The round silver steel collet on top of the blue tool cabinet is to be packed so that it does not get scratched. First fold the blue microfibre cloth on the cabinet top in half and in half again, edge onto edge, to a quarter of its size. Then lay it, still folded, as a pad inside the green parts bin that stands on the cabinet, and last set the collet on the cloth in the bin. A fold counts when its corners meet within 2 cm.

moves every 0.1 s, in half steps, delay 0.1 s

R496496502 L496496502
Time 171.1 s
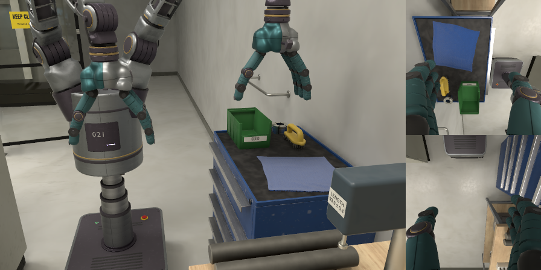C521 R432593493500600500598500518202t500381732i537616735m500616735r463616735e359451558 L564569534500600500402500482202t500620732i537383734m500383734r463383734e494447616

Ri500504499r500504499
Ri500517493r500517493
Ri500528487r500528487
Ri500537478r500537478
hold
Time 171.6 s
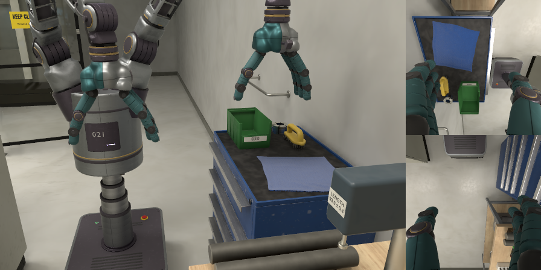C521 R432593493500600500598500518202t500381732i537637726m500616735r463637726e359451558 L564569534500600500402500482202t500620732i537383734m500383734r463383734e494447616

Ri500520485r500520485
Ri500511491r500511491
hold
R498498502t500501500 Lt500499500i500501500m500501500r500501500
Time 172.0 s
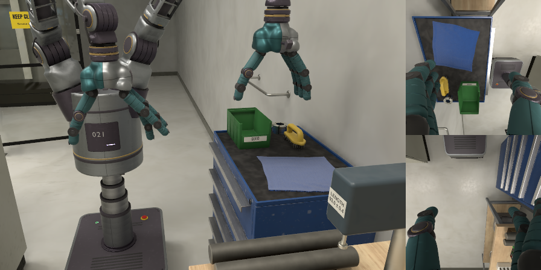C521 R432593493500600500598500518202t500380732i537663708m500616735r463663708e359451558 L564569534500600500402500482202t500620732i537383734m500383734r463383734e494447616

R510498506500496498500t500506500m500494500 L502498502500496500500t500494500i500506500m500506500r500506500
R530498511500488496500t500512500m500489500 L510504502500488498500t500488500i500512500m500512500r500512500
R553498518498480494500t500511500m500489500 L518510499500480498500t500489500i500512500m500512500r500512500
R573498523498474492500t500510499m500489499 L526516499500474500500t500490500i500511500m500511500r500511500
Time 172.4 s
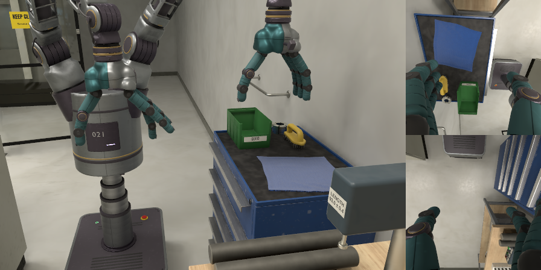C521 R437594494502600501597498524191t500389732i537664707m500608735r463664707e360452558 L566570534501600501403501476191t500611732i537392735m500392735r463392735e494448615

R587498528498468490500t500507500m500489500 L530518501500470498500t500493500i500511500m500511500r500511500
R591500530497466488500t500506500m500489500 L530518499500466498500t500494500i500511500m500511500r500511500
R591498530497466488500t500506500m500488500 L528516499500466498500t500494500i500511500m500511500r500511500
R591498530497466488500t500507500m500489500 L528514499500466496500t500493500i500511500m500511500r500511500
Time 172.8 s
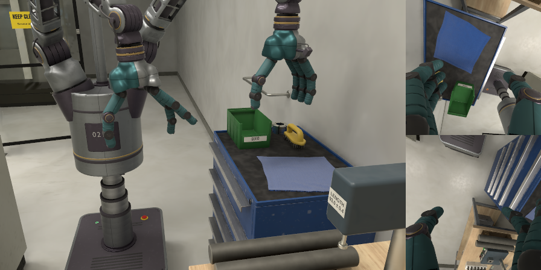C521 R457594500508600501588493547169t500398732i537664707m500595735r463664707e366455556 L573575533500600501412501453168t500602732i537406735m500406735r463406735e497452611

R593498530495468486500t500508500m500489500 L532518499500468496500t500492500i500511500m500511500r500511500
R593498530495468486500t500508500m500488500 L536522498500468498500t500491499i500511500m500511500r500511500
R595498530493468488500t500508500m500488500 L540524498498468498500t500491499i500511500m500511500r500511500
R595498530493468488500t500508500m500488500 L540522498498468496500t500491499i500512500m500512500r500512500
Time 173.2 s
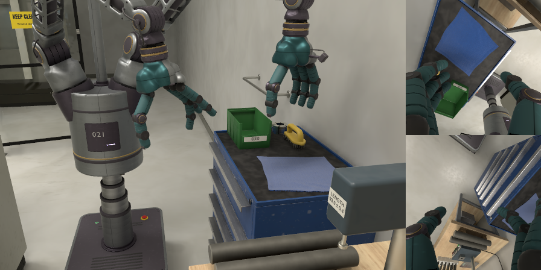C521 R478594506515599501572489568146t500406733i537664707m500580735r463664707e373461553 L581580532501600502427502431146t500593732i537419735m500419735r463419735e501457605

R593500530493468488500t500509499m500488500 L536520496498468496500t500490500i500512500m500512500r500512500
R591498528493468486500t500510499m500488500 L532520499500468498500t500490500i500512500m500512500r500512500
R593498528493470486500t500510500m500488500 L532518499500470498500t500489500i500512500m500512500r500512500
R595498530491470486500t500510500m500488500e552540500 L534520499500470498500t500489500i500512500m500512500r500512500
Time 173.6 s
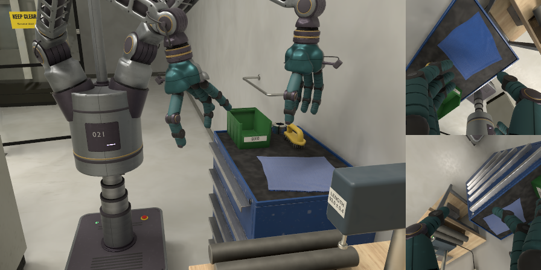C521 R500595512521598502552488585121t500416732i537664707m500566735r463664707e383468552 L589586531500600502447502415121t500583732i537433735m500433735r463433735e505464600

R595500532491470486500t500510500m500488500e554540506 L534520499500470498500t500489500i500512500m500512500r500512500
R593500530489472486500t500510500m500488500e554542506 L534520499498470498500t500489500i500512500m500512500r500512500
R593500530489472488500t500510500m500488500 L534520499498470496500t500488500i500512500m500512500r500512500
R591502530489472488500t500511500m500488500 L534524501500470496500t500488500i500512500m500512500r500512500
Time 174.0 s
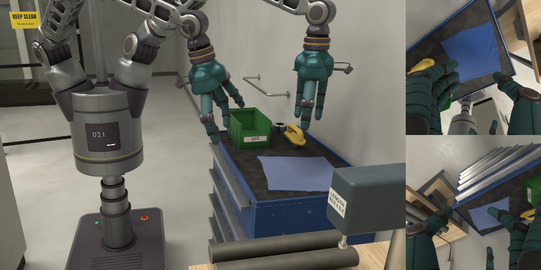C521 R521596518527596502530490595097t500427732i537664707m500552735r463664707e395477553 L597591531500600502469502405095t500570732i537447735m500447735r463447735e509472595

R591508530491474486500t500512500m500495500 L534530499500472498500t500488500i500511500m500511500r500511500
R591518526491476486500t500512500m500495500 L534536497500476498500t500488500i500506500m500506500r500506500
R589530526491482488500t500512500m500496500 L532540499500480498500t500488500i500504500m500504500r500504500
R587540526494488490500t500512500 L528542499498486498500t500488500
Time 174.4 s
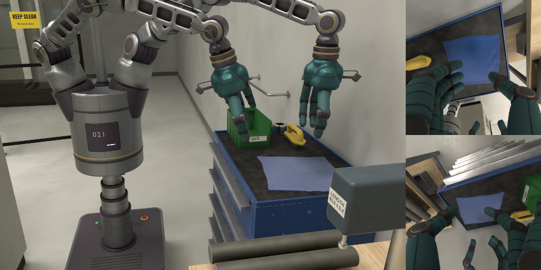C521 R542599524532595503509494599075t500440732i537664707m500543735r463664707e407489555 L605599530499600503489503401070t500557732i537459735m500459735r463459735e514483590

R579544527494492490500t500512500 L526542501498492498500t500488500
R569544523494494490500t500512500 L524540499498494498500t500498499i500502499m500502499r500502499
R555536516494496492500t500502499i500499501m500495499r500499501 L518532499500494496500t500493498i500505499m500505499r500505499
R538526510496498492500t500507498i500493506m500485496r500493506 L512522499500496496500t500496500i500500499m500499500r500499500
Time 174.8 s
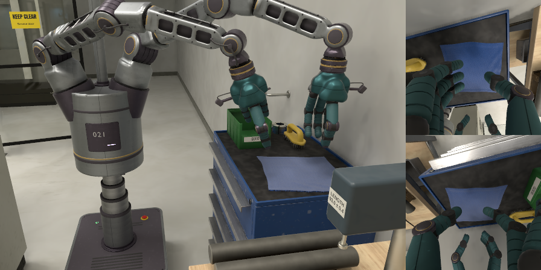C521 R559609529535594503502496600059t500453732i537664707m500540735r463664707e422506561 L612609529499600503497503400058t500547732i537461734m500461734r463461734e519494587

R518512507t500504500i500501500m500501500r500501500 L504510502t500493499i500502500m500502500r500502500
R504500504t500507499i500498502m500495499r500498502 Lt500500501i500497501m500497501r500497501
Rt500502501i500504497m500509502r500504497 Lt500500501
Rm500505501 Lm500498500r500498500
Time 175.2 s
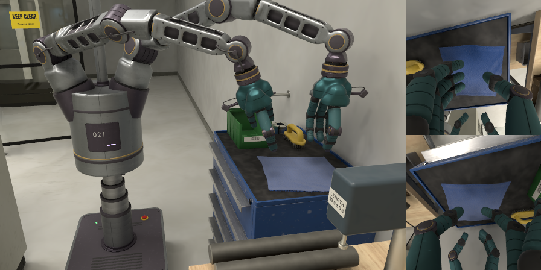C521 R564612530537593502501498600048t500458731i537662708m500534733r463662708e426512564 L613612529500600503498503400053t500542731i537461734m500461735r463461735e520497586

hold
hold
L496496502500498500500
R492492502 L494492502
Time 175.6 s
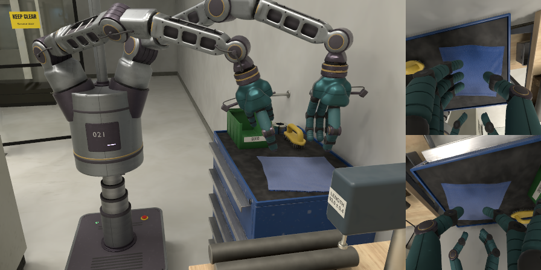C521 R564612530538593501501498600054t500458732i537664707m500539734r463664707e425511563 L613612529500600503498503400055t500543732i537460735m500460734r463460734e520497586

hold
R494494504500498500500 L494492502
hold
hold
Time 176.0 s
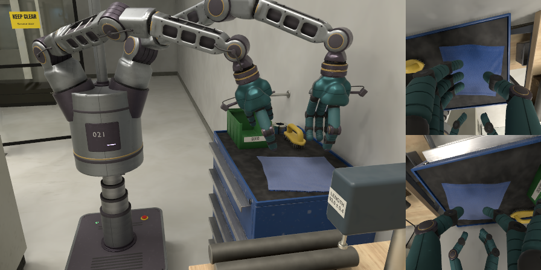C521 R564612530538593502501498600054t500458732i537664707m500540734r463664707e425511563 L613612529500600503499503400055t500543732i537460735m500460734r463460734e520497586

R498516506 L502516506
R500538510500500502500 L508540510
R505562514 L515564513
R507570516498500502500 L519574513
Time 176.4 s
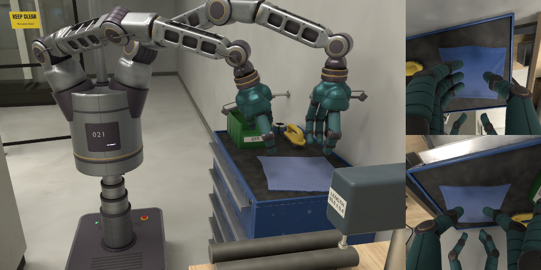C521 R564618531537593502500497600054t500458732i537664707m500540734r463664707e427514564 L615618530500600503499503400055t500543732i537460735m500460734r463460734e521500586

R505566514498502502500 L513570511
R501554512498502502500 L508558510498500498500
R496544508 L502542506
R496536506 L500534506
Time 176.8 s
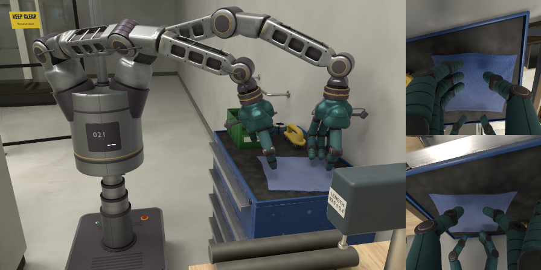C521 R566633533534594502501498600054t500458732i537664707m500540734r463664707e431525566 L618634532499600503498503400055t500543732i537460735m500460734r463460734e525511585

R496530502 L500530504
R496528502 L498528504
R496516504 L496516502
L496500502
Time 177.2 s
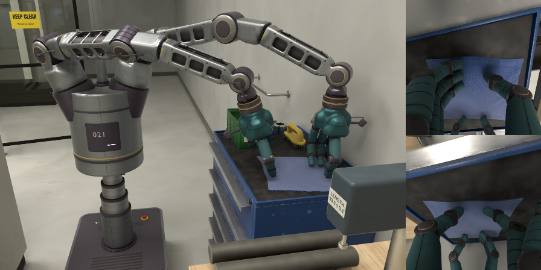C521 R566640533534594501501498600054t500458732i537664707m500540734r463664707e432530567 L619641532500600502498502400054t500542732i537460735m500460734r463460734e526516585

R494496504
hold
hold
hold
R494496506
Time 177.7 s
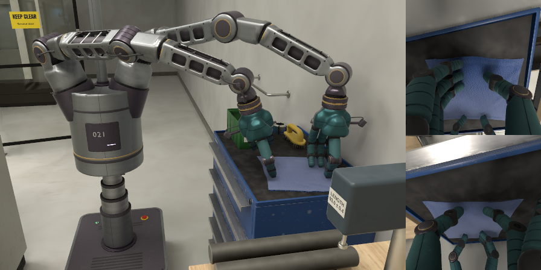C521 R566640533535594501501498600054t500458732i537664707m500540734r463664707e432530567 L619641532500600502498502400054t500543732i537460735m500460734r463460734e526515585

hold
R494496504
hold
Li500500499
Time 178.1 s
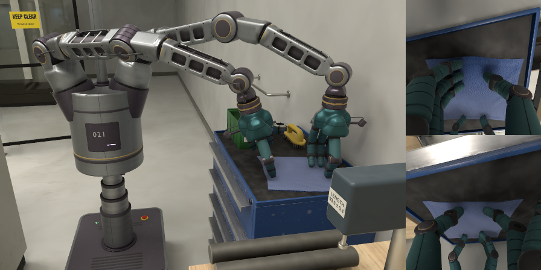C521 R566640534535594501501498600054t500458732i537664707m500540734r463664707e432529567 L619641532500600502498502400054t500542732i537460735m500460734r463460734e526515585

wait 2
R496500504 L496500504
hold
R496500504 Li500500501
R498502502 L496502502
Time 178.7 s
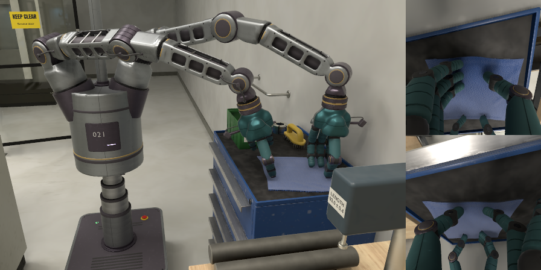C521 R566640534535594501501499600054t500458732i537664707m500540734r463664707e432530567 L619641532500600502498502400054t500543732i537460734m500460734r463460734e526515585

Rt500499500
R496502504
hold
Lm500500501
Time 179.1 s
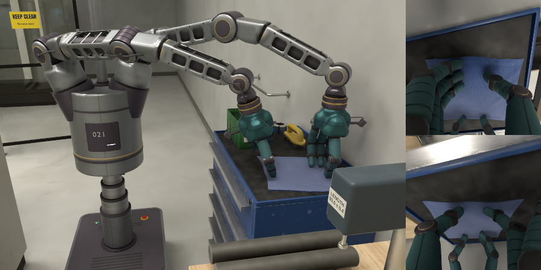C521 R566641534535594501501499600053t500458732i537664707m500540734r463664707e432530567 L619641532500600502498502400054t500542732i537460735m500460734r463460734e526515585

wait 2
Rt500499501
R496502504498500500500 Lr500500501
hold
R496504504498500500500
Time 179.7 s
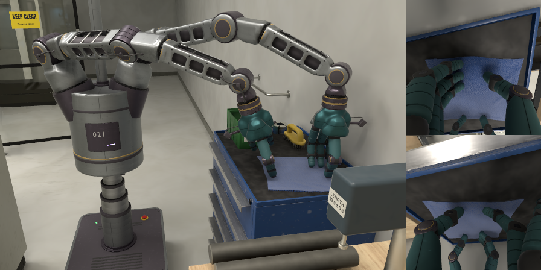C521 R566641534535594500501500600053t500458732i537664707m500540734r463664707e432530567 L619641532500600502498502400054t500542732i537460735m500460735r463460734e526516585

Rm500501501 Lt500500499
R496502504 Lm500500499
hold
hold
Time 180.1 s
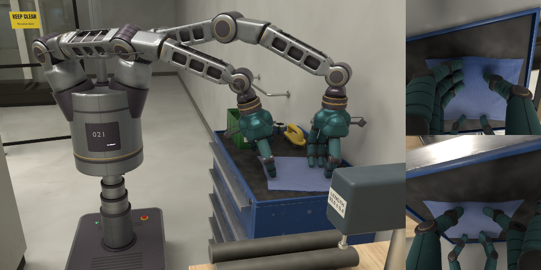C521 R566641534535594499502501600053t500458732i537664707m500539734r463664707e432529568 L619641532500600502498502400054t500542731i537460735m500460735r463460735e526516585

Rm500502501 Lr500500499
Rt500499500 Lt500500501
hold
R496504504498502500500 Li500501500r500502500
R496502504496502500500 Lt500497500i500503500m500502500r500503500
Lt500495499i500504499m500503500r500504500
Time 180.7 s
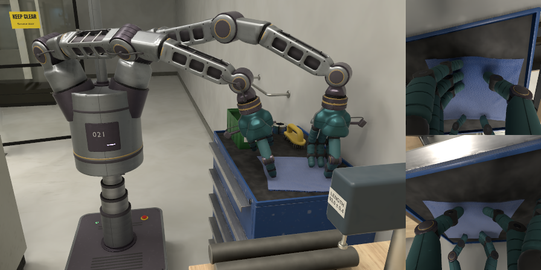C521 R566641534535594499502501600054t500458732i537664707m500539735r463664707e432529568 L619641532500600502498502400054t500542732i537460735m500460734r463460734e526516585

Rt500499500 L496502504t500496499
R496504504498500500500 Li500502500
Lt500499500
Lt500501500
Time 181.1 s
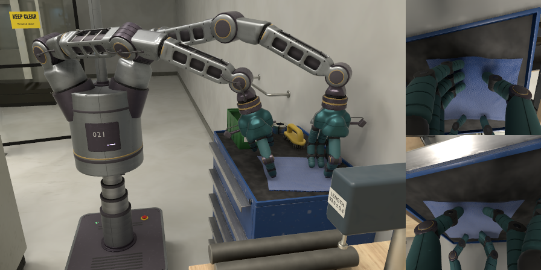C521 R566641534535594498502502600054t500457732i537664707m500539735r463664707e432528568 L619641532500600502498502400048t500539731i537464734m500463734r463464734e526516585

Rm500503500
Lt500501501m500499500
Rm500503501 Lt500501501i500499500
hold
Lt500502501
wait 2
Rt500501500
Rt500505500m500496501 L496502502t500498500i500501500m500501500r500502500
R496506504 Lt500493498i500504499m500504499r500504499
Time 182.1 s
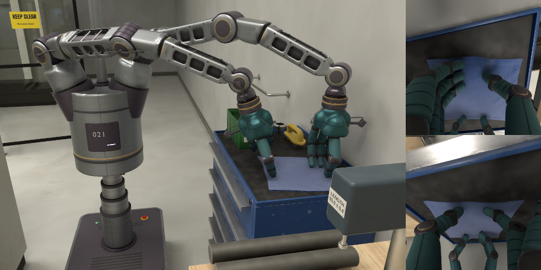C521 R566641534535594497502502600054t500457732i537664707m500540734r463664707e432528568 L619641532500600502498502400049t500540731i537464734m500463734r463464734e526516585

Rt500505500m500495500 Lt500487497i500507499m500507499r500507499
R496504502t500501500m500499500 L496502502t500486496i500508498m500508498r500508498
Rt500506499i500498502m500490498r500498502 Lt500489497i500507499m500506499r500507499
Rt500512497i500493506m500482495r500493506 L496500500t500493498i500506499m500505499r500506499
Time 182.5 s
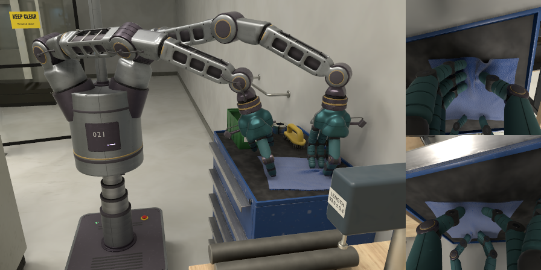C521 R566641534535594498502502600046t500462732i537664707m500536734r463664707e432528568 L619641533500600502498502400031t500528728i537470732m500469732r463471733e526516585

R496504502t500516495i500489509m500476492r500489509 L496500500t500498500i500503500m500503500r500503500
Rt500514496i500489509m500482494r500489509 Lt500502502i500500501m500501501r500501501
R496502504t500507499i500490508m500494499r500490508 L494502502t500504503i500499502
Rt500501501i500490507m500503503r500490507 Lt500505503i500498502m500499502r500499502
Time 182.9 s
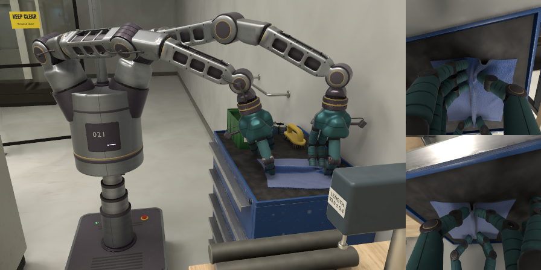C521 R566642534535594497502502600009t500476728i537653716m500513727r463653716e433528568 L619641532500600502498502400025t500525728i537474732m500473732r463474733e526516585

R496500504t500498503i500489507m500507505r500489507 Lt500505502
R498502504t500497502i500490507m500507504r500491506 L496502502t500504502
R498504502t500498502i500491506m500506503r500492505 Lt500504502i500499501
Ri500495503r500496502 Li500499501
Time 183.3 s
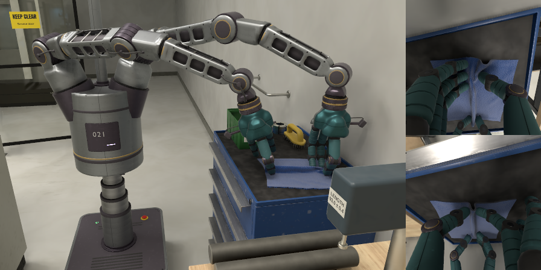C521 R566641534534594497502502600014t500476729i537646721m500518731r463642724e433528569 L619641532500600502498502400028t500528730i537474733m500473734r463474734e526516585

Rt500498502i500497501m500504502r500500499 Lt500499500i500501500m500501500r500501500
R496506502t500497502i500503498m500505502r500513491 Lt500494498i500504499m500504499r500504499
Rt500496502i500507495m500506503r500521485 Lt500488496i500507498m500507498r500506498
R496504502t500495502i500507495m500507503r500521485 L494504502r500506498
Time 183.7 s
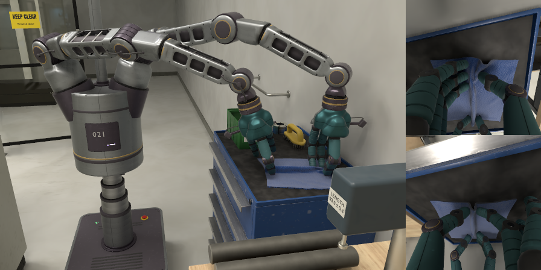C521 R566641534535594497503502600016t500476730i537646721m500520732r463645721e433529569 L619641532500600502498502400024t500526729i537475733m500474733r463476733e526516585

Rt500501502i500517486m500500503r500515488 Lt500492498m500505499r500505499
Lt500495499i500503500m500503500r500504500
Rt500503501m500499502 Li500503500m500503500
R494506504t500503499i500503497m500497499r500501500 L496502500t500496500m500503500r500503500
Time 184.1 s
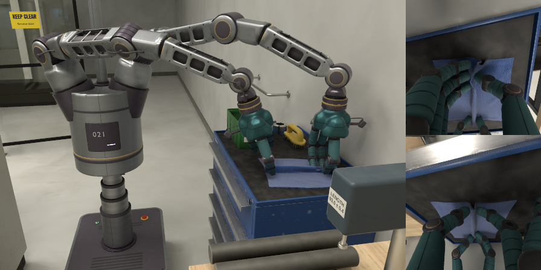C521 R566641534535594497502502600015t500476732i537661709m500520734r463663707e433528568 L619641533500600502498502400009t500517727i537481732m500480732r463482732e526516585

R494504504t500509497i500494505m500488496r500492507 Li500503501m500504500r500503500
Rt500512495i500490508m500482493r500490508 Lt500496500r500503500
R496504504t500513495i500490508m500482493r500490508 L494504502t500496499i500503500m500504500r500503500
Rt500512495i500490508m500484493r500490508 L494504502t500495499i500503500m500505500r500503500
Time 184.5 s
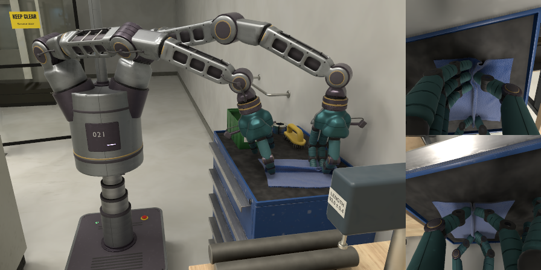C521 R566641534535594497503503600003t500481730i537656713m500512731r463656713e433528568 L619641532500600502498502400005t500515727i537484732m500482732r463485732e526517584

R496504504i500490507m500484493r500490507 Li500503500r500503500
Ri500489507r500489507 L494502500t500495499m500505499r500503500
Rt500512496i500489507r500489507 Lt500494498i500503500m500506499r500503499
Ri500489507r500489507
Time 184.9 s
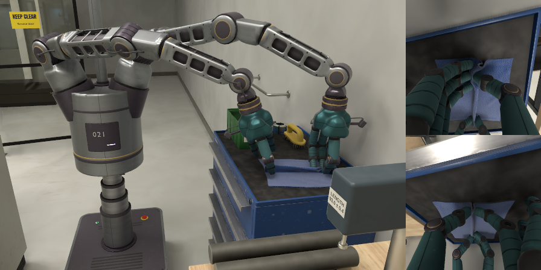C521 R566641534535594497502503600002t500481730i537645720m500512731r463644722e433528569 L619641532500600502498502400004t500514728i537487732m500482733r463487732e526516584

Ri500489506r500489506 Lt500494498r500503500
Ri500489506r500489506 Li500502500m500507499r500503500
Ri500489506m500483493r500492504 Lt500493498m500507498
Ri500490506r500492504 Lr500503499
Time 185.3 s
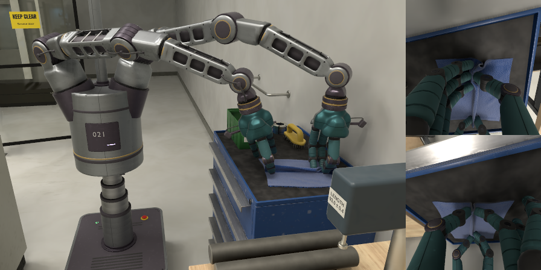C521 R566641534534594498502501600002t500482730i537640724m500512732r463631729e433529568 L619641532500600502498502400003t500514728i537489732m500483734r463489732e526516584

Ri500490506 Li500502499m500508498
Ri500489506 Lt500492497
Rt500512495i500489506 Li500502500
Ri500489506
Ri500489506 Lr500503500
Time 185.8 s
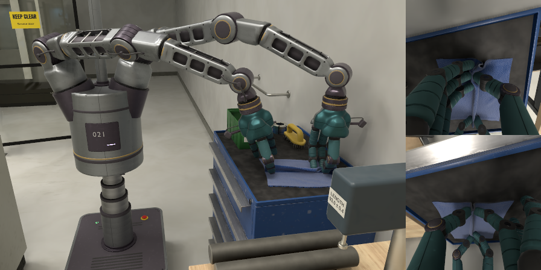C521 R566641534534594499502500600002t500482730i537637726m500512732r463625732e433529568 L619641532500600502498502400002t500513729i537491732m500483734r463490732e526516584

Ri500489506 Lm500509498
hold
Lt500492497i500501500r500503499
hold
Lt500491497i500502500
hold
Lm500510497r500503499
R496502498 L494500502t500491496
R496482496 L494482500i500501499
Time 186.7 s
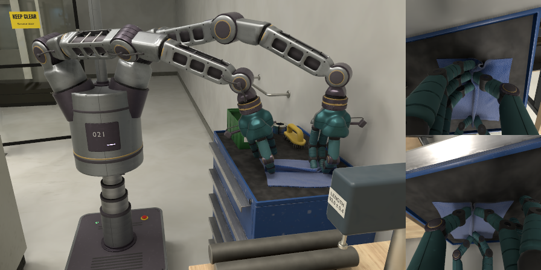C521 R566641535534594499502500600002t500482730i537635727m500512732r463625732e433530568 L619641532500600502498502400002t500513729i537493732m500483734r463491732e526516584

R496458494 L494456496m500511497r500503499
R494428492i500493503 L492426494t500491496
R490410492i500497501 L490408492
R485406483t500511496i500498501m500485494r500499500 L487408483
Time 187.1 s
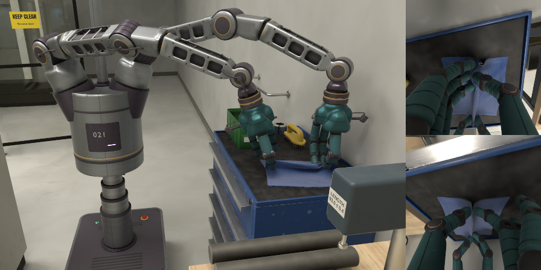C521 R566634533535594497503502600002t500482730i537626732m500512732r463625732e431523568 L619634531500600502498502400001t500512729i537494731m500483735r463493732e525511585

R483418469t500509497m500487495 L483418467500500500500i500501500
R480434449498500498500t500511496m500485494 L480434449498500498500
R475446437498500496500t500513495m500482492 L475444439498500496500
R473450431498500496500 L471450431498500494500t500491496
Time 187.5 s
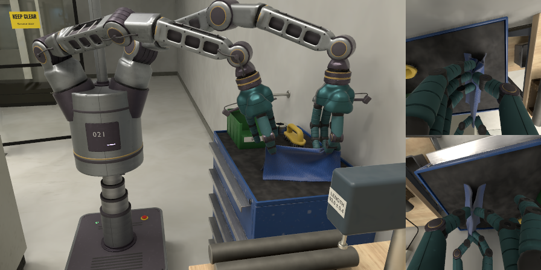C521 R564616526536593496502504600002t500482731i537624733m500512732r463624732e427514565 L616616524501600500498500400001t500512729i537494731m500483735r463493732e521504583

R469454429498500496500 L471452429496500494500
R471456429498502494500 L469456429496500494500r500502499
R471468441 L471468441
R481504483500500502500 L479504481500500500500m500512496
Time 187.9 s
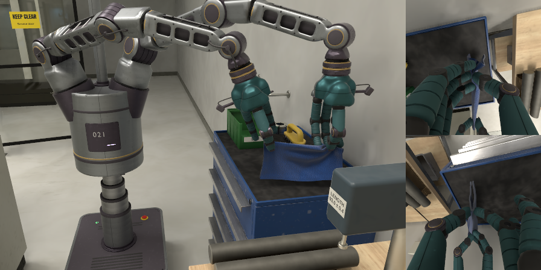C521 R559606510539592494503505600002t500482730i537624733m500512732r463624732e422511559 L611607508506600498499498400000t500511729i537495731m500482735r463494732e516502577

R493536526502500506500t500511496m500484494 L491538528502500504500
R499546558502502506500t500513495m500482492 L499546558502500508500r500501500
R499534568500502504500t500511496m500485494 L499534566502500508500
R495528568500500504500t500513495m500483493 L495528566502500506500
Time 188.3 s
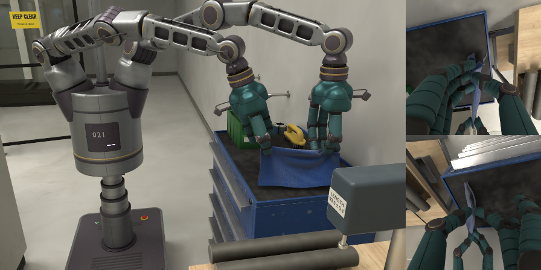C521 R557612512536593497503503600002t500482731i537624733m500512732r463624732e422513558 L608612510503600501499501400000t500511729i537495731m500483736r463494731e516503577

R495534566m500481492 L495532566502500504500
R497542560 L499542562
R498546556 L498548556
R498546550 L498546550
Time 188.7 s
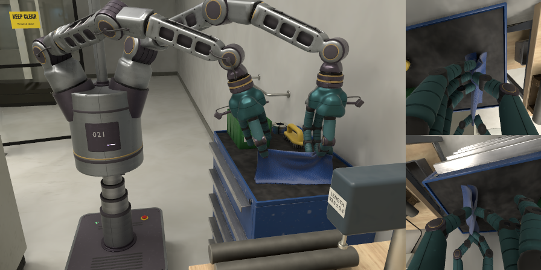C521 R557621525535594496503503600002t500482731i537624733m500512732r463624732e423508561 L608621523500600502498502400000t500511729i537495731m500482736r463494732e518499582

R496542544t500514495 L498538546r500501500
R496534540 L496532540
R496528536t500514494 L495530534
R497526532m500480491 L495526530
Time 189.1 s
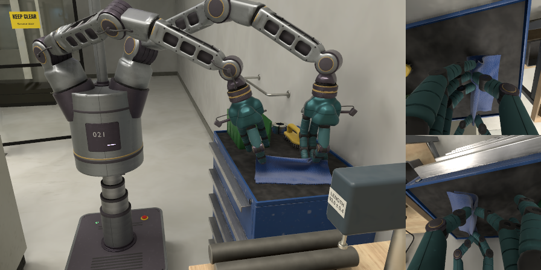C521 R557631535534594496503503600002t500482731i537624733m500512733r463624732e424508563 L609631533500600502498502400000t500511729i537495731m500482736r463495732e520497586

R497522526 L497520526
R497510514t500512495m500483493 L499510516
Rt500513495m500481492
Rt500509497i500499500m500488496r500499500
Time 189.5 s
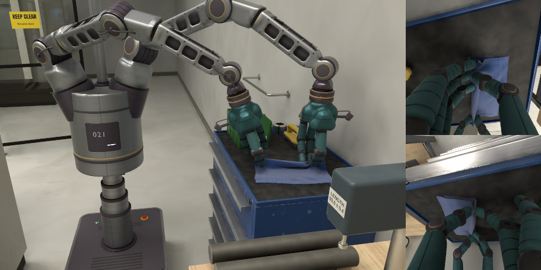C521 R557636540535594496503503600002t500482731i537624733m500513733r463624732e426509565 L609637538500600502498502400000t500511729i537495731m500482736r463495732e521497587

Rt500505498m500493498
Rt500506498 L496494502
Rm500492497r500501500
R498498502i500501500
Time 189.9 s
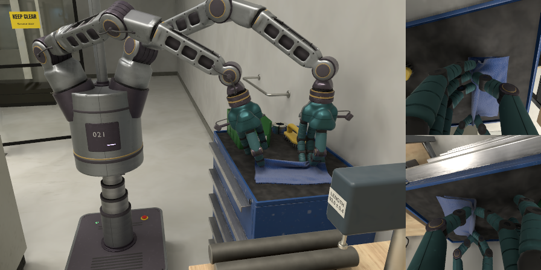C521 R557636540534594497503502600003t500482732i537623733m500513733r463623732e426509565 L609636538500600502498502400000t500511729i537495731m500482736r463495732e521497587

hold
hold
hold
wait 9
R496490510 L496490510
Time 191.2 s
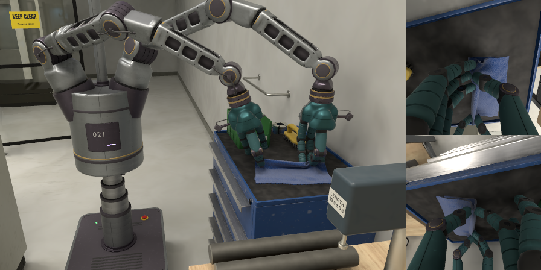C521 R557636540534594497503502600003t500482732i537624733m500513733r463624732e426510565 L609636538500600502498502400000t500511729i537495731m500482736r463495732e521497587

R497486516 L497486520
R497482520 L497482524
R497484518 L497484520
R499488512 L497490512
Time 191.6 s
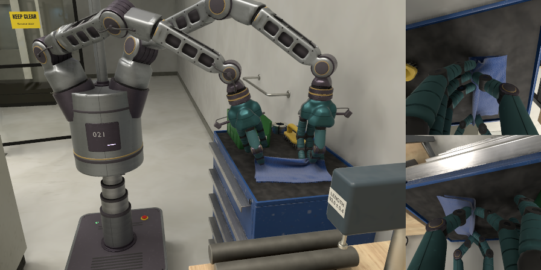C521 R557634543535594497503503600003t500482732i537624733m500513733r463624732e426507566 L609634542500600502498502400000t500511729i537495731m500482736r463495732e520494589

hold
hold
hold
R496494502
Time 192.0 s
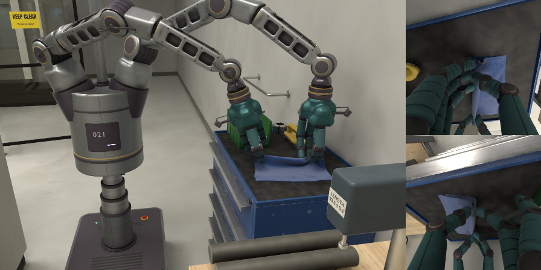C521 R557634543534594497503503600003t500482732i537624733m500513733r463624732e426506567 L609634542500600502498502400000t500511729i537495731m500482736r463495732e520494589

hold
R496494502 L496492502
R496494502 L496492504
hold
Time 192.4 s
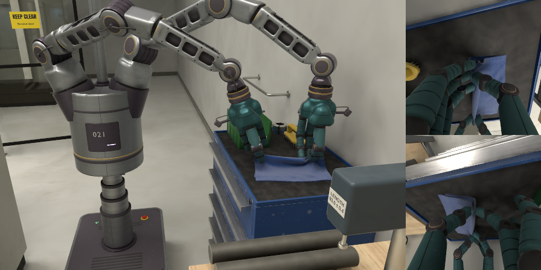C521 R557634543534594497503502600003t500482732i537624733m500513733r463624732e426506566 L609634542500600502498502400000t500511729i537495731m500482736r463495732e520494589

hold
hold
hold
R496478492492500500500 L498480490492500500500
R495460480482500501500 L497462478484500501500
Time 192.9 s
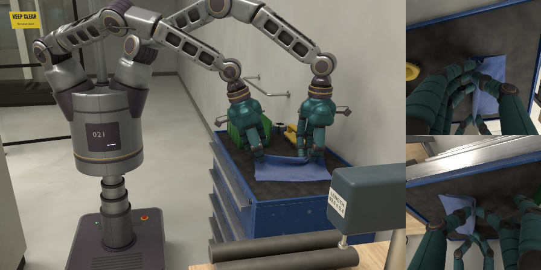C521 R557633543534594496503503600003t500482732i537624733m500513733r463624732e426506566 L609634542500600502498502400000t500511729i537495731m500482736r463495732e520493589

R497444472476500501500t500507497i500500499m500490496 L497446472476500499500
R497440466472500501500t500509496m500488495r500501500 L495444468472500499500e512472550
R496442460470500501500t500511496m500486494 L496444462470500501500
R498446456468500501500t500512495m500484493 L496446456468500501500
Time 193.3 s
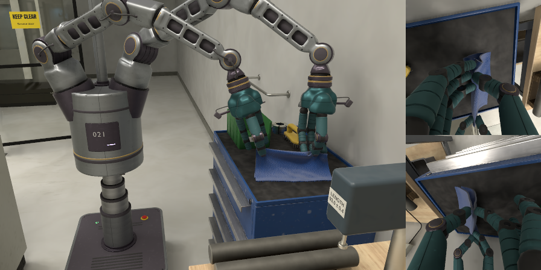C521 R557623535534592480502521598003t500482732i537623732m500513733r463625732e426497574 L608623535500599484498484401000t500511729i537495731m500483736r463495732e520485597

R496450452468502501500t500514494m500481492 L496450452468500501500
R496452452468502499500t500515494m500479491 L496450450468500501500
R496456450472500499500r500499500 L496456450472500501500
R498462448478500501500 L496462448478500501500
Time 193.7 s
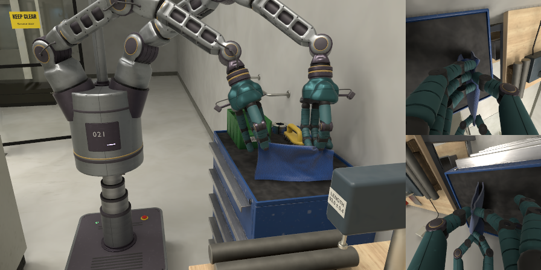C521 R557613524534585461502541591002t500482732i537624732m500512733r463625732e428490584 L608613523500593463498463407000t500511729i537495731m500483735r463495732e522480606

R496470442484502501500t500513495i500500501m500483493 L496472442484500501500
R495478440490502500500t500514494m500481492 L497478438490500500500
R495480440494500500500m500483493 L497482440494500500500
R496482444494500500500i500499500m500481492 L496480442494500498500
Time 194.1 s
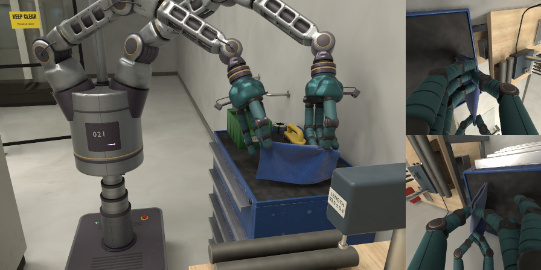C521 R556608511533582453502549587002t500482732i537624732m500512733r463624732e429491585 L608608510499589455498455411000t500511729i537495731m500483735r463495732e523482606

R494484454t500515493m500480491 L494482454494498498500
R497486468496500498500 L497484468494498498500
R497488482t500513495m500483493 L497490484
Rt500508496i500499500m500490496r500499500 L496494496
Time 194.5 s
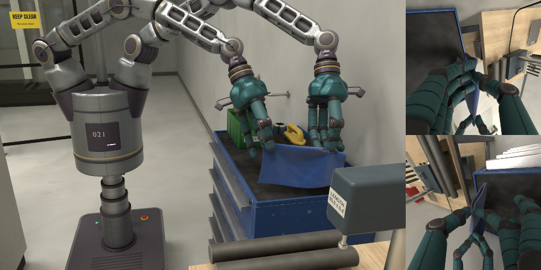C521 R556605501533581451502551586002t500482732i537623732m500512733r463624732e428494580 L608606500499588453499453412000t500511729i537495731m500483735r463495732e522485602

Rt500507497m500492497
Ri500501500
R496494502498500498500r500501500
R496496502
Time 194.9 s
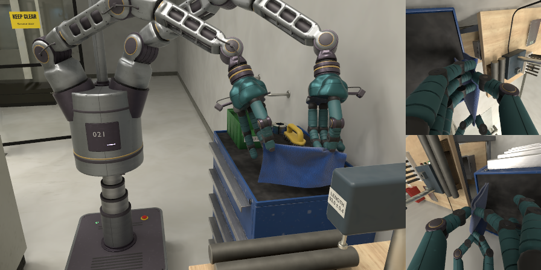C521 R556605501534580451502552586003t500481732i537623732m500512733r463623733e428494580 L608606500500588452499452412000t500511729i537495731m500483735r463495732e522484602

L496496502
hold
hold
hold
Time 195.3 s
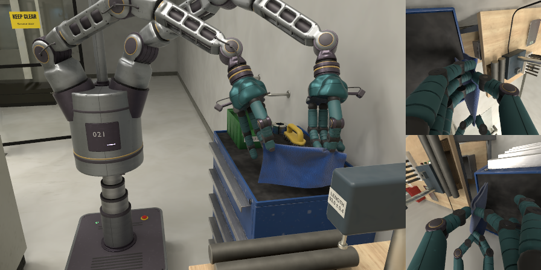C521 R556605501534580450502552585003t500481732i537624732m500512733r463624732e428493580 L608606500500588452499452412000t500511729i537495731m500483735r463495732e522484602

Rm500492497
hold
hold
hold
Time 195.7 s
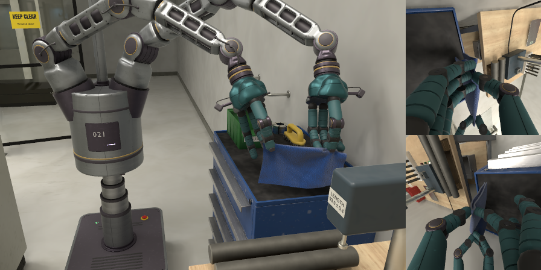C521 R556605501534580450502552585003t500481732i537624732m500512733r463624732e428493580 L608606500500588452499452412000t500511729i537495731m500483735r463495732e522484602

hold
hold
hold
hold
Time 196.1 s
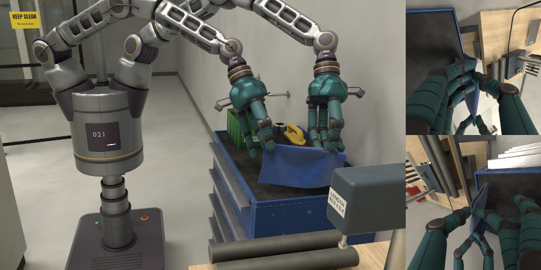C521 R556605501534580450502552585003t500481732i537624732m500512733r463624732e428493580 L608606500500588452499452412000t500511729i537495731m500483735r463495732e522484602

hold
hold
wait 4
R496512510 L498512508
R497528518 L499528518
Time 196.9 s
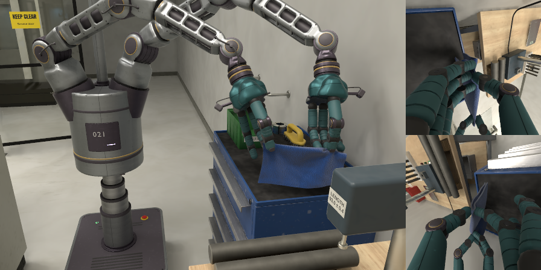C521 R556605501534580450502552585003t500481732i537624732m500513733r463624732e428493580 L608606500500588452499452412000t500511729i537495731m500483735r463495732e522484602

R497536528t500508497m500491497 L497534530
R498528536t500510496m500488495 L498526536
R496518546t500511495m500486494 L498516544
R498510550t500513495m500484493 L496510548
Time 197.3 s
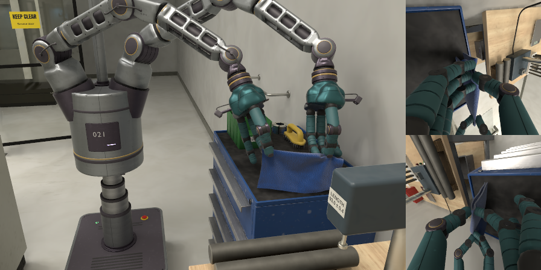C521 R556613506534580450502552585003t500482732i537624732m500513733r463624733e430494584 L608613505500588452498452412000t500511729i537495731m500483735r463495732e524485604

R496510550t500514494m500482492 L496510550
R496512550500500502500t500515494m500479491 L498510550
R498512550502500502500 L498512550502500502500
R498516550506500502500t500513495m500483493 L498516550506500502500
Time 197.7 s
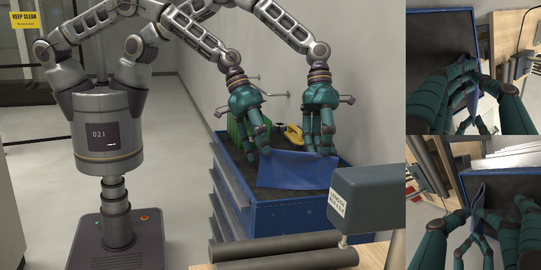C521 R556616516534580450502552585002t500482732i537624732m500512733r463624733e432492591 L608617515500587452498452413000t500511729i537495731m500483735r463495732e525483610

R498524546518500501500t500508497i500498500m500490496r500499500 L498524544520502501500
R498532540530500501500t500507497i500499500m500492497 L498530538532502501500
R495536530538500498500t500508497m500490496 L497534530538500500500t500491497
R497536530540500498500t500510496i500501500m500487495r500501500 L497536532540500498500
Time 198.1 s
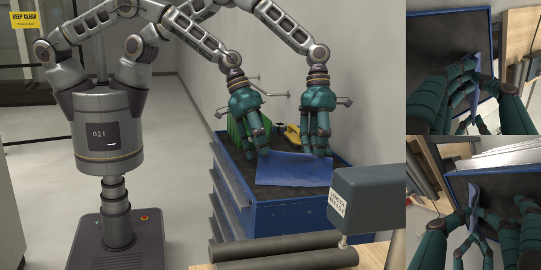C521 R557622527533585459503542591003t500482732i537623733m500513733r463623733e432494587 L608623526499593462498462407000t500511729i537495731m500483735r463495732e524484607

R497534532540498498500t500511495i500501500m500484493 L497534532540500498500
R497530532538498498500t500513494m500482492 L499530530538500498500i500501500m500513495r500502499e493560430
R497526526534498499500t500514494m500480491 L499526526534500497500e495560440
R497522522530500497500t500515494m500479491 L499520524528500497500t500492496
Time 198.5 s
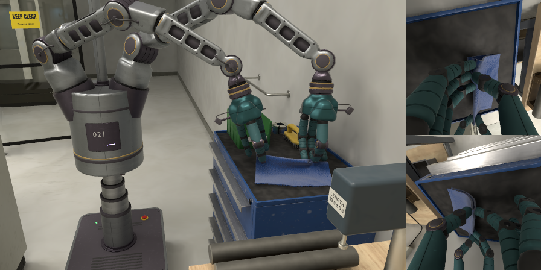C521 R557630534533593484503516599002t500483731i537624732m500513733r463624733e428503571 L608631533499599489498489401000t500509729i537495731m500482736r463495732e522492594

R495512512518500497500 L495510514518500499500i500501500r500501500
R496500504t500514494 Lm500514495
L496494502502500498500
Rt500510496i500499500m500485494r500499500
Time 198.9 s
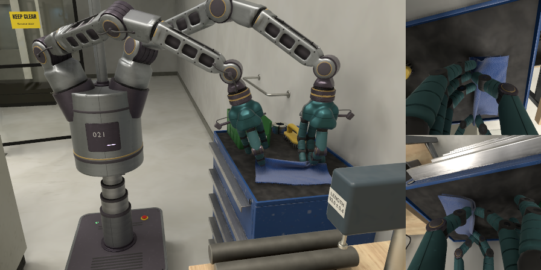C521 R557634537534594496503503600002t500483731i537624732m500513733r463624733e425509564 L608635537499600502498502400000t500509729i537496731m500482736r463496731e521497587

R496496502502500498500t500506498m500491497
L498496500r500501500
R496496500i500501500r500501500
Lt500491496
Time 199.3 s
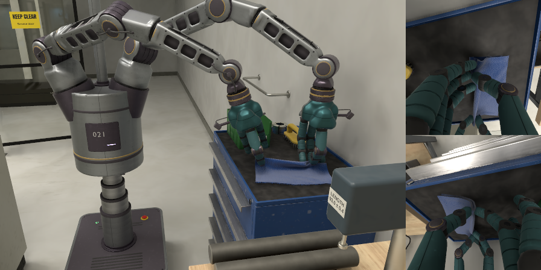C521 R557634537534594497503502600003t500482732i537623733m500513734r463623733e425509563 L608635537500600502498502400000t500509729i537496731m500482736r463496732e521497587

Li500501500
hold
Rt500505498i500504498m500492497r500504498 Lt500494497i500499501m500512495r500499500
Rt500499499i500519490m500500499r500519490 L498494502t500504500i500490502m500505497r500491502
Rt500493500i500522488m500508500r500531481 Lt500514502i500482503m500496498r500482502
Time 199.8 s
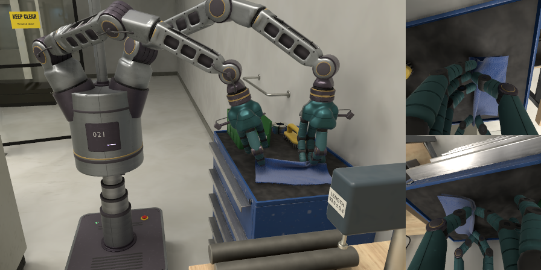C521 R557634537535594497503502600003t500482732i537624732m500514734r463624732e425509563 L609635537500600502498502400000t500509729i537497731m500482736r463497732e521497587

Rt500491500i500528482m500511500r500525485 Lt500518503i500480503m500493499r500480503
Rt500490500i500524483m500512501r500521485 Lt500517503m500491500
Rt500495500i500518486m500506501r500514489 Lt500509502m500495500r500493501
Ri500510492 Li500498500
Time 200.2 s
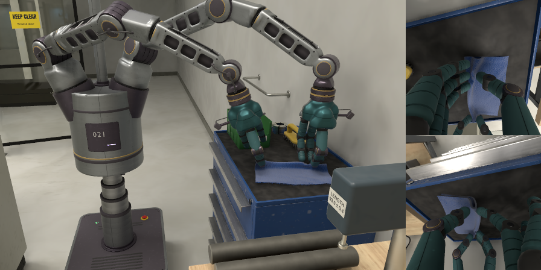C521 R557634537535594497503502600020t500475732i537654715m500523734r463655715e425509563 L609635537500600502498502400019t500524731i537477735m500477735r463477735e521497587

hold
Rm500499500
Lt500499500
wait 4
R498496502
hold
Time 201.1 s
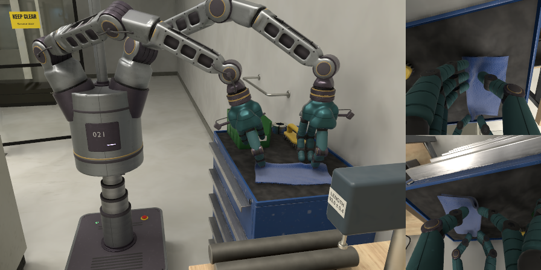C521 R557634537535594497503502600024t500472732i537664707m500525734r463664707e425509563 L609635537500600502498502400024t500527732i537475735m500475734r463475735e521497587

hold
hold
R496474502 L496474502
R494450502 L494450502t500503500i500498500m500498500r500498500
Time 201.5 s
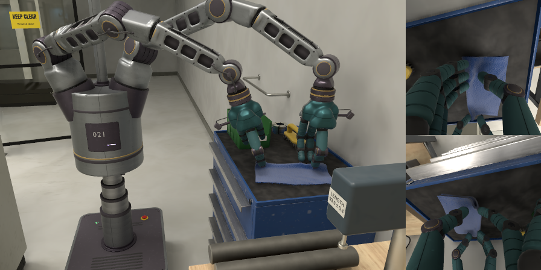C521 R557634537534594497503502600024t500472732i537664707m500525734r463664707e425510563 L609634537500600502498502400024t500527732i537475735m500475734r463475735e521497587

R482424499500500502500 L492426502500502500500t500508500i500492500m500492500r500492500
R464416496500500506500 L486422501500506500500t500514500i500487500m500487500r500487500
R439424489501500512500 L486438499500514500500t500516500i500484500m500484500r500484500
R419440483503500518500 L486462497500522500500
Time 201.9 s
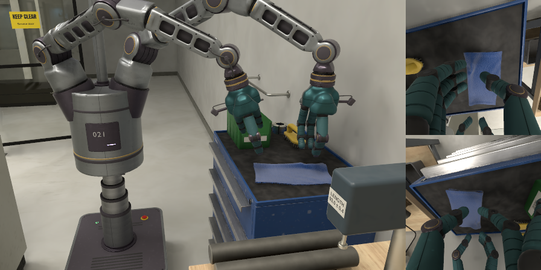C521 R552618536533594496503503600024t500472732i537664707m500525734r463664707e421500563 L607620536501600502495502400041t500536732i537466735m500467734r463466735e518489589

R409452480503500520500 L488476499500526502500
R407458478503500520500 L488478499498524502500
R405458478503500522500 L486478499498522500500
R403456480503500524500 L482478499498524500500
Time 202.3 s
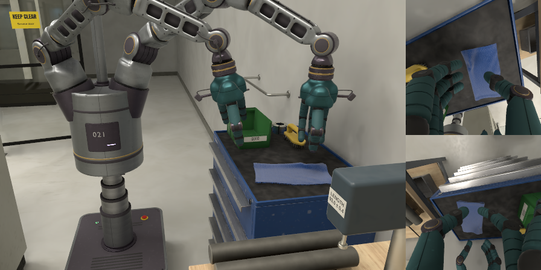C521 R532609532521598497502502600024t500472732i537664707m500525734r463664707e411488561 L605615535501600501477501403059t500545732i537458735m500458734r463458735e516485591

R403456482503500522500 L480480497498524500500
R403460480503502522500 L480480497500522500500
R403462478503502522500 L476484495500526502500
R403466480503500520500 L474486493500532502500
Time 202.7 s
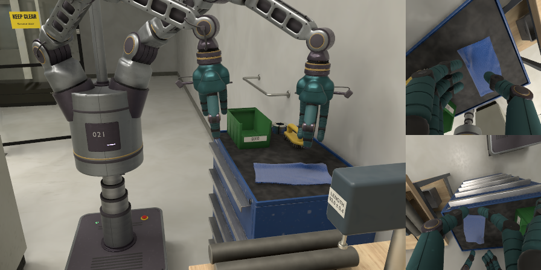C521 R512600528508600498502502600024t500472732i537664707m500525734r463664707e402478559 L601612534501600500459501409060t500545732i537457735m500457734r463457735e514480593

R405472480503500514500 L472488495500544500500
R405478480 L468486493500558500500
R403482480 L464488492500564498500
R403484480 L462490490500564498500
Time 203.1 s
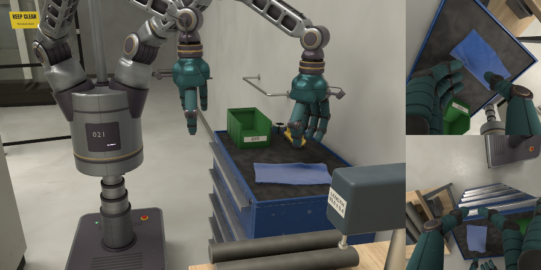C521 R491595523502600499502501600024t500472732i537664707m500525734r463664707e391469556 L595610532501600500427501431060t500545732i537457735m500457734r463457735e513476595

R403484482 L460494490500562500500
R407484482 L462496490500562500500
R411486482e452478494 L464496494502560500500
R419486483 L466496493502552500500
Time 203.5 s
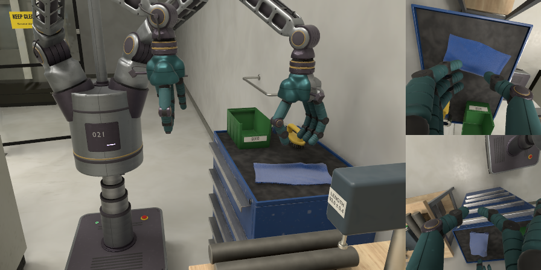C521 R471592519502600499502501600024t500472732i537664707m500525734r463664707e374460555 L587610530503600500403502474060t500545732i537457735m500457734r463457735e511472598

R437488489 L474496493500538500500
R458492492 L482496497500526502500
R480494497 L490496500500512502500
hold
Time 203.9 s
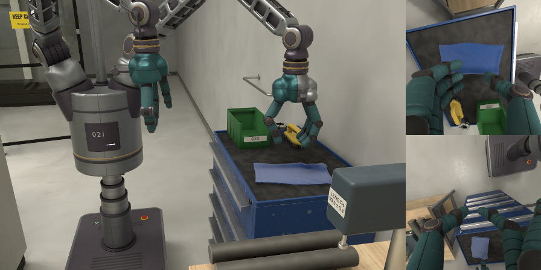C521 R459591516502600499502501600024t500472732i537664707m500525734r463664707e364455555 L583610528503600500400503502060t500545732i537457735m500457734r463457735e510470600

hold
hold
L500512500e514520495
L502530496
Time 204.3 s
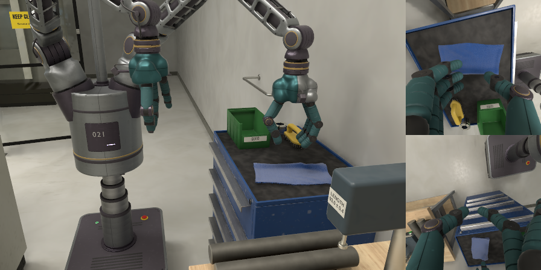C521 R460591516500600500502500600024t500472732i537664707m500525734r463664707e364455555 L583610528502600500400502501060t500545732i537457735m500457734r463457735e510470600

L506552494
L510562490
R496498500 L510564492
L508558494498502498500
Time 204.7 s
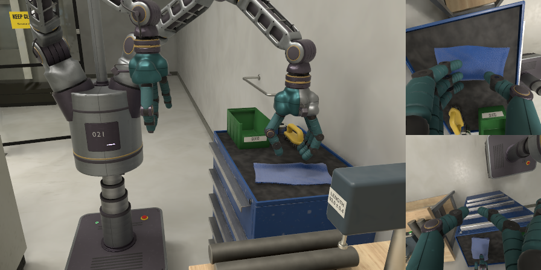C521 R460591516500600500502500600024t500472732i537664707m500525734r463664707e365455555 L585623526501600501400501501060t500545732i537457735m500457734r463457735e514477596

L502546498
L500534498
L500528500
R498496502 L500528500
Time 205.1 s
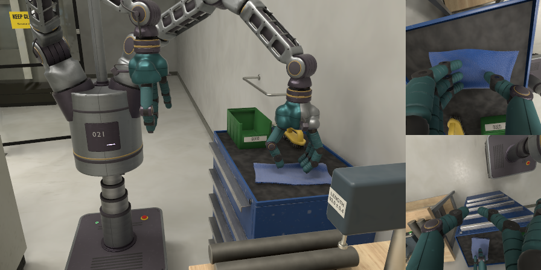C521 R459591516500600500502500600024t500472732i537664707m500525734r463664707e364455555 L586633525501600500400501502060t500545732i537457735m500457734r463457735e517484593

L498528500
L498522502
L498510504
hold
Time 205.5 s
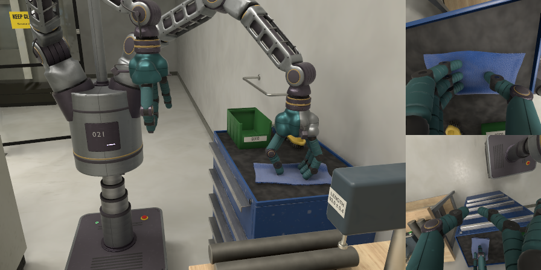C521 R460591516500600500502500600024t500472732i537664707m500525734r463664707e365455555 L586640525502600500400502502060t500545732i537458735m500458734r463458735e518488591

hold
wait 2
L498500502
Lt500500499
L496500502i500499500r500499500
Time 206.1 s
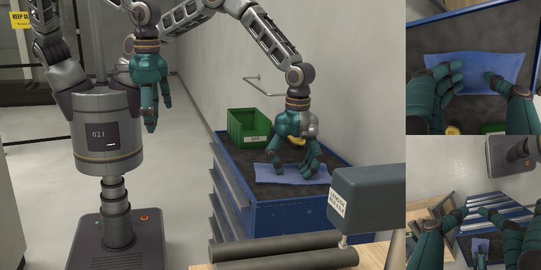C521 R460591516500600500502500600024t500472732i537664707m500525734r463664707e365455555 L586640525502600500400502502060t500545732i537458735m500458734r463458735e518488591

Lt500497500i500503500m500502501r500503500
L498500502t500496500i500505500m500504500r500505500
L498502502m500505500
Lt500496500i500504500m500504500r500504500
L496500502t500495499m500503499r500503499
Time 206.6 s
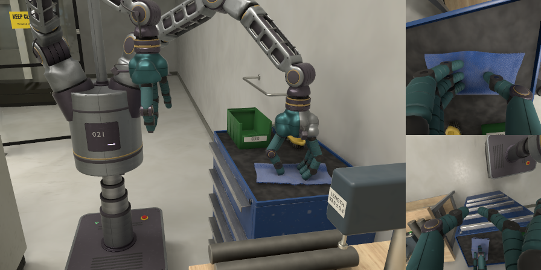C521 R460591516500600500502500600024t500472732i537664707m500525734r463664707e365455555 L586640525502600500400502502054t500543732i537462735m500461735r463461735e519488591

Lt500489498i500505499m500506499r500506499
L496502502t500484496i500508498m500508498r500508498
Lt500486496i500508498m500508498r500508498
Lt500489497i500507499m500507499r500507499
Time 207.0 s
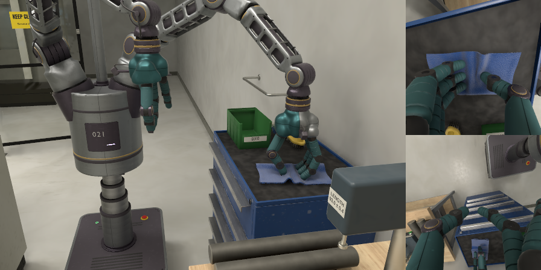C521 R460591516500600500502500600024t500472732i537664707m500525734r463664707e365456555 L586640525502600500400502502036t500532729i537467733m500467733r463467733e519488591

Lt500492498i500506499m500506499r500506499
L496500502i500505500m500505500r500505500
Lt500495500i500505500m500505500r500505500
L496500502t500496500i500504500m500504500r500504500
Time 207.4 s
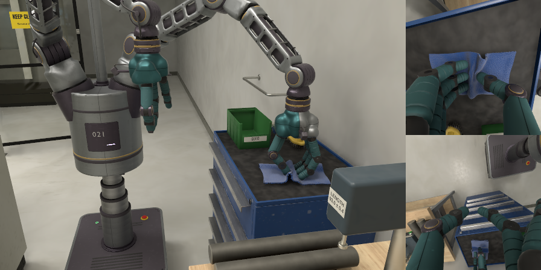C521 R460591516500600500502500600024t500472732i537664707m500525734r463664707e365455555 L586641525502600500400502502021t500523727i537474732m500474732r463474732e519488591

Lt500496500i500504500m500504500r500504500
L494502502t500495500i500504500m500504500r500504500
Li500504500m500504500r500504500
Lt500495500i500504500m500504500r500504500
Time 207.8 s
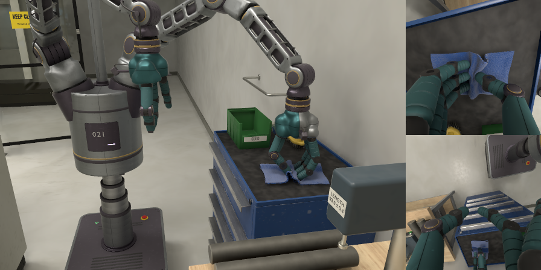C521 R460591516500600500502500600024t500472732i537664707m500525734r463664707e365455555 L586641525503600500400503502013t500519727i537479732m500478732r463478732e519488591

Lm500504500
Lt500496499i500503500m500505499r500503500
Lt500495499i500504500m500506499r500504500
Lt500494498m500507498r500504499
Li500503499r500504499
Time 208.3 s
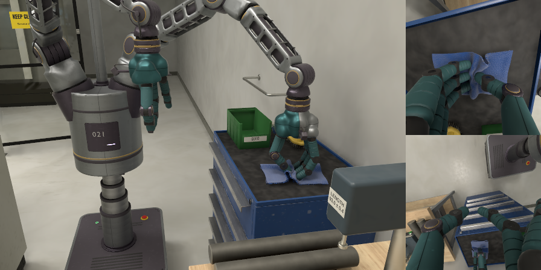C521 R460591516500600500502500600024t500472732i537664707m500525734r463664707e365456555 L586641525503600500400503502010t500517728i537482732m500479733r463482732e518488591

Lt500494498i500503499m500507498r500504499
Lr500503500
hold
Lt500494498i500502500m500508499r500502500
Li500502500
Lm500508498
Lt500493498i500503500m500508498r500503500
L498492502500500500500
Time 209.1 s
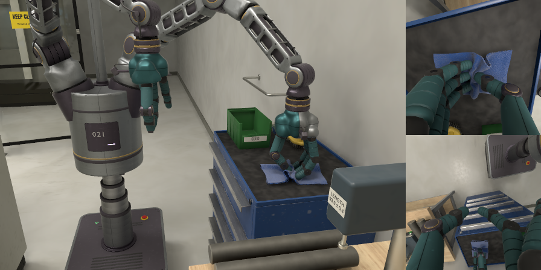C521 R460591516500600500502500600024t500472732i537664707m500525734r463664707e365456555 L587640525503600500400503502008t500516728i537485732m500480734r463485732e518488591

L496478502m500509498
L494462502t500492497i500503499r500503499
L494436502m500510497
L496416500t500492497i500503499
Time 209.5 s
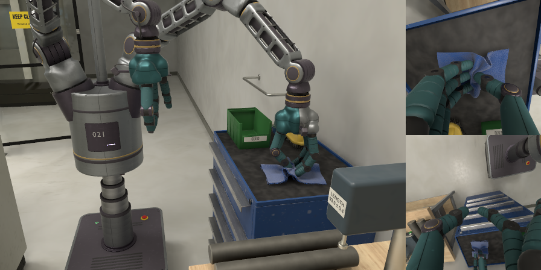C521 R460591516500600500502500600024t500472732i537664707m500525734r463664707e365456555 L586635525503600500400503502007t500515728i537487732m500480735r463488732e517486592

L496408500500500502500r500502499
L496410498502498502500
L498412490502486504500m500511497r500502500
L497418482500472506500t500492497
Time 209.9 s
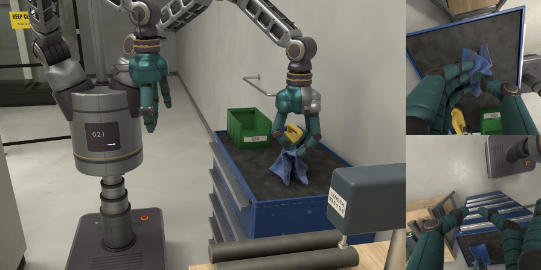C521 R459591516500600500502500600024t500472732i537664707m500525734r463664707e365455555 L586617524503600500400503500007t500514728i537489732m500480735r463489732e513476595

L499434474498460510500
L501454472497450516500t500492497i500502500m500511496
L501474468493444520500r500502499
L501486470489442522500
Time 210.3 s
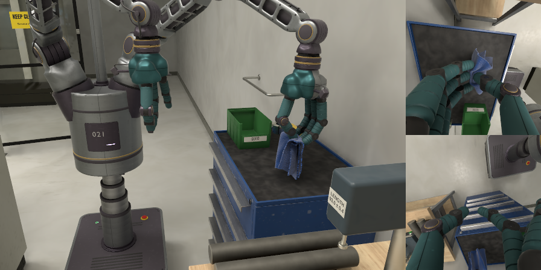C521 R460591516500600500502500600024t500472732i537664707m500525734r463664707e365455555 L586604518495600497406494468005t500513728i537490732m500480735r463490732e512476594

L501494472485442523500m500512496
L501494474481444523500t500492497
L499496476475446525500
L497498476469446523500e532506553
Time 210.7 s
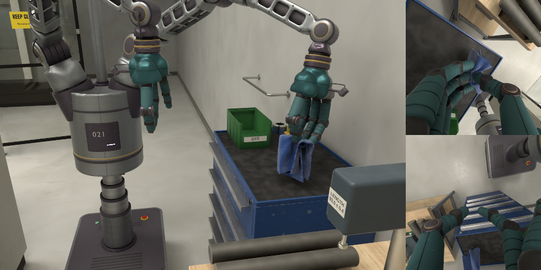C521 R460591516500600500502500600024t500472732i537664707m500525734r463664707e365455555 L586604511482597482430475433005t500513728i537491732m500480735r463490732e517483594

L499498478467446521500i500501500
L497498478465448522500r500502500
L495500478459452518500
R496498502 L495502482455454514500t500491497m500512496
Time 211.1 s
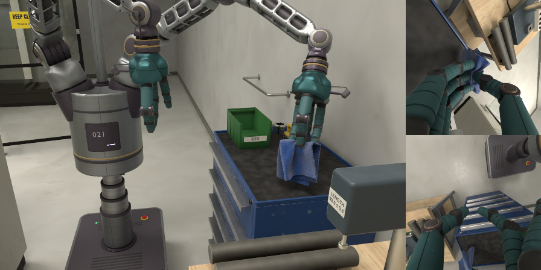C521 R460591516500600500502500600024t500472732i537664707m500525734r463664707e364456555 L586604504480586452465448422005t500513729i537491732m500480735r463491732e521480606

L495502488456458512500i500501500
L496500490458462510500
L496502492464470508500i500502500m500513496r500502500
L496502496472476505500t500490496
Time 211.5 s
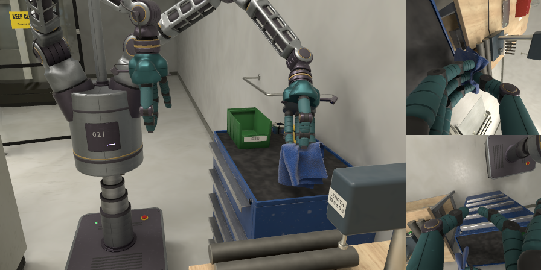C521 R459591516500600500502500600024t500472732i537664707m500525734r463664707e364456555 L586605500493566425492425435005t500513730i537491732m500480735r463492732e525477623

L496498498482486503500
Li500502499
Lt500489495m500514495r500502499
L496496502498500502500
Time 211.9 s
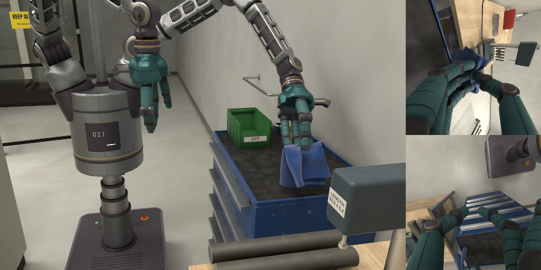C521 R460591516500600500502500600024t500472732i537664707m500525734r463664707e364456555 L586605499499558418498418442004t500513730i537493732m500481736r463492732e529480632

hold
L498496502m500514496
hold
hold
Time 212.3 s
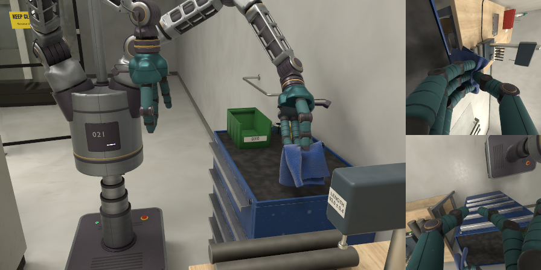C521 R459591516500600500502500600024t500472732i537664707m500525734r463664707e364456555 L586605499498557418499418443004t500513730i537493732m500481736r463493732e529480633

hold
hold
hold
hold
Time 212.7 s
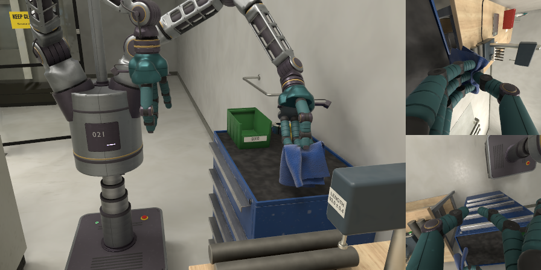C521 R459591516500600500502500600024t500472732i537664707m500525734r463664707e364456555 L586605499498557418499418443004t500513730i537493732m500481736r463493732e529480632

hold
hold
L498514506
L501530512
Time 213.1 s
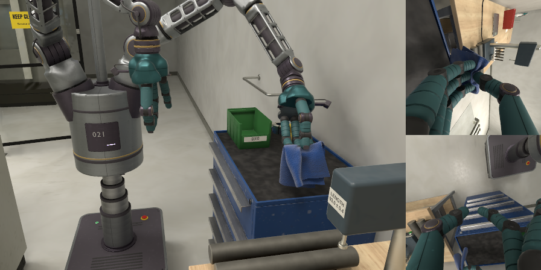C521 R459591516500600500502500600024t500472732i537664707m500525734r463664707e364456555 L586606499498557418499418443004t500513730i537493732m500481736r463493732e529480632

L501538520
R498496502 L501532526
L497526534e517524519
L496518540e513518523
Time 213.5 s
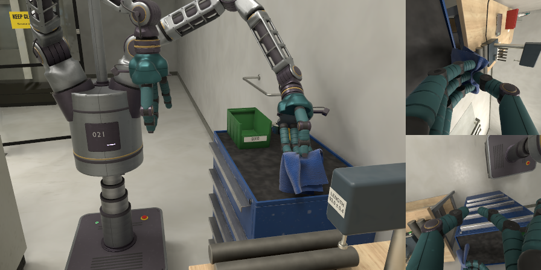C521 R460591516500600500502500600024t500472732i537664707m500525734r463664707e364456555 L587614503498557418499418443004t500513730i537493732m500481736r463493732e532485634

L496512546e509512524
L498512548
L498510548
L498512548
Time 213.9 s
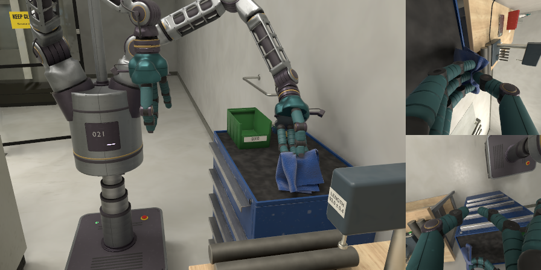C521 R459591516500600500502500600024t500472732i537664707m500525734r463664707e364455555 L587618513499557418499418443004t500513730i537493732m500481736r463493732e534486640

L500512550
L498514548502500500500
L496518550504500500500
L496520548506502502500
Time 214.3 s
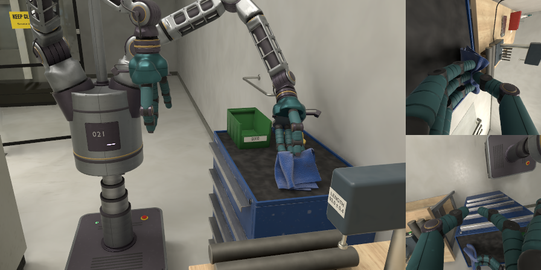C521 R460591516500600500502500600024t500472732i537664707m500525734r463664707e364456555 L587622523499558418499418442004t500513730i537493732m500481736r463493732e534487646

L500522546508502502500
L500522542508500500500
L498520540508500500500
L496518538510500500500
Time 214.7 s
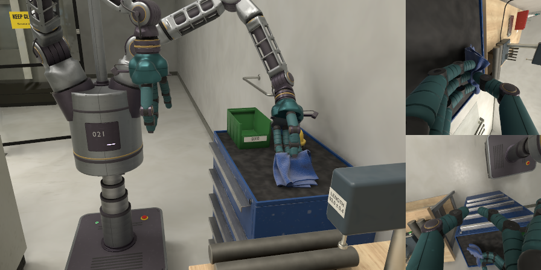C521 R460591516500600500502500600024t500472732i537664707m500525734r463664707e365455555 L587628533499562422499422438004t500513730i537493732m500481736r463493732e534486648

L497514534510500500500
L497512526508500500500
L499506516
L498500506
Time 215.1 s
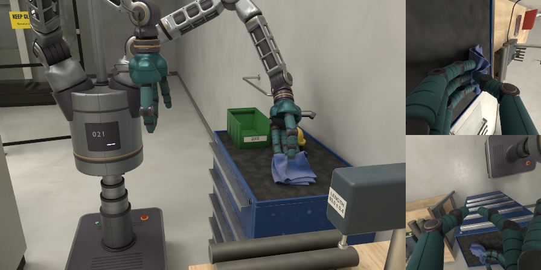C521 R459591516500600500502500600024t500472732i537664707m500525734r463664707e365455555 L587632539499566425499425434004t500513730i537493732m500481736r463493732e533485648

hold
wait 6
Lt500491496i500499500m500512495r500499500
Lt500500499i500493502m500506497r500493502
Lt500510501i500486502m500498498r500486502
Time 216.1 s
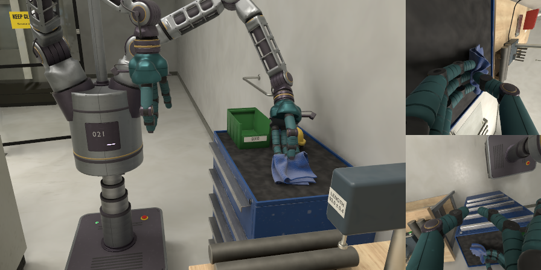C521 R459591516500600500502500600024t500472732i537664707m500525734r463664707e365455555 L587632540499567426499426433004t500513730i537493732m500481736r463493732e533485647

Lt500513502i500485502m500496498r500485502
Lt500513502m500495498
Lt500509502i500494501m500496500r500494501
Lt500503501
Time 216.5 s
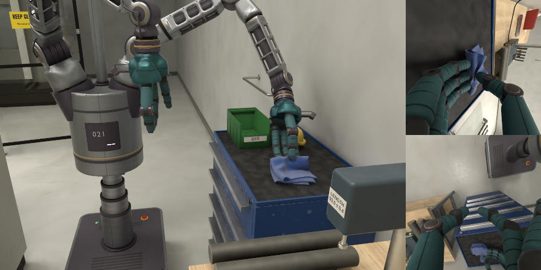C521 R459591516500600500502500600024t500472732i537664707m500525734r463664707e365455555 L587632540499567426499426433018t500524731i537478734m500478734r463478734e533485647

hold
Lm500501500
Lm500501500
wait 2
L498494504
L497482514
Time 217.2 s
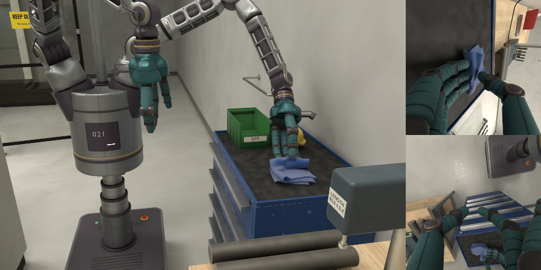C521 R459591516500600500502500600024t500472732i537664707m500525734r463664707e365455555 L587632540499567426499426433023t500527732i537476734m500476734r463476734e533485647

L497468526500498500500t500502500i500497500m500497500r500497500
L497462528502492502500t500508500i500491500m500492500r500492500
L493464520502484504500t500513500i500486500m500486500r500486500
L494470508504468506500t500515499i500486500m500486500r500486500
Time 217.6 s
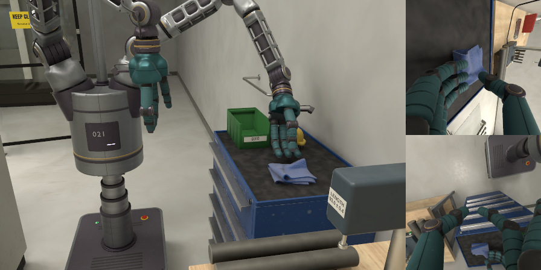C521 R459591516500600500502500600024t500472732i537664707m500525734r463664707e365456555 L587627544502567426502426433031t500531732i537471734m500472734r463472734e530480649

L494478502508454508500m500490500r500490500e477466523
L492484500508456506500t500506500i500495500e483480533
L490488502506468504500
L492492504504478504500e494494502
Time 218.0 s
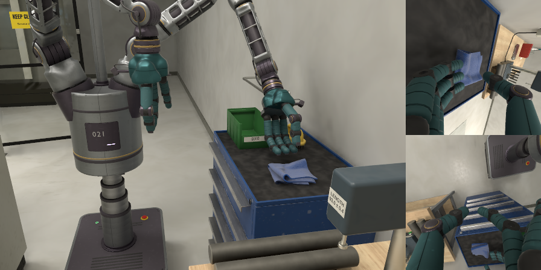C521 R459591516500600500502500600024t500472732i537664707m500525734r463664707e365456555 L587623545521571433526430433055t500543732i537460734m500460734r463460734e524472654

L494490500502480504500e491486478
L492492498502480504500
L490492498504480504500
L494490498504480502500
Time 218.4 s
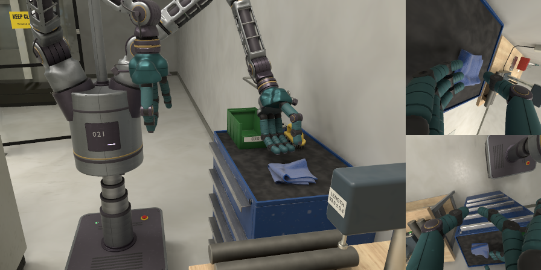C521 R460591516500600500502500600024t500472732i537664707m500525734r463664707e365456555 L587622545529574439539432437056t500544732i537459734m500460734r463460734e521467651

L496488500504478502500
L498488500506478504500
L498488500506478504500
L496488500506478502500
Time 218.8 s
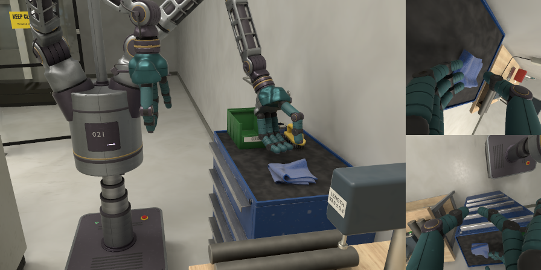C521 R459591516500600500502500600024t500472732i537664707m500525734r463664707e365456555 L587621545536576445551435443056t500544732i537459734m500460734r463460734e515461639

L496488500506478502500
L498488500504478502500
L498490500504482502500
L498492500504486502500
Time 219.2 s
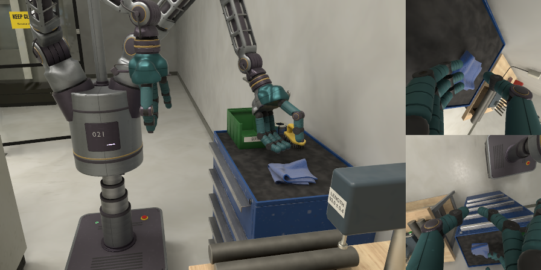C521 R459591516500600500502500600024t500472732i537664707m500525734r463664707e365456555 L586620544542578453560438450056t500544732i537459734m500460734r463460734e508456628

L498494500504486502500
L498494500504486502500
L498492498504486500500
L498492498504486500500
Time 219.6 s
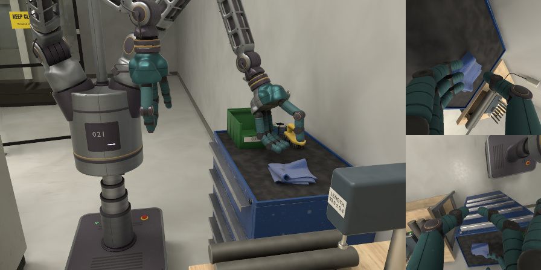C521 R460591516500600500502500600024t500472732i537664707m500525734r463664707e365456555 L586619544544580459566440455056t500544732i537459734m500460734r463460734e503454619

L498490498504484502500
L498492500504484502500
L498492498504486500500
L498494498504484500500
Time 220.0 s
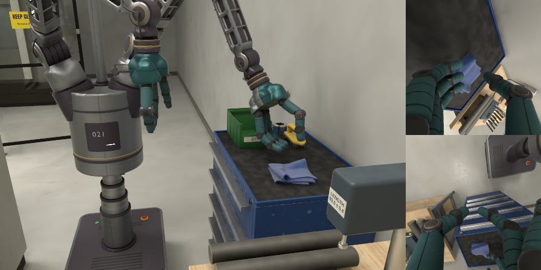C521 R459591516500600500502500600024t500472732i537664707m500525734r463664707e365456555 L586618544547581465572442461056t500544732i537459734m500460734r463460734e496452608

L500492496506478502500
L500490494506474502500
L498490494506472502500
L498490496506472502500
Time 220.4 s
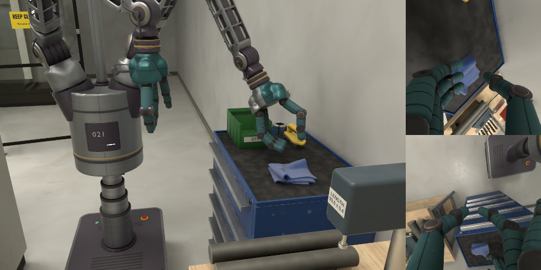C521 R459591516500600500502500600024t500472732i537664707m500525734r463664707e365456555 L587617543549583475579445472056t500544732i537459734m500460734r463459734e486452595

L500490492508464504500
L501488486512452505500
L501486482514468507500e482530445
L501486482516510509500e541506522
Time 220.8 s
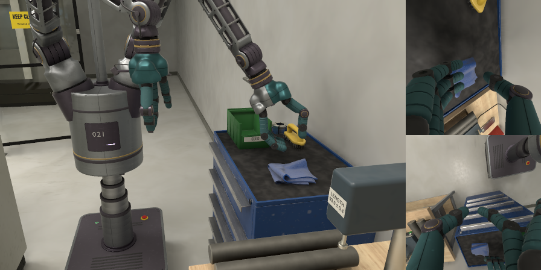C521 R460591516500600500502500600024t500472732i537664707m500525734r463664707e365456555 L587615541549587494587451492056t500543732i537459734m500460734r463459734e476455581

L508486492517542511500
L508484490513550511500
R498496504 L505484486511548514500
L505486482511548514500
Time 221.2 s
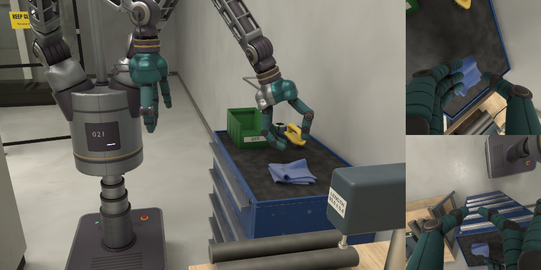C521 R460591516500600499502501600024t500472732i537664707m500525734r463664707e364455555 L588613538540591494584461463056t500543732i537459734m500460734r463459734e486455590

R496498498 L509486480509550514500
L509486480509552516500
L509488478511556518500
L511490474513560517500e561550513
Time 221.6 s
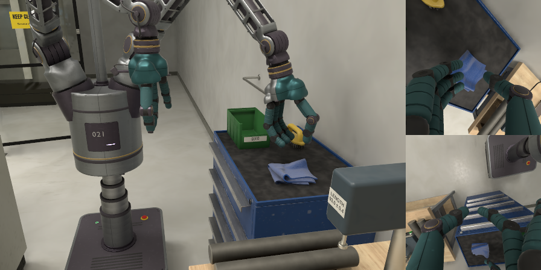C521 R459591516501600499502501600024t500472732i537664707m500525734r463664707e364455555 L589611534527596492567475430056t500543732i537459734m500459734r463459734e499458602

L511490472513562517500e562560503
L511490470513562519500e572574507
L511492472513560517500e578586507
L513494473513558515500e574596501
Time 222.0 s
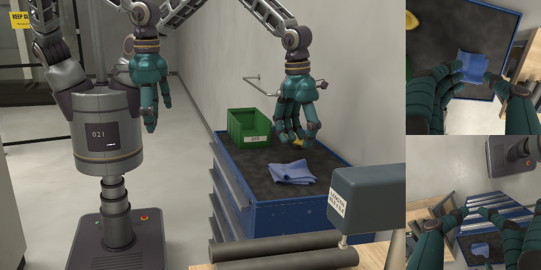C521 R459591516501600499502501600024t500472732i537664707m500525734r463664707e364455555 L591610527510599496530493405056t500543732i537459734m500459734r463459734e512469604

L509494480511546514500e556588494
L505494488506532510500e540570490
L502496494500516504500e524542495
L502498502498504500500
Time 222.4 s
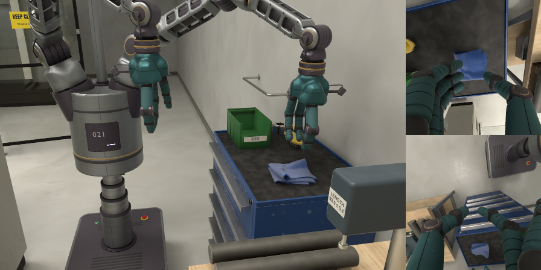C521 R460591516500600499502501600024t500472732i537664707m500525734r463664707e364455555 L593609523500600503499503400056t500543732i537459734m500459734r463459734e523485603

R496496504
hold
hold
hold
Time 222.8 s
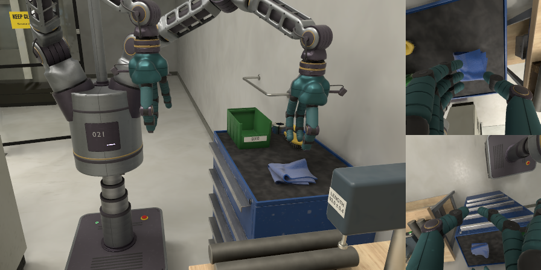C521 R459591516500600500502500600024t500472732i537664707m500525734r463664707e364455555 L593610523500600502499502400056t500543732i537459734m500459734r463459734e524486604

hold
hold
L498496502
hold
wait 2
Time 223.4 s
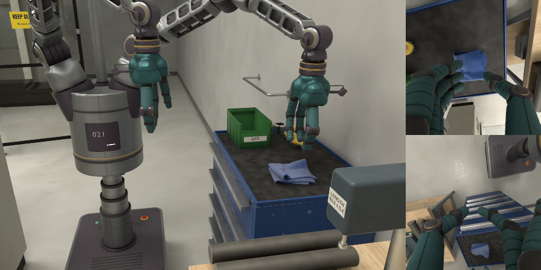C521 R460591516500600500502500600024t500472732i537664707m500525734r463664707e364455555 L593610523500600502499502400056t500543732i537459734m500459734r463459734e524486604

L498504502500510500500t500499500i500501500m500501500r500501500e512522499
L500514502500518500500e520532505
L504524502500526500500e518536501
L506530500498530500500e516536497
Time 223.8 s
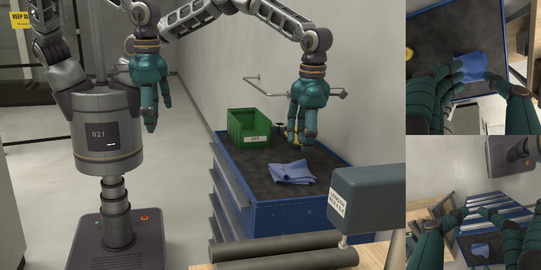C521 R460591516500600500502500600024t500472732i537664707m500525734r463664707e365455555 L594612523500600502489502401055t500543732i537460734m500460734r463460734e526488605

R496496500 L506532500498532500500e516536497
L506530500498534498500
L504532502498534498500
L502532502498532500500
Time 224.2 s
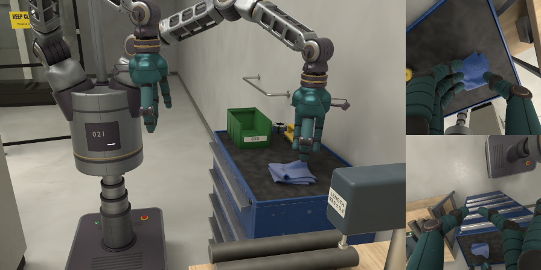C521 R459591516500600500502500600024t500472732i537664707m500525734r463664707e364455555 L596620522501600502464502407054t500543732i537460734m500460734r463460734e529494605

L502526500498528500500
L502524502498522498500
L500524502498512498500
L498526502
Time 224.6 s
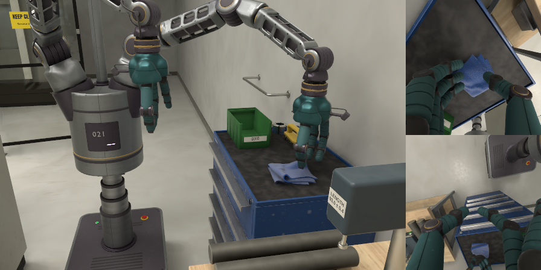C521 R459591516500600500502500600024t500472732i537664707m500525734r463664707e364455555 L597627522501600501446501416054t500543732i537460734m500460734r463460734e531499605

L500528502
L500528502
L498526502
L496522502
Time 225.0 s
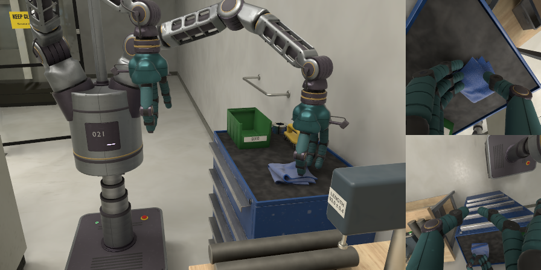C521 R459591516500600500502500600024t500472732i537664707m500525734r463664707e364455555 L597635522500600501446501416054t500543732i537460734m500460734r463460734e533503605

L496510502
hold
L498494502500500500500
hold
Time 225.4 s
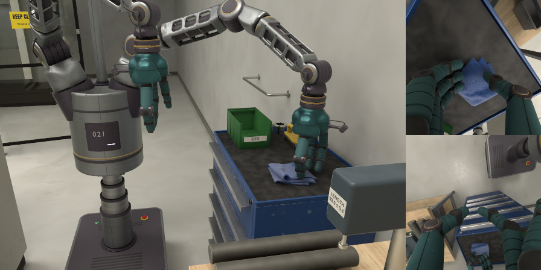C521 R459591516500600500502500600024t500472732i537664707m500525734r463664707e364455555 L597637522501600501446501416054t500543732i537460734m500460734r463460734e533505604

hold
hold
L496496500
L496498500
hold
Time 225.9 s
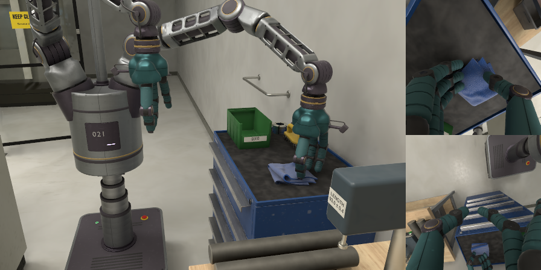C521 R459591516500600500502500600024t500472732i537664707m500525734r463664707e364455555 L597638522500600501446501416054t500543732i537460734m500460734r463460734e533505604

L498498502
hold
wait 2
L496498502
hold
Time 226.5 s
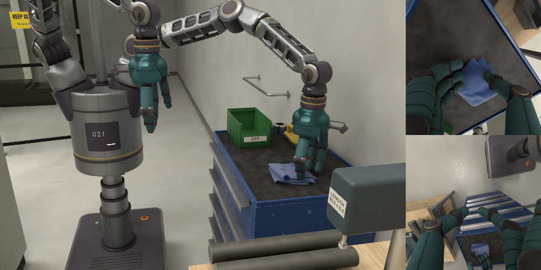C521 R459591516500600500502500600024t500472732i537664707m500525734r463664707e364455555 L597638522500600501446501416054t500543732i537460734m500460734r463460734e533506604

L498498502t500500499
hold
Lr500500501
L496498502
hold
L498498502
Lt500500501
hold
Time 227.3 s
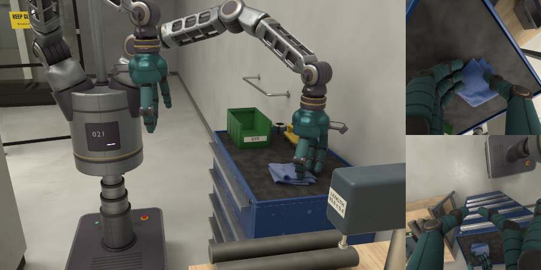C521 R459591516500600500502500600024t500472732i537664707m500525734r463664707e364455555 L597638522500600501446501416054t500543731i537460734m500460734r463460735e533506604

hold
Lr500499500
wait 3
Lt500495500i500505500m500505500r500506500
L496500502
Lt500495500i500505500m500505500
L498498502t500498500i500501500m500501500r500502500
Lt500494498i500502499m500503499r500503499
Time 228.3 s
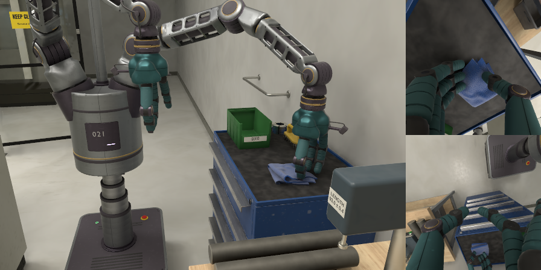C521 R459591516500600500502500600024t500472732i537664707m500525734r463664707e365455555 L597639522500600501446501416046t500539732i537464734m500465734r463465735e533506604

Lt500490497i500505499m500505499r500506498
Lt500489497
Li500504499m500504499r500505499
L496498502t500494499i500503500m500503500r500504500
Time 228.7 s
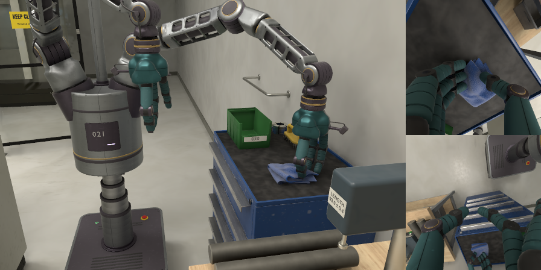C521 R459591516500600500502500600024t500472732i537664707m500525734r463664707e364455555 L597639522500600501446501416034t500531730i537468734m500469734r463469733e533506604

Li500503500m500503500r500504500
Lt500496500i500503500m500503500r500504500
Li500503500m500503500r500504500
L498498500t500497500i500503500m500503500
Lt500496500i500503500m500504500r500503500
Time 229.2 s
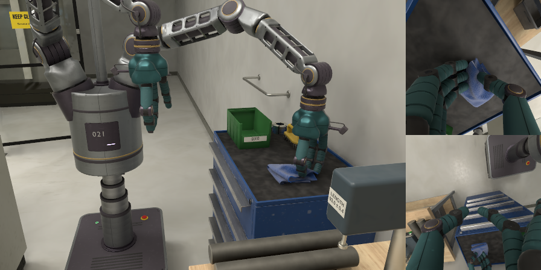C521 R459591516500600500502500600024t500472732i537664707m500525734r463664707e364455555 L597639522500600501446501416024t500525729i537473733m500473733r463474733e533506604

L496498502t500496499i500503499r500503499
L496498502t500496499i500503499m500504499r500504499
Li500503500r500503500
Lt500499501i500501501m500502500
Lt500500501m500501500r500501501
L498500502t500501501r500500501
Lt500502501m500501500
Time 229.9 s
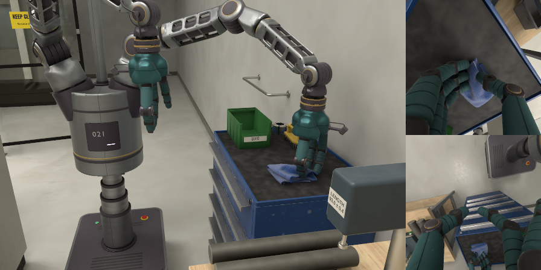C521 R459591516500600500502500600024t500472732i537664707m500525734r463664707e364455555 L597639522500600501446501416019t500522730i537477734m500476734r463477733e533506604

L496498500t500502501
Lt500499500i500501500m500502500r500501500
Lt500495498i500503499m500504499r500503499
Lt500493498i500504499m500505499r500504499
Lr500504499
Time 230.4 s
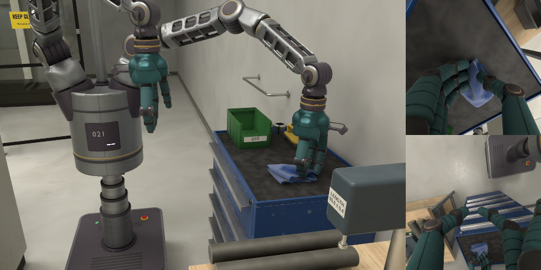C521 R459591516500600500502500600024t500472732i537664707m500525734r463664707e365455555 L597639522500600501446501416018t500523730i537477734m500476734r463477733e533506604

L498498502
Li500502500m500504499r500503500
Lt500496499r500503500
Lm500505499
Lt500495499i500501500r500503500
Li500501500
Lm500505499
Lt500494498i500502500m500506499r500503499
L496486502
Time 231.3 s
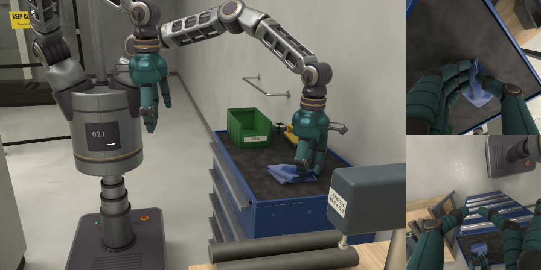C521 R459591516500600500502500600024t500472732i537664707m500525734r463664707e364455555 L597639522500600501446501416013t500520730i537482733m500478734r463481733e533506604

L496470502r500504499
L496456504t500494498m500506498
L496448506i500501500
L494438508
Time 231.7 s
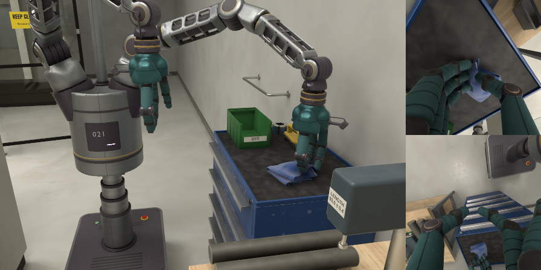C521 R460591516500600500502500600024t500472732i537664707m500525734r463664707e364455555 L597633523501600501446501416012t500519730i537483733m500478735r463483733e533503605

L494428510t500494498
L495418514i500501500m500507498r500502500
L493412518
L491410520t500494498
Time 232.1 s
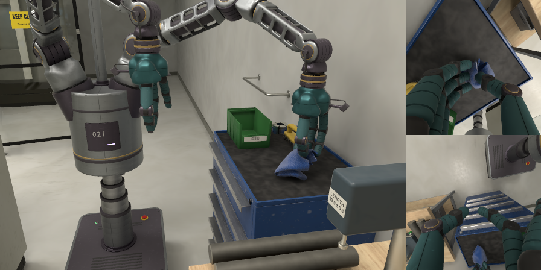C521 R459591516500600500502500600024t500472732i537664707m500525734r463664707e364455555 L596618525501600500446501416012t500519730i537484733m500478735r463484733e531494609

L491408518i500501500
L491410518t500493498r500502499
L493412518
L493424516
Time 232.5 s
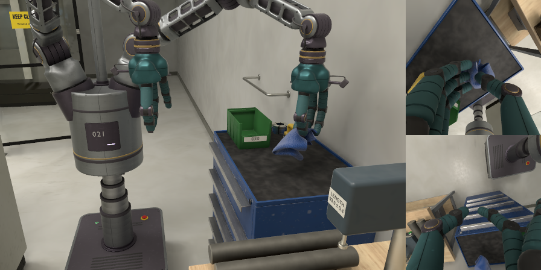C521 R459591516500600500502500600024t500472732i537664707m500525734r463664707e364455555 L595599528502600500446501416012t500518730i537485733m500478735r463485733e527483614

L495442512i500501500m500508498r500502500
L494466508
L496484504
Lt500493497i500501499r500503499
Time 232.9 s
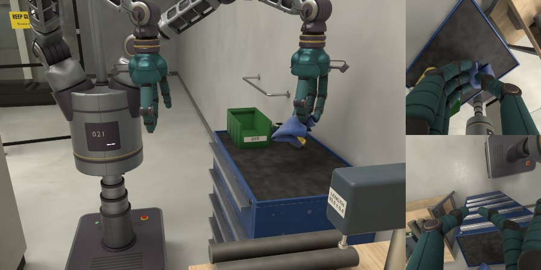C521 R459591516500600500502500600024t500472732i537664707m500525734r463664707e365455555 L594589530501600500446501416012t500518731i537485733m500478735r463485733e524478617

hold
hold
Li500501500
hold
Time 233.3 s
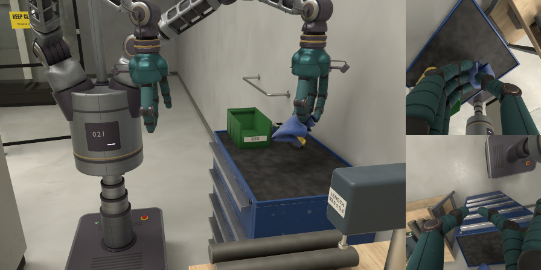C521 R459591516500600500502500600024t500472732i537664707m500525734r463664707e365455555 L594589530500600501446501416011t500518731i537486732m500478735r463486733e524478616

L496494502
hold
hold
L496494504
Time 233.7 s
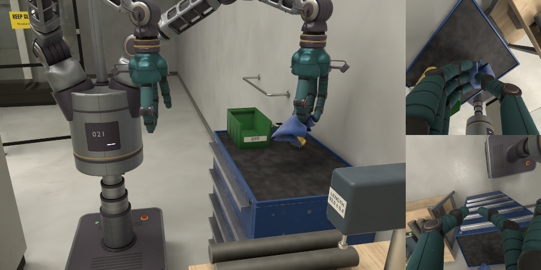C521 R459591516500600500502500600024t500472732i537664707m500525734r463664707e364455555 L594589530501600501446501416011t500518731i537486733m500478735r463486733e524478616

hold
hold
hold
hold
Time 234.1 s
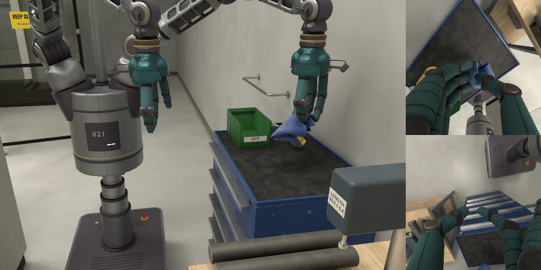C521 R459591516500600500502500600024t500472732i537664707m500525734r463664707e364455555 L594589530501600501446501416011t500518731i537486733m500478735r463486733e524478616

hold
hold
hold
L490516502e502508490
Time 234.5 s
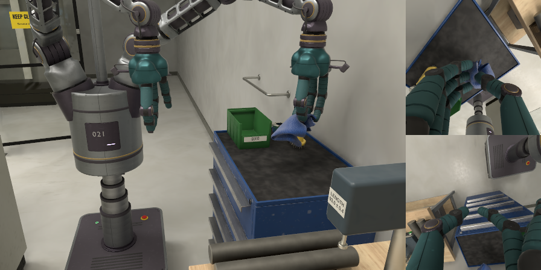C521 R459591516500600500502500600024t500472732i537664707m500525734r463664707e364455555 L594589530501600501446501416011t500518731i537486733m500478735r463486733e524478616

L482538503
L476556503
L474562505
L474564505
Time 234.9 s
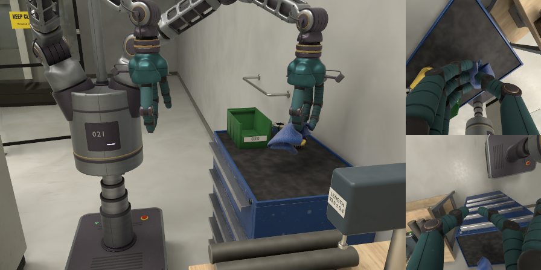C521 R459591516500600500502500600024t500472732i537664707m500525734r463664707e365455555 L591599531500600501446501416011t500518731i537486733m500478735r463486733e524478616

L476562505
L484560501
L492556496
L502548492
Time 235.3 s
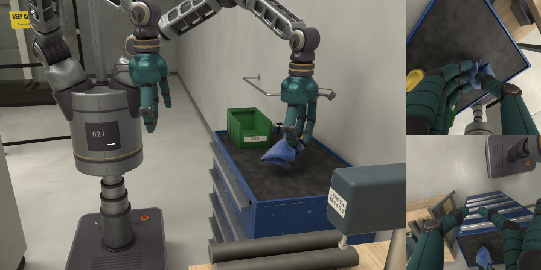C521 R459591516500600500502500600024t500472732i537664707m500525734r463664707e365455555 L587613531501600501446501416011t500518731i537486733m500478735r463486733e526482616

L508542490
L513536487
L515534487
L517534485
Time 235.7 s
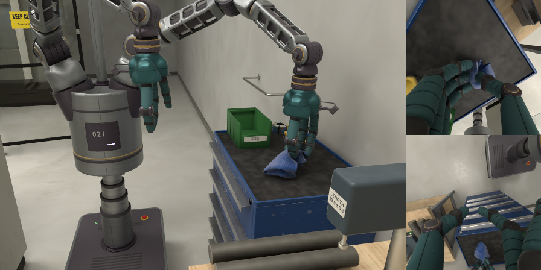C521 R459591516500600500502500600024t500472732i537664707m500525734r463664707e364455555 L590624528500600501446501416011t500518731i537486733m500478735r463486733e530490612

L517534485
L515528487
L514524491
L514520493
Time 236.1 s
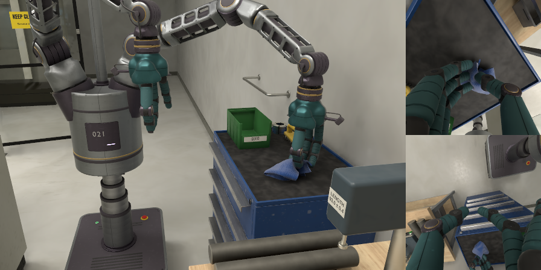C521 R460591516500600500502500600024t500472732i537664707m500525734r463664707e364455555 L594632524500600501446501416011t500518731i537486733m500478735r463486733e532499608

L512520493
L512518493m500509497
L510518494
L504510498
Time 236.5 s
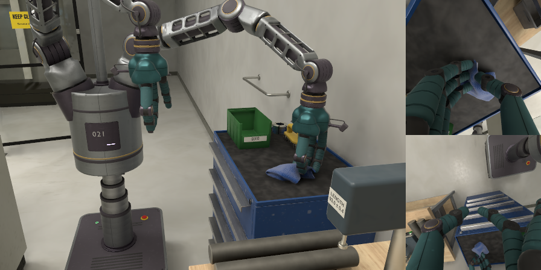C521 R459591516500600500502500600024t500472732i537664707m500525734r463664707e364455555 L597637523500600501446501416011t500518730i537486733m500479735r463487733e533505605

hold
hold
L498498502
hold
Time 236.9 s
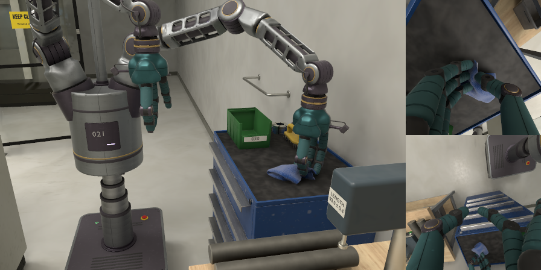C521 R459591516500600500502500600024t500472732i537664707m500525734r463664707e364455555 L598637522500600501446501416011t500518730i537486733m500479735r463488732e534507604

hold
Lt500497499i500497501m500505498r500497501
Lt500504500i500493501m500500499r500492502
Lt500509501i500490502m500497499r500488502
Lt500509501i500491501r500488502
Lt500508501m500497500r500489502
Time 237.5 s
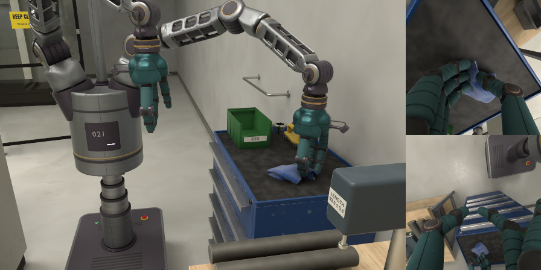C521 R459591516500600500502500600024t500472732i537664707m500525734r463664707e365455555 L598638522500600501446501416019t500523731i537479734m500477734r463481733e534507604

Lt500506501i500497500m500497500r500491502
Lt500509500i500494500m500494500r500488501
Lt500508500m500494500r500489501
Lt500505500r500491501
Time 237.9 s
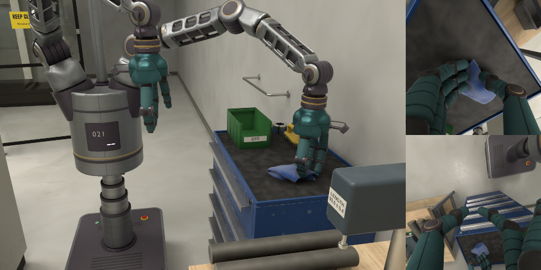C521 R459591516500600500502500600024t500472732i537664707m500525734r463664707e365455555 L598638522500600501446501416032t500532732i537473734m500472734r463471734e534506604

Li500496500m500496500r500492501
Lt500503500i500494500m500495500r500491501
Lt500502500m500496500
L496498502
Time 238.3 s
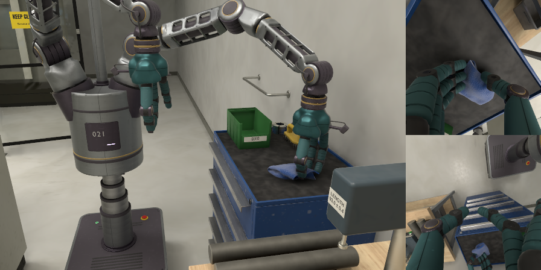C521 R459591516500600500502500600024t500472732i537664707m500525734r463664707e364455555 L598638522500600501446501416042t500536732i537467734m500466734r463462735e534506604

Lt500503500i500497500m500497500r500495500
Lt500505500i500495500m500495500r500493500
L498496502t500505500
hold
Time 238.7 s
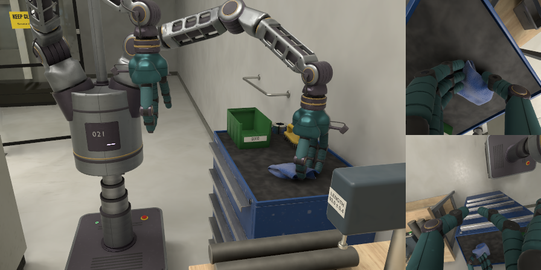C521 R459591516500600500502500600024t500472732i537664707m500525734r463664707e364455555 L597638522500600501446501416050t500540732i537462734m500462734r463457735e534506604

Lr500498500
Lr500501500
hold
Lr500502500
Lr500503500
L496492502t500502500i500498500m500499500r500502500
L496478502
L494460500r500501500
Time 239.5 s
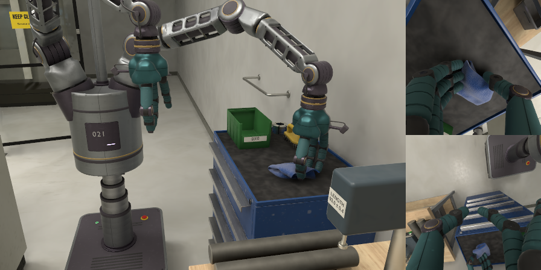C521 R459591516500600500502500600024t500472732i537664707m500525734r463664707e364455555 L597638522501600501446501416055t500543732i537460734m500460735r463457735e534506604

L490444498500508500500m500499500
L484436497500520500500r500501500
L480440495500538500500
L480448493500552500500
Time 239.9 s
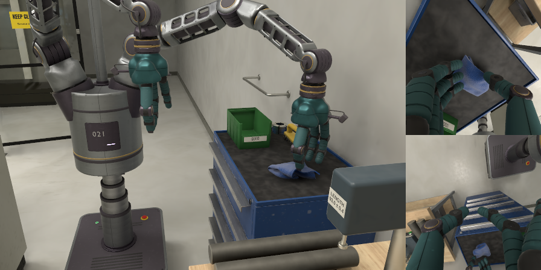C521 R459591516500600500502500600024t500472732i537664707m500525734r463664707e364455555 L595626521501600500437501422057t500544732i537458734m500459735r463458735e532500606

L478454493502558500500
L476454493502556500500
L474454491502554500500
L476458491502550500500
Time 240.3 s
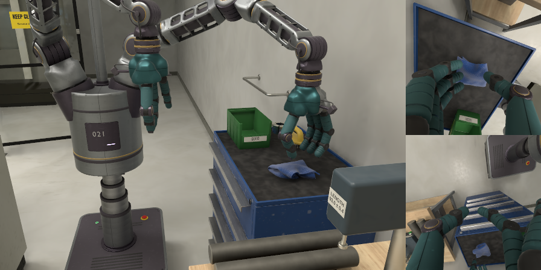C521 R460591516500600500502500600024t500472732i537664707m500525734r463664707e365455555 L591617519503600500410502457057t500544732i537458734m500459735r463458734e531494609

L480466495502538502500
L484478497500524502500
L492488498500512502500
hold
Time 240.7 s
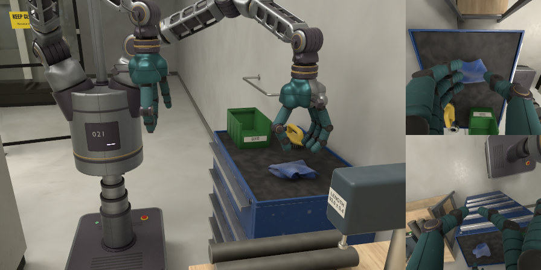C521 R459591516500600500502500600024t500472732i537664707m500525734r463664707e365455555 L588611518503600500402503482057t500544732i537458734m500459735r463458734e530491611

hold
hold
L496506498504492502500t500502500i500498500m500497500r500498500
L494520490510484502500
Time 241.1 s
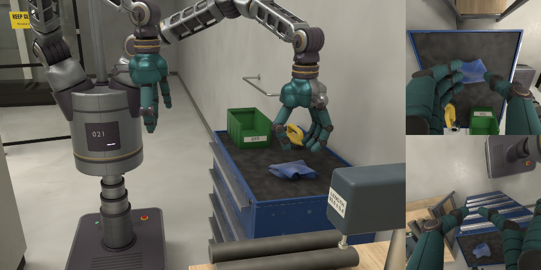C521 R459591516500600500502500600024t500472732i537664707m500525734r463664707e364455555 L588611517502600501402502482057t500544732i537458734m500459735r463458734e530492610

L493534482516476503500m500498500
L495540480518470503500
L495544482518470503500
L493540488518474503500
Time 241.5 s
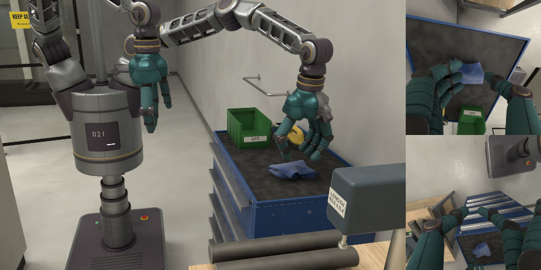C521 R460591516500600499502501600024t500472732i537664707m500525734r463664707e365455555 L587619514497599512407501463061t500546732i537457734m500456735r463457735e530503598

L492534494512482501500
L492530498508490498500
L494528502
R498496504 L494530502500500498500
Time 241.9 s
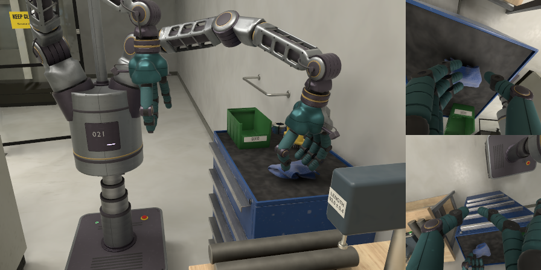C521 R459591516500600500502500600024t500472732i537664707m500525734r463664707e364455555 L586628513492598520412503452061t500546732i537457734m500456735r463457735e527517585

L496532506
L494532508
L494530508
R496496500 L494524508
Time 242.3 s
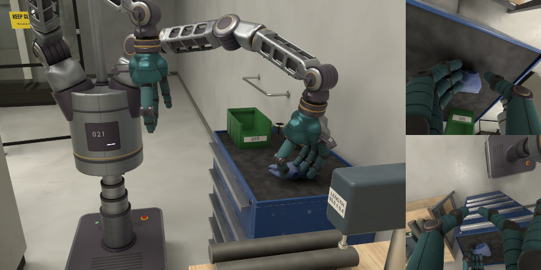C521 R460591516500600500502500600024t500472732i537664707m500525734r463664707e365455555 L585636513493598520412503452061t500546732i537457734m500456735r463457734e528521585

L496512506
Lr500499500
hold
Lr500498501
Lt500496500i500503500m500502500r500501501
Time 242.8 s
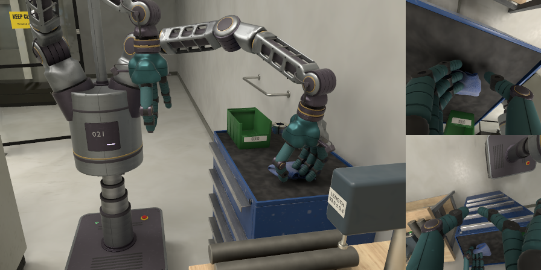C521 R459591516500600500502500600024t500472732i537664707m500525734r463664707e364455555 L585638514493598520412504452061t500546732i537457734m500457734r463457734e528522586

Lt500494500i500505500m500505500r500504501
L496498504r500504500
Lt500495500i500505500m500505500r500505500
Li500504500m500505500r500505500
Lt500497499i500501500m500501500r500501500
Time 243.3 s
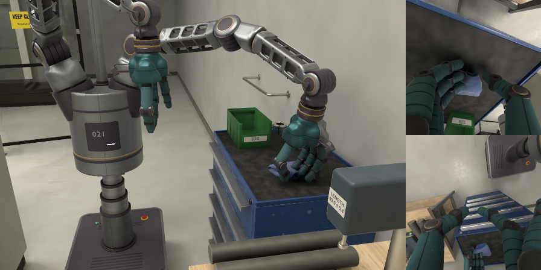C521 R460591516500600500502500600024t500472732i537664707m500525734r463664707e365455555 L585638514493598520412504452051t500540732i537461734m500461734r463461734e529522586

Lt500499500i500502500m500501500r500501500
Lt500497499i500501500r500501500
Lt500494499i500503500m500503500r500503500
Lt500496500i500504500m500504500r500504500
Lt500496500i500505500m500504500r500504500
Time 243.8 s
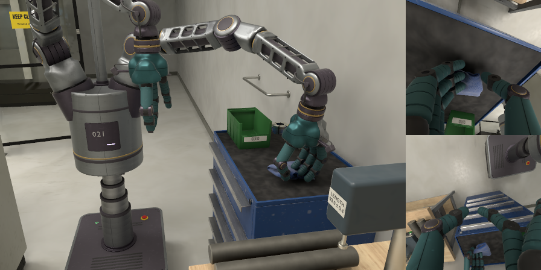C521 R459591516500600500502500600024t500472732i537664707m500525734r463664707e365455555 L585638514493598520412504452043t500535731i537465734m500464734r463464734e529522586

Lt500497500i500505500m500504500r500504500
Lt500497500i500505500m500504500r500504500
Lm500504500r500504500
Lm500504500r500504500
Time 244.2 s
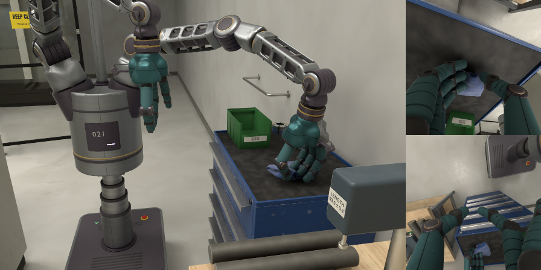C521 R459591516500600500502500600024t500472732i537664707m500525734r463664707e365455555 L585638514493598520412504452035t500532731i537471734m500468734r463468734e529522586

Lr500504500
Lt500497500i500502500m500501500r500501500
Lt500493498i500504499m500502499r500502499
Lt500490497i500505499m500504499r500503499
Lt500491497i500505499r500504499
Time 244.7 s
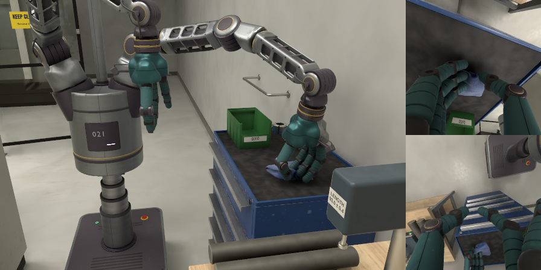C521 R459591516500600500502500600024t500472732i537664707m500525734r463664707e365455555 L585638514493598520412504452030t500529731i537474734m500471734r463471734e529522586

Lm500504499
Lt500496499i500503499r500503500
Lm500503500r500503500
Lt500498500i500502500
Lt500498500i500502500m500502500r500502500
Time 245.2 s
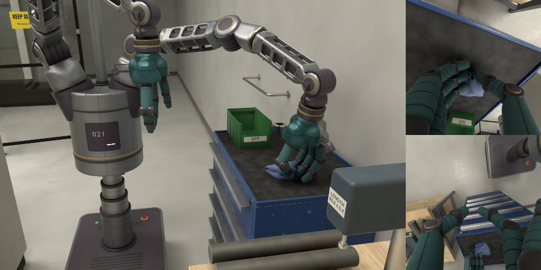C521 R459591516500600500502500600024t500472732i537664707m500525734r463664707e365455555 L585638514493598520412504452016t500520728i537479733m500476733r463475733e529522586

Lt500498500i500502500m500502500r500502500
Lt500498500i500502500m500502500r500502500
Lm500502500r500502500
L496490500
L494484502t500501502r500500501
L490486508t500503502i500499501m500499501e498494498
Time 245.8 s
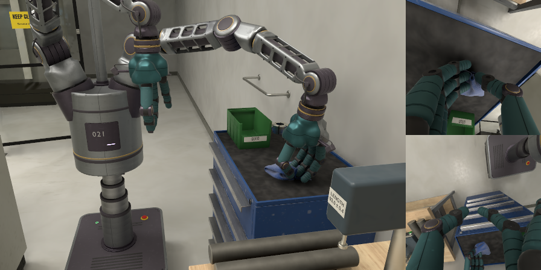C521 R459591516500600500502500600024t500472732i537664707m500525734r463664707e364455555 L585638514493598520412504452011t500518728i537482733m500479733r463478733e529521586

L489494517t500504502r500499501
L491494512
L496494506
R498498502 Lt500502501
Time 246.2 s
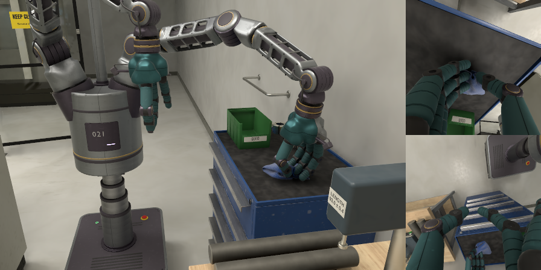C521 R459591516500600500502500600024t500472732i537664707m500525734r463664707e364455555 L584637516493598520412504452015t500521730i537481734m500478734r463477734e529517588

R498498502
Lt500497499i500502500m500502500r500502500
Lt500492497i500504499m500504499r500504499
Lt500490497i500505499m500505499r500505499
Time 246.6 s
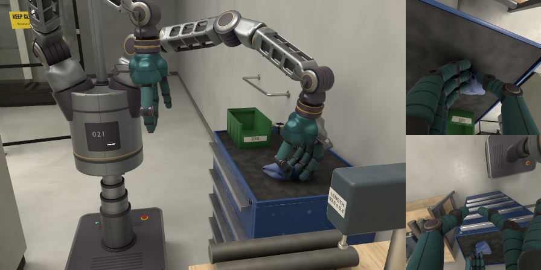C521 R460591516500600500502500600024t500472732i537664707m500525734r463664707e365455555 L584637516493598520412503452014t500521731i537481734m500478734r463478734e529517588

Lt500492497i500505499m500505499
Li500504499r500504499
Lt500496498i500503499m500504499
Lt500496499r500503500
hold
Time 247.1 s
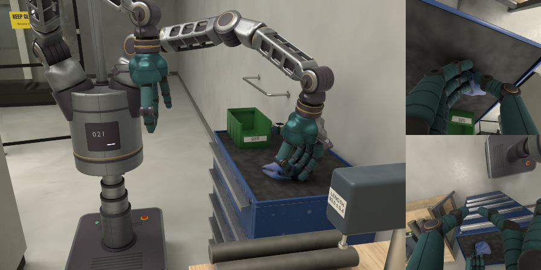C521 R460591516500600500502500600024t500472732i537664707m500525734r463664707e365455555 L584637516493598520412503452004t500514728i537487732m500482733r463483733e529517588

Li500501500
Lt500496499i500502500m500504499r500502500
L496492502
L496476502t500495498m500505499r500502499
L496458502i500501500r500502499
L496444504m500506499
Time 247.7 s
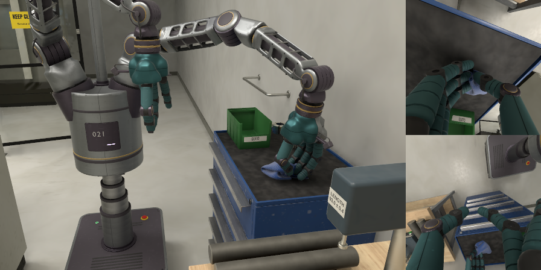C521 R460591516500600500502500600024t500472732i537664707m500525734r463664707e365455555 L584635516493598520412503452003t500513729i537489732m500482733r463484733e529516589

L496438506500498500500
L496434510498490498500t500495498i500501500r500501500
L497428514494482496500
L499418520490474494500r500501500
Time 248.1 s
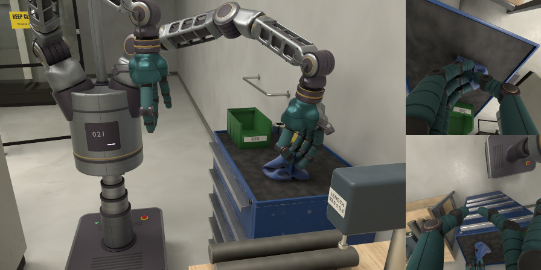C521 R460591516500600500502500600024t500472732i537664707m500525734r463664707e365455555 L584623517494598519414504449003t500513729i537490732m500482734r463485732e528508592

L499410524488470495500t500494498r500501500
L497406526488468495500
L495406526488468495500m500506498r500501500
L495406526488468495500i500501500e478428549
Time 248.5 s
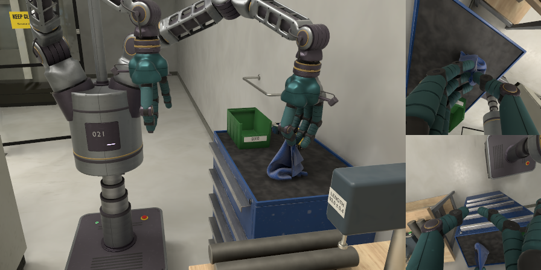C521 R459591516500600500502500600024t500472732i537664707m500525734r463664707e365455555 L584606521497600509427504432003t500513729i537490732m500482734r463486732e527490605

L495408526488468495500m500507498r500501500
L493412530492466496500
L491416532496464500500
L491418532500464504500t500494498
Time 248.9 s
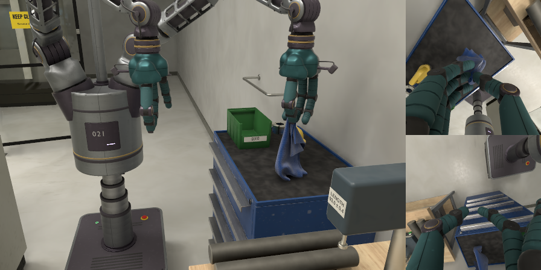C521 R459591516500600500502500600024t500472732i537664707m500525734r463664707e365455555 L583587526502600500446501416002t500512729i537491732m500482734r463487732e520472617

L489420534502464504500
L489420534502464502500r500501500
L490420536502464502500i500501500
L488420537502464502500m500508497
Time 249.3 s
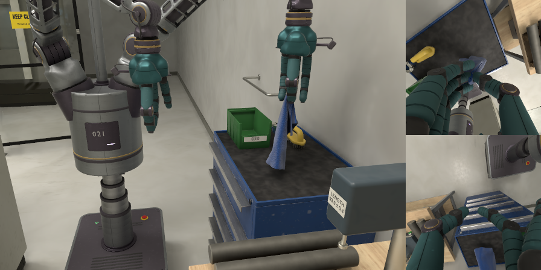C521 R460591516500600500502500600024t500472732i537664707m500525734r463664707e365455555 L582570533501600499472499404002t500512729i537491732m500482735r463488732e514462623

L489426534502466502500t500494498
L491440526502474502500
L495458518502482502500
L496478510i500501500m500509497r500501500
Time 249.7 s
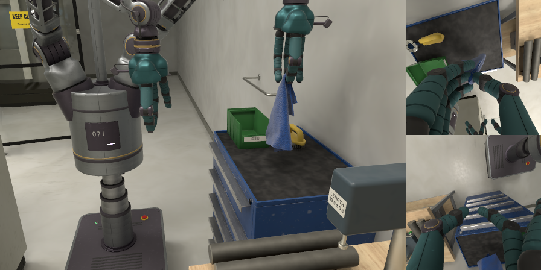C521 R459591516500600500502500600024t500472732i537664707m500525734r463664707e365455555 L580555539501600499496499400002t500512729i537492732m500481735r463488732e508455627

L496492504502498502500
hold
hold
Lt500494497
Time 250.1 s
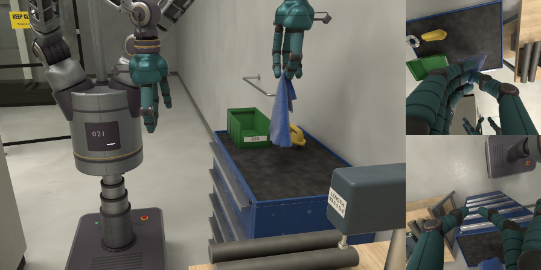C521 R460591516500600500502500600024t500472732i537664707m500525734r463664707e365455555 L580553540500600500500500400002t500511729i537493732m500481735r463489732e507455627

hold
hold
L498496502
hold
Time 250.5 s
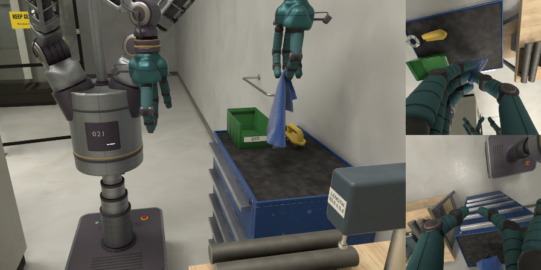C521 R459591516500600500502500600024t500472732i537664707m500525734r463664707e365455555 L580552540500600500500500400002t500511729i537493732m500481735r463489732e507455627

hold
hold
hold
hold
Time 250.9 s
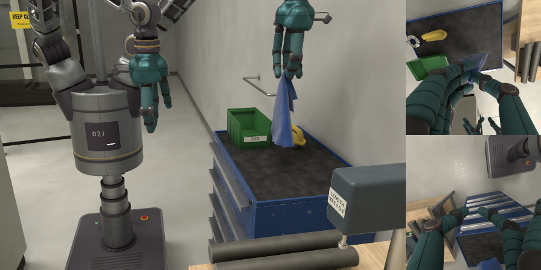C521 R460591516500600500502500600024t500472732i537664707m500525734r463664707e365455555 L580553540500600500500500400002t500511729i537493732m500481735r463489732e508455627

hold
hold
hold
hold
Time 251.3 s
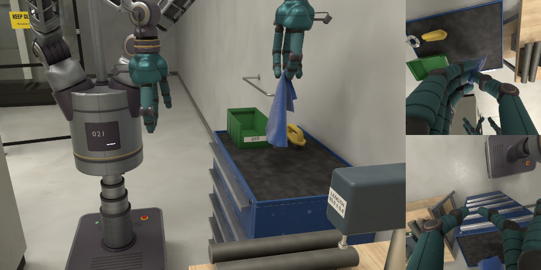C521 R459591516500600500502500600024t500472732i537664707m500525734r463664707e365455555 L580553540500600500500500400002t500511729i537493732m500481735r463489732e507455627

hold
hold
hold
hold
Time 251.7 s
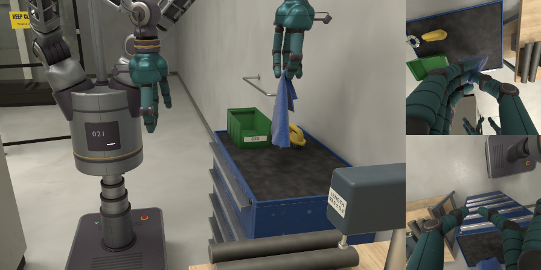C521 R459591516500600500502500600024t500472732i537664707m500525734r463664707e365455555 L580553540500600500500500400002t500511729i537493732m500481735r463489732e507455627

hold
hold
hold
hold
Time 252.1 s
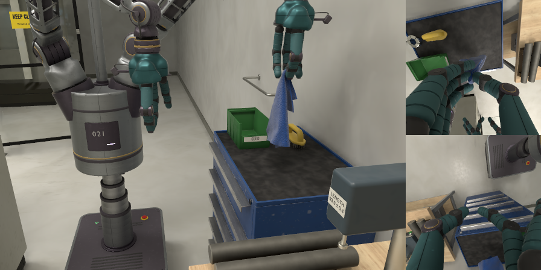C521 R459591516500600500502500600024t500472732i537664707m500525734r463664707e365455555 L580553540500600500500500400002t500511729i537493732m500481735r463489732e507455627

hold
hold
hold
hold
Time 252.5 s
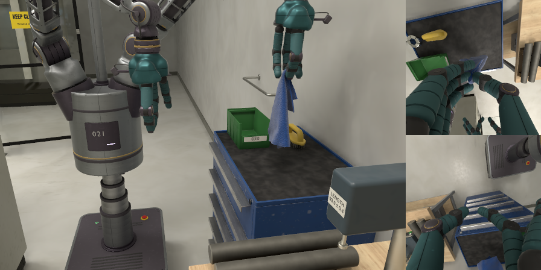C521 R459591516500600500502500600024t500472732i537664707m500525734r463664707e365455555 L580553540500600500500500400002t500511729i537493732m500481735r463489732e507455627

hold
hold
hold
hold
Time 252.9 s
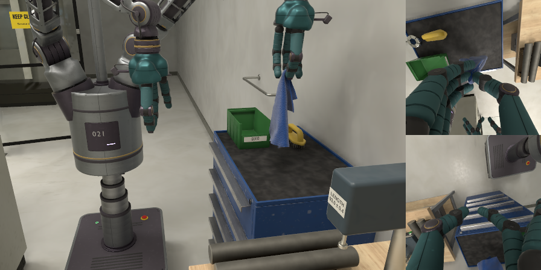C521 R459591516500600500502500600024t500472732i537664707m500525734r463664707e365455555 L580553540500600500500500400002t500511729i537493732m500481735r463489732e507455627

hold
hold
hold
hold
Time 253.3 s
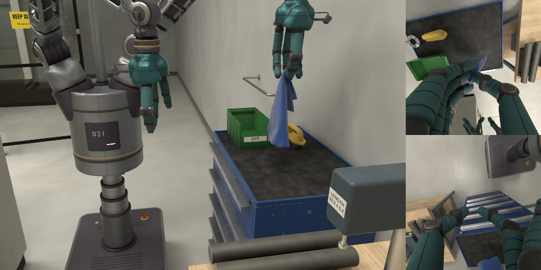C521 R460591516500600500502500600024t500472732i537664707m500525734r463664707e365455555 L580553540500600500500500400002t500511729i537493732m500481735r463489732e507455627

hold
hold
hold
hold
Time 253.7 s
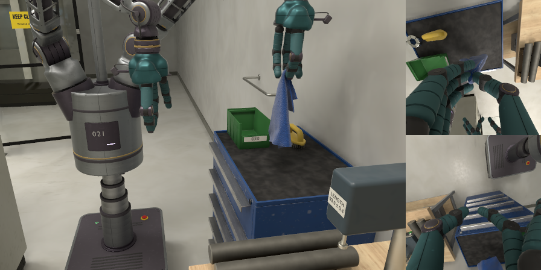C521 R459591516500600500502500600024t500472732i537664707m500525734r463664707e365455555 L580553540500600500500500400002t500511729i537493732m500481735r463489732e507455627

hold
hold
hold
hold
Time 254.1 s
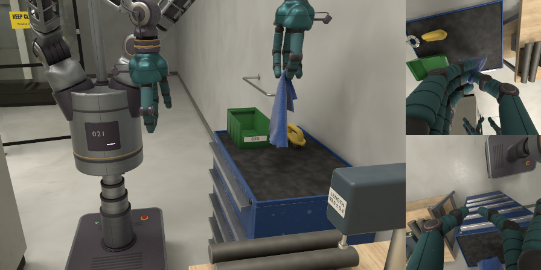C521 R459591516500600500502500600024t500472732i537664707m500525734r463664707e365455555 L580553540500600500500500400002t500511729i537493732m500481735r463489732e507455627

hold
hold
hold
hold
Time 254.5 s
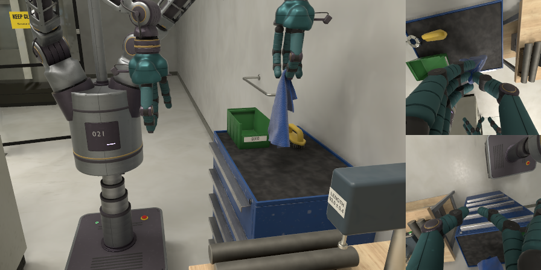C521 R459591516500600500502500600024t500472732i537664707m500525734r463664707e365455555 L580553540500600500500500400002t500511729i537493732m500481735r463489732e507455627

hold
hold
hold
Re521498513
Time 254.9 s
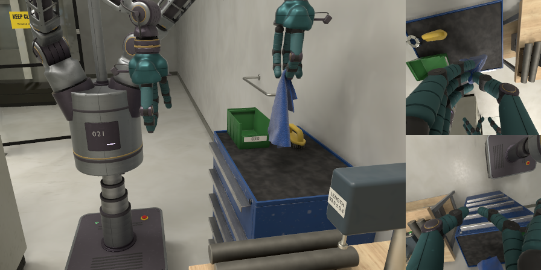C521 R460591516500600500502500600024t500472732i537664707m500525734r463664707e365455555 L580553540500600500500500400002t500511729i537493732m500481735r463489732e507455627

Re531492529
R498496504500500500500e533490533
Re535490531
Re535490531
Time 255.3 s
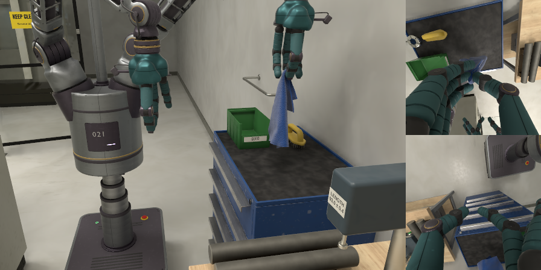C521 R460591516501600500502500600024t500472732i537664707m500525734r463664707e368453560 L580553540500600500500500400002t500511729i537493732m500481735r463489732e507455627

Re535492531
Re535494533
Re535496533
Re537498532
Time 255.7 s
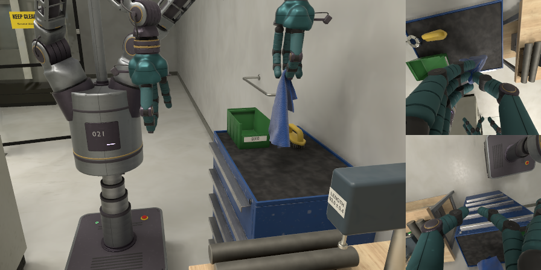C521 R460591516501600501503499600024t500472732i537664707m500525734r463664707e374450567 L580553540500600500500500400002t500511729i537493732m500481735r463489732e508455627

R500494504498502498500t500496500m500505500e529496531 L496492502
R512492507495508488500t500490500m500510500e503488522 L494484496500496500500
R525490513493512476500t500490500m500511500e479480515 L490476490500494500500
R535486521492516464500t500492500m500507500e461472516 L487470485500492498500
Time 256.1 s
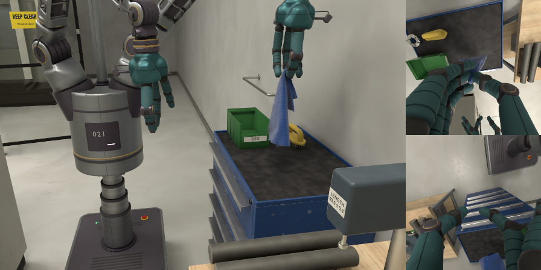C521 R462591517507600499507501600035t500467732i537664707m500531734r463664707e377447573 L580551539500600500502500400002t500511729i537493732m500481735r463489732e507455627

R541486524492520458500e453472516 L487466483500490498500
R545484524490522456500 L487464483500488500500
R547486526490520454500 L489468482500488500500t500494498
R549486528492520454500 L489468484500490500500
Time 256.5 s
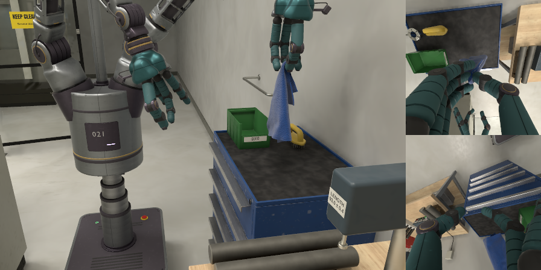C521 R473588521534593488523504597045t500462732i537664707m500535735r463664707e368441579 L577544535500600500510500401002t500511729i537493732m500481735r463489732e507455624

R549488526492520454500 L489468482498490500500
R553490528488520456500 L487468483498490500500m500510497
R555492532482520459500 L489468484500490500500i500501500r500501500
R560496535478520459500e567514521 L489468484500490500500t500494497
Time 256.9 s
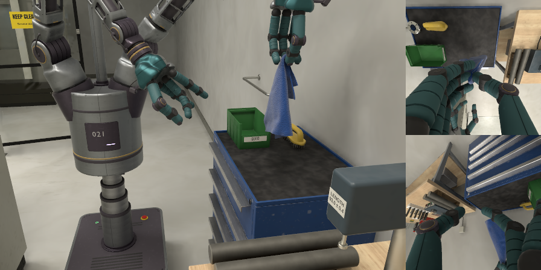C521 R486586525559576473540502591046t500461732i537664707m500535735r463664707e364438581 L575538531500600500518500402002t500511730i537493732m500481735r463489732e506456621

R564498535476520461500e591528522 L491470484500492498500t500493497
R563500533474520463500 L489470484500492498500
R563500533474522463500 L487470485500492500500
R563500531474522461500 L487468485500492500500
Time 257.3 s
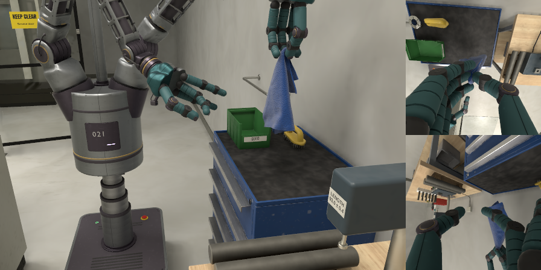C521 R500586530571551451556503583046t500461732i537664707m500535734r463664707e382443588 L574532527500600500525500403002t500511730i537494732m500481735r463490732e506457617

R563502531474520463500 L487470485500492500500
R565504533475520467500 L489470486500490500500
R571506533473520469500 L489472486500492500500
R576508537471520471500e629622559 L489472488500492500500
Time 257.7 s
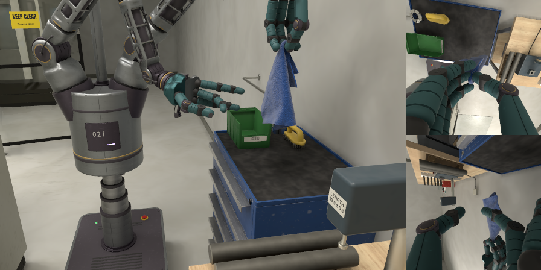C521 R515586535570523433569500572046t500461732i537664707m500535734r463664707e410458597 L572526523500600500532500405002t500511730i537494732m500481735r463490732e505458613

R580510539471518475500e612632543 L487472487500492500500
R580510537471518475500e595636530 L489472486500490498500
R578512535473516477500e580644509 L487472487500490498500
R563510529477512481500e558626488 L489474488500494500500
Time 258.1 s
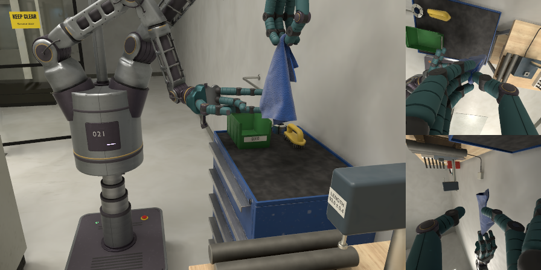C521 R532587541561496421579501561046t500461732i537664707m500535734r463664707e433484607 L571521520500600500538500408002t500511730i537494732m500481735r463490732e505459609

R543506520483506485500e537600480 L492480492500496500500
R520502511490500490500e519560483 L492490496
hold
hold
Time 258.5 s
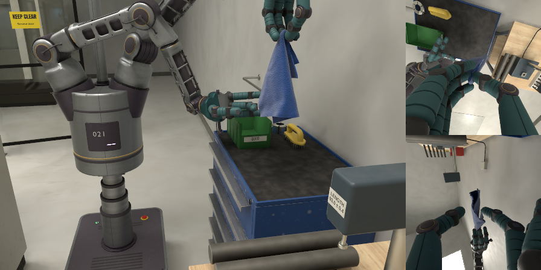C521 R540588544553482417584500554046t500461732i537664707m500535734r463664707e442504605 L570518518500600500541500409002t500511730i537494732m500481735r463490732e504460606

hold
hold
R500496502
R500496502 L498498502
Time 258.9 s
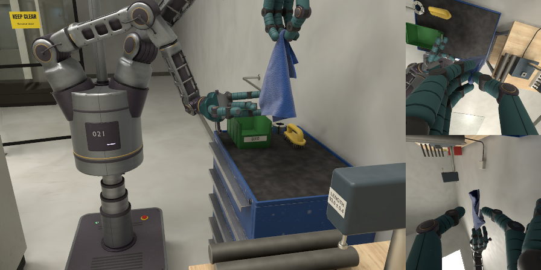C521 R540588545555482419583500556046t500461732i537664707m500535734r463664707e442504605 L570518518500600500541500409002t500511730i537494732m500481735r463490732e504460606

R500496502
hold
R498496502
hold
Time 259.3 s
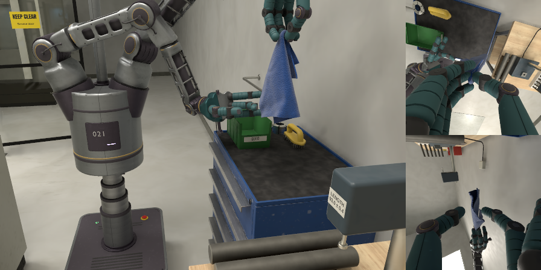C521 R541588545555482419583500556046t500461732i537664707m500535734r463664707e442504605 L570519518500600500541500409002t500511730i537494732m500481735r463490732e504460606

hold
hold
hold
hold
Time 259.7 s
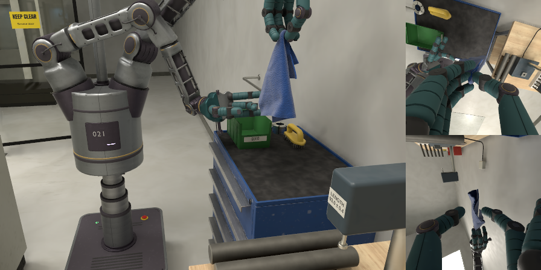C521 R541588545555482419583500556046t500461732i537664707m500535734r463664707e442504605 L570519518500600500541500409002t500511730i537494732m500481735r463490732e504460606

hold
hold
hold
hold
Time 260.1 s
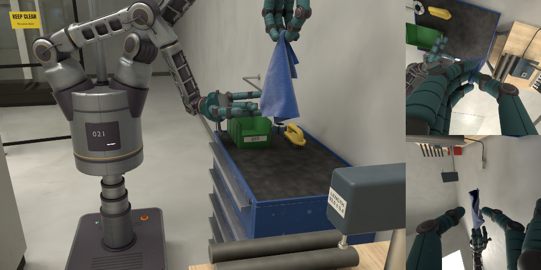C521 R541588545555482419583500556046t500461732i537664707m500535734r463664707e442504605 L570519518500600500541500409002t500511730i537494732m500481735r463490732e504460606

hold
hold
hold
hold
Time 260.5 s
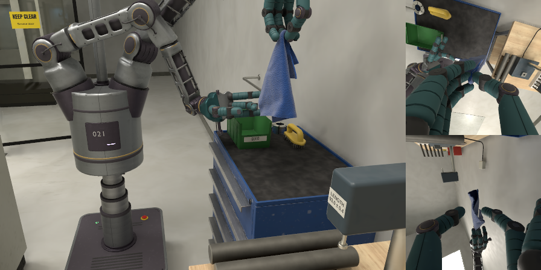C521 R541588545555482419583500556046t500461732i537664707m500535734r463664707e442504605 L570519518500600500541500409002t500511730i537494732m500481735r463490732e504460606

hold
hold
hold
hold
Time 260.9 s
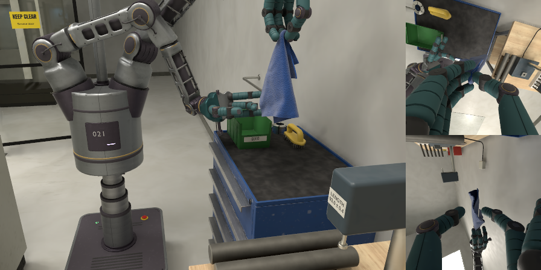C521 R541588545555482419583500556046t500461732i537664707m500535734r463664707e442504605 L570519518500600500541500409002t500511730i537494732m500481735r463490732e504460606

hold
hold
hold
hold
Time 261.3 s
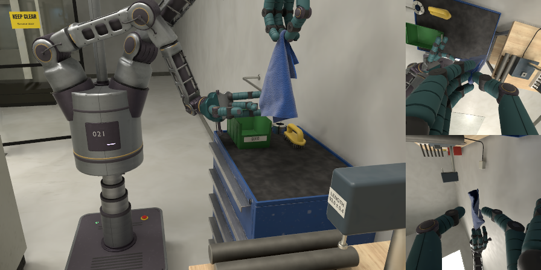C521 R541588545555482419583500556046t500461732i537664707m500535734r463664707e442504605 L570519518500600500541500409002t500511730i537494732m500481735r463490732e504460606

hold
hold
hold
hold
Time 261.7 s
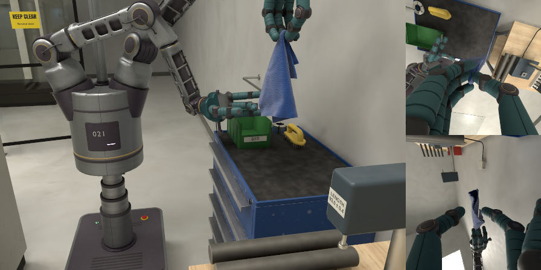C521 R541588545555482419583500556046t500461732i537664707m500535734r463664707e442504605 L570519518500600500541500409002t500511730i537494732m500481735r463490732e504460606

hold
hold
hold
hold
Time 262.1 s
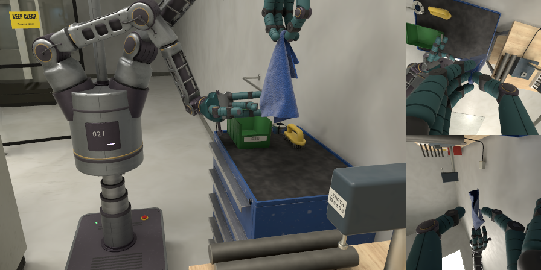C521 R541588545555482419583500556046t500461732i537664707m500535734r463664707e442504605 L570519518500600500541500409002t500511730i537494732m500481735r463490732e504460606

hold
hold
hold
hold
hold
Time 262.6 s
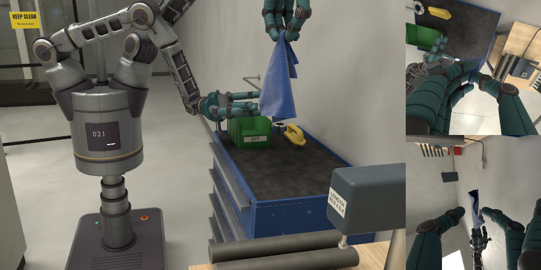C521 R541588545555482419583500556046t500461732i537664707m500535734r463664707e442504605 L570519518500600500541500409002t500511730i537494732m500481735r463490732e504460606

hold
hold
hold
hold
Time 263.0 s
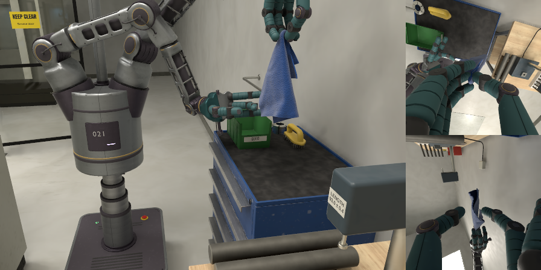C521 R541588545555482419583500556046t500461732i537664707m500535734r463664707e442504605 L570519518500600500541500409002t500511730i537494732m500481735r463490732e504460606

hold
hold
hold
hold
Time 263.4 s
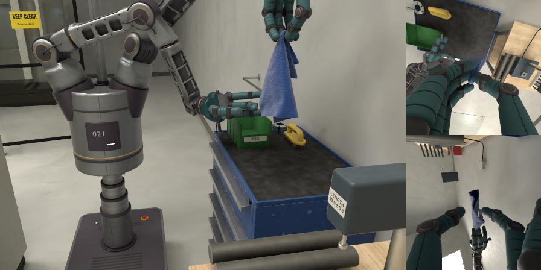C521 R541588545555482419583500556046t500461732i537664707m500535734r463664707e442504605 L570519518500600500541500409002t500511730i537494732m500481735r463490732e504460606

hold
hold
hold
hold
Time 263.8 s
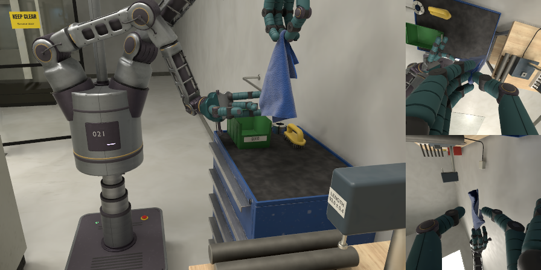C521 R541588545555482419583500556046t500461732i537664707m500535734r463664707e442504605 L570519518500600500541500409002t500511730i537494732m500481735r463490732e504460606

hold
hold
hold
hold
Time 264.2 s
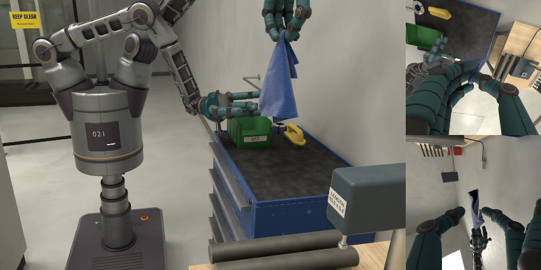C521 R541588545555482419583500556046t500461732i537664707m500535734r463664707e442504605 L570519518500600500541500409002t500511730i537494732m500481735r463490732e504460606

hold
hold
hold
R505496486t500502500m500497500
R515494469i500499501m500497499
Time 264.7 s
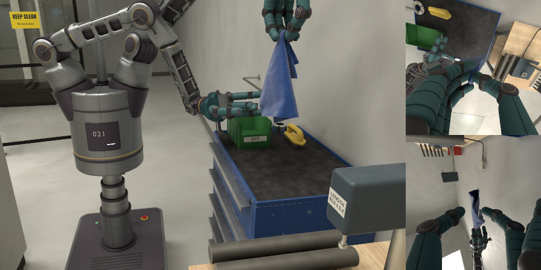C521 R541588545555482419583500556046t500461732i537664707m500535734r463664707e442504605 L570519518500600500541500409002t500511730i537494732m500481735r463490732e504460606

R520494459t500507498i500495504m500489497r500496503
R522494457t500504500i500500499m500497500r500500499
R520492463t500502500i500499501m500497500r500499501
R517490471t500506499i500494505m500492498r500494505
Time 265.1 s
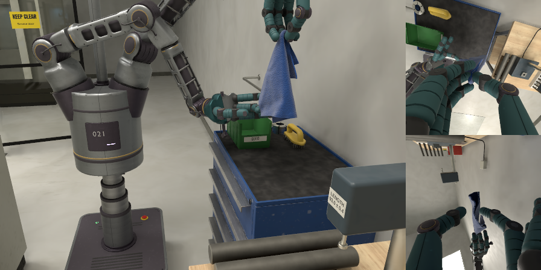C521 R546588536555482418583500556034t500466731i537661710m500528733r463661709e442507602 L570519518500600500541500409002t500511730i537494732m500481735r463490732e504460606

R515490475t500499501i500502499m500501501r500501499 L496496504
R515490473t500504499i500497502m500494499r500497502
R513490475t500498501i500505495m500506502r500506495
R511490480i500503497
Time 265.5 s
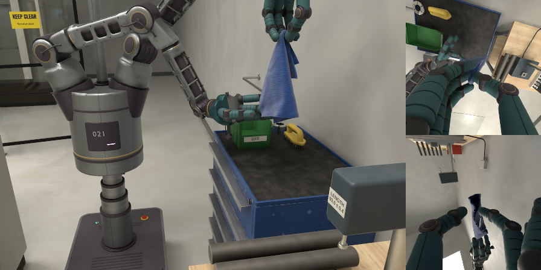C521 R550587530555482418583500556031t500468731i537662709m500527733r463661709e442508600 L570519518500600500541500409002t500511730i537494732m500481735r463490732e504460606

R506492490i500504496
hold
R496496502i500506494
Ri500507494
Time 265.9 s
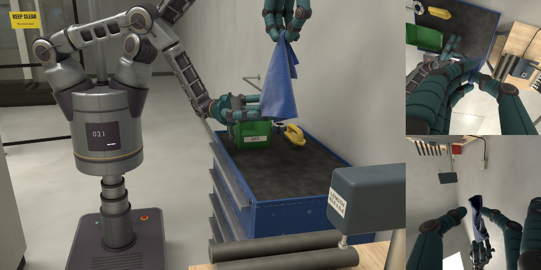C521 R552586526555482418583500556035t500467732i537656713m500530734r463665706e441508598 L570519518500600500541500409002t500511730i537494732m500481735r463490732e504460606

Ri500507494
Ri500506494
Ri500505495
R494496502i500506495
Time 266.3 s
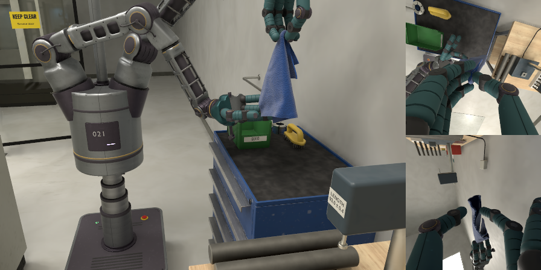C521 R552587526555482419583500556035t500467732i537660711m500530734r463665706e441508598 L570519518500600500541500409002t500511730i537494732m500481735r463490732e504460606

Ri500506494
Ri500506495
R498494502i500501498
hold
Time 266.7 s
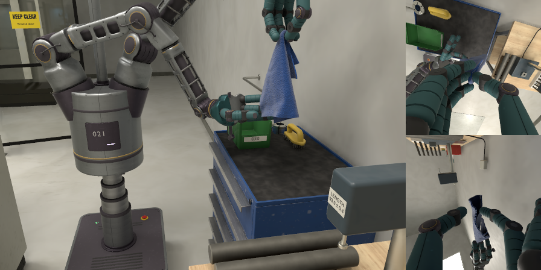C521 R552587526555482419583500556035t500467732i537664707m500530734r463665706e441508598 L570519518500600500541500409002t500511730i537494732m500481735r463490732e504460606

hold
Ri500501500
hold
R496496502
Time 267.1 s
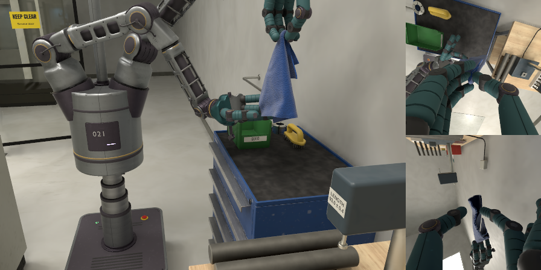C521 R552586526555482419583500556035t500467732i537664706m500530734r463665706e441508598 L570519518500600500541500409002t500511730i537494732m500481735r463490732e504460606

hold
hold
hold
hold
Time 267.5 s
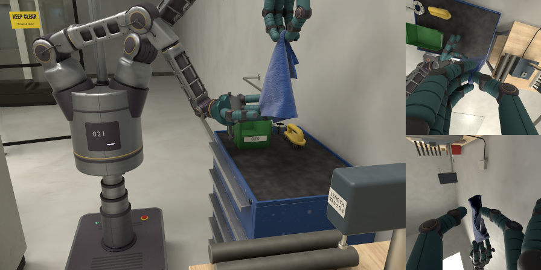C521 R552586526555482419583500556035t500467732i537664707m500530734r463665706e441508598 L570519518500600500541500409002t500511730i537494732m500481735r463490732e504460606

hold
hold
hold
hold
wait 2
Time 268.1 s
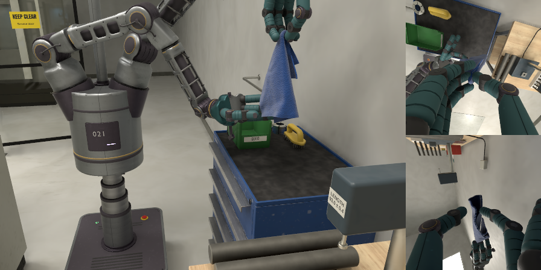C521 R552586526555482419583500556035t500467732i537664707m500530734r463665706e441508598 L570519518500600500541500409002t500511730i537494732m500481735r463490732e504460606

hold
R504490502t500504500m500496500
R508486502t500507500m500493500
R506490502t500507500
R500494502t500503499i500499501m500496499r500498501
Rt500501500i500499500m500499500r500499500
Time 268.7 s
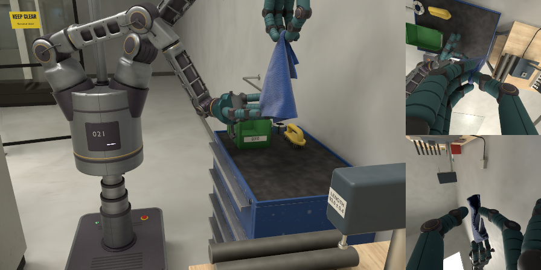C521 R553585526555482419583500556025t500472732i537664707m500525734r463665706e441508598 L570519518500600500541500409002t500511730i537494732m500481735r463490732e504460606

Rt500504500i500500499m500496500
Rt500503501i500501499m500497501
Rt500504501m500496501
Rt500501500m500499500
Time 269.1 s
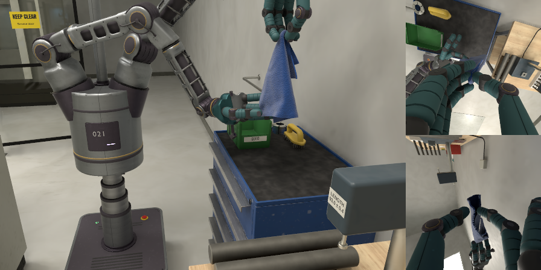C521 R553585526555482419583500556018t500475732i537658712m500522734r463663707e441508598 L570519518500600500541500409002t500511730i537494732m500481735r463490732e504460606

Rt500505498i500502498m500492497r500497503
Rt500502500i500503497m500499500r500501500
Rt500503499i500502498m500496499r500498502
Rt500500501i500504496m500501502r500501499
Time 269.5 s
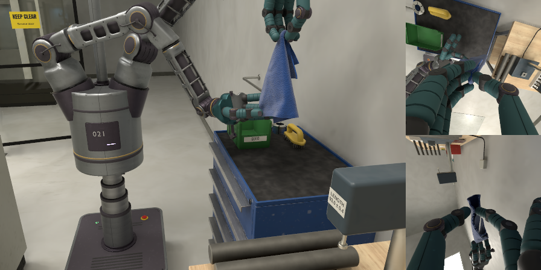C521 R553585526555482419583500556010t500478731i537660711m500516733r463663707e441508598 L570519518500600500541500409002t500511730i537494732m500481735r463490732e504460606

Rt500504501m500497501
Rm500497501
Rt500505500m500495500
Rt500506500m500494500
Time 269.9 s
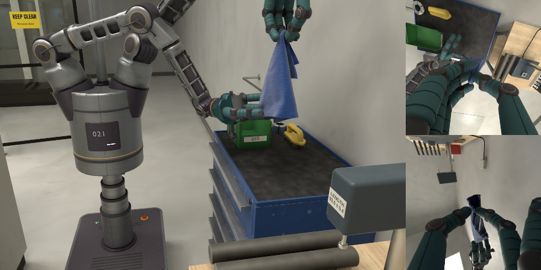C521 R553585526555482419583500556006t500481732i537659711m500515735r463664707e441508598 L570519518500600500541500409002t500511730i537494732m500481735r463490732e504460606

Rt500506500m500494500
Rm500494499
Rt500504498m500494497
Rt500509496i500502498m500487494r500494505
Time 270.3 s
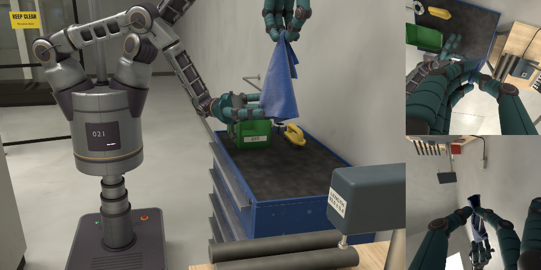C521 R553585526555482419583500556002t500483734i537659712m500513736r463664707e441508598 L570519518500600500541500409002t500511730i537494732m500481735r463490732e504460606

Rt500513494i500496503m500481491r500490508
Rt500514494i500492507m500479491r500490508
Ri500491507r500490508
Ri500493505r500490507
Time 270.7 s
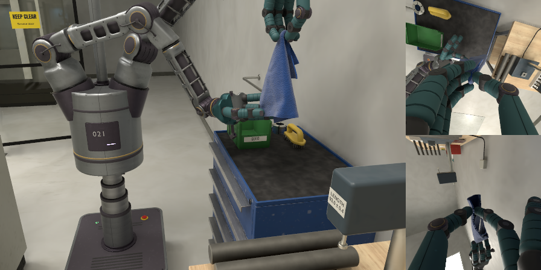C521 R553585526555482419583500556000t500484733i537651718m500513735r463655714e441508598 L570519518500600500541500409002t500511730i537494732m500481735r463490732e504460606

Ri500494504r500489507
Ri500495503r500489507
Ri500495503r500489507
Ri500494504r500489506
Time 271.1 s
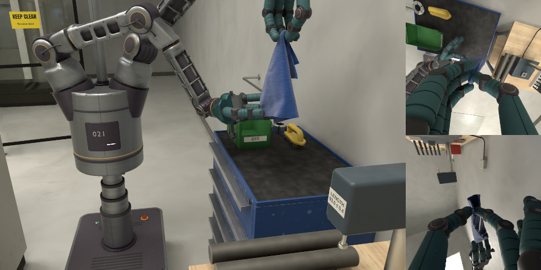C521 R553585526555482419583500556000t500484733i537643723m500513735r463642722e441508598 L570519518500600500541500409002t500511730i537494732m500481735r463490732e504460606

Ri500493504r500489506
Rr500489506
Ri500497501r500492504
Ri500497502r500494503
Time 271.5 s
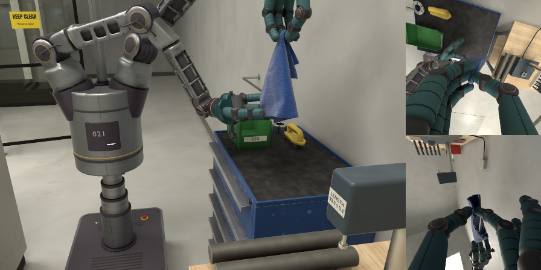C521 R553585526555482419583500556000t500484733i537635728m500513735r463629730e441508598 L570519518500600500541500409002t500511730i537494732m500481735r463490732e504460606

Ri500495502
hold
Ri500498501
Ri500496502
Ri500495502
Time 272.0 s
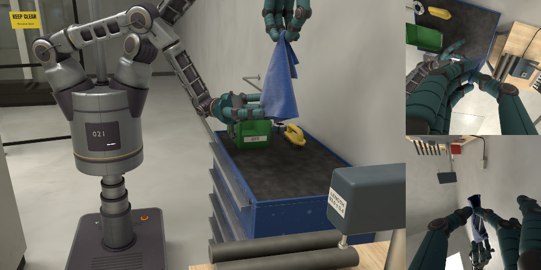C521 R553585526555482419583500556000t500484733i537631730m500513735r463625732e441508598 L570519518500600500541500409002t500511730i537494732m500481735r463490732e504460606

Ri500497501
Ri500498501
Ri500498501
Ri500497501
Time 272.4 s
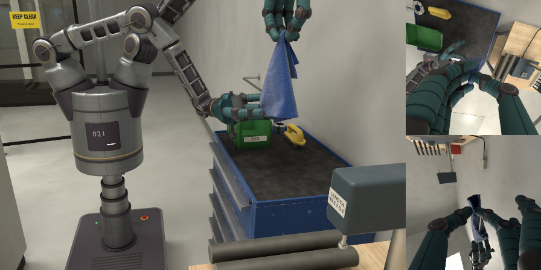C521 R553585526555482419583500556000t500484733i537627731m500513735r463625732e441508598 L570519518500600500541500409002t500511730i537494732m500481735r463490732e504460606

hold
hold
hold
hold
hold
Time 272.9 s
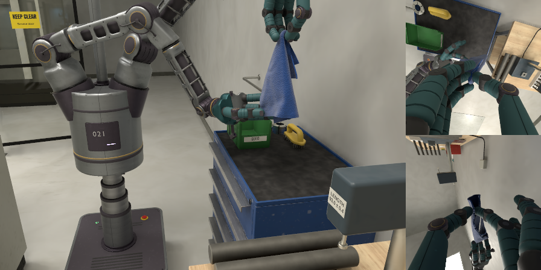C521 R553585526555482419583500556000t500484733i537624733m500513735r463625732e441508598 L570519518500600500541500409002t500511730i537494732m500481735r463490732e504460606

hold
hold
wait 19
R492480504506494506500 L515502511500502500500
R486464509513488511500 L533510521498504500500
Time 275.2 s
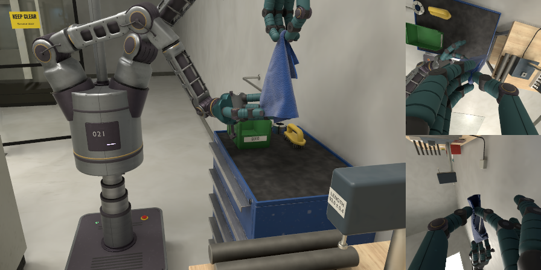C521 R553585526555482419583500556000t500484733i537624733m500513735r463625732e441508598 L570519518500600500541500409002t500511730i537494732m500481735r463490732e504460606

R482448511517482517500e445392468 L547518528498506500500
R481444513521480519500 L555520532498508498500
R480440509523480521500 L559522531500508498500
R482438509523478521500 L561524531500508498500
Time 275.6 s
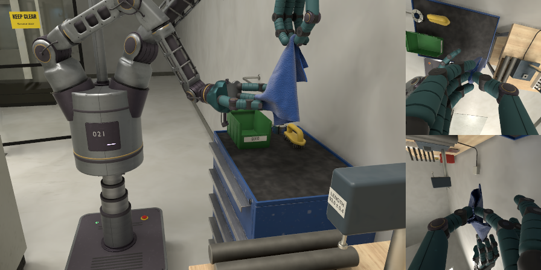C521 R551577529566498425575502566000t500484733i537624732m500513735r463625732e430486593 L580523523500600500536500407002t500511730i537494732m500481735r463490732e509464606

R482436511523476523500 L561528533500508496500
R484432511523476525500 L559532533498508496500
R487428513521474527500 L549532532498508496500
R489426513519472529500e397422482 L537532528500506498500
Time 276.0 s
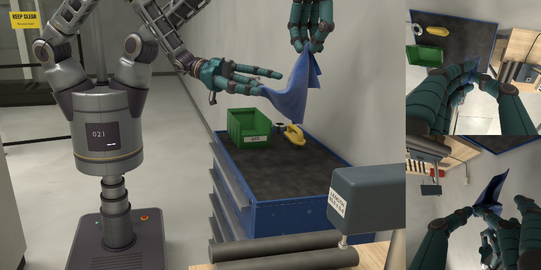C521 R549565531576521439562502578000t500484732i537624732m500513735r463625732e409461588 L595530530500600499530499405002t500511730i537494732m500481735r463490732e515471606

R490426508517470531500 L529534523502504498500
R492426506517470531500 L527536521502504498500
R494430506515470529500 L523538521500506498500
R500432510515472525500 L519534519500506498500
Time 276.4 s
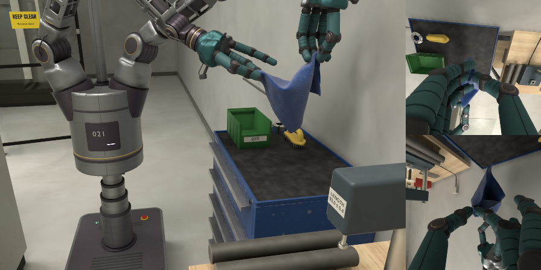C521 R547552533579545459544504590000t500485732i537624732m500513736r463625732e389446589 L603538535500600500525500403002t500511730i537494732m500481735r463490732e519476607

R502432510513474525500 L513530517
R504428510511474526500 L503534514500504500500
R502426506507474528500e537518512 L493540514500504500500
R504428502503472528500e546532488 L480544511500504498500
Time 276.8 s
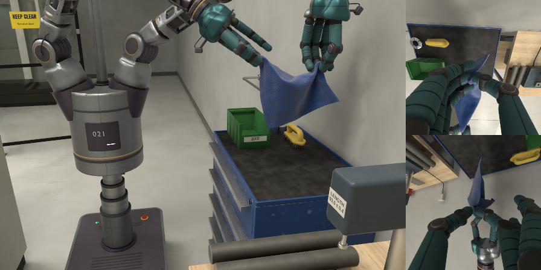C521 R548538536575564482522501598000t500485732i537624732m500513736r463625732e388442598 L606547538500600500522500402002t500511730i537494732m500481735r463490732e521477610

R506432500501472526500e557546476 L468544507500504498500
R510438502501474520500e561554467 L462538506e503490530
R510448504501478518500 L464532504498502502500e505496524
R510454504501480514500 L468528503498502502500e503496514
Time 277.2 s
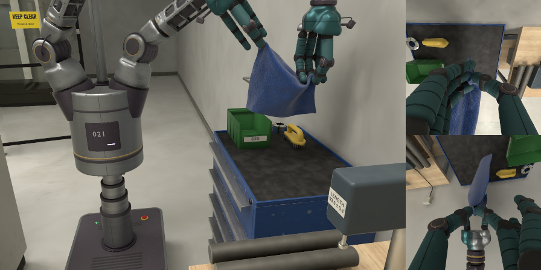C521 R549524537562578499500501600000t500485732i537624732m500513736r463624732e398449594 L601558539501600501519500402002t500511730i537494732m500481735r463490732e520471619

R510460504501482512500 L470524501
R506472502500488508500 L476516503500502502500
R502486500500494502500 L486504503
L494498504
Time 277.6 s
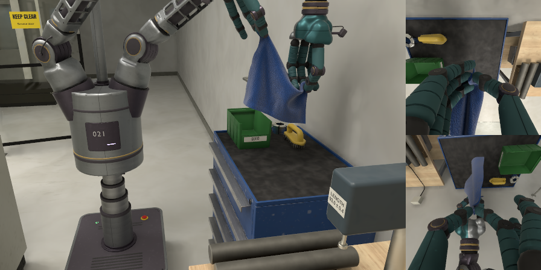C521 R551516538552585507486501599000t500485732i537624732m500513736r463624732e410462588 L596564539501600500518500402002t500511730i537494732m500481735r463491732e518468622

hold
hold
hold
hold
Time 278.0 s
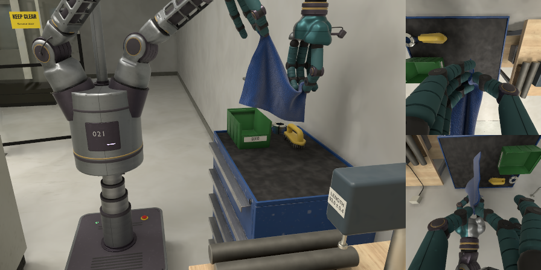C521 R552516538552585507486500599000t500485732i537624732m500513736r463624732e410463587 L595564539500600500518500402002t500511730i537494732m500481735r463491732e519468622

hold
R494494502
L496496502
L492496500t500498499i500497501m500508497r500497501
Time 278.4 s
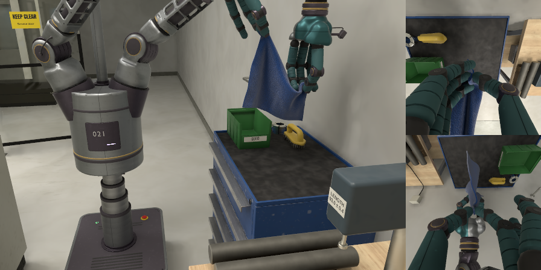C521 R552516538553585507486500599000t500485732i537624732m500513736r463624732e410463587 L595565539500600500518500402002t500511730i537494732m500481735r463491732e519468622

L486496501t500502501i500494502m500506498r500496502
Lt500512502i500485502m500498499r500488502
L494496502t500519502i500481502m500491499r500482502
Lt500521502i500484501m500489499r500480502
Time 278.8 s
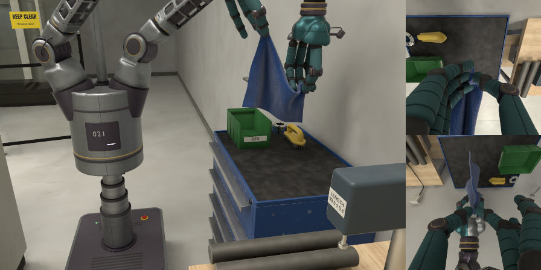C521 R552516538553585507486500599000t500485732i537624732m500513736r463624732e410463587 L594565539500600500518500402005t500514730i537488734m500481735r463488733e518467623

Lt500513501m500491500r500484502
Lt500504500m500497500r500494501
Lt500501500i500497500m500499500
L496492502t500503500i500495500m500496500r500499500
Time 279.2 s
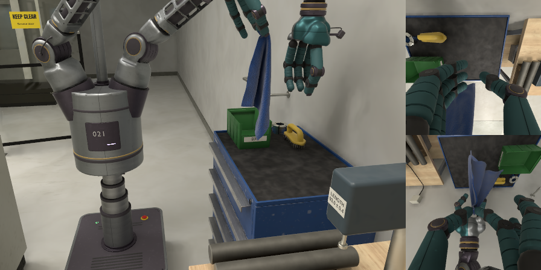C521 R552516538553585507486500599000t500485732i537624732m500513736r463624732e410463587 L594565539500600500518500402033t500532732i537472735m500471734r463468735e518467623

L502486504t500502500i500497500m500498500r500501500
L520478507t500505500i500494500m500495500r500497500
L540474510i500496500
L555476512
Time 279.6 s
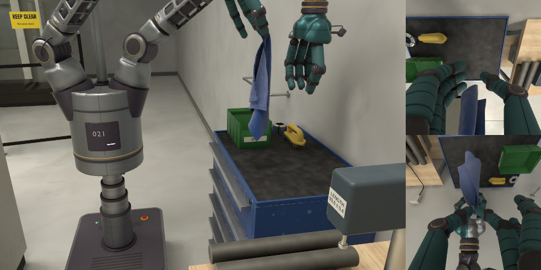C521 R551516538553585507486500599000t500485732i537624732m500513736r463624732e409462587 L596563539500600500518500402038t500534732i537468735m500468735r463468735e519468622

L559480513
L549486512500500498500
L532490509
L512492505
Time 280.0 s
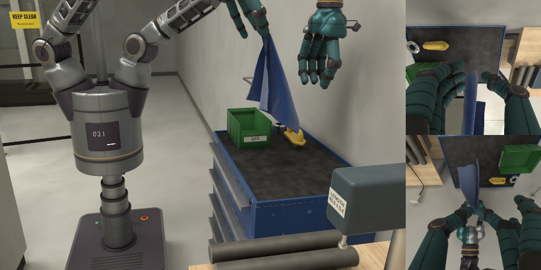C521 R552516538553585507486501599000t500485732i537624732m500513736r463624732e409462587 L608559542499600500518500402043t500537732i537465735m500466735r463465735e524477616

L500492504
hold
hold
hold
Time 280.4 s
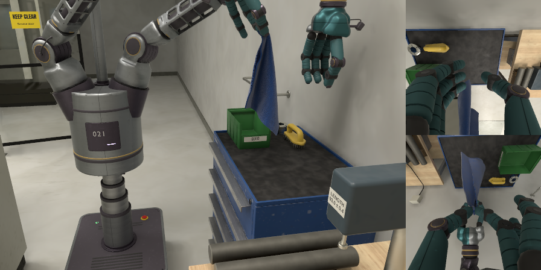C521 R551516538553585507486500599000t500485732i537624732m500513736r463624732e409462587 L610558542500600500517500402043t500537732i537465735m500466735r463465735e524479615

hold
hold
hold
hold
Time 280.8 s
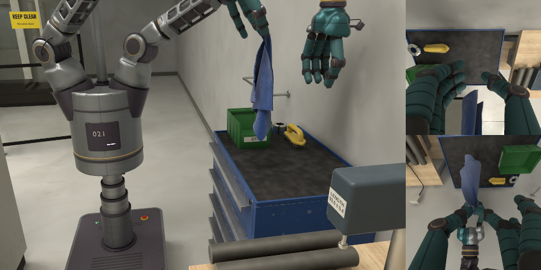C521 R552516538553585507486500599000t500485732i537624732m500513736r463624732e409462587 L611558542500600500518500402043t500537732i537465735m500466735r463465735e524478615

L496496502
hold
hold
hold
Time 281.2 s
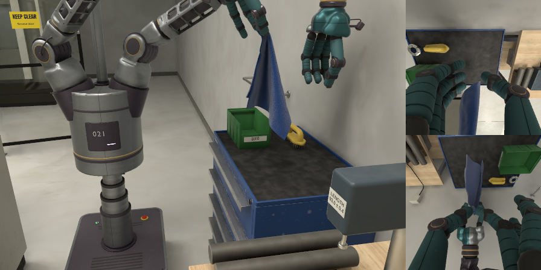C521 R552516538553585507486500599000t500485732i537624732m500513736r463624732e409462587 L611558542500600500518500402043t500537732i537465735m500466735r463465735e524478615

hold
hold
hold
hold
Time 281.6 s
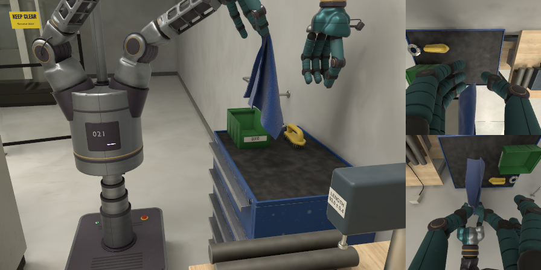C521 R552516538553585507486500599000t500485732i537624732m500513736r463624732e409462587 L611558542500600500518500402043t500537732i537465735m500466735r463465735e524478615

hold
hold
hold
hold
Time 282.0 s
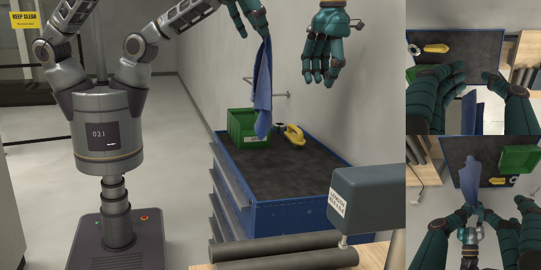C521 R552516538553585507486500599000t500485732i537624732m500513736r463624732e409462587 L611558542500600500518500402043t500537732i537465735m500466735r463465735e524478615

hold
hold
hold
hold
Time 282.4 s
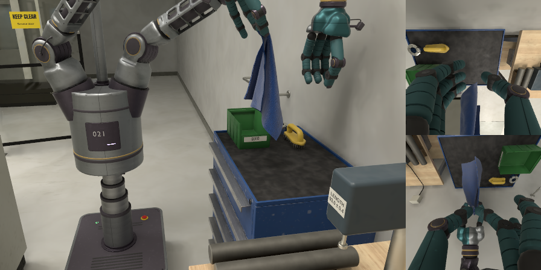C521 R552516538553585507486500599000t500485732i537624732m500513736r463624732e409462587 L611558542500600500518500402043t500537732i537465735m500466735r463465735e524478615

hold
hold
hold
hold
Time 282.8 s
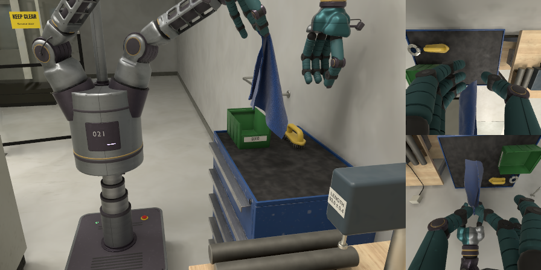C521 R552516538553585507486500599000t500485732i537624732m500513736r463624732e409462587 L611558542500600500518500402043t500537732i537465735m500466735r463465735e524478615

hold
hold
hold
hold
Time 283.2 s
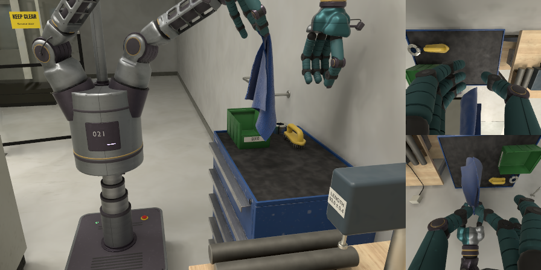C521 R552516538553585507486500599000t500485732i537624732m500513736r463624732e409462587 L611558542500600500518500402043t500537732i537465735m500466735r463465735e524478615

hold
hold
hold
hold
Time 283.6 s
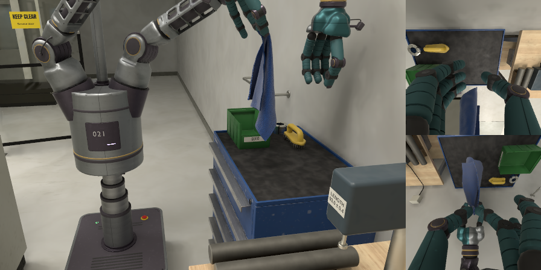C521 R552516538553585507486500599000t500485732i537624732m500513736r463624732e409462587 L611558542500600500518500402043t500537732i537465735m500466735r463465735e524478615

hold
hold
hold
hold
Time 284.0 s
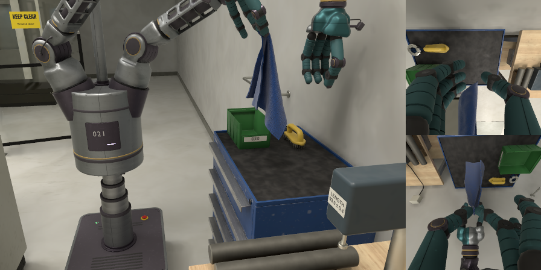C521 R552516538553585507486500599000t500485732i537624732m500513736r463624732e409462587 L611558542500600500518500402043t500537732i537465735m500466735r463465735e524478615

hold
hold
hold
hold
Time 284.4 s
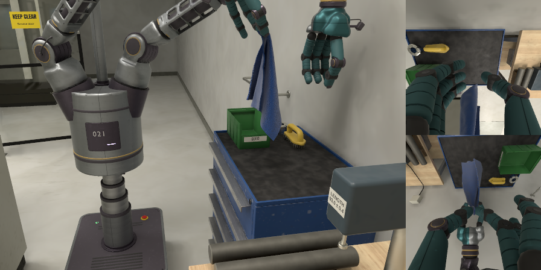C521 R552516538553585507486500599000t500485732i537624732m500513736r463624732e409462587 L611558542500600500518500402043t500537732i537465735m500466735r463465735e524478615

hold
hold
hold
hold
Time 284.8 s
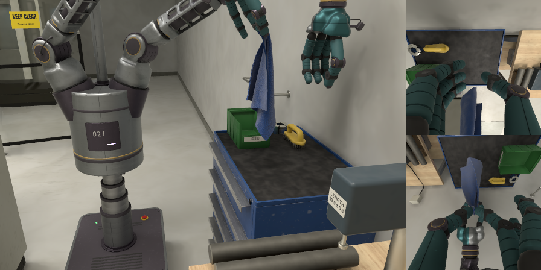C521 R552516538553585507486500599000t500485732i537624732m500513736r463624732e409462587 L611558542500600500518500402043t500537732i537465735m500466735r463465735e524478615

hold
hold
hold
hold
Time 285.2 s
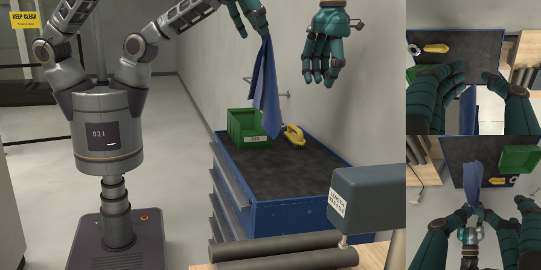C521 R552516538553585507486500599000t500485732i537624732m500513736r463624732e409462587 L611558542500600500518500402043t500537732i537465735m500466735r463465735e524478615

hold
hold
hold
hold
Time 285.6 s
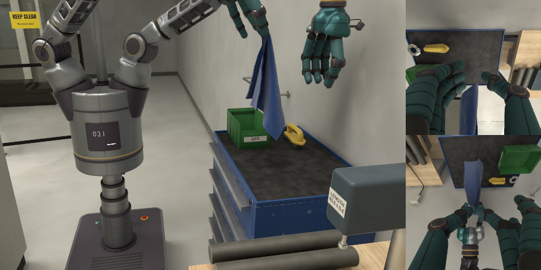C521 R552516538553585507486500599000t500485732i537624732m500513736r463624732e409462587 L611558542500600500518500402043t500537732i537465735m500466735r463465735e524478615

hold
hold
hold
hold
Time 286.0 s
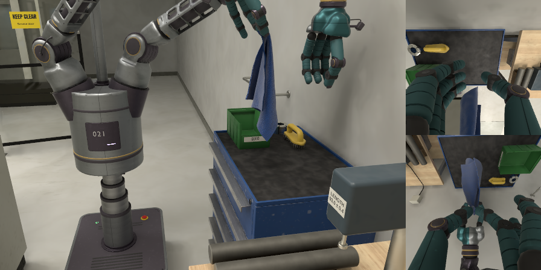C521 R552516538553585507486500599000t500485732i537624732m500513736r463624732e409462587 L611558542500600500518500402043t500537732i537465735m500466735r463465735e524478615

hold
hold
hold
hold
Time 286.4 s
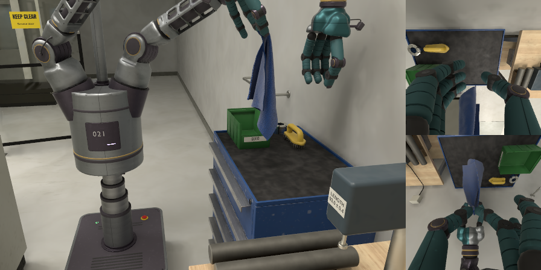C521 R552516538553585507486500599000t500485732i537624732m500513736r463624732e409462587 L611558542500600500518500402043t500537732i537465735m500466735r463465735e524478615

hold
hold
hold
hold
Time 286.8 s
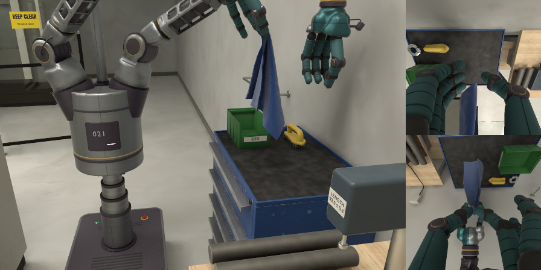C521 R552516538553585507486500599000t500485732i537624732m500513736r463624732e409462587 L611558542500600500518500402043t500537732i537465735m500466735r463465735e524478615

hold
hold
hold
hold
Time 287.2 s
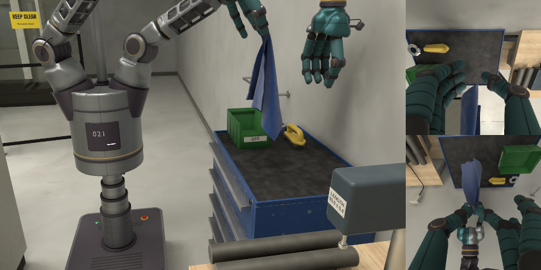C521 R552516538553585507486500599000t500485732i537624732m500513736r463624732e409462587 L611558542500600500518500402043t500537732i537465735m500466735r463465735e524478615

hold
hold
hold
hold
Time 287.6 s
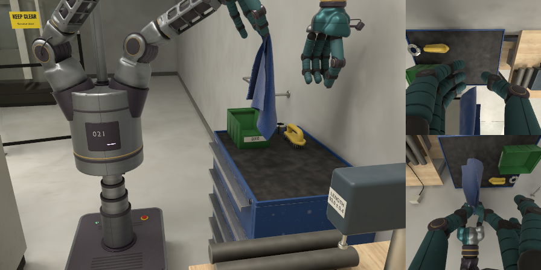C521 R552516538553585507486500599000t500485732i537624732m500513736r463624732e409462587 L611558542500600500518500402043t500537732i537465735m500466735r463465735e524478615

hold
hold
hold
hold
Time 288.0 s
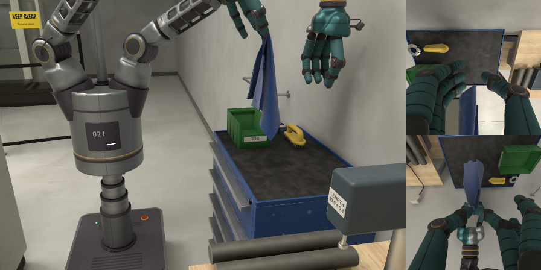C521 R552516538553585507486500599000t500485732i537624732m500513736r463624732e409462587 L611558542500600500518500402043t500537732i537465735m500466735r463465735e524478615

hold
hold
hold
hold
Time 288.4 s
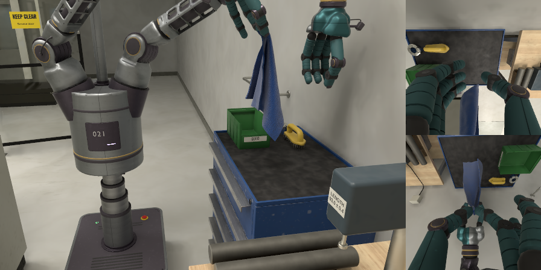C521 R552516538553585507486500599000t500485732i537624732m500513736r463624732e409462587 L611558542500600500518500402043t500537732i537465735m500466735r463465735e524478615

hold
hold
hold
hold
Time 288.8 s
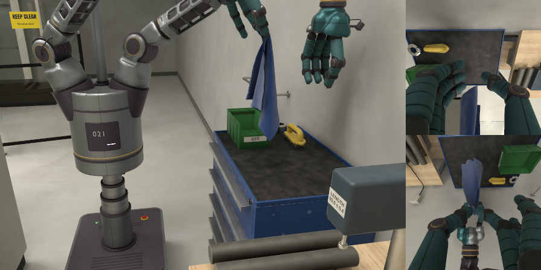C521 R552516538553585507486500599000t500485732i537624732m500513736r463624732e409462587 L611558542500600500518500402043t500537732i537465735m500466735r463465735e524478615

hold
hold
hold
hold
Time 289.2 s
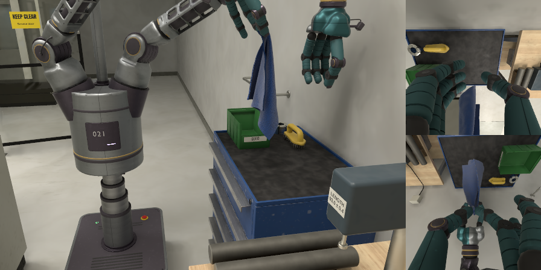C521 R552516538553585507486500599000t500485732i537624732m500513736r463624732e409462587 L611558542500600500518500402043t500537732i537465735m500466735r463465735e524478615

hold
hold
hold
hold
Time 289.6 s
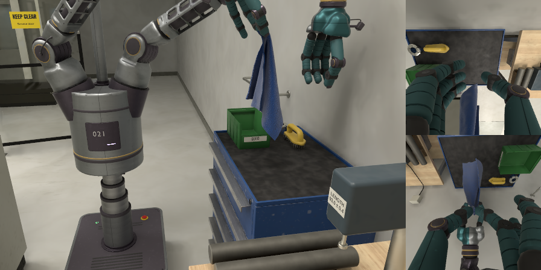C521 R552516538553585507486500599000t500485732i537624732m500513736r463624732e409462587 L611558542500600500518500402043t500537732i537465735m500466735r463465735e524478615

hold
hold
hold
hold
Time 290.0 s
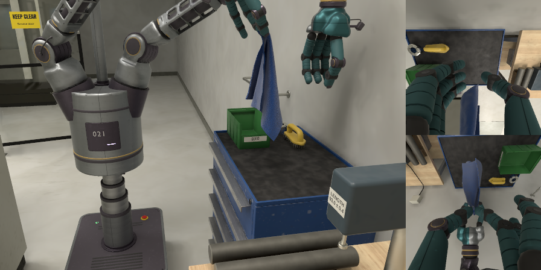C521 R552516538553585507486500599000t500485732i537624732m500513736r463624732e409462587 L611558542500600500518500402043t500537732i537465735m500466735r463465735e524478615

hold
hold
hold
hold
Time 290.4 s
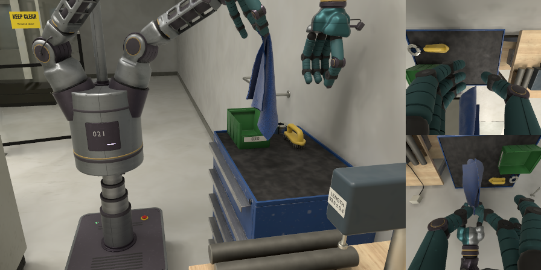C521 R552516538553585507486500599000t500485732i537624732m500513736r463624732e409462587 L611558542500600500518500402043t500537732i537465735m500466735r463465735e524478615

hold
hold
hold
hold
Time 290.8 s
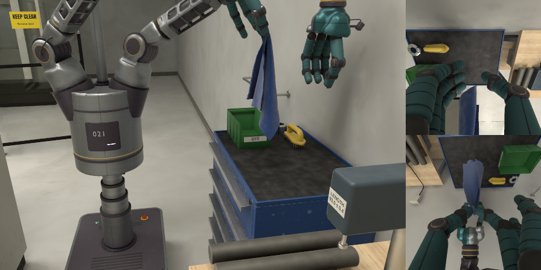C521 R552516538553585507486500599000t500485732i537624732m500513736r463624732e409462587 L611558542500600500518500402043t500537732i537465735m500466735r463465735e524478615

hold
hold
hold
hold
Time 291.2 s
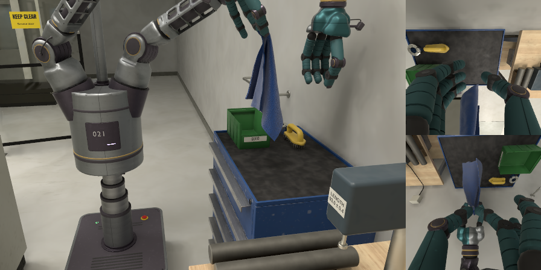C521 R552516538553585507486500599000t500485732i537624732m500513736r463624732e409462587 L611558542500600500518500402043t500537732i537465735m500466735r463465735e524478615

hold
hold
hold
hold
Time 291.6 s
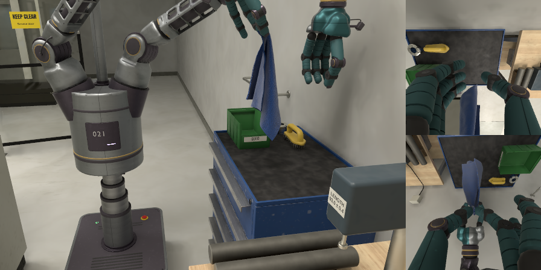C521 R552516538553585507486500599000t500485732i537624732m500513736r463624732e409462587 L611558542500600500518500402043t500537732i537465735m500466735r463465735e524478615

hold
hold
hold
hold
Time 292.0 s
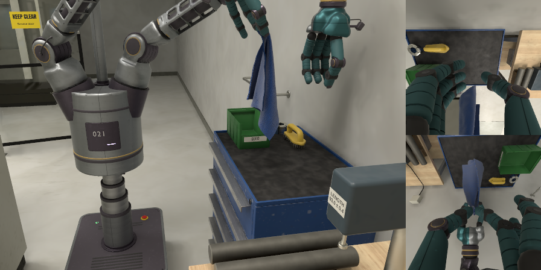C521 R552516538553585507486500599000t500485732i537624732m500513736r463624732e409462587 L611558542500600500518500402043t500537732i537465735m500466735r463465735e524478615

hold
hold
hold
hold
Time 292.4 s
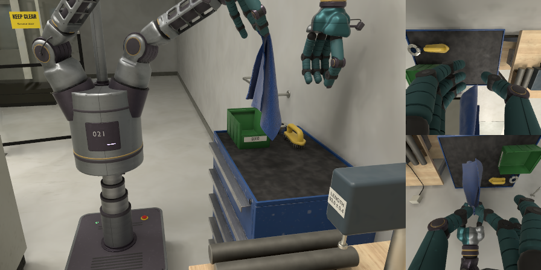C521 R552516538553585507486500599000t500485732i537624732m500513736r463624732e409462587 L611558542500600500518500402043t500537732i537465735m500466735r463465735e524478615

hold
R494498500500510500500 L487498517496492506500
R492502498500520500500 L475500529495482514500
R492502502500528500500 L470500541493476520500e524526537
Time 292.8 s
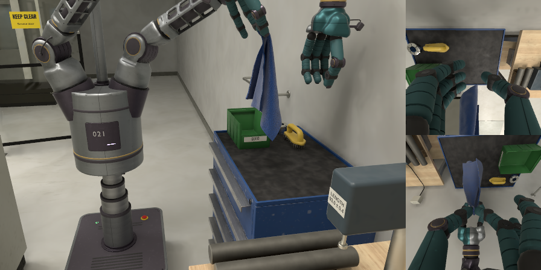C521 R552516537553585506488500599000t500485732i537624732m500513736r463624732e409462588 L610559543499600499520500402043t500537732i537465735m500466735r463465735e524478617

R492500500500532500500 L466500546491472522500e532530553
R492500498498532500500 L466506550491470524500e531532563
R492500496498532500500 L464506546489472524500e533530563
R490502496498534500500 L462506542489472524500e529532569
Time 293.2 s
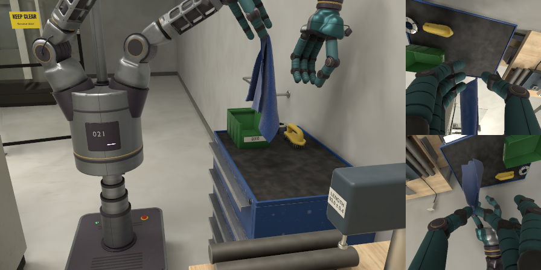C521 R551518536553585495511499599000t500485732i537624732m500513736r463624732e407456596 L603560551485599492540498408043t500537732i537465735m500466735r463465735e528479630

R490504494498534500500 L462506540487472525500e525530575
R492504496498532500500 L460506538485472525500e513518577
R494502494498532502500 L460506538483472523500e501504578
R492504494498532502500 L457506534483472521500e495498576
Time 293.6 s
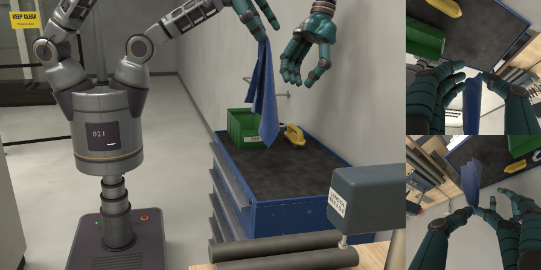C521 R550519534551584482536499593000t500485732i537624732m500513736r463624732e408453605 L595563559473594478559498419044t500537732i537465735m500466735r463465735e530479648

R492504496498532500500 L455508530483472521500e493502576
R494504496496530500500 L457506524483474521500e500518582
R494504496496528502500 L459508522483476519500e506536590
R496504496498528500500 L459510518483476517500e504546598
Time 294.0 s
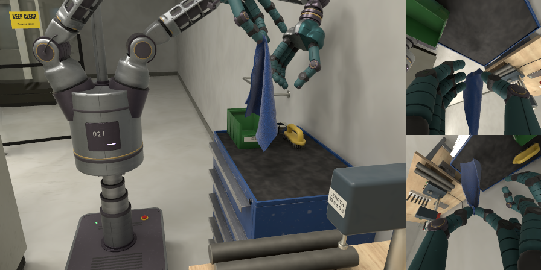C521 R549521531544585470557499582000t500485732i537624732m500513736r463624732e412456613 L586565564468586461575498434044t500537732i537465735m500466735r463465735e526476667

R496504496498528500500 L457510514481476515500e498550604
R494504496498528500500 L452508512479476515500e493554606
R494502494498530500500 L450510508477474513500e487558609
R494504494498532500500 L448512504475474513500e483568611
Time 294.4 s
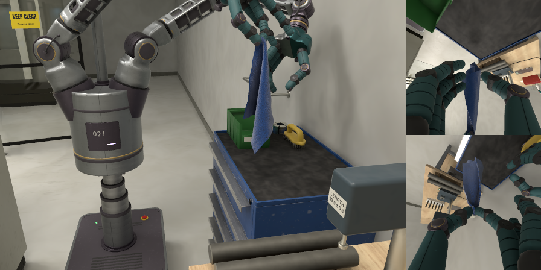C521 R548522530536585461574500568000t500485732i537624732m500513736r463624732e419461618 L578568566469577444587498450044t500537732i537465735m500466735r463465735e522482690

R494506492498532500500 L446512502475474515500e481582611
R494506492500526500500 L450510502479478513500e490608601
R496504494500516498500 L462506500486488509500e507634580
R496500496498508498500 L478500499490496504500e520652557
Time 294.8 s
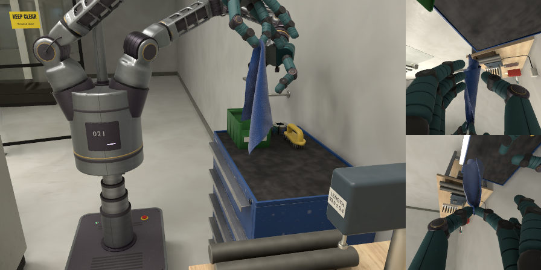C521 R547524528526585454587500549000t500485732i537624732m500513736r463624732e426470618 L567571565477564427595499469044t500537732i537465735m500465735r463465735e516495713

R496498500498506498500 L490496500492496502500e520644539
R496498504498506498500 L492498502492494502500e509602526
R494496502498506498500 L486500501492494502500e501566518
R492496500498506496500 L482500499494496502500e501554512
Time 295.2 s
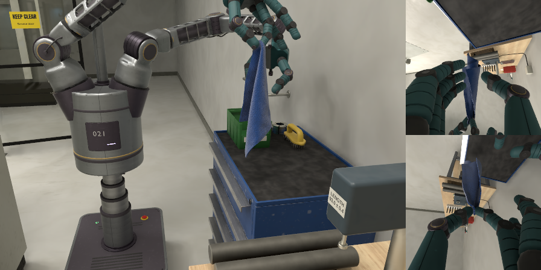C521 R547525527524584452590499543000t500485732i537624732m500513736r463624732e427472618 L565572565481560422597498475044t500537732i537465735m500465735r463465735e518520724

R494498498500506496500 L482500499494496502500e501564512
R496498500500506498500 L484500499494494502500e499574514
R496498500500508498500 L486502501494494500500e497584514
R496500500498512496500e512518493 L478504497490490500500e491610514
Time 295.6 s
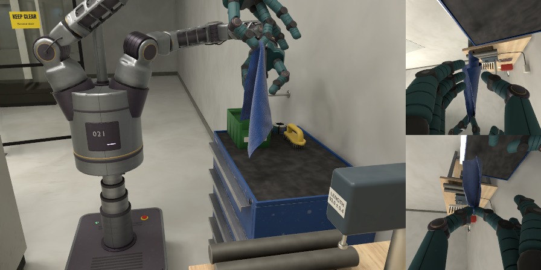C521 R547525526523584450592497539000t500485732i537624732m500513736r463624732e428473619 L562573564484557419598499479044t500537732i537465735m500465735r463465735e516531728

R494500500498516496500e518530495 L468506493486488503500e483634517
R492500500498516494500 L464506494486486503500e475642513
R494500498498518494500 L464506494486484501500e468644505
R494500496498520494500 L462508490484482501500e460652498
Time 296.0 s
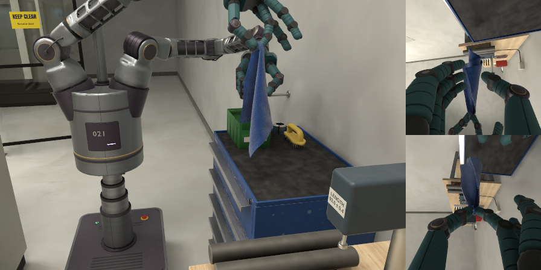C521 R547526526520583447596495528000t500485732i537624732m500513736r463624732e430475620 L557575562491550414599498489044t500537732i537465735m500465735r463465735e512556732

R496502496498520492500 L459510488482482503500e453654488
R494504496498520492500 L460510490482484503500e449646478
R494500498498518494500 L462508490484486501500e449630474
R494498498498514496500 L470504493488488501500e459596474
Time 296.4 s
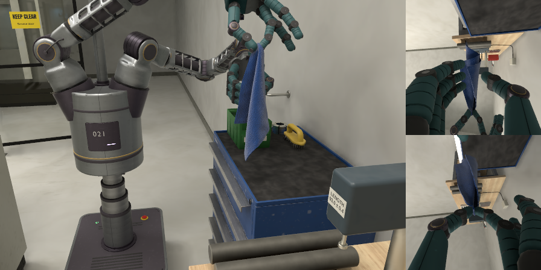C521 R546527524516581443599490513000t500485732i537624732m500513736r463624732e433480619 L549577560504539408600499504044t500537732i537465735m500465735r463465735e502587731

L484502497
R494498502
hold
hold
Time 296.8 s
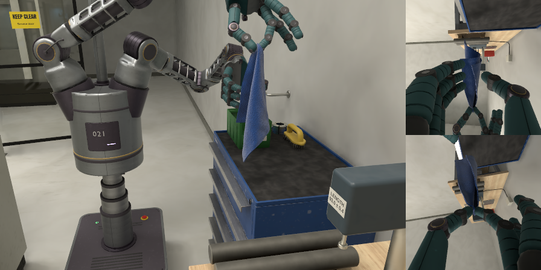C521 R546527523513580442599488506000t500485732i537624732m500513736r463624732e434482618 L546578558509534406600499510044t500537732i537465735m500465735r463465735e496599728

hold
hold
R492496502
R492496502
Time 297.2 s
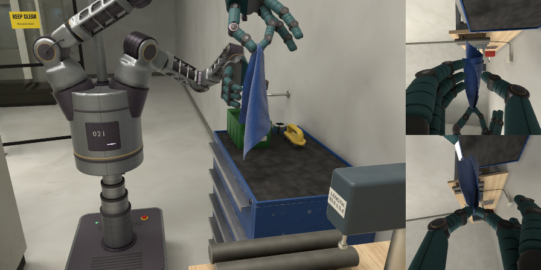C521 R546527524513580442599488507000t500485732i537624732m500513736r463624732e434482619 L546578558508534406600500509044t500537732i537465735m500465735r463465735e496599728

hold
hold
R494496502500502498500
hold
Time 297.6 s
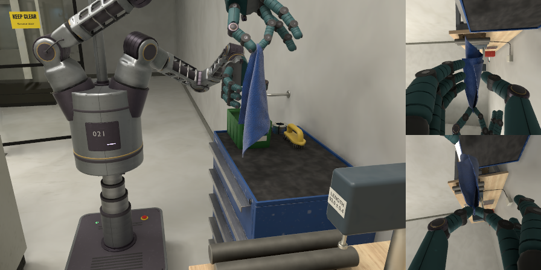C521 R546527524513580442599488507000t500485732i537624732m500513736r463624732e434482619 L546578558508534406600500509044t500537732i537465735m500465735r463465735e496599728

hold
hold
hold
R496496502
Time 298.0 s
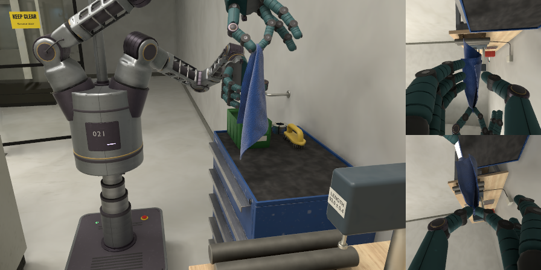C521 R545527524513580442599488506000t500485732i537624732m500513736r463624732e434481619 L546578558508534406600500509044t500537732i537465735m500465735r463465735e496599728

hold
hold
hold
hold
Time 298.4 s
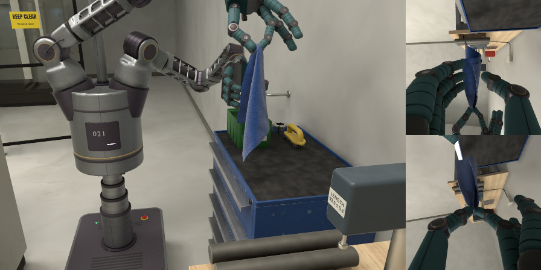C521 R546527524513580442599488506000t500485732i537624732m500513736r463624732e434482619 L546578558508534406600500509044t500537732i537465735m500465735r463465735e496599728

hold
hold
hold
hold
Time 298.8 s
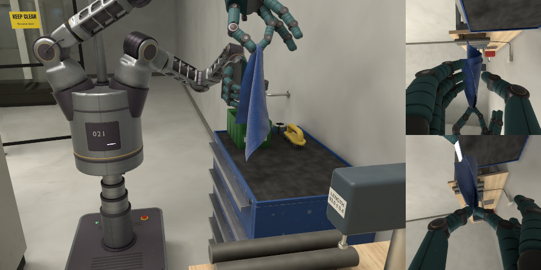C521 R546527524513580442599488506000t500485732i537624732m500513736r463624732e434482619 L546578558508534406600500509044t500537732i537465735m500465735r463465735e496599728

hold
hold
hold
hold
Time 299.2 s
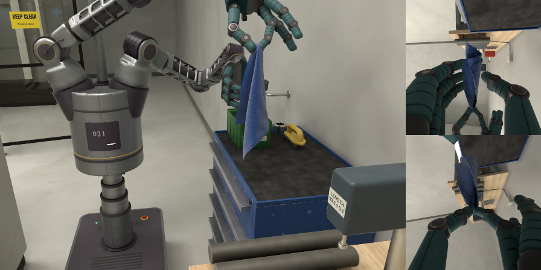C521 R546527524513580442599488506000t500485732i537624732m500513736r463624732e434481619 L546578558508534406600500509044t500537732i537465735m500465735r463465735e496599728

hold
hold
hold
hold
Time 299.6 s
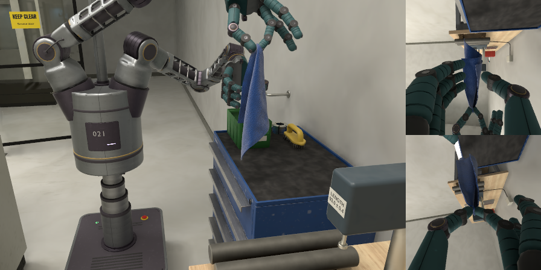C521 R546527524513580442599488506000t500485732i537624732m500513736r463624732e434482619 L546578558508534406600500509044t500537732i537465735m500465735r463465735e496599728

hold
hold
hold
hold
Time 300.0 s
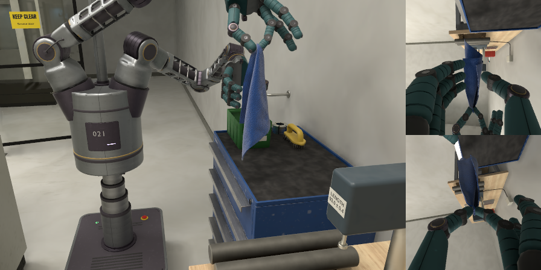C521 R546527524513580442599488506000t500485732i537624732m500513736r463624732e434482619 L546578558508534406600500509044t500537732i537465735m500465735r463465735e496599728

hold
hold
hold
hold
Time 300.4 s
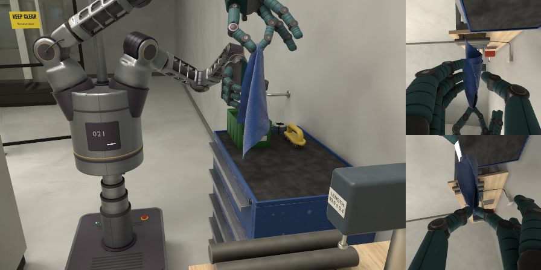C521 R546527524513580442599488506000t500485732i537624732m500513736r463624732e434482619 L546578558508534406600500509044t500537732i537465735m500465735r463465735e496599728

hold
hold
hold
hold
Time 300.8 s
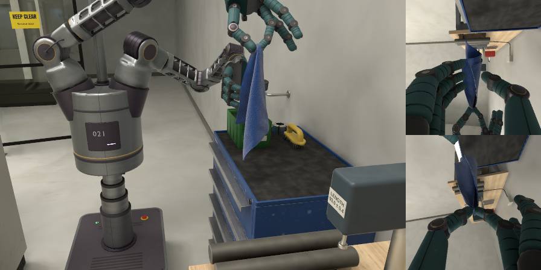C521 R546527524513580442599488506000t500485732i537624732m500513736r463624732e434481619 L546578558508534406600500509044t500537732i537465735m500465735r463465735e496599728

hold
hold
hold
hold
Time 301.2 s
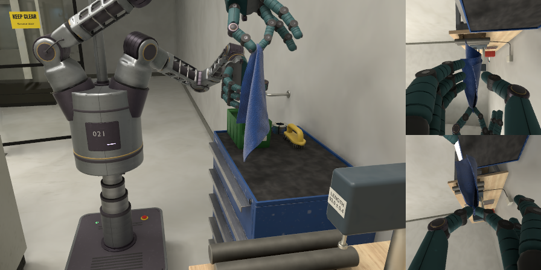C521 R546527524513580442599488506000t500485732i537624732m500513736r463624732e434481619 L546578558508534406600500509044t500537732i537465735m500465735r463465735e496599728

hold
hold
hold
hold
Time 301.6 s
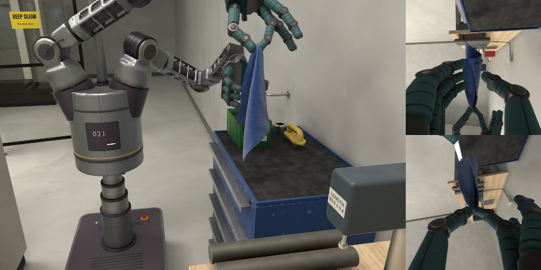C521 R546527524513580442599488506000t500485732i537624732m500513736r463624732e434482619 L546578558508534406600500509044t500537732i537465735m500465735r463465735e496599728

hold
L499496484t500498500i500502500m500502500r500502500
L502498464t500496499m500501500r500503499
L506500448t500498500m500502500r500502500e538502462
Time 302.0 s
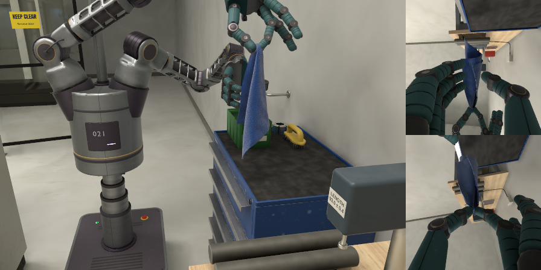C521 R545527524513580442599488506000t500485732i537624732m500513736r463624732e434482619 L546578557508534406600500509043t500537732i537465735m500466735r463465735e498599728

L508500444t500497500i500503500m500502500r500503500e540506456
L506502448t500498500i500501500m500501500r500501500e536504458
L504502454t500494498i500503499m500503499r500504499e531506465
L502502460t500499500i500501500m500501500r500501500
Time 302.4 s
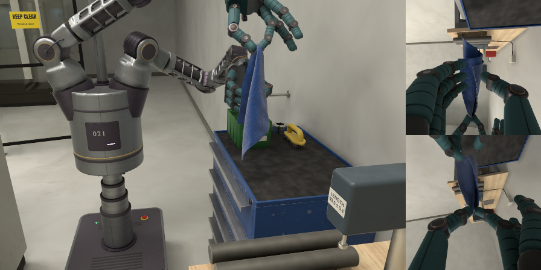C521 R546527523514580442599488506000t500485732i537624732m500513736r463624732e434481619 L548580545508535407600500508038t500534732i537468735m500468734r463468735e507598719

L501502466m500501500
L501502470
L501504470t500501500
L501504472t500501500
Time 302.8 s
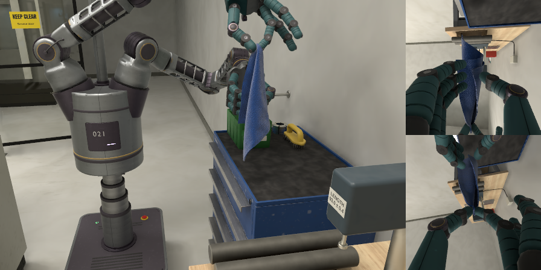C521 R546527524514580442599487506000t500485732i537624732m500513736r463624732e434481619 L549581536508535407600500508036t500533732i537469735m500469734r463469735e512598713

L501502476e509514476
L499500488e503512484
hold
hold
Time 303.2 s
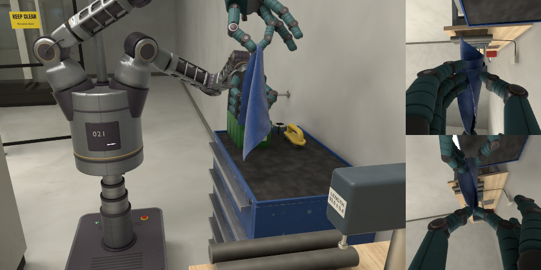C521 R546527523514580442599488506000t500485732i537624732m500513736r463624732e434481619 L550583531508534406600500508036t500533732i537469735m500469734r463469735e514599708

hold
hold
hold
hold
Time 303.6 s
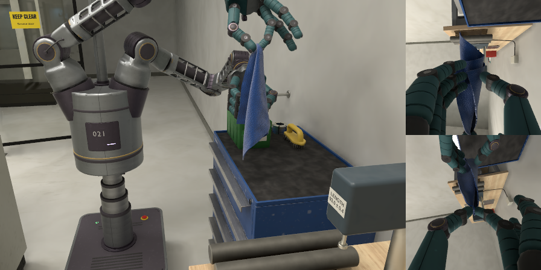C521 R546527524513580442599488506000t500485732i537624732m500513736r463624732e434481619 L550583531508534406600500509036t500533732i537469735m500469734r463469735e514600708

hold
hold
hold
L496496500t500495500i500505500m500504500r500505500
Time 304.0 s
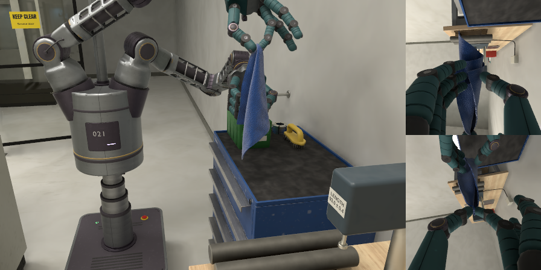C521 R546527524513580442599488506000t500485732i537624732m500513736r463624732e434481619 L550583531508534406600500509036t500533732i537469735m500469734r463469735e514600708

L494496498t500492500i500508500m500507500r500508500
L494496498t500489500i500512500m500511500r500511500
Lt500498500i500501500m500501500r500502500
Lt500494498i500503499m500503499r500504499
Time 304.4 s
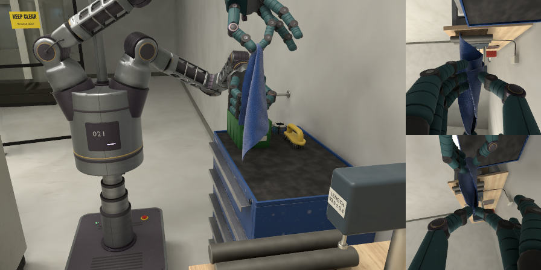C521 R546527524513580442599488506000t500485732i537624732m500513736r463624732e434481619 L550583530508534406600500509024t500527732i537476735m500475734r463476735e514600708

Lt500491497i500504498m500504499r500505498
Lm500506499
hold
Li500502500r500502500
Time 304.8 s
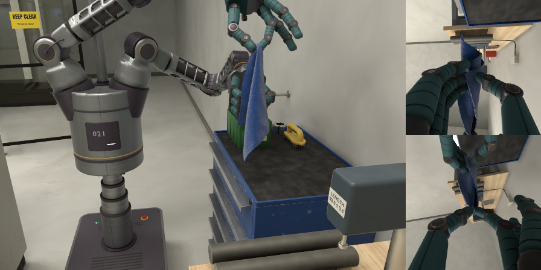C521 R546527524513580442599488506000t500485732i537624732m500513736r463624732e434481619 L550583530508534406600500509011t500519730i537481733m500480733r463482733e514600708

Lt500498500i500502500m500502500r500502500
hold
Lt500498500i500502500r500502500
Li500502500m500502500r500502500
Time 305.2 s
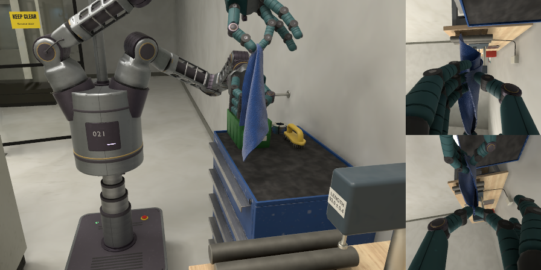C521 R546527524513580442599488506000t500485732i537624732m500513736r463624732e434481619 L550583530508534406600500509006t500516729i537483733m500482733r463484733e514600708

Lt500498500i500502500
Li500502500m500502500r500502500
Lt500497500
Lt500497499i500502500m500503500r500502500
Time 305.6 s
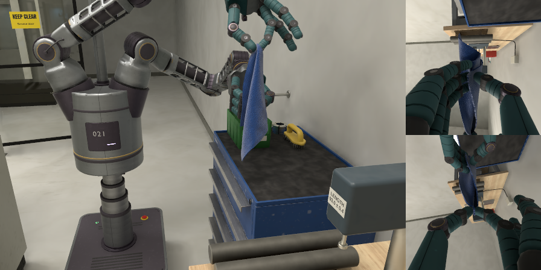C521 R546527524513580442599488506000t500485732i537624732m500513736r463624732e434481619 L550583530508534406600500509004t500515729i537485733m500483734r463486733e514600708

Lm500503499
L496494502t500497499i500502500r500502500
Lm500504499
hold
Lt500496499i500501500r500501500
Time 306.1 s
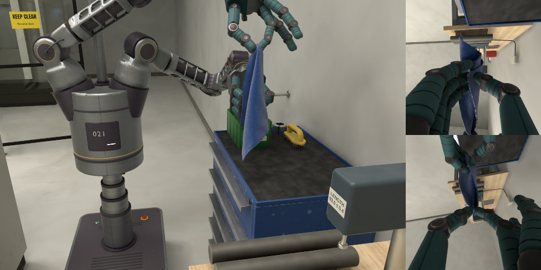C521 R546527524513580442599488506000t500485732i537624732m500513736r463624732e434481619 L550583531508534406600500509002t500514730i537487733m500483734r463488733e514599708

hold
Lr500501500
Li500501500m500505499
Lr500501500
Li500501500
Lt500495499i500501500r500501500
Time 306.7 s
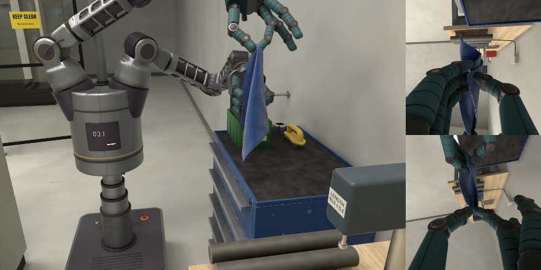C521 R546527524513580442599488506000t500485732i537624732m500513736r463624732e434481619 L550583531508534406600500509002t500514730i537489733m500484735r463489733e514599708

Lt500495498
Li500501500r500501499
Lt500495498i500501500m500506498r500502500
hold
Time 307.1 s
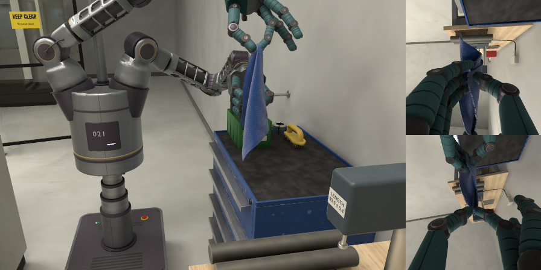C521 R546527524513580442599488506000t500485732i537624732m500513736r463624732e434481619 L550583530508534406600500509002t500513730i537489733m500483735r463490733e514599708

Lr500501500
Li500501500
hold
L498494508
L499486522
L499480532
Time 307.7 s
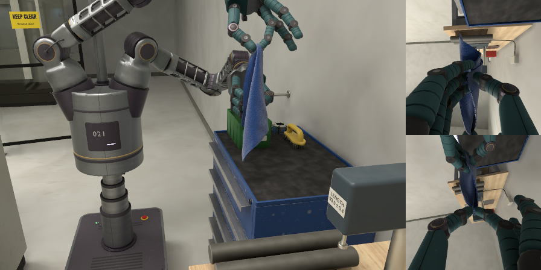C521 R546527523513580442599488506000t500485732i537624732m500513736r463624732e434481619 L550582532508534406600500509002t500513730i537490733m500483735r463491733e514599708

L500478536
L502478536
L500478536t500495498e485498521
L499480534
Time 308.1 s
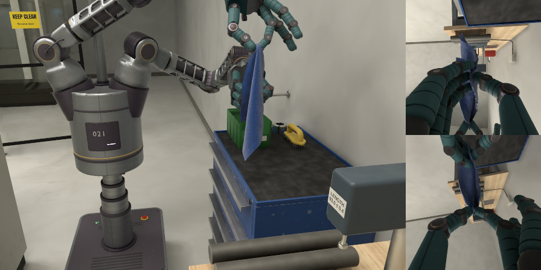C521 R546527524513580442599488506000t500485732i537624732m500513736r463624732e434481619 L551578539509534406600499509002t500513730i537491733m500483735r463491733e512597714

L501480532
L499484524m500507498
L499492512
hold
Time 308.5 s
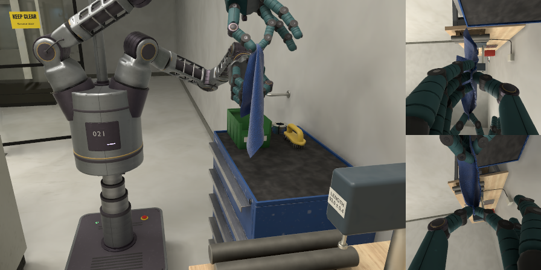C521 R546527524513580442599488506000t500485732i537624732m500513736r463624732e434481619 L551575545509534406600500509002t500513730i537491733m500483735r463491733e509595719

L498496500t500495498
hold
hold
hold
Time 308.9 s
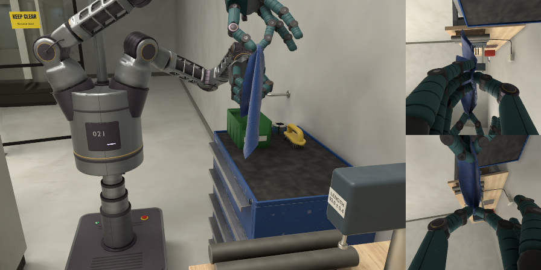C521 R546527524513580442599488506000t500485732i537624732m500513736r463624732e434481619 L551576545508534406600500509001t500513730i537491733m500483735r463491733e509595719

hold
hold
hold
hold
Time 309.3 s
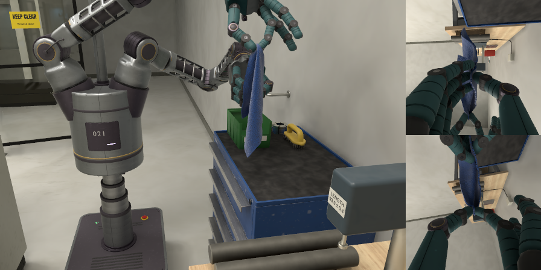C521 R546527524513580442599488506000t500485732i537624732m500513736r463624732e434481619 L551576545508534406600500509001t500513730i537491733m500483735r463491733e509595719

hold
hold
hold
hold
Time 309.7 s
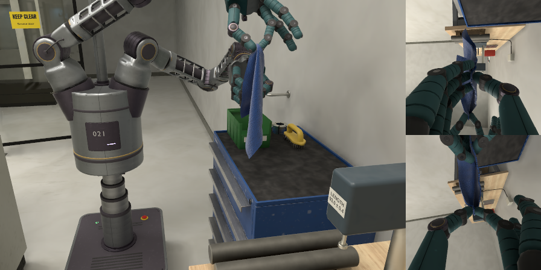C521 R546527524513580442599488506000t500485732i537624732m500513736r463624732e434481619 L551576545508534406600500509001t500513730i537491733m500483735r463491733e509595719

hold
Lr500501500
hold
hold
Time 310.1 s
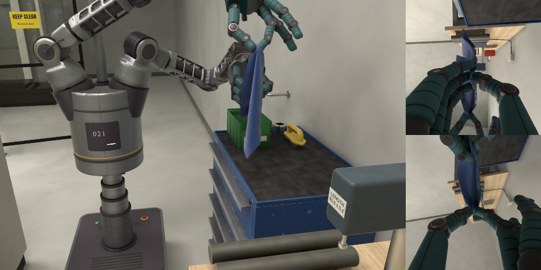C521 R546527524513580442599488506000t500485732i537624732m500513736r463624732e434481619 L551576545508534406600500509001t500513730i537491733m500483735r463492733e509595719

hold
hold
hold
hold
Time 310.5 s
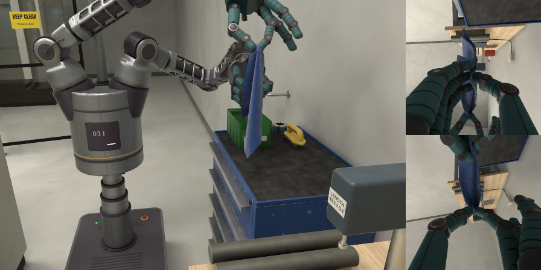C521 R546527524513580442599488506000t500485732i537624732m500513736r463624732e434481619 L551576545508534406600500509001t500513730i537491733m500483735r463492733e509595719

hold
hold
hold
hold
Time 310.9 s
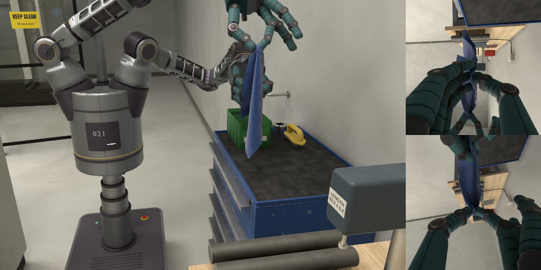C521 R546527524513580442599488506000t500485732i537624732m500513736r463624732e434481619 L551576545508534406600500509001t500513730i537491733m500483735r463492733e509595719

hold
hold
hold
hold
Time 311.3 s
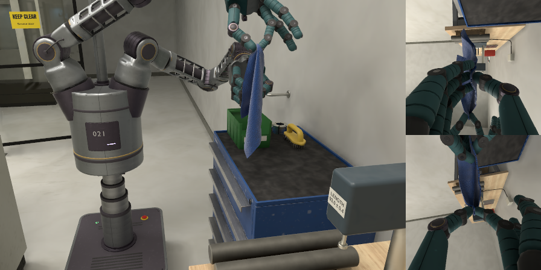C521 R546527524513580442599488506000t500485732i537624732m500513736r463624732e434481619 L551576545508534406600500509001t500513730i537491733m500483735r463492733e509595719

hold
hold
hold
hold
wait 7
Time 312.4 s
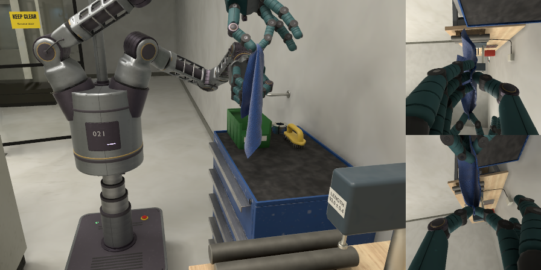C521 R546527524513580442599488506000t500485732i537624732m500513736r463624732e434481619 L551576545508534406600500509001t500512730i537491733m500483735r463492733e509595719

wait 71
R490494504500486504500 L502496504500502500500
R486494507500472506500 L506496506500506500500
R484492511502464506500 L506496506500508500500
R485492515502460506500 L508496506500508500500
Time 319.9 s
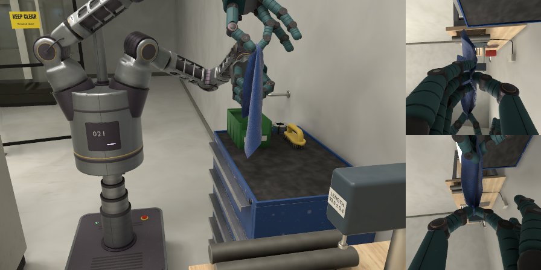C521 R545527524519581444598491519000t500485732i537624732m500513736r463624732e431476622 L552576546506534406600500506001t500512730i537491733m500483735r463492733e509595719

R484492511502458508500 L510498506500508500500
R484494511502458508500e466458491 L512498507500508500500
R484494509502458508500e467464479 L512496505500508500500
R486494511504458508500e469468467 L512494505500508500500
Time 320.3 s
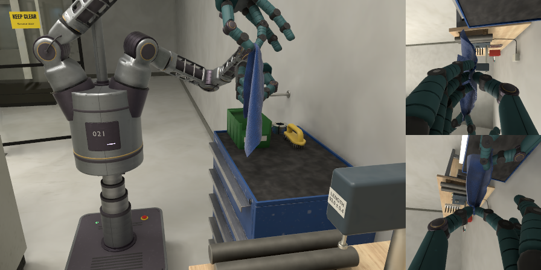C521 R543527526530583453587496550000t500485732i537624732m500513736r463624732e421463624 L555576547499534406600500499001t500512730i537491733m500483736r463492733e510595717

R486494509504458508500e472474459 L510496506500508500500
R486494507504460508500e474482453 L510494508500508500500
R484496509504460508500e476486449 L514496507504512498500
R484496511504458508500e478490449 L522494507510516496500
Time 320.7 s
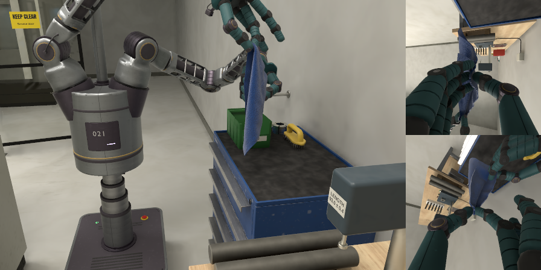C521 R541527528537586466566501575000t500485732i537624732m500513736r463624732e413455617 L558576548493534406600500492001t500512730i537491733m500483736r463492733e512596714

R485498515504458508500 L524490507514520495500
R483502515504458508500 L528488509518524495500i500501500
R483504515504460508500 L528486509520526493500
R485506515504460508500 L528484509520524493500
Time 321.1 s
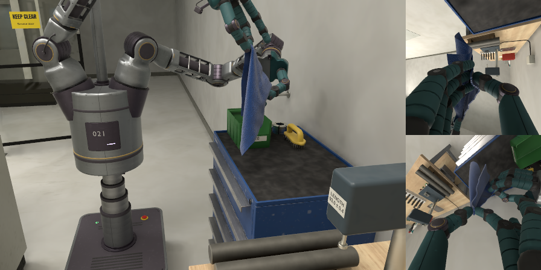C521 R538528532541589480538503592000t500485732i537624732m500513736r463624732e407452608 L564575550478544413597498475001t500512730i537491733m500483736r463492733e522586708

R485510515506458508500 L526482509520524493500
R485512515506458508500 L528482509522524493500t500495498
R485516515504462508500 L528482507522524491500
R487520517504466508500 L526482509524522489500
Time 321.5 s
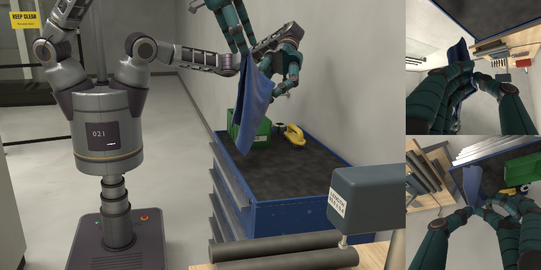C521 R536531535539592495507503600000t500485732i537624732m500513736r463624732e404453597 L570573552464556426590499456001t500512730i537491733m500483736r463492733e534570696

R487526521504476506500 L527480513527520483500m500508497
R485532523502486502500e512510493 L527476513533520475500e535398432
R483538525502490502500e506506502 L527474515535518472500
R483540525502490502500e508508498 L527476515535518472500
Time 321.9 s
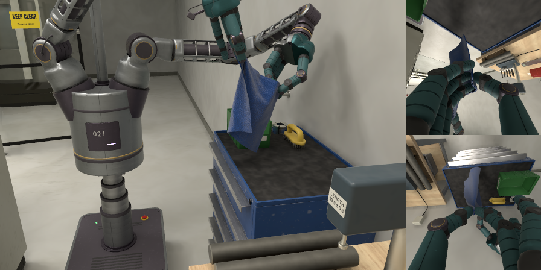C521 R534538539536593502490502599000t500485732i537624732m500513736r463624732e404455593 L576570555461574445581499441001t500512730i537491733m500483736r463492733e542551683

R485544523502490502500 L527480515533518473500e511382439
R489546520502492502500 L524486511533518473500e498370452
R491544520502494502500 L520490511527522471500e494390456
R493540520 L515492511519530471500e490414464
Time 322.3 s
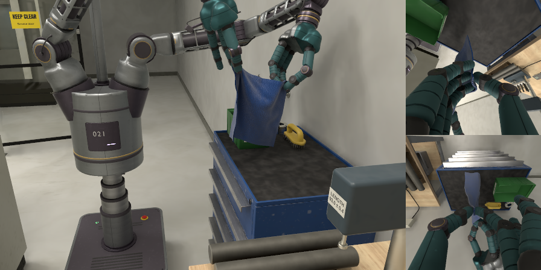C521 R532548544535594506483500599000t500485732i537624732m500513736r463624732e403454594 L582568558469590470570500429001t500512730i537491733m500483736r463492733e545527670

R495540520 L510496510515532473500e489432470
R495540520 L508498510513532473500e491448474
R495540520 L506500506511534474500e489448478
R495540518 L506500506511534476500
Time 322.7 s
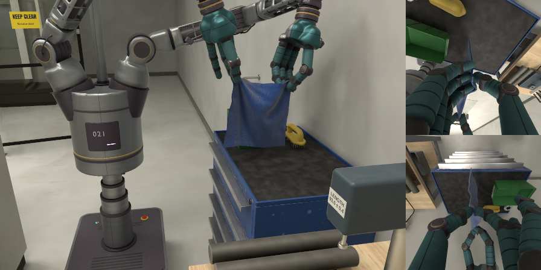C521 R531558548534594506483500598000t500485732i537624732m500513736r463624732e404454594 L586569561480597486549497413001t500512730i537491733m500483736r463492733e543511664

R495540518 L506500508511534476500e491468484
R497538516 L506502508511532476500
R499532516 L504500508509528480500
R497522512 L502500506507520486500
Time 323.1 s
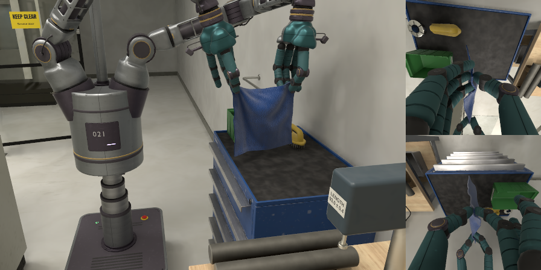C521 R531568551534594506483500598000t500485732i537624732m500513736r463624732e405455595 L588570562495600498524499403001t500512730i537491733m500483736r463492733e540502661

R496508508 L500498504504510494500
L496496502500502498500
R496494502
hold
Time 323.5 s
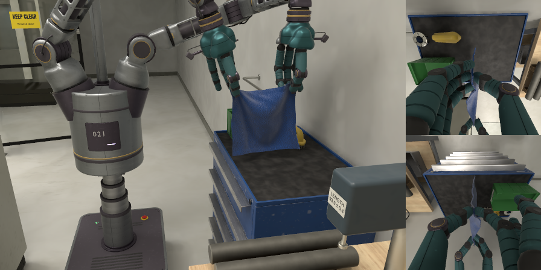C521 R531570552534594506483500598000t500485732i537624732m500513736r463624732e405455595 L589570562500600500518500402001t500512730i537491733m500483736r463492733e539501661

hold
hold
hold
hold
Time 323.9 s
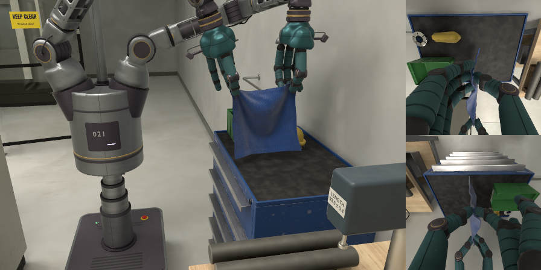C521 R531570552534594506483500598000t500485732i537624732m500513736r463624732e405455595 L589570562500600500518500402001t500512730i537491733m500483736r463492733e539501661

hold
hold
hold
hold
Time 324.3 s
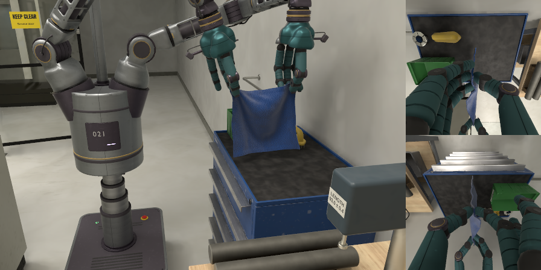C521 R531570552534594506483500598000t500485732i537624732m500513736r463624732e405455595 L589570562500600500518500402001t500512730i537491733m500483736r463492733e539501661

hold
R496496502498498500500
hold
R498496502500500500500
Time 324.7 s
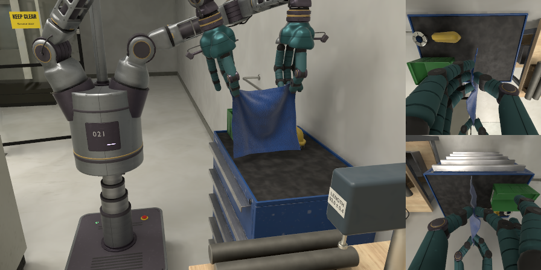C521 R531570552534594506482500598000t500485732i537624732m500513736r463624732e405455595 L589570562500600500518500402001t500512730i537491733m500483736r463492733e539501661

hold
hold
hold
hold
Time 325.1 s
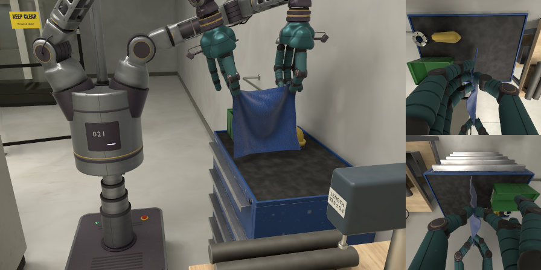C521 R531570552534594506482500598000t500485732i537624732m500513736r463624732e405455595 L589570562500600500518500402001t500512730i537491733m500483736r463492733e539501661

hold
hold
R496496502
hold
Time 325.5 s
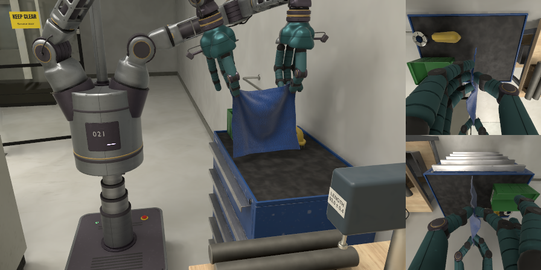C521 R531570552534594506482500598000t500485732i537624732m500513736r463624732e405455595 L589570562500600500518500402001t500512730i537491733m500483736r463492733e539501661

hold
hold
hold
hold
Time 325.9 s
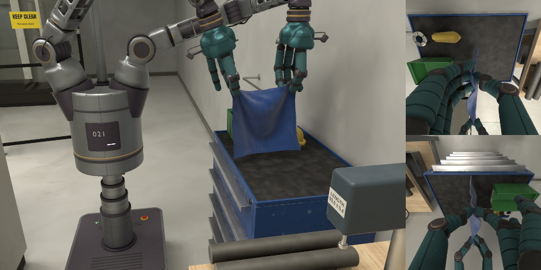C521 R531570552534594506482500598000t500485732i537624732m500513736r463624732e405455595 L589570562500600500518500402001t500512730i537491733m500483736r463492733e539501661

hold
hold
hold
hold
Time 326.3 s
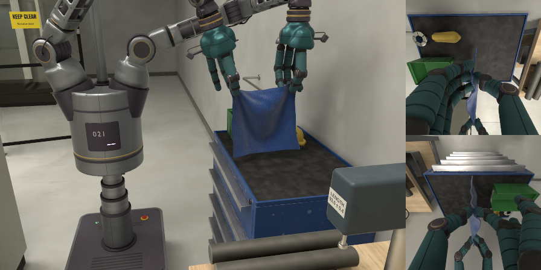C521 R531570552534594506482500598000t500485732i537624732m500513736r463624732e405455595 L589570562500600500518500402001t500512730i537491733m500483736r463492733e539501661

hold
hold
hold
hold
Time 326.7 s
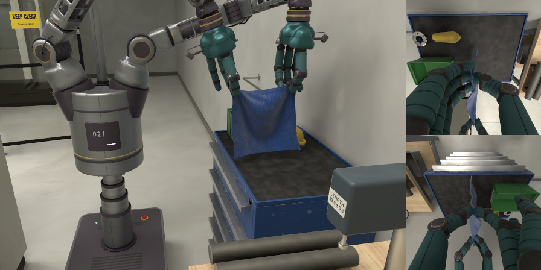C521 R531570552534594506482500598000t500485732i537624732m500513736r463624732e405455595 L589570562500600500518500402001t500512730i537491733m500483736r463492733e539501661

hold
hold
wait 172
R496500504 L496502502
R496502504 L496510504
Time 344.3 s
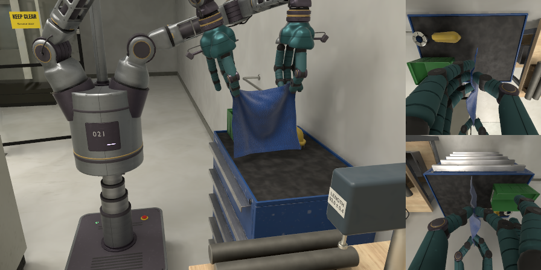C521 R531570552534594506482500598000t500485732i537624732m500513736r463624732e405455595 L589570562500600500518500402001t500512730i537491733m500482736r463492733e539501661

R496504504 L496514506
R498504502 L496514504
R498502502 L496512502
R496502500 L496512502
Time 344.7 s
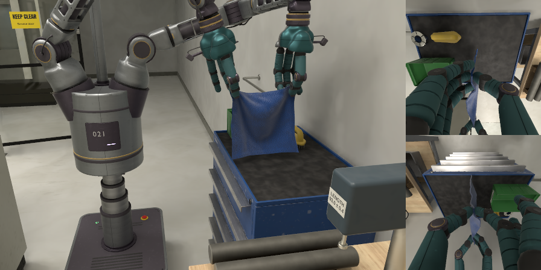C521 R531572552534594506482500598000t500485732i537624732m500513736r463624732e406455595 L589574563500600500518500402001t500512730i537491733m500482736r463492733e540502662

R496504498 L498512500
R498506496 L498512494
R501510482 L501514480
R503512466 L505516466
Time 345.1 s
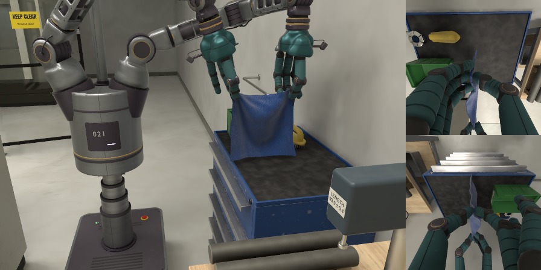C521 R531574552534594506482500598000t500485732i537624732m500513736r463624732e406456594 L589578562500600500518500402001t500512730i537491733m500482736r463492733e540504662

R504516454e527536475 L504514454e514528451
R506516452 L506512452
R506516454 L506514454
R504518454 L504516454
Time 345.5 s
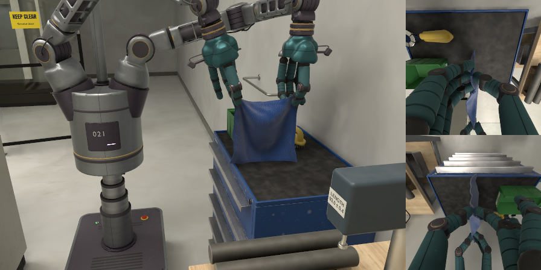C521 R533578542533594507482500598000t500485732i537624732m500513736r463624732e410462589 L591582553499600500518501402001t500512730i537491733m500482736r463492733e543508653

R506524454 L504522452
R506532450 L506530452
R506538450 L508536450
R508540450 L508540450
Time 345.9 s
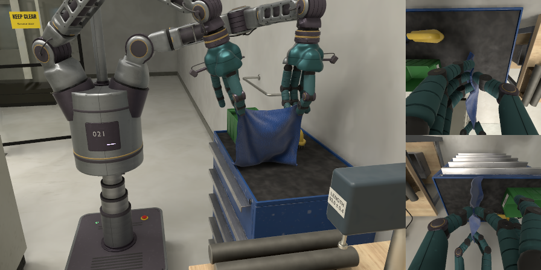C521 R535584532533594507482499598000t500485732i537624732m500513736r463624732e413470582 L592588542499600501518501402001t500512730i537491733m500482736r463492733e544512641

R508542452 L506542450
R506548452 L504546452e502546452
R504550452 L506548452
R506550452e525570471 L506550450
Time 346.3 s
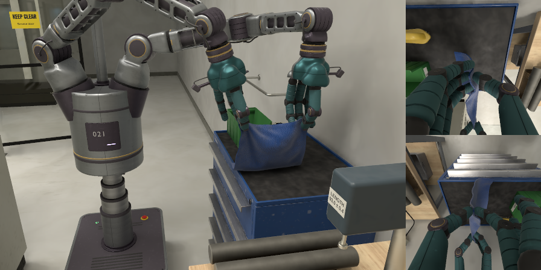C521 R537594520533594507482499598000t500485732i537624732m500513736r463624732e417481573 L594598530499600501518501402001t500512730i537491733m500482736r463492733e544519629

R506550452 L506550450
R506550452 L506548452
R506548454 L506546454496500496500
R506544460 L506542458
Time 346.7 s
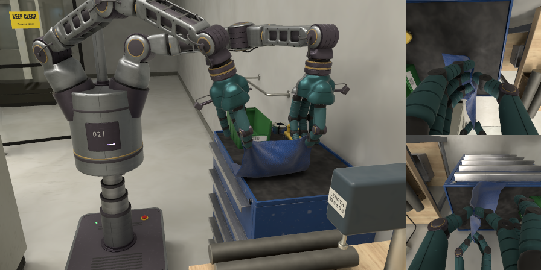C521 R539606509533594507482499598000t500485732i537624732m500513736r463624732e421496566 L596611519498600501518502402001t500512730i537491733m500482736r463492733e543527616

R503536468 L505536470
R501526480 L501524478
R498512490 L500510492
L498498500
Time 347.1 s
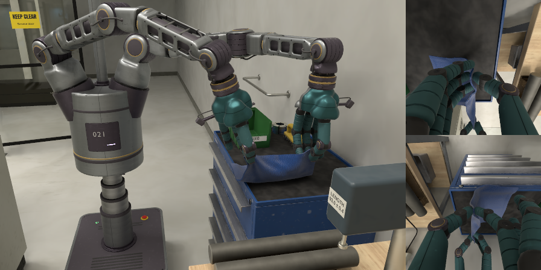C521 R541615501533594507482499598000t500485732i537624732m500513736r463624732e423509561 L598620511499600501518501402001t500512730i537491733m500482736r463492733e541533608

hold
hold
hold
L496496500
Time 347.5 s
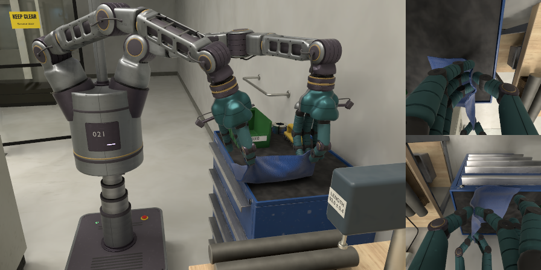C521 R541616501534594506482500598000t500485732i537624732m500513736r463624732e423508561 L598620511500600500518500402001t500512730i537491733m500482736r463492733e541533608

R498496502
R498496504
hold
hold
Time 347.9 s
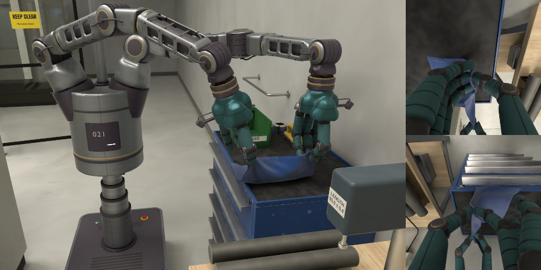C521 R541616501534594506482500598000t500485732i537624732m500513736r463624732e423509561 L598620511500600500518500402001t500512730i537491733m500482736r463492733e541533609

hold
hold
R496496502
hold
hold
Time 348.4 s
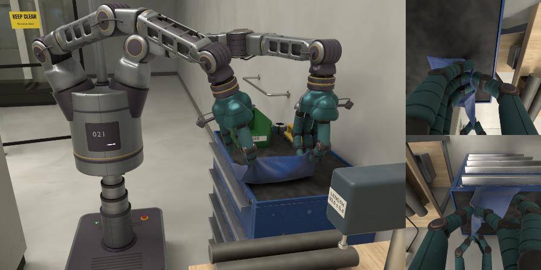C521 R541616501534594506482500598000t500485732i537624732m500513736r463624732e423509561 L598620511500600500518500402001t500512730i537491733m500482736r463492733e541533609

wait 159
R493498522 L497498520
R490500540 L498500538
R490500552 L498500552498500500500
R488502555498500500500 L494502554494500500500
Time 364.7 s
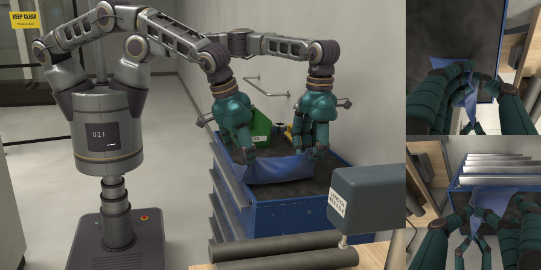C521 R541617504534594506482500598000t500485732i537624732m500513736r463624732e423504563 L598621514501600500518500402001t500512730i537492733m500482736r463492733e542532613

R486506555496500500500 L494508554488500501500e520518585
R488510551 L494512554484500499500
R490512548496500500500e513486529 L494514554482500499500
R488516545e515494531 L494518550482500501500
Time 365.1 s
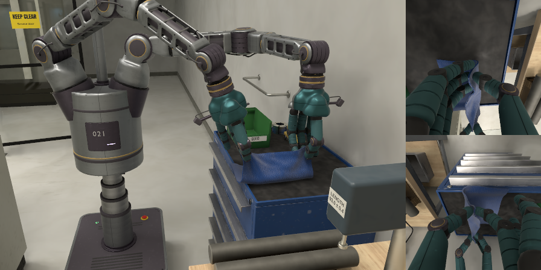C521 R539619515535594504483503598000t500485732i537624732m500513736r463624732e421492569 L598623525503600492517492402001t500512730i537492733m500482736r463492733e547533633

R490518540496498500500e513496525 L496520544482502503500
R491522534496498500500e513502519 L496524538484500501500
R493524534496500500500e515506519 L494526536484500501500
R491524532496500500500 L493526534484500501500
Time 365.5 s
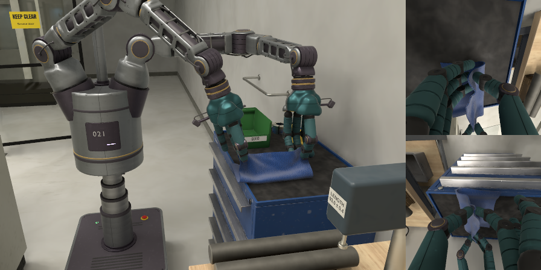C521 R538624524535593501482506598000t500485732i537624732m500513736r463624732e423488575 L597628534505598480517479404001t500512730i537492733m500482736r463492733e547537654

R491520530496500500500 L495522534484500501500
R491518528496500500500 L493518530486500499500
R493516524496500500500 L493516526488500499500
R493516520496500500500 L493514522488500501500
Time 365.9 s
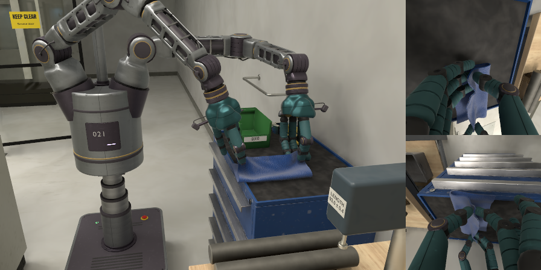C521 R537630530536593498483509598000t500485732i537624732m500513736r463624732e424486579 L596634541506595469517468407001t500512730i537492733m500482736r463492733e546542670

R493514520496500500500 L495512522488502501500
R495510520 L495510520488502499500
R495504512498498500500 L495504514
R496498504
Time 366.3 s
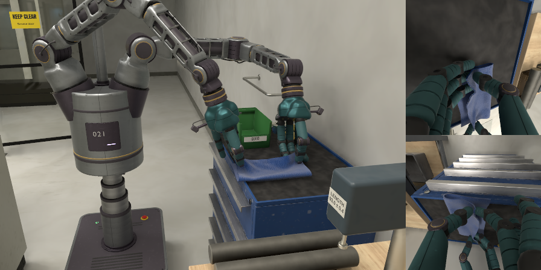C521 R536634534536593495483512598000t500485732i537624732m500513736r463624732e425485583 L596637545507592461515460410001t500512730i537492733m500482736r463492733e543547680

R496496500500500500500
L498496500
hold
R498496504 L498496502
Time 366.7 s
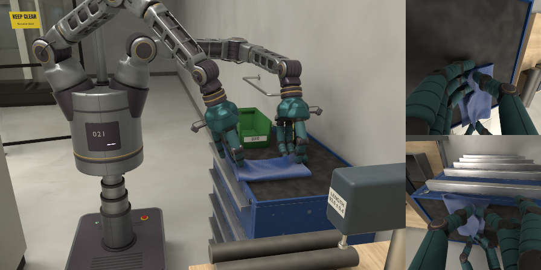C521 R536634534536593495482512598000t500485732i537624732m500513736r463624732e425485583 L595638545507591460516459410001t500512730i537492733m500482736r463492733e543547682

hold
hold
hold
hold
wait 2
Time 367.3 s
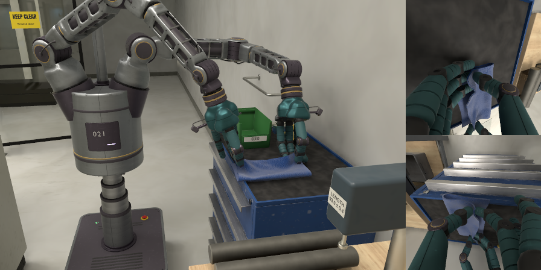C521 R536634535536593495482512598000t500485732i537624732m500513736r463624732e425485583 L596638545507591460516459410001t500512730i537492733m500482736r463492733e543547681

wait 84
R494496508
R495498514
R495498516
R495498514
hold
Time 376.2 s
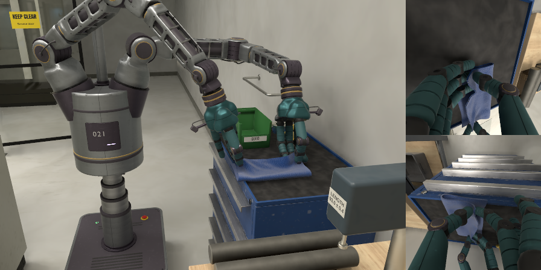C521 R535634537536593495482512598000t500485732i537624732m500513736r463624732e425484584 L596638545507591460516459410001t500512730i537492733m500482736r463492733e543547681

hold
hold
hold
hold
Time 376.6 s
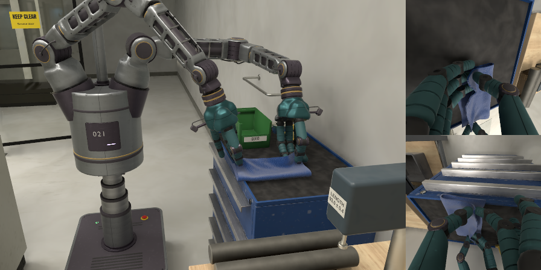C521 R535634537536593495482512598000t500485732i537624732m500513736r463624732e425484584 L596638545507591460516459410001t500512730i537492733m500483736r463492733e543547681

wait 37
Ri500501500m500480491
Rt500507497i500511495m500487494r500510495 Lt500500499i500496501m500504498r500496501
Rt500496499i500522488m500501497r500526485 Lt500509501i500489501m500498498r500488501
Rt500489500i500530482m500510499r500529482 Lt500515502i500485502m500493499r500484502
Rt500487500i500522486m500512499r500528482 Lt500515502i500487501m500492500r500486501
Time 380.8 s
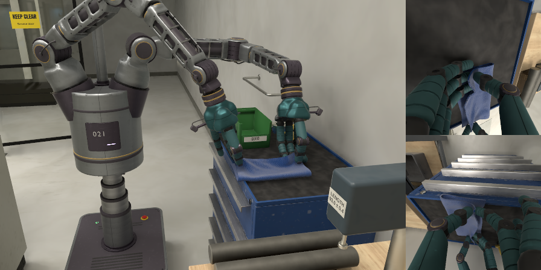C521 R535634537536593495482512598002t500484732i537638725m500514735r463640724e425484584 L596638545507591460516459410005t500516730i537486734m500483734r463486734e543547681

Rt500488500i500519485m500512500r500519486 Lr500492501
Rt500495500i500511490m500505500r500510492 Lt500504500r500497500
Rr500504496 Lt500501500
R496494504 L498494504
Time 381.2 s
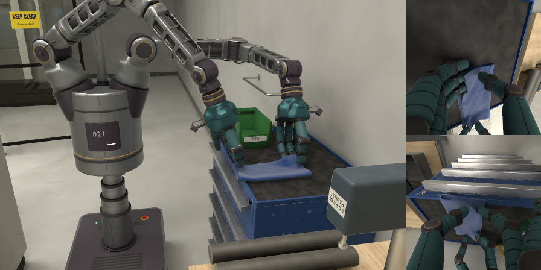C521 R535634537536593495482512598026t500472732i537662709m500526734r463663708e425484584 L596638545507591460516459410024t500528732i537475735m500475735r463475735e543547681

R492486508 L496484510
R487476515 L493474518
R481468515 L491466522
R475464513 L491462522e495492516
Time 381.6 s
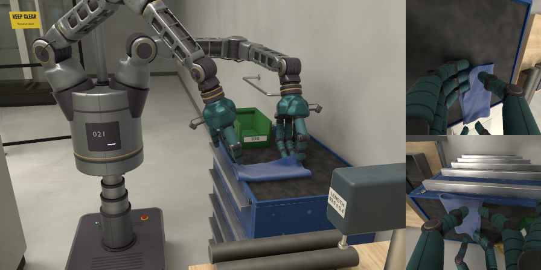C521 R534632539536593494482513598025t500472732i537664706m500525734r463664706e424482585 L595635548507591460516459410024t500528732i537475735m500475735r463475735e542546683

R466462507 L493458522e497490512
R460460504 L493456520502500502500e498486508
R452454494506500502500 L490448508510500504500
R447446484512500503500e463472474 L488440499520500503500
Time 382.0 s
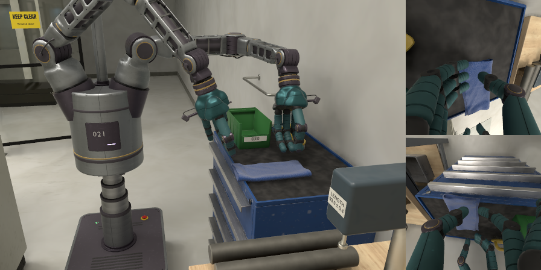C521 R526624541536593494483513598025t500472732i537664706m500525734r463664706e418473586 L594626552507592461516460410025t500528732i537475735m500475735r463475735e541542688

R439444475514498505500 L486436491526500505500
R441444475514498503500 L485434489528500505500
R453452480512500503500 L490442492524500503500
R465468487510500504500 L490458494516500501500
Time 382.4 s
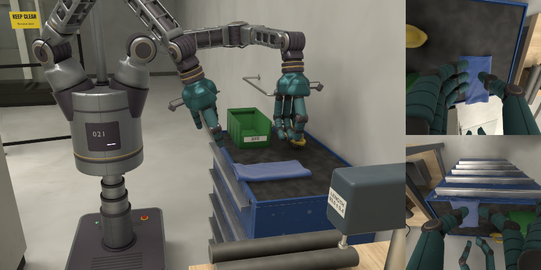C521 R514612536535594502482504598025t500472732i537664706m500525734r463664706e407464580 L592613551504597477517477404025t500528732i537475735m500475735r463475735e544528676

R484482495 L496480500508500502500
L498492502
R498498502 L498496500
hold
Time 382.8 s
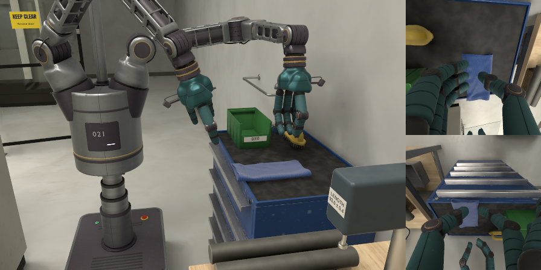C521 R512610535534594506482501598025t500472732i537664706m500525734r463664706e403462577 L591610551503598483517483403025t500528732i537475735m500475735r463475735e544523669

hold
hold
R498494504
L498496506
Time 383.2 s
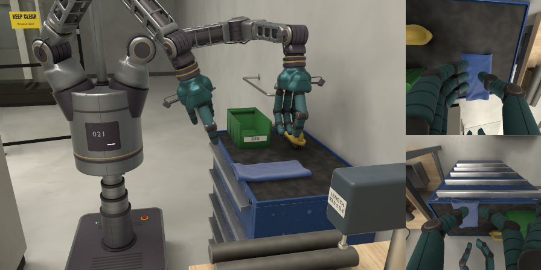C521 R511610534534594506482501598025t500472732i537664706m500525734r463664706e403462577 L591610550503598483517482403025t500528732i537475735m500475735r463475735e544523668

hold
hold
hold
L499508484508500500500t500505500i500494500m500495500r500494500
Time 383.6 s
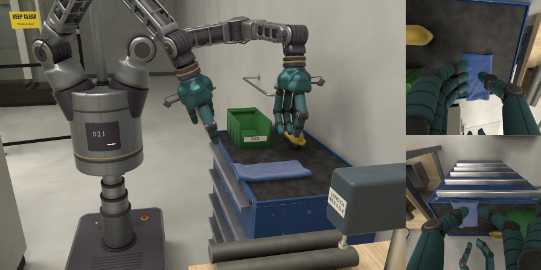C521 R511609535534594506482501598025t500472732i537664706m500525734r463664706e403462577 L591610551503598483517482403025t500528732i537475735m500475735r463475735e544523669

L504522464514500501500t500511500i500489500m500489500r500489500e516520411
L505534442520500503500t500516500i500484500m500484500r500484500e517530375
R498498500 L509542434524500503500t500514500i500487500m500486500r500486500e512546351
L507544432526500501500e501546342
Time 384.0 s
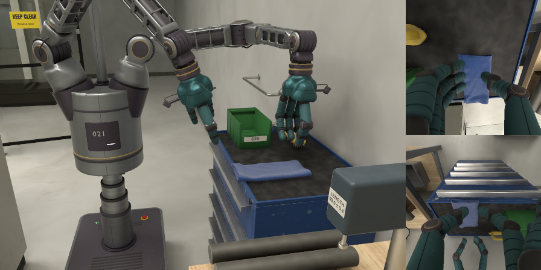C521 R512609535534594505482501598025t500472732i537664706m500525734r463664706e403462577 L592616542499600494517494402048t500539732i537463735m500463735r463463735e546526654

L505546436524500499500
R496494504 L503544442520500497500r500499500
L504544450516500495500
L502540464512500493500
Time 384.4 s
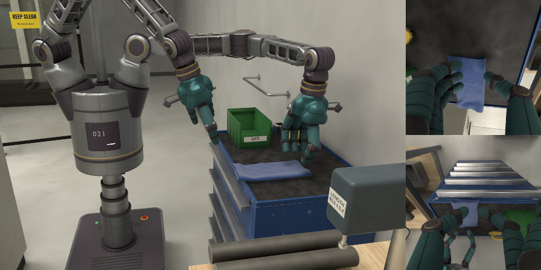C521 R511609535534594505482501598025t500472732i537664706m500525734r463664706e403462577 L594628529495599511517512402060t500545732i537458735m500457735r463457735e545534622

L499534480506500494500
L500526494
L500522502
L498514504
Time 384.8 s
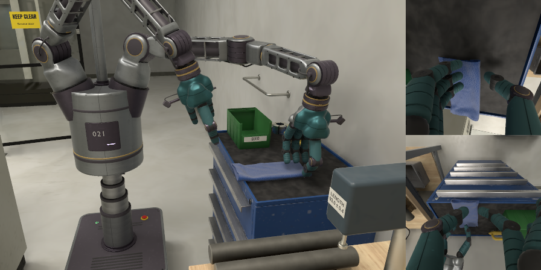C521 R511609535534594506482501598025t500472732i537664706m500525734r463664706e403462577 L594636525496599516517517403060t500545732i537458735m500457735r463457735e541540608

hold
L498496502
R496496500
hold
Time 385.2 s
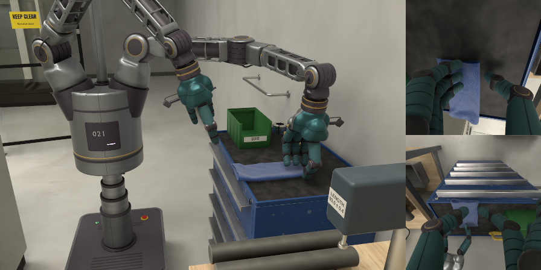C521 R511609535534594506482501598025t500472732i537664706m500525734r463664706e403462577 L594638525497599516517516403060t500545732i537458735m500457735r463457735e542540610

hold
L496494500
hold
R498496502 L498494500
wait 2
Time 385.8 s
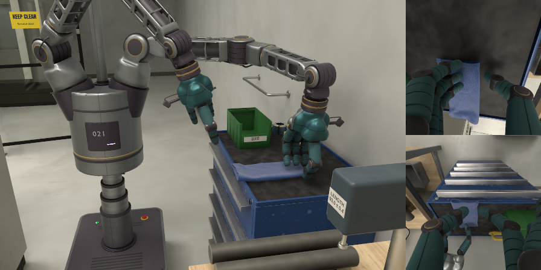C521 R511609534534594506482501598025t500472732i537664706m500525734r463664706e403462577 L594637525497599515517516403060t500545732i537458735m500457735r463457735e542540609

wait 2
L496496502
L496498502
hold
L498498504
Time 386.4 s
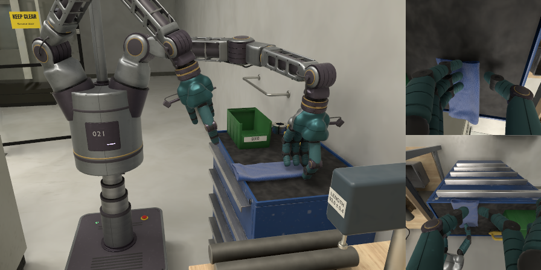C521 R511609534534594506482501598025t500472732i537664706m500525734r463664706e403462577 L594638525497599515517516403060t500545732i537458735m500457735r463457735e542540609

L498498504
L496498502
L496498502
hold
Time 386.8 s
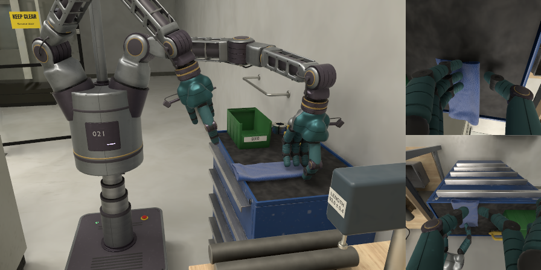C521 R511609534534594506482501598025t500472732i537664706m500525734r463664706e403462577 L594638525497599515517516403060t500545732i537458735m500457735r463457735e542541610

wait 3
L496496502
L496498502
hold
L498498502
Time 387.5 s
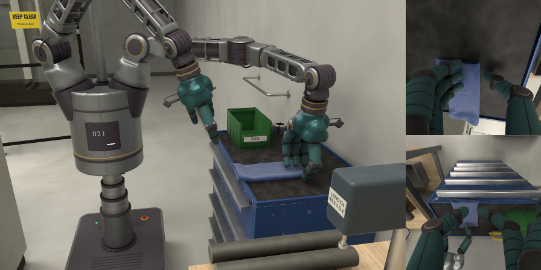C521 R511609534534594506482501598025t500472732i537664706m500525734r463664706e403462577 L594639525497599515517516403060t500545732i537458735m500457735r463457735e542541610

hold
L496498502
hold
L496498504
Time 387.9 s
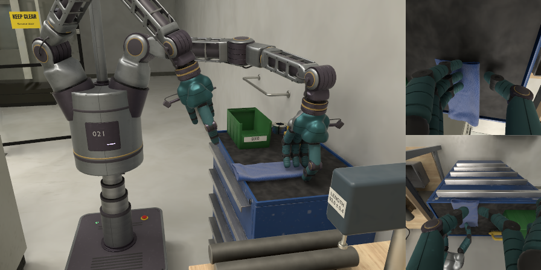C521 R511609534534594506482501598025t500472732i537664706m500525734r463664706e403462577 L594639525497599515517516403060t500545732i537458735m500457735r463457735e542541610

hold
L498498502
hold
L496498502
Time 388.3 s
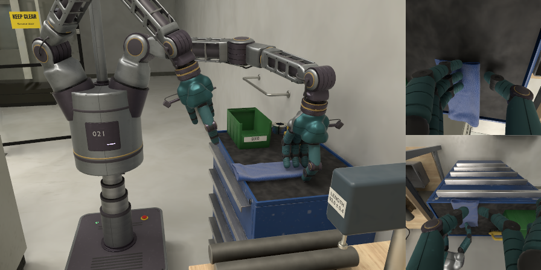C521 R511609534534594506482501598025t500472732i537664706m500525734r463664706e403462577 L594640525497599515517515403060t500545732i537458735m500457735r463457735e542542610

hold
hold
L496490506
L496484508
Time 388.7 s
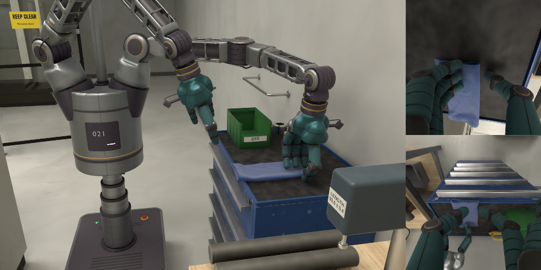C521 R511609534534594506482501598025t500472732i537664706m500525734r463664706e403462577 L594640525498599515517515403060t500545732i537458735m500457735r463457735e542542610

L494482510
L495484512
L495490514
L495494514
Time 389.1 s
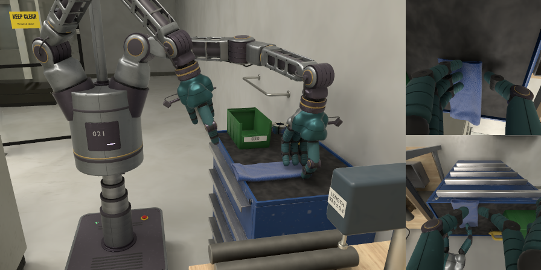C521 R511609534534594506482501598025t500472732i537664706m500525734r463664706e403462577 L594638527498599515517515403060t500545732i537458735m500457735r463457735e543540613

L495496514
L495496514
L495496516
L495496516
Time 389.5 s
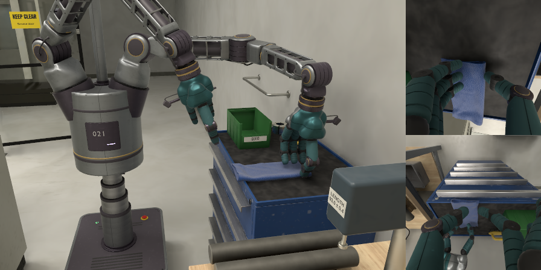C521 R511609534534594506482501598025t500472732i537664706m500525734r463664706e403462577 L593638530498599515517515403060t500545732i537458735m500457735r463457735e544539616

L495494514
L497494512
hold
L496496504
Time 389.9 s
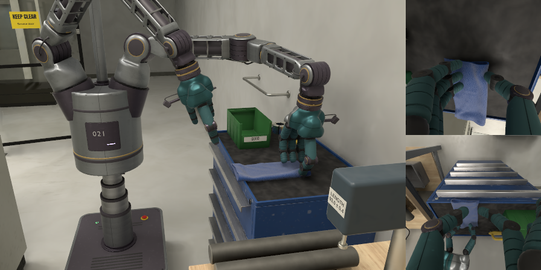C521 R511609534534594506482501598025t500472732i537664706m500525734r463664706e403462577 L593637532498599515517515403060t500545732i537458735m500457735r463457735e544538619

hold
hold
L496496506
L496496510
L497494512
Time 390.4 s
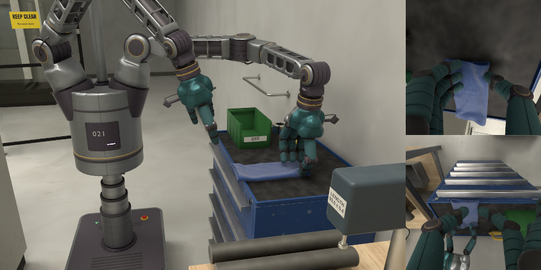C521 R511609534534594506482501598025t500472732i537664706m500525734r463664706e403462577 L593638533497599515517515403060t500545732i537458735m500457735r463457735e544539620

L496494510
L496494506
L496496504
hold
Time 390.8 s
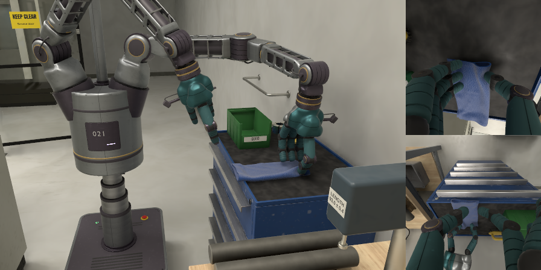C521 R511609534534594506482501598025t500472732i537664706m500525734r463664706e403462577 L593637535498599515517515403060t500545732i537458735m500457735r463457735e545538622

hold
L496496506
L496496510
L497496512
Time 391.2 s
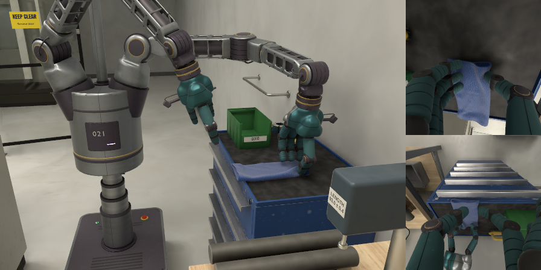C521 R511609534534594506482501598025t500472732i537664706m500525734r463664706e403462577 L592638535498599515517515403060t500545732i537458735m500457735r463457735e545538622

L496496510
L496496506
hold
hold
hold
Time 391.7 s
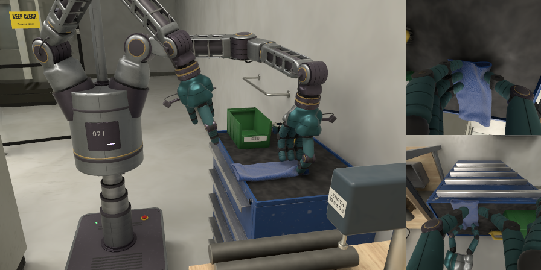C521 R511609534534594506482501598025t500472732i537664706m500525734r463664706e403462577 L592638537498599515517515403060t500545732i537458735m500457735r463457735e545538624

hold
L496498502
hold
L498498504
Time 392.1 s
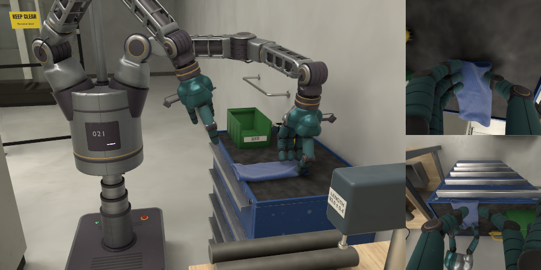C521 R511609534534594506482501598025t500472732i537664706m500525734r463664706e403462577 L592638537497599515517515403060t500545732i537458735m500457735r463457735e545538624

L498498504
hold
L496498502
hold
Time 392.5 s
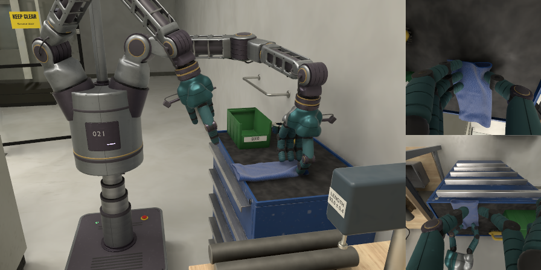C521 R511609534534594506482501598025t500472732i537664706m500525734r463664706e403462577 L592639537497599515517515403060t500545732i537458735m500457735r463457735e545538624

L496498502
hold
hold
L498496502
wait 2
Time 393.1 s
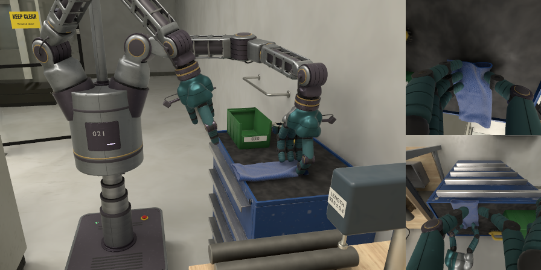C521 R511609534534594506482501598025t500472732i537664706m500525734r463664706e403462577 L592639537497599515517515403060t500545732i537458735m500457735r463457735e545538624

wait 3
L496498502
Lt500501500
hold
L498496502
hold
hold
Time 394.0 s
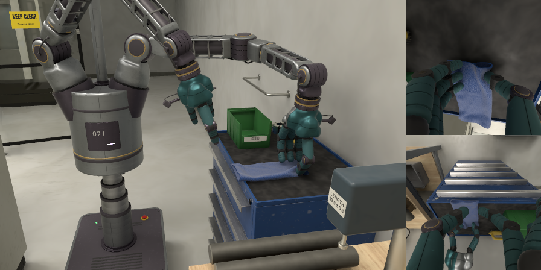C521 R511609534534594506482501598025t500472732i537664706m500525734r463664706e403462577 L592639537497599515517515403060t500545732i537458735m500457735r463457735e545538624

L496498502
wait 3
L498498504498500500500
L496500504494500498500
L496500506492500498500
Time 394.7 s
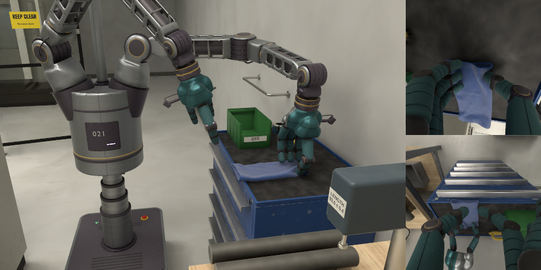C521 R511609534534594506482501598025t500472732i537664706m500525734r463664706e403462577 L592640537498599514517514403060t500545732i537458735m500457735r463457735e546538625

R496496504 L496502508490500498500
L496500506490500500500
R498496502 L498500506490500500500
L498500506492500500500
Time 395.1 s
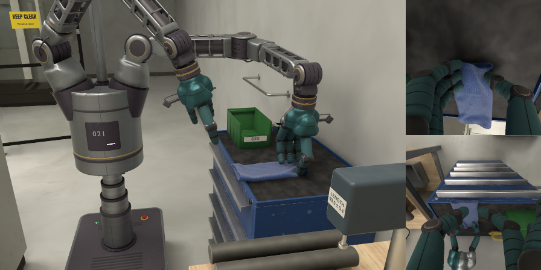C521 R511609535534594506482501598025t500472732i537664706m500525734r463664706e403462577 L592640538499600507518507402060t500546732i537458735m500457735r463457735e547538633

hold
hold
L496498500i500499500
hold
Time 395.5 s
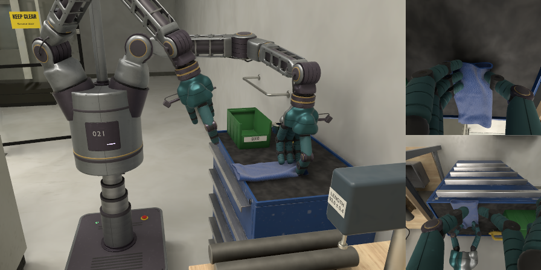C521 R511609535534594506482501598025t500472732i537664706m500525734r463664706e403462577 L592641538499600504517504402060t500546732i537458735m500457735r463457735e547538636

L496498502
Lt500500501
L498500502
hold
Lm500500499
hold
L498498502502500500500
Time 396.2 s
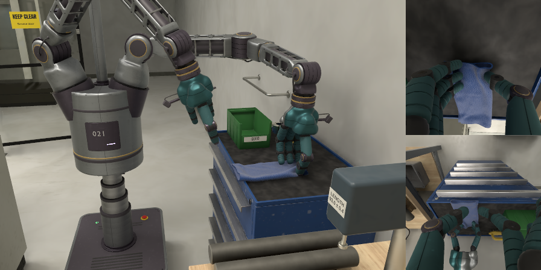C521 R511609535534594506482501598025t500472732i537664706m500525734r463664706e403462577 L592641538499600504517504402060t500545732i537457735m500457734r463457735e547538636

L498498502504500500500
L498500500506500500500
Lt500500499m500500501
hold
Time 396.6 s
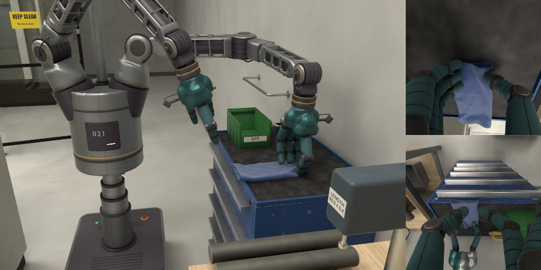C521 R511609535534594506482501598025t500472732i537664706m500525734r463664706e403462577 L592640538499600506517506402060t500545732i537457735m500457734r463457735e547538634

L496500504
Lt500501500
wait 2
L498498504t500504501i500498500m500497500r500497500
L496498506
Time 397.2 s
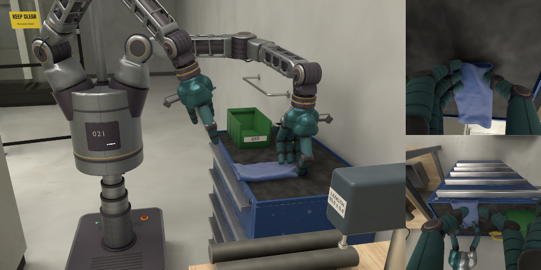C521 R511609535534594506482501598025t500472732i537664706m500525734r463664706e403462577 L592641538499600506517506402060t500545731i537457735m500457735r463457735e547538634

L496500508t500507501i500496500m500494500r500494500
L496500508t500507501m500497500r500494500
L496498508t500509500i500495500m500496500r500493500
L496498508t500508500m500497500r500494500
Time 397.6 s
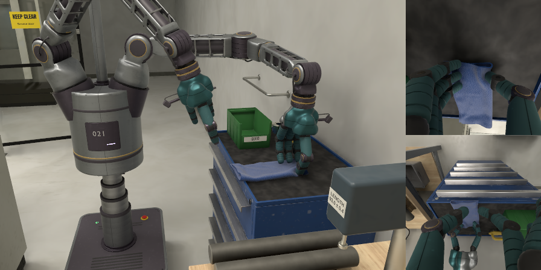C521 R511609535534594506482501598025t500472732i537664706m500525734r463664706e403462577 L592640539499600506518506402068t500549732i537454735m500453735r463453735e547538635

L496500508t500509500i500495500m500496500r500494500
L496498508t500507500r500498500
Lm500497500r500499500
Lm500497500
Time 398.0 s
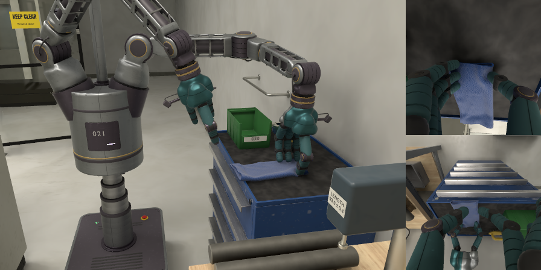C521 R511609535534594506482501598025t500472732i537664706m500525734r463664706e403462577 L592641540499600506517506402078t500556732i537449735m500450735r463447734e547538636

Lt500499500i500501500m500501500
L498498502t500494500i500503500m500504500r500502500
Lt500490499i500505499m500506499r500504499
Lt500490499
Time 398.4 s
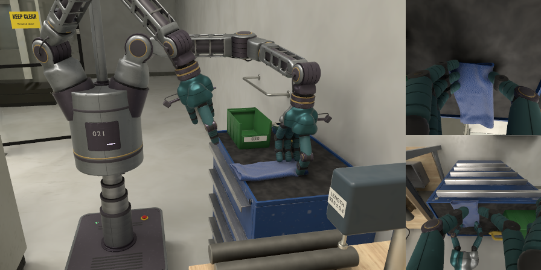C521 R511609535534594506482501598025t500472732i537664706m500525734r463664706e403462577 L592641540499600506517506402080t500557732i537449735m500449735r463447734e547538636

Li500504499m500504499r500504499
Lt500497500i500503500m500503500r500503500
hold
Lt500501501r500502501
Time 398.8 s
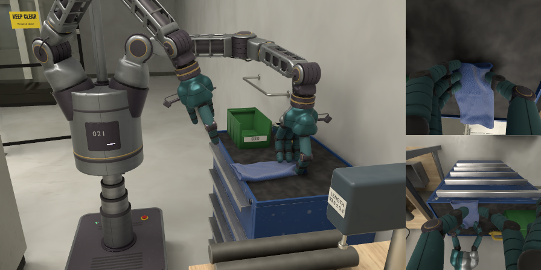C521 R511609535534594506482501598025t500472732i537664706m500525734r463664706e403462577 L592641540499600507517507402065t500548731i537455734m500455734r463452734e547538636

hold
L496496504i500500501r500500501
Li500499500m500499500
L496498506t500506500i500493500m500492500r500495500
L496498508t500509500i500489500m500489500r500492500
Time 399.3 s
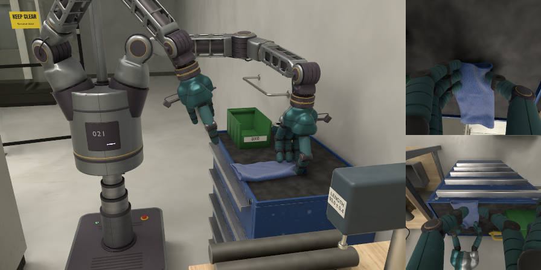C521 R511609535534594506482501598025t500472732i537664706m500525734r463664706e403462577 L592641540499600507517507402066t500549731i537455734m500455734r463452735e547538636

Lt500511501m500490501r500491500
Lt500510501m500493501r500492500
Lt500508501m500497501r500494500
Lt500506500m500499500
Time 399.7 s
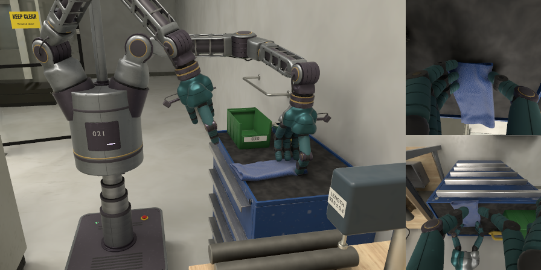C521 R511609535534594506482501598025t500472732i537664706m500525734r463664706e403462577 L591641541499600506517506402085t500558732i537445734m500445735r463444734e547537637

hold
Lr500499500
Lt500498500i500501500m500501500r500501500
Lt500493500i500503500m500503500r500503500
L498496502t500489499i500504500m500505499r500505500
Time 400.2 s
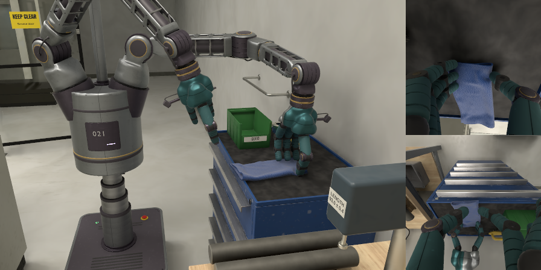C521 R511609535534594506482501598025t500472732i537664706m500525734r463664706e403462577 L591641541499600507517507402088t500561732i537445734m500445735r463442734e547537637

L498490502t500490499i500504500m500505499
L498480502i500504500m500505500r500504500
L500474498t500493500i500506500m500506500r500506500
L506472494504500500500t500494500i500506500m500506500r500506500
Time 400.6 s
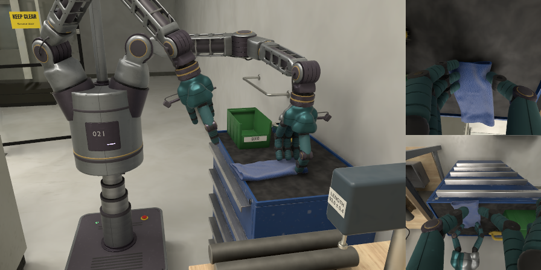C521 R511609535534594506482501598025t500472732i537664706m500525734r463664706e403462577 L592639541499600507517507402073t500551731i537449734m500450734r463447734e547537637

L513474487508500502500t500493499i500506499m500505499r500506499
L517480481508500502500t500500501i500502500m500501500r500502500
L509490488t500499501i500503500m500503500r500505500
L500494496502500498500m500502501
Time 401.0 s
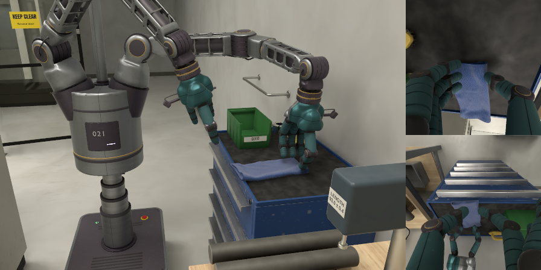C521 R512609534534594506482501598025t500472732i537664706m500525734r463664706e403462577 L595635538497599511517511402063t500546731i537455734m500455734r463452734e546535629

hold
L496492502t500498500r500501500
Lt500499500
Lt500500501r500501500
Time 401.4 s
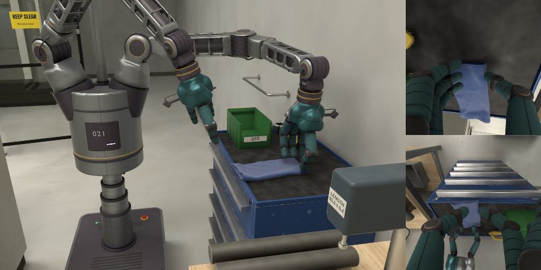C521 R511609535534594505482501598025t500472732i537664706m500525734r463664706e403462577 L595635538498599512517512402060t500545732i537457734m500457735r463456734e546535628

Lt500501500
L496496510504492500500
L497494518506482502500
L497500516506486502500
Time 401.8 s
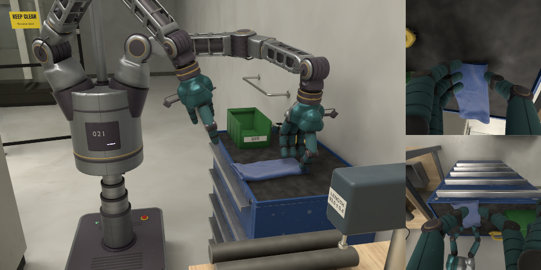C521 R511609535534594506482501598025t500472732i537664706m500525734r463664706e403462577 L595635539497599513522514403061t500546732i537457734m500457735r463457734e546535627

L496508510
L496510504
L496506506
L496502508
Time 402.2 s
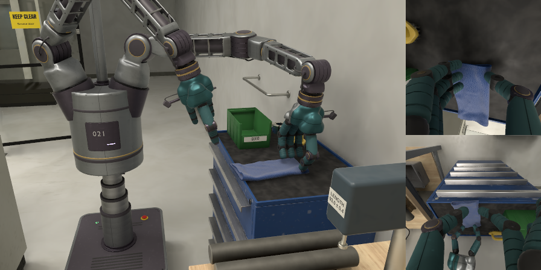C521 R511609535534594506482501598025t500472732i537664706m500525734r463664706e403462577 L595637541496599515526516405061t500546732i537457734m500457735r463457734e546536626

L495498512
L495494512
L495494512
L495494512
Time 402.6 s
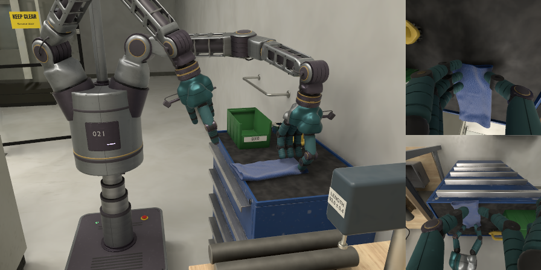C521 R511609535534594506482501598025t500472732i537664706m500525734r463664706e403462577 L594638543496599515526516405061t500546732i537457734m500457735r463457734e546536628

L495496512
hold
L496496504
hold
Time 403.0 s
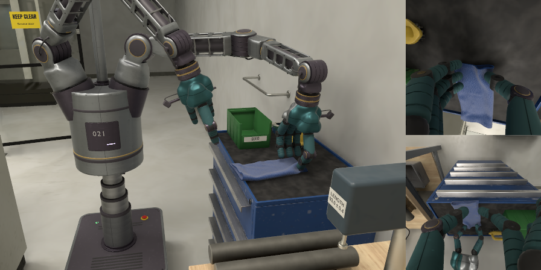C521 R511609535534594506482501598025t500472732i537664706m500525734r463664706e403462577 L594638545496599515526516405061t500546732i537457734m500457735r463457734e546535631

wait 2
L496500502
L496504504
L498506504
L498504502
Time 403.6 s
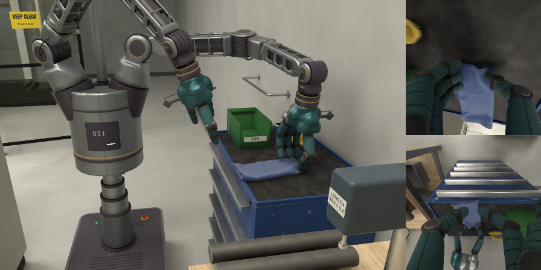C521 R511609535534594506482501598025t500472732i537664706m500525734r463664706e403462577 L593639545496599515526516405061t500546732i537457734m500457735r463457734e546536631

hold
hold
L498498504
L496498504500498500500t500500501
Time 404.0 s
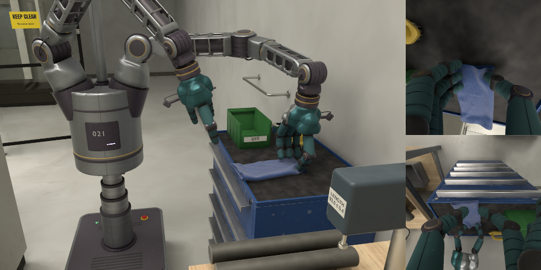C521 R511609535534594506482501598025t500472732i537664706m500525734r463664706e403462577 L593639545496599515526515405060t500545731i537457734m500457735r463457734e546536631

L496502506496498498500
L496502506492500498500
L496500508490502498500
L496500508492500498500t500501500
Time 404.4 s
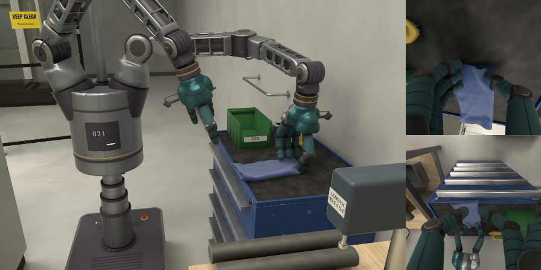C521 R511609535534594506482501598025t500472732i537664706m500525734r463664706e403462577 L593639545498599511526511404060t500545732i537457734m500457735r463457734e547535635

L496502506492500498500
L496500504492500500500t500501500
L496498504
hold
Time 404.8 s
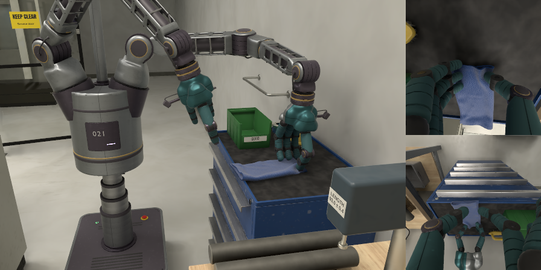C521 R511609535534594506482501598025t500472732i537664706m500525734r463664706e403462577 L593640545499600505526505404060t500545732i537457734m500457735r463457734e547535642

L496500502500500500500
hold
hold
hold
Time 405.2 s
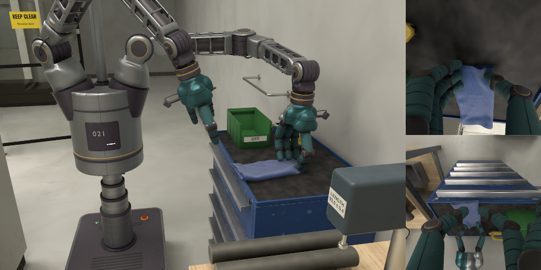C521 R511609535534594506482501598025t500472732i537664706m500525734r463664706e403462577 L593640546499600504526504404060t500545732i537457734m500457735r463457734e548535643

hold
Lt500504500i500498500m500498500r500498500
L496500504
L496500506t500507500i500496500m500496500r500496500
L496498508t500506500m500496500r500496500
L496498508t500508500i500496500m500495500r500495500
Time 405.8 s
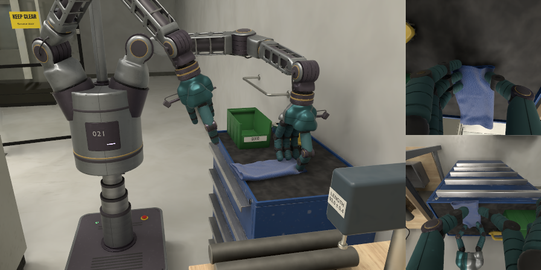C521 R511609535534594506482501598025t500472732i537664706m500525734r463664706e403462577 L593640546499600504526504404064t500548732i537455734m500455735r463455734e548535644

L496500508t500507501m500494500r500494501
L496498506t500506501
L496498504m500496500
Li500499500
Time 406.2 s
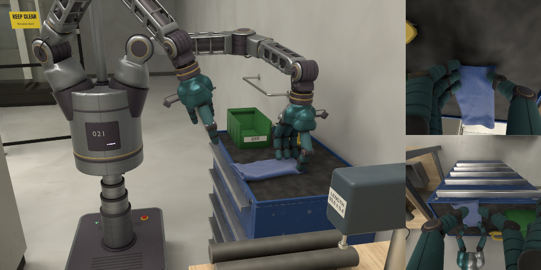C521 R511609535534594506482501598025t500472732i537664706m500525734r463664706e403462577 L593640547499600503526504404076t500554732i537451734m500450735r463450735e548535645

Lt500503500r500499500
Lt500498499i500501500m500501500r500502499
Lt500494499i500503500m500503500r500504499
Lt500491498i500504499m500505499r500505499
Lt500491499i500504500
Lt500495500m500504500r500503500
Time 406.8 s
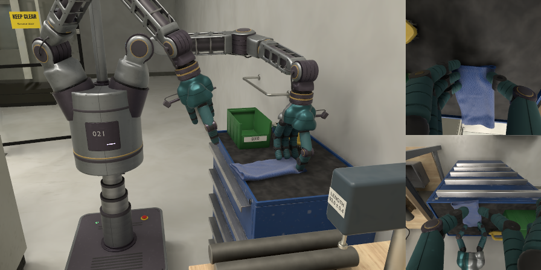C521 R511609535534594506482501598025t500472732i537664706m500525734r463664706e403462577 L593640547499600504526504404072t500551731i537453734m500451734r463452734e548535645

hold
Li500501500r500502500
R490496500t500495500m500505500 L498492502t500501500
R472492497t500489500m500510500 L498476502
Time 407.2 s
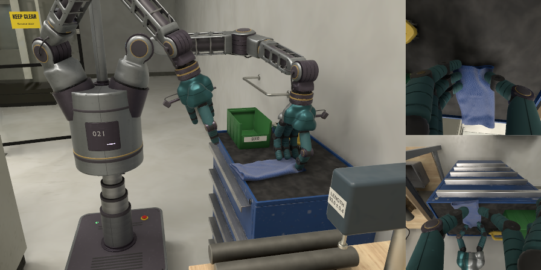C521 R511609535534594506482501598025t500472732i537664706m500525734r463664706e403462577 L593640547499600504526504404064t500546731i537455734m500454734r463455734e548535645

R454490494t500484500m500515500 L496460502t500499500i500502500m500502500r500502500
R446488494t500482500m500518500 L492450500500502500500t500496500i500504500m500503500r500503500
R438488495t500486500m500514500 L488450499500508500500t500493499i500505499m500504499r500504499
R438486495e470482493 L486458497498518500500t500500501i500500501m500502500r500501500
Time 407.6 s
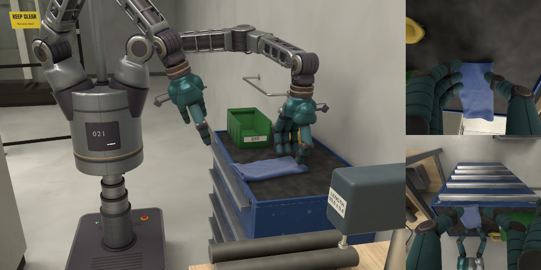C521 R502608533535594505482501598058t500456732i537664706m500542734r463664706e397458575 L592633547499600504525504403061t500545731i537458734m500456734r463457734e547531646

R460490498 L492476496t500499500i500500501r500501500
L496490500500504500500t500503501i500498501r500499501
R500500502 Lt500502501
L500498502
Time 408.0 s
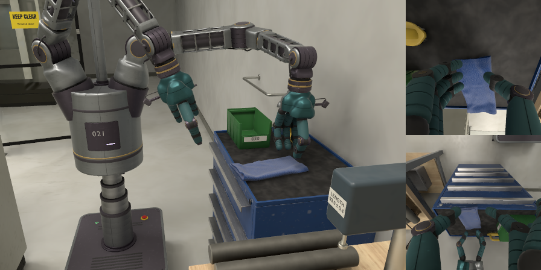C521 R495607532535594505482501598069t500450732i537664706m500548734r463664706e391454574 L591629546500600503517503402058t500544731i537458735m500457734r463458734e547528646

L498496502
hold
R492496502 L494492502500502500500
R474494501 L490488500500508500500
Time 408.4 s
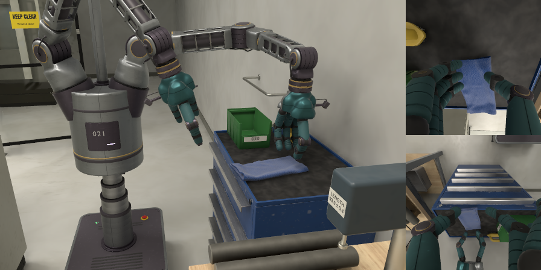C521 R495607533534594506482501598070t500450732i537664706m500548734r463664706e391455575 L591629546499600503517503402060t500545732i537457735m500458734r463457734e547528646

R452490498 L482480497498516500500
R424484497 L470470491496528498500
R404480498502500500500 L461466488496536498500
R396482498 L453466486500542500500
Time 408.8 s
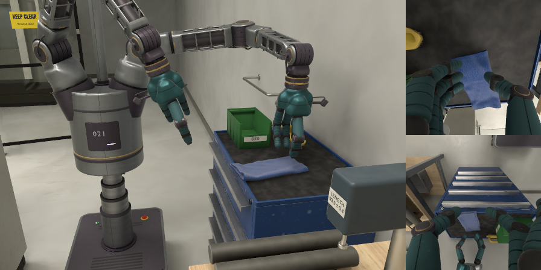C521 R483605532534594505482501598070t500450732i537664706m500548734r463664706e384450574 L587625544501600501501501400060t500546732i537457735m500458734r463457734e547526648

R400486500e429478481 L449472482502548500500e499498484
R408490504e429484477 L443480476506556498500e499500474
R414492506e437488483 L437486475510564498500e498498462
R416494508 L431490473512566495500e498496456
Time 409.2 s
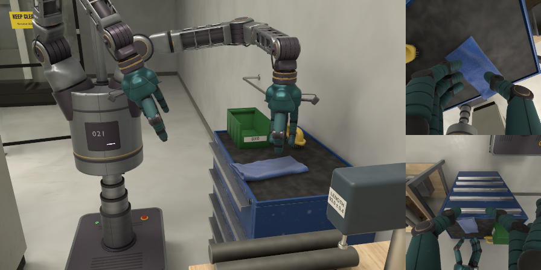C521 R463603532535594505482502598070t500450732i537664706m500548734r463664706e365444571 L576620540503600503462504408060t500546732i537457735m500458734r463457734e546523646

R416494508e444490490 L427496473512564495500e498498456
R418494508e439494489 L423506475512564491500e496498456
R418496506e444494492 L415518476511562487500e496498456
R422496505e444498490 L413526476511558483500e496500454
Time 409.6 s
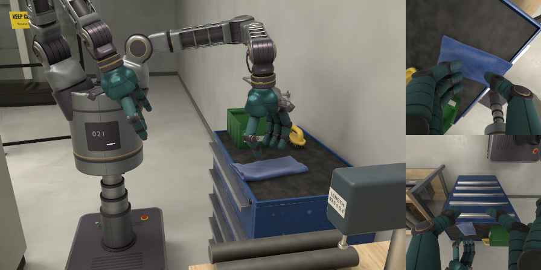C521 R445602533535594505482501598070t500450732i537664706m500548734r463664706e350440570 L560621534513599508422515439060t500546732i537457735m500458734r463457734e546521639

R430496505e450500490 L419530479509552484500e496504454
R448498504e468500493 L437526487507540488500e496506464
R466498503 L460516492504526494500e497506474
R484498503 L480506499502512500500e499508488
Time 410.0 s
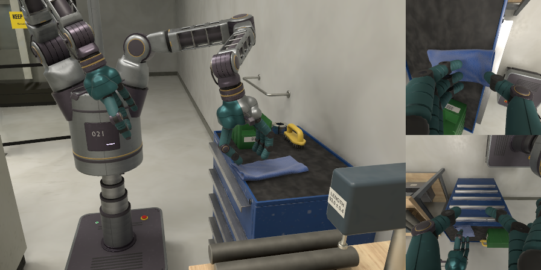C521 R432602534535594505482501598070t500450732i537664706m500548734r463664706e337438570 L545628529529595508409530472060t500546732i537457735m500458734r463457734e544520630

hold
L498496502
hold
hold
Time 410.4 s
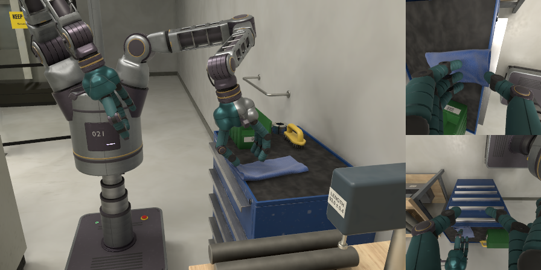C521 R431602534534594506482500598070t500450732i537664706m500548734r463664706e336438570 L544628529529596508408530475060t500546732i537457735m500458734r463457734e544520628

R496496502
R496496502
R496498502 L498496502
R496498500
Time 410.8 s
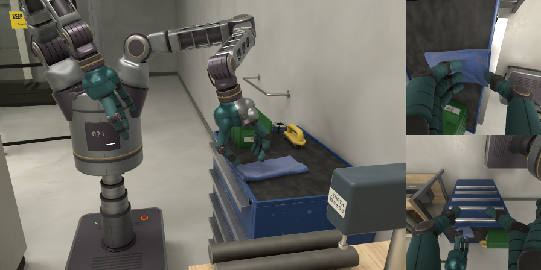C521 R430602534534594506482500598070t500450732i537664706m500548734r463664706e336438570 L544628529528596508408529475060t500546732i537457735m500458734r463457734e544520629

hold
hold
hold
L488512501
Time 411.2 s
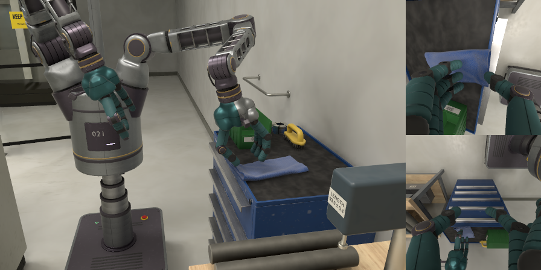C521 R430602534534594506482500598070t500450732i537664706m500548734r463664706e336438570 L544628529528596508408529475060t500546732i537457735m500458734r463457734e544520628

L480528501
L480534501
L482532501e504530492
L488528501
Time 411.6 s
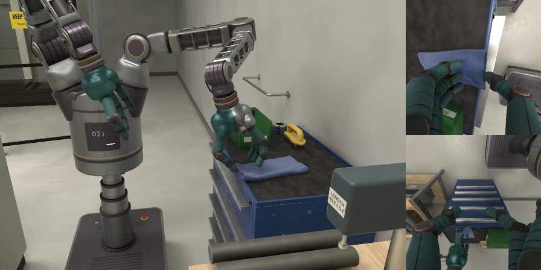C521 R430602534534594506482500598070t500450732i537664706m500548734r463664706e336438570 L541635529528596508408530475060t500546732i537457735m500458734r463457734e544523627

L494524502
L496520502
L496518502
L498510502
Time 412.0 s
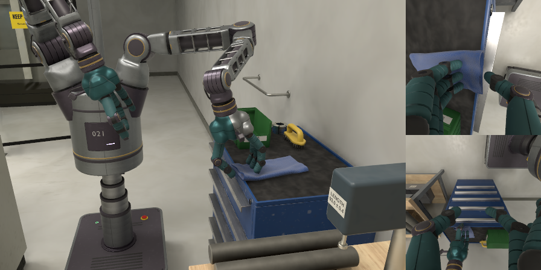C521 R430602534534594506482500598070t500450732i537664706m500548734r463664706e336438570 L540641529528596508408529475060t500546732i537457735m500458734r463457734e545527625

L498500502
hold
hold
hold
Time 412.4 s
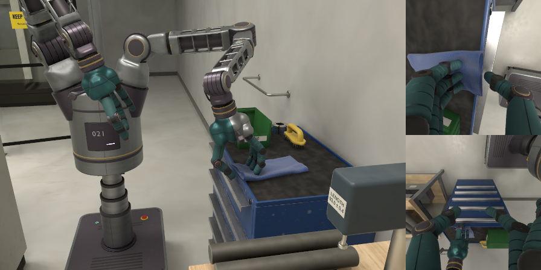C521 R430602534534594506482500598070t500450732i537664706m500548734r463664706e336438570 L540642529528596508408529475060t500546732i537457735m500458734r463457734e545528625

L498498502
hold
L498500502
L498500502
L498500502
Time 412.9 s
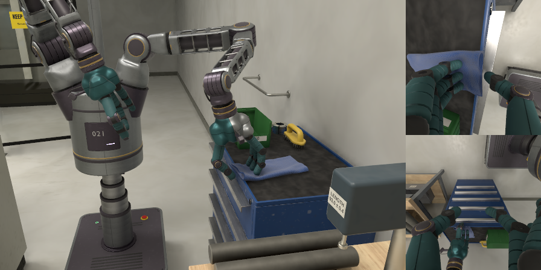C521 R430602534534594506482500598070t500450732i537664706m500548734r463664706e336438570 L540643529528596508408529475060t500546732i537457735m500458734r463457734e545528625

hold
hold
Lm500499501
L490498500
L482500499
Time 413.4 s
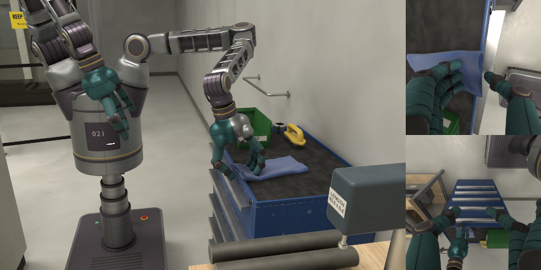C521 R430602534534594506482500598070t500450732i537664706m500548734r463664706e336438570 L540643529528596508408530475060t500546732i537457735m500457735r463457734e545528625

L478500497
L480502497m500501500
L480502497
L480502499
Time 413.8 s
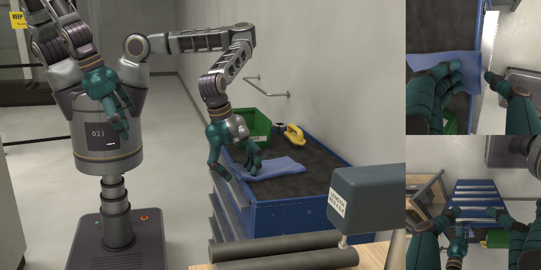C521 R430602534534594506482500598070t500450732i537664706m500548734r463664706e336438570 L536644528529595508408530475061t500546732i537456735m500456735r463456735e545528623

L486502499m500502499
hold
Li500502499
hold
R498496502
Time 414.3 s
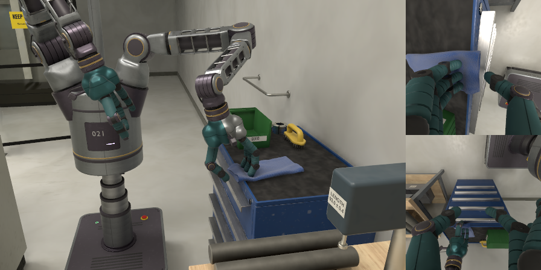C521 R430602534534594506482500598070t500450732i537664706m500548734r463664706e336438570 L534644527529595508408530475061t500546732i537457734m500457734r463456735e544528622

L502500504500500500500
L506500504500500498500i500501500
L508500504
L510498506500500498500t500497500i500502501m500502501r500503501
L510498506502500496500t500498499i500499500m500500501r500501500
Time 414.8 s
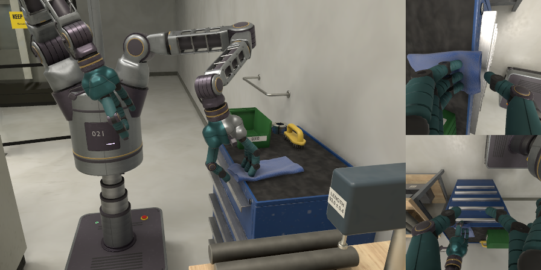C521 R430602534534594506482500598070t500450732i537664706m500548734r463664706e336438570 L535644528531595508409532475060t500546732i537458734m500458734r463457734e544528621

L506498504502500494500t500495499i500501500m500501500r500502500
L504498504502500494500t500496500i500504500m500504500r500503500
L504498504502500494500t500499500i500501501m500501500r500501500
L502498504502500492500t500497499i500502500m500503499r500503499
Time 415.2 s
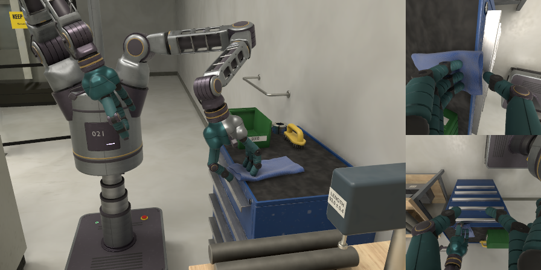C521 R430602534534594506482500598070t500450732i537664706m500548734r463664706e336438570 L537644528534593510410536476054t500542731i537459734m500460734r463460734e544527620

L502498504502500492500t500493498i500503499m500504499r500505499
L502498502502500494500t500492498i500504499m500505499
L502498502502500494500
Lt500495500i500503500m500503500r500503500
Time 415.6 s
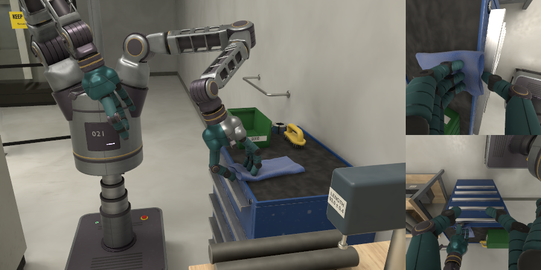C521 R430602534534594506482500598070t500450732i537664706m500548734r463664706e336438570 L538644528539591511412541476045t500537730i537463733m500464734r463464734e543527617

Lt500496500i500503500m500503500r500503500
Lr500503500
Lt500497500i500503500m500503500r500503500
Lt500497500i500503500m500504500r500504500
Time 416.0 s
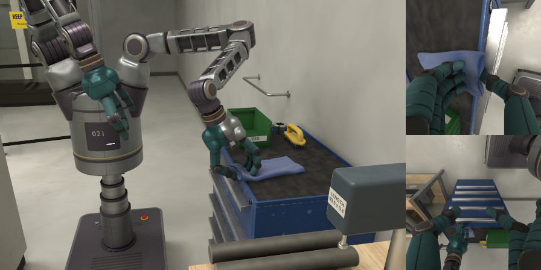C521 R430602534534594506482500598070t500450732i537664706m500548734r463664706e336438570 L539644529541590511413543476036t500531730i537466733m500467734r463468734e543527616

Li500503500
Lt500497500i500503500
Lt500500501i500501500m500501500r500501500
L498498502498500502500m500501500r500501500
L500494502496500508500i500501500r500502500
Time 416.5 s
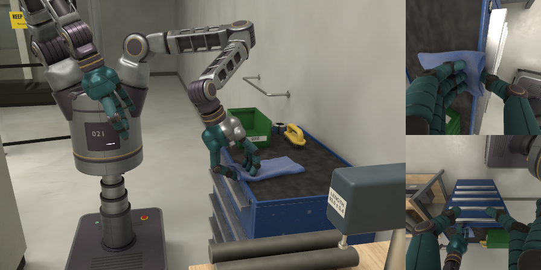C521 R430602534534594506482500598070t500450732i537664706m500548734r463664706e336438570 L539644528541590511413543476033t500530731i537468734m500469734r463469734e542526616

L502492504495500516500t500499500m500502500
L504492504495500522500t500498499i500502500r500503500
L504492504493500524500t500497499i500502500m500503500
L506494504491500526500t500496499i500503500r500503500
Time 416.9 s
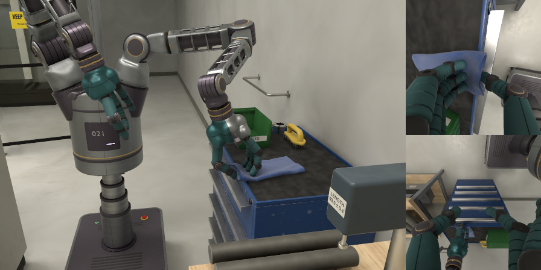C521 R430602534534594506482500598070t500450732i537664706m500548734r463664706e336438570 L539643529530595509408531476032t500530731i537469734m500470734r463470734e544526622

L504496504491500526500t500496499i500503500m500503500
L504496504493500524500t500496499i500503500m500504499r500504499
L502498502493500522500t500496499i500503500
Lt500498500i500502500m500502500
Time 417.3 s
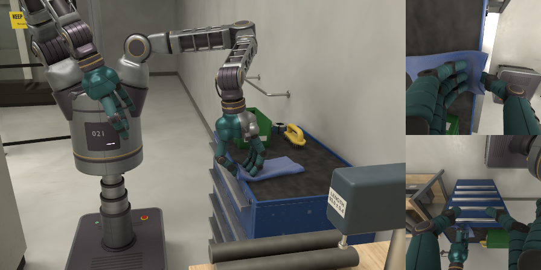C521 R430602534534594506482500598070t500450732i537664706m500548734r463664706e336438570 L540641529513599504404514475027t500527730i537471734m500472734r463473734e546527631

L498502502498498506500t500501501i500500501r500501501
Lt500501501
hold
hold
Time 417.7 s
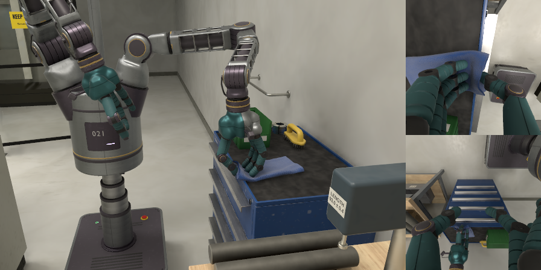C521 R430602534534594506482500598070t500450732i537664706m500548734r463664706e336438570 L540641529509600503404510474026t500528731i537472734m500473734r463474734e546528634

L498504504t500501500
L498496502
L500494504497500512500t500498499i500501500m500502500r500502500
L500496506493500522500t500495498i500503499m500503499r500503499
L504496510491500528500t500494498r500503499
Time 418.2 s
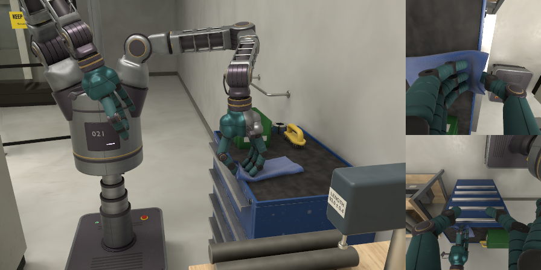C521 R430602534534594506482500598070t500450732i537664706m500548734r463664706e336438570 L540641529504600501404505474025t500528730i537473734m500474734r463474734e546528635

L504494508491500528500i500503499r500503499
L502492504493498526500t500496499i500502500m500502500
L502492502495498520500t500496499i500502500m500503500r500502500e503538518
L500492502497500512500i500502500r500502500
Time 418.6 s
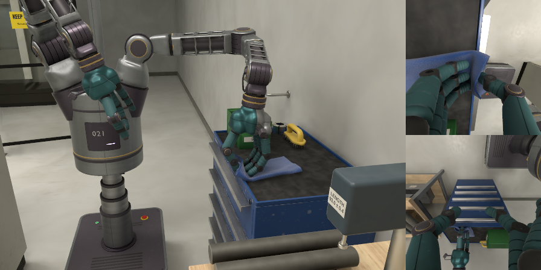C521 R430602534534594506482500598070t500450732i537664706m500548734r463664706e336438570 L540639529485599496405485474018t500522729i537476733m500477733r463477733e547534642

L500494504t500497500i500502500m500502500r500503500
L498492502500500498500t500497500i500502500m500502500
L496490502500500494500i500502500m500502500r500502500
Lt500497500i500502500m500502500r500502500
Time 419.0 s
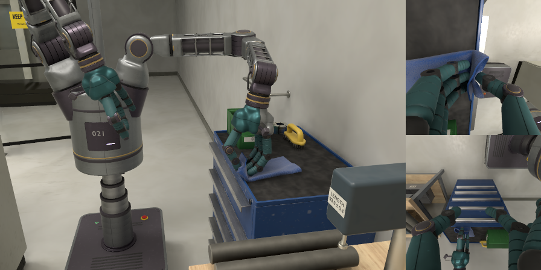C521 R430602534534594506482500598070t500450732i537664706m500548734r463664706e336438570 L540639529482598495405482474012t500519729i537478733m500479733r463480733e548537644

L498492502i500503500m500503500r500503500
Lt500498500
Lt500498500i500503500m500503500r500503500
L498496502t500497500
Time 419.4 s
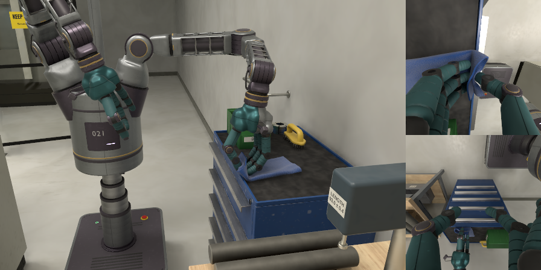C521 R430602534534594506482500598070t500450732i537664706m500548734r463664706e336438570 L540638529484599495405483475007t500517729i537481733m500482733r463482733e548536644

Li500502500m500503500r500502500
Lt500497500i500502500r500502500
Lt500496499i500502500m500504500r500502500
Li500502500
Lt500501500i500499500m500501500r500499500
Lt500507502i500494501m500496500r500494501
Lt500512502i500491501m500493500r500490501
Lt500512502i500493501m500493500
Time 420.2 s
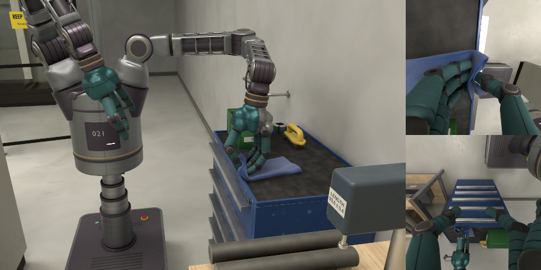C521 R430602534534594506482500598070t500450732i537664706m500548734r463664706e336438570 L540638529484599495405483475007t500517730i537483733m500482734r463484733e548536644

Lt500508502i500496501
Lt500503501
hold
hold
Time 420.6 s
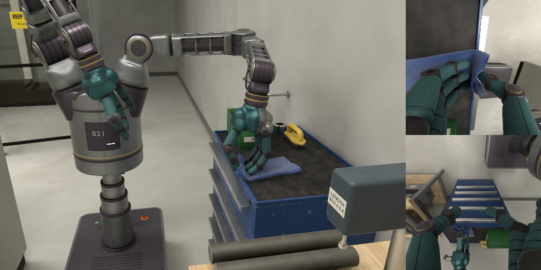C521 R430602534534594506482500598070t500450732i537664706m500548734r463664706e336438570 L540638529484599495405483475024t500528732i537476734m500475734r463476734e548536644

hold
hold
hold
hold
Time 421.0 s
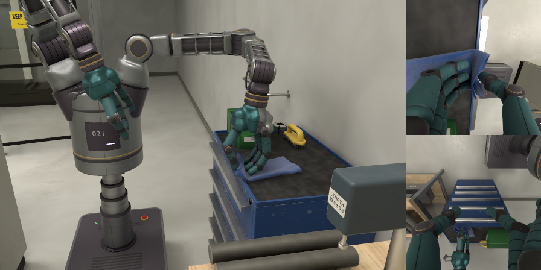C521 R430602534534594506482500598070t500450732i537664706m500548734r463664706e336438570 L540638529484599495405483475024t500528732i537475735m500475734r463475734e548536644

hold
hold
L494494500503500488500t500501500i500499500m500499500r500499500
L492494496507498476500t500502500i500497500m500498500r500497500
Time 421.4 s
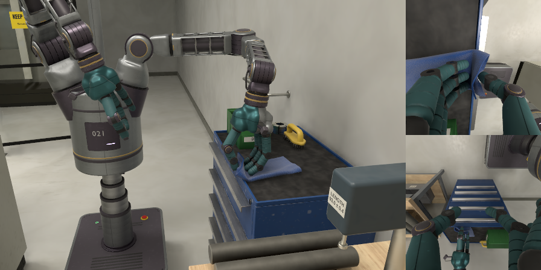C521 R430602534534594506482500598070t500450732i537664706m500548734r463664706e336438570 L540638529484599495405483475024t500528732i537475735m500475734r463475734e548536644

L486492497509500472500
L488494499509500472500t500502500m500498500
L490496500509500472500e492470454
L488496501509500472500t500502500i500499500m500498500r500499500e492480452
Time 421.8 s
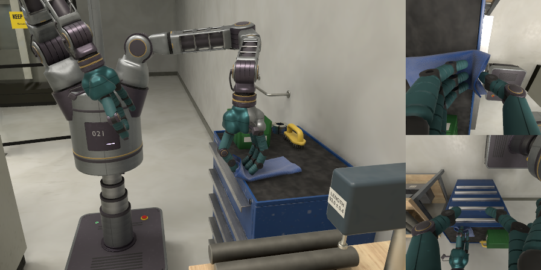C521 R430602534534594506482500598070t500450732i537664706m500548734r463664706e336438570 L540638529503600501404503473028t500529732i537473735m500473734r463473734e546527637

L486494499507502472500i500499500r500499500
L486494499507502472500
L486496501509500472500
L486496501509500472500
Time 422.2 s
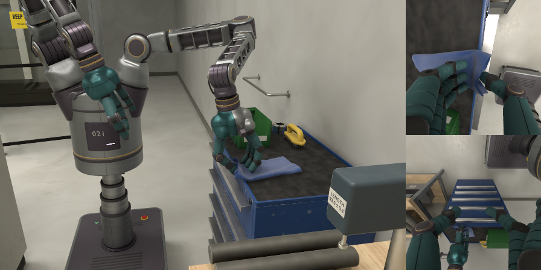C521 R430602534534594506482500598070t500450732i537664706m500548734r463664706e336438570 L538638528524597506407525475031t500531732i537472735m500472734r463472734e544521627

L484498499509500474500e483500431
L482498499509500474500e483510431
L482498499509500472500e479512425
L484498499507500474500e477510429
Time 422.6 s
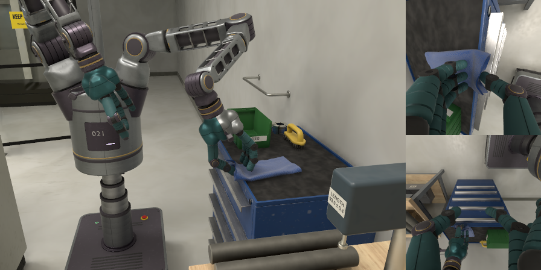C521 R430602534534594506482500598070t500450732i537664706m500548734r463664706e336438570 L536638528544589512414545476032t500531732i537472735m500471734r463472734e541520613

L488496499505500484500e484512451
hold
hold
R498498504 L498498504
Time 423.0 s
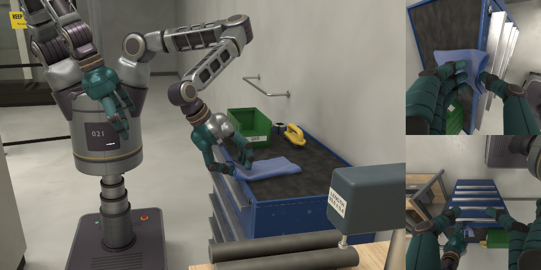C521 R430602534534594506482500598070t500450732i537664706m500548734r463664706e336438570 L534637528555582515421557478032t500531732i537472735m500471734r463472734e537521604

hold
hold
Lt500499500i500501500
L496498502498500506500
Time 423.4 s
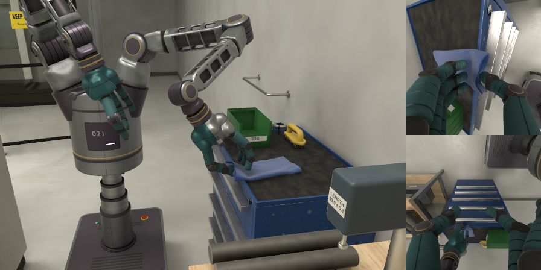C521 R430602534534594506482500598070t500450732i537664706m500548734r463664706e336438570 L534638528555582515420557478032t500531732i537472735m500471734r463472734e538521604

R498496502 L496500502496500510500t500496499i500502500m500501500r500501500
L496502502496500510500t500497500i500502500m500502500r500502500
L492502500t500495500i500505500m500507500r500504500
L490500500500500500500t500495500i500505500m500504500r500504500
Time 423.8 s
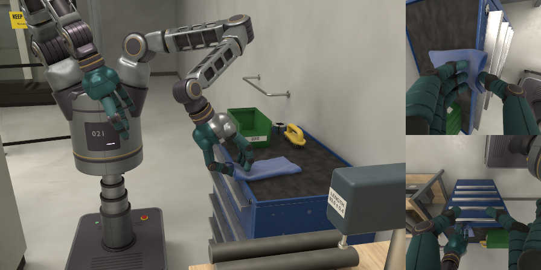C521 R430602534534594506482500598070t500450732i537664706m500548734r463664706e336438570 L534639528549586514417551477028t500529732i537474735m500473734r463473734e539521607

L492498500500500494500t500495500i500505500m500505500r500507500
L494498500502500492500t500495500i500505500m500505500r500504500
L494498502502500492500t500495500i500505500r500505500
Lm500505500r500505500
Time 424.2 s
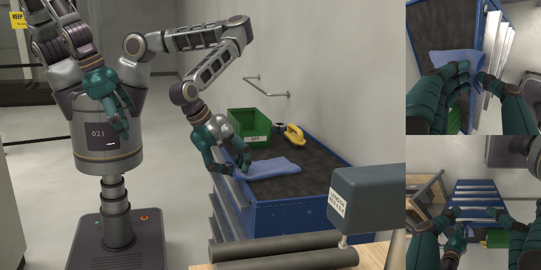C521 R430602534534594506482500598070t500450732i537664706m500548734r463664706e336438570 L533639528553584514419555478016t500523732i537480735m500479734r463479734e538521605

L498496502t500497499i500502499m500501500r500501500
Lt500493498i500503499m500503499r500503499
Lt500490496i500506498m500505498r500505498
Lt500490496
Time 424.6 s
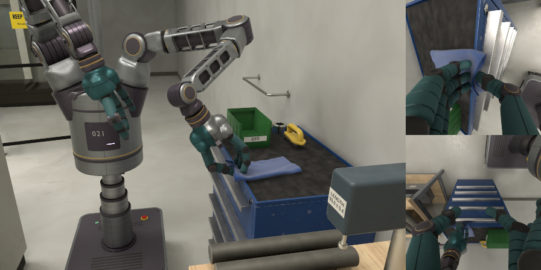C521 R430602534534594506482500598070t500450732i537664706m500548734r463664706e336438570 L533640528554583514420556478008t500518731i537483734m500482734r463482734e537521604

hold
Lt500494498
Lm500505499
Lr500501500
Li500502500
Lr500502500
Lt500494498
R494498502
R480498511500504500500 Lt500498499i500498500m500504499r500499500
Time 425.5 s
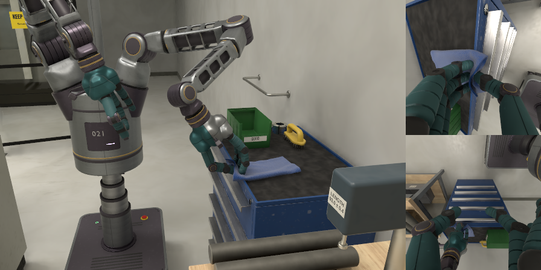C521 R430602534534594506482500598070t500450732i537664706m500548734r463664706e336438570 L533640528554583514420556478004t500514730i537488733m500482734r463487733e537521603

R465496518500508500500 Lt500503501i500495501m500501500r500496501
R453494524500512500500 L498492502502500498500t500507501i500493501m500499500r500494501
R445496528500512500500 L500488502502500494500t500507501i500494501r500495501
R443498528500512500500 L500490502502500490500t500511501i500493501m500495500r500493501
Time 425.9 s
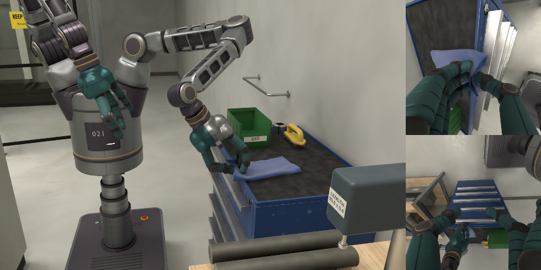C521 R424602537534594504488500599070t500450732i537664706m500548734r463664706e332436573 L533639528554583515420556478007t500517731i537485734m500482735r463484733e537521603

R443498528500512500500 L498494502503500486500t500506501i500497501m500497500r500497501
R445498528502512502500 L494498500505500480500t500504500i500496500m500496500r500496500
R445498526502512502500 L492500498507500474500t500502500i500497500m500497500r500497500e467510429
R445498526502512502500 L492500496509500472500i500497500r500497500e456500418
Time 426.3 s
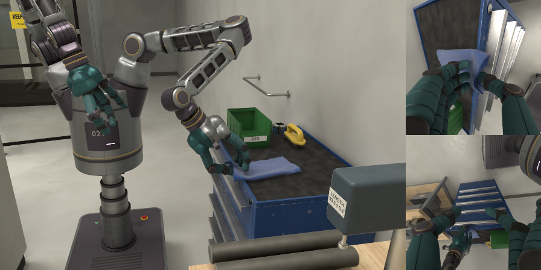C521 R412602543535594500498501600070t500450732i537664706m500548734r463664706e324433581 L533638528562577517426564480019t500525732i537479735m500478735r463479734e535522597

R447498526502512502500 L492498496509500472500t500503500i500497500m500497500r500497500e450496416
R455496524500510502500 L490498498507500474500t500502500e449492422
R467498519500506502500 L492500498507500476500t500503500i500497500m500498500r500497500e445492424
R482498511 L492500494507500478500e443498426
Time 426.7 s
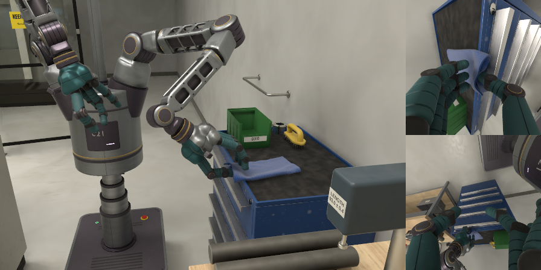C521 R402602548535593497507501600070t500450732i537664706m500548734r463664706e316431588 L533639527576561521441579484024t500527732i537476735m500475735r463476734e525521580

R494498502502500504500 L493500488505500480500t500503500i500497500m500498500r500497500e443504430
L493502486505500480500t500502500m500498500e441508432
L493500488505500484500e441506438
R498498502500500500500 L495498484504500490500e456500458
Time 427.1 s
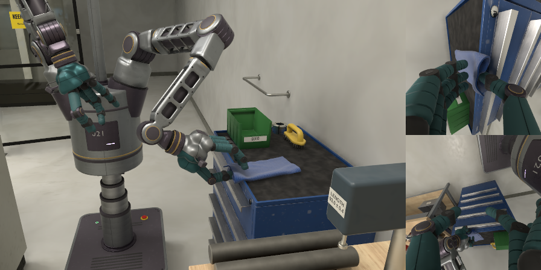C521 R400602549534594497508500600070t500450732i537664706m500548734r463664706e316430589 L532639525586546523455589487029t500530732i537473735m500473735r463473734e512521565

L499494480e471494475
L500496490e488494491
hold
hold
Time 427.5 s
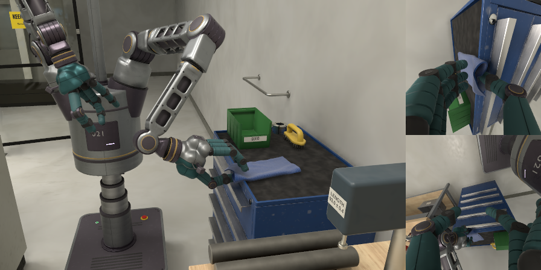C521 R400602549534594497508500600070t500450732i537664706m500548734r463664706e316430589 L532640521588542524460591489030t500531732i537472735m500472735r463472734e505520558

hold
hold
L498496500
hold
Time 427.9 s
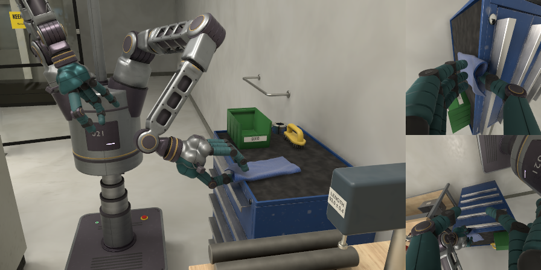C521 R400602549534594497508500600070t500450732i537664706m500548734r463664706e316430589 L532640521587542524459591489030t500531732i537472735m500472735r463472734e505520559

hold
hold
L498498502498500502500t500499500i500501500m500501500e496494498
R498498502 L498500502498500506500t500496499i500502500m500502500r500502500e494486498
L496500502498500506500t500495500i500505500m500505500r500505500
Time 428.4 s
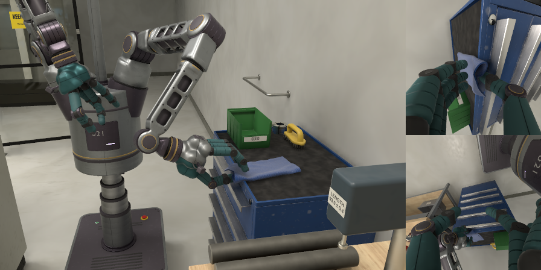C521 R400602549534594497508500600070t500450732i537664706m500548734r463664706e316430589 L532640521587543524459590489030t500531732i537472735m500472735r463472734e505519559

L496500500498500506500i500505500m500505500
L498500502498500508500t500496500i500505500m500505500r500505500
L500498504496500510500t500499500i500501500m500501500r500501500
L500498506496500510500t500495498i500502499m500502499r500502499
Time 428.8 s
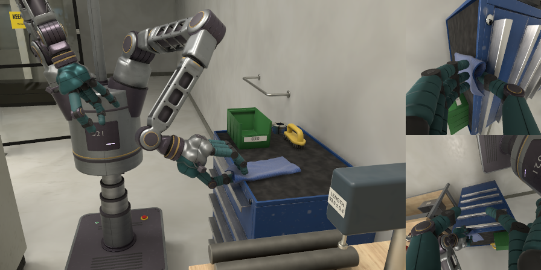C521 R400603549534594497508500600070t500450732i537664706m500548734r463664706e317430589 L532641521585547523454588488021t500526732i537477735m500477735r463477734e506516560

L498498506496500510500t500497500i500503500m500503500r500503500
L496498508t500497499i500502499m500502499r500501499
L497496512t500495498i500503499m500503499r500503499
L497496514t500492497i500505499m500505499r500505499
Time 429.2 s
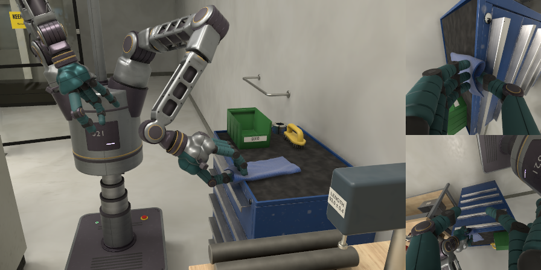C521 R400602549534594497508500600070t500450732i537664706m500548734r463664706e316430589 L532642522582553522449585486015t500523731i537480734m500480734r463479734e509513564

L495496514502500498500i500504499m500504499r500504499
L495496514
L495496514t500496499i500502499m500503499r500502499
L495496514500498498500i500502500r500501500
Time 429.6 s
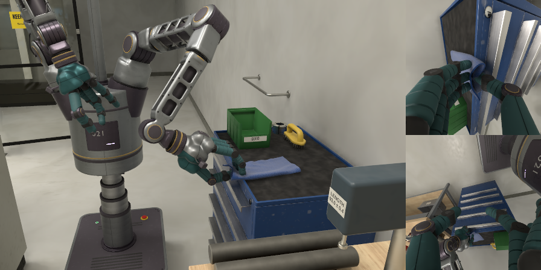C521 R400602549534594497508500600070t500450732i537664706m500548734r463664706e317430589 L532642525582553522449585487006t500517729i537484733m500483733r463483733e509513564

L495496514i500501500
Lt500498500
L498496504t500499500m500502500
Lt500500501r500500501
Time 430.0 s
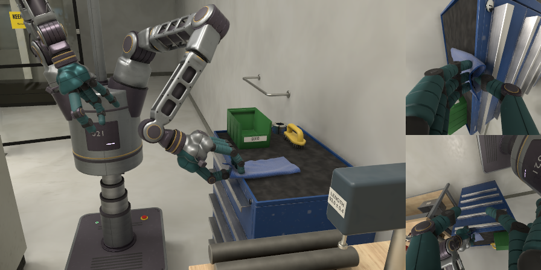C521 R400602549534594497508500600070t500450732i537664706m500548734r463664706e316430589 L531642527583552522450585486005t500516729i537485733m500483733r463484733e509513564

Lt500501501i500499501m500502500
Lt500501501m500501500r500499501
Lt500502501
hold
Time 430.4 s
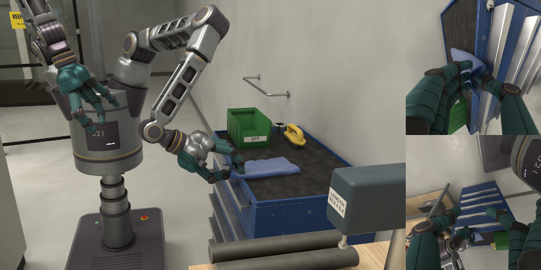C521 R400602549534594497508500600070t500450732i537664706m500548734r463664706e316430589 L531642527582552522450585486006t500517730i537484733m500483734r463484734e509513564

Lt500502501i500499501m500500501r500498501
L498494502t500504501i500496501m500498500r500497501
Lt500505501i500495501m500497500r500496501
Li500496500m500497500
hold
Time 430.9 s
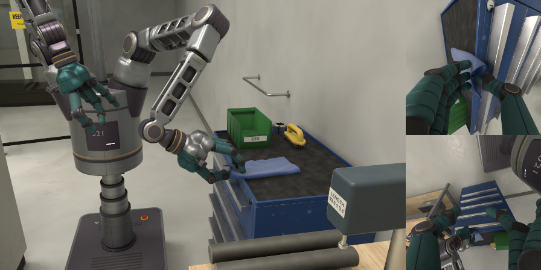C521 R400602549534594497508500600070t500450732i537664706m500548734r463664706e316430589 L531642527582552522450585486011t500521731i537481735m500481734r463481735e509512564

Lt500500501i500501500m500500501r500501500
L498494500500500496500t500499500i500501500m500501500r500501500
L498494500502500494500t500502500i500499500m500498500r500498500
L496494500502500494500t500502500i500498500
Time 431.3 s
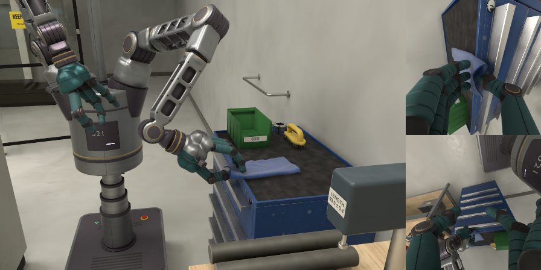C521 R400602549534594497508500600070t500450732i537664706m500548734r463664706e316430589 L531641527583551523451586486014t500523732i537480735m500480735r463480735e509513564

L496492500502500494500t500503500i500497500m500497500r500497500
L496492500502500492500t500503500i500497500m500497500r500497500
L496494502504500490500i500497500e473510473
L494494502503500488500t500503500i500496500m500497500r500497500e465506467
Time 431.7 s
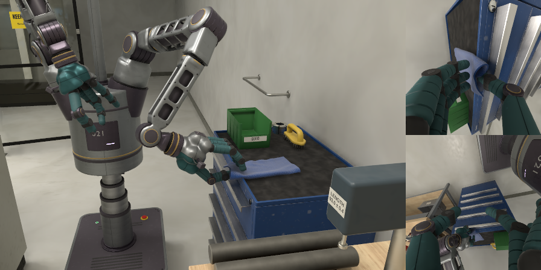C521 R400602549534594497508500600070t500450732i537664706m500548734r463664706e316430589 L531641527586546524456589488021t500526732i537477735m500477735r463477735e507515561

L492492502502500490500i500497500e467504471
L490492508502500492500t500502500m500498500e473500477
L491494512e475498481
L489496513502500496500e477496483
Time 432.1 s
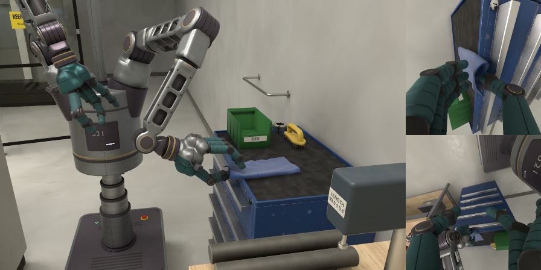C521 R400602549534594497508500600070t500450732i537664706m500548734r463664706e316430589 L530640528589540524462592489026t500528732i537474735m500474735r463475735e500515556

L489496513e475496483
L491496512500500498500e479494487
L493496512500500498500e482496489
R498496502 L493494512
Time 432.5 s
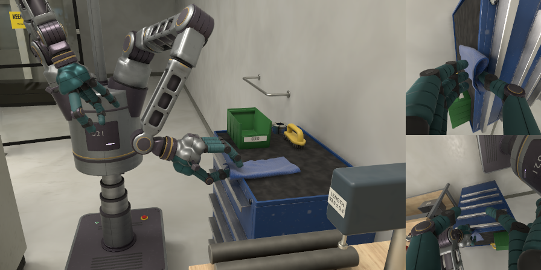C521 R400603549534594497508500600070t500450732i537664706m500548734r463664706e317430589 L529640531590538524464593490026t500529732i537474735m500474735r463475735e495513553

L492494510
L494496508502498500500
hold
hold
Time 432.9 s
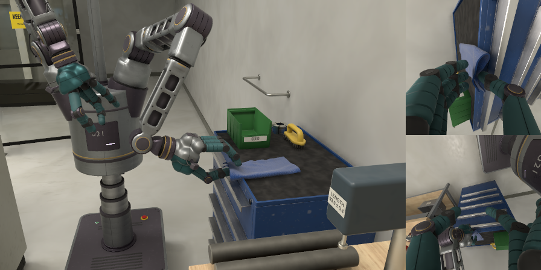C521 R400602549534594497508500600070t500450732i537664706m500548734r463664706e316430589 L527640532590537524464593491026t500529732i537474735m500474735r463475735e494512552

hold
hold
L498498500t500497500i500503500m500503500r500502500
L498500500t500497499i500501499m500502499r500502499
L498500502t500497500i500502500m500503500r500503500
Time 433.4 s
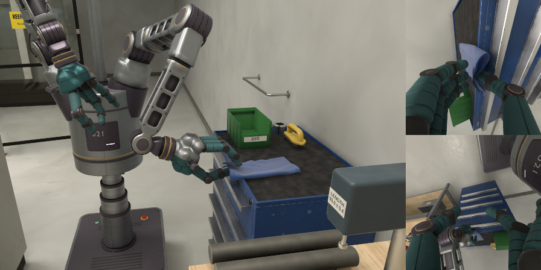C521 R400602549534594497508500600070t500450732i537664706m500548734r463664706e316430589 L528640532590537525464593491026t500528732i537474735m500474735r463475735e494513552

L496500502t500495500i500505500m500505500r500505500
L496500502500500498500i500504500
L496500502t500495500i500505500m500505500r500505500
L496502502t500495500i500505500m500504500r500504500
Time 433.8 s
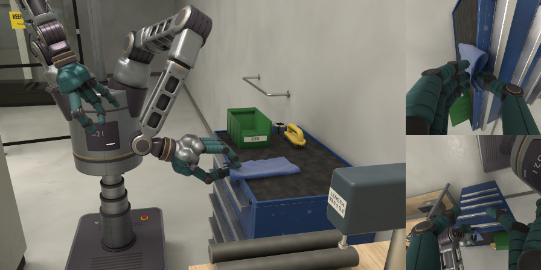C521 R400602549534594497508500600070t500450732i537664706m500548734r463664706e316430589 L527641532590536525465593490016t500524732i537478734m500479735r463479735e493514551

L498502502t500499500i500500501m500501500r500501500
Lt500495498i500502499m500503499r500503499
Lt500491496i500504498m500506498r500505498
Lt500489496i500505498r500506498
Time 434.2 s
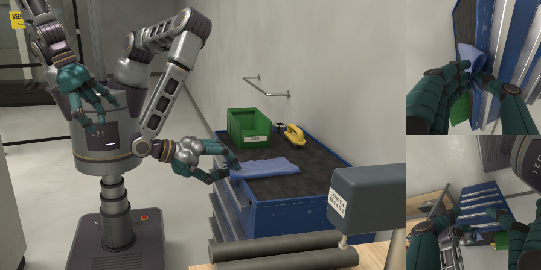C521 R400602549534594497508500600070t500450732i537664706m500548734r463664706e316430589 L527642532590536525465593491010t500520732i537481735m500482735r463482735e493515551

Li500504499m500506498
hold
Li500502500
Lr500501500
hold
Lt500493498r500501500
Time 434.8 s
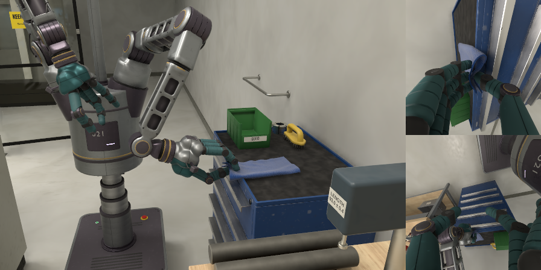C521 R400602549534594497508500600070t500450732i537664706m500548734r463664706e316430589 L527642532590536525465593491004t500515730i537487733m500483734r463489733e493515551

Lr500501500
Lm500507499
Lt500493497i500501500m500507498r500501500
Li500502500m500508498r500501500
Lt500493497r500502500
hold
L504488504496500508500
L512476507493500520500t500492497m500509498
L520464511491500530500
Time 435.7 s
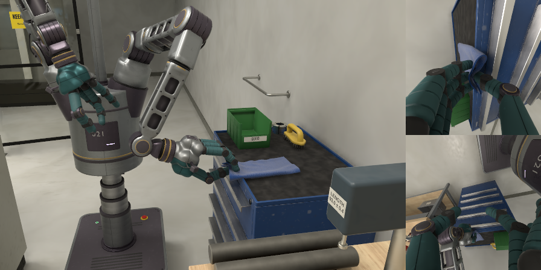C521 R400603549534594497508500600070t500450732i537664706m500548734r463664706e316430589 L528641532589538524463592490004t500515731i537489733m500483735r463491733e494513552

L525460513490500536500
L526460511490500538500i500501500m500509497r500501500
L526462511490498536500
L528460511492498536500e545422610
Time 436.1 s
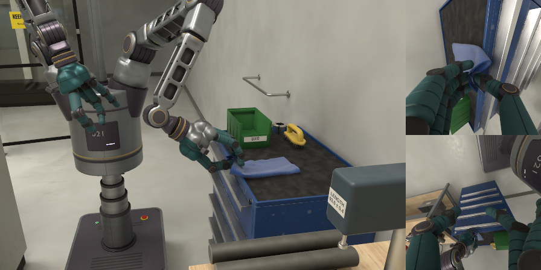C521 R400602549534594497508500600070t500450732i537664706m500548734r463664706e316430589 L533635534577560520442580485003t500514731i537489733m500483736r463491733e505492570

L533458513490498538500t500492497
L535456515490500538500
L535458517490500538500i500501500
L535458515490500536500m500510497
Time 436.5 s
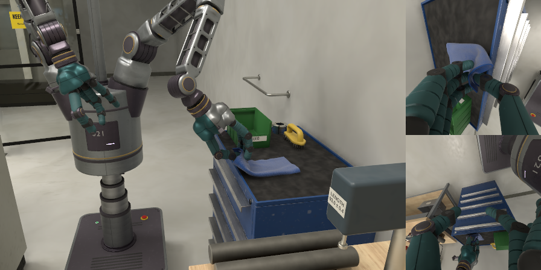C521 R400602549534594497508500600070t500450732i537664706m500548734r463664706e316430589 L539628536558580516423560480003t500514731i537490733m500483736r463492733e512475595

L535460513488500537500
L532464511488500539500
L532468511490500538500r500501500
L532472511490500536500t500491497
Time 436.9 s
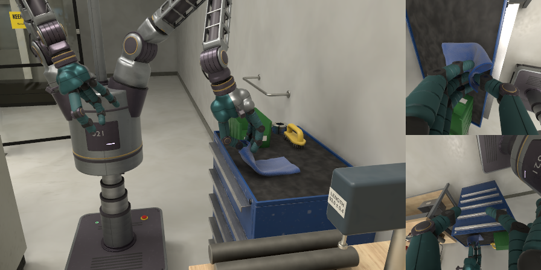C521 R400602549534594497508500600070t500450732i537664706m500548734r463664706e316430589 L546621539534594509409535477003t500514731i537491733m500483736r463492733e514465615

L532476511490500536500e535522563
L539484512490500536500t500491496
L547494516490500538500t500490496i500501500m500510497
L553504518490500538500
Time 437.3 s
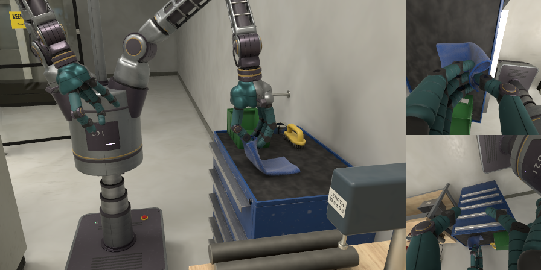C521 R400602549534594497508500600070t500450732i537664706m500548734r463664706e316430589 L552616541508600502403508476003t500514732i537491733m500483736r463493733e520468629

L555516520490500536500
L555530520489500532500r500501500
L553540520491500530500
L547540520493500526500m500511497
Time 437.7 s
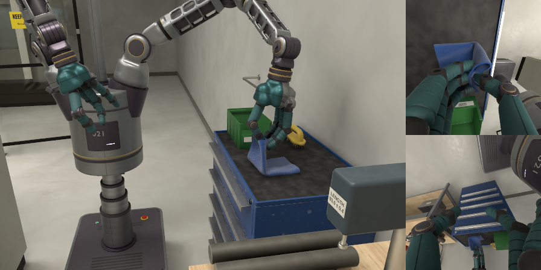C521 R400602549534594497508500600070t500450732i537664706m500548734r463664706e316430589 L564620544481598496405480477003t500514732i537491733m500483736r463493733e532484637

L543538518495500520500
L539534514495500514500
L535530513496500510500t500490496i500501500m500511496
L529526513498500508500e522576497
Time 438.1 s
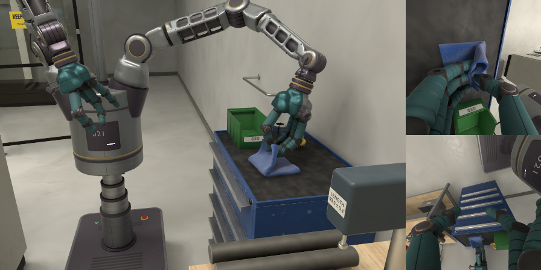C521 R400602549534594497508500600070t500450732i537664706m500548734r463664706e316430589 L574628548464593492410463479003t500514731i537491733m500483736r463494733e541504637

L522520511498500506500e518566499
L520518511498500504500e510548494
L518514509498500502500m500512496e507538488
L510508506500498502500
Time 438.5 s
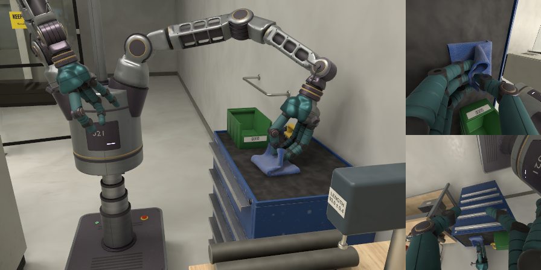C521 R400602549534594497508500600070t500450732i537664706m500548734r463664706e316430589 L580633550458590490412457480003t500514732i537492733m500483736r463494733e545517637

hold
hold
L496496502
L498496502500500498500
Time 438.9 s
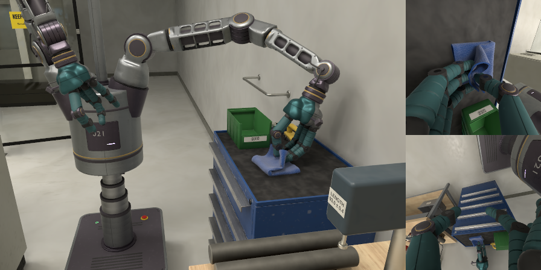C521 R400602549534594497508500600070t500450732i537664706m500548734r463664706e316430589 L581635550457590490413456479003t500514732i537492733m500483736r463494733e545520636

hold
L502498504500502500500
L508500504500506500500
L512502503500506502500
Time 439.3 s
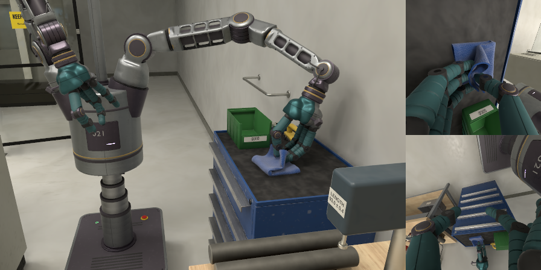C521 R400602549534594497508500600070t500450732i537664706m500548734r463664706e316430589 L582635551457590490412456480003t500514732i537492733m500483736r463494733e545520636

L510504504500506502500
L512504503498506500500
L510502506500506500500
L506500504500504500500
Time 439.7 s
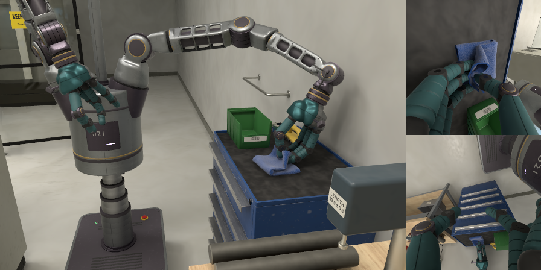C521 R400602549534594497508500600070t500450732i537664706m500548734r463664706e316430589 L585637551456589492412455484003t500514732i537492733m500483736r463494733e546524632

hold
hold
hold
hold
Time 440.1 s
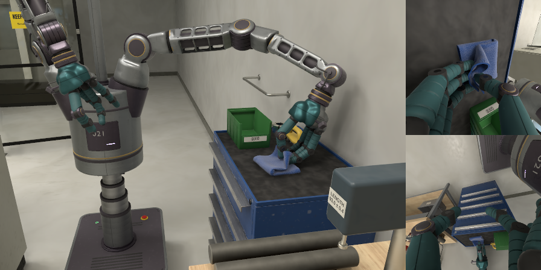C521 R400602549534594497508500600070t500450732i537664706m500548734r463664706e316430589 L586637551455589493412455486003t500514732i537492733m500483736r463494733e546526631

L504496506500504500500
L510494508500508500500
hold
hold
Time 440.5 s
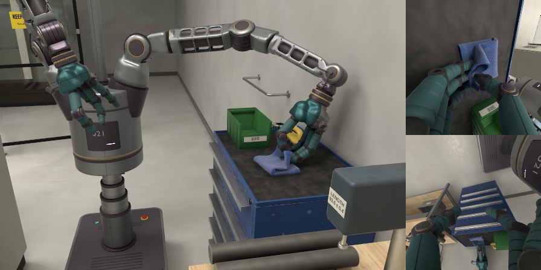C521 R400602549534594497508500600070t500450732i537664706m500548734r463664706e316430589 L587637552455589494412455488003t500514732i537492733m500483736r463494733e545527629

hold
hold
L498496502
L498496502
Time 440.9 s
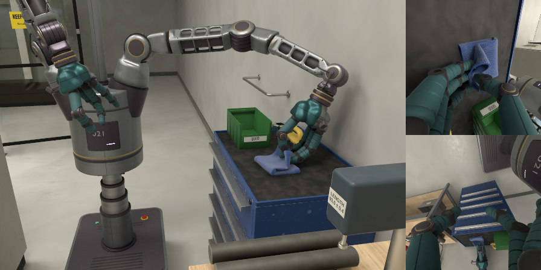C521 R400602549534594497508500600070t500450732i537664706m500548734r463664706e316430589 L587637552455589494412455489003t500514732i537492733m500483736r463494733e545528629

hold
hold
L498492502500500498500t500491496m500511496
L500490502500500496500t500495498i500498501m500508497r500497501
L502488504500500494500t500505500i500490502m500500498r500489502
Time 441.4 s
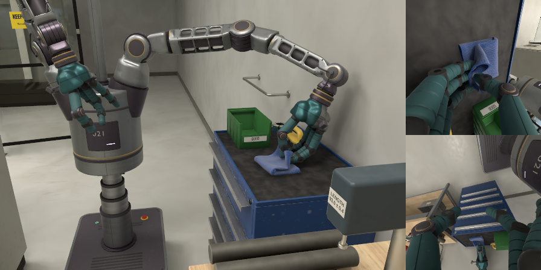C521 R400602549534594497508500600070t500450732i537664706m500548734r463664706e316430589 L588637552456590494411456489003t500514732i537492733m500483736r463494733e545527629

L502488504t500503500i500494501m500503498r500492501
L504488504502500494500t500509500i500490501m500497498r500489501
L504490504502500494500t500505500i500497500m500500498r500497500
L504490504500500494500t500511500i500493500m500494499r500493500
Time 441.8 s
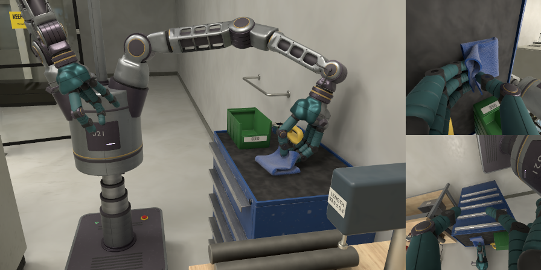C521 R400602549534594497508500600070t500450732i537664706m500548734r463664706e316430589 L589635552460591495409459488009t500519732i537483734m500482735r463483734e545524630

L504492504500500494500t500504500i500497500m500498500r500497500
L504492504500500494500t500507500i500492500m500493501r500492500
L502490502500500496500t500502500i500496500m500497500r500496500
L502490502500500496500t500507500i500492500m500492500r500491500
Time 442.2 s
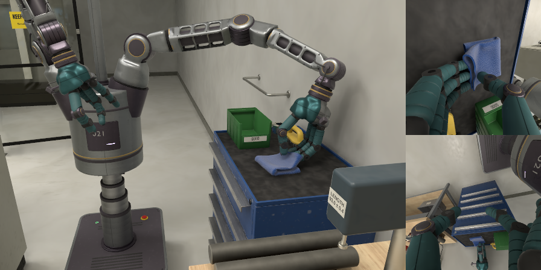C521 R400602549534594497508500600070t500450732i537664706m500548734r463664706e316430589 L591635553463593495408463488021t500526732i537477734m500477734r463477734e545521631

L502490502500500494500t500502500i500497500m500497500r500497500
L502490504502500494500t500507500i500493500m500492500r500493500
L502490504502500494500t500510500i500490500m500490500r500491500
Li500491500
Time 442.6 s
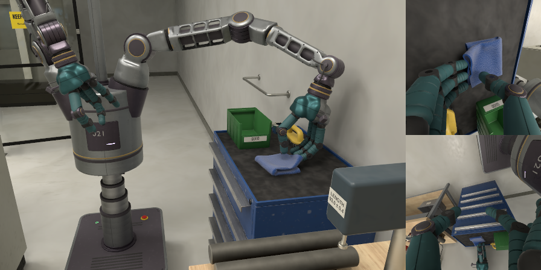C521 R400602549534594497508500600070t500450732i537664706m500548734r463664706e316430589 L592633553467594496407467488033t500531732i537471734m500471734r463471734e544518632

hold
L498496502
hold
hold
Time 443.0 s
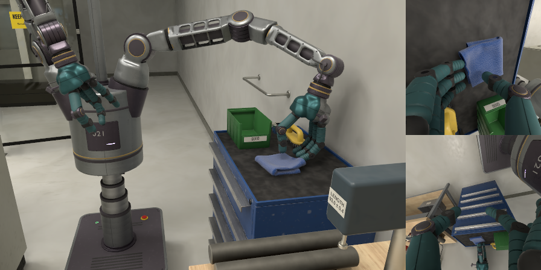C521 R400602549534594497508500600070t500450732i537664706m500548734r463664706e316430589 L593633553468595496406468488048t500539732i537463735m500463734r463464734e544517633

hold
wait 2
L496476502500500494500
L496456502501498488500t500497500i500503500m500502500r500502500
L490442500501496482500t500495500i500505500m500508500r500504500
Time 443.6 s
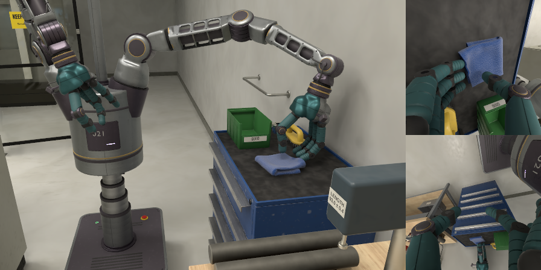C521 R400602549534594497508500600070t500450732i537664706m500548734r463664706e316430589 L593632553469595496406469488048t500540732i537463735m500463734r463464734e544516634

L480446497503496480500m500504500
L459460488505492478500t500495500i500505500m500504500r500504500
L437478479505488476500t500495500i500505500m500504500r500504500
L423490475505486474500r500504500
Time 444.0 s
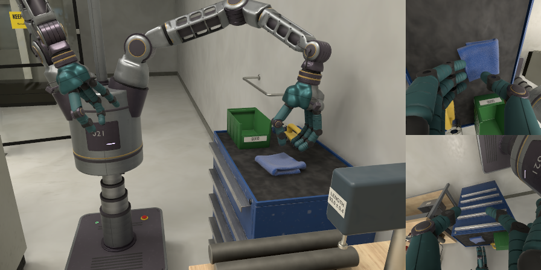C521 R400602549534594497508500600070t500450732i537664706m500548734r463664706e316430589 L589622551484599498403484483039t500535732i537468734m500468734r463467734e539498638

L419496475505488474500t500499500i500501500m500499500r500499500
L425504475505490478500t500497499i500502500m500501500r500501500
L433514479505490484500t500499500i500501500m500501500r500501500
L441524483505492488500t500498500m500502500r500501500
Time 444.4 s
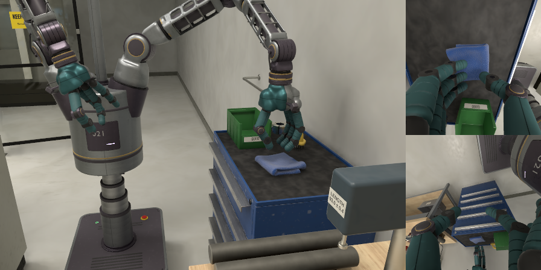C521 R400602549534594497508500600070t500450732i537664706m500548734r463664706e316430589 L573623545505600501404505474033t500531732i537471734m500470734r463469734e530480634

L447528484503494488500t500494498i500503499m500503499r500503499
L455528486504496490500t500490497i500505499m500505499r500505499
L464522490502496492500t500501500i500501500m500499500r500499500
L478518495t500504502i500498501m500499501r500500501
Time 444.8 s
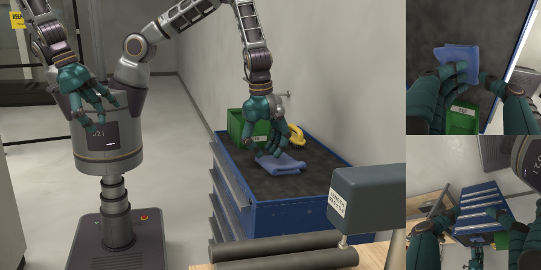C521 R400602549534594497508500600070t500450732i537664706m500548734r463664706e316430589 L563629542515599505406516469025t500526730i537474734m500473734r463472734e526477626

L490516500500500500500
L498516502
L498514502
L496514500
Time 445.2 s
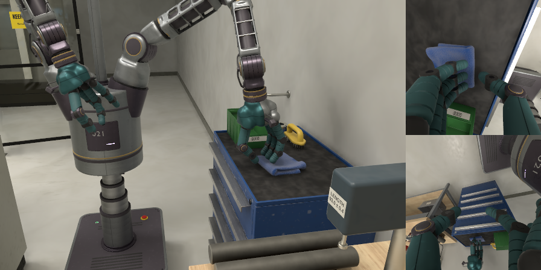C521 R400602549534594497508500600070t500450732i537664706m500548734r463664706e316430589 L560634541516598506407518468029t500530732i537473735m500472735r463472734e527479622

L496512502
L496506502
hold
L498496502
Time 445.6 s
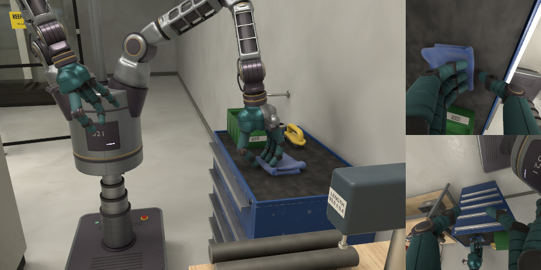C521 R400602549534594497508500600070t500450732i537664706m500548734r463664706e316430589 L560638540516599506407517468030t500530732i537473735m500472735r463472734e528481622

hold
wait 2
L496496502500502500500
L492496502500506500500
L490494502500506498500
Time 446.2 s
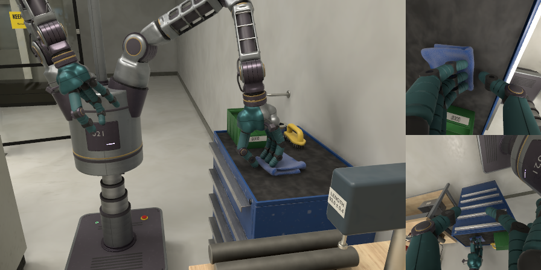C521 R400602549534594497508500600070t500450732i537664706m500548734r463664706e316430589 L560638541516599506407517468030t500530732i537473735m500472735r463472734e528481622

L490494502500506498500
L490496502500506500500
L490498502500506502500
L490496502500506500500
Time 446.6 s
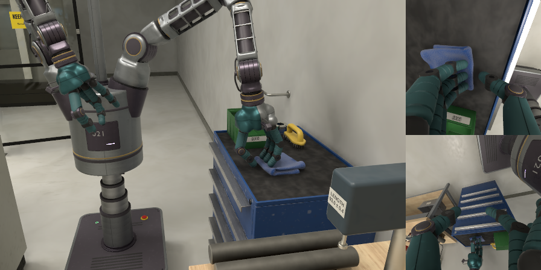C521 R400602549534594497508500600070t500450732i537664706m500548734r463664706e316430589 L558637541517598505405518473030t500530732i537473735m500472735r463472734e527480622

L490496502500506500500
hold
hold
hold
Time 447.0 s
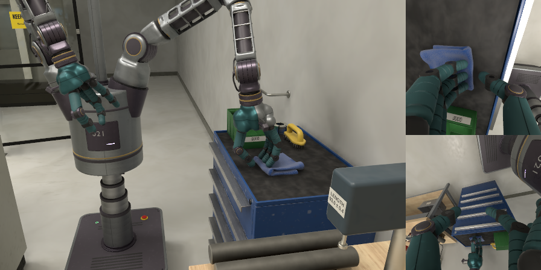C521 R400602549534594497508500600070t500450732i537664706m500548734r463664706e316430589 L557638541517598504404518477030t500530732i537473735m500472735r463472734e527480622

L498476502
L498456502
L506444500498500502500
L520450497498498506500
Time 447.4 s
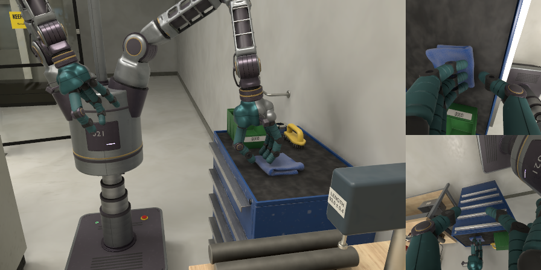C521 R400602549534594497508500600070t500450732i537664706m500548734r463664706e316430589 L557632541517598504404517477030t500530732i537473735m500472735r463472734e526477624

L550464490497496514500
L573478479495496520500
L589486478493494524500
L591488476493494524500
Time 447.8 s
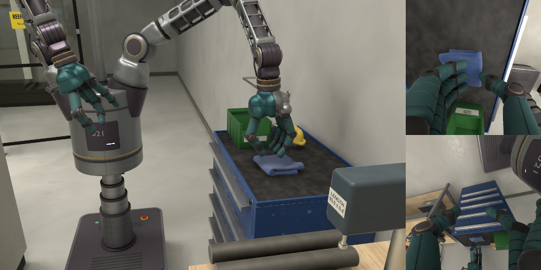C521 R400602549534594497508500600070t500450732i537664706m500548734r463664706e316430589 L569625537506600502404506474030t500530732i537473735m500472735r463472734e528480627

L589490476491494522500
L583494478491494520500
L577500481491494518500
L569506481493494516500
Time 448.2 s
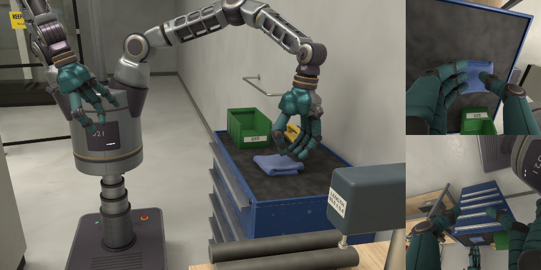C521 R400602549534594497508500600070t500450732i537664706m500548734r463664706e316430589 L587624532486599496406486470030t500530732i537473735m500472735r463472734e538500625

L559510483495494512500
L547510486494496508500
L540508488494496506500
L530514493496496504500
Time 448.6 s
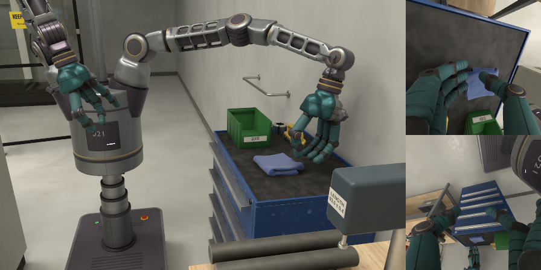C521 R400602549534594497508500600070t500450732i537664706m500548734r463664706e316430589 L599626529474596491409473468030t500530732i537473735m500472735r463472734e541520614

L518522495
L508528498500500498500
L500528500
L498530502
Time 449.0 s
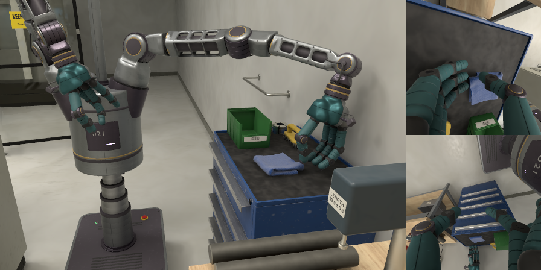C521 R400602549534594497508500600070t500450732i537664706m500548734r463664706e316430589 L603631528471595490410470468030t500530732i537473735m500472735r463472734e540532605

L498528502
L494520502
L490510498
L488500497
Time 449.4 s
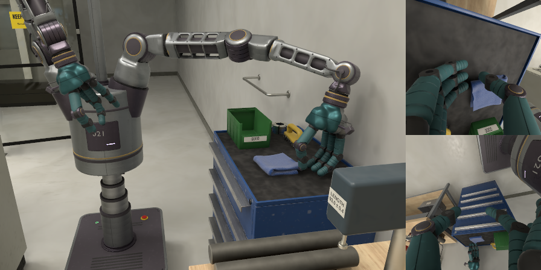C521 R400602549534594497508500600070t500450732i537664706m500548734r463664706e316430589 L603637528472596490410470467030t500530732i537473735m500472735r463472734e540535605

L486496495
L484496495
L486496495
L486494495
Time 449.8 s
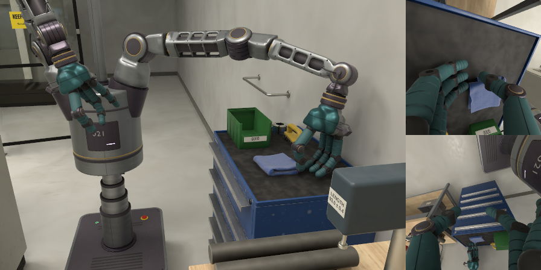C521 R400602549534594497508500600070t500450732i537664706m500548734r463664706e316430589 L600638526473596490410471467030t500530732i537473735m500472735r463472734e540534606

L486494495
L488494497
hold
hold
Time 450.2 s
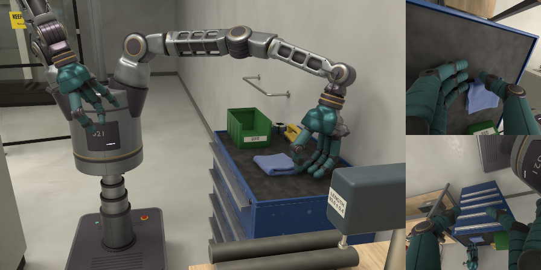C521 R400602549534594497508500600070t500450732i537664706m500548734r463664706e316430589 L599638524473596490410471467030t500530732i537473735m500472735r463472734e540532607

hold
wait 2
L494494502
hold
hold
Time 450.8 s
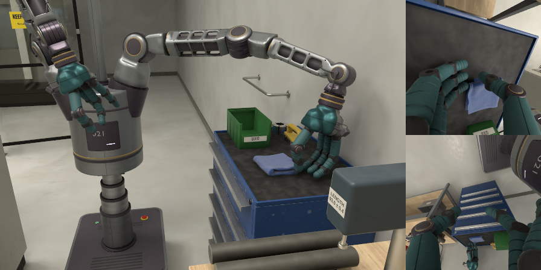C521 R400602549534594497508500600070t500450732i537664706m500548734r463664706e316430589 L598638524473596490410471467030t500530732i537473735m500472735r463472734e540532608

hold
L502494492504506492500t500503500i500497500m500497500r500497500
L505494484505512486500t500506500i500494500m500494500r500494500
L493492478503522486500t500506500
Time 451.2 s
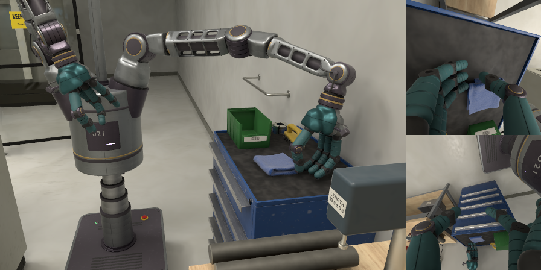C521 R400602549534594497508500600070t500450732i537664706m500548734r463664706e316430589 L599638523476597492408474470032t500531732i537471735m500471735r463471735e540531607

L483492483502530490500
L473492481502534492500
L471492481502534492500
L469492485500532494500
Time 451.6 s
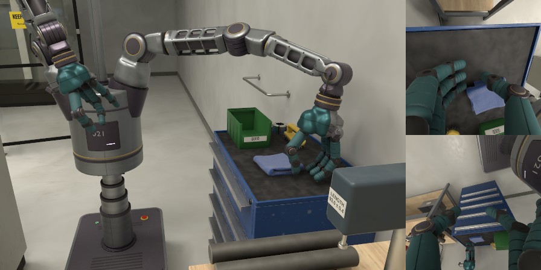C521 R400602549534594497508500600070t500450732i537664706m500548734r463664706e316430589 L596637519482598498402481491041t500536732i537467735m500466735r463466735e538529602

L470490489500530500500
L468492497502530504500
L464494502502530508500
L464496506502530510500
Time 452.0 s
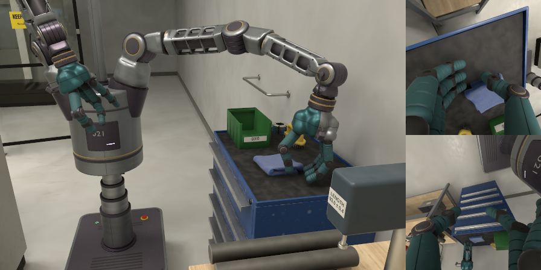C521 R400602549534594497508500600070t500450732i537664706m500548734r463664706e316430589 L590636517482598503403481515042t500536732i537467735m500466735r463466735e537527600

L466494505503530512500
L468494507503528512500
L470494507504526510500
L477494513504518510500
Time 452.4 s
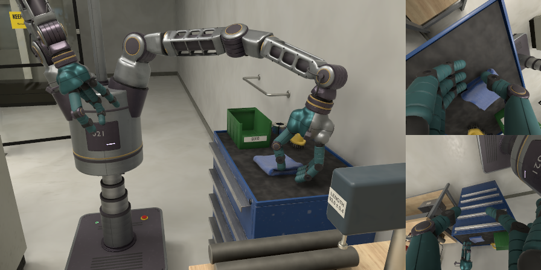C521 R400602549534594497508500600070t500450732i537664706m500548734r463664706e316430589 L583636518475596509410474536042t500536732i537467735m500466735r463466735e536529597

L483494513506510510500
L490494510504504506500
hold
L496496504
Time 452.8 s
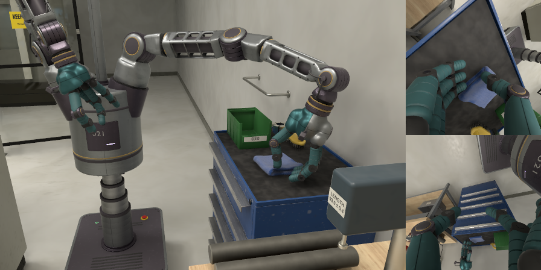C521 R400602549534594497508500600070t500450732i537664706m500548734r463664706e316430589 L580636520471595514415468542042t500536732i537467735m500466735r463466735e534533593

hold
L496496504
L494498508
L493498514
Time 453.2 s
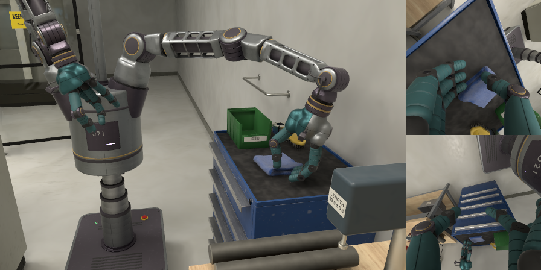C521 R400602549534594497508500600070t500450732i537664706m500548734r463664706e316430589 L580636520471595514415468541042t500536732i537467735m500466735r463466735e534533592

L491498516
L491496516
L493496514
L495494514e502496502
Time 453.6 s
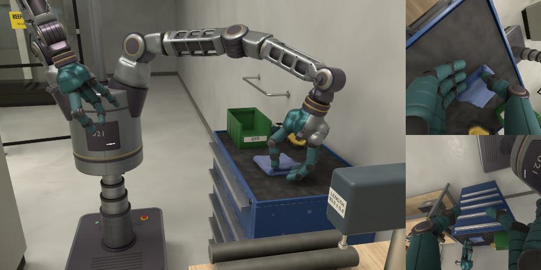C521 R400602549534594497508500600070t500450732i537664706m500548734r463664706e316430589 L579637523472595514415468541042t500536732i537467735m500466735r463466735e536530597

L493494514500500502500
L493494514
L497496512
hold
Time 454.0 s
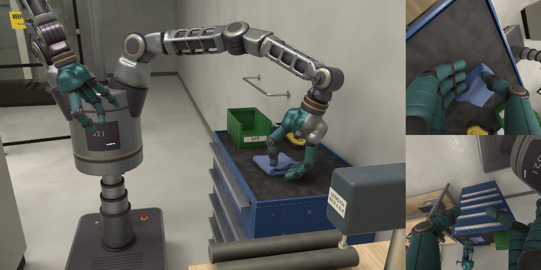C521 R400602549534594497508500600070t500450732i537664706m500548734r463664706e316430589 L578636525471595514415468541042t500536732i537467735m500466735r463466735e537528600

hold
hold
hold
L496496502
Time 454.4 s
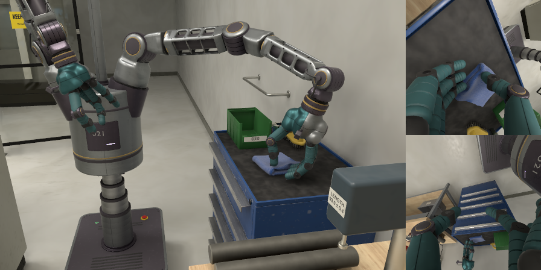C521 R400602549534594497508500600070t500450732i537664706m500548734r463664706e316430589 L578636526471595514415467541042t500536732i537467735m500466735r463466735e537528600

L496498502
L496500502
hold
L496498504
L494498504
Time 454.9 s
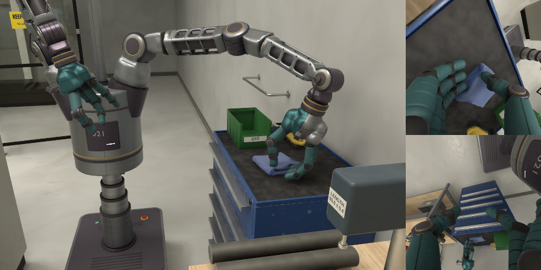C521 R400602549534594497508500600070t500450732i537664706m500548734r463664706e316430589 L578637526471595514415467541042t500536732i537467735m500466735r463466735e537528600

hold
L496498502
hold
L496498502
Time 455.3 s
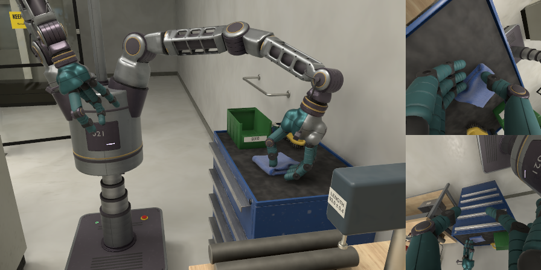C521 R400602549534594497508500600070t500450732i537664706m500548734r463664706e316430589 L578638526471595514415467541042t500536732i537467735m500466735r463466735e537528601

hold
hold
L496498502
hold
hold
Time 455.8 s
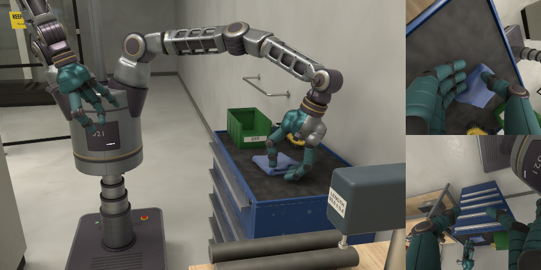C521 R400602549534594497508500600070t500450732i537664706m500548734r463664706e316430589 L578638526471595514415467541042t500536732i537467735m500466735r463467734e537528601

hold
L496498502
hold
Lr500499501
hold
L496498502
hold
Lr500498500
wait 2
L496498504498500498500
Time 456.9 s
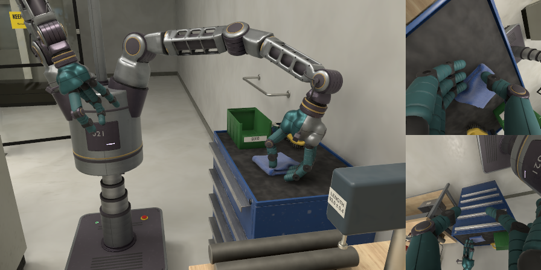C521 R400602549534594497508500600070t500450732i537664706m500548734r463664706e316430589 L578639526471595514415468541042t500536732i537467735m500466735r463467734e537528601

L494500504496500494500r500498501
L494498504496502492500
L494498504496500492500
L496498504494500494500r500497502
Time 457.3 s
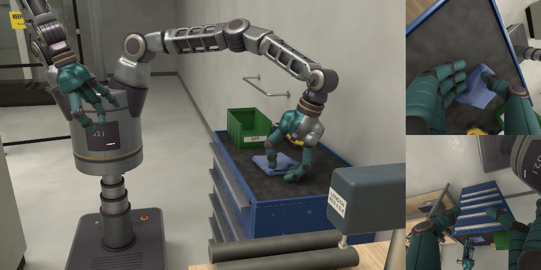C521 R400602549534594497508500600070t500450732i537664706m500548734r463664706e316430589 L577639526475596513414472542042t500536732i537467735m500466735r463467734e538524604

L496500502494500494500r500497501
L496498502496500496500
Lr500495501
hold
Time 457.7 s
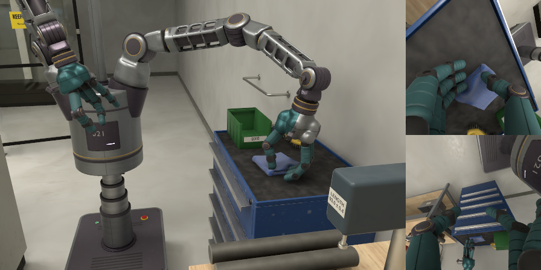C521 R400602549534594497508500600070t500450732i537664706m500548734r463664706e316430589 L577639526480598511413478543042t500536732i537467735m500466735r463468734e539520609

hold
hold
Lr500496502
hold
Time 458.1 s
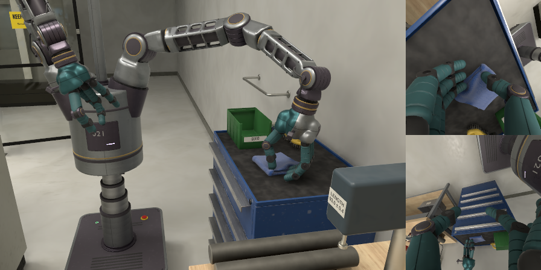C521 R400602549534594497508500600070t500450732i537664706m500548734r463664706e316430589 L577639526480597510413478543042t500536732i537467735m500466735r463467734e539520609

hold
L496500502498498500500t500502500i500498500m500498500r500494501
L494500502498494498500
L492498502498492498500t500504500i500496500m500496500r500491501
L494498502498492498500r500491502
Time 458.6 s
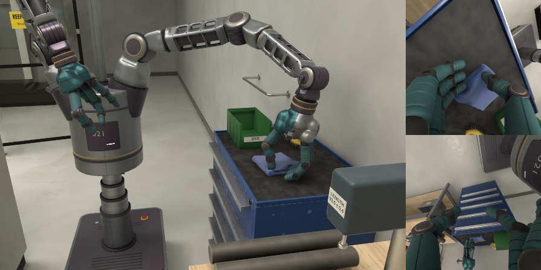C521 R400602549534594497508500600070t500450732i537664706m500548734r463664706e316430589 L577639526481598509411479541044t500537732i537465735m500465735r463465734e539519610

L492498502498494498500t500506500i500496500m500496500r500489501
L494498502498494498500i500497500r500490501
L494498502498494500500t500505500r500491501
Lt500502500r500493501
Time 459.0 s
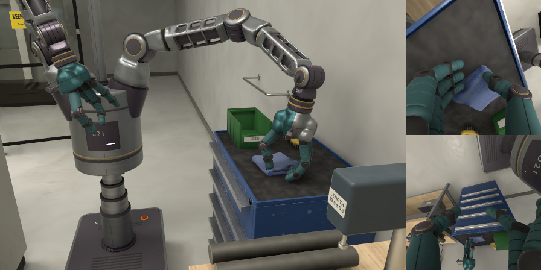C521 R400602549534594497508500600070t500450732i537664706m500548734r463664706e316430589 L576639526483598508409482536054t500543732i537461735m500461735r463459734e539516612

Lt500500499
Lt500499500r500495501
Lr500496501
hold
Lr500497502
L498490502
L498478500r500498502
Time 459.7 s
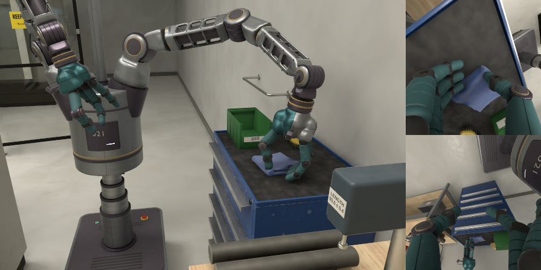C521 R400602549534594497508500600070t500450732i537664706m500548734r463664706e316430589 L576639526483598507408482536054t500543732i537460735m500460735r463458734e539515613

L500470500r500499501
L502464500r500502499
L506464504500494500500r500504499
L513466511500482500500r500504499
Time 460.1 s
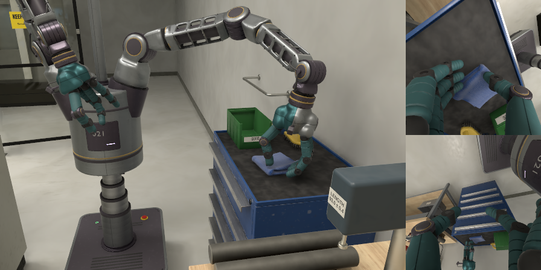C521 R400602549534594497508500600070t500450732i537664706m500548734r463664706e316430589 L576634526483598507408482536054t500543732i537460735m500460735r463456736e539513613

L521470517500472500500r500503499
L527468521498468500500
L529472525498468498500
L529476527500468498500
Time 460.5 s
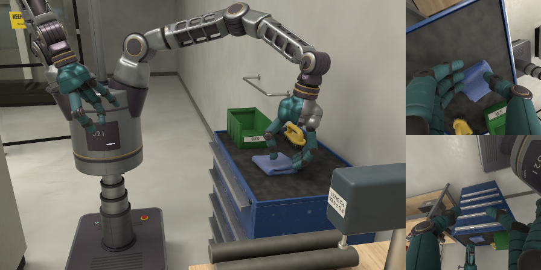C521 R400602549534594497508500600070t500450732i537664706m500548734r463664706e316430589 L581628528482598503403482518054t500543732i537460735m500460735r463460735e539509617

L525482525500468500500
L521488521500468500500
L517496519500468500500
L515496517500468500500
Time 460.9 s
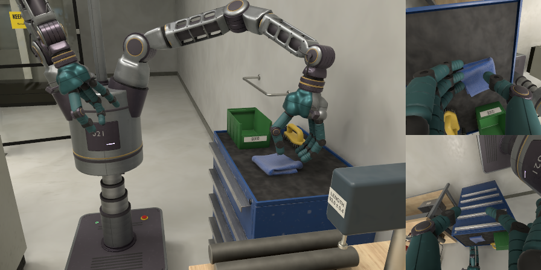C521 R400602549534594497508500600070t500450732i537664706m500548734r463664706e316430589 L587625533483598499402483493054t500543732i537460735m500460735r463460735e539507622

L515496519500470500500
L513496517498476500500
L507496512498486500500
hold
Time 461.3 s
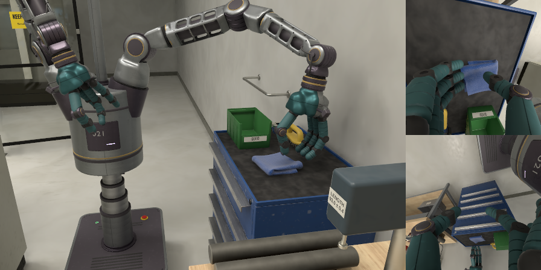C521 R400602549534594497508500600070t500450732i537664706m500548734r463664706e316430589 L591625537483598495406482471054t500543732i537460735m500460735r463460735e540505626

L496496500500500498500
hold
hold
L499506516t500495500i500504500m500504500r500505500
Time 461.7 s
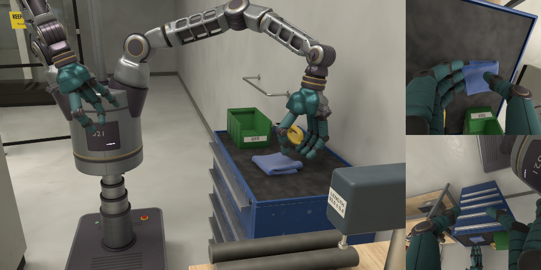C521 R400602549534594497508500600070t500450732i537664706m500548734r463664706e316430589 L591625537484599494406483469054t500543732i537460735m500460735r463460735e540505627

L501520530500500498500t500497499i500503499m500502499r500501499
L502528538500502498500t500498500i500503500m500502500r500502500
L500528536500502498500t500498500m500501500r500501500
L499524528t500494499i500503500m500503500r500503500
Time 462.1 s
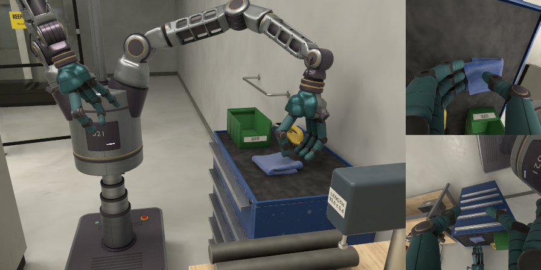C521 R400602549534594497508500600070t500450732i537664706m500548734r463664706e316430589 L592630542485599495406484470049t500540732i537463734m500463734r463463734e540505630

L499520518500500498500t500499500i500501500m500501500r500499500
L498518508t500496499i500503499m500503500r500502500
L498516504t500501500i500500499m500501500r500501500
L498516502i500499500
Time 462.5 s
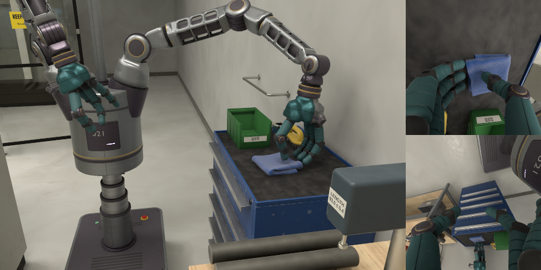C521 R400602549534594497508500600070t500450732i537664706m500548734r463664706e316430589 L592635546486599495406485470044t500537731i537465735m500465734r463463734e541506633

L498514502i500499500m500499500
L498506502
hold
hold
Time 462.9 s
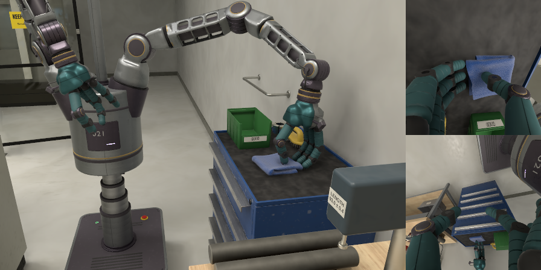C521 R400602549534594497508500600070t500450732i537664706m500548734r463664706e316430589 L592639546485599495406485470044t500537731i537465734m500465734r463465734e542508632

Lt500500501
hold
L498498502
hold
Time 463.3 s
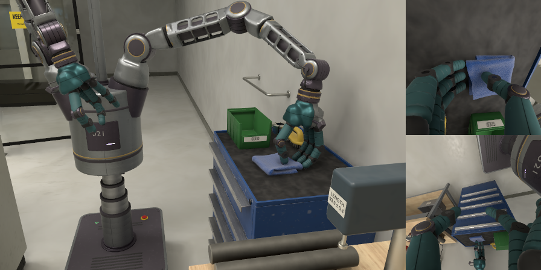C521 R400602549534594497508500600070t500450732i537664706m500548734r463664706e316430589 L592639546486599495406485470045t500538732i537465734m500465734r463465734e542508632

L496498502
L496498502
hold
Lt500501500
hold
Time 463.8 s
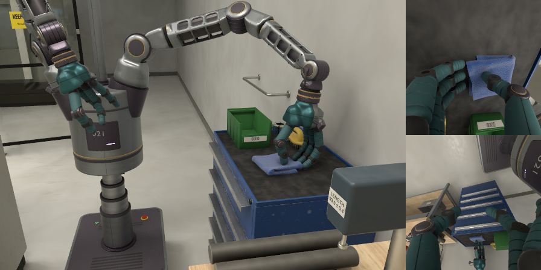C521 R400602549534594497508500600070t500450732i537664706m500548734r463664706e316430589 L592640546486599495406485470045t500538732i537465734m500465734r463465734e542508632

hold
L496496502t500498499
L494496500t500495499i500501500m500502500r500501500
L494496500500500502500t500496500i500504500m500504500r500504500
L494496500t500497500i500501500m500502500r500501500
L494498500t500493498i500504499m500504499r500504499
L492498500498502502500t500488496i500506498m500506498r500506498
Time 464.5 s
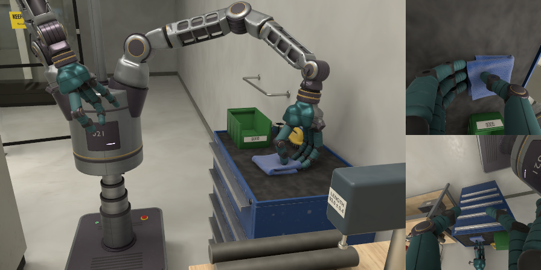C521 R400602549534594497508500600070t500450732i537664706m500548734r463664706e316430589 L592640546485599495406484470039t500534732i537467734m500467734r463467734e542509632

Li500506499r500506499
L496496500500500502500m500505499
L494496498500498504500t500495499i500503500m500503500r500503500
L492496500498500504500t500496500i500503500m500503500r500503500
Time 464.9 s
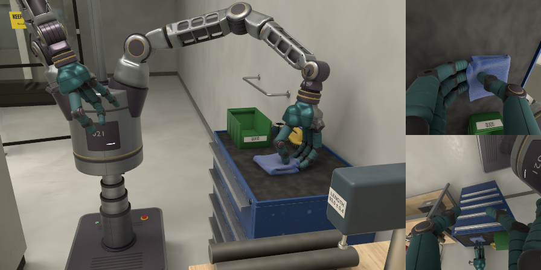C521 R400602549534594497508500600070t500450732i537664706m500548734r463664706e316430589 L591640545483598495406482471023t500524728i537473733m500473733r463473733e542510632

Li500503500m500503500r500503500
L496494502498500502500t500497500i500503500m500503500r500503500
Lt500497500i500503500m500503500r500503500
L496496500t500496500i500503500m500503500r500503500
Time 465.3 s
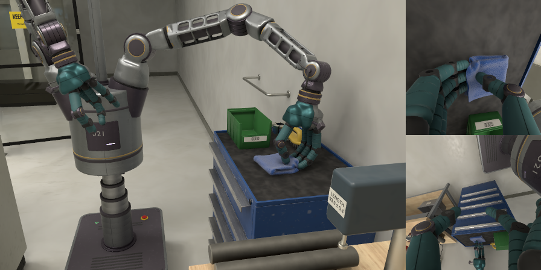C521 R400602549534594497508500600070t500450732i537664706m500548734r463664706e316430589 L590640545480598494406479471016t500521728i537476733m500476733r463476733e543511632

Li500503500m500503500r500503500
Lt500496500i500503500m500503500r500503500
L498496502500500500500i500503500m500503500r500503500
Lt500498500i500502500
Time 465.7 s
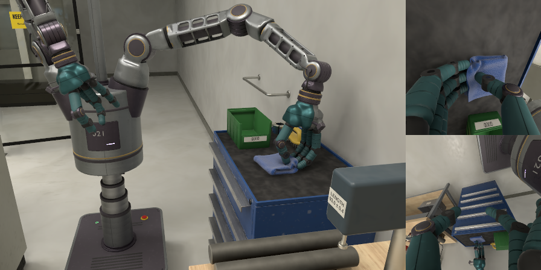C521 R400602549534594497508500600070t500450732i537664706m500548734r463664706e316430589 L590640545480598494407479471012t500518729i537479733m500478733r463479733e543511632

Lt500501501i500501500m500502500r500501500
Lt500502501i500500501r500500501
Lt500502501i500499501r500499501
L498494502t500498499i500501500m500503499r500502500
Lt500493498i500504499m500506499r500504499
L496492502
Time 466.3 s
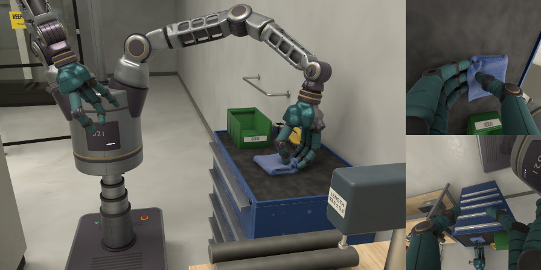C521 R400602549534594497508500600070t500450732i537664706m500548734r463664706e316430589 L590640545480598494407479471012t500519730i537480734m500479734r463479734e543511632

L496490502t500493498i500504499r500504499
Lt500494498i500503499m500505498r500503499
L498492502i500503499m500505498r500503499
L496488502t500495498r500503499
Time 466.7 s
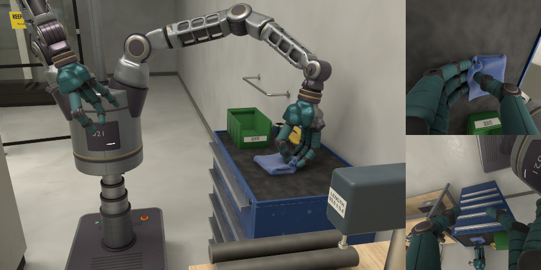C521 R400602549534594497508500600070t500450732i537664706m500548734r463664706e316430589 L590639545480598494407479471005t500515729i537484733m500482734r463484733e543511632

L494480500m500505499
L492472500
L488470501
L488472501i500502500
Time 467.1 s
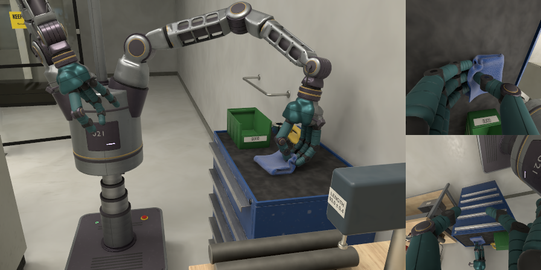C521 R400602549534594497508500600070t500450732i537664706m500548734r463664706e316430589 L589636545480598493407479471004t500514729i537485732m500482734r463486732e542508633

L488474501
L492482500
Lt500495499m500506498
hold
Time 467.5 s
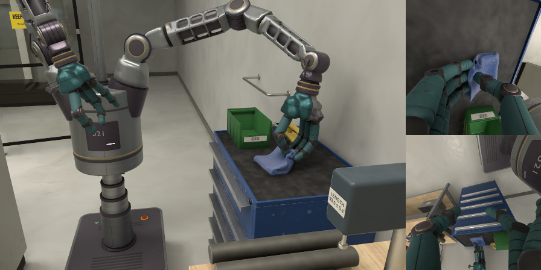C521 R400602549534594497508500600070t500450732i537664706m500548734r463664706e316430589 L587631545481598493407479471004t500514729i537486732m500482734r463486732e541505634

Lr500501500
Lt500494498i500501500r500502500
Lm500507498
hold
L494486500498500504500i500502500r500501500
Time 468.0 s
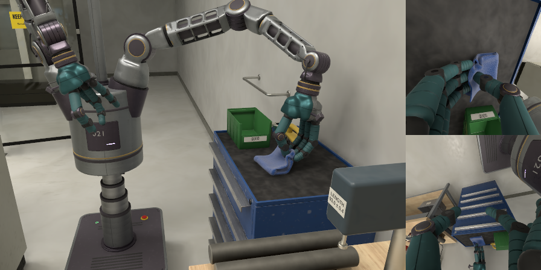C521 R400602549534594497508500600070t500450732i537664706m500548734r463664706e316430589 L587631544480598494407479471004t500513729i537487733m500481734r463487732e541505634

L488476499496500510500t500494498m500508498
L488470499497500512500r500501500
L486472501497500512500
L490480500496500508500t500496498i500499500m500506498r500499500
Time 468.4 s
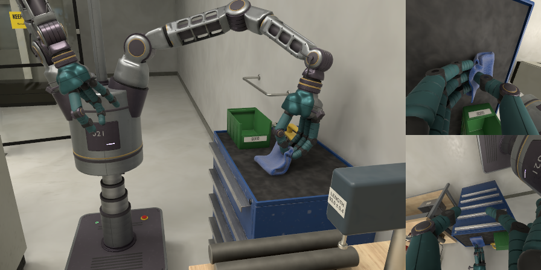C521 R400602549534594497508500600070t500450732i537664706m500548734r463664706e316430589 L586628544474596492408473472004t500513730i537488733m500482735r463488732e542506634

L494488500498500504500t500503500i500495501m500501499r500495501
Lt500510502i500491502m500497500r500491502
Lt500511502i500491502m500496500r500491502
Lt500511502m500496500
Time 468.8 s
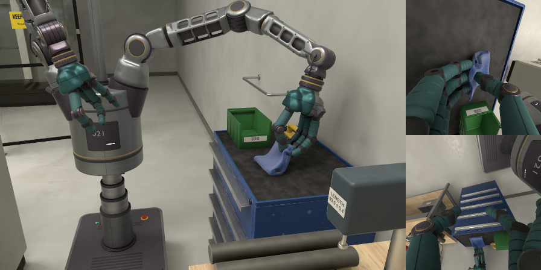C521 R400602549534594497508500600070t500450732i537664706m500548734r463664706e316430589 L584626544471595490409469472007t500516730i537484734m500481735r463484733e542507635

Lt500505501
Lm500499500
Li500499500
L498496502
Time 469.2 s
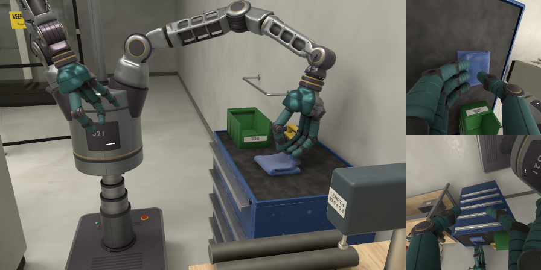C521 R400602549534594497508500600070t500450732i537664706m500548734r463664706e316430589 L584626544471595490409469472020t500525732i537478735m500478735r463478734e542507635

hold
hold
hold
L516500497502500496500t500501500i500498500m500498500r500498500
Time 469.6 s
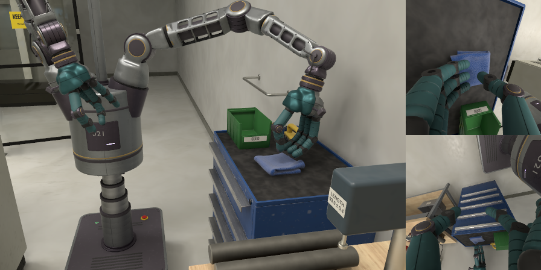C521 R400602549534594497508500600070t500450732i537664706m500548734r463664706e316430589 L585626544471595491409469472020t500526732i537478735m500478735r463478734e542507635

L536506490504500490500t500503500i500496500m500496500r500496500
L547514484505500486500r500496500
L547520482505500484500
L538528488
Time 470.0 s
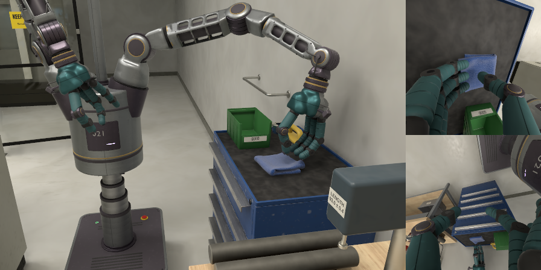C521 R400602549534594497508500600070t500450732i537664706m500548734r463664706e316430589 L592628542476597493408475471025t500527732i537475735m500475735r463475734e542510629

L522534493500500492500
L510532498
L502524500
L498516502
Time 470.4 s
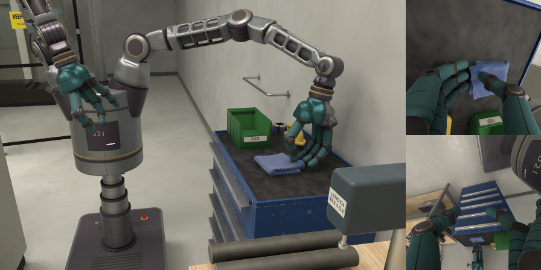C521 R400602549534594497508500600070t500450732i537664706m500548734r463664706e316430589 L598635540480598494407479471027t500528732i537474735m500474735r463474735e543517624

L498514502
L498508502
hold
hold
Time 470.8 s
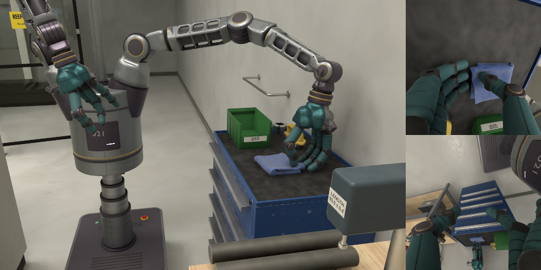C521 R400602549534594497508500600070t500450732i537664706m500548734r463664706e316430589 L598639540481598494406480471027t500528732i537474735m500474735r463474735e543519624

hold
Lt500501500
L496498500
hold
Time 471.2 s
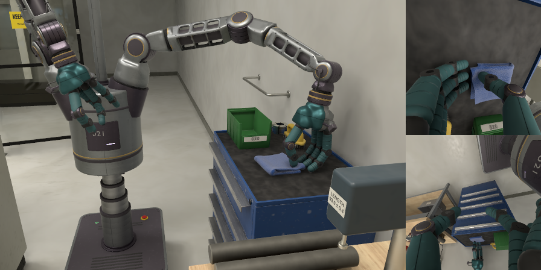C521 R400602549534594497508500600070t500450732i537664706m500548734r463664706e316430589 L598639540481598494406480471027t500529732i537474735m500474735r463474735e543518625

L496498502
L496498502
hold
hold
hold
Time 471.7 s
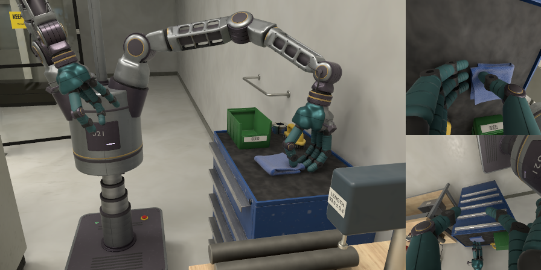C521 R400602549534594497508500600070t500450732i537664706m500548734r463664706e316430589 L598640540481598494406480471027t500529732i537474735m500474735r463474735e543518625

L496498502500500498500
L496498500502500496500
L494498500504500492500
L494496500503500488500
L494496502502500490500
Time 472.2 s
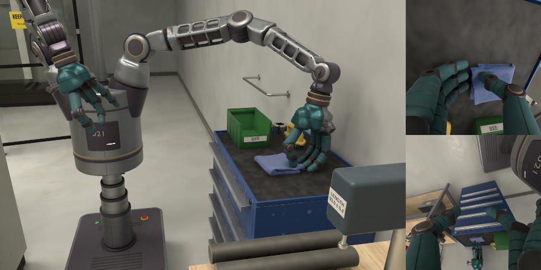C521 R400602549534594497508500600070t500450732i537664706m500548734r463664706e316430589 L598640539484599495406483471027t500529732i537474735m500474735r463474734e543517624

L496498502502500494500
hold
hold
hold
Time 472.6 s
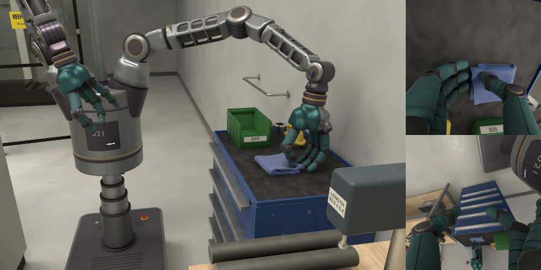C521 R400602549534594497508500600070t500450732i537664706m500548734r463664706e316430589 L597640539489599497405488471027t500529732i537474735m500474735r463474734e542513625

L496500502t500498500i500502500m500502500r500501500
L494500500498500502500t500498499i500502499
L494498500t500498500i500503500m500502500r500502500
L494498500t500499500i500501500r500501500
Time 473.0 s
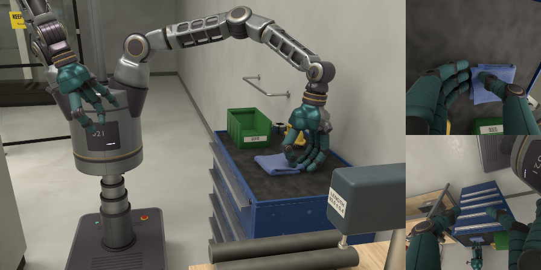C521 R400602549534594497508500600070t500450732i537664706m500548734r463664706e316430589 L597640539488599496405487471024t500527731i537475735m500475735r463475734e542514625

L494498500500500500500t500496499i500503499m500502499r500502499
L494496500t500498501i500504500m500505500r500504500
L494496500502500496500t500497501
L492494500502500494500i500504500r500504500
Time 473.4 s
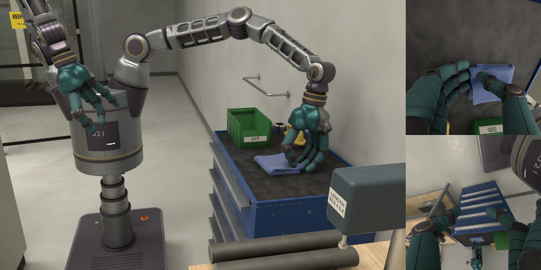C521 R400602549534594497508500600070t500450732i537664706m500548734r463664706e316430589 L596640539487599496405486471019t500524731i537478734m500477734r463477734e542514625

L492494500502500494500t500497501i500503500m500503500r500504500
L494494502502500494500t500497499i500502499m500503499r500502499
L494494500t500492497i500505499m500505498r500504499
L494494500t500489496i500507498m500507498r500506498
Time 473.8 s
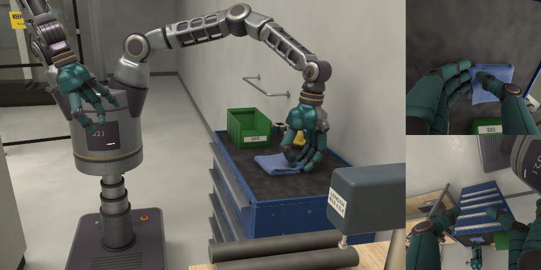C521 R400602549534594497508500600070t500450732i537664706m500548734r463664706e316430589 L595639539491600497405491471012t500521732i537481734m500481734r463481734e541510625

L496494502500500498500
L498492502
Lt500494498i500502500m500504499r500503500
L496492502i500502500m500505499
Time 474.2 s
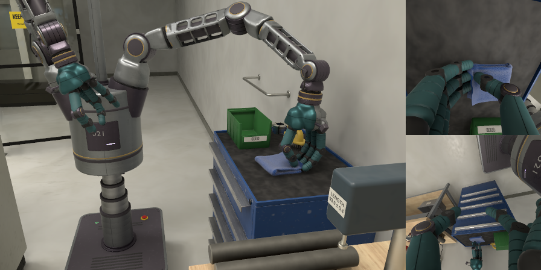C521 R400602549534594497508500600070t500450732i537664706m500548734r463664706e316430589 L595639539492600497405492471002t500515729i537488733m500485733r463486733e541509626

Lr500502500
L498492502t500494498m500506499
L496484500i500501500r500502500
L494476500t500493498i500501500m500507498
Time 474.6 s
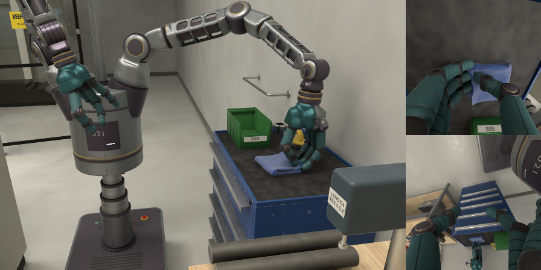C521 R400602549534594497508500600070t500450732i537664706m500548734r463664706e316430589 L595638539492600497405492471002t500514729i537489733m500484734r463488733e541509626

L492470500i500502500
L490468502
L490468500t500493497m500508497r500502499
L490474500
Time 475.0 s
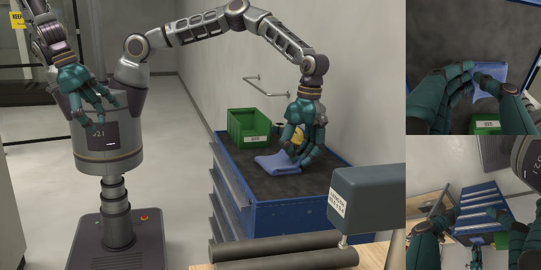C521 R400602549534594497508500600070t500450732i537664706m500548734r463664706e316430589 L594633538493600497405492471001t500513730i537491733m500484735r463490733e540505627

Li500501499
Lt500493497i500501500
L498496502
hold
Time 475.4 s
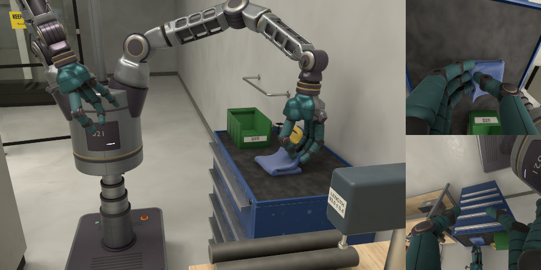C521 R400602549534594497508500600070t500450732i537664706m500548734r463664706e316430589 L593630538493600497405492471001t500513730i537492732m500484735r463491732e539503627

hold
hold
L484480497502498496500m500509497
L470466493502496494500
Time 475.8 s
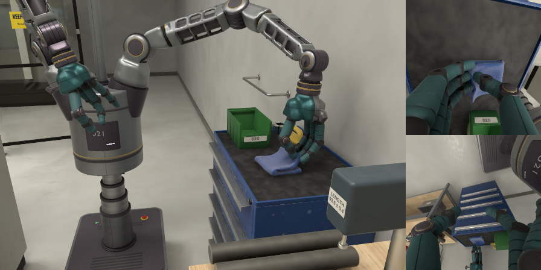C521 R400602549534594497508500600070t500450732i537664706m500548734r463664706e316430589 L593630538492600498405492470001t500513730i537492732m500484735r463491732e539503627

L460456490504496492500
L458458490504496490500
L455460486505496488500
L451462486507496486500
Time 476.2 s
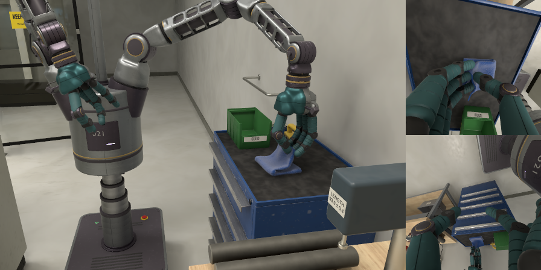C521 R400602549534594497508500600070t500450732i537664706m500548734r463664706e316430589 L585622535500600499406500467001t500513730i537492732m500484735r463491732e535493627

L449464486507494482500
L445468486507494482500t500493497
L445472484509496482500
L445478484511496480500m500509497
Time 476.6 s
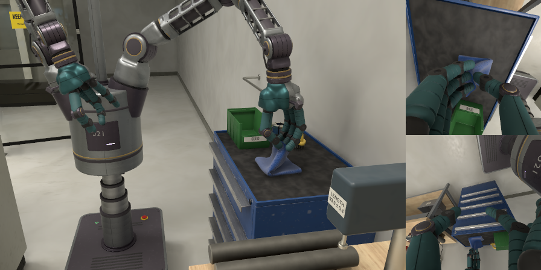C521 R400602549534594497508500600070t500450732i537664706m500548734r463664706e316430589 L575616532514599505408515463001t500513730i537492732m500484735r463491732e528480623

L447486484511496480500
L447490484509496482500
L453492486509496482500
L462490490507498484500
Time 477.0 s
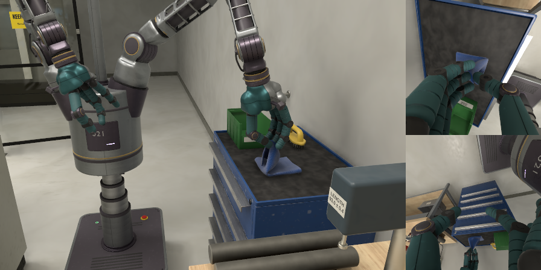C521 R400602549534594497508500600070t500450732i537664706m500548734r463664706e316430589 L564613528529595512413531462001t500513730i537492732m500483735r463491732e521474614

L476492495506500492500
hold
L498498502500500502500
hold
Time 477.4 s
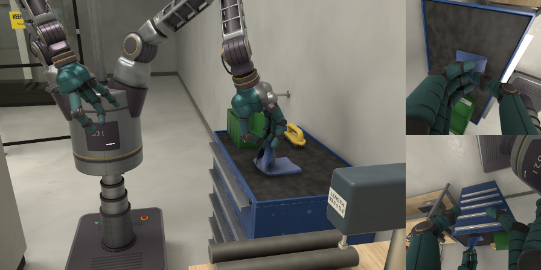C521 R400602549534594497508500600070t500450732i537664706m500548734r463664706e316430589 L561613527535592516416538462001t500513730i537492732m500483735r463491732e518473609

hold
L496494500
hold
hold
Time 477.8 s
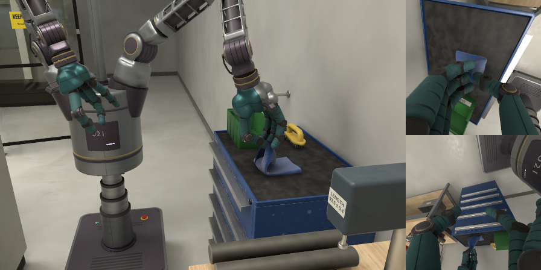C521 R400602549534594497508500600070t500450732i537664706m500548734r463664706e316430589 L561613527534593515415537462001t500513730i537492732m500483735r463491732e518473609

hold
hold
hold
hold
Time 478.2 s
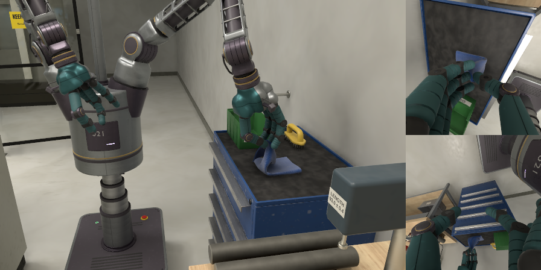C521 R400602549534594497508500600070t500450732i537664706m500548734r463664706e316430589 L561613527534593515415537462001t500513730i537492732m500483735r463491732e518473609

hold
L480496503502496494500
L464496504506492490500
L454494500507490486500
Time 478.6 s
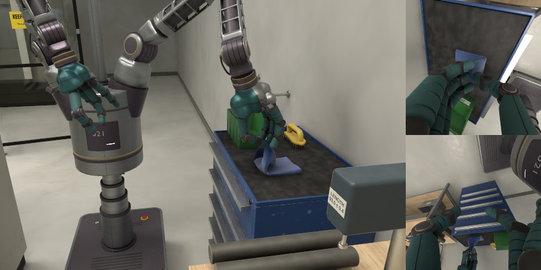C521 R400602549534594497508500600070t500450732i537664706m500548734r463664706e316430589 L558613527536592517417539461001t500513729i537492732m500483735r463491732e517472608

L452496500507488486500
L454498502507488488500
L458500502508490490500
L460500504508492492500
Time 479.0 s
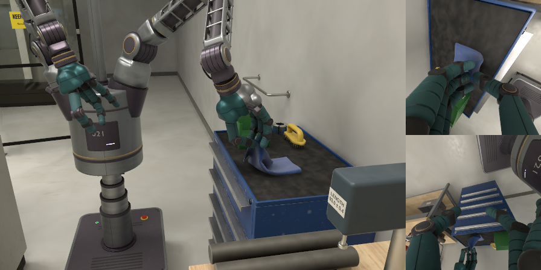C521 R400602549534594497508500600070t500450732i537664706m500548734r463664706e316430589 L549613527543587524425549456001t500512729i537492732m500483735r463491732e514473600

L462502502506494492500
L462502502506494492500
L464502502506492494500
L466502501504492494500
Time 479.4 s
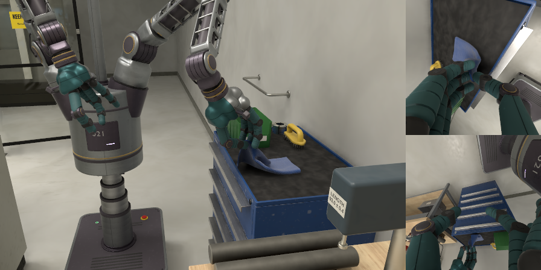C521 R400602549534594497508500600070t500450732i537664706m500548734r463664706e316430589 L541614528547583530431556454001t500512729i537492732m500483735r463491732e511475593

L470502501504494494500
L482498501
hold
hold
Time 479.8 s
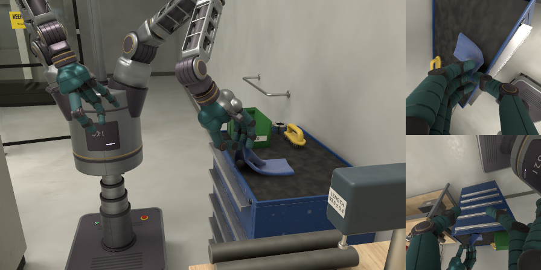C521 R400602549534594497508500600070t500450732i537664706m500548734r463664706e316430589 L537615528549581534434559453001t500512729i537492732m500483735r463491732e509477588

hold
L496496502
hold
hold
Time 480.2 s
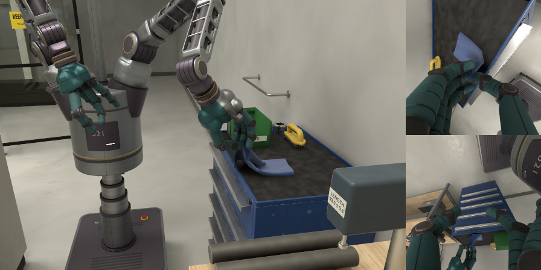C521 R400602549534594497508500600070t500450732i537664706m500548734r463664706e316430589 L537615528548581534434559453001t500512729i537492732m500483735r463491732e509477588

hold
hold
hold
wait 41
L484498493502502498500
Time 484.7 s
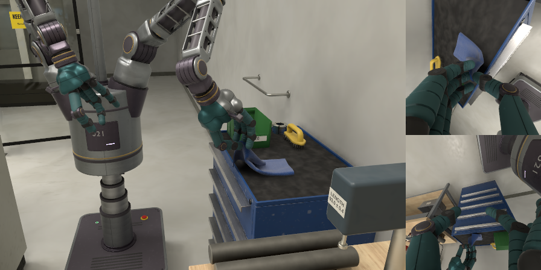C521 R400602549534594497508500600070t500450732i537664706m500548734r463664706e316430589 L537615528548581534434559453001t500512729i537492732m500483735r463491732e509477588

L467498485504504496500
L459500480506506492500
L461504480506508492500
L465512477506508492500
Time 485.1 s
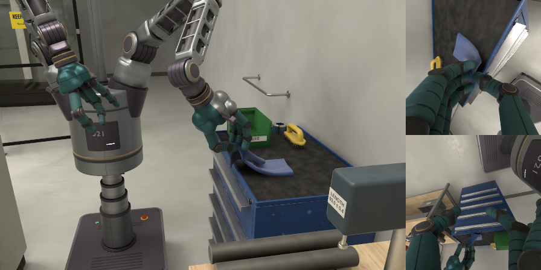C521 R400602549534594497508500600070t500450732i537664706m500548734r463664706e316430589 L532615525551579534434562456001t500512729i537492732m500483735r463491732e506478583

L471518477506510490500
L479524477505512488500e486542453
L483528477506512490500
L485532481506512490500
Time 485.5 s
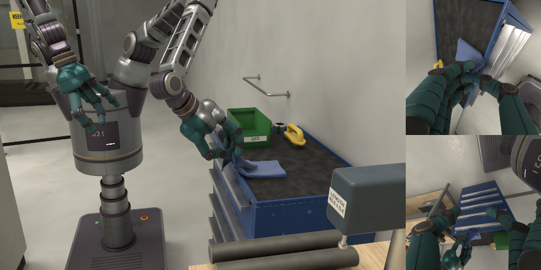C521 R400602549534594497508500600070t500450732i537664706m500548734r463664706e316430589 L526620519559573533436568464001t500512729i537492732m500483735r463491732e502485573

L485530479504512490500
L485530481504512490500
L487528485504510490500
L489528488502510490500
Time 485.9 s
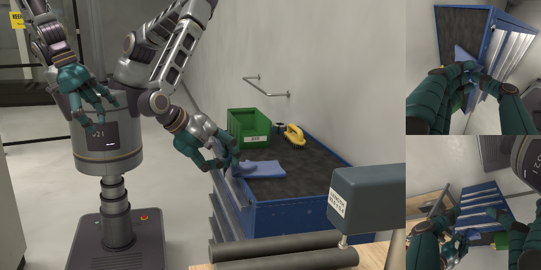C521 R400602549534594497508500600070t500450732i537664706m500548734r463664706e316430590 L524627514567567531439574472001t500512729i537492732m500483735r463491732e498493564

L491528488502510492500
L492528490502510492500
L492528490502508492500
L492526490502508492500
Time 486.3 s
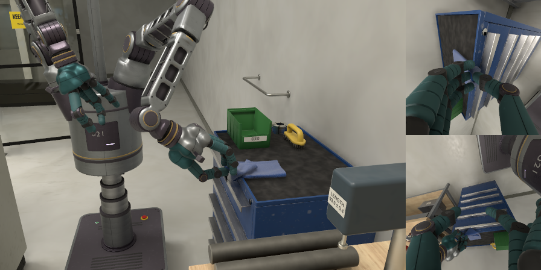C521 R400602549534594497508500600070t500450732i537664706m500548734r463664706e316430590 L522634511574561529443579478001t500512729i537492732m500483735r463491732e494500557

L494522492502508494500
L494512496500506496500
hold
hold
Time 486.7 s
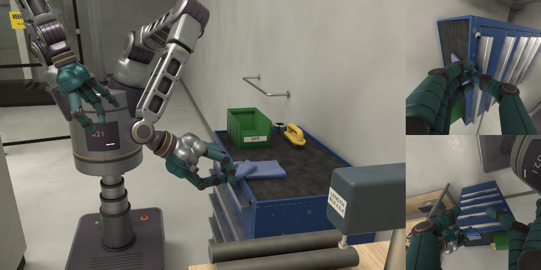C521 R400602549534594497508500600070t500450732i537664706m500548734r463664706e316430589 L522639509578557526446582482001t500512729i537492732m500483735r463491732e491506552

hold
hold
hold
hold
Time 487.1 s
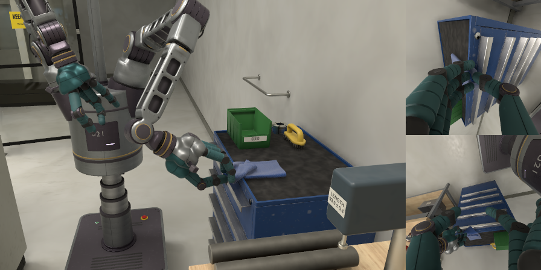C521 R400602549534594497508500600070t500450732i537664706m500548734r463664706e316430589 L521639509578557525446582482001t500512729i537492732m500483735r463491732e491505553

L500498502
hold
hold
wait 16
L494504504500502500500
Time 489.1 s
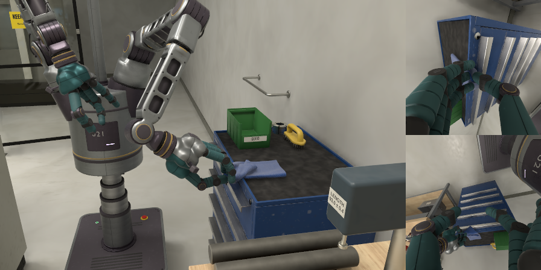C521 R400602549534594497508500600070t500450732i537664706m500548734r463664706e316430589 L522639509578557525446582482001t500512729i537492732m500483735r463491732e491506553

L490514506500504500500
L490518506500504500500
L490518504500504500500
L490516504500504500500
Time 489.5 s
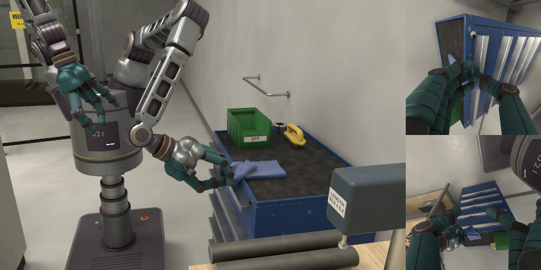C521 R400602549534594497508500600070t500450732i537664706m500548734r463664706e316430589 L520643510579557524445582484001t500512729i537492732m500483735r463491732e491507552

L490514504500504500500e504518496
L492508504t500499499i500496500m500506497r500496501
Lt500509502i500488502m500497499r500489502
Lt500516502i500483502m500492499r500484502
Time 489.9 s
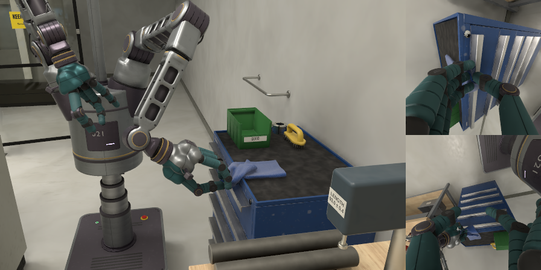C521 R400602549534594497508500600070t500450732i537664706m500548734r463664706e316430589 L519646510579557522445582485001t500512729i537491732m500483735r463490732e491510551

Lt500517503i500485502m500491500r500487502
Lt500511502r500492501
Lm500497500
Lt500501500i500499500
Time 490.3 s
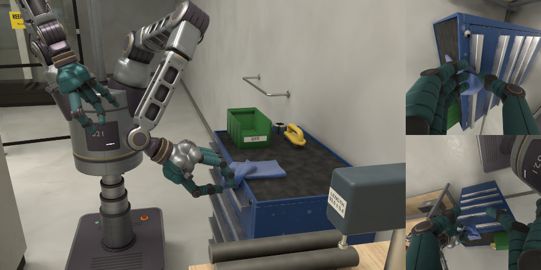C521 R400602549534594497508500600070t500450732i537664706m500548734r463664706e316430589 L519646510579557522445582485025t500528732i537474735m500475735r463475734e491510551

L496494500t500502500i500498500m500498500r500497500
L488488499t500505500i500495500m500495500r500495500
L478480499
L476472501498502502500
L482468505498502506500
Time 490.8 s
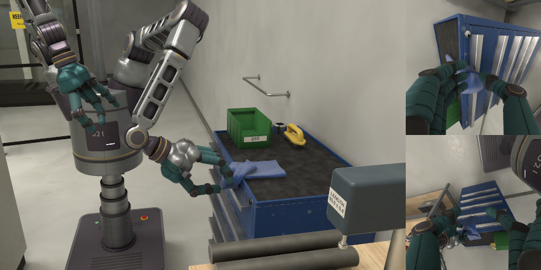C521 R400602549534594497508500600070t500450732i537664706m500548734r463664706e316430589 L517645510579557522445582485033t500532732i537470735m500471735r463471735e490509551

L497456516497500516500
L511444528493498526500
L524434537491498532500
L528432539491498534500
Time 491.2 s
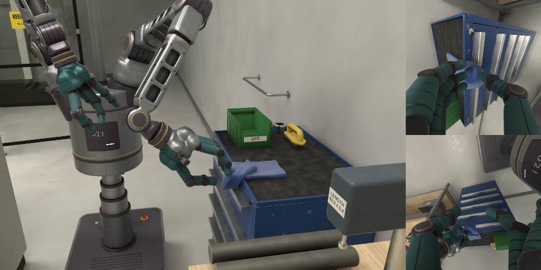C521 R400602549534594497508500600070t500450732i537664706m500548734r463664706e316430589 L515636513573566519436575483036t500533732i537469735m500470735r463470735e495496560

L532438539491498534500e557418620
L536446538492498536500e551430622
L542454540492496536500e541440620
L544458538491496534500e531450611
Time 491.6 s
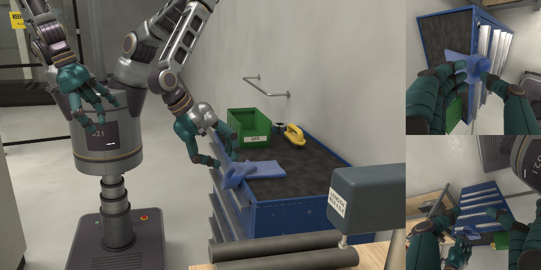C521 R400602549534594497508500600070t500450732i537664706m500548734r463664706e316430589 L522624520554583513419555479036t500533732i537469735m500469735r463470735e507476586

L537466532493498528500e524466589
L529474523495500522500
L515486513
hold
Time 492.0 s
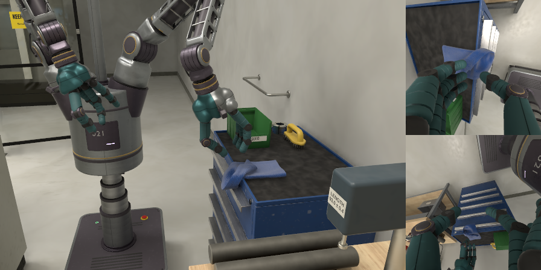C521 R400602549534594497508500600070t500450732i537664706m500548734r463664706e316430589 L529618527534594509410535476036t500533732i537469735m500469735r463470735e512467607

L496496500500498500500
hold
L498496502
Lt500497500i500503500m500503500r500503500
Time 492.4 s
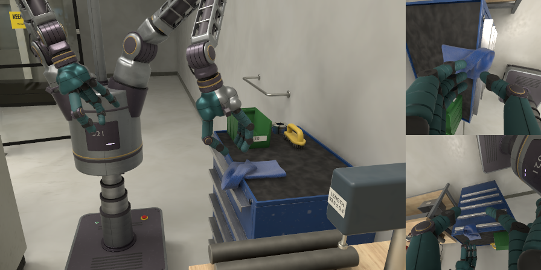C521 R400602549534594497508500600070t500450732i537664706m500548734r463664706e316430589 L530618527533594509409534475036t500533732i537469735m500469735r463470735e512466608

L504496502500508504500t500497499i500502499m500502499r500502499
L512498503500518508500t500497500i500503500m500502500r500502500
L520498505501526512500t500496499m500502500r500502500
L524500505499530516500t500493498i500504499m500503499r500503499
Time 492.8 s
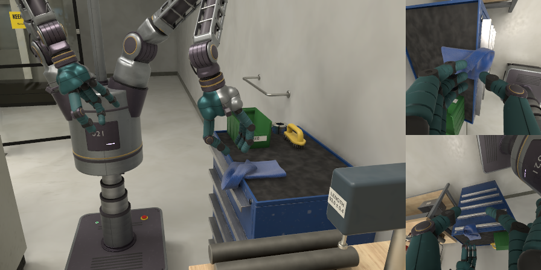C521 R400602549534594497508500600070t500450732i537664706m500548734r463664706e316430589 L531618527531595507407531482031t500531732i537471734m500472734r463472734e513466610

L526500505499532518500t500499500i500501500m500501500r500501500
L526498503499532518500t500501501
L524500503499532516500t500503501
L524502503499530516500
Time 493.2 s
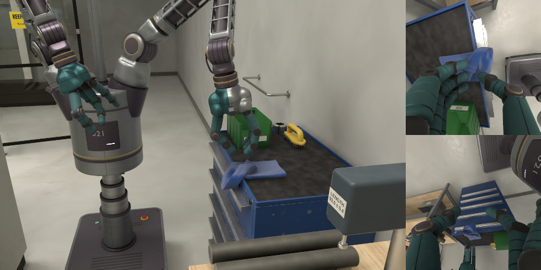C521 R400602549534594497508500600070t500450732i537664706m500548734r463664706e316430589 L537619528519598501402519505027t500528731i537473734m500473734r463473734e517468618

L524506501501530516500
L526510501503530516500
L528514501505530516500
L530518499505530516500
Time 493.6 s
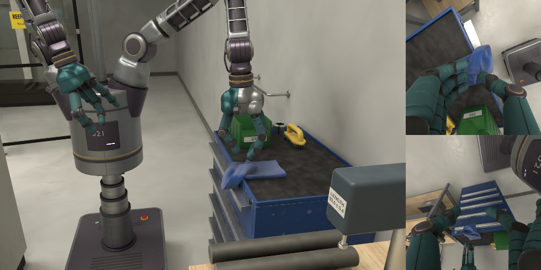C521 R400602549534594497508500600070t500450732i537664706m500548734r463664706e316430589 L542621528507600499405507529029t500530732i537473735m500473734r463473734e524474623

L532522499507530516500
L530524499507530516500
L524522501507526514500
L516516499506520510500
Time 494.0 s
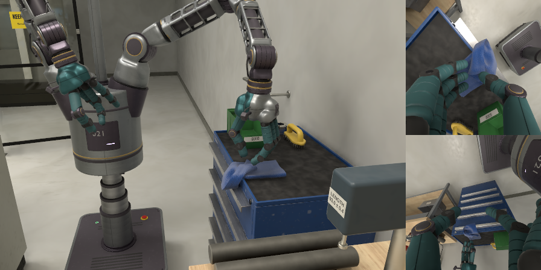C521 R400602549534594497508500600070t500450732i537664706m500548734r463664706e316430589 L549626528493600504414492551029t500530732i537473735m500473734r463473734e532489622

L508506500
L500498502500502498500
hold
hold
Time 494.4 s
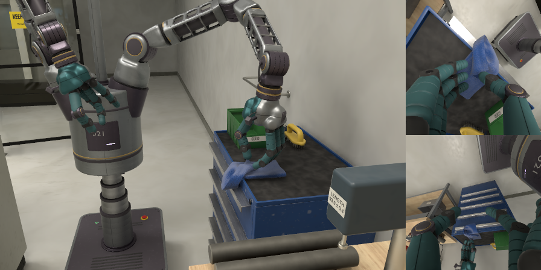C521 R400602549534594497508500600070t500450732i537664706m500548734r463664706e316430589 L552629528488599508420486559029t500530732i537473735m500473734r463473734e535495620

L492510502498508496500t500498500i500502500m500502500r500502500
L486524505498516494500t500497499m500501500r500501500
L486528507498516494500t500498500m500502500r500501500
L488522505498512496500t500497499i500502500r500501500
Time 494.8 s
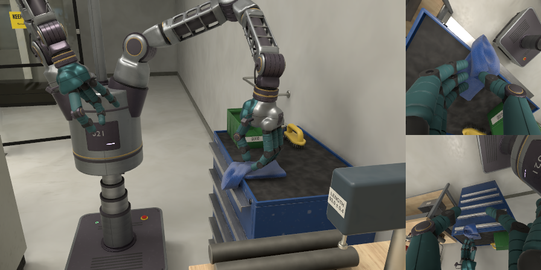C521 R400602549534594497508500600070t500450732i537664706m500548734r463664706e316430589 L550632528491599507424489563027t500529732i537474735m500474734r463474734e535495620

L492516502t500500501i500500501
L496516502i500499500
L498514502498500500500i500499500
L498514502
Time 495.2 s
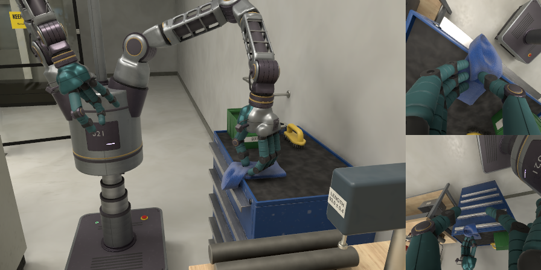C521 R400602549534594497508500600070t500450732i537664706m500548734r463664706e316430589 L549637528493600507427490568025t500528732i537475735m500475734r463475734e536497620

hold
hold
L496498502t500497499i500502500m500502500r500502500
Li500501500m500501500r500501500
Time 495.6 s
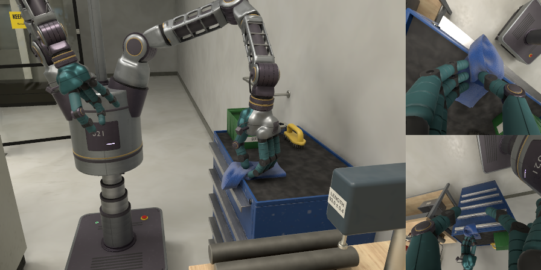C521 R400602549534594497508500600070t500450732i537664706m500548734r463664706e316430589 L549639528493600506427491568025t500528732i537475734m500475734r463475734e536498620

Lt500492497i500503499m500503499r500503499
Lt500489496i500505498m500505498r500505498
Lt500489496
Li500504499m500504499r500504499
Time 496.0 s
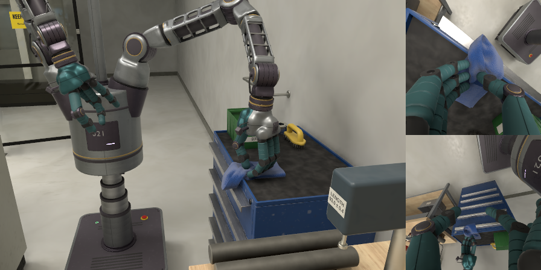C521 R400602549534594497508500600070t500450732i537664706m500548734r463664706e316430589 L549639528493600506427491568017t500522730i537478734m500477733r463477733e536498620

Lt500495499i500503500m500503500
L498494502r500502500
Lt500497500i500502500m500502500r500502500
L498494502t500496499i500503499m500503499r500503500
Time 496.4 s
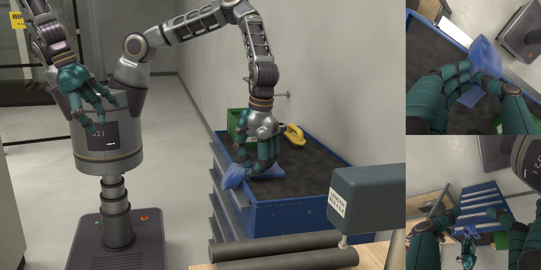C521 R400602549534594497508500600070t500450732i537664706m500548734r463664706e316430589 L549639528493600506427491568006t500515728i537482733m500481733r463481732e536498620

L498494500
L498494500i500503500r500502500
L498492502t500497499m500503500
L494484504r500501500
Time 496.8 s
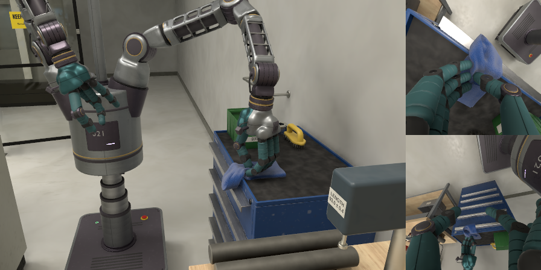C521 R400602549534594497508500600070t500450732i537664706m500548734r463664706e316430589 L549639528493600506427491568004t500514728i537484732m500482733r463484732e536498620

L490474506t500496499m500504500r500501500
L486468509i500502500m500504499r500502500
L484470511
L488480507t500496499m500505499
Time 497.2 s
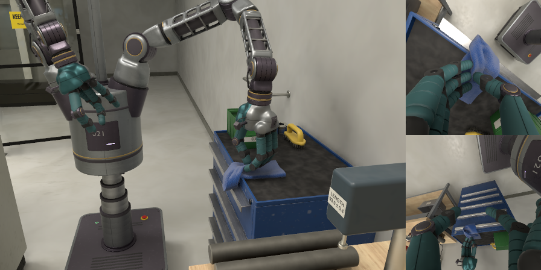C521 R400602549534594497508500600070t500450732i537664706m500548734r463664706e316430589 L548634529494600506427492568003t500513728i537486733m500482734r463485732e535494622

Lr500501500
Lt500495499i500501500r500501500
Li500502500r500502500
Lm500506498
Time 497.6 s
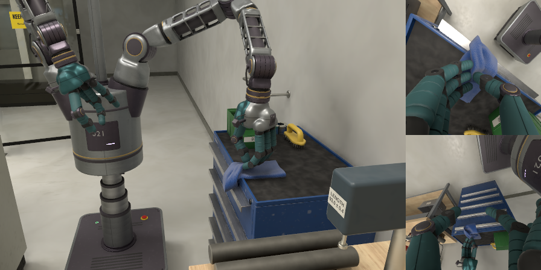C521 R400602549534594497508500600070t500450732i537664706m500548734r463664706e316430589 L547633530493600506427491568002t500513729i537487733m500482734r463486732e534493622

Lt500494498
Li500502500m500507498r500501500
L498496502r500501500
Lt500494498m500508498
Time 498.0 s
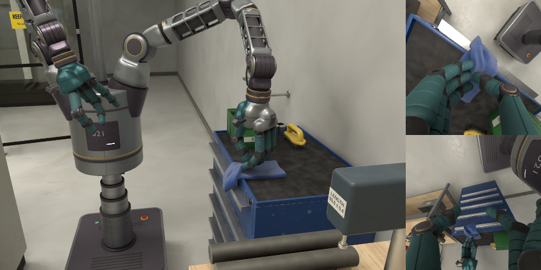C521 R400602549534594497508500600070t500450732i537664706m500548734r463664706e316430589 L547633530493600506427491568002t500512729i537489733m500482734r463488732e534493622

Lr500501500
Lr500501500
Lt500493497i500501499r500502500
Lm500509497
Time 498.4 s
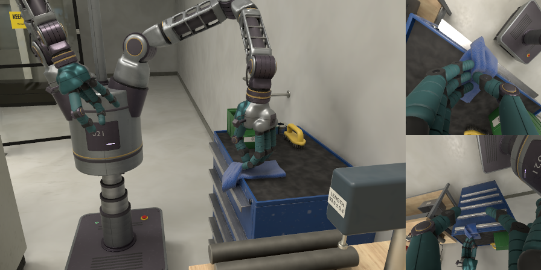C521 R400602549534594497508500600070t500450732i537664706m500548734r463664706e316430589 L547633530493600506427491568002t500512730i537490732m500482735r463489732e534493622

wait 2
L483492513496492494500
L467490523491484488500
L453486530489480484500
L451486532487480485500
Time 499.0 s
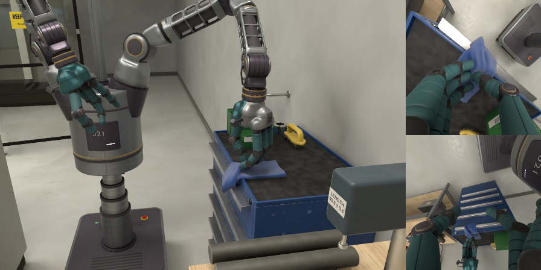C521 R400602549534594497508500600070t500450732i537664706m500548734r463664706e316430589 L544633532497600503423496563002t500512730i537491732m500482735r463490732e532487625

L453492530489480484500
L455500528489478484500
L457506524491478484500
L459510524493480486500
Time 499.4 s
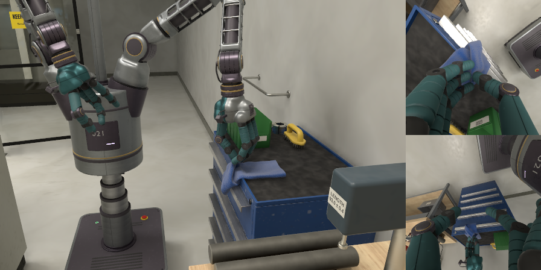C521 R400602549534594497508500600070t500450732i537664706m500548734r463664706e316430589 L535632537511599494414513550002t500512729i537491732m500482735r463490732e524472628

L463512522493482488500e487490483
L469514517493484488500
L475514515495488488500
L479512513497492488500
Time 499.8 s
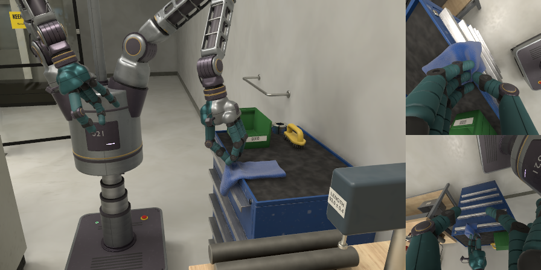C521 R400602549534594497508500600070t500450732i537664706m500548734r463664706e316430589 L528635541523597490410525536002t500511729i537491732m500482735r463490732e519468624

L480512511497492488500
L484512509498492490500
L490506506498496494500
hold
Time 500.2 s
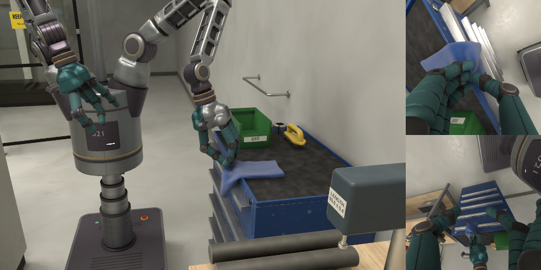C521 R400602549534594497508500600070t500450732i537664706m500548734r463664706e316430589 L524638543532594489410534529002t500511729i537491732m500481735r463490732e519470620

hold
L498496500502500502500
hold
hold
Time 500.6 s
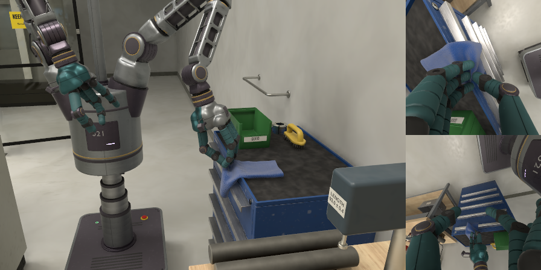C521 R400602549534594497508500600070t500450732i537664706m500548734r463664706e316430589 L524639543533594490411534529002t500511729i537491732m500481735r463490732e520470619

L496496502
hold
L492498504
L488500505
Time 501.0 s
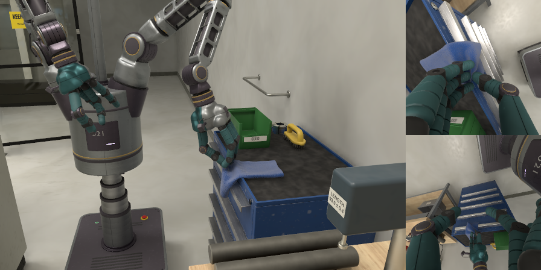C521 R400602549534594497508500600070t500450732i537664706m500548734r463664706e316430589 L524639543532594490410534529002t500511729i537491732m500481735r463490732e520470619

L488500503t500498499i500498501m500507498r500498501
L490498502t500504501i500495502m500504499r500495502
Lt500514502i500487502m500496499r500487502
Lt500519502i500484502m500491499r500484501
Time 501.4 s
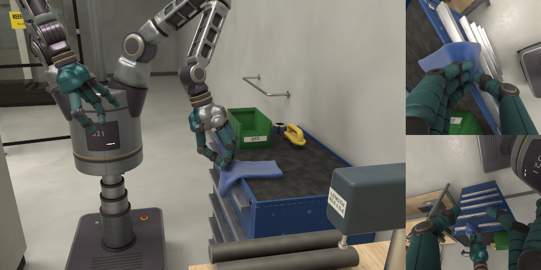C521 R400602549534594497508500600070t500450732i537664706m500548734r463664706e316430589 L522640544532594490410534529003t500513730i537488733m500482735r463488733e520471618

Lt500518502m500489499
Lt500509501m500493500
Lm500498500
L496494500t500502500i500496500m500497500r500496500
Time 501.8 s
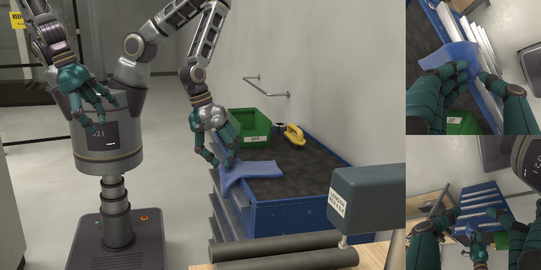C521 R400602549534594497508500600070t500450732i537664706m500548734r463664706e316430589 L522640544532594490410534529030t500531732i537474735m500472734r463473734e520470618

L496478500t500503500i500496500
L496462502
L498454500
L506454500500498502500
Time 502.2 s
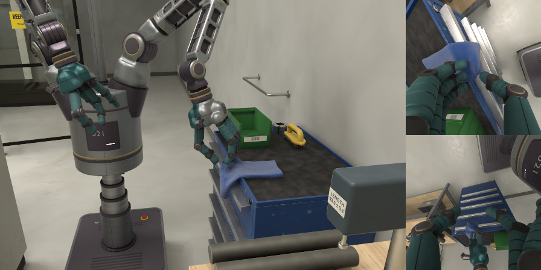C521 R400602549534594497508500600070t500450732i537664706m500548734r463664706e316430589 L522635544532594490410534529035t500533732i537470735m500470734r463470734e517467620

L528460497500490508500
L552466492503484514500e503496526
L570468487503480520500e517512525
L579470487503478522500e525522521
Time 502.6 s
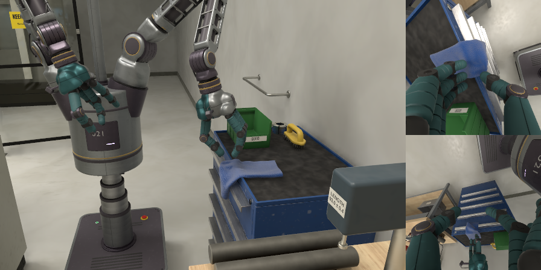C521 R400602549534594497508500600070t500450732i537664706m500548734r463664706e316430589 L529627542526596493406527522036t500534732i537470735m500470734r463470734e514462625

L581472484503478520500e531532517
L581474486503478518500
L576480489501480516500
L574486493501480514500
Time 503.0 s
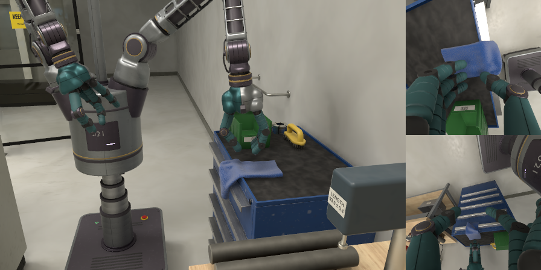C521 R400602549534594497508500600070t500450732i537664706m500548734r463664706e316430589 L547621539511599499401511506036t500534732i537469735m500470734r463470734e520468629

L570494493498480510500
L566500495498480508500
L552502498498484506500
L538500498498490502500
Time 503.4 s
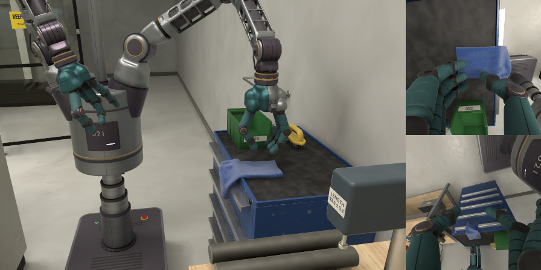C521 R400602549534594497508500600070t500450732i537664706m500548734r463664706e316430589 L562621538500600500400500491036t500534732i537469735m500470734r463470734e527477630

L518498499498494498500
L504496502
hold
hold
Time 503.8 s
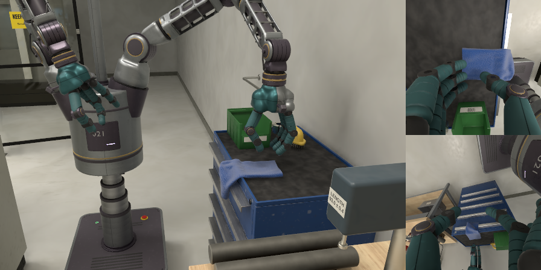C521 R400602549534594497508500600070t500450732i537664706m500548734r463664706e316430589 L566621537499600500401499487036t500534732i537469735m500470734r463470734e529480629

L494514502
L492534502500500498500
L490548500502500498500
L488548501500500496500
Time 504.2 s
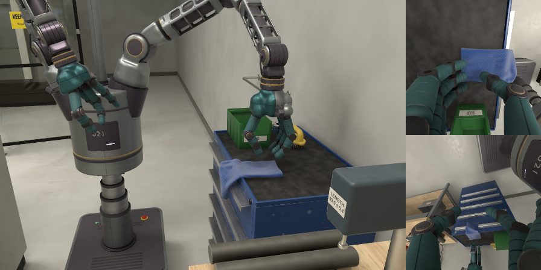C521 R400602549534594497508500600070t500450732i537664706m500548734r463664706e316430589 L565627538500600500401500487036t500534732i537469735m500470734r463470734e530482629

L490538500
L492526502
L496518502500500498500
L498518502
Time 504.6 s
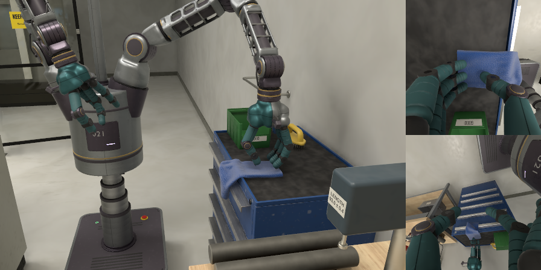C521 R400602549534594497508500600070t500450732i537664706m500548734r463664706e316430589 L563636537502600500401502487036t500534732i537469735m500470734r463470734e532486626

L498520502
L498518502
L498508502
Lm500499501r500499501
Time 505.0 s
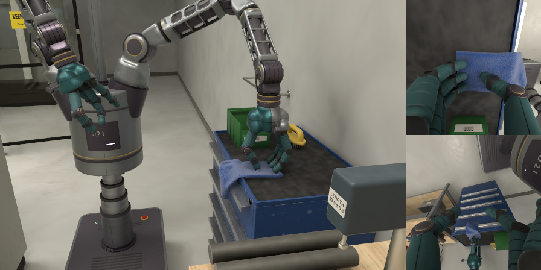C521 R400602549534594497508500600070t500450732i537664706m500548734r463664706e316430589 L564640537502600501401502487035t500533732i537470735m500470734r463470734e533489625

hold
hold
L496500502
L484500499i500499500
L472498497r500499500
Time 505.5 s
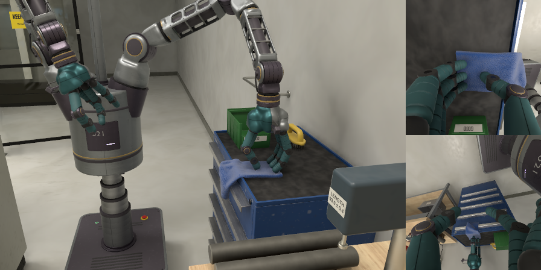C521 R400602549534594497508500600070t500450732i537664706m500548734r463664706e316430589 L563640537502600500401502487035t500533732i537469735m500469735r463469735e533489625

L466498495
L466498495
L466500497
L470500497t500502501
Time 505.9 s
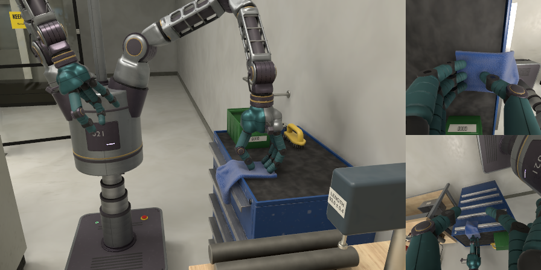C521 R400602549534594497508500600070t500450732i537664706m500548734r463664706e316430589 L557640536503600500401503487035t500533731i537469735m500469735r463469735e531487624

L480498499
Li500501500
Lr500501500
hold
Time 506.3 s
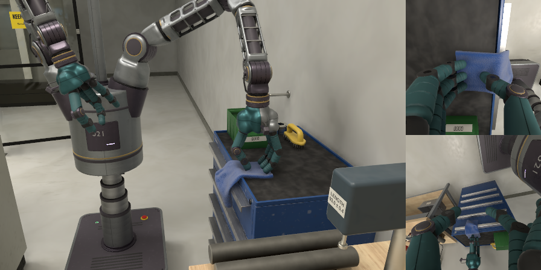C521 R400602549534594497508500600070t500450732i537664706m500548734r463664706e316430589 L554640535503600500401503487036t500533732i537469735m500469735r463469735e531485623

Lt500502501
hold
L496498502500500502500m500500499
L498496502498500510500
L500494502497500520500
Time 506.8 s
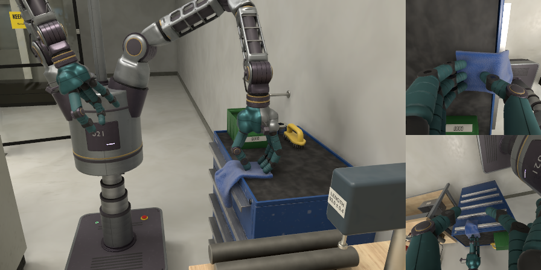C521 R400602549534594497508500600070t500450732i537664706m500548734r463664706e316430589 L554640535502600500401502487036t500533732i537469735m500469735r463469735e531486623

L500496502497500526500
L498496500495500528500
L492496498495500526500t500499500m500499501
L488496501497500524500t500499499
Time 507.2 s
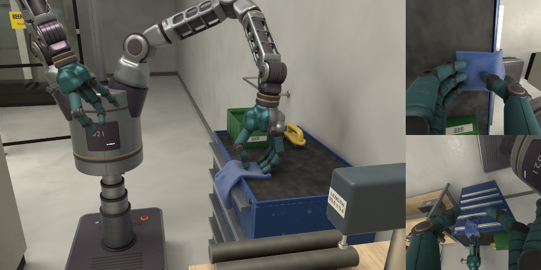C521 R400602549534594497508500600070t500450732i537664706m500548734r463664706e316430589 L554639535485599498402485487037t500534733i537470734m500469734r463470735e536494628

L484498499497500520500
L482498499497500516500
L482498499498500510500r500499500
L484498501i500499500
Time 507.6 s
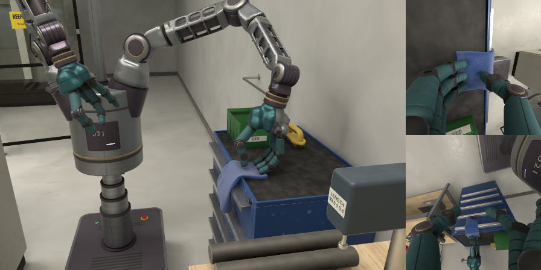C521 R400602549534594497508500600070t500450732i537664706m500548734r463664706e316430589 L551638535471596496405471488036t500533732i537470734m500469734r463470735e539501630

L486498501
L490498500r500499500
L494498500
Lr500499500
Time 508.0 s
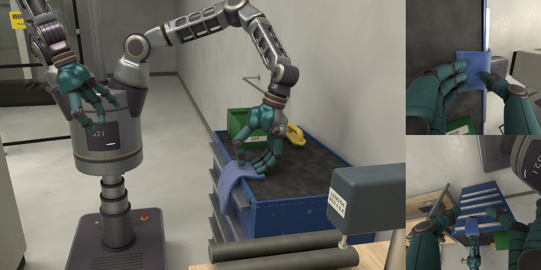C521 R400602549534594497508500600070t500450732i537664706m500548734r463664706e316430589 L549638534470595496405470488036t500533732i537470734m500469734r463470734e539501630

hold
Li500499501
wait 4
R516510499500500494500t500503500m500498500
R534522497499500488500t500505500m500496500 Lr500499501
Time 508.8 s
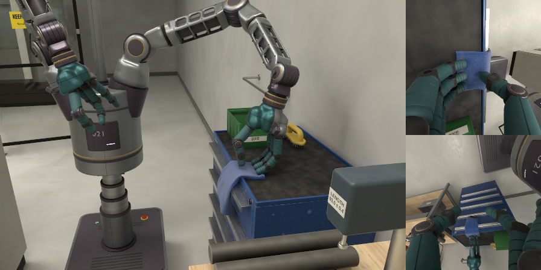C521 R400603549535594497508500600070t500450732i537664706m500548734r463664706e316430589 L549638534470595496405470488036t500533732i537469735m500469734r463469734e539501630

R542528494499498486500t500505500 Li500499500m500500501
R542528496499496484500t500505500m500496500
R542528498499498482500t500505500m500496500
R546528496499498480500t500505500m500496500
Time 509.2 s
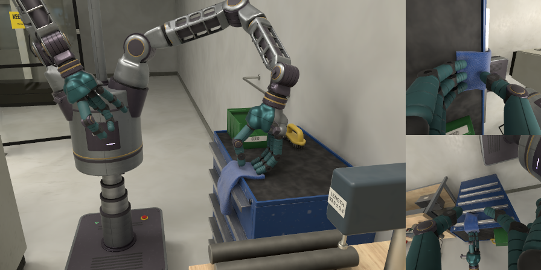C521 R410610547543590497507500600060t500455732i537664706m500543734r463664706e317436576 L549638534470595496405470488035t500533732i537470734m500470735r463469735e539501630

R550532496499498480500t500505500m500496500 L496498502
R554534494499498478500t500505500m500496500 Lm500499500
R560540493499496476500t500505500m500496501e469600383
R568546493499496472500t500505500m500496500e477616379
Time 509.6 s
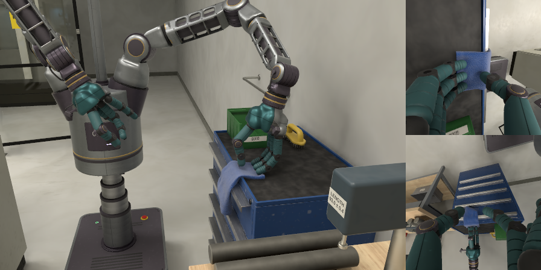C521 R422617546553584497506500600050t500461732i537664706m500539734r463664706e315448557 L549638534470595496405470488035t500533732i537469734m500470735r463469735e539501630

R574550493499498470500t500505500m500496500e487630380
R574554493499498468500t500505500m500495500e495636390
R572558491499496470500t500505500m500495500e506640402
R572566491499496470500t500505500m500495500e516644409
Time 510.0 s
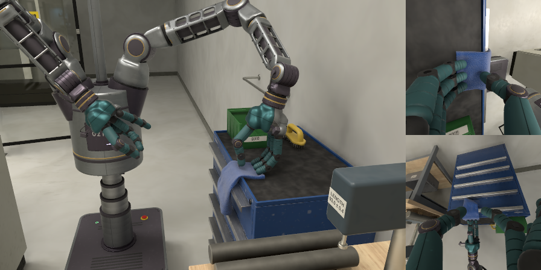C521 R439629543568573498503500600039t500466732i537664706m500534735r463664706e316471534 L549638534470595496405470488036t500533732i537469734m500470735r463469735e539501630

R570572487499498470500t500505500m500495500e529646421 Lm500498500
R568576489501498472500t500505500m500495500e537646434
R566578489501496472500t500505500m500495500e550640448
R566578487499496472500t500505500m500495500e562632459
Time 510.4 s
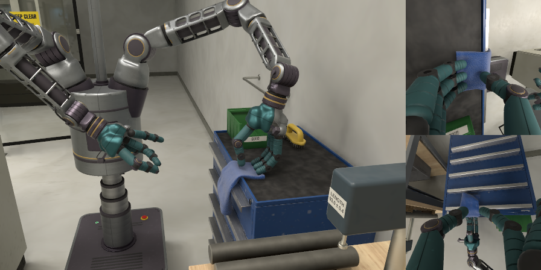C521 R456645540582558500500499600028t500472732i537664706m500528735r463664706e322501518 L549638534470595496405470488036t500533732i537469734m500469734r463469735e539501630

R566580487499498474500t500505500m500495500e577622471
R566580489499498474500t500505500m500495500e575628481
R566578491499498476500t500505500m500495500e548638488
R564570491499500478500t500505500m500495500e534638497 Le504514494
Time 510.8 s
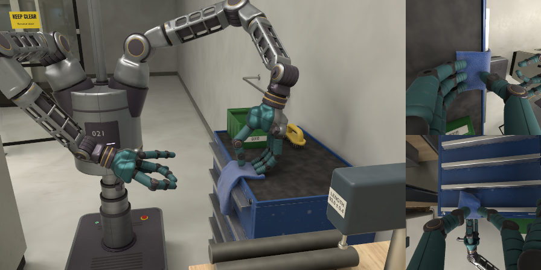C521 R472662537591540504496499600016t500477732i537664706m500522735r463664706e335529511 L549638534470595496405470488036t500533732i537469734m500469734r463469735e539501630

R566558493499502482500t500505500m500495500e540622506
R566546501499502488500t500505500m500495500e544590510 Li500498501
R566534505498502494500t500505500m500495500
R564528509498504498500t500505500m500495500 Lr500498500
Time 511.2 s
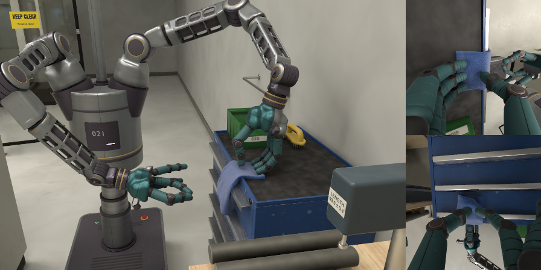C521 R487674536596528505495499600005t500483732i537664706m500516735r463664706e343555512 L549638534470595496405470488036t500533732i537469735m500469734r463469735e539501630

R562522509500504498500t500505500m500495500
R552518508500502498500m500495500
R536512506t500502499i500499501m500496498r500499501
R516504503t500503499i500495505m500495498r500495504
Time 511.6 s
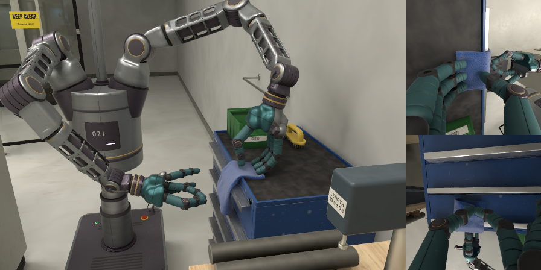C521 R500679538597525505495500600000t500487732i537664706m500512735r463664706e353565515 L549638534470595496405470488036t500533732i537469735m500469734r463469734e539501630

Rt500504499i500493506m500495498r500493506 Lr500499500
Ri500490508r500492506 Li500499500m500499501
Ri500490508r500493506
Ri500490507r500493505
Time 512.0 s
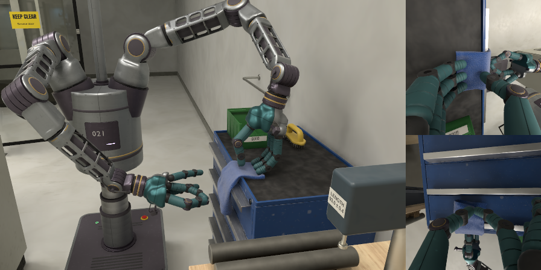C521 R501680538596526504496500600000t500488732i537656713m500512735r463657712e355566515 L549638534470595496406470488036t500533732i537469735m500469735r463469734e539501630

Ri500492506r500494505 Lr500499501
R502498502506502500500t500502498r500493505
R506500504516506499500i500497502r500495504
R510502504526508501500r500495504
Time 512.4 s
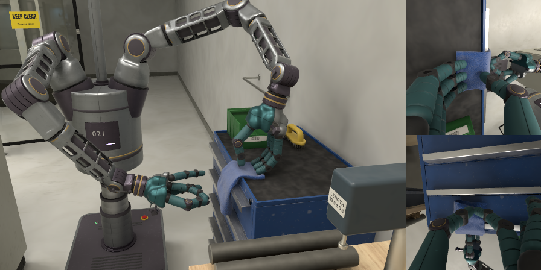C521 R502680538596526504497496600000t500488732i537647720m500512735r463649718e355566515 L549638534470595496406470488036t500533732i537469734m500469735r463469735e539501630

R510502504532508501500t500502499m500496498
R512502503534508501500
R512504503534508503500
R512504503532510503500e498526506
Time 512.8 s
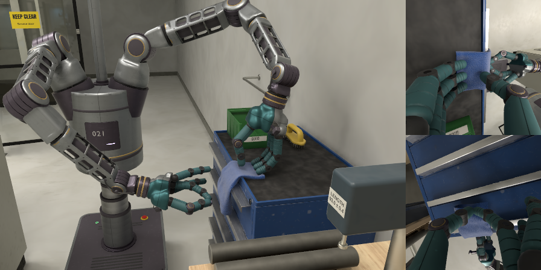C521 R505681538597525504504471596000t500487732i537645721m500512734r463645721e355571516 L549638534470595496406470488036t500533732i537469734m500469735r463469735e539501630

R512504503532510503500
R512502503534510501500
R512500503534508501500t500502499
R512502503528508503500 Lm500499500
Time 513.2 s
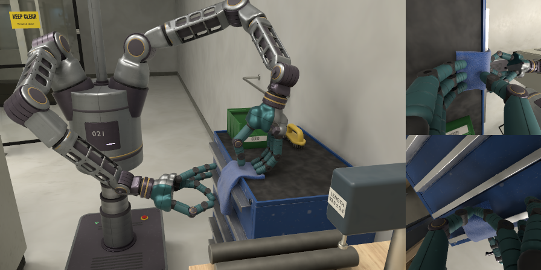C521 R508683539597525504511447584000t500487732i537645721m500512734r463645721e354575517 L549638534470595496406470488036t500533732i537469734m500469735r463469735e539501630

R516500505522506501500m500497499
R524498507514504501500
R530498507 Li500499501
R534494507500500500500
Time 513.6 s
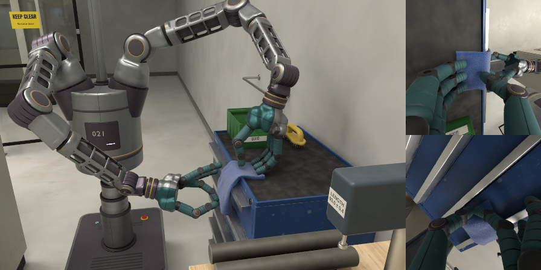C521 R513684540597526504514435575000t500487732i537645721m500512735r463647720e355578519 L549638534470595496405470488036t500533732i537469734m500469735r463469735e539501630

R536494510
R528488507
R512478505
R500472502t500506497m500490496
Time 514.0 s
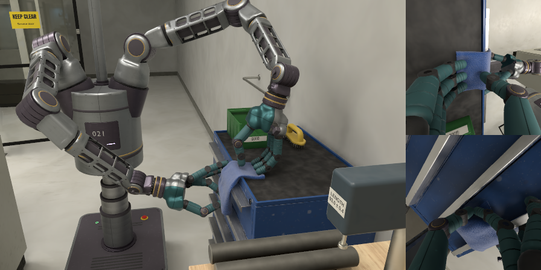C521 R520682541597525504514435575000t500487732i537645721m500512735r463646720e361579520 L549638534470595496406470488036t500533732i537469735m500469734r463469735e539501630

R498470500t500510496i500494504m500484493r500494504
R492470498t500511496i500491505r500491505 L496498502
R482476497i500490505r500490506e478488491 Li500499500
R472482495i500492504r500490505
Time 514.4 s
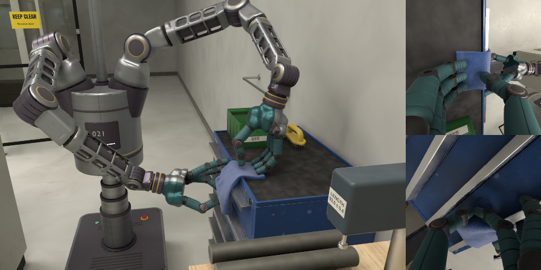C521 R519678541597526504514438577000t500488731i537633728m500511734r463639725e360575519 L549638534470595496406469488036t500533732i537469735m500469734r463469735e539501630

R466488497i500495502m500484493r500490505
R464492498i500497501r500492504
R456494498r500493503
R444498494r500495502
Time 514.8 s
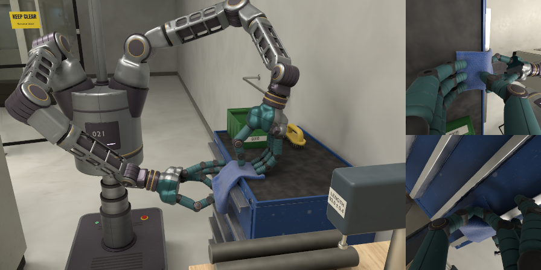C521 R513677540596527501517437576000t500488731i537625732m500511734r463629730e355573517 L549638534470595496406469488036t500533732i537469735m500469734r463469735e539501630

R436502495 L496498502i500498500
R440504497
R452504498i500500501
R472504499
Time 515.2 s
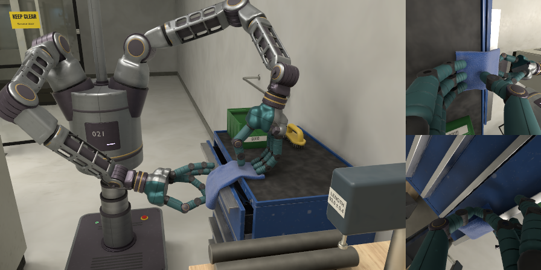C521 R501678539596527502516436575000t500488731i537625732m500511734r463625732e346572515 L548638534470595496406470488036t500533732i537468734m500469734r463469735e539501630

R488500503
Ri500499500 L498498502
hold
Li500500501
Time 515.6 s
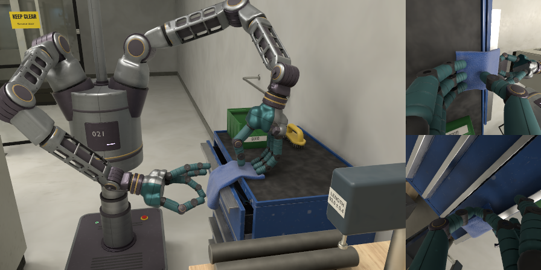C521 R498679539597526503515435575000t500488731i537624733m500511734r463625732e344572515 L549638534470595496406469488036t500533732i537469734m500469734r463469735e539501630

Rt500507497i500493503m500489495r500492503
R498496500t500501499i500494502m500497499r500493503
Ri500506497r500506498
Rt500501499i500516492m500497499r500516493 Lr500499500
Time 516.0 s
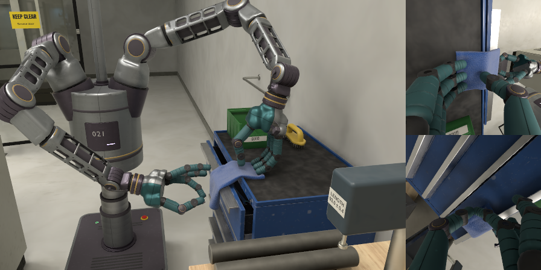C521 R498679539597526504514435575000t500487732i537619734m500511735r463619734e344572515 L549638534470595496406469488036t500533732i537469735m500469734r463469735e539501630

Ri500520491r500519491
Ri500515492r500514492 Lm500498501
Ri500510495m500497499r500510494
Ri500506496r500506496
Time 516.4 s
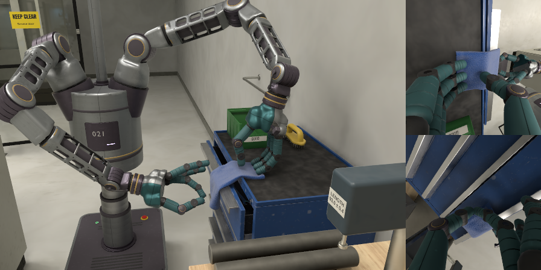C521 R498679539597526504514435575000t500487731i537640724m500512735r463639725e344572515 L549638534470595496406469488036t500533732i537469735m500469735r463469734e539501630

Rt500501499r500504498 Li500499500
Ri500502499
Rr500502499
Rt500502499
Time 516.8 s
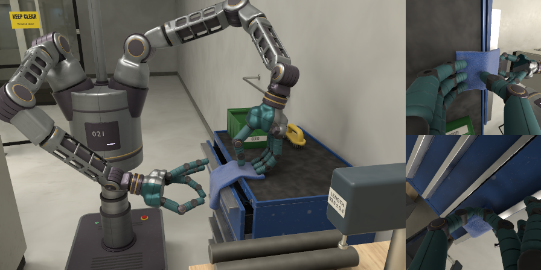C521 R498679539597526504514435575000t500486731i537645721m500511735r463645722e344572515 L549638534470595496406469488036t500533732i537469735m500469735r463469734e539501630

hold
hold
hold
Lm500499500r500498501
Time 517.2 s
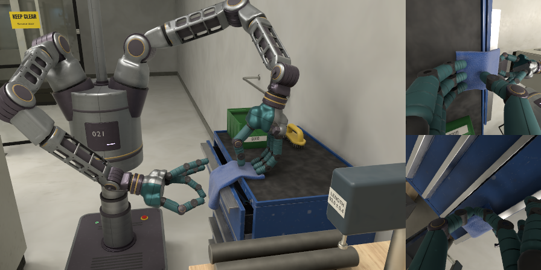C521 R498679539597526504514435575000t500486731i537645722m500511735r463645721e344572515 L549638534470595496406469488036t500533732i537469735m500469735r463469734e539501630

hold
hold
hold
hold
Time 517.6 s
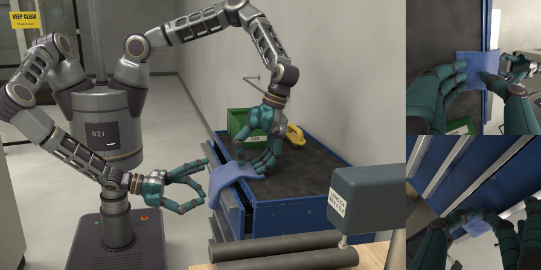C521 R498679539597526504514435575000t500486731i537645722m500511735r463645721e344572515 L549638534470595496406469488036t500533732i537469735m500469734r463469735e539501630

hold
hold
hold
hold
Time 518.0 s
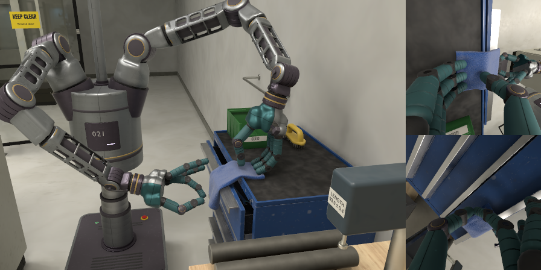C521 R498679539597526504514435575000t500486731i537645722m500511735r463645721e344572515 L549638534470595496406469488036t500533732i537469735m500469734r463469735e539501630

hold
Lr500499500
hold
L502498504
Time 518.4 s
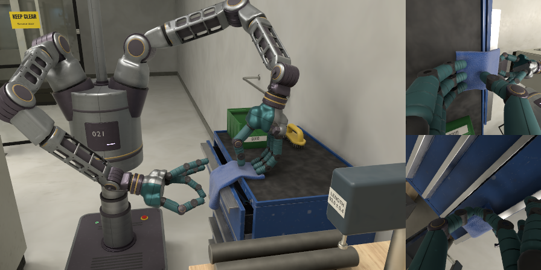C521 R498679539597526504514435575000t500486731i537645722m500511735r463645721e344572515 L549638534470595496406469488036t500533732i537469735m500469734r463469735e539501630

L516500505
L530502507500498500500
L540504508500496500500
L540506510500496500500m500498501r500498501
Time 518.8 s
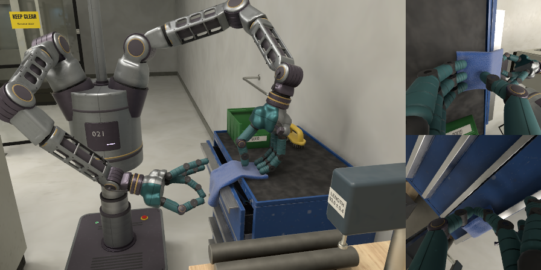C521 R498679539597526504514435575000t500486731i537645722m500511735r463645721e344572515 L553638535470595496406469487035t500533732i537470734m500470734r463470734e540503630

L540506510500496498500m500497501r500497501
L540508510500494496500
L542510510500494496500i500496501m500495501
L542510510500494496500i500495502m500494502r500495502
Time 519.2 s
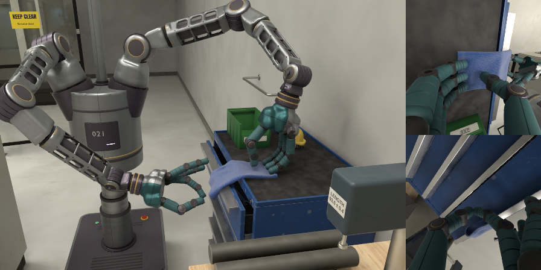C521 R498679539597526504514435575000t500486731i537645722m500511735r463645721e344572515 L562639536471595495406470484033t500533732i537472733m500472733r463472733e541506631

L544510510i500494502r500493502
L545510512502496498500i500493502m500492503
L545510512502494496500i500492503m500491503r500491503
L543512512500494496500
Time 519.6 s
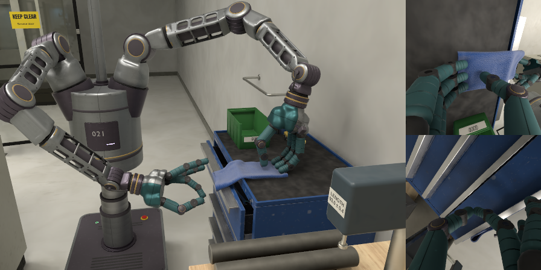C521 R498679539597526504514435575000t500486731i537645722m500511735r463645721e344572515 L572639538473596494406472480033t500533732i537473733m500472733r463472733e542509630

L543512512500496496500i500491503m500490503r500491503
L541512512502496496500i500490503m500490504r500490503
L538510510502496496500m500489504r500490504
L530510511i500490503r500489504
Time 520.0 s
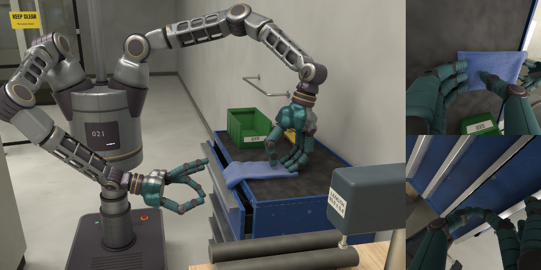C521 R498679539597526504514435575000t500486731i537645722m500511735r463645721e344572515 L581639539475597494406475477034t500533732i537472734m500471734r463471734e542511629

L516512509500498498500i500490503
Lm500490503
hold
Lm500490503
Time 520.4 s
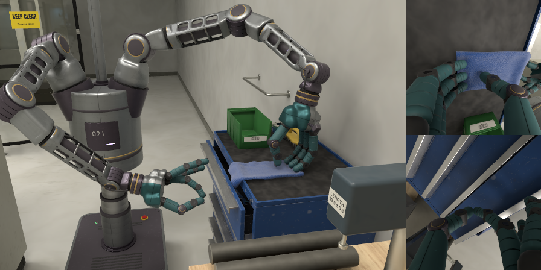C521 R498679539597526504514435575000t500486731i537645722m500511735r463645721e344572515 L584639539477597494406476476035t500533732i537469734m500470735r463470735e542512629

Lm500490503
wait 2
Rt500503499
L500512506r500490503
L502504508r500490502
L504500508
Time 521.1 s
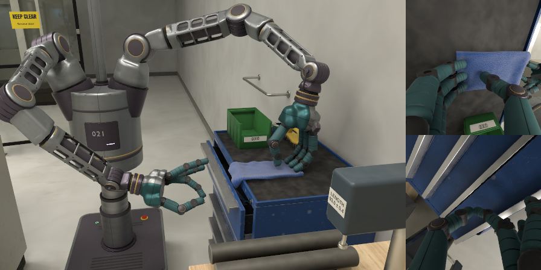C521 R498679539597526504514435575000t500487731i537645722m500511735r463645721e344572515 L584639539478597494406477476036t500533732i537469735m500469735r463469735e542511629

L508500508i500494502m500491502
L510502508m500493501r500495501
L512502507i500497501m500495501r500497501
Rt500502499 L514502507i500498501r500498501
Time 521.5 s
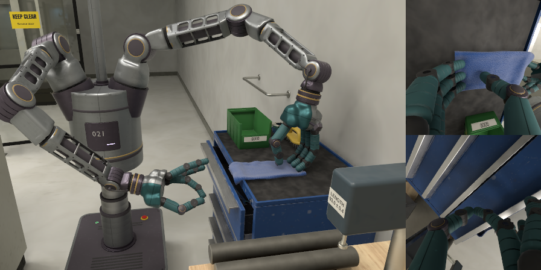C521 R498679539597526504514435575000t500487731i537645722m500511735r463645721e344572515 L586638540477597494406477476041t500533732i537465736m500465736r463464736e542512629

L514504505i500499500m500498500r500499500
L514504505i500500501m500499500r500500501
L510502506i500501500m500499500r500501500
L508502506m500499500
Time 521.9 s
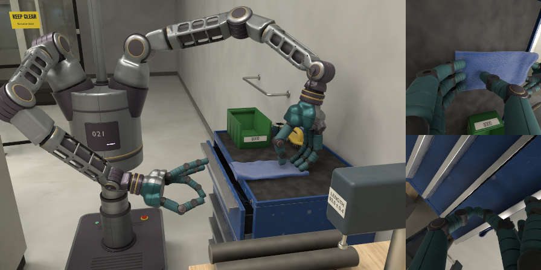C521 R498679539597526504514435575000t500487731i537645722m500511735r463645721e344572515 L589638541477597494406476476039t500533732i537467736m500466735r463466735e543514628

L504502504i500499500m500500501r500500501
L502500504i500499500m500500501r500500501
hold
Lr500499500
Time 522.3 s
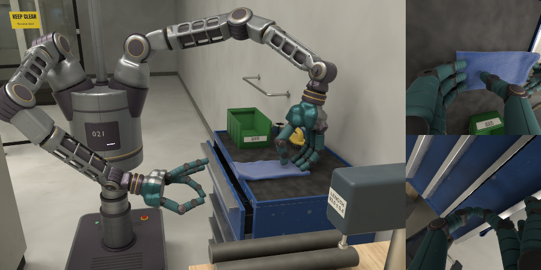C521 R498679539597526504514435575000t500487731i537645722m500511735r463645721e344572515 L590639541477597494406476476037t500533732i537469735m500468735r463469735e543515628

Li500498500m500499500
hold
R496496504 Li500498500
R485488513
R471480523
R469476531496498498500
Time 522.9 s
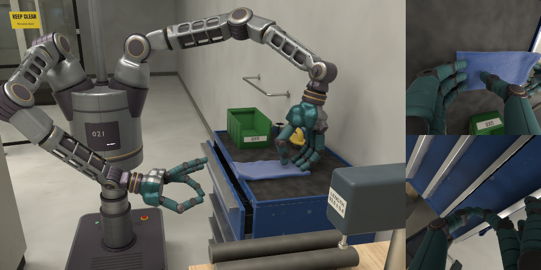C521 R496678541597526504515435575000t500487731i537645722m500511735r463645721e343572514 L590639541477597494406476476036t500533732i537469734m500469734r463470735e543515628

R475476535490494496500
R487474535482488493500e498492498 Lr500498500
R497474532476482491500e508494500
R503474534472480491500 Lm500499501
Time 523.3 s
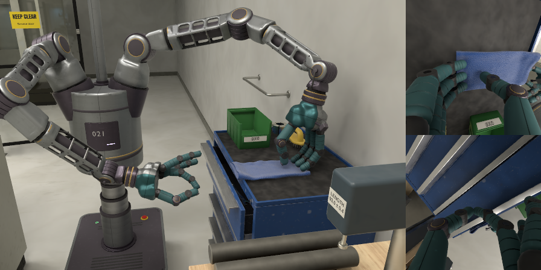C521 R492673548597524506508443582000t500487731i537645722m500511735r463645721e340568513 L590639541477597494406476476036t500533732i537469734m500469735r463469734e543515628

R503474534472480489500
R502474536472482489500t500501499m500498498
R501474532472482489500
R503472532472482491500m500498499 Li500499501
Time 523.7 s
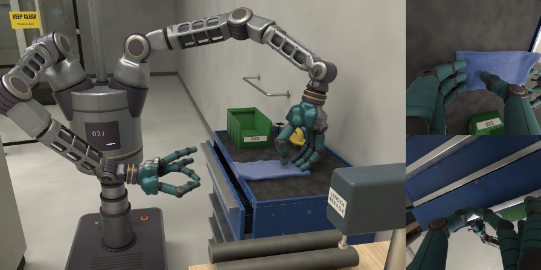C521 R493668555597520515493463593000t500486731i537645722m500512734r463645721e343565513 L590639541477597494406476476036t500533732i537469734m500469735r463469734e543515628

R503472532472482491500
R503474534474482491500 Lm500499500
R503474534474480491500t500502500
R505476532474482491500 Lr500499501
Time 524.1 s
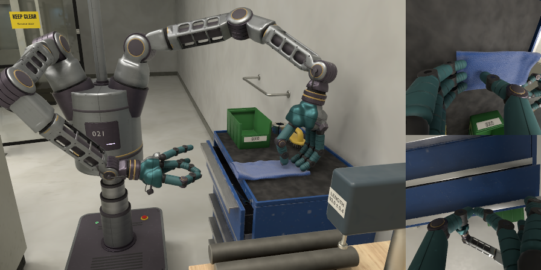C521 R494662562595518524478485596000t500486731i537645722m500512734r463645721e347560513 L590639541477597494406476476036t500533732i537469735m500469735r463469734e543515628

R509478526476484491500
R519484523m500497499 Li500498501
R527492519496496498500
R531496517
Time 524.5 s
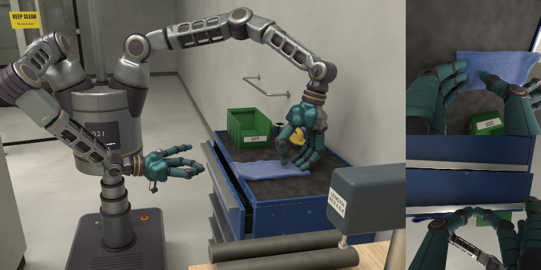C521 R497659568594518531469500595000t500487731i537645722m500512734r463645721e352556513 L590639541477597494406476476036t500533732i537469735m500469735r463469735e543515628

R526496511
R512496507
hold
Rt500505497m500491496
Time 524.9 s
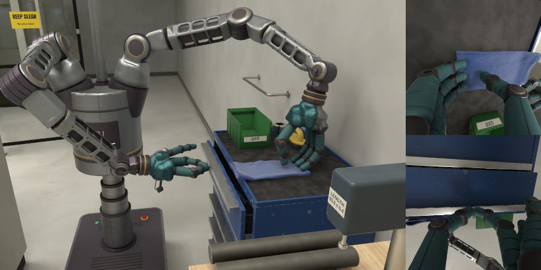C521 R502659569593518531469501595000t500487731i537645722m500512734r463645721e356557514 L590639541477597494406476476036t500533732i537469735m500469735r463469735e543514628

Rt500504498i500492505m500492497r500490506 Li500498500
R500498502t500501499m500498499
R504498502i500496502r500494503
R508496504i500501499r500502498
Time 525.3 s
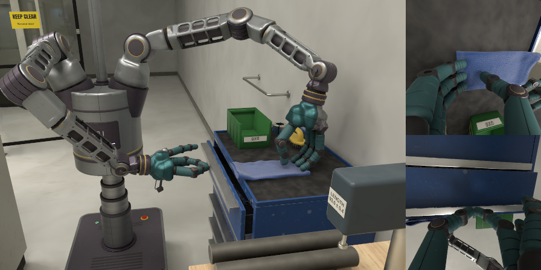C521 R502659569594518531469500595000t500487730i537639726m500512734r463637726e356557514 L590639541477597494406476476036t500533732i537469734m500469735r463469735e543515628

R512496505t500502499i500506496m500495498r500507496
R514496505t500505498i500502499m500489495r500504498
R514496505t500508497i500494503m500486494r500495503
R514496505t500507497i500491505r500489506
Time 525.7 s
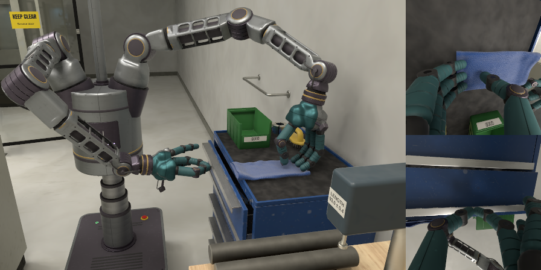C521 R504659570594517531469500595000t500488730i537642723m500511734r463642723e358557514 L590639541477597494406476476036t500533732i537469734m500469735r463469735e543515628

R512496505t500504498i500489506m500491496r500489506
R512496505t500498500i500489506m500501500r500489506
R512496505i500496502r500497502
R512496503i500505497r500505497
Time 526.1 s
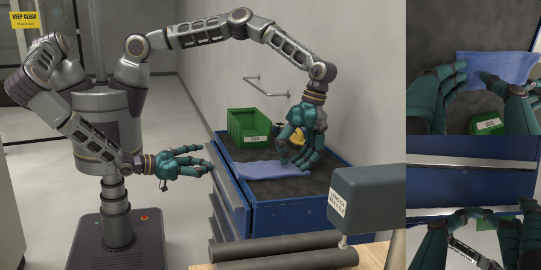C521 R507659570594517531469500595000t500487730i537629730m500512734r463629730e359558515 L590639541477597494406476476036t500533732i537469734m500469735r463469735e543515628

R512496503t500502499i500511494m500493497r500511494
R514496503t500506497i500506497m500487494r500506497 Li500498501
R514496503i500497501m500487494r500497501
R512496505i500492504r500491504
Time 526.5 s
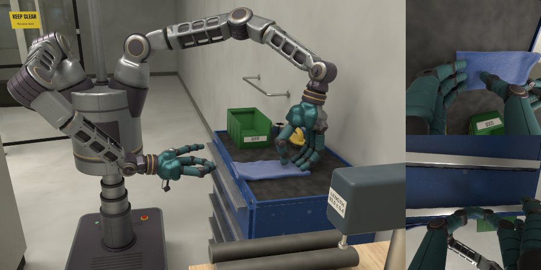C521 R509659571593517531469500595000t500488729i537637726m500511733r463637726e361558515 L590639541477597494406476476036t500533732i537469735m500469735r463469735e543515628

R510496504t500501500i500489506m500497499r500489506
R508496504t500491502i500532478m500507502r500532478 Lr500498500
R508496504t500493502m500505503
R508496504 Lm500499501
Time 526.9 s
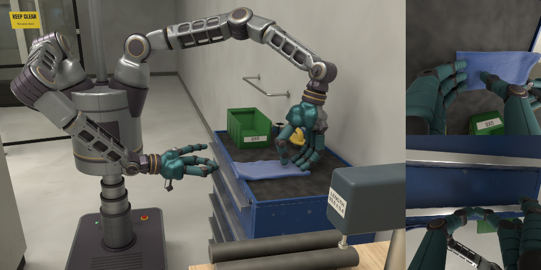C521 R512659571593518531468500595000t500486729i537644722m500514734r463644722e364559516 L590639541477597494406476476036t500533732i537469735m500469734r463469735e543514628

R512496503t500494502m500500501
R516496503t500495503m500497500 Lr500499500
R518496505m500496499
R498496502t500491503m500497498 L498496502500500500500i500499500
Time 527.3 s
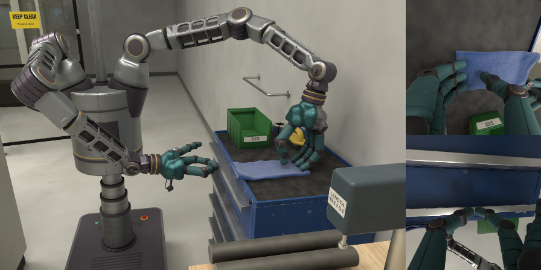C521 R512659571594517531469500595001t500487728i537664707m500516736r463663707e364559516 L590639541477597494406476476037t500533732i537469735m500469735r463468734e543515628

Rt500496502i500494505m500490496r500495504
Rt500502499i500490508m500486494r500492507 Lm500501500
Rt500505499i500490508m500486494r500490508 L498498502r500500501
R502496506i500490508r500490508
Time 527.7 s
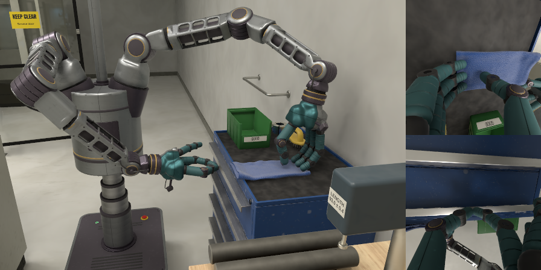C521 R512659571594517531469500595000t500484729i537657712m500508733r463658711e364559516 L591639541477597494406477476036t500533732i537469735m500469735r463468734e543514628

Ri500490507m500489495r500490507
R498496504i500489507r500489507 L498492502t500502500i500497500m500497499r500498500
R482494501t500502499i500489507m500493497r500489507 L498478502i500496500
R462494498i500492505r500492505 L496464500m500496499r500497500
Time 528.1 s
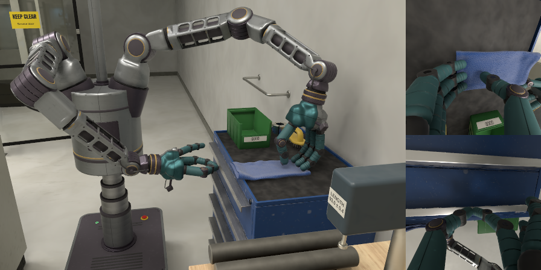C521 R512659571594517531469500595000t500485729i537645721m500508732r463646720e363559516 L591638541477597494406476476037t500534732i537468734m500469734r463468735e543514628

R448492492500500500500t500492501i500502499m500506500r500502499 L496456500500498500500i500499500m500498500r500499500
R444488492500500502500t500481502i500515490m500526502r500514491 L496458500502494498500i500501500m500500501
R444484490498502506500t500472502i500523483m500531502r500517488 L498470498504486496500
R442482491498504510500t500471501i500519486m500535502r500516489 L498480498504476492500
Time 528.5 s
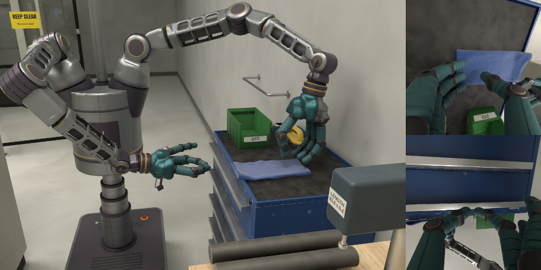C521 R501658569594519530470500595018t500474731i537649718m500521734r463650718e356555514 L591630540479598494407478472041t500535732i537466735m500466735r463467735e542509629

R438478491497506514500t500479501r500511491 L496484498506470490500m500501500
R434472491497506516500t500488500 L496480498506468490500
R432470491497506516500m500504500r500502498 L496480496508468490500
R433470489497506514500r500506494 L498482496507468488500
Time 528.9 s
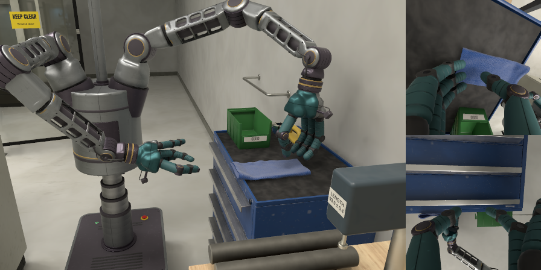C521 R487654566592531524475499597070t500450732i537665706m500548735r463659711e347542511 L591627540487599495414486450040t500535732i537467735m500467735r463467735e539501629

R433472489497504514500t500500501m500499500r500506494 L500484494505468488500
R433472489497504516500t500501500r500506495 L498486494505468488500
R436468491497506516500t500501500r500506494 L498486496507468488500
R436462491497506516500r500506494 L498486496508468490500
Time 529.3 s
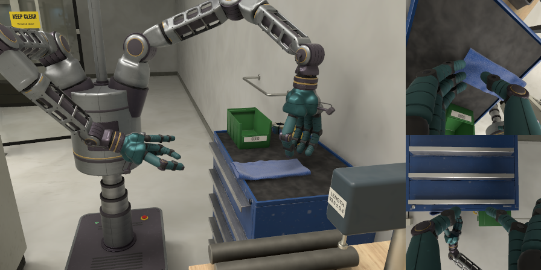C521 R472649563589542518481499598071t500449732i537664707m500548735r463660710e340524512 L591625538497600498429496430040t500535732i537467735m500467735r463467735e536494626

R427454489497506520500 L500488494506468492500
R423444487497506524500 L502490496506468496500
R423438487497508526500r500506494 L502490496504468498500
R425438487497508526500 L502492496504468496500
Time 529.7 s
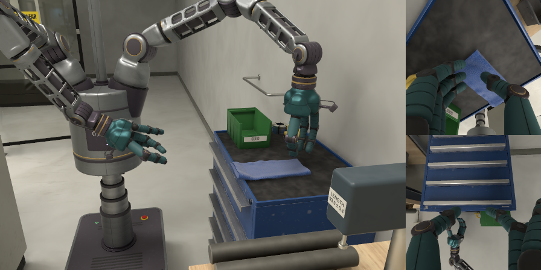C521 R456639560582556512487499599070t500450732i537664707m500548735r463660710e336499518 L592624537501600503449503414040t500535732i537467735m500467735r463467735e533491621

R427438489497508526500 L502494496506468496500
R425438487497508526500 L502496494506468496500
R423438485497508526500 L504496496506468496500
R421438485497508526500 L502496496506468496500
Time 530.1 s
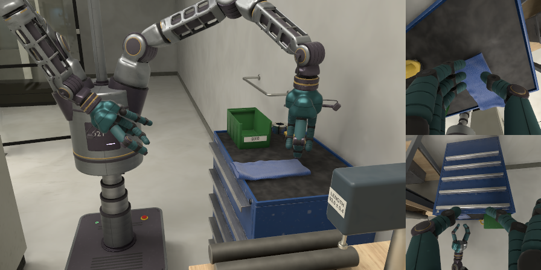C521 R439627557571570505494499600070t500450732i537664707m500548735r463660710e331469535 L594623536502600507473507404040t500535732i537467735m500467735r463467735e532492615

R419440485499508528500 L502498496504472498500
R417440484499508530500 L500500496504476498500
R415442484501508530500 L502500498504476498500
R415444484501510528500 L500498498504476498500
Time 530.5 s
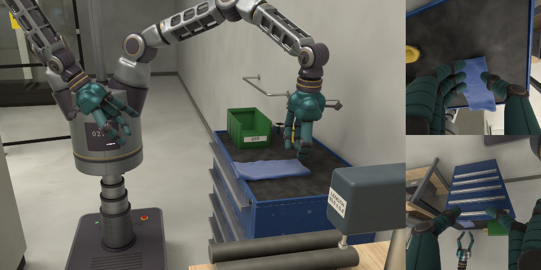C521 R421615553555583500500499600070t500450732i537664707m500548735r463660710e318448557 L594624534500599511495511401040t500535732i537467735m500467735r463467735e532495610

R419448481501508526500e441466573 L500498498504478498500
R427452485501506524500e459472564 L502500498502482498500
R446462490501506520500e476480545 L502500500502486498500
R462474494501504514500e491488528 L500498500502490498500
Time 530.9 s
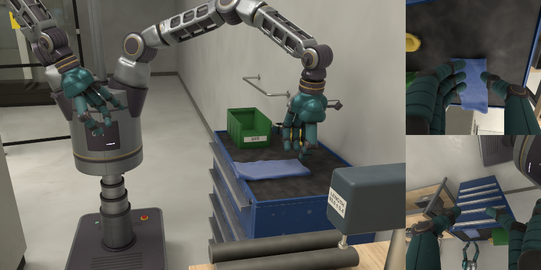C521 R404604550539592498507500600070t500450732i537664707m500548735r463660710e303439575 L595625534498599513511513402040t500535732i537467735m500467735r463467735e532498606

R478486495500502508500e500496510
hold
R498496500 L498494502500500500500
hold
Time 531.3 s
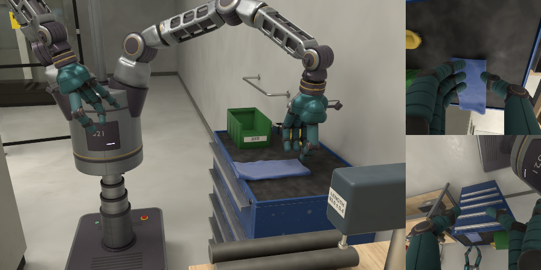C521 R400602549535594497508500600070t500450732i537664707m500548735r463660710e301437580 L595625534499599514514514402040t500535732i537467735m500467735r463467735e531499605

L498496502
L498498502
L500512502504498500500
L504530500508496500500
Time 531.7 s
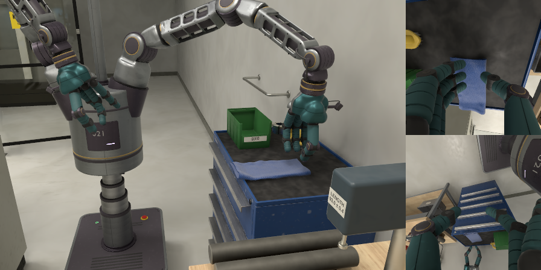C521 R400602549535594497508500600070t500450732i537664707m500548735r463660710e302437580 L595625534498599514515515402040t500535732i537467735m500467735r463467735e531499605

L504538498508496502500
L502534500508496502500
L500526502
L498520502
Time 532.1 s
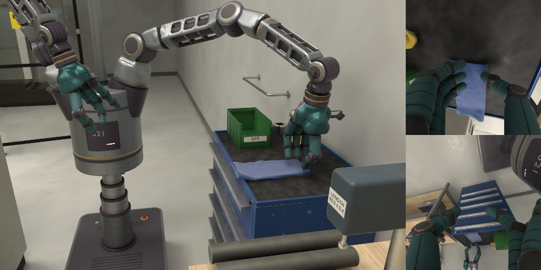C521 R401602549534594497508500600070t500450732i537664707m500548735r463660710e302437580 L596634534495598520518521404040t500535732i537467735m500467735r463467735e532509598

L498516502
L496514502
L496508502500500498500
hold
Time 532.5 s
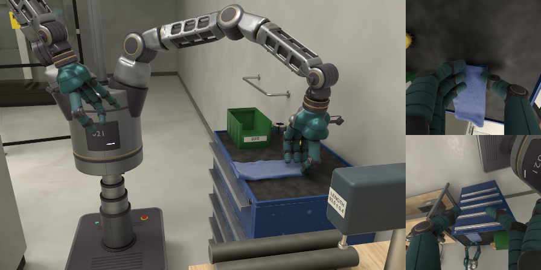C521 R400602549535594497508500600070t500450732i537664707m500548735r463660710e302437580 L596638534496598521517521404040t500535732i537467735m500467735r463467735e533512597

L496496506
L496496510
L497496514
L495494516
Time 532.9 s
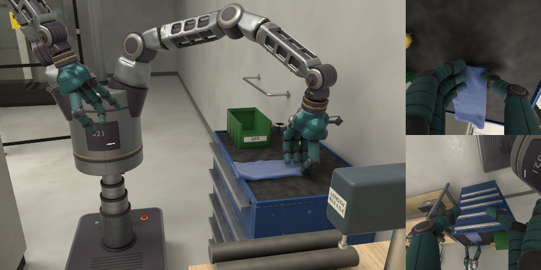C521 R400602549535594497508500600070t500450732i537664707m500548735r463660710e302437580 L596638535497598521518521404040t500535732i537467735m500467735r463467735e533511598

L495494516498500500500
L495496514496500500500t500501501
L494498510
L496498506498500500500
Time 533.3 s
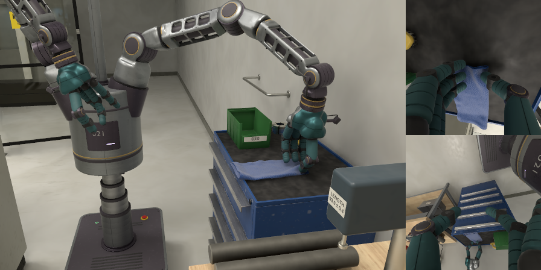C521 R400602549535594497508500600070t500450732i537664707m500548735r463660710e302437580 L596638538497598519518519403040t500536732i537467735m500467735r463467735e533508602

hold
L498498502
hold
Lt500501500
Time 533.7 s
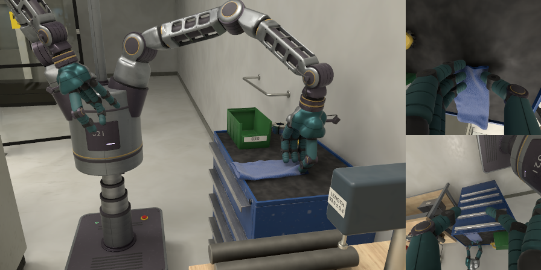C521 R400602549535594497508500600070t500450732i537664707m500548735r463660710e302437580 L596639538497598518518518403040t500535732i537467735m500467735r463467735e534507603

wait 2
L498500504494500498500
L496502506486500497500e503476528
L496500508484500497500t500501500
L496500508484500499500
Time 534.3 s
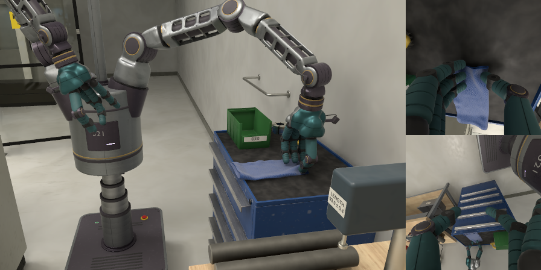C521 R401602549535594498508500600070t500450732i537664707m500548735r463660710e302437580 L596639538498599513518513403040t500535732i537467735m500467735r463467735e534504606

L496500504488500499500
L496498504492500498500t500503500i500498500m500498500r500499500
Lt500504500
L496496506t500505500i500498500m500497500r500497500
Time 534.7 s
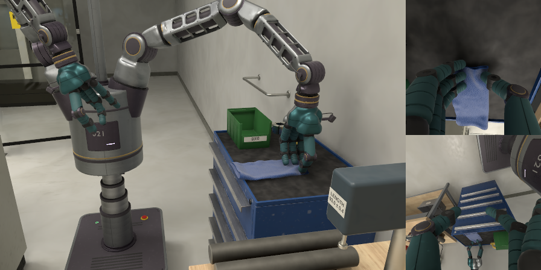C521 R400602549535594497508500600070t500450732i537664707m500548735r463660710e301437580 L596640538500600504518504402040t500536732i537467735m500467735r463467735e534499613

Lt500505500i500498500m500496500r500496500
L498498508t500505500i500497500m500495500r500495500
L496498508498500500500t500505500i500496500m500494500r500494500
L496496508t500506501m500494500r500494500
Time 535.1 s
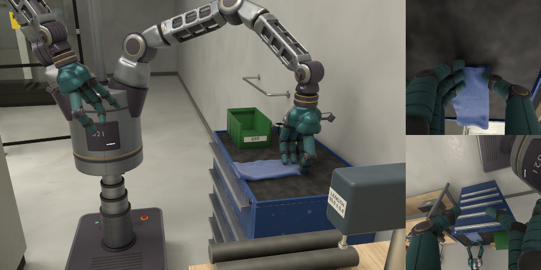C521 R400602549535594497508500600070t500450732i537664707m500548735r463660710e302437580 L596640539500600504518504402049t500540732i537464735m500464735r463464735e534499614

L496496506t500506501i500496500m500493500r500493500
L496498504i500498500
Lt500503500m500496500r500496500
Lt500501500i500501500
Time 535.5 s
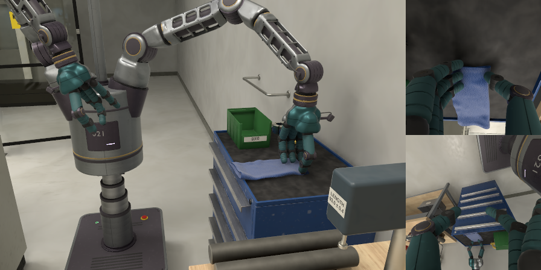C521 R400602549535594497508500600070t500450732i537664707m500548735r463660710e302437580 L595640540500600503518503402060t500545732i537460735m500457734r463458734e535498615

Lt500496499i500503500m500502500r500502500
Lt500491498i500505499m500505499r500505499
Lt500487497i500506498m500507499r500507499
L498496502
Lt500495499i500503500
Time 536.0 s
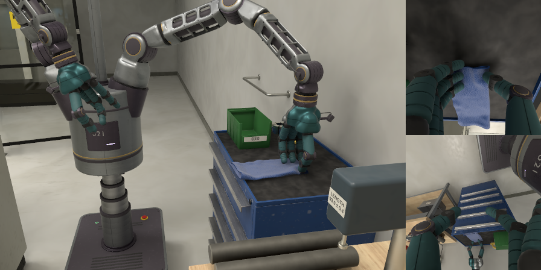C521 R400602549535594497508500600070t500450732i537664707m500548735r463660710e302437580 L595640540500600503518503402051t500539730i537464734m500460734r463460734e535498615

Lm500502500
Lt500502502r500501501
hold
L496492502t500504502i500497501m500499501r500499501
L496486502t500507501i500493501m500496501r500496500
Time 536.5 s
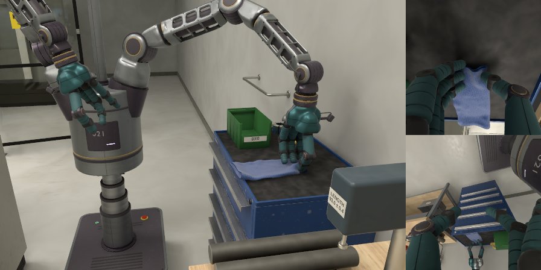C521 R400602549535594497508500600070t500450732i537664707m500548735r463660710e302437580 L595640540500600503518503402044t500536731i537467734m500463734r463463734e535498615

L498476500t500509501i500491501m500494501r500494501
L496468500i500493500r500495500
L490458500502506500500
L480450499504516502500
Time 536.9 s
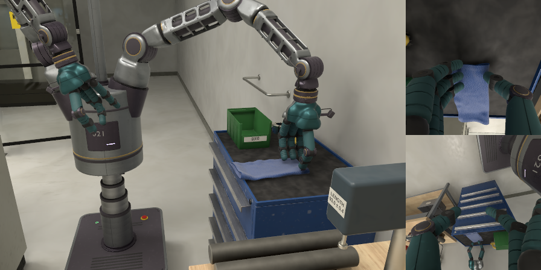C521 R400602549535594497508500600070t500450732i537664707m500548735r463660710e302437580 L595635540500600503517503402057t500544732i537458735m500458735r463458735e534495616

L466450495506526500500
L452456494508538500500
L436470491510552498500
L423482489510560498500
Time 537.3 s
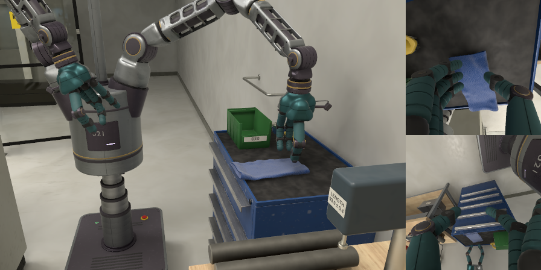C521 R400602549534594497508500600070t500450732i537664707m500548735r463660710e301437580 L587626539502600507493507401059t500545732i537457734m500458735r463458734e530488616

L415488490512564497500
L413488490512564497500
L413494488512564497500
L415502488512564497500
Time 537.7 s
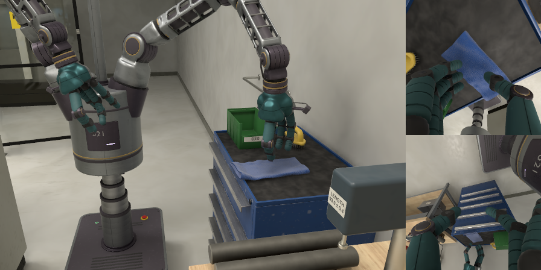C521 R400602549534594498508500600070t500450732i537664707m500548735r463660710e302437580 L570624536511599512447516417059t500545732i537457734m500458735r463458734e525480615

L416510492510562496500
R498496502500500500500 L413514490508562494500
L414516492508562492500
L420516491506558492500
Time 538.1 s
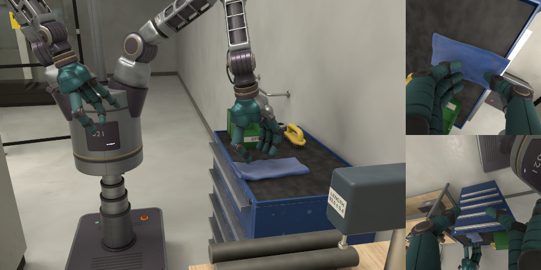C521 R400602549534594498508499600070t500450732i537664707m500548735r463660710e302437580 L552628533523597510415525454059t500545732i537457734m500458735r463458734e520474613

L438512495504544496500
L458506498504528498500
L478502499502514502500
hold
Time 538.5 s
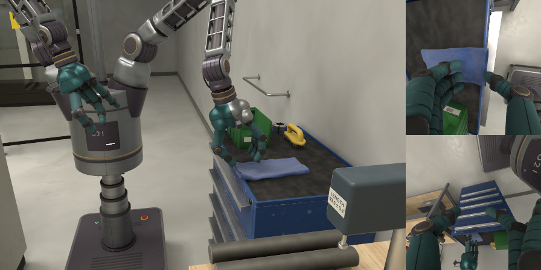C521 R400602549534594498508500600070t500450732i537664707m500548735r463660710e302437580 L540630531530595505406531483059t500545732i537457734m500458735r463458734e517471610

hold
hold
L500512500
L500528498
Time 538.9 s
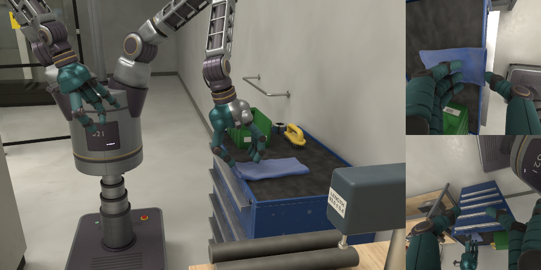C521 R400602549534594498508500600070t500450732i537664707m500548735r463660710e302437580 L540631531529596505406529483059t500545732i537457734m500458735r463458734e517471610

L502534498
L502528498
L498522500
L496516502
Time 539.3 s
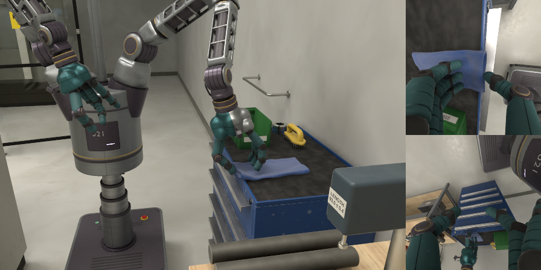C521 R401602549534594498508500600070t500450732i537664707m500548735r463660710e302437580 L541639530529596506406529483059t500545732i537457734m500458735r463458734e519476606

R496498502 L496514502
L498514502
hold
hold
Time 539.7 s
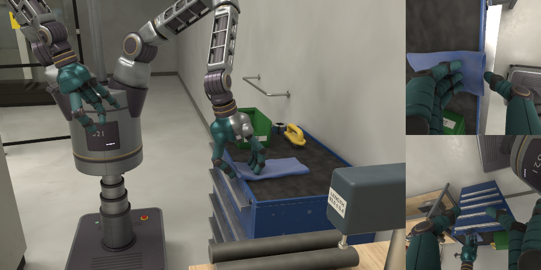C521 R400602549534594498508500600070t500450732i537664707m500548735r463660710e302437580 L541643531529596506406529483059t500545732i537457734m500458735r463458734e520479605

L496496502
hold
hold
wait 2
L498498502
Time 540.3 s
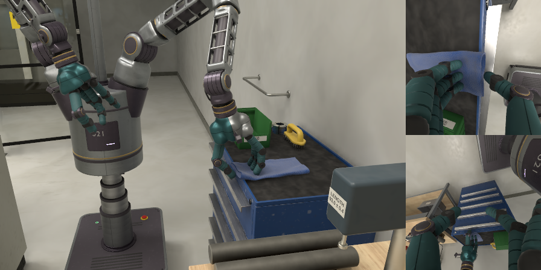C521 R400602549534594498508500600070t500450732i537664707m500548735r463660710e302437580 L541643531529596505406529483059t500545732i537457734m500458735r463458734e520479605

hold
hold
L498498502
Lr500500501
L498500502
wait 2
L498498502500500500500i500500501
L492498504
L486500509r500499500
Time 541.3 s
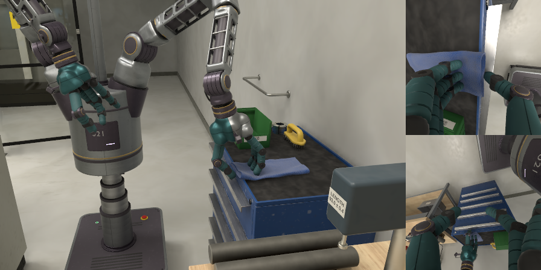C521 R400602549534594498508500600070t500450732i537664707m500548735r463660710e302437580 L541643531529595505406530483059t500545732i537457735m500457735r463458735e520479604

L482500511i500501500
L482500511r500500499
L482502511r500501499
L484502511i500502499
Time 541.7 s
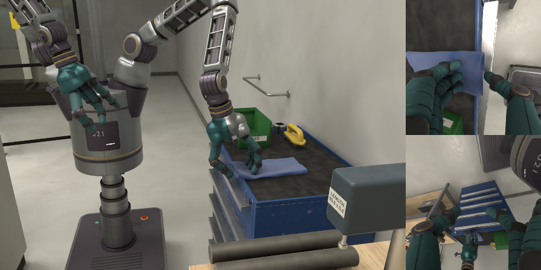C521 R400602549534594498508500600070t500450732i537664707m500548735r463660710e302437580 L538643532530595505406530483060t500545732i537457735m500457735r463456735e520478604

L490500508r500502500
Lm500501500
Lr500502500
hold
L496496502500500498500
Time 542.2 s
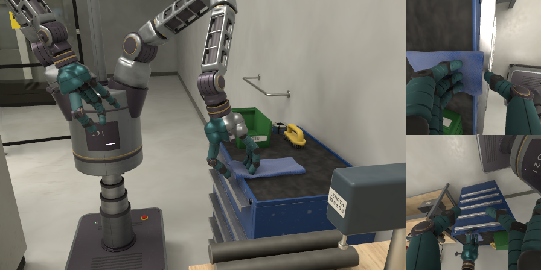C521 R400602549534594498508500600070t500450732i537664707m500548735r463660710e302437580 L536643533530595505406530483060t500545732i537458734m500457735r463457735e519478604

L490494500502500490500m500502500r500502500
L484494499505498480500t500497500i500503500m500504500r500504500
L480490491507498470500t500495500i500505500m500505500r500505500
L479488481506500464500m500505500r500505500
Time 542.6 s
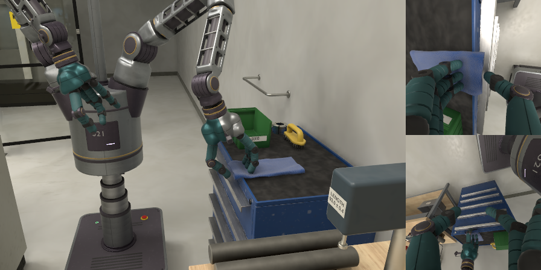C521 R400602549534594497508500600070t500450732i537664707m500548735r463660710e302437580 L535643533537593507409538483058t500545732i537458734m500458735r463458735e517478600

L479490467508500464500t500498500i500501500m500501500r500501500
L482492459508500462500t500494498i500503499m500503499r500503499
L484494453508500460500t500498500i500501500m500501500r500501500
L484496451508500460500t500495499i500502500m500503500r500503500
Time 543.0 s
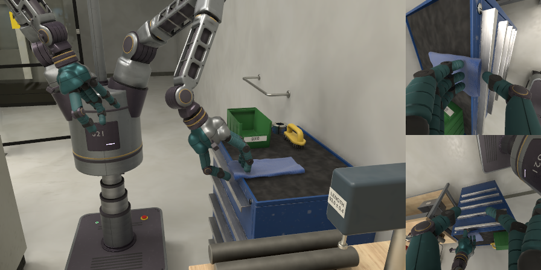C521 R400602549534594497508500600070t500450732i537664707m500548735r463660710e302437580 L532641527559580511422560485050t500540732i537462734m500462734r463462734e509484581

L488500446506500460500t500499501i500503501m500503501r500503501e443582394
L492502442506502460500t500498500i500501500m500501500r500501500e442588400
L497504440506502462500t500500501i500501500m500502500r500502500
L501504442506502464500t500498500i500501500m500502500r500502500
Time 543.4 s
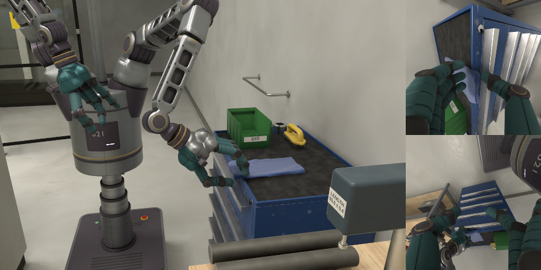C521 R400602549534594497508500600070t500450732i537664707m500548735r463660710e302437580 L531641515579560516441580489043t500537731i537465735m500465735r463465735e498500560

L508504462503502474500t500500501m500501500r500501500
L517502485499504486500
L526500503t500501500
L524500509
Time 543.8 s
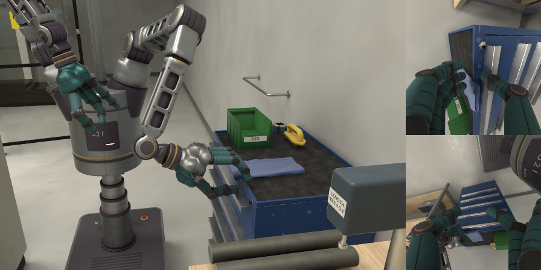C521 R400602549534594498508500600070t500450732i537664707m500548735r463660710e302437580 L534642506588543518457590492041t500536732i537466734m500467735r463466735e489512549

L514498505
hold
hold
L498496502500500498500
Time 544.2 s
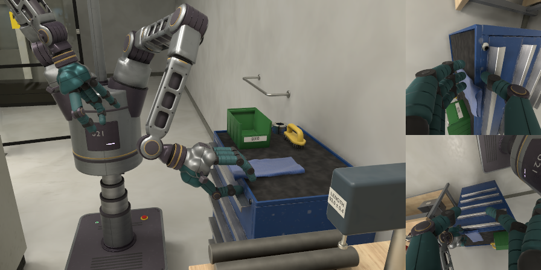C521 R400602549534594497508500600070t500450732i537664707m500548735r463660710e302437580 L537643507589543516457590492042t500537732i537466734m500466735r463466735e490512549

hold
L498496504
L499496514
L497494526
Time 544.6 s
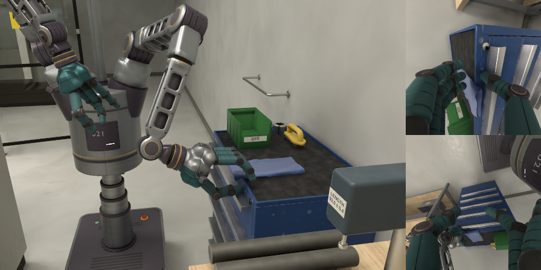C521 R400602549534594498508500600070t500450732i537664707m500548735r463660710e302437580 L537643507589543516458590492042t500537732i537466734m500466735r463466735e490512549

L495494534
L494494538
L492496540e510500508
L492498540502498500500
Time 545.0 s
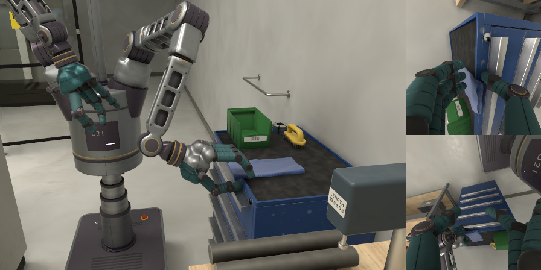C521 R400602549534594498508499600070t500450732i537664707m500548735r463660710e302437580 L536643514589543515458590492042t500537732i537466734m500466735r463466735e491510551

L492498540
L492496540
L492496540
L492496540
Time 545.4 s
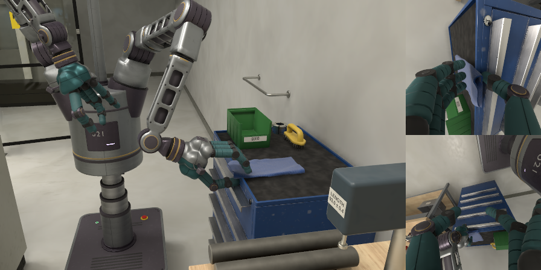C521 R400602549534594498508500600070t500450732i537664707m500548735r463660710e302437580 L535643522589543515458590492042t500537732i537466734m500466735r463466735e493508553

L492496540
L492496540
L492496538t500499500e510504506
L493496534
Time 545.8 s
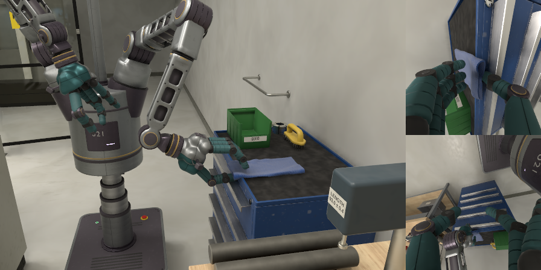C521 R400602549534594498508499600070t500450732i537664707m500548735r463660710e302437580 L533643531589543515458590492042t500537732i537466734m500466735r463466735e494506554

L497496520
hold
hold
L498494500500498502500m500501500r500501500
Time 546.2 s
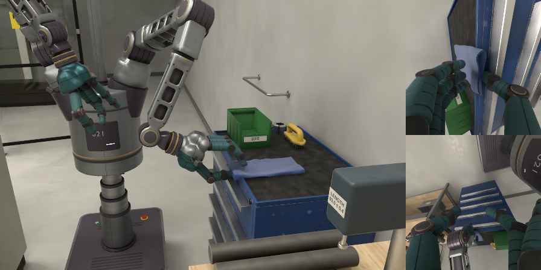C521 R400602549534594498508500600070t500450732i537664707m500548735r463660710e302437580 L532643535589543516458590492042t500536732i537466734m500466735r463466735e496506556

L496492502t500497499i500502499m500502499r500502499
L496492502500500504500t500493498i500503499m500504499r500504499
L496492502498500504500i500503499
L496492502498500504500t500492498i500504499m500504499r500504499
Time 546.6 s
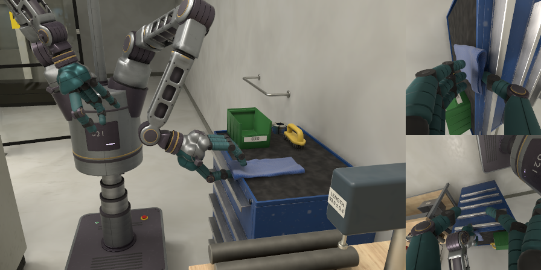C521 R400602549534594498508500600070t500450732i537664707m500548735r463660710e302437580 L532642535588545516456590492038t500534731i537467734m500468734r463468734e496504556

L496492502500500504500t500499502i500503501m500503501r500503501
L496492502500500504500t500499502i500507501m500503501r500503501
L496492502498500504500t500499502i500504501m500503501r500503501
Lt500496500i500504500m500505500r500505500
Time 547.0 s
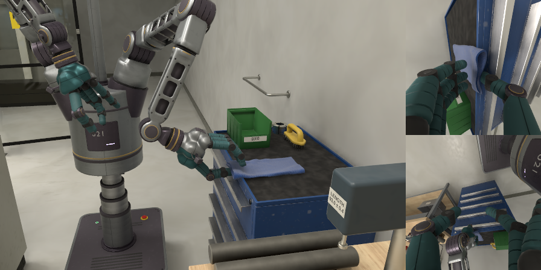C521 R400602549534594498508500600070t500450732i537664707m500548735r463660710e302437580 L532641535587547516453588492030t500530731i537471734m500472734r463472734e497502558

L496494500500500504500t500495500i500505500m500505500r500505500
L496494500500500504500t500495500m500505500r500505500
Lt500496500i500505500m500505500r500505500
L496496502t500495500i500505500m500505500r500505500
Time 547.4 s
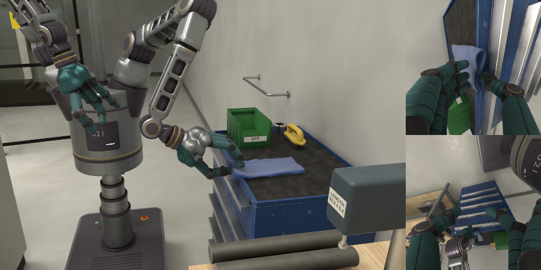C521 R400602549534594498508500600070t500450732i537664707m500548735r463660710e302437580 L531641535585550516451587491020t500525732i537477734m500477735r463477735e498499560

Lt500495500i500505500m500505500r500505500
Li500505500m500505500r500505500
Lt500495500i500505500m500505500r500505500
Lt500495500i500505500m500505500r500505500
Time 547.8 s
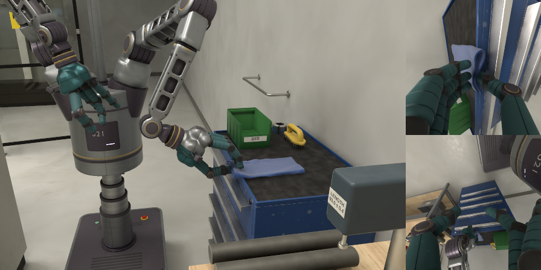C521 R400602549534594498508500600070t500450732i537664707m500548735r463660710e302437580 L531641535585550516451587491009t500520732i537482735m500483735r463483735e498499560

Li500505500m500505500r500505500
Lt500499500i500505500m500506500r500505500
Li500505500m500507499r500505500
Lt500500499i500505500m500503499r500505500
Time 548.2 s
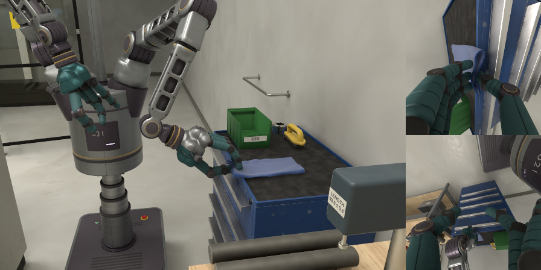C521 R400602549534594498508500600070t500450732i537664707m500548735r463660710e302437580 L531641535585550516451587491004t500518732i537488735m500486736r463488735e498499560

Li500505500r500505500
Lt500495498i500501499m500505498r500501499
Lt500492498i500501499m500506498r500501499
Lt500493498
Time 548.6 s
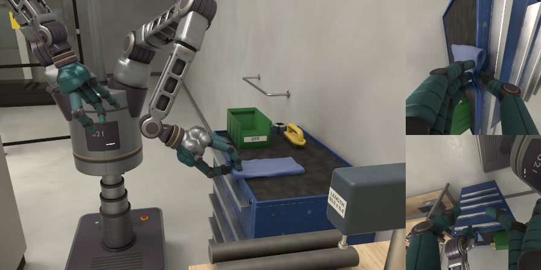C521 R400602549534594498508500600070t500450732i537664707m500548735r463660710e302437580 L531641535585550516451587491004t500519732i537493734m500487736r463493735e498499560

hold
hold
L510482504497500512500
L522466507495500526500
L533454513493498534500
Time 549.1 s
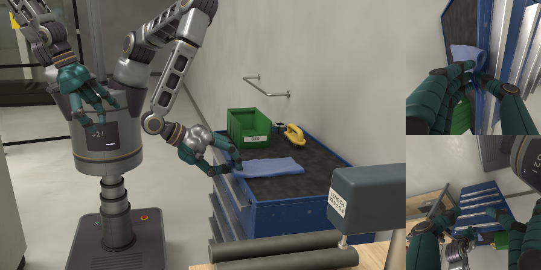C521 R400602549534594498508499600070t500450732i537664707m500548735r463660710e302437580 L532639535582555515445583490004t500519733i537493734m500487736r463493734e499497562

L541452514493498534500
L549454514493498534500
L538460508492500536500t500492497
L536460506491500534500i500501499m500506498r500501499
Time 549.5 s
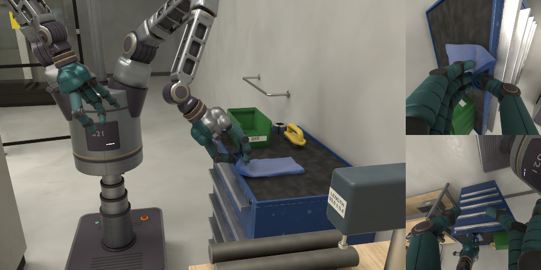C521 R401602549534594498508499600070t500450732i537664707m500548735r463660710e302437580 L540631537565575513426566487003t500519733i537493734m500487736r463493734e507477585

L536458508493500534500t500491496e518452599
L538460508494500536500t500490496i500501499m500507497r500502499
L542464508492498536500i500501500
L542468508490498536500t500489496i500501500m500508497
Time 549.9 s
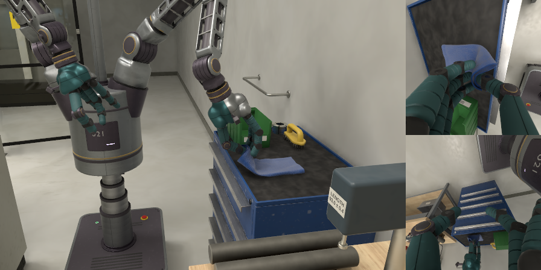C521 R400602549534594498508499600070t500450732i537664707m500548735r463660710e302437580 L547624538543590509411544485003t500518732i537494733m500487735r463494733e510465606

L542472508492500536500r500501500
L544476508492500536500t500488495i500502499m500509497
L544480508492500536500r500501499
L548488508492500536500
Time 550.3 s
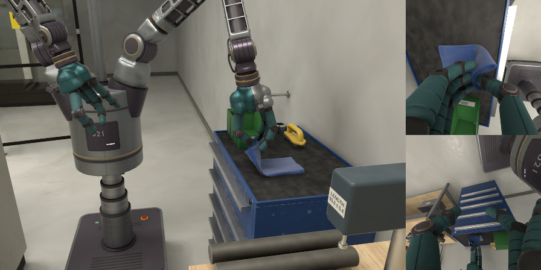C521 R400602549534594498508499600070t500450732i537664707m500548735r463660710e302437580 L556619540517598504403518482003t500518732i537495733m500487735r463495733e515464621

L550498510492500536500
L553508512492498536500
L555516512491498534500
L555526514491500532500
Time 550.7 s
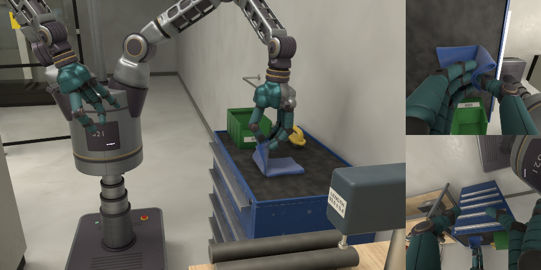C521 R400602549535594498508500600070t500450732i537664707m500548735r463660710e302437580 L567619542490599499402490482003t500518732i537496732m500487735r463496732e526476628

L553534514491500530500
L549536512493500526500e552618500
L543534512495498520500e544614498
L537532512497498514500e534604499
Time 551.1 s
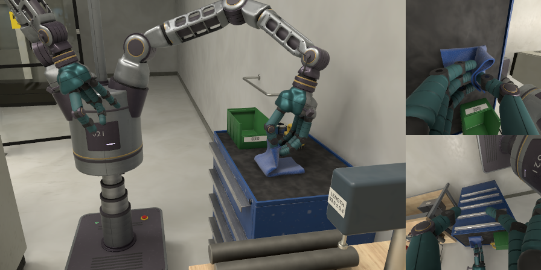C521 R401602549534594497508500600070t500450732i537664707m500548735r463660710e302437580 L578626544468595494407467484003t500518732i537496732m500487735r463496732e538499630

L533528513498500510500e524594495
L528522511498500508500
L522518509498500506500
L518514505498500504500
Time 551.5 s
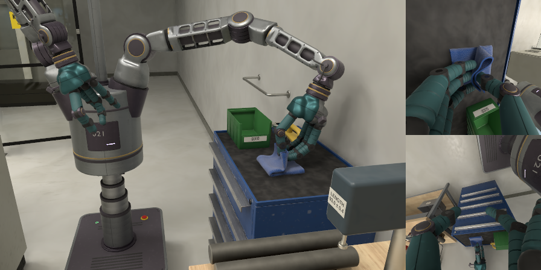C521 R400602549534594497508500600070t500450732i537664707m500548735r463660710e301437580 L586632547459591493410459484003t500518732i537496732m500487735r463496732e544518629

L514512505500500502500
L508506504
L500500502500500500500
hold
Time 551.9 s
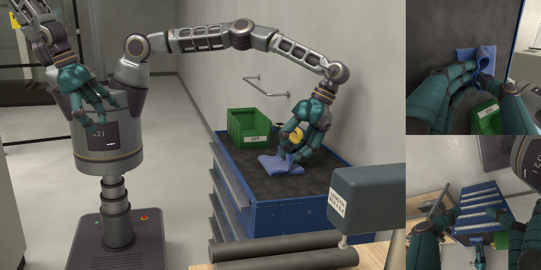C521 R401602549534594498508500600070t500450732i537664707m500548735r463660710e301437580 L589635547457590492411456484003t500518732i537496732m500487735r463496732e545526626

hold
hold
hold
hold
L502498506500502500500
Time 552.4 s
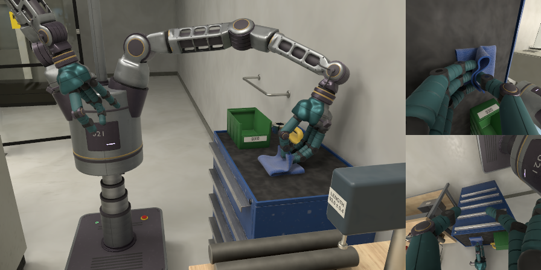C521 R400602549534594498508500600070t500450732i537664707m500548735r463660710e301437580 L589635547457590492411456484003t500518732i537496732m500487735r463496732e545526626

L508500510500504502500
L511500512500504502500
L510502510500504502500
L504498508
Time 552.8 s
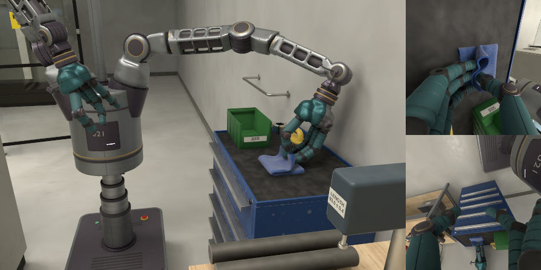C521 R401602549534594498508500600070t500450732i537664707m500548735r463660710e302437580 L591636549456589493412455486003t500518732i537496732m500487735r463496732e545529624

hold
hold
hold
hold
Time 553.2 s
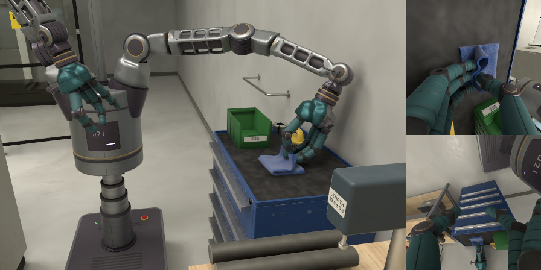C521 R400602549534594498508500600070t500450732i537664707m500548735r463660710e301437580 L592636549455589494412455487003t500518732i537496732m500487735r463496732e544530622

hold
L498494502500500498500t500490495i500499500m500508497r500499500
L498492502500500496500t500493497i500495501m500504498r500495501
L500488502500500494500t500503499i500486502m500495499r500486502
L504488504500500494500t500500499i500490502m500498499r500490502
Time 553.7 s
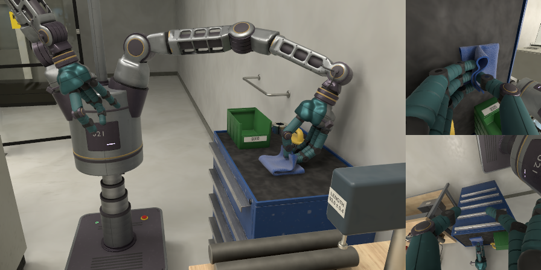C521 R401602549534594498508500600070t500450732i537664707m500548735r463660710e301437580 L592636549457590494411457487003t500518732i537494733m500486735r463494732e545529623

L504488504500500494500t500506500i500488502m500493500r500488502
L504490504500500496500t500504500i500496501m500496500r500495501
L502490504502500496500t500509500i500492500m500492500r500492500
L502492502502500494500t500502500i500498500m500498500r500497500
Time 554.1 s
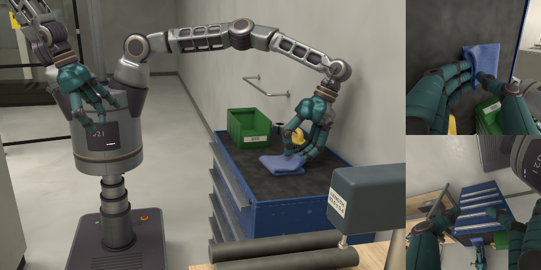C521 R400602549534594498508500600070t500450732i537664707m500548735r463660710e301437580 L594634550461592494409460487014t500522732i537482735m500480735r463481735e544526625

L502490502500500494500t500506500i500493500m500494500r500493500
L504490504500500494500t500502500i500496500m500498500r500497500
L502490504500500494500t500508500i500491500m500493500r500492500
L502492504500500494500t500502500i500498500m500498500r500498500
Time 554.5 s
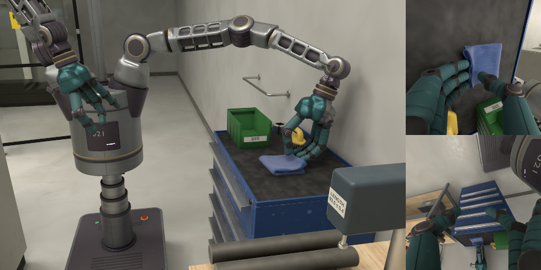C521 R400602549534594498508500600070t500450732i537664707m500548735r463660710e301437580 L595633550465593495408464486024t500527732i537475735m500475734r463475734e544522626

L504490504500500494500t500507500i500493500m500493500r500493500
L504488504502500494500t500503500i500498500m500498500r500498500
L502478504502498492500t500508500i500492500m500492500r500492500
L498466500502496490500t500511500i500489500m500489500r500489500
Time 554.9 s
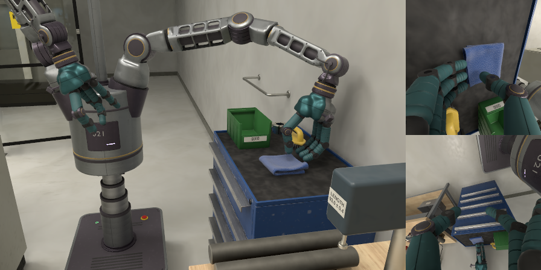C521 R400602549534594498508500600070t500450732i537664707m500548735r463660710e301437580 L597632550469595496406469486035t500533732i537470735m500470735r463470734e544519627

L494456496501498484500t500512500i500488500m500488500r500488500
L488454491503498482500
L477452483503498480500
L473454477503498478500
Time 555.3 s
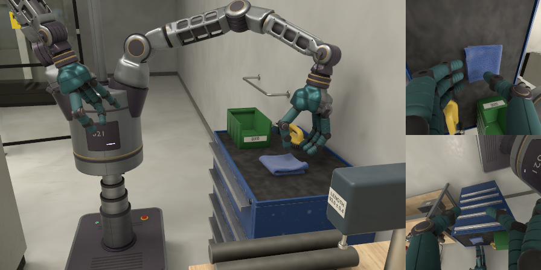C521 R400602549534594498508499600070t500450732i537664707m500548735r463660710e301437580 L596624548481598497403481483058t500544732i537458735m500458735r463458734e541507631

L475460479503498482500
L481468485501500488500
L492482494500500494500
hold
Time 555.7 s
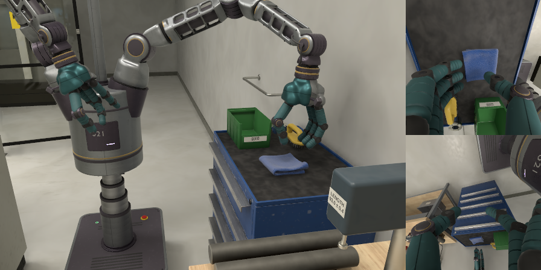C521 R400602549534594498508499600070t500450732i537664707m500548735r463660710e302437580 L592617544494600499402494482060t500545732i537457735m500457735r463458734e536493631

L498496504500500502500
hold
L494498500t500503500i500498500m500497500r500497500
L482510503500498496500t500506500i500494500m500494500r500494500
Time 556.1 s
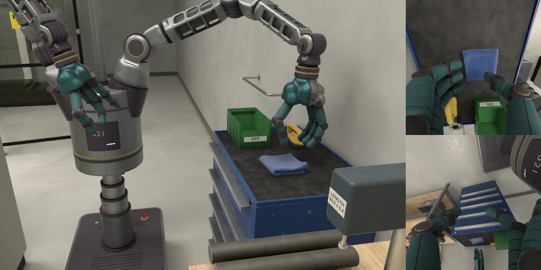C521 R401602549534594498508500600070t500450732i537664707m500548735r463660710e302437580 L592617544494600499402494482060t500545732i537457735m500457735r463457734e536492631

L468524503502496494500r500494500
L458536506502496490500
L458544504501496488500
L466540503
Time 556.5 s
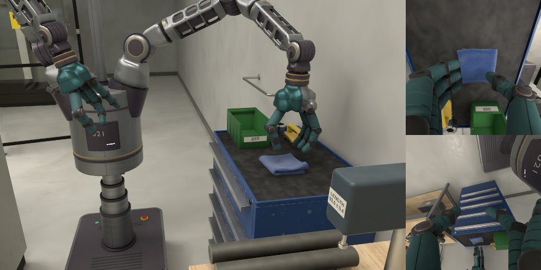C521 R400602549534594498508500600070t500450732i537664707m500548735r463660710e302437580 L586624544499600500402499479071t500551732i537452735m500452735r463452735e534489632

L478534503500498496500
L486530503
L490530502
L494528502
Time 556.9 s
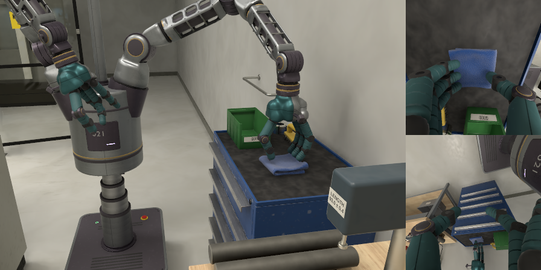C521 R400602549534594498508500600070t500450732i537664707m500548735r463660710e302437580 L582633544503600500403503478071t500551732i537451735m500452735r463451735e534489631

L496524502
L496512502e503510488
L496500502500500500500
hold
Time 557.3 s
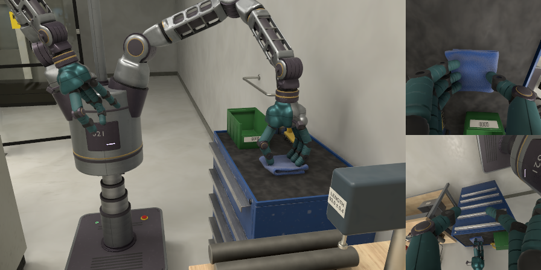C521 R401602549534594498508500600070t500450732i537664707m500548735r463660710e302437580 L582638544502600500402502478071t500551732i537451735m500452735r463451735e535492630

Lt500501500m500499500
hold
L498500502
hold
L496500502
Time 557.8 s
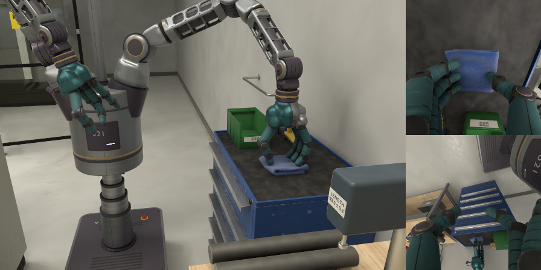C521 R400602549534594498508500600070t500450732i537664707m500548735r463660710e302437580 L582638545502600500402502478071t500551732i537451735m500452735r463451734e535492629

L496500502t500498500i500503500m500502500r500503500
Lt500495500i500505500m500505500r500505500
L498500502
L498502502t500499500i500501500m500501500r500501500
Lt500493498i500504499m500503499r500503499
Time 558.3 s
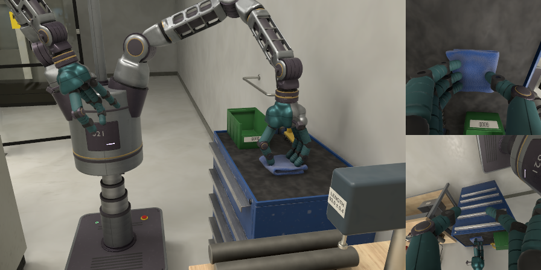C521 R400602549534594498508500600070t500450732i537664707m500548735r463660710e302437580 L582638545502600501402502478064t500548732i537455735m500455734r463455734e535492629

Lt500487497i500507499m500506499r500506499
Lt500484496i500509498m500508498r500509498
Lt500486497i500508499m500508499r500508499
L496502500t500489498i500507499m500507499r500508499
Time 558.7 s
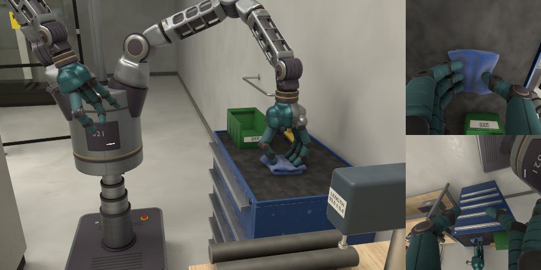C521 R400602549534594498508500600070t500450732i537664707m500548735r463660710e302437580 L582638545502600501402502478047t500536729i537461733m500461733r463461733e535492629

Lt500492499i500507500m500506500r500506500
Lt500493500i500506500m500506500r500506500
Lt500497500i500505500
Lt500497500i500505500m500505500r500505500
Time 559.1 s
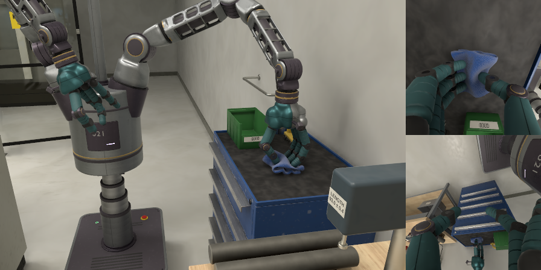C521 R400602549534594498508500600070t500450732i537664707m500548735r463660710e302437580 L582639544503600501402503478032t500528728i537468733m500468733r463467733e535492629

L498502502t500494499i500506499m500506500r500506500
Lt500493499
L496500502i500505499m500505499r500505499
Lt500493498i500505499m500506499r500505499
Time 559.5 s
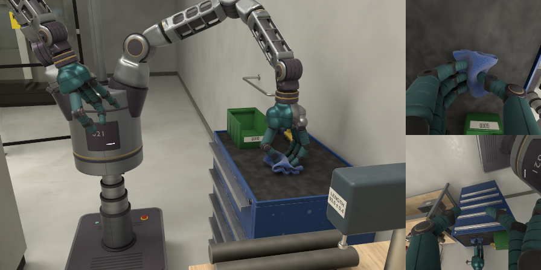C521 R400602549534594498508500600070t500450732i537664707m500548735r463660710e302437580 L582639545503600501402503478025t500524728i537473733m500471733r463472733e535492629

L496502502r500505499
Lt500494499i500505500m500506499
Lt500494499m500506499r500504500
Lt500494499
Lt500493498i500504499m500507499r500504500
Lt500493498i500505499r500504499
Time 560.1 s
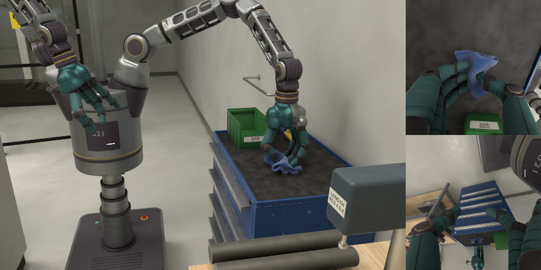C521 R400602549534594498508500600070t500450732i537664707m500548735r463660710e302437580 L582639545503600501402503478020t500522728i537477733m500473733r463476733e535492629

Lt500493498m500508498r500504499
Lt500493498
Lt500493498m500508498r500504499
Li500504499
L498494502500500500500
L496480502t500492497
L494466500m500508498
L494454502i500503500m500508498r500503500
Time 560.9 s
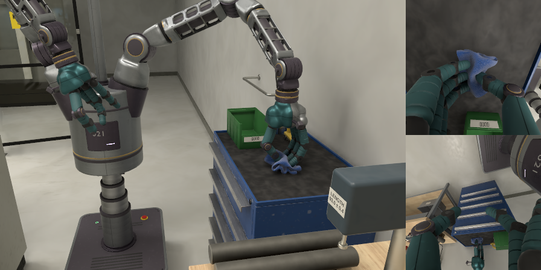C521 R401602549534594498508500600070t500450732i537664707m500548735r463660710e302437580 L582637545503600501402503478017t500520728i537480732m500475734r463479732e535491629

L496444504500498502500t500493498r500503500
L494438510500490502500i500503500
L493438512500482500500i500503499m500508498r500503499
L491446512500482500500t500492498i500504499r500503499
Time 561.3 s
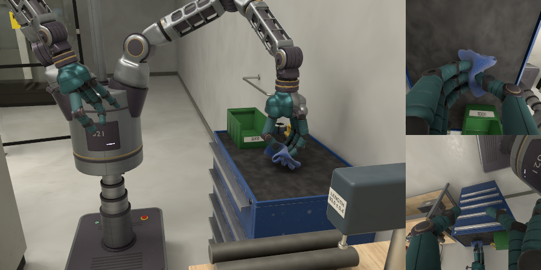C521 R400602549534594498508499600070t500450732i537664707m500548735r463660710e302437580 L581627545503600500403503475015t500519728i537481733m500476734r463481733e532485632

L490456510500486502500r500504499
L494476508
L498490502t500492497i500503499m500509497
Lm500510497r500503499
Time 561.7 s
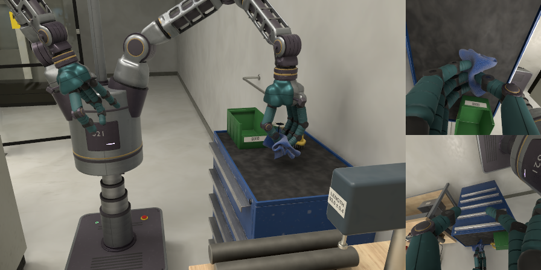C521 R400602549534594498508499600070t500450732i537664707m500548735r463660710e302437580 L580618547503600500406503465013t500518729i537483733m500476734r463482732e528478634

Li500503499
hold
Lt500492497
Li500503499
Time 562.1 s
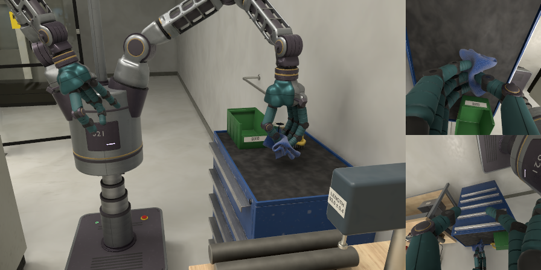C521 R401602549534594498508500600070t500450732i537664707m500548735r463660710e302437580 L580618547502600500406502465013t500517729i537483732m500477734r463483732e529479634

hold
hold
hold
Le510516504
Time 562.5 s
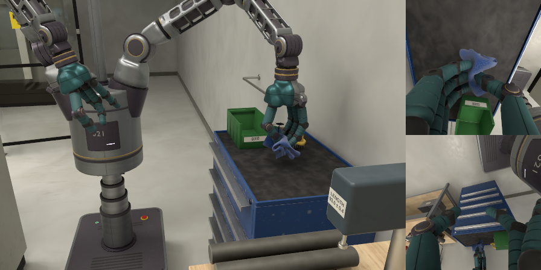C521 R400602549534594498508500600070t500450732i537664707m500548735r463660710e302437580 L580618547502600501406502465013t500517729i537484732m500477734r463483732e529479634

Le519528515
Lr500503499e523534521
Le523536521
Le525540521
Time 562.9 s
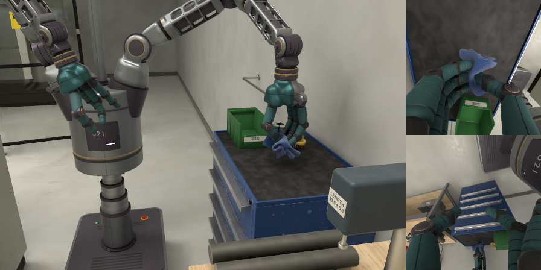C521 R400602549534594498508500600070t500450732i537664707m500548735r463660710e302437580 L580618547502600501406502465013t500517729i537484732m500477734r463483732e531482637

Le525544521
Lr500503500e523544521
Le523548519
Li500503499e523550519
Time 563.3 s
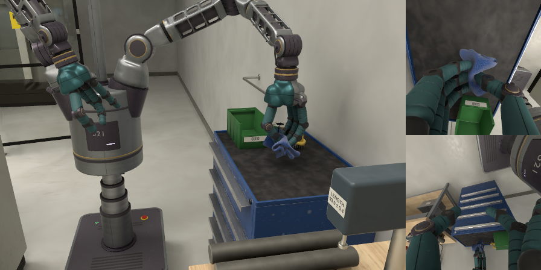C521 R400602549534594498508499600070t500450732i537664707m500548735r463660710e302437580 L580618547502600501406502465013t500517729i537484732m500477734r463484732e536490642

Lt500491497m500510497e523552519
L496496500500500500500e523554515
Le521554513
L496498500i500504500m500511497r500503499e520558511
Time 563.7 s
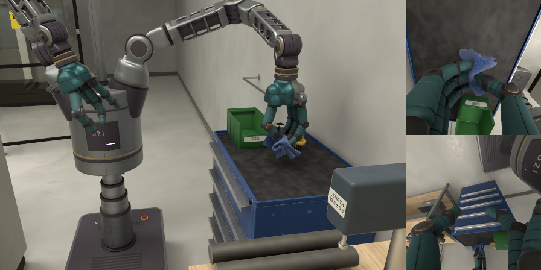C521 R400602549534594498508500600070t500450732i537664707m500548735r463660710e302437580 L580618547502600501406502465012t500517729i537484732m500477735r463484733e540499648

Le519560513
Li500504499e518564509
Lt500490497r500504499e516564507
Lm500511497e514562503
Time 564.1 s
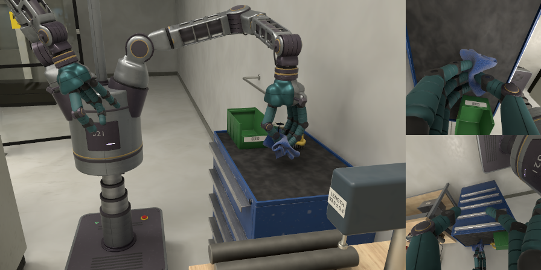C521 R400602549534594498508500600070t500450732i537664707m500548735r463660710e302437580 L580618547502600500406502465012t500517729i537485733m500477735r463484733e544511652

Lt500490496i500503499e512562503
L498496500t500490496i500504499m500512496e512568499
Lt500489496m500513496r500504499e510568498
Le508568496
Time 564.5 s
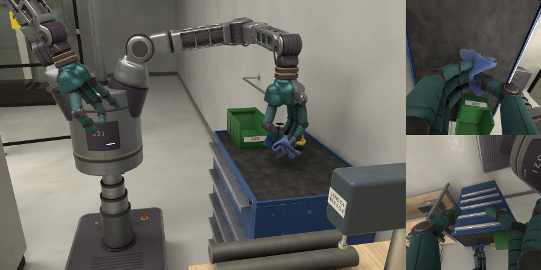C521 R400602549534594498508500600070t500450732i537664707m500548735r463660710e302437580 L580618547502600500406502465012t500517730i537486733m500477736r463485733e546524654

L494486506502496500500
L491464514502488498500i500504499
L485438523502482498500m500513496r500504499
L481422531500476500500i500504499
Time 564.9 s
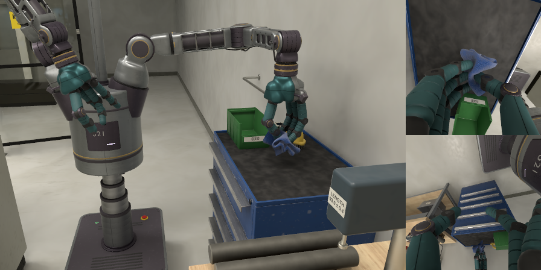C521 R401602549534594498508499600070t500450732i537664707m500548735r463660710e302437580 L579614549503600501409503459011t500516730i537487733m500477736r463486733e547530656

L480418539500472502500
L480422547500470502500t500489495i500504498m500514495
L478434551500468502500
L476446555502466504500e488470537
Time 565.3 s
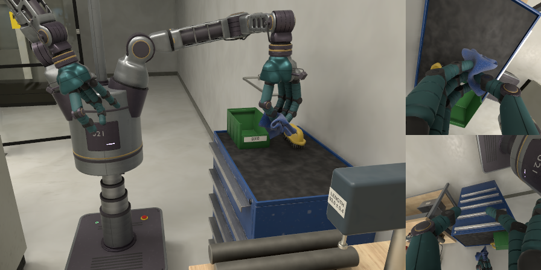C521 R400602549534594498508499600070t500450732i537664707m500548735r463660710e301437580 L576597558504600500420503441010t500516730i537488733m500478736r463487733e544518664

L477458559502464504500t500489495i500503499e486476543
L475468561502462504500e484478547
L473474567502462504500
L471478571500462504500
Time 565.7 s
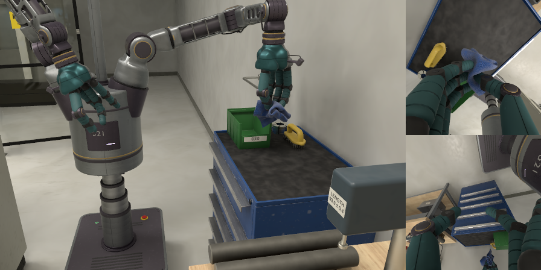C521 R401602549534594498508499600070t500450732i537664707m500548735r463660710e302437579 L571589570503600501439503421010t500516730i537489732m500478736r463488733e540511676

L471480573500462504500
L473482573502464504500e474482555
L473484571502464504500e474486551
L473488569502464504500t500489496r500503499e476500553
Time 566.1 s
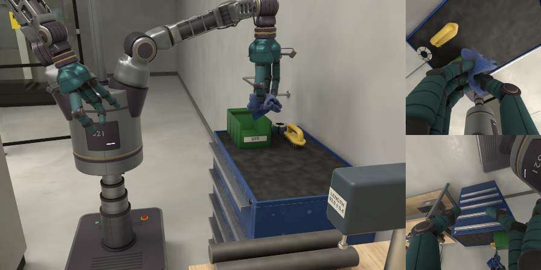C521 R400602549534594498508499600070t500450732i537664707m500548735r463660710e301437579 L565585586503600501463502407009t500515730i537489732m500478736r463488733e534505690

L475490573502466504500e476510555
L473494577502468504500e471504559
L473498579502470504500e465496560
L473500579502470504500e461496560
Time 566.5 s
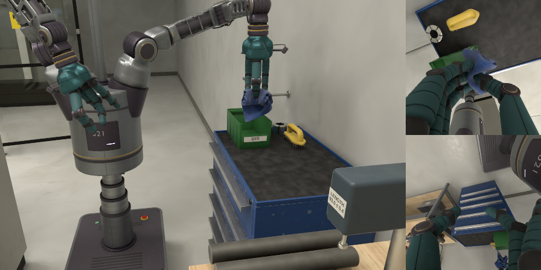C521 R401602549534594498508499600070t500450732i537664707m500548735r463660710e302437579 L560584602502600501488501401009t500514730i537490732m500478736r463489733e526505705

L475504577502472504500
L477504569502474504500e468514549
L481502561502476504500e488558545
L484502553502480504500i500502500e503584532
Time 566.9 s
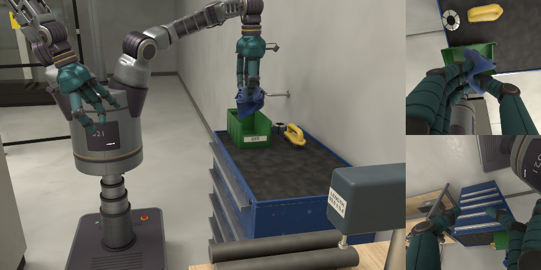C521 R400602549534594498508499600070t500450732i537664707m500548735r463660710e301437579 L555585617502600501509501400008t500514730i537490732m500478736r463489733e517505719

L488502541502486502500e507578520
L493502522504492502500e508540504
L494498506i500502499m500514495r500503499e510508492
Lt500489496e510498490
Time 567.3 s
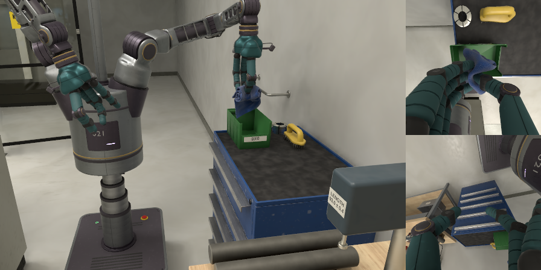C521 R401602549534594498508500600070t500450732i537664707m500548735r463660710e302437579 L554585624501600500517500402008t500514730i537490732m500478736r463489733e516520726

hold
hold
Li500502499m500515495
hold
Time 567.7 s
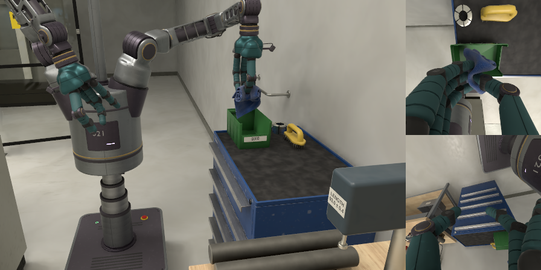C521 R401602549534594498508500600070t500450732i537664707m500548735r463660710e302437579 L553585624500600502517502402008t500514730i537490732m500477736r463490732e517520725

hold
hold
Lt500489495i500503499
L498496502
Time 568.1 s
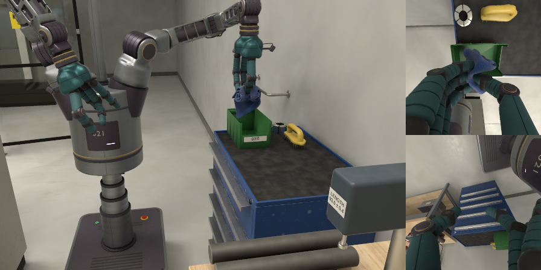C521 R400602549534594498508500600070t500450732i537664707m500548735r463660710e302437579 L553585624500600502517502402008t500514730i537490732m500477736r463490732e517520725

hold
hold
Lr500503499
hold
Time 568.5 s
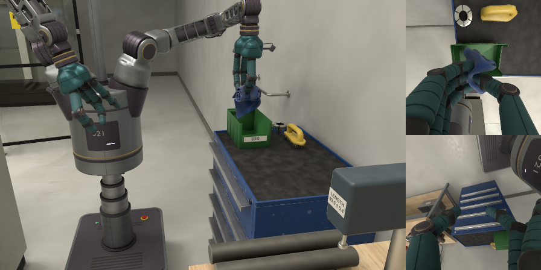C521 R400602549534594498508500600070t500450732i537664707m500548735r463660710e302437579 L554585624500600502517502402008t500514730i537491732m500477736r463490732e517520725

hold
hold
hold
hold
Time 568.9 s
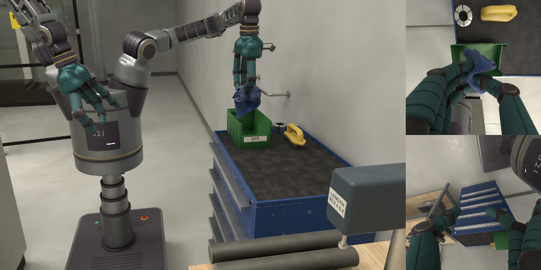C521 R400602549534594498508500600070t500450732i537664707m500548735r463660710e302437579 L554585624500600502517502402008t500514730i537491732m500477736r463491732e517520725

R508494506500494496500
R520490511502486492500
R533488513501478488500
R541486514503472482500
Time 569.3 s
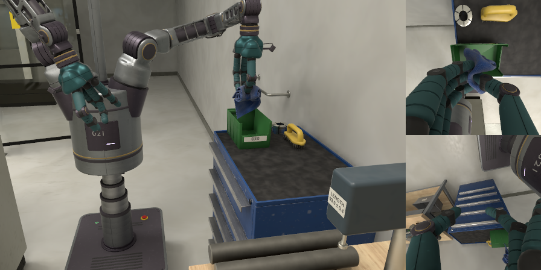C521 R404601551538593501501499600070t500450732i537664707m500548735r463660710e300438578 L554585624500600502517502402008t500514730i537491732m500477736r463491732e517520725

R545486516503472480500
R545484514503472480500
R545486518505472480500
R543486516505474480500
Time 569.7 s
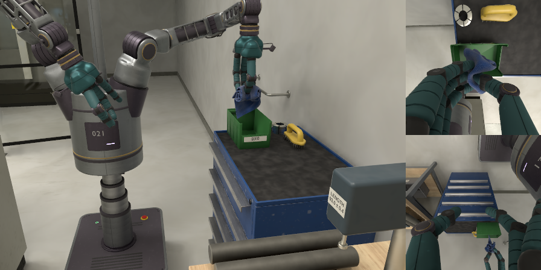C521 R415598554547588511479499598070t500450732i537664707m500548735r463660710e293447567 L554585624500600502517502402008t500514730i537491732m500477736r463491732e517520725

R533490513503480482500
R522492507501486486500
R510494506
hold
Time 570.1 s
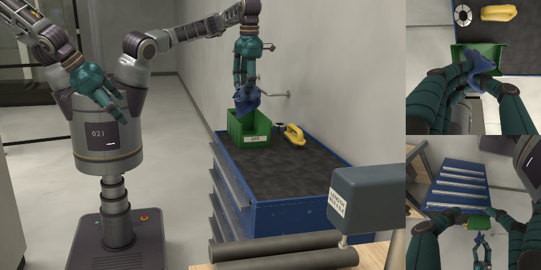C521 R422596556553582520465500594070t500450732i537664707m500548735r463660710e287458557 L554585624500600502517502402008t500514730i537491732m500477736r463491732e517520725

hold
hold
hold
hold
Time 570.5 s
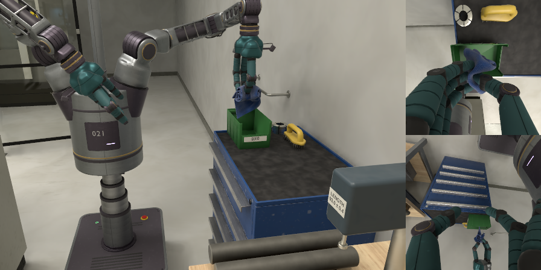C521 R422596557554582520466500594070t500450732i537664707m500548735r463660710e286459556 L554585624500600502517502402008t500514730i537491732m500477736r463491732e517520725

R496496502
R496490502 L496490502
R498480502e504484496 L496478502e502484500
R498468502e506470494 L496466502e502470500
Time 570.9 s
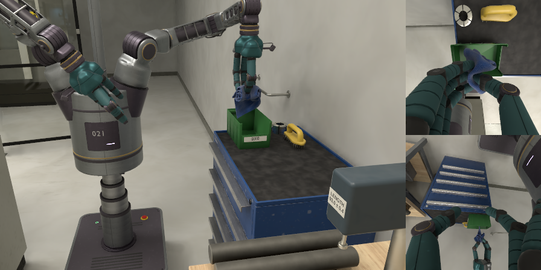C521 R422595556554582520466500594070t500450732i537664707m500548735r463660710e286459556 L553584624500600502517502402008t500514730i537491732m500477736r463491732e517520725

R496456502e506460496 L498456502e502460498
R496450502e502456502 L498450502e502456498
R496446502e502456502 L498444502e502454498
R496450502e502458500 L496448502e502456498
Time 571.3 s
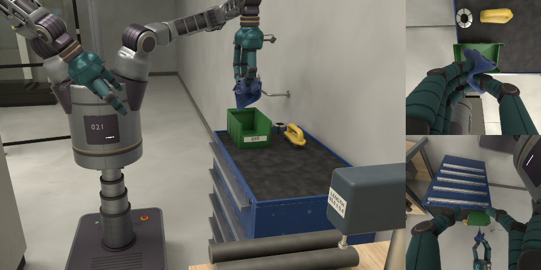C521 R422586556554582520466500594070t500450732i537664707m500548735r463660710e286451557 L554575624500600502517502402008t500514730i537491732m500477736r463491732e517511725

R498454502e504460496 L496454502e502458498
R498456502e504462494 L496456502e502458498
R498456502e504460494 L498456502e502458500
R496452502e502458498 L498452502e502458498
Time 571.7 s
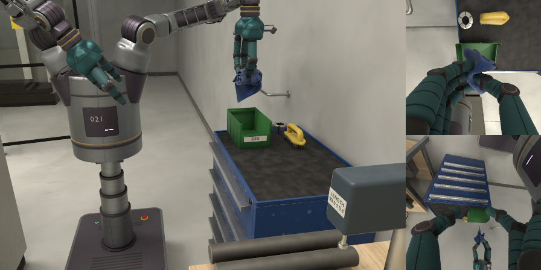C521 R422576557554582520466500594070t500450732i537664707m500548735r463660710e285441557 L554565624500600502517502402008t500514730i537491732m500477736r463491732e517501725

R496452502e502458498 L496452502e502458498
R496456502e504460496 L496454502e502458500
R498456502e506460494 L496454502e500458500
R498454502e504460496 L496454502e502458500
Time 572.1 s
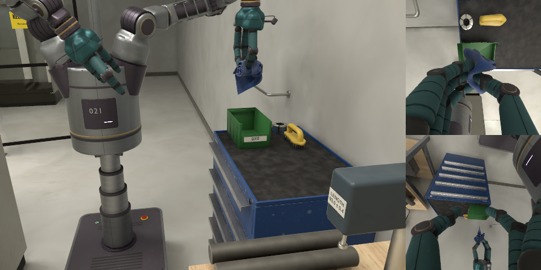C521 R422566557554582520466500594070t500450732i537664707m500548735r463660710e285432557 L554556624500600502517502402008t500514730i537491732m500477736r463491732e517492725

R498454502e504458498 L496454502e502460498
R496456502e504460498 L498454502e502460498
R496458502e504462496 L498458502e502462498
R496466502e508464490 L496466502e502466500
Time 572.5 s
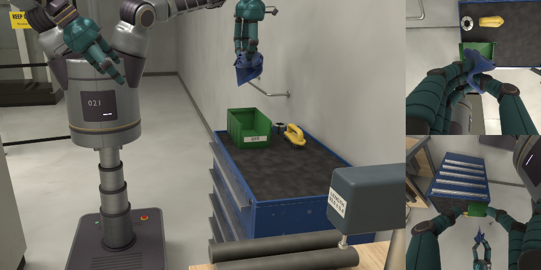C521 R422557557554582520466500594070t500450732i537664707m500548735r463660710e285422557 L554546624500600502517502402008t500514730i537491732m500477736r463491732e517483725

R496478502e507474488 L496478502e502478500
Re506490494 L498488502
hold
hold
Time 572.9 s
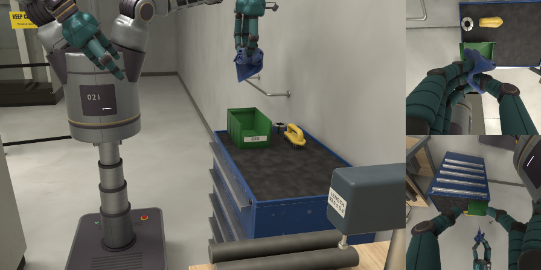C521 R422554557554582520466500594070t500450732i537664707m500548735r463660710e286417555 L554543624500600502517502402008t500514730i537491732m500477736r463491732e517477725

hold
hold
hold
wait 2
R498496502 L495512514504498502500
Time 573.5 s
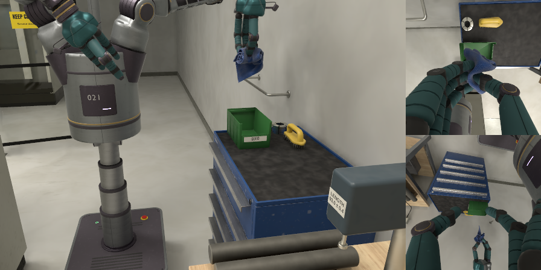C521 R422554557554582520466500594070t500450732i537664707m500548735r463660710e286417556 L554543624500600502517502402008t500514730i537491732m500477736r463491732e517478725

L491532526510498502500t500491496i500502500m500515495r500501500
L492552538516498503500i500501500m500514496
L490562546520498503500t500492497e508508494
L488566551520496505500r500501500e508512494
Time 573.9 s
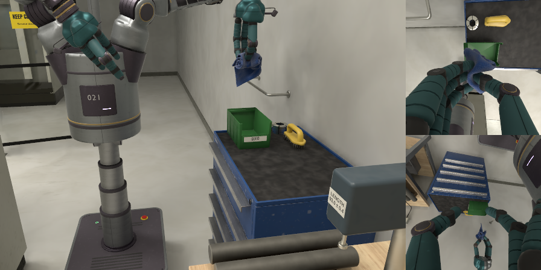C521 R422554557554582520466500594070t500450732i537664707m500548735r463660710e286417556 L553550629499600509518509402008t500514730i537490733m500477737r463490733e517478725

L488566553520496503500t500493497e506512496
L488560553520498503500e504498496
L488552549518500503500e502474492
L490548546514500501500e500476492
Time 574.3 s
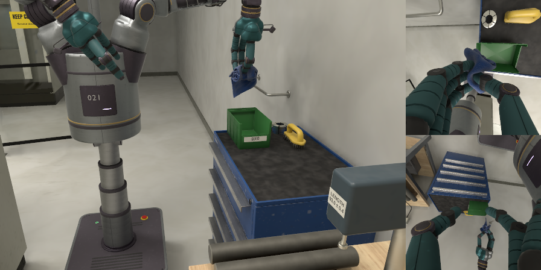C521 R422554557554582520466500594070t500450732i537664707m500548735r463660710e286417556 L551566640494597524519525405008t500514730i537490733m500478737r463490733e518479724

L490546546512500501500
L490548540510500502500e500480494
L491552532508500500500i500501500e503478488
L495552518e508502490
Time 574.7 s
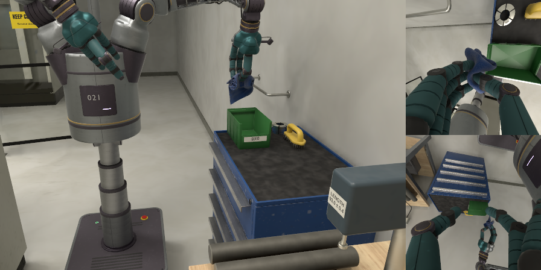C521 R422554557554582520466500594070t500450732i537664707m500548735r463660710e286417556 L549578650492594534518535408008t500513730i537490733m500478737r463490733e518475723

L496552506e508528498
L498552496e512536495
L499550488496500498500e514540493
L503538474490500496500e506536502
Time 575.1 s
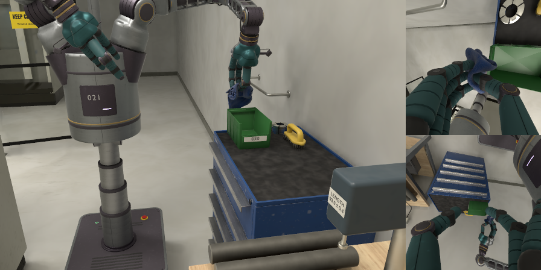C521 R422554557554582520466500594070t500450732i537664707m500548735r463660710e286417556 L549591652492593537518537409008t500513730i537490733m500477737r463490733e520478721

L504524464484500495500e498532508
L504516458482500495500e496530510
L504514458482500495500e496530510
L506514458484500497500e502530502
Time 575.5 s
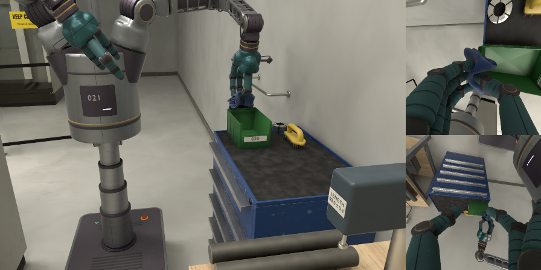C521 R422554557554582520466500594070t500450732i537664707m500548735r463660710e286417556 L550598644494596528519529406008t500514730i537490733m500478737r463490733e521485722

L506514460486500497500e502528502
L507512466488500497500t500493497e502524500
L503510474490500496500e500522502
L499502486
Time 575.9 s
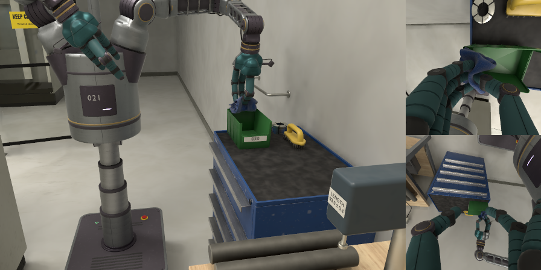C521 R422554556554582520466500594070t500450732i537664707m500548735r463660710e286417556 L552602635496598519520520404008t500514730i537490733m500478737r463490733e522491721

L498498496
hold
hold
hold
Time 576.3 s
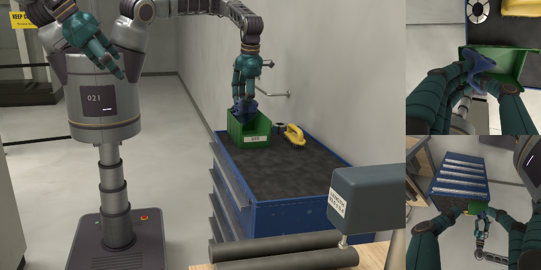C521 R422554557554582520466500594070t500450732i537664707m500548735r463660710e286417556 L553603633497598517520517404008t500514730i537490733m500478737r463490733e522492721

hold
hold
hold
hold
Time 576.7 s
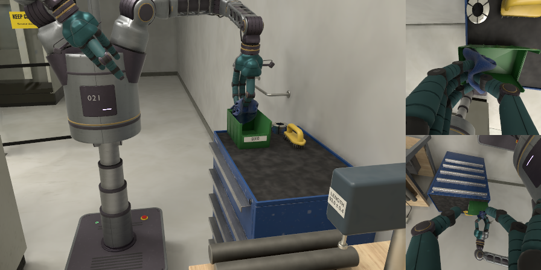C521 R422554557554582520466500594070t500450732i537664707m500548735r463660710e286417556 L553603633497599517520517404008t500514730i537490733m500478737r463490733e522492722

hold
hold
hold
hold
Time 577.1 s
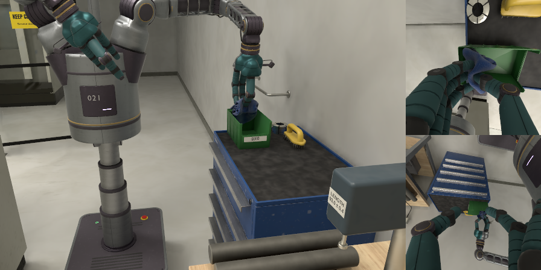C521 R422554557554582520466500594070t500450732i537664707m500548735r463660710e286417556 L553603633497599517520517404008t500514730i537490733m500478737r463490733e522492722

hold
hold
hold
hold
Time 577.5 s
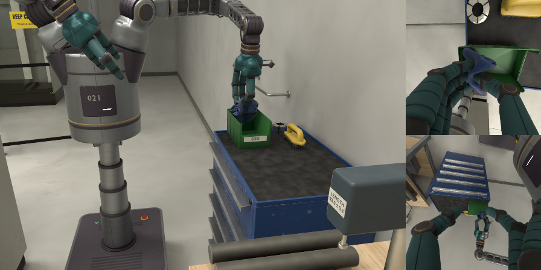C521 R422554557554582520466500594070t500450732i537664707m500548735r463660710e286417556 L553603633497599517520517404008t500514730i537490733m500478737r463490733e522492722

hold
hold
hold
hold
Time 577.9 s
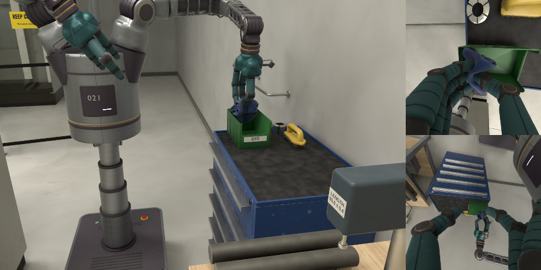C521 R422554557554582520466500594070t500450732i537664707m500548735r463660710e286417556 L553603633497599517520517404008t500514730i537490733m500478737r463490733e522492722

hold
L498500498514500503500
L498504496528500507500
L499506488536502506500
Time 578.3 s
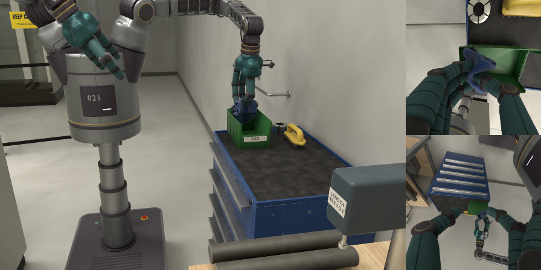C521 R422554557554582520466500594070t500450732i537664707m500548735r463660710e286417556 L553604633496598520520521404008t500514730i537490733m500478737r463490733e524492718

R498498498 L500508490538502506500e569470371
L498506492538500506500e562462361
R494496504 L498504494534500505500e549472372
L498512496520500503500
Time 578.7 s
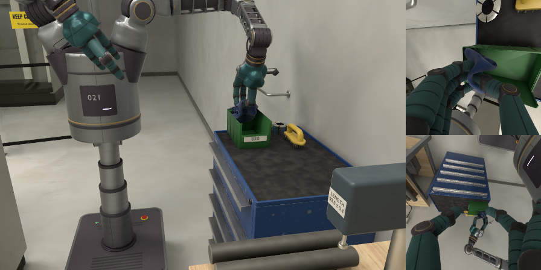C521 R422554556554582520466500594070t500450732i537664707m500548735r463660710e286416556 L553606632490588547517548414008t500514730i537490733m500478737r463490733e538486692

R496496504 L498518498
L500522496498502498500
L499522486494502496500
L501520476492500496500
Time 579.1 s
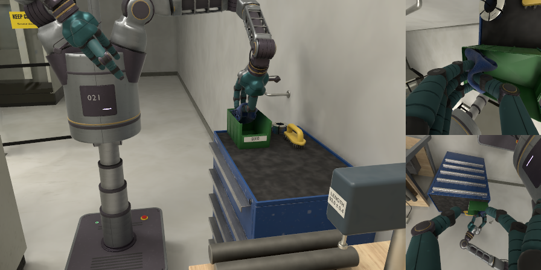C521 R422554557554582520466500594070t500450732i537664707m500548735r463660710e286416556 L553611631488583555516556419007t500514730i537490733m500478737r463490733e542488681

L503518474490500496500
L503518476486500497500
L501520478482500497500e493520528
L501524482478500495500
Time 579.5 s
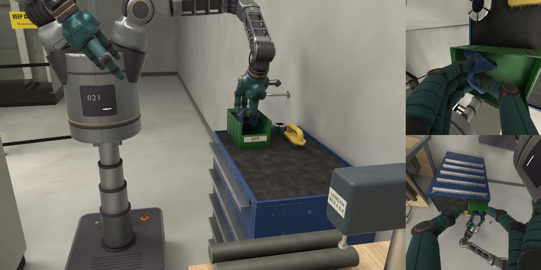C521 R422554556554582520466500594070t500450732i537664707m500548735r463660710e286417556 L554616625490587549517550415007t500514730i537490733m500478737r463490733e543491681

L501526484476500495500
L499526484478500495500
L501522484480500495500
L500512492
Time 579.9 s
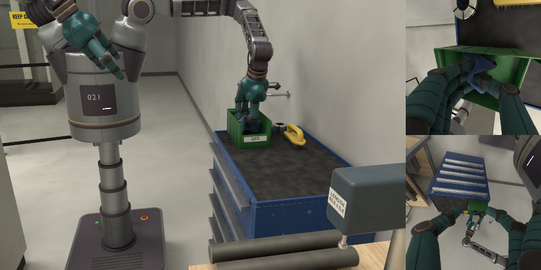C521 R422554557554582520466500594070t500450732i537664707m500548735r463660710e286416556 L555623620493593535519536409007t500514730i537490733m500479737r463490733e540494689

L498500500494500498500
hold
hold
hold
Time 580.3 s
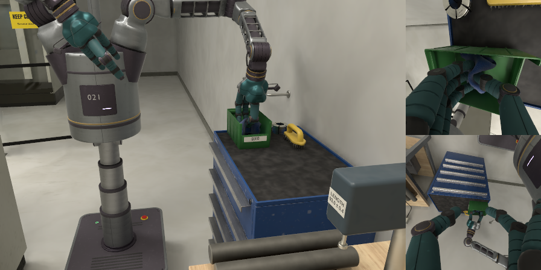C521 R422554556554582520466500594070t500450732i537664707m500548735r463660710e286416556 L555625619494595530519531407007t500515731i537490733m500479737r463490733e539495692

hold
hold
L498506496492500498500
L500516490484500497500e487520531
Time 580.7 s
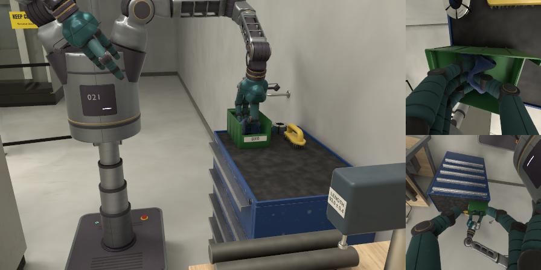C521 R422554556554582520466500594070t500450732i537664707m500548735r463660710e286416556 L555625619494595530519531407007t500515731i537490733m500479737r463490733e539495692

L501520488482500497500e485526535
L501520488480500497500e483524535
L499518488480500495500e480522541
L500518490482500495500e480522541
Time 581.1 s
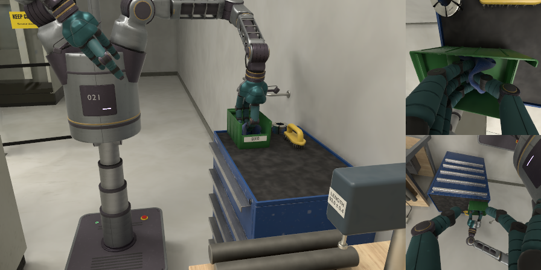C521 R422554557554582520466500594070t500450732i537664707m500548735r463660710e286416556 L556629616496598519520519404007t500515731i537490733m500479737r463490733e536499699

L500516492482500497500e481524533
L500514494484500497500e481522533
Re504500496 L500512494486500497500e483520527
L500512494488500497500e485518525
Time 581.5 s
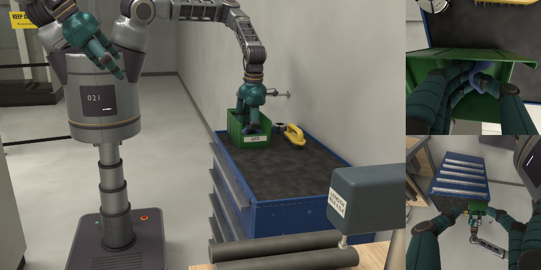C521 R422554556554582520466500594070t500450732i537664707m500548735r463660710e286417556 L557634613498600507520507402007t500515731i537490733m500479736r463490733e532503706

L500506496e491516514
Le496508506
L498500500498500500500
hold
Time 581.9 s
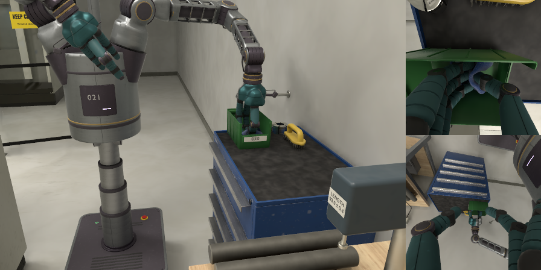C521 R422554557554582520466500594070t500450732i537664707m500548735r463660710e286417556 L557635612500600502520502402007t500515731i537490733m500480736r463491733e531505709

hold
L496500502
hold
Lt500492497
Lt500495498i500499500m500509497r500498501
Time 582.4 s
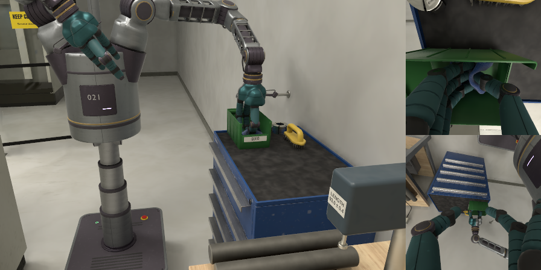C521 R422554557554582520466500594070t500450732i537664707m500548735r463660710e286417556 L557635612499600502520502402007t500515731i537490733m500480736r463491733e530505710

L496500504t500502500i500494501m500505498r500494502
Lt500506501i500491501m500502498r500491502
Lt500506501i500491502r500491502
Lt500505501i500493501r500492501
Lt500505500i500494501m500501498r500493501
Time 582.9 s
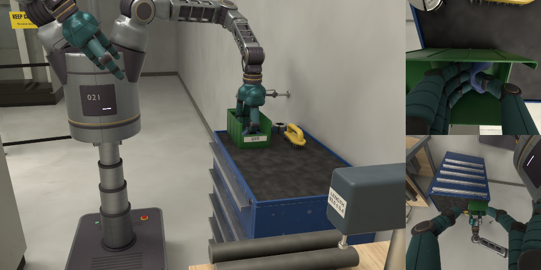C521 R422554556554582520466500594070t500450732i537664707m500548735r463660710e286417556 L557636612499600501520501402013t500521732i537482734m500480735r463483734e530505710

Lt500505500i500493501m500499499r500493501
Lt500505500m500499499r500494501
L498500504
Lt500505500i500495500m500497500r500495500
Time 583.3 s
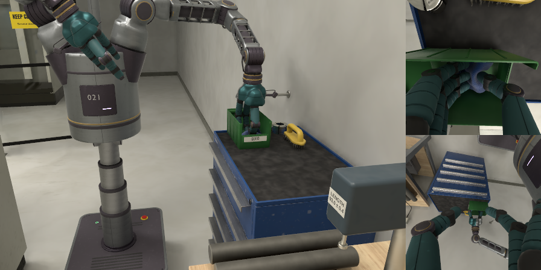C521 R422554556554582520466500594070t500450732i537664707m500548735r463660710e286417556 L557636612499600501520501402019t500526732i537476735m500479734r463476735e530505710

Lm500496500
Lt500506500i500494500m500494500r500494500
L496500504t500505500i500495500m500494500r500495500
Lt500507500i500494500m500493500r500494500
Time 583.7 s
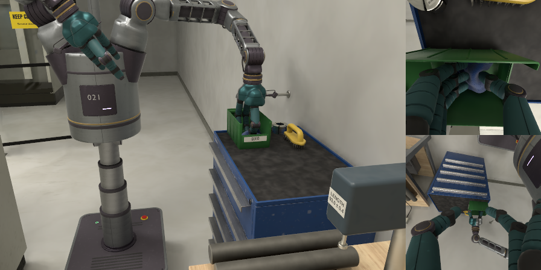C521 R422554556554582520466500594070t500450732i537664707m500548735r463660710e286416556 L557636612499600501520501402028t500530732i537472735m500474734r463471735e530505710

Li500495500m500494501
L498498504t500506500i500493500m500492501r500494500
Lt500501500
L498500504t500502500i500493499m500492500r500493499
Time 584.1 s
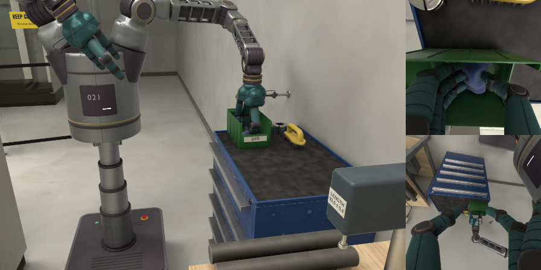C521 R422554556554582520466500594070t500450732i537664707m500548735r463660710e286416556 L557636613499600502520502402042t500537732i537466734m500467734r463466735e530505710

L496500504i500495500
Lt500503500i500493500m500493500r500493500
Lm500495500
L498498504t500505500i500493501m500494500r500494501
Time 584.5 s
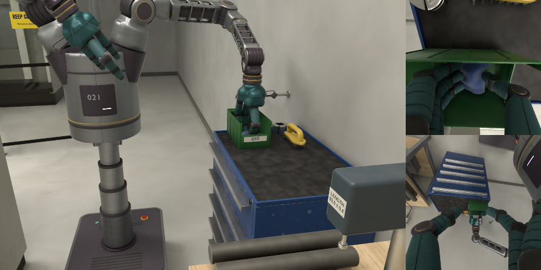C521 R422554556554582520466500594070t500450732i537664707m500548735r463660710e286416556 L557637613499600502520502402051t500538732i537460734m500460734r463460734e530505710

hold
L498500504t500505500i500494500m500495500r500495500
Lt500504500m500496500r500496500
L496498504i500497500
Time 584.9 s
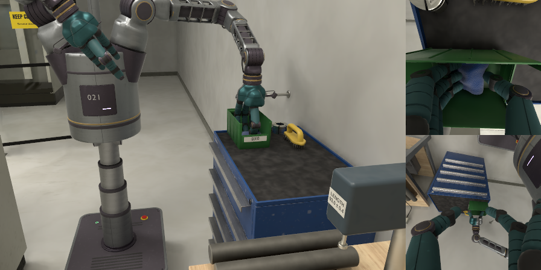C521 R422554556554582520466500594070t500450732i537664707m500548735r463660710e286416556 L557637613499600502520502402060t500543732i537455734m500455734r463455734e530505711

L496498504m500499501
L498500502t500497499r500499500
Lt500492498i500502500m500503500r500502500
Lt500489498i500504500m500505499r500505500
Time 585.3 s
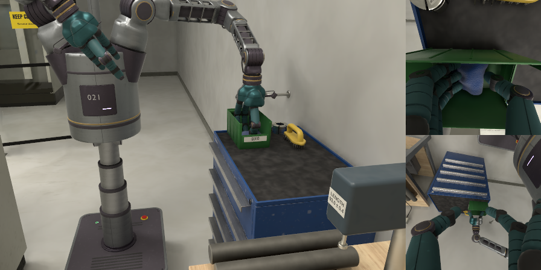C521 R422554557554582520466500594070t500450732i537664707m500548735r463660710e286416556 L557637614499600502520502402062t500544732i537453734m500453735r463454734e530505711

Lt500490498i500505500m500505499
Lm500504499r500504500
Lt500498500i500503500m500503500r500503500
Lt500501501
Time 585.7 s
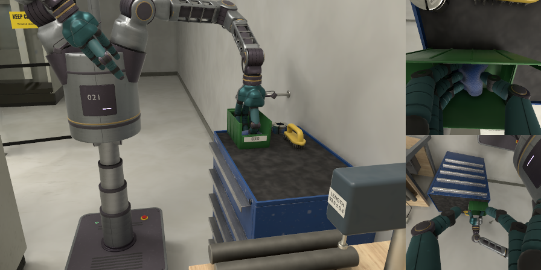C521 R422554557554582520466500594070t500450732i537664707m500548735r463660710e286416556 L557637614499600502520502402047t500534730i537458734m500458734r463459734e530505711

Lr500501500
Lt500502501
hold
L498496502t500502501i500500501
L496496500496500498500t500504501i500499501m500499501r500499501
L496496498494500498500t500508501r500498501
Lt500511500i500496500m500496500r500496500
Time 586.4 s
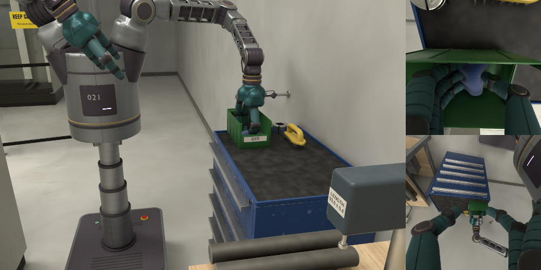C521 R422554556554582520466500594070t500450732i537664707m500548735r463660710e286417556 L557637614500600501520501402051t500537731i537458735m500458734r463459734e529505711

L498498498500500500500t500507500i500499500m500499500r500499500
L498500496502500500500t500507500i500495500m500496500r500495500
L498500496502500500500
L498498496t500505500i500494500m500494500r500493500
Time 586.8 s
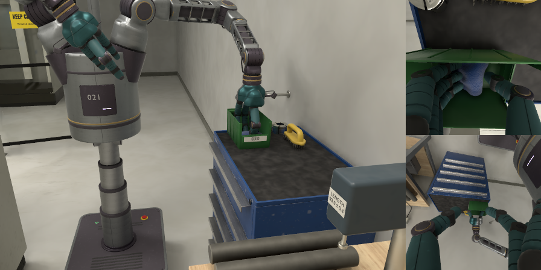C521 R422554556554582520466500594070t500450732i537664707m500548735r463660710e286417556 L557637613500600501520501402063t500547732i537456735m500455734r463456734e530505711

L498498498500500500500i500494500m500495500r500494500
L498498498t500504500i500494500m500494500r500494500
Li500495500r500495501
hold
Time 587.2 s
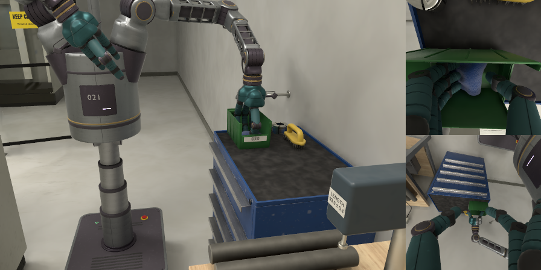C521 R422554557554582520466500594070t500450732i537664707m500548735r463660710e286416556 L557637612499600502520502402073t500550732i537450734m500450734r463450734e531505709

hold
Li500499500
Lt500502500m500500501r500499500
Li500501500r500500501
Lm500501500r500501500
Lt500503501i500501500m500501500
Li500501501m500502500
L498494500i500502500
L498476502r500501500
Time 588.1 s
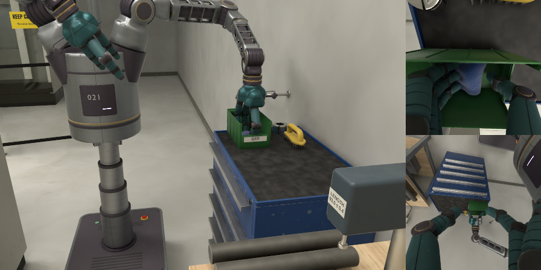C521 R422554557554582520466500594070t500450732i537664707m500548735r463660710e286417556 L557637612499600502520502402075t500553732i537449735m500449735r463449735e531505709

L496458504498500500500m500502500e493482514
L496446506496500500500t500499500m500501500
L492442508
L495428514e489454517
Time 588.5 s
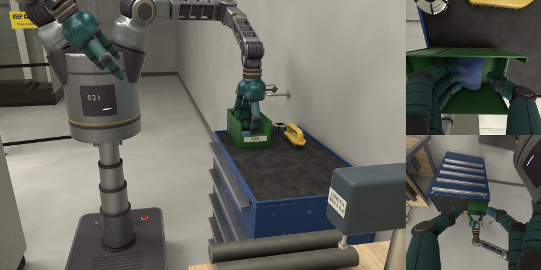C521 R422554556554582520466500594070t500450732i537664707m500548735r463660710e286417556 L557628613500600500520500402075t500553732i537450734m500451735r463450735e529501712

L491420518e485450519
L483422529e477448527
L475432533e473454531
L477450533e477468525
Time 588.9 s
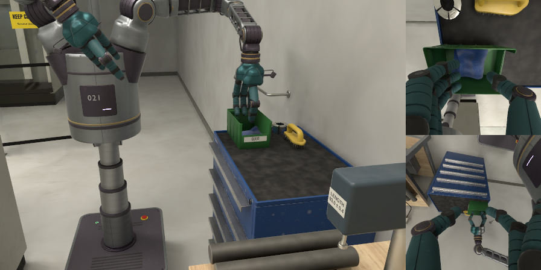C521 R422554556554582520466500594070t500450732i537664707m500548735r463660710e286417556 L555612617501600500520499402074t500553732i537450734m500451735r463450735e525489717

R496496502500500500500 L483468525
L491486512
hold
hold
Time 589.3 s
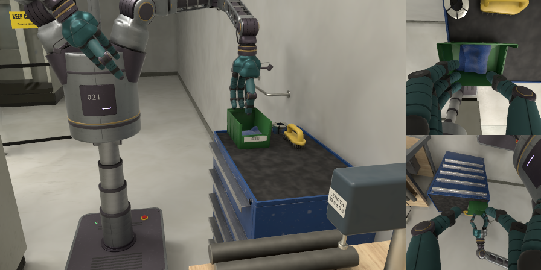C521 R422554557554582520465500594070t500450732i537664707m500548735r463660710e286417555 L552606621500600499520499402074t500553732i537450734m500451735r463450735e520483722

R496498502
L496498500502502500500t500495499i500504500m500505500r500504500
L498504492506510502500t500489499i500509500m500510500r500510500
L501510480512518505500t500487500i500512500m500513500r500512500
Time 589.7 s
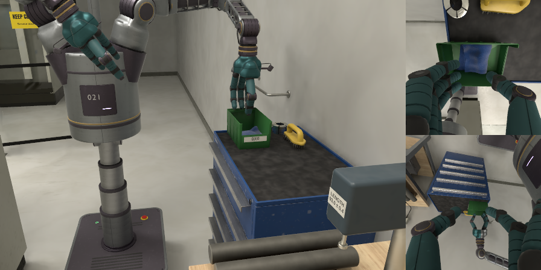C521 R422554557554582520466500594070t500450732i537664707m500548735r463660710e286417555 L552607621499600501518501402070t500551732i537452734m500453735r463452735e521483721

L503516470518524507500t500488500i500512500m500513500r500512500
L503520468520526507500t500490500i500511500m500506500r500505500e558518411
L501520470520528507500t500495500i500505500m500505500r500505500e552524414
L499522476518524505500t500499500i500499500m500501500r500501500
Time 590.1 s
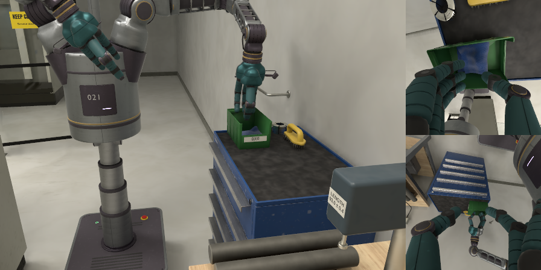C521 R422554556554582520466500594070t500450732i537664707m500548735r463660710e286416555 L553612615494599514500514401044t500537732i537466734m500466735r463464735e531485707

L495530482512516503500t500497499i500500499m500504499r500504499
R496496504 L493540488506508500500t500498500i500502500m500501500r500503500
L492546496t500497499i500502500m500502499r500502499e509540484
L492548500t500494498i500504499m500503499r500503499
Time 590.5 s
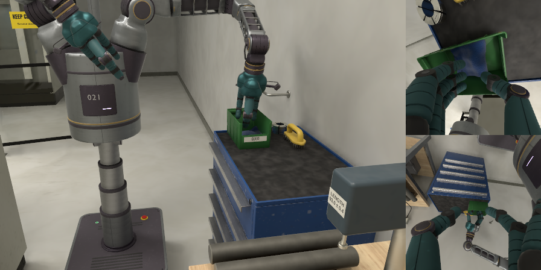C521 R422554556554582520466500594070t500450732i537664707m500548735r463660710e286416556 L552620611493597523489522403039t500535731i537467734m500468734r463467734e539491693

L492544502t500500501i500501500m500501500r500501500
L492536502t500498500m500501500
R496498502 L492524504t500496499i500502500m500502500r500502500
L494518504498502500500t500501501i500500501m500499501r500500501
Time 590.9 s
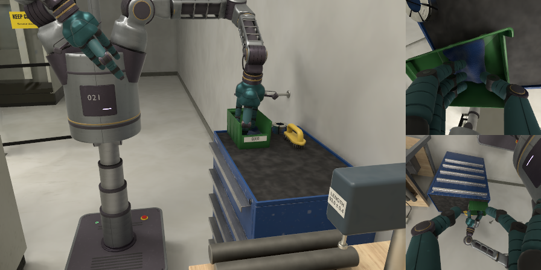C521 R422554557554582520466500594070t500450732i537664707m500548735r463660710e286417556 L551630611494597523489522403035t500533731i537468734m500469734r463468734e540498691

L496514504t500502501e498518504
L496512508e498518504
L497506512m500499500e496506510
L495500514e496504508
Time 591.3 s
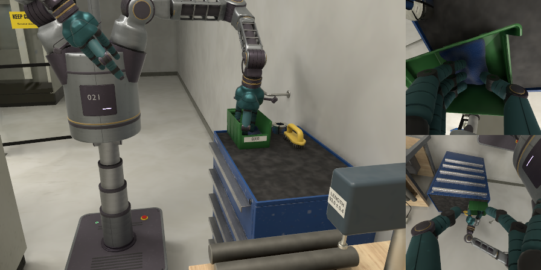C521 R422554557554582520466500594070t500450732i537664707m500548735r463660710e286417556 L551634612494597523488522403036t500533732i537468735m500469735r463468735e539501692

L495496516
L495496518
L495496518
L497496514
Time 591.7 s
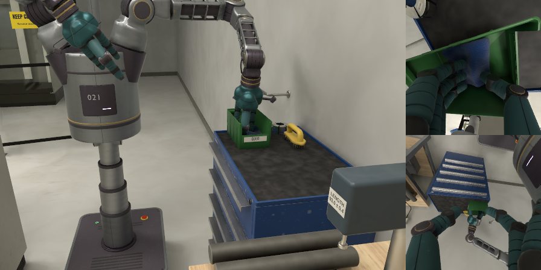C521 R422554557554582520466500594070t500450732i537664707m500548735r463660710e286417556 L550634616494597522488522403037t500534732i537468735m500469735r463468735e538500695

hold
hold
Lt500501500
hold
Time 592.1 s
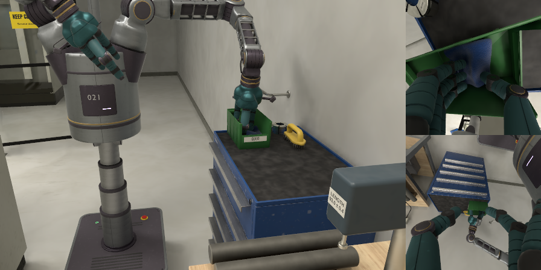C521 R422554557554582520466500594070t500450732i537664707m500548735r463660710e286417556 L550634617494597522488522403037t500534732i537468735m500468735r463468735e538499696

L496496504
L496496508498498498500
L497498512496496498500
L497498512
L497498512498498498500t500498500i500501500m500501500r500501500
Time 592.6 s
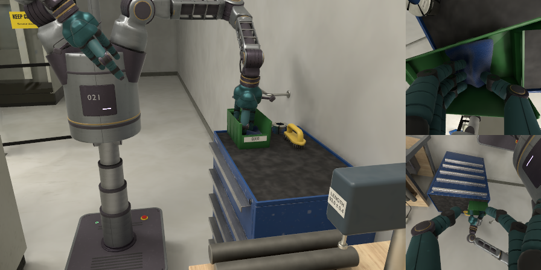C521 R422554557554582520465500594070t500450732i537664707m500548735r463660710e286417556 L550634618494598521490520403038t500535732i537468735m500468735r463468735e537499698

L499498512
L498500510502500498500
L496502506502500496500
L496502504502500496500
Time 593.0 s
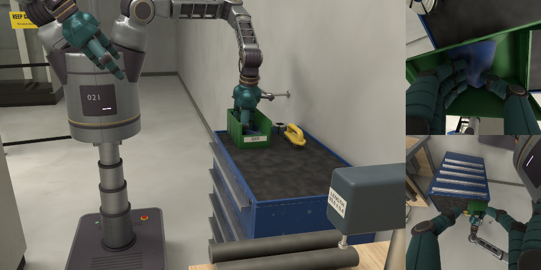C521 R422554557554582520466500594070t500450732i537664707m500548735r463660710e286417556 L550635620495598521491520402036t500534732i537469735m500469735r463469735e536498700

L496502504504502498500e504512492
L498502502504502500500
L498502500504500500500
L498500500504500500500
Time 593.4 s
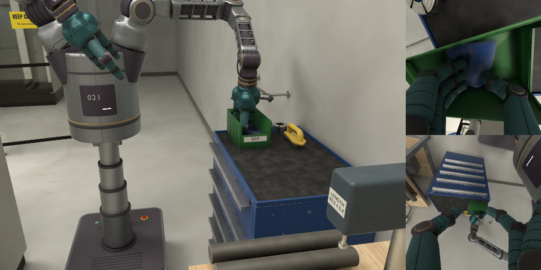C521 R422554557554582520466500594070t500450732i537664707m500548735r463660710e286417556 L550636620497597523490522403036t500533732i537469735m500469735r463469735e536500699

hold
L498500502
Lt500501500
hold
hold
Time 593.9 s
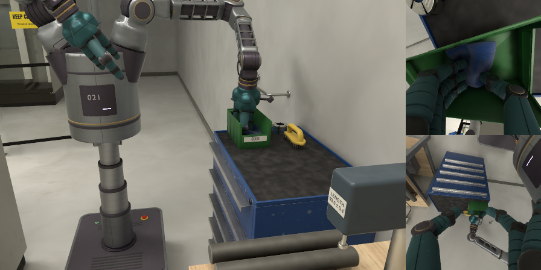C521 R422554557554582520466500594070t500450732i537664707m500548735r463660710e286417556 L550636620497597524490524403035t500532732i537469735m500469735r463469735e537500697

L496500504496500498500
L496502504490500496500
L496502506486500497500
L496502506486500497500
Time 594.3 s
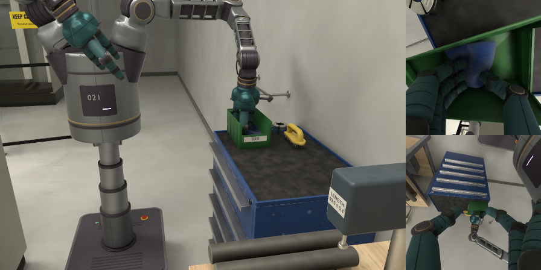C521 R422554557554582520465500594070t500450732i537664707m500548735r463660710e286417556 L550637620498598519490519402035t500532731i537469735m500469735r463469735e536499700

L496502506488500497500t500502501
L496502504490500498500t500505501i500498500m500498500r500498500
L498502500494498498500t500506501i500497500
L498500496496496498500t500506501m500497500
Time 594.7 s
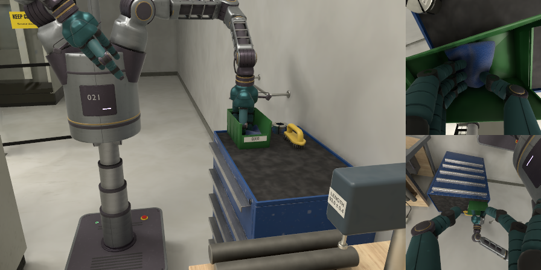C521 R422554557554582520466500594070t500450732i537664707m500548735r463660710e286417556 L550637621500599511491511401036t500533731i537469735m500469735r463469735e532499708

L498500496498494498500t500508501i500495500m500495500r500496500
L500500496498494500500e498514504
L500500496t500509500i500493499m500493499r500494499
L498498496498496500500m500495500r500495499
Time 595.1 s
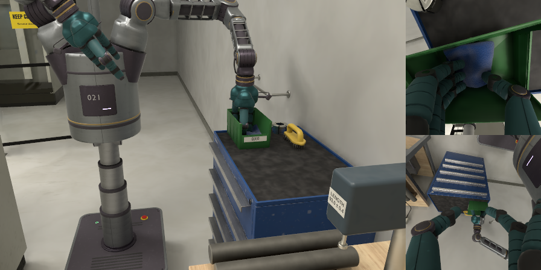C521 R422554557554582520465500594070t500450732i537664707m500548735r463660710e286417556 L550637620500600510495510401046t500539732i537464735m500465735r463465735e531500709

L498498494t500509500i500492500m500492500r500492499
L498498496498496500500t500508500i500492500m500492500r500492500
L500498496t500508500i500492500m500491500r500492500
L500496496498498500500t500503500i500491500m500491500r500492500
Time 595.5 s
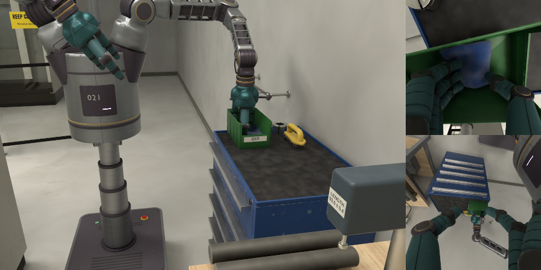C521 R422554557554582520466500594070t500450732i537664707m500548735r463660710e286417556 L550638619500600509497509400063t500548732i537456734m500457734r463457734e531501709

L500496496498498500500t500499500i500493501r500494500
L500498496498496498500t500496499i500500501m500501500r500500501
L500498494498498498500t500493499i500505500m500506500r500506500
L500496490t500490498i500508499m500509499r500509499
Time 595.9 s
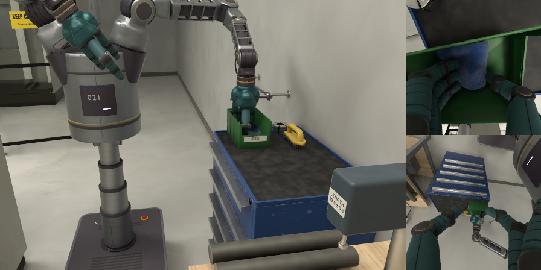C521 R422554557554582520466500594070t500450732i537664707m500548735r463660710e286417556 L550638617500600508499508400069t500548732i537451735m500451734r463451734e531501709

L499496488t500500501i500503500m500502500r500502500
L499498488t500498500i500501500r500501500
Lt500496500i500502500m500501500r500502500
L498496498t500496499m500502500r500502500
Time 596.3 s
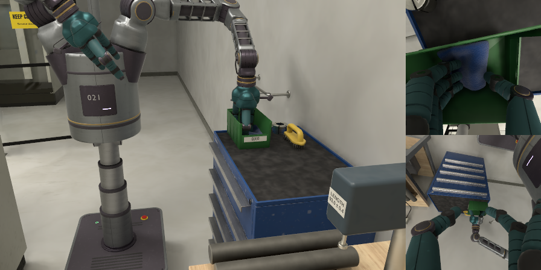C521 R422554557554582520466500594070t500450732i537664707m500548735r463660710e286417556 L551638615500600508499508400061t500544731i537455734m500455734r463456734e532502707

Lt500498500i500502500m500502500e498512502
hold
hold
L498480502t500501500
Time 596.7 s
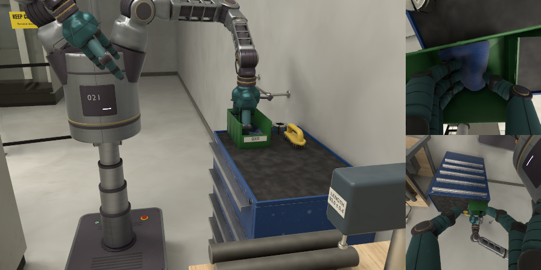C521 R422554557554582520466500594070t500450732i537664707m500548735r463660710e286417556 L551637614500600508499508400056t500541731i537457734m500457734r463457734e532503707

L498462502
L498448504498498500500t500504501i500498501m500498501r500498501
L498444504498496500500t500508501i500495501m500495501r500494501e493470512
L500432508496490502500t500511500i500493500m500493500r500492500e487470519
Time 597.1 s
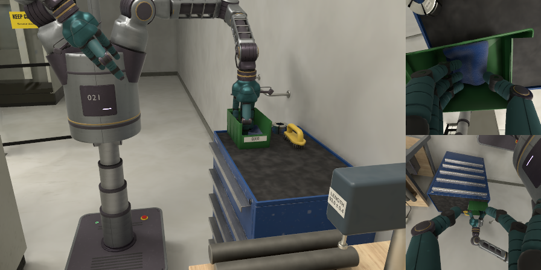C521 R422554557554582520465500594070t500450732i537664707m500548735r463660710e286417556 L551629614501600507500507400059t500543731i537456735m500456734r463457734e532497708

L503422512494486502500t500509500m500494500e479458529
L501420520494482500500e472454539
L499426528494480500500e466458544
L497442528494482500500i500499500e468470539
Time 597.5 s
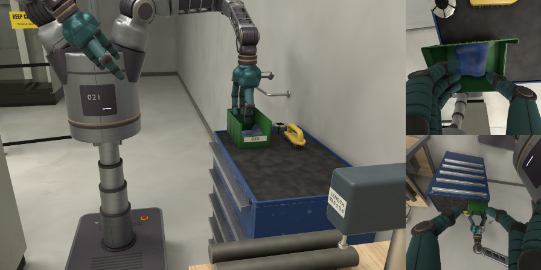C521 R422554557554582520465499594070t500450732i537664707m500548735r463660710e286417555 L552613617501600503511503401074t500553732i537450734m500450734r463450734e527488715

L497462524496486502500
L499480514498492502500
R498498500
hold
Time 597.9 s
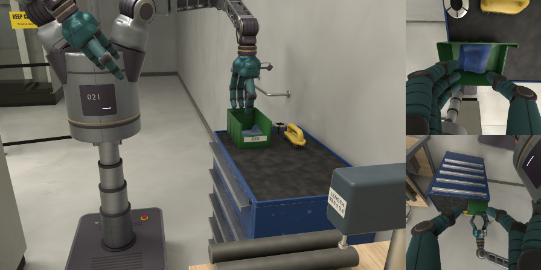C521 R422554557554582520465500594070t500450732i537664707m500548735r463660710e286417555 L552607621500600499520499402075t500553732i537450734m500450734r463449734e521483722

L498496502
hold
hold
hold
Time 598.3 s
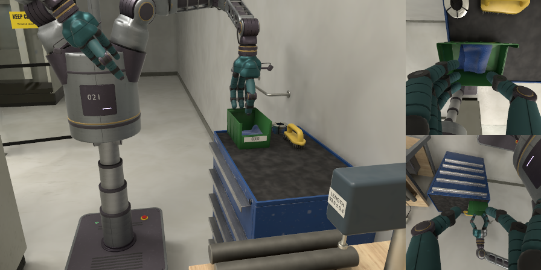C521 R422554556554582520465500594070t500450732i537664707m500548735r463660710e286417555 L552607621500600500520500402075t500553732i537450734m500450734r463449734e521483722

L496496502
hold
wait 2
L496516496494508498500t500495500i500505500m500505500r500505500
L496538490490518498500t500490500i500511500m500510500r500511500
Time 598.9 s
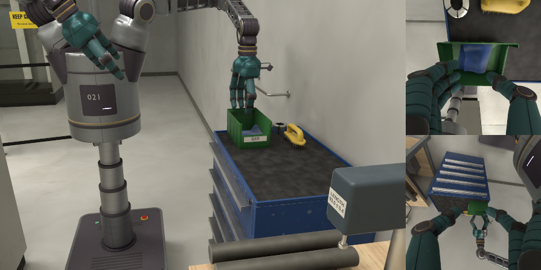C521 R422554556554582520466500594070t500450732i537664707m500548735r463660710e286417555 L552607621500600500520500402075t500553732i537450734m500450734r463449734e521482722

L496556490488520499500t500498500i500501500m500501500r500501500e495554514
L496562490488518499500t500499500i500501500m500501500r500501500e493560516
L496562494492512498500t500496500i500503500m500504500r500503500e498558506
L496556496t500497500i500502500m500502500r500502500e504548498
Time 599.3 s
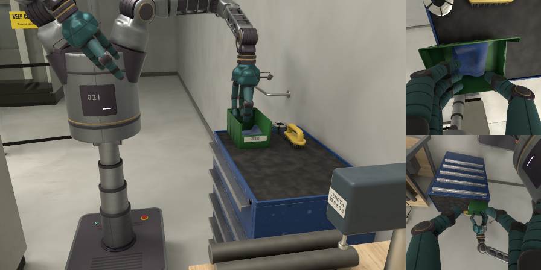C521 R422554556554582520466500594070t500450732i537664707m500548735r463660710e286417556 L551618618500600493506493400066t500548732i537454734m500454734r463454734e520492724

L496550498t500494499i500503500m500503500r500503500e506538496
L496542500t500497500i500503500m500503500r500503500e504534494
L496530502t500498500i500501500m500501500r500501500
L498522502t500496500i500503500m500503500r500503500
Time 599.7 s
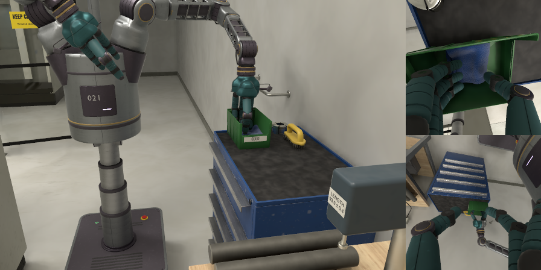C521 R422554556554582520466500594070t500450732i537664707m500548735r463660710e286417556 L551631618499600492504492400058t500544731i537458734m500458734r463458734e521501723

L496520502t500500501i500500501m500501500r500500501
L498514500t500497500i500502500m500502500r500502500
L498506498500498498500t500499500
L500500496
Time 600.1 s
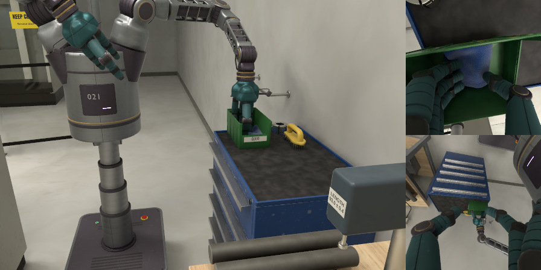C521 R422554556554582520466500594070t500450732i537664707m500548735r463660710e286416555 L551636618500600491504492400054t500542732i537459735m500460734r463459735e521504723

L502498496498498500500t500495499i500503500m500502500r500503500
L502498496498496500500t500492498i500505499m500504499r500504499
L502498496t500492498m500504499r500504499
L500498494498498498500t500493498i500505499m500504499r500504499e500510500
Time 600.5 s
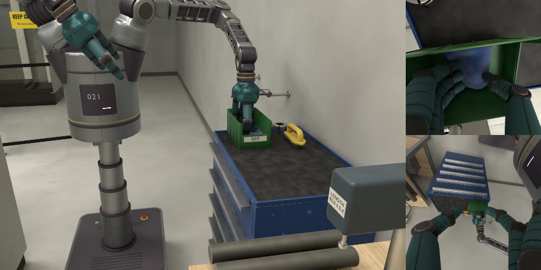C521 R422554556554582520466500594070t500450732i537664707m500548735r463660710e286416555 L552636616500600491506491401048t500538731i537462734m500462734r463462734e522505722

L500498496498496500500t500495499m500503500r500504500e498514502
L500496496498496500500i500503500m500503500
L502496496t500497500i500503500m500503500r500503500
L500498496500498498500t500497500i500503500m500503500r500503500
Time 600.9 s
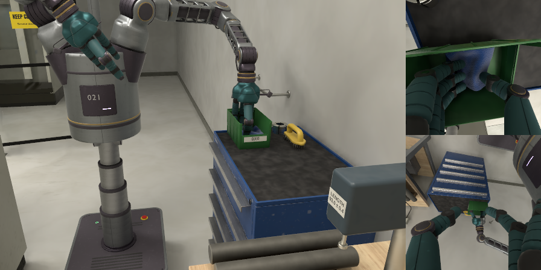C521 R422554556554582520466500594070t500450732i537664707m500548735r463660710e286417556 L552636615500600491509491401037t500531729i537466733m500466733r463466734e522506722

L500498496498496500500i500503500m500503500
L500498494498496500500t500497500i500503500m500503500r500503500
L500498496t500497500i500503500
L500496496498498498500i500503500m500503500r500503500
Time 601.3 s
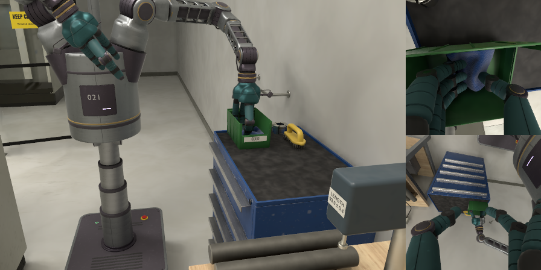C521 R422554556554582520466500594070t500450732i537664707m500548735r463660710e286417555 L553636614501600490511490401032t500529729i537469734m500469733r463469733e522507721

L500496496498496498500t500497500i500503500m500503500
L500498494498496500500r500503500
L500498494t500497500i500503500m500503500
L500498496498498500500t500497500m500503500r500503500
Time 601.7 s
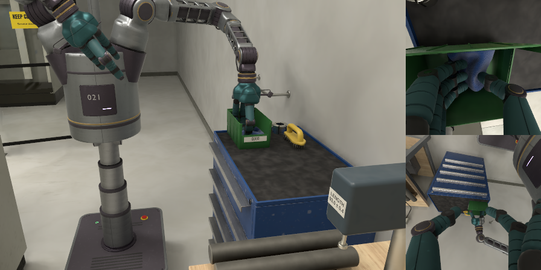C521 R422554557554582520466500594070t500450732i537664707m500548735r463660710e286417555 L553636612501599489513489401027t500526730i537472734m500472733r463471733e523507721

Li500503500
Lt500497500i500503500m500503500r500503500
Lt500497500m500503500r500503500
Lt500497499i500503499m500503499
L498498500t500496499m500504499r500503499
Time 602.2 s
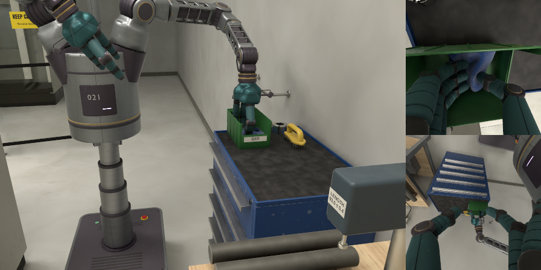C521 R422554557554582520466500594070t500450732i537664707m500548735r463660710e286417555 L554636612501599489514489402021t500523730i537475734m500474734r463475734e523507721

Li500503499
Lr500502500
Li500502500
hold
Lm500503500r500502500
Lt500497500i500502500
L498494500
L498478500504498500500i500502500m500504499e509490488
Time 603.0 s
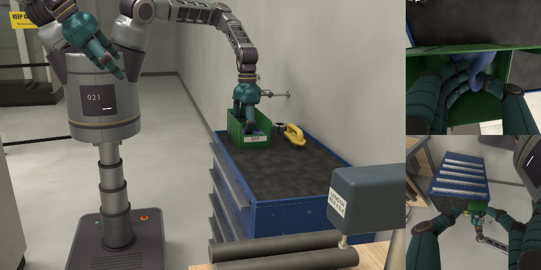C521 R422554556554582520466500594070t500450732i537664707m500548735r463660710e286417555 L554636612501599489514489402017t500522730i537478733m500476734r463478734e523507720

L500460502510496502500t500496499i500503500r500502500e519474477
L502446502512496501500m500504499e521462475
L504440504510496502500t500496499m500504499r500502499e517460479
L506434508510496502500i500501500m500505499r500502499e513458481
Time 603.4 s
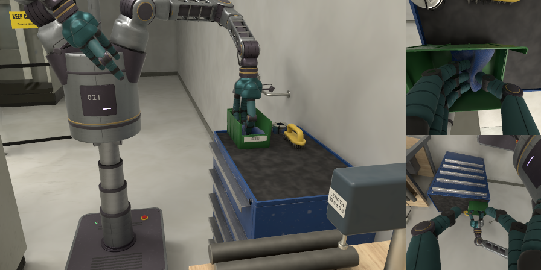C521 R422554556554582520465500594070t500450732i537664707m500548735r463660710e286417555 L554628612501600495517495402015t500520730i537480733m500477734r463479734e525502717

L505434512508496502500t500496499i500501500e509456484
L505432512506498502500r500502500e502454496
L503434512i500501500e498460498
L502442510t500496499i500501500m500505499e496464500
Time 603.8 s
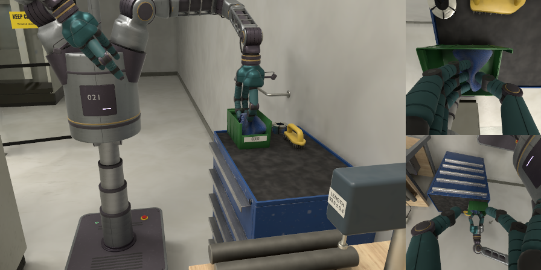C521 R422554556554582520465500594070t500450732i537664707m500548735r463660710e286417555 L556614614501600499519499402014t500519730i537481733m500477734r463480733e526492716

L502456508e496476502
L500474504i500501500r500502500
Li500501500m500506499
Lt500496499
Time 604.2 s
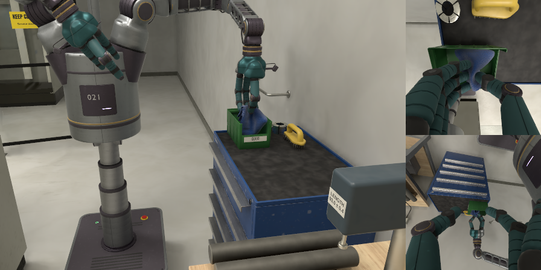C521 R422554556554582520466500594070t500450732i537664707m500548735r463660710e286417555 L556606615500600500519500402013t500519730i537482733m500477735r463481733e525486717

Lt500495499i500502500
Lm500506498r500502500
hold
Lt500494498i500502500m500507498r500503499
hold
L498484502
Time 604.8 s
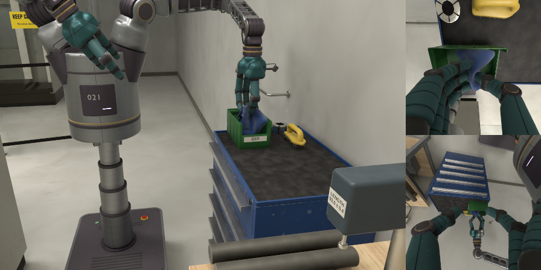C521 R422554556554582520466500594070t500450732i537664707m500548735r463660710e286417555 L557607615500600500519500402012t500518731i537484733m500478735r463483734e525486717

L498462500
L498436498e496468498
L496416494e494460498
L499408486e498454490
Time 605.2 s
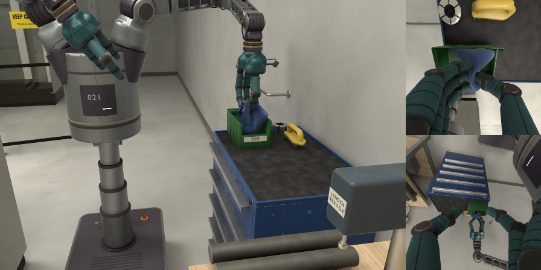C521 R422554556554582520465500594070t500450732i537664707m500548735r463660710e286417555 L557599614500600500519500402012t500518731i537485733m500478735r463483733e524481717

L503406474e507456476
L508414456502498502500e518462461
L511426437e530470445
L515438425502498502500e537478430
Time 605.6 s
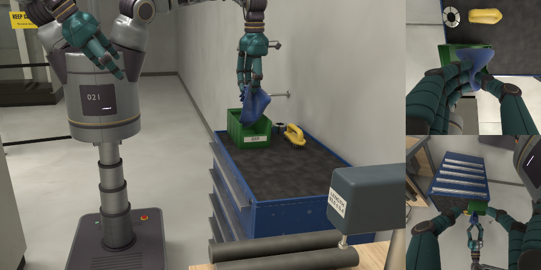C521 R422554557554582520466500594070t500450732i537664707m500548735r463660710e286417555 L558580608501600499520499402012t500518731i537485733m500478735r463483733e524471713

L517446419500496500500e539484424
L517460423500486500500e535490428
L517474429498474498500e531492429
L519484435498466498500t500494498e527496433
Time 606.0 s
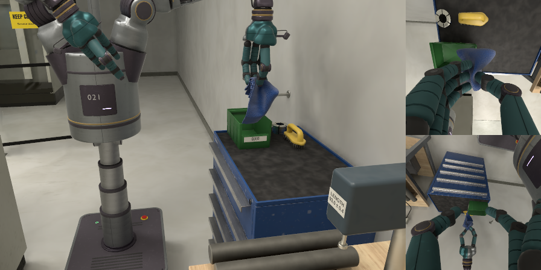C521 R422554556554582520466500594070t500450732i537664707m500548735r463660710e286417555 L562569591499600500525501403012t500518731i537485733m500478735r463483733e532467698

L521492435498462498500e525502437
L523498435498462496500m500507498r500502500e525508435
L527500435498464496500m500508498
L527500441498464496500i500501500
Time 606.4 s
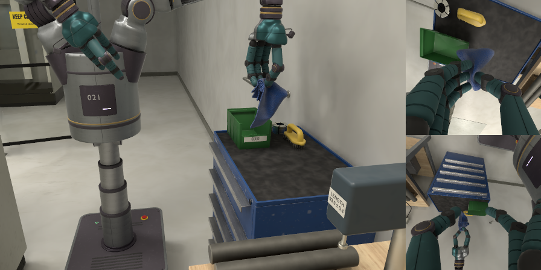C521 R422554557554582520466500594070t500450732i537664707m500548735r463660710e286416556 L567568576498600501551502414011t500517730i537485733m500478735r463484733e538467682

L526502451498462496500
L524502459496462496500t500494498
L524502463496464496500e510514464
L524504463498464496500r500502499e510514462
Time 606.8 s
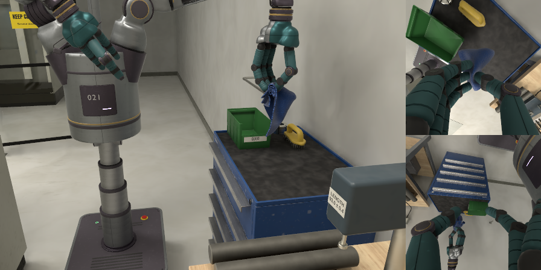C521 R422554556554582520466500594070t500450732i537664707m500548735r463660710e286416556 L573569564498600501573502432010t500517730i537486733m500479736r463484733e541468670

L526506463498462496500m500508497e510514458
L528506461498462496500e508512458
L528506463498462496500i500501500r500502500e508514456
L529506465500464496500e508516454
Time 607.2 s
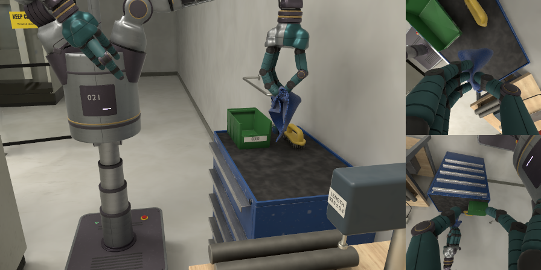C521 R422554556554582520466500594070t500450732i537664707m500548735r463660710e286417556 L579571556498600500590502456009t500516730i537486733m500479735r463485733e544471660

L529508467498464496500
L531510469498464496500
L531512473498464496500
L531514475500464496500
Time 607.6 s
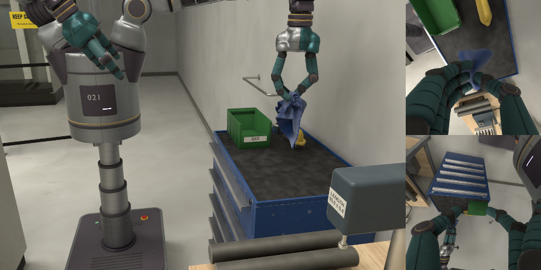C521 R422554556554582520466500594070t500450732i537664707m500548735r463660710e286416556 L586574548498600500598502483009t500516730i537487733m500479735r463486733e545474650

L533516475500464496500
L531514479498466494500
L525510485498472494500
L516506493498484496500e501518488
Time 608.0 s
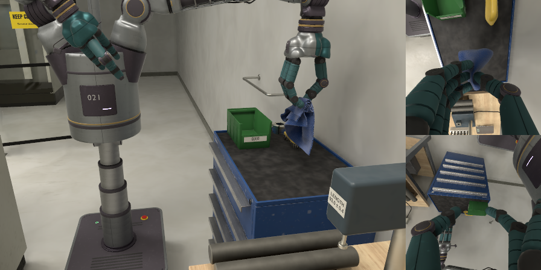C521 R422554556554582520466500594070t500450732i537664707m500548735r463660710e286416556 L594578541498600500599502510008t500516730i537487733m500480735r463486733e546477641

L504500500498494496500
hold
L496494504500500498500
hold
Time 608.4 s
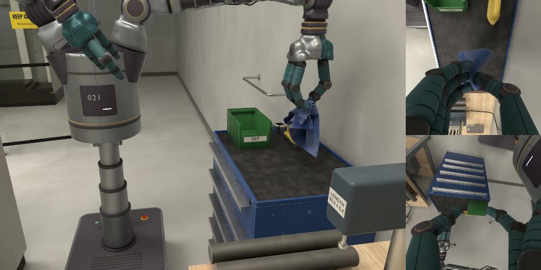C521 R422554557554582520466500594070t500450732i537664707m500548735r463660710e286417556 L596580540500600500598500518008t500516730i537487733m500480735r463486733e546479640

L498496502
hold
hold
hold
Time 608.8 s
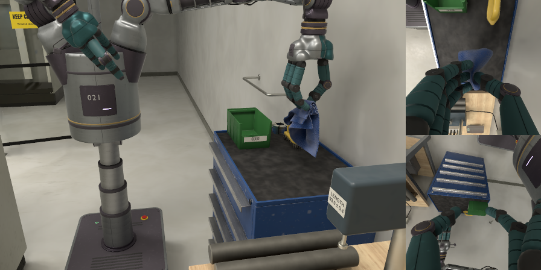C521 R422554556554582520466500594070t500450732i537664707m500548735r463660710e286417556 L596580540500600500598500518008t500516730i537487733m500480735r463486733e546479640

hold
hold
hold
hold
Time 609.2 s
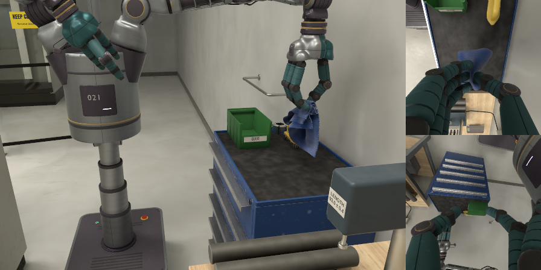C521 R422554556554582520466500594070t500450732i537664707m500548735r463660710e286417556 L596580540500600500598500518008t500516730i537487733m500480735r463486733e546479640

hold
hold
L494516502
L490538504
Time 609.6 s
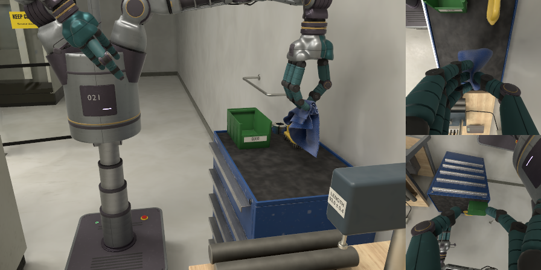C521 R422554556554582520466500594070t500450732i537664707m500548735r463660710e286417556 L596580540500600500598500518008t500516730i537487733m500480735r463486733e546479640

L484556507
L478560507
L466558505e504534510
L456550502
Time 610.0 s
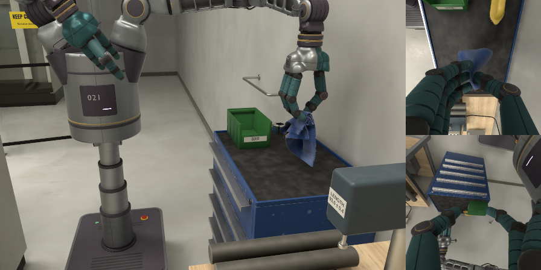C521 R422554556554582520466500594070t500450732i537664707m500548735r463660710e286417556 L594592541500600501598500518008t500516730i537487733m500480735r463486733e547484641

L448544502
L442542500
L440540499
L442540499e502526502
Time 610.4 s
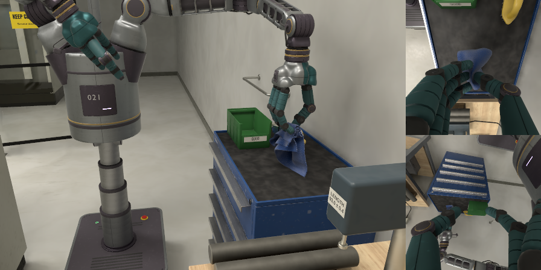C521 R422554556554582520465500594070t500450732i537664707m500548735r463660710e286417556 L583603541501600500598499518008t500516730i537487733m500480735r463486733e547488644

L444536498
L444534498t500495498
L442530499
L440526497
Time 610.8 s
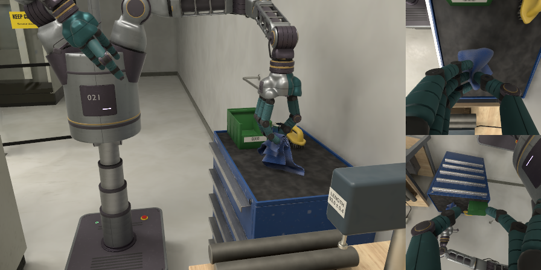C521 R422554556554582520465500594070t500450732i537664707m500548735r463660710e286417556 L571612540501600500598499518008t500516730i537487733m500480735r463486733e547491644

L442524497e502524492
L446526496
L454532494
L464538494
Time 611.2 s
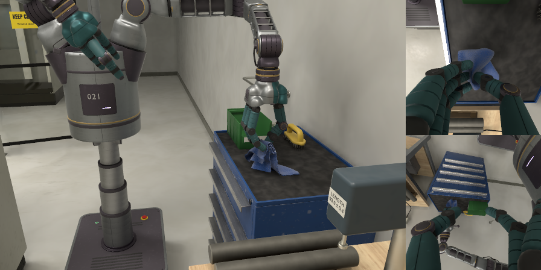C521 R422554556554582520465500594070t500450732i537664707m500548735r463660710e286416555 L559619539501600500598499518008t500516730i537487733m500480735r463486733e548494644

L482536491
L496536490
L504534490
L506528490e499534486
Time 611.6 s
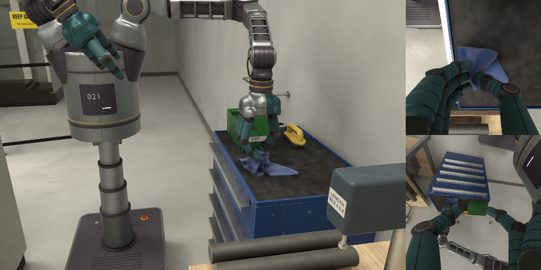C521 R422554556554582520466500594070t500450732i537664707m500548735r463660710e286416555 L555628536500600500598500518008t500516730i537487733m500480735r463486733e548499640

Re498510498 L506522490
L506520492
L512514489
L506522494
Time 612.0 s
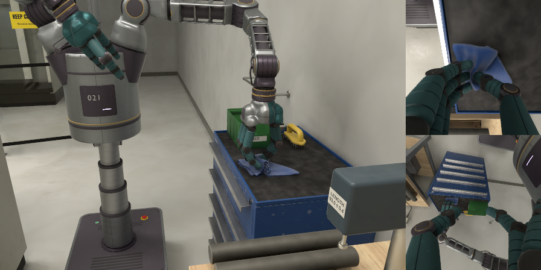C521 R422553556554582520466500594070t500450732i537664707m500548735r463660710e286416556 L557634534500600500598500518008t500516730i537487733m500480735r463486733e547504637

L504510496
hold
hold
hold
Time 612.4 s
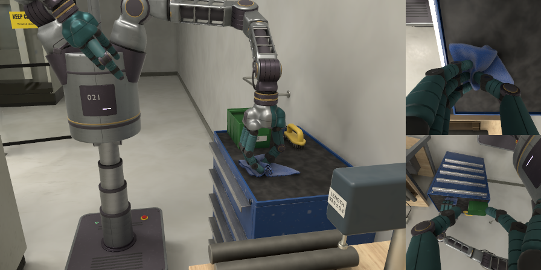C521 R422554556554582520466500594070t500450732i537664707m500548735r463660710e286417556 L558637533499600500598501518007t500515730i537487733m500480735r463486733e547506635

L498486502497502512500e500518506
L496474502495504524500e500526510
L498466502495504530500e498532506
L494462500493506532500e498530498
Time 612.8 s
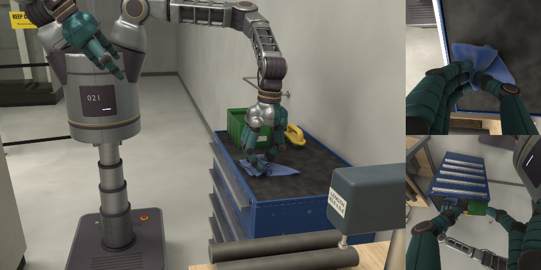C521 R422554556554582520466500594070t500450732i537664707m500548735r463660710e286417556 L558635533491600499598509516007t500515730i537487733m500480735r463486733e547508637

L484466497493506530500e498528490
L472474495497508524500e495524484
L458480492499510516500e495518482
L447486488498510508500e497512482
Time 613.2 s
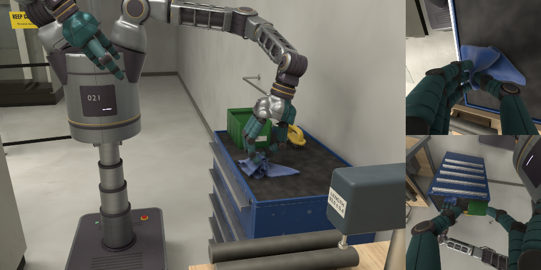C521 R422554557554582520466500594070t500450732i537664707m500548735r463660710e286417556 L554629532469595496594531511007t500515730i537487733m500480735r463486733e547513637

L446494490500510506500e497510480
L450498490500508504500e497510480
L464510494500506494500e498504490
L478520499501504482500e500490494
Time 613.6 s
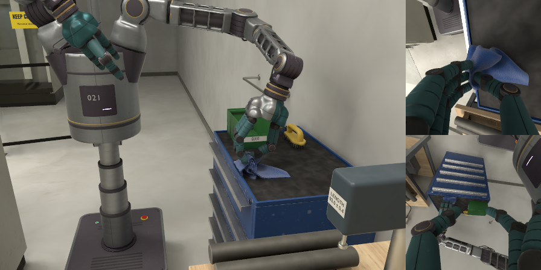C521 R422554556554582520465500594070t500450732i537664707m500548735r463660710e286417556 L543628529464593498593536504007t500515730i537487733m500480735r463486733e546515635

L490522502501502476500e502482494
L498520502499500476500e502484498
L504514504499500478500m500507498e502484496
L506512506499500480500e500490496
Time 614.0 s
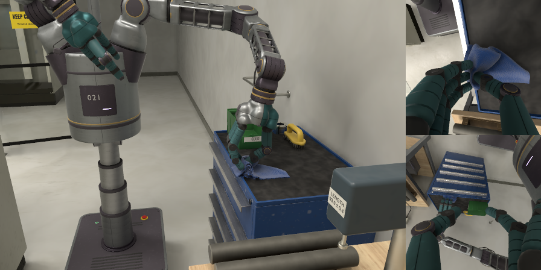C521 R422554556554582520465500594070t500450732i537664707m500548735r463660710e286417556 L542634529480598499598520502007t500515730i537487733m500480735r463486733e547511634

L506506504499500488500t500499499i500498500m500505498r500498500
L504498502500500496500t500503501i500496501m500502499r500496501
L502500504t500512502i500489501m500494500r500489501
L502498504t500507502i500494501m500499500r500495501
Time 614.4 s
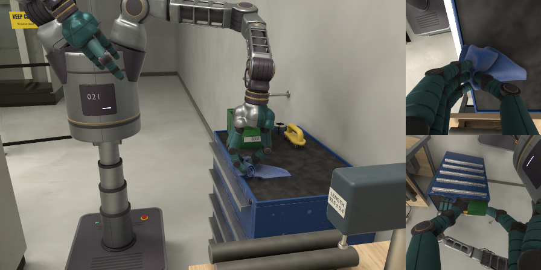C521 R422554556554582520465500594070t500450732i537664707m500548735r463660710e286416555 L544636529490599500599510502008t500516730i537485733m500481735r463485733e547509634

L502496504t500512502i500489501m500494500r500492501
L502494504i500496501m500497500r500498501
L502492502t500513500i500492500m500491500r500493500
L500488502t500507500i500499500m500496500r500498500
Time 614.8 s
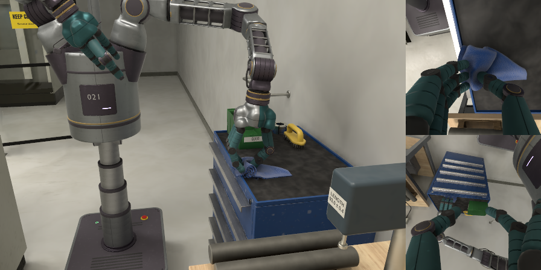C521 R422554557554582520466500594070t500450732i537664707m500548735r463660710e286416555 L545636529489599500599511502023t500527732i537475735m500475735r463476735e547509634

L498474502t500511500i500494500m500494500r500493500
L498456502t500511499i500492500m500493500r500491500
L500446500500504500500t500505500r500491500
L504446500500510498500t500501500
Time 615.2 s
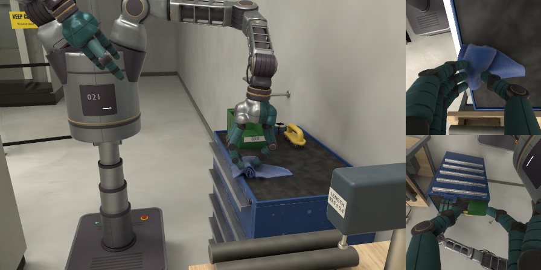C521 R422554556554582520465500594070t500450732i537664707m500548735r463660710e286416555 L545631529490599499599510502042t500538732i537470735m500469735r463470735e547505635

L506452498500522496500t500498500e500482492
L508454494500532496500t500498500i500499500
L508456494502534496500
L508456494500532496500
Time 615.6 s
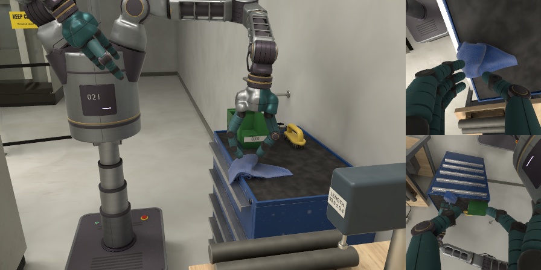C521 R422554557554582520466500594070t500450732i537664707m500548735r463660710e286416555 L547621529492600500599508487047t500540732i537465735m500464735r463464735e547499635

L506464496500526496500
L504474500500518498500
L500484500
hold
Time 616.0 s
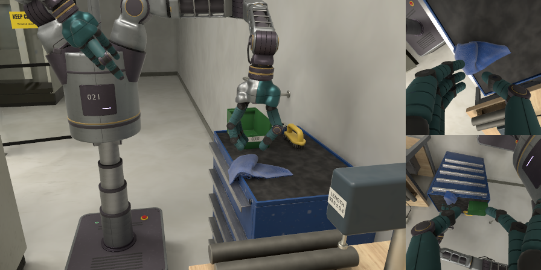C521 R422554556554582520465500594070t500450732i537664707m500548735r463660710e286416555 L549614527495600501594506467046t500539732i537464735m500464735r463464735e547494633

hold
L498498502500500498500
L498496502
hold
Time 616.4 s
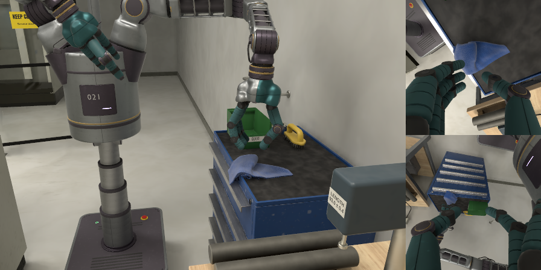C521 R422554556554582520466500594070t500450732i537664707m500548735r463660710e286416555 L549614527495600501594505466046t500539732i537464735m500464735r463464735e547494633

L500496502500498500500t500497500i500503500m500503500r500503500
L508502506500492500500t500495500i500505500m500505500r500506500
L520510511500484498500t500495500m500505500e500514506
Re502506496 L535516515500476496500t500499500i500501500m500501500r500501500e502518508
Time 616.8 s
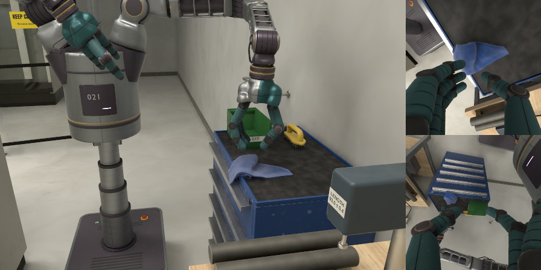C521 R422554556554582520466500594070t500450732i537664707m500548735r463660710e286416555 L551614528495600501595505470040t500536732i537467735m500467735r463468735e547494633

L541520518500470496500t500496499i500502499m500502499r500502499
L545516516498466496500t500499500i500501500m500501500r500501500
L543526520498466496500t500495499i500502500m500503500r500503500
L541524518498468494500t500493498i500503499m500504499r500504499
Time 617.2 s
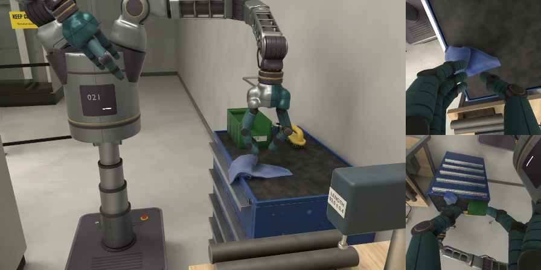C521 R422554556554582520466500594070t500450732i537664707m500548735r463660710e286417556 L561620531497600501600503494036t500533732i537469734m500469734r463470734e547497636

L535524517500472494500t500500501i500501500m500501500r500499500
L531528515500480496500t500502501m500499500r500499500e500528498
L526534511500486498500i500499501
L524538511500490498500
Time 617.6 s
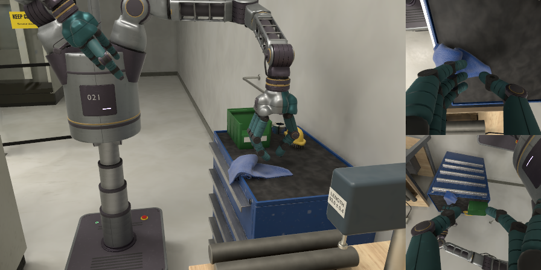C521 R422554556554582520466500594070t500450732i537664707m500548735r463660710e286417556 L569626534499600500599501513032t500531732i537471734m500471734r463471734e547500637

L516538509498492498500
L508530508
L502520504
L498516502
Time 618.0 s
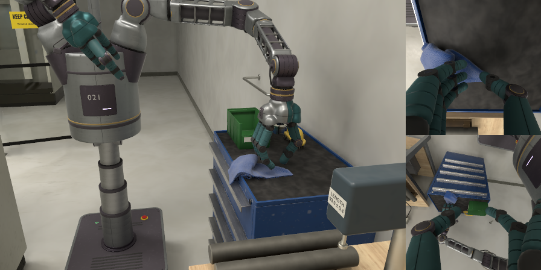C521 R422554556554582520466500594070t500450732i537664707m500548735r463660710e286417556 L573635536499600500598501518034t500532732i537470735m500470734r463471734e547506637

L498514502500500498500
L498508502
hold
hold
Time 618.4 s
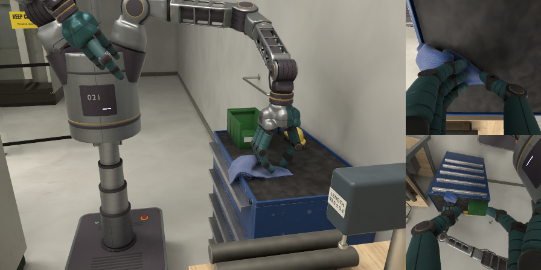C521 R422554556554582520466500594070t500450732i537664707m500548735r463660710e286417556 L573638536500600500598500518034t500532732i537470735m500470734r463471734e547508636

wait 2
L498498502
L498500502
L496500500
L496498500
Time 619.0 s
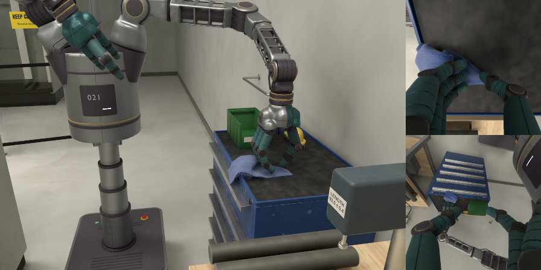C521 R422554556554582520466500594070t500450732i537664707m500548735r463660710e286417556 L573639536500600500598500518034t500532732i537470735m500470734r463471734e547508636

L498500502
hold
hold
hold
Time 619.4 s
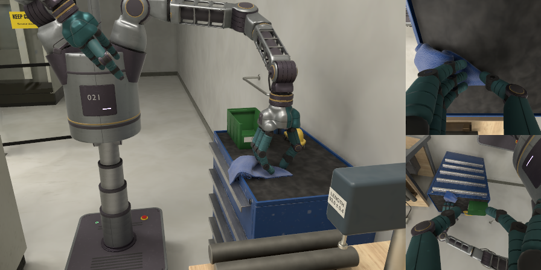C521 R422554556554582520466500594070t500450732i537664707m500548735r463660710e286417556 L573640536500600500598500518034t500532732i537470735m500470734r463471734e547508636

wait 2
L496498502
L496500502
L498500502
L498500500
hold
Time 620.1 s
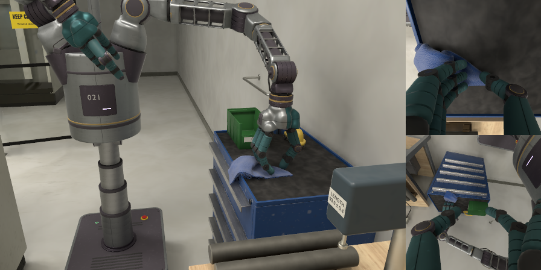C521 R422554556554582520466500594070t500450732i537664707m500548735r463660710e286417556 L573640536500600500598500518034t500532732i537470735m500470734r463471734e547509636

hold
L498496502
Lm500500501
hold
L500498502
L514498503
L530498505
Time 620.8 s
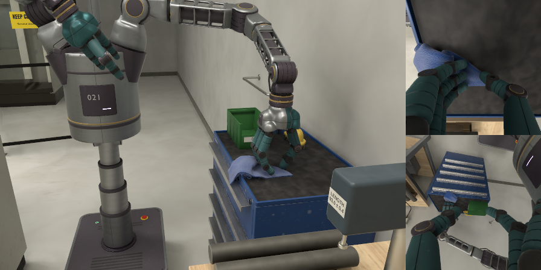C521 R422554556554582520466500594070t500450732i537664707m500548735r463660710e286417556 L573640536500600500598500518034t500532732i537470735m500470735r463471734e547509636

L540498506
L542498506
L544498508
L544498508
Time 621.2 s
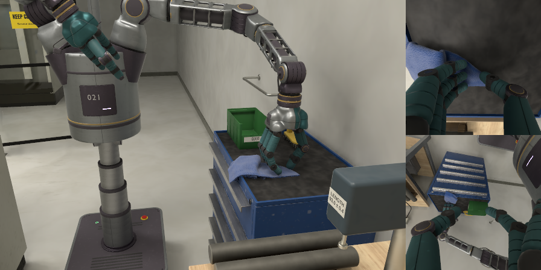C521 R422554556554582520466500594070t500450732i537664707m500548735r463660710e286417556 L581640536499600500598501518034t500532732i537470735m500470735r463471734e547510634

L542498506
L544498506
L544498506m500500499
L544498506
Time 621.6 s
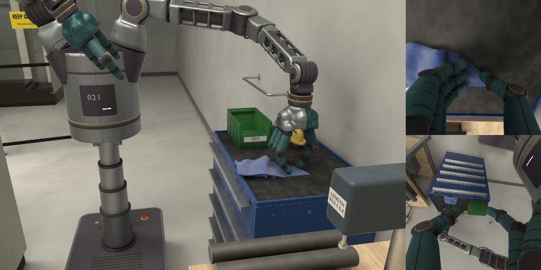C521 R422554556554582520466500594070t500450732i537664707m500548735r463660710e286417556 L590641538498600500598502518034t500532732i537470735m500470735r463471734e546512631

L542498506
L542498508
L538498508
L532498507
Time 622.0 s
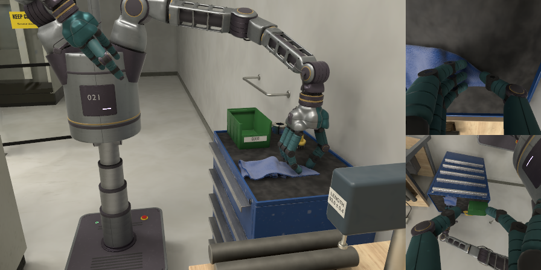C521 R422554556554582520466500594070t500450732i537664707m500548735r463660710e286417556 L600641539498600500598502518034t500532732i537470735m500470734r463471734e545514628

L518498503
Lm500500501
hold
Lt500501500
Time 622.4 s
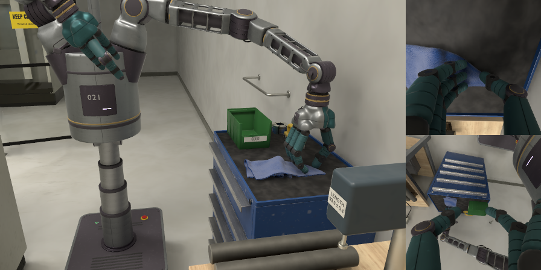C521 R422554556554582520466500594070t500450732i537664707m500548735r463660710e286417556 L605641539498600500598502518034t500532732i537470735m500470734r463471734e545515625

L496492502500500500500
L496476502500504498500
L494458502498508498500
L484444503498516498500t500499500
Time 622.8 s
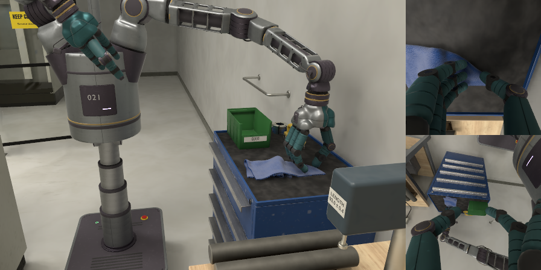C521 R422554556554582520466500594070t500450732i537664707m500548735r463660710e286417556 L605639539499600500599501517035t500533732i537470735m500470735r463471734e545514626

L470444501500524498500
L456456502500536498500
L446470502500548500500
L440480505500552500500
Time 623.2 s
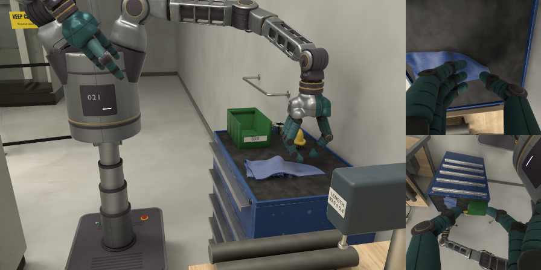C521 R422554557554582520465500594070t500450732i537664707m500548735r463660710e285417556 L599629539502600499600498498034t500532732i537470735m500470735r463471734e547504633

L438482503500552500500e503492522
L436482503500552500500
L438482505500552500500
L440484503500552502500
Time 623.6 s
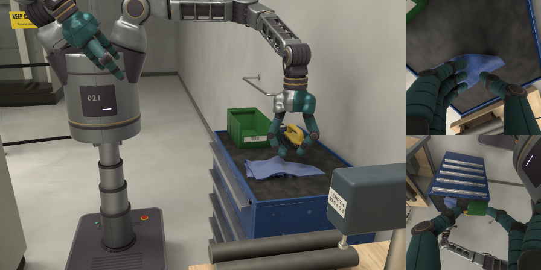C521 R422554557554582520465499594070t500450732i537664707m500548735r463660710e285417556 L587626539505600498591495459034t500532732i537470735m500470735r463471734e548499641

L442492502500552502500
L446498502498550500500e501504516
L448502504498550502500e501514518
L450508504498552502500
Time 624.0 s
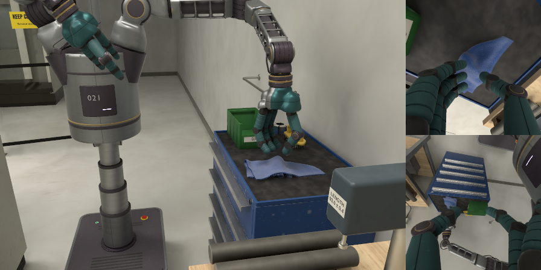C521 R422554556554582520465500594070t500450732i537664707m500548735r463660710e285417556 L574624539505600495567493427034t500532732i537470735m500470735r463471734e548496646

L452512502498552502500
L454516504496550500500
L458514504496546500500
L468514503498536500500e502520506
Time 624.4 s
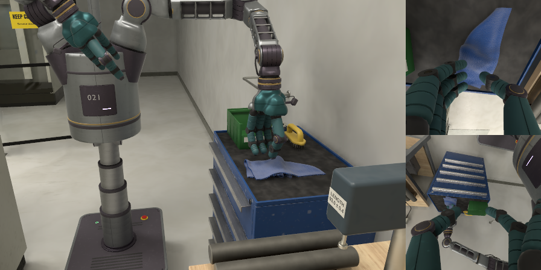C521 R422554556554582520465500594070t500450732i537664707m500548735r463660710e286417556 L564627540503600492533491406034t500532732i537470735m500470735r463471734e548497649

L478516503498522502500
L488522503498510502500
L494526502
L496524502
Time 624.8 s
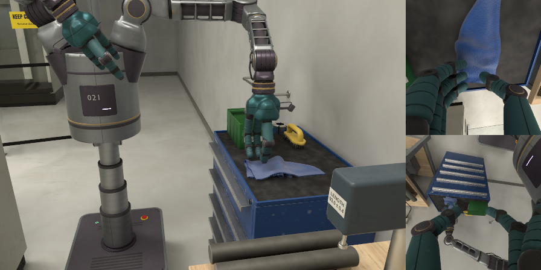C521 R422554557554582520466500594070t500450732i537664707m500548735r463660710e286417556 L560632540502600490514490401034t500532732i537470735m500470735r463471734e548500650

L496520506500500500500
L493510512500504500500
L491500518500508500500
L491494520500508500500
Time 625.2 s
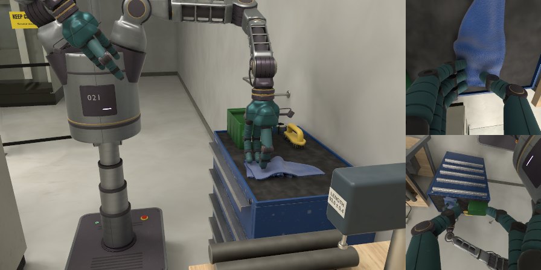C521 R422554556554582520466500594070t500450732i537664707m500548735r463660710e286417556 L559638541501600490513490401034t500532732i537470735m500470735r463471734e548503650

L491496520500508500500e499508518
L491498520500508500500e499508518
L491498518500508500500
hold
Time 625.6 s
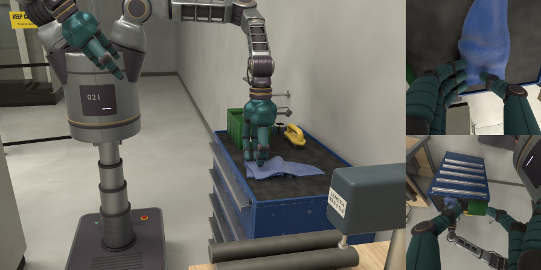C521 R422554556554582520465500594070t500450732i537664707m500548735r463660710e286417555 L557637545501600490506490401034t500532732i537470735m500470735r463471734e548503654

hold
hold
L498478498t500503500i500497500m500498500r500497500
L498460490
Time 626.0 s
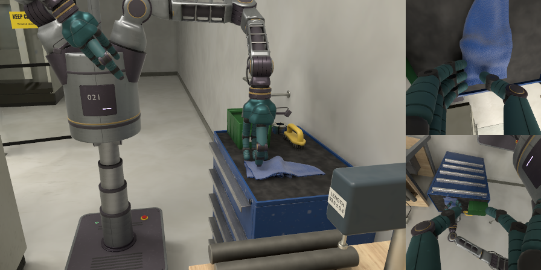C521 R422554556554582520466500594070t500450732i537664707m500548735r463660710e286417556 L557638546500600490504490401034t500532732i537470735m500470735r463471734e548502655

L497464470508494504500
L496480448518488509500
L495492430524484511500e494530372
Re502506494 L495500428524484509500
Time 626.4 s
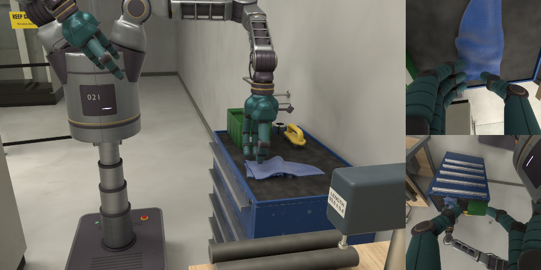C521 R422554557554582520466500594070t500450732i537664707m500548735r463660710e286417556 L557632540497600496509496400038t500535732i537467735m500468735r463468734e548500645

L494510444516490505500
L493522466510494502500
L499520484
R494496506 L496522492
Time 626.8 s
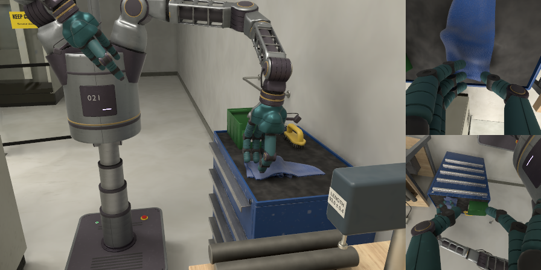C521 R422554556554582520466500594070t500450732i537664707m500548735r463660710e286417556 L556635528490599509517511402039t500535732i537467735m500468735r463468734e545508624

L498522500
L498518502
hold
hold
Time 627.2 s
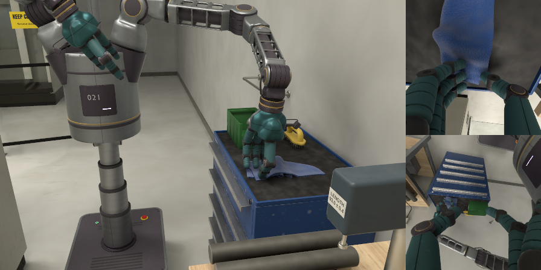C521 R422554556554582520466500594070t500450732i537664707m500548735r463660710e285417556 L556640527491599509518511402039t500535732i537467735m500468735r463468734e544511621

L498498502
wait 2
Lt500502501i500501500
L496500502
hold
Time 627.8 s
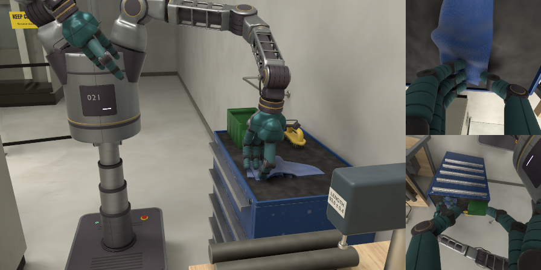C521 R422554556554582520465500594070t500450732i537664707m500548735r463660710e286417556 L556640527491599509518510402038t500534732i537467735m500468735r463468734e544511622

Lt500499500i500503499m500502499r500502500
L496500504t500498499i500502499m500503499
L496500508t500494498i500503499m500504499r500503499
L496498510t500491498i500504499m500505499r500503499
L496498510t500493498
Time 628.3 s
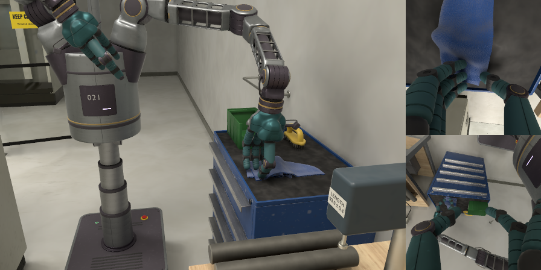C521 R422554556554582520466500594070t500450732i537664707m500548735r463660710e286417556 L556640527492599508518510402034t500533731i537470734m500470734r463470734e544511622

L496498508t500495499r500503500
L496498508t500496499i500502500m500503499
L496496508m500502500r500503500
L496498508i500502501m500502500
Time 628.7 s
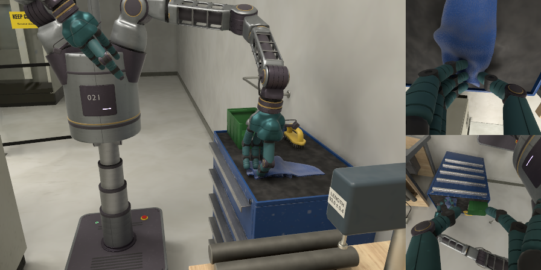C521 R422554556554582520466500594070t500450732i537664707m500548735r463660710e286417556 L556641529492599509518510402023t500526729i537474733m500474733r463473734e545510623

L496498508t500498500m500502500r500502500
L494498508t500498500i500501501m500502500r500502500
L494498508t500497500i500501500m500502500
L496498508m500502500r500502500
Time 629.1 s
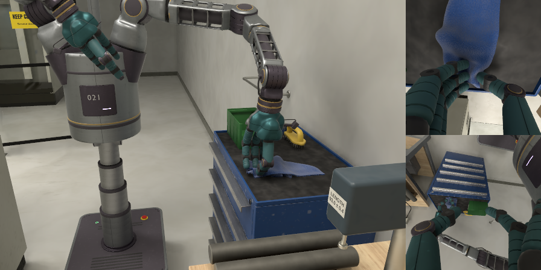C521 R422554556554582520466500594070t500450732i537664707m500548735r463660710e286417556 L555641530492599509518510402018t500523729i537477733m500477733r463475734e545510624

Lt500498500i500501500r500502500
Lt500498500m500502500r500502500
L498498502t500498500r500502500
Li500501501
Lt500498500m500502500r500502500
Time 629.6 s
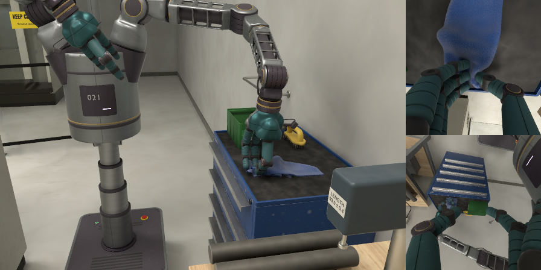C521 R422554556554582520466500594070t500450732i537664707m500548735r463660710e286417556 L555641531492599509518510402012t500520729i537479733m500480733r463478733e545510625

L498498502
L498494502t500498500i500501500m500502500r500502500
L494486500496500496500t500498500i500502500m500502500
L490476498494500492500t500498500r500502500
L490470498491500488500t500498500i500502500m500503500
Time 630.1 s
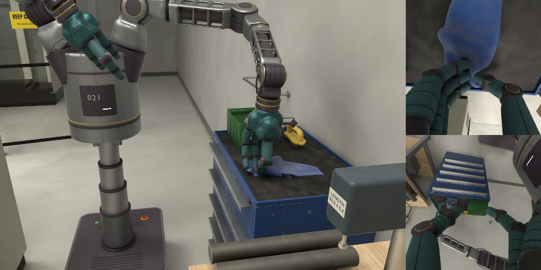C521 R422554556554582520465500594070t500450732i537664707m500548735r463660710e286417556 L555639531494600507518508402010t500519729i537480733m500481733r463480733e545509626

L490470498492500490500t500497500i500502500r500502500
L492480498
Lt500497499i500502500m500504499r500502500
Lt500497499i500502500
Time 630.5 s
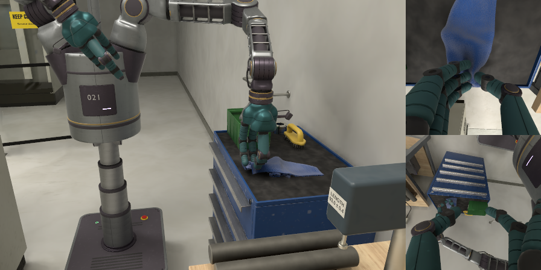C521 R422554557554582520466500594070t500450732i537664707m500548735r463660710e285417556 L553635530500600503518503402008t500517730i537482733m500481734r463482733e546503630

Lt500497499m500505499r500502500
hold
Lt500497499i500501500
L498500502i500501500
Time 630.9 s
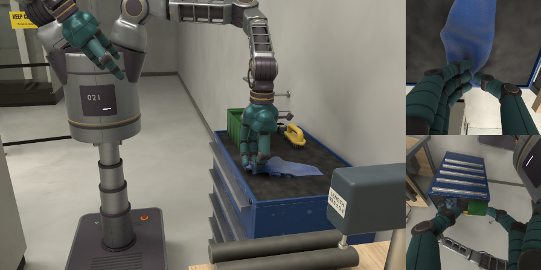C521 R422554556554582520465500594070t500450732i537664707m500548735r463660710e286417556 L554635530499600503518503402006t500516729i537484733m500482734r463484733e546503630

L500508500498500498500t500497499r500501500
L502516496496500498500i500501500
L502518496494500498500m500505499
L502512498t500498500m500504499
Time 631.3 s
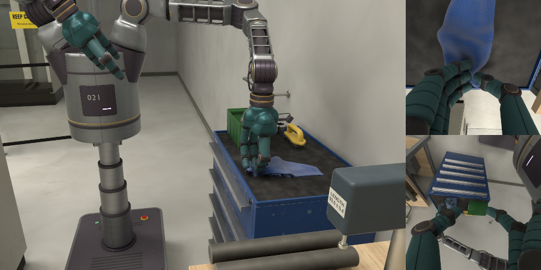C521 R422554556554582520466500594070t500450732i537664707m500548735r463660710e286417556 L554638529500600502518502402006t500516729i537485733m500482734r463485733e546505630

L500502500t500502501i500497501m500500499r500497501
L498496498t500509502i500492501m500495500r500492501
L498496496t500512502i500489501m500492500r500489501
L500496494t500510502i500492501m500495500r500494500
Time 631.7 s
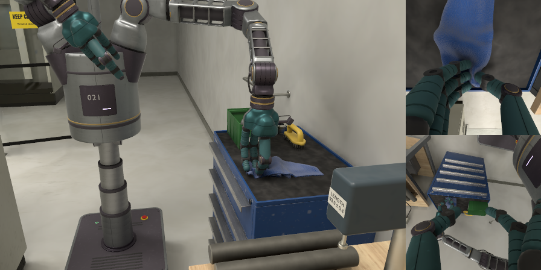C521 R422554556554582520466500594070t500450732i537664707m500548735r463660710e286417556 L555640528500600500518500402012t500520731i537481734m500480734r463480734e546506630

L500494494t500510501i500489501m500492500r500492500
L498492496t500505500i500493501m500495500r500496500
L498492498t500507500i500489500m500492500r500493500
L498482500t500504500i500494500m500496500r500496500e500502498
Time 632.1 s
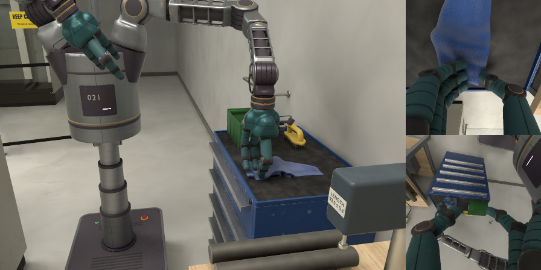C521 R422554556554582520466500594070t500450732i537664707m500548735r463660710e286417556 L555639527500600500518500402030t500531732i537470735m500472734r463472734e546506629

L496464502t500506500m500495500r500494500e500492504
Re504504492 L494452510498500500500t500504500
L497450522496500498500
L492468546496500500500
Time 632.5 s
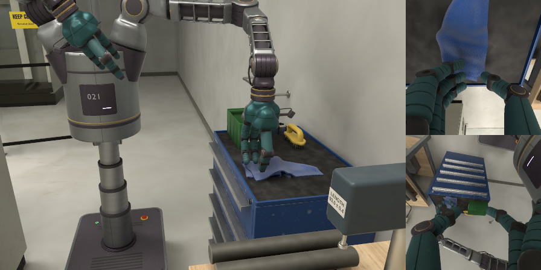C521 R422554556554582520465500594070t500450732i537664707m500548735r463660710e286416555 L555632528500600499518499402041t500536732i537465735m500467734r463466734e547503631

L495476562492502500500i500501500
L493490574492500500500
L491496578492500500500
L493494568492500500500e497490576
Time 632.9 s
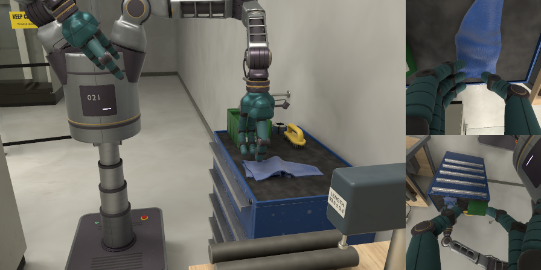C521 R422554557554582520465500594070t500450732i537664707m500548735r463660710e285417555 L554629541502600493518493402042t500537732i537466734m500466734r463466734e548496646

L494496552494500502500
L495496534
L497496514
hold
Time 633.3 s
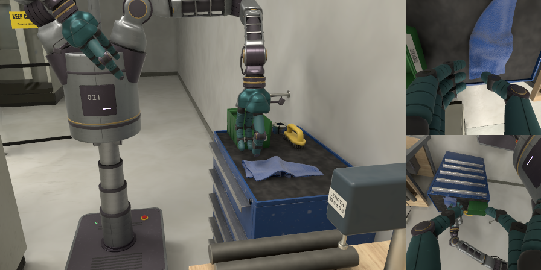C521 R422554557554582520465500594070t500450732i537664707m500548735r463660710e285417555 L553628550502599489518489402042t500537732i537466734m500466734r463466734e547493660

hold
hold
L494512500498500500500t500499500
L490528500t500496499i500502500m500502500r500501500
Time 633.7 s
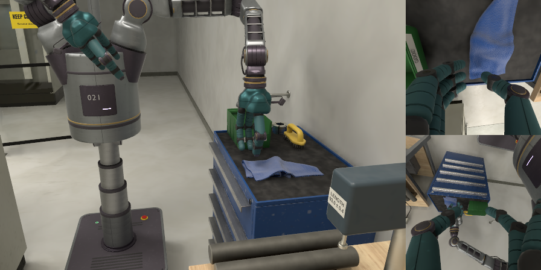C521 R422554556554582520465500594070t500450732i537664707m500548735r463660710e285417555 L553629550502599489518489402042t500537732i537466734m500466734r463466734e547493660

L488536501496500498500t500498500r500502500e502536496
L488534499t500498500i500501500m500501500r500501500
L490526498t500495499i500502500m500502500r500503500
L494518500t500499500i500501500m500501500r500500501
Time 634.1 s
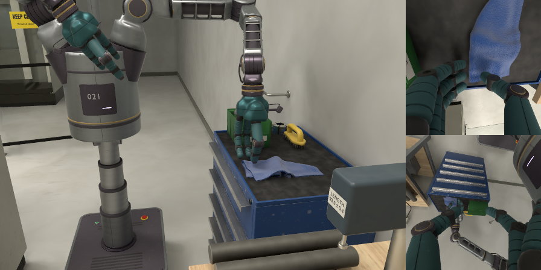C521 R422554556554582520466500594070t500450732i537664707m500548735r463660710e286416555 L551637550502599488518488402039t500534732i537468734m500468734r463467734e547499660

L496514502t500501500r500501500
L498512504t500499500i500502500m500502500r500502500
L498506500t500499500i500501500m500501500r500501500
L500500498498500498500t500496499i500502500m500502500r500502500
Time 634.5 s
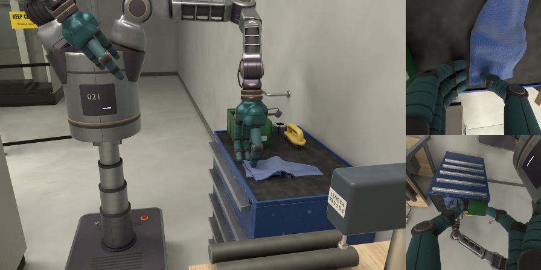C521 R422554556554582520466500594070t500450732i537664707m500548735r463660710e286417555 L551641550502599488518488402036t500533731i537470734m500469734r463469734e547501659

L498500496t500493498i500503499m500503499r500503499
L500500496496500500500t500495498m500502499
L500500496t500494498i500503499m500503499r500504499
L500498498496500498500t500495499i500502500m500502500
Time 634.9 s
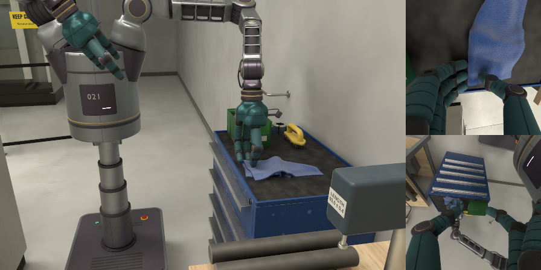C521 R422554556554582520466500594070t500450732i537664707m500548735r463660710e286417555 L551641548502599486518486403028t500528730i537472733m500472733r463471733e547502659

L498498496
L498496496496500498500i500502500m500502500r500502500
L498498496t500498500i500502500m500502500r500502500
L498498498496500500500t500498500i500502500m500502500r500502500e498516510
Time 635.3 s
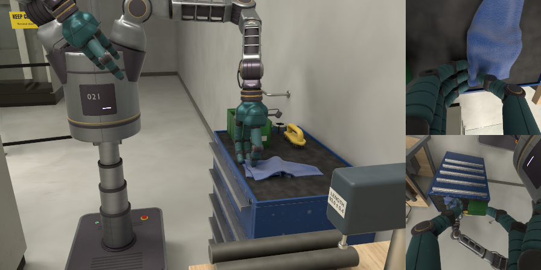C521 R422554556554582520466500594070t500450732i537664707m500548735r463660710e286417555 L552641547503599484517484403021t500523729i537474733m500474733r463474733e547502659

L498498496494500500500i500502500m500502500r500502500e499514512
L498498498494500498500t500498500m500502500e498512510
Lt500498500i500502500r500502500e500506502
Re502504496 Lm500502500
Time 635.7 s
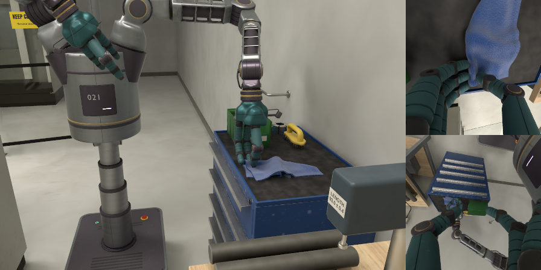C521 R422553556554582520466500594070t500450732i537664707m500548735r463660710e286417555 L552641546504598481517481403017t500522729i537476733m500476733r463476733e547503662

L496498502t500498500i500502500r500502500
hold
Lt500498500i500502500m500501500
Lm500501501r500501501
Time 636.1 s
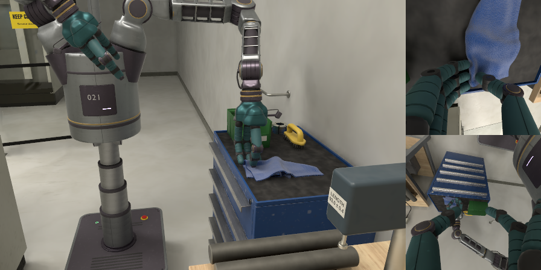C521 R422554556554582520465500594070t500450732i537664707m500548735r463660710e285417555 L552641546504598481517481403014t500520729i537479733m500478733r463478733e547503661

L498496502t500498500
Li500501500m500502500r500502500
Lt500498500i500502500
Lt500498500m500502500r500502500
Li500502500
Lt500498500m500502500r500502500
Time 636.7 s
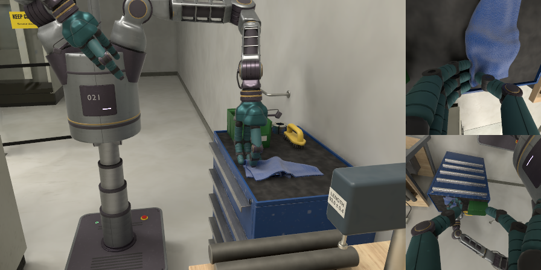C521 R422554556554582520466500594070t500450732i537664707m500548735r463660710e285417555 L552641546504598481517481403009t500518729i537481733m500480733r463480733e547503662

Li500502500m500502500
L498486498502500500500t500498500r500502500
L500470492504500502500t500497499i500502500m500502500e503490480
Re504502496 L501454486508500502500r500502500e503484470
L501448482510500502500t500497499i500502500m500503499
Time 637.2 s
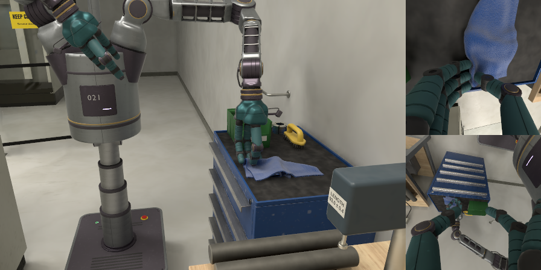C521 R422554556554582520466500594070t500450732i537664707m500548735r463660710e285418556 L552639545503598482518482403007t500516729i537483733m500481734r463482733e547501660

L505440470510500502500
L505444466512500501500r500501500
L508438460512500501500
L508438460510500502500e499484440
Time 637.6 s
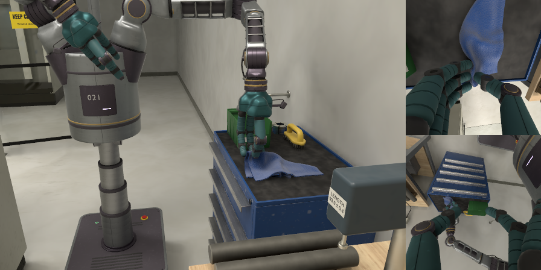C521 R422554556554582520466500594070t500450732i537664707m500548735r463660710e285417555 L553628540502599490518489402006t500516729i537484733m500481734r463484733e548495651

L508440462508500502500m500504499e498486448
L507442466506500500500e498486448
L507444466506502500500
L507444466506500500500t500497499i500501500
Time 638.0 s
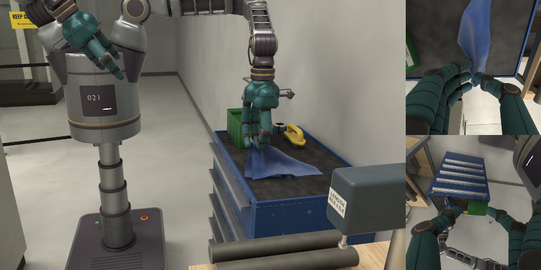C521 R422554556554582520466500594070t500450732i537664707m500548735r463660710e286417555 L556615532500600496518496402006t500516729i537485733m500482734r463484733e547490641

L505452470
L503458476502500498500
L503472488r500501500
L500486496
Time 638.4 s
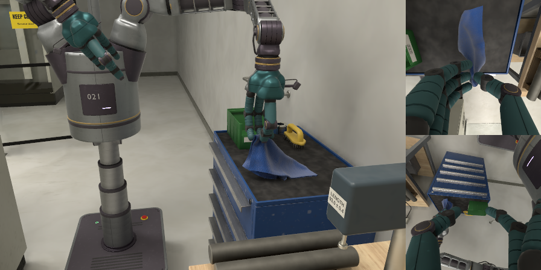C521 R422554556554582520466500594070t500450732i537664707m500548735r463660710e286416555 L557606525500600499518499402005t500515729i537485733m500482734r463484733e546486633

L498494502500500500500
hold
hold
hold
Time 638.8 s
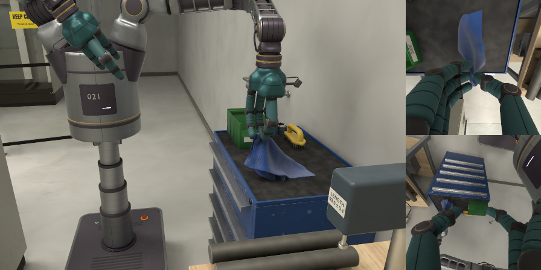C521 R422554556554582520466500594070t500450732i537664707m500548735r463660710e286416555 L557604524500600500518500402005t500515729i537485733m500482734r463485733e546485632

hold
hold
hold
hold
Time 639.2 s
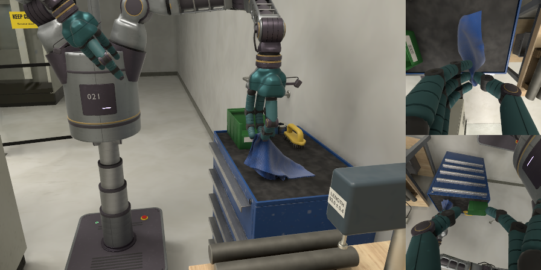C521 R422554556554582520466500594070t500450732i537664707m500548735r463660710e286416555 L557604524500600500518500402005t500515729i537485733m500482734r463485733e546485632

hold
hold
hold
hold
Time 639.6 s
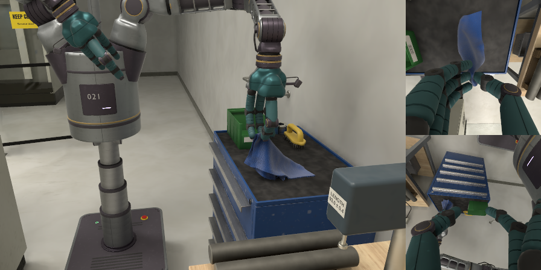C521 R422554556554582520466500594070t500450732i537664707m500548735r463660710e286416555 L558604524500600500518500402005t500515729i537485733m500482734r463485733e546485632

hold
hold
hold
hold
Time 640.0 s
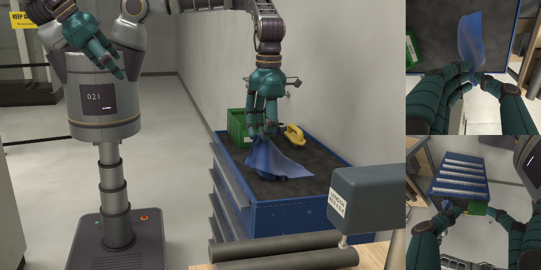C521 R422554556554582520466500594070t500450732i537664707m500548735r463660710e286416555 L557604524500600500518500402005t500515729i537485733m500482734r463485733e546485632

hold
R500498502500500498500m500499500r500504496
R514508499502502494500t500506500m500493500
R532522495502504490500t500512500m500488500
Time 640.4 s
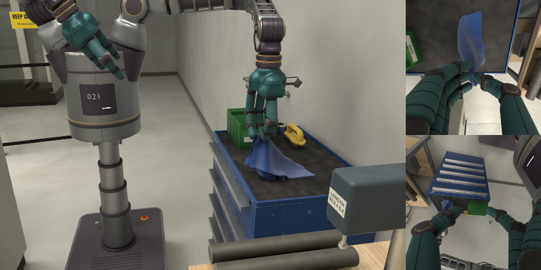C521 R422554556554582520466500594070t500450732i537664707m500548735r463660710e286417555 L557604524500600500518500402005t500515729i537485733m500482734r463485733e546485632

R554536488503508486500t500503500i500499501m500496499r500504496
R571544483505510482500t500501500i500499500m500499500r500505495
R577548481505512480500t500503500i500500499m500497500
R579550481503512478500t500504499i500500499m500495499r500505495
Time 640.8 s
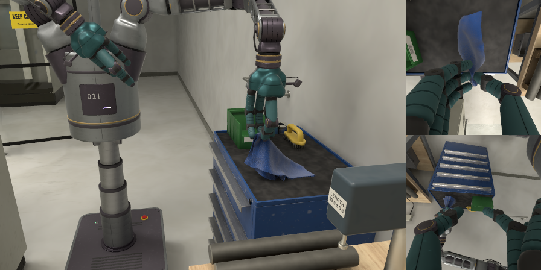C521 R434561554563575520470500595056t500456732i537663708m500540734r463658712e291428542 L558604524500600499518499402005t500515729i537485733m500482734r463485733e546485632

R579550481503512476500t500508498i500499500m500489497r500502499
R579552483503514476500t500503500i500506494m500498500r500506494
R579552479503514478500t500502500i500507494m500498500r500506495
R581550476501514480500t500505499i500505496m500493499r500498502 L496496500
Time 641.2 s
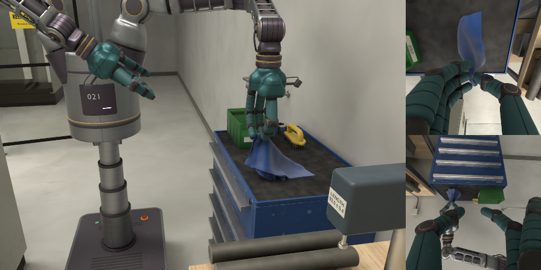C521 R453573549576563518477499597043t500461731i537654715m500533733r463659711e300449525 L558604524500600499518499402005t500515729i537485733m500482734r463485733e546485632

R581550474501514482500t500499500i500508493m500500501r500502498e556606454
R581550472499512484500t500503499i500504497m500495499r500498502
R579552469499512484500t500498502i500506494m500506502r500503497
R579550469499512484500t500499501r500506494
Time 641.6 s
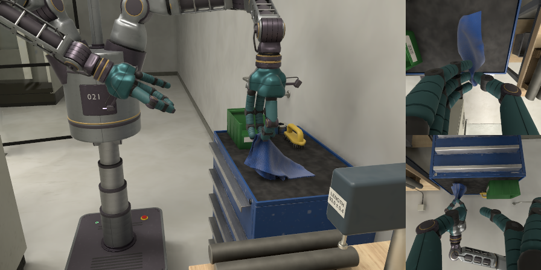C521 R472585543585551513485499599040t500463731i537660711m500531734r463659711e310473515 L557604524500600500518500402005t500515729i537485733m500482734r463485733e546485632

R579550469499514484500i500503497r500505495
R579548469499514484500r500505495
R579550471499514484500r500504496e546636500
R581550468499514482500e538640508
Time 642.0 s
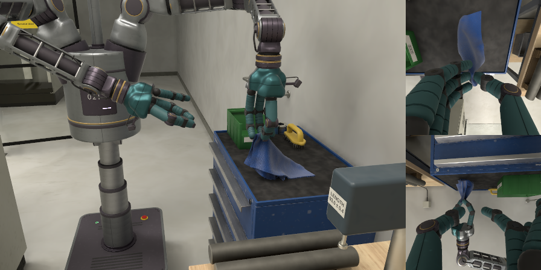C521 R491596535591541507492500600045t500462732i537664706m500535735r463660711e320499511 L557604524500600499518499402005t500515729i537485733m500482734r463485733e546485632

R579550471499512484500e547638518
R579546473499512484500r500504496e555616522
R573540479499512486500e559598525
R568530487499510488500r500504496e555586528
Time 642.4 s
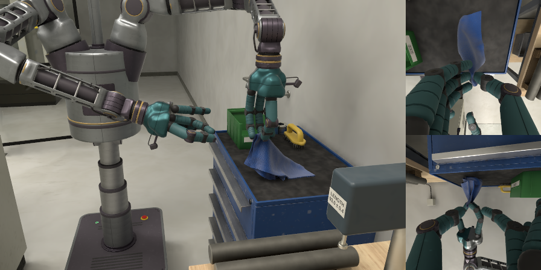C521 R510607528595530501499500600045t500462732i537664706m500535735r463658712e328529514 L557604524500600499518500402005t500515729i537485733m500482734r463485733e546485632

R564526491500510490500r500504496e565558523
R562522495500508492500r500504496e571542521
R552516498498506494500r500504496e565522515
R536510498498506496500r500504496e556502508 L498496502
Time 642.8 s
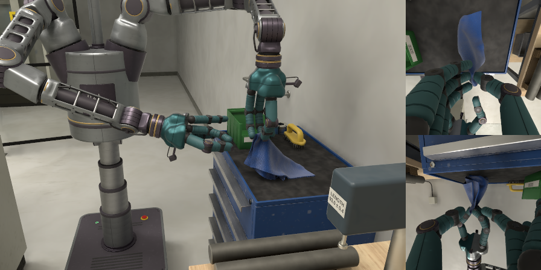C521 R525614526597523497504499600045t500462732i537664707m500535735r463656714e340545520 L557604524500600499518499402005t500515729i537485733m500482734r463485733e546485632

R516502499r500504496e538494502
Re520492499
R496496500500502500500r500507494
hold
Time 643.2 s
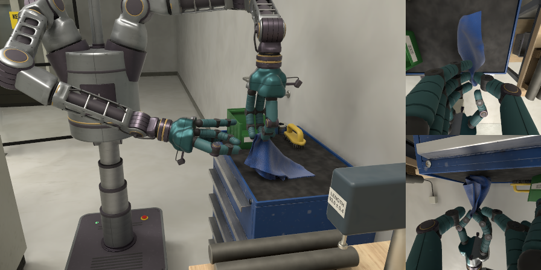C521 R530616525598521494506500600045t500462732i537664707m500535735r463652717e346545521 L558604524500600500518500402005t500515729i537485733m500482734r463485733e546485632

hold
R498494502r500506495
hold
Rr500506494
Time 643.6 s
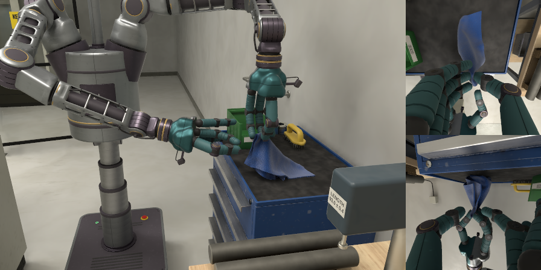C521 R530616525598521494507500600045t500462732i537664707m500535735r463655715e347545521 L558604524500600500518500402005t500515729i537485733m500482734r463485733e546485632

Rr500506494
Rr500506494
R502498504r500509492
R518502505e528506507
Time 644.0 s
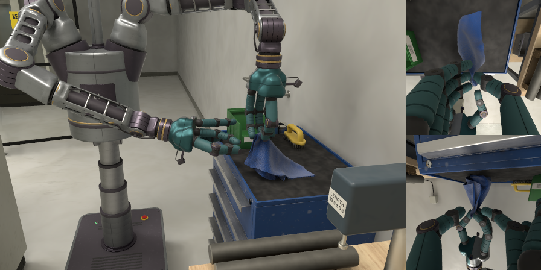C521 R530615525598521494507500600045t500462732i537664707m500535735r463655715e347544521 L557604524500600500518500402005t500515729i537485733m500482734r463485733e546485632

R534506507e552494508
R546508508e576476507
R548508508t500503500m500497500e582470508
R540508504t500502500i500498502m500495499r500504496e571480511
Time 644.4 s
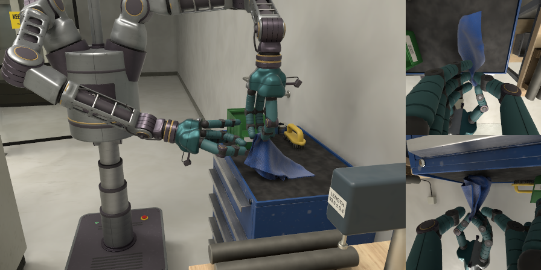C521 R537617526598520494506500600045t500462732i537664707m500535735r463659711e356543522 L558604524500600500518500402005t500515729i537485733m500482734r463485733e546485632

R532504501t500500501i500501500m500499500r500505496e563482511
R528502499t500501500i500500501m500497499e561480511
R528502497i500501499m500501500r500506495e555488514
R526502497r500502498e545492514
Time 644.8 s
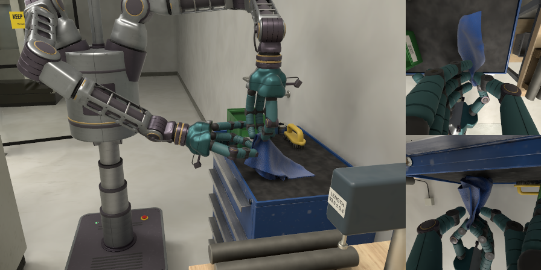C521 R546620526598520494506500600041t500463732i537664707m500533734r463662709e368539524 L557604524500600500518500402005t500515729i537485733m500482734r463485733e546485632

R520502499i500501499e539492512
Re522494507
R500496500r500503497
hold
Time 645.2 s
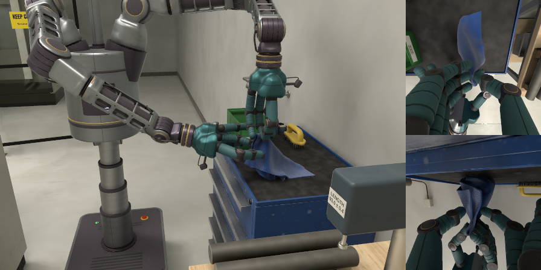C521 R551621526598520494506500600041t500464732i537664707m500533734r463661709e375537526 L558604524500600500518500402005t500515729i537485733m500482734r463485733e546485632

Rt500504500m500497500r500503497
Rt500505500m500496500
hold
Rt500505500m500496500
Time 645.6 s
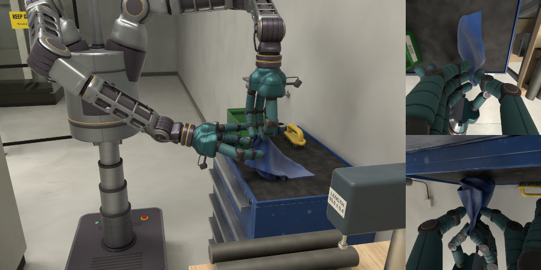C521 R551621526598521494507500600036t500466732i537664706m500531734r463661710e375537526 L557604524500600500518500402005t500515729i537485733m500482734r463485733e546485632

Rt500501500m500499500
Rt500503499i500497503m500495499r500502498
Rt500502500i500500501m500498500r500504496
Rt500503499i500498501m500496499r500504497
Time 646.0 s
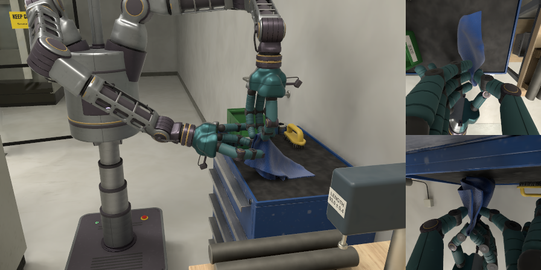C521 R551621526598521493507500600028t500470731i537664707m500527734r463659711e375537526 L558604524500600500518500402005t500515729i537485733m500482734r463485733e546485632

Rt500499501i500501499m500501501r500506495
Rt500501500i500503497m500498500r500504496
Rt500499501m500502501r500502498
Rt500504500m500496500
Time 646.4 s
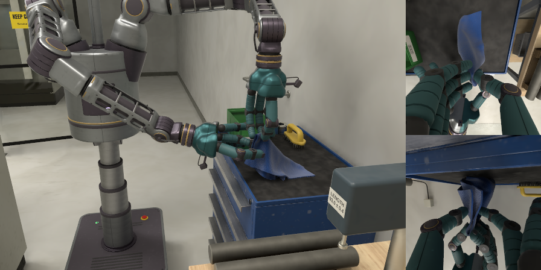C521 R551621526598521494507500600026t500471732i537660711m500525734r463662709e375537526 L558604524500600500518500402005t500515729i537485733m500482734r463485733e546485632

Rt500504500
Rt500505500m500496500
Rt500505500m500496500
Rt500501500m500498500
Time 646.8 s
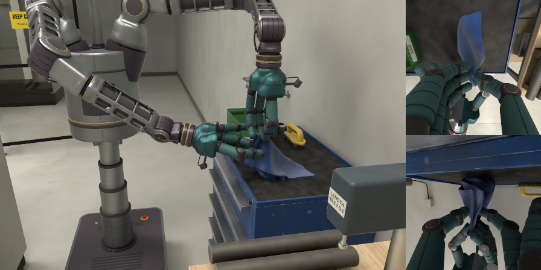C521 R551621526598521493507500600019t500475732i537659711m500522734r463661710e375537526 L558604524500600500518500402005t500515729i537485733m500482734r463485733e546485632

Rt500505498i500502498m500492497r500500499
Rt500509497i500497503m500486495r500495504
Rt500510496i500492507m500485494r500490508
Ri500490508r500491507
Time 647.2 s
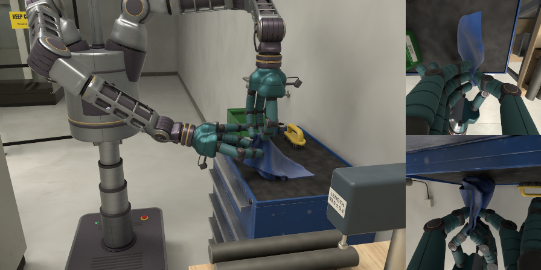C521 R551621526598521493507500600004t500481730i537657714m500513731r463654716e375537526 L558604524500600500518500402005t500515729i537485733m500482734r463485733e546485632

Rt500507498i500489508m500491497r500493505
Ri500492506r500496503
Ri500495504r500498501
Ri500495503
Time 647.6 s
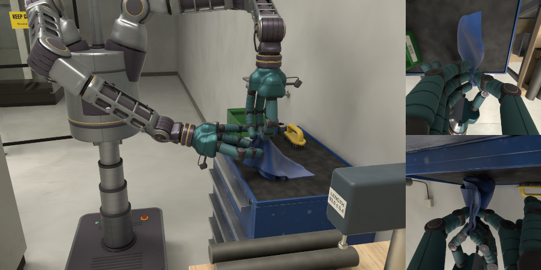C521 R551621526598521493507500600003t500481730i537645722m500513732r463642724e375537526 L558604524500600500518500402005t500515729i537485733m500482734r463485733e546485632

Rt500507497i500497502m500490496
Rr500503498
hold
R496494502
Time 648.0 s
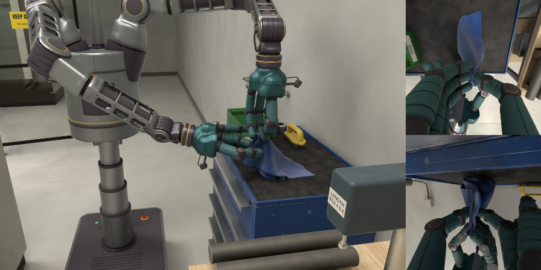C521 R551621526598521493507500600003t500481730i537639726m500513732r463638727e375537526 L558604524500600500518500402005t500515729i537485733m500482734r463485733e546485632

R496492504r500504497
hold
hold
hold
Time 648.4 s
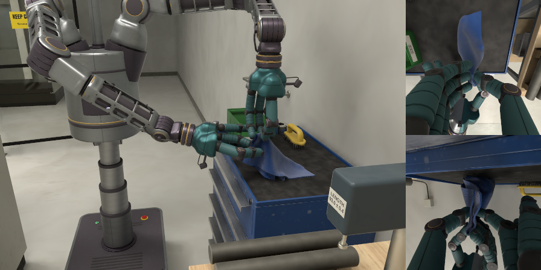C521 R551621526598521493507500600003t500481730i537640726m500513732r463636728e375537525 L557604524500600500518500402005t500515729i537485733m500482734r463485733e546485632

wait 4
Lt500500501i500498500m500502499r500498500
Lt500506502i500495501m500498500r500495501
Lt500509503i500492502m500496501r500493502
Lt500509502m500495501r500494501
Li500496501r500496501
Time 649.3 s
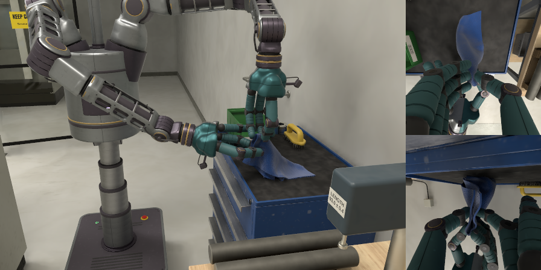C521 R551621526598521493507500600003t500481730i537640726m500513732r463636728e375537525 L558604524500600500518500402011t500519731i537481734m500480734r463481734e546485632

hold
hold
Lt500502500i500498500m500498500r500497500
Lt500505500i500495500m500495500r500495500
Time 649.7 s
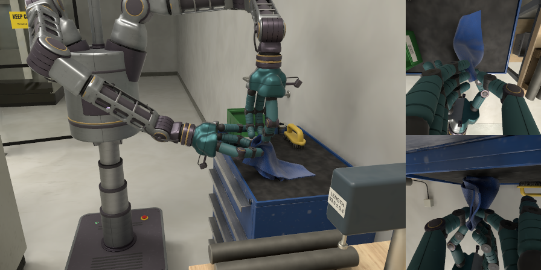C521 R551621526598521494507500600003t500481730i537640726m500513732r463636728e375537525 L558604524500600500518500402020t500525732i537478735m500477735r463478735e546485632

Li500495500r500495500
hold
hold
hold
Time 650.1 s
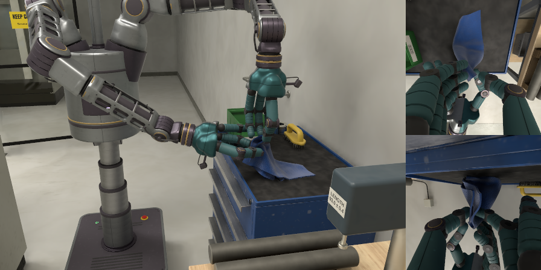C521 R551621526598521494507500600003t500481730i537640726m500513732r463636728e375537525 L558604524500600500518500402029t500530732i537473735m500472735r463472735e546485632

L498492502t500502500i500498500m500498500r500498500
L502474502t500503500i500497500m500497500r500497500
R498492504 L508454502t500503500
R498488506 L516438499
R498484508500500502500 L528430497500496500500
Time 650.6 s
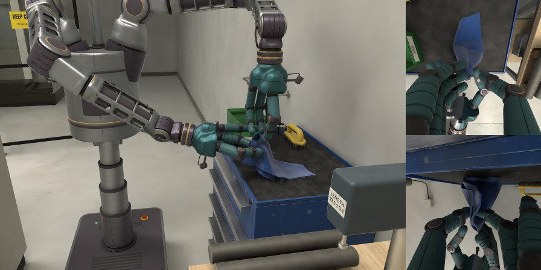C521 R551620526598521494507500600003t500481730i537640726m500513732r463635728e375537525 L559600524500600499518499402034t500532732i537470735m500470735r463470735e546482632

R500478508500500510500 L548430492498488498500e495482488
R504474510501500516500 L566434489498480496500e495488484
R509468512501502520500 L579436487496476494500e495490480
R509464518503502522500 L581438484496474494500e495494474
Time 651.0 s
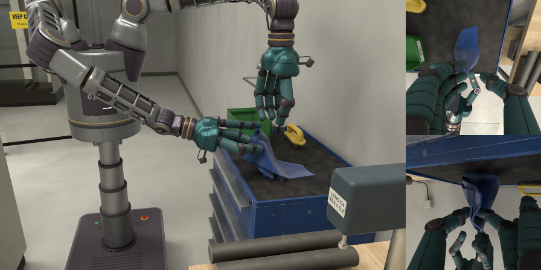C521 R551617527596526493507500600003t500481730i537640726m500513732r463635728e378528524 L569586522501600498526498404036t500533732i537470735m500469735r463470735e545476632

R509456520503504524500 L577440487496474492500
R509452518503506526500 L569442485494474492500
R509452518503508530500e586346550 L558448488492474490500
R509454518503512532500e595344574 L548456490492474490500
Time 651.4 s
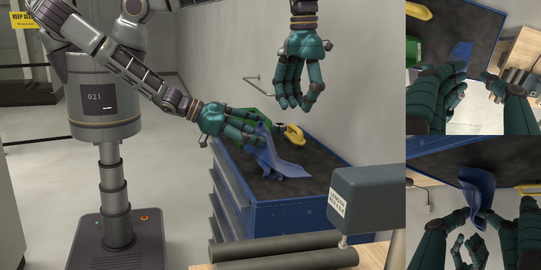C521 R554610530591541492510499600003t500481730i537640726m500513732r463635728e390501526 L587573518504600496545494411036t500533732i537470735m500469735r463470735e543473627

R507456518505514532500 L540462490492476490500
R507454516505514530500 L538464490494478492500
R507456514503514530500 L536466492494478492500
R507456512503512530500 L534466491494480492500
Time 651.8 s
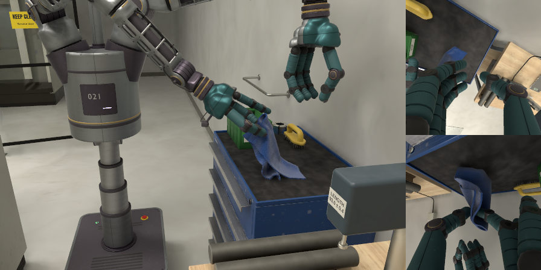C521 R555602533580559487518497598003t500481730i537640726m500513732r463635728e406472540 L597565516509599492560488421036t500533732i537470735m500469735r463470735e542470625

R507456514503512528500m500490497 L532468493494480492500
R503456514503514528500 L528468493494480494500
R501456516507518526500 L526468491492480494500
R503452516513522521500t500508497 L526472493492482494500
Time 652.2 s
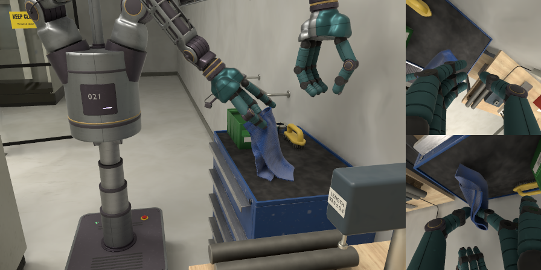C521 R556596536567573485525497597003t500481731i537640726m500512732r463635728e420451565 L605559513514598489572483432036t500533732i537470735m500469735r463470735e541468623

R499458514519526515500 L520476493494486494500
R495464512520528509500 L512480491496490496500
R490470510522528505500m500490496 L508482492496492496500
R490470510524528503500e520500547 L508484494496492496500
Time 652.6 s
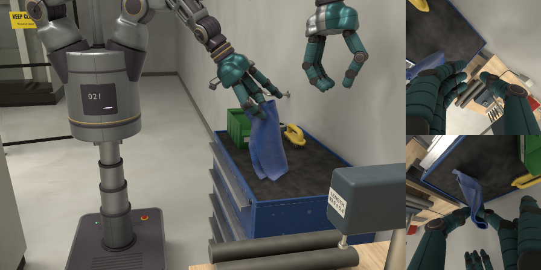C521 R556587539557581486542486590003t500481731i537640726m500512732r463635728e427443584 L611555511517598487578478442036t500533732i537470735m500469735r463470735e541467621

R488470511524526503500 L508484496496490496500
R489472513524524503500 L508484496496490498500
R486474511524524503500 L506484496496492498500
R482476509524524503500 L504488498498492498500
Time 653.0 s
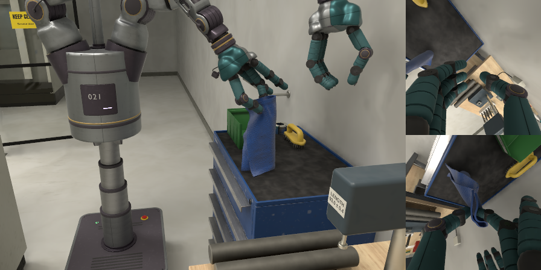C521 R554582541553584491559471575003t500481731i537640726m500512732r463635728e427440590 L613552510520597486582476448036t500533732i537470735m500469735r463470735e540466620

R484480509524524503500 L502490498498494498500
R484482507524524503500 L500490500
R486484507526524503500 L500492500
R484484507526524503500
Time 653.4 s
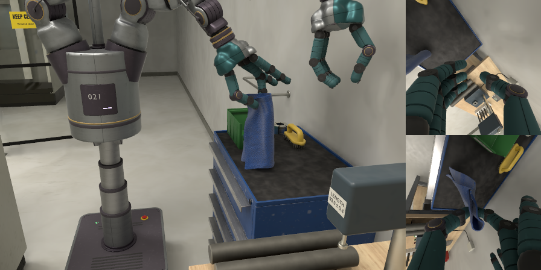C521 R551578543551586497572460556003t500481731i537640726m500512732r463635728e427438591 L615551509521597485584475452036t500533732i537470735m500469735r463470735e540466619

R484486505526524503500
R484486505524524501500 L496494502
R484488507524522501500
R484490507522520501500 L496492502
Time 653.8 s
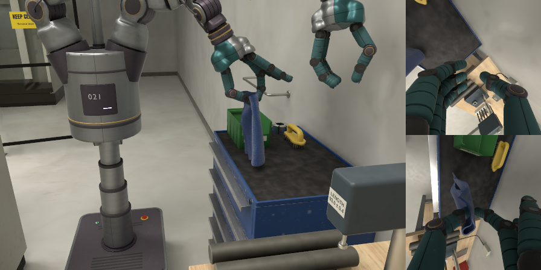C521 R549576544550587504582452532003t500481731i537640726m500512732r463635728e425437590 L615551508521597485584475452036t500533732i537470735m500469735r463470735e540466619

R488492505516514501500e510516498
R490494504510508502500e512516501
Re510516498
L498496502
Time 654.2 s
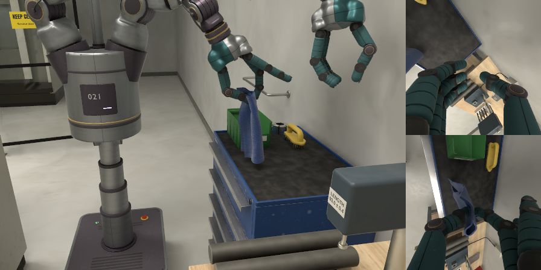C521 R547574545550586509585450516003t500481731i537640726m500512732r463635728e425436589 L615550508521597485584474452036t500533732i537470735m500469735r463470735e540466619

hold
hold
hold
hold
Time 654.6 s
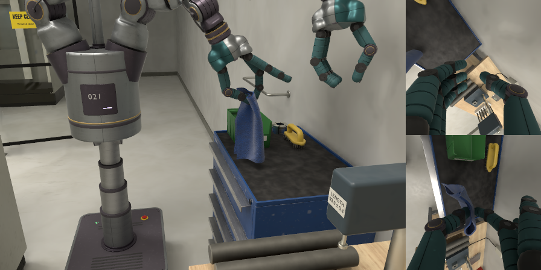C521 R547575545549586509585450516003t500481731i537640726m500512732r463635728e425436588 L615551508521597485584475452036t500533732i537470735m500469735r463470735e540466618

R496496502
hold
hold
hold
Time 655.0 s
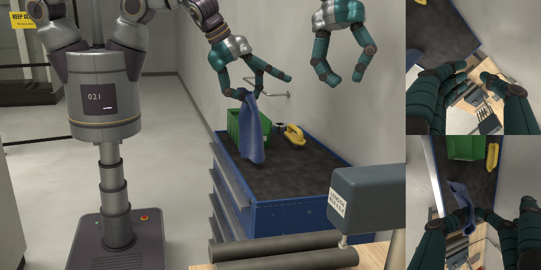C521 R547575545549586509585450516003t500481731i537640726m500512732r463635728e425436588 L615551508521597485584474452036t500533732i537470735m500469735r463470735e540466618

hold
hold
hold
R496496502
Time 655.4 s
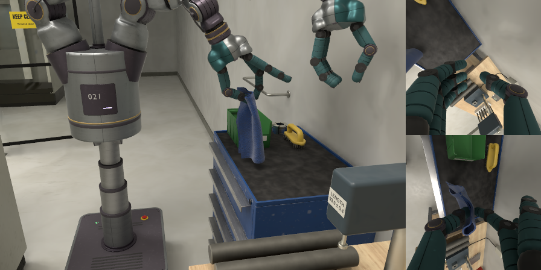C521 R547575545549586509585450516003t500481731i537640726m500512732r463635729e425436588 L615551508521597485584474452036t500533732i537470735m500469735r463470735e540466618

hold
hold
hold
hold
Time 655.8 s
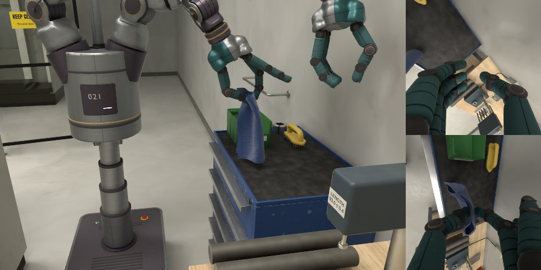C521 R547575545549586509585450516003t500481731i537640726m500512732r463635729e425436588 L615551508521597485584474452036t500533732i537470735m500469735r463470735e540466618

hold
hold
hold
hold
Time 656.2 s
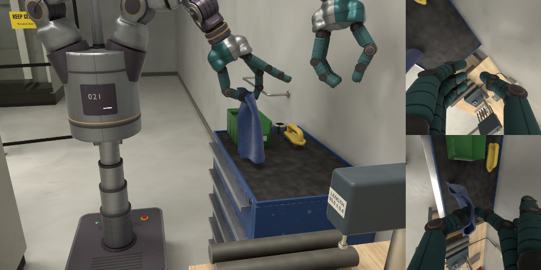C521 R547575545549586509585450516003t500481731i537640726m500512732r463635729e425436588 L615551508521597485584474452036t500533732i537470735m500469735r463470735e540466618

hold
hold
hold
hold
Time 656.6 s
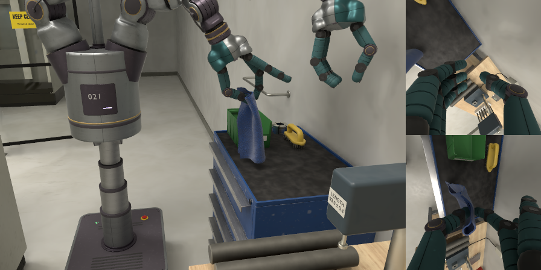C521 R547575545549586509585450516003t500481731i537640726m500512732r463635729e425436588 L615551508521597485584474452036t500533732i537470735m500469735r463470735e540466618

hold
hold
hold
hold
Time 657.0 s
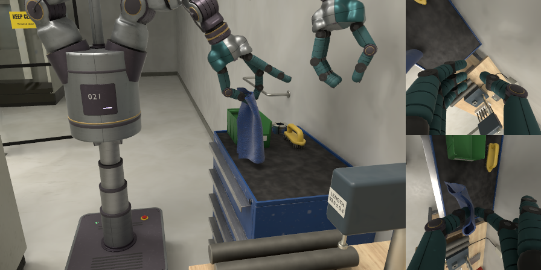C521 R547575545549586509585450516003t500481731i537640726m500512732r463635729e425436588 L615551508521597485584474452036t500533732i537470735m500469735r463470735e540466618

hold
hold
hold
hold
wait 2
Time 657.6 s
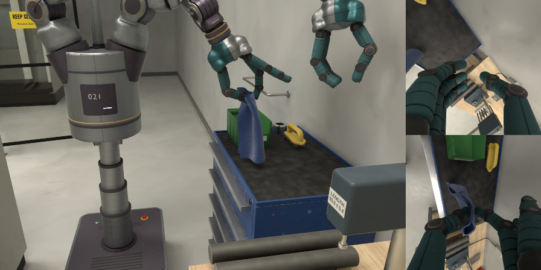C521 R547575545549586509585450516003t500481731i537640726m500512732r463635729e425436588 L615551508521597485584474452036t500533732i537470735m500469735r463470735e540466618

hold
hold
hold
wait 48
R484492503498500508500
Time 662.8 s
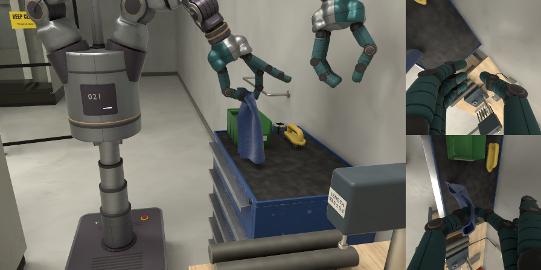C521 R547575545549586509585450516003t500481731i537640726m500512732r463635729e425436588 L615551508521597485584474452036t500533732i537470735m500469735r463470735e540466618

R470488503497500516500
R466486505495500522500
R464488504495500526500 L496494504
R464490504495500526500
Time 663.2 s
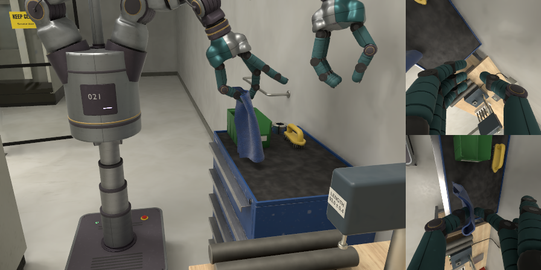C521 R542574545541591508589458516003t500481731i537640726m500512732r463635729e427436594 L615551508521597485584475452036t500533732i537470735m500469735r463470735e540466618

R464492502495500526500
R466494501493500526500t500509497
R468496501493500526500
R468498503495500526500
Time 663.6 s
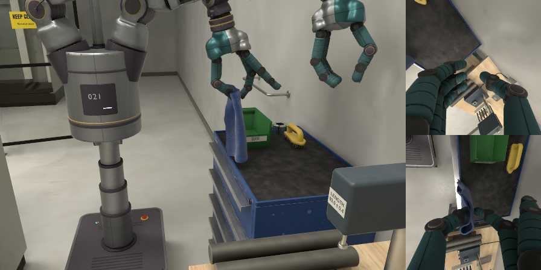C521 R534573545523597505596476517003t500481731i537640726m500512732r463635729e432439602 L615551508521597485584474452036t500533732i537470735m500469735r463470735e540466618

R470500503495500526500
R474500501495500522500
R478500503495500518500
R484498503497500512500
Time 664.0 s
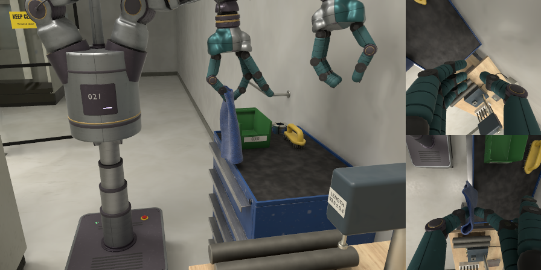C521 R528573545506600501598494518002t500481731i537640726m500512732r463635729e436447606 L615551508521597485584474452036t500533732i537470735m500469735r463470735e540466618

hold
hold
hold
hold
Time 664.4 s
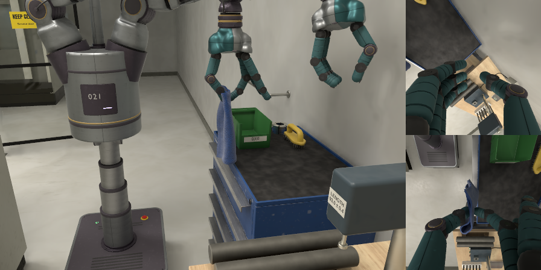C521 R526574545500600500598500518002t500481731i537640726m500512732r463635729e438450606 L615551508521597485584474452036t500533732i537470735m500469735r463470735e540466618

hold
hold
hold
hold
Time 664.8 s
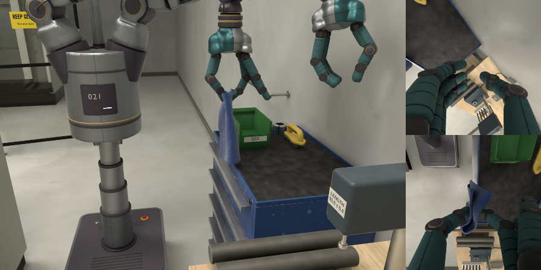C521 R526574545500600500598500518002t500481731i537640726m500512732r463635729e438450606 L615551508521597485584474452036t500533732i537470735m500469735r463470735e540466618

hold
hold
hold
hold
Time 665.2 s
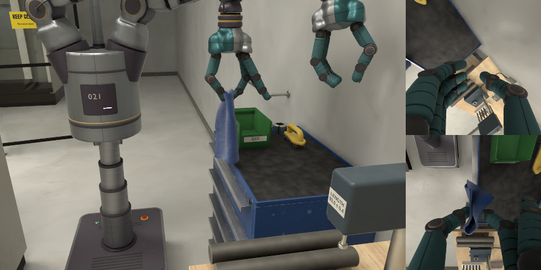C521 R526574545500600500598500518002t500481731i537640726m500512732r463635729e438450606 L615551508521597485584474452036t500533732i537470735m500469735r463470735e540466618

hold
hold
hold
hold
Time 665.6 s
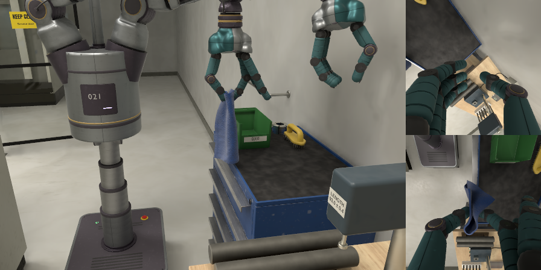C521 R526574545500600500598500518002t500481731i537640726m500512732r463635729e438450606 L615551508521597485584474452036t500533732i537470735m500469735r463470735e540466618

hold
hold
hold
hold
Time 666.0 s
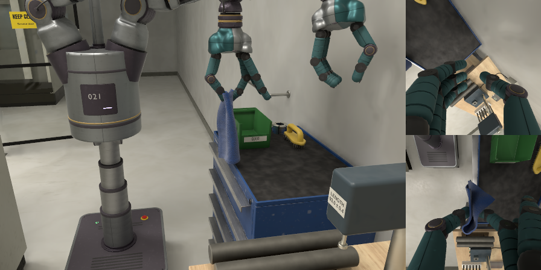C521 R526574545500600500598500518002t500481731i537640726m500512732r463635729e438450606 L615551508521597485584474452036t500533732i537470735m500469735r463470735e540466618

hold
hold
hold
hold
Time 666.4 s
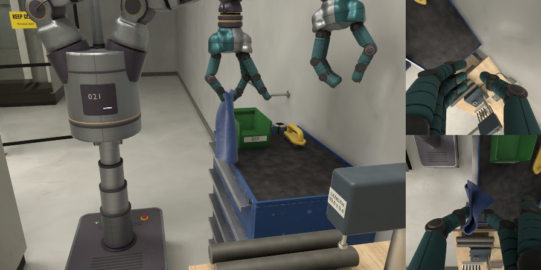C521 R526574545500600500598500518002t500481731i537640726m500512732r463635729e438450606 L615551508521597485584474452036t500533732i537470735m500469735r463470735e540466618

hold
hold
hold
hold
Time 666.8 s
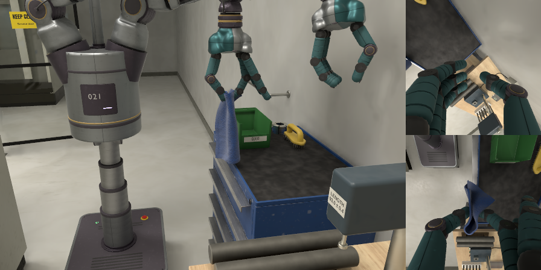C521 R526574545500600500598500518002t500481731i537640726m500512732r463635729e438450606 L615551508521597485584474452036t500533732i537470735m500469735r463470735e540466618

hold
hold
hold
hold
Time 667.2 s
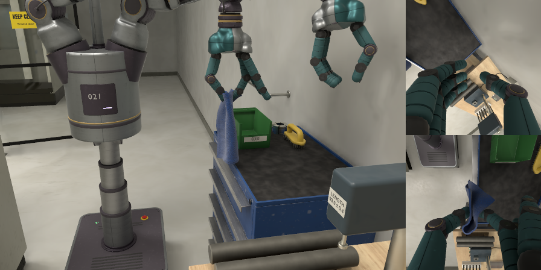C521 R526574545500600500598500518002t500481731i537640726m500512732r463635729e438450606 L615551508521597485584474452036t500533732i537470735m500469735r463470735e540466618

R482502499500512500500e506514502
R470512497500522500500e506510508
R472522499500520500500
R482526501500512500500
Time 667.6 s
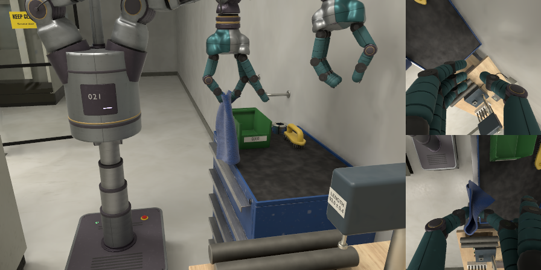C521 R523575544500600500600500510002t500481731i537640726m500512732r463635729e438449608 L615551508521597485584475452036t500533732i537470735m500469735r463470735e540466618

R496532502
R506534504500500498500
R524526507500498492500
R538518510499498488500
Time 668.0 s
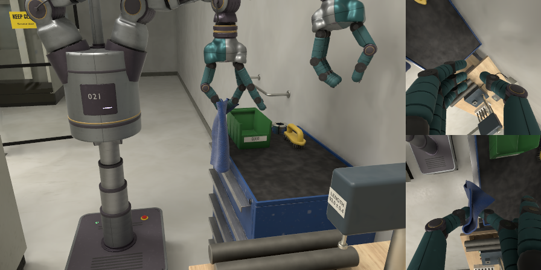C521 R523583544501600500600499504002t500481731i537640726m500512732r463634729e439452608 L615551508521597485584474452036t500533732i537470735m500469735r463470735e540466618

R547512512499498486500 L494494504
R549512512501496482500e508526490
R549514512501496482500e508528490
R549518512499498482500m500489496
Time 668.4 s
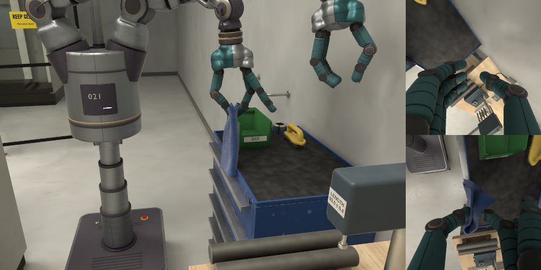C521 R533587546510600501599490506002t500481731i537640726m500512732r463634729e440455606 L615551508521597485584474452036t500533732i537470735m500469735r463470735e540466619

R547522512501496482500
R542524510501496480500
R540528508501496478500
R538532510501496480500 L496494502
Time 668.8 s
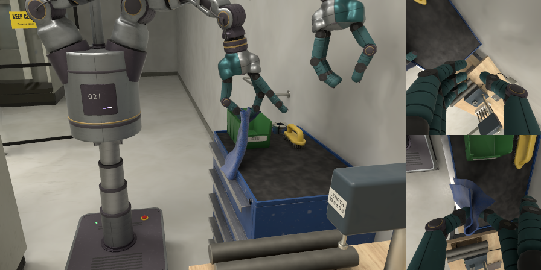C521 R544593548521598502597479509002t500481731i537640726m500512732r463634729e441460603 L615551508521597485584474452036t500533732i537470735m500469735r463470735e540466619

R536534510501496480500
R536534510501496480500
R534532509501494482500
R530532509501494484500
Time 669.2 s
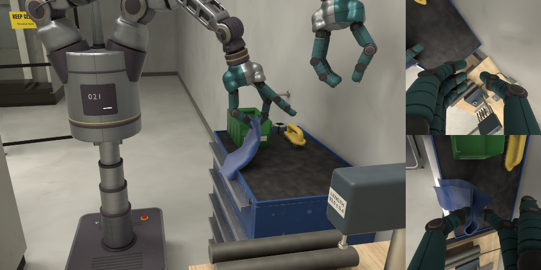C521 R554602550533594504594467512003t500482731i537640726m500512733r463634729e441464599 L615551508521597485584474452036t500533732i537470735m500469735r463470735e540466619

R528532507501496486500
R528530507501496486500e505550478
R524528507501496488500t500509497
R520522505501496488500
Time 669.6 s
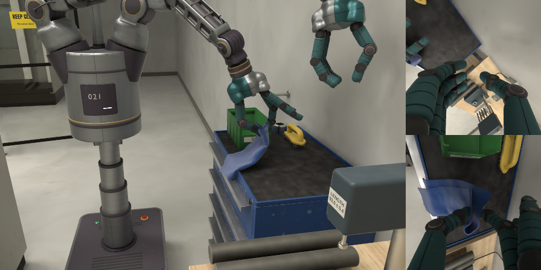C521 R562609551540591507590459515003t500482731i537640726m500513733r463634729e442472594 L615551508521597485584474452036t500533732i537470735m500469735r463470735e540466619

R510510504
Rm500488495
hold
hold
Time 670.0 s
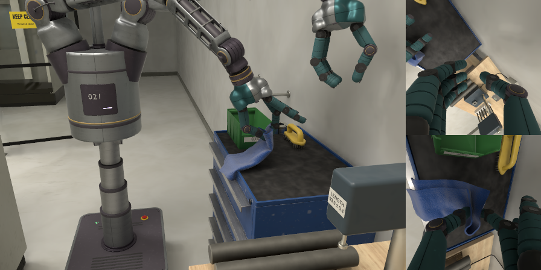C521 R565613552544589509588455516002t500482731i537640726m500513733r463634729e442476591 L615551508521597485584474452036t500533732i537470735m500469735r463470735e540466619

R496496502
hold
hold
hold
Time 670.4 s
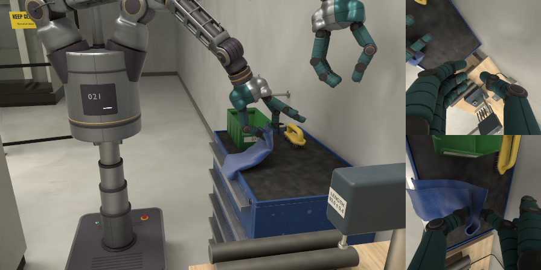C521 R565613552545589508588454516002t500482731i537640726m500513733r463634729e442475591 L615551508521597485584474452036t500533732i537470735m500469735r463470735e540466619

hold
hold
hold
hold
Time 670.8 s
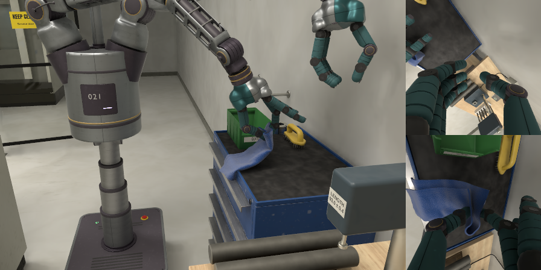C521 R565613552545589508588454516002t500482731i537640726m500513733r463634729e442475591 L615551508521597485584474452036t500533732i537470735m500469735r463470735e540466619

hold
R512484503500500496500
R526472505502500492500
R536462504502500490500
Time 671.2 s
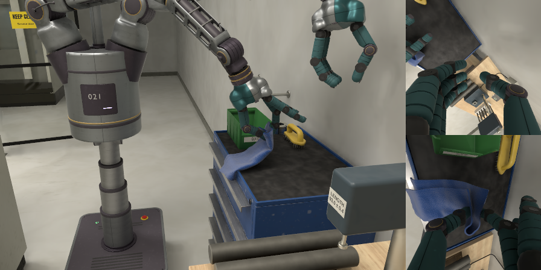C521 R566612552546588509587453516002t500482731i537640726m500513733r463634729e442475591 L615551508521597485584474452036t500533732i537470735m500469735r463470735e540466619

R540460504502500490500
R542458504501500488500
R542458504501500488500
R538458502501500488500
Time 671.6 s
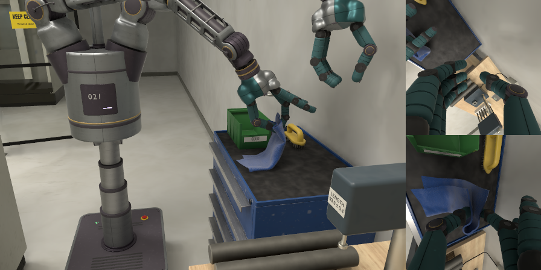C521 R576605553552585510584447515002t500482731i537640726m500513733r463634729e442477590 L615551508521597485584474452036t500533732i537470735m500469735r463470735e540466619

R534458503501500488500
R532458501501500488500
R532458501501500488500
R530456501501500488500
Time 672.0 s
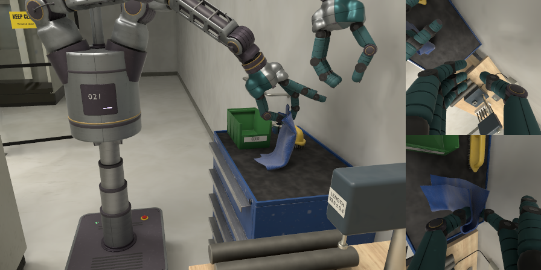C521 R585596552557581511580442515002t500482731i537640726m500513733r463634729e442479588 L615551508521597485584474452036t500533732i537470735m500469735r463470735e540466619

R526454499502502490500m500487495
R518456499502502492500
R512460501502500494500
R506462500t500509497
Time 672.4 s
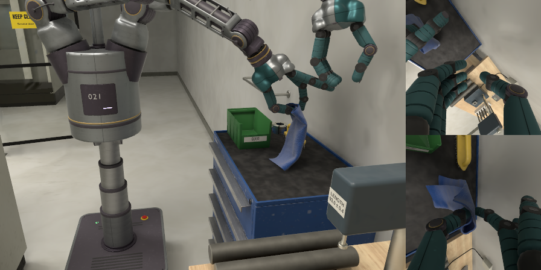C521 R592587552562578511576437514002t500482731i537640726m500513733r463634729e441480587 L615551508521597485584474452036t500533732i537470735m500469735r463470735e540466619

R502462500
R500462500e502518506
R498464502500500498500t500509496
R496466504
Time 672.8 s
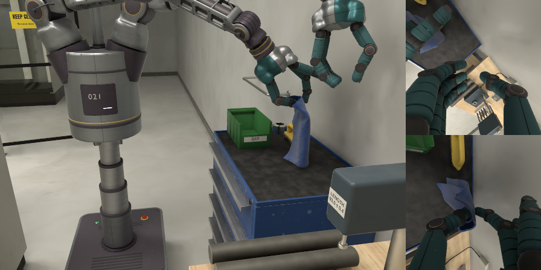C521 R594580551563577512575436513002t500483731i537640726m500513733r463634729e441479588 L615551508521597485584474452036t500533732i537470735m500469735r463470735e540466619

R496470502
R494478500
hold
R494496502
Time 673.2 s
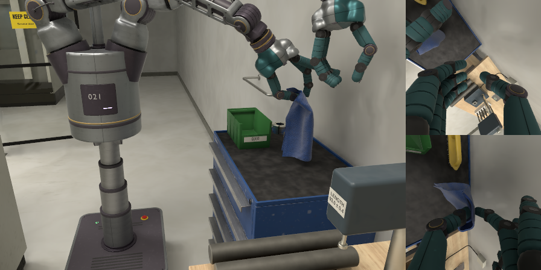C521 R594575551563576512575435513002t500483731i537640726m500513733r463634729e441476588 L615551508521597485584474452036t500533732i537470735m500469735r463470735e540466619

hold
hold
hold
R492492502
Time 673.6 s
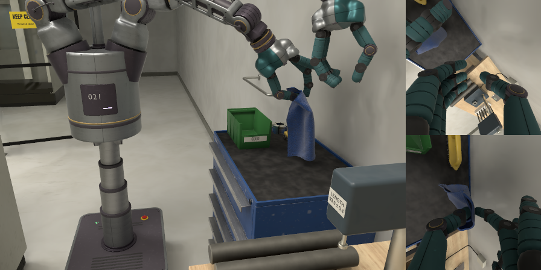C521 R594575551563576512575435513002t500483731i537640726m500513733r463634729e441476588 L615551508521597485584474452036t500533732i537470735m500469735r463470735e540466619

hold
hold
hold
hold
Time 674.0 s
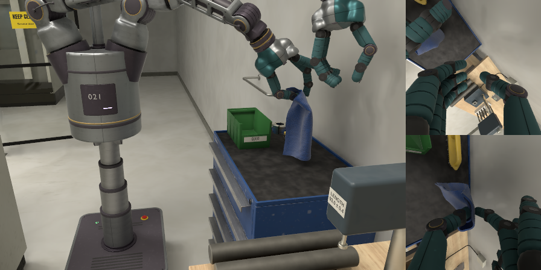C521 R594574551564576512575435513002t500483731i537640726m500513733r463634729e441475588 L615551508521597485584474452036t500533732i537470735m500469735r463470735e540466619

hold
hold
hold
hold
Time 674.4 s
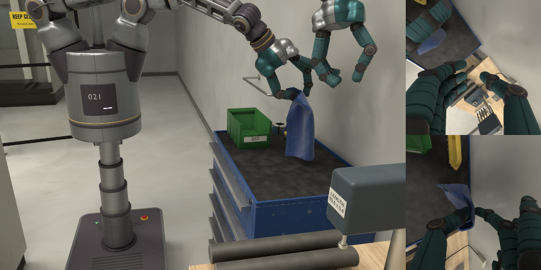C521 R594575551563576512575435513002t500483731i537640726m500513733r463634729e441475588 L615551508521597485584474452036t500533732i537470735m500469735r463470735e540466619

hold
hold
hold
hold
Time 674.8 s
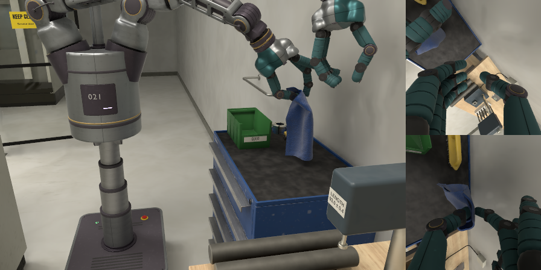C521 R594575551564576512575435513002t500483731i537640726m500513733r463634729e441475588 L615551508521597485584474452036t500533732i537470735m500469735r463470735e540466619

hold
hold
hold
hold
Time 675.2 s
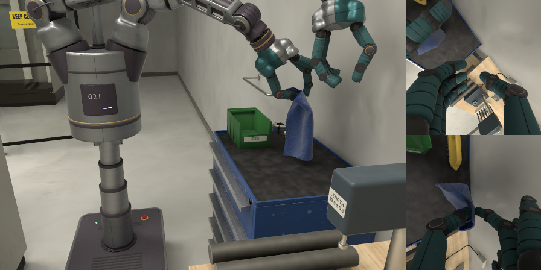C521 R594575551563576512575435513002t500483731i537640726m500513733r463634729e441475588 L615551508521597485584474452036t500533732i537470735m500469735r463470735e540466619

hold
hold
hold
hold
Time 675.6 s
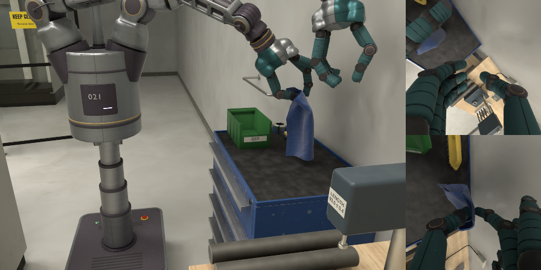C521 R594575551564576512575435513002t500483731i537640726m500513733r463634729e441475588 L615551508521597485584474452036t500533732i537470735m500469735r463470735e540466619

hold
hold
hold
hold
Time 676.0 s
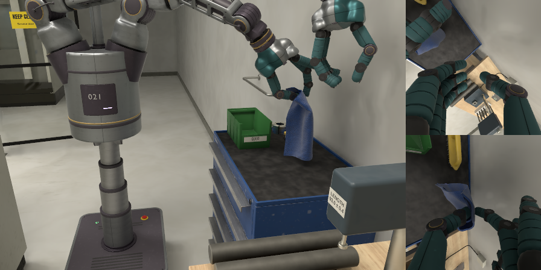C521 R594575551564576512575435513002t500483731i537640726m500513733r463634729e441475588 L615551508521597485584474452036t500533732i537470735m500469735r463470735e540466619

hold
hold
hold
hold
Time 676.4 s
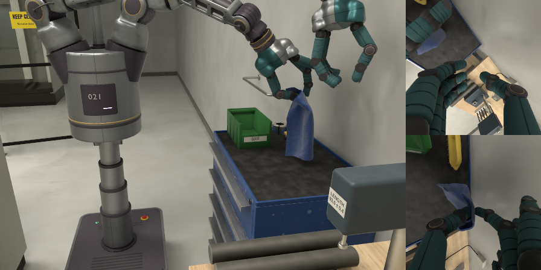C521 R594575551564576512575435513002t500483731i537640726m500513733r463634729e441475588 L615551508521597485584474452036t500533732i537470735m500469735r463470735e540466619

hold
hold
hold
hold
hold
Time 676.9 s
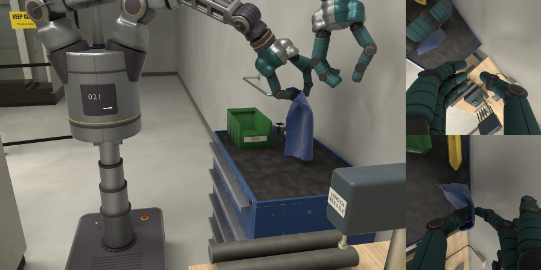C521 R594575551564576512575435513002t500483731i537640726m500513733r463634729e441475588 L615551508521597485584474452036t500533732i537470735m500469735r463470735e540466619

hold
hold
hold
hold
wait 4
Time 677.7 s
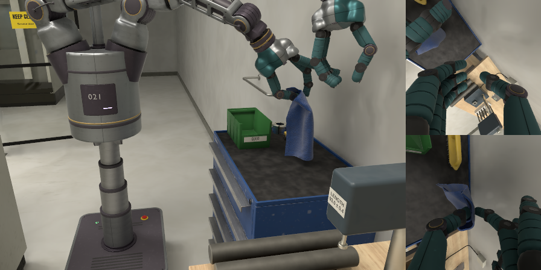C521 R594575551564576512575435513002t500483731i537640726m500513733r463634729e441475588 L615551508521597485584474452036t500533732i537470735m500469735r463470735e540466619

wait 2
Rr500508495
hold
R500496504500504496500 L498494498498494498500
R510500508499514488500 L501492486492486496500
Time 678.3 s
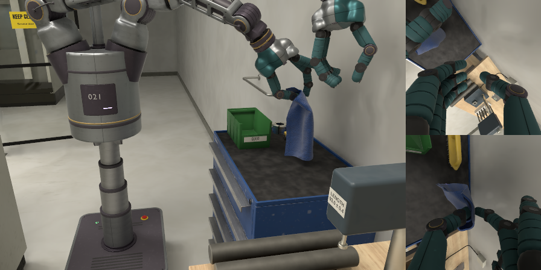C521 R594575551564576512575435513002t500483731i537640726m500513733r463637727e441475588 L615551508521597485584474453036t500533732i537470735m500469735r463470735e540466619

R517504511501520484500 L503490478488480495500
R517506511501522482500 L503488480488478495500e502514494
R510510508501520484500 L501490482490484494500
R496520504500514490500 L501492486494492496500
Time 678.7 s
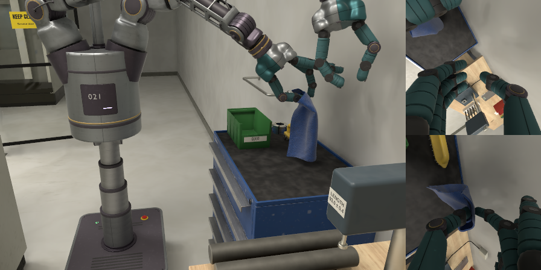C521 R599576553573568503568427502002t500483731i537640726m500513733r463638727e440470590 L617549503527595481589468468036t500533732i537470735m500469735r463470735e540466619

R482524499500508494500m500486494 L499492488
R472522495500504494500
R460520492502500496500
R450518492502496496500 L496496504
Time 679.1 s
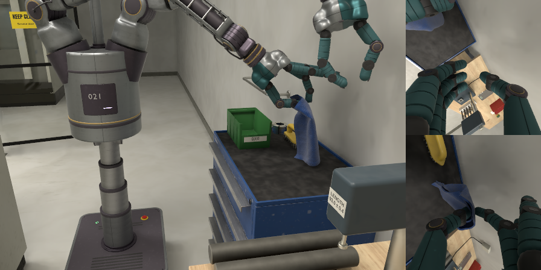C521 R596582552576565497565424499002t500483731i537640726m500514733r463638727e438468584 L618549501528594480590467470036t500533732i537470735m500469735r463470735e539466617

R448516492502494496500
R446518490502492496500
R446522492504492496500
R446522490504492494500 L498496502
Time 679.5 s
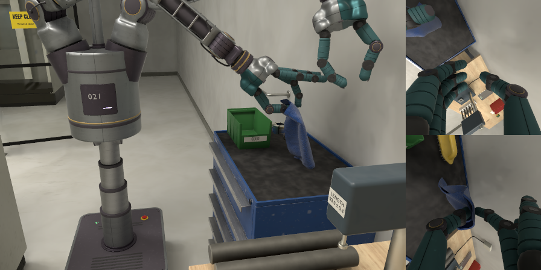C521 R586586550578562499562422501002t500483731i537640726m500514733r463638727e426468564 L618549501528594480589467470036t500533732i537470735m500469735r463470735e539466618

R446526490504492494500
R446528490504492494500
R448530494504492494500
R448530494504492492500 L496494504
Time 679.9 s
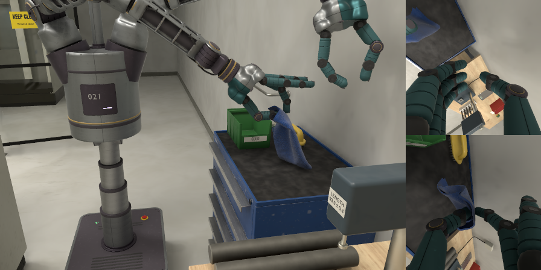C521 R575591548580560503559420504002t500483731i537640726m500514734r463638727e412477544 L618549501528594480589467470036t500533732i537470735m500469735r463470735e539466618

R448532494504492492500
R450534490504494492500
R452536492504494494500e448578460
R454536494502494494500e451576468
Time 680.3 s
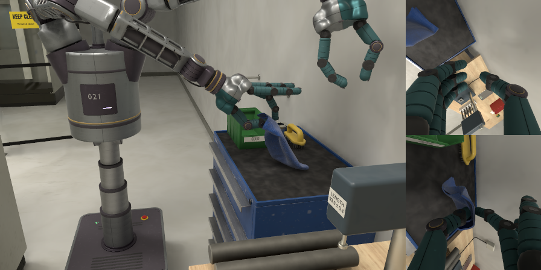C521 R565598545583556507555417505002t500483731i537640726m500514734r463638727e397492530 L618549501528594480589467470036t500533732i537470735m500469735r463470735e539466618

R454536496502494494500
R454538496502494494500
R456536494504496492500
R456538494504496494500
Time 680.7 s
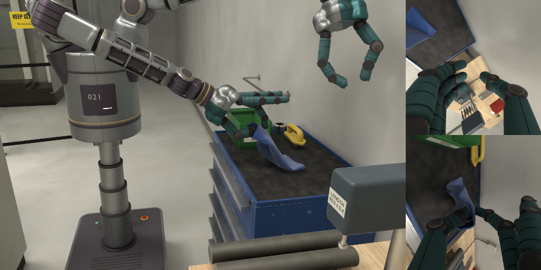C521 R555606544585552511552415507002t500483731i537640726m500514734r463638727e385506523 L618549501528594480589467470036t500533732i537470735m500469735r463470735e539466618

R458536494502496496500
R462534496
R466534497500498498500
R468534497500498500500
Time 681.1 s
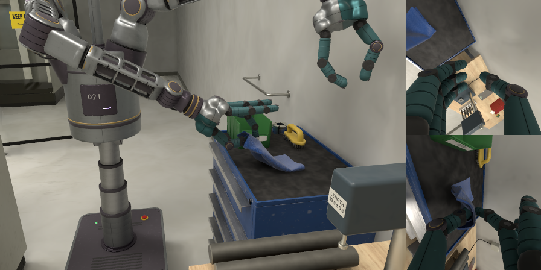C521 R547615542586550513549413508002t500483731i537640726m500514734r463638727e375518520 L618549501528594480589467470036t500533732i537470735m500469735r463470735e539466618

R466534495500498500500
R466534495500496500500
R468532497
R472530495
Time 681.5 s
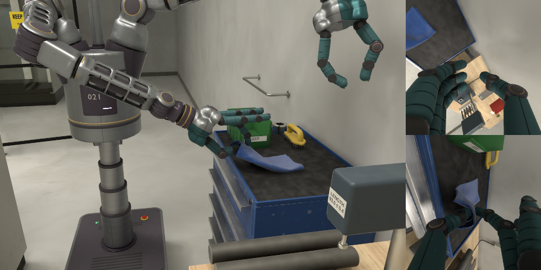C521 R541623541586549515549413509002t500483731i537640726m500514734r463638727e369525519 L618549501528594480589467470036t500533732i537470735m500469735r463470735e539466618

R476528499500498502500
R480524499500500504500
R482522499500500506500
R482522501500500506500
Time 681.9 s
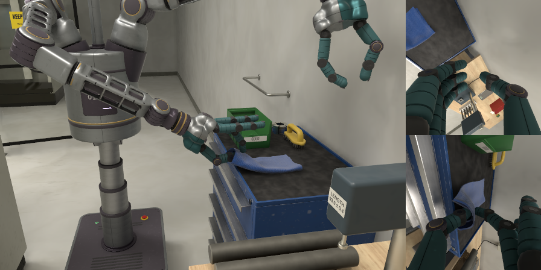C521 R536629540585551515550414509002t500483731i537640726m500514734r463638727e366528519 L618549501528594480589467470036t500533732i537470735m500469735r463470735e539466618

R484520499498500506500
R484520499
R488516501498500504500
R492508502
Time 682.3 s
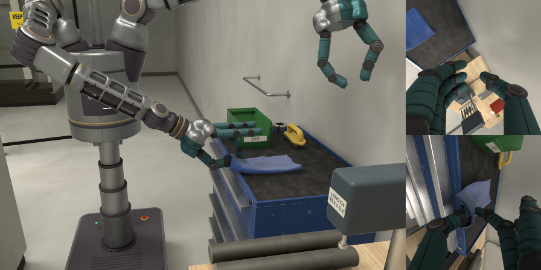C521 R533635540583554515553416509002t500483731i537640726m500514734r463638727e366528519 L618549501528594480589467470036t500533732i537470735m500469735r463470735e539466618

R496498502
hold
hold
hold
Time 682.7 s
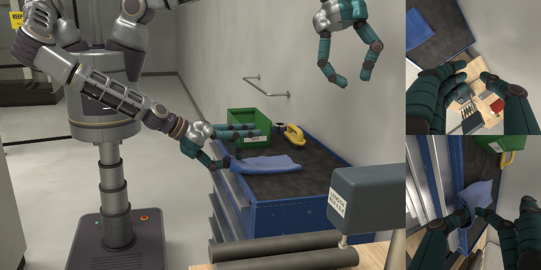C521 R533636540583554515553416510002t500483731i537640726m500514734r463638727e366528519 L618549501528594480589467470036t500533732i537470735m500469735r463470735e539466618

hold
R500496502
hold
R500498502
hold
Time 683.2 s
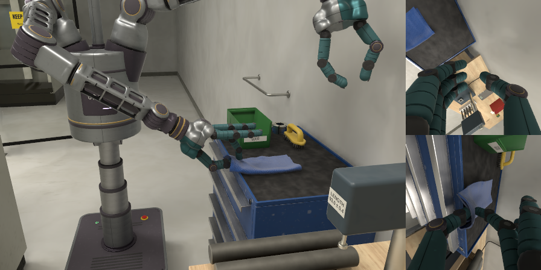C521 R533636540583554515554416510002t500483731i537640726m500514734r463638727e367527519 L618549501528594480589467470036t500533732i537470735m500469735r463470735e539466618

hold
hold
R500490504i500503498r500505497
R504484504t500506498i500507495m500490496r500507495
R504484504t500497500i500513491m500502499r500511492
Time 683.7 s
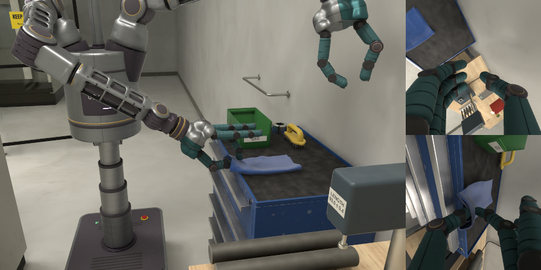C521 R533636540583554515553416510002t500483731i537640726m500514734r463639726e367527520 L618549501528594480589467470036t500533732i537470735m500469735r463470735e539466618

R502488502t500496501i500521483m500504501r500518486
R490492500t500489501i500520484m500511501r500514489
R478496497t500483501m500517501r500514488
R470500495t500487500m500513500r500509492
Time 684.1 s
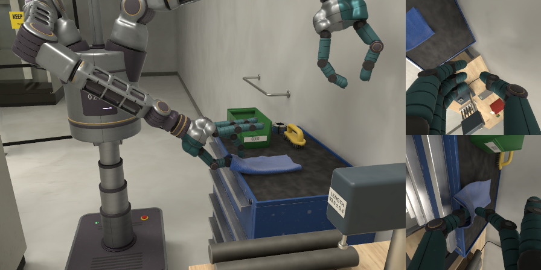C521 R534634540582555515554416510011t500479732i537653716m500518734r463656714e368525519 L618549501528594480589467470036t500533732i537470735m500469735r463470735e539466618

R470500497t500499500m500501500r500506495
R468498497t500499500i500506494m500501500
R464496498t500494500i500506494m500506500
R458496496
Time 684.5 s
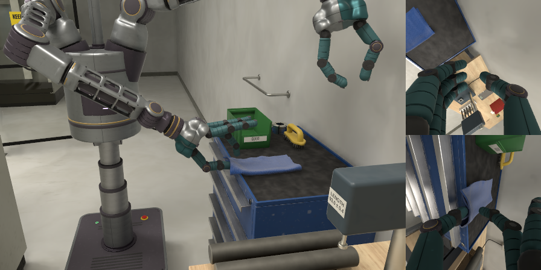C521 R528634539583554515553416510029t500470732i537658712m500527734r463665706e361527518 L618549501528594480589467470036t500533732i537470735m500469735r463470735e539466618

R452494496
R446488498i500506494
R440478501
R434470507
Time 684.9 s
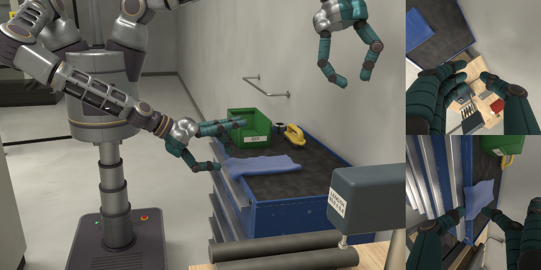C521 R518633538583554514553416510045t500462732i537657713m500535734r463664707e351526515 L618549501528594480589467470036t500533732i537470735m500469735r463470735e539466618

R430468511i500507494
R442472508i500510491
R460478506502498500500i500506494
R480488507i500504496
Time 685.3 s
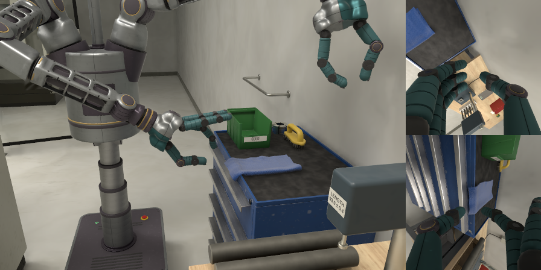C521 R504627538583554514553416510045t500462732i537661710m500535734r463664707e337522513 L618549501528594480589467470036t500533732i537470735m500469735r463470735e539467618

Ri500504497
Ri500504496
Ri500504496
R494496502t500497500m500503500 L494496504500502500500t500502500i500498500m500498500r500498500
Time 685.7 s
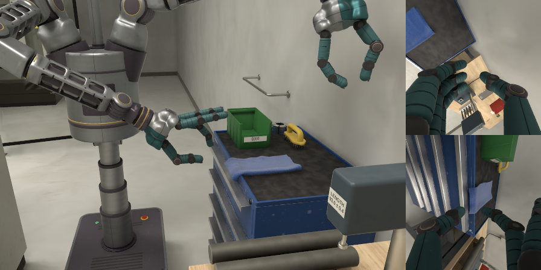C521 R502626539583554515553416510045t500462732i537663708m500535734r463664707e335521512 L618549501528594480589467470036t500533732i537470735m500469735r463470735e539467617

R484492503496496502500t500491500m500508500 L488502509502508500500t500508500i500492500m500493500r500492500
R474490503492492502500t500488500m500512500 L481510513506514500500t500511500i500489500m500490500r500490500
R462486504490490504500 L473518519508522502500
R452482502488488507500 L465524522510530502500r500495500
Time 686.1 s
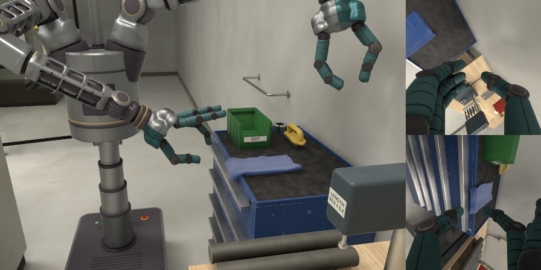C521 R499626539582555516554417514058t500455732i537664707m500542734r463664707e334517512 L616551502527594481587468464047t500539732i537464735m500464735r463464735e540467619

R446480504486484507500 L461530524512534501500
R444480506484482509500 L461530526514536503500
R444480506484482509500 L461530524514536503500
R446480506486484509500 L463532524512534503500
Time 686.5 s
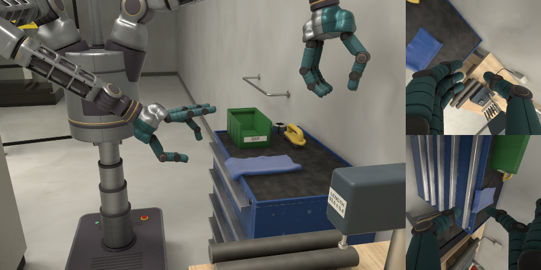C521 R488622540578561518555421528069t500450732i537664707m500548734r463664707e332503510 L608558507522596483575472440057t500544732i537459735m500459735r463459735e541468623

R446482506486484509500 L461532524512534503500
R444482506484482511500 L461530524514534503500
R444482506484482511500 L459530524514534505500
R446480506486484509500 L459534522512534505500
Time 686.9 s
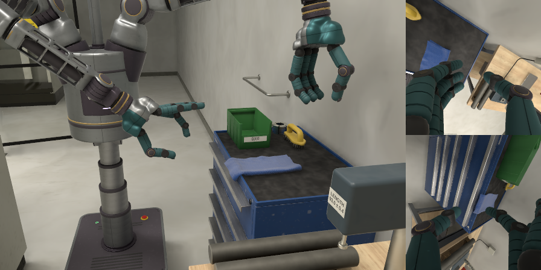C521 R476619541572567519555429544070t500450732i537664707m500548734r463664707e331487511 L600566511517598488556480420057t500544732i537459735m500459735r463459735e542470626

R448482506486484509500 L459536522510534506500
R448482508486484509500 L457536524510534506500e508534500
R448484508488486509500 L457536522510534506500e506532498
R450482508486486509500 L457538520510536506500e504526492
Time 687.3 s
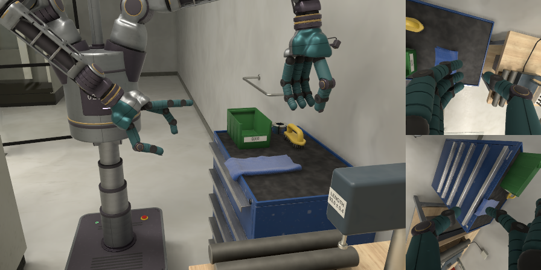C521 R465616542566572519552437558070t500450732i537664707m500548734r463664707e330472513 L592575516511599492533489406057t500544732i537459735m500459735r463459735e544473628

R448484508486484509500 L457536520510536506500e504526490
R448482508488486509500 L455536520510534506500e504526490
R446484508488486509500 L455538522510534506500e503528488
R448482510486486509500 L455536520510534506500e503530486
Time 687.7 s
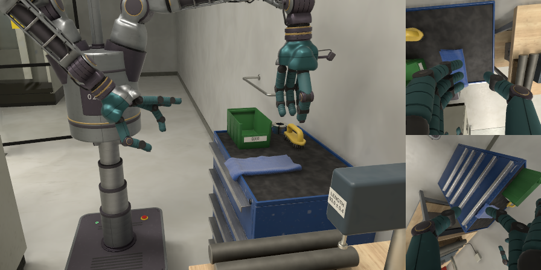C521 R454613543561577518548446569070t500450732i537664707m500548734r463664707e330460517 L582584520507600497506497400057t500544732i537459735m500459735r463459735e544477629

R448484508486484509500 L457536520510534506500
R450484508486484509500 L457536520510536506500
R448486508486486509500 L455536520510536504500
R448486508486486509500 L453534520510534500500
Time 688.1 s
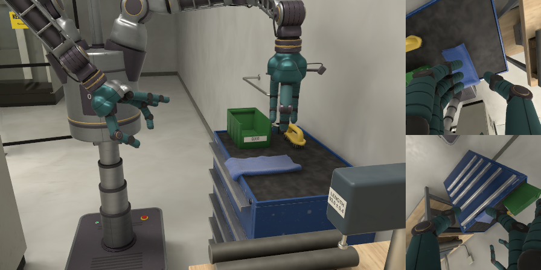C521 R443610545555582516542456579070t500450732i537664707m500548734r463664707e330448521 L573593524503600504478504402057t500544732i537459735m500459735r463459735e545481628

R450486508486486509500 L453532520510534498500
R452486508488488509500 L455530520508534496500
R452488508488486509500e519458525 L455530518508534496500
R452488506486486509500e519458527 L453530520508536496500
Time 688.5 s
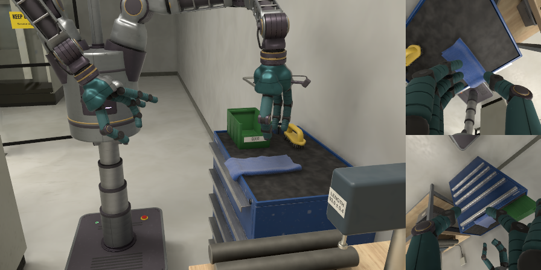C521 R432608546550586512536467587070t500450732i537664707m500548734r463664707e331438526 L564601528507599509453511412057t500544732i537459735m500459735r463459735e545482628

R452488508486486509500e521460527 L453532518508536496500
R452488508486488509500e523460527 L453530518506534496500
R452488506486488509500e523460527 L453530520506534496500
R450490508488486509500 L453530520508536496500e499516488
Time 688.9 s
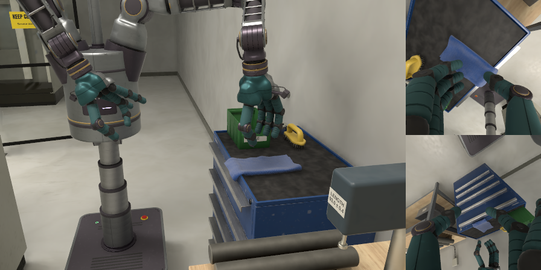C521 R422606547545589508528478594070t500450732i537664707m500548734r463664707e331429532 L554609532515598512432518429057t500544732i537459735m500459735r463459735e545483627

R452490506488486509500 L453532518508534496500e499518486
R454492506488488509500 L453536516508534494500e499518484
R456490506486488509500 L453542518506534492500e499520482
R456492506488490509500 L449550520506534490500e497524474
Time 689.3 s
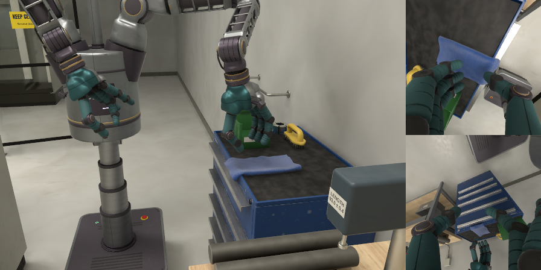C521 R411604548540591504518488598070t500450732i537664707m500548734r463664707e332423537 L545617536523597512416526452057t500544732i537459735m500459735r463459735e545485625

R458492506490490508500 L449552520505532488500e497528472
R460494506490490506500e531476525 L451550516504530490500
R468494503490492506500e531480523 L462540512504524492500
R478496503494496506500e525486515 L472528511502516494500
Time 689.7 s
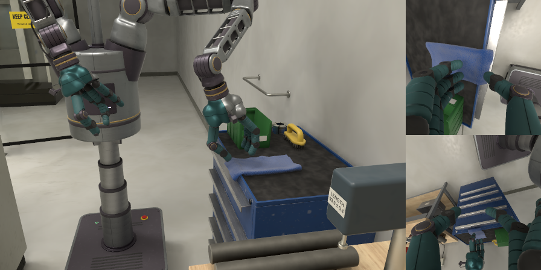C521 R403603548537593499510497599070t500450732i537664707m500548734r463664707e334417542 L535629539534594508410535476057t500544732i537458735m500459735r463459735e544490620

R488496503498498504500e520492509 L486510507502508498500
L494500504
R498498502
hold
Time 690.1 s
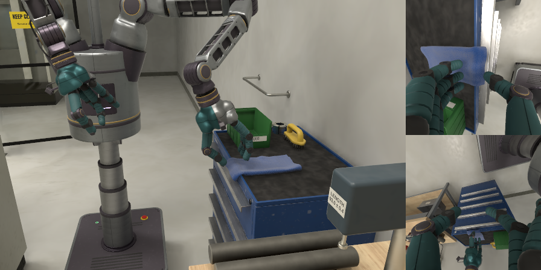C521 R400603549535594498508499600070t500450732i537664707m500548734r463664707e336415544 L531633540538592507409538484057t500544732i537459735m500459735r463459735e544493618

hold
hold
R496498502
hold
R496498502
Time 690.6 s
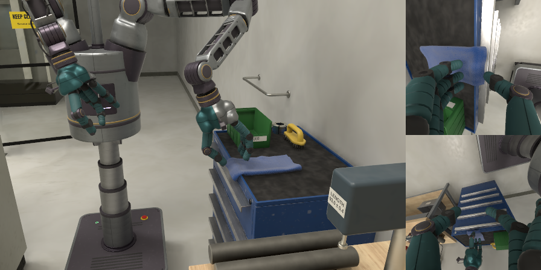C521 R400603549534594498508499600070t500450732i537664707m500548734r463664707e337415544 L532633540537593507409538483057t500544732i537459735m500459735r463459735e544493618

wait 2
L496512500t500499500i500501500r500501500
L496526500
L498530502
R498498500 L498524500
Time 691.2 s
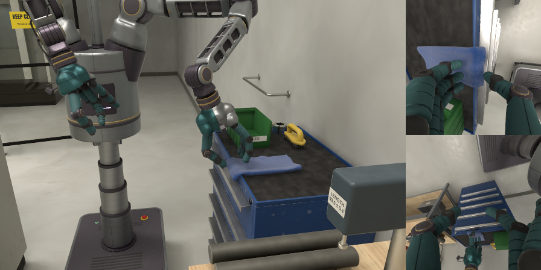C521 R400603549534594498508500600070t500450732i537664707m500548734r463664707e337415544 L531637540537593507409538483057t500544732i537459735m500459735r463459735e544495617

L496518500
L496514502
L498512502
L498510502e502518506
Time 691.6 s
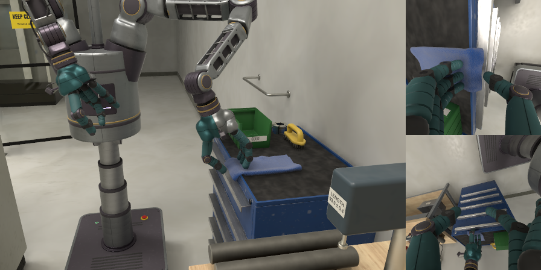C521 R400603548534594498508499600070t500450732i537664707m500548734r463664707e337415544 L531642540537593507409538483056t500544732i537459735m500459735r463459735e543498615

hold
L496498502498500500500
hold
hold
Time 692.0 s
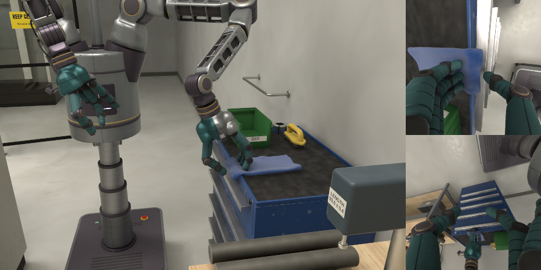C521 R400603548534594498508499600070t500450732i537664707m500548734r463664707e336415545 L531644540537593507409538483056t500543732i537459735m500459735r463459735e543500616

L498498502
Lm500501500
L498498502500500498500i500500499m500500499r500500499
L500500502502500496500
L502500502502500492500m500501500
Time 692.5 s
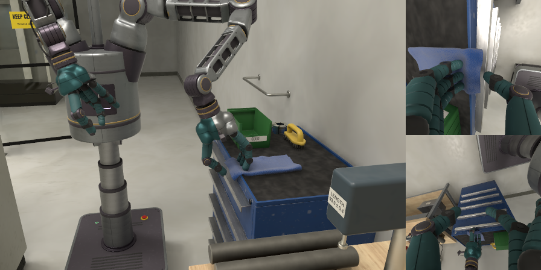C521 R400603548534594498508499600070t500450732i537664707m500548734r463664707e336415544 L532644540538592507409539483056t500543732i537459734m500459734r463460734e543501616

L504500502502500490500
L504500504502500490500t500498499i500499500m500499500r500499500
L502500504502500490500t500496499i500501500m500500499r500501500
L502498502502500490500t500497500i500501501m500502501r500501501
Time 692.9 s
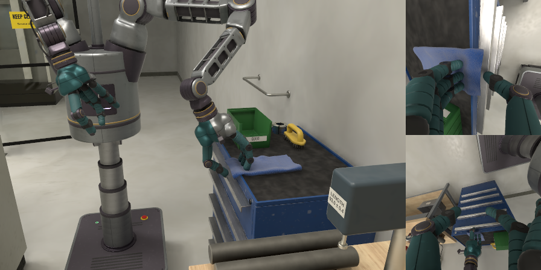C521 R400603548534594498508499600070t500450732i537664707m500548734r463664707e337415544 L533645540544589508412545484055t500543732i537459734m500460734r463459734e542502612

L504498502502500490500t500499500i500504501m500504501r500504501
L506498504502500490500t500499500
L508498504502500490500i500505500m500505500r500505500
L510498504501500488500t500498500i500506500m500506500r500506500
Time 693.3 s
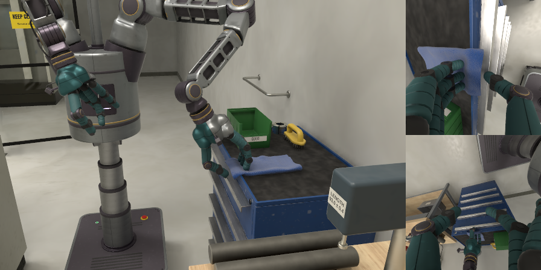C521 R399603548534594498508499600070t500450732i537664707m500548734r463664707e337415545 L533645540549587508415550484054t500545732i537462735m500463735r463462735e541503608

L510500504503500486500t500497499i500501499m500501499r500501499
L512502503503500488500t500493498i500501499m500501499r500501499e491524480
L514504505501498488500t500491498i500501499m500501499r500500499e491524482
Li500501500r500501500
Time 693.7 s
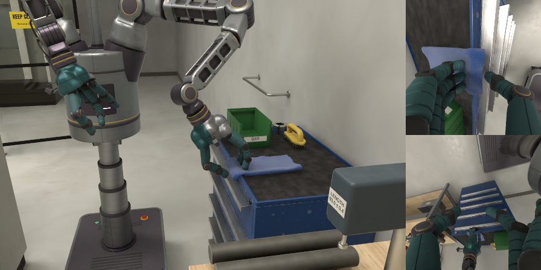C521 R399603548534594498508500600070t500450732i537664707m500548734r463664707e337415544 L533644540553584510417554485053t500547732i537465734m500466734r463465734e540504605

L514500505502500492500
L514498505502500494500
L512498505
L510496506500500492500
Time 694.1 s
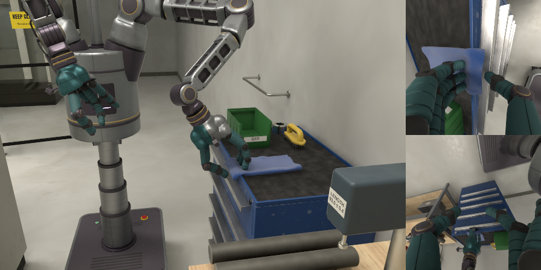C521 R400603548534594498508499600070t500450732i537664707m500548734r463664707e337415544 L533644540553584510417554485052t500547732i537466734m500467734r463466734e540505604

L508496504
L508496504502500492500
hold
hold
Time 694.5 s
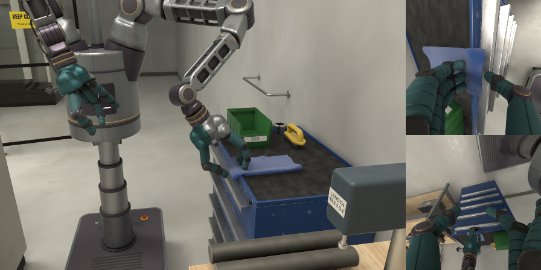C521 R400603548534594498508499600070t500450732i537664707m500548734r463664707e337415544 L532644540555583510418556485052t500547732i537466734m500467734r463466734e539505604

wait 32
L508498504
L506500504
L504500504
L504500504
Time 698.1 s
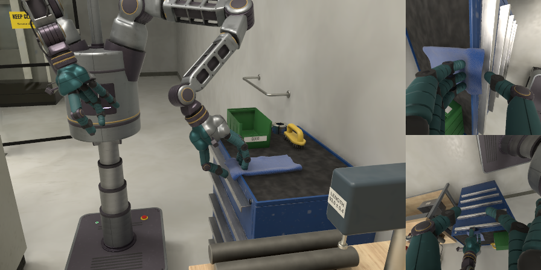C521 R400603548534594498508499600070t500450732i537664707m500548734r463664707e337415544 L532644540555583510418556485051t500546732i537466734m500467734r463466734e539505603

L502502504
L502502504
L502502504
L500502502t500497501i500496501m500495501r500496501
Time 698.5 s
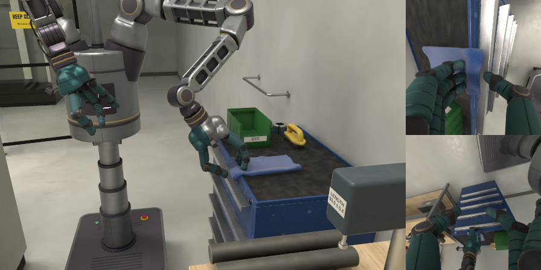C521 R400603548534594498508499600070t500450732i537664707m500548734r463664707e337415544 L531645540555583510419556485048t500543731i537466734m500467734r463466734e539506602

L500504502t500497501
L498504502t500500501i500493500m500492500r500494500
Li500496500m500496500
L500504504m500498500r500498500
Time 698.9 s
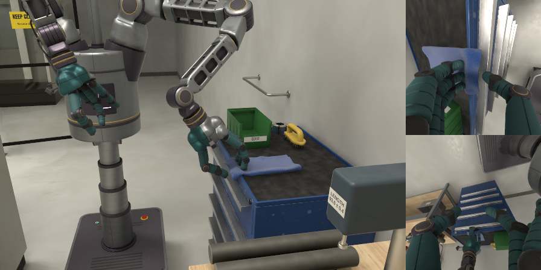C521 R400603548534594498508500600070t500450732i537664707m500548734r463664707e337415544 L531645540556582510419557485050t500540732i537462735m500462735r463462735e538506602

Lt500503501
L502502504500500498500
L508494506498500510500t500504501
L514488507497500520500t500505501e522478555
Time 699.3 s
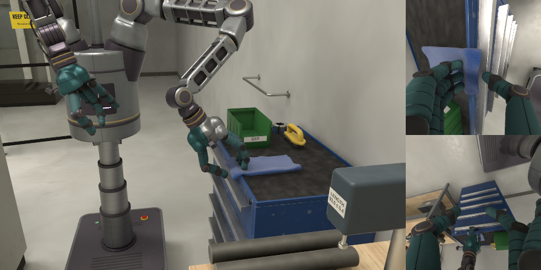C521 R400603548534594498508499600070t500450732i537664707m500548734r463664707e337415544 L531646540555583510418556485052t500540731i537460735m500460735r463460735e538506601

L514484505495500522500t500504501
L506486504495500520500t500501500i500501500m500501500
L500488502495500518500t500499500
L498492500497500516500
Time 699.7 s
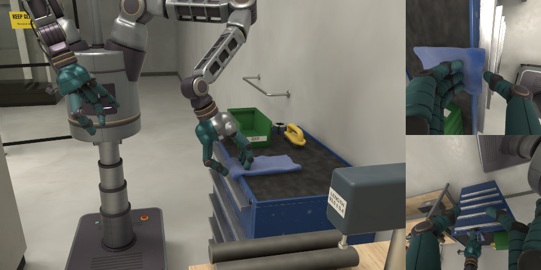C521 R400603549534594498508500600070t500450732i537664707m500548734r463664707e337415544 L533644540541591507411542484056t500544732i537460735m500460735r463460735e543501612

L498494502
hold
hold
hold
hold
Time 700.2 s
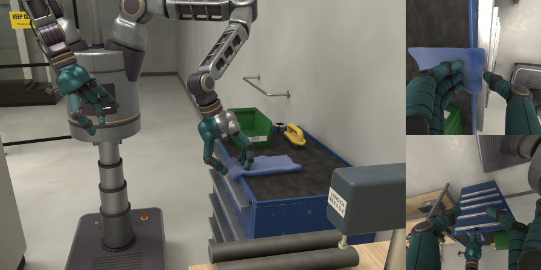C521 R400603548534594498508499600070t500450732i537664707m500548734r463664707e337415544 L533643540536593507408537484054t500543732i537461735m500461735r463460735e544499617

hold
L500498502
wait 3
Lr500501500
L498498502
L502500502
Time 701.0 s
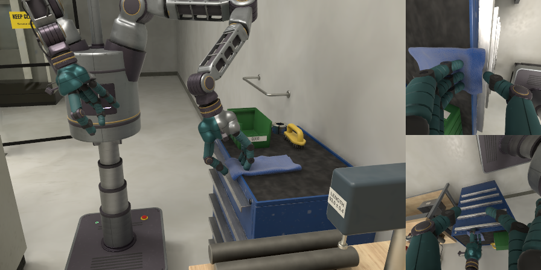C521 R400603548534594498508499600070t500450732i537664707m500548734r463664707e337415544 L533644541536593507408537484054t500543732i537461735m500461735r463461735e544499617

L504498502
L506498502
L506498504
L506498504
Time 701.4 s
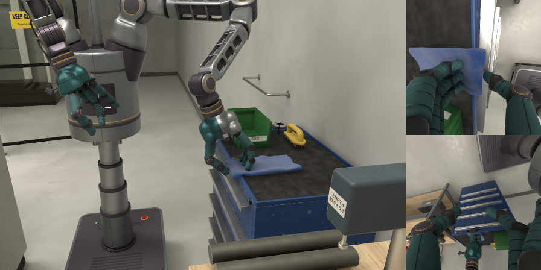C521 R400603548534594498508499600070t500450732i537664707m500548734r463664707e337415544 L534644541536593507409537484054t500543732i537461735m500461735r463461735e544499617

L506496504
Le502508508
hold
hold
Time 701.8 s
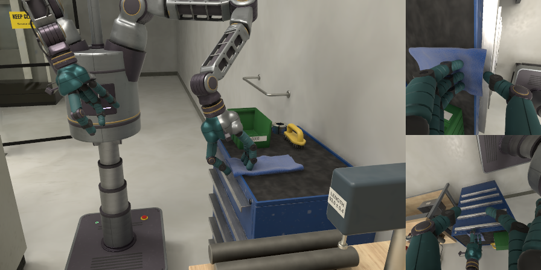C521 R400603548534594498508499600070t500450732i537664707m500548734r463664707e337415544 L536644541536593507408537484054t500543732i537461735m500461735r463461735e544499618

Lr500499500
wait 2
Lt500497500i500501500m500501500r500501500
L500496502500500498500t500495498i500503499m500502499r500503499
L502496502500500496500t500499500i500501500m500501500r500501500
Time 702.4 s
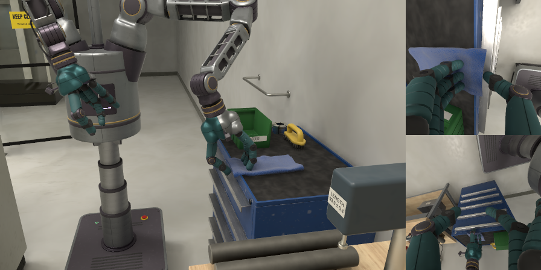C521 R400603548534594498508499600070t500450732i537664707m500548734r463664707e337415544 L536644541536593507409537484053t500542732i537461735m500461735r463461735e544499618

L502496502500500494500t500497499i500502500m500502500r500502500
L502496502502500494500t500499500
Lt500496500i500505500m500504500r500505500
L498496500500500496500t500496500m500505500
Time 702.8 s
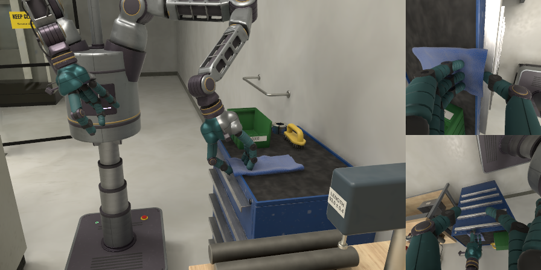C521 R400603548534594498508499600070t500450732i537664707m500548734r463664707e337415544 L537644541540591507410541484048t500539731i537463734m500463734r463463734e544499617

L496496500500500494500t500496500i500505500r500505500
L492496500502500494500t500496500i500505500m500505500r500505500
L490496500502500494500t500496500i500505500m500505500r500505500
L490498500500500494500t500496500i500505500r500505500
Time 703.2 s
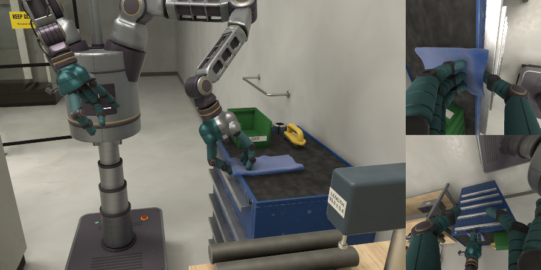C521 R400603548534594498508500600070t500450732i537664707m500548734r463664707e337415544 L536643541543590508412544484039t500535731i537469735m500468734r463469734e543500614

L492496502502500494500t500496500i500505500m500505500r500505500
L492496500502500494500t500496500m500504500
L490496500502500494500t500496500
L492496502
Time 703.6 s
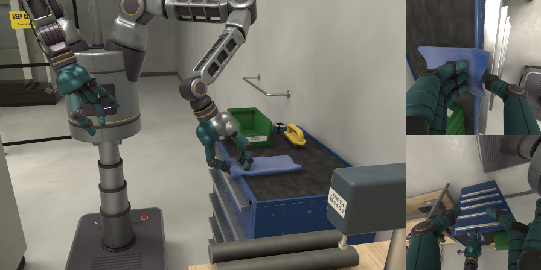C521 R400603548534594498508500600070t500450732i537664707m500548734r463664707e337415544 L535643540547588508414548484029t500530731i537473735m500473734r463473735e542501611

Lt500495498i500504499m500503499r500504499
Lt500493498i500505499m500505499r500505499
Lt500493498i500505499
hold
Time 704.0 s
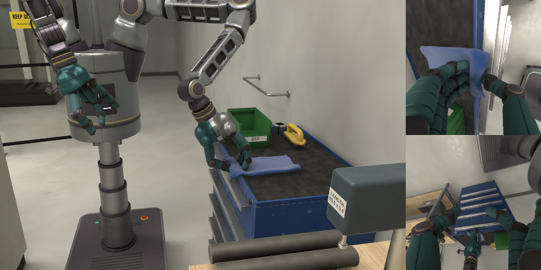C521 R400603548534594498508499600070t500450732i537664707m500548734r463664707e337415544 L535643541548587509414549485021t500525730i537477734m500476734r463477734e541501609

Lt500499500m500501500
Lt500501501
Li500501500r500501500
L496498500500500498500t500502501i500499500m500499500r500499500
L494500500500500496500t500504501i500496501m500496501r500496501
L494502500t500507501i500493501m500494501r500493501
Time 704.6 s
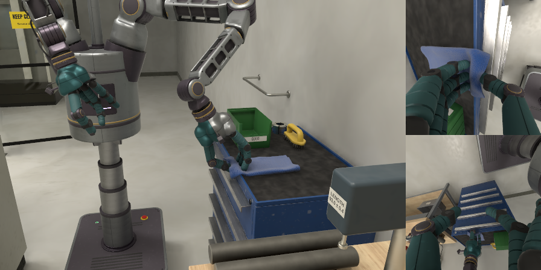C521 R400603548534594498508499600070t500450732i537664707m500548734r463664707e337415544 L534643541549587509414549485019t500525731i537478734m500477734r463478734e541501609

L494500500t500505501i500495501r500495501
L494498502t500506500i500493500m500493500r500493500
L494498502500500502500t500504500m500495500r500495500
Lt500504500i500494500m500495500r500494500
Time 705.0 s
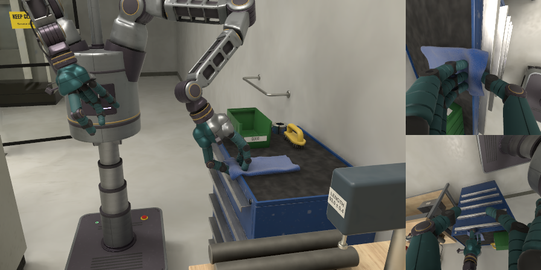C521 R400603548534594498508499600070t500450732i537664707m500548734r463664707e337415544 L533644540550586509415551485031t500530732i537472735m500471735r463472735e541502607

L496496502498500502500m500499500
L496496502498500502500i500499500r500499500
L498496502500500500500i500501500r500502500
L496494500502500492500i500501500r500501500e493514482
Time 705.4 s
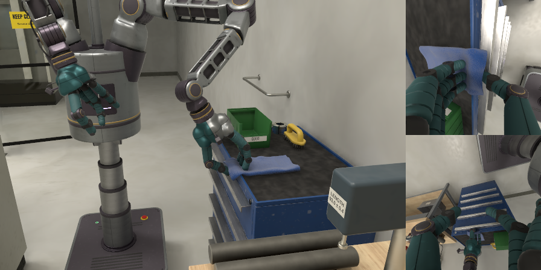C521 R400603548534594498508499600070t500450732i537664707m500548734r463664707e337415544 L533644540549587508414549484038t500534732i537466735m500467735r463466735e541502608

L492494498503500484500t500497499i500502499m500502499r500502499e484522461
L488494499505500478500t500494498i500503499m500503499r500502499e478530447
L486494501505500474500t500494498m500503499r500503499
L488494501505498472500t500502501i500500501m500500501r500500501
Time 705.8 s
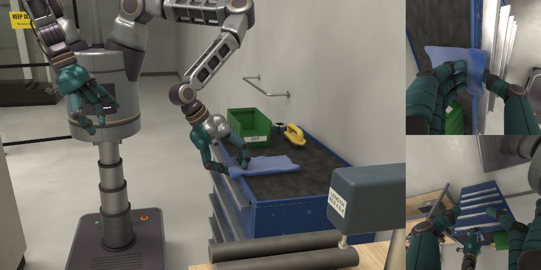C521 R400603548534594498508500600070t500450732i537664707m500548734r463664707e337415544 L532643540557582510419557486035t500532731i537468734m500469734r463469734e539505602

L488494501507500470500m500499501
L486496499507500470500
L486496499505500470500
L486496501507500472500e447534424
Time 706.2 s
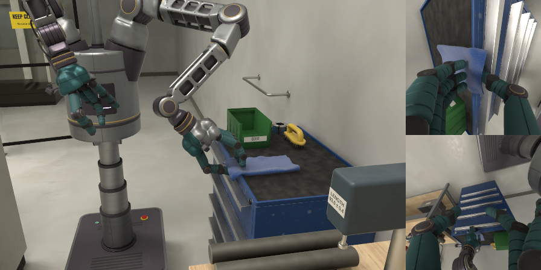C521 R400603548534594498508500600070t500450732i537664707m500548734r463664707e337415544 L531643540572568513433573488036t500533732i537468735m500469735r463468735e531512588

L488496501507500472500e438522417
L488496499505500474500e436512419
L488496499505498478500e437512427
L490496500503498484500e450512446
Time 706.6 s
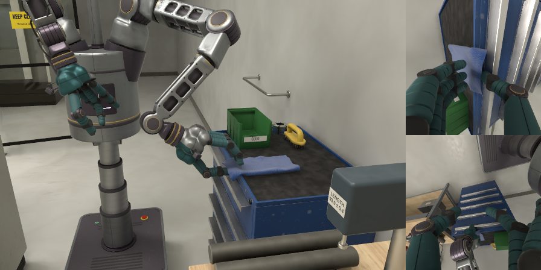C521 R400603548534594498508500600070t500450732i537664707m500548734r463664707e337415544 L529642540585551514450586491036t500534732i537468735m500469735r463468735e519517572

L492496500504500490500e464506463
L496496502502500496500e481502481
hold
hold
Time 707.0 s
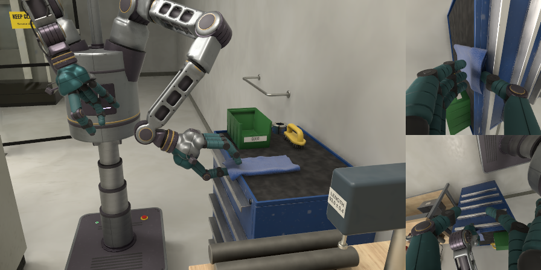C521 R400603548534594498508500600070t500450732i537664707m500548734r463664707e337415544 L528642539589543516458590492036t500534732i537468735m500469735r463468735e512518564

hold
hold
L500496502e494494492
L504498502e489488486
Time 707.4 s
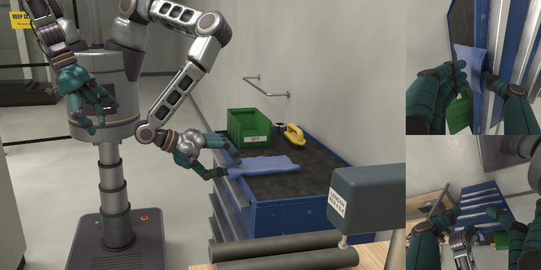C521 R400603548534594498508500600070t500450732i537664707m500548734r463664707e337415544 L528642539589543516457590492036t500534732i537468735m500469735r463468735e512518564

L506498502e487486485
L504498504e489490488
L504496504e489490488
L504496504e489484486
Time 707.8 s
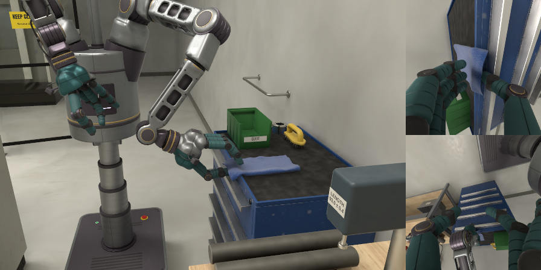C521 R400603548534594498508499600070t500450732i537664707m500548734r463664707e337415544 L530642540589543516458590492036t500534732i537468735m500469735r463468735e510515562

L504496504e487482485
L502492502e487486487
Le492494492
L498496502
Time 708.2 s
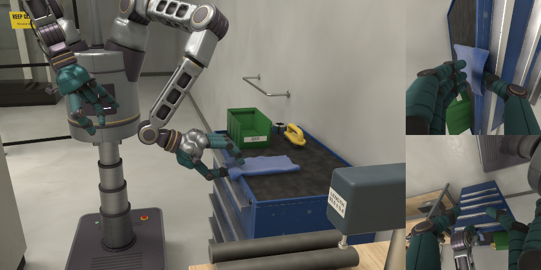C521 R400603548534594498508499600070t500450732i537664707m500548734r463664707e337415544 L531642540589543515458590492036t500534732i537468735m500469735r463468735e508511559

hold
hold
hold
L498496502500500502500
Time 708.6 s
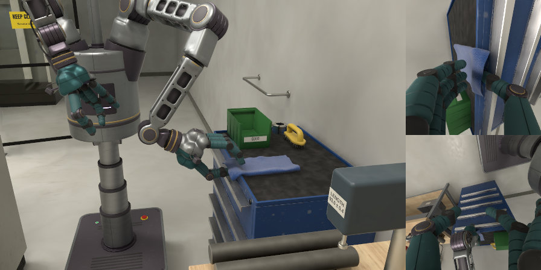C521 R400603548534594498508499600070t500450732i537664707m500548734r463664707e337415544 L531642540589543516457590492036t500534732i537468735m500469735r463468735e507511559

L500496502t500498500i500503500m500502500r500503500
L500494502498500504500t500497499i500502499r500502499
L496492502498500504500t500498500i500503500m500502500r500503500
L496490502498500504500r500501500
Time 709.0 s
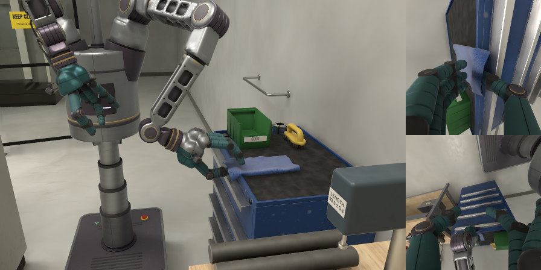C521 R400603548534594498508499600070t500450732i537664707m500548734r463664707e337415544 L531642540588546516455589492034t500532732i537470734m500470735r463471734e508510560

L496490502500500504500t500497499i500502499m500502499r500502499
L496490500500500504500t500493498i500504499m500504499r500504499
Lt500496500i500505500m500505500r500505500
L496494502498498504500t500497501
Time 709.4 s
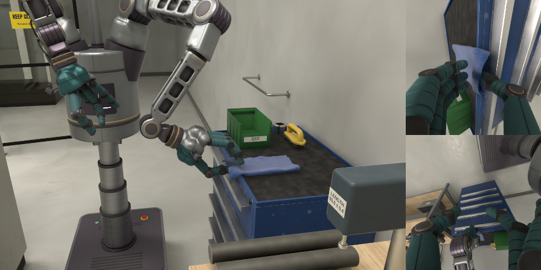C521 R400603548534594498508499600070t500450732i537664707m500548734r463664707e337415544 L531641540586548515452588491027t500528731i537473734m500473734r463473734e510507561

L496494502t500498502i500504501m500503501r500503501
L496494502500500504500t500497501i500505500m500504500r500505500
L496494502t500495500i500505500m500505500r500505500
L496494500t500494500i500506500m500505500r500505500
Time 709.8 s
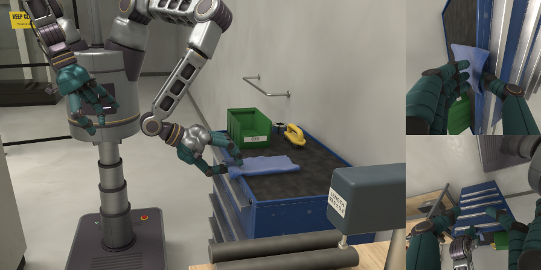C521 R400603548534594498508499600070t500450732i537664707m500548734r463664707e337415544 L530641540585551515450586491020t500526732i537479735m500477735r463478735e511505562

L494496500t500495500i500504500m500505500r500504500
Lt500498499i500501499m500501499r500501499
Lt500498500i500502500m500502500r500502500
Lt500495500i500505500m500505500r500505500
Lt500496500i500504500m500504500r500504500
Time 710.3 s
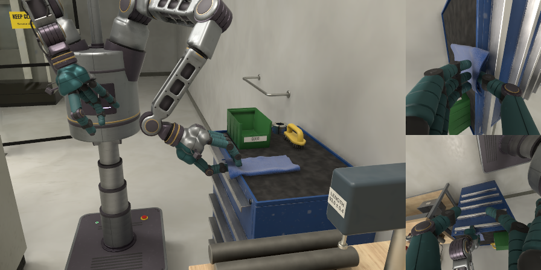C521 R400603548534594498508499600070t500450732i537664707m500548734r463664707e337415544 L530641540585551516450586491010t500521732i537483734m500482734r463482734e511505562

Lt500495500i500505500m500505500r500505500
Lt500495500i500505500m500505500r500505500
Lt500495500
Lt500494499i500505500m500507499r500505500
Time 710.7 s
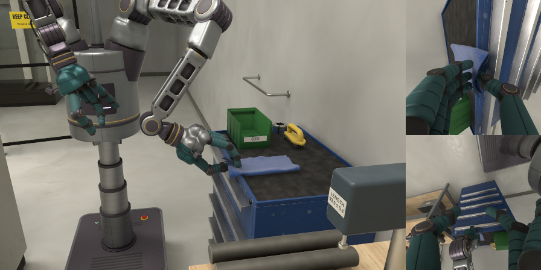C521 R400603548534594498508499600070t500450732i537664707m500548734r463664707e337415544 L530641540585551516450586491005t500517732i537488735m500485735r463488735e511505562

Lt500498499i500505500m500502499r500505500
Lr500505500
Lt500492497i500502499m500506498r500501499
Lt500488495i500503498m500509497r500502498
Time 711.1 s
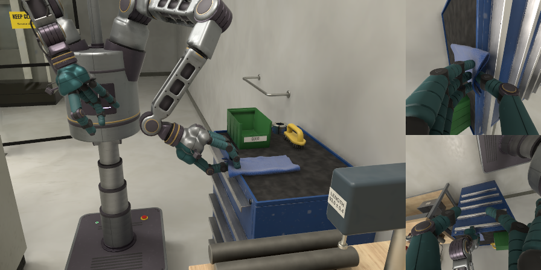C521 R400603548534594498508499600070t500450732i537664707m500548734r463664707e337415544 L530641540585551516450586491005t500517733i537493735m500485736r463493735e511505562

Lt500485494i500504497m500510496r500503497
Lt500488496i500502499m500509497r500502499
Lt500493497i500499500m500507497r500499500
Lm500507498r500498501
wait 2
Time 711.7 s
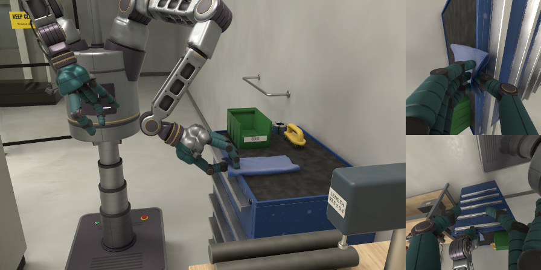C521 R400603548534594498508499600070t500450732i537664707m500548734r463664707e337415544 L530641540585551516450586491003t500515733i537494734m500484736r463493733e511505562

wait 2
Re496504508 L500494502498500502500
L508480504497500512500
L514466507495500524500
L522454507495500532500
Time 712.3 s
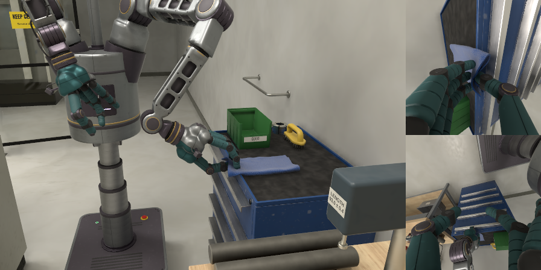C521 R400603548534594498508499600070t500450732i537664707m500548734r463664707e337415545 L530640540583554515447584490004t500516733i537494734m500484736r463493733e514502564

L530456509493498534500
L530458509494498536500t500492497m500507497e556408596
L530458509494500536500t500491497i500501500m500508497r500501500e553412606
L532458509494500536500
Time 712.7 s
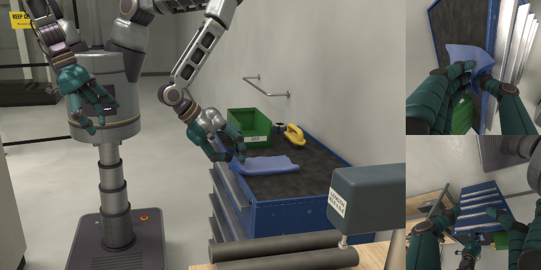C521 R400603549534594498508499600070t500450732i537664707m500548734r463664707e337415545 L535632541567573512428568487003t500516733i537494734m500485736r463493733e526481581

L536460508494500536500t500490496m500509497
L538460508492500538500i500501499r500501499
L540464510492500538500t500489495i500501499r500501499
L542468510492500538500t500488495i500502499m500510497e520462597
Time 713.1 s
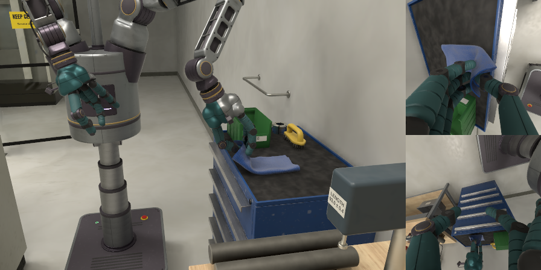C521 R400603548534594498508499600070t500450732i537664707m500548734r463664707e336415545 L543625542545589509413546485003t500515733i537495733m500484736r463494733e533463603

L542472508492500538500r500501500e522482591
L544474508492500536500t500487495e522498583
L546480506490500536500t500488495m500511496r500501500
L548490508490498536500
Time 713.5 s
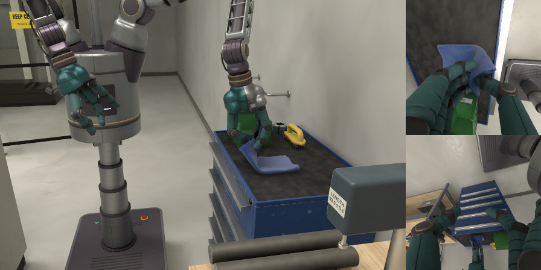C521 R400603548534594498508499600070t500450732i537664707m500548734r463664707e336415545 L552620544519598505403520483002t500514732i537497732m500484736r463495733e537457622

L554496510492498536500
L556506510492500536500
L556518510489500534500
L554530510489500532500
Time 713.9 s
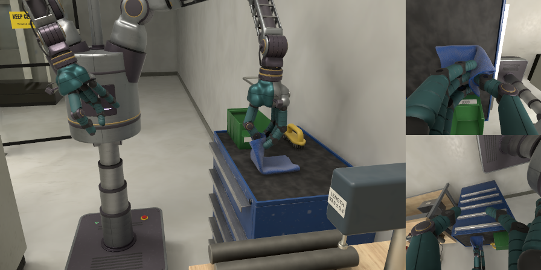C521 R400603548534594498508499600070t500450732i537664707m500548734r463664707e336415545 L562619546491600500402491482002t500514732i537497732m500483736r463496733e543469635

L554534510491500530500
L550534510493498522500
L542532508495498516500
L536528506497500512500
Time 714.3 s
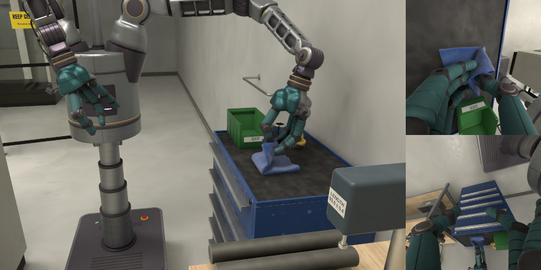C521 R400603548534594498508500600070t500450732i537664707m500548734r463664707e336415545 L574626548468594494407467483002t500514732i537497732m500483736r463496733e547493637

L536526506498500508500
L532522507498500504500
L524516505498500502500
L520512505500500502500
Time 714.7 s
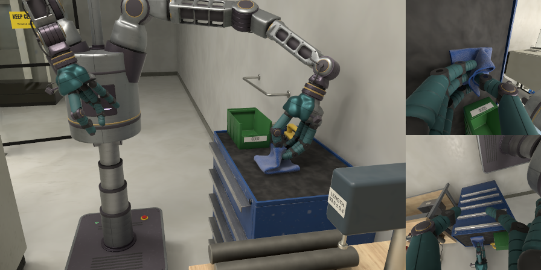C521 R400603548534594498508500600070t500450732i537664707m500548734r463664707e336415545 L582632549458591492411458484002t500514732i537497732m500483736r463496733e546508630

L518508505500500502500
L508504504
hold
hold
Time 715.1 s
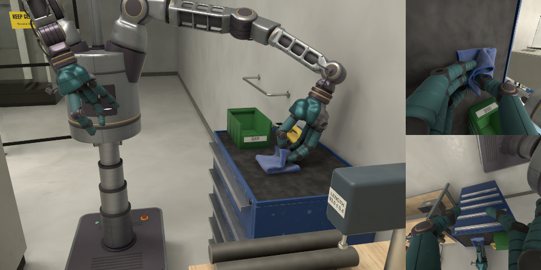C521 R400603548534594498508500600070t500450732i537664707m500548734r463664707e336415545 L586635550456589492412455484002t500514732i537497732m500483736r463496733e545515625

hold
hold
hold
hold
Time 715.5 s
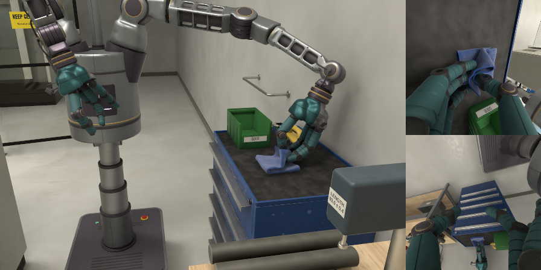C521 R400603548534594498508499600070t500450732i537664707m500548734r463664707e336415545 L586635550457590492412456484002t500514732i537497732m500483736r463496733e545514625

L496496502
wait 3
L492474500502500494500
L486450501501500488500
L484430501501500482500
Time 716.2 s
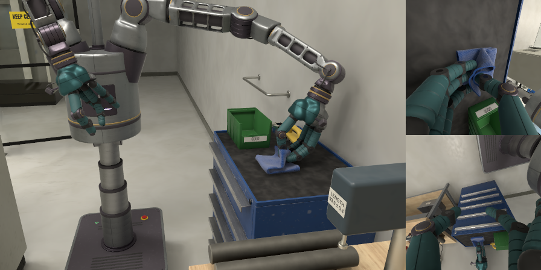C521 R400603548534594498508499600070t500450732i537664707m500548734r463664707e336415545 L585634550458590493411457484002t500514732i537497732m500483736r463496733e545511627

L484422503503500482500
L486416503503498480500
L490414502503500480500
L494410504503500480500
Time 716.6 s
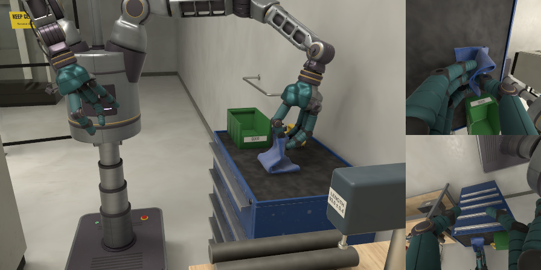C521 R399603549534594498508499600070t500450732i537664707m500548734r463664707e336415545 L583619549473596495405473483002t500513732i537497732m500483736r463496733e547489637

L498410504505500482500
L502414504503500484500
L504422502501500488500
L508426506504500492500
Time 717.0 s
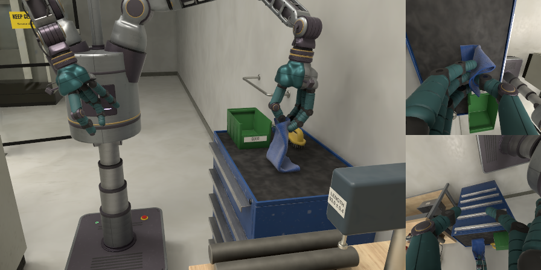C521 R400603548534594498508499600070t500450732i537664707m500548734r463664707e336415545 L584601549489599497402489482002t500513732i537497732m500483737r463496733e543467641

L510430506504500492500
L508438504502500494500
L504448504502502496500
L504452504502502498500
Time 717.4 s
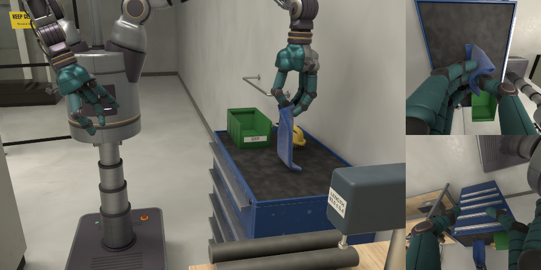C521 R400603548534594498508499600070t500450732i537664707m500548734r463664707e336415545 L587587550497600498402497482002t500513732i537497732m500483737r463496733e539455643

L504452502502500498500
L504456502502500498500
L502464502502500498500
L502476502
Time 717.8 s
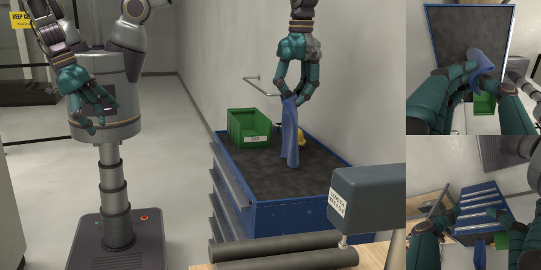C521 R400603548534594498508499600070t500450732i537664707m500548734r463664707e336415545 L588577550499600499402499482002t500513732i537497732m500483737r463496733e537450643

hold
L496498504500500500500
hold
hold
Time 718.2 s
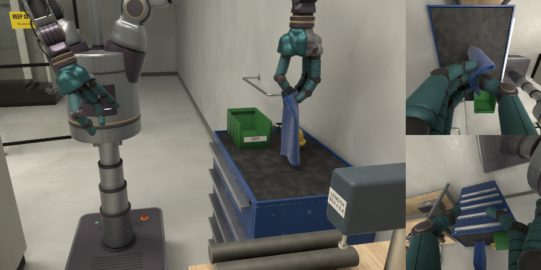C521 R400603548534594498508499600070t500450732i537664707m500548734r463664707e336415545 L589575550500600500402500482002t500513732i537497732m500483737r463496733e537449643

hold
hold
hold
hold
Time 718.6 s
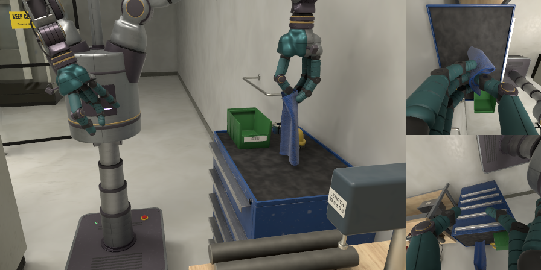C521 R400603548534594498508499600070t500450732i537664707m500548734r463664707e336415545 L589575551500600500402500482002t500513732i537497732m500483737r463496733e536449643

L498494502
hold
hold
hold
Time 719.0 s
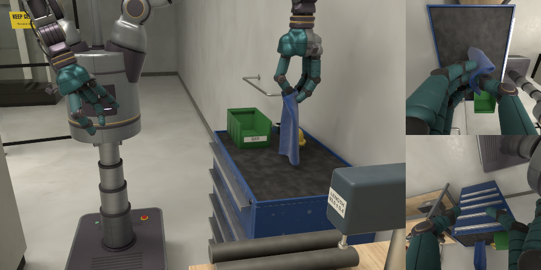C521 R400603548534594498508499600070t500450732i537664707m500548734r463664707e336415545 L589575551500600500402500482002t500513732i537497732m500483737r463496733e536449643

hold
hold
L496496502
hold
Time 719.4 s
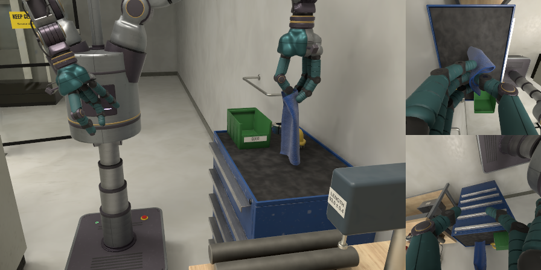C521 R400603548534594498508499600070t500450732i537664707m500548734r463664707e336415545 L589575550500600500402500482002t500513732i537497732m500483737r463496733e536449643

hold
hold
hold
hold
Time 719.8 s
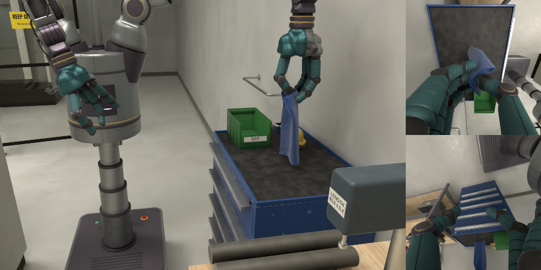C521 R400603548534594498508499600070t500450732i537664707m500548734r463664707e336415545 L589575550500600500402500482002t500513732i537497732m500483737r463496733e536449643

hold
hold
L474498497
L452500494
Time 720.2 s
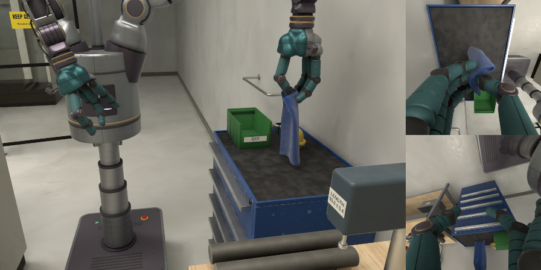C521 R400603548534594498508499600070t500450732i537664707m500548734r463664707e336415545 L588575550500600500402500482002t500513732i537497732m500483737r463496733e536449643

L436502491
L432502491
L436508493
L444512494
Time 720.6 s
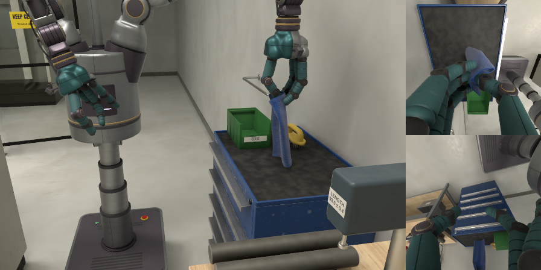C521 R400603548534594498508499600070t500450732i537664707m500548734r463664707e336415545 L575577548501600500402501482002t500513732i537497732m500483737r463496733e534444643

L448514494
L450514494
L454512494
L458510496
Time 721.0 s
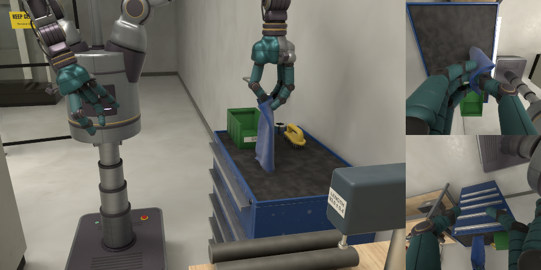C521 R400603548534594498508499600070t500450732i537664707m500548734r463664707e336415545 L564581546500600500402500482002t500513732i537497732m500483737r463496733e533442642

L460510496
L460510496
L460510496
L462512496
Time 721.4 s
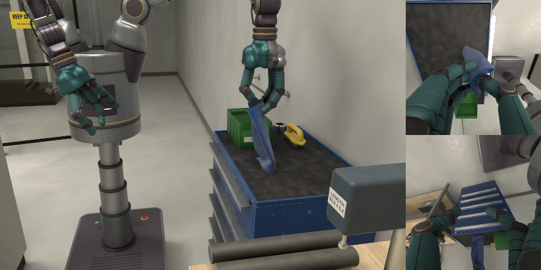C521 R400603548534594498508499600070t500450732i537664707m500548734r463664707e336415545 L556584544500600500402500482002t500513732i537497732m500483737r463496733e532441640

L462518496500500500500
L460524496500500498500
L458532496500500496500
L460536496500500496500
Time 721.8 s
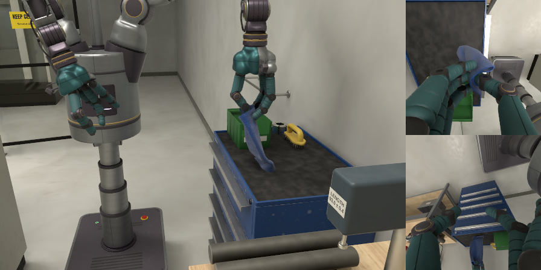C521 R400603548534594498508500600070t500450732i537664707m500548734r463664707e336415545 L548590543501600500402501482002t500513732i537497732m500483737r463496733e532442637

L460534494500500496500
L464532498
L470526497500500498500
L474522499500500498500
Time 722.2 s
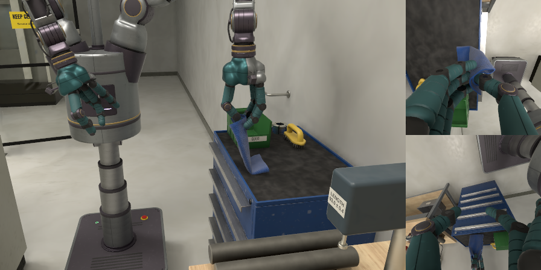C521 R400603548534594498508500600070t500450732i537664707m500548734r463664707e337415545 L540599542504600501402504482002t500513732i537497732m500483737r463496733e533444632

L482510499
hold
hold
hold
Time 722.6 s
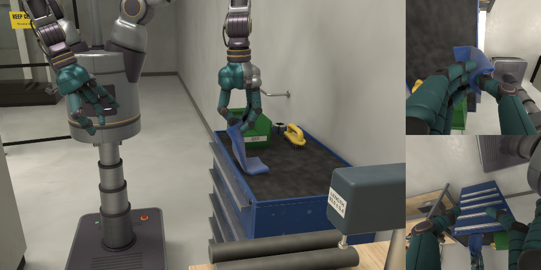C521 R400603548534594498508499600070t500450732i537664707m500548734r463664707e337415545 L538601541505600501402505482002t500513732i537497732m500483737r463496733e533445629

hold
hold
hold
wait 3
L484496505500500496500
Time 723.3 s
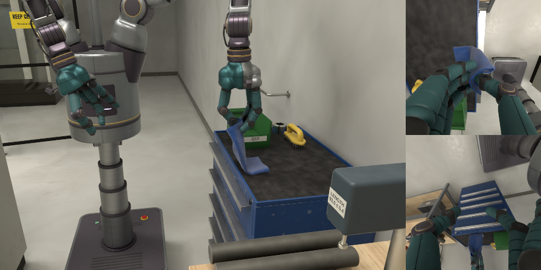C521 R400603548534594498508499600070t500450732i537664707m500548734r463664707e336415545 L538601541505600501402505482002t500513732i537497732m500483737r463496733e533445629

L468496505502500492500
L460494504502500490500
L460494504502500492500
L464494506502502492500
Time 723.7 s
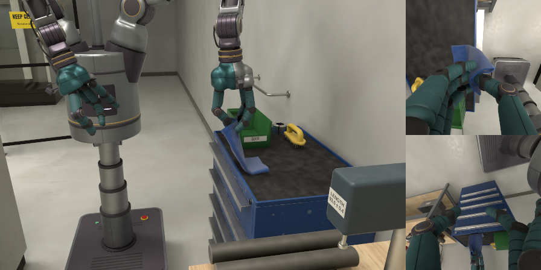C521 R400603548534594498508499600070t500450732i537664707m500548734r463664707e336415545 L532601542510599501402510482002t500512732i537497732m500482737r463496733e531442627

L470496505502500494500
L482496503
L492496504
hold
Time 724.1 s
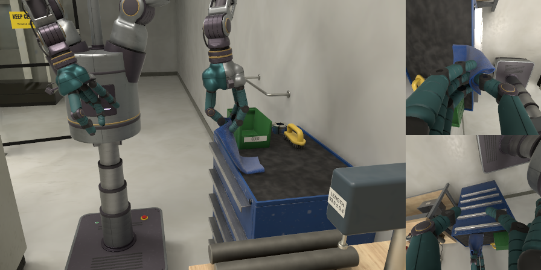C521 R400603548534594498508499600070t500450732i537664707m500548734r463664707e337415545 L527601542514599502403514482002t500512732i537497732m500482737r463496733e529440623

hold
hold
hold
hold
hold
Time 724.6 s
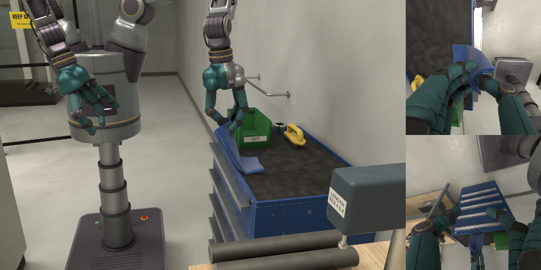C521 R400603548534594498508499600070t500450732i537664707m500548734r463664707e337415545 L527601542513599502403513482002t500512732i537497732m500482737r463496733e529440623

L498496502
L496502502500502500500
L488518501500504500500
L480536499500504502500e519542485
L480548499498506506500e524550491
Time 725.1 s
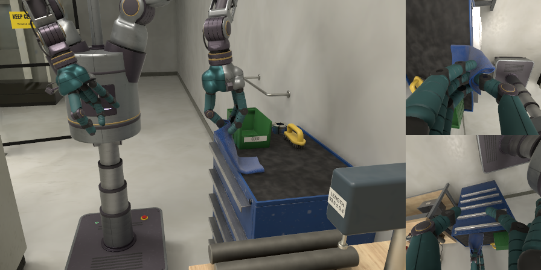C521 R400603548534594498508500600070t500450732i537664707m500548734r463664707e337415545 L526604542513599502402513484002t500512732i537497732m500482737r463496733e530441622

L492552500497508512500e526552501
L510548506497508518500e533558523
L526540507495508526500
L540530510493506532500
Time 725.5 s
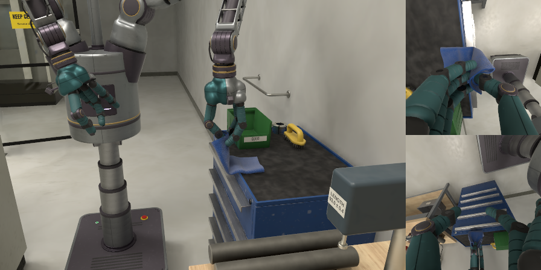C521 R400603548534594498508499600070t500450732i537664707m500548734r463664707e337415545 L526616542502600501401502489002t500512732i537497732m500482737r463496733e535452623

L550526510493506534500
L554528510493504534500
L552532510495502530500
L548534508497502524500
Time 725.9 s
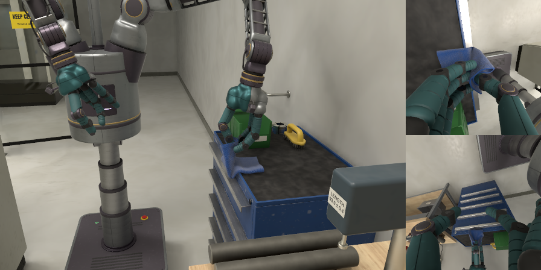C521 R400603549534594498508500600070t500450732i537664707m500548734r463664707e336415545 L536623544476597499403476494002t500513732i537497732m500483737r463496733e544471635

L542532508497500520500
L538528508497500516500
L536524508496500510500
L530520507498498506500
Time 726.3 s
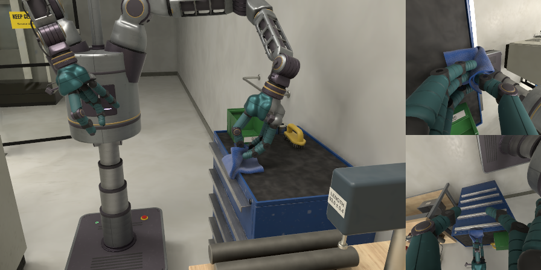C521 R400603548534594498508500600070t500450732i537664707m500548734r463664707e336415545 L545630546460592498408460495002t500513732i537497732m500483737r463496733e547490638

L524514505498498504500
L522510505500500502500
L516508505500500502500
L508502502
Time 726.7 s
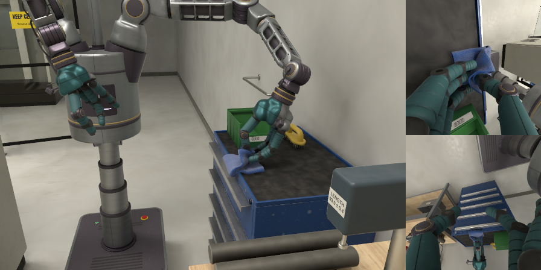C521 R400603548534594498508500600070t500450732i537664707m500548734r463664707e336415545 L551634547456590497410456495002t500513732i537497732m500483737r463496733e547499637

hold
L496494502
hold
L498498502500502498500
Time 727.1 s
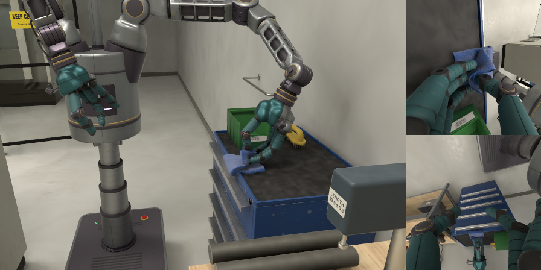C521 R400603548534594498508499600070t500450732i537664707m500548734r463664707e336415545 L551635547456590497410456495002t500513732i537497732m500483737r463496733e547500637

L504502502500506500500
L508504502500510504500m500512496
L504500504500508502500t500496497i500495501m500508497r500495501
L500494502500502496500t500500499i500492501m500506497r500493501
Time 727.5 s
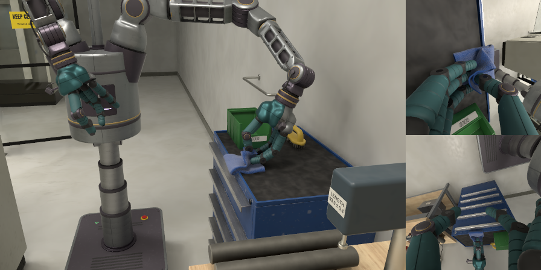C521 R400603548534594498508500600070t500450732i537664707m500548734r463664707e336415545 L553636547454589499411454499002t500513732i537497732m500483737r463496733e547502635

L502488504500500492500t500509500i500485502m500498498r500486502
L504486504500500494500t500503500i500492501m500503498r500493501
L504488502500500494500t500509500i500490501m500498498r500491501
L504492502500500494500t500504500i500496500m500499499r500496500
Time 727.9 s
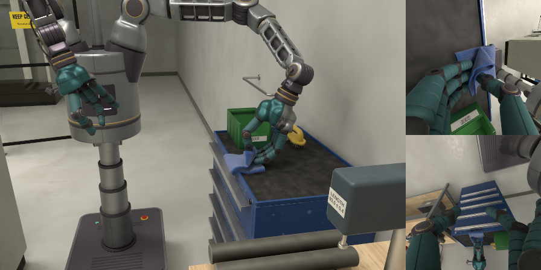C521 R399603548534594498508499600070t500450732i537664707m500548734r463664707e336415545 L554635547458591500409458500007t500518732i537485734m500483735r463485734e547500635

L504492502500500494500t500509500i500492500m500492499r500492500
L504492502500500494500t500503500i500497500m500496500r500497500
L504490502t500507500i500493500m500492500r500492500
L502490502500500496500t500503500i500496500m500497501r500496500
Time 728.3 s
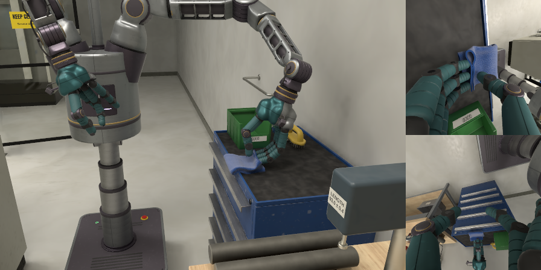C521 R400603548534594498508499600070t500450732i537664707m500548734r463664707e336415545 L555634547462593500407462500019t500525732i537478734m500478734r463478734e547497636

L504492502500500494500t500508500i500491500m500492501r500491500
L504492502500500494500t500503500i500497500m500497500r500497500
L504490502500500494500t500508500i500493500m500492500r500493500
L502486504500498494500t500503500i500497500m500497500r500497500
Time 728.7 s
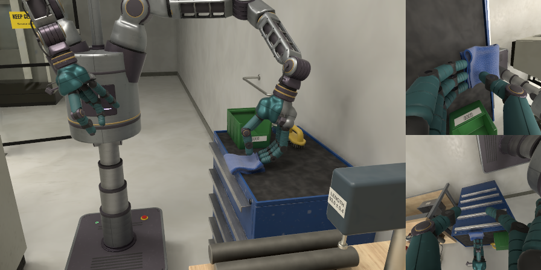C521 R400603548534594498508499600070t500450732i537664707m500548734r463664707e336415545 L557633547466594500406466500031t500531732i537471734m500472734r463471734e547494636

L500476504500496490500t500508500i500492500m500492500r500492500
L498464502501494486500t500512500i500489500m500489500r500489500
L490456498501494484500i500490500r500490500
L482454495501494480500i500493500m500493500r500493500
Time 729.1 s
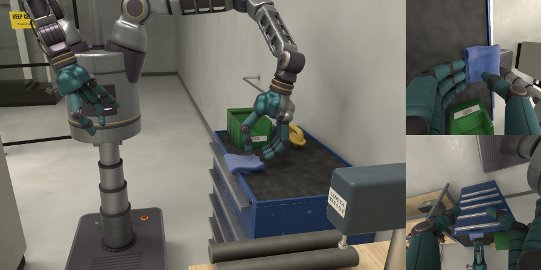C521 R400603548534594498508499600070t500450732i537664707m500548734r463664707e336415545 L558628547474597499403474496050t500540732i537462734m500462734r463462735e547486638

L472452491503492476500
L468452491503492476500
L470458491501494480500
L480470497501496486500
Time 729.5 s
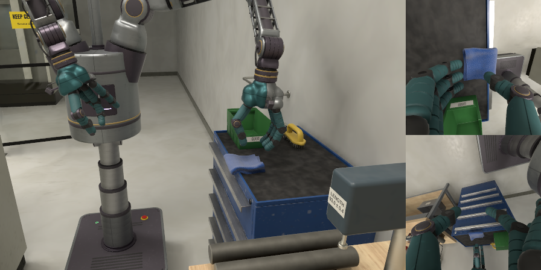C521 R400603548534594498508499600070t500450732i537664707m500548734r463664707e336415545 L553619545492600499401492490060t500545732i537457734m500457734r463457735e543468636

L490484500
hold
hold
hold
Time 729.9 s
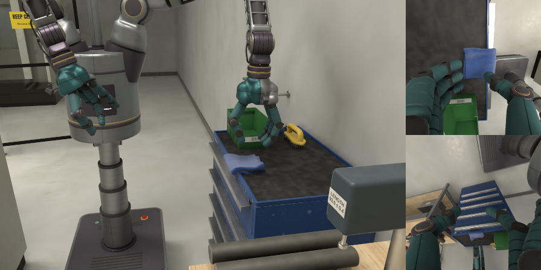C521 R400603548534594498508499600070t500450732i537664707m500548734r463664707e337415545 L552616544497600499401497489060t500545732i537457734m500457734r463457735e541461634

L486496501502498492500t500499500
L472496501503498482500t500496499i500501500m500502500r500502500
L460496500505498472500t500498500i500502500
L454496502505496466500t500497500i500501500
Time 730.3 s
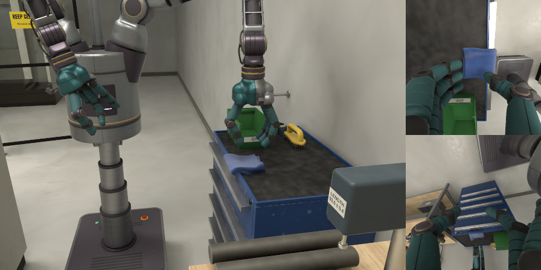C521 R400603548534594498508500600070t500450732i537664707m500548734r463664707e336415545 L549617544505600501401505488058t500544732i537458734m500458734r463458735e539458630

L454498502506494464500t500494499i500503500m500503500r500503500
L456500502506496464500t500498500
L458504502507496466500t500498500i500504500m500504500r500504500
L458508500507496466500t500499500i500501500m500501500r500501500e482534411
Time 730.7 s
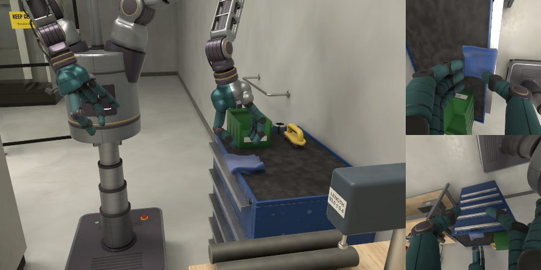C521 R400603548534594498508499600070t500450732i537664707m500548734r463664707e337415545 L540617544531595505406531484051t500540731i537460734m500461734r463461734e532450615

L460514498508498464500i500501500m500502500r500502500e484556403
L460520498508500464500t500498500
L460524496508500464500t500495499i500503500m500503500r500503500
L462528494508500464500t500500501i500500501m500501500r500501500
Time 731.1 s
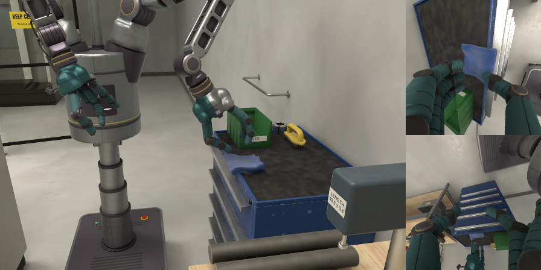C521 R400603548534594498508500600070t500450732i537664707m500548734r463664707e337415545 L533621544554584509418555485048t500539731i537462734m500463734r463463734e528459596

L464530494508500464500i500501500
L466530495508500462500t500501501i500502500m500501500r500501500
L468530497508500464500t500498500i500502500e444608402
L474532497507502468500t500499500
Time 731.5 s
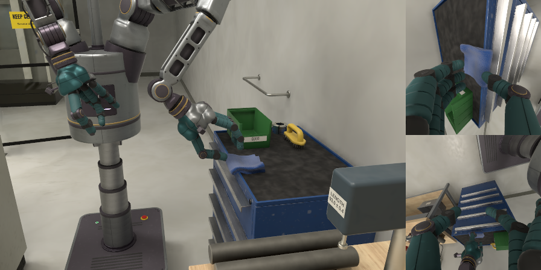C521 R400603548534594498508500600070t500450732i537664707m500548734r463664707e337415545 L527628542574566514435575488046t500539732i537463734m500464734r463464734e519477572

L482534501505502476500
L488536501503500482500
L494536502503500486500
L498536502503502488500
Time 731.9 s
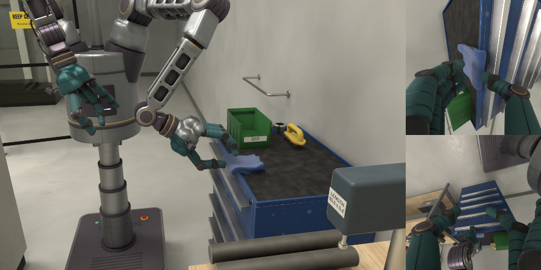C521 R400603548534594498508500600070t500450732i537664707m500548734r463664707e337415546 L524636542584552516449585490044t500538732i537464735m500465734r463465734e509496559

L502528502500502490500
L508516504500502494500
L512506505
L514500505
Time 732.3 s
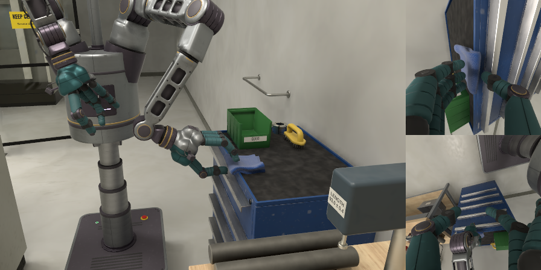C521 R400603548534594498508499600070t500450732i537664707m500548734r463664707e337415546 L526641542587546516455589492044t500538732i537464735m500465734r463465734e504506555

L514496507e513502511
L514496505
L514496503
L510498504
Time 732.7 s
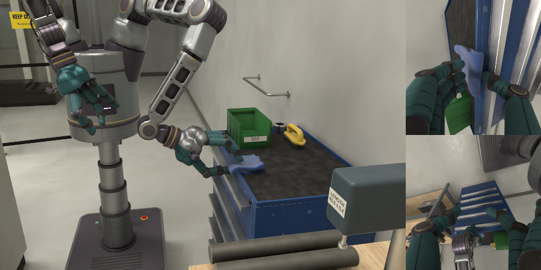C521 R400603548534594498508500600070t500450732i537664707m500548734r463664707e337415545 L529642543587547516454589492044t500538732i537464735m500465734r463465734e506506557

L506496504
hold
hold
hold
Lm500499500
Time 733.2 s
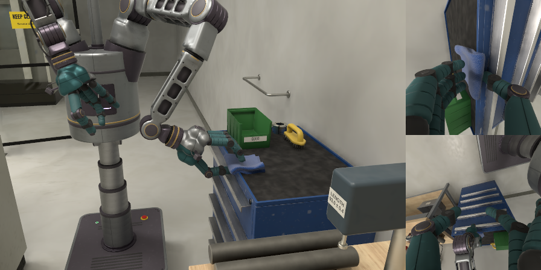C521 R400603548534594498508499600070t500450732i537664707m500548734r463664707e337415545 L531642543587547516454588492044t500538732i537464735m500465734r463465734e507505558

L498496502t500497499i500502500m500501500r500501500
Lt500498500r500502500
L496496502t500495500i500505500m500504500r500504500
L494494500i500505500m500504500r500504500
L492494500500500498500t500495500i500505500m500504500r500504500
L494494500t500495500i500505500m500504500r500504500
L494494502t500495500i500505500m500506500r500504500
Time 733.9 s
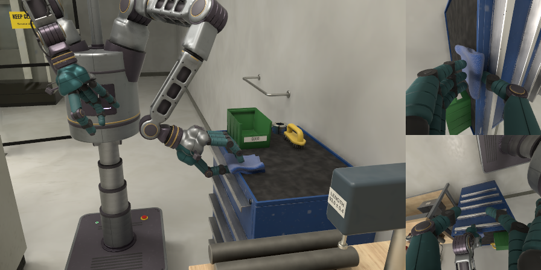C521 R400603548534594498508499600070t500450732i537664707m500548734r463664707e337415545 L530641543587546515454589492036t500533732i537470735m500469734r463469734e506505557

L494494500t500495500i500505500m500504500r500504500
L494494500500500498500t500495500i500505500m500506500r500504500
Lt500495500i500505500r500504500
L494496502t500495500i500505500m500504500r500504500
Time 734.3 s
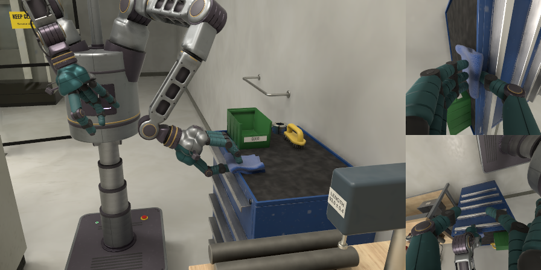C521 R400603548534594498508499600070t500450732i537664707m500548734r463664707e337415545 L530641543588546516455589492025t500527732i537475735m500474734r463474734e506506557

Lt500495500i500505500m500504500r500504500
L494496500500500498500t500496500i500504500m500504500r500504500
Lt500495500i500505500m500504500r500504500
Lt500495500i500506500m500505500r500504500
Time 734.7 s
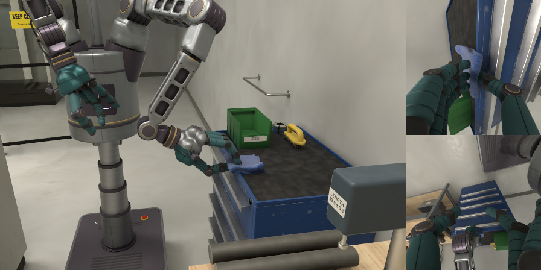C521 R400603548534594498508499600070t500450732i537664707m500548734r463664707e337415545 L529641543588545516456589492015t500522732i537481735m500479734r463478734e505506556

Lt500495500i500506500m500505500r500504500
Lt500495500i500506500m500506500r500505500
Lt500494499i500506499m500507499r500505500
Lt500499499i500507499m500508499r500505500
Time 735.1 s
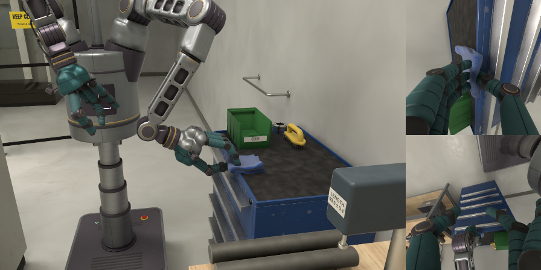C521 R400603548534594498508499600070t500450732i537664707m500548734r463664707e337415545 L529641543588545516456589492010t500519733i537486735m500481736r463483735e505506556

Lt500499499i500507499m500503499r500505500
Li500507499r500506500
L498498502r500506500
Li500503499r500506500
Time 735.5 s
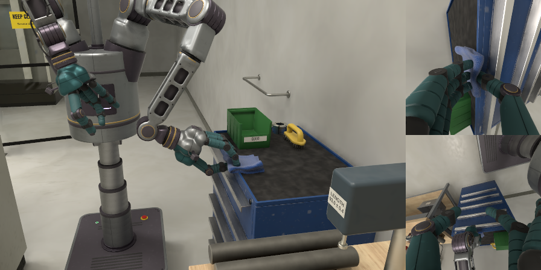C521 R400603548534594498508499600070t500450732i537664707m500548734r463664707e337415545 L529641543588545516456590492010t500520733i537490736m500482736r463487735e505506556

Li500503499m500504499r500503499
Lt500493498i500505498m500506498r500504498
Lt500489496i500508497m500508497r500505497
Lt500487495i500509497m500509497r500507497
Li500509496
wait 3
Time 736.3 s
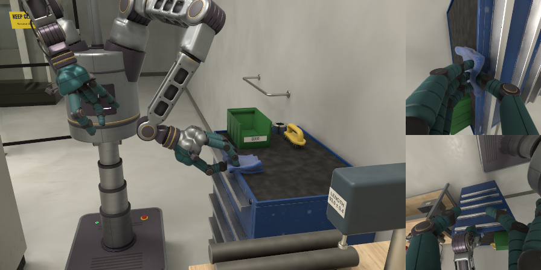C521 R400603548534594498508499600070t500450732i537664707m500548734r463664707e337415545 L529641543588544516456590492007t500518732i537492735m500483736r463492734e505506556

L500480504498500508500
L504460504497500518500
L510448504497498524500
L514444505495496526500t500489495e553408560
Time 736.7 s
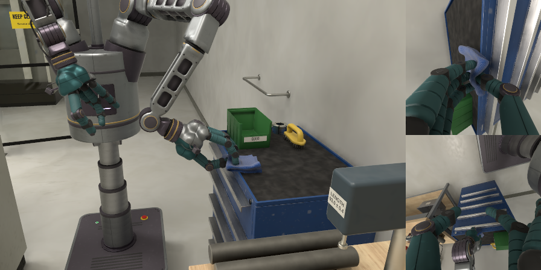C521 R400603548534594498508499600070t500450732i537664707m500548734r463664707e337415545 L530636543584552515449586491007t500517732i537497733m500482736r463495733e508499559

L518440507495496528500e557402576
L524438511493494534500
L530436509492494536500
L532440509494492536500
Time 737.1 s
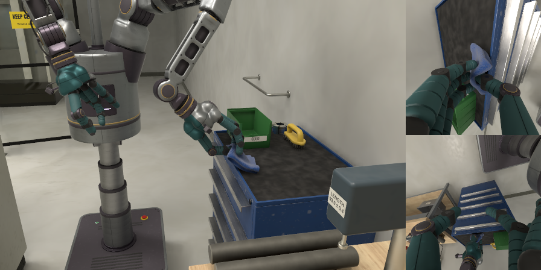C521 R400603548534594498508499600070t500450732i537664707m500548734r463664707e337415545 L534625544570570514431571485007t500517732i537498732m500482736r463496733e520477575

L528444509491486530500
L524450507489480526500
L524456509489476524500e519456575
L524458509491472522500
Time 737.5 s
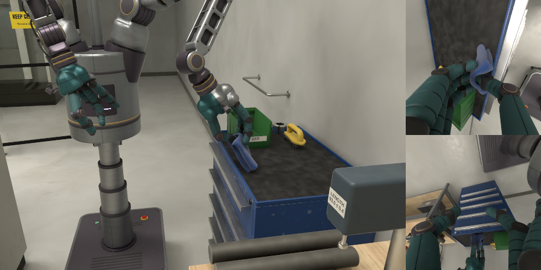C521 R400603548534594498508499600070t500450732i537664707m500548734r463664707e337415545 L539615545551585515420553473007t500517732i537498732m500482736r463496733e527456595

L524462511489470520500
L524460511489472520500
L525462513489472520500
L525462513489470520500
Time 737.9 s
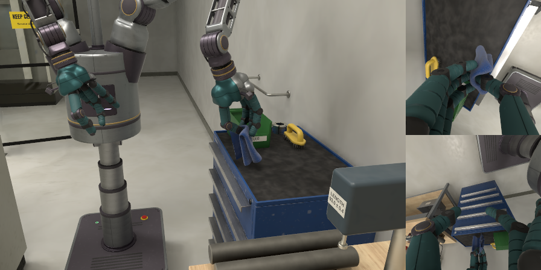C521 R400603548534594498508499600070t500450732i537664707m500548734r463664707e336415545 L544607548533593518421538453007t500517732i537498732m500482736r463496733e529448609

L523466515489470517500
L523470517489468513500i500501500
L521474521490466508500
L519478521490466506500
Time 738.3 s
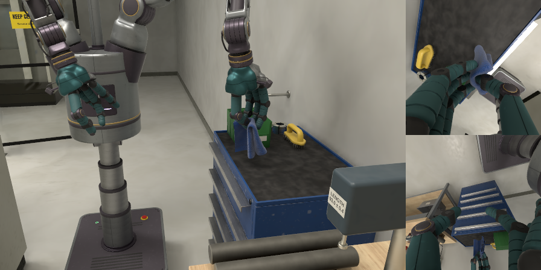C521 R400603548534594498508499600070t500450732i537664707m500548734r463664707e336415545 L549601551518597516431525432007t500517732i537499732m500482736r463496733e530443620

L519478523492466506500e508498536
L521478525492466506500
L521480525490466506500
L519482523490466506500
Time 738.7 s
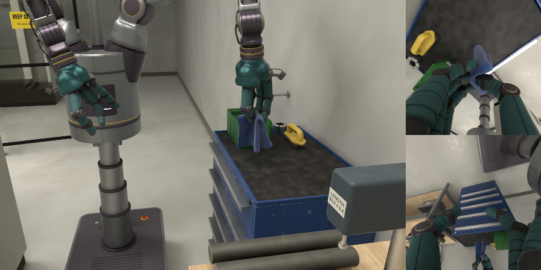C521 R400603548534594498508499600070t500450732i537664707m500548734r463664707e336415545 L554598555510599514450517415007t500517732i537499732m500482736r463496733e531441629

L519480525490466506500
L517480525492466504500
L515482527492466502500
L513482529492466502500
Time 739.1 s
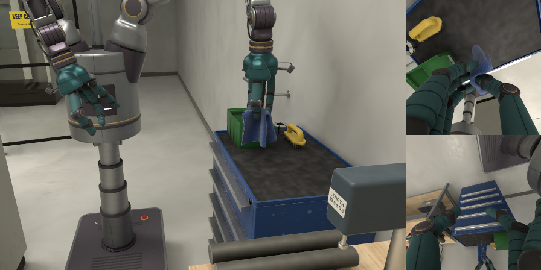C521 R400603548534594498508499600070t500450732i537664707m500548734r463664707e336415545 L558594560503600508473509404007t500517732i537499732m500482736r463496733e530437636

L513484533492466502500
L516484535494464500500
L516484535494464500500
L511484534494466500500
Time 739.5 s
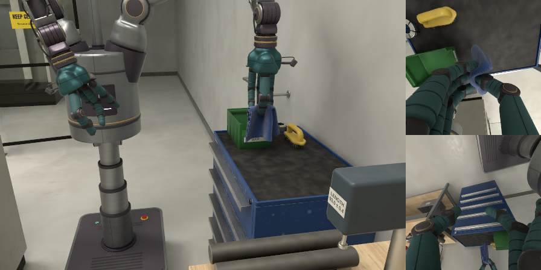C521 R400603548534594498508499600070t500450732i537664707m500548734r463664707e336415545 L562592567501600504500504400007t500517732i537499732m500482736r463496733e527433643

L509486530494472500500
L507488522496480500500
L503492514
L498494504500498500500
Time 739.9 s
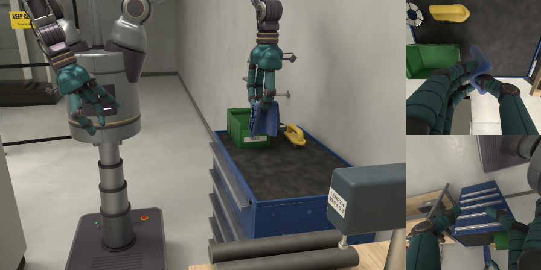C521 R400603548534594498508499600070t500450732i537664707m500548734r463664707e336415545 L564590572500600500519500402007t500517732i537499732m500482736r463496733e525429648

hold
hold
L498496502m500510496
hold
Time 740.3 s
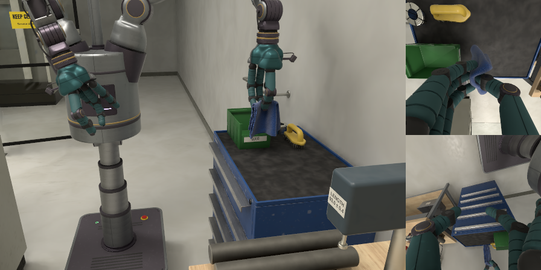C521 R400603548534594498508499600070t500450732i537664707m500548734r463664707e336415545 L564590572500600500519500402007t500517732i537499732m500482736r463496733e525428648

L496496502500498500500
hold
hold
hold
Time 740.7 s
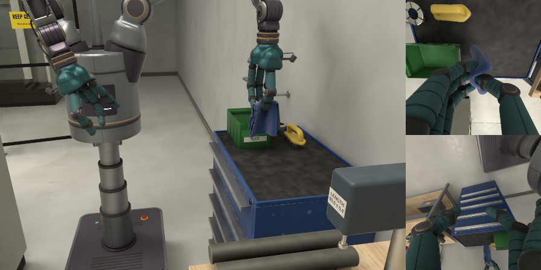C521 R400603548534594498508499600070t500450732i537664707m500548734r463664707e336415545 L564590572500600500520500402007t500517731i537499732m500482736r463496733e525429648

hold
hold
hold
hold
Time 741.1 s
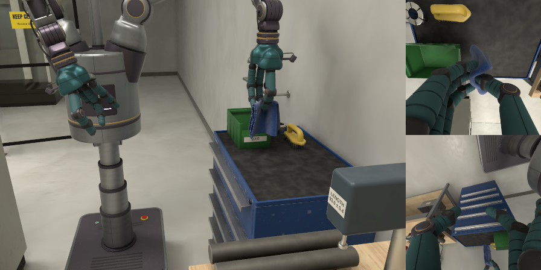C521 R400603548534594498508499600070t500450732i537664707m500548734r463664707e336415545 L564590572500600500520500402007t500517731i537499732m500482736r463496733e525429648

hold
L498492504
L494478508504500500500
L491460516510500502500
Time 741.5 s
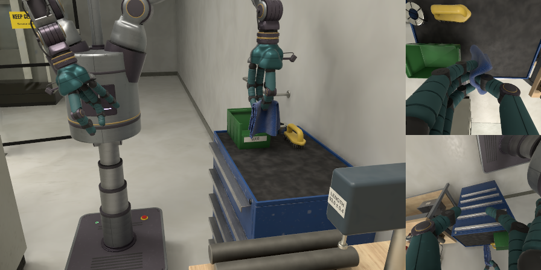C521 R400603548534594498508499600070t500450732i537664707m500548734r463664707e336415545 L564589573500600500520500402007t500516731i537499732m500482736r463496733e525428648

L489444522516500503500
L487438533520500505500e490488490
L484450549522500505500e494494490
L483468565524500505500e498498490
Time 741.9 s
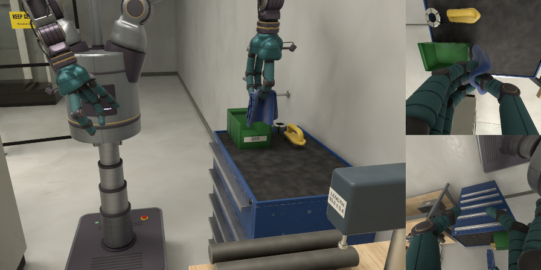C521 R400603548534594498508499600070t500450732i537664707m500548734r463664707e336415545 L562578578498599512519512403007t500516731i537499732m500482736r463496733e521424647

L481482575526498505500
L479488579526498507500
L479492575524500507500
L479494573522500505500
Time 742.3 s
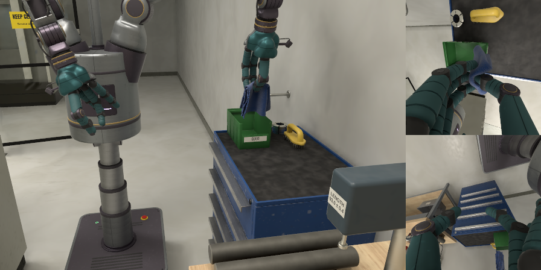C521 R400603548534594498508499600070t500450732i537664707m500548734r463664707e336415545 L558575595494596529519529406006t500516731i537499733m500481736r463496733e519421646

L481498569520500503500
L483500565518500503500
L485500561516500503500
L485502561514498503500
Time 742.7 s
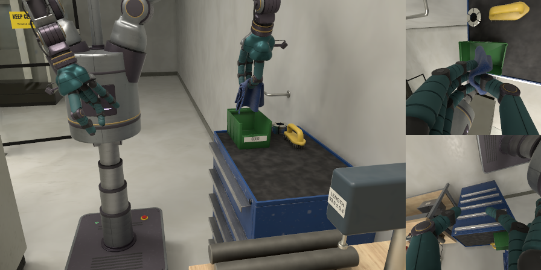C521 R400603548534594498508499600070t500450732i537664707m500548734r463664707e336415545 L555575609492591541517542411006t500516731i537499733m500481736r463496733e518421646

L485502561514498503500e510512506
L487502559514500501500e512514505
L488502551512500501500
L490500536508500502500
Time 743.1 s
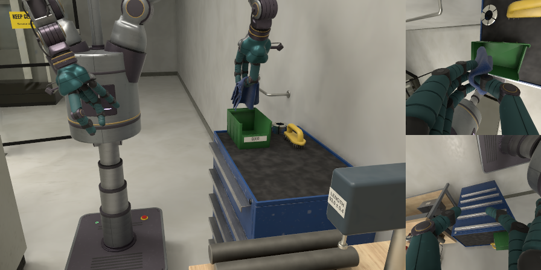C521 R400603548534594498508499600070t500450732i537664707m500548734r463664707e336415545 L552576622490587549517550415006t500515731i537499733m500481736r463496733e519421647

L493498520
hold
L496494502502500500500
hold
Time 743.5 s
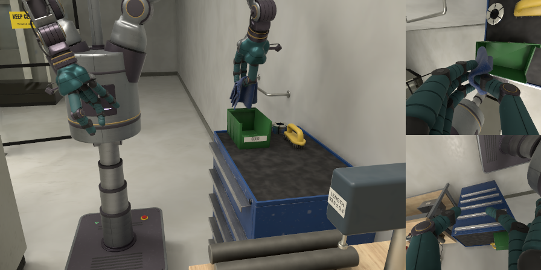C521 R400603548534594498508499600070t500450732i537664707m500548734r463664707e336415545 L552577625490585551517552416006t500515731i537499733m500481736r463496733e519421648

hold
hold
hold
hold
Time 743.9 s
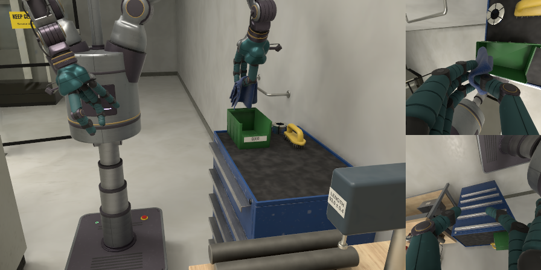C521 R400603548534594498508499600070t500450732i537664707m500548734r463664707e336415545 L552577625490585552517553417006t500515731i537499733m500481736r463496733e519422647

hold
hold
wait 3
L502508504502500500500
L508520506504500500500
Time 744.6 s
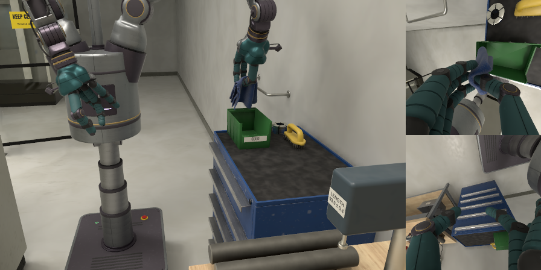C521 R400603548534594498508499600070t500450732i537664707m500548734r463664707e336415545 L552577625490585552517553417006t500515731i537499733m500481736r463496733e519422647

L506530506504500502500
L502532504
L498532504
L496530502502500498500
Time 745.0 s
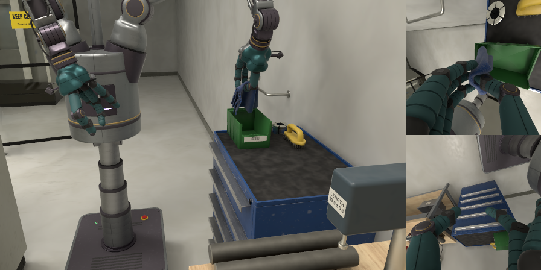C521 R400603548534594498508500600070t500450732i537664707m500548734r463664707e336415545 L553584626488583554516555418006t500515731i537499733m500481736r463496733e524428646

L494532502
L498536504502500498500
L498542506502500500500
L496544506502502500500
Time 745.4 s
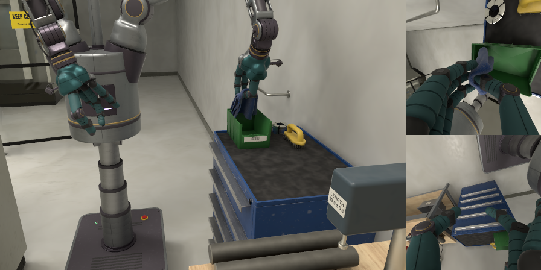C521 R399603548534594498508500600070t500450732i537664707m500548734r463664707e336415545 L553593627488582556516557420006t500515731i537499733m500481736r463496733e528434644

L496544508502502500500e526544493
L496540506502500498500e524544493
L498536506502500498500
L496532504
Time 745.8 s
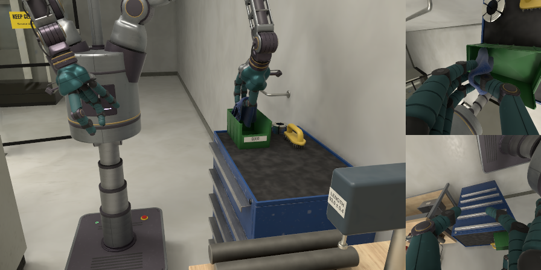C521 R400603548534594498508500600070t500450732i537664707m500548734r463664707e336415545 L553603628488581558516559421006t500515731i537499733m500481736r463496733e534443642

L496528502500502500500
L498524502
L496514502500500498500
hold
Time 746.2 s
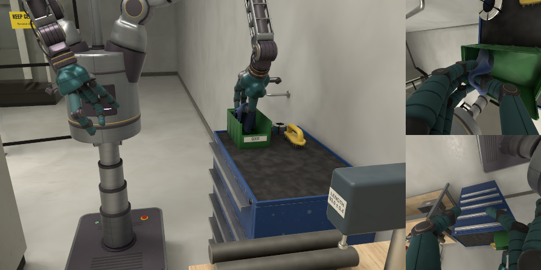C521 R400603548534594498508500600070t500450732i537664707m500548734r463664707e336415545 L553610628488580559515560422006t500515731i537499733m500481736r463496733e537450640

hold
hold
hold
hold
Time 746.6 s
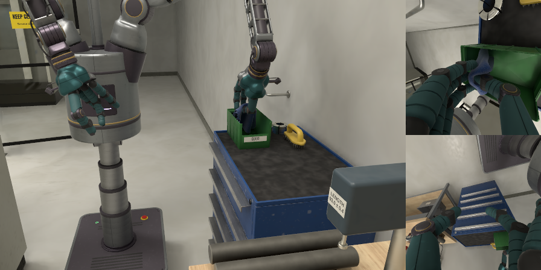C521 R400603548534594498508499600070t500450732i537664707m500548734r463664707e336415545 L553610628488580559516560422006t500515731i537499733m500481736r463496733e537450640

hold
L498496502
hold
hold
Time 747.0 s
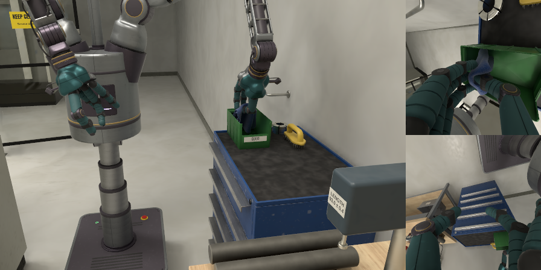C521 R400603548534594498508499600070t500450732i537664707m500548734r463664707e336415545 L553610628488580559516560421006t500515731i537499733m500481736r463496733e537450640

hold
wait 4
L496496504
L495496512
L491498520
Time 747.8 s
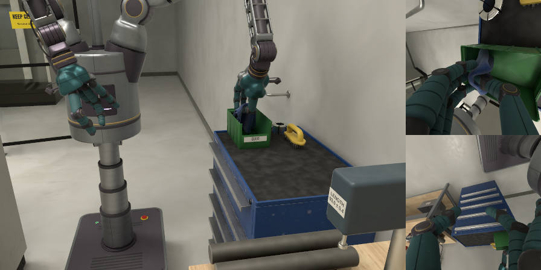C521 R400603548534594498508499600070t500450732i537664707m500548734r463664707e336415545 L553610629488580559516560421006t500515731i537499733m500481736r463496733e537450640

L493506516502500500500
L496512506
L500514492502500502500
L499512484
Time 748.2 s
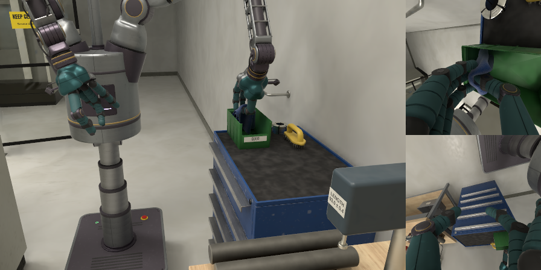C521 R400603549534594498508500600070t500450732i537664707m500548734r463664707e336415545 L552612631488579560516561422006t500515731i537499733m500481736r463496733e537451640

L499510480
L501508478500500498500
L501508478498500498500
L501510478496500498500
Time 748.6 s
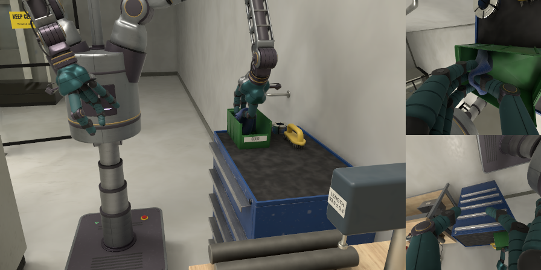C521 R400603548534594498508499600070t500450732i537664707m500548734r463664707e336415545 L553615626487579560515561422006t500515731i537499733m500481736r463496733e539455637

L503512480494500496500
L503512478492500496500
L501512478490500498500e506514508
L501514480488502499500
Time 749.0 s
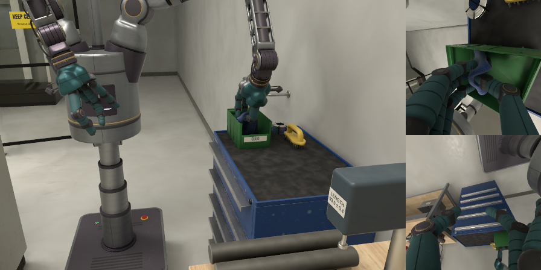C521 R400603548534594498508499600070t500450732i537664707m500548734r463664707e336415545 L554619621489582557516558420006t500515731i537499733m500481736r463496733e539457635

L503514484488500497500
L501512484490500496500
L500504490
hold
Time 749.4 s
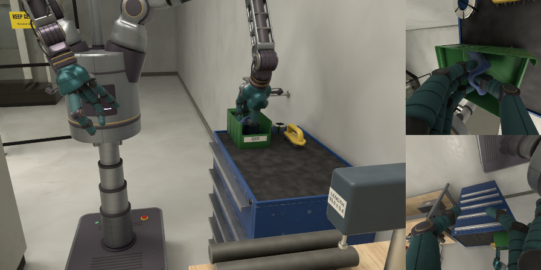C521 R400603548534594498508499600070t500450732i537664707m500548734r463664707e336415545 L555622616490585551516552416006t500515731i537499733m500481736r463496733e540459637

hold
hold
L498506496494500498500
L499516488488500499500
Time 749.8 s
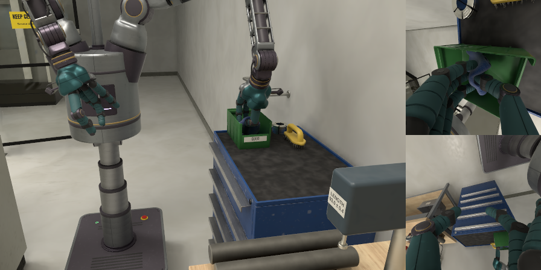C521 R400603548534594498508499600070t500450732i537664707m500548734r463664707e336415545 L555623616490586550517551416006t500515731i537499733m500481736r463496733e540458637

L501518484486498499500
L501516486486498497500
L501516488488500497500
L500514490490500496500
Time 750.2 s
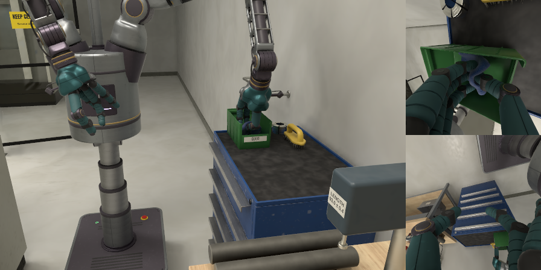C521 R400603548534594498508499600070t500450732i537664707m500548734r463664707e336415545 L556628612491590542518543412006t500516731i537499733m500481736r463496733e540459640

L500514492490500498500
L500514494490500498500
L502514494490500498500
L500510494492500496500
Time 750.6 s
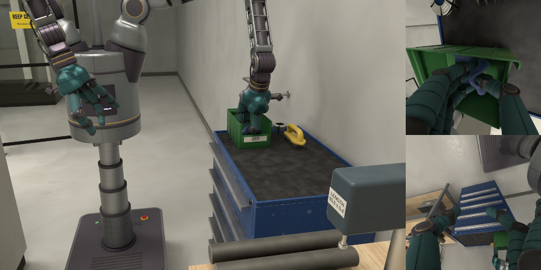C521 R400603548534594498508499600070t500450732i537664707m500548734r463664707e336415545 L556632610492593536518537409006t500516731i537499733m500481736r463496733e541460641

L498504496494500498500
hold
hold
hold
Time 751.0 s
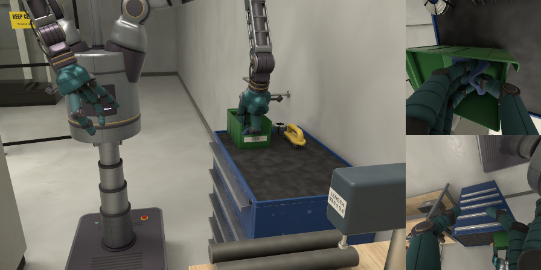C521 R400603548534594498508499600070t500450732i537664707m500548734r463664707e336415545 L557633609493594533518534408006t500516731i537499733m500481736r463496733e541460643

hold
L498494500t500493498i500497500m500509497r500498500
L498492500494500498500t500502500i500487502m500502498r500489501
L498490500488500497500t500501501m500504499r500490502
L496492504484500497500t500508501i500483502m500499499r500485502
L496492504482498497500t500504501i500492501m500503499r500494501
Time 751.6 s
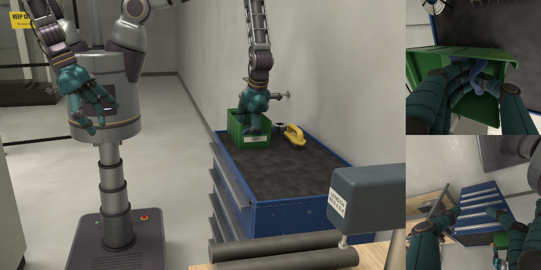C521 R400603548534594498508499600070t500450732i537664707m500548734r463664707e336415545 L557633608495596528518529406010t500518732i537488734m500480736r463487734e540458645

L496494504482498497500t500509500i500491500m500497498r500492500
L496494504484500497500t500504499i500498500m500500498r500499500
L498496504484500497500t500509499i500494500m500493498r500494500
L498496502484500499500t500502500i500498500m500497500r500498500e496496540
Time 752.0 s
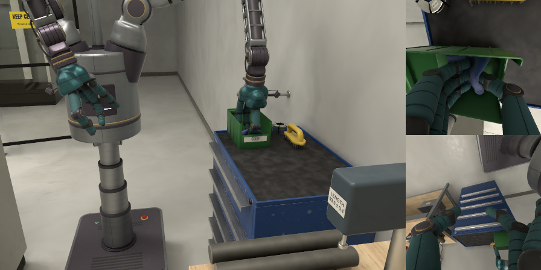C521 R400603548534594498508499600070t500450732i537664707m500548734r463664707e336415545 L557632608497599516519516403018t500526732i537479735m500479734r463479735e538453652

L496496506484500499500t500505500i500493500m500492501r500492500
L496496506482500497500t500501500i500496500m500497501r500496500
L496496504482500497500t500507500i500491500m500492501r500491500
L496494504484498497500t500502500i500497500m500498500r500498500
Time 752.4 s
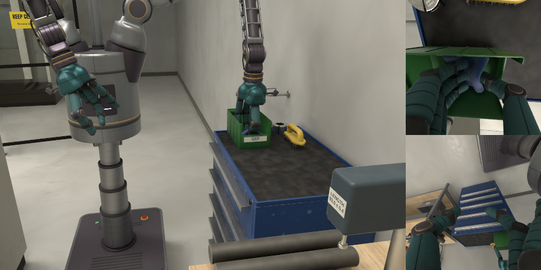C521 R400603548534594498508499600070t500450732i537664707m500548734r463664707e336415545 L557632608499600504519504402029t500530732i537473735m500473734r463473735e537450660

L496484504t500507500i500493500m500493500r500493500
L496470504496500500500t500502500i500498500m500498500r500498500
L496462504t500507500i500493500m500493500r500493500
L494460508t500511500i500490500m500489500r500489500
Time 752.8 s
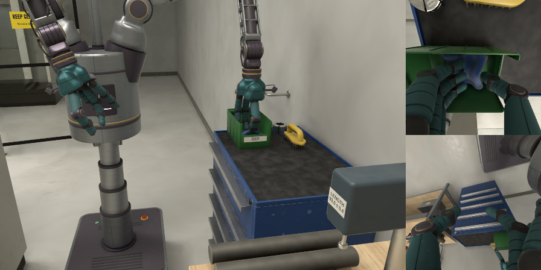C521 R400603548534594498508499600070t500450732i537664707m500548734r463664707e336415545 L557628609501600498520498402039t500535732i537467735m500468734r463468735e534446664

L495454514502500502500t500516500i500485500m500484500r500484500
L495446520t500501500i500499500m500499500r500499500
L491444524502500502500t500502500i500499500m500499500r500499500
L487448529t500504500i500496500m500496500r500496500
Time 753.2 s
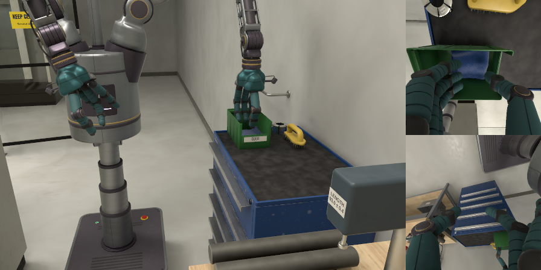C521 R400603548534594498508499600070t500450732i537664707m500548734r463664707e336415545 L556618612501600499520499402060t500545732i537458735m500458735r463457735e529438667

L487452533t500512500i500487500m500487500r500488500
L485456535t500517500i500483500m500483500r500483500
L487464533502500502500t500518500i500483500m500483500r500483500
L487474525
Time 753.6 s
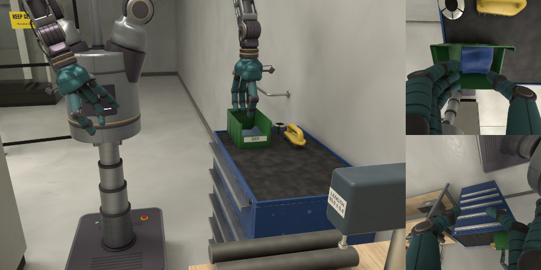C521 R400603548534594498508499600070t500450732i537664707m500548734r463664707e336415545 L554608618501600499520499402083t500556732i537445735m500445735r463445735e521427670

L493486514
hold
hold
hold
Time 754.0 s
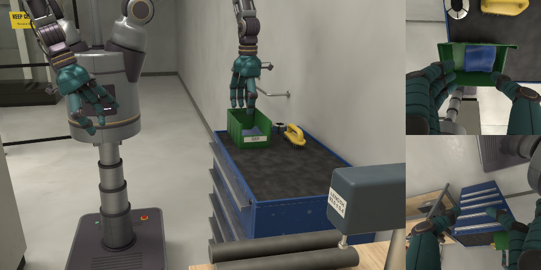C521 R400603548534594498508499600070t500450732i537664707m500548734r463664707e336415545 L553606621500600500520500402101t500566732i537437735m500437735r463437735e518424671

L500496496496500500500t500503500i500497500m500497500r500497500e504510510
L502498492494500498500t500508500i500491500m500492500r500492500e505512514
L504498490494500498500t500514500i500486500m500486500r500486500
L503498488494500498500t500517500i500483500m500483500r500483500
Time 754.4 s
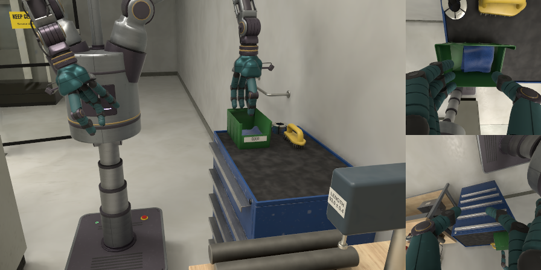C521 R400603548534594498508499600070t500450732i537664707m500548734r463664707e336415545 L553606619500600497520497402110t500570732i537432735m500432735r463432735e519425673

L505498488492500498500t500519500i500482500m500482500r500482500
L503500488492500498500t500521499i500482499m500482499r500482499
L504500490492500498500t500518499i500482499m500482499r500482499
L504498490494500498500t500517500i500483500m500481500r500483500
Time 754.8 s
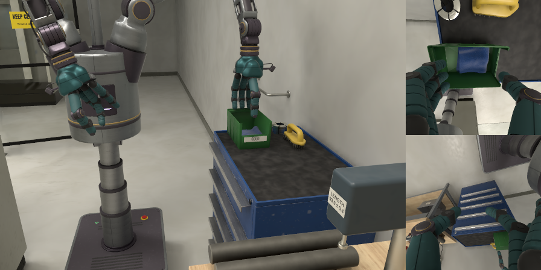C521 R400603548534594498508499600070t500450732i537664707m500548734r463664707e336415545 L555607616501600492519492402154t500592732i537410735m500410735r463410735e519427675

L504498490494500498500t500519500i500483500m500483500r500483500
L503498488492500498500t500520500i500488501m500482500r500488501
L503498488492500498500t500514500i500492501r500492501
L504498490492500498500t500507500i500492500r500492500
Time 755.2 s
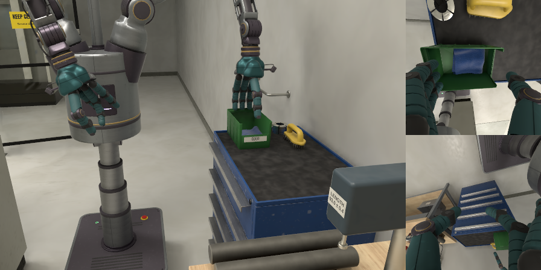C521 R400603548534594498508499600070t500450732i537664707m500548734r463664707e336415545 L557607613502599488520487403200t500614732i537390735m500387734r463390735e520428676

L504498490494500498500t500502500
L504498490494500498500t500502500
hold
L498496500498500498500t500501500
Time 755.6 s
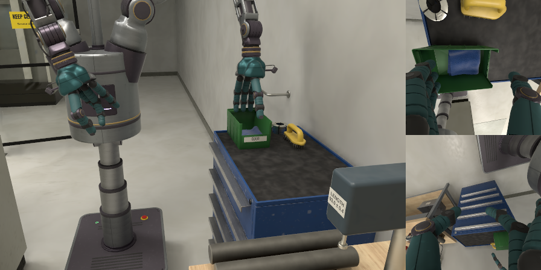C521 R400603548534594498508499600070t500450732i537664707m500548734r463664707e336415545 L558608610503599484519483403202t500619732i537383735m500383734r463383735e520430678

hold
hold
L498518504498500500500
L498538506496500500500
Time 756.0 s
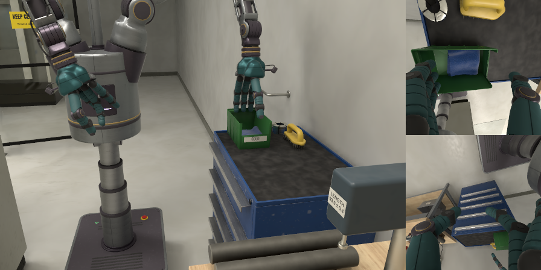C521 R400603548534594498508499600070t500450732i537664707m500548734r463664707e336415545 L558608610504598483519483403202t500620732i537383735m500383734r463383735e520429678

L498550506
L498550506496498498500
L498544502
L496538504498500498500
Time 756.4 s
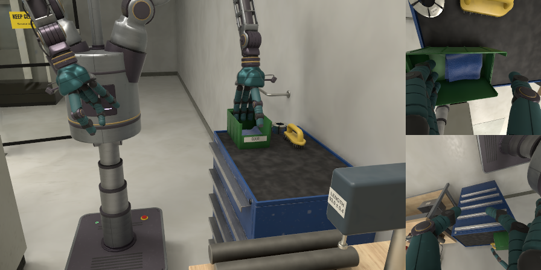C521 R400603548534594498508500600070t500450732i537664707m500548734r463664707e336415545 L558620611503598480520480404202t500620732i537383735m500383734r463383735e526438679

L496530504
L498526504
L498524502
L498526502
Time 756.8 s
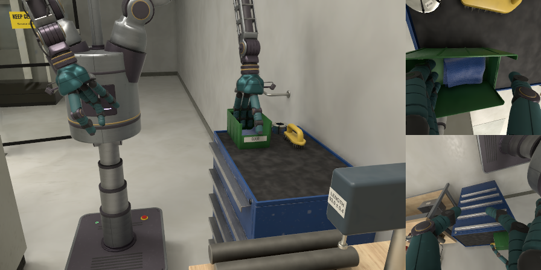C521 R400603548534594498508500600070t500450732i537664707m500548734r463664707e336415545 L558628611503598479519479404202t500620732i537383735m500383734r463383735e530443677

L498524502
L496522504
L498510502
hold
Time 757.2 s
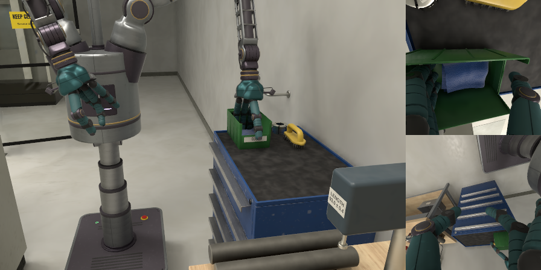C521 R400603548534594498508500600070t500450732i537664707m500548734r463664707e336415545 L558634611503598479519479404202t500620732i537383735m500383734r463383735e533447673

hold
hold
L498496498
L500496494
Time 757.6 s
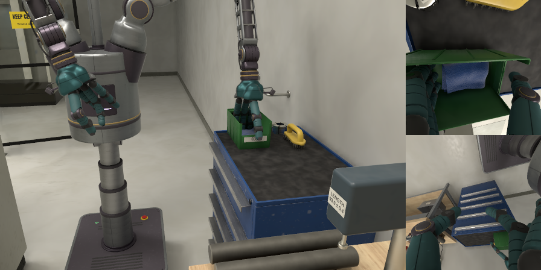C521 R400603548534594498508500600070t500450732i537664707m500548734r463664707e336415545 L558634611503598479519479404202t500620732i537383735m500383734r463383735e533447672

L498496492
L498496492
L496496492
L496496492
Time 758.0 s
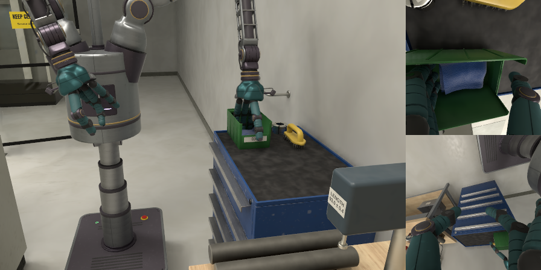C521 R400603548534594498508500600070t500450732i537664707m500548734r463664707e336415545 L558634609503598480519479404202t500620732i537383735m500383734r463383735e533447671

L496496492
L496496492
hold
hold
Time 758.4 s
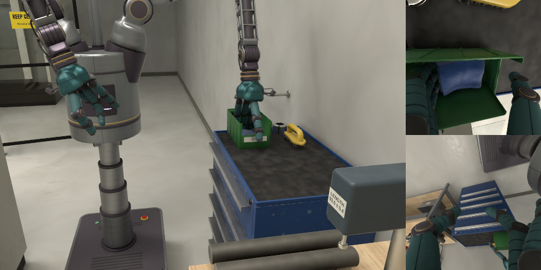C521 R400603548534594498508500600070t500450732i537664707m500548734r463664707e336415545 L558634607503598480519479404202t500620732i537383735m500383734r463383735e534447669

hold
L496496500
L494498496
L492498496
L492498498
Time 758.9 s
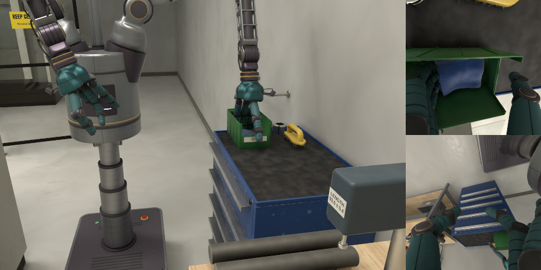C521 R400603548534594498508500600070t500450732i537664707m500548734r463664707e336415545 L557634606503598479519479404202t500620732i537383735m500383734r463383735e534447668

L492496500
L492496500
hold
hold
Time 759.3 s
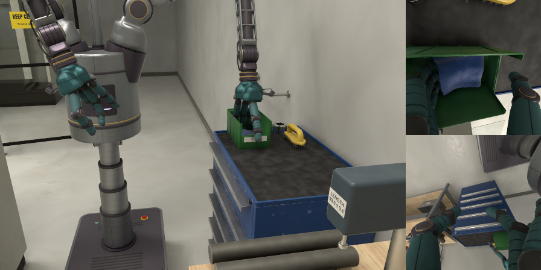C521 R400603548534594498508499600070t500450732i537664707m500548734r463664707e336415545 L556634606504598479519479404202t500620732i537383735m500383734r463383735e534447666

hold
L496498502
L494498504
L494496508
L496496510
L497496512
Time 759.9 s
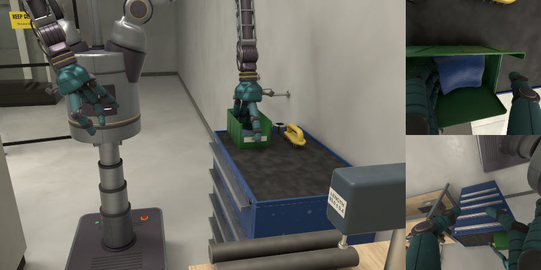C521 R400603548534594498508499600070t500450732i537664707m500548734r463664707e336415545 L556634607503598480519479404202t500620732i537383735m500383734r463383735e534446666

L495498512
L494496510
L496496510
L496496510
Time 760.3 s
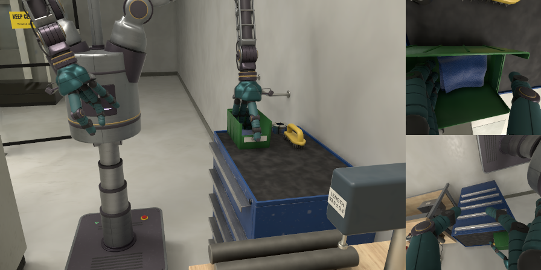C521 R400603548534594498508499600070t500450732i537664707m500548734r463664707e336415545 L555634609503598479519479404202t500620732i537383735m500383734r463383735e533446667

L496496510
L498494510
L498494508
L498496506
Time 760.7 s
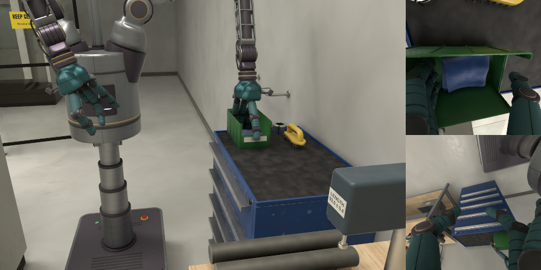C521 R400603548534594498508499600070t500450732i537664707m500548734r463664707e336415545 L556634611504598480519479404202t500620732i537383735m500383734r463383735e533446669

hold
hold
L496496500
L496492500
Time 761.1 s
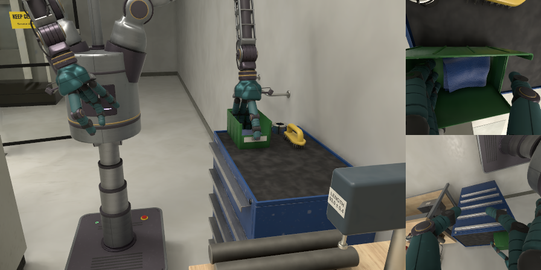C521 R400603548534594498508499600070t500450732i537664707m500548734r463664707e336415545 L556634611503598480519479404202t500620732i537383735m500383734r463383735e533446670

L498476500
L500460498
L500452492
L501456482
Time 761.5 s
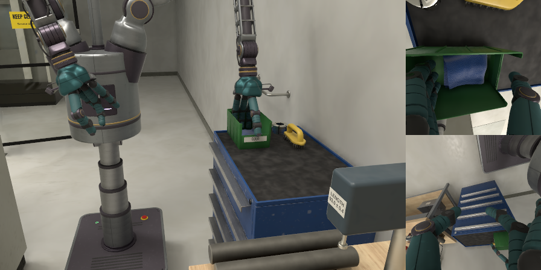C521 R400603548534594498508499600070t500450732i537664707m500548734r463664707e336415545 L556628611504598480519479404202t500620732i537383735m500383734r463383735e531443671

L506472460
L511488437
L513496427
L513496433
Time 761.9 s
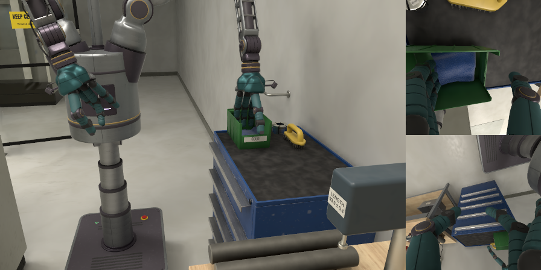C521 R400603548534594498508500600070t500450732i537664707m500548734r463664707e336415545 L558624600503598480519480404202t500620732i537383735m500383734r463383735e530441670

L506506454
L503518474
L500524490
L498522498
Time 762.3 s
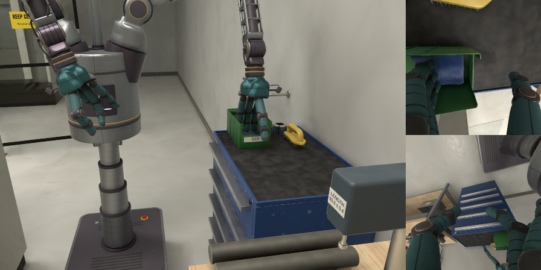C521 R400603548534594498508499600070t500450732i537664707m500548734r463664707e336415545 L560627591503598480519480404202t500620732i537383735m500383734r463383735e534446664

L498516502
L498510502
L498504500
hold
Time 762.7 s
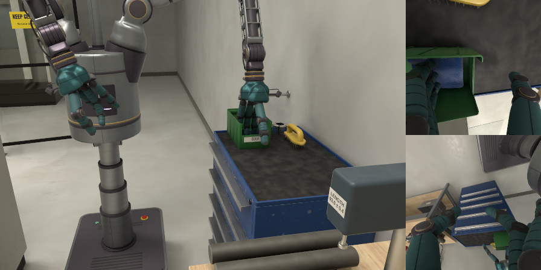C521 R400603548534594498508500600070t500450732i537664707m500548734r463664707e336415545 L560631590503598480519480404202t500620732i537383735m500383734r463383735e536449661

hold
L498498502498500498500
hold
hold
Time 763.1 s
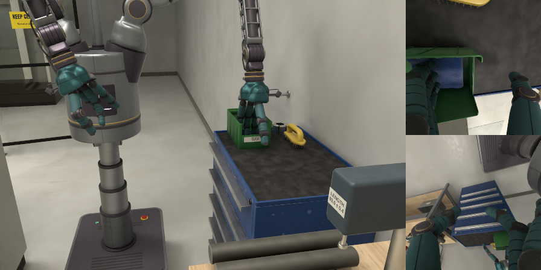C521 R400603548534594498508499600070t500450732i537664707m500548734r463664707e336415545 L560631590504598480519480404202t500620732i537383735m500383734r463383735e536449660

L496498510m500501501
L495498518
L491498526
L489498532i500500499r500500499
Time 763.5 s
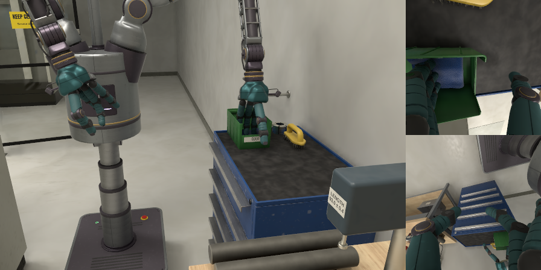C521 R400603548534594498508499600070t500450732i537664707m500548734r463664707e336415545 L560631592504598480519480404202t500620732i537383735m500384735r463383735e535448660

L492498536
L491498534
L489500532
L489500530m500499499r500499500
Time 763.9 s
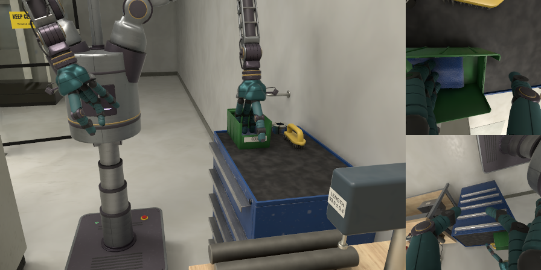C521 R400603548534594498508499600070t500450732i537664707m500548734r463664707e336415545 L558631599504598480519480404202t500620732i537384734m500384735r463384734e534446663

L491498524
L493498518m500498499r500498500
L493500516i500499500r500499500e501508518
L493500516
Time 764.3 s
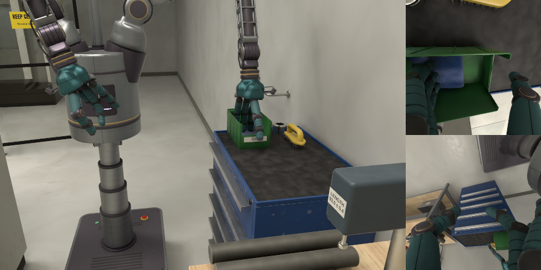C521 R400603548534594498508499600070t500450732i537664707m500548734r463664707e336415545 L557631603504598480519480404202t500620732i537384734m500384735r463383734e533445665

hold
Li500500501
hold
hold
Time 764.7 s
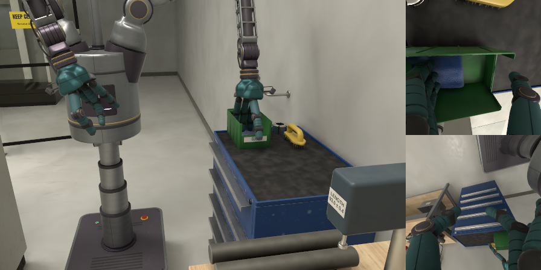C521 R400603548534594498508499600070t500450732i537664707m500548734r463664707e336415545 L557631605504598480519480404202t500620732i537382734m500383734r463383734e533445667

L498488502
L498480502r500500501
L498474502i500501501
L498472502i500501500r500501500
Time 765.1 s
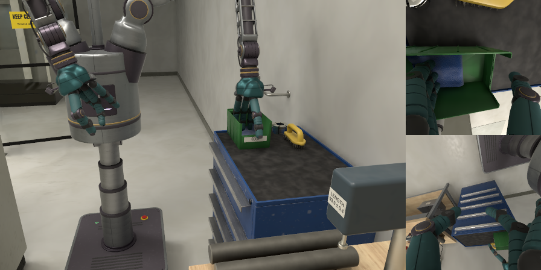C521 R400603548534594498508499600070t500450732i537664707m500548734r463664707e336415545 L557629605504598480519480404202t500620732i537383735m500383734r463382734e532444668

L500460500500500500500r500501500
L500446502502500502500m500501500
L500434502504500502500
L496430504506500502500
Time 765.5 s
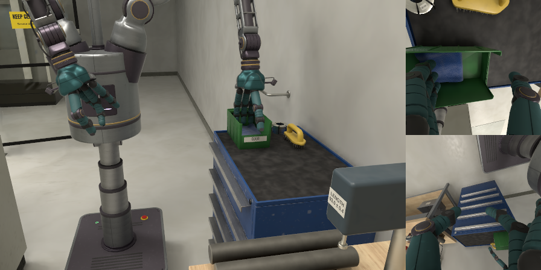C521 R400603548534594498508499600070t500450732i537664707m500548734r463664707e336415545 L558619605504598481520481404202t500620732i537384735m500383734r463383735e528438671

L495426512512500503500
L491430524518502505500
L484450543518502505500
L478474555514500505500
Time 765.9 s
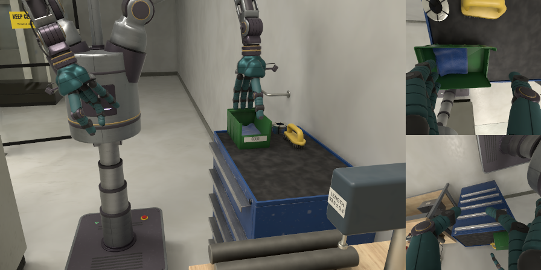C521 R400603548534594498508499600070t500450732i537664707m500548734r463664707e336415545 L557604609502600492519491402202t500620732i537384735m500384734r463383735e520427671

L478488551510500504500
L482492539508500504500
L489494522
hold
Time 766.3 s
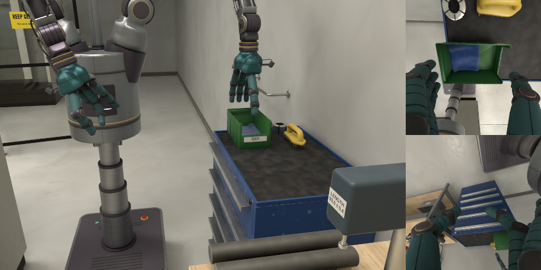C521 R400603549534594498508499600070t500450732i537664707m500548734r463664707e336415545 L553602619500600499520499402202t500620732i537384735m500384734r463383735e516422671

hold
L498498502502500500500
hold
hold
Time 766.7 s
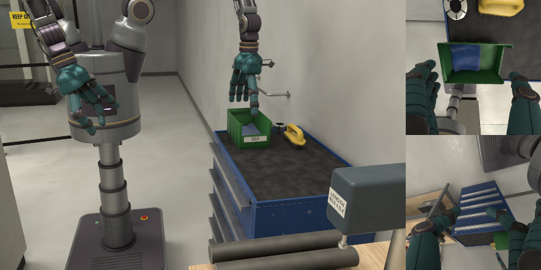C521 R400603548534594498508499600070t500450732i537664707m500548734r463664707e336415545 L553603619500600500520500402202t500620732i537384735m500384734r463383735e516422671

L505502484492500498500
L515510465482500497500
L518526459478500495500
L518540461478500495500
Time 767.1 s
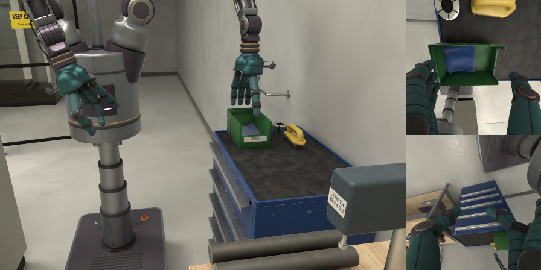C521 R400603548534594498508499600070t500450732i537664707m500548734r463664707e336415545 L555605614501600492520492402202t500620732i537384735m500384734r463383735e518424673

L509556474484500497500
L503564486490500496500
L500562492492500496500
L498554496494498496500
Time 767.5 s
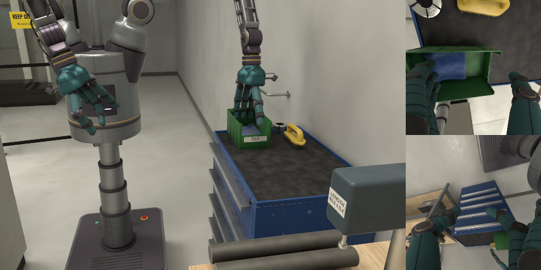C521 R400603548534594498508500600070t500450732i537664707m500548734r463664707e336415545 L558618608503598482519481404202t500620732i537384735m500384734r463383735e525435675

L498540500
L498528500
L498522502500500498500
L496518502
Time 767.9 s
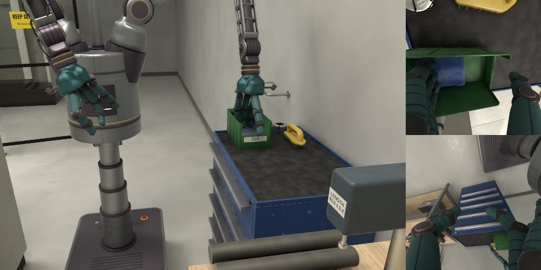C521 R400603548534594498508500600070t500450732i537664707m500548734r463664707e336415545 L558628607504598479519479404202t500620732i537384735m500384734r463383735e530442672

L498514502e512516489
L498508502e510514492
L496504502
L494500502500502498500
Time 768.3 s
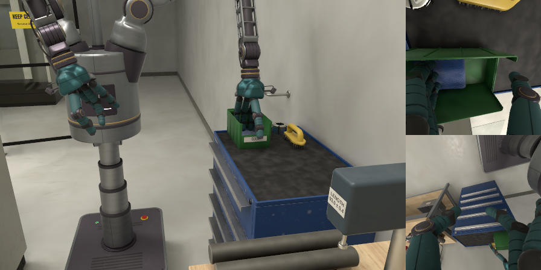C521 R400603548534594498508500600070t500450732i537664707m500548734r463664707e336415545 L558631607504598480519479404202t500620732i537384735m500383734r463383735e532445670

L490498504498504500500
L486498507498504500500m500499501
L484500509498504500500i500499500
L484498507498504500500
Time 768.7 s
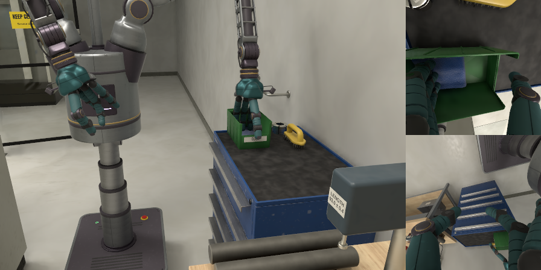C521 R400603548534594498508499600070t500450732i537664707m500548734r463664707e336415545 L556631608503598480516480403202t500620732i537384735m500383735r463383735e532445669

L484498507498504500500
L486500507498504500500
L488500505498504500500m500500499
L490498504
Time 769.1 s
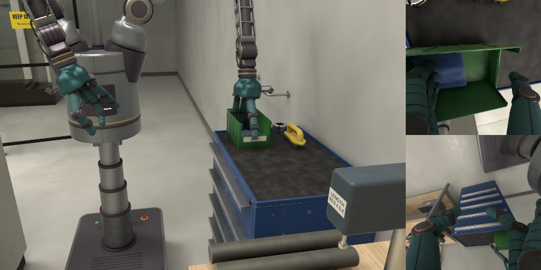C521 R400603548534594498508499600070t500450732i537664707m500548734r463664707e336415545 L554631608503598480513480403202t500620732i537382735m500383735r463384735e532444669

Li500501500
Li500501499r500499499
hold
hold
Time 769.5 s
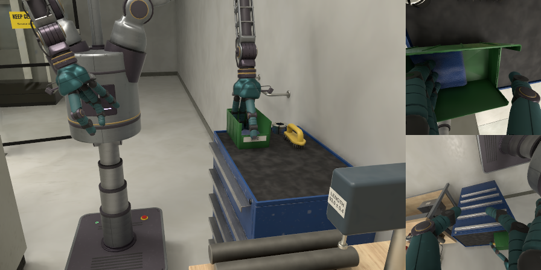C521 R400603548534594498508499600070t500450732i537664707m500548734r463664707e336415545 L554631609502598480512480403202t500620732i537383734m500384735r463384735e532444669

Lm500499499
L494492502
L494484502i500500501
L496480500m500499500
L498478500
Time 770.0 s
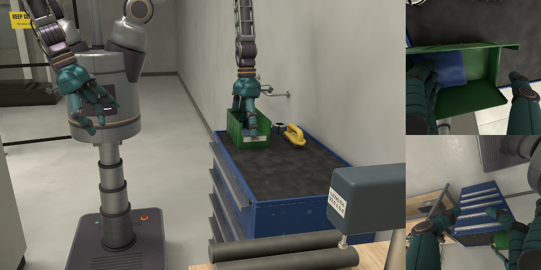C521 R400603548534594498508499600070t500450732i537664707m500548734r463664707e336415545 L554630609502598480512480403202t500620732i537383734m500383734r463383734e531443670

L502470500498498500500
L504460500500496500500m500501501
L508444500502494500500r500500501
L510430500504492502500
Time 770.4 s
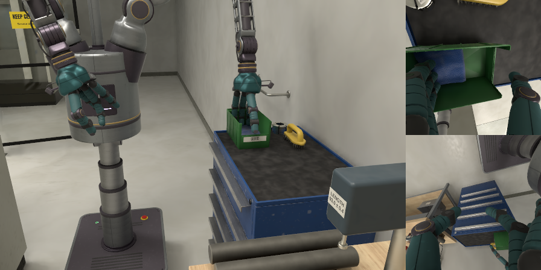C521 R400603548534594498508499600070t500450732i537664707m500548734r463664707e336415545 L555624608503598480514480403202t500620732i537383735m500382734r463383734e528439672

L510422502510494504500
L504424506516496503500r500501500
L491440524518498505500
L480460543518500505500
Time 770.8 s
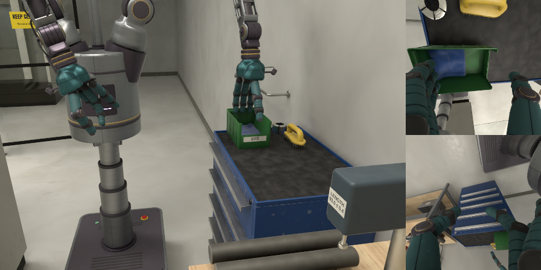C521 R400603548534594498508499600070t500450732i537664707m500548734r463664707e336415545 L557608609503599488520488403202t500620732i537383735m500383735r463383735e521428672

L478478549514502503500
L482488541510502504500
L489494522
hold
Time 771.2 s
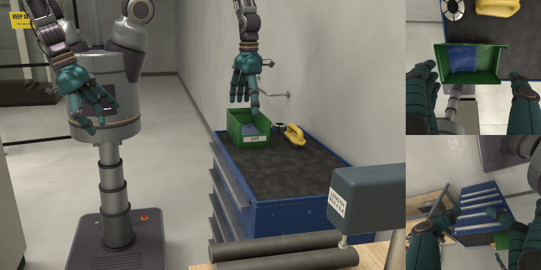C521 R400603548534594498508499600070t500450732i537664707m500548734r463664707e336415545 L553602618501600498519498402202t500620732i537383735m500383735r463383735e516422670

L498498502502500500500
hold
hold
L512494509502508500500t500497500i500503500m500503500r500503500
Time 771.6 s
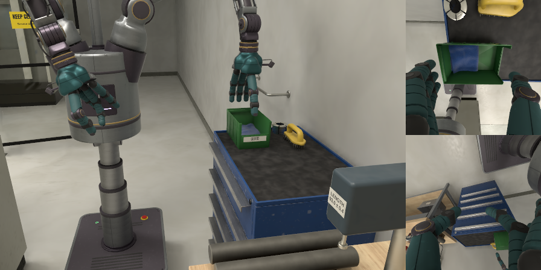C521 R400603548534594498508499600070t500450732i537664707m500548734r463664707e337415545 L553603619500600500519500402202t500620732i537383735m500383735r463383735e517422670

L531494519504516500500t500491500i500508500m500508500r500508500
L551494526504524502500t500488500i500512500m500511500r500512500
L563494531504528502500t500490500i500511500m500510500r500511500
L570494535506530500500t500492499i500511499m500510499r500511499
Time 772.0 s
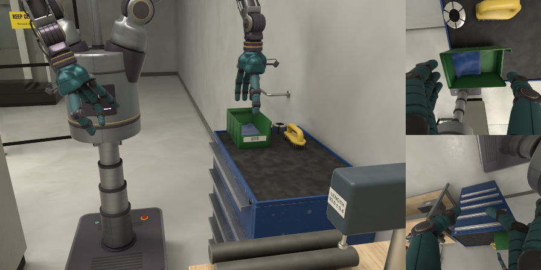C521 R400603548534594498508499600070t500450732i537664707m500548734r463664707e336415545 L560602622500600502508502400192t500612733i537391735m500391735r463392735e518425673

L570496537506532498500t500493499i500511499m500510499r500511499
L568498537506534498500t500494500i500511500m500510500r500511500e519536523
L566500539506532496500t500493500i500512500m500511500r500512500e519538521
L566504541506532496500t500493500i500513500m500512500r500513500
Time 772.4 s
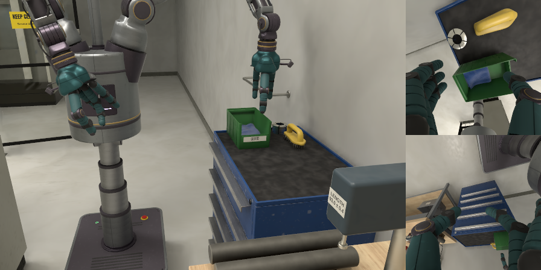C521 R400603548534594498508499600070t500450732i537664707m500548734r463664707e336415545 L575602630500600506483506402170t500602732i537406734m500404735r463406734e522432679

L566508541506532494500t500492500i500512500m500511500r500512500
L562510539506532494500t500491499i500512500m500512500r500513500
L558514538506530494500t500491499i500513500m500512500r500513500
L545526532506524494500t500490500i500512500m500512500r500512500
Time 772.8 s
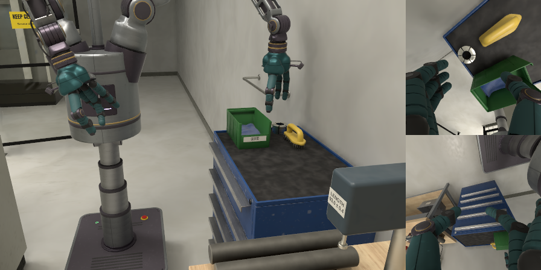C521 R400603548534594498508499600070t500450732i537664707m500548734r463664707e336415545 L590604639503599510458510410148t500594732i537420734m500418735r463421734e525439683

L531544523506518494500t500490500i500512500m500512500r500512500
L517556511504510494500t500489500i500505500m500512500r500505500
L506560504502506494500t500488500i500505500m500505500r500505500
L500550504502504496500t500488500i500503500m500505500
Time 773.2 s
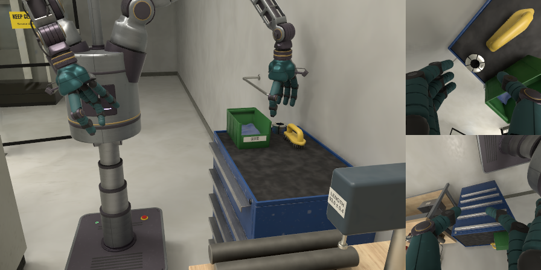C521 R400603548534594498508500600070t500450732i537664707m500548734r463664707e336415545 L598614644506599512445513417122t500583732i537434734m500432735r463434734e530449684

L498534502502502496500t500488500
L498514502t500490500i500502500
Lt500499500i500503500m500503500r500503500
Lt500499500i500501500m500501500r500501500
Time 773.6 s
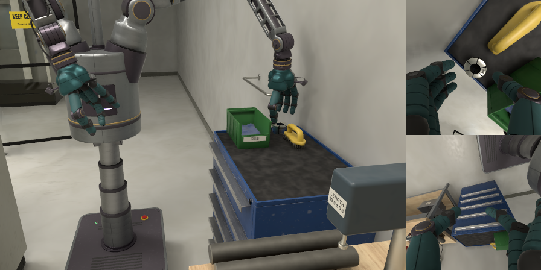C521 R400603548534594498508500600070t500450732i537664707m500548734r463664707e336415545 L599623644508599513444515419105t500570732i537436734m500437735r463436734e533454683

Lt500498500
L498498502t500498500m500499500
L498502500t500498500i500501500m500501500r500501500
L498506500t500494500i500503500m500503500r500503500
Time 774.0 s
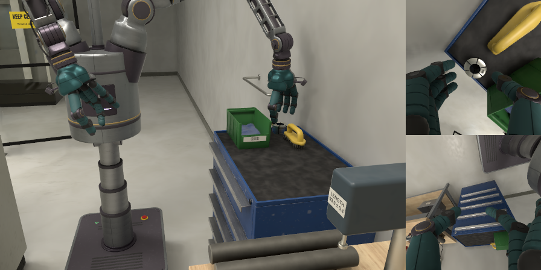C521 R400603548534594498508499600070t500450732i537664707m500548734r463664707e336415545 L599623644509599513444516419102t500568732i537438734m500438735r463438734e533454683

L498508500t500498500i500499500m500499500r500499500
L498506502i500499500m500499500r500499500
L498506502
L500506500
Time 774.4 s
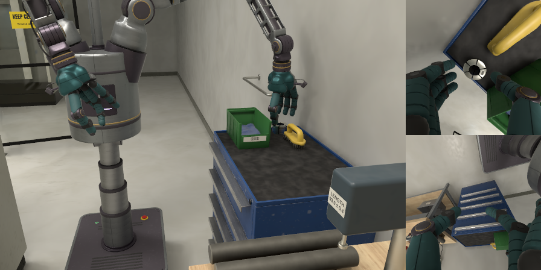C521 R400603548534594498508499600070t500450732i537664707m500548734r463664707e336415545 L599625644508599513444515419099t500565732i537438734m500438735r463438734e534456683

L500508500
L498506500
L496506502
L498506502
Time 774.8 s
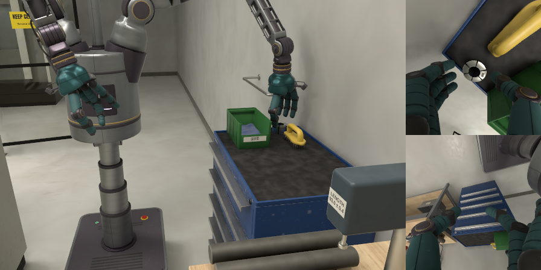C521 R400603548534594498508499600070t500450732i537664707m500548734r463664707e336415545 L600627644508599513444515418099t500565732i537438734m500438735r463438734e535458682

L498508502
L498508502e504518508
L498508502e504518506
L498506502
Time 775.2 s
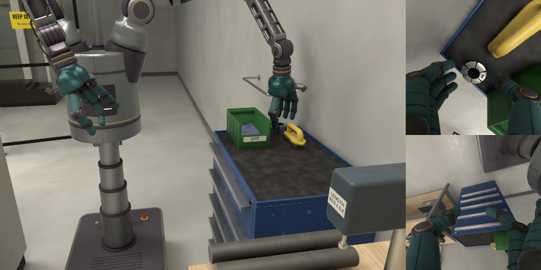C521 R400603548534594498508499600070t500450732i537664707m500548734r463664707e336415545 L600630644508599513444515419099t500565732i537438734m500438735r463438734e536460683

L498506500
L498506500
L496508502
L496508502
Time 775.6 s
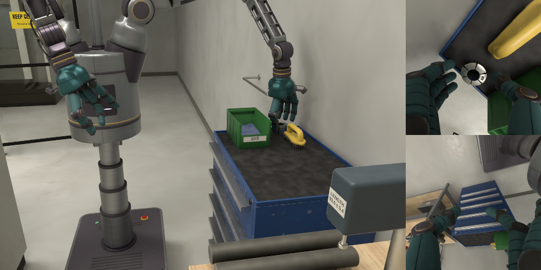C521 R400603548534594498508499600070t500450732i537664707m500548734r463664707e336415545 L600632644508599513444515418099t500565732i537438734m500438735r463438734e536462683

L498506502
L498506502
L498506502
L498508500
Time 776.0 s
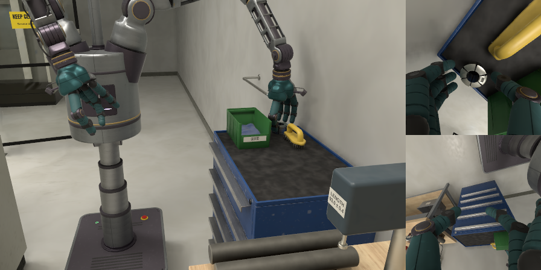C521 R400603548534594498508499600070t500450732i537664707m500548734r463664707e336415545 L600635644508599513444515419099t500565732i537438734m500438735r463438734e537464682

L498508500
L496508500
L496506502
L498506502
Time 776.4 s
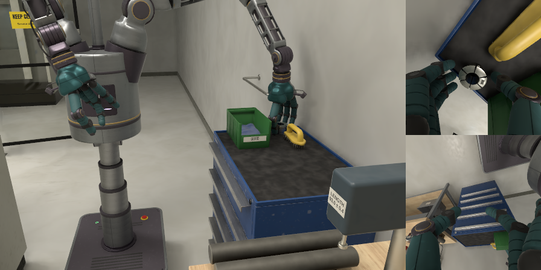C521 R400603548534594498508499600070t500450732i537664707m500548734r463664707e336415545 L600637644508599513444515419099t500565732i537438734m500438735r463438734e538466682

L498504502
hold
L498496502
hold
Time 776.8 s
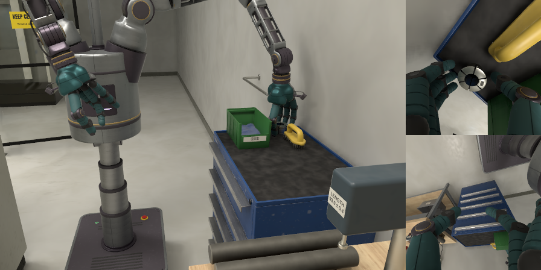C521 R400603548534594498508499600070t500450732i537664707m500548734r463664707e336415545 L600639644508599513444515418099t500565732i537438734m500438735r463438734e538467682

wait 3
Lt500501500
Lt500499500m500501500
L498492502t500496500i500502500m500502500r500502500
L500488500t500492500i500504500m500504500r500504500
Lt500486498i500508499m500507499r500508499
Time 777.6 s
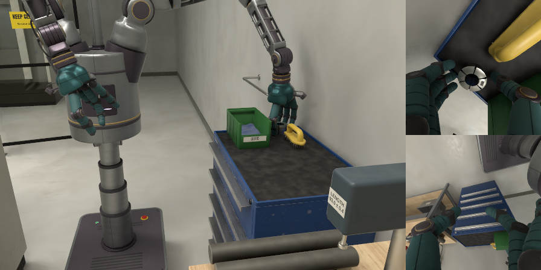C521 R400603548534594498508499600070t500450732i537664707m500548734r463664707e336415545 L600638644509599513444515419097t500564732i537438734m500439735r463438734e538467682

Lt500479497i500512499m500512499r500512499
Lt500498500i500503500m500504500r500503500
Lt500498501i500504501m500504501r500504501
Lt500503502i500504501m500499501r500504501
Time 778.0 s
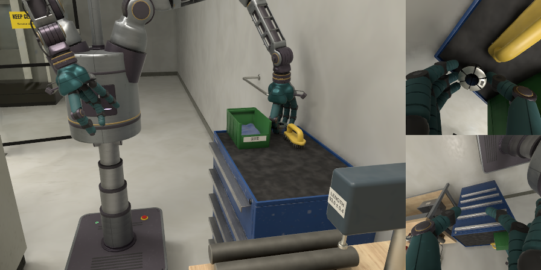C521 R400603548534594498508499600070t500450732i537664707m500548734r463664707e336415545 L600638643509599513444516419076t500551731i537447734m500447734r463447734e538466682

Lt500501501i500504500r500504500
Li500505500r500505500
Li500505500r500505500
hold
Li500505500r500505500
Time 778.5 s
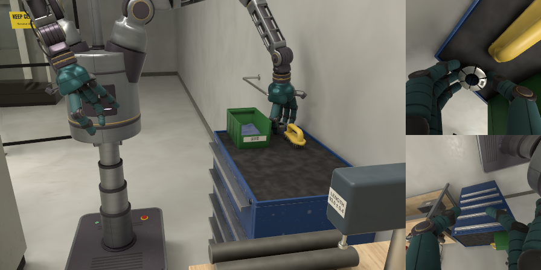C521 R400603548534594498508499600070t500450732i537664707m500548734r463664707e336415545 L600638643509599513444516419078t500552732i537452734m500447735r463452734e538466682

Li500505500r500505500
Li500505500r500505500
Li500505500r500505500
Li500505500r500504500
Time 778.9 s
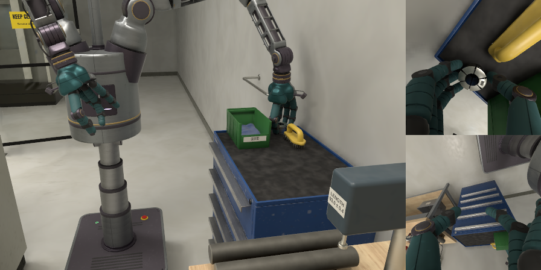C521 R400603548534594498508499600070t500450732i537664707m500548734r463664707e336415545 L600638643509599513444516419078t500552732i537459734m500447735r463459734e538466682

Li500505500r500504500
Li500505500r500500501
Li500505500r500499500
Li500504500
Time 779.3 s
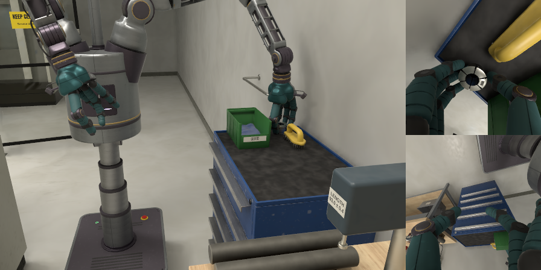C521 R400603548534594498508499600070t500450732i537664707m500548734r463664707e336415545 L600638643509599513444516419078t500553732i537465734m500447735r463461735e538466682

Li500504500
Li500504500
Li500504500
Li500504500
Li500504500
Li500504500
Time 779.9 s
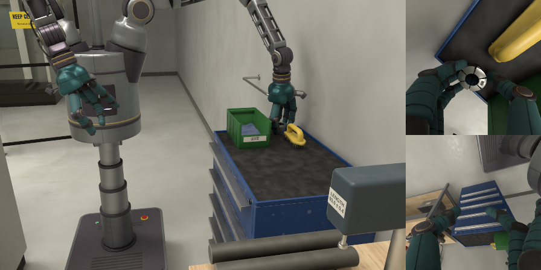C521 R400603548534594498508499600070t500450732i537664707m500548734r463664707e336415545 L600638643509599513444516419078t500553732i537472734m500447735r463460735e538466682

Li500505500
Li500505500
Li500505500
Li500506500
Li500506500
Li500507499
Li500508499
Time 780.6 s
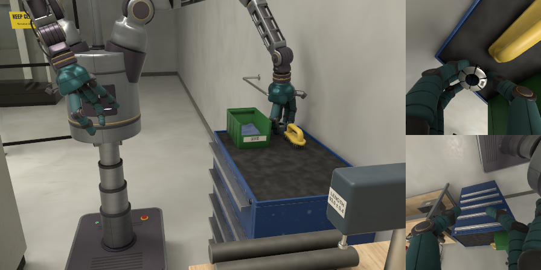C521 R400603548534594498508499600070t500450732i537664707m500548734r463664707e336415545 L600638643509599513444516419078t500553732i537477736m500447735r463460735e538466682

Li500507499
Li500507499
Li500507499
Li500507499
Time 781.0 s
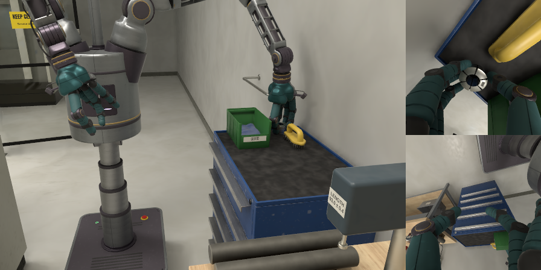C521 R400603548534594498508499600070t500450732i537664707m500548734r463664707e336415545 L600638643509599513444516419078t500553732i537483735m500447735r463460735e538466682

Li500506499
Lt500493499i500503498m500504499r500503499
Lt500485497i500506497m500508499r500507499
Lt500478495i500510496m500512498r500511498
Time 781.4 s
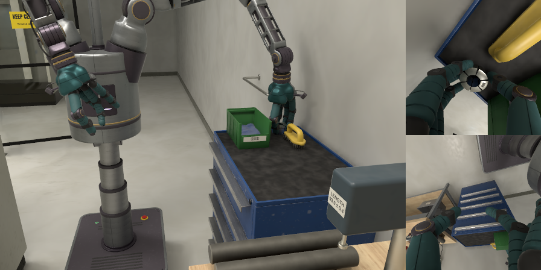C521 R400603548534594498508499600070t500450732i537664707m500548734r463664707e336415545 L600638643509599513444516419077t500552732i537488735m500447735r463460734e538466682

Li500510496r500510498
Lt500481495i500510496m500509498r500513497
Lt500481495i500509497m500510498r500514497
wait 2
L496472502
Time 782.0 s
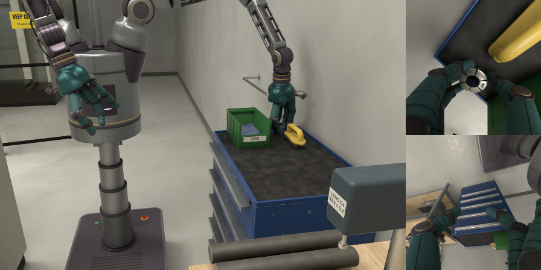C521 R400603548534594498508499600070t500450732i537664707m500548734r463664707e336415545 L600638643508599513444515419066t500547731i537492734m500453734r463462734e538467682

L496452502
L498434500i500505498r500514496
L494424498
L492422496500496500500
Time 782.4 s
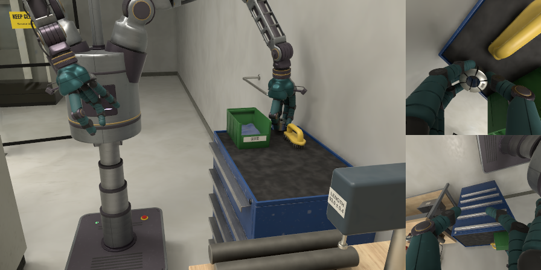C521 R400603548534594498508499600070t500450732i537664707m500548734r463664707e336415545 L600631643509599513444516418066t500547731i537493733m500453734r463462735e536460682

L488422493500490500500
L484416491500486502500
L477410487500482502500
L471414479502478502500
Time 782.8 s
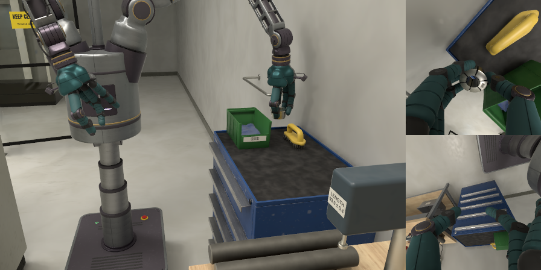C521 R400603548534594498508499600070t500450732i537664707m500548734r463664707e336415545 L598615642509599513450516415066t500547731i537493733m500453734r463462735e530448681

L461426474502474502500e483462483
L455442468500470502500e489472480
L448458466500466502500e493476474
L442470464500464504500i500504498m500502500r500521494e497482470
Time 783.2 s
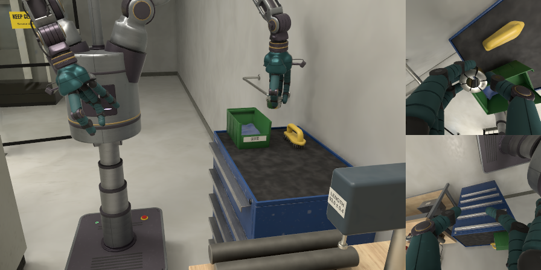C521 R400603548534594498508499600070t500450732i537664707m500548734r463664707e336415545 L590600636507599514467516407061t500546731i537496732m500457733r463458736e525435678

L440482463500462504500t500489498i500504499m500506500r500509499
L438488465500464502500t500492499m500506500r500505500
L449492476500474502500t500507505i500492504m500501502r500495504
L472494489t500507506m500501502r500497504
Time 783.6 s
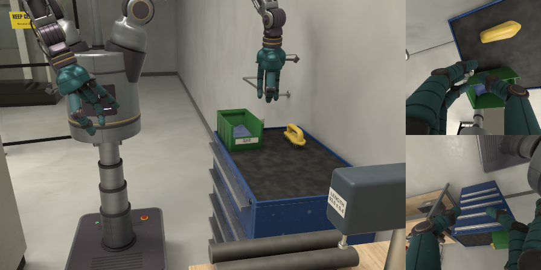C521 R400603548534594498508499600070t500450732i537664707m500548734r463664707e336415545 L578596628502599516495516401033t500526726i537500731m500464733r463478731e522429671

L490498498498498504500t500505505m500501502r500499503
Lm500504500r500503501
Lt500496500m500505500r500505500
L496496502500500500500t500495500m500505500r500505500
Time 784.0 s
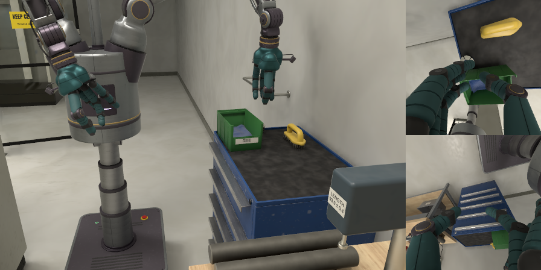C521 R400603548534594498508499600070t500450732i537664707m500548734r463664707e336415545 L575596626501599516500516401038t500531732i537492734m500466735r463476735e522428670

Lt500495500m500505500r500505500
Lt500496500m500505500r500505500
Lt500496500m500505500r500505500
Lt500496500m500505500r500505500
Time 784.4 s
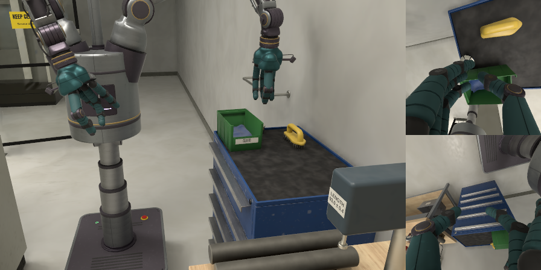C521 R400603548534594498508499600070t500450732i537664707m500548734r463664707e336415545 L575596626501599516500516401027t500526732i537492734m500471734r463482735e522428670

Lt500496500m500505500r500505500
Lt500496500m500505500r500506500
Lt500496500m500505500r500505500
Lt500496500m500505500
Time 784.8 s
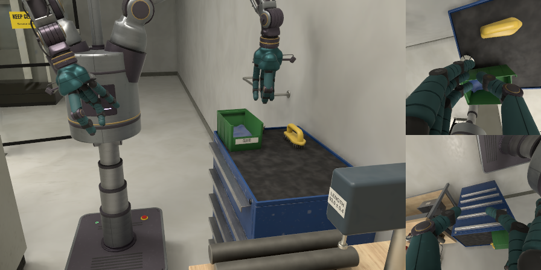C521 R400603548534594498508499600070t500450732i537664707m500548734r463664707e336415545 L575596626500599516500516401017t500522732i537492734m500477734r463488735e522428670

Lt500496500m500505500
L496498506t500502500i500489500m500501500r500490500
L497508520500496500500t500509500i500483500m500493500r500484500
L497516532500494500500t500515500i500484499m500487500r500479500
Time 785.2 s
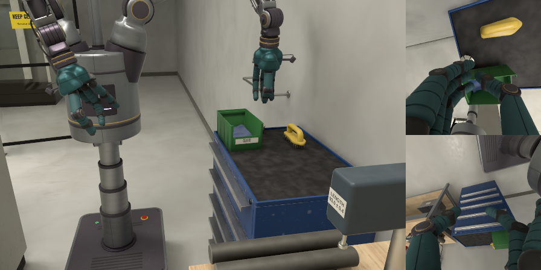C521 R400603548534594498508499600070t500450732i537664707m500548734r463664707e336415545 L575596627500599516500516401008t500518732i537490734m500482735r463490735e522428670

L496520540498494500500t500518500i500482500m500483500r500482500
L496520540498492500500t500519500i500480500m500482500r500481500
L496524538500492500500t500520500i500478501m500481500r500481500
L495530530500494498500t500520500i500479500m500481500r500480500
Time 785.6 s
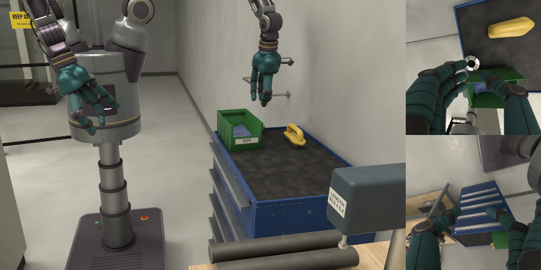C521 R400603548534594498508499600070t500450732i537664707m500548734r463664707e336415545 L574601634499599515505515401042t500536732i537468734m500466734r463467735e522430673

L493542524t500520500i500480500m500481500r500481500
L493552518t500518500i500483500m500483500r500483500
L495556514
L495552512i500494500
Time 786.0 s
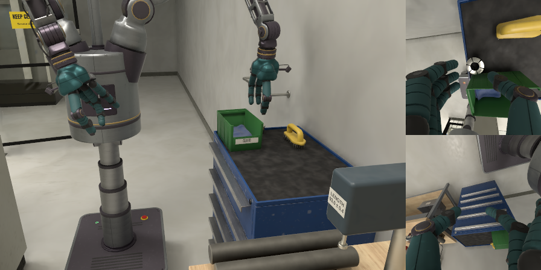C521 R400603548534594498508499600070t500450732i537664707m500548734r463664707e336415545 L574611639499599515507515401087t500559732i537443734m500443735r463444735e526436675

L494542510
L494528506
Le508518506
L496498502
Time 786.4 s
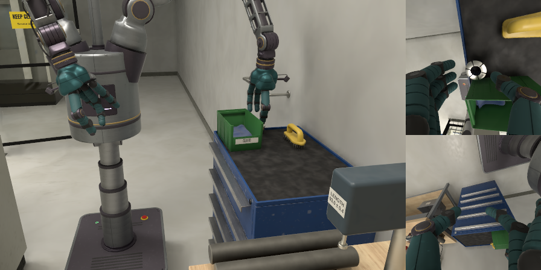C521 R400603548534594498508500600070t500450732i537664707m500548734r463664707e336415545 L573622641499599516507516401099t500565732i537438734m500438735r463438735e530443675

hold
L498496502500500500500
hold
hold
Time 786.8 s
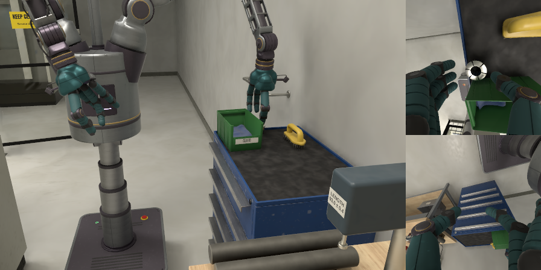C521 R400603548534594498508499600070t500450732i537664707m500548734r463664707e336415545 L573622641499599516507516402099t500565732i537438734m500438735r463438735e530444676

L500512502
L502526502
L502534500
L502532500
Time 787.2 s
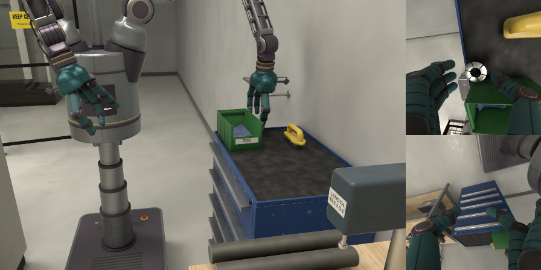C521 R400603548534594498508499600070t500450732i537664707m500548734r463664707e336415545 L573625641499599516507516402099t500565732i537438734m500438735r463438735e532447676

L498530500
L498528502
L498526502
L496524502
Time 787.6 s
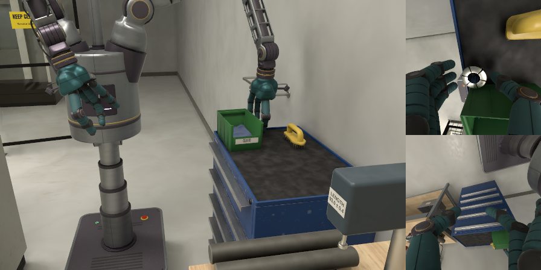C521 R400603548534594498508500600070t500450732i537664707m500548734r463664707e336415545 L574633641498599516507516402099t500565732i537438734m500438735r463438735e535453675

L496516502
L498510502
L498504502
hold
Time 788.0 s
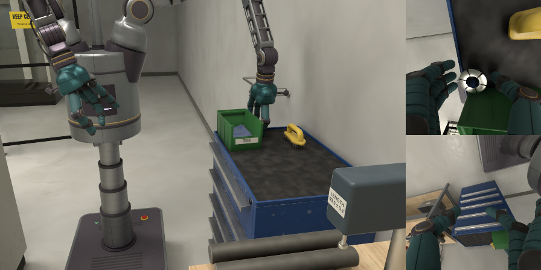C521 R400603548534594498508500600070t500450732i537664707m500548734r463664707e336415545 L574638641499599516507516402099t500565732i537438734m500438735r463438735e537457674

L498496500
hold
hold
hold
Lt500495500i500505500m500505500r500505500
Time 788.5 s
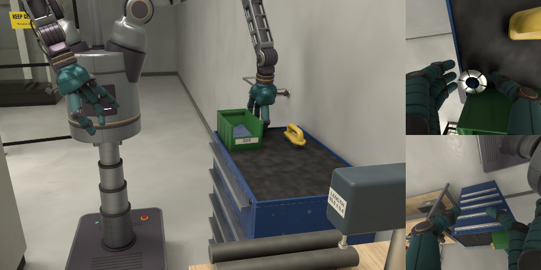C521 R400603548534594498508499600070t500450732i537664707m500548734r463664707e336415545 L574638641499599516507516402099t500565732i537438734m500438735r463438735e537457674

hold
Lt500495500i500505500m500505500r500505500
Lt500495500i500505500m500505500r500505500
Lt500495500i500505500m500505500r500505500
Lt500495500i500505500m500505500r500505500
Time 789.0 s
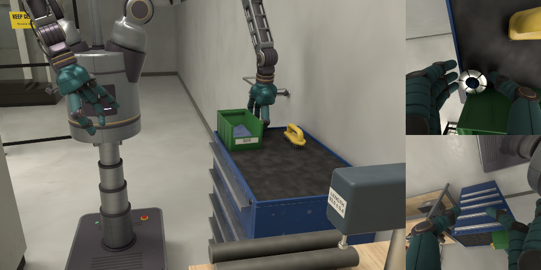C521 R400603548534594498508499600070t500450732i537664707m500548734r463664707e336415545 L574638641499599516507516402089t500560732i537443735m500443735r463443735e537457674

Lt500495500i500505500m500505500r500505500
Lt500495500i500505500m500505500r500505500
Lt500495500i500505500m500505500r500506500
Lt500495500i500505500m500505500r500506500
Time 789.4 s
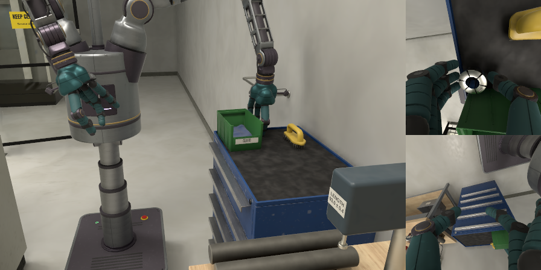C521 R400603548534594498508499600070t500450732i537664707m500548734r463664707e336415545 L574638641499599516507516402078t500555732i537449735m500449735r463449735e537457674

Lt500495500i500505500m500505500r500506500
Lt500495500i500505500m500505500r500506500
Lt500495500i500505500m500501500r500506500
Lt500495500i500505500r500506500
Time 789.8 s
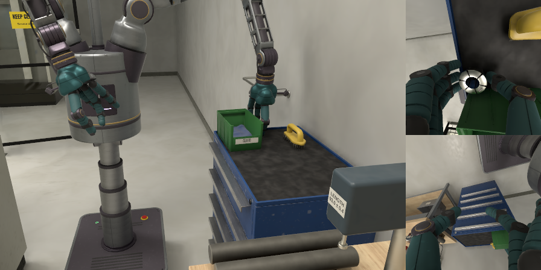C521 R400603548534594498508499600070t500450732i537664707m500548734r463664707e336415545 L574638641499599516507516402069t500550732i537454735m500453735r463456735e537457674

Lt500500499i500505500r500501500
Li500505500
Lt500501500i500505500
Li500505500
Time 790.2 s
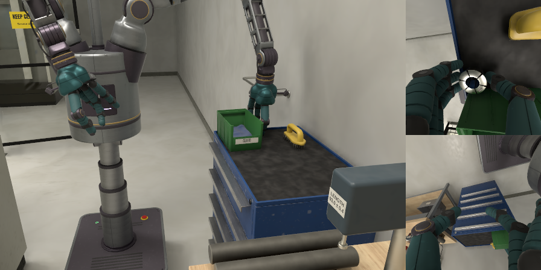C521 R400603548534594498508499600070t500450732i537664707m500548734r463664707e336415545 L574638641499599516507516402069t500549732i537460735m500452735r463458735e537457674

Li500505500
Li500505500
Li500505500
Li500505500
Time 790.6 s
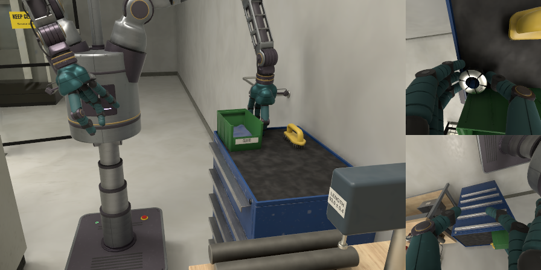C521 R400603548534594498508499600070t500450732i537664707m500548734r463664707e336415545 L574638641499599516507516402069t500550732i537466735m500452735r463458735e537457674

Li500505500
Li500505500
Li500505500
Li500505500
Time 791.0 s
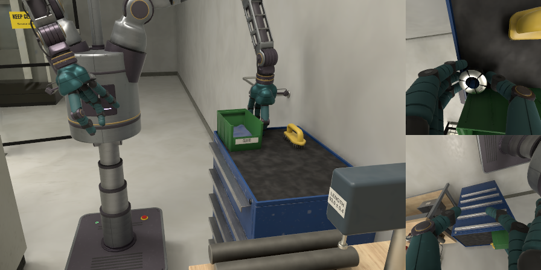C521 R400603548534594498508499600070t500450732i537664707m500548734r463664707e336415545 L574638641499599516507516402069t500550732i537472735m500452735r463458735e537457674

Li500505500
Li500505500
Li500505500
Li500505500
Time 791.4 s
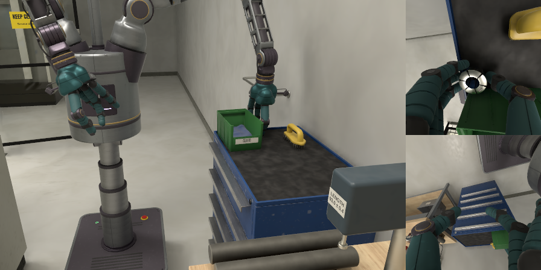C521 R400603548534594498508499600070t500450732i537664707m500548734r463664707e336415545 L574638641499599516507516402069t500550732i537478735m500452735r463458735e537457674

Li500505500
Li500505500
Li500505500
Li500505500
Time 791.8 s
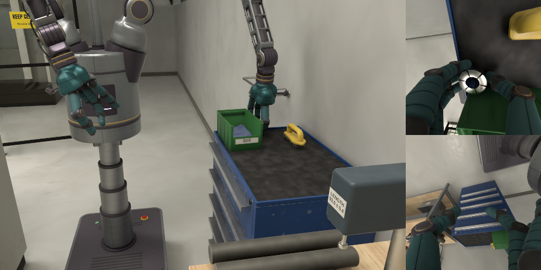C521 R400603548534594498508499600070t500450732i537664707m500548734r463664707e336415545 L574638641499599516507516402069t500550732i537483735m500452735r463458735e537457674

Li500505500
Lt500499500i500501500r500501500
Lt500492498i500502498m500505499r500505498
Lt500484496i500505497m500509498r500509498
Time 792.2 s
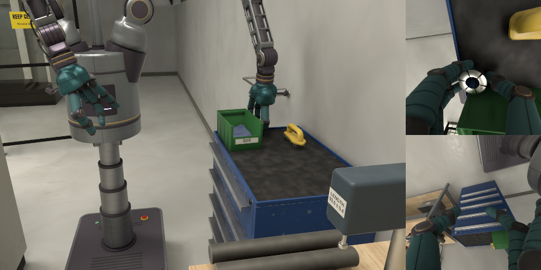C521 R400603548534594498508499600070t500450732i537664707m500548734r463664707e336415545 L574638641499599516507516402069t500549732i537488735m500452735r463458735e537457674

Lt500479494i500508496m500512497r500512497
hold
Lt500481495i500505498m500513497r500512497
hold
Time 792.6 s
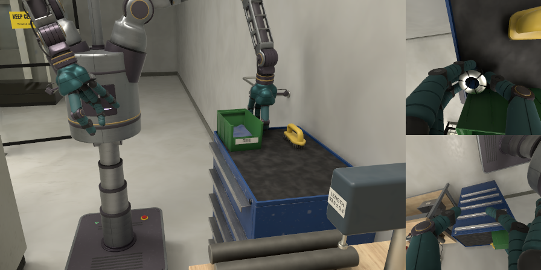C521 R400603548534594498508499600070t500450732i537664707m500548734r463664707e336415545 L574639641499599516507516402064t500546731i537495731m500453734r463459734e537457674

Li500501500r500513497
Lt500481495
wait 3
L498492502
hold
L498492502
hold
hold
L498480500
L498468500
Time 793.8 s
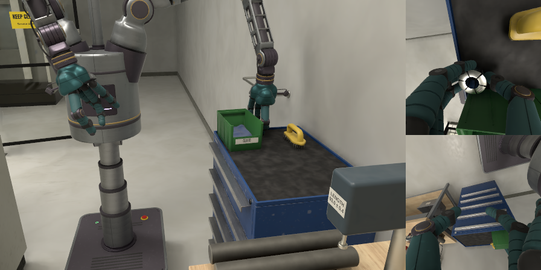C521 R400603548534594498508499600070t500450732i537664707m500548734r463664707e336415545 L574638641499599516507516402064t500546731i537496731m500453734r463459734e537457674

L498460500
L496456498
L498458498
L498466500
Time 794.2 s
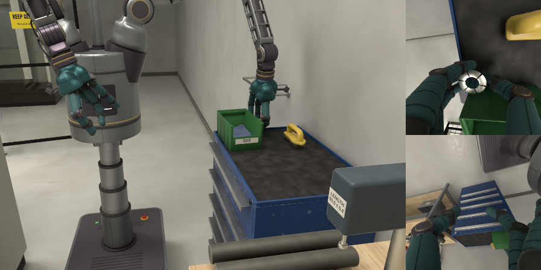C521 R400603548534594498508499600070t500450732i537664707m500548734r463664707e336415545 L574632641500599515507515401064t500546731i537496731m500453734r463459735e535452674

L498480502
hold
hold
hold
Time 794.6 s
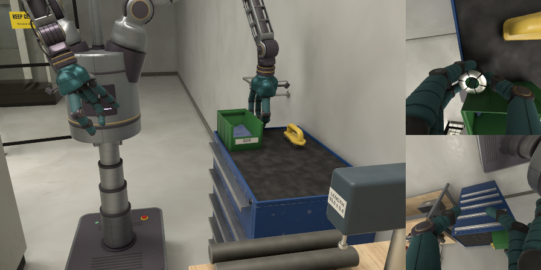C521 R400603548534594498508499600070t500450732i537664707m500548734r463664707e336415545 L574629641499599516507516401064t500546731i537496731m500453734r463459735e533449674

hold
hold
hold
hold
hold
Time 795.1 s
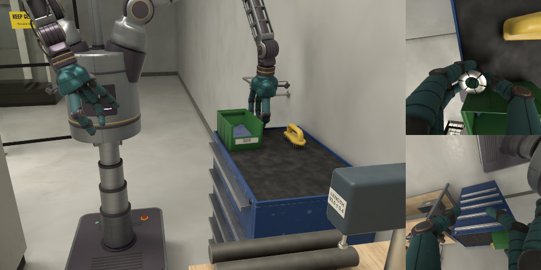C521 R400603548534594498508499600070t500450732i537664707m500548734r463664707e336415545 L574629640499599516507516402064t500546731i537496731m500453734r463459735e534449674

L498470498
L498448494500498502500
L500432492500496502500
L500430494500496500500
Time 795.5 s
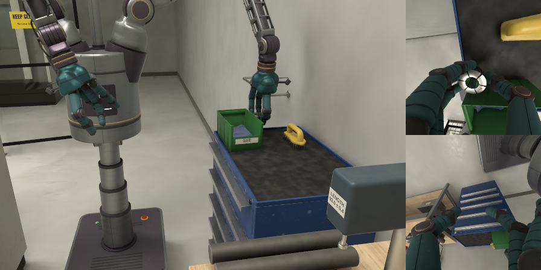C521 R400603548534594498508499600070t500450732i537664707m500548734r463664707e336415545 L575623639499599516508516402064t500546731i537496731m500453734r463459735e532446674

L500428494500496500500e480468505
L500430494500496502500e480470505
L493434488500496502500e482470497
L483440483500496502500
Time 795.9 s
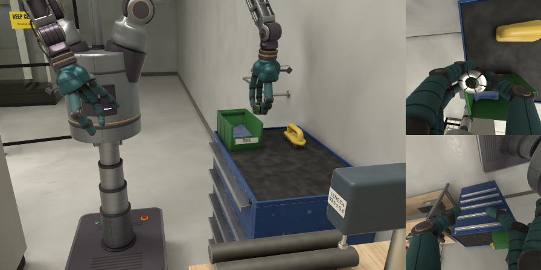C521 R400603548534594498508499600070t500450732i537664707m500548734r463664707e336415545 L575609637499599515511515402064t500546731i537496731m500453734r463459735e526436674

L467454473500494502500
L454466466500494502500
L448476462500494502500
L448480464500496502500
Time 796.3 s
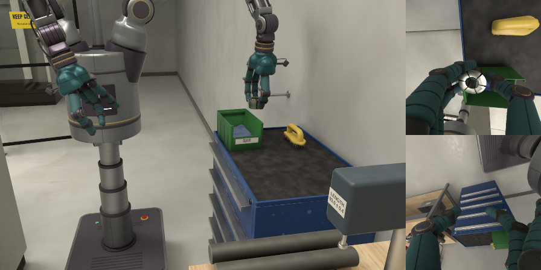C521 R400603548534594498508499600070t500450732i537664707m500548734r463664707e336415545 L568601631498599515516515402064t500546731i537496731m500453734r463459735e522429671

L446486466500496502500
L446492466500496502500
L445496466500496502500
L447498468500496502500
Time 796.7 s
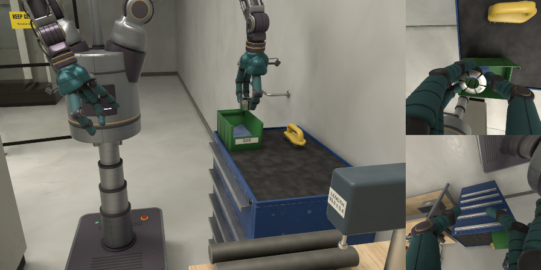C521 R400603548534594498508499600070t500450732i537664707m500548734r463664707e336415545 L557601623498599515519515403064t500546731i537496731m500453734r463459735e520425666

L451506472500496502500
L459518478
L473532487e528536497
L488542497
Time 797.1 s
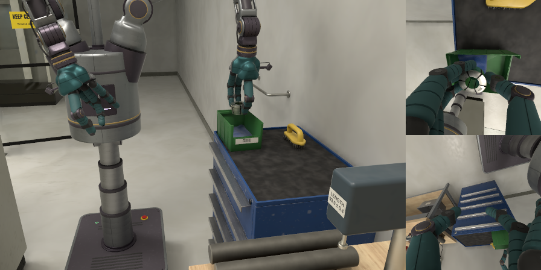C521 R400603548534594498508500600070t500450732i537664707m500548734r463664707e337415545 L547605617498599516521516404064t500546731i537496731m500453734r463459735e521426661

L496546502
L498544502498498502500
L496542502
L494542500498500500500
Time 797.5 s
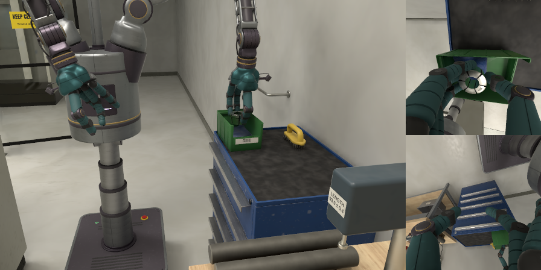C521 R400603548534594498508500600070t500450732i537664707m500548734r463664707e337415545 L547617617496599516522517404064t500546731i537496731m500453734r463459735e529435660

L496536500
L498528502
L498512502
hold
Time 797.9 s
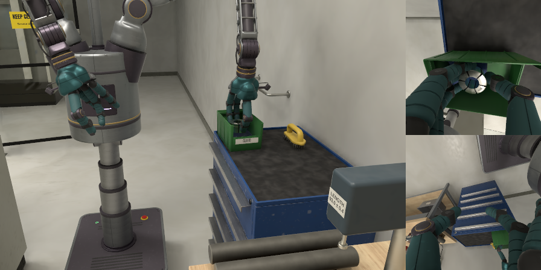C521 R400603548534594498508500600070t500450732i537664707m500548734r463664707e336415545 L547627617496599516522516404064t500546731i537496731m500453734r463459735e533444659

hold
hold
hold
L498496502
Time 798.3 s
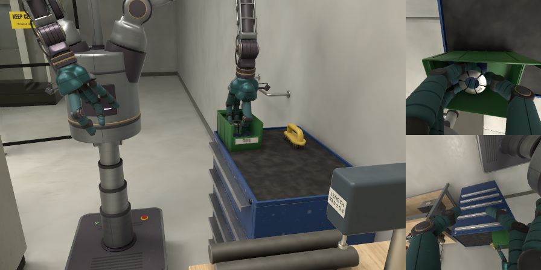C521 R400603548534594498508499600070t500450732i537664707m500548734r463664707e336415545 L547627617496599515522516404064t500546731i537496731m500453734r463459735e534444658

L496500502
L496502502
L496500502
L496500502e506514502
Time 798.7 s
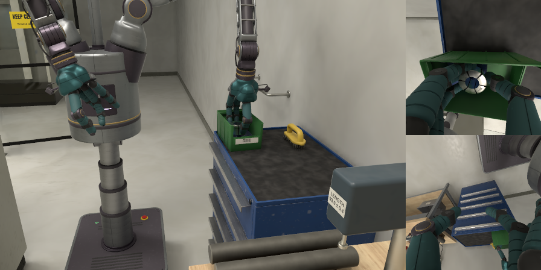C521 R400603548534594498508499600070t500450732i537664707m500548734r463664707e336415545 L547629617496599515521516404064t500546731i537496731m500453734r463459735e534445658

L494502502e506514502
L496502502e506514500
L498500500e506514500
L498500500
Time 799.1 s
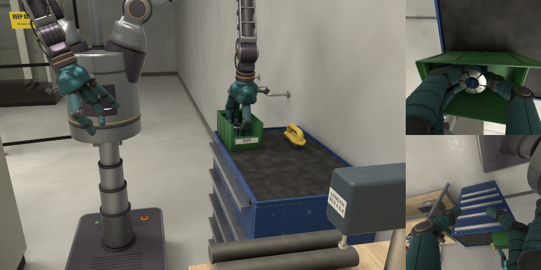C521 R400603548534594498508499600070t500450732i537664707m500548734r463664707e336415545 L547631617496599515522516404064t500546731i537496731m500453734r463459735e535447658

L496502502t500482496i500499501
L496502502
L496500502
L498500502
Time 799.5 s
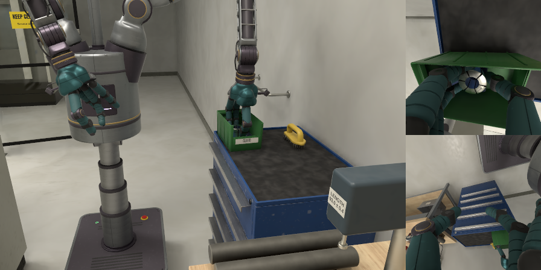C521 R400603548534594498508499600070t500450732i537664707m500548734r463664707e336415545 L546633617496599515521516404064t500546731i537495732m500453734r463459735e536449658

L498502502
hold
L498490502i500501499m500514497
hold
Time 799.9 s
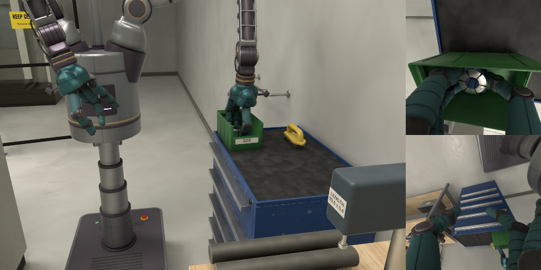C521 R400603548534594498508499600070t500450732i537664707m500548734r463664707e336415545 L546634617496599515522516404064t500546731i537495732m500453734r463459735e537451658

hold
hold
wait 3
L498500502500500498500t500486497m500510498r500510498
Lt500495499m500503499r500503499
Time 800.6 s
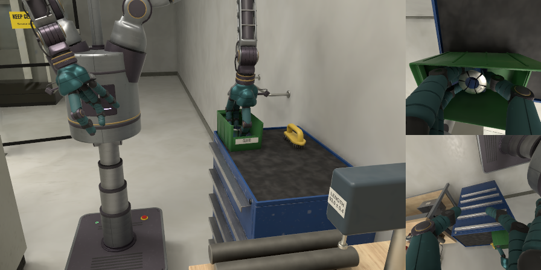C521 R400603548534594498508499600070t500450732i537664707m500548734r463664707e336415545 L546634617496599515522516404064t500546731i537496731m500453734r463459735e537450658

Lt500501500i500499500m500499500r500499500
Lt500501500i500498500m500499500
Lt500502500i500497500m500498500r500498500
Lt500502500i500497500m500498500r500498500
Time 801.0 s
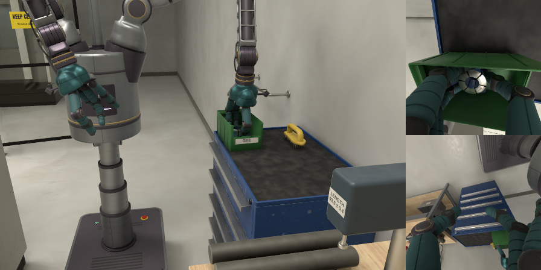C521 R400603548534594498508499600070t500450732i537664707m500548734r463664707e336415545 L547634617497599515522516404068t500548732i537495731m500452734r463458735e537450658

Lt500506500i500491501m500494500r500494500
Lt500513500i500481502m500490500r500488500
Lt500516500i500477502m500485500r500485500
Li500471503
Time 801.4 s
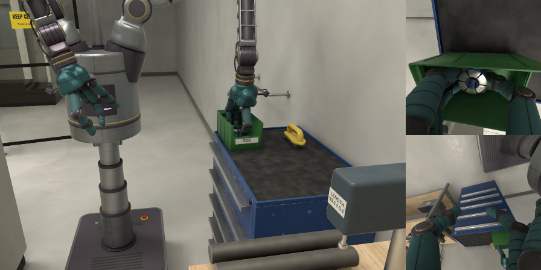C521 R400603548534594498508499600070t500450732i537664707m500548734r463664707e337415545 L547634617497599515522516404078t500553732i537487732m500447734r463452735e537450658

Lt500506500i500468502m500494500r500495500
Lt500501500i500472501m500499500
Lt500498500i500481500m500503500
Lt500497500i500491500m500504500
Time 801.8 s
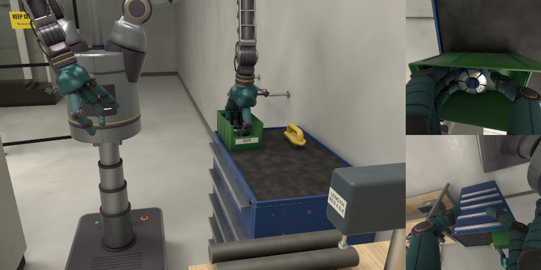C521 R400603548534594498508499600070t500450732i537664707m500548734r463664707e336415545 L547634617497599515522516404099t500564732i537451734m500436734r463442735e537450658

Lm500505500
hold
hold
hold
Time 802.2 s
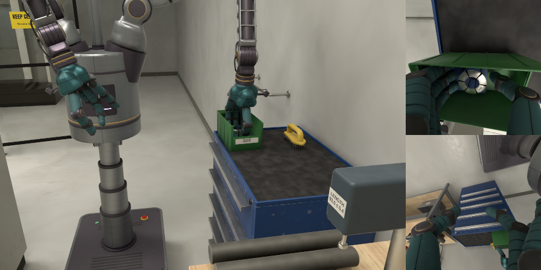C521 R400603548534594498508499600070t500450732i537664707m500548734r463664707e336415545 L547634617497599515522516404092t500561732i537442734m500441734r463442735e537450658

L496482502
L496466502
L496458502
L496458502
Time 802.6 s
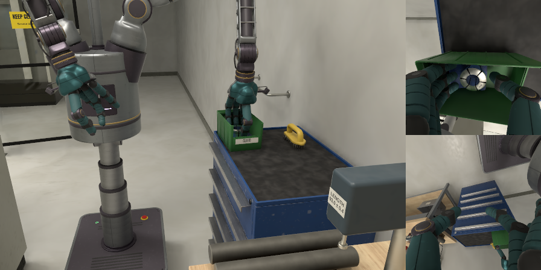C521 R400603548534594498508499600070t500450732i537664707m500548734r463664707e336415545 L547630617497599515522515404092t500561732i537442734m500441735r463442735e535447658

L496452500496500500500
L496444498494500498500
L494436496492500498500
L494430494490500498500t500503500i500496500m500498500r500497500e461448526
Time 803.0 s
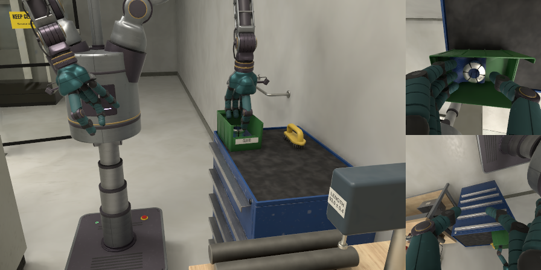C521 R400603548534594498508499600070t500450732i537664707m500548734r463664707e336415545 L546619616499599512522512403092t500561732i537442734m500441735r463442735e530437660

L488430495488500499500t500508500i500491500m500492500r500491500
L482434497486500499500t500514500i500486500m500486500r500486500
L482446497488500501500t500517500i500483500m500483500r500483500
L484462497492500500500t500519500i500482500m500482500r500482500
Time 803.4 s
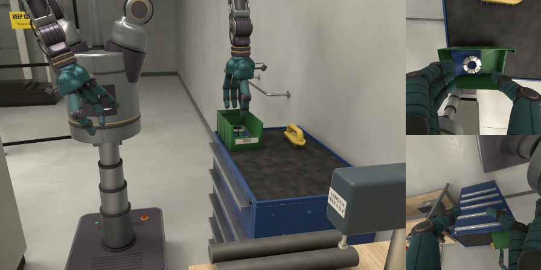C521 R400603548534594498508499600070t500450732i537664707m500548734r463664707e336415545 L544604614501600503522503402110t500570732i537432735m500432735r463432735e519423664

L490480498t500518500i500483500m500483500r500483500
L496494500498500502500
L498498500
hold
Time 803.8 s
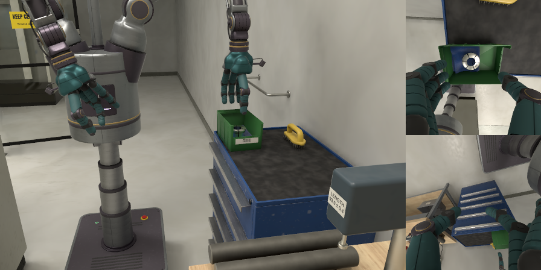C521 R400603548534594498508499600070t500450732i537664707m500548734r463664707e337415545 L543601614501600500522500402147t500589732i537414735m500413735r463414735e514418665

hold
hold
L494496502498510500500t500492500i500503500m500503500r500502500
L492494500498520500500t500486500i500509500m500508500r500508500
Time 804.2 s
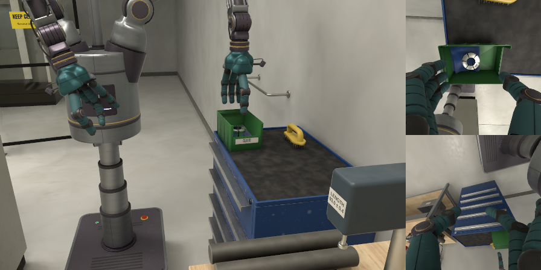C521 R400603548534594498508499600070t500450732i537664707m500548734r463664707e337415545 L543601613501600500521500402149t500590732i537413735m500412735r463413735e514418666

L490492500500528500500t500485500i500512500m500512500r500511500
L488492499500534500500t500492500i500512500m500512500r500511500
L486494499500536500500i500512500m500512500r500511500
L484494501500534500500t500499500i500512500m500512500r500511500
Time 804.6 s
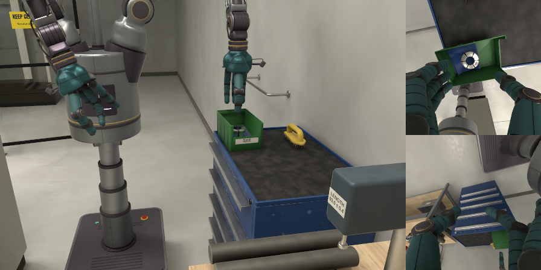C521 R400603548534594498508499600070t500450732i537664707m500548734r463664707e336415545 L541600613501600500497500400124t500576732i537425735m500425735r463424735e514418667

L486494501500534500500t500496500i500512500m500512500r500511500
L488494499500536500500t500493500i500512500m500512500r500512500e507508512
L486494499500536500500t500491500i500512500m500512500r500512500e507510512
L486496501500534500500t500489500i500512500m500512500r500512500
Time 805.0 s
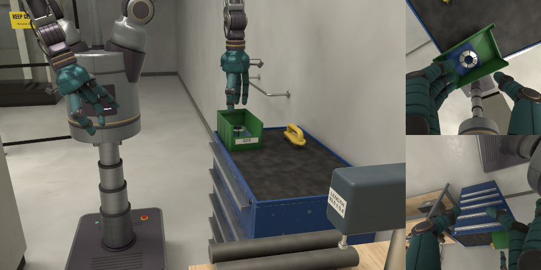C521 R400603548534594498508499600070t500450732i537664707m500548734r463664707e337415545 L538600612501600499470500405106t500573732i537440735m500439735r463437735e514418668

L486498501500534500500t500489500i500512500m500512500r500512500
L486498499500534502500t500488500i500512500m500512500r500512500
L484498499502534500500t500488500i500512500m500512500r500513500
L484502499500534500500t500488500i500512500m500512500r500513500
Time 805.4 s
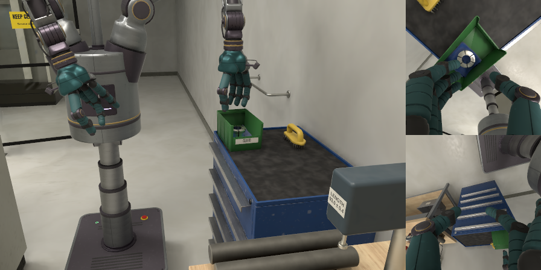C521 R400603548534594498508499600070t500450732i537664707m500548734r463664707e337415545 L536600612501600500445500416079t500560732i537454735m500453735r463451735e514419670

L482504499500536500500t500488500i500505500m500505500r500512500
L482504499500536500500t500488500i500505500m500505500r500506500
L482504499500534500500t500488500i500504500m500504500r500504500e514518509
L482506499500534502500t500499500i500501500m500501500e517520511
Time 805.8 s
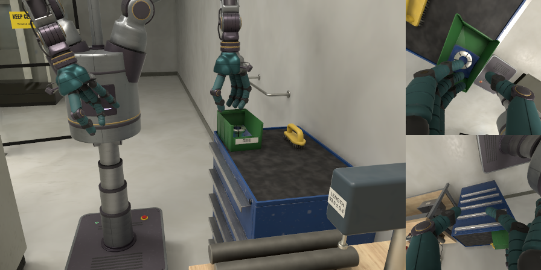C521 R400603548534594498508499600070t500450732i537664707m500548734r463664707e337415545 L533602611501600500424501435057t500547732i537462735m500462735r463464735e515420670

L484508499500536500500t500495498i500504499m500505499r500504499e514518505
L484508501500536500500t500497500i500501500m500502500r500501500
L482506499500536500500t500495500
L482506499500534500500r500499500
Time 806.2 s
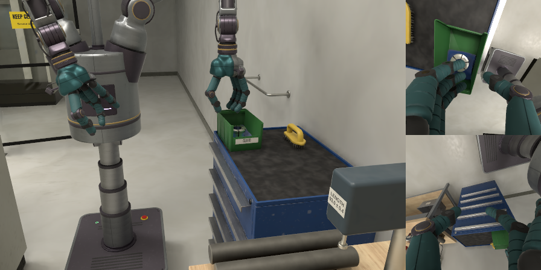C521 R400603548534594498508499600070t500450732i537664707m500548734r463664707e337415545 L530604611501600500409501459048t500542731i537465734m500466734r463466735e517423671

L484506501500528500500t500498500i500501500m500501500r500501500
L490502500500522500500t500492498i500505499m500504499r500504499
L494498500500512500500t500499500i500501500m500501500r500500499
Lt500499500i500499500m500499500r500498500
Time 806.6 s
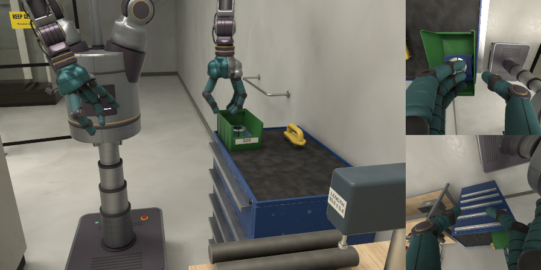C521 R400603548534594498508499600070t500450732i537664707m500548734r463664707e337415545 L527606610501600499402501478042t500537731i537467734m500467734r463468734e519425671

L496498502
hold
L498498502t500498500i500502500m500503500r500502500
L498510502t500496500i500504500m500505500r500505500
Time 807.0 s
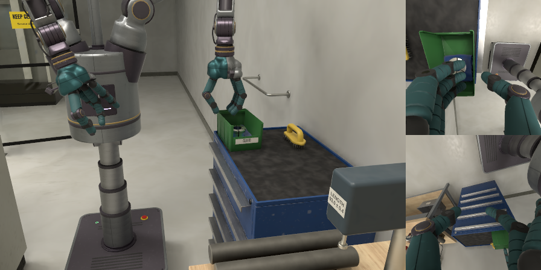C521 R400603548534594498508499600070t500450732i537664707m500548734r463664707e337415545 L527606610501600500402501478043t500537731i537466734m500466734r463465734e519425671

L498526502e528538505
L498534502t500496500i500504500m500504500r500505500e532546507
L498534502t500496500i500504500m500505500r500505500
L498528502i500504500r500505500
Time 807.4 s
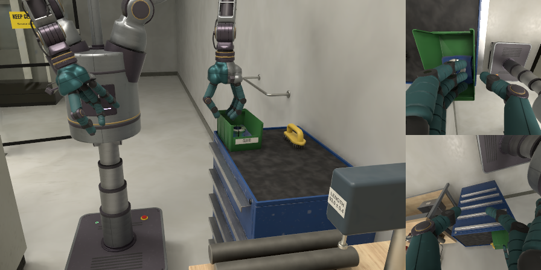C521 R400603548534594498508500600070t500450732i537664707m500548734r463664707e337415545 L527612610500600500402500478034t500533731i537470734m500471734r463471734e523431672

L498522502t500496500i500504500m500504500r500505500
L496518502i500504500m500503500
L496514502t500496500
L498508502t500499500i500501500m500501500
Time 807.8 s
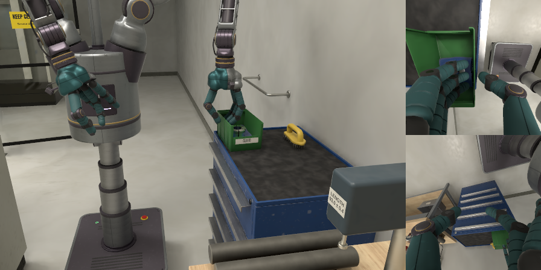C521 R400603548534594498508500600070t500450732i537664707m500548734r463664707e337415545 L527618610500600500402500478025t500529731i537475734m500476734r463476734e527437672

Lt500494498i500503499m500504499r500504499
Lt500501500i500499500m500501500r500501500
Lt500495499i500502499m500503499r500502499
Lt500501502i500501501m500501501r500501501
Lt500498502i500503501m500504501r500504501
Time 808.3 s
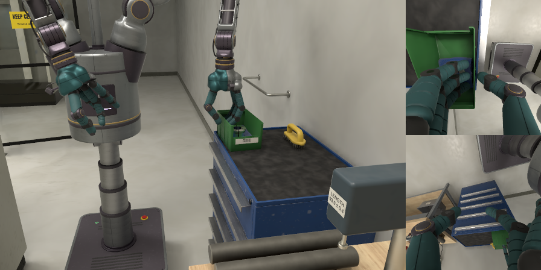C521 R400603548534594498508499600070t500450732i537664707m500548734r463664707e337415545 L527619610501600500402501478019t500525730i537476734m500478734r463478734e528439672

Lt500498501i500503501
Lt500495500i500505500m500504500r500504500
Lt500498500i500501500m500501500r500501500
Lt500496499i500502499m500503499r500503499
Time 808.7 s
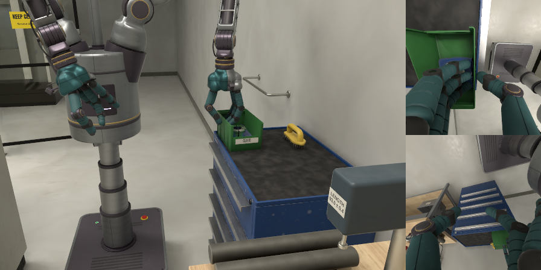C521 R400603548534594498508499600070t500450732i537664707m500548734r463664707e337415545 L527619610501600500402501478013t500523732i537480735m500482735r463482735e528439672

Lt500498500i500502500m500501500r500501500
Lt500497499i500502499m500502499r500502499
Lt500493498i500504499m500504499r500504499
Lt500499500i500501500m500501500r500501500
Lt500497499i500501500m500502500r500502500
Lt500494498i500502499m500503499r500502499
Lt500490496i500505498m500505498r500505498
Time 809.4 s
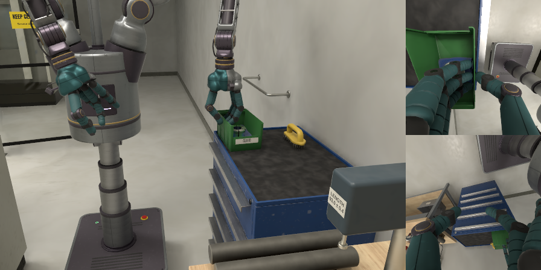C521 R400603548534594498508499600070t500450732i537664707m500548734r463664707e337415545 L527619610501600500402501478005t500518731i537483734m500485734r463485734e528439672

hold
Lt500491496i500504499m500504499r500504499
Lr500504499
Lt500492497m500504499
Lt500491497
Li500503500
Lm500504498
Lm500505498r500504499
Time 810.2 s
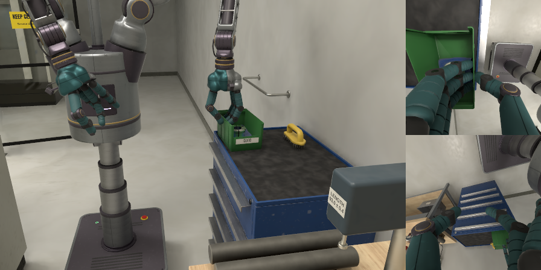C521 R400603548534594498508499600070t500450732i537664707m500548734r463664707e337415545 L527619610501600500402501478000t500515730i537487733m500488733r463489733e528439672

Lt500491496i500504499
L502496504
L506496506t500490496
L508496506
L508496506
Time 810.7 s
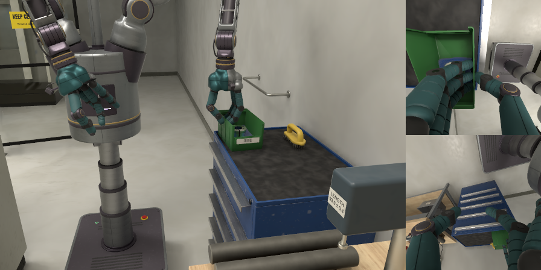C521 R400603548534594498508499600070t500450732i537664707m500548734r463664707e337415545 L528619611501600500402501478000t500515730i537488733m500488733r463489733e528438672

L508496506500502500500
L508496506
L508496506e502508506
L508496506
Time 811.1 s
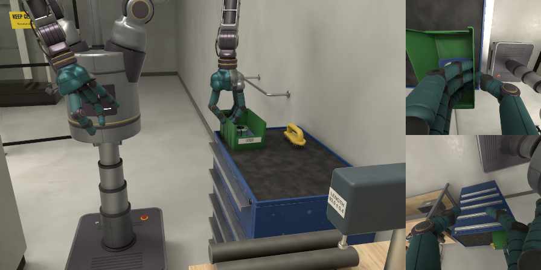C521 R400603548534594498508499600070t500450732i537664707m500548734r463664707e337415545 L531619611501600500402501479000t500515731i537488733m500488733r463489733e528438673

L508496506
L508496506
L508496506
L508496506
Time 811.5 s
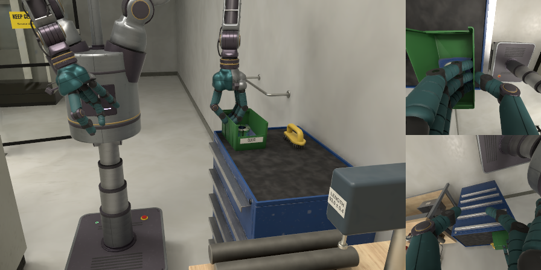C521 R400603548534594498508499600070t500450732i537664707m500548734r463664707e337415545 L533619612501600500402500479000t500515731i537488733m500488733r463489733e528438674

L508496506
L508496506500502500500
L508496508
L508496506
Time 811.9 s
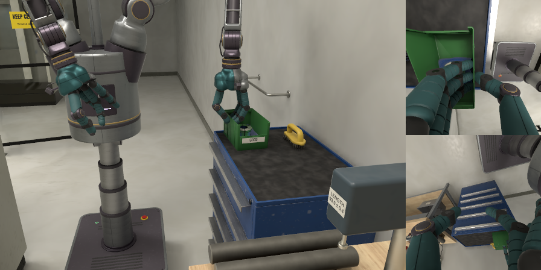C521 R400603548534594498508499600070t500450732i537664707m500548734r463664707e337415545 L535619613500600500402500480000t500515731i537488733m500488733r463489733e528438674

L508496506
L508496506
L508496506
L508496506
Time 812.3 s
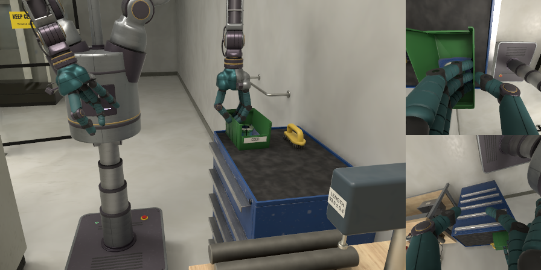C521 R400603548534594498508499600070t500450732i537664707m500548734r463664707e337415545 L537619614500600500402500480000t500515731i537488733m500488733r463489733e527438675

hold
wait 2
Lt500495498i500502499m500502499r500502499
Lt500501500i500501500m500501500r500501500
Li500499500m500499500r500499500
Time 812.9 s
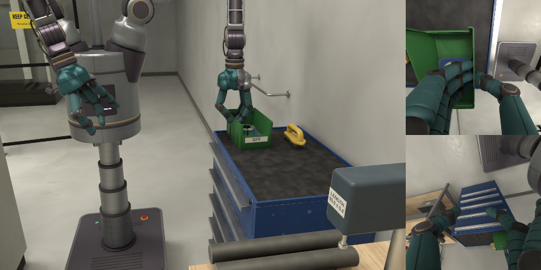C521 R400603548534594498508499600070t500450732i537664707m500548734r463664707e337415545 L538619614501600500402501480000t500516731i537487734m500488734r463488734e527438675

Lt500502500i500498500m500498500r500498500
Lt500502500i500497500m500497500r500497500
Lt500502500i500497500m500497500r500497500
Lt500510500i500491500m500490500r500490500
Lt500511501i500488501m500488501r500487501
Lt500510501m500489501
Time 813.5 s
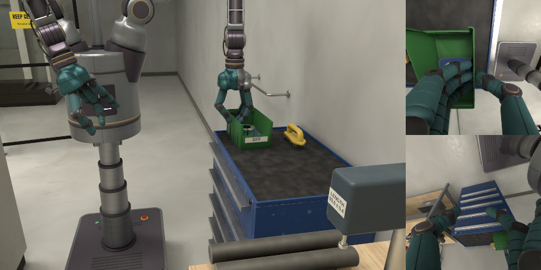C521 R400603548534594498508499600070t500450732i537664707m500548734r463664707e337415545 L538619614501600500402501480012t500522731i537481733m500481733r463482734e527438675

Lr500493501
Lt500503500i500497500
hold
L498488502t500505500i500495500m500495500r500495500
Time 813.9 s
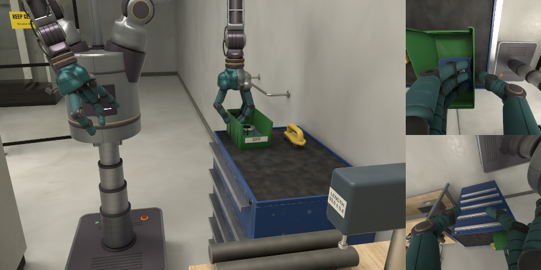C521 R400603548534594498508499600070t500450732i537664707m500548734r463664707e337415545 L538619614501600500402500480028t500530732i537473734m500473735r463473735e527438675

L498476502t500506500i500495500m500494500r500495500
L496462502i500495500r500495500e484476505
L494450502t500506500i500495500m500495500r500495500e476468505
L496448502i500496500r500496500
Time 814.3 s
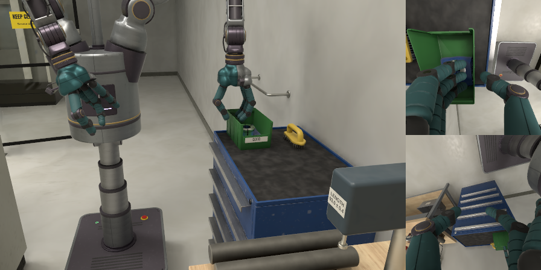C521 R400603548534594498508499600070t500450732i537664707m500548734r463664707e337415545 L538614614501600500402501480039t500535732i537468734m500467735r463468735e525434675

L498454502
L498468502
L498484502
hold
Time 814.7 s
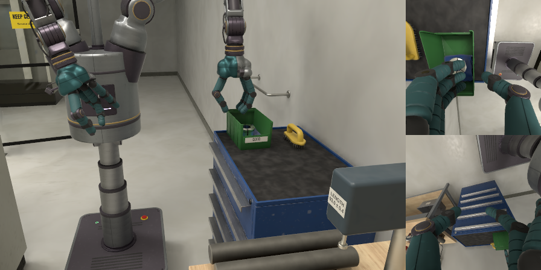C521 R400603548534594498508499600070t500450732i537664707m500548734r463664707e337415545 L538605614501600500402501480045t500538732i537465734m500465735r463464735e519426675

hold
hold
hold
L500492506500488498500t500503500i500497500m500497500r500497500
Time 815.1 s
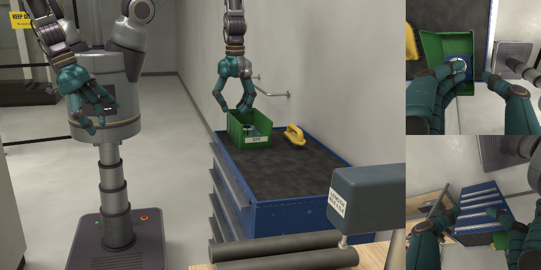C521 R400603548534594498508499600070t500450732i537664707m500548734r463664707e337415545 L538605614501600500402500480046t500538732i537464734m500465735r463464735e518426676

L506490510502476498500t500508500i500492500m500491500r500492500
L509488512502470498500t500513500i500486500m500486500r500486500
L511486514502466498500t500517500i500483500m500483500r500483500
L513486513502464496500t500519500i500482500m500482500r500482500
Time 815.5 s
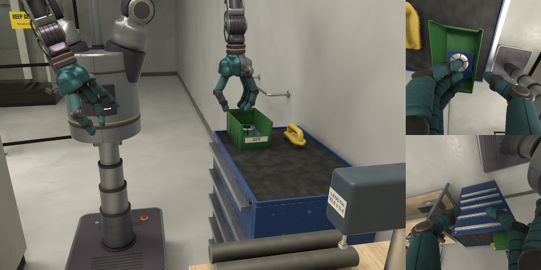C521 R400603548534594498508499600070t500450732i537664707m500548734r463664707e337415545 L540604616502600501407502462064t500547732i537455735m500455735r463455735e517424674

L511486514502464496500t500519500i500482500m500482500r500482500
L511486514502466498500t500520500i500481500m500481500r500481500e496494498
L511486514502466498500t500520500i500481500m500481500r500481500e496496500
L511486514502466498500t500520500i500481500m500481500r500481500e496494496
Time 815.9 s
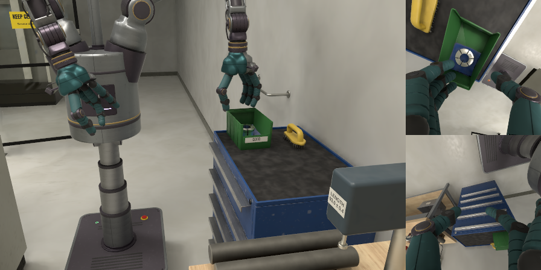C521 R400603548534594498508499600070t500450732i537664707m500548734r463664707e337415545 L543602619503600503421504438108t500569732i537433735m500433735r463433735e515421672

L511488514502466496500t500520500i500482500m500482500r500482500e498494492
L511488514502466496500t500518500i500482500m500482500r500482500
L509490516502464496500t500518500i500482500m500482500r500482500
L509490518502464498500t500517500i500484500m500483500r500483500
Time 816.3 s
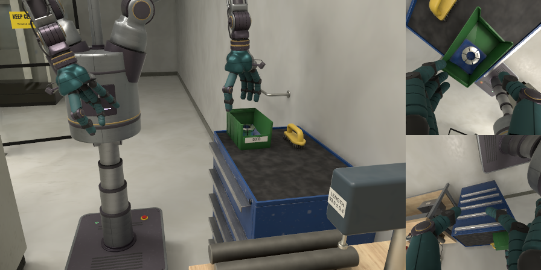C521 R400603548534594498508500600070t500450732i537664707m500548734r463664707e337415545 L546600622504600505442507419153t500591733i537410735m500410735r463410735e514419671

L511490520504466498500t500521499i500487500m500482499r500482499
L511492522504466498500t500521499i500488500m500482499r500488500
L511494522504466498500t500515500r500491500
L509494522506466500500t500506501i500491500r500492500
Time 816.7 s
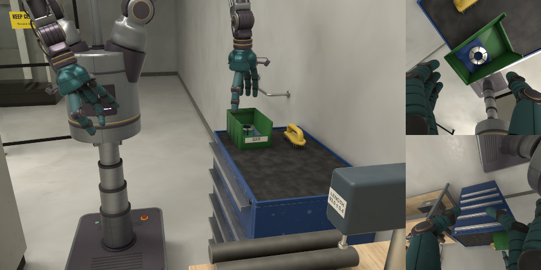C521 R400603548534594498508500600070t500450732i537664707m500548734r463664707e337415545 L549599626503600509467509406200t500615732i537392735m500387734r463390735e513418669

L511494522506466500500t500501500i500493499
L511496522506466498500t500502499
L509496522504466498500t500502500i500498500
L509496524504468498500t500502499e508510504
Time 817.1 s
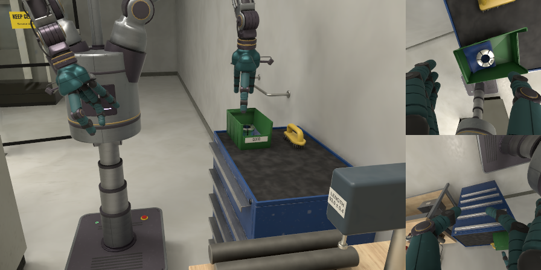C521 R400603548534594498508500600070t500450732i537664707m500548734r463664707e337415545 L552598630500599513493513401202t500618732i537384734m500383734r463383735e514418668

L509496524506468498500e510512504
L509496520504472498500
L505496514504480500500
L500496508502490500500
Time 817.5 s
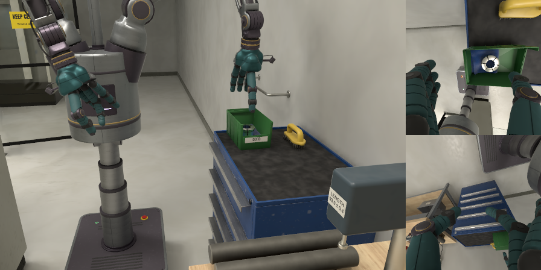C521 R400603548534594498508500600070t500450732i537664707m500548734r463664707e336415545 L554598635497599516517516403202t500619732i537383735m500383734r463383735e515419669

hold
hold
hold
L498516502
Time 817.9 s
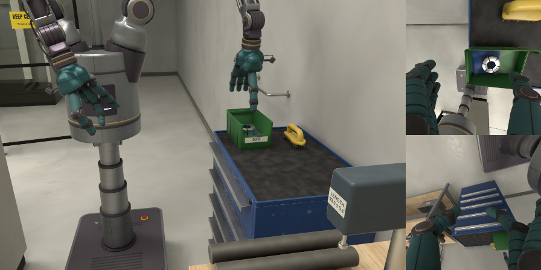C521 R400603548534594498508499600070t500450732i537664707m500548734r463664707e336415545 L554598635497599517519517403202t500619732i537383735m500383734r463383735e515420669

L498538502
L500554502
L502556500
L498558500
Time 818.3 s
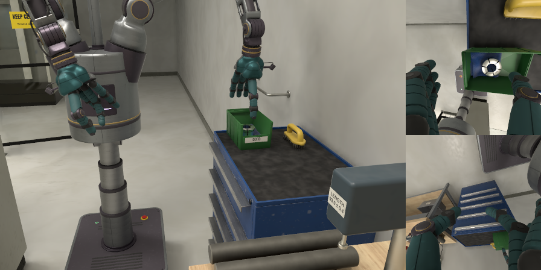C521 R400603548534594498508500600070t500450732i537664707m500548734r463664707e337415545 L555608635496599517519517403202t500619732i537383735m500383734r463383735e520426669

L498556500
L498554500
L498550498e532548497
L498540502e524540499
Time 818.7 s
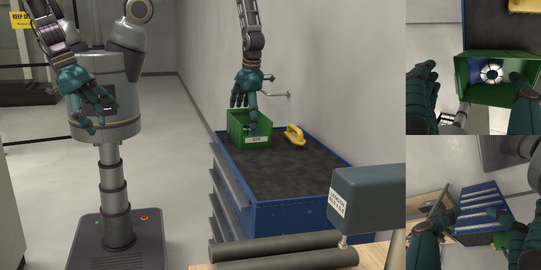C521 R400603548534594498508500600070t500450732i537664707m500548734r463664707e336415545 L555621635496598517519517403202t500619732i537383735m500383734r463383735e528437668

L498530502e518530497
L496524502
L496522504
L496518506
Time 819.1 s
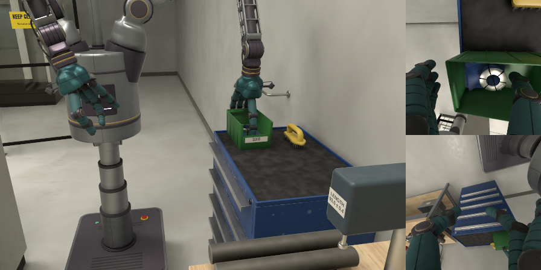C521 R400603548534594498508500600070t500450732i537664707m500548734r463664707e337415545 L555629635496598517519517403202t500619732i537383735m500383734r463383735e532444668

L496512508
L495504512
L495500514
hold
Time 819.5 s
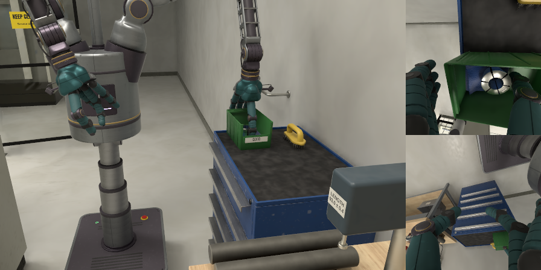C521 R400603548534594498508499600070t500450732i537664707m500548734r463664707e336415545 L555632637497599517519517403202t500619732i537383735m500383734r463383735e534446668

hold
Lt500500501
hold
Lt500499501
hold
L496496506t500497501
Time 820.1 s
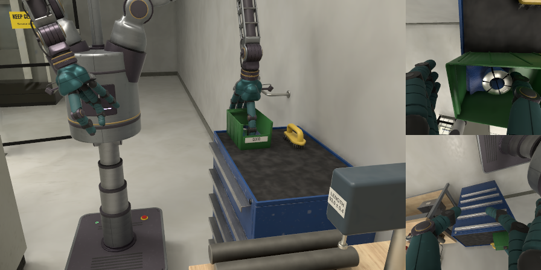C521 R400603548534594498508499600070t500450732i537664707m500548734r463664707e337415545 L555632637497599517519517403202t500621731i537383735m500383734r463383735e533446668

L494496508
L495498512t500497501
L495498512
L495498514
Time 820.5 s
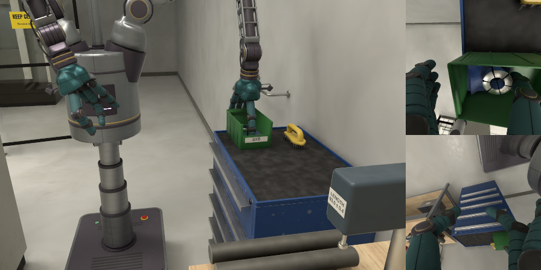C521 R400603548534594498508499600070t500450732i537664707m500548734r463664707e337415545 L554632638497599516519517403202t500620732i537383735m500383734r463383735e533446668

L495496512t500497501
L493496512
L494498508
L496498506
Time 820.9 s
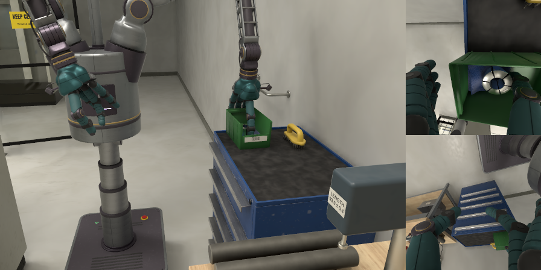C521 R400603548534594498508499600070t500450732i537664707m500548734r463664707e337415545 L553632640497599516519516403202t500619732i537383735m500383734r463383735e533445669

hold
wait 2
L496496506
L494496508t500498502
L494496510
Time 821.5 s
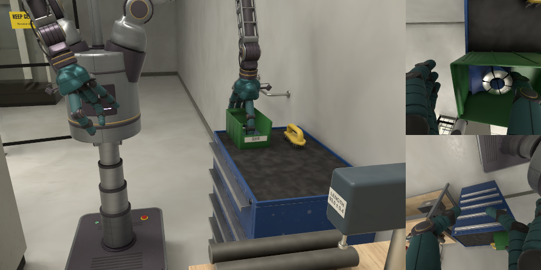C521 R400603548534594498508499600070t500450732i537664707m500548734r463664707e337415545 L553632641497599516519516403202t500620732i537383735m500383734r463383735e532445670

L494498510t500497502
L494498510
L494498510
L496498508502500500500t500496501
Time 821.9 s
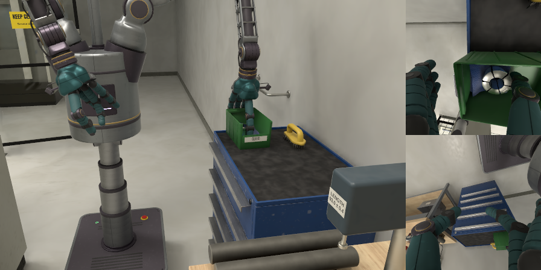C521 R400603548534594498508499600070t500450732i537664707m500548734r463664707e337415545 L553632642497599516519516403202t500620732i537383735m500383734r463383735e532444670

hold
Lt500496501
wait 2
L498496498
L500494492t500498501
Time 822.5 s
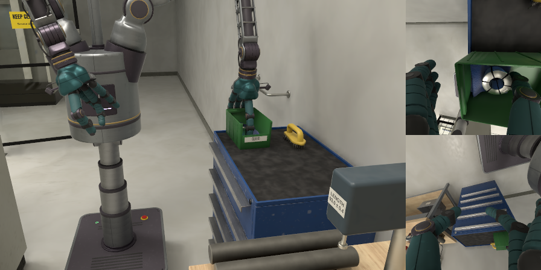C521 R400603548534594498508499600070t500450732i537664707m500548734r463664707e337415545 L553632643497599516520517403202t500618732i537383735m500383734r463383735e532444670

L500494490
L499494488t500501500
Lt500502499
hold
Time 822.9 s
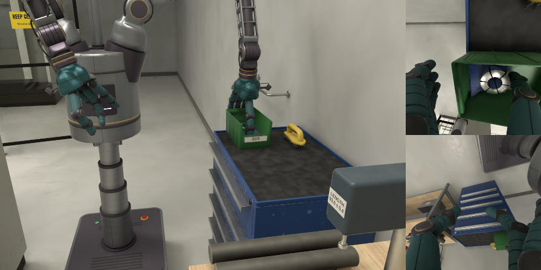C521 R400603548534594498508500600070t500450732i537664707m500548734r463664707e337415545 L553632640497599517519517403202t500617733i537383735m500383734r463383735e532444669

L498496502
hold
Lt500501500
hold
L498484500
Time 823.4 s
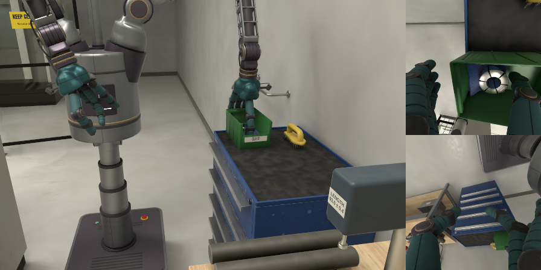C521 R400603548534594498508499600070t500450732i537664707m500548734r463664707e336415545 L553632640497599517519517403202t500619732i537383735m500383734r463383735e532444669

L498464500
L496446498e478466507
L496436494e474460509
L497428488
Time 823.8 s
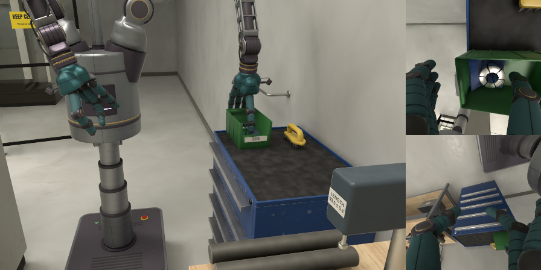C521 R400603548534594498508499600070t500450732i537664707m500548734r463664707e336415545 L553623639498599517519517403202t500620732i537383735m500383734r463383735e529439669

L495422482
L495420474
L495418472
L495428476
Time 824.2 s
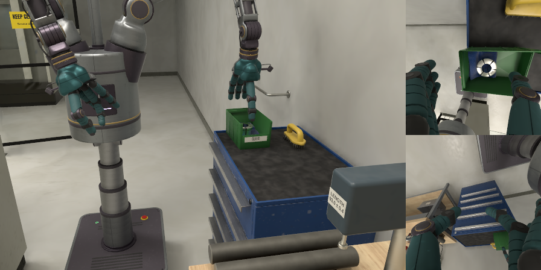C521 R400603548534594498508499600070t500450732i537664707m500548734r463664707e336415545 L553607634498599517520517403202t500620732i537383735m500383734r463383735e521426668

L495446484
L496468490
hold
hold
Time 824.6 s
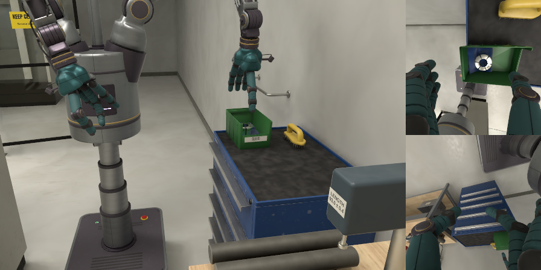C521 R400603548534594498508499600070t500450732i537664707m500548734r463664707e337415545 L552597631498599517520517403202t500620732i537383735m500383734r463383735e514418666

hold
hold
L493502520496500500500
L490508542494500498500
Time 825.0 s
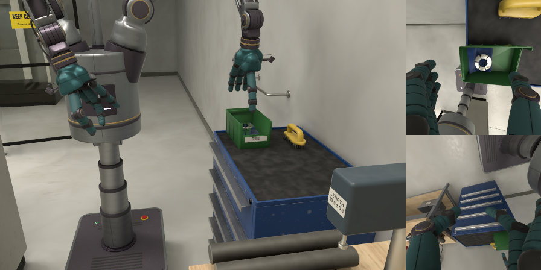C521 R400603548534594498508499600070t500450732i537664707m500548734r463664707e337415545 L552597631497599517519517403202t500620732i537383735m500383734r463383735e515419666

L487516563490500496500e488498539
L487518569488498497500
L485520571488498499500
L487522569488500499500
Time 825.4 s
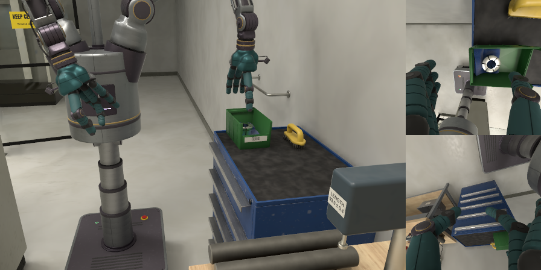C521 R400603549534594498508499600070t500450732i537664707m500548734r463664707e336415545 L550602644499600509520509402202t500620732i537384735m500384734r463383735e512417673

L486530557492500498500
L490538542494498498500
L495544524
L497548514
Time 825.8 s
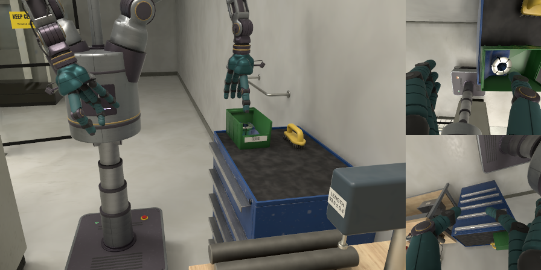C521 R400603548534594498508499600070t500450732i537664707m500548734r463664707e336415545 L548610655500600503520503402202t500620732i537383735m500383734r463383735e511420681

L498550508
L498548504
L496540504
L496530504
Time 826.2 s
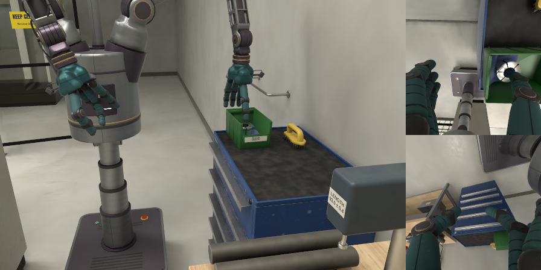C521 R400603548534594498508499600070t500450732i537664707m500548734r463664707e337415545 L548622656499600503520503402202t500620732i537384735m500383734r463383735e519429683

L498520502
L498514500
L498512502
L498512502e510518502
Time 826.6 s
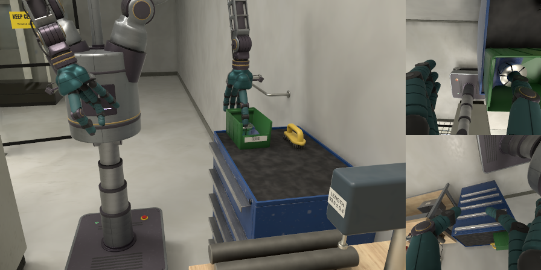C521 R400603548534594498508500600070t500450732i537664707m500548734r463664707e336415545 L548627656499600503520503402202t500620732i537384735m500383734r463383735e523434681

L498512502
L498512502
L498506502
hold
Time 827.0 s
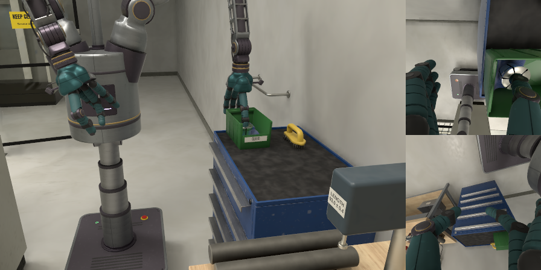C521 R400603548534594498508500600070t500450732i537664707m500548734r463664707e336415545 L548631656499600503520503402202t500620732i537384735m500383734r463383735e525437681

hold
hold
L498496498
L500496494
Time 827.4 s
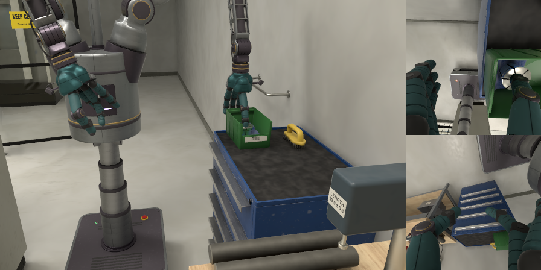C521 R400603548534594498508499600070t500450732i537664707m500548734r463664707e336415545 L548631656500600503520503402202t500620732i537384735m500383734r463383735e525437681

L500496492
L500498492
L498498494
L500496494
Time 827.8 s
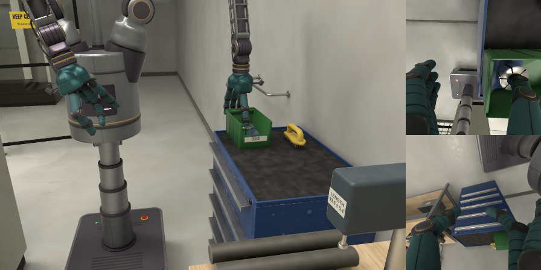C521 R400603548534594498508499600070t500450732i537664707m500548734r463664707e336415545 L549631655500600503520503402202t500619732i537384735m500383734r463383735e525438680

L500496494t500501499
L500496494
Lt500502499
hold
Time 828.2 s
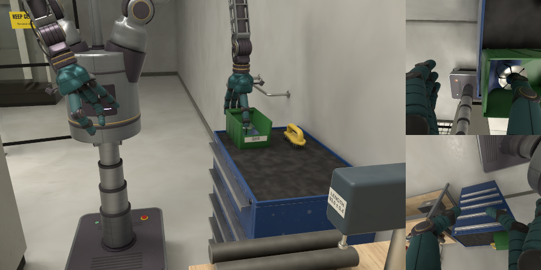C521 R400603548534594498508499600070t500450732i537664707m500548734r463664707e336415545 L549631653500600503520503402202t500618732i537384735m500383734r463383735e526438679

Lt500503499
hold
hold
L498498498
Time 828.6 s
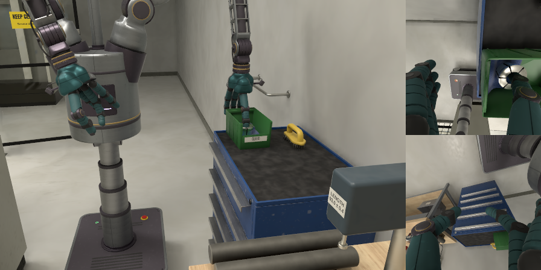C521 R400603548534594498508499600070t500450732i537664707m500548734r463664707e336415545 L549631653500600503520503402202t500619732i537384735m500383734r463383735e526438679

L498496496t500503499
L496496496
L496496496
Lt500502499
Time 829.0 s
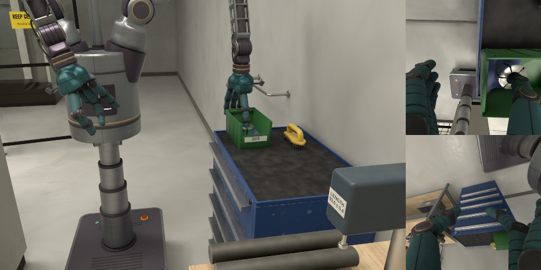C521 R400603548534594498508499600070t500450732i537664707m500548734r463664707e336415545 L549631652500600504520504402202t500620732i537384735m500383734r463383735e526438679

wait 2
Lt500501499
L498494504
L496490508
L496478510
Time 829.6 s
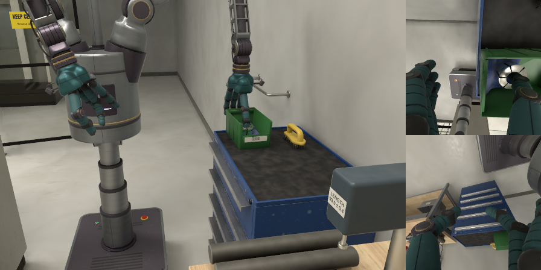C521 R400603548534594498508499600070t500450732i537664707m500548734r463664707e336415545 L549631652500600503520503402202t500620731i537384735m500383734r463383735e526437678

L496464508t500499501
L496452502
L498444492
L501436482504500502500
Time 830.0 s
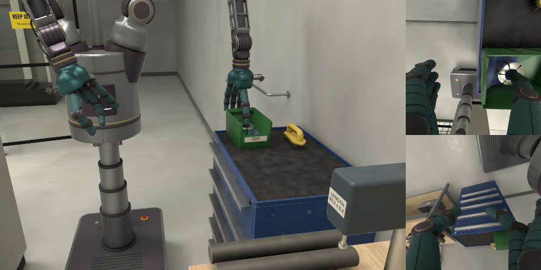C521 R400603548534594498508499600070t500450732i537664707m500548734r463664707e336415545 L549624653500600503520503402202t500621731i537384735m500383734r463383735e521431679

L503428468506502502500
L504426458508502504500
L506430452508500504500
L508440446508500504500
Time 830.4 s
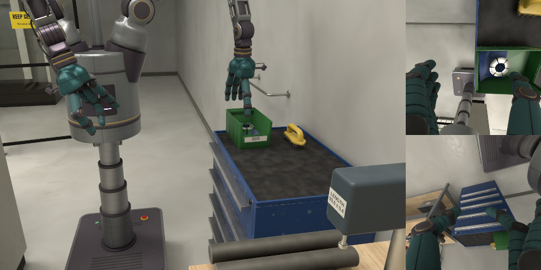C521 R400603548534594498508499600070t500450732i537664707m500548734r463664707e337415545 L550609647500600508520508402202t500620732i537384735m500383734r463383735e514421674

L507452440510500504500
L508464444510500504500
L506474454506500504500e515512483
L503484470502500502500e514512495
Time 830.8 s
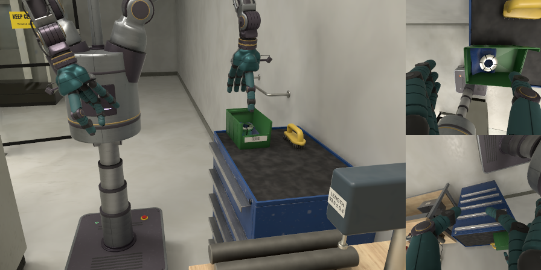C521 R400603548534594498508500600070t500450732i537664707m500548734r463664707e337415545 L552598635498599515520516403202t500620732i537384735m500384734r463383735e513417667

L500492490
hold
hold
hold
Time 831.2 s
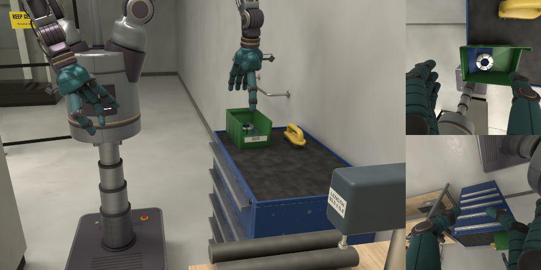C521 R400603548534594498508500600070t500450732i537664707m500548734r463664707e337415545 L553596631497599517520517404202t500620732i537384735m500384734r463383735e514418666

L491490482t500494500i500505500m500506500r500506500
L482486463496502500500t500488500i500511500m500512500r500511500
L474480443494502498500t500489500i500511500m500512500r500511499
L467476431492500498500t500490499i500511499m500512500r500510499
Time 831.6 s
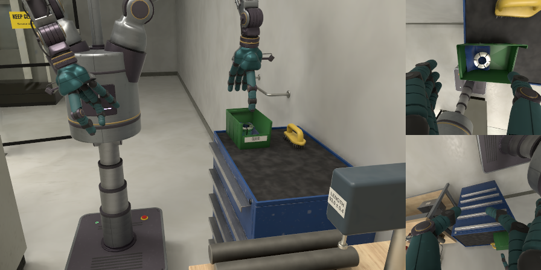C521 R400603548534594498508500600070t500450732i537664707m500548734r463664707e337415545 L551595627497599515520516403196t500614732i537389735m500390735r463389735e514417665

L465474423492500498500t500493499i500511499m500512500r500510499
L465476421492502498500t500494500i500511500m500512500r500512500
L465480425492502498500t500494500i500512500m500512500r500512500
L463482430490500500500t500492500i500513500m500512500r500512500
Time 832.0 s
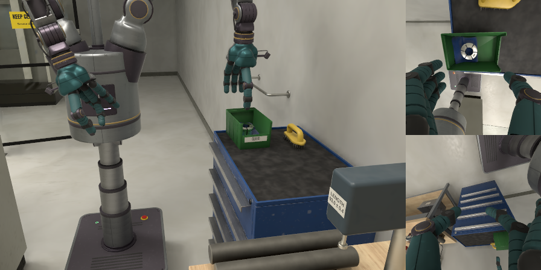C521 R400603548534594498508499600070t500450732i537664707m500548734r463664707e337415545 L544591610499599510520510402170t500603732i537404734m500405735r463403734e511414659

L461484430490500500500t500492500m500505500r500505500
L461486430492502500500t500491500i500505500m500505500r500505500e507506484
L463486432492502500500t500491500i500502500r500504500e509508486
L465488437492500500500m500501500r500501500e507506484
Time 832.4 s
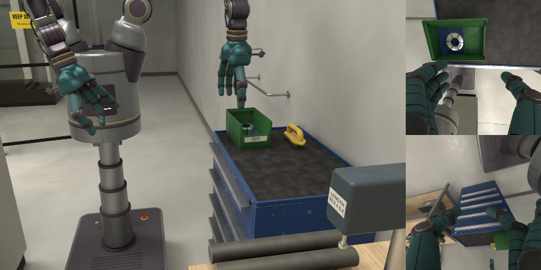C521 R400603548534594498508500600070t500450732i537664707m500548734r463664707e337415545 L536588594500600505519505402152t500595732i537416734m500415735r463413734e510413654

L472488451492500498500t500499500i500503500m500503500r500503500e505504486
L479492467t500500499i500501500m500501500e506506492
L487494485t500499500r500501500e506506498
Lt500493500i500502500m500503500r500503500e506506500
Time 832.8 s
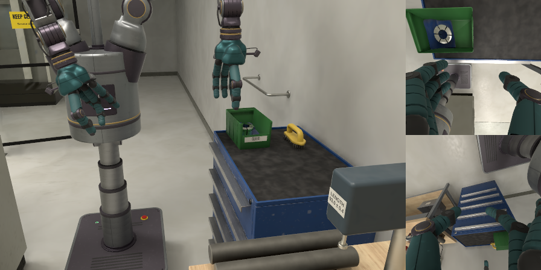C521 R400603548534594498508500600070t500450732i537664707m500548734r463664707e337415545 L531586582501600501519501402145t500590732i537418734m500418734r463416734e511413651

Lt500496500i500499500m500499500r500501500
Lt500497500m500499500
Lt500499500i500499500r500499500
hold
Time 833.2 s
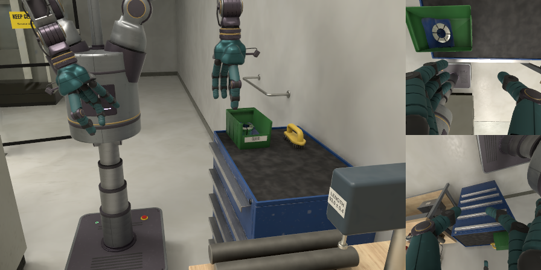C521 R400603548534594498508500600070t500450732i537664707m500548734r463664707e337415545 L530586581501600500519500402140t500586732i537418734m500418734r463418734e511413651

hold
hold
hold
hold
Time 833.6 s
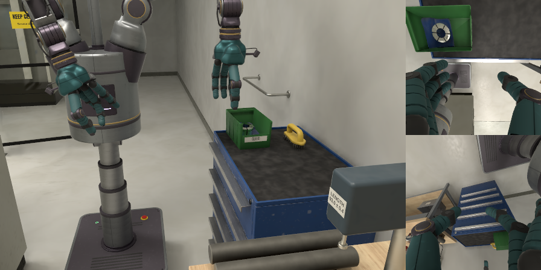C521 R400603548534594498508499600070t500450732i537664707m500548734r463664707e337415545 L530586581501600500519500402140t500586732i537417734m500417734r463417734e511413651

hold
hold
hold
hold
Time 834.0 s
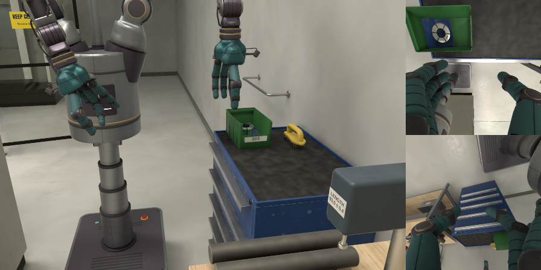C521 R400603548534594498508499600070t500450732i537664707m500548734r463664707e337415545 L530586581501600500519500402140t500586732i537417734m500417734r463417734e511413651

done
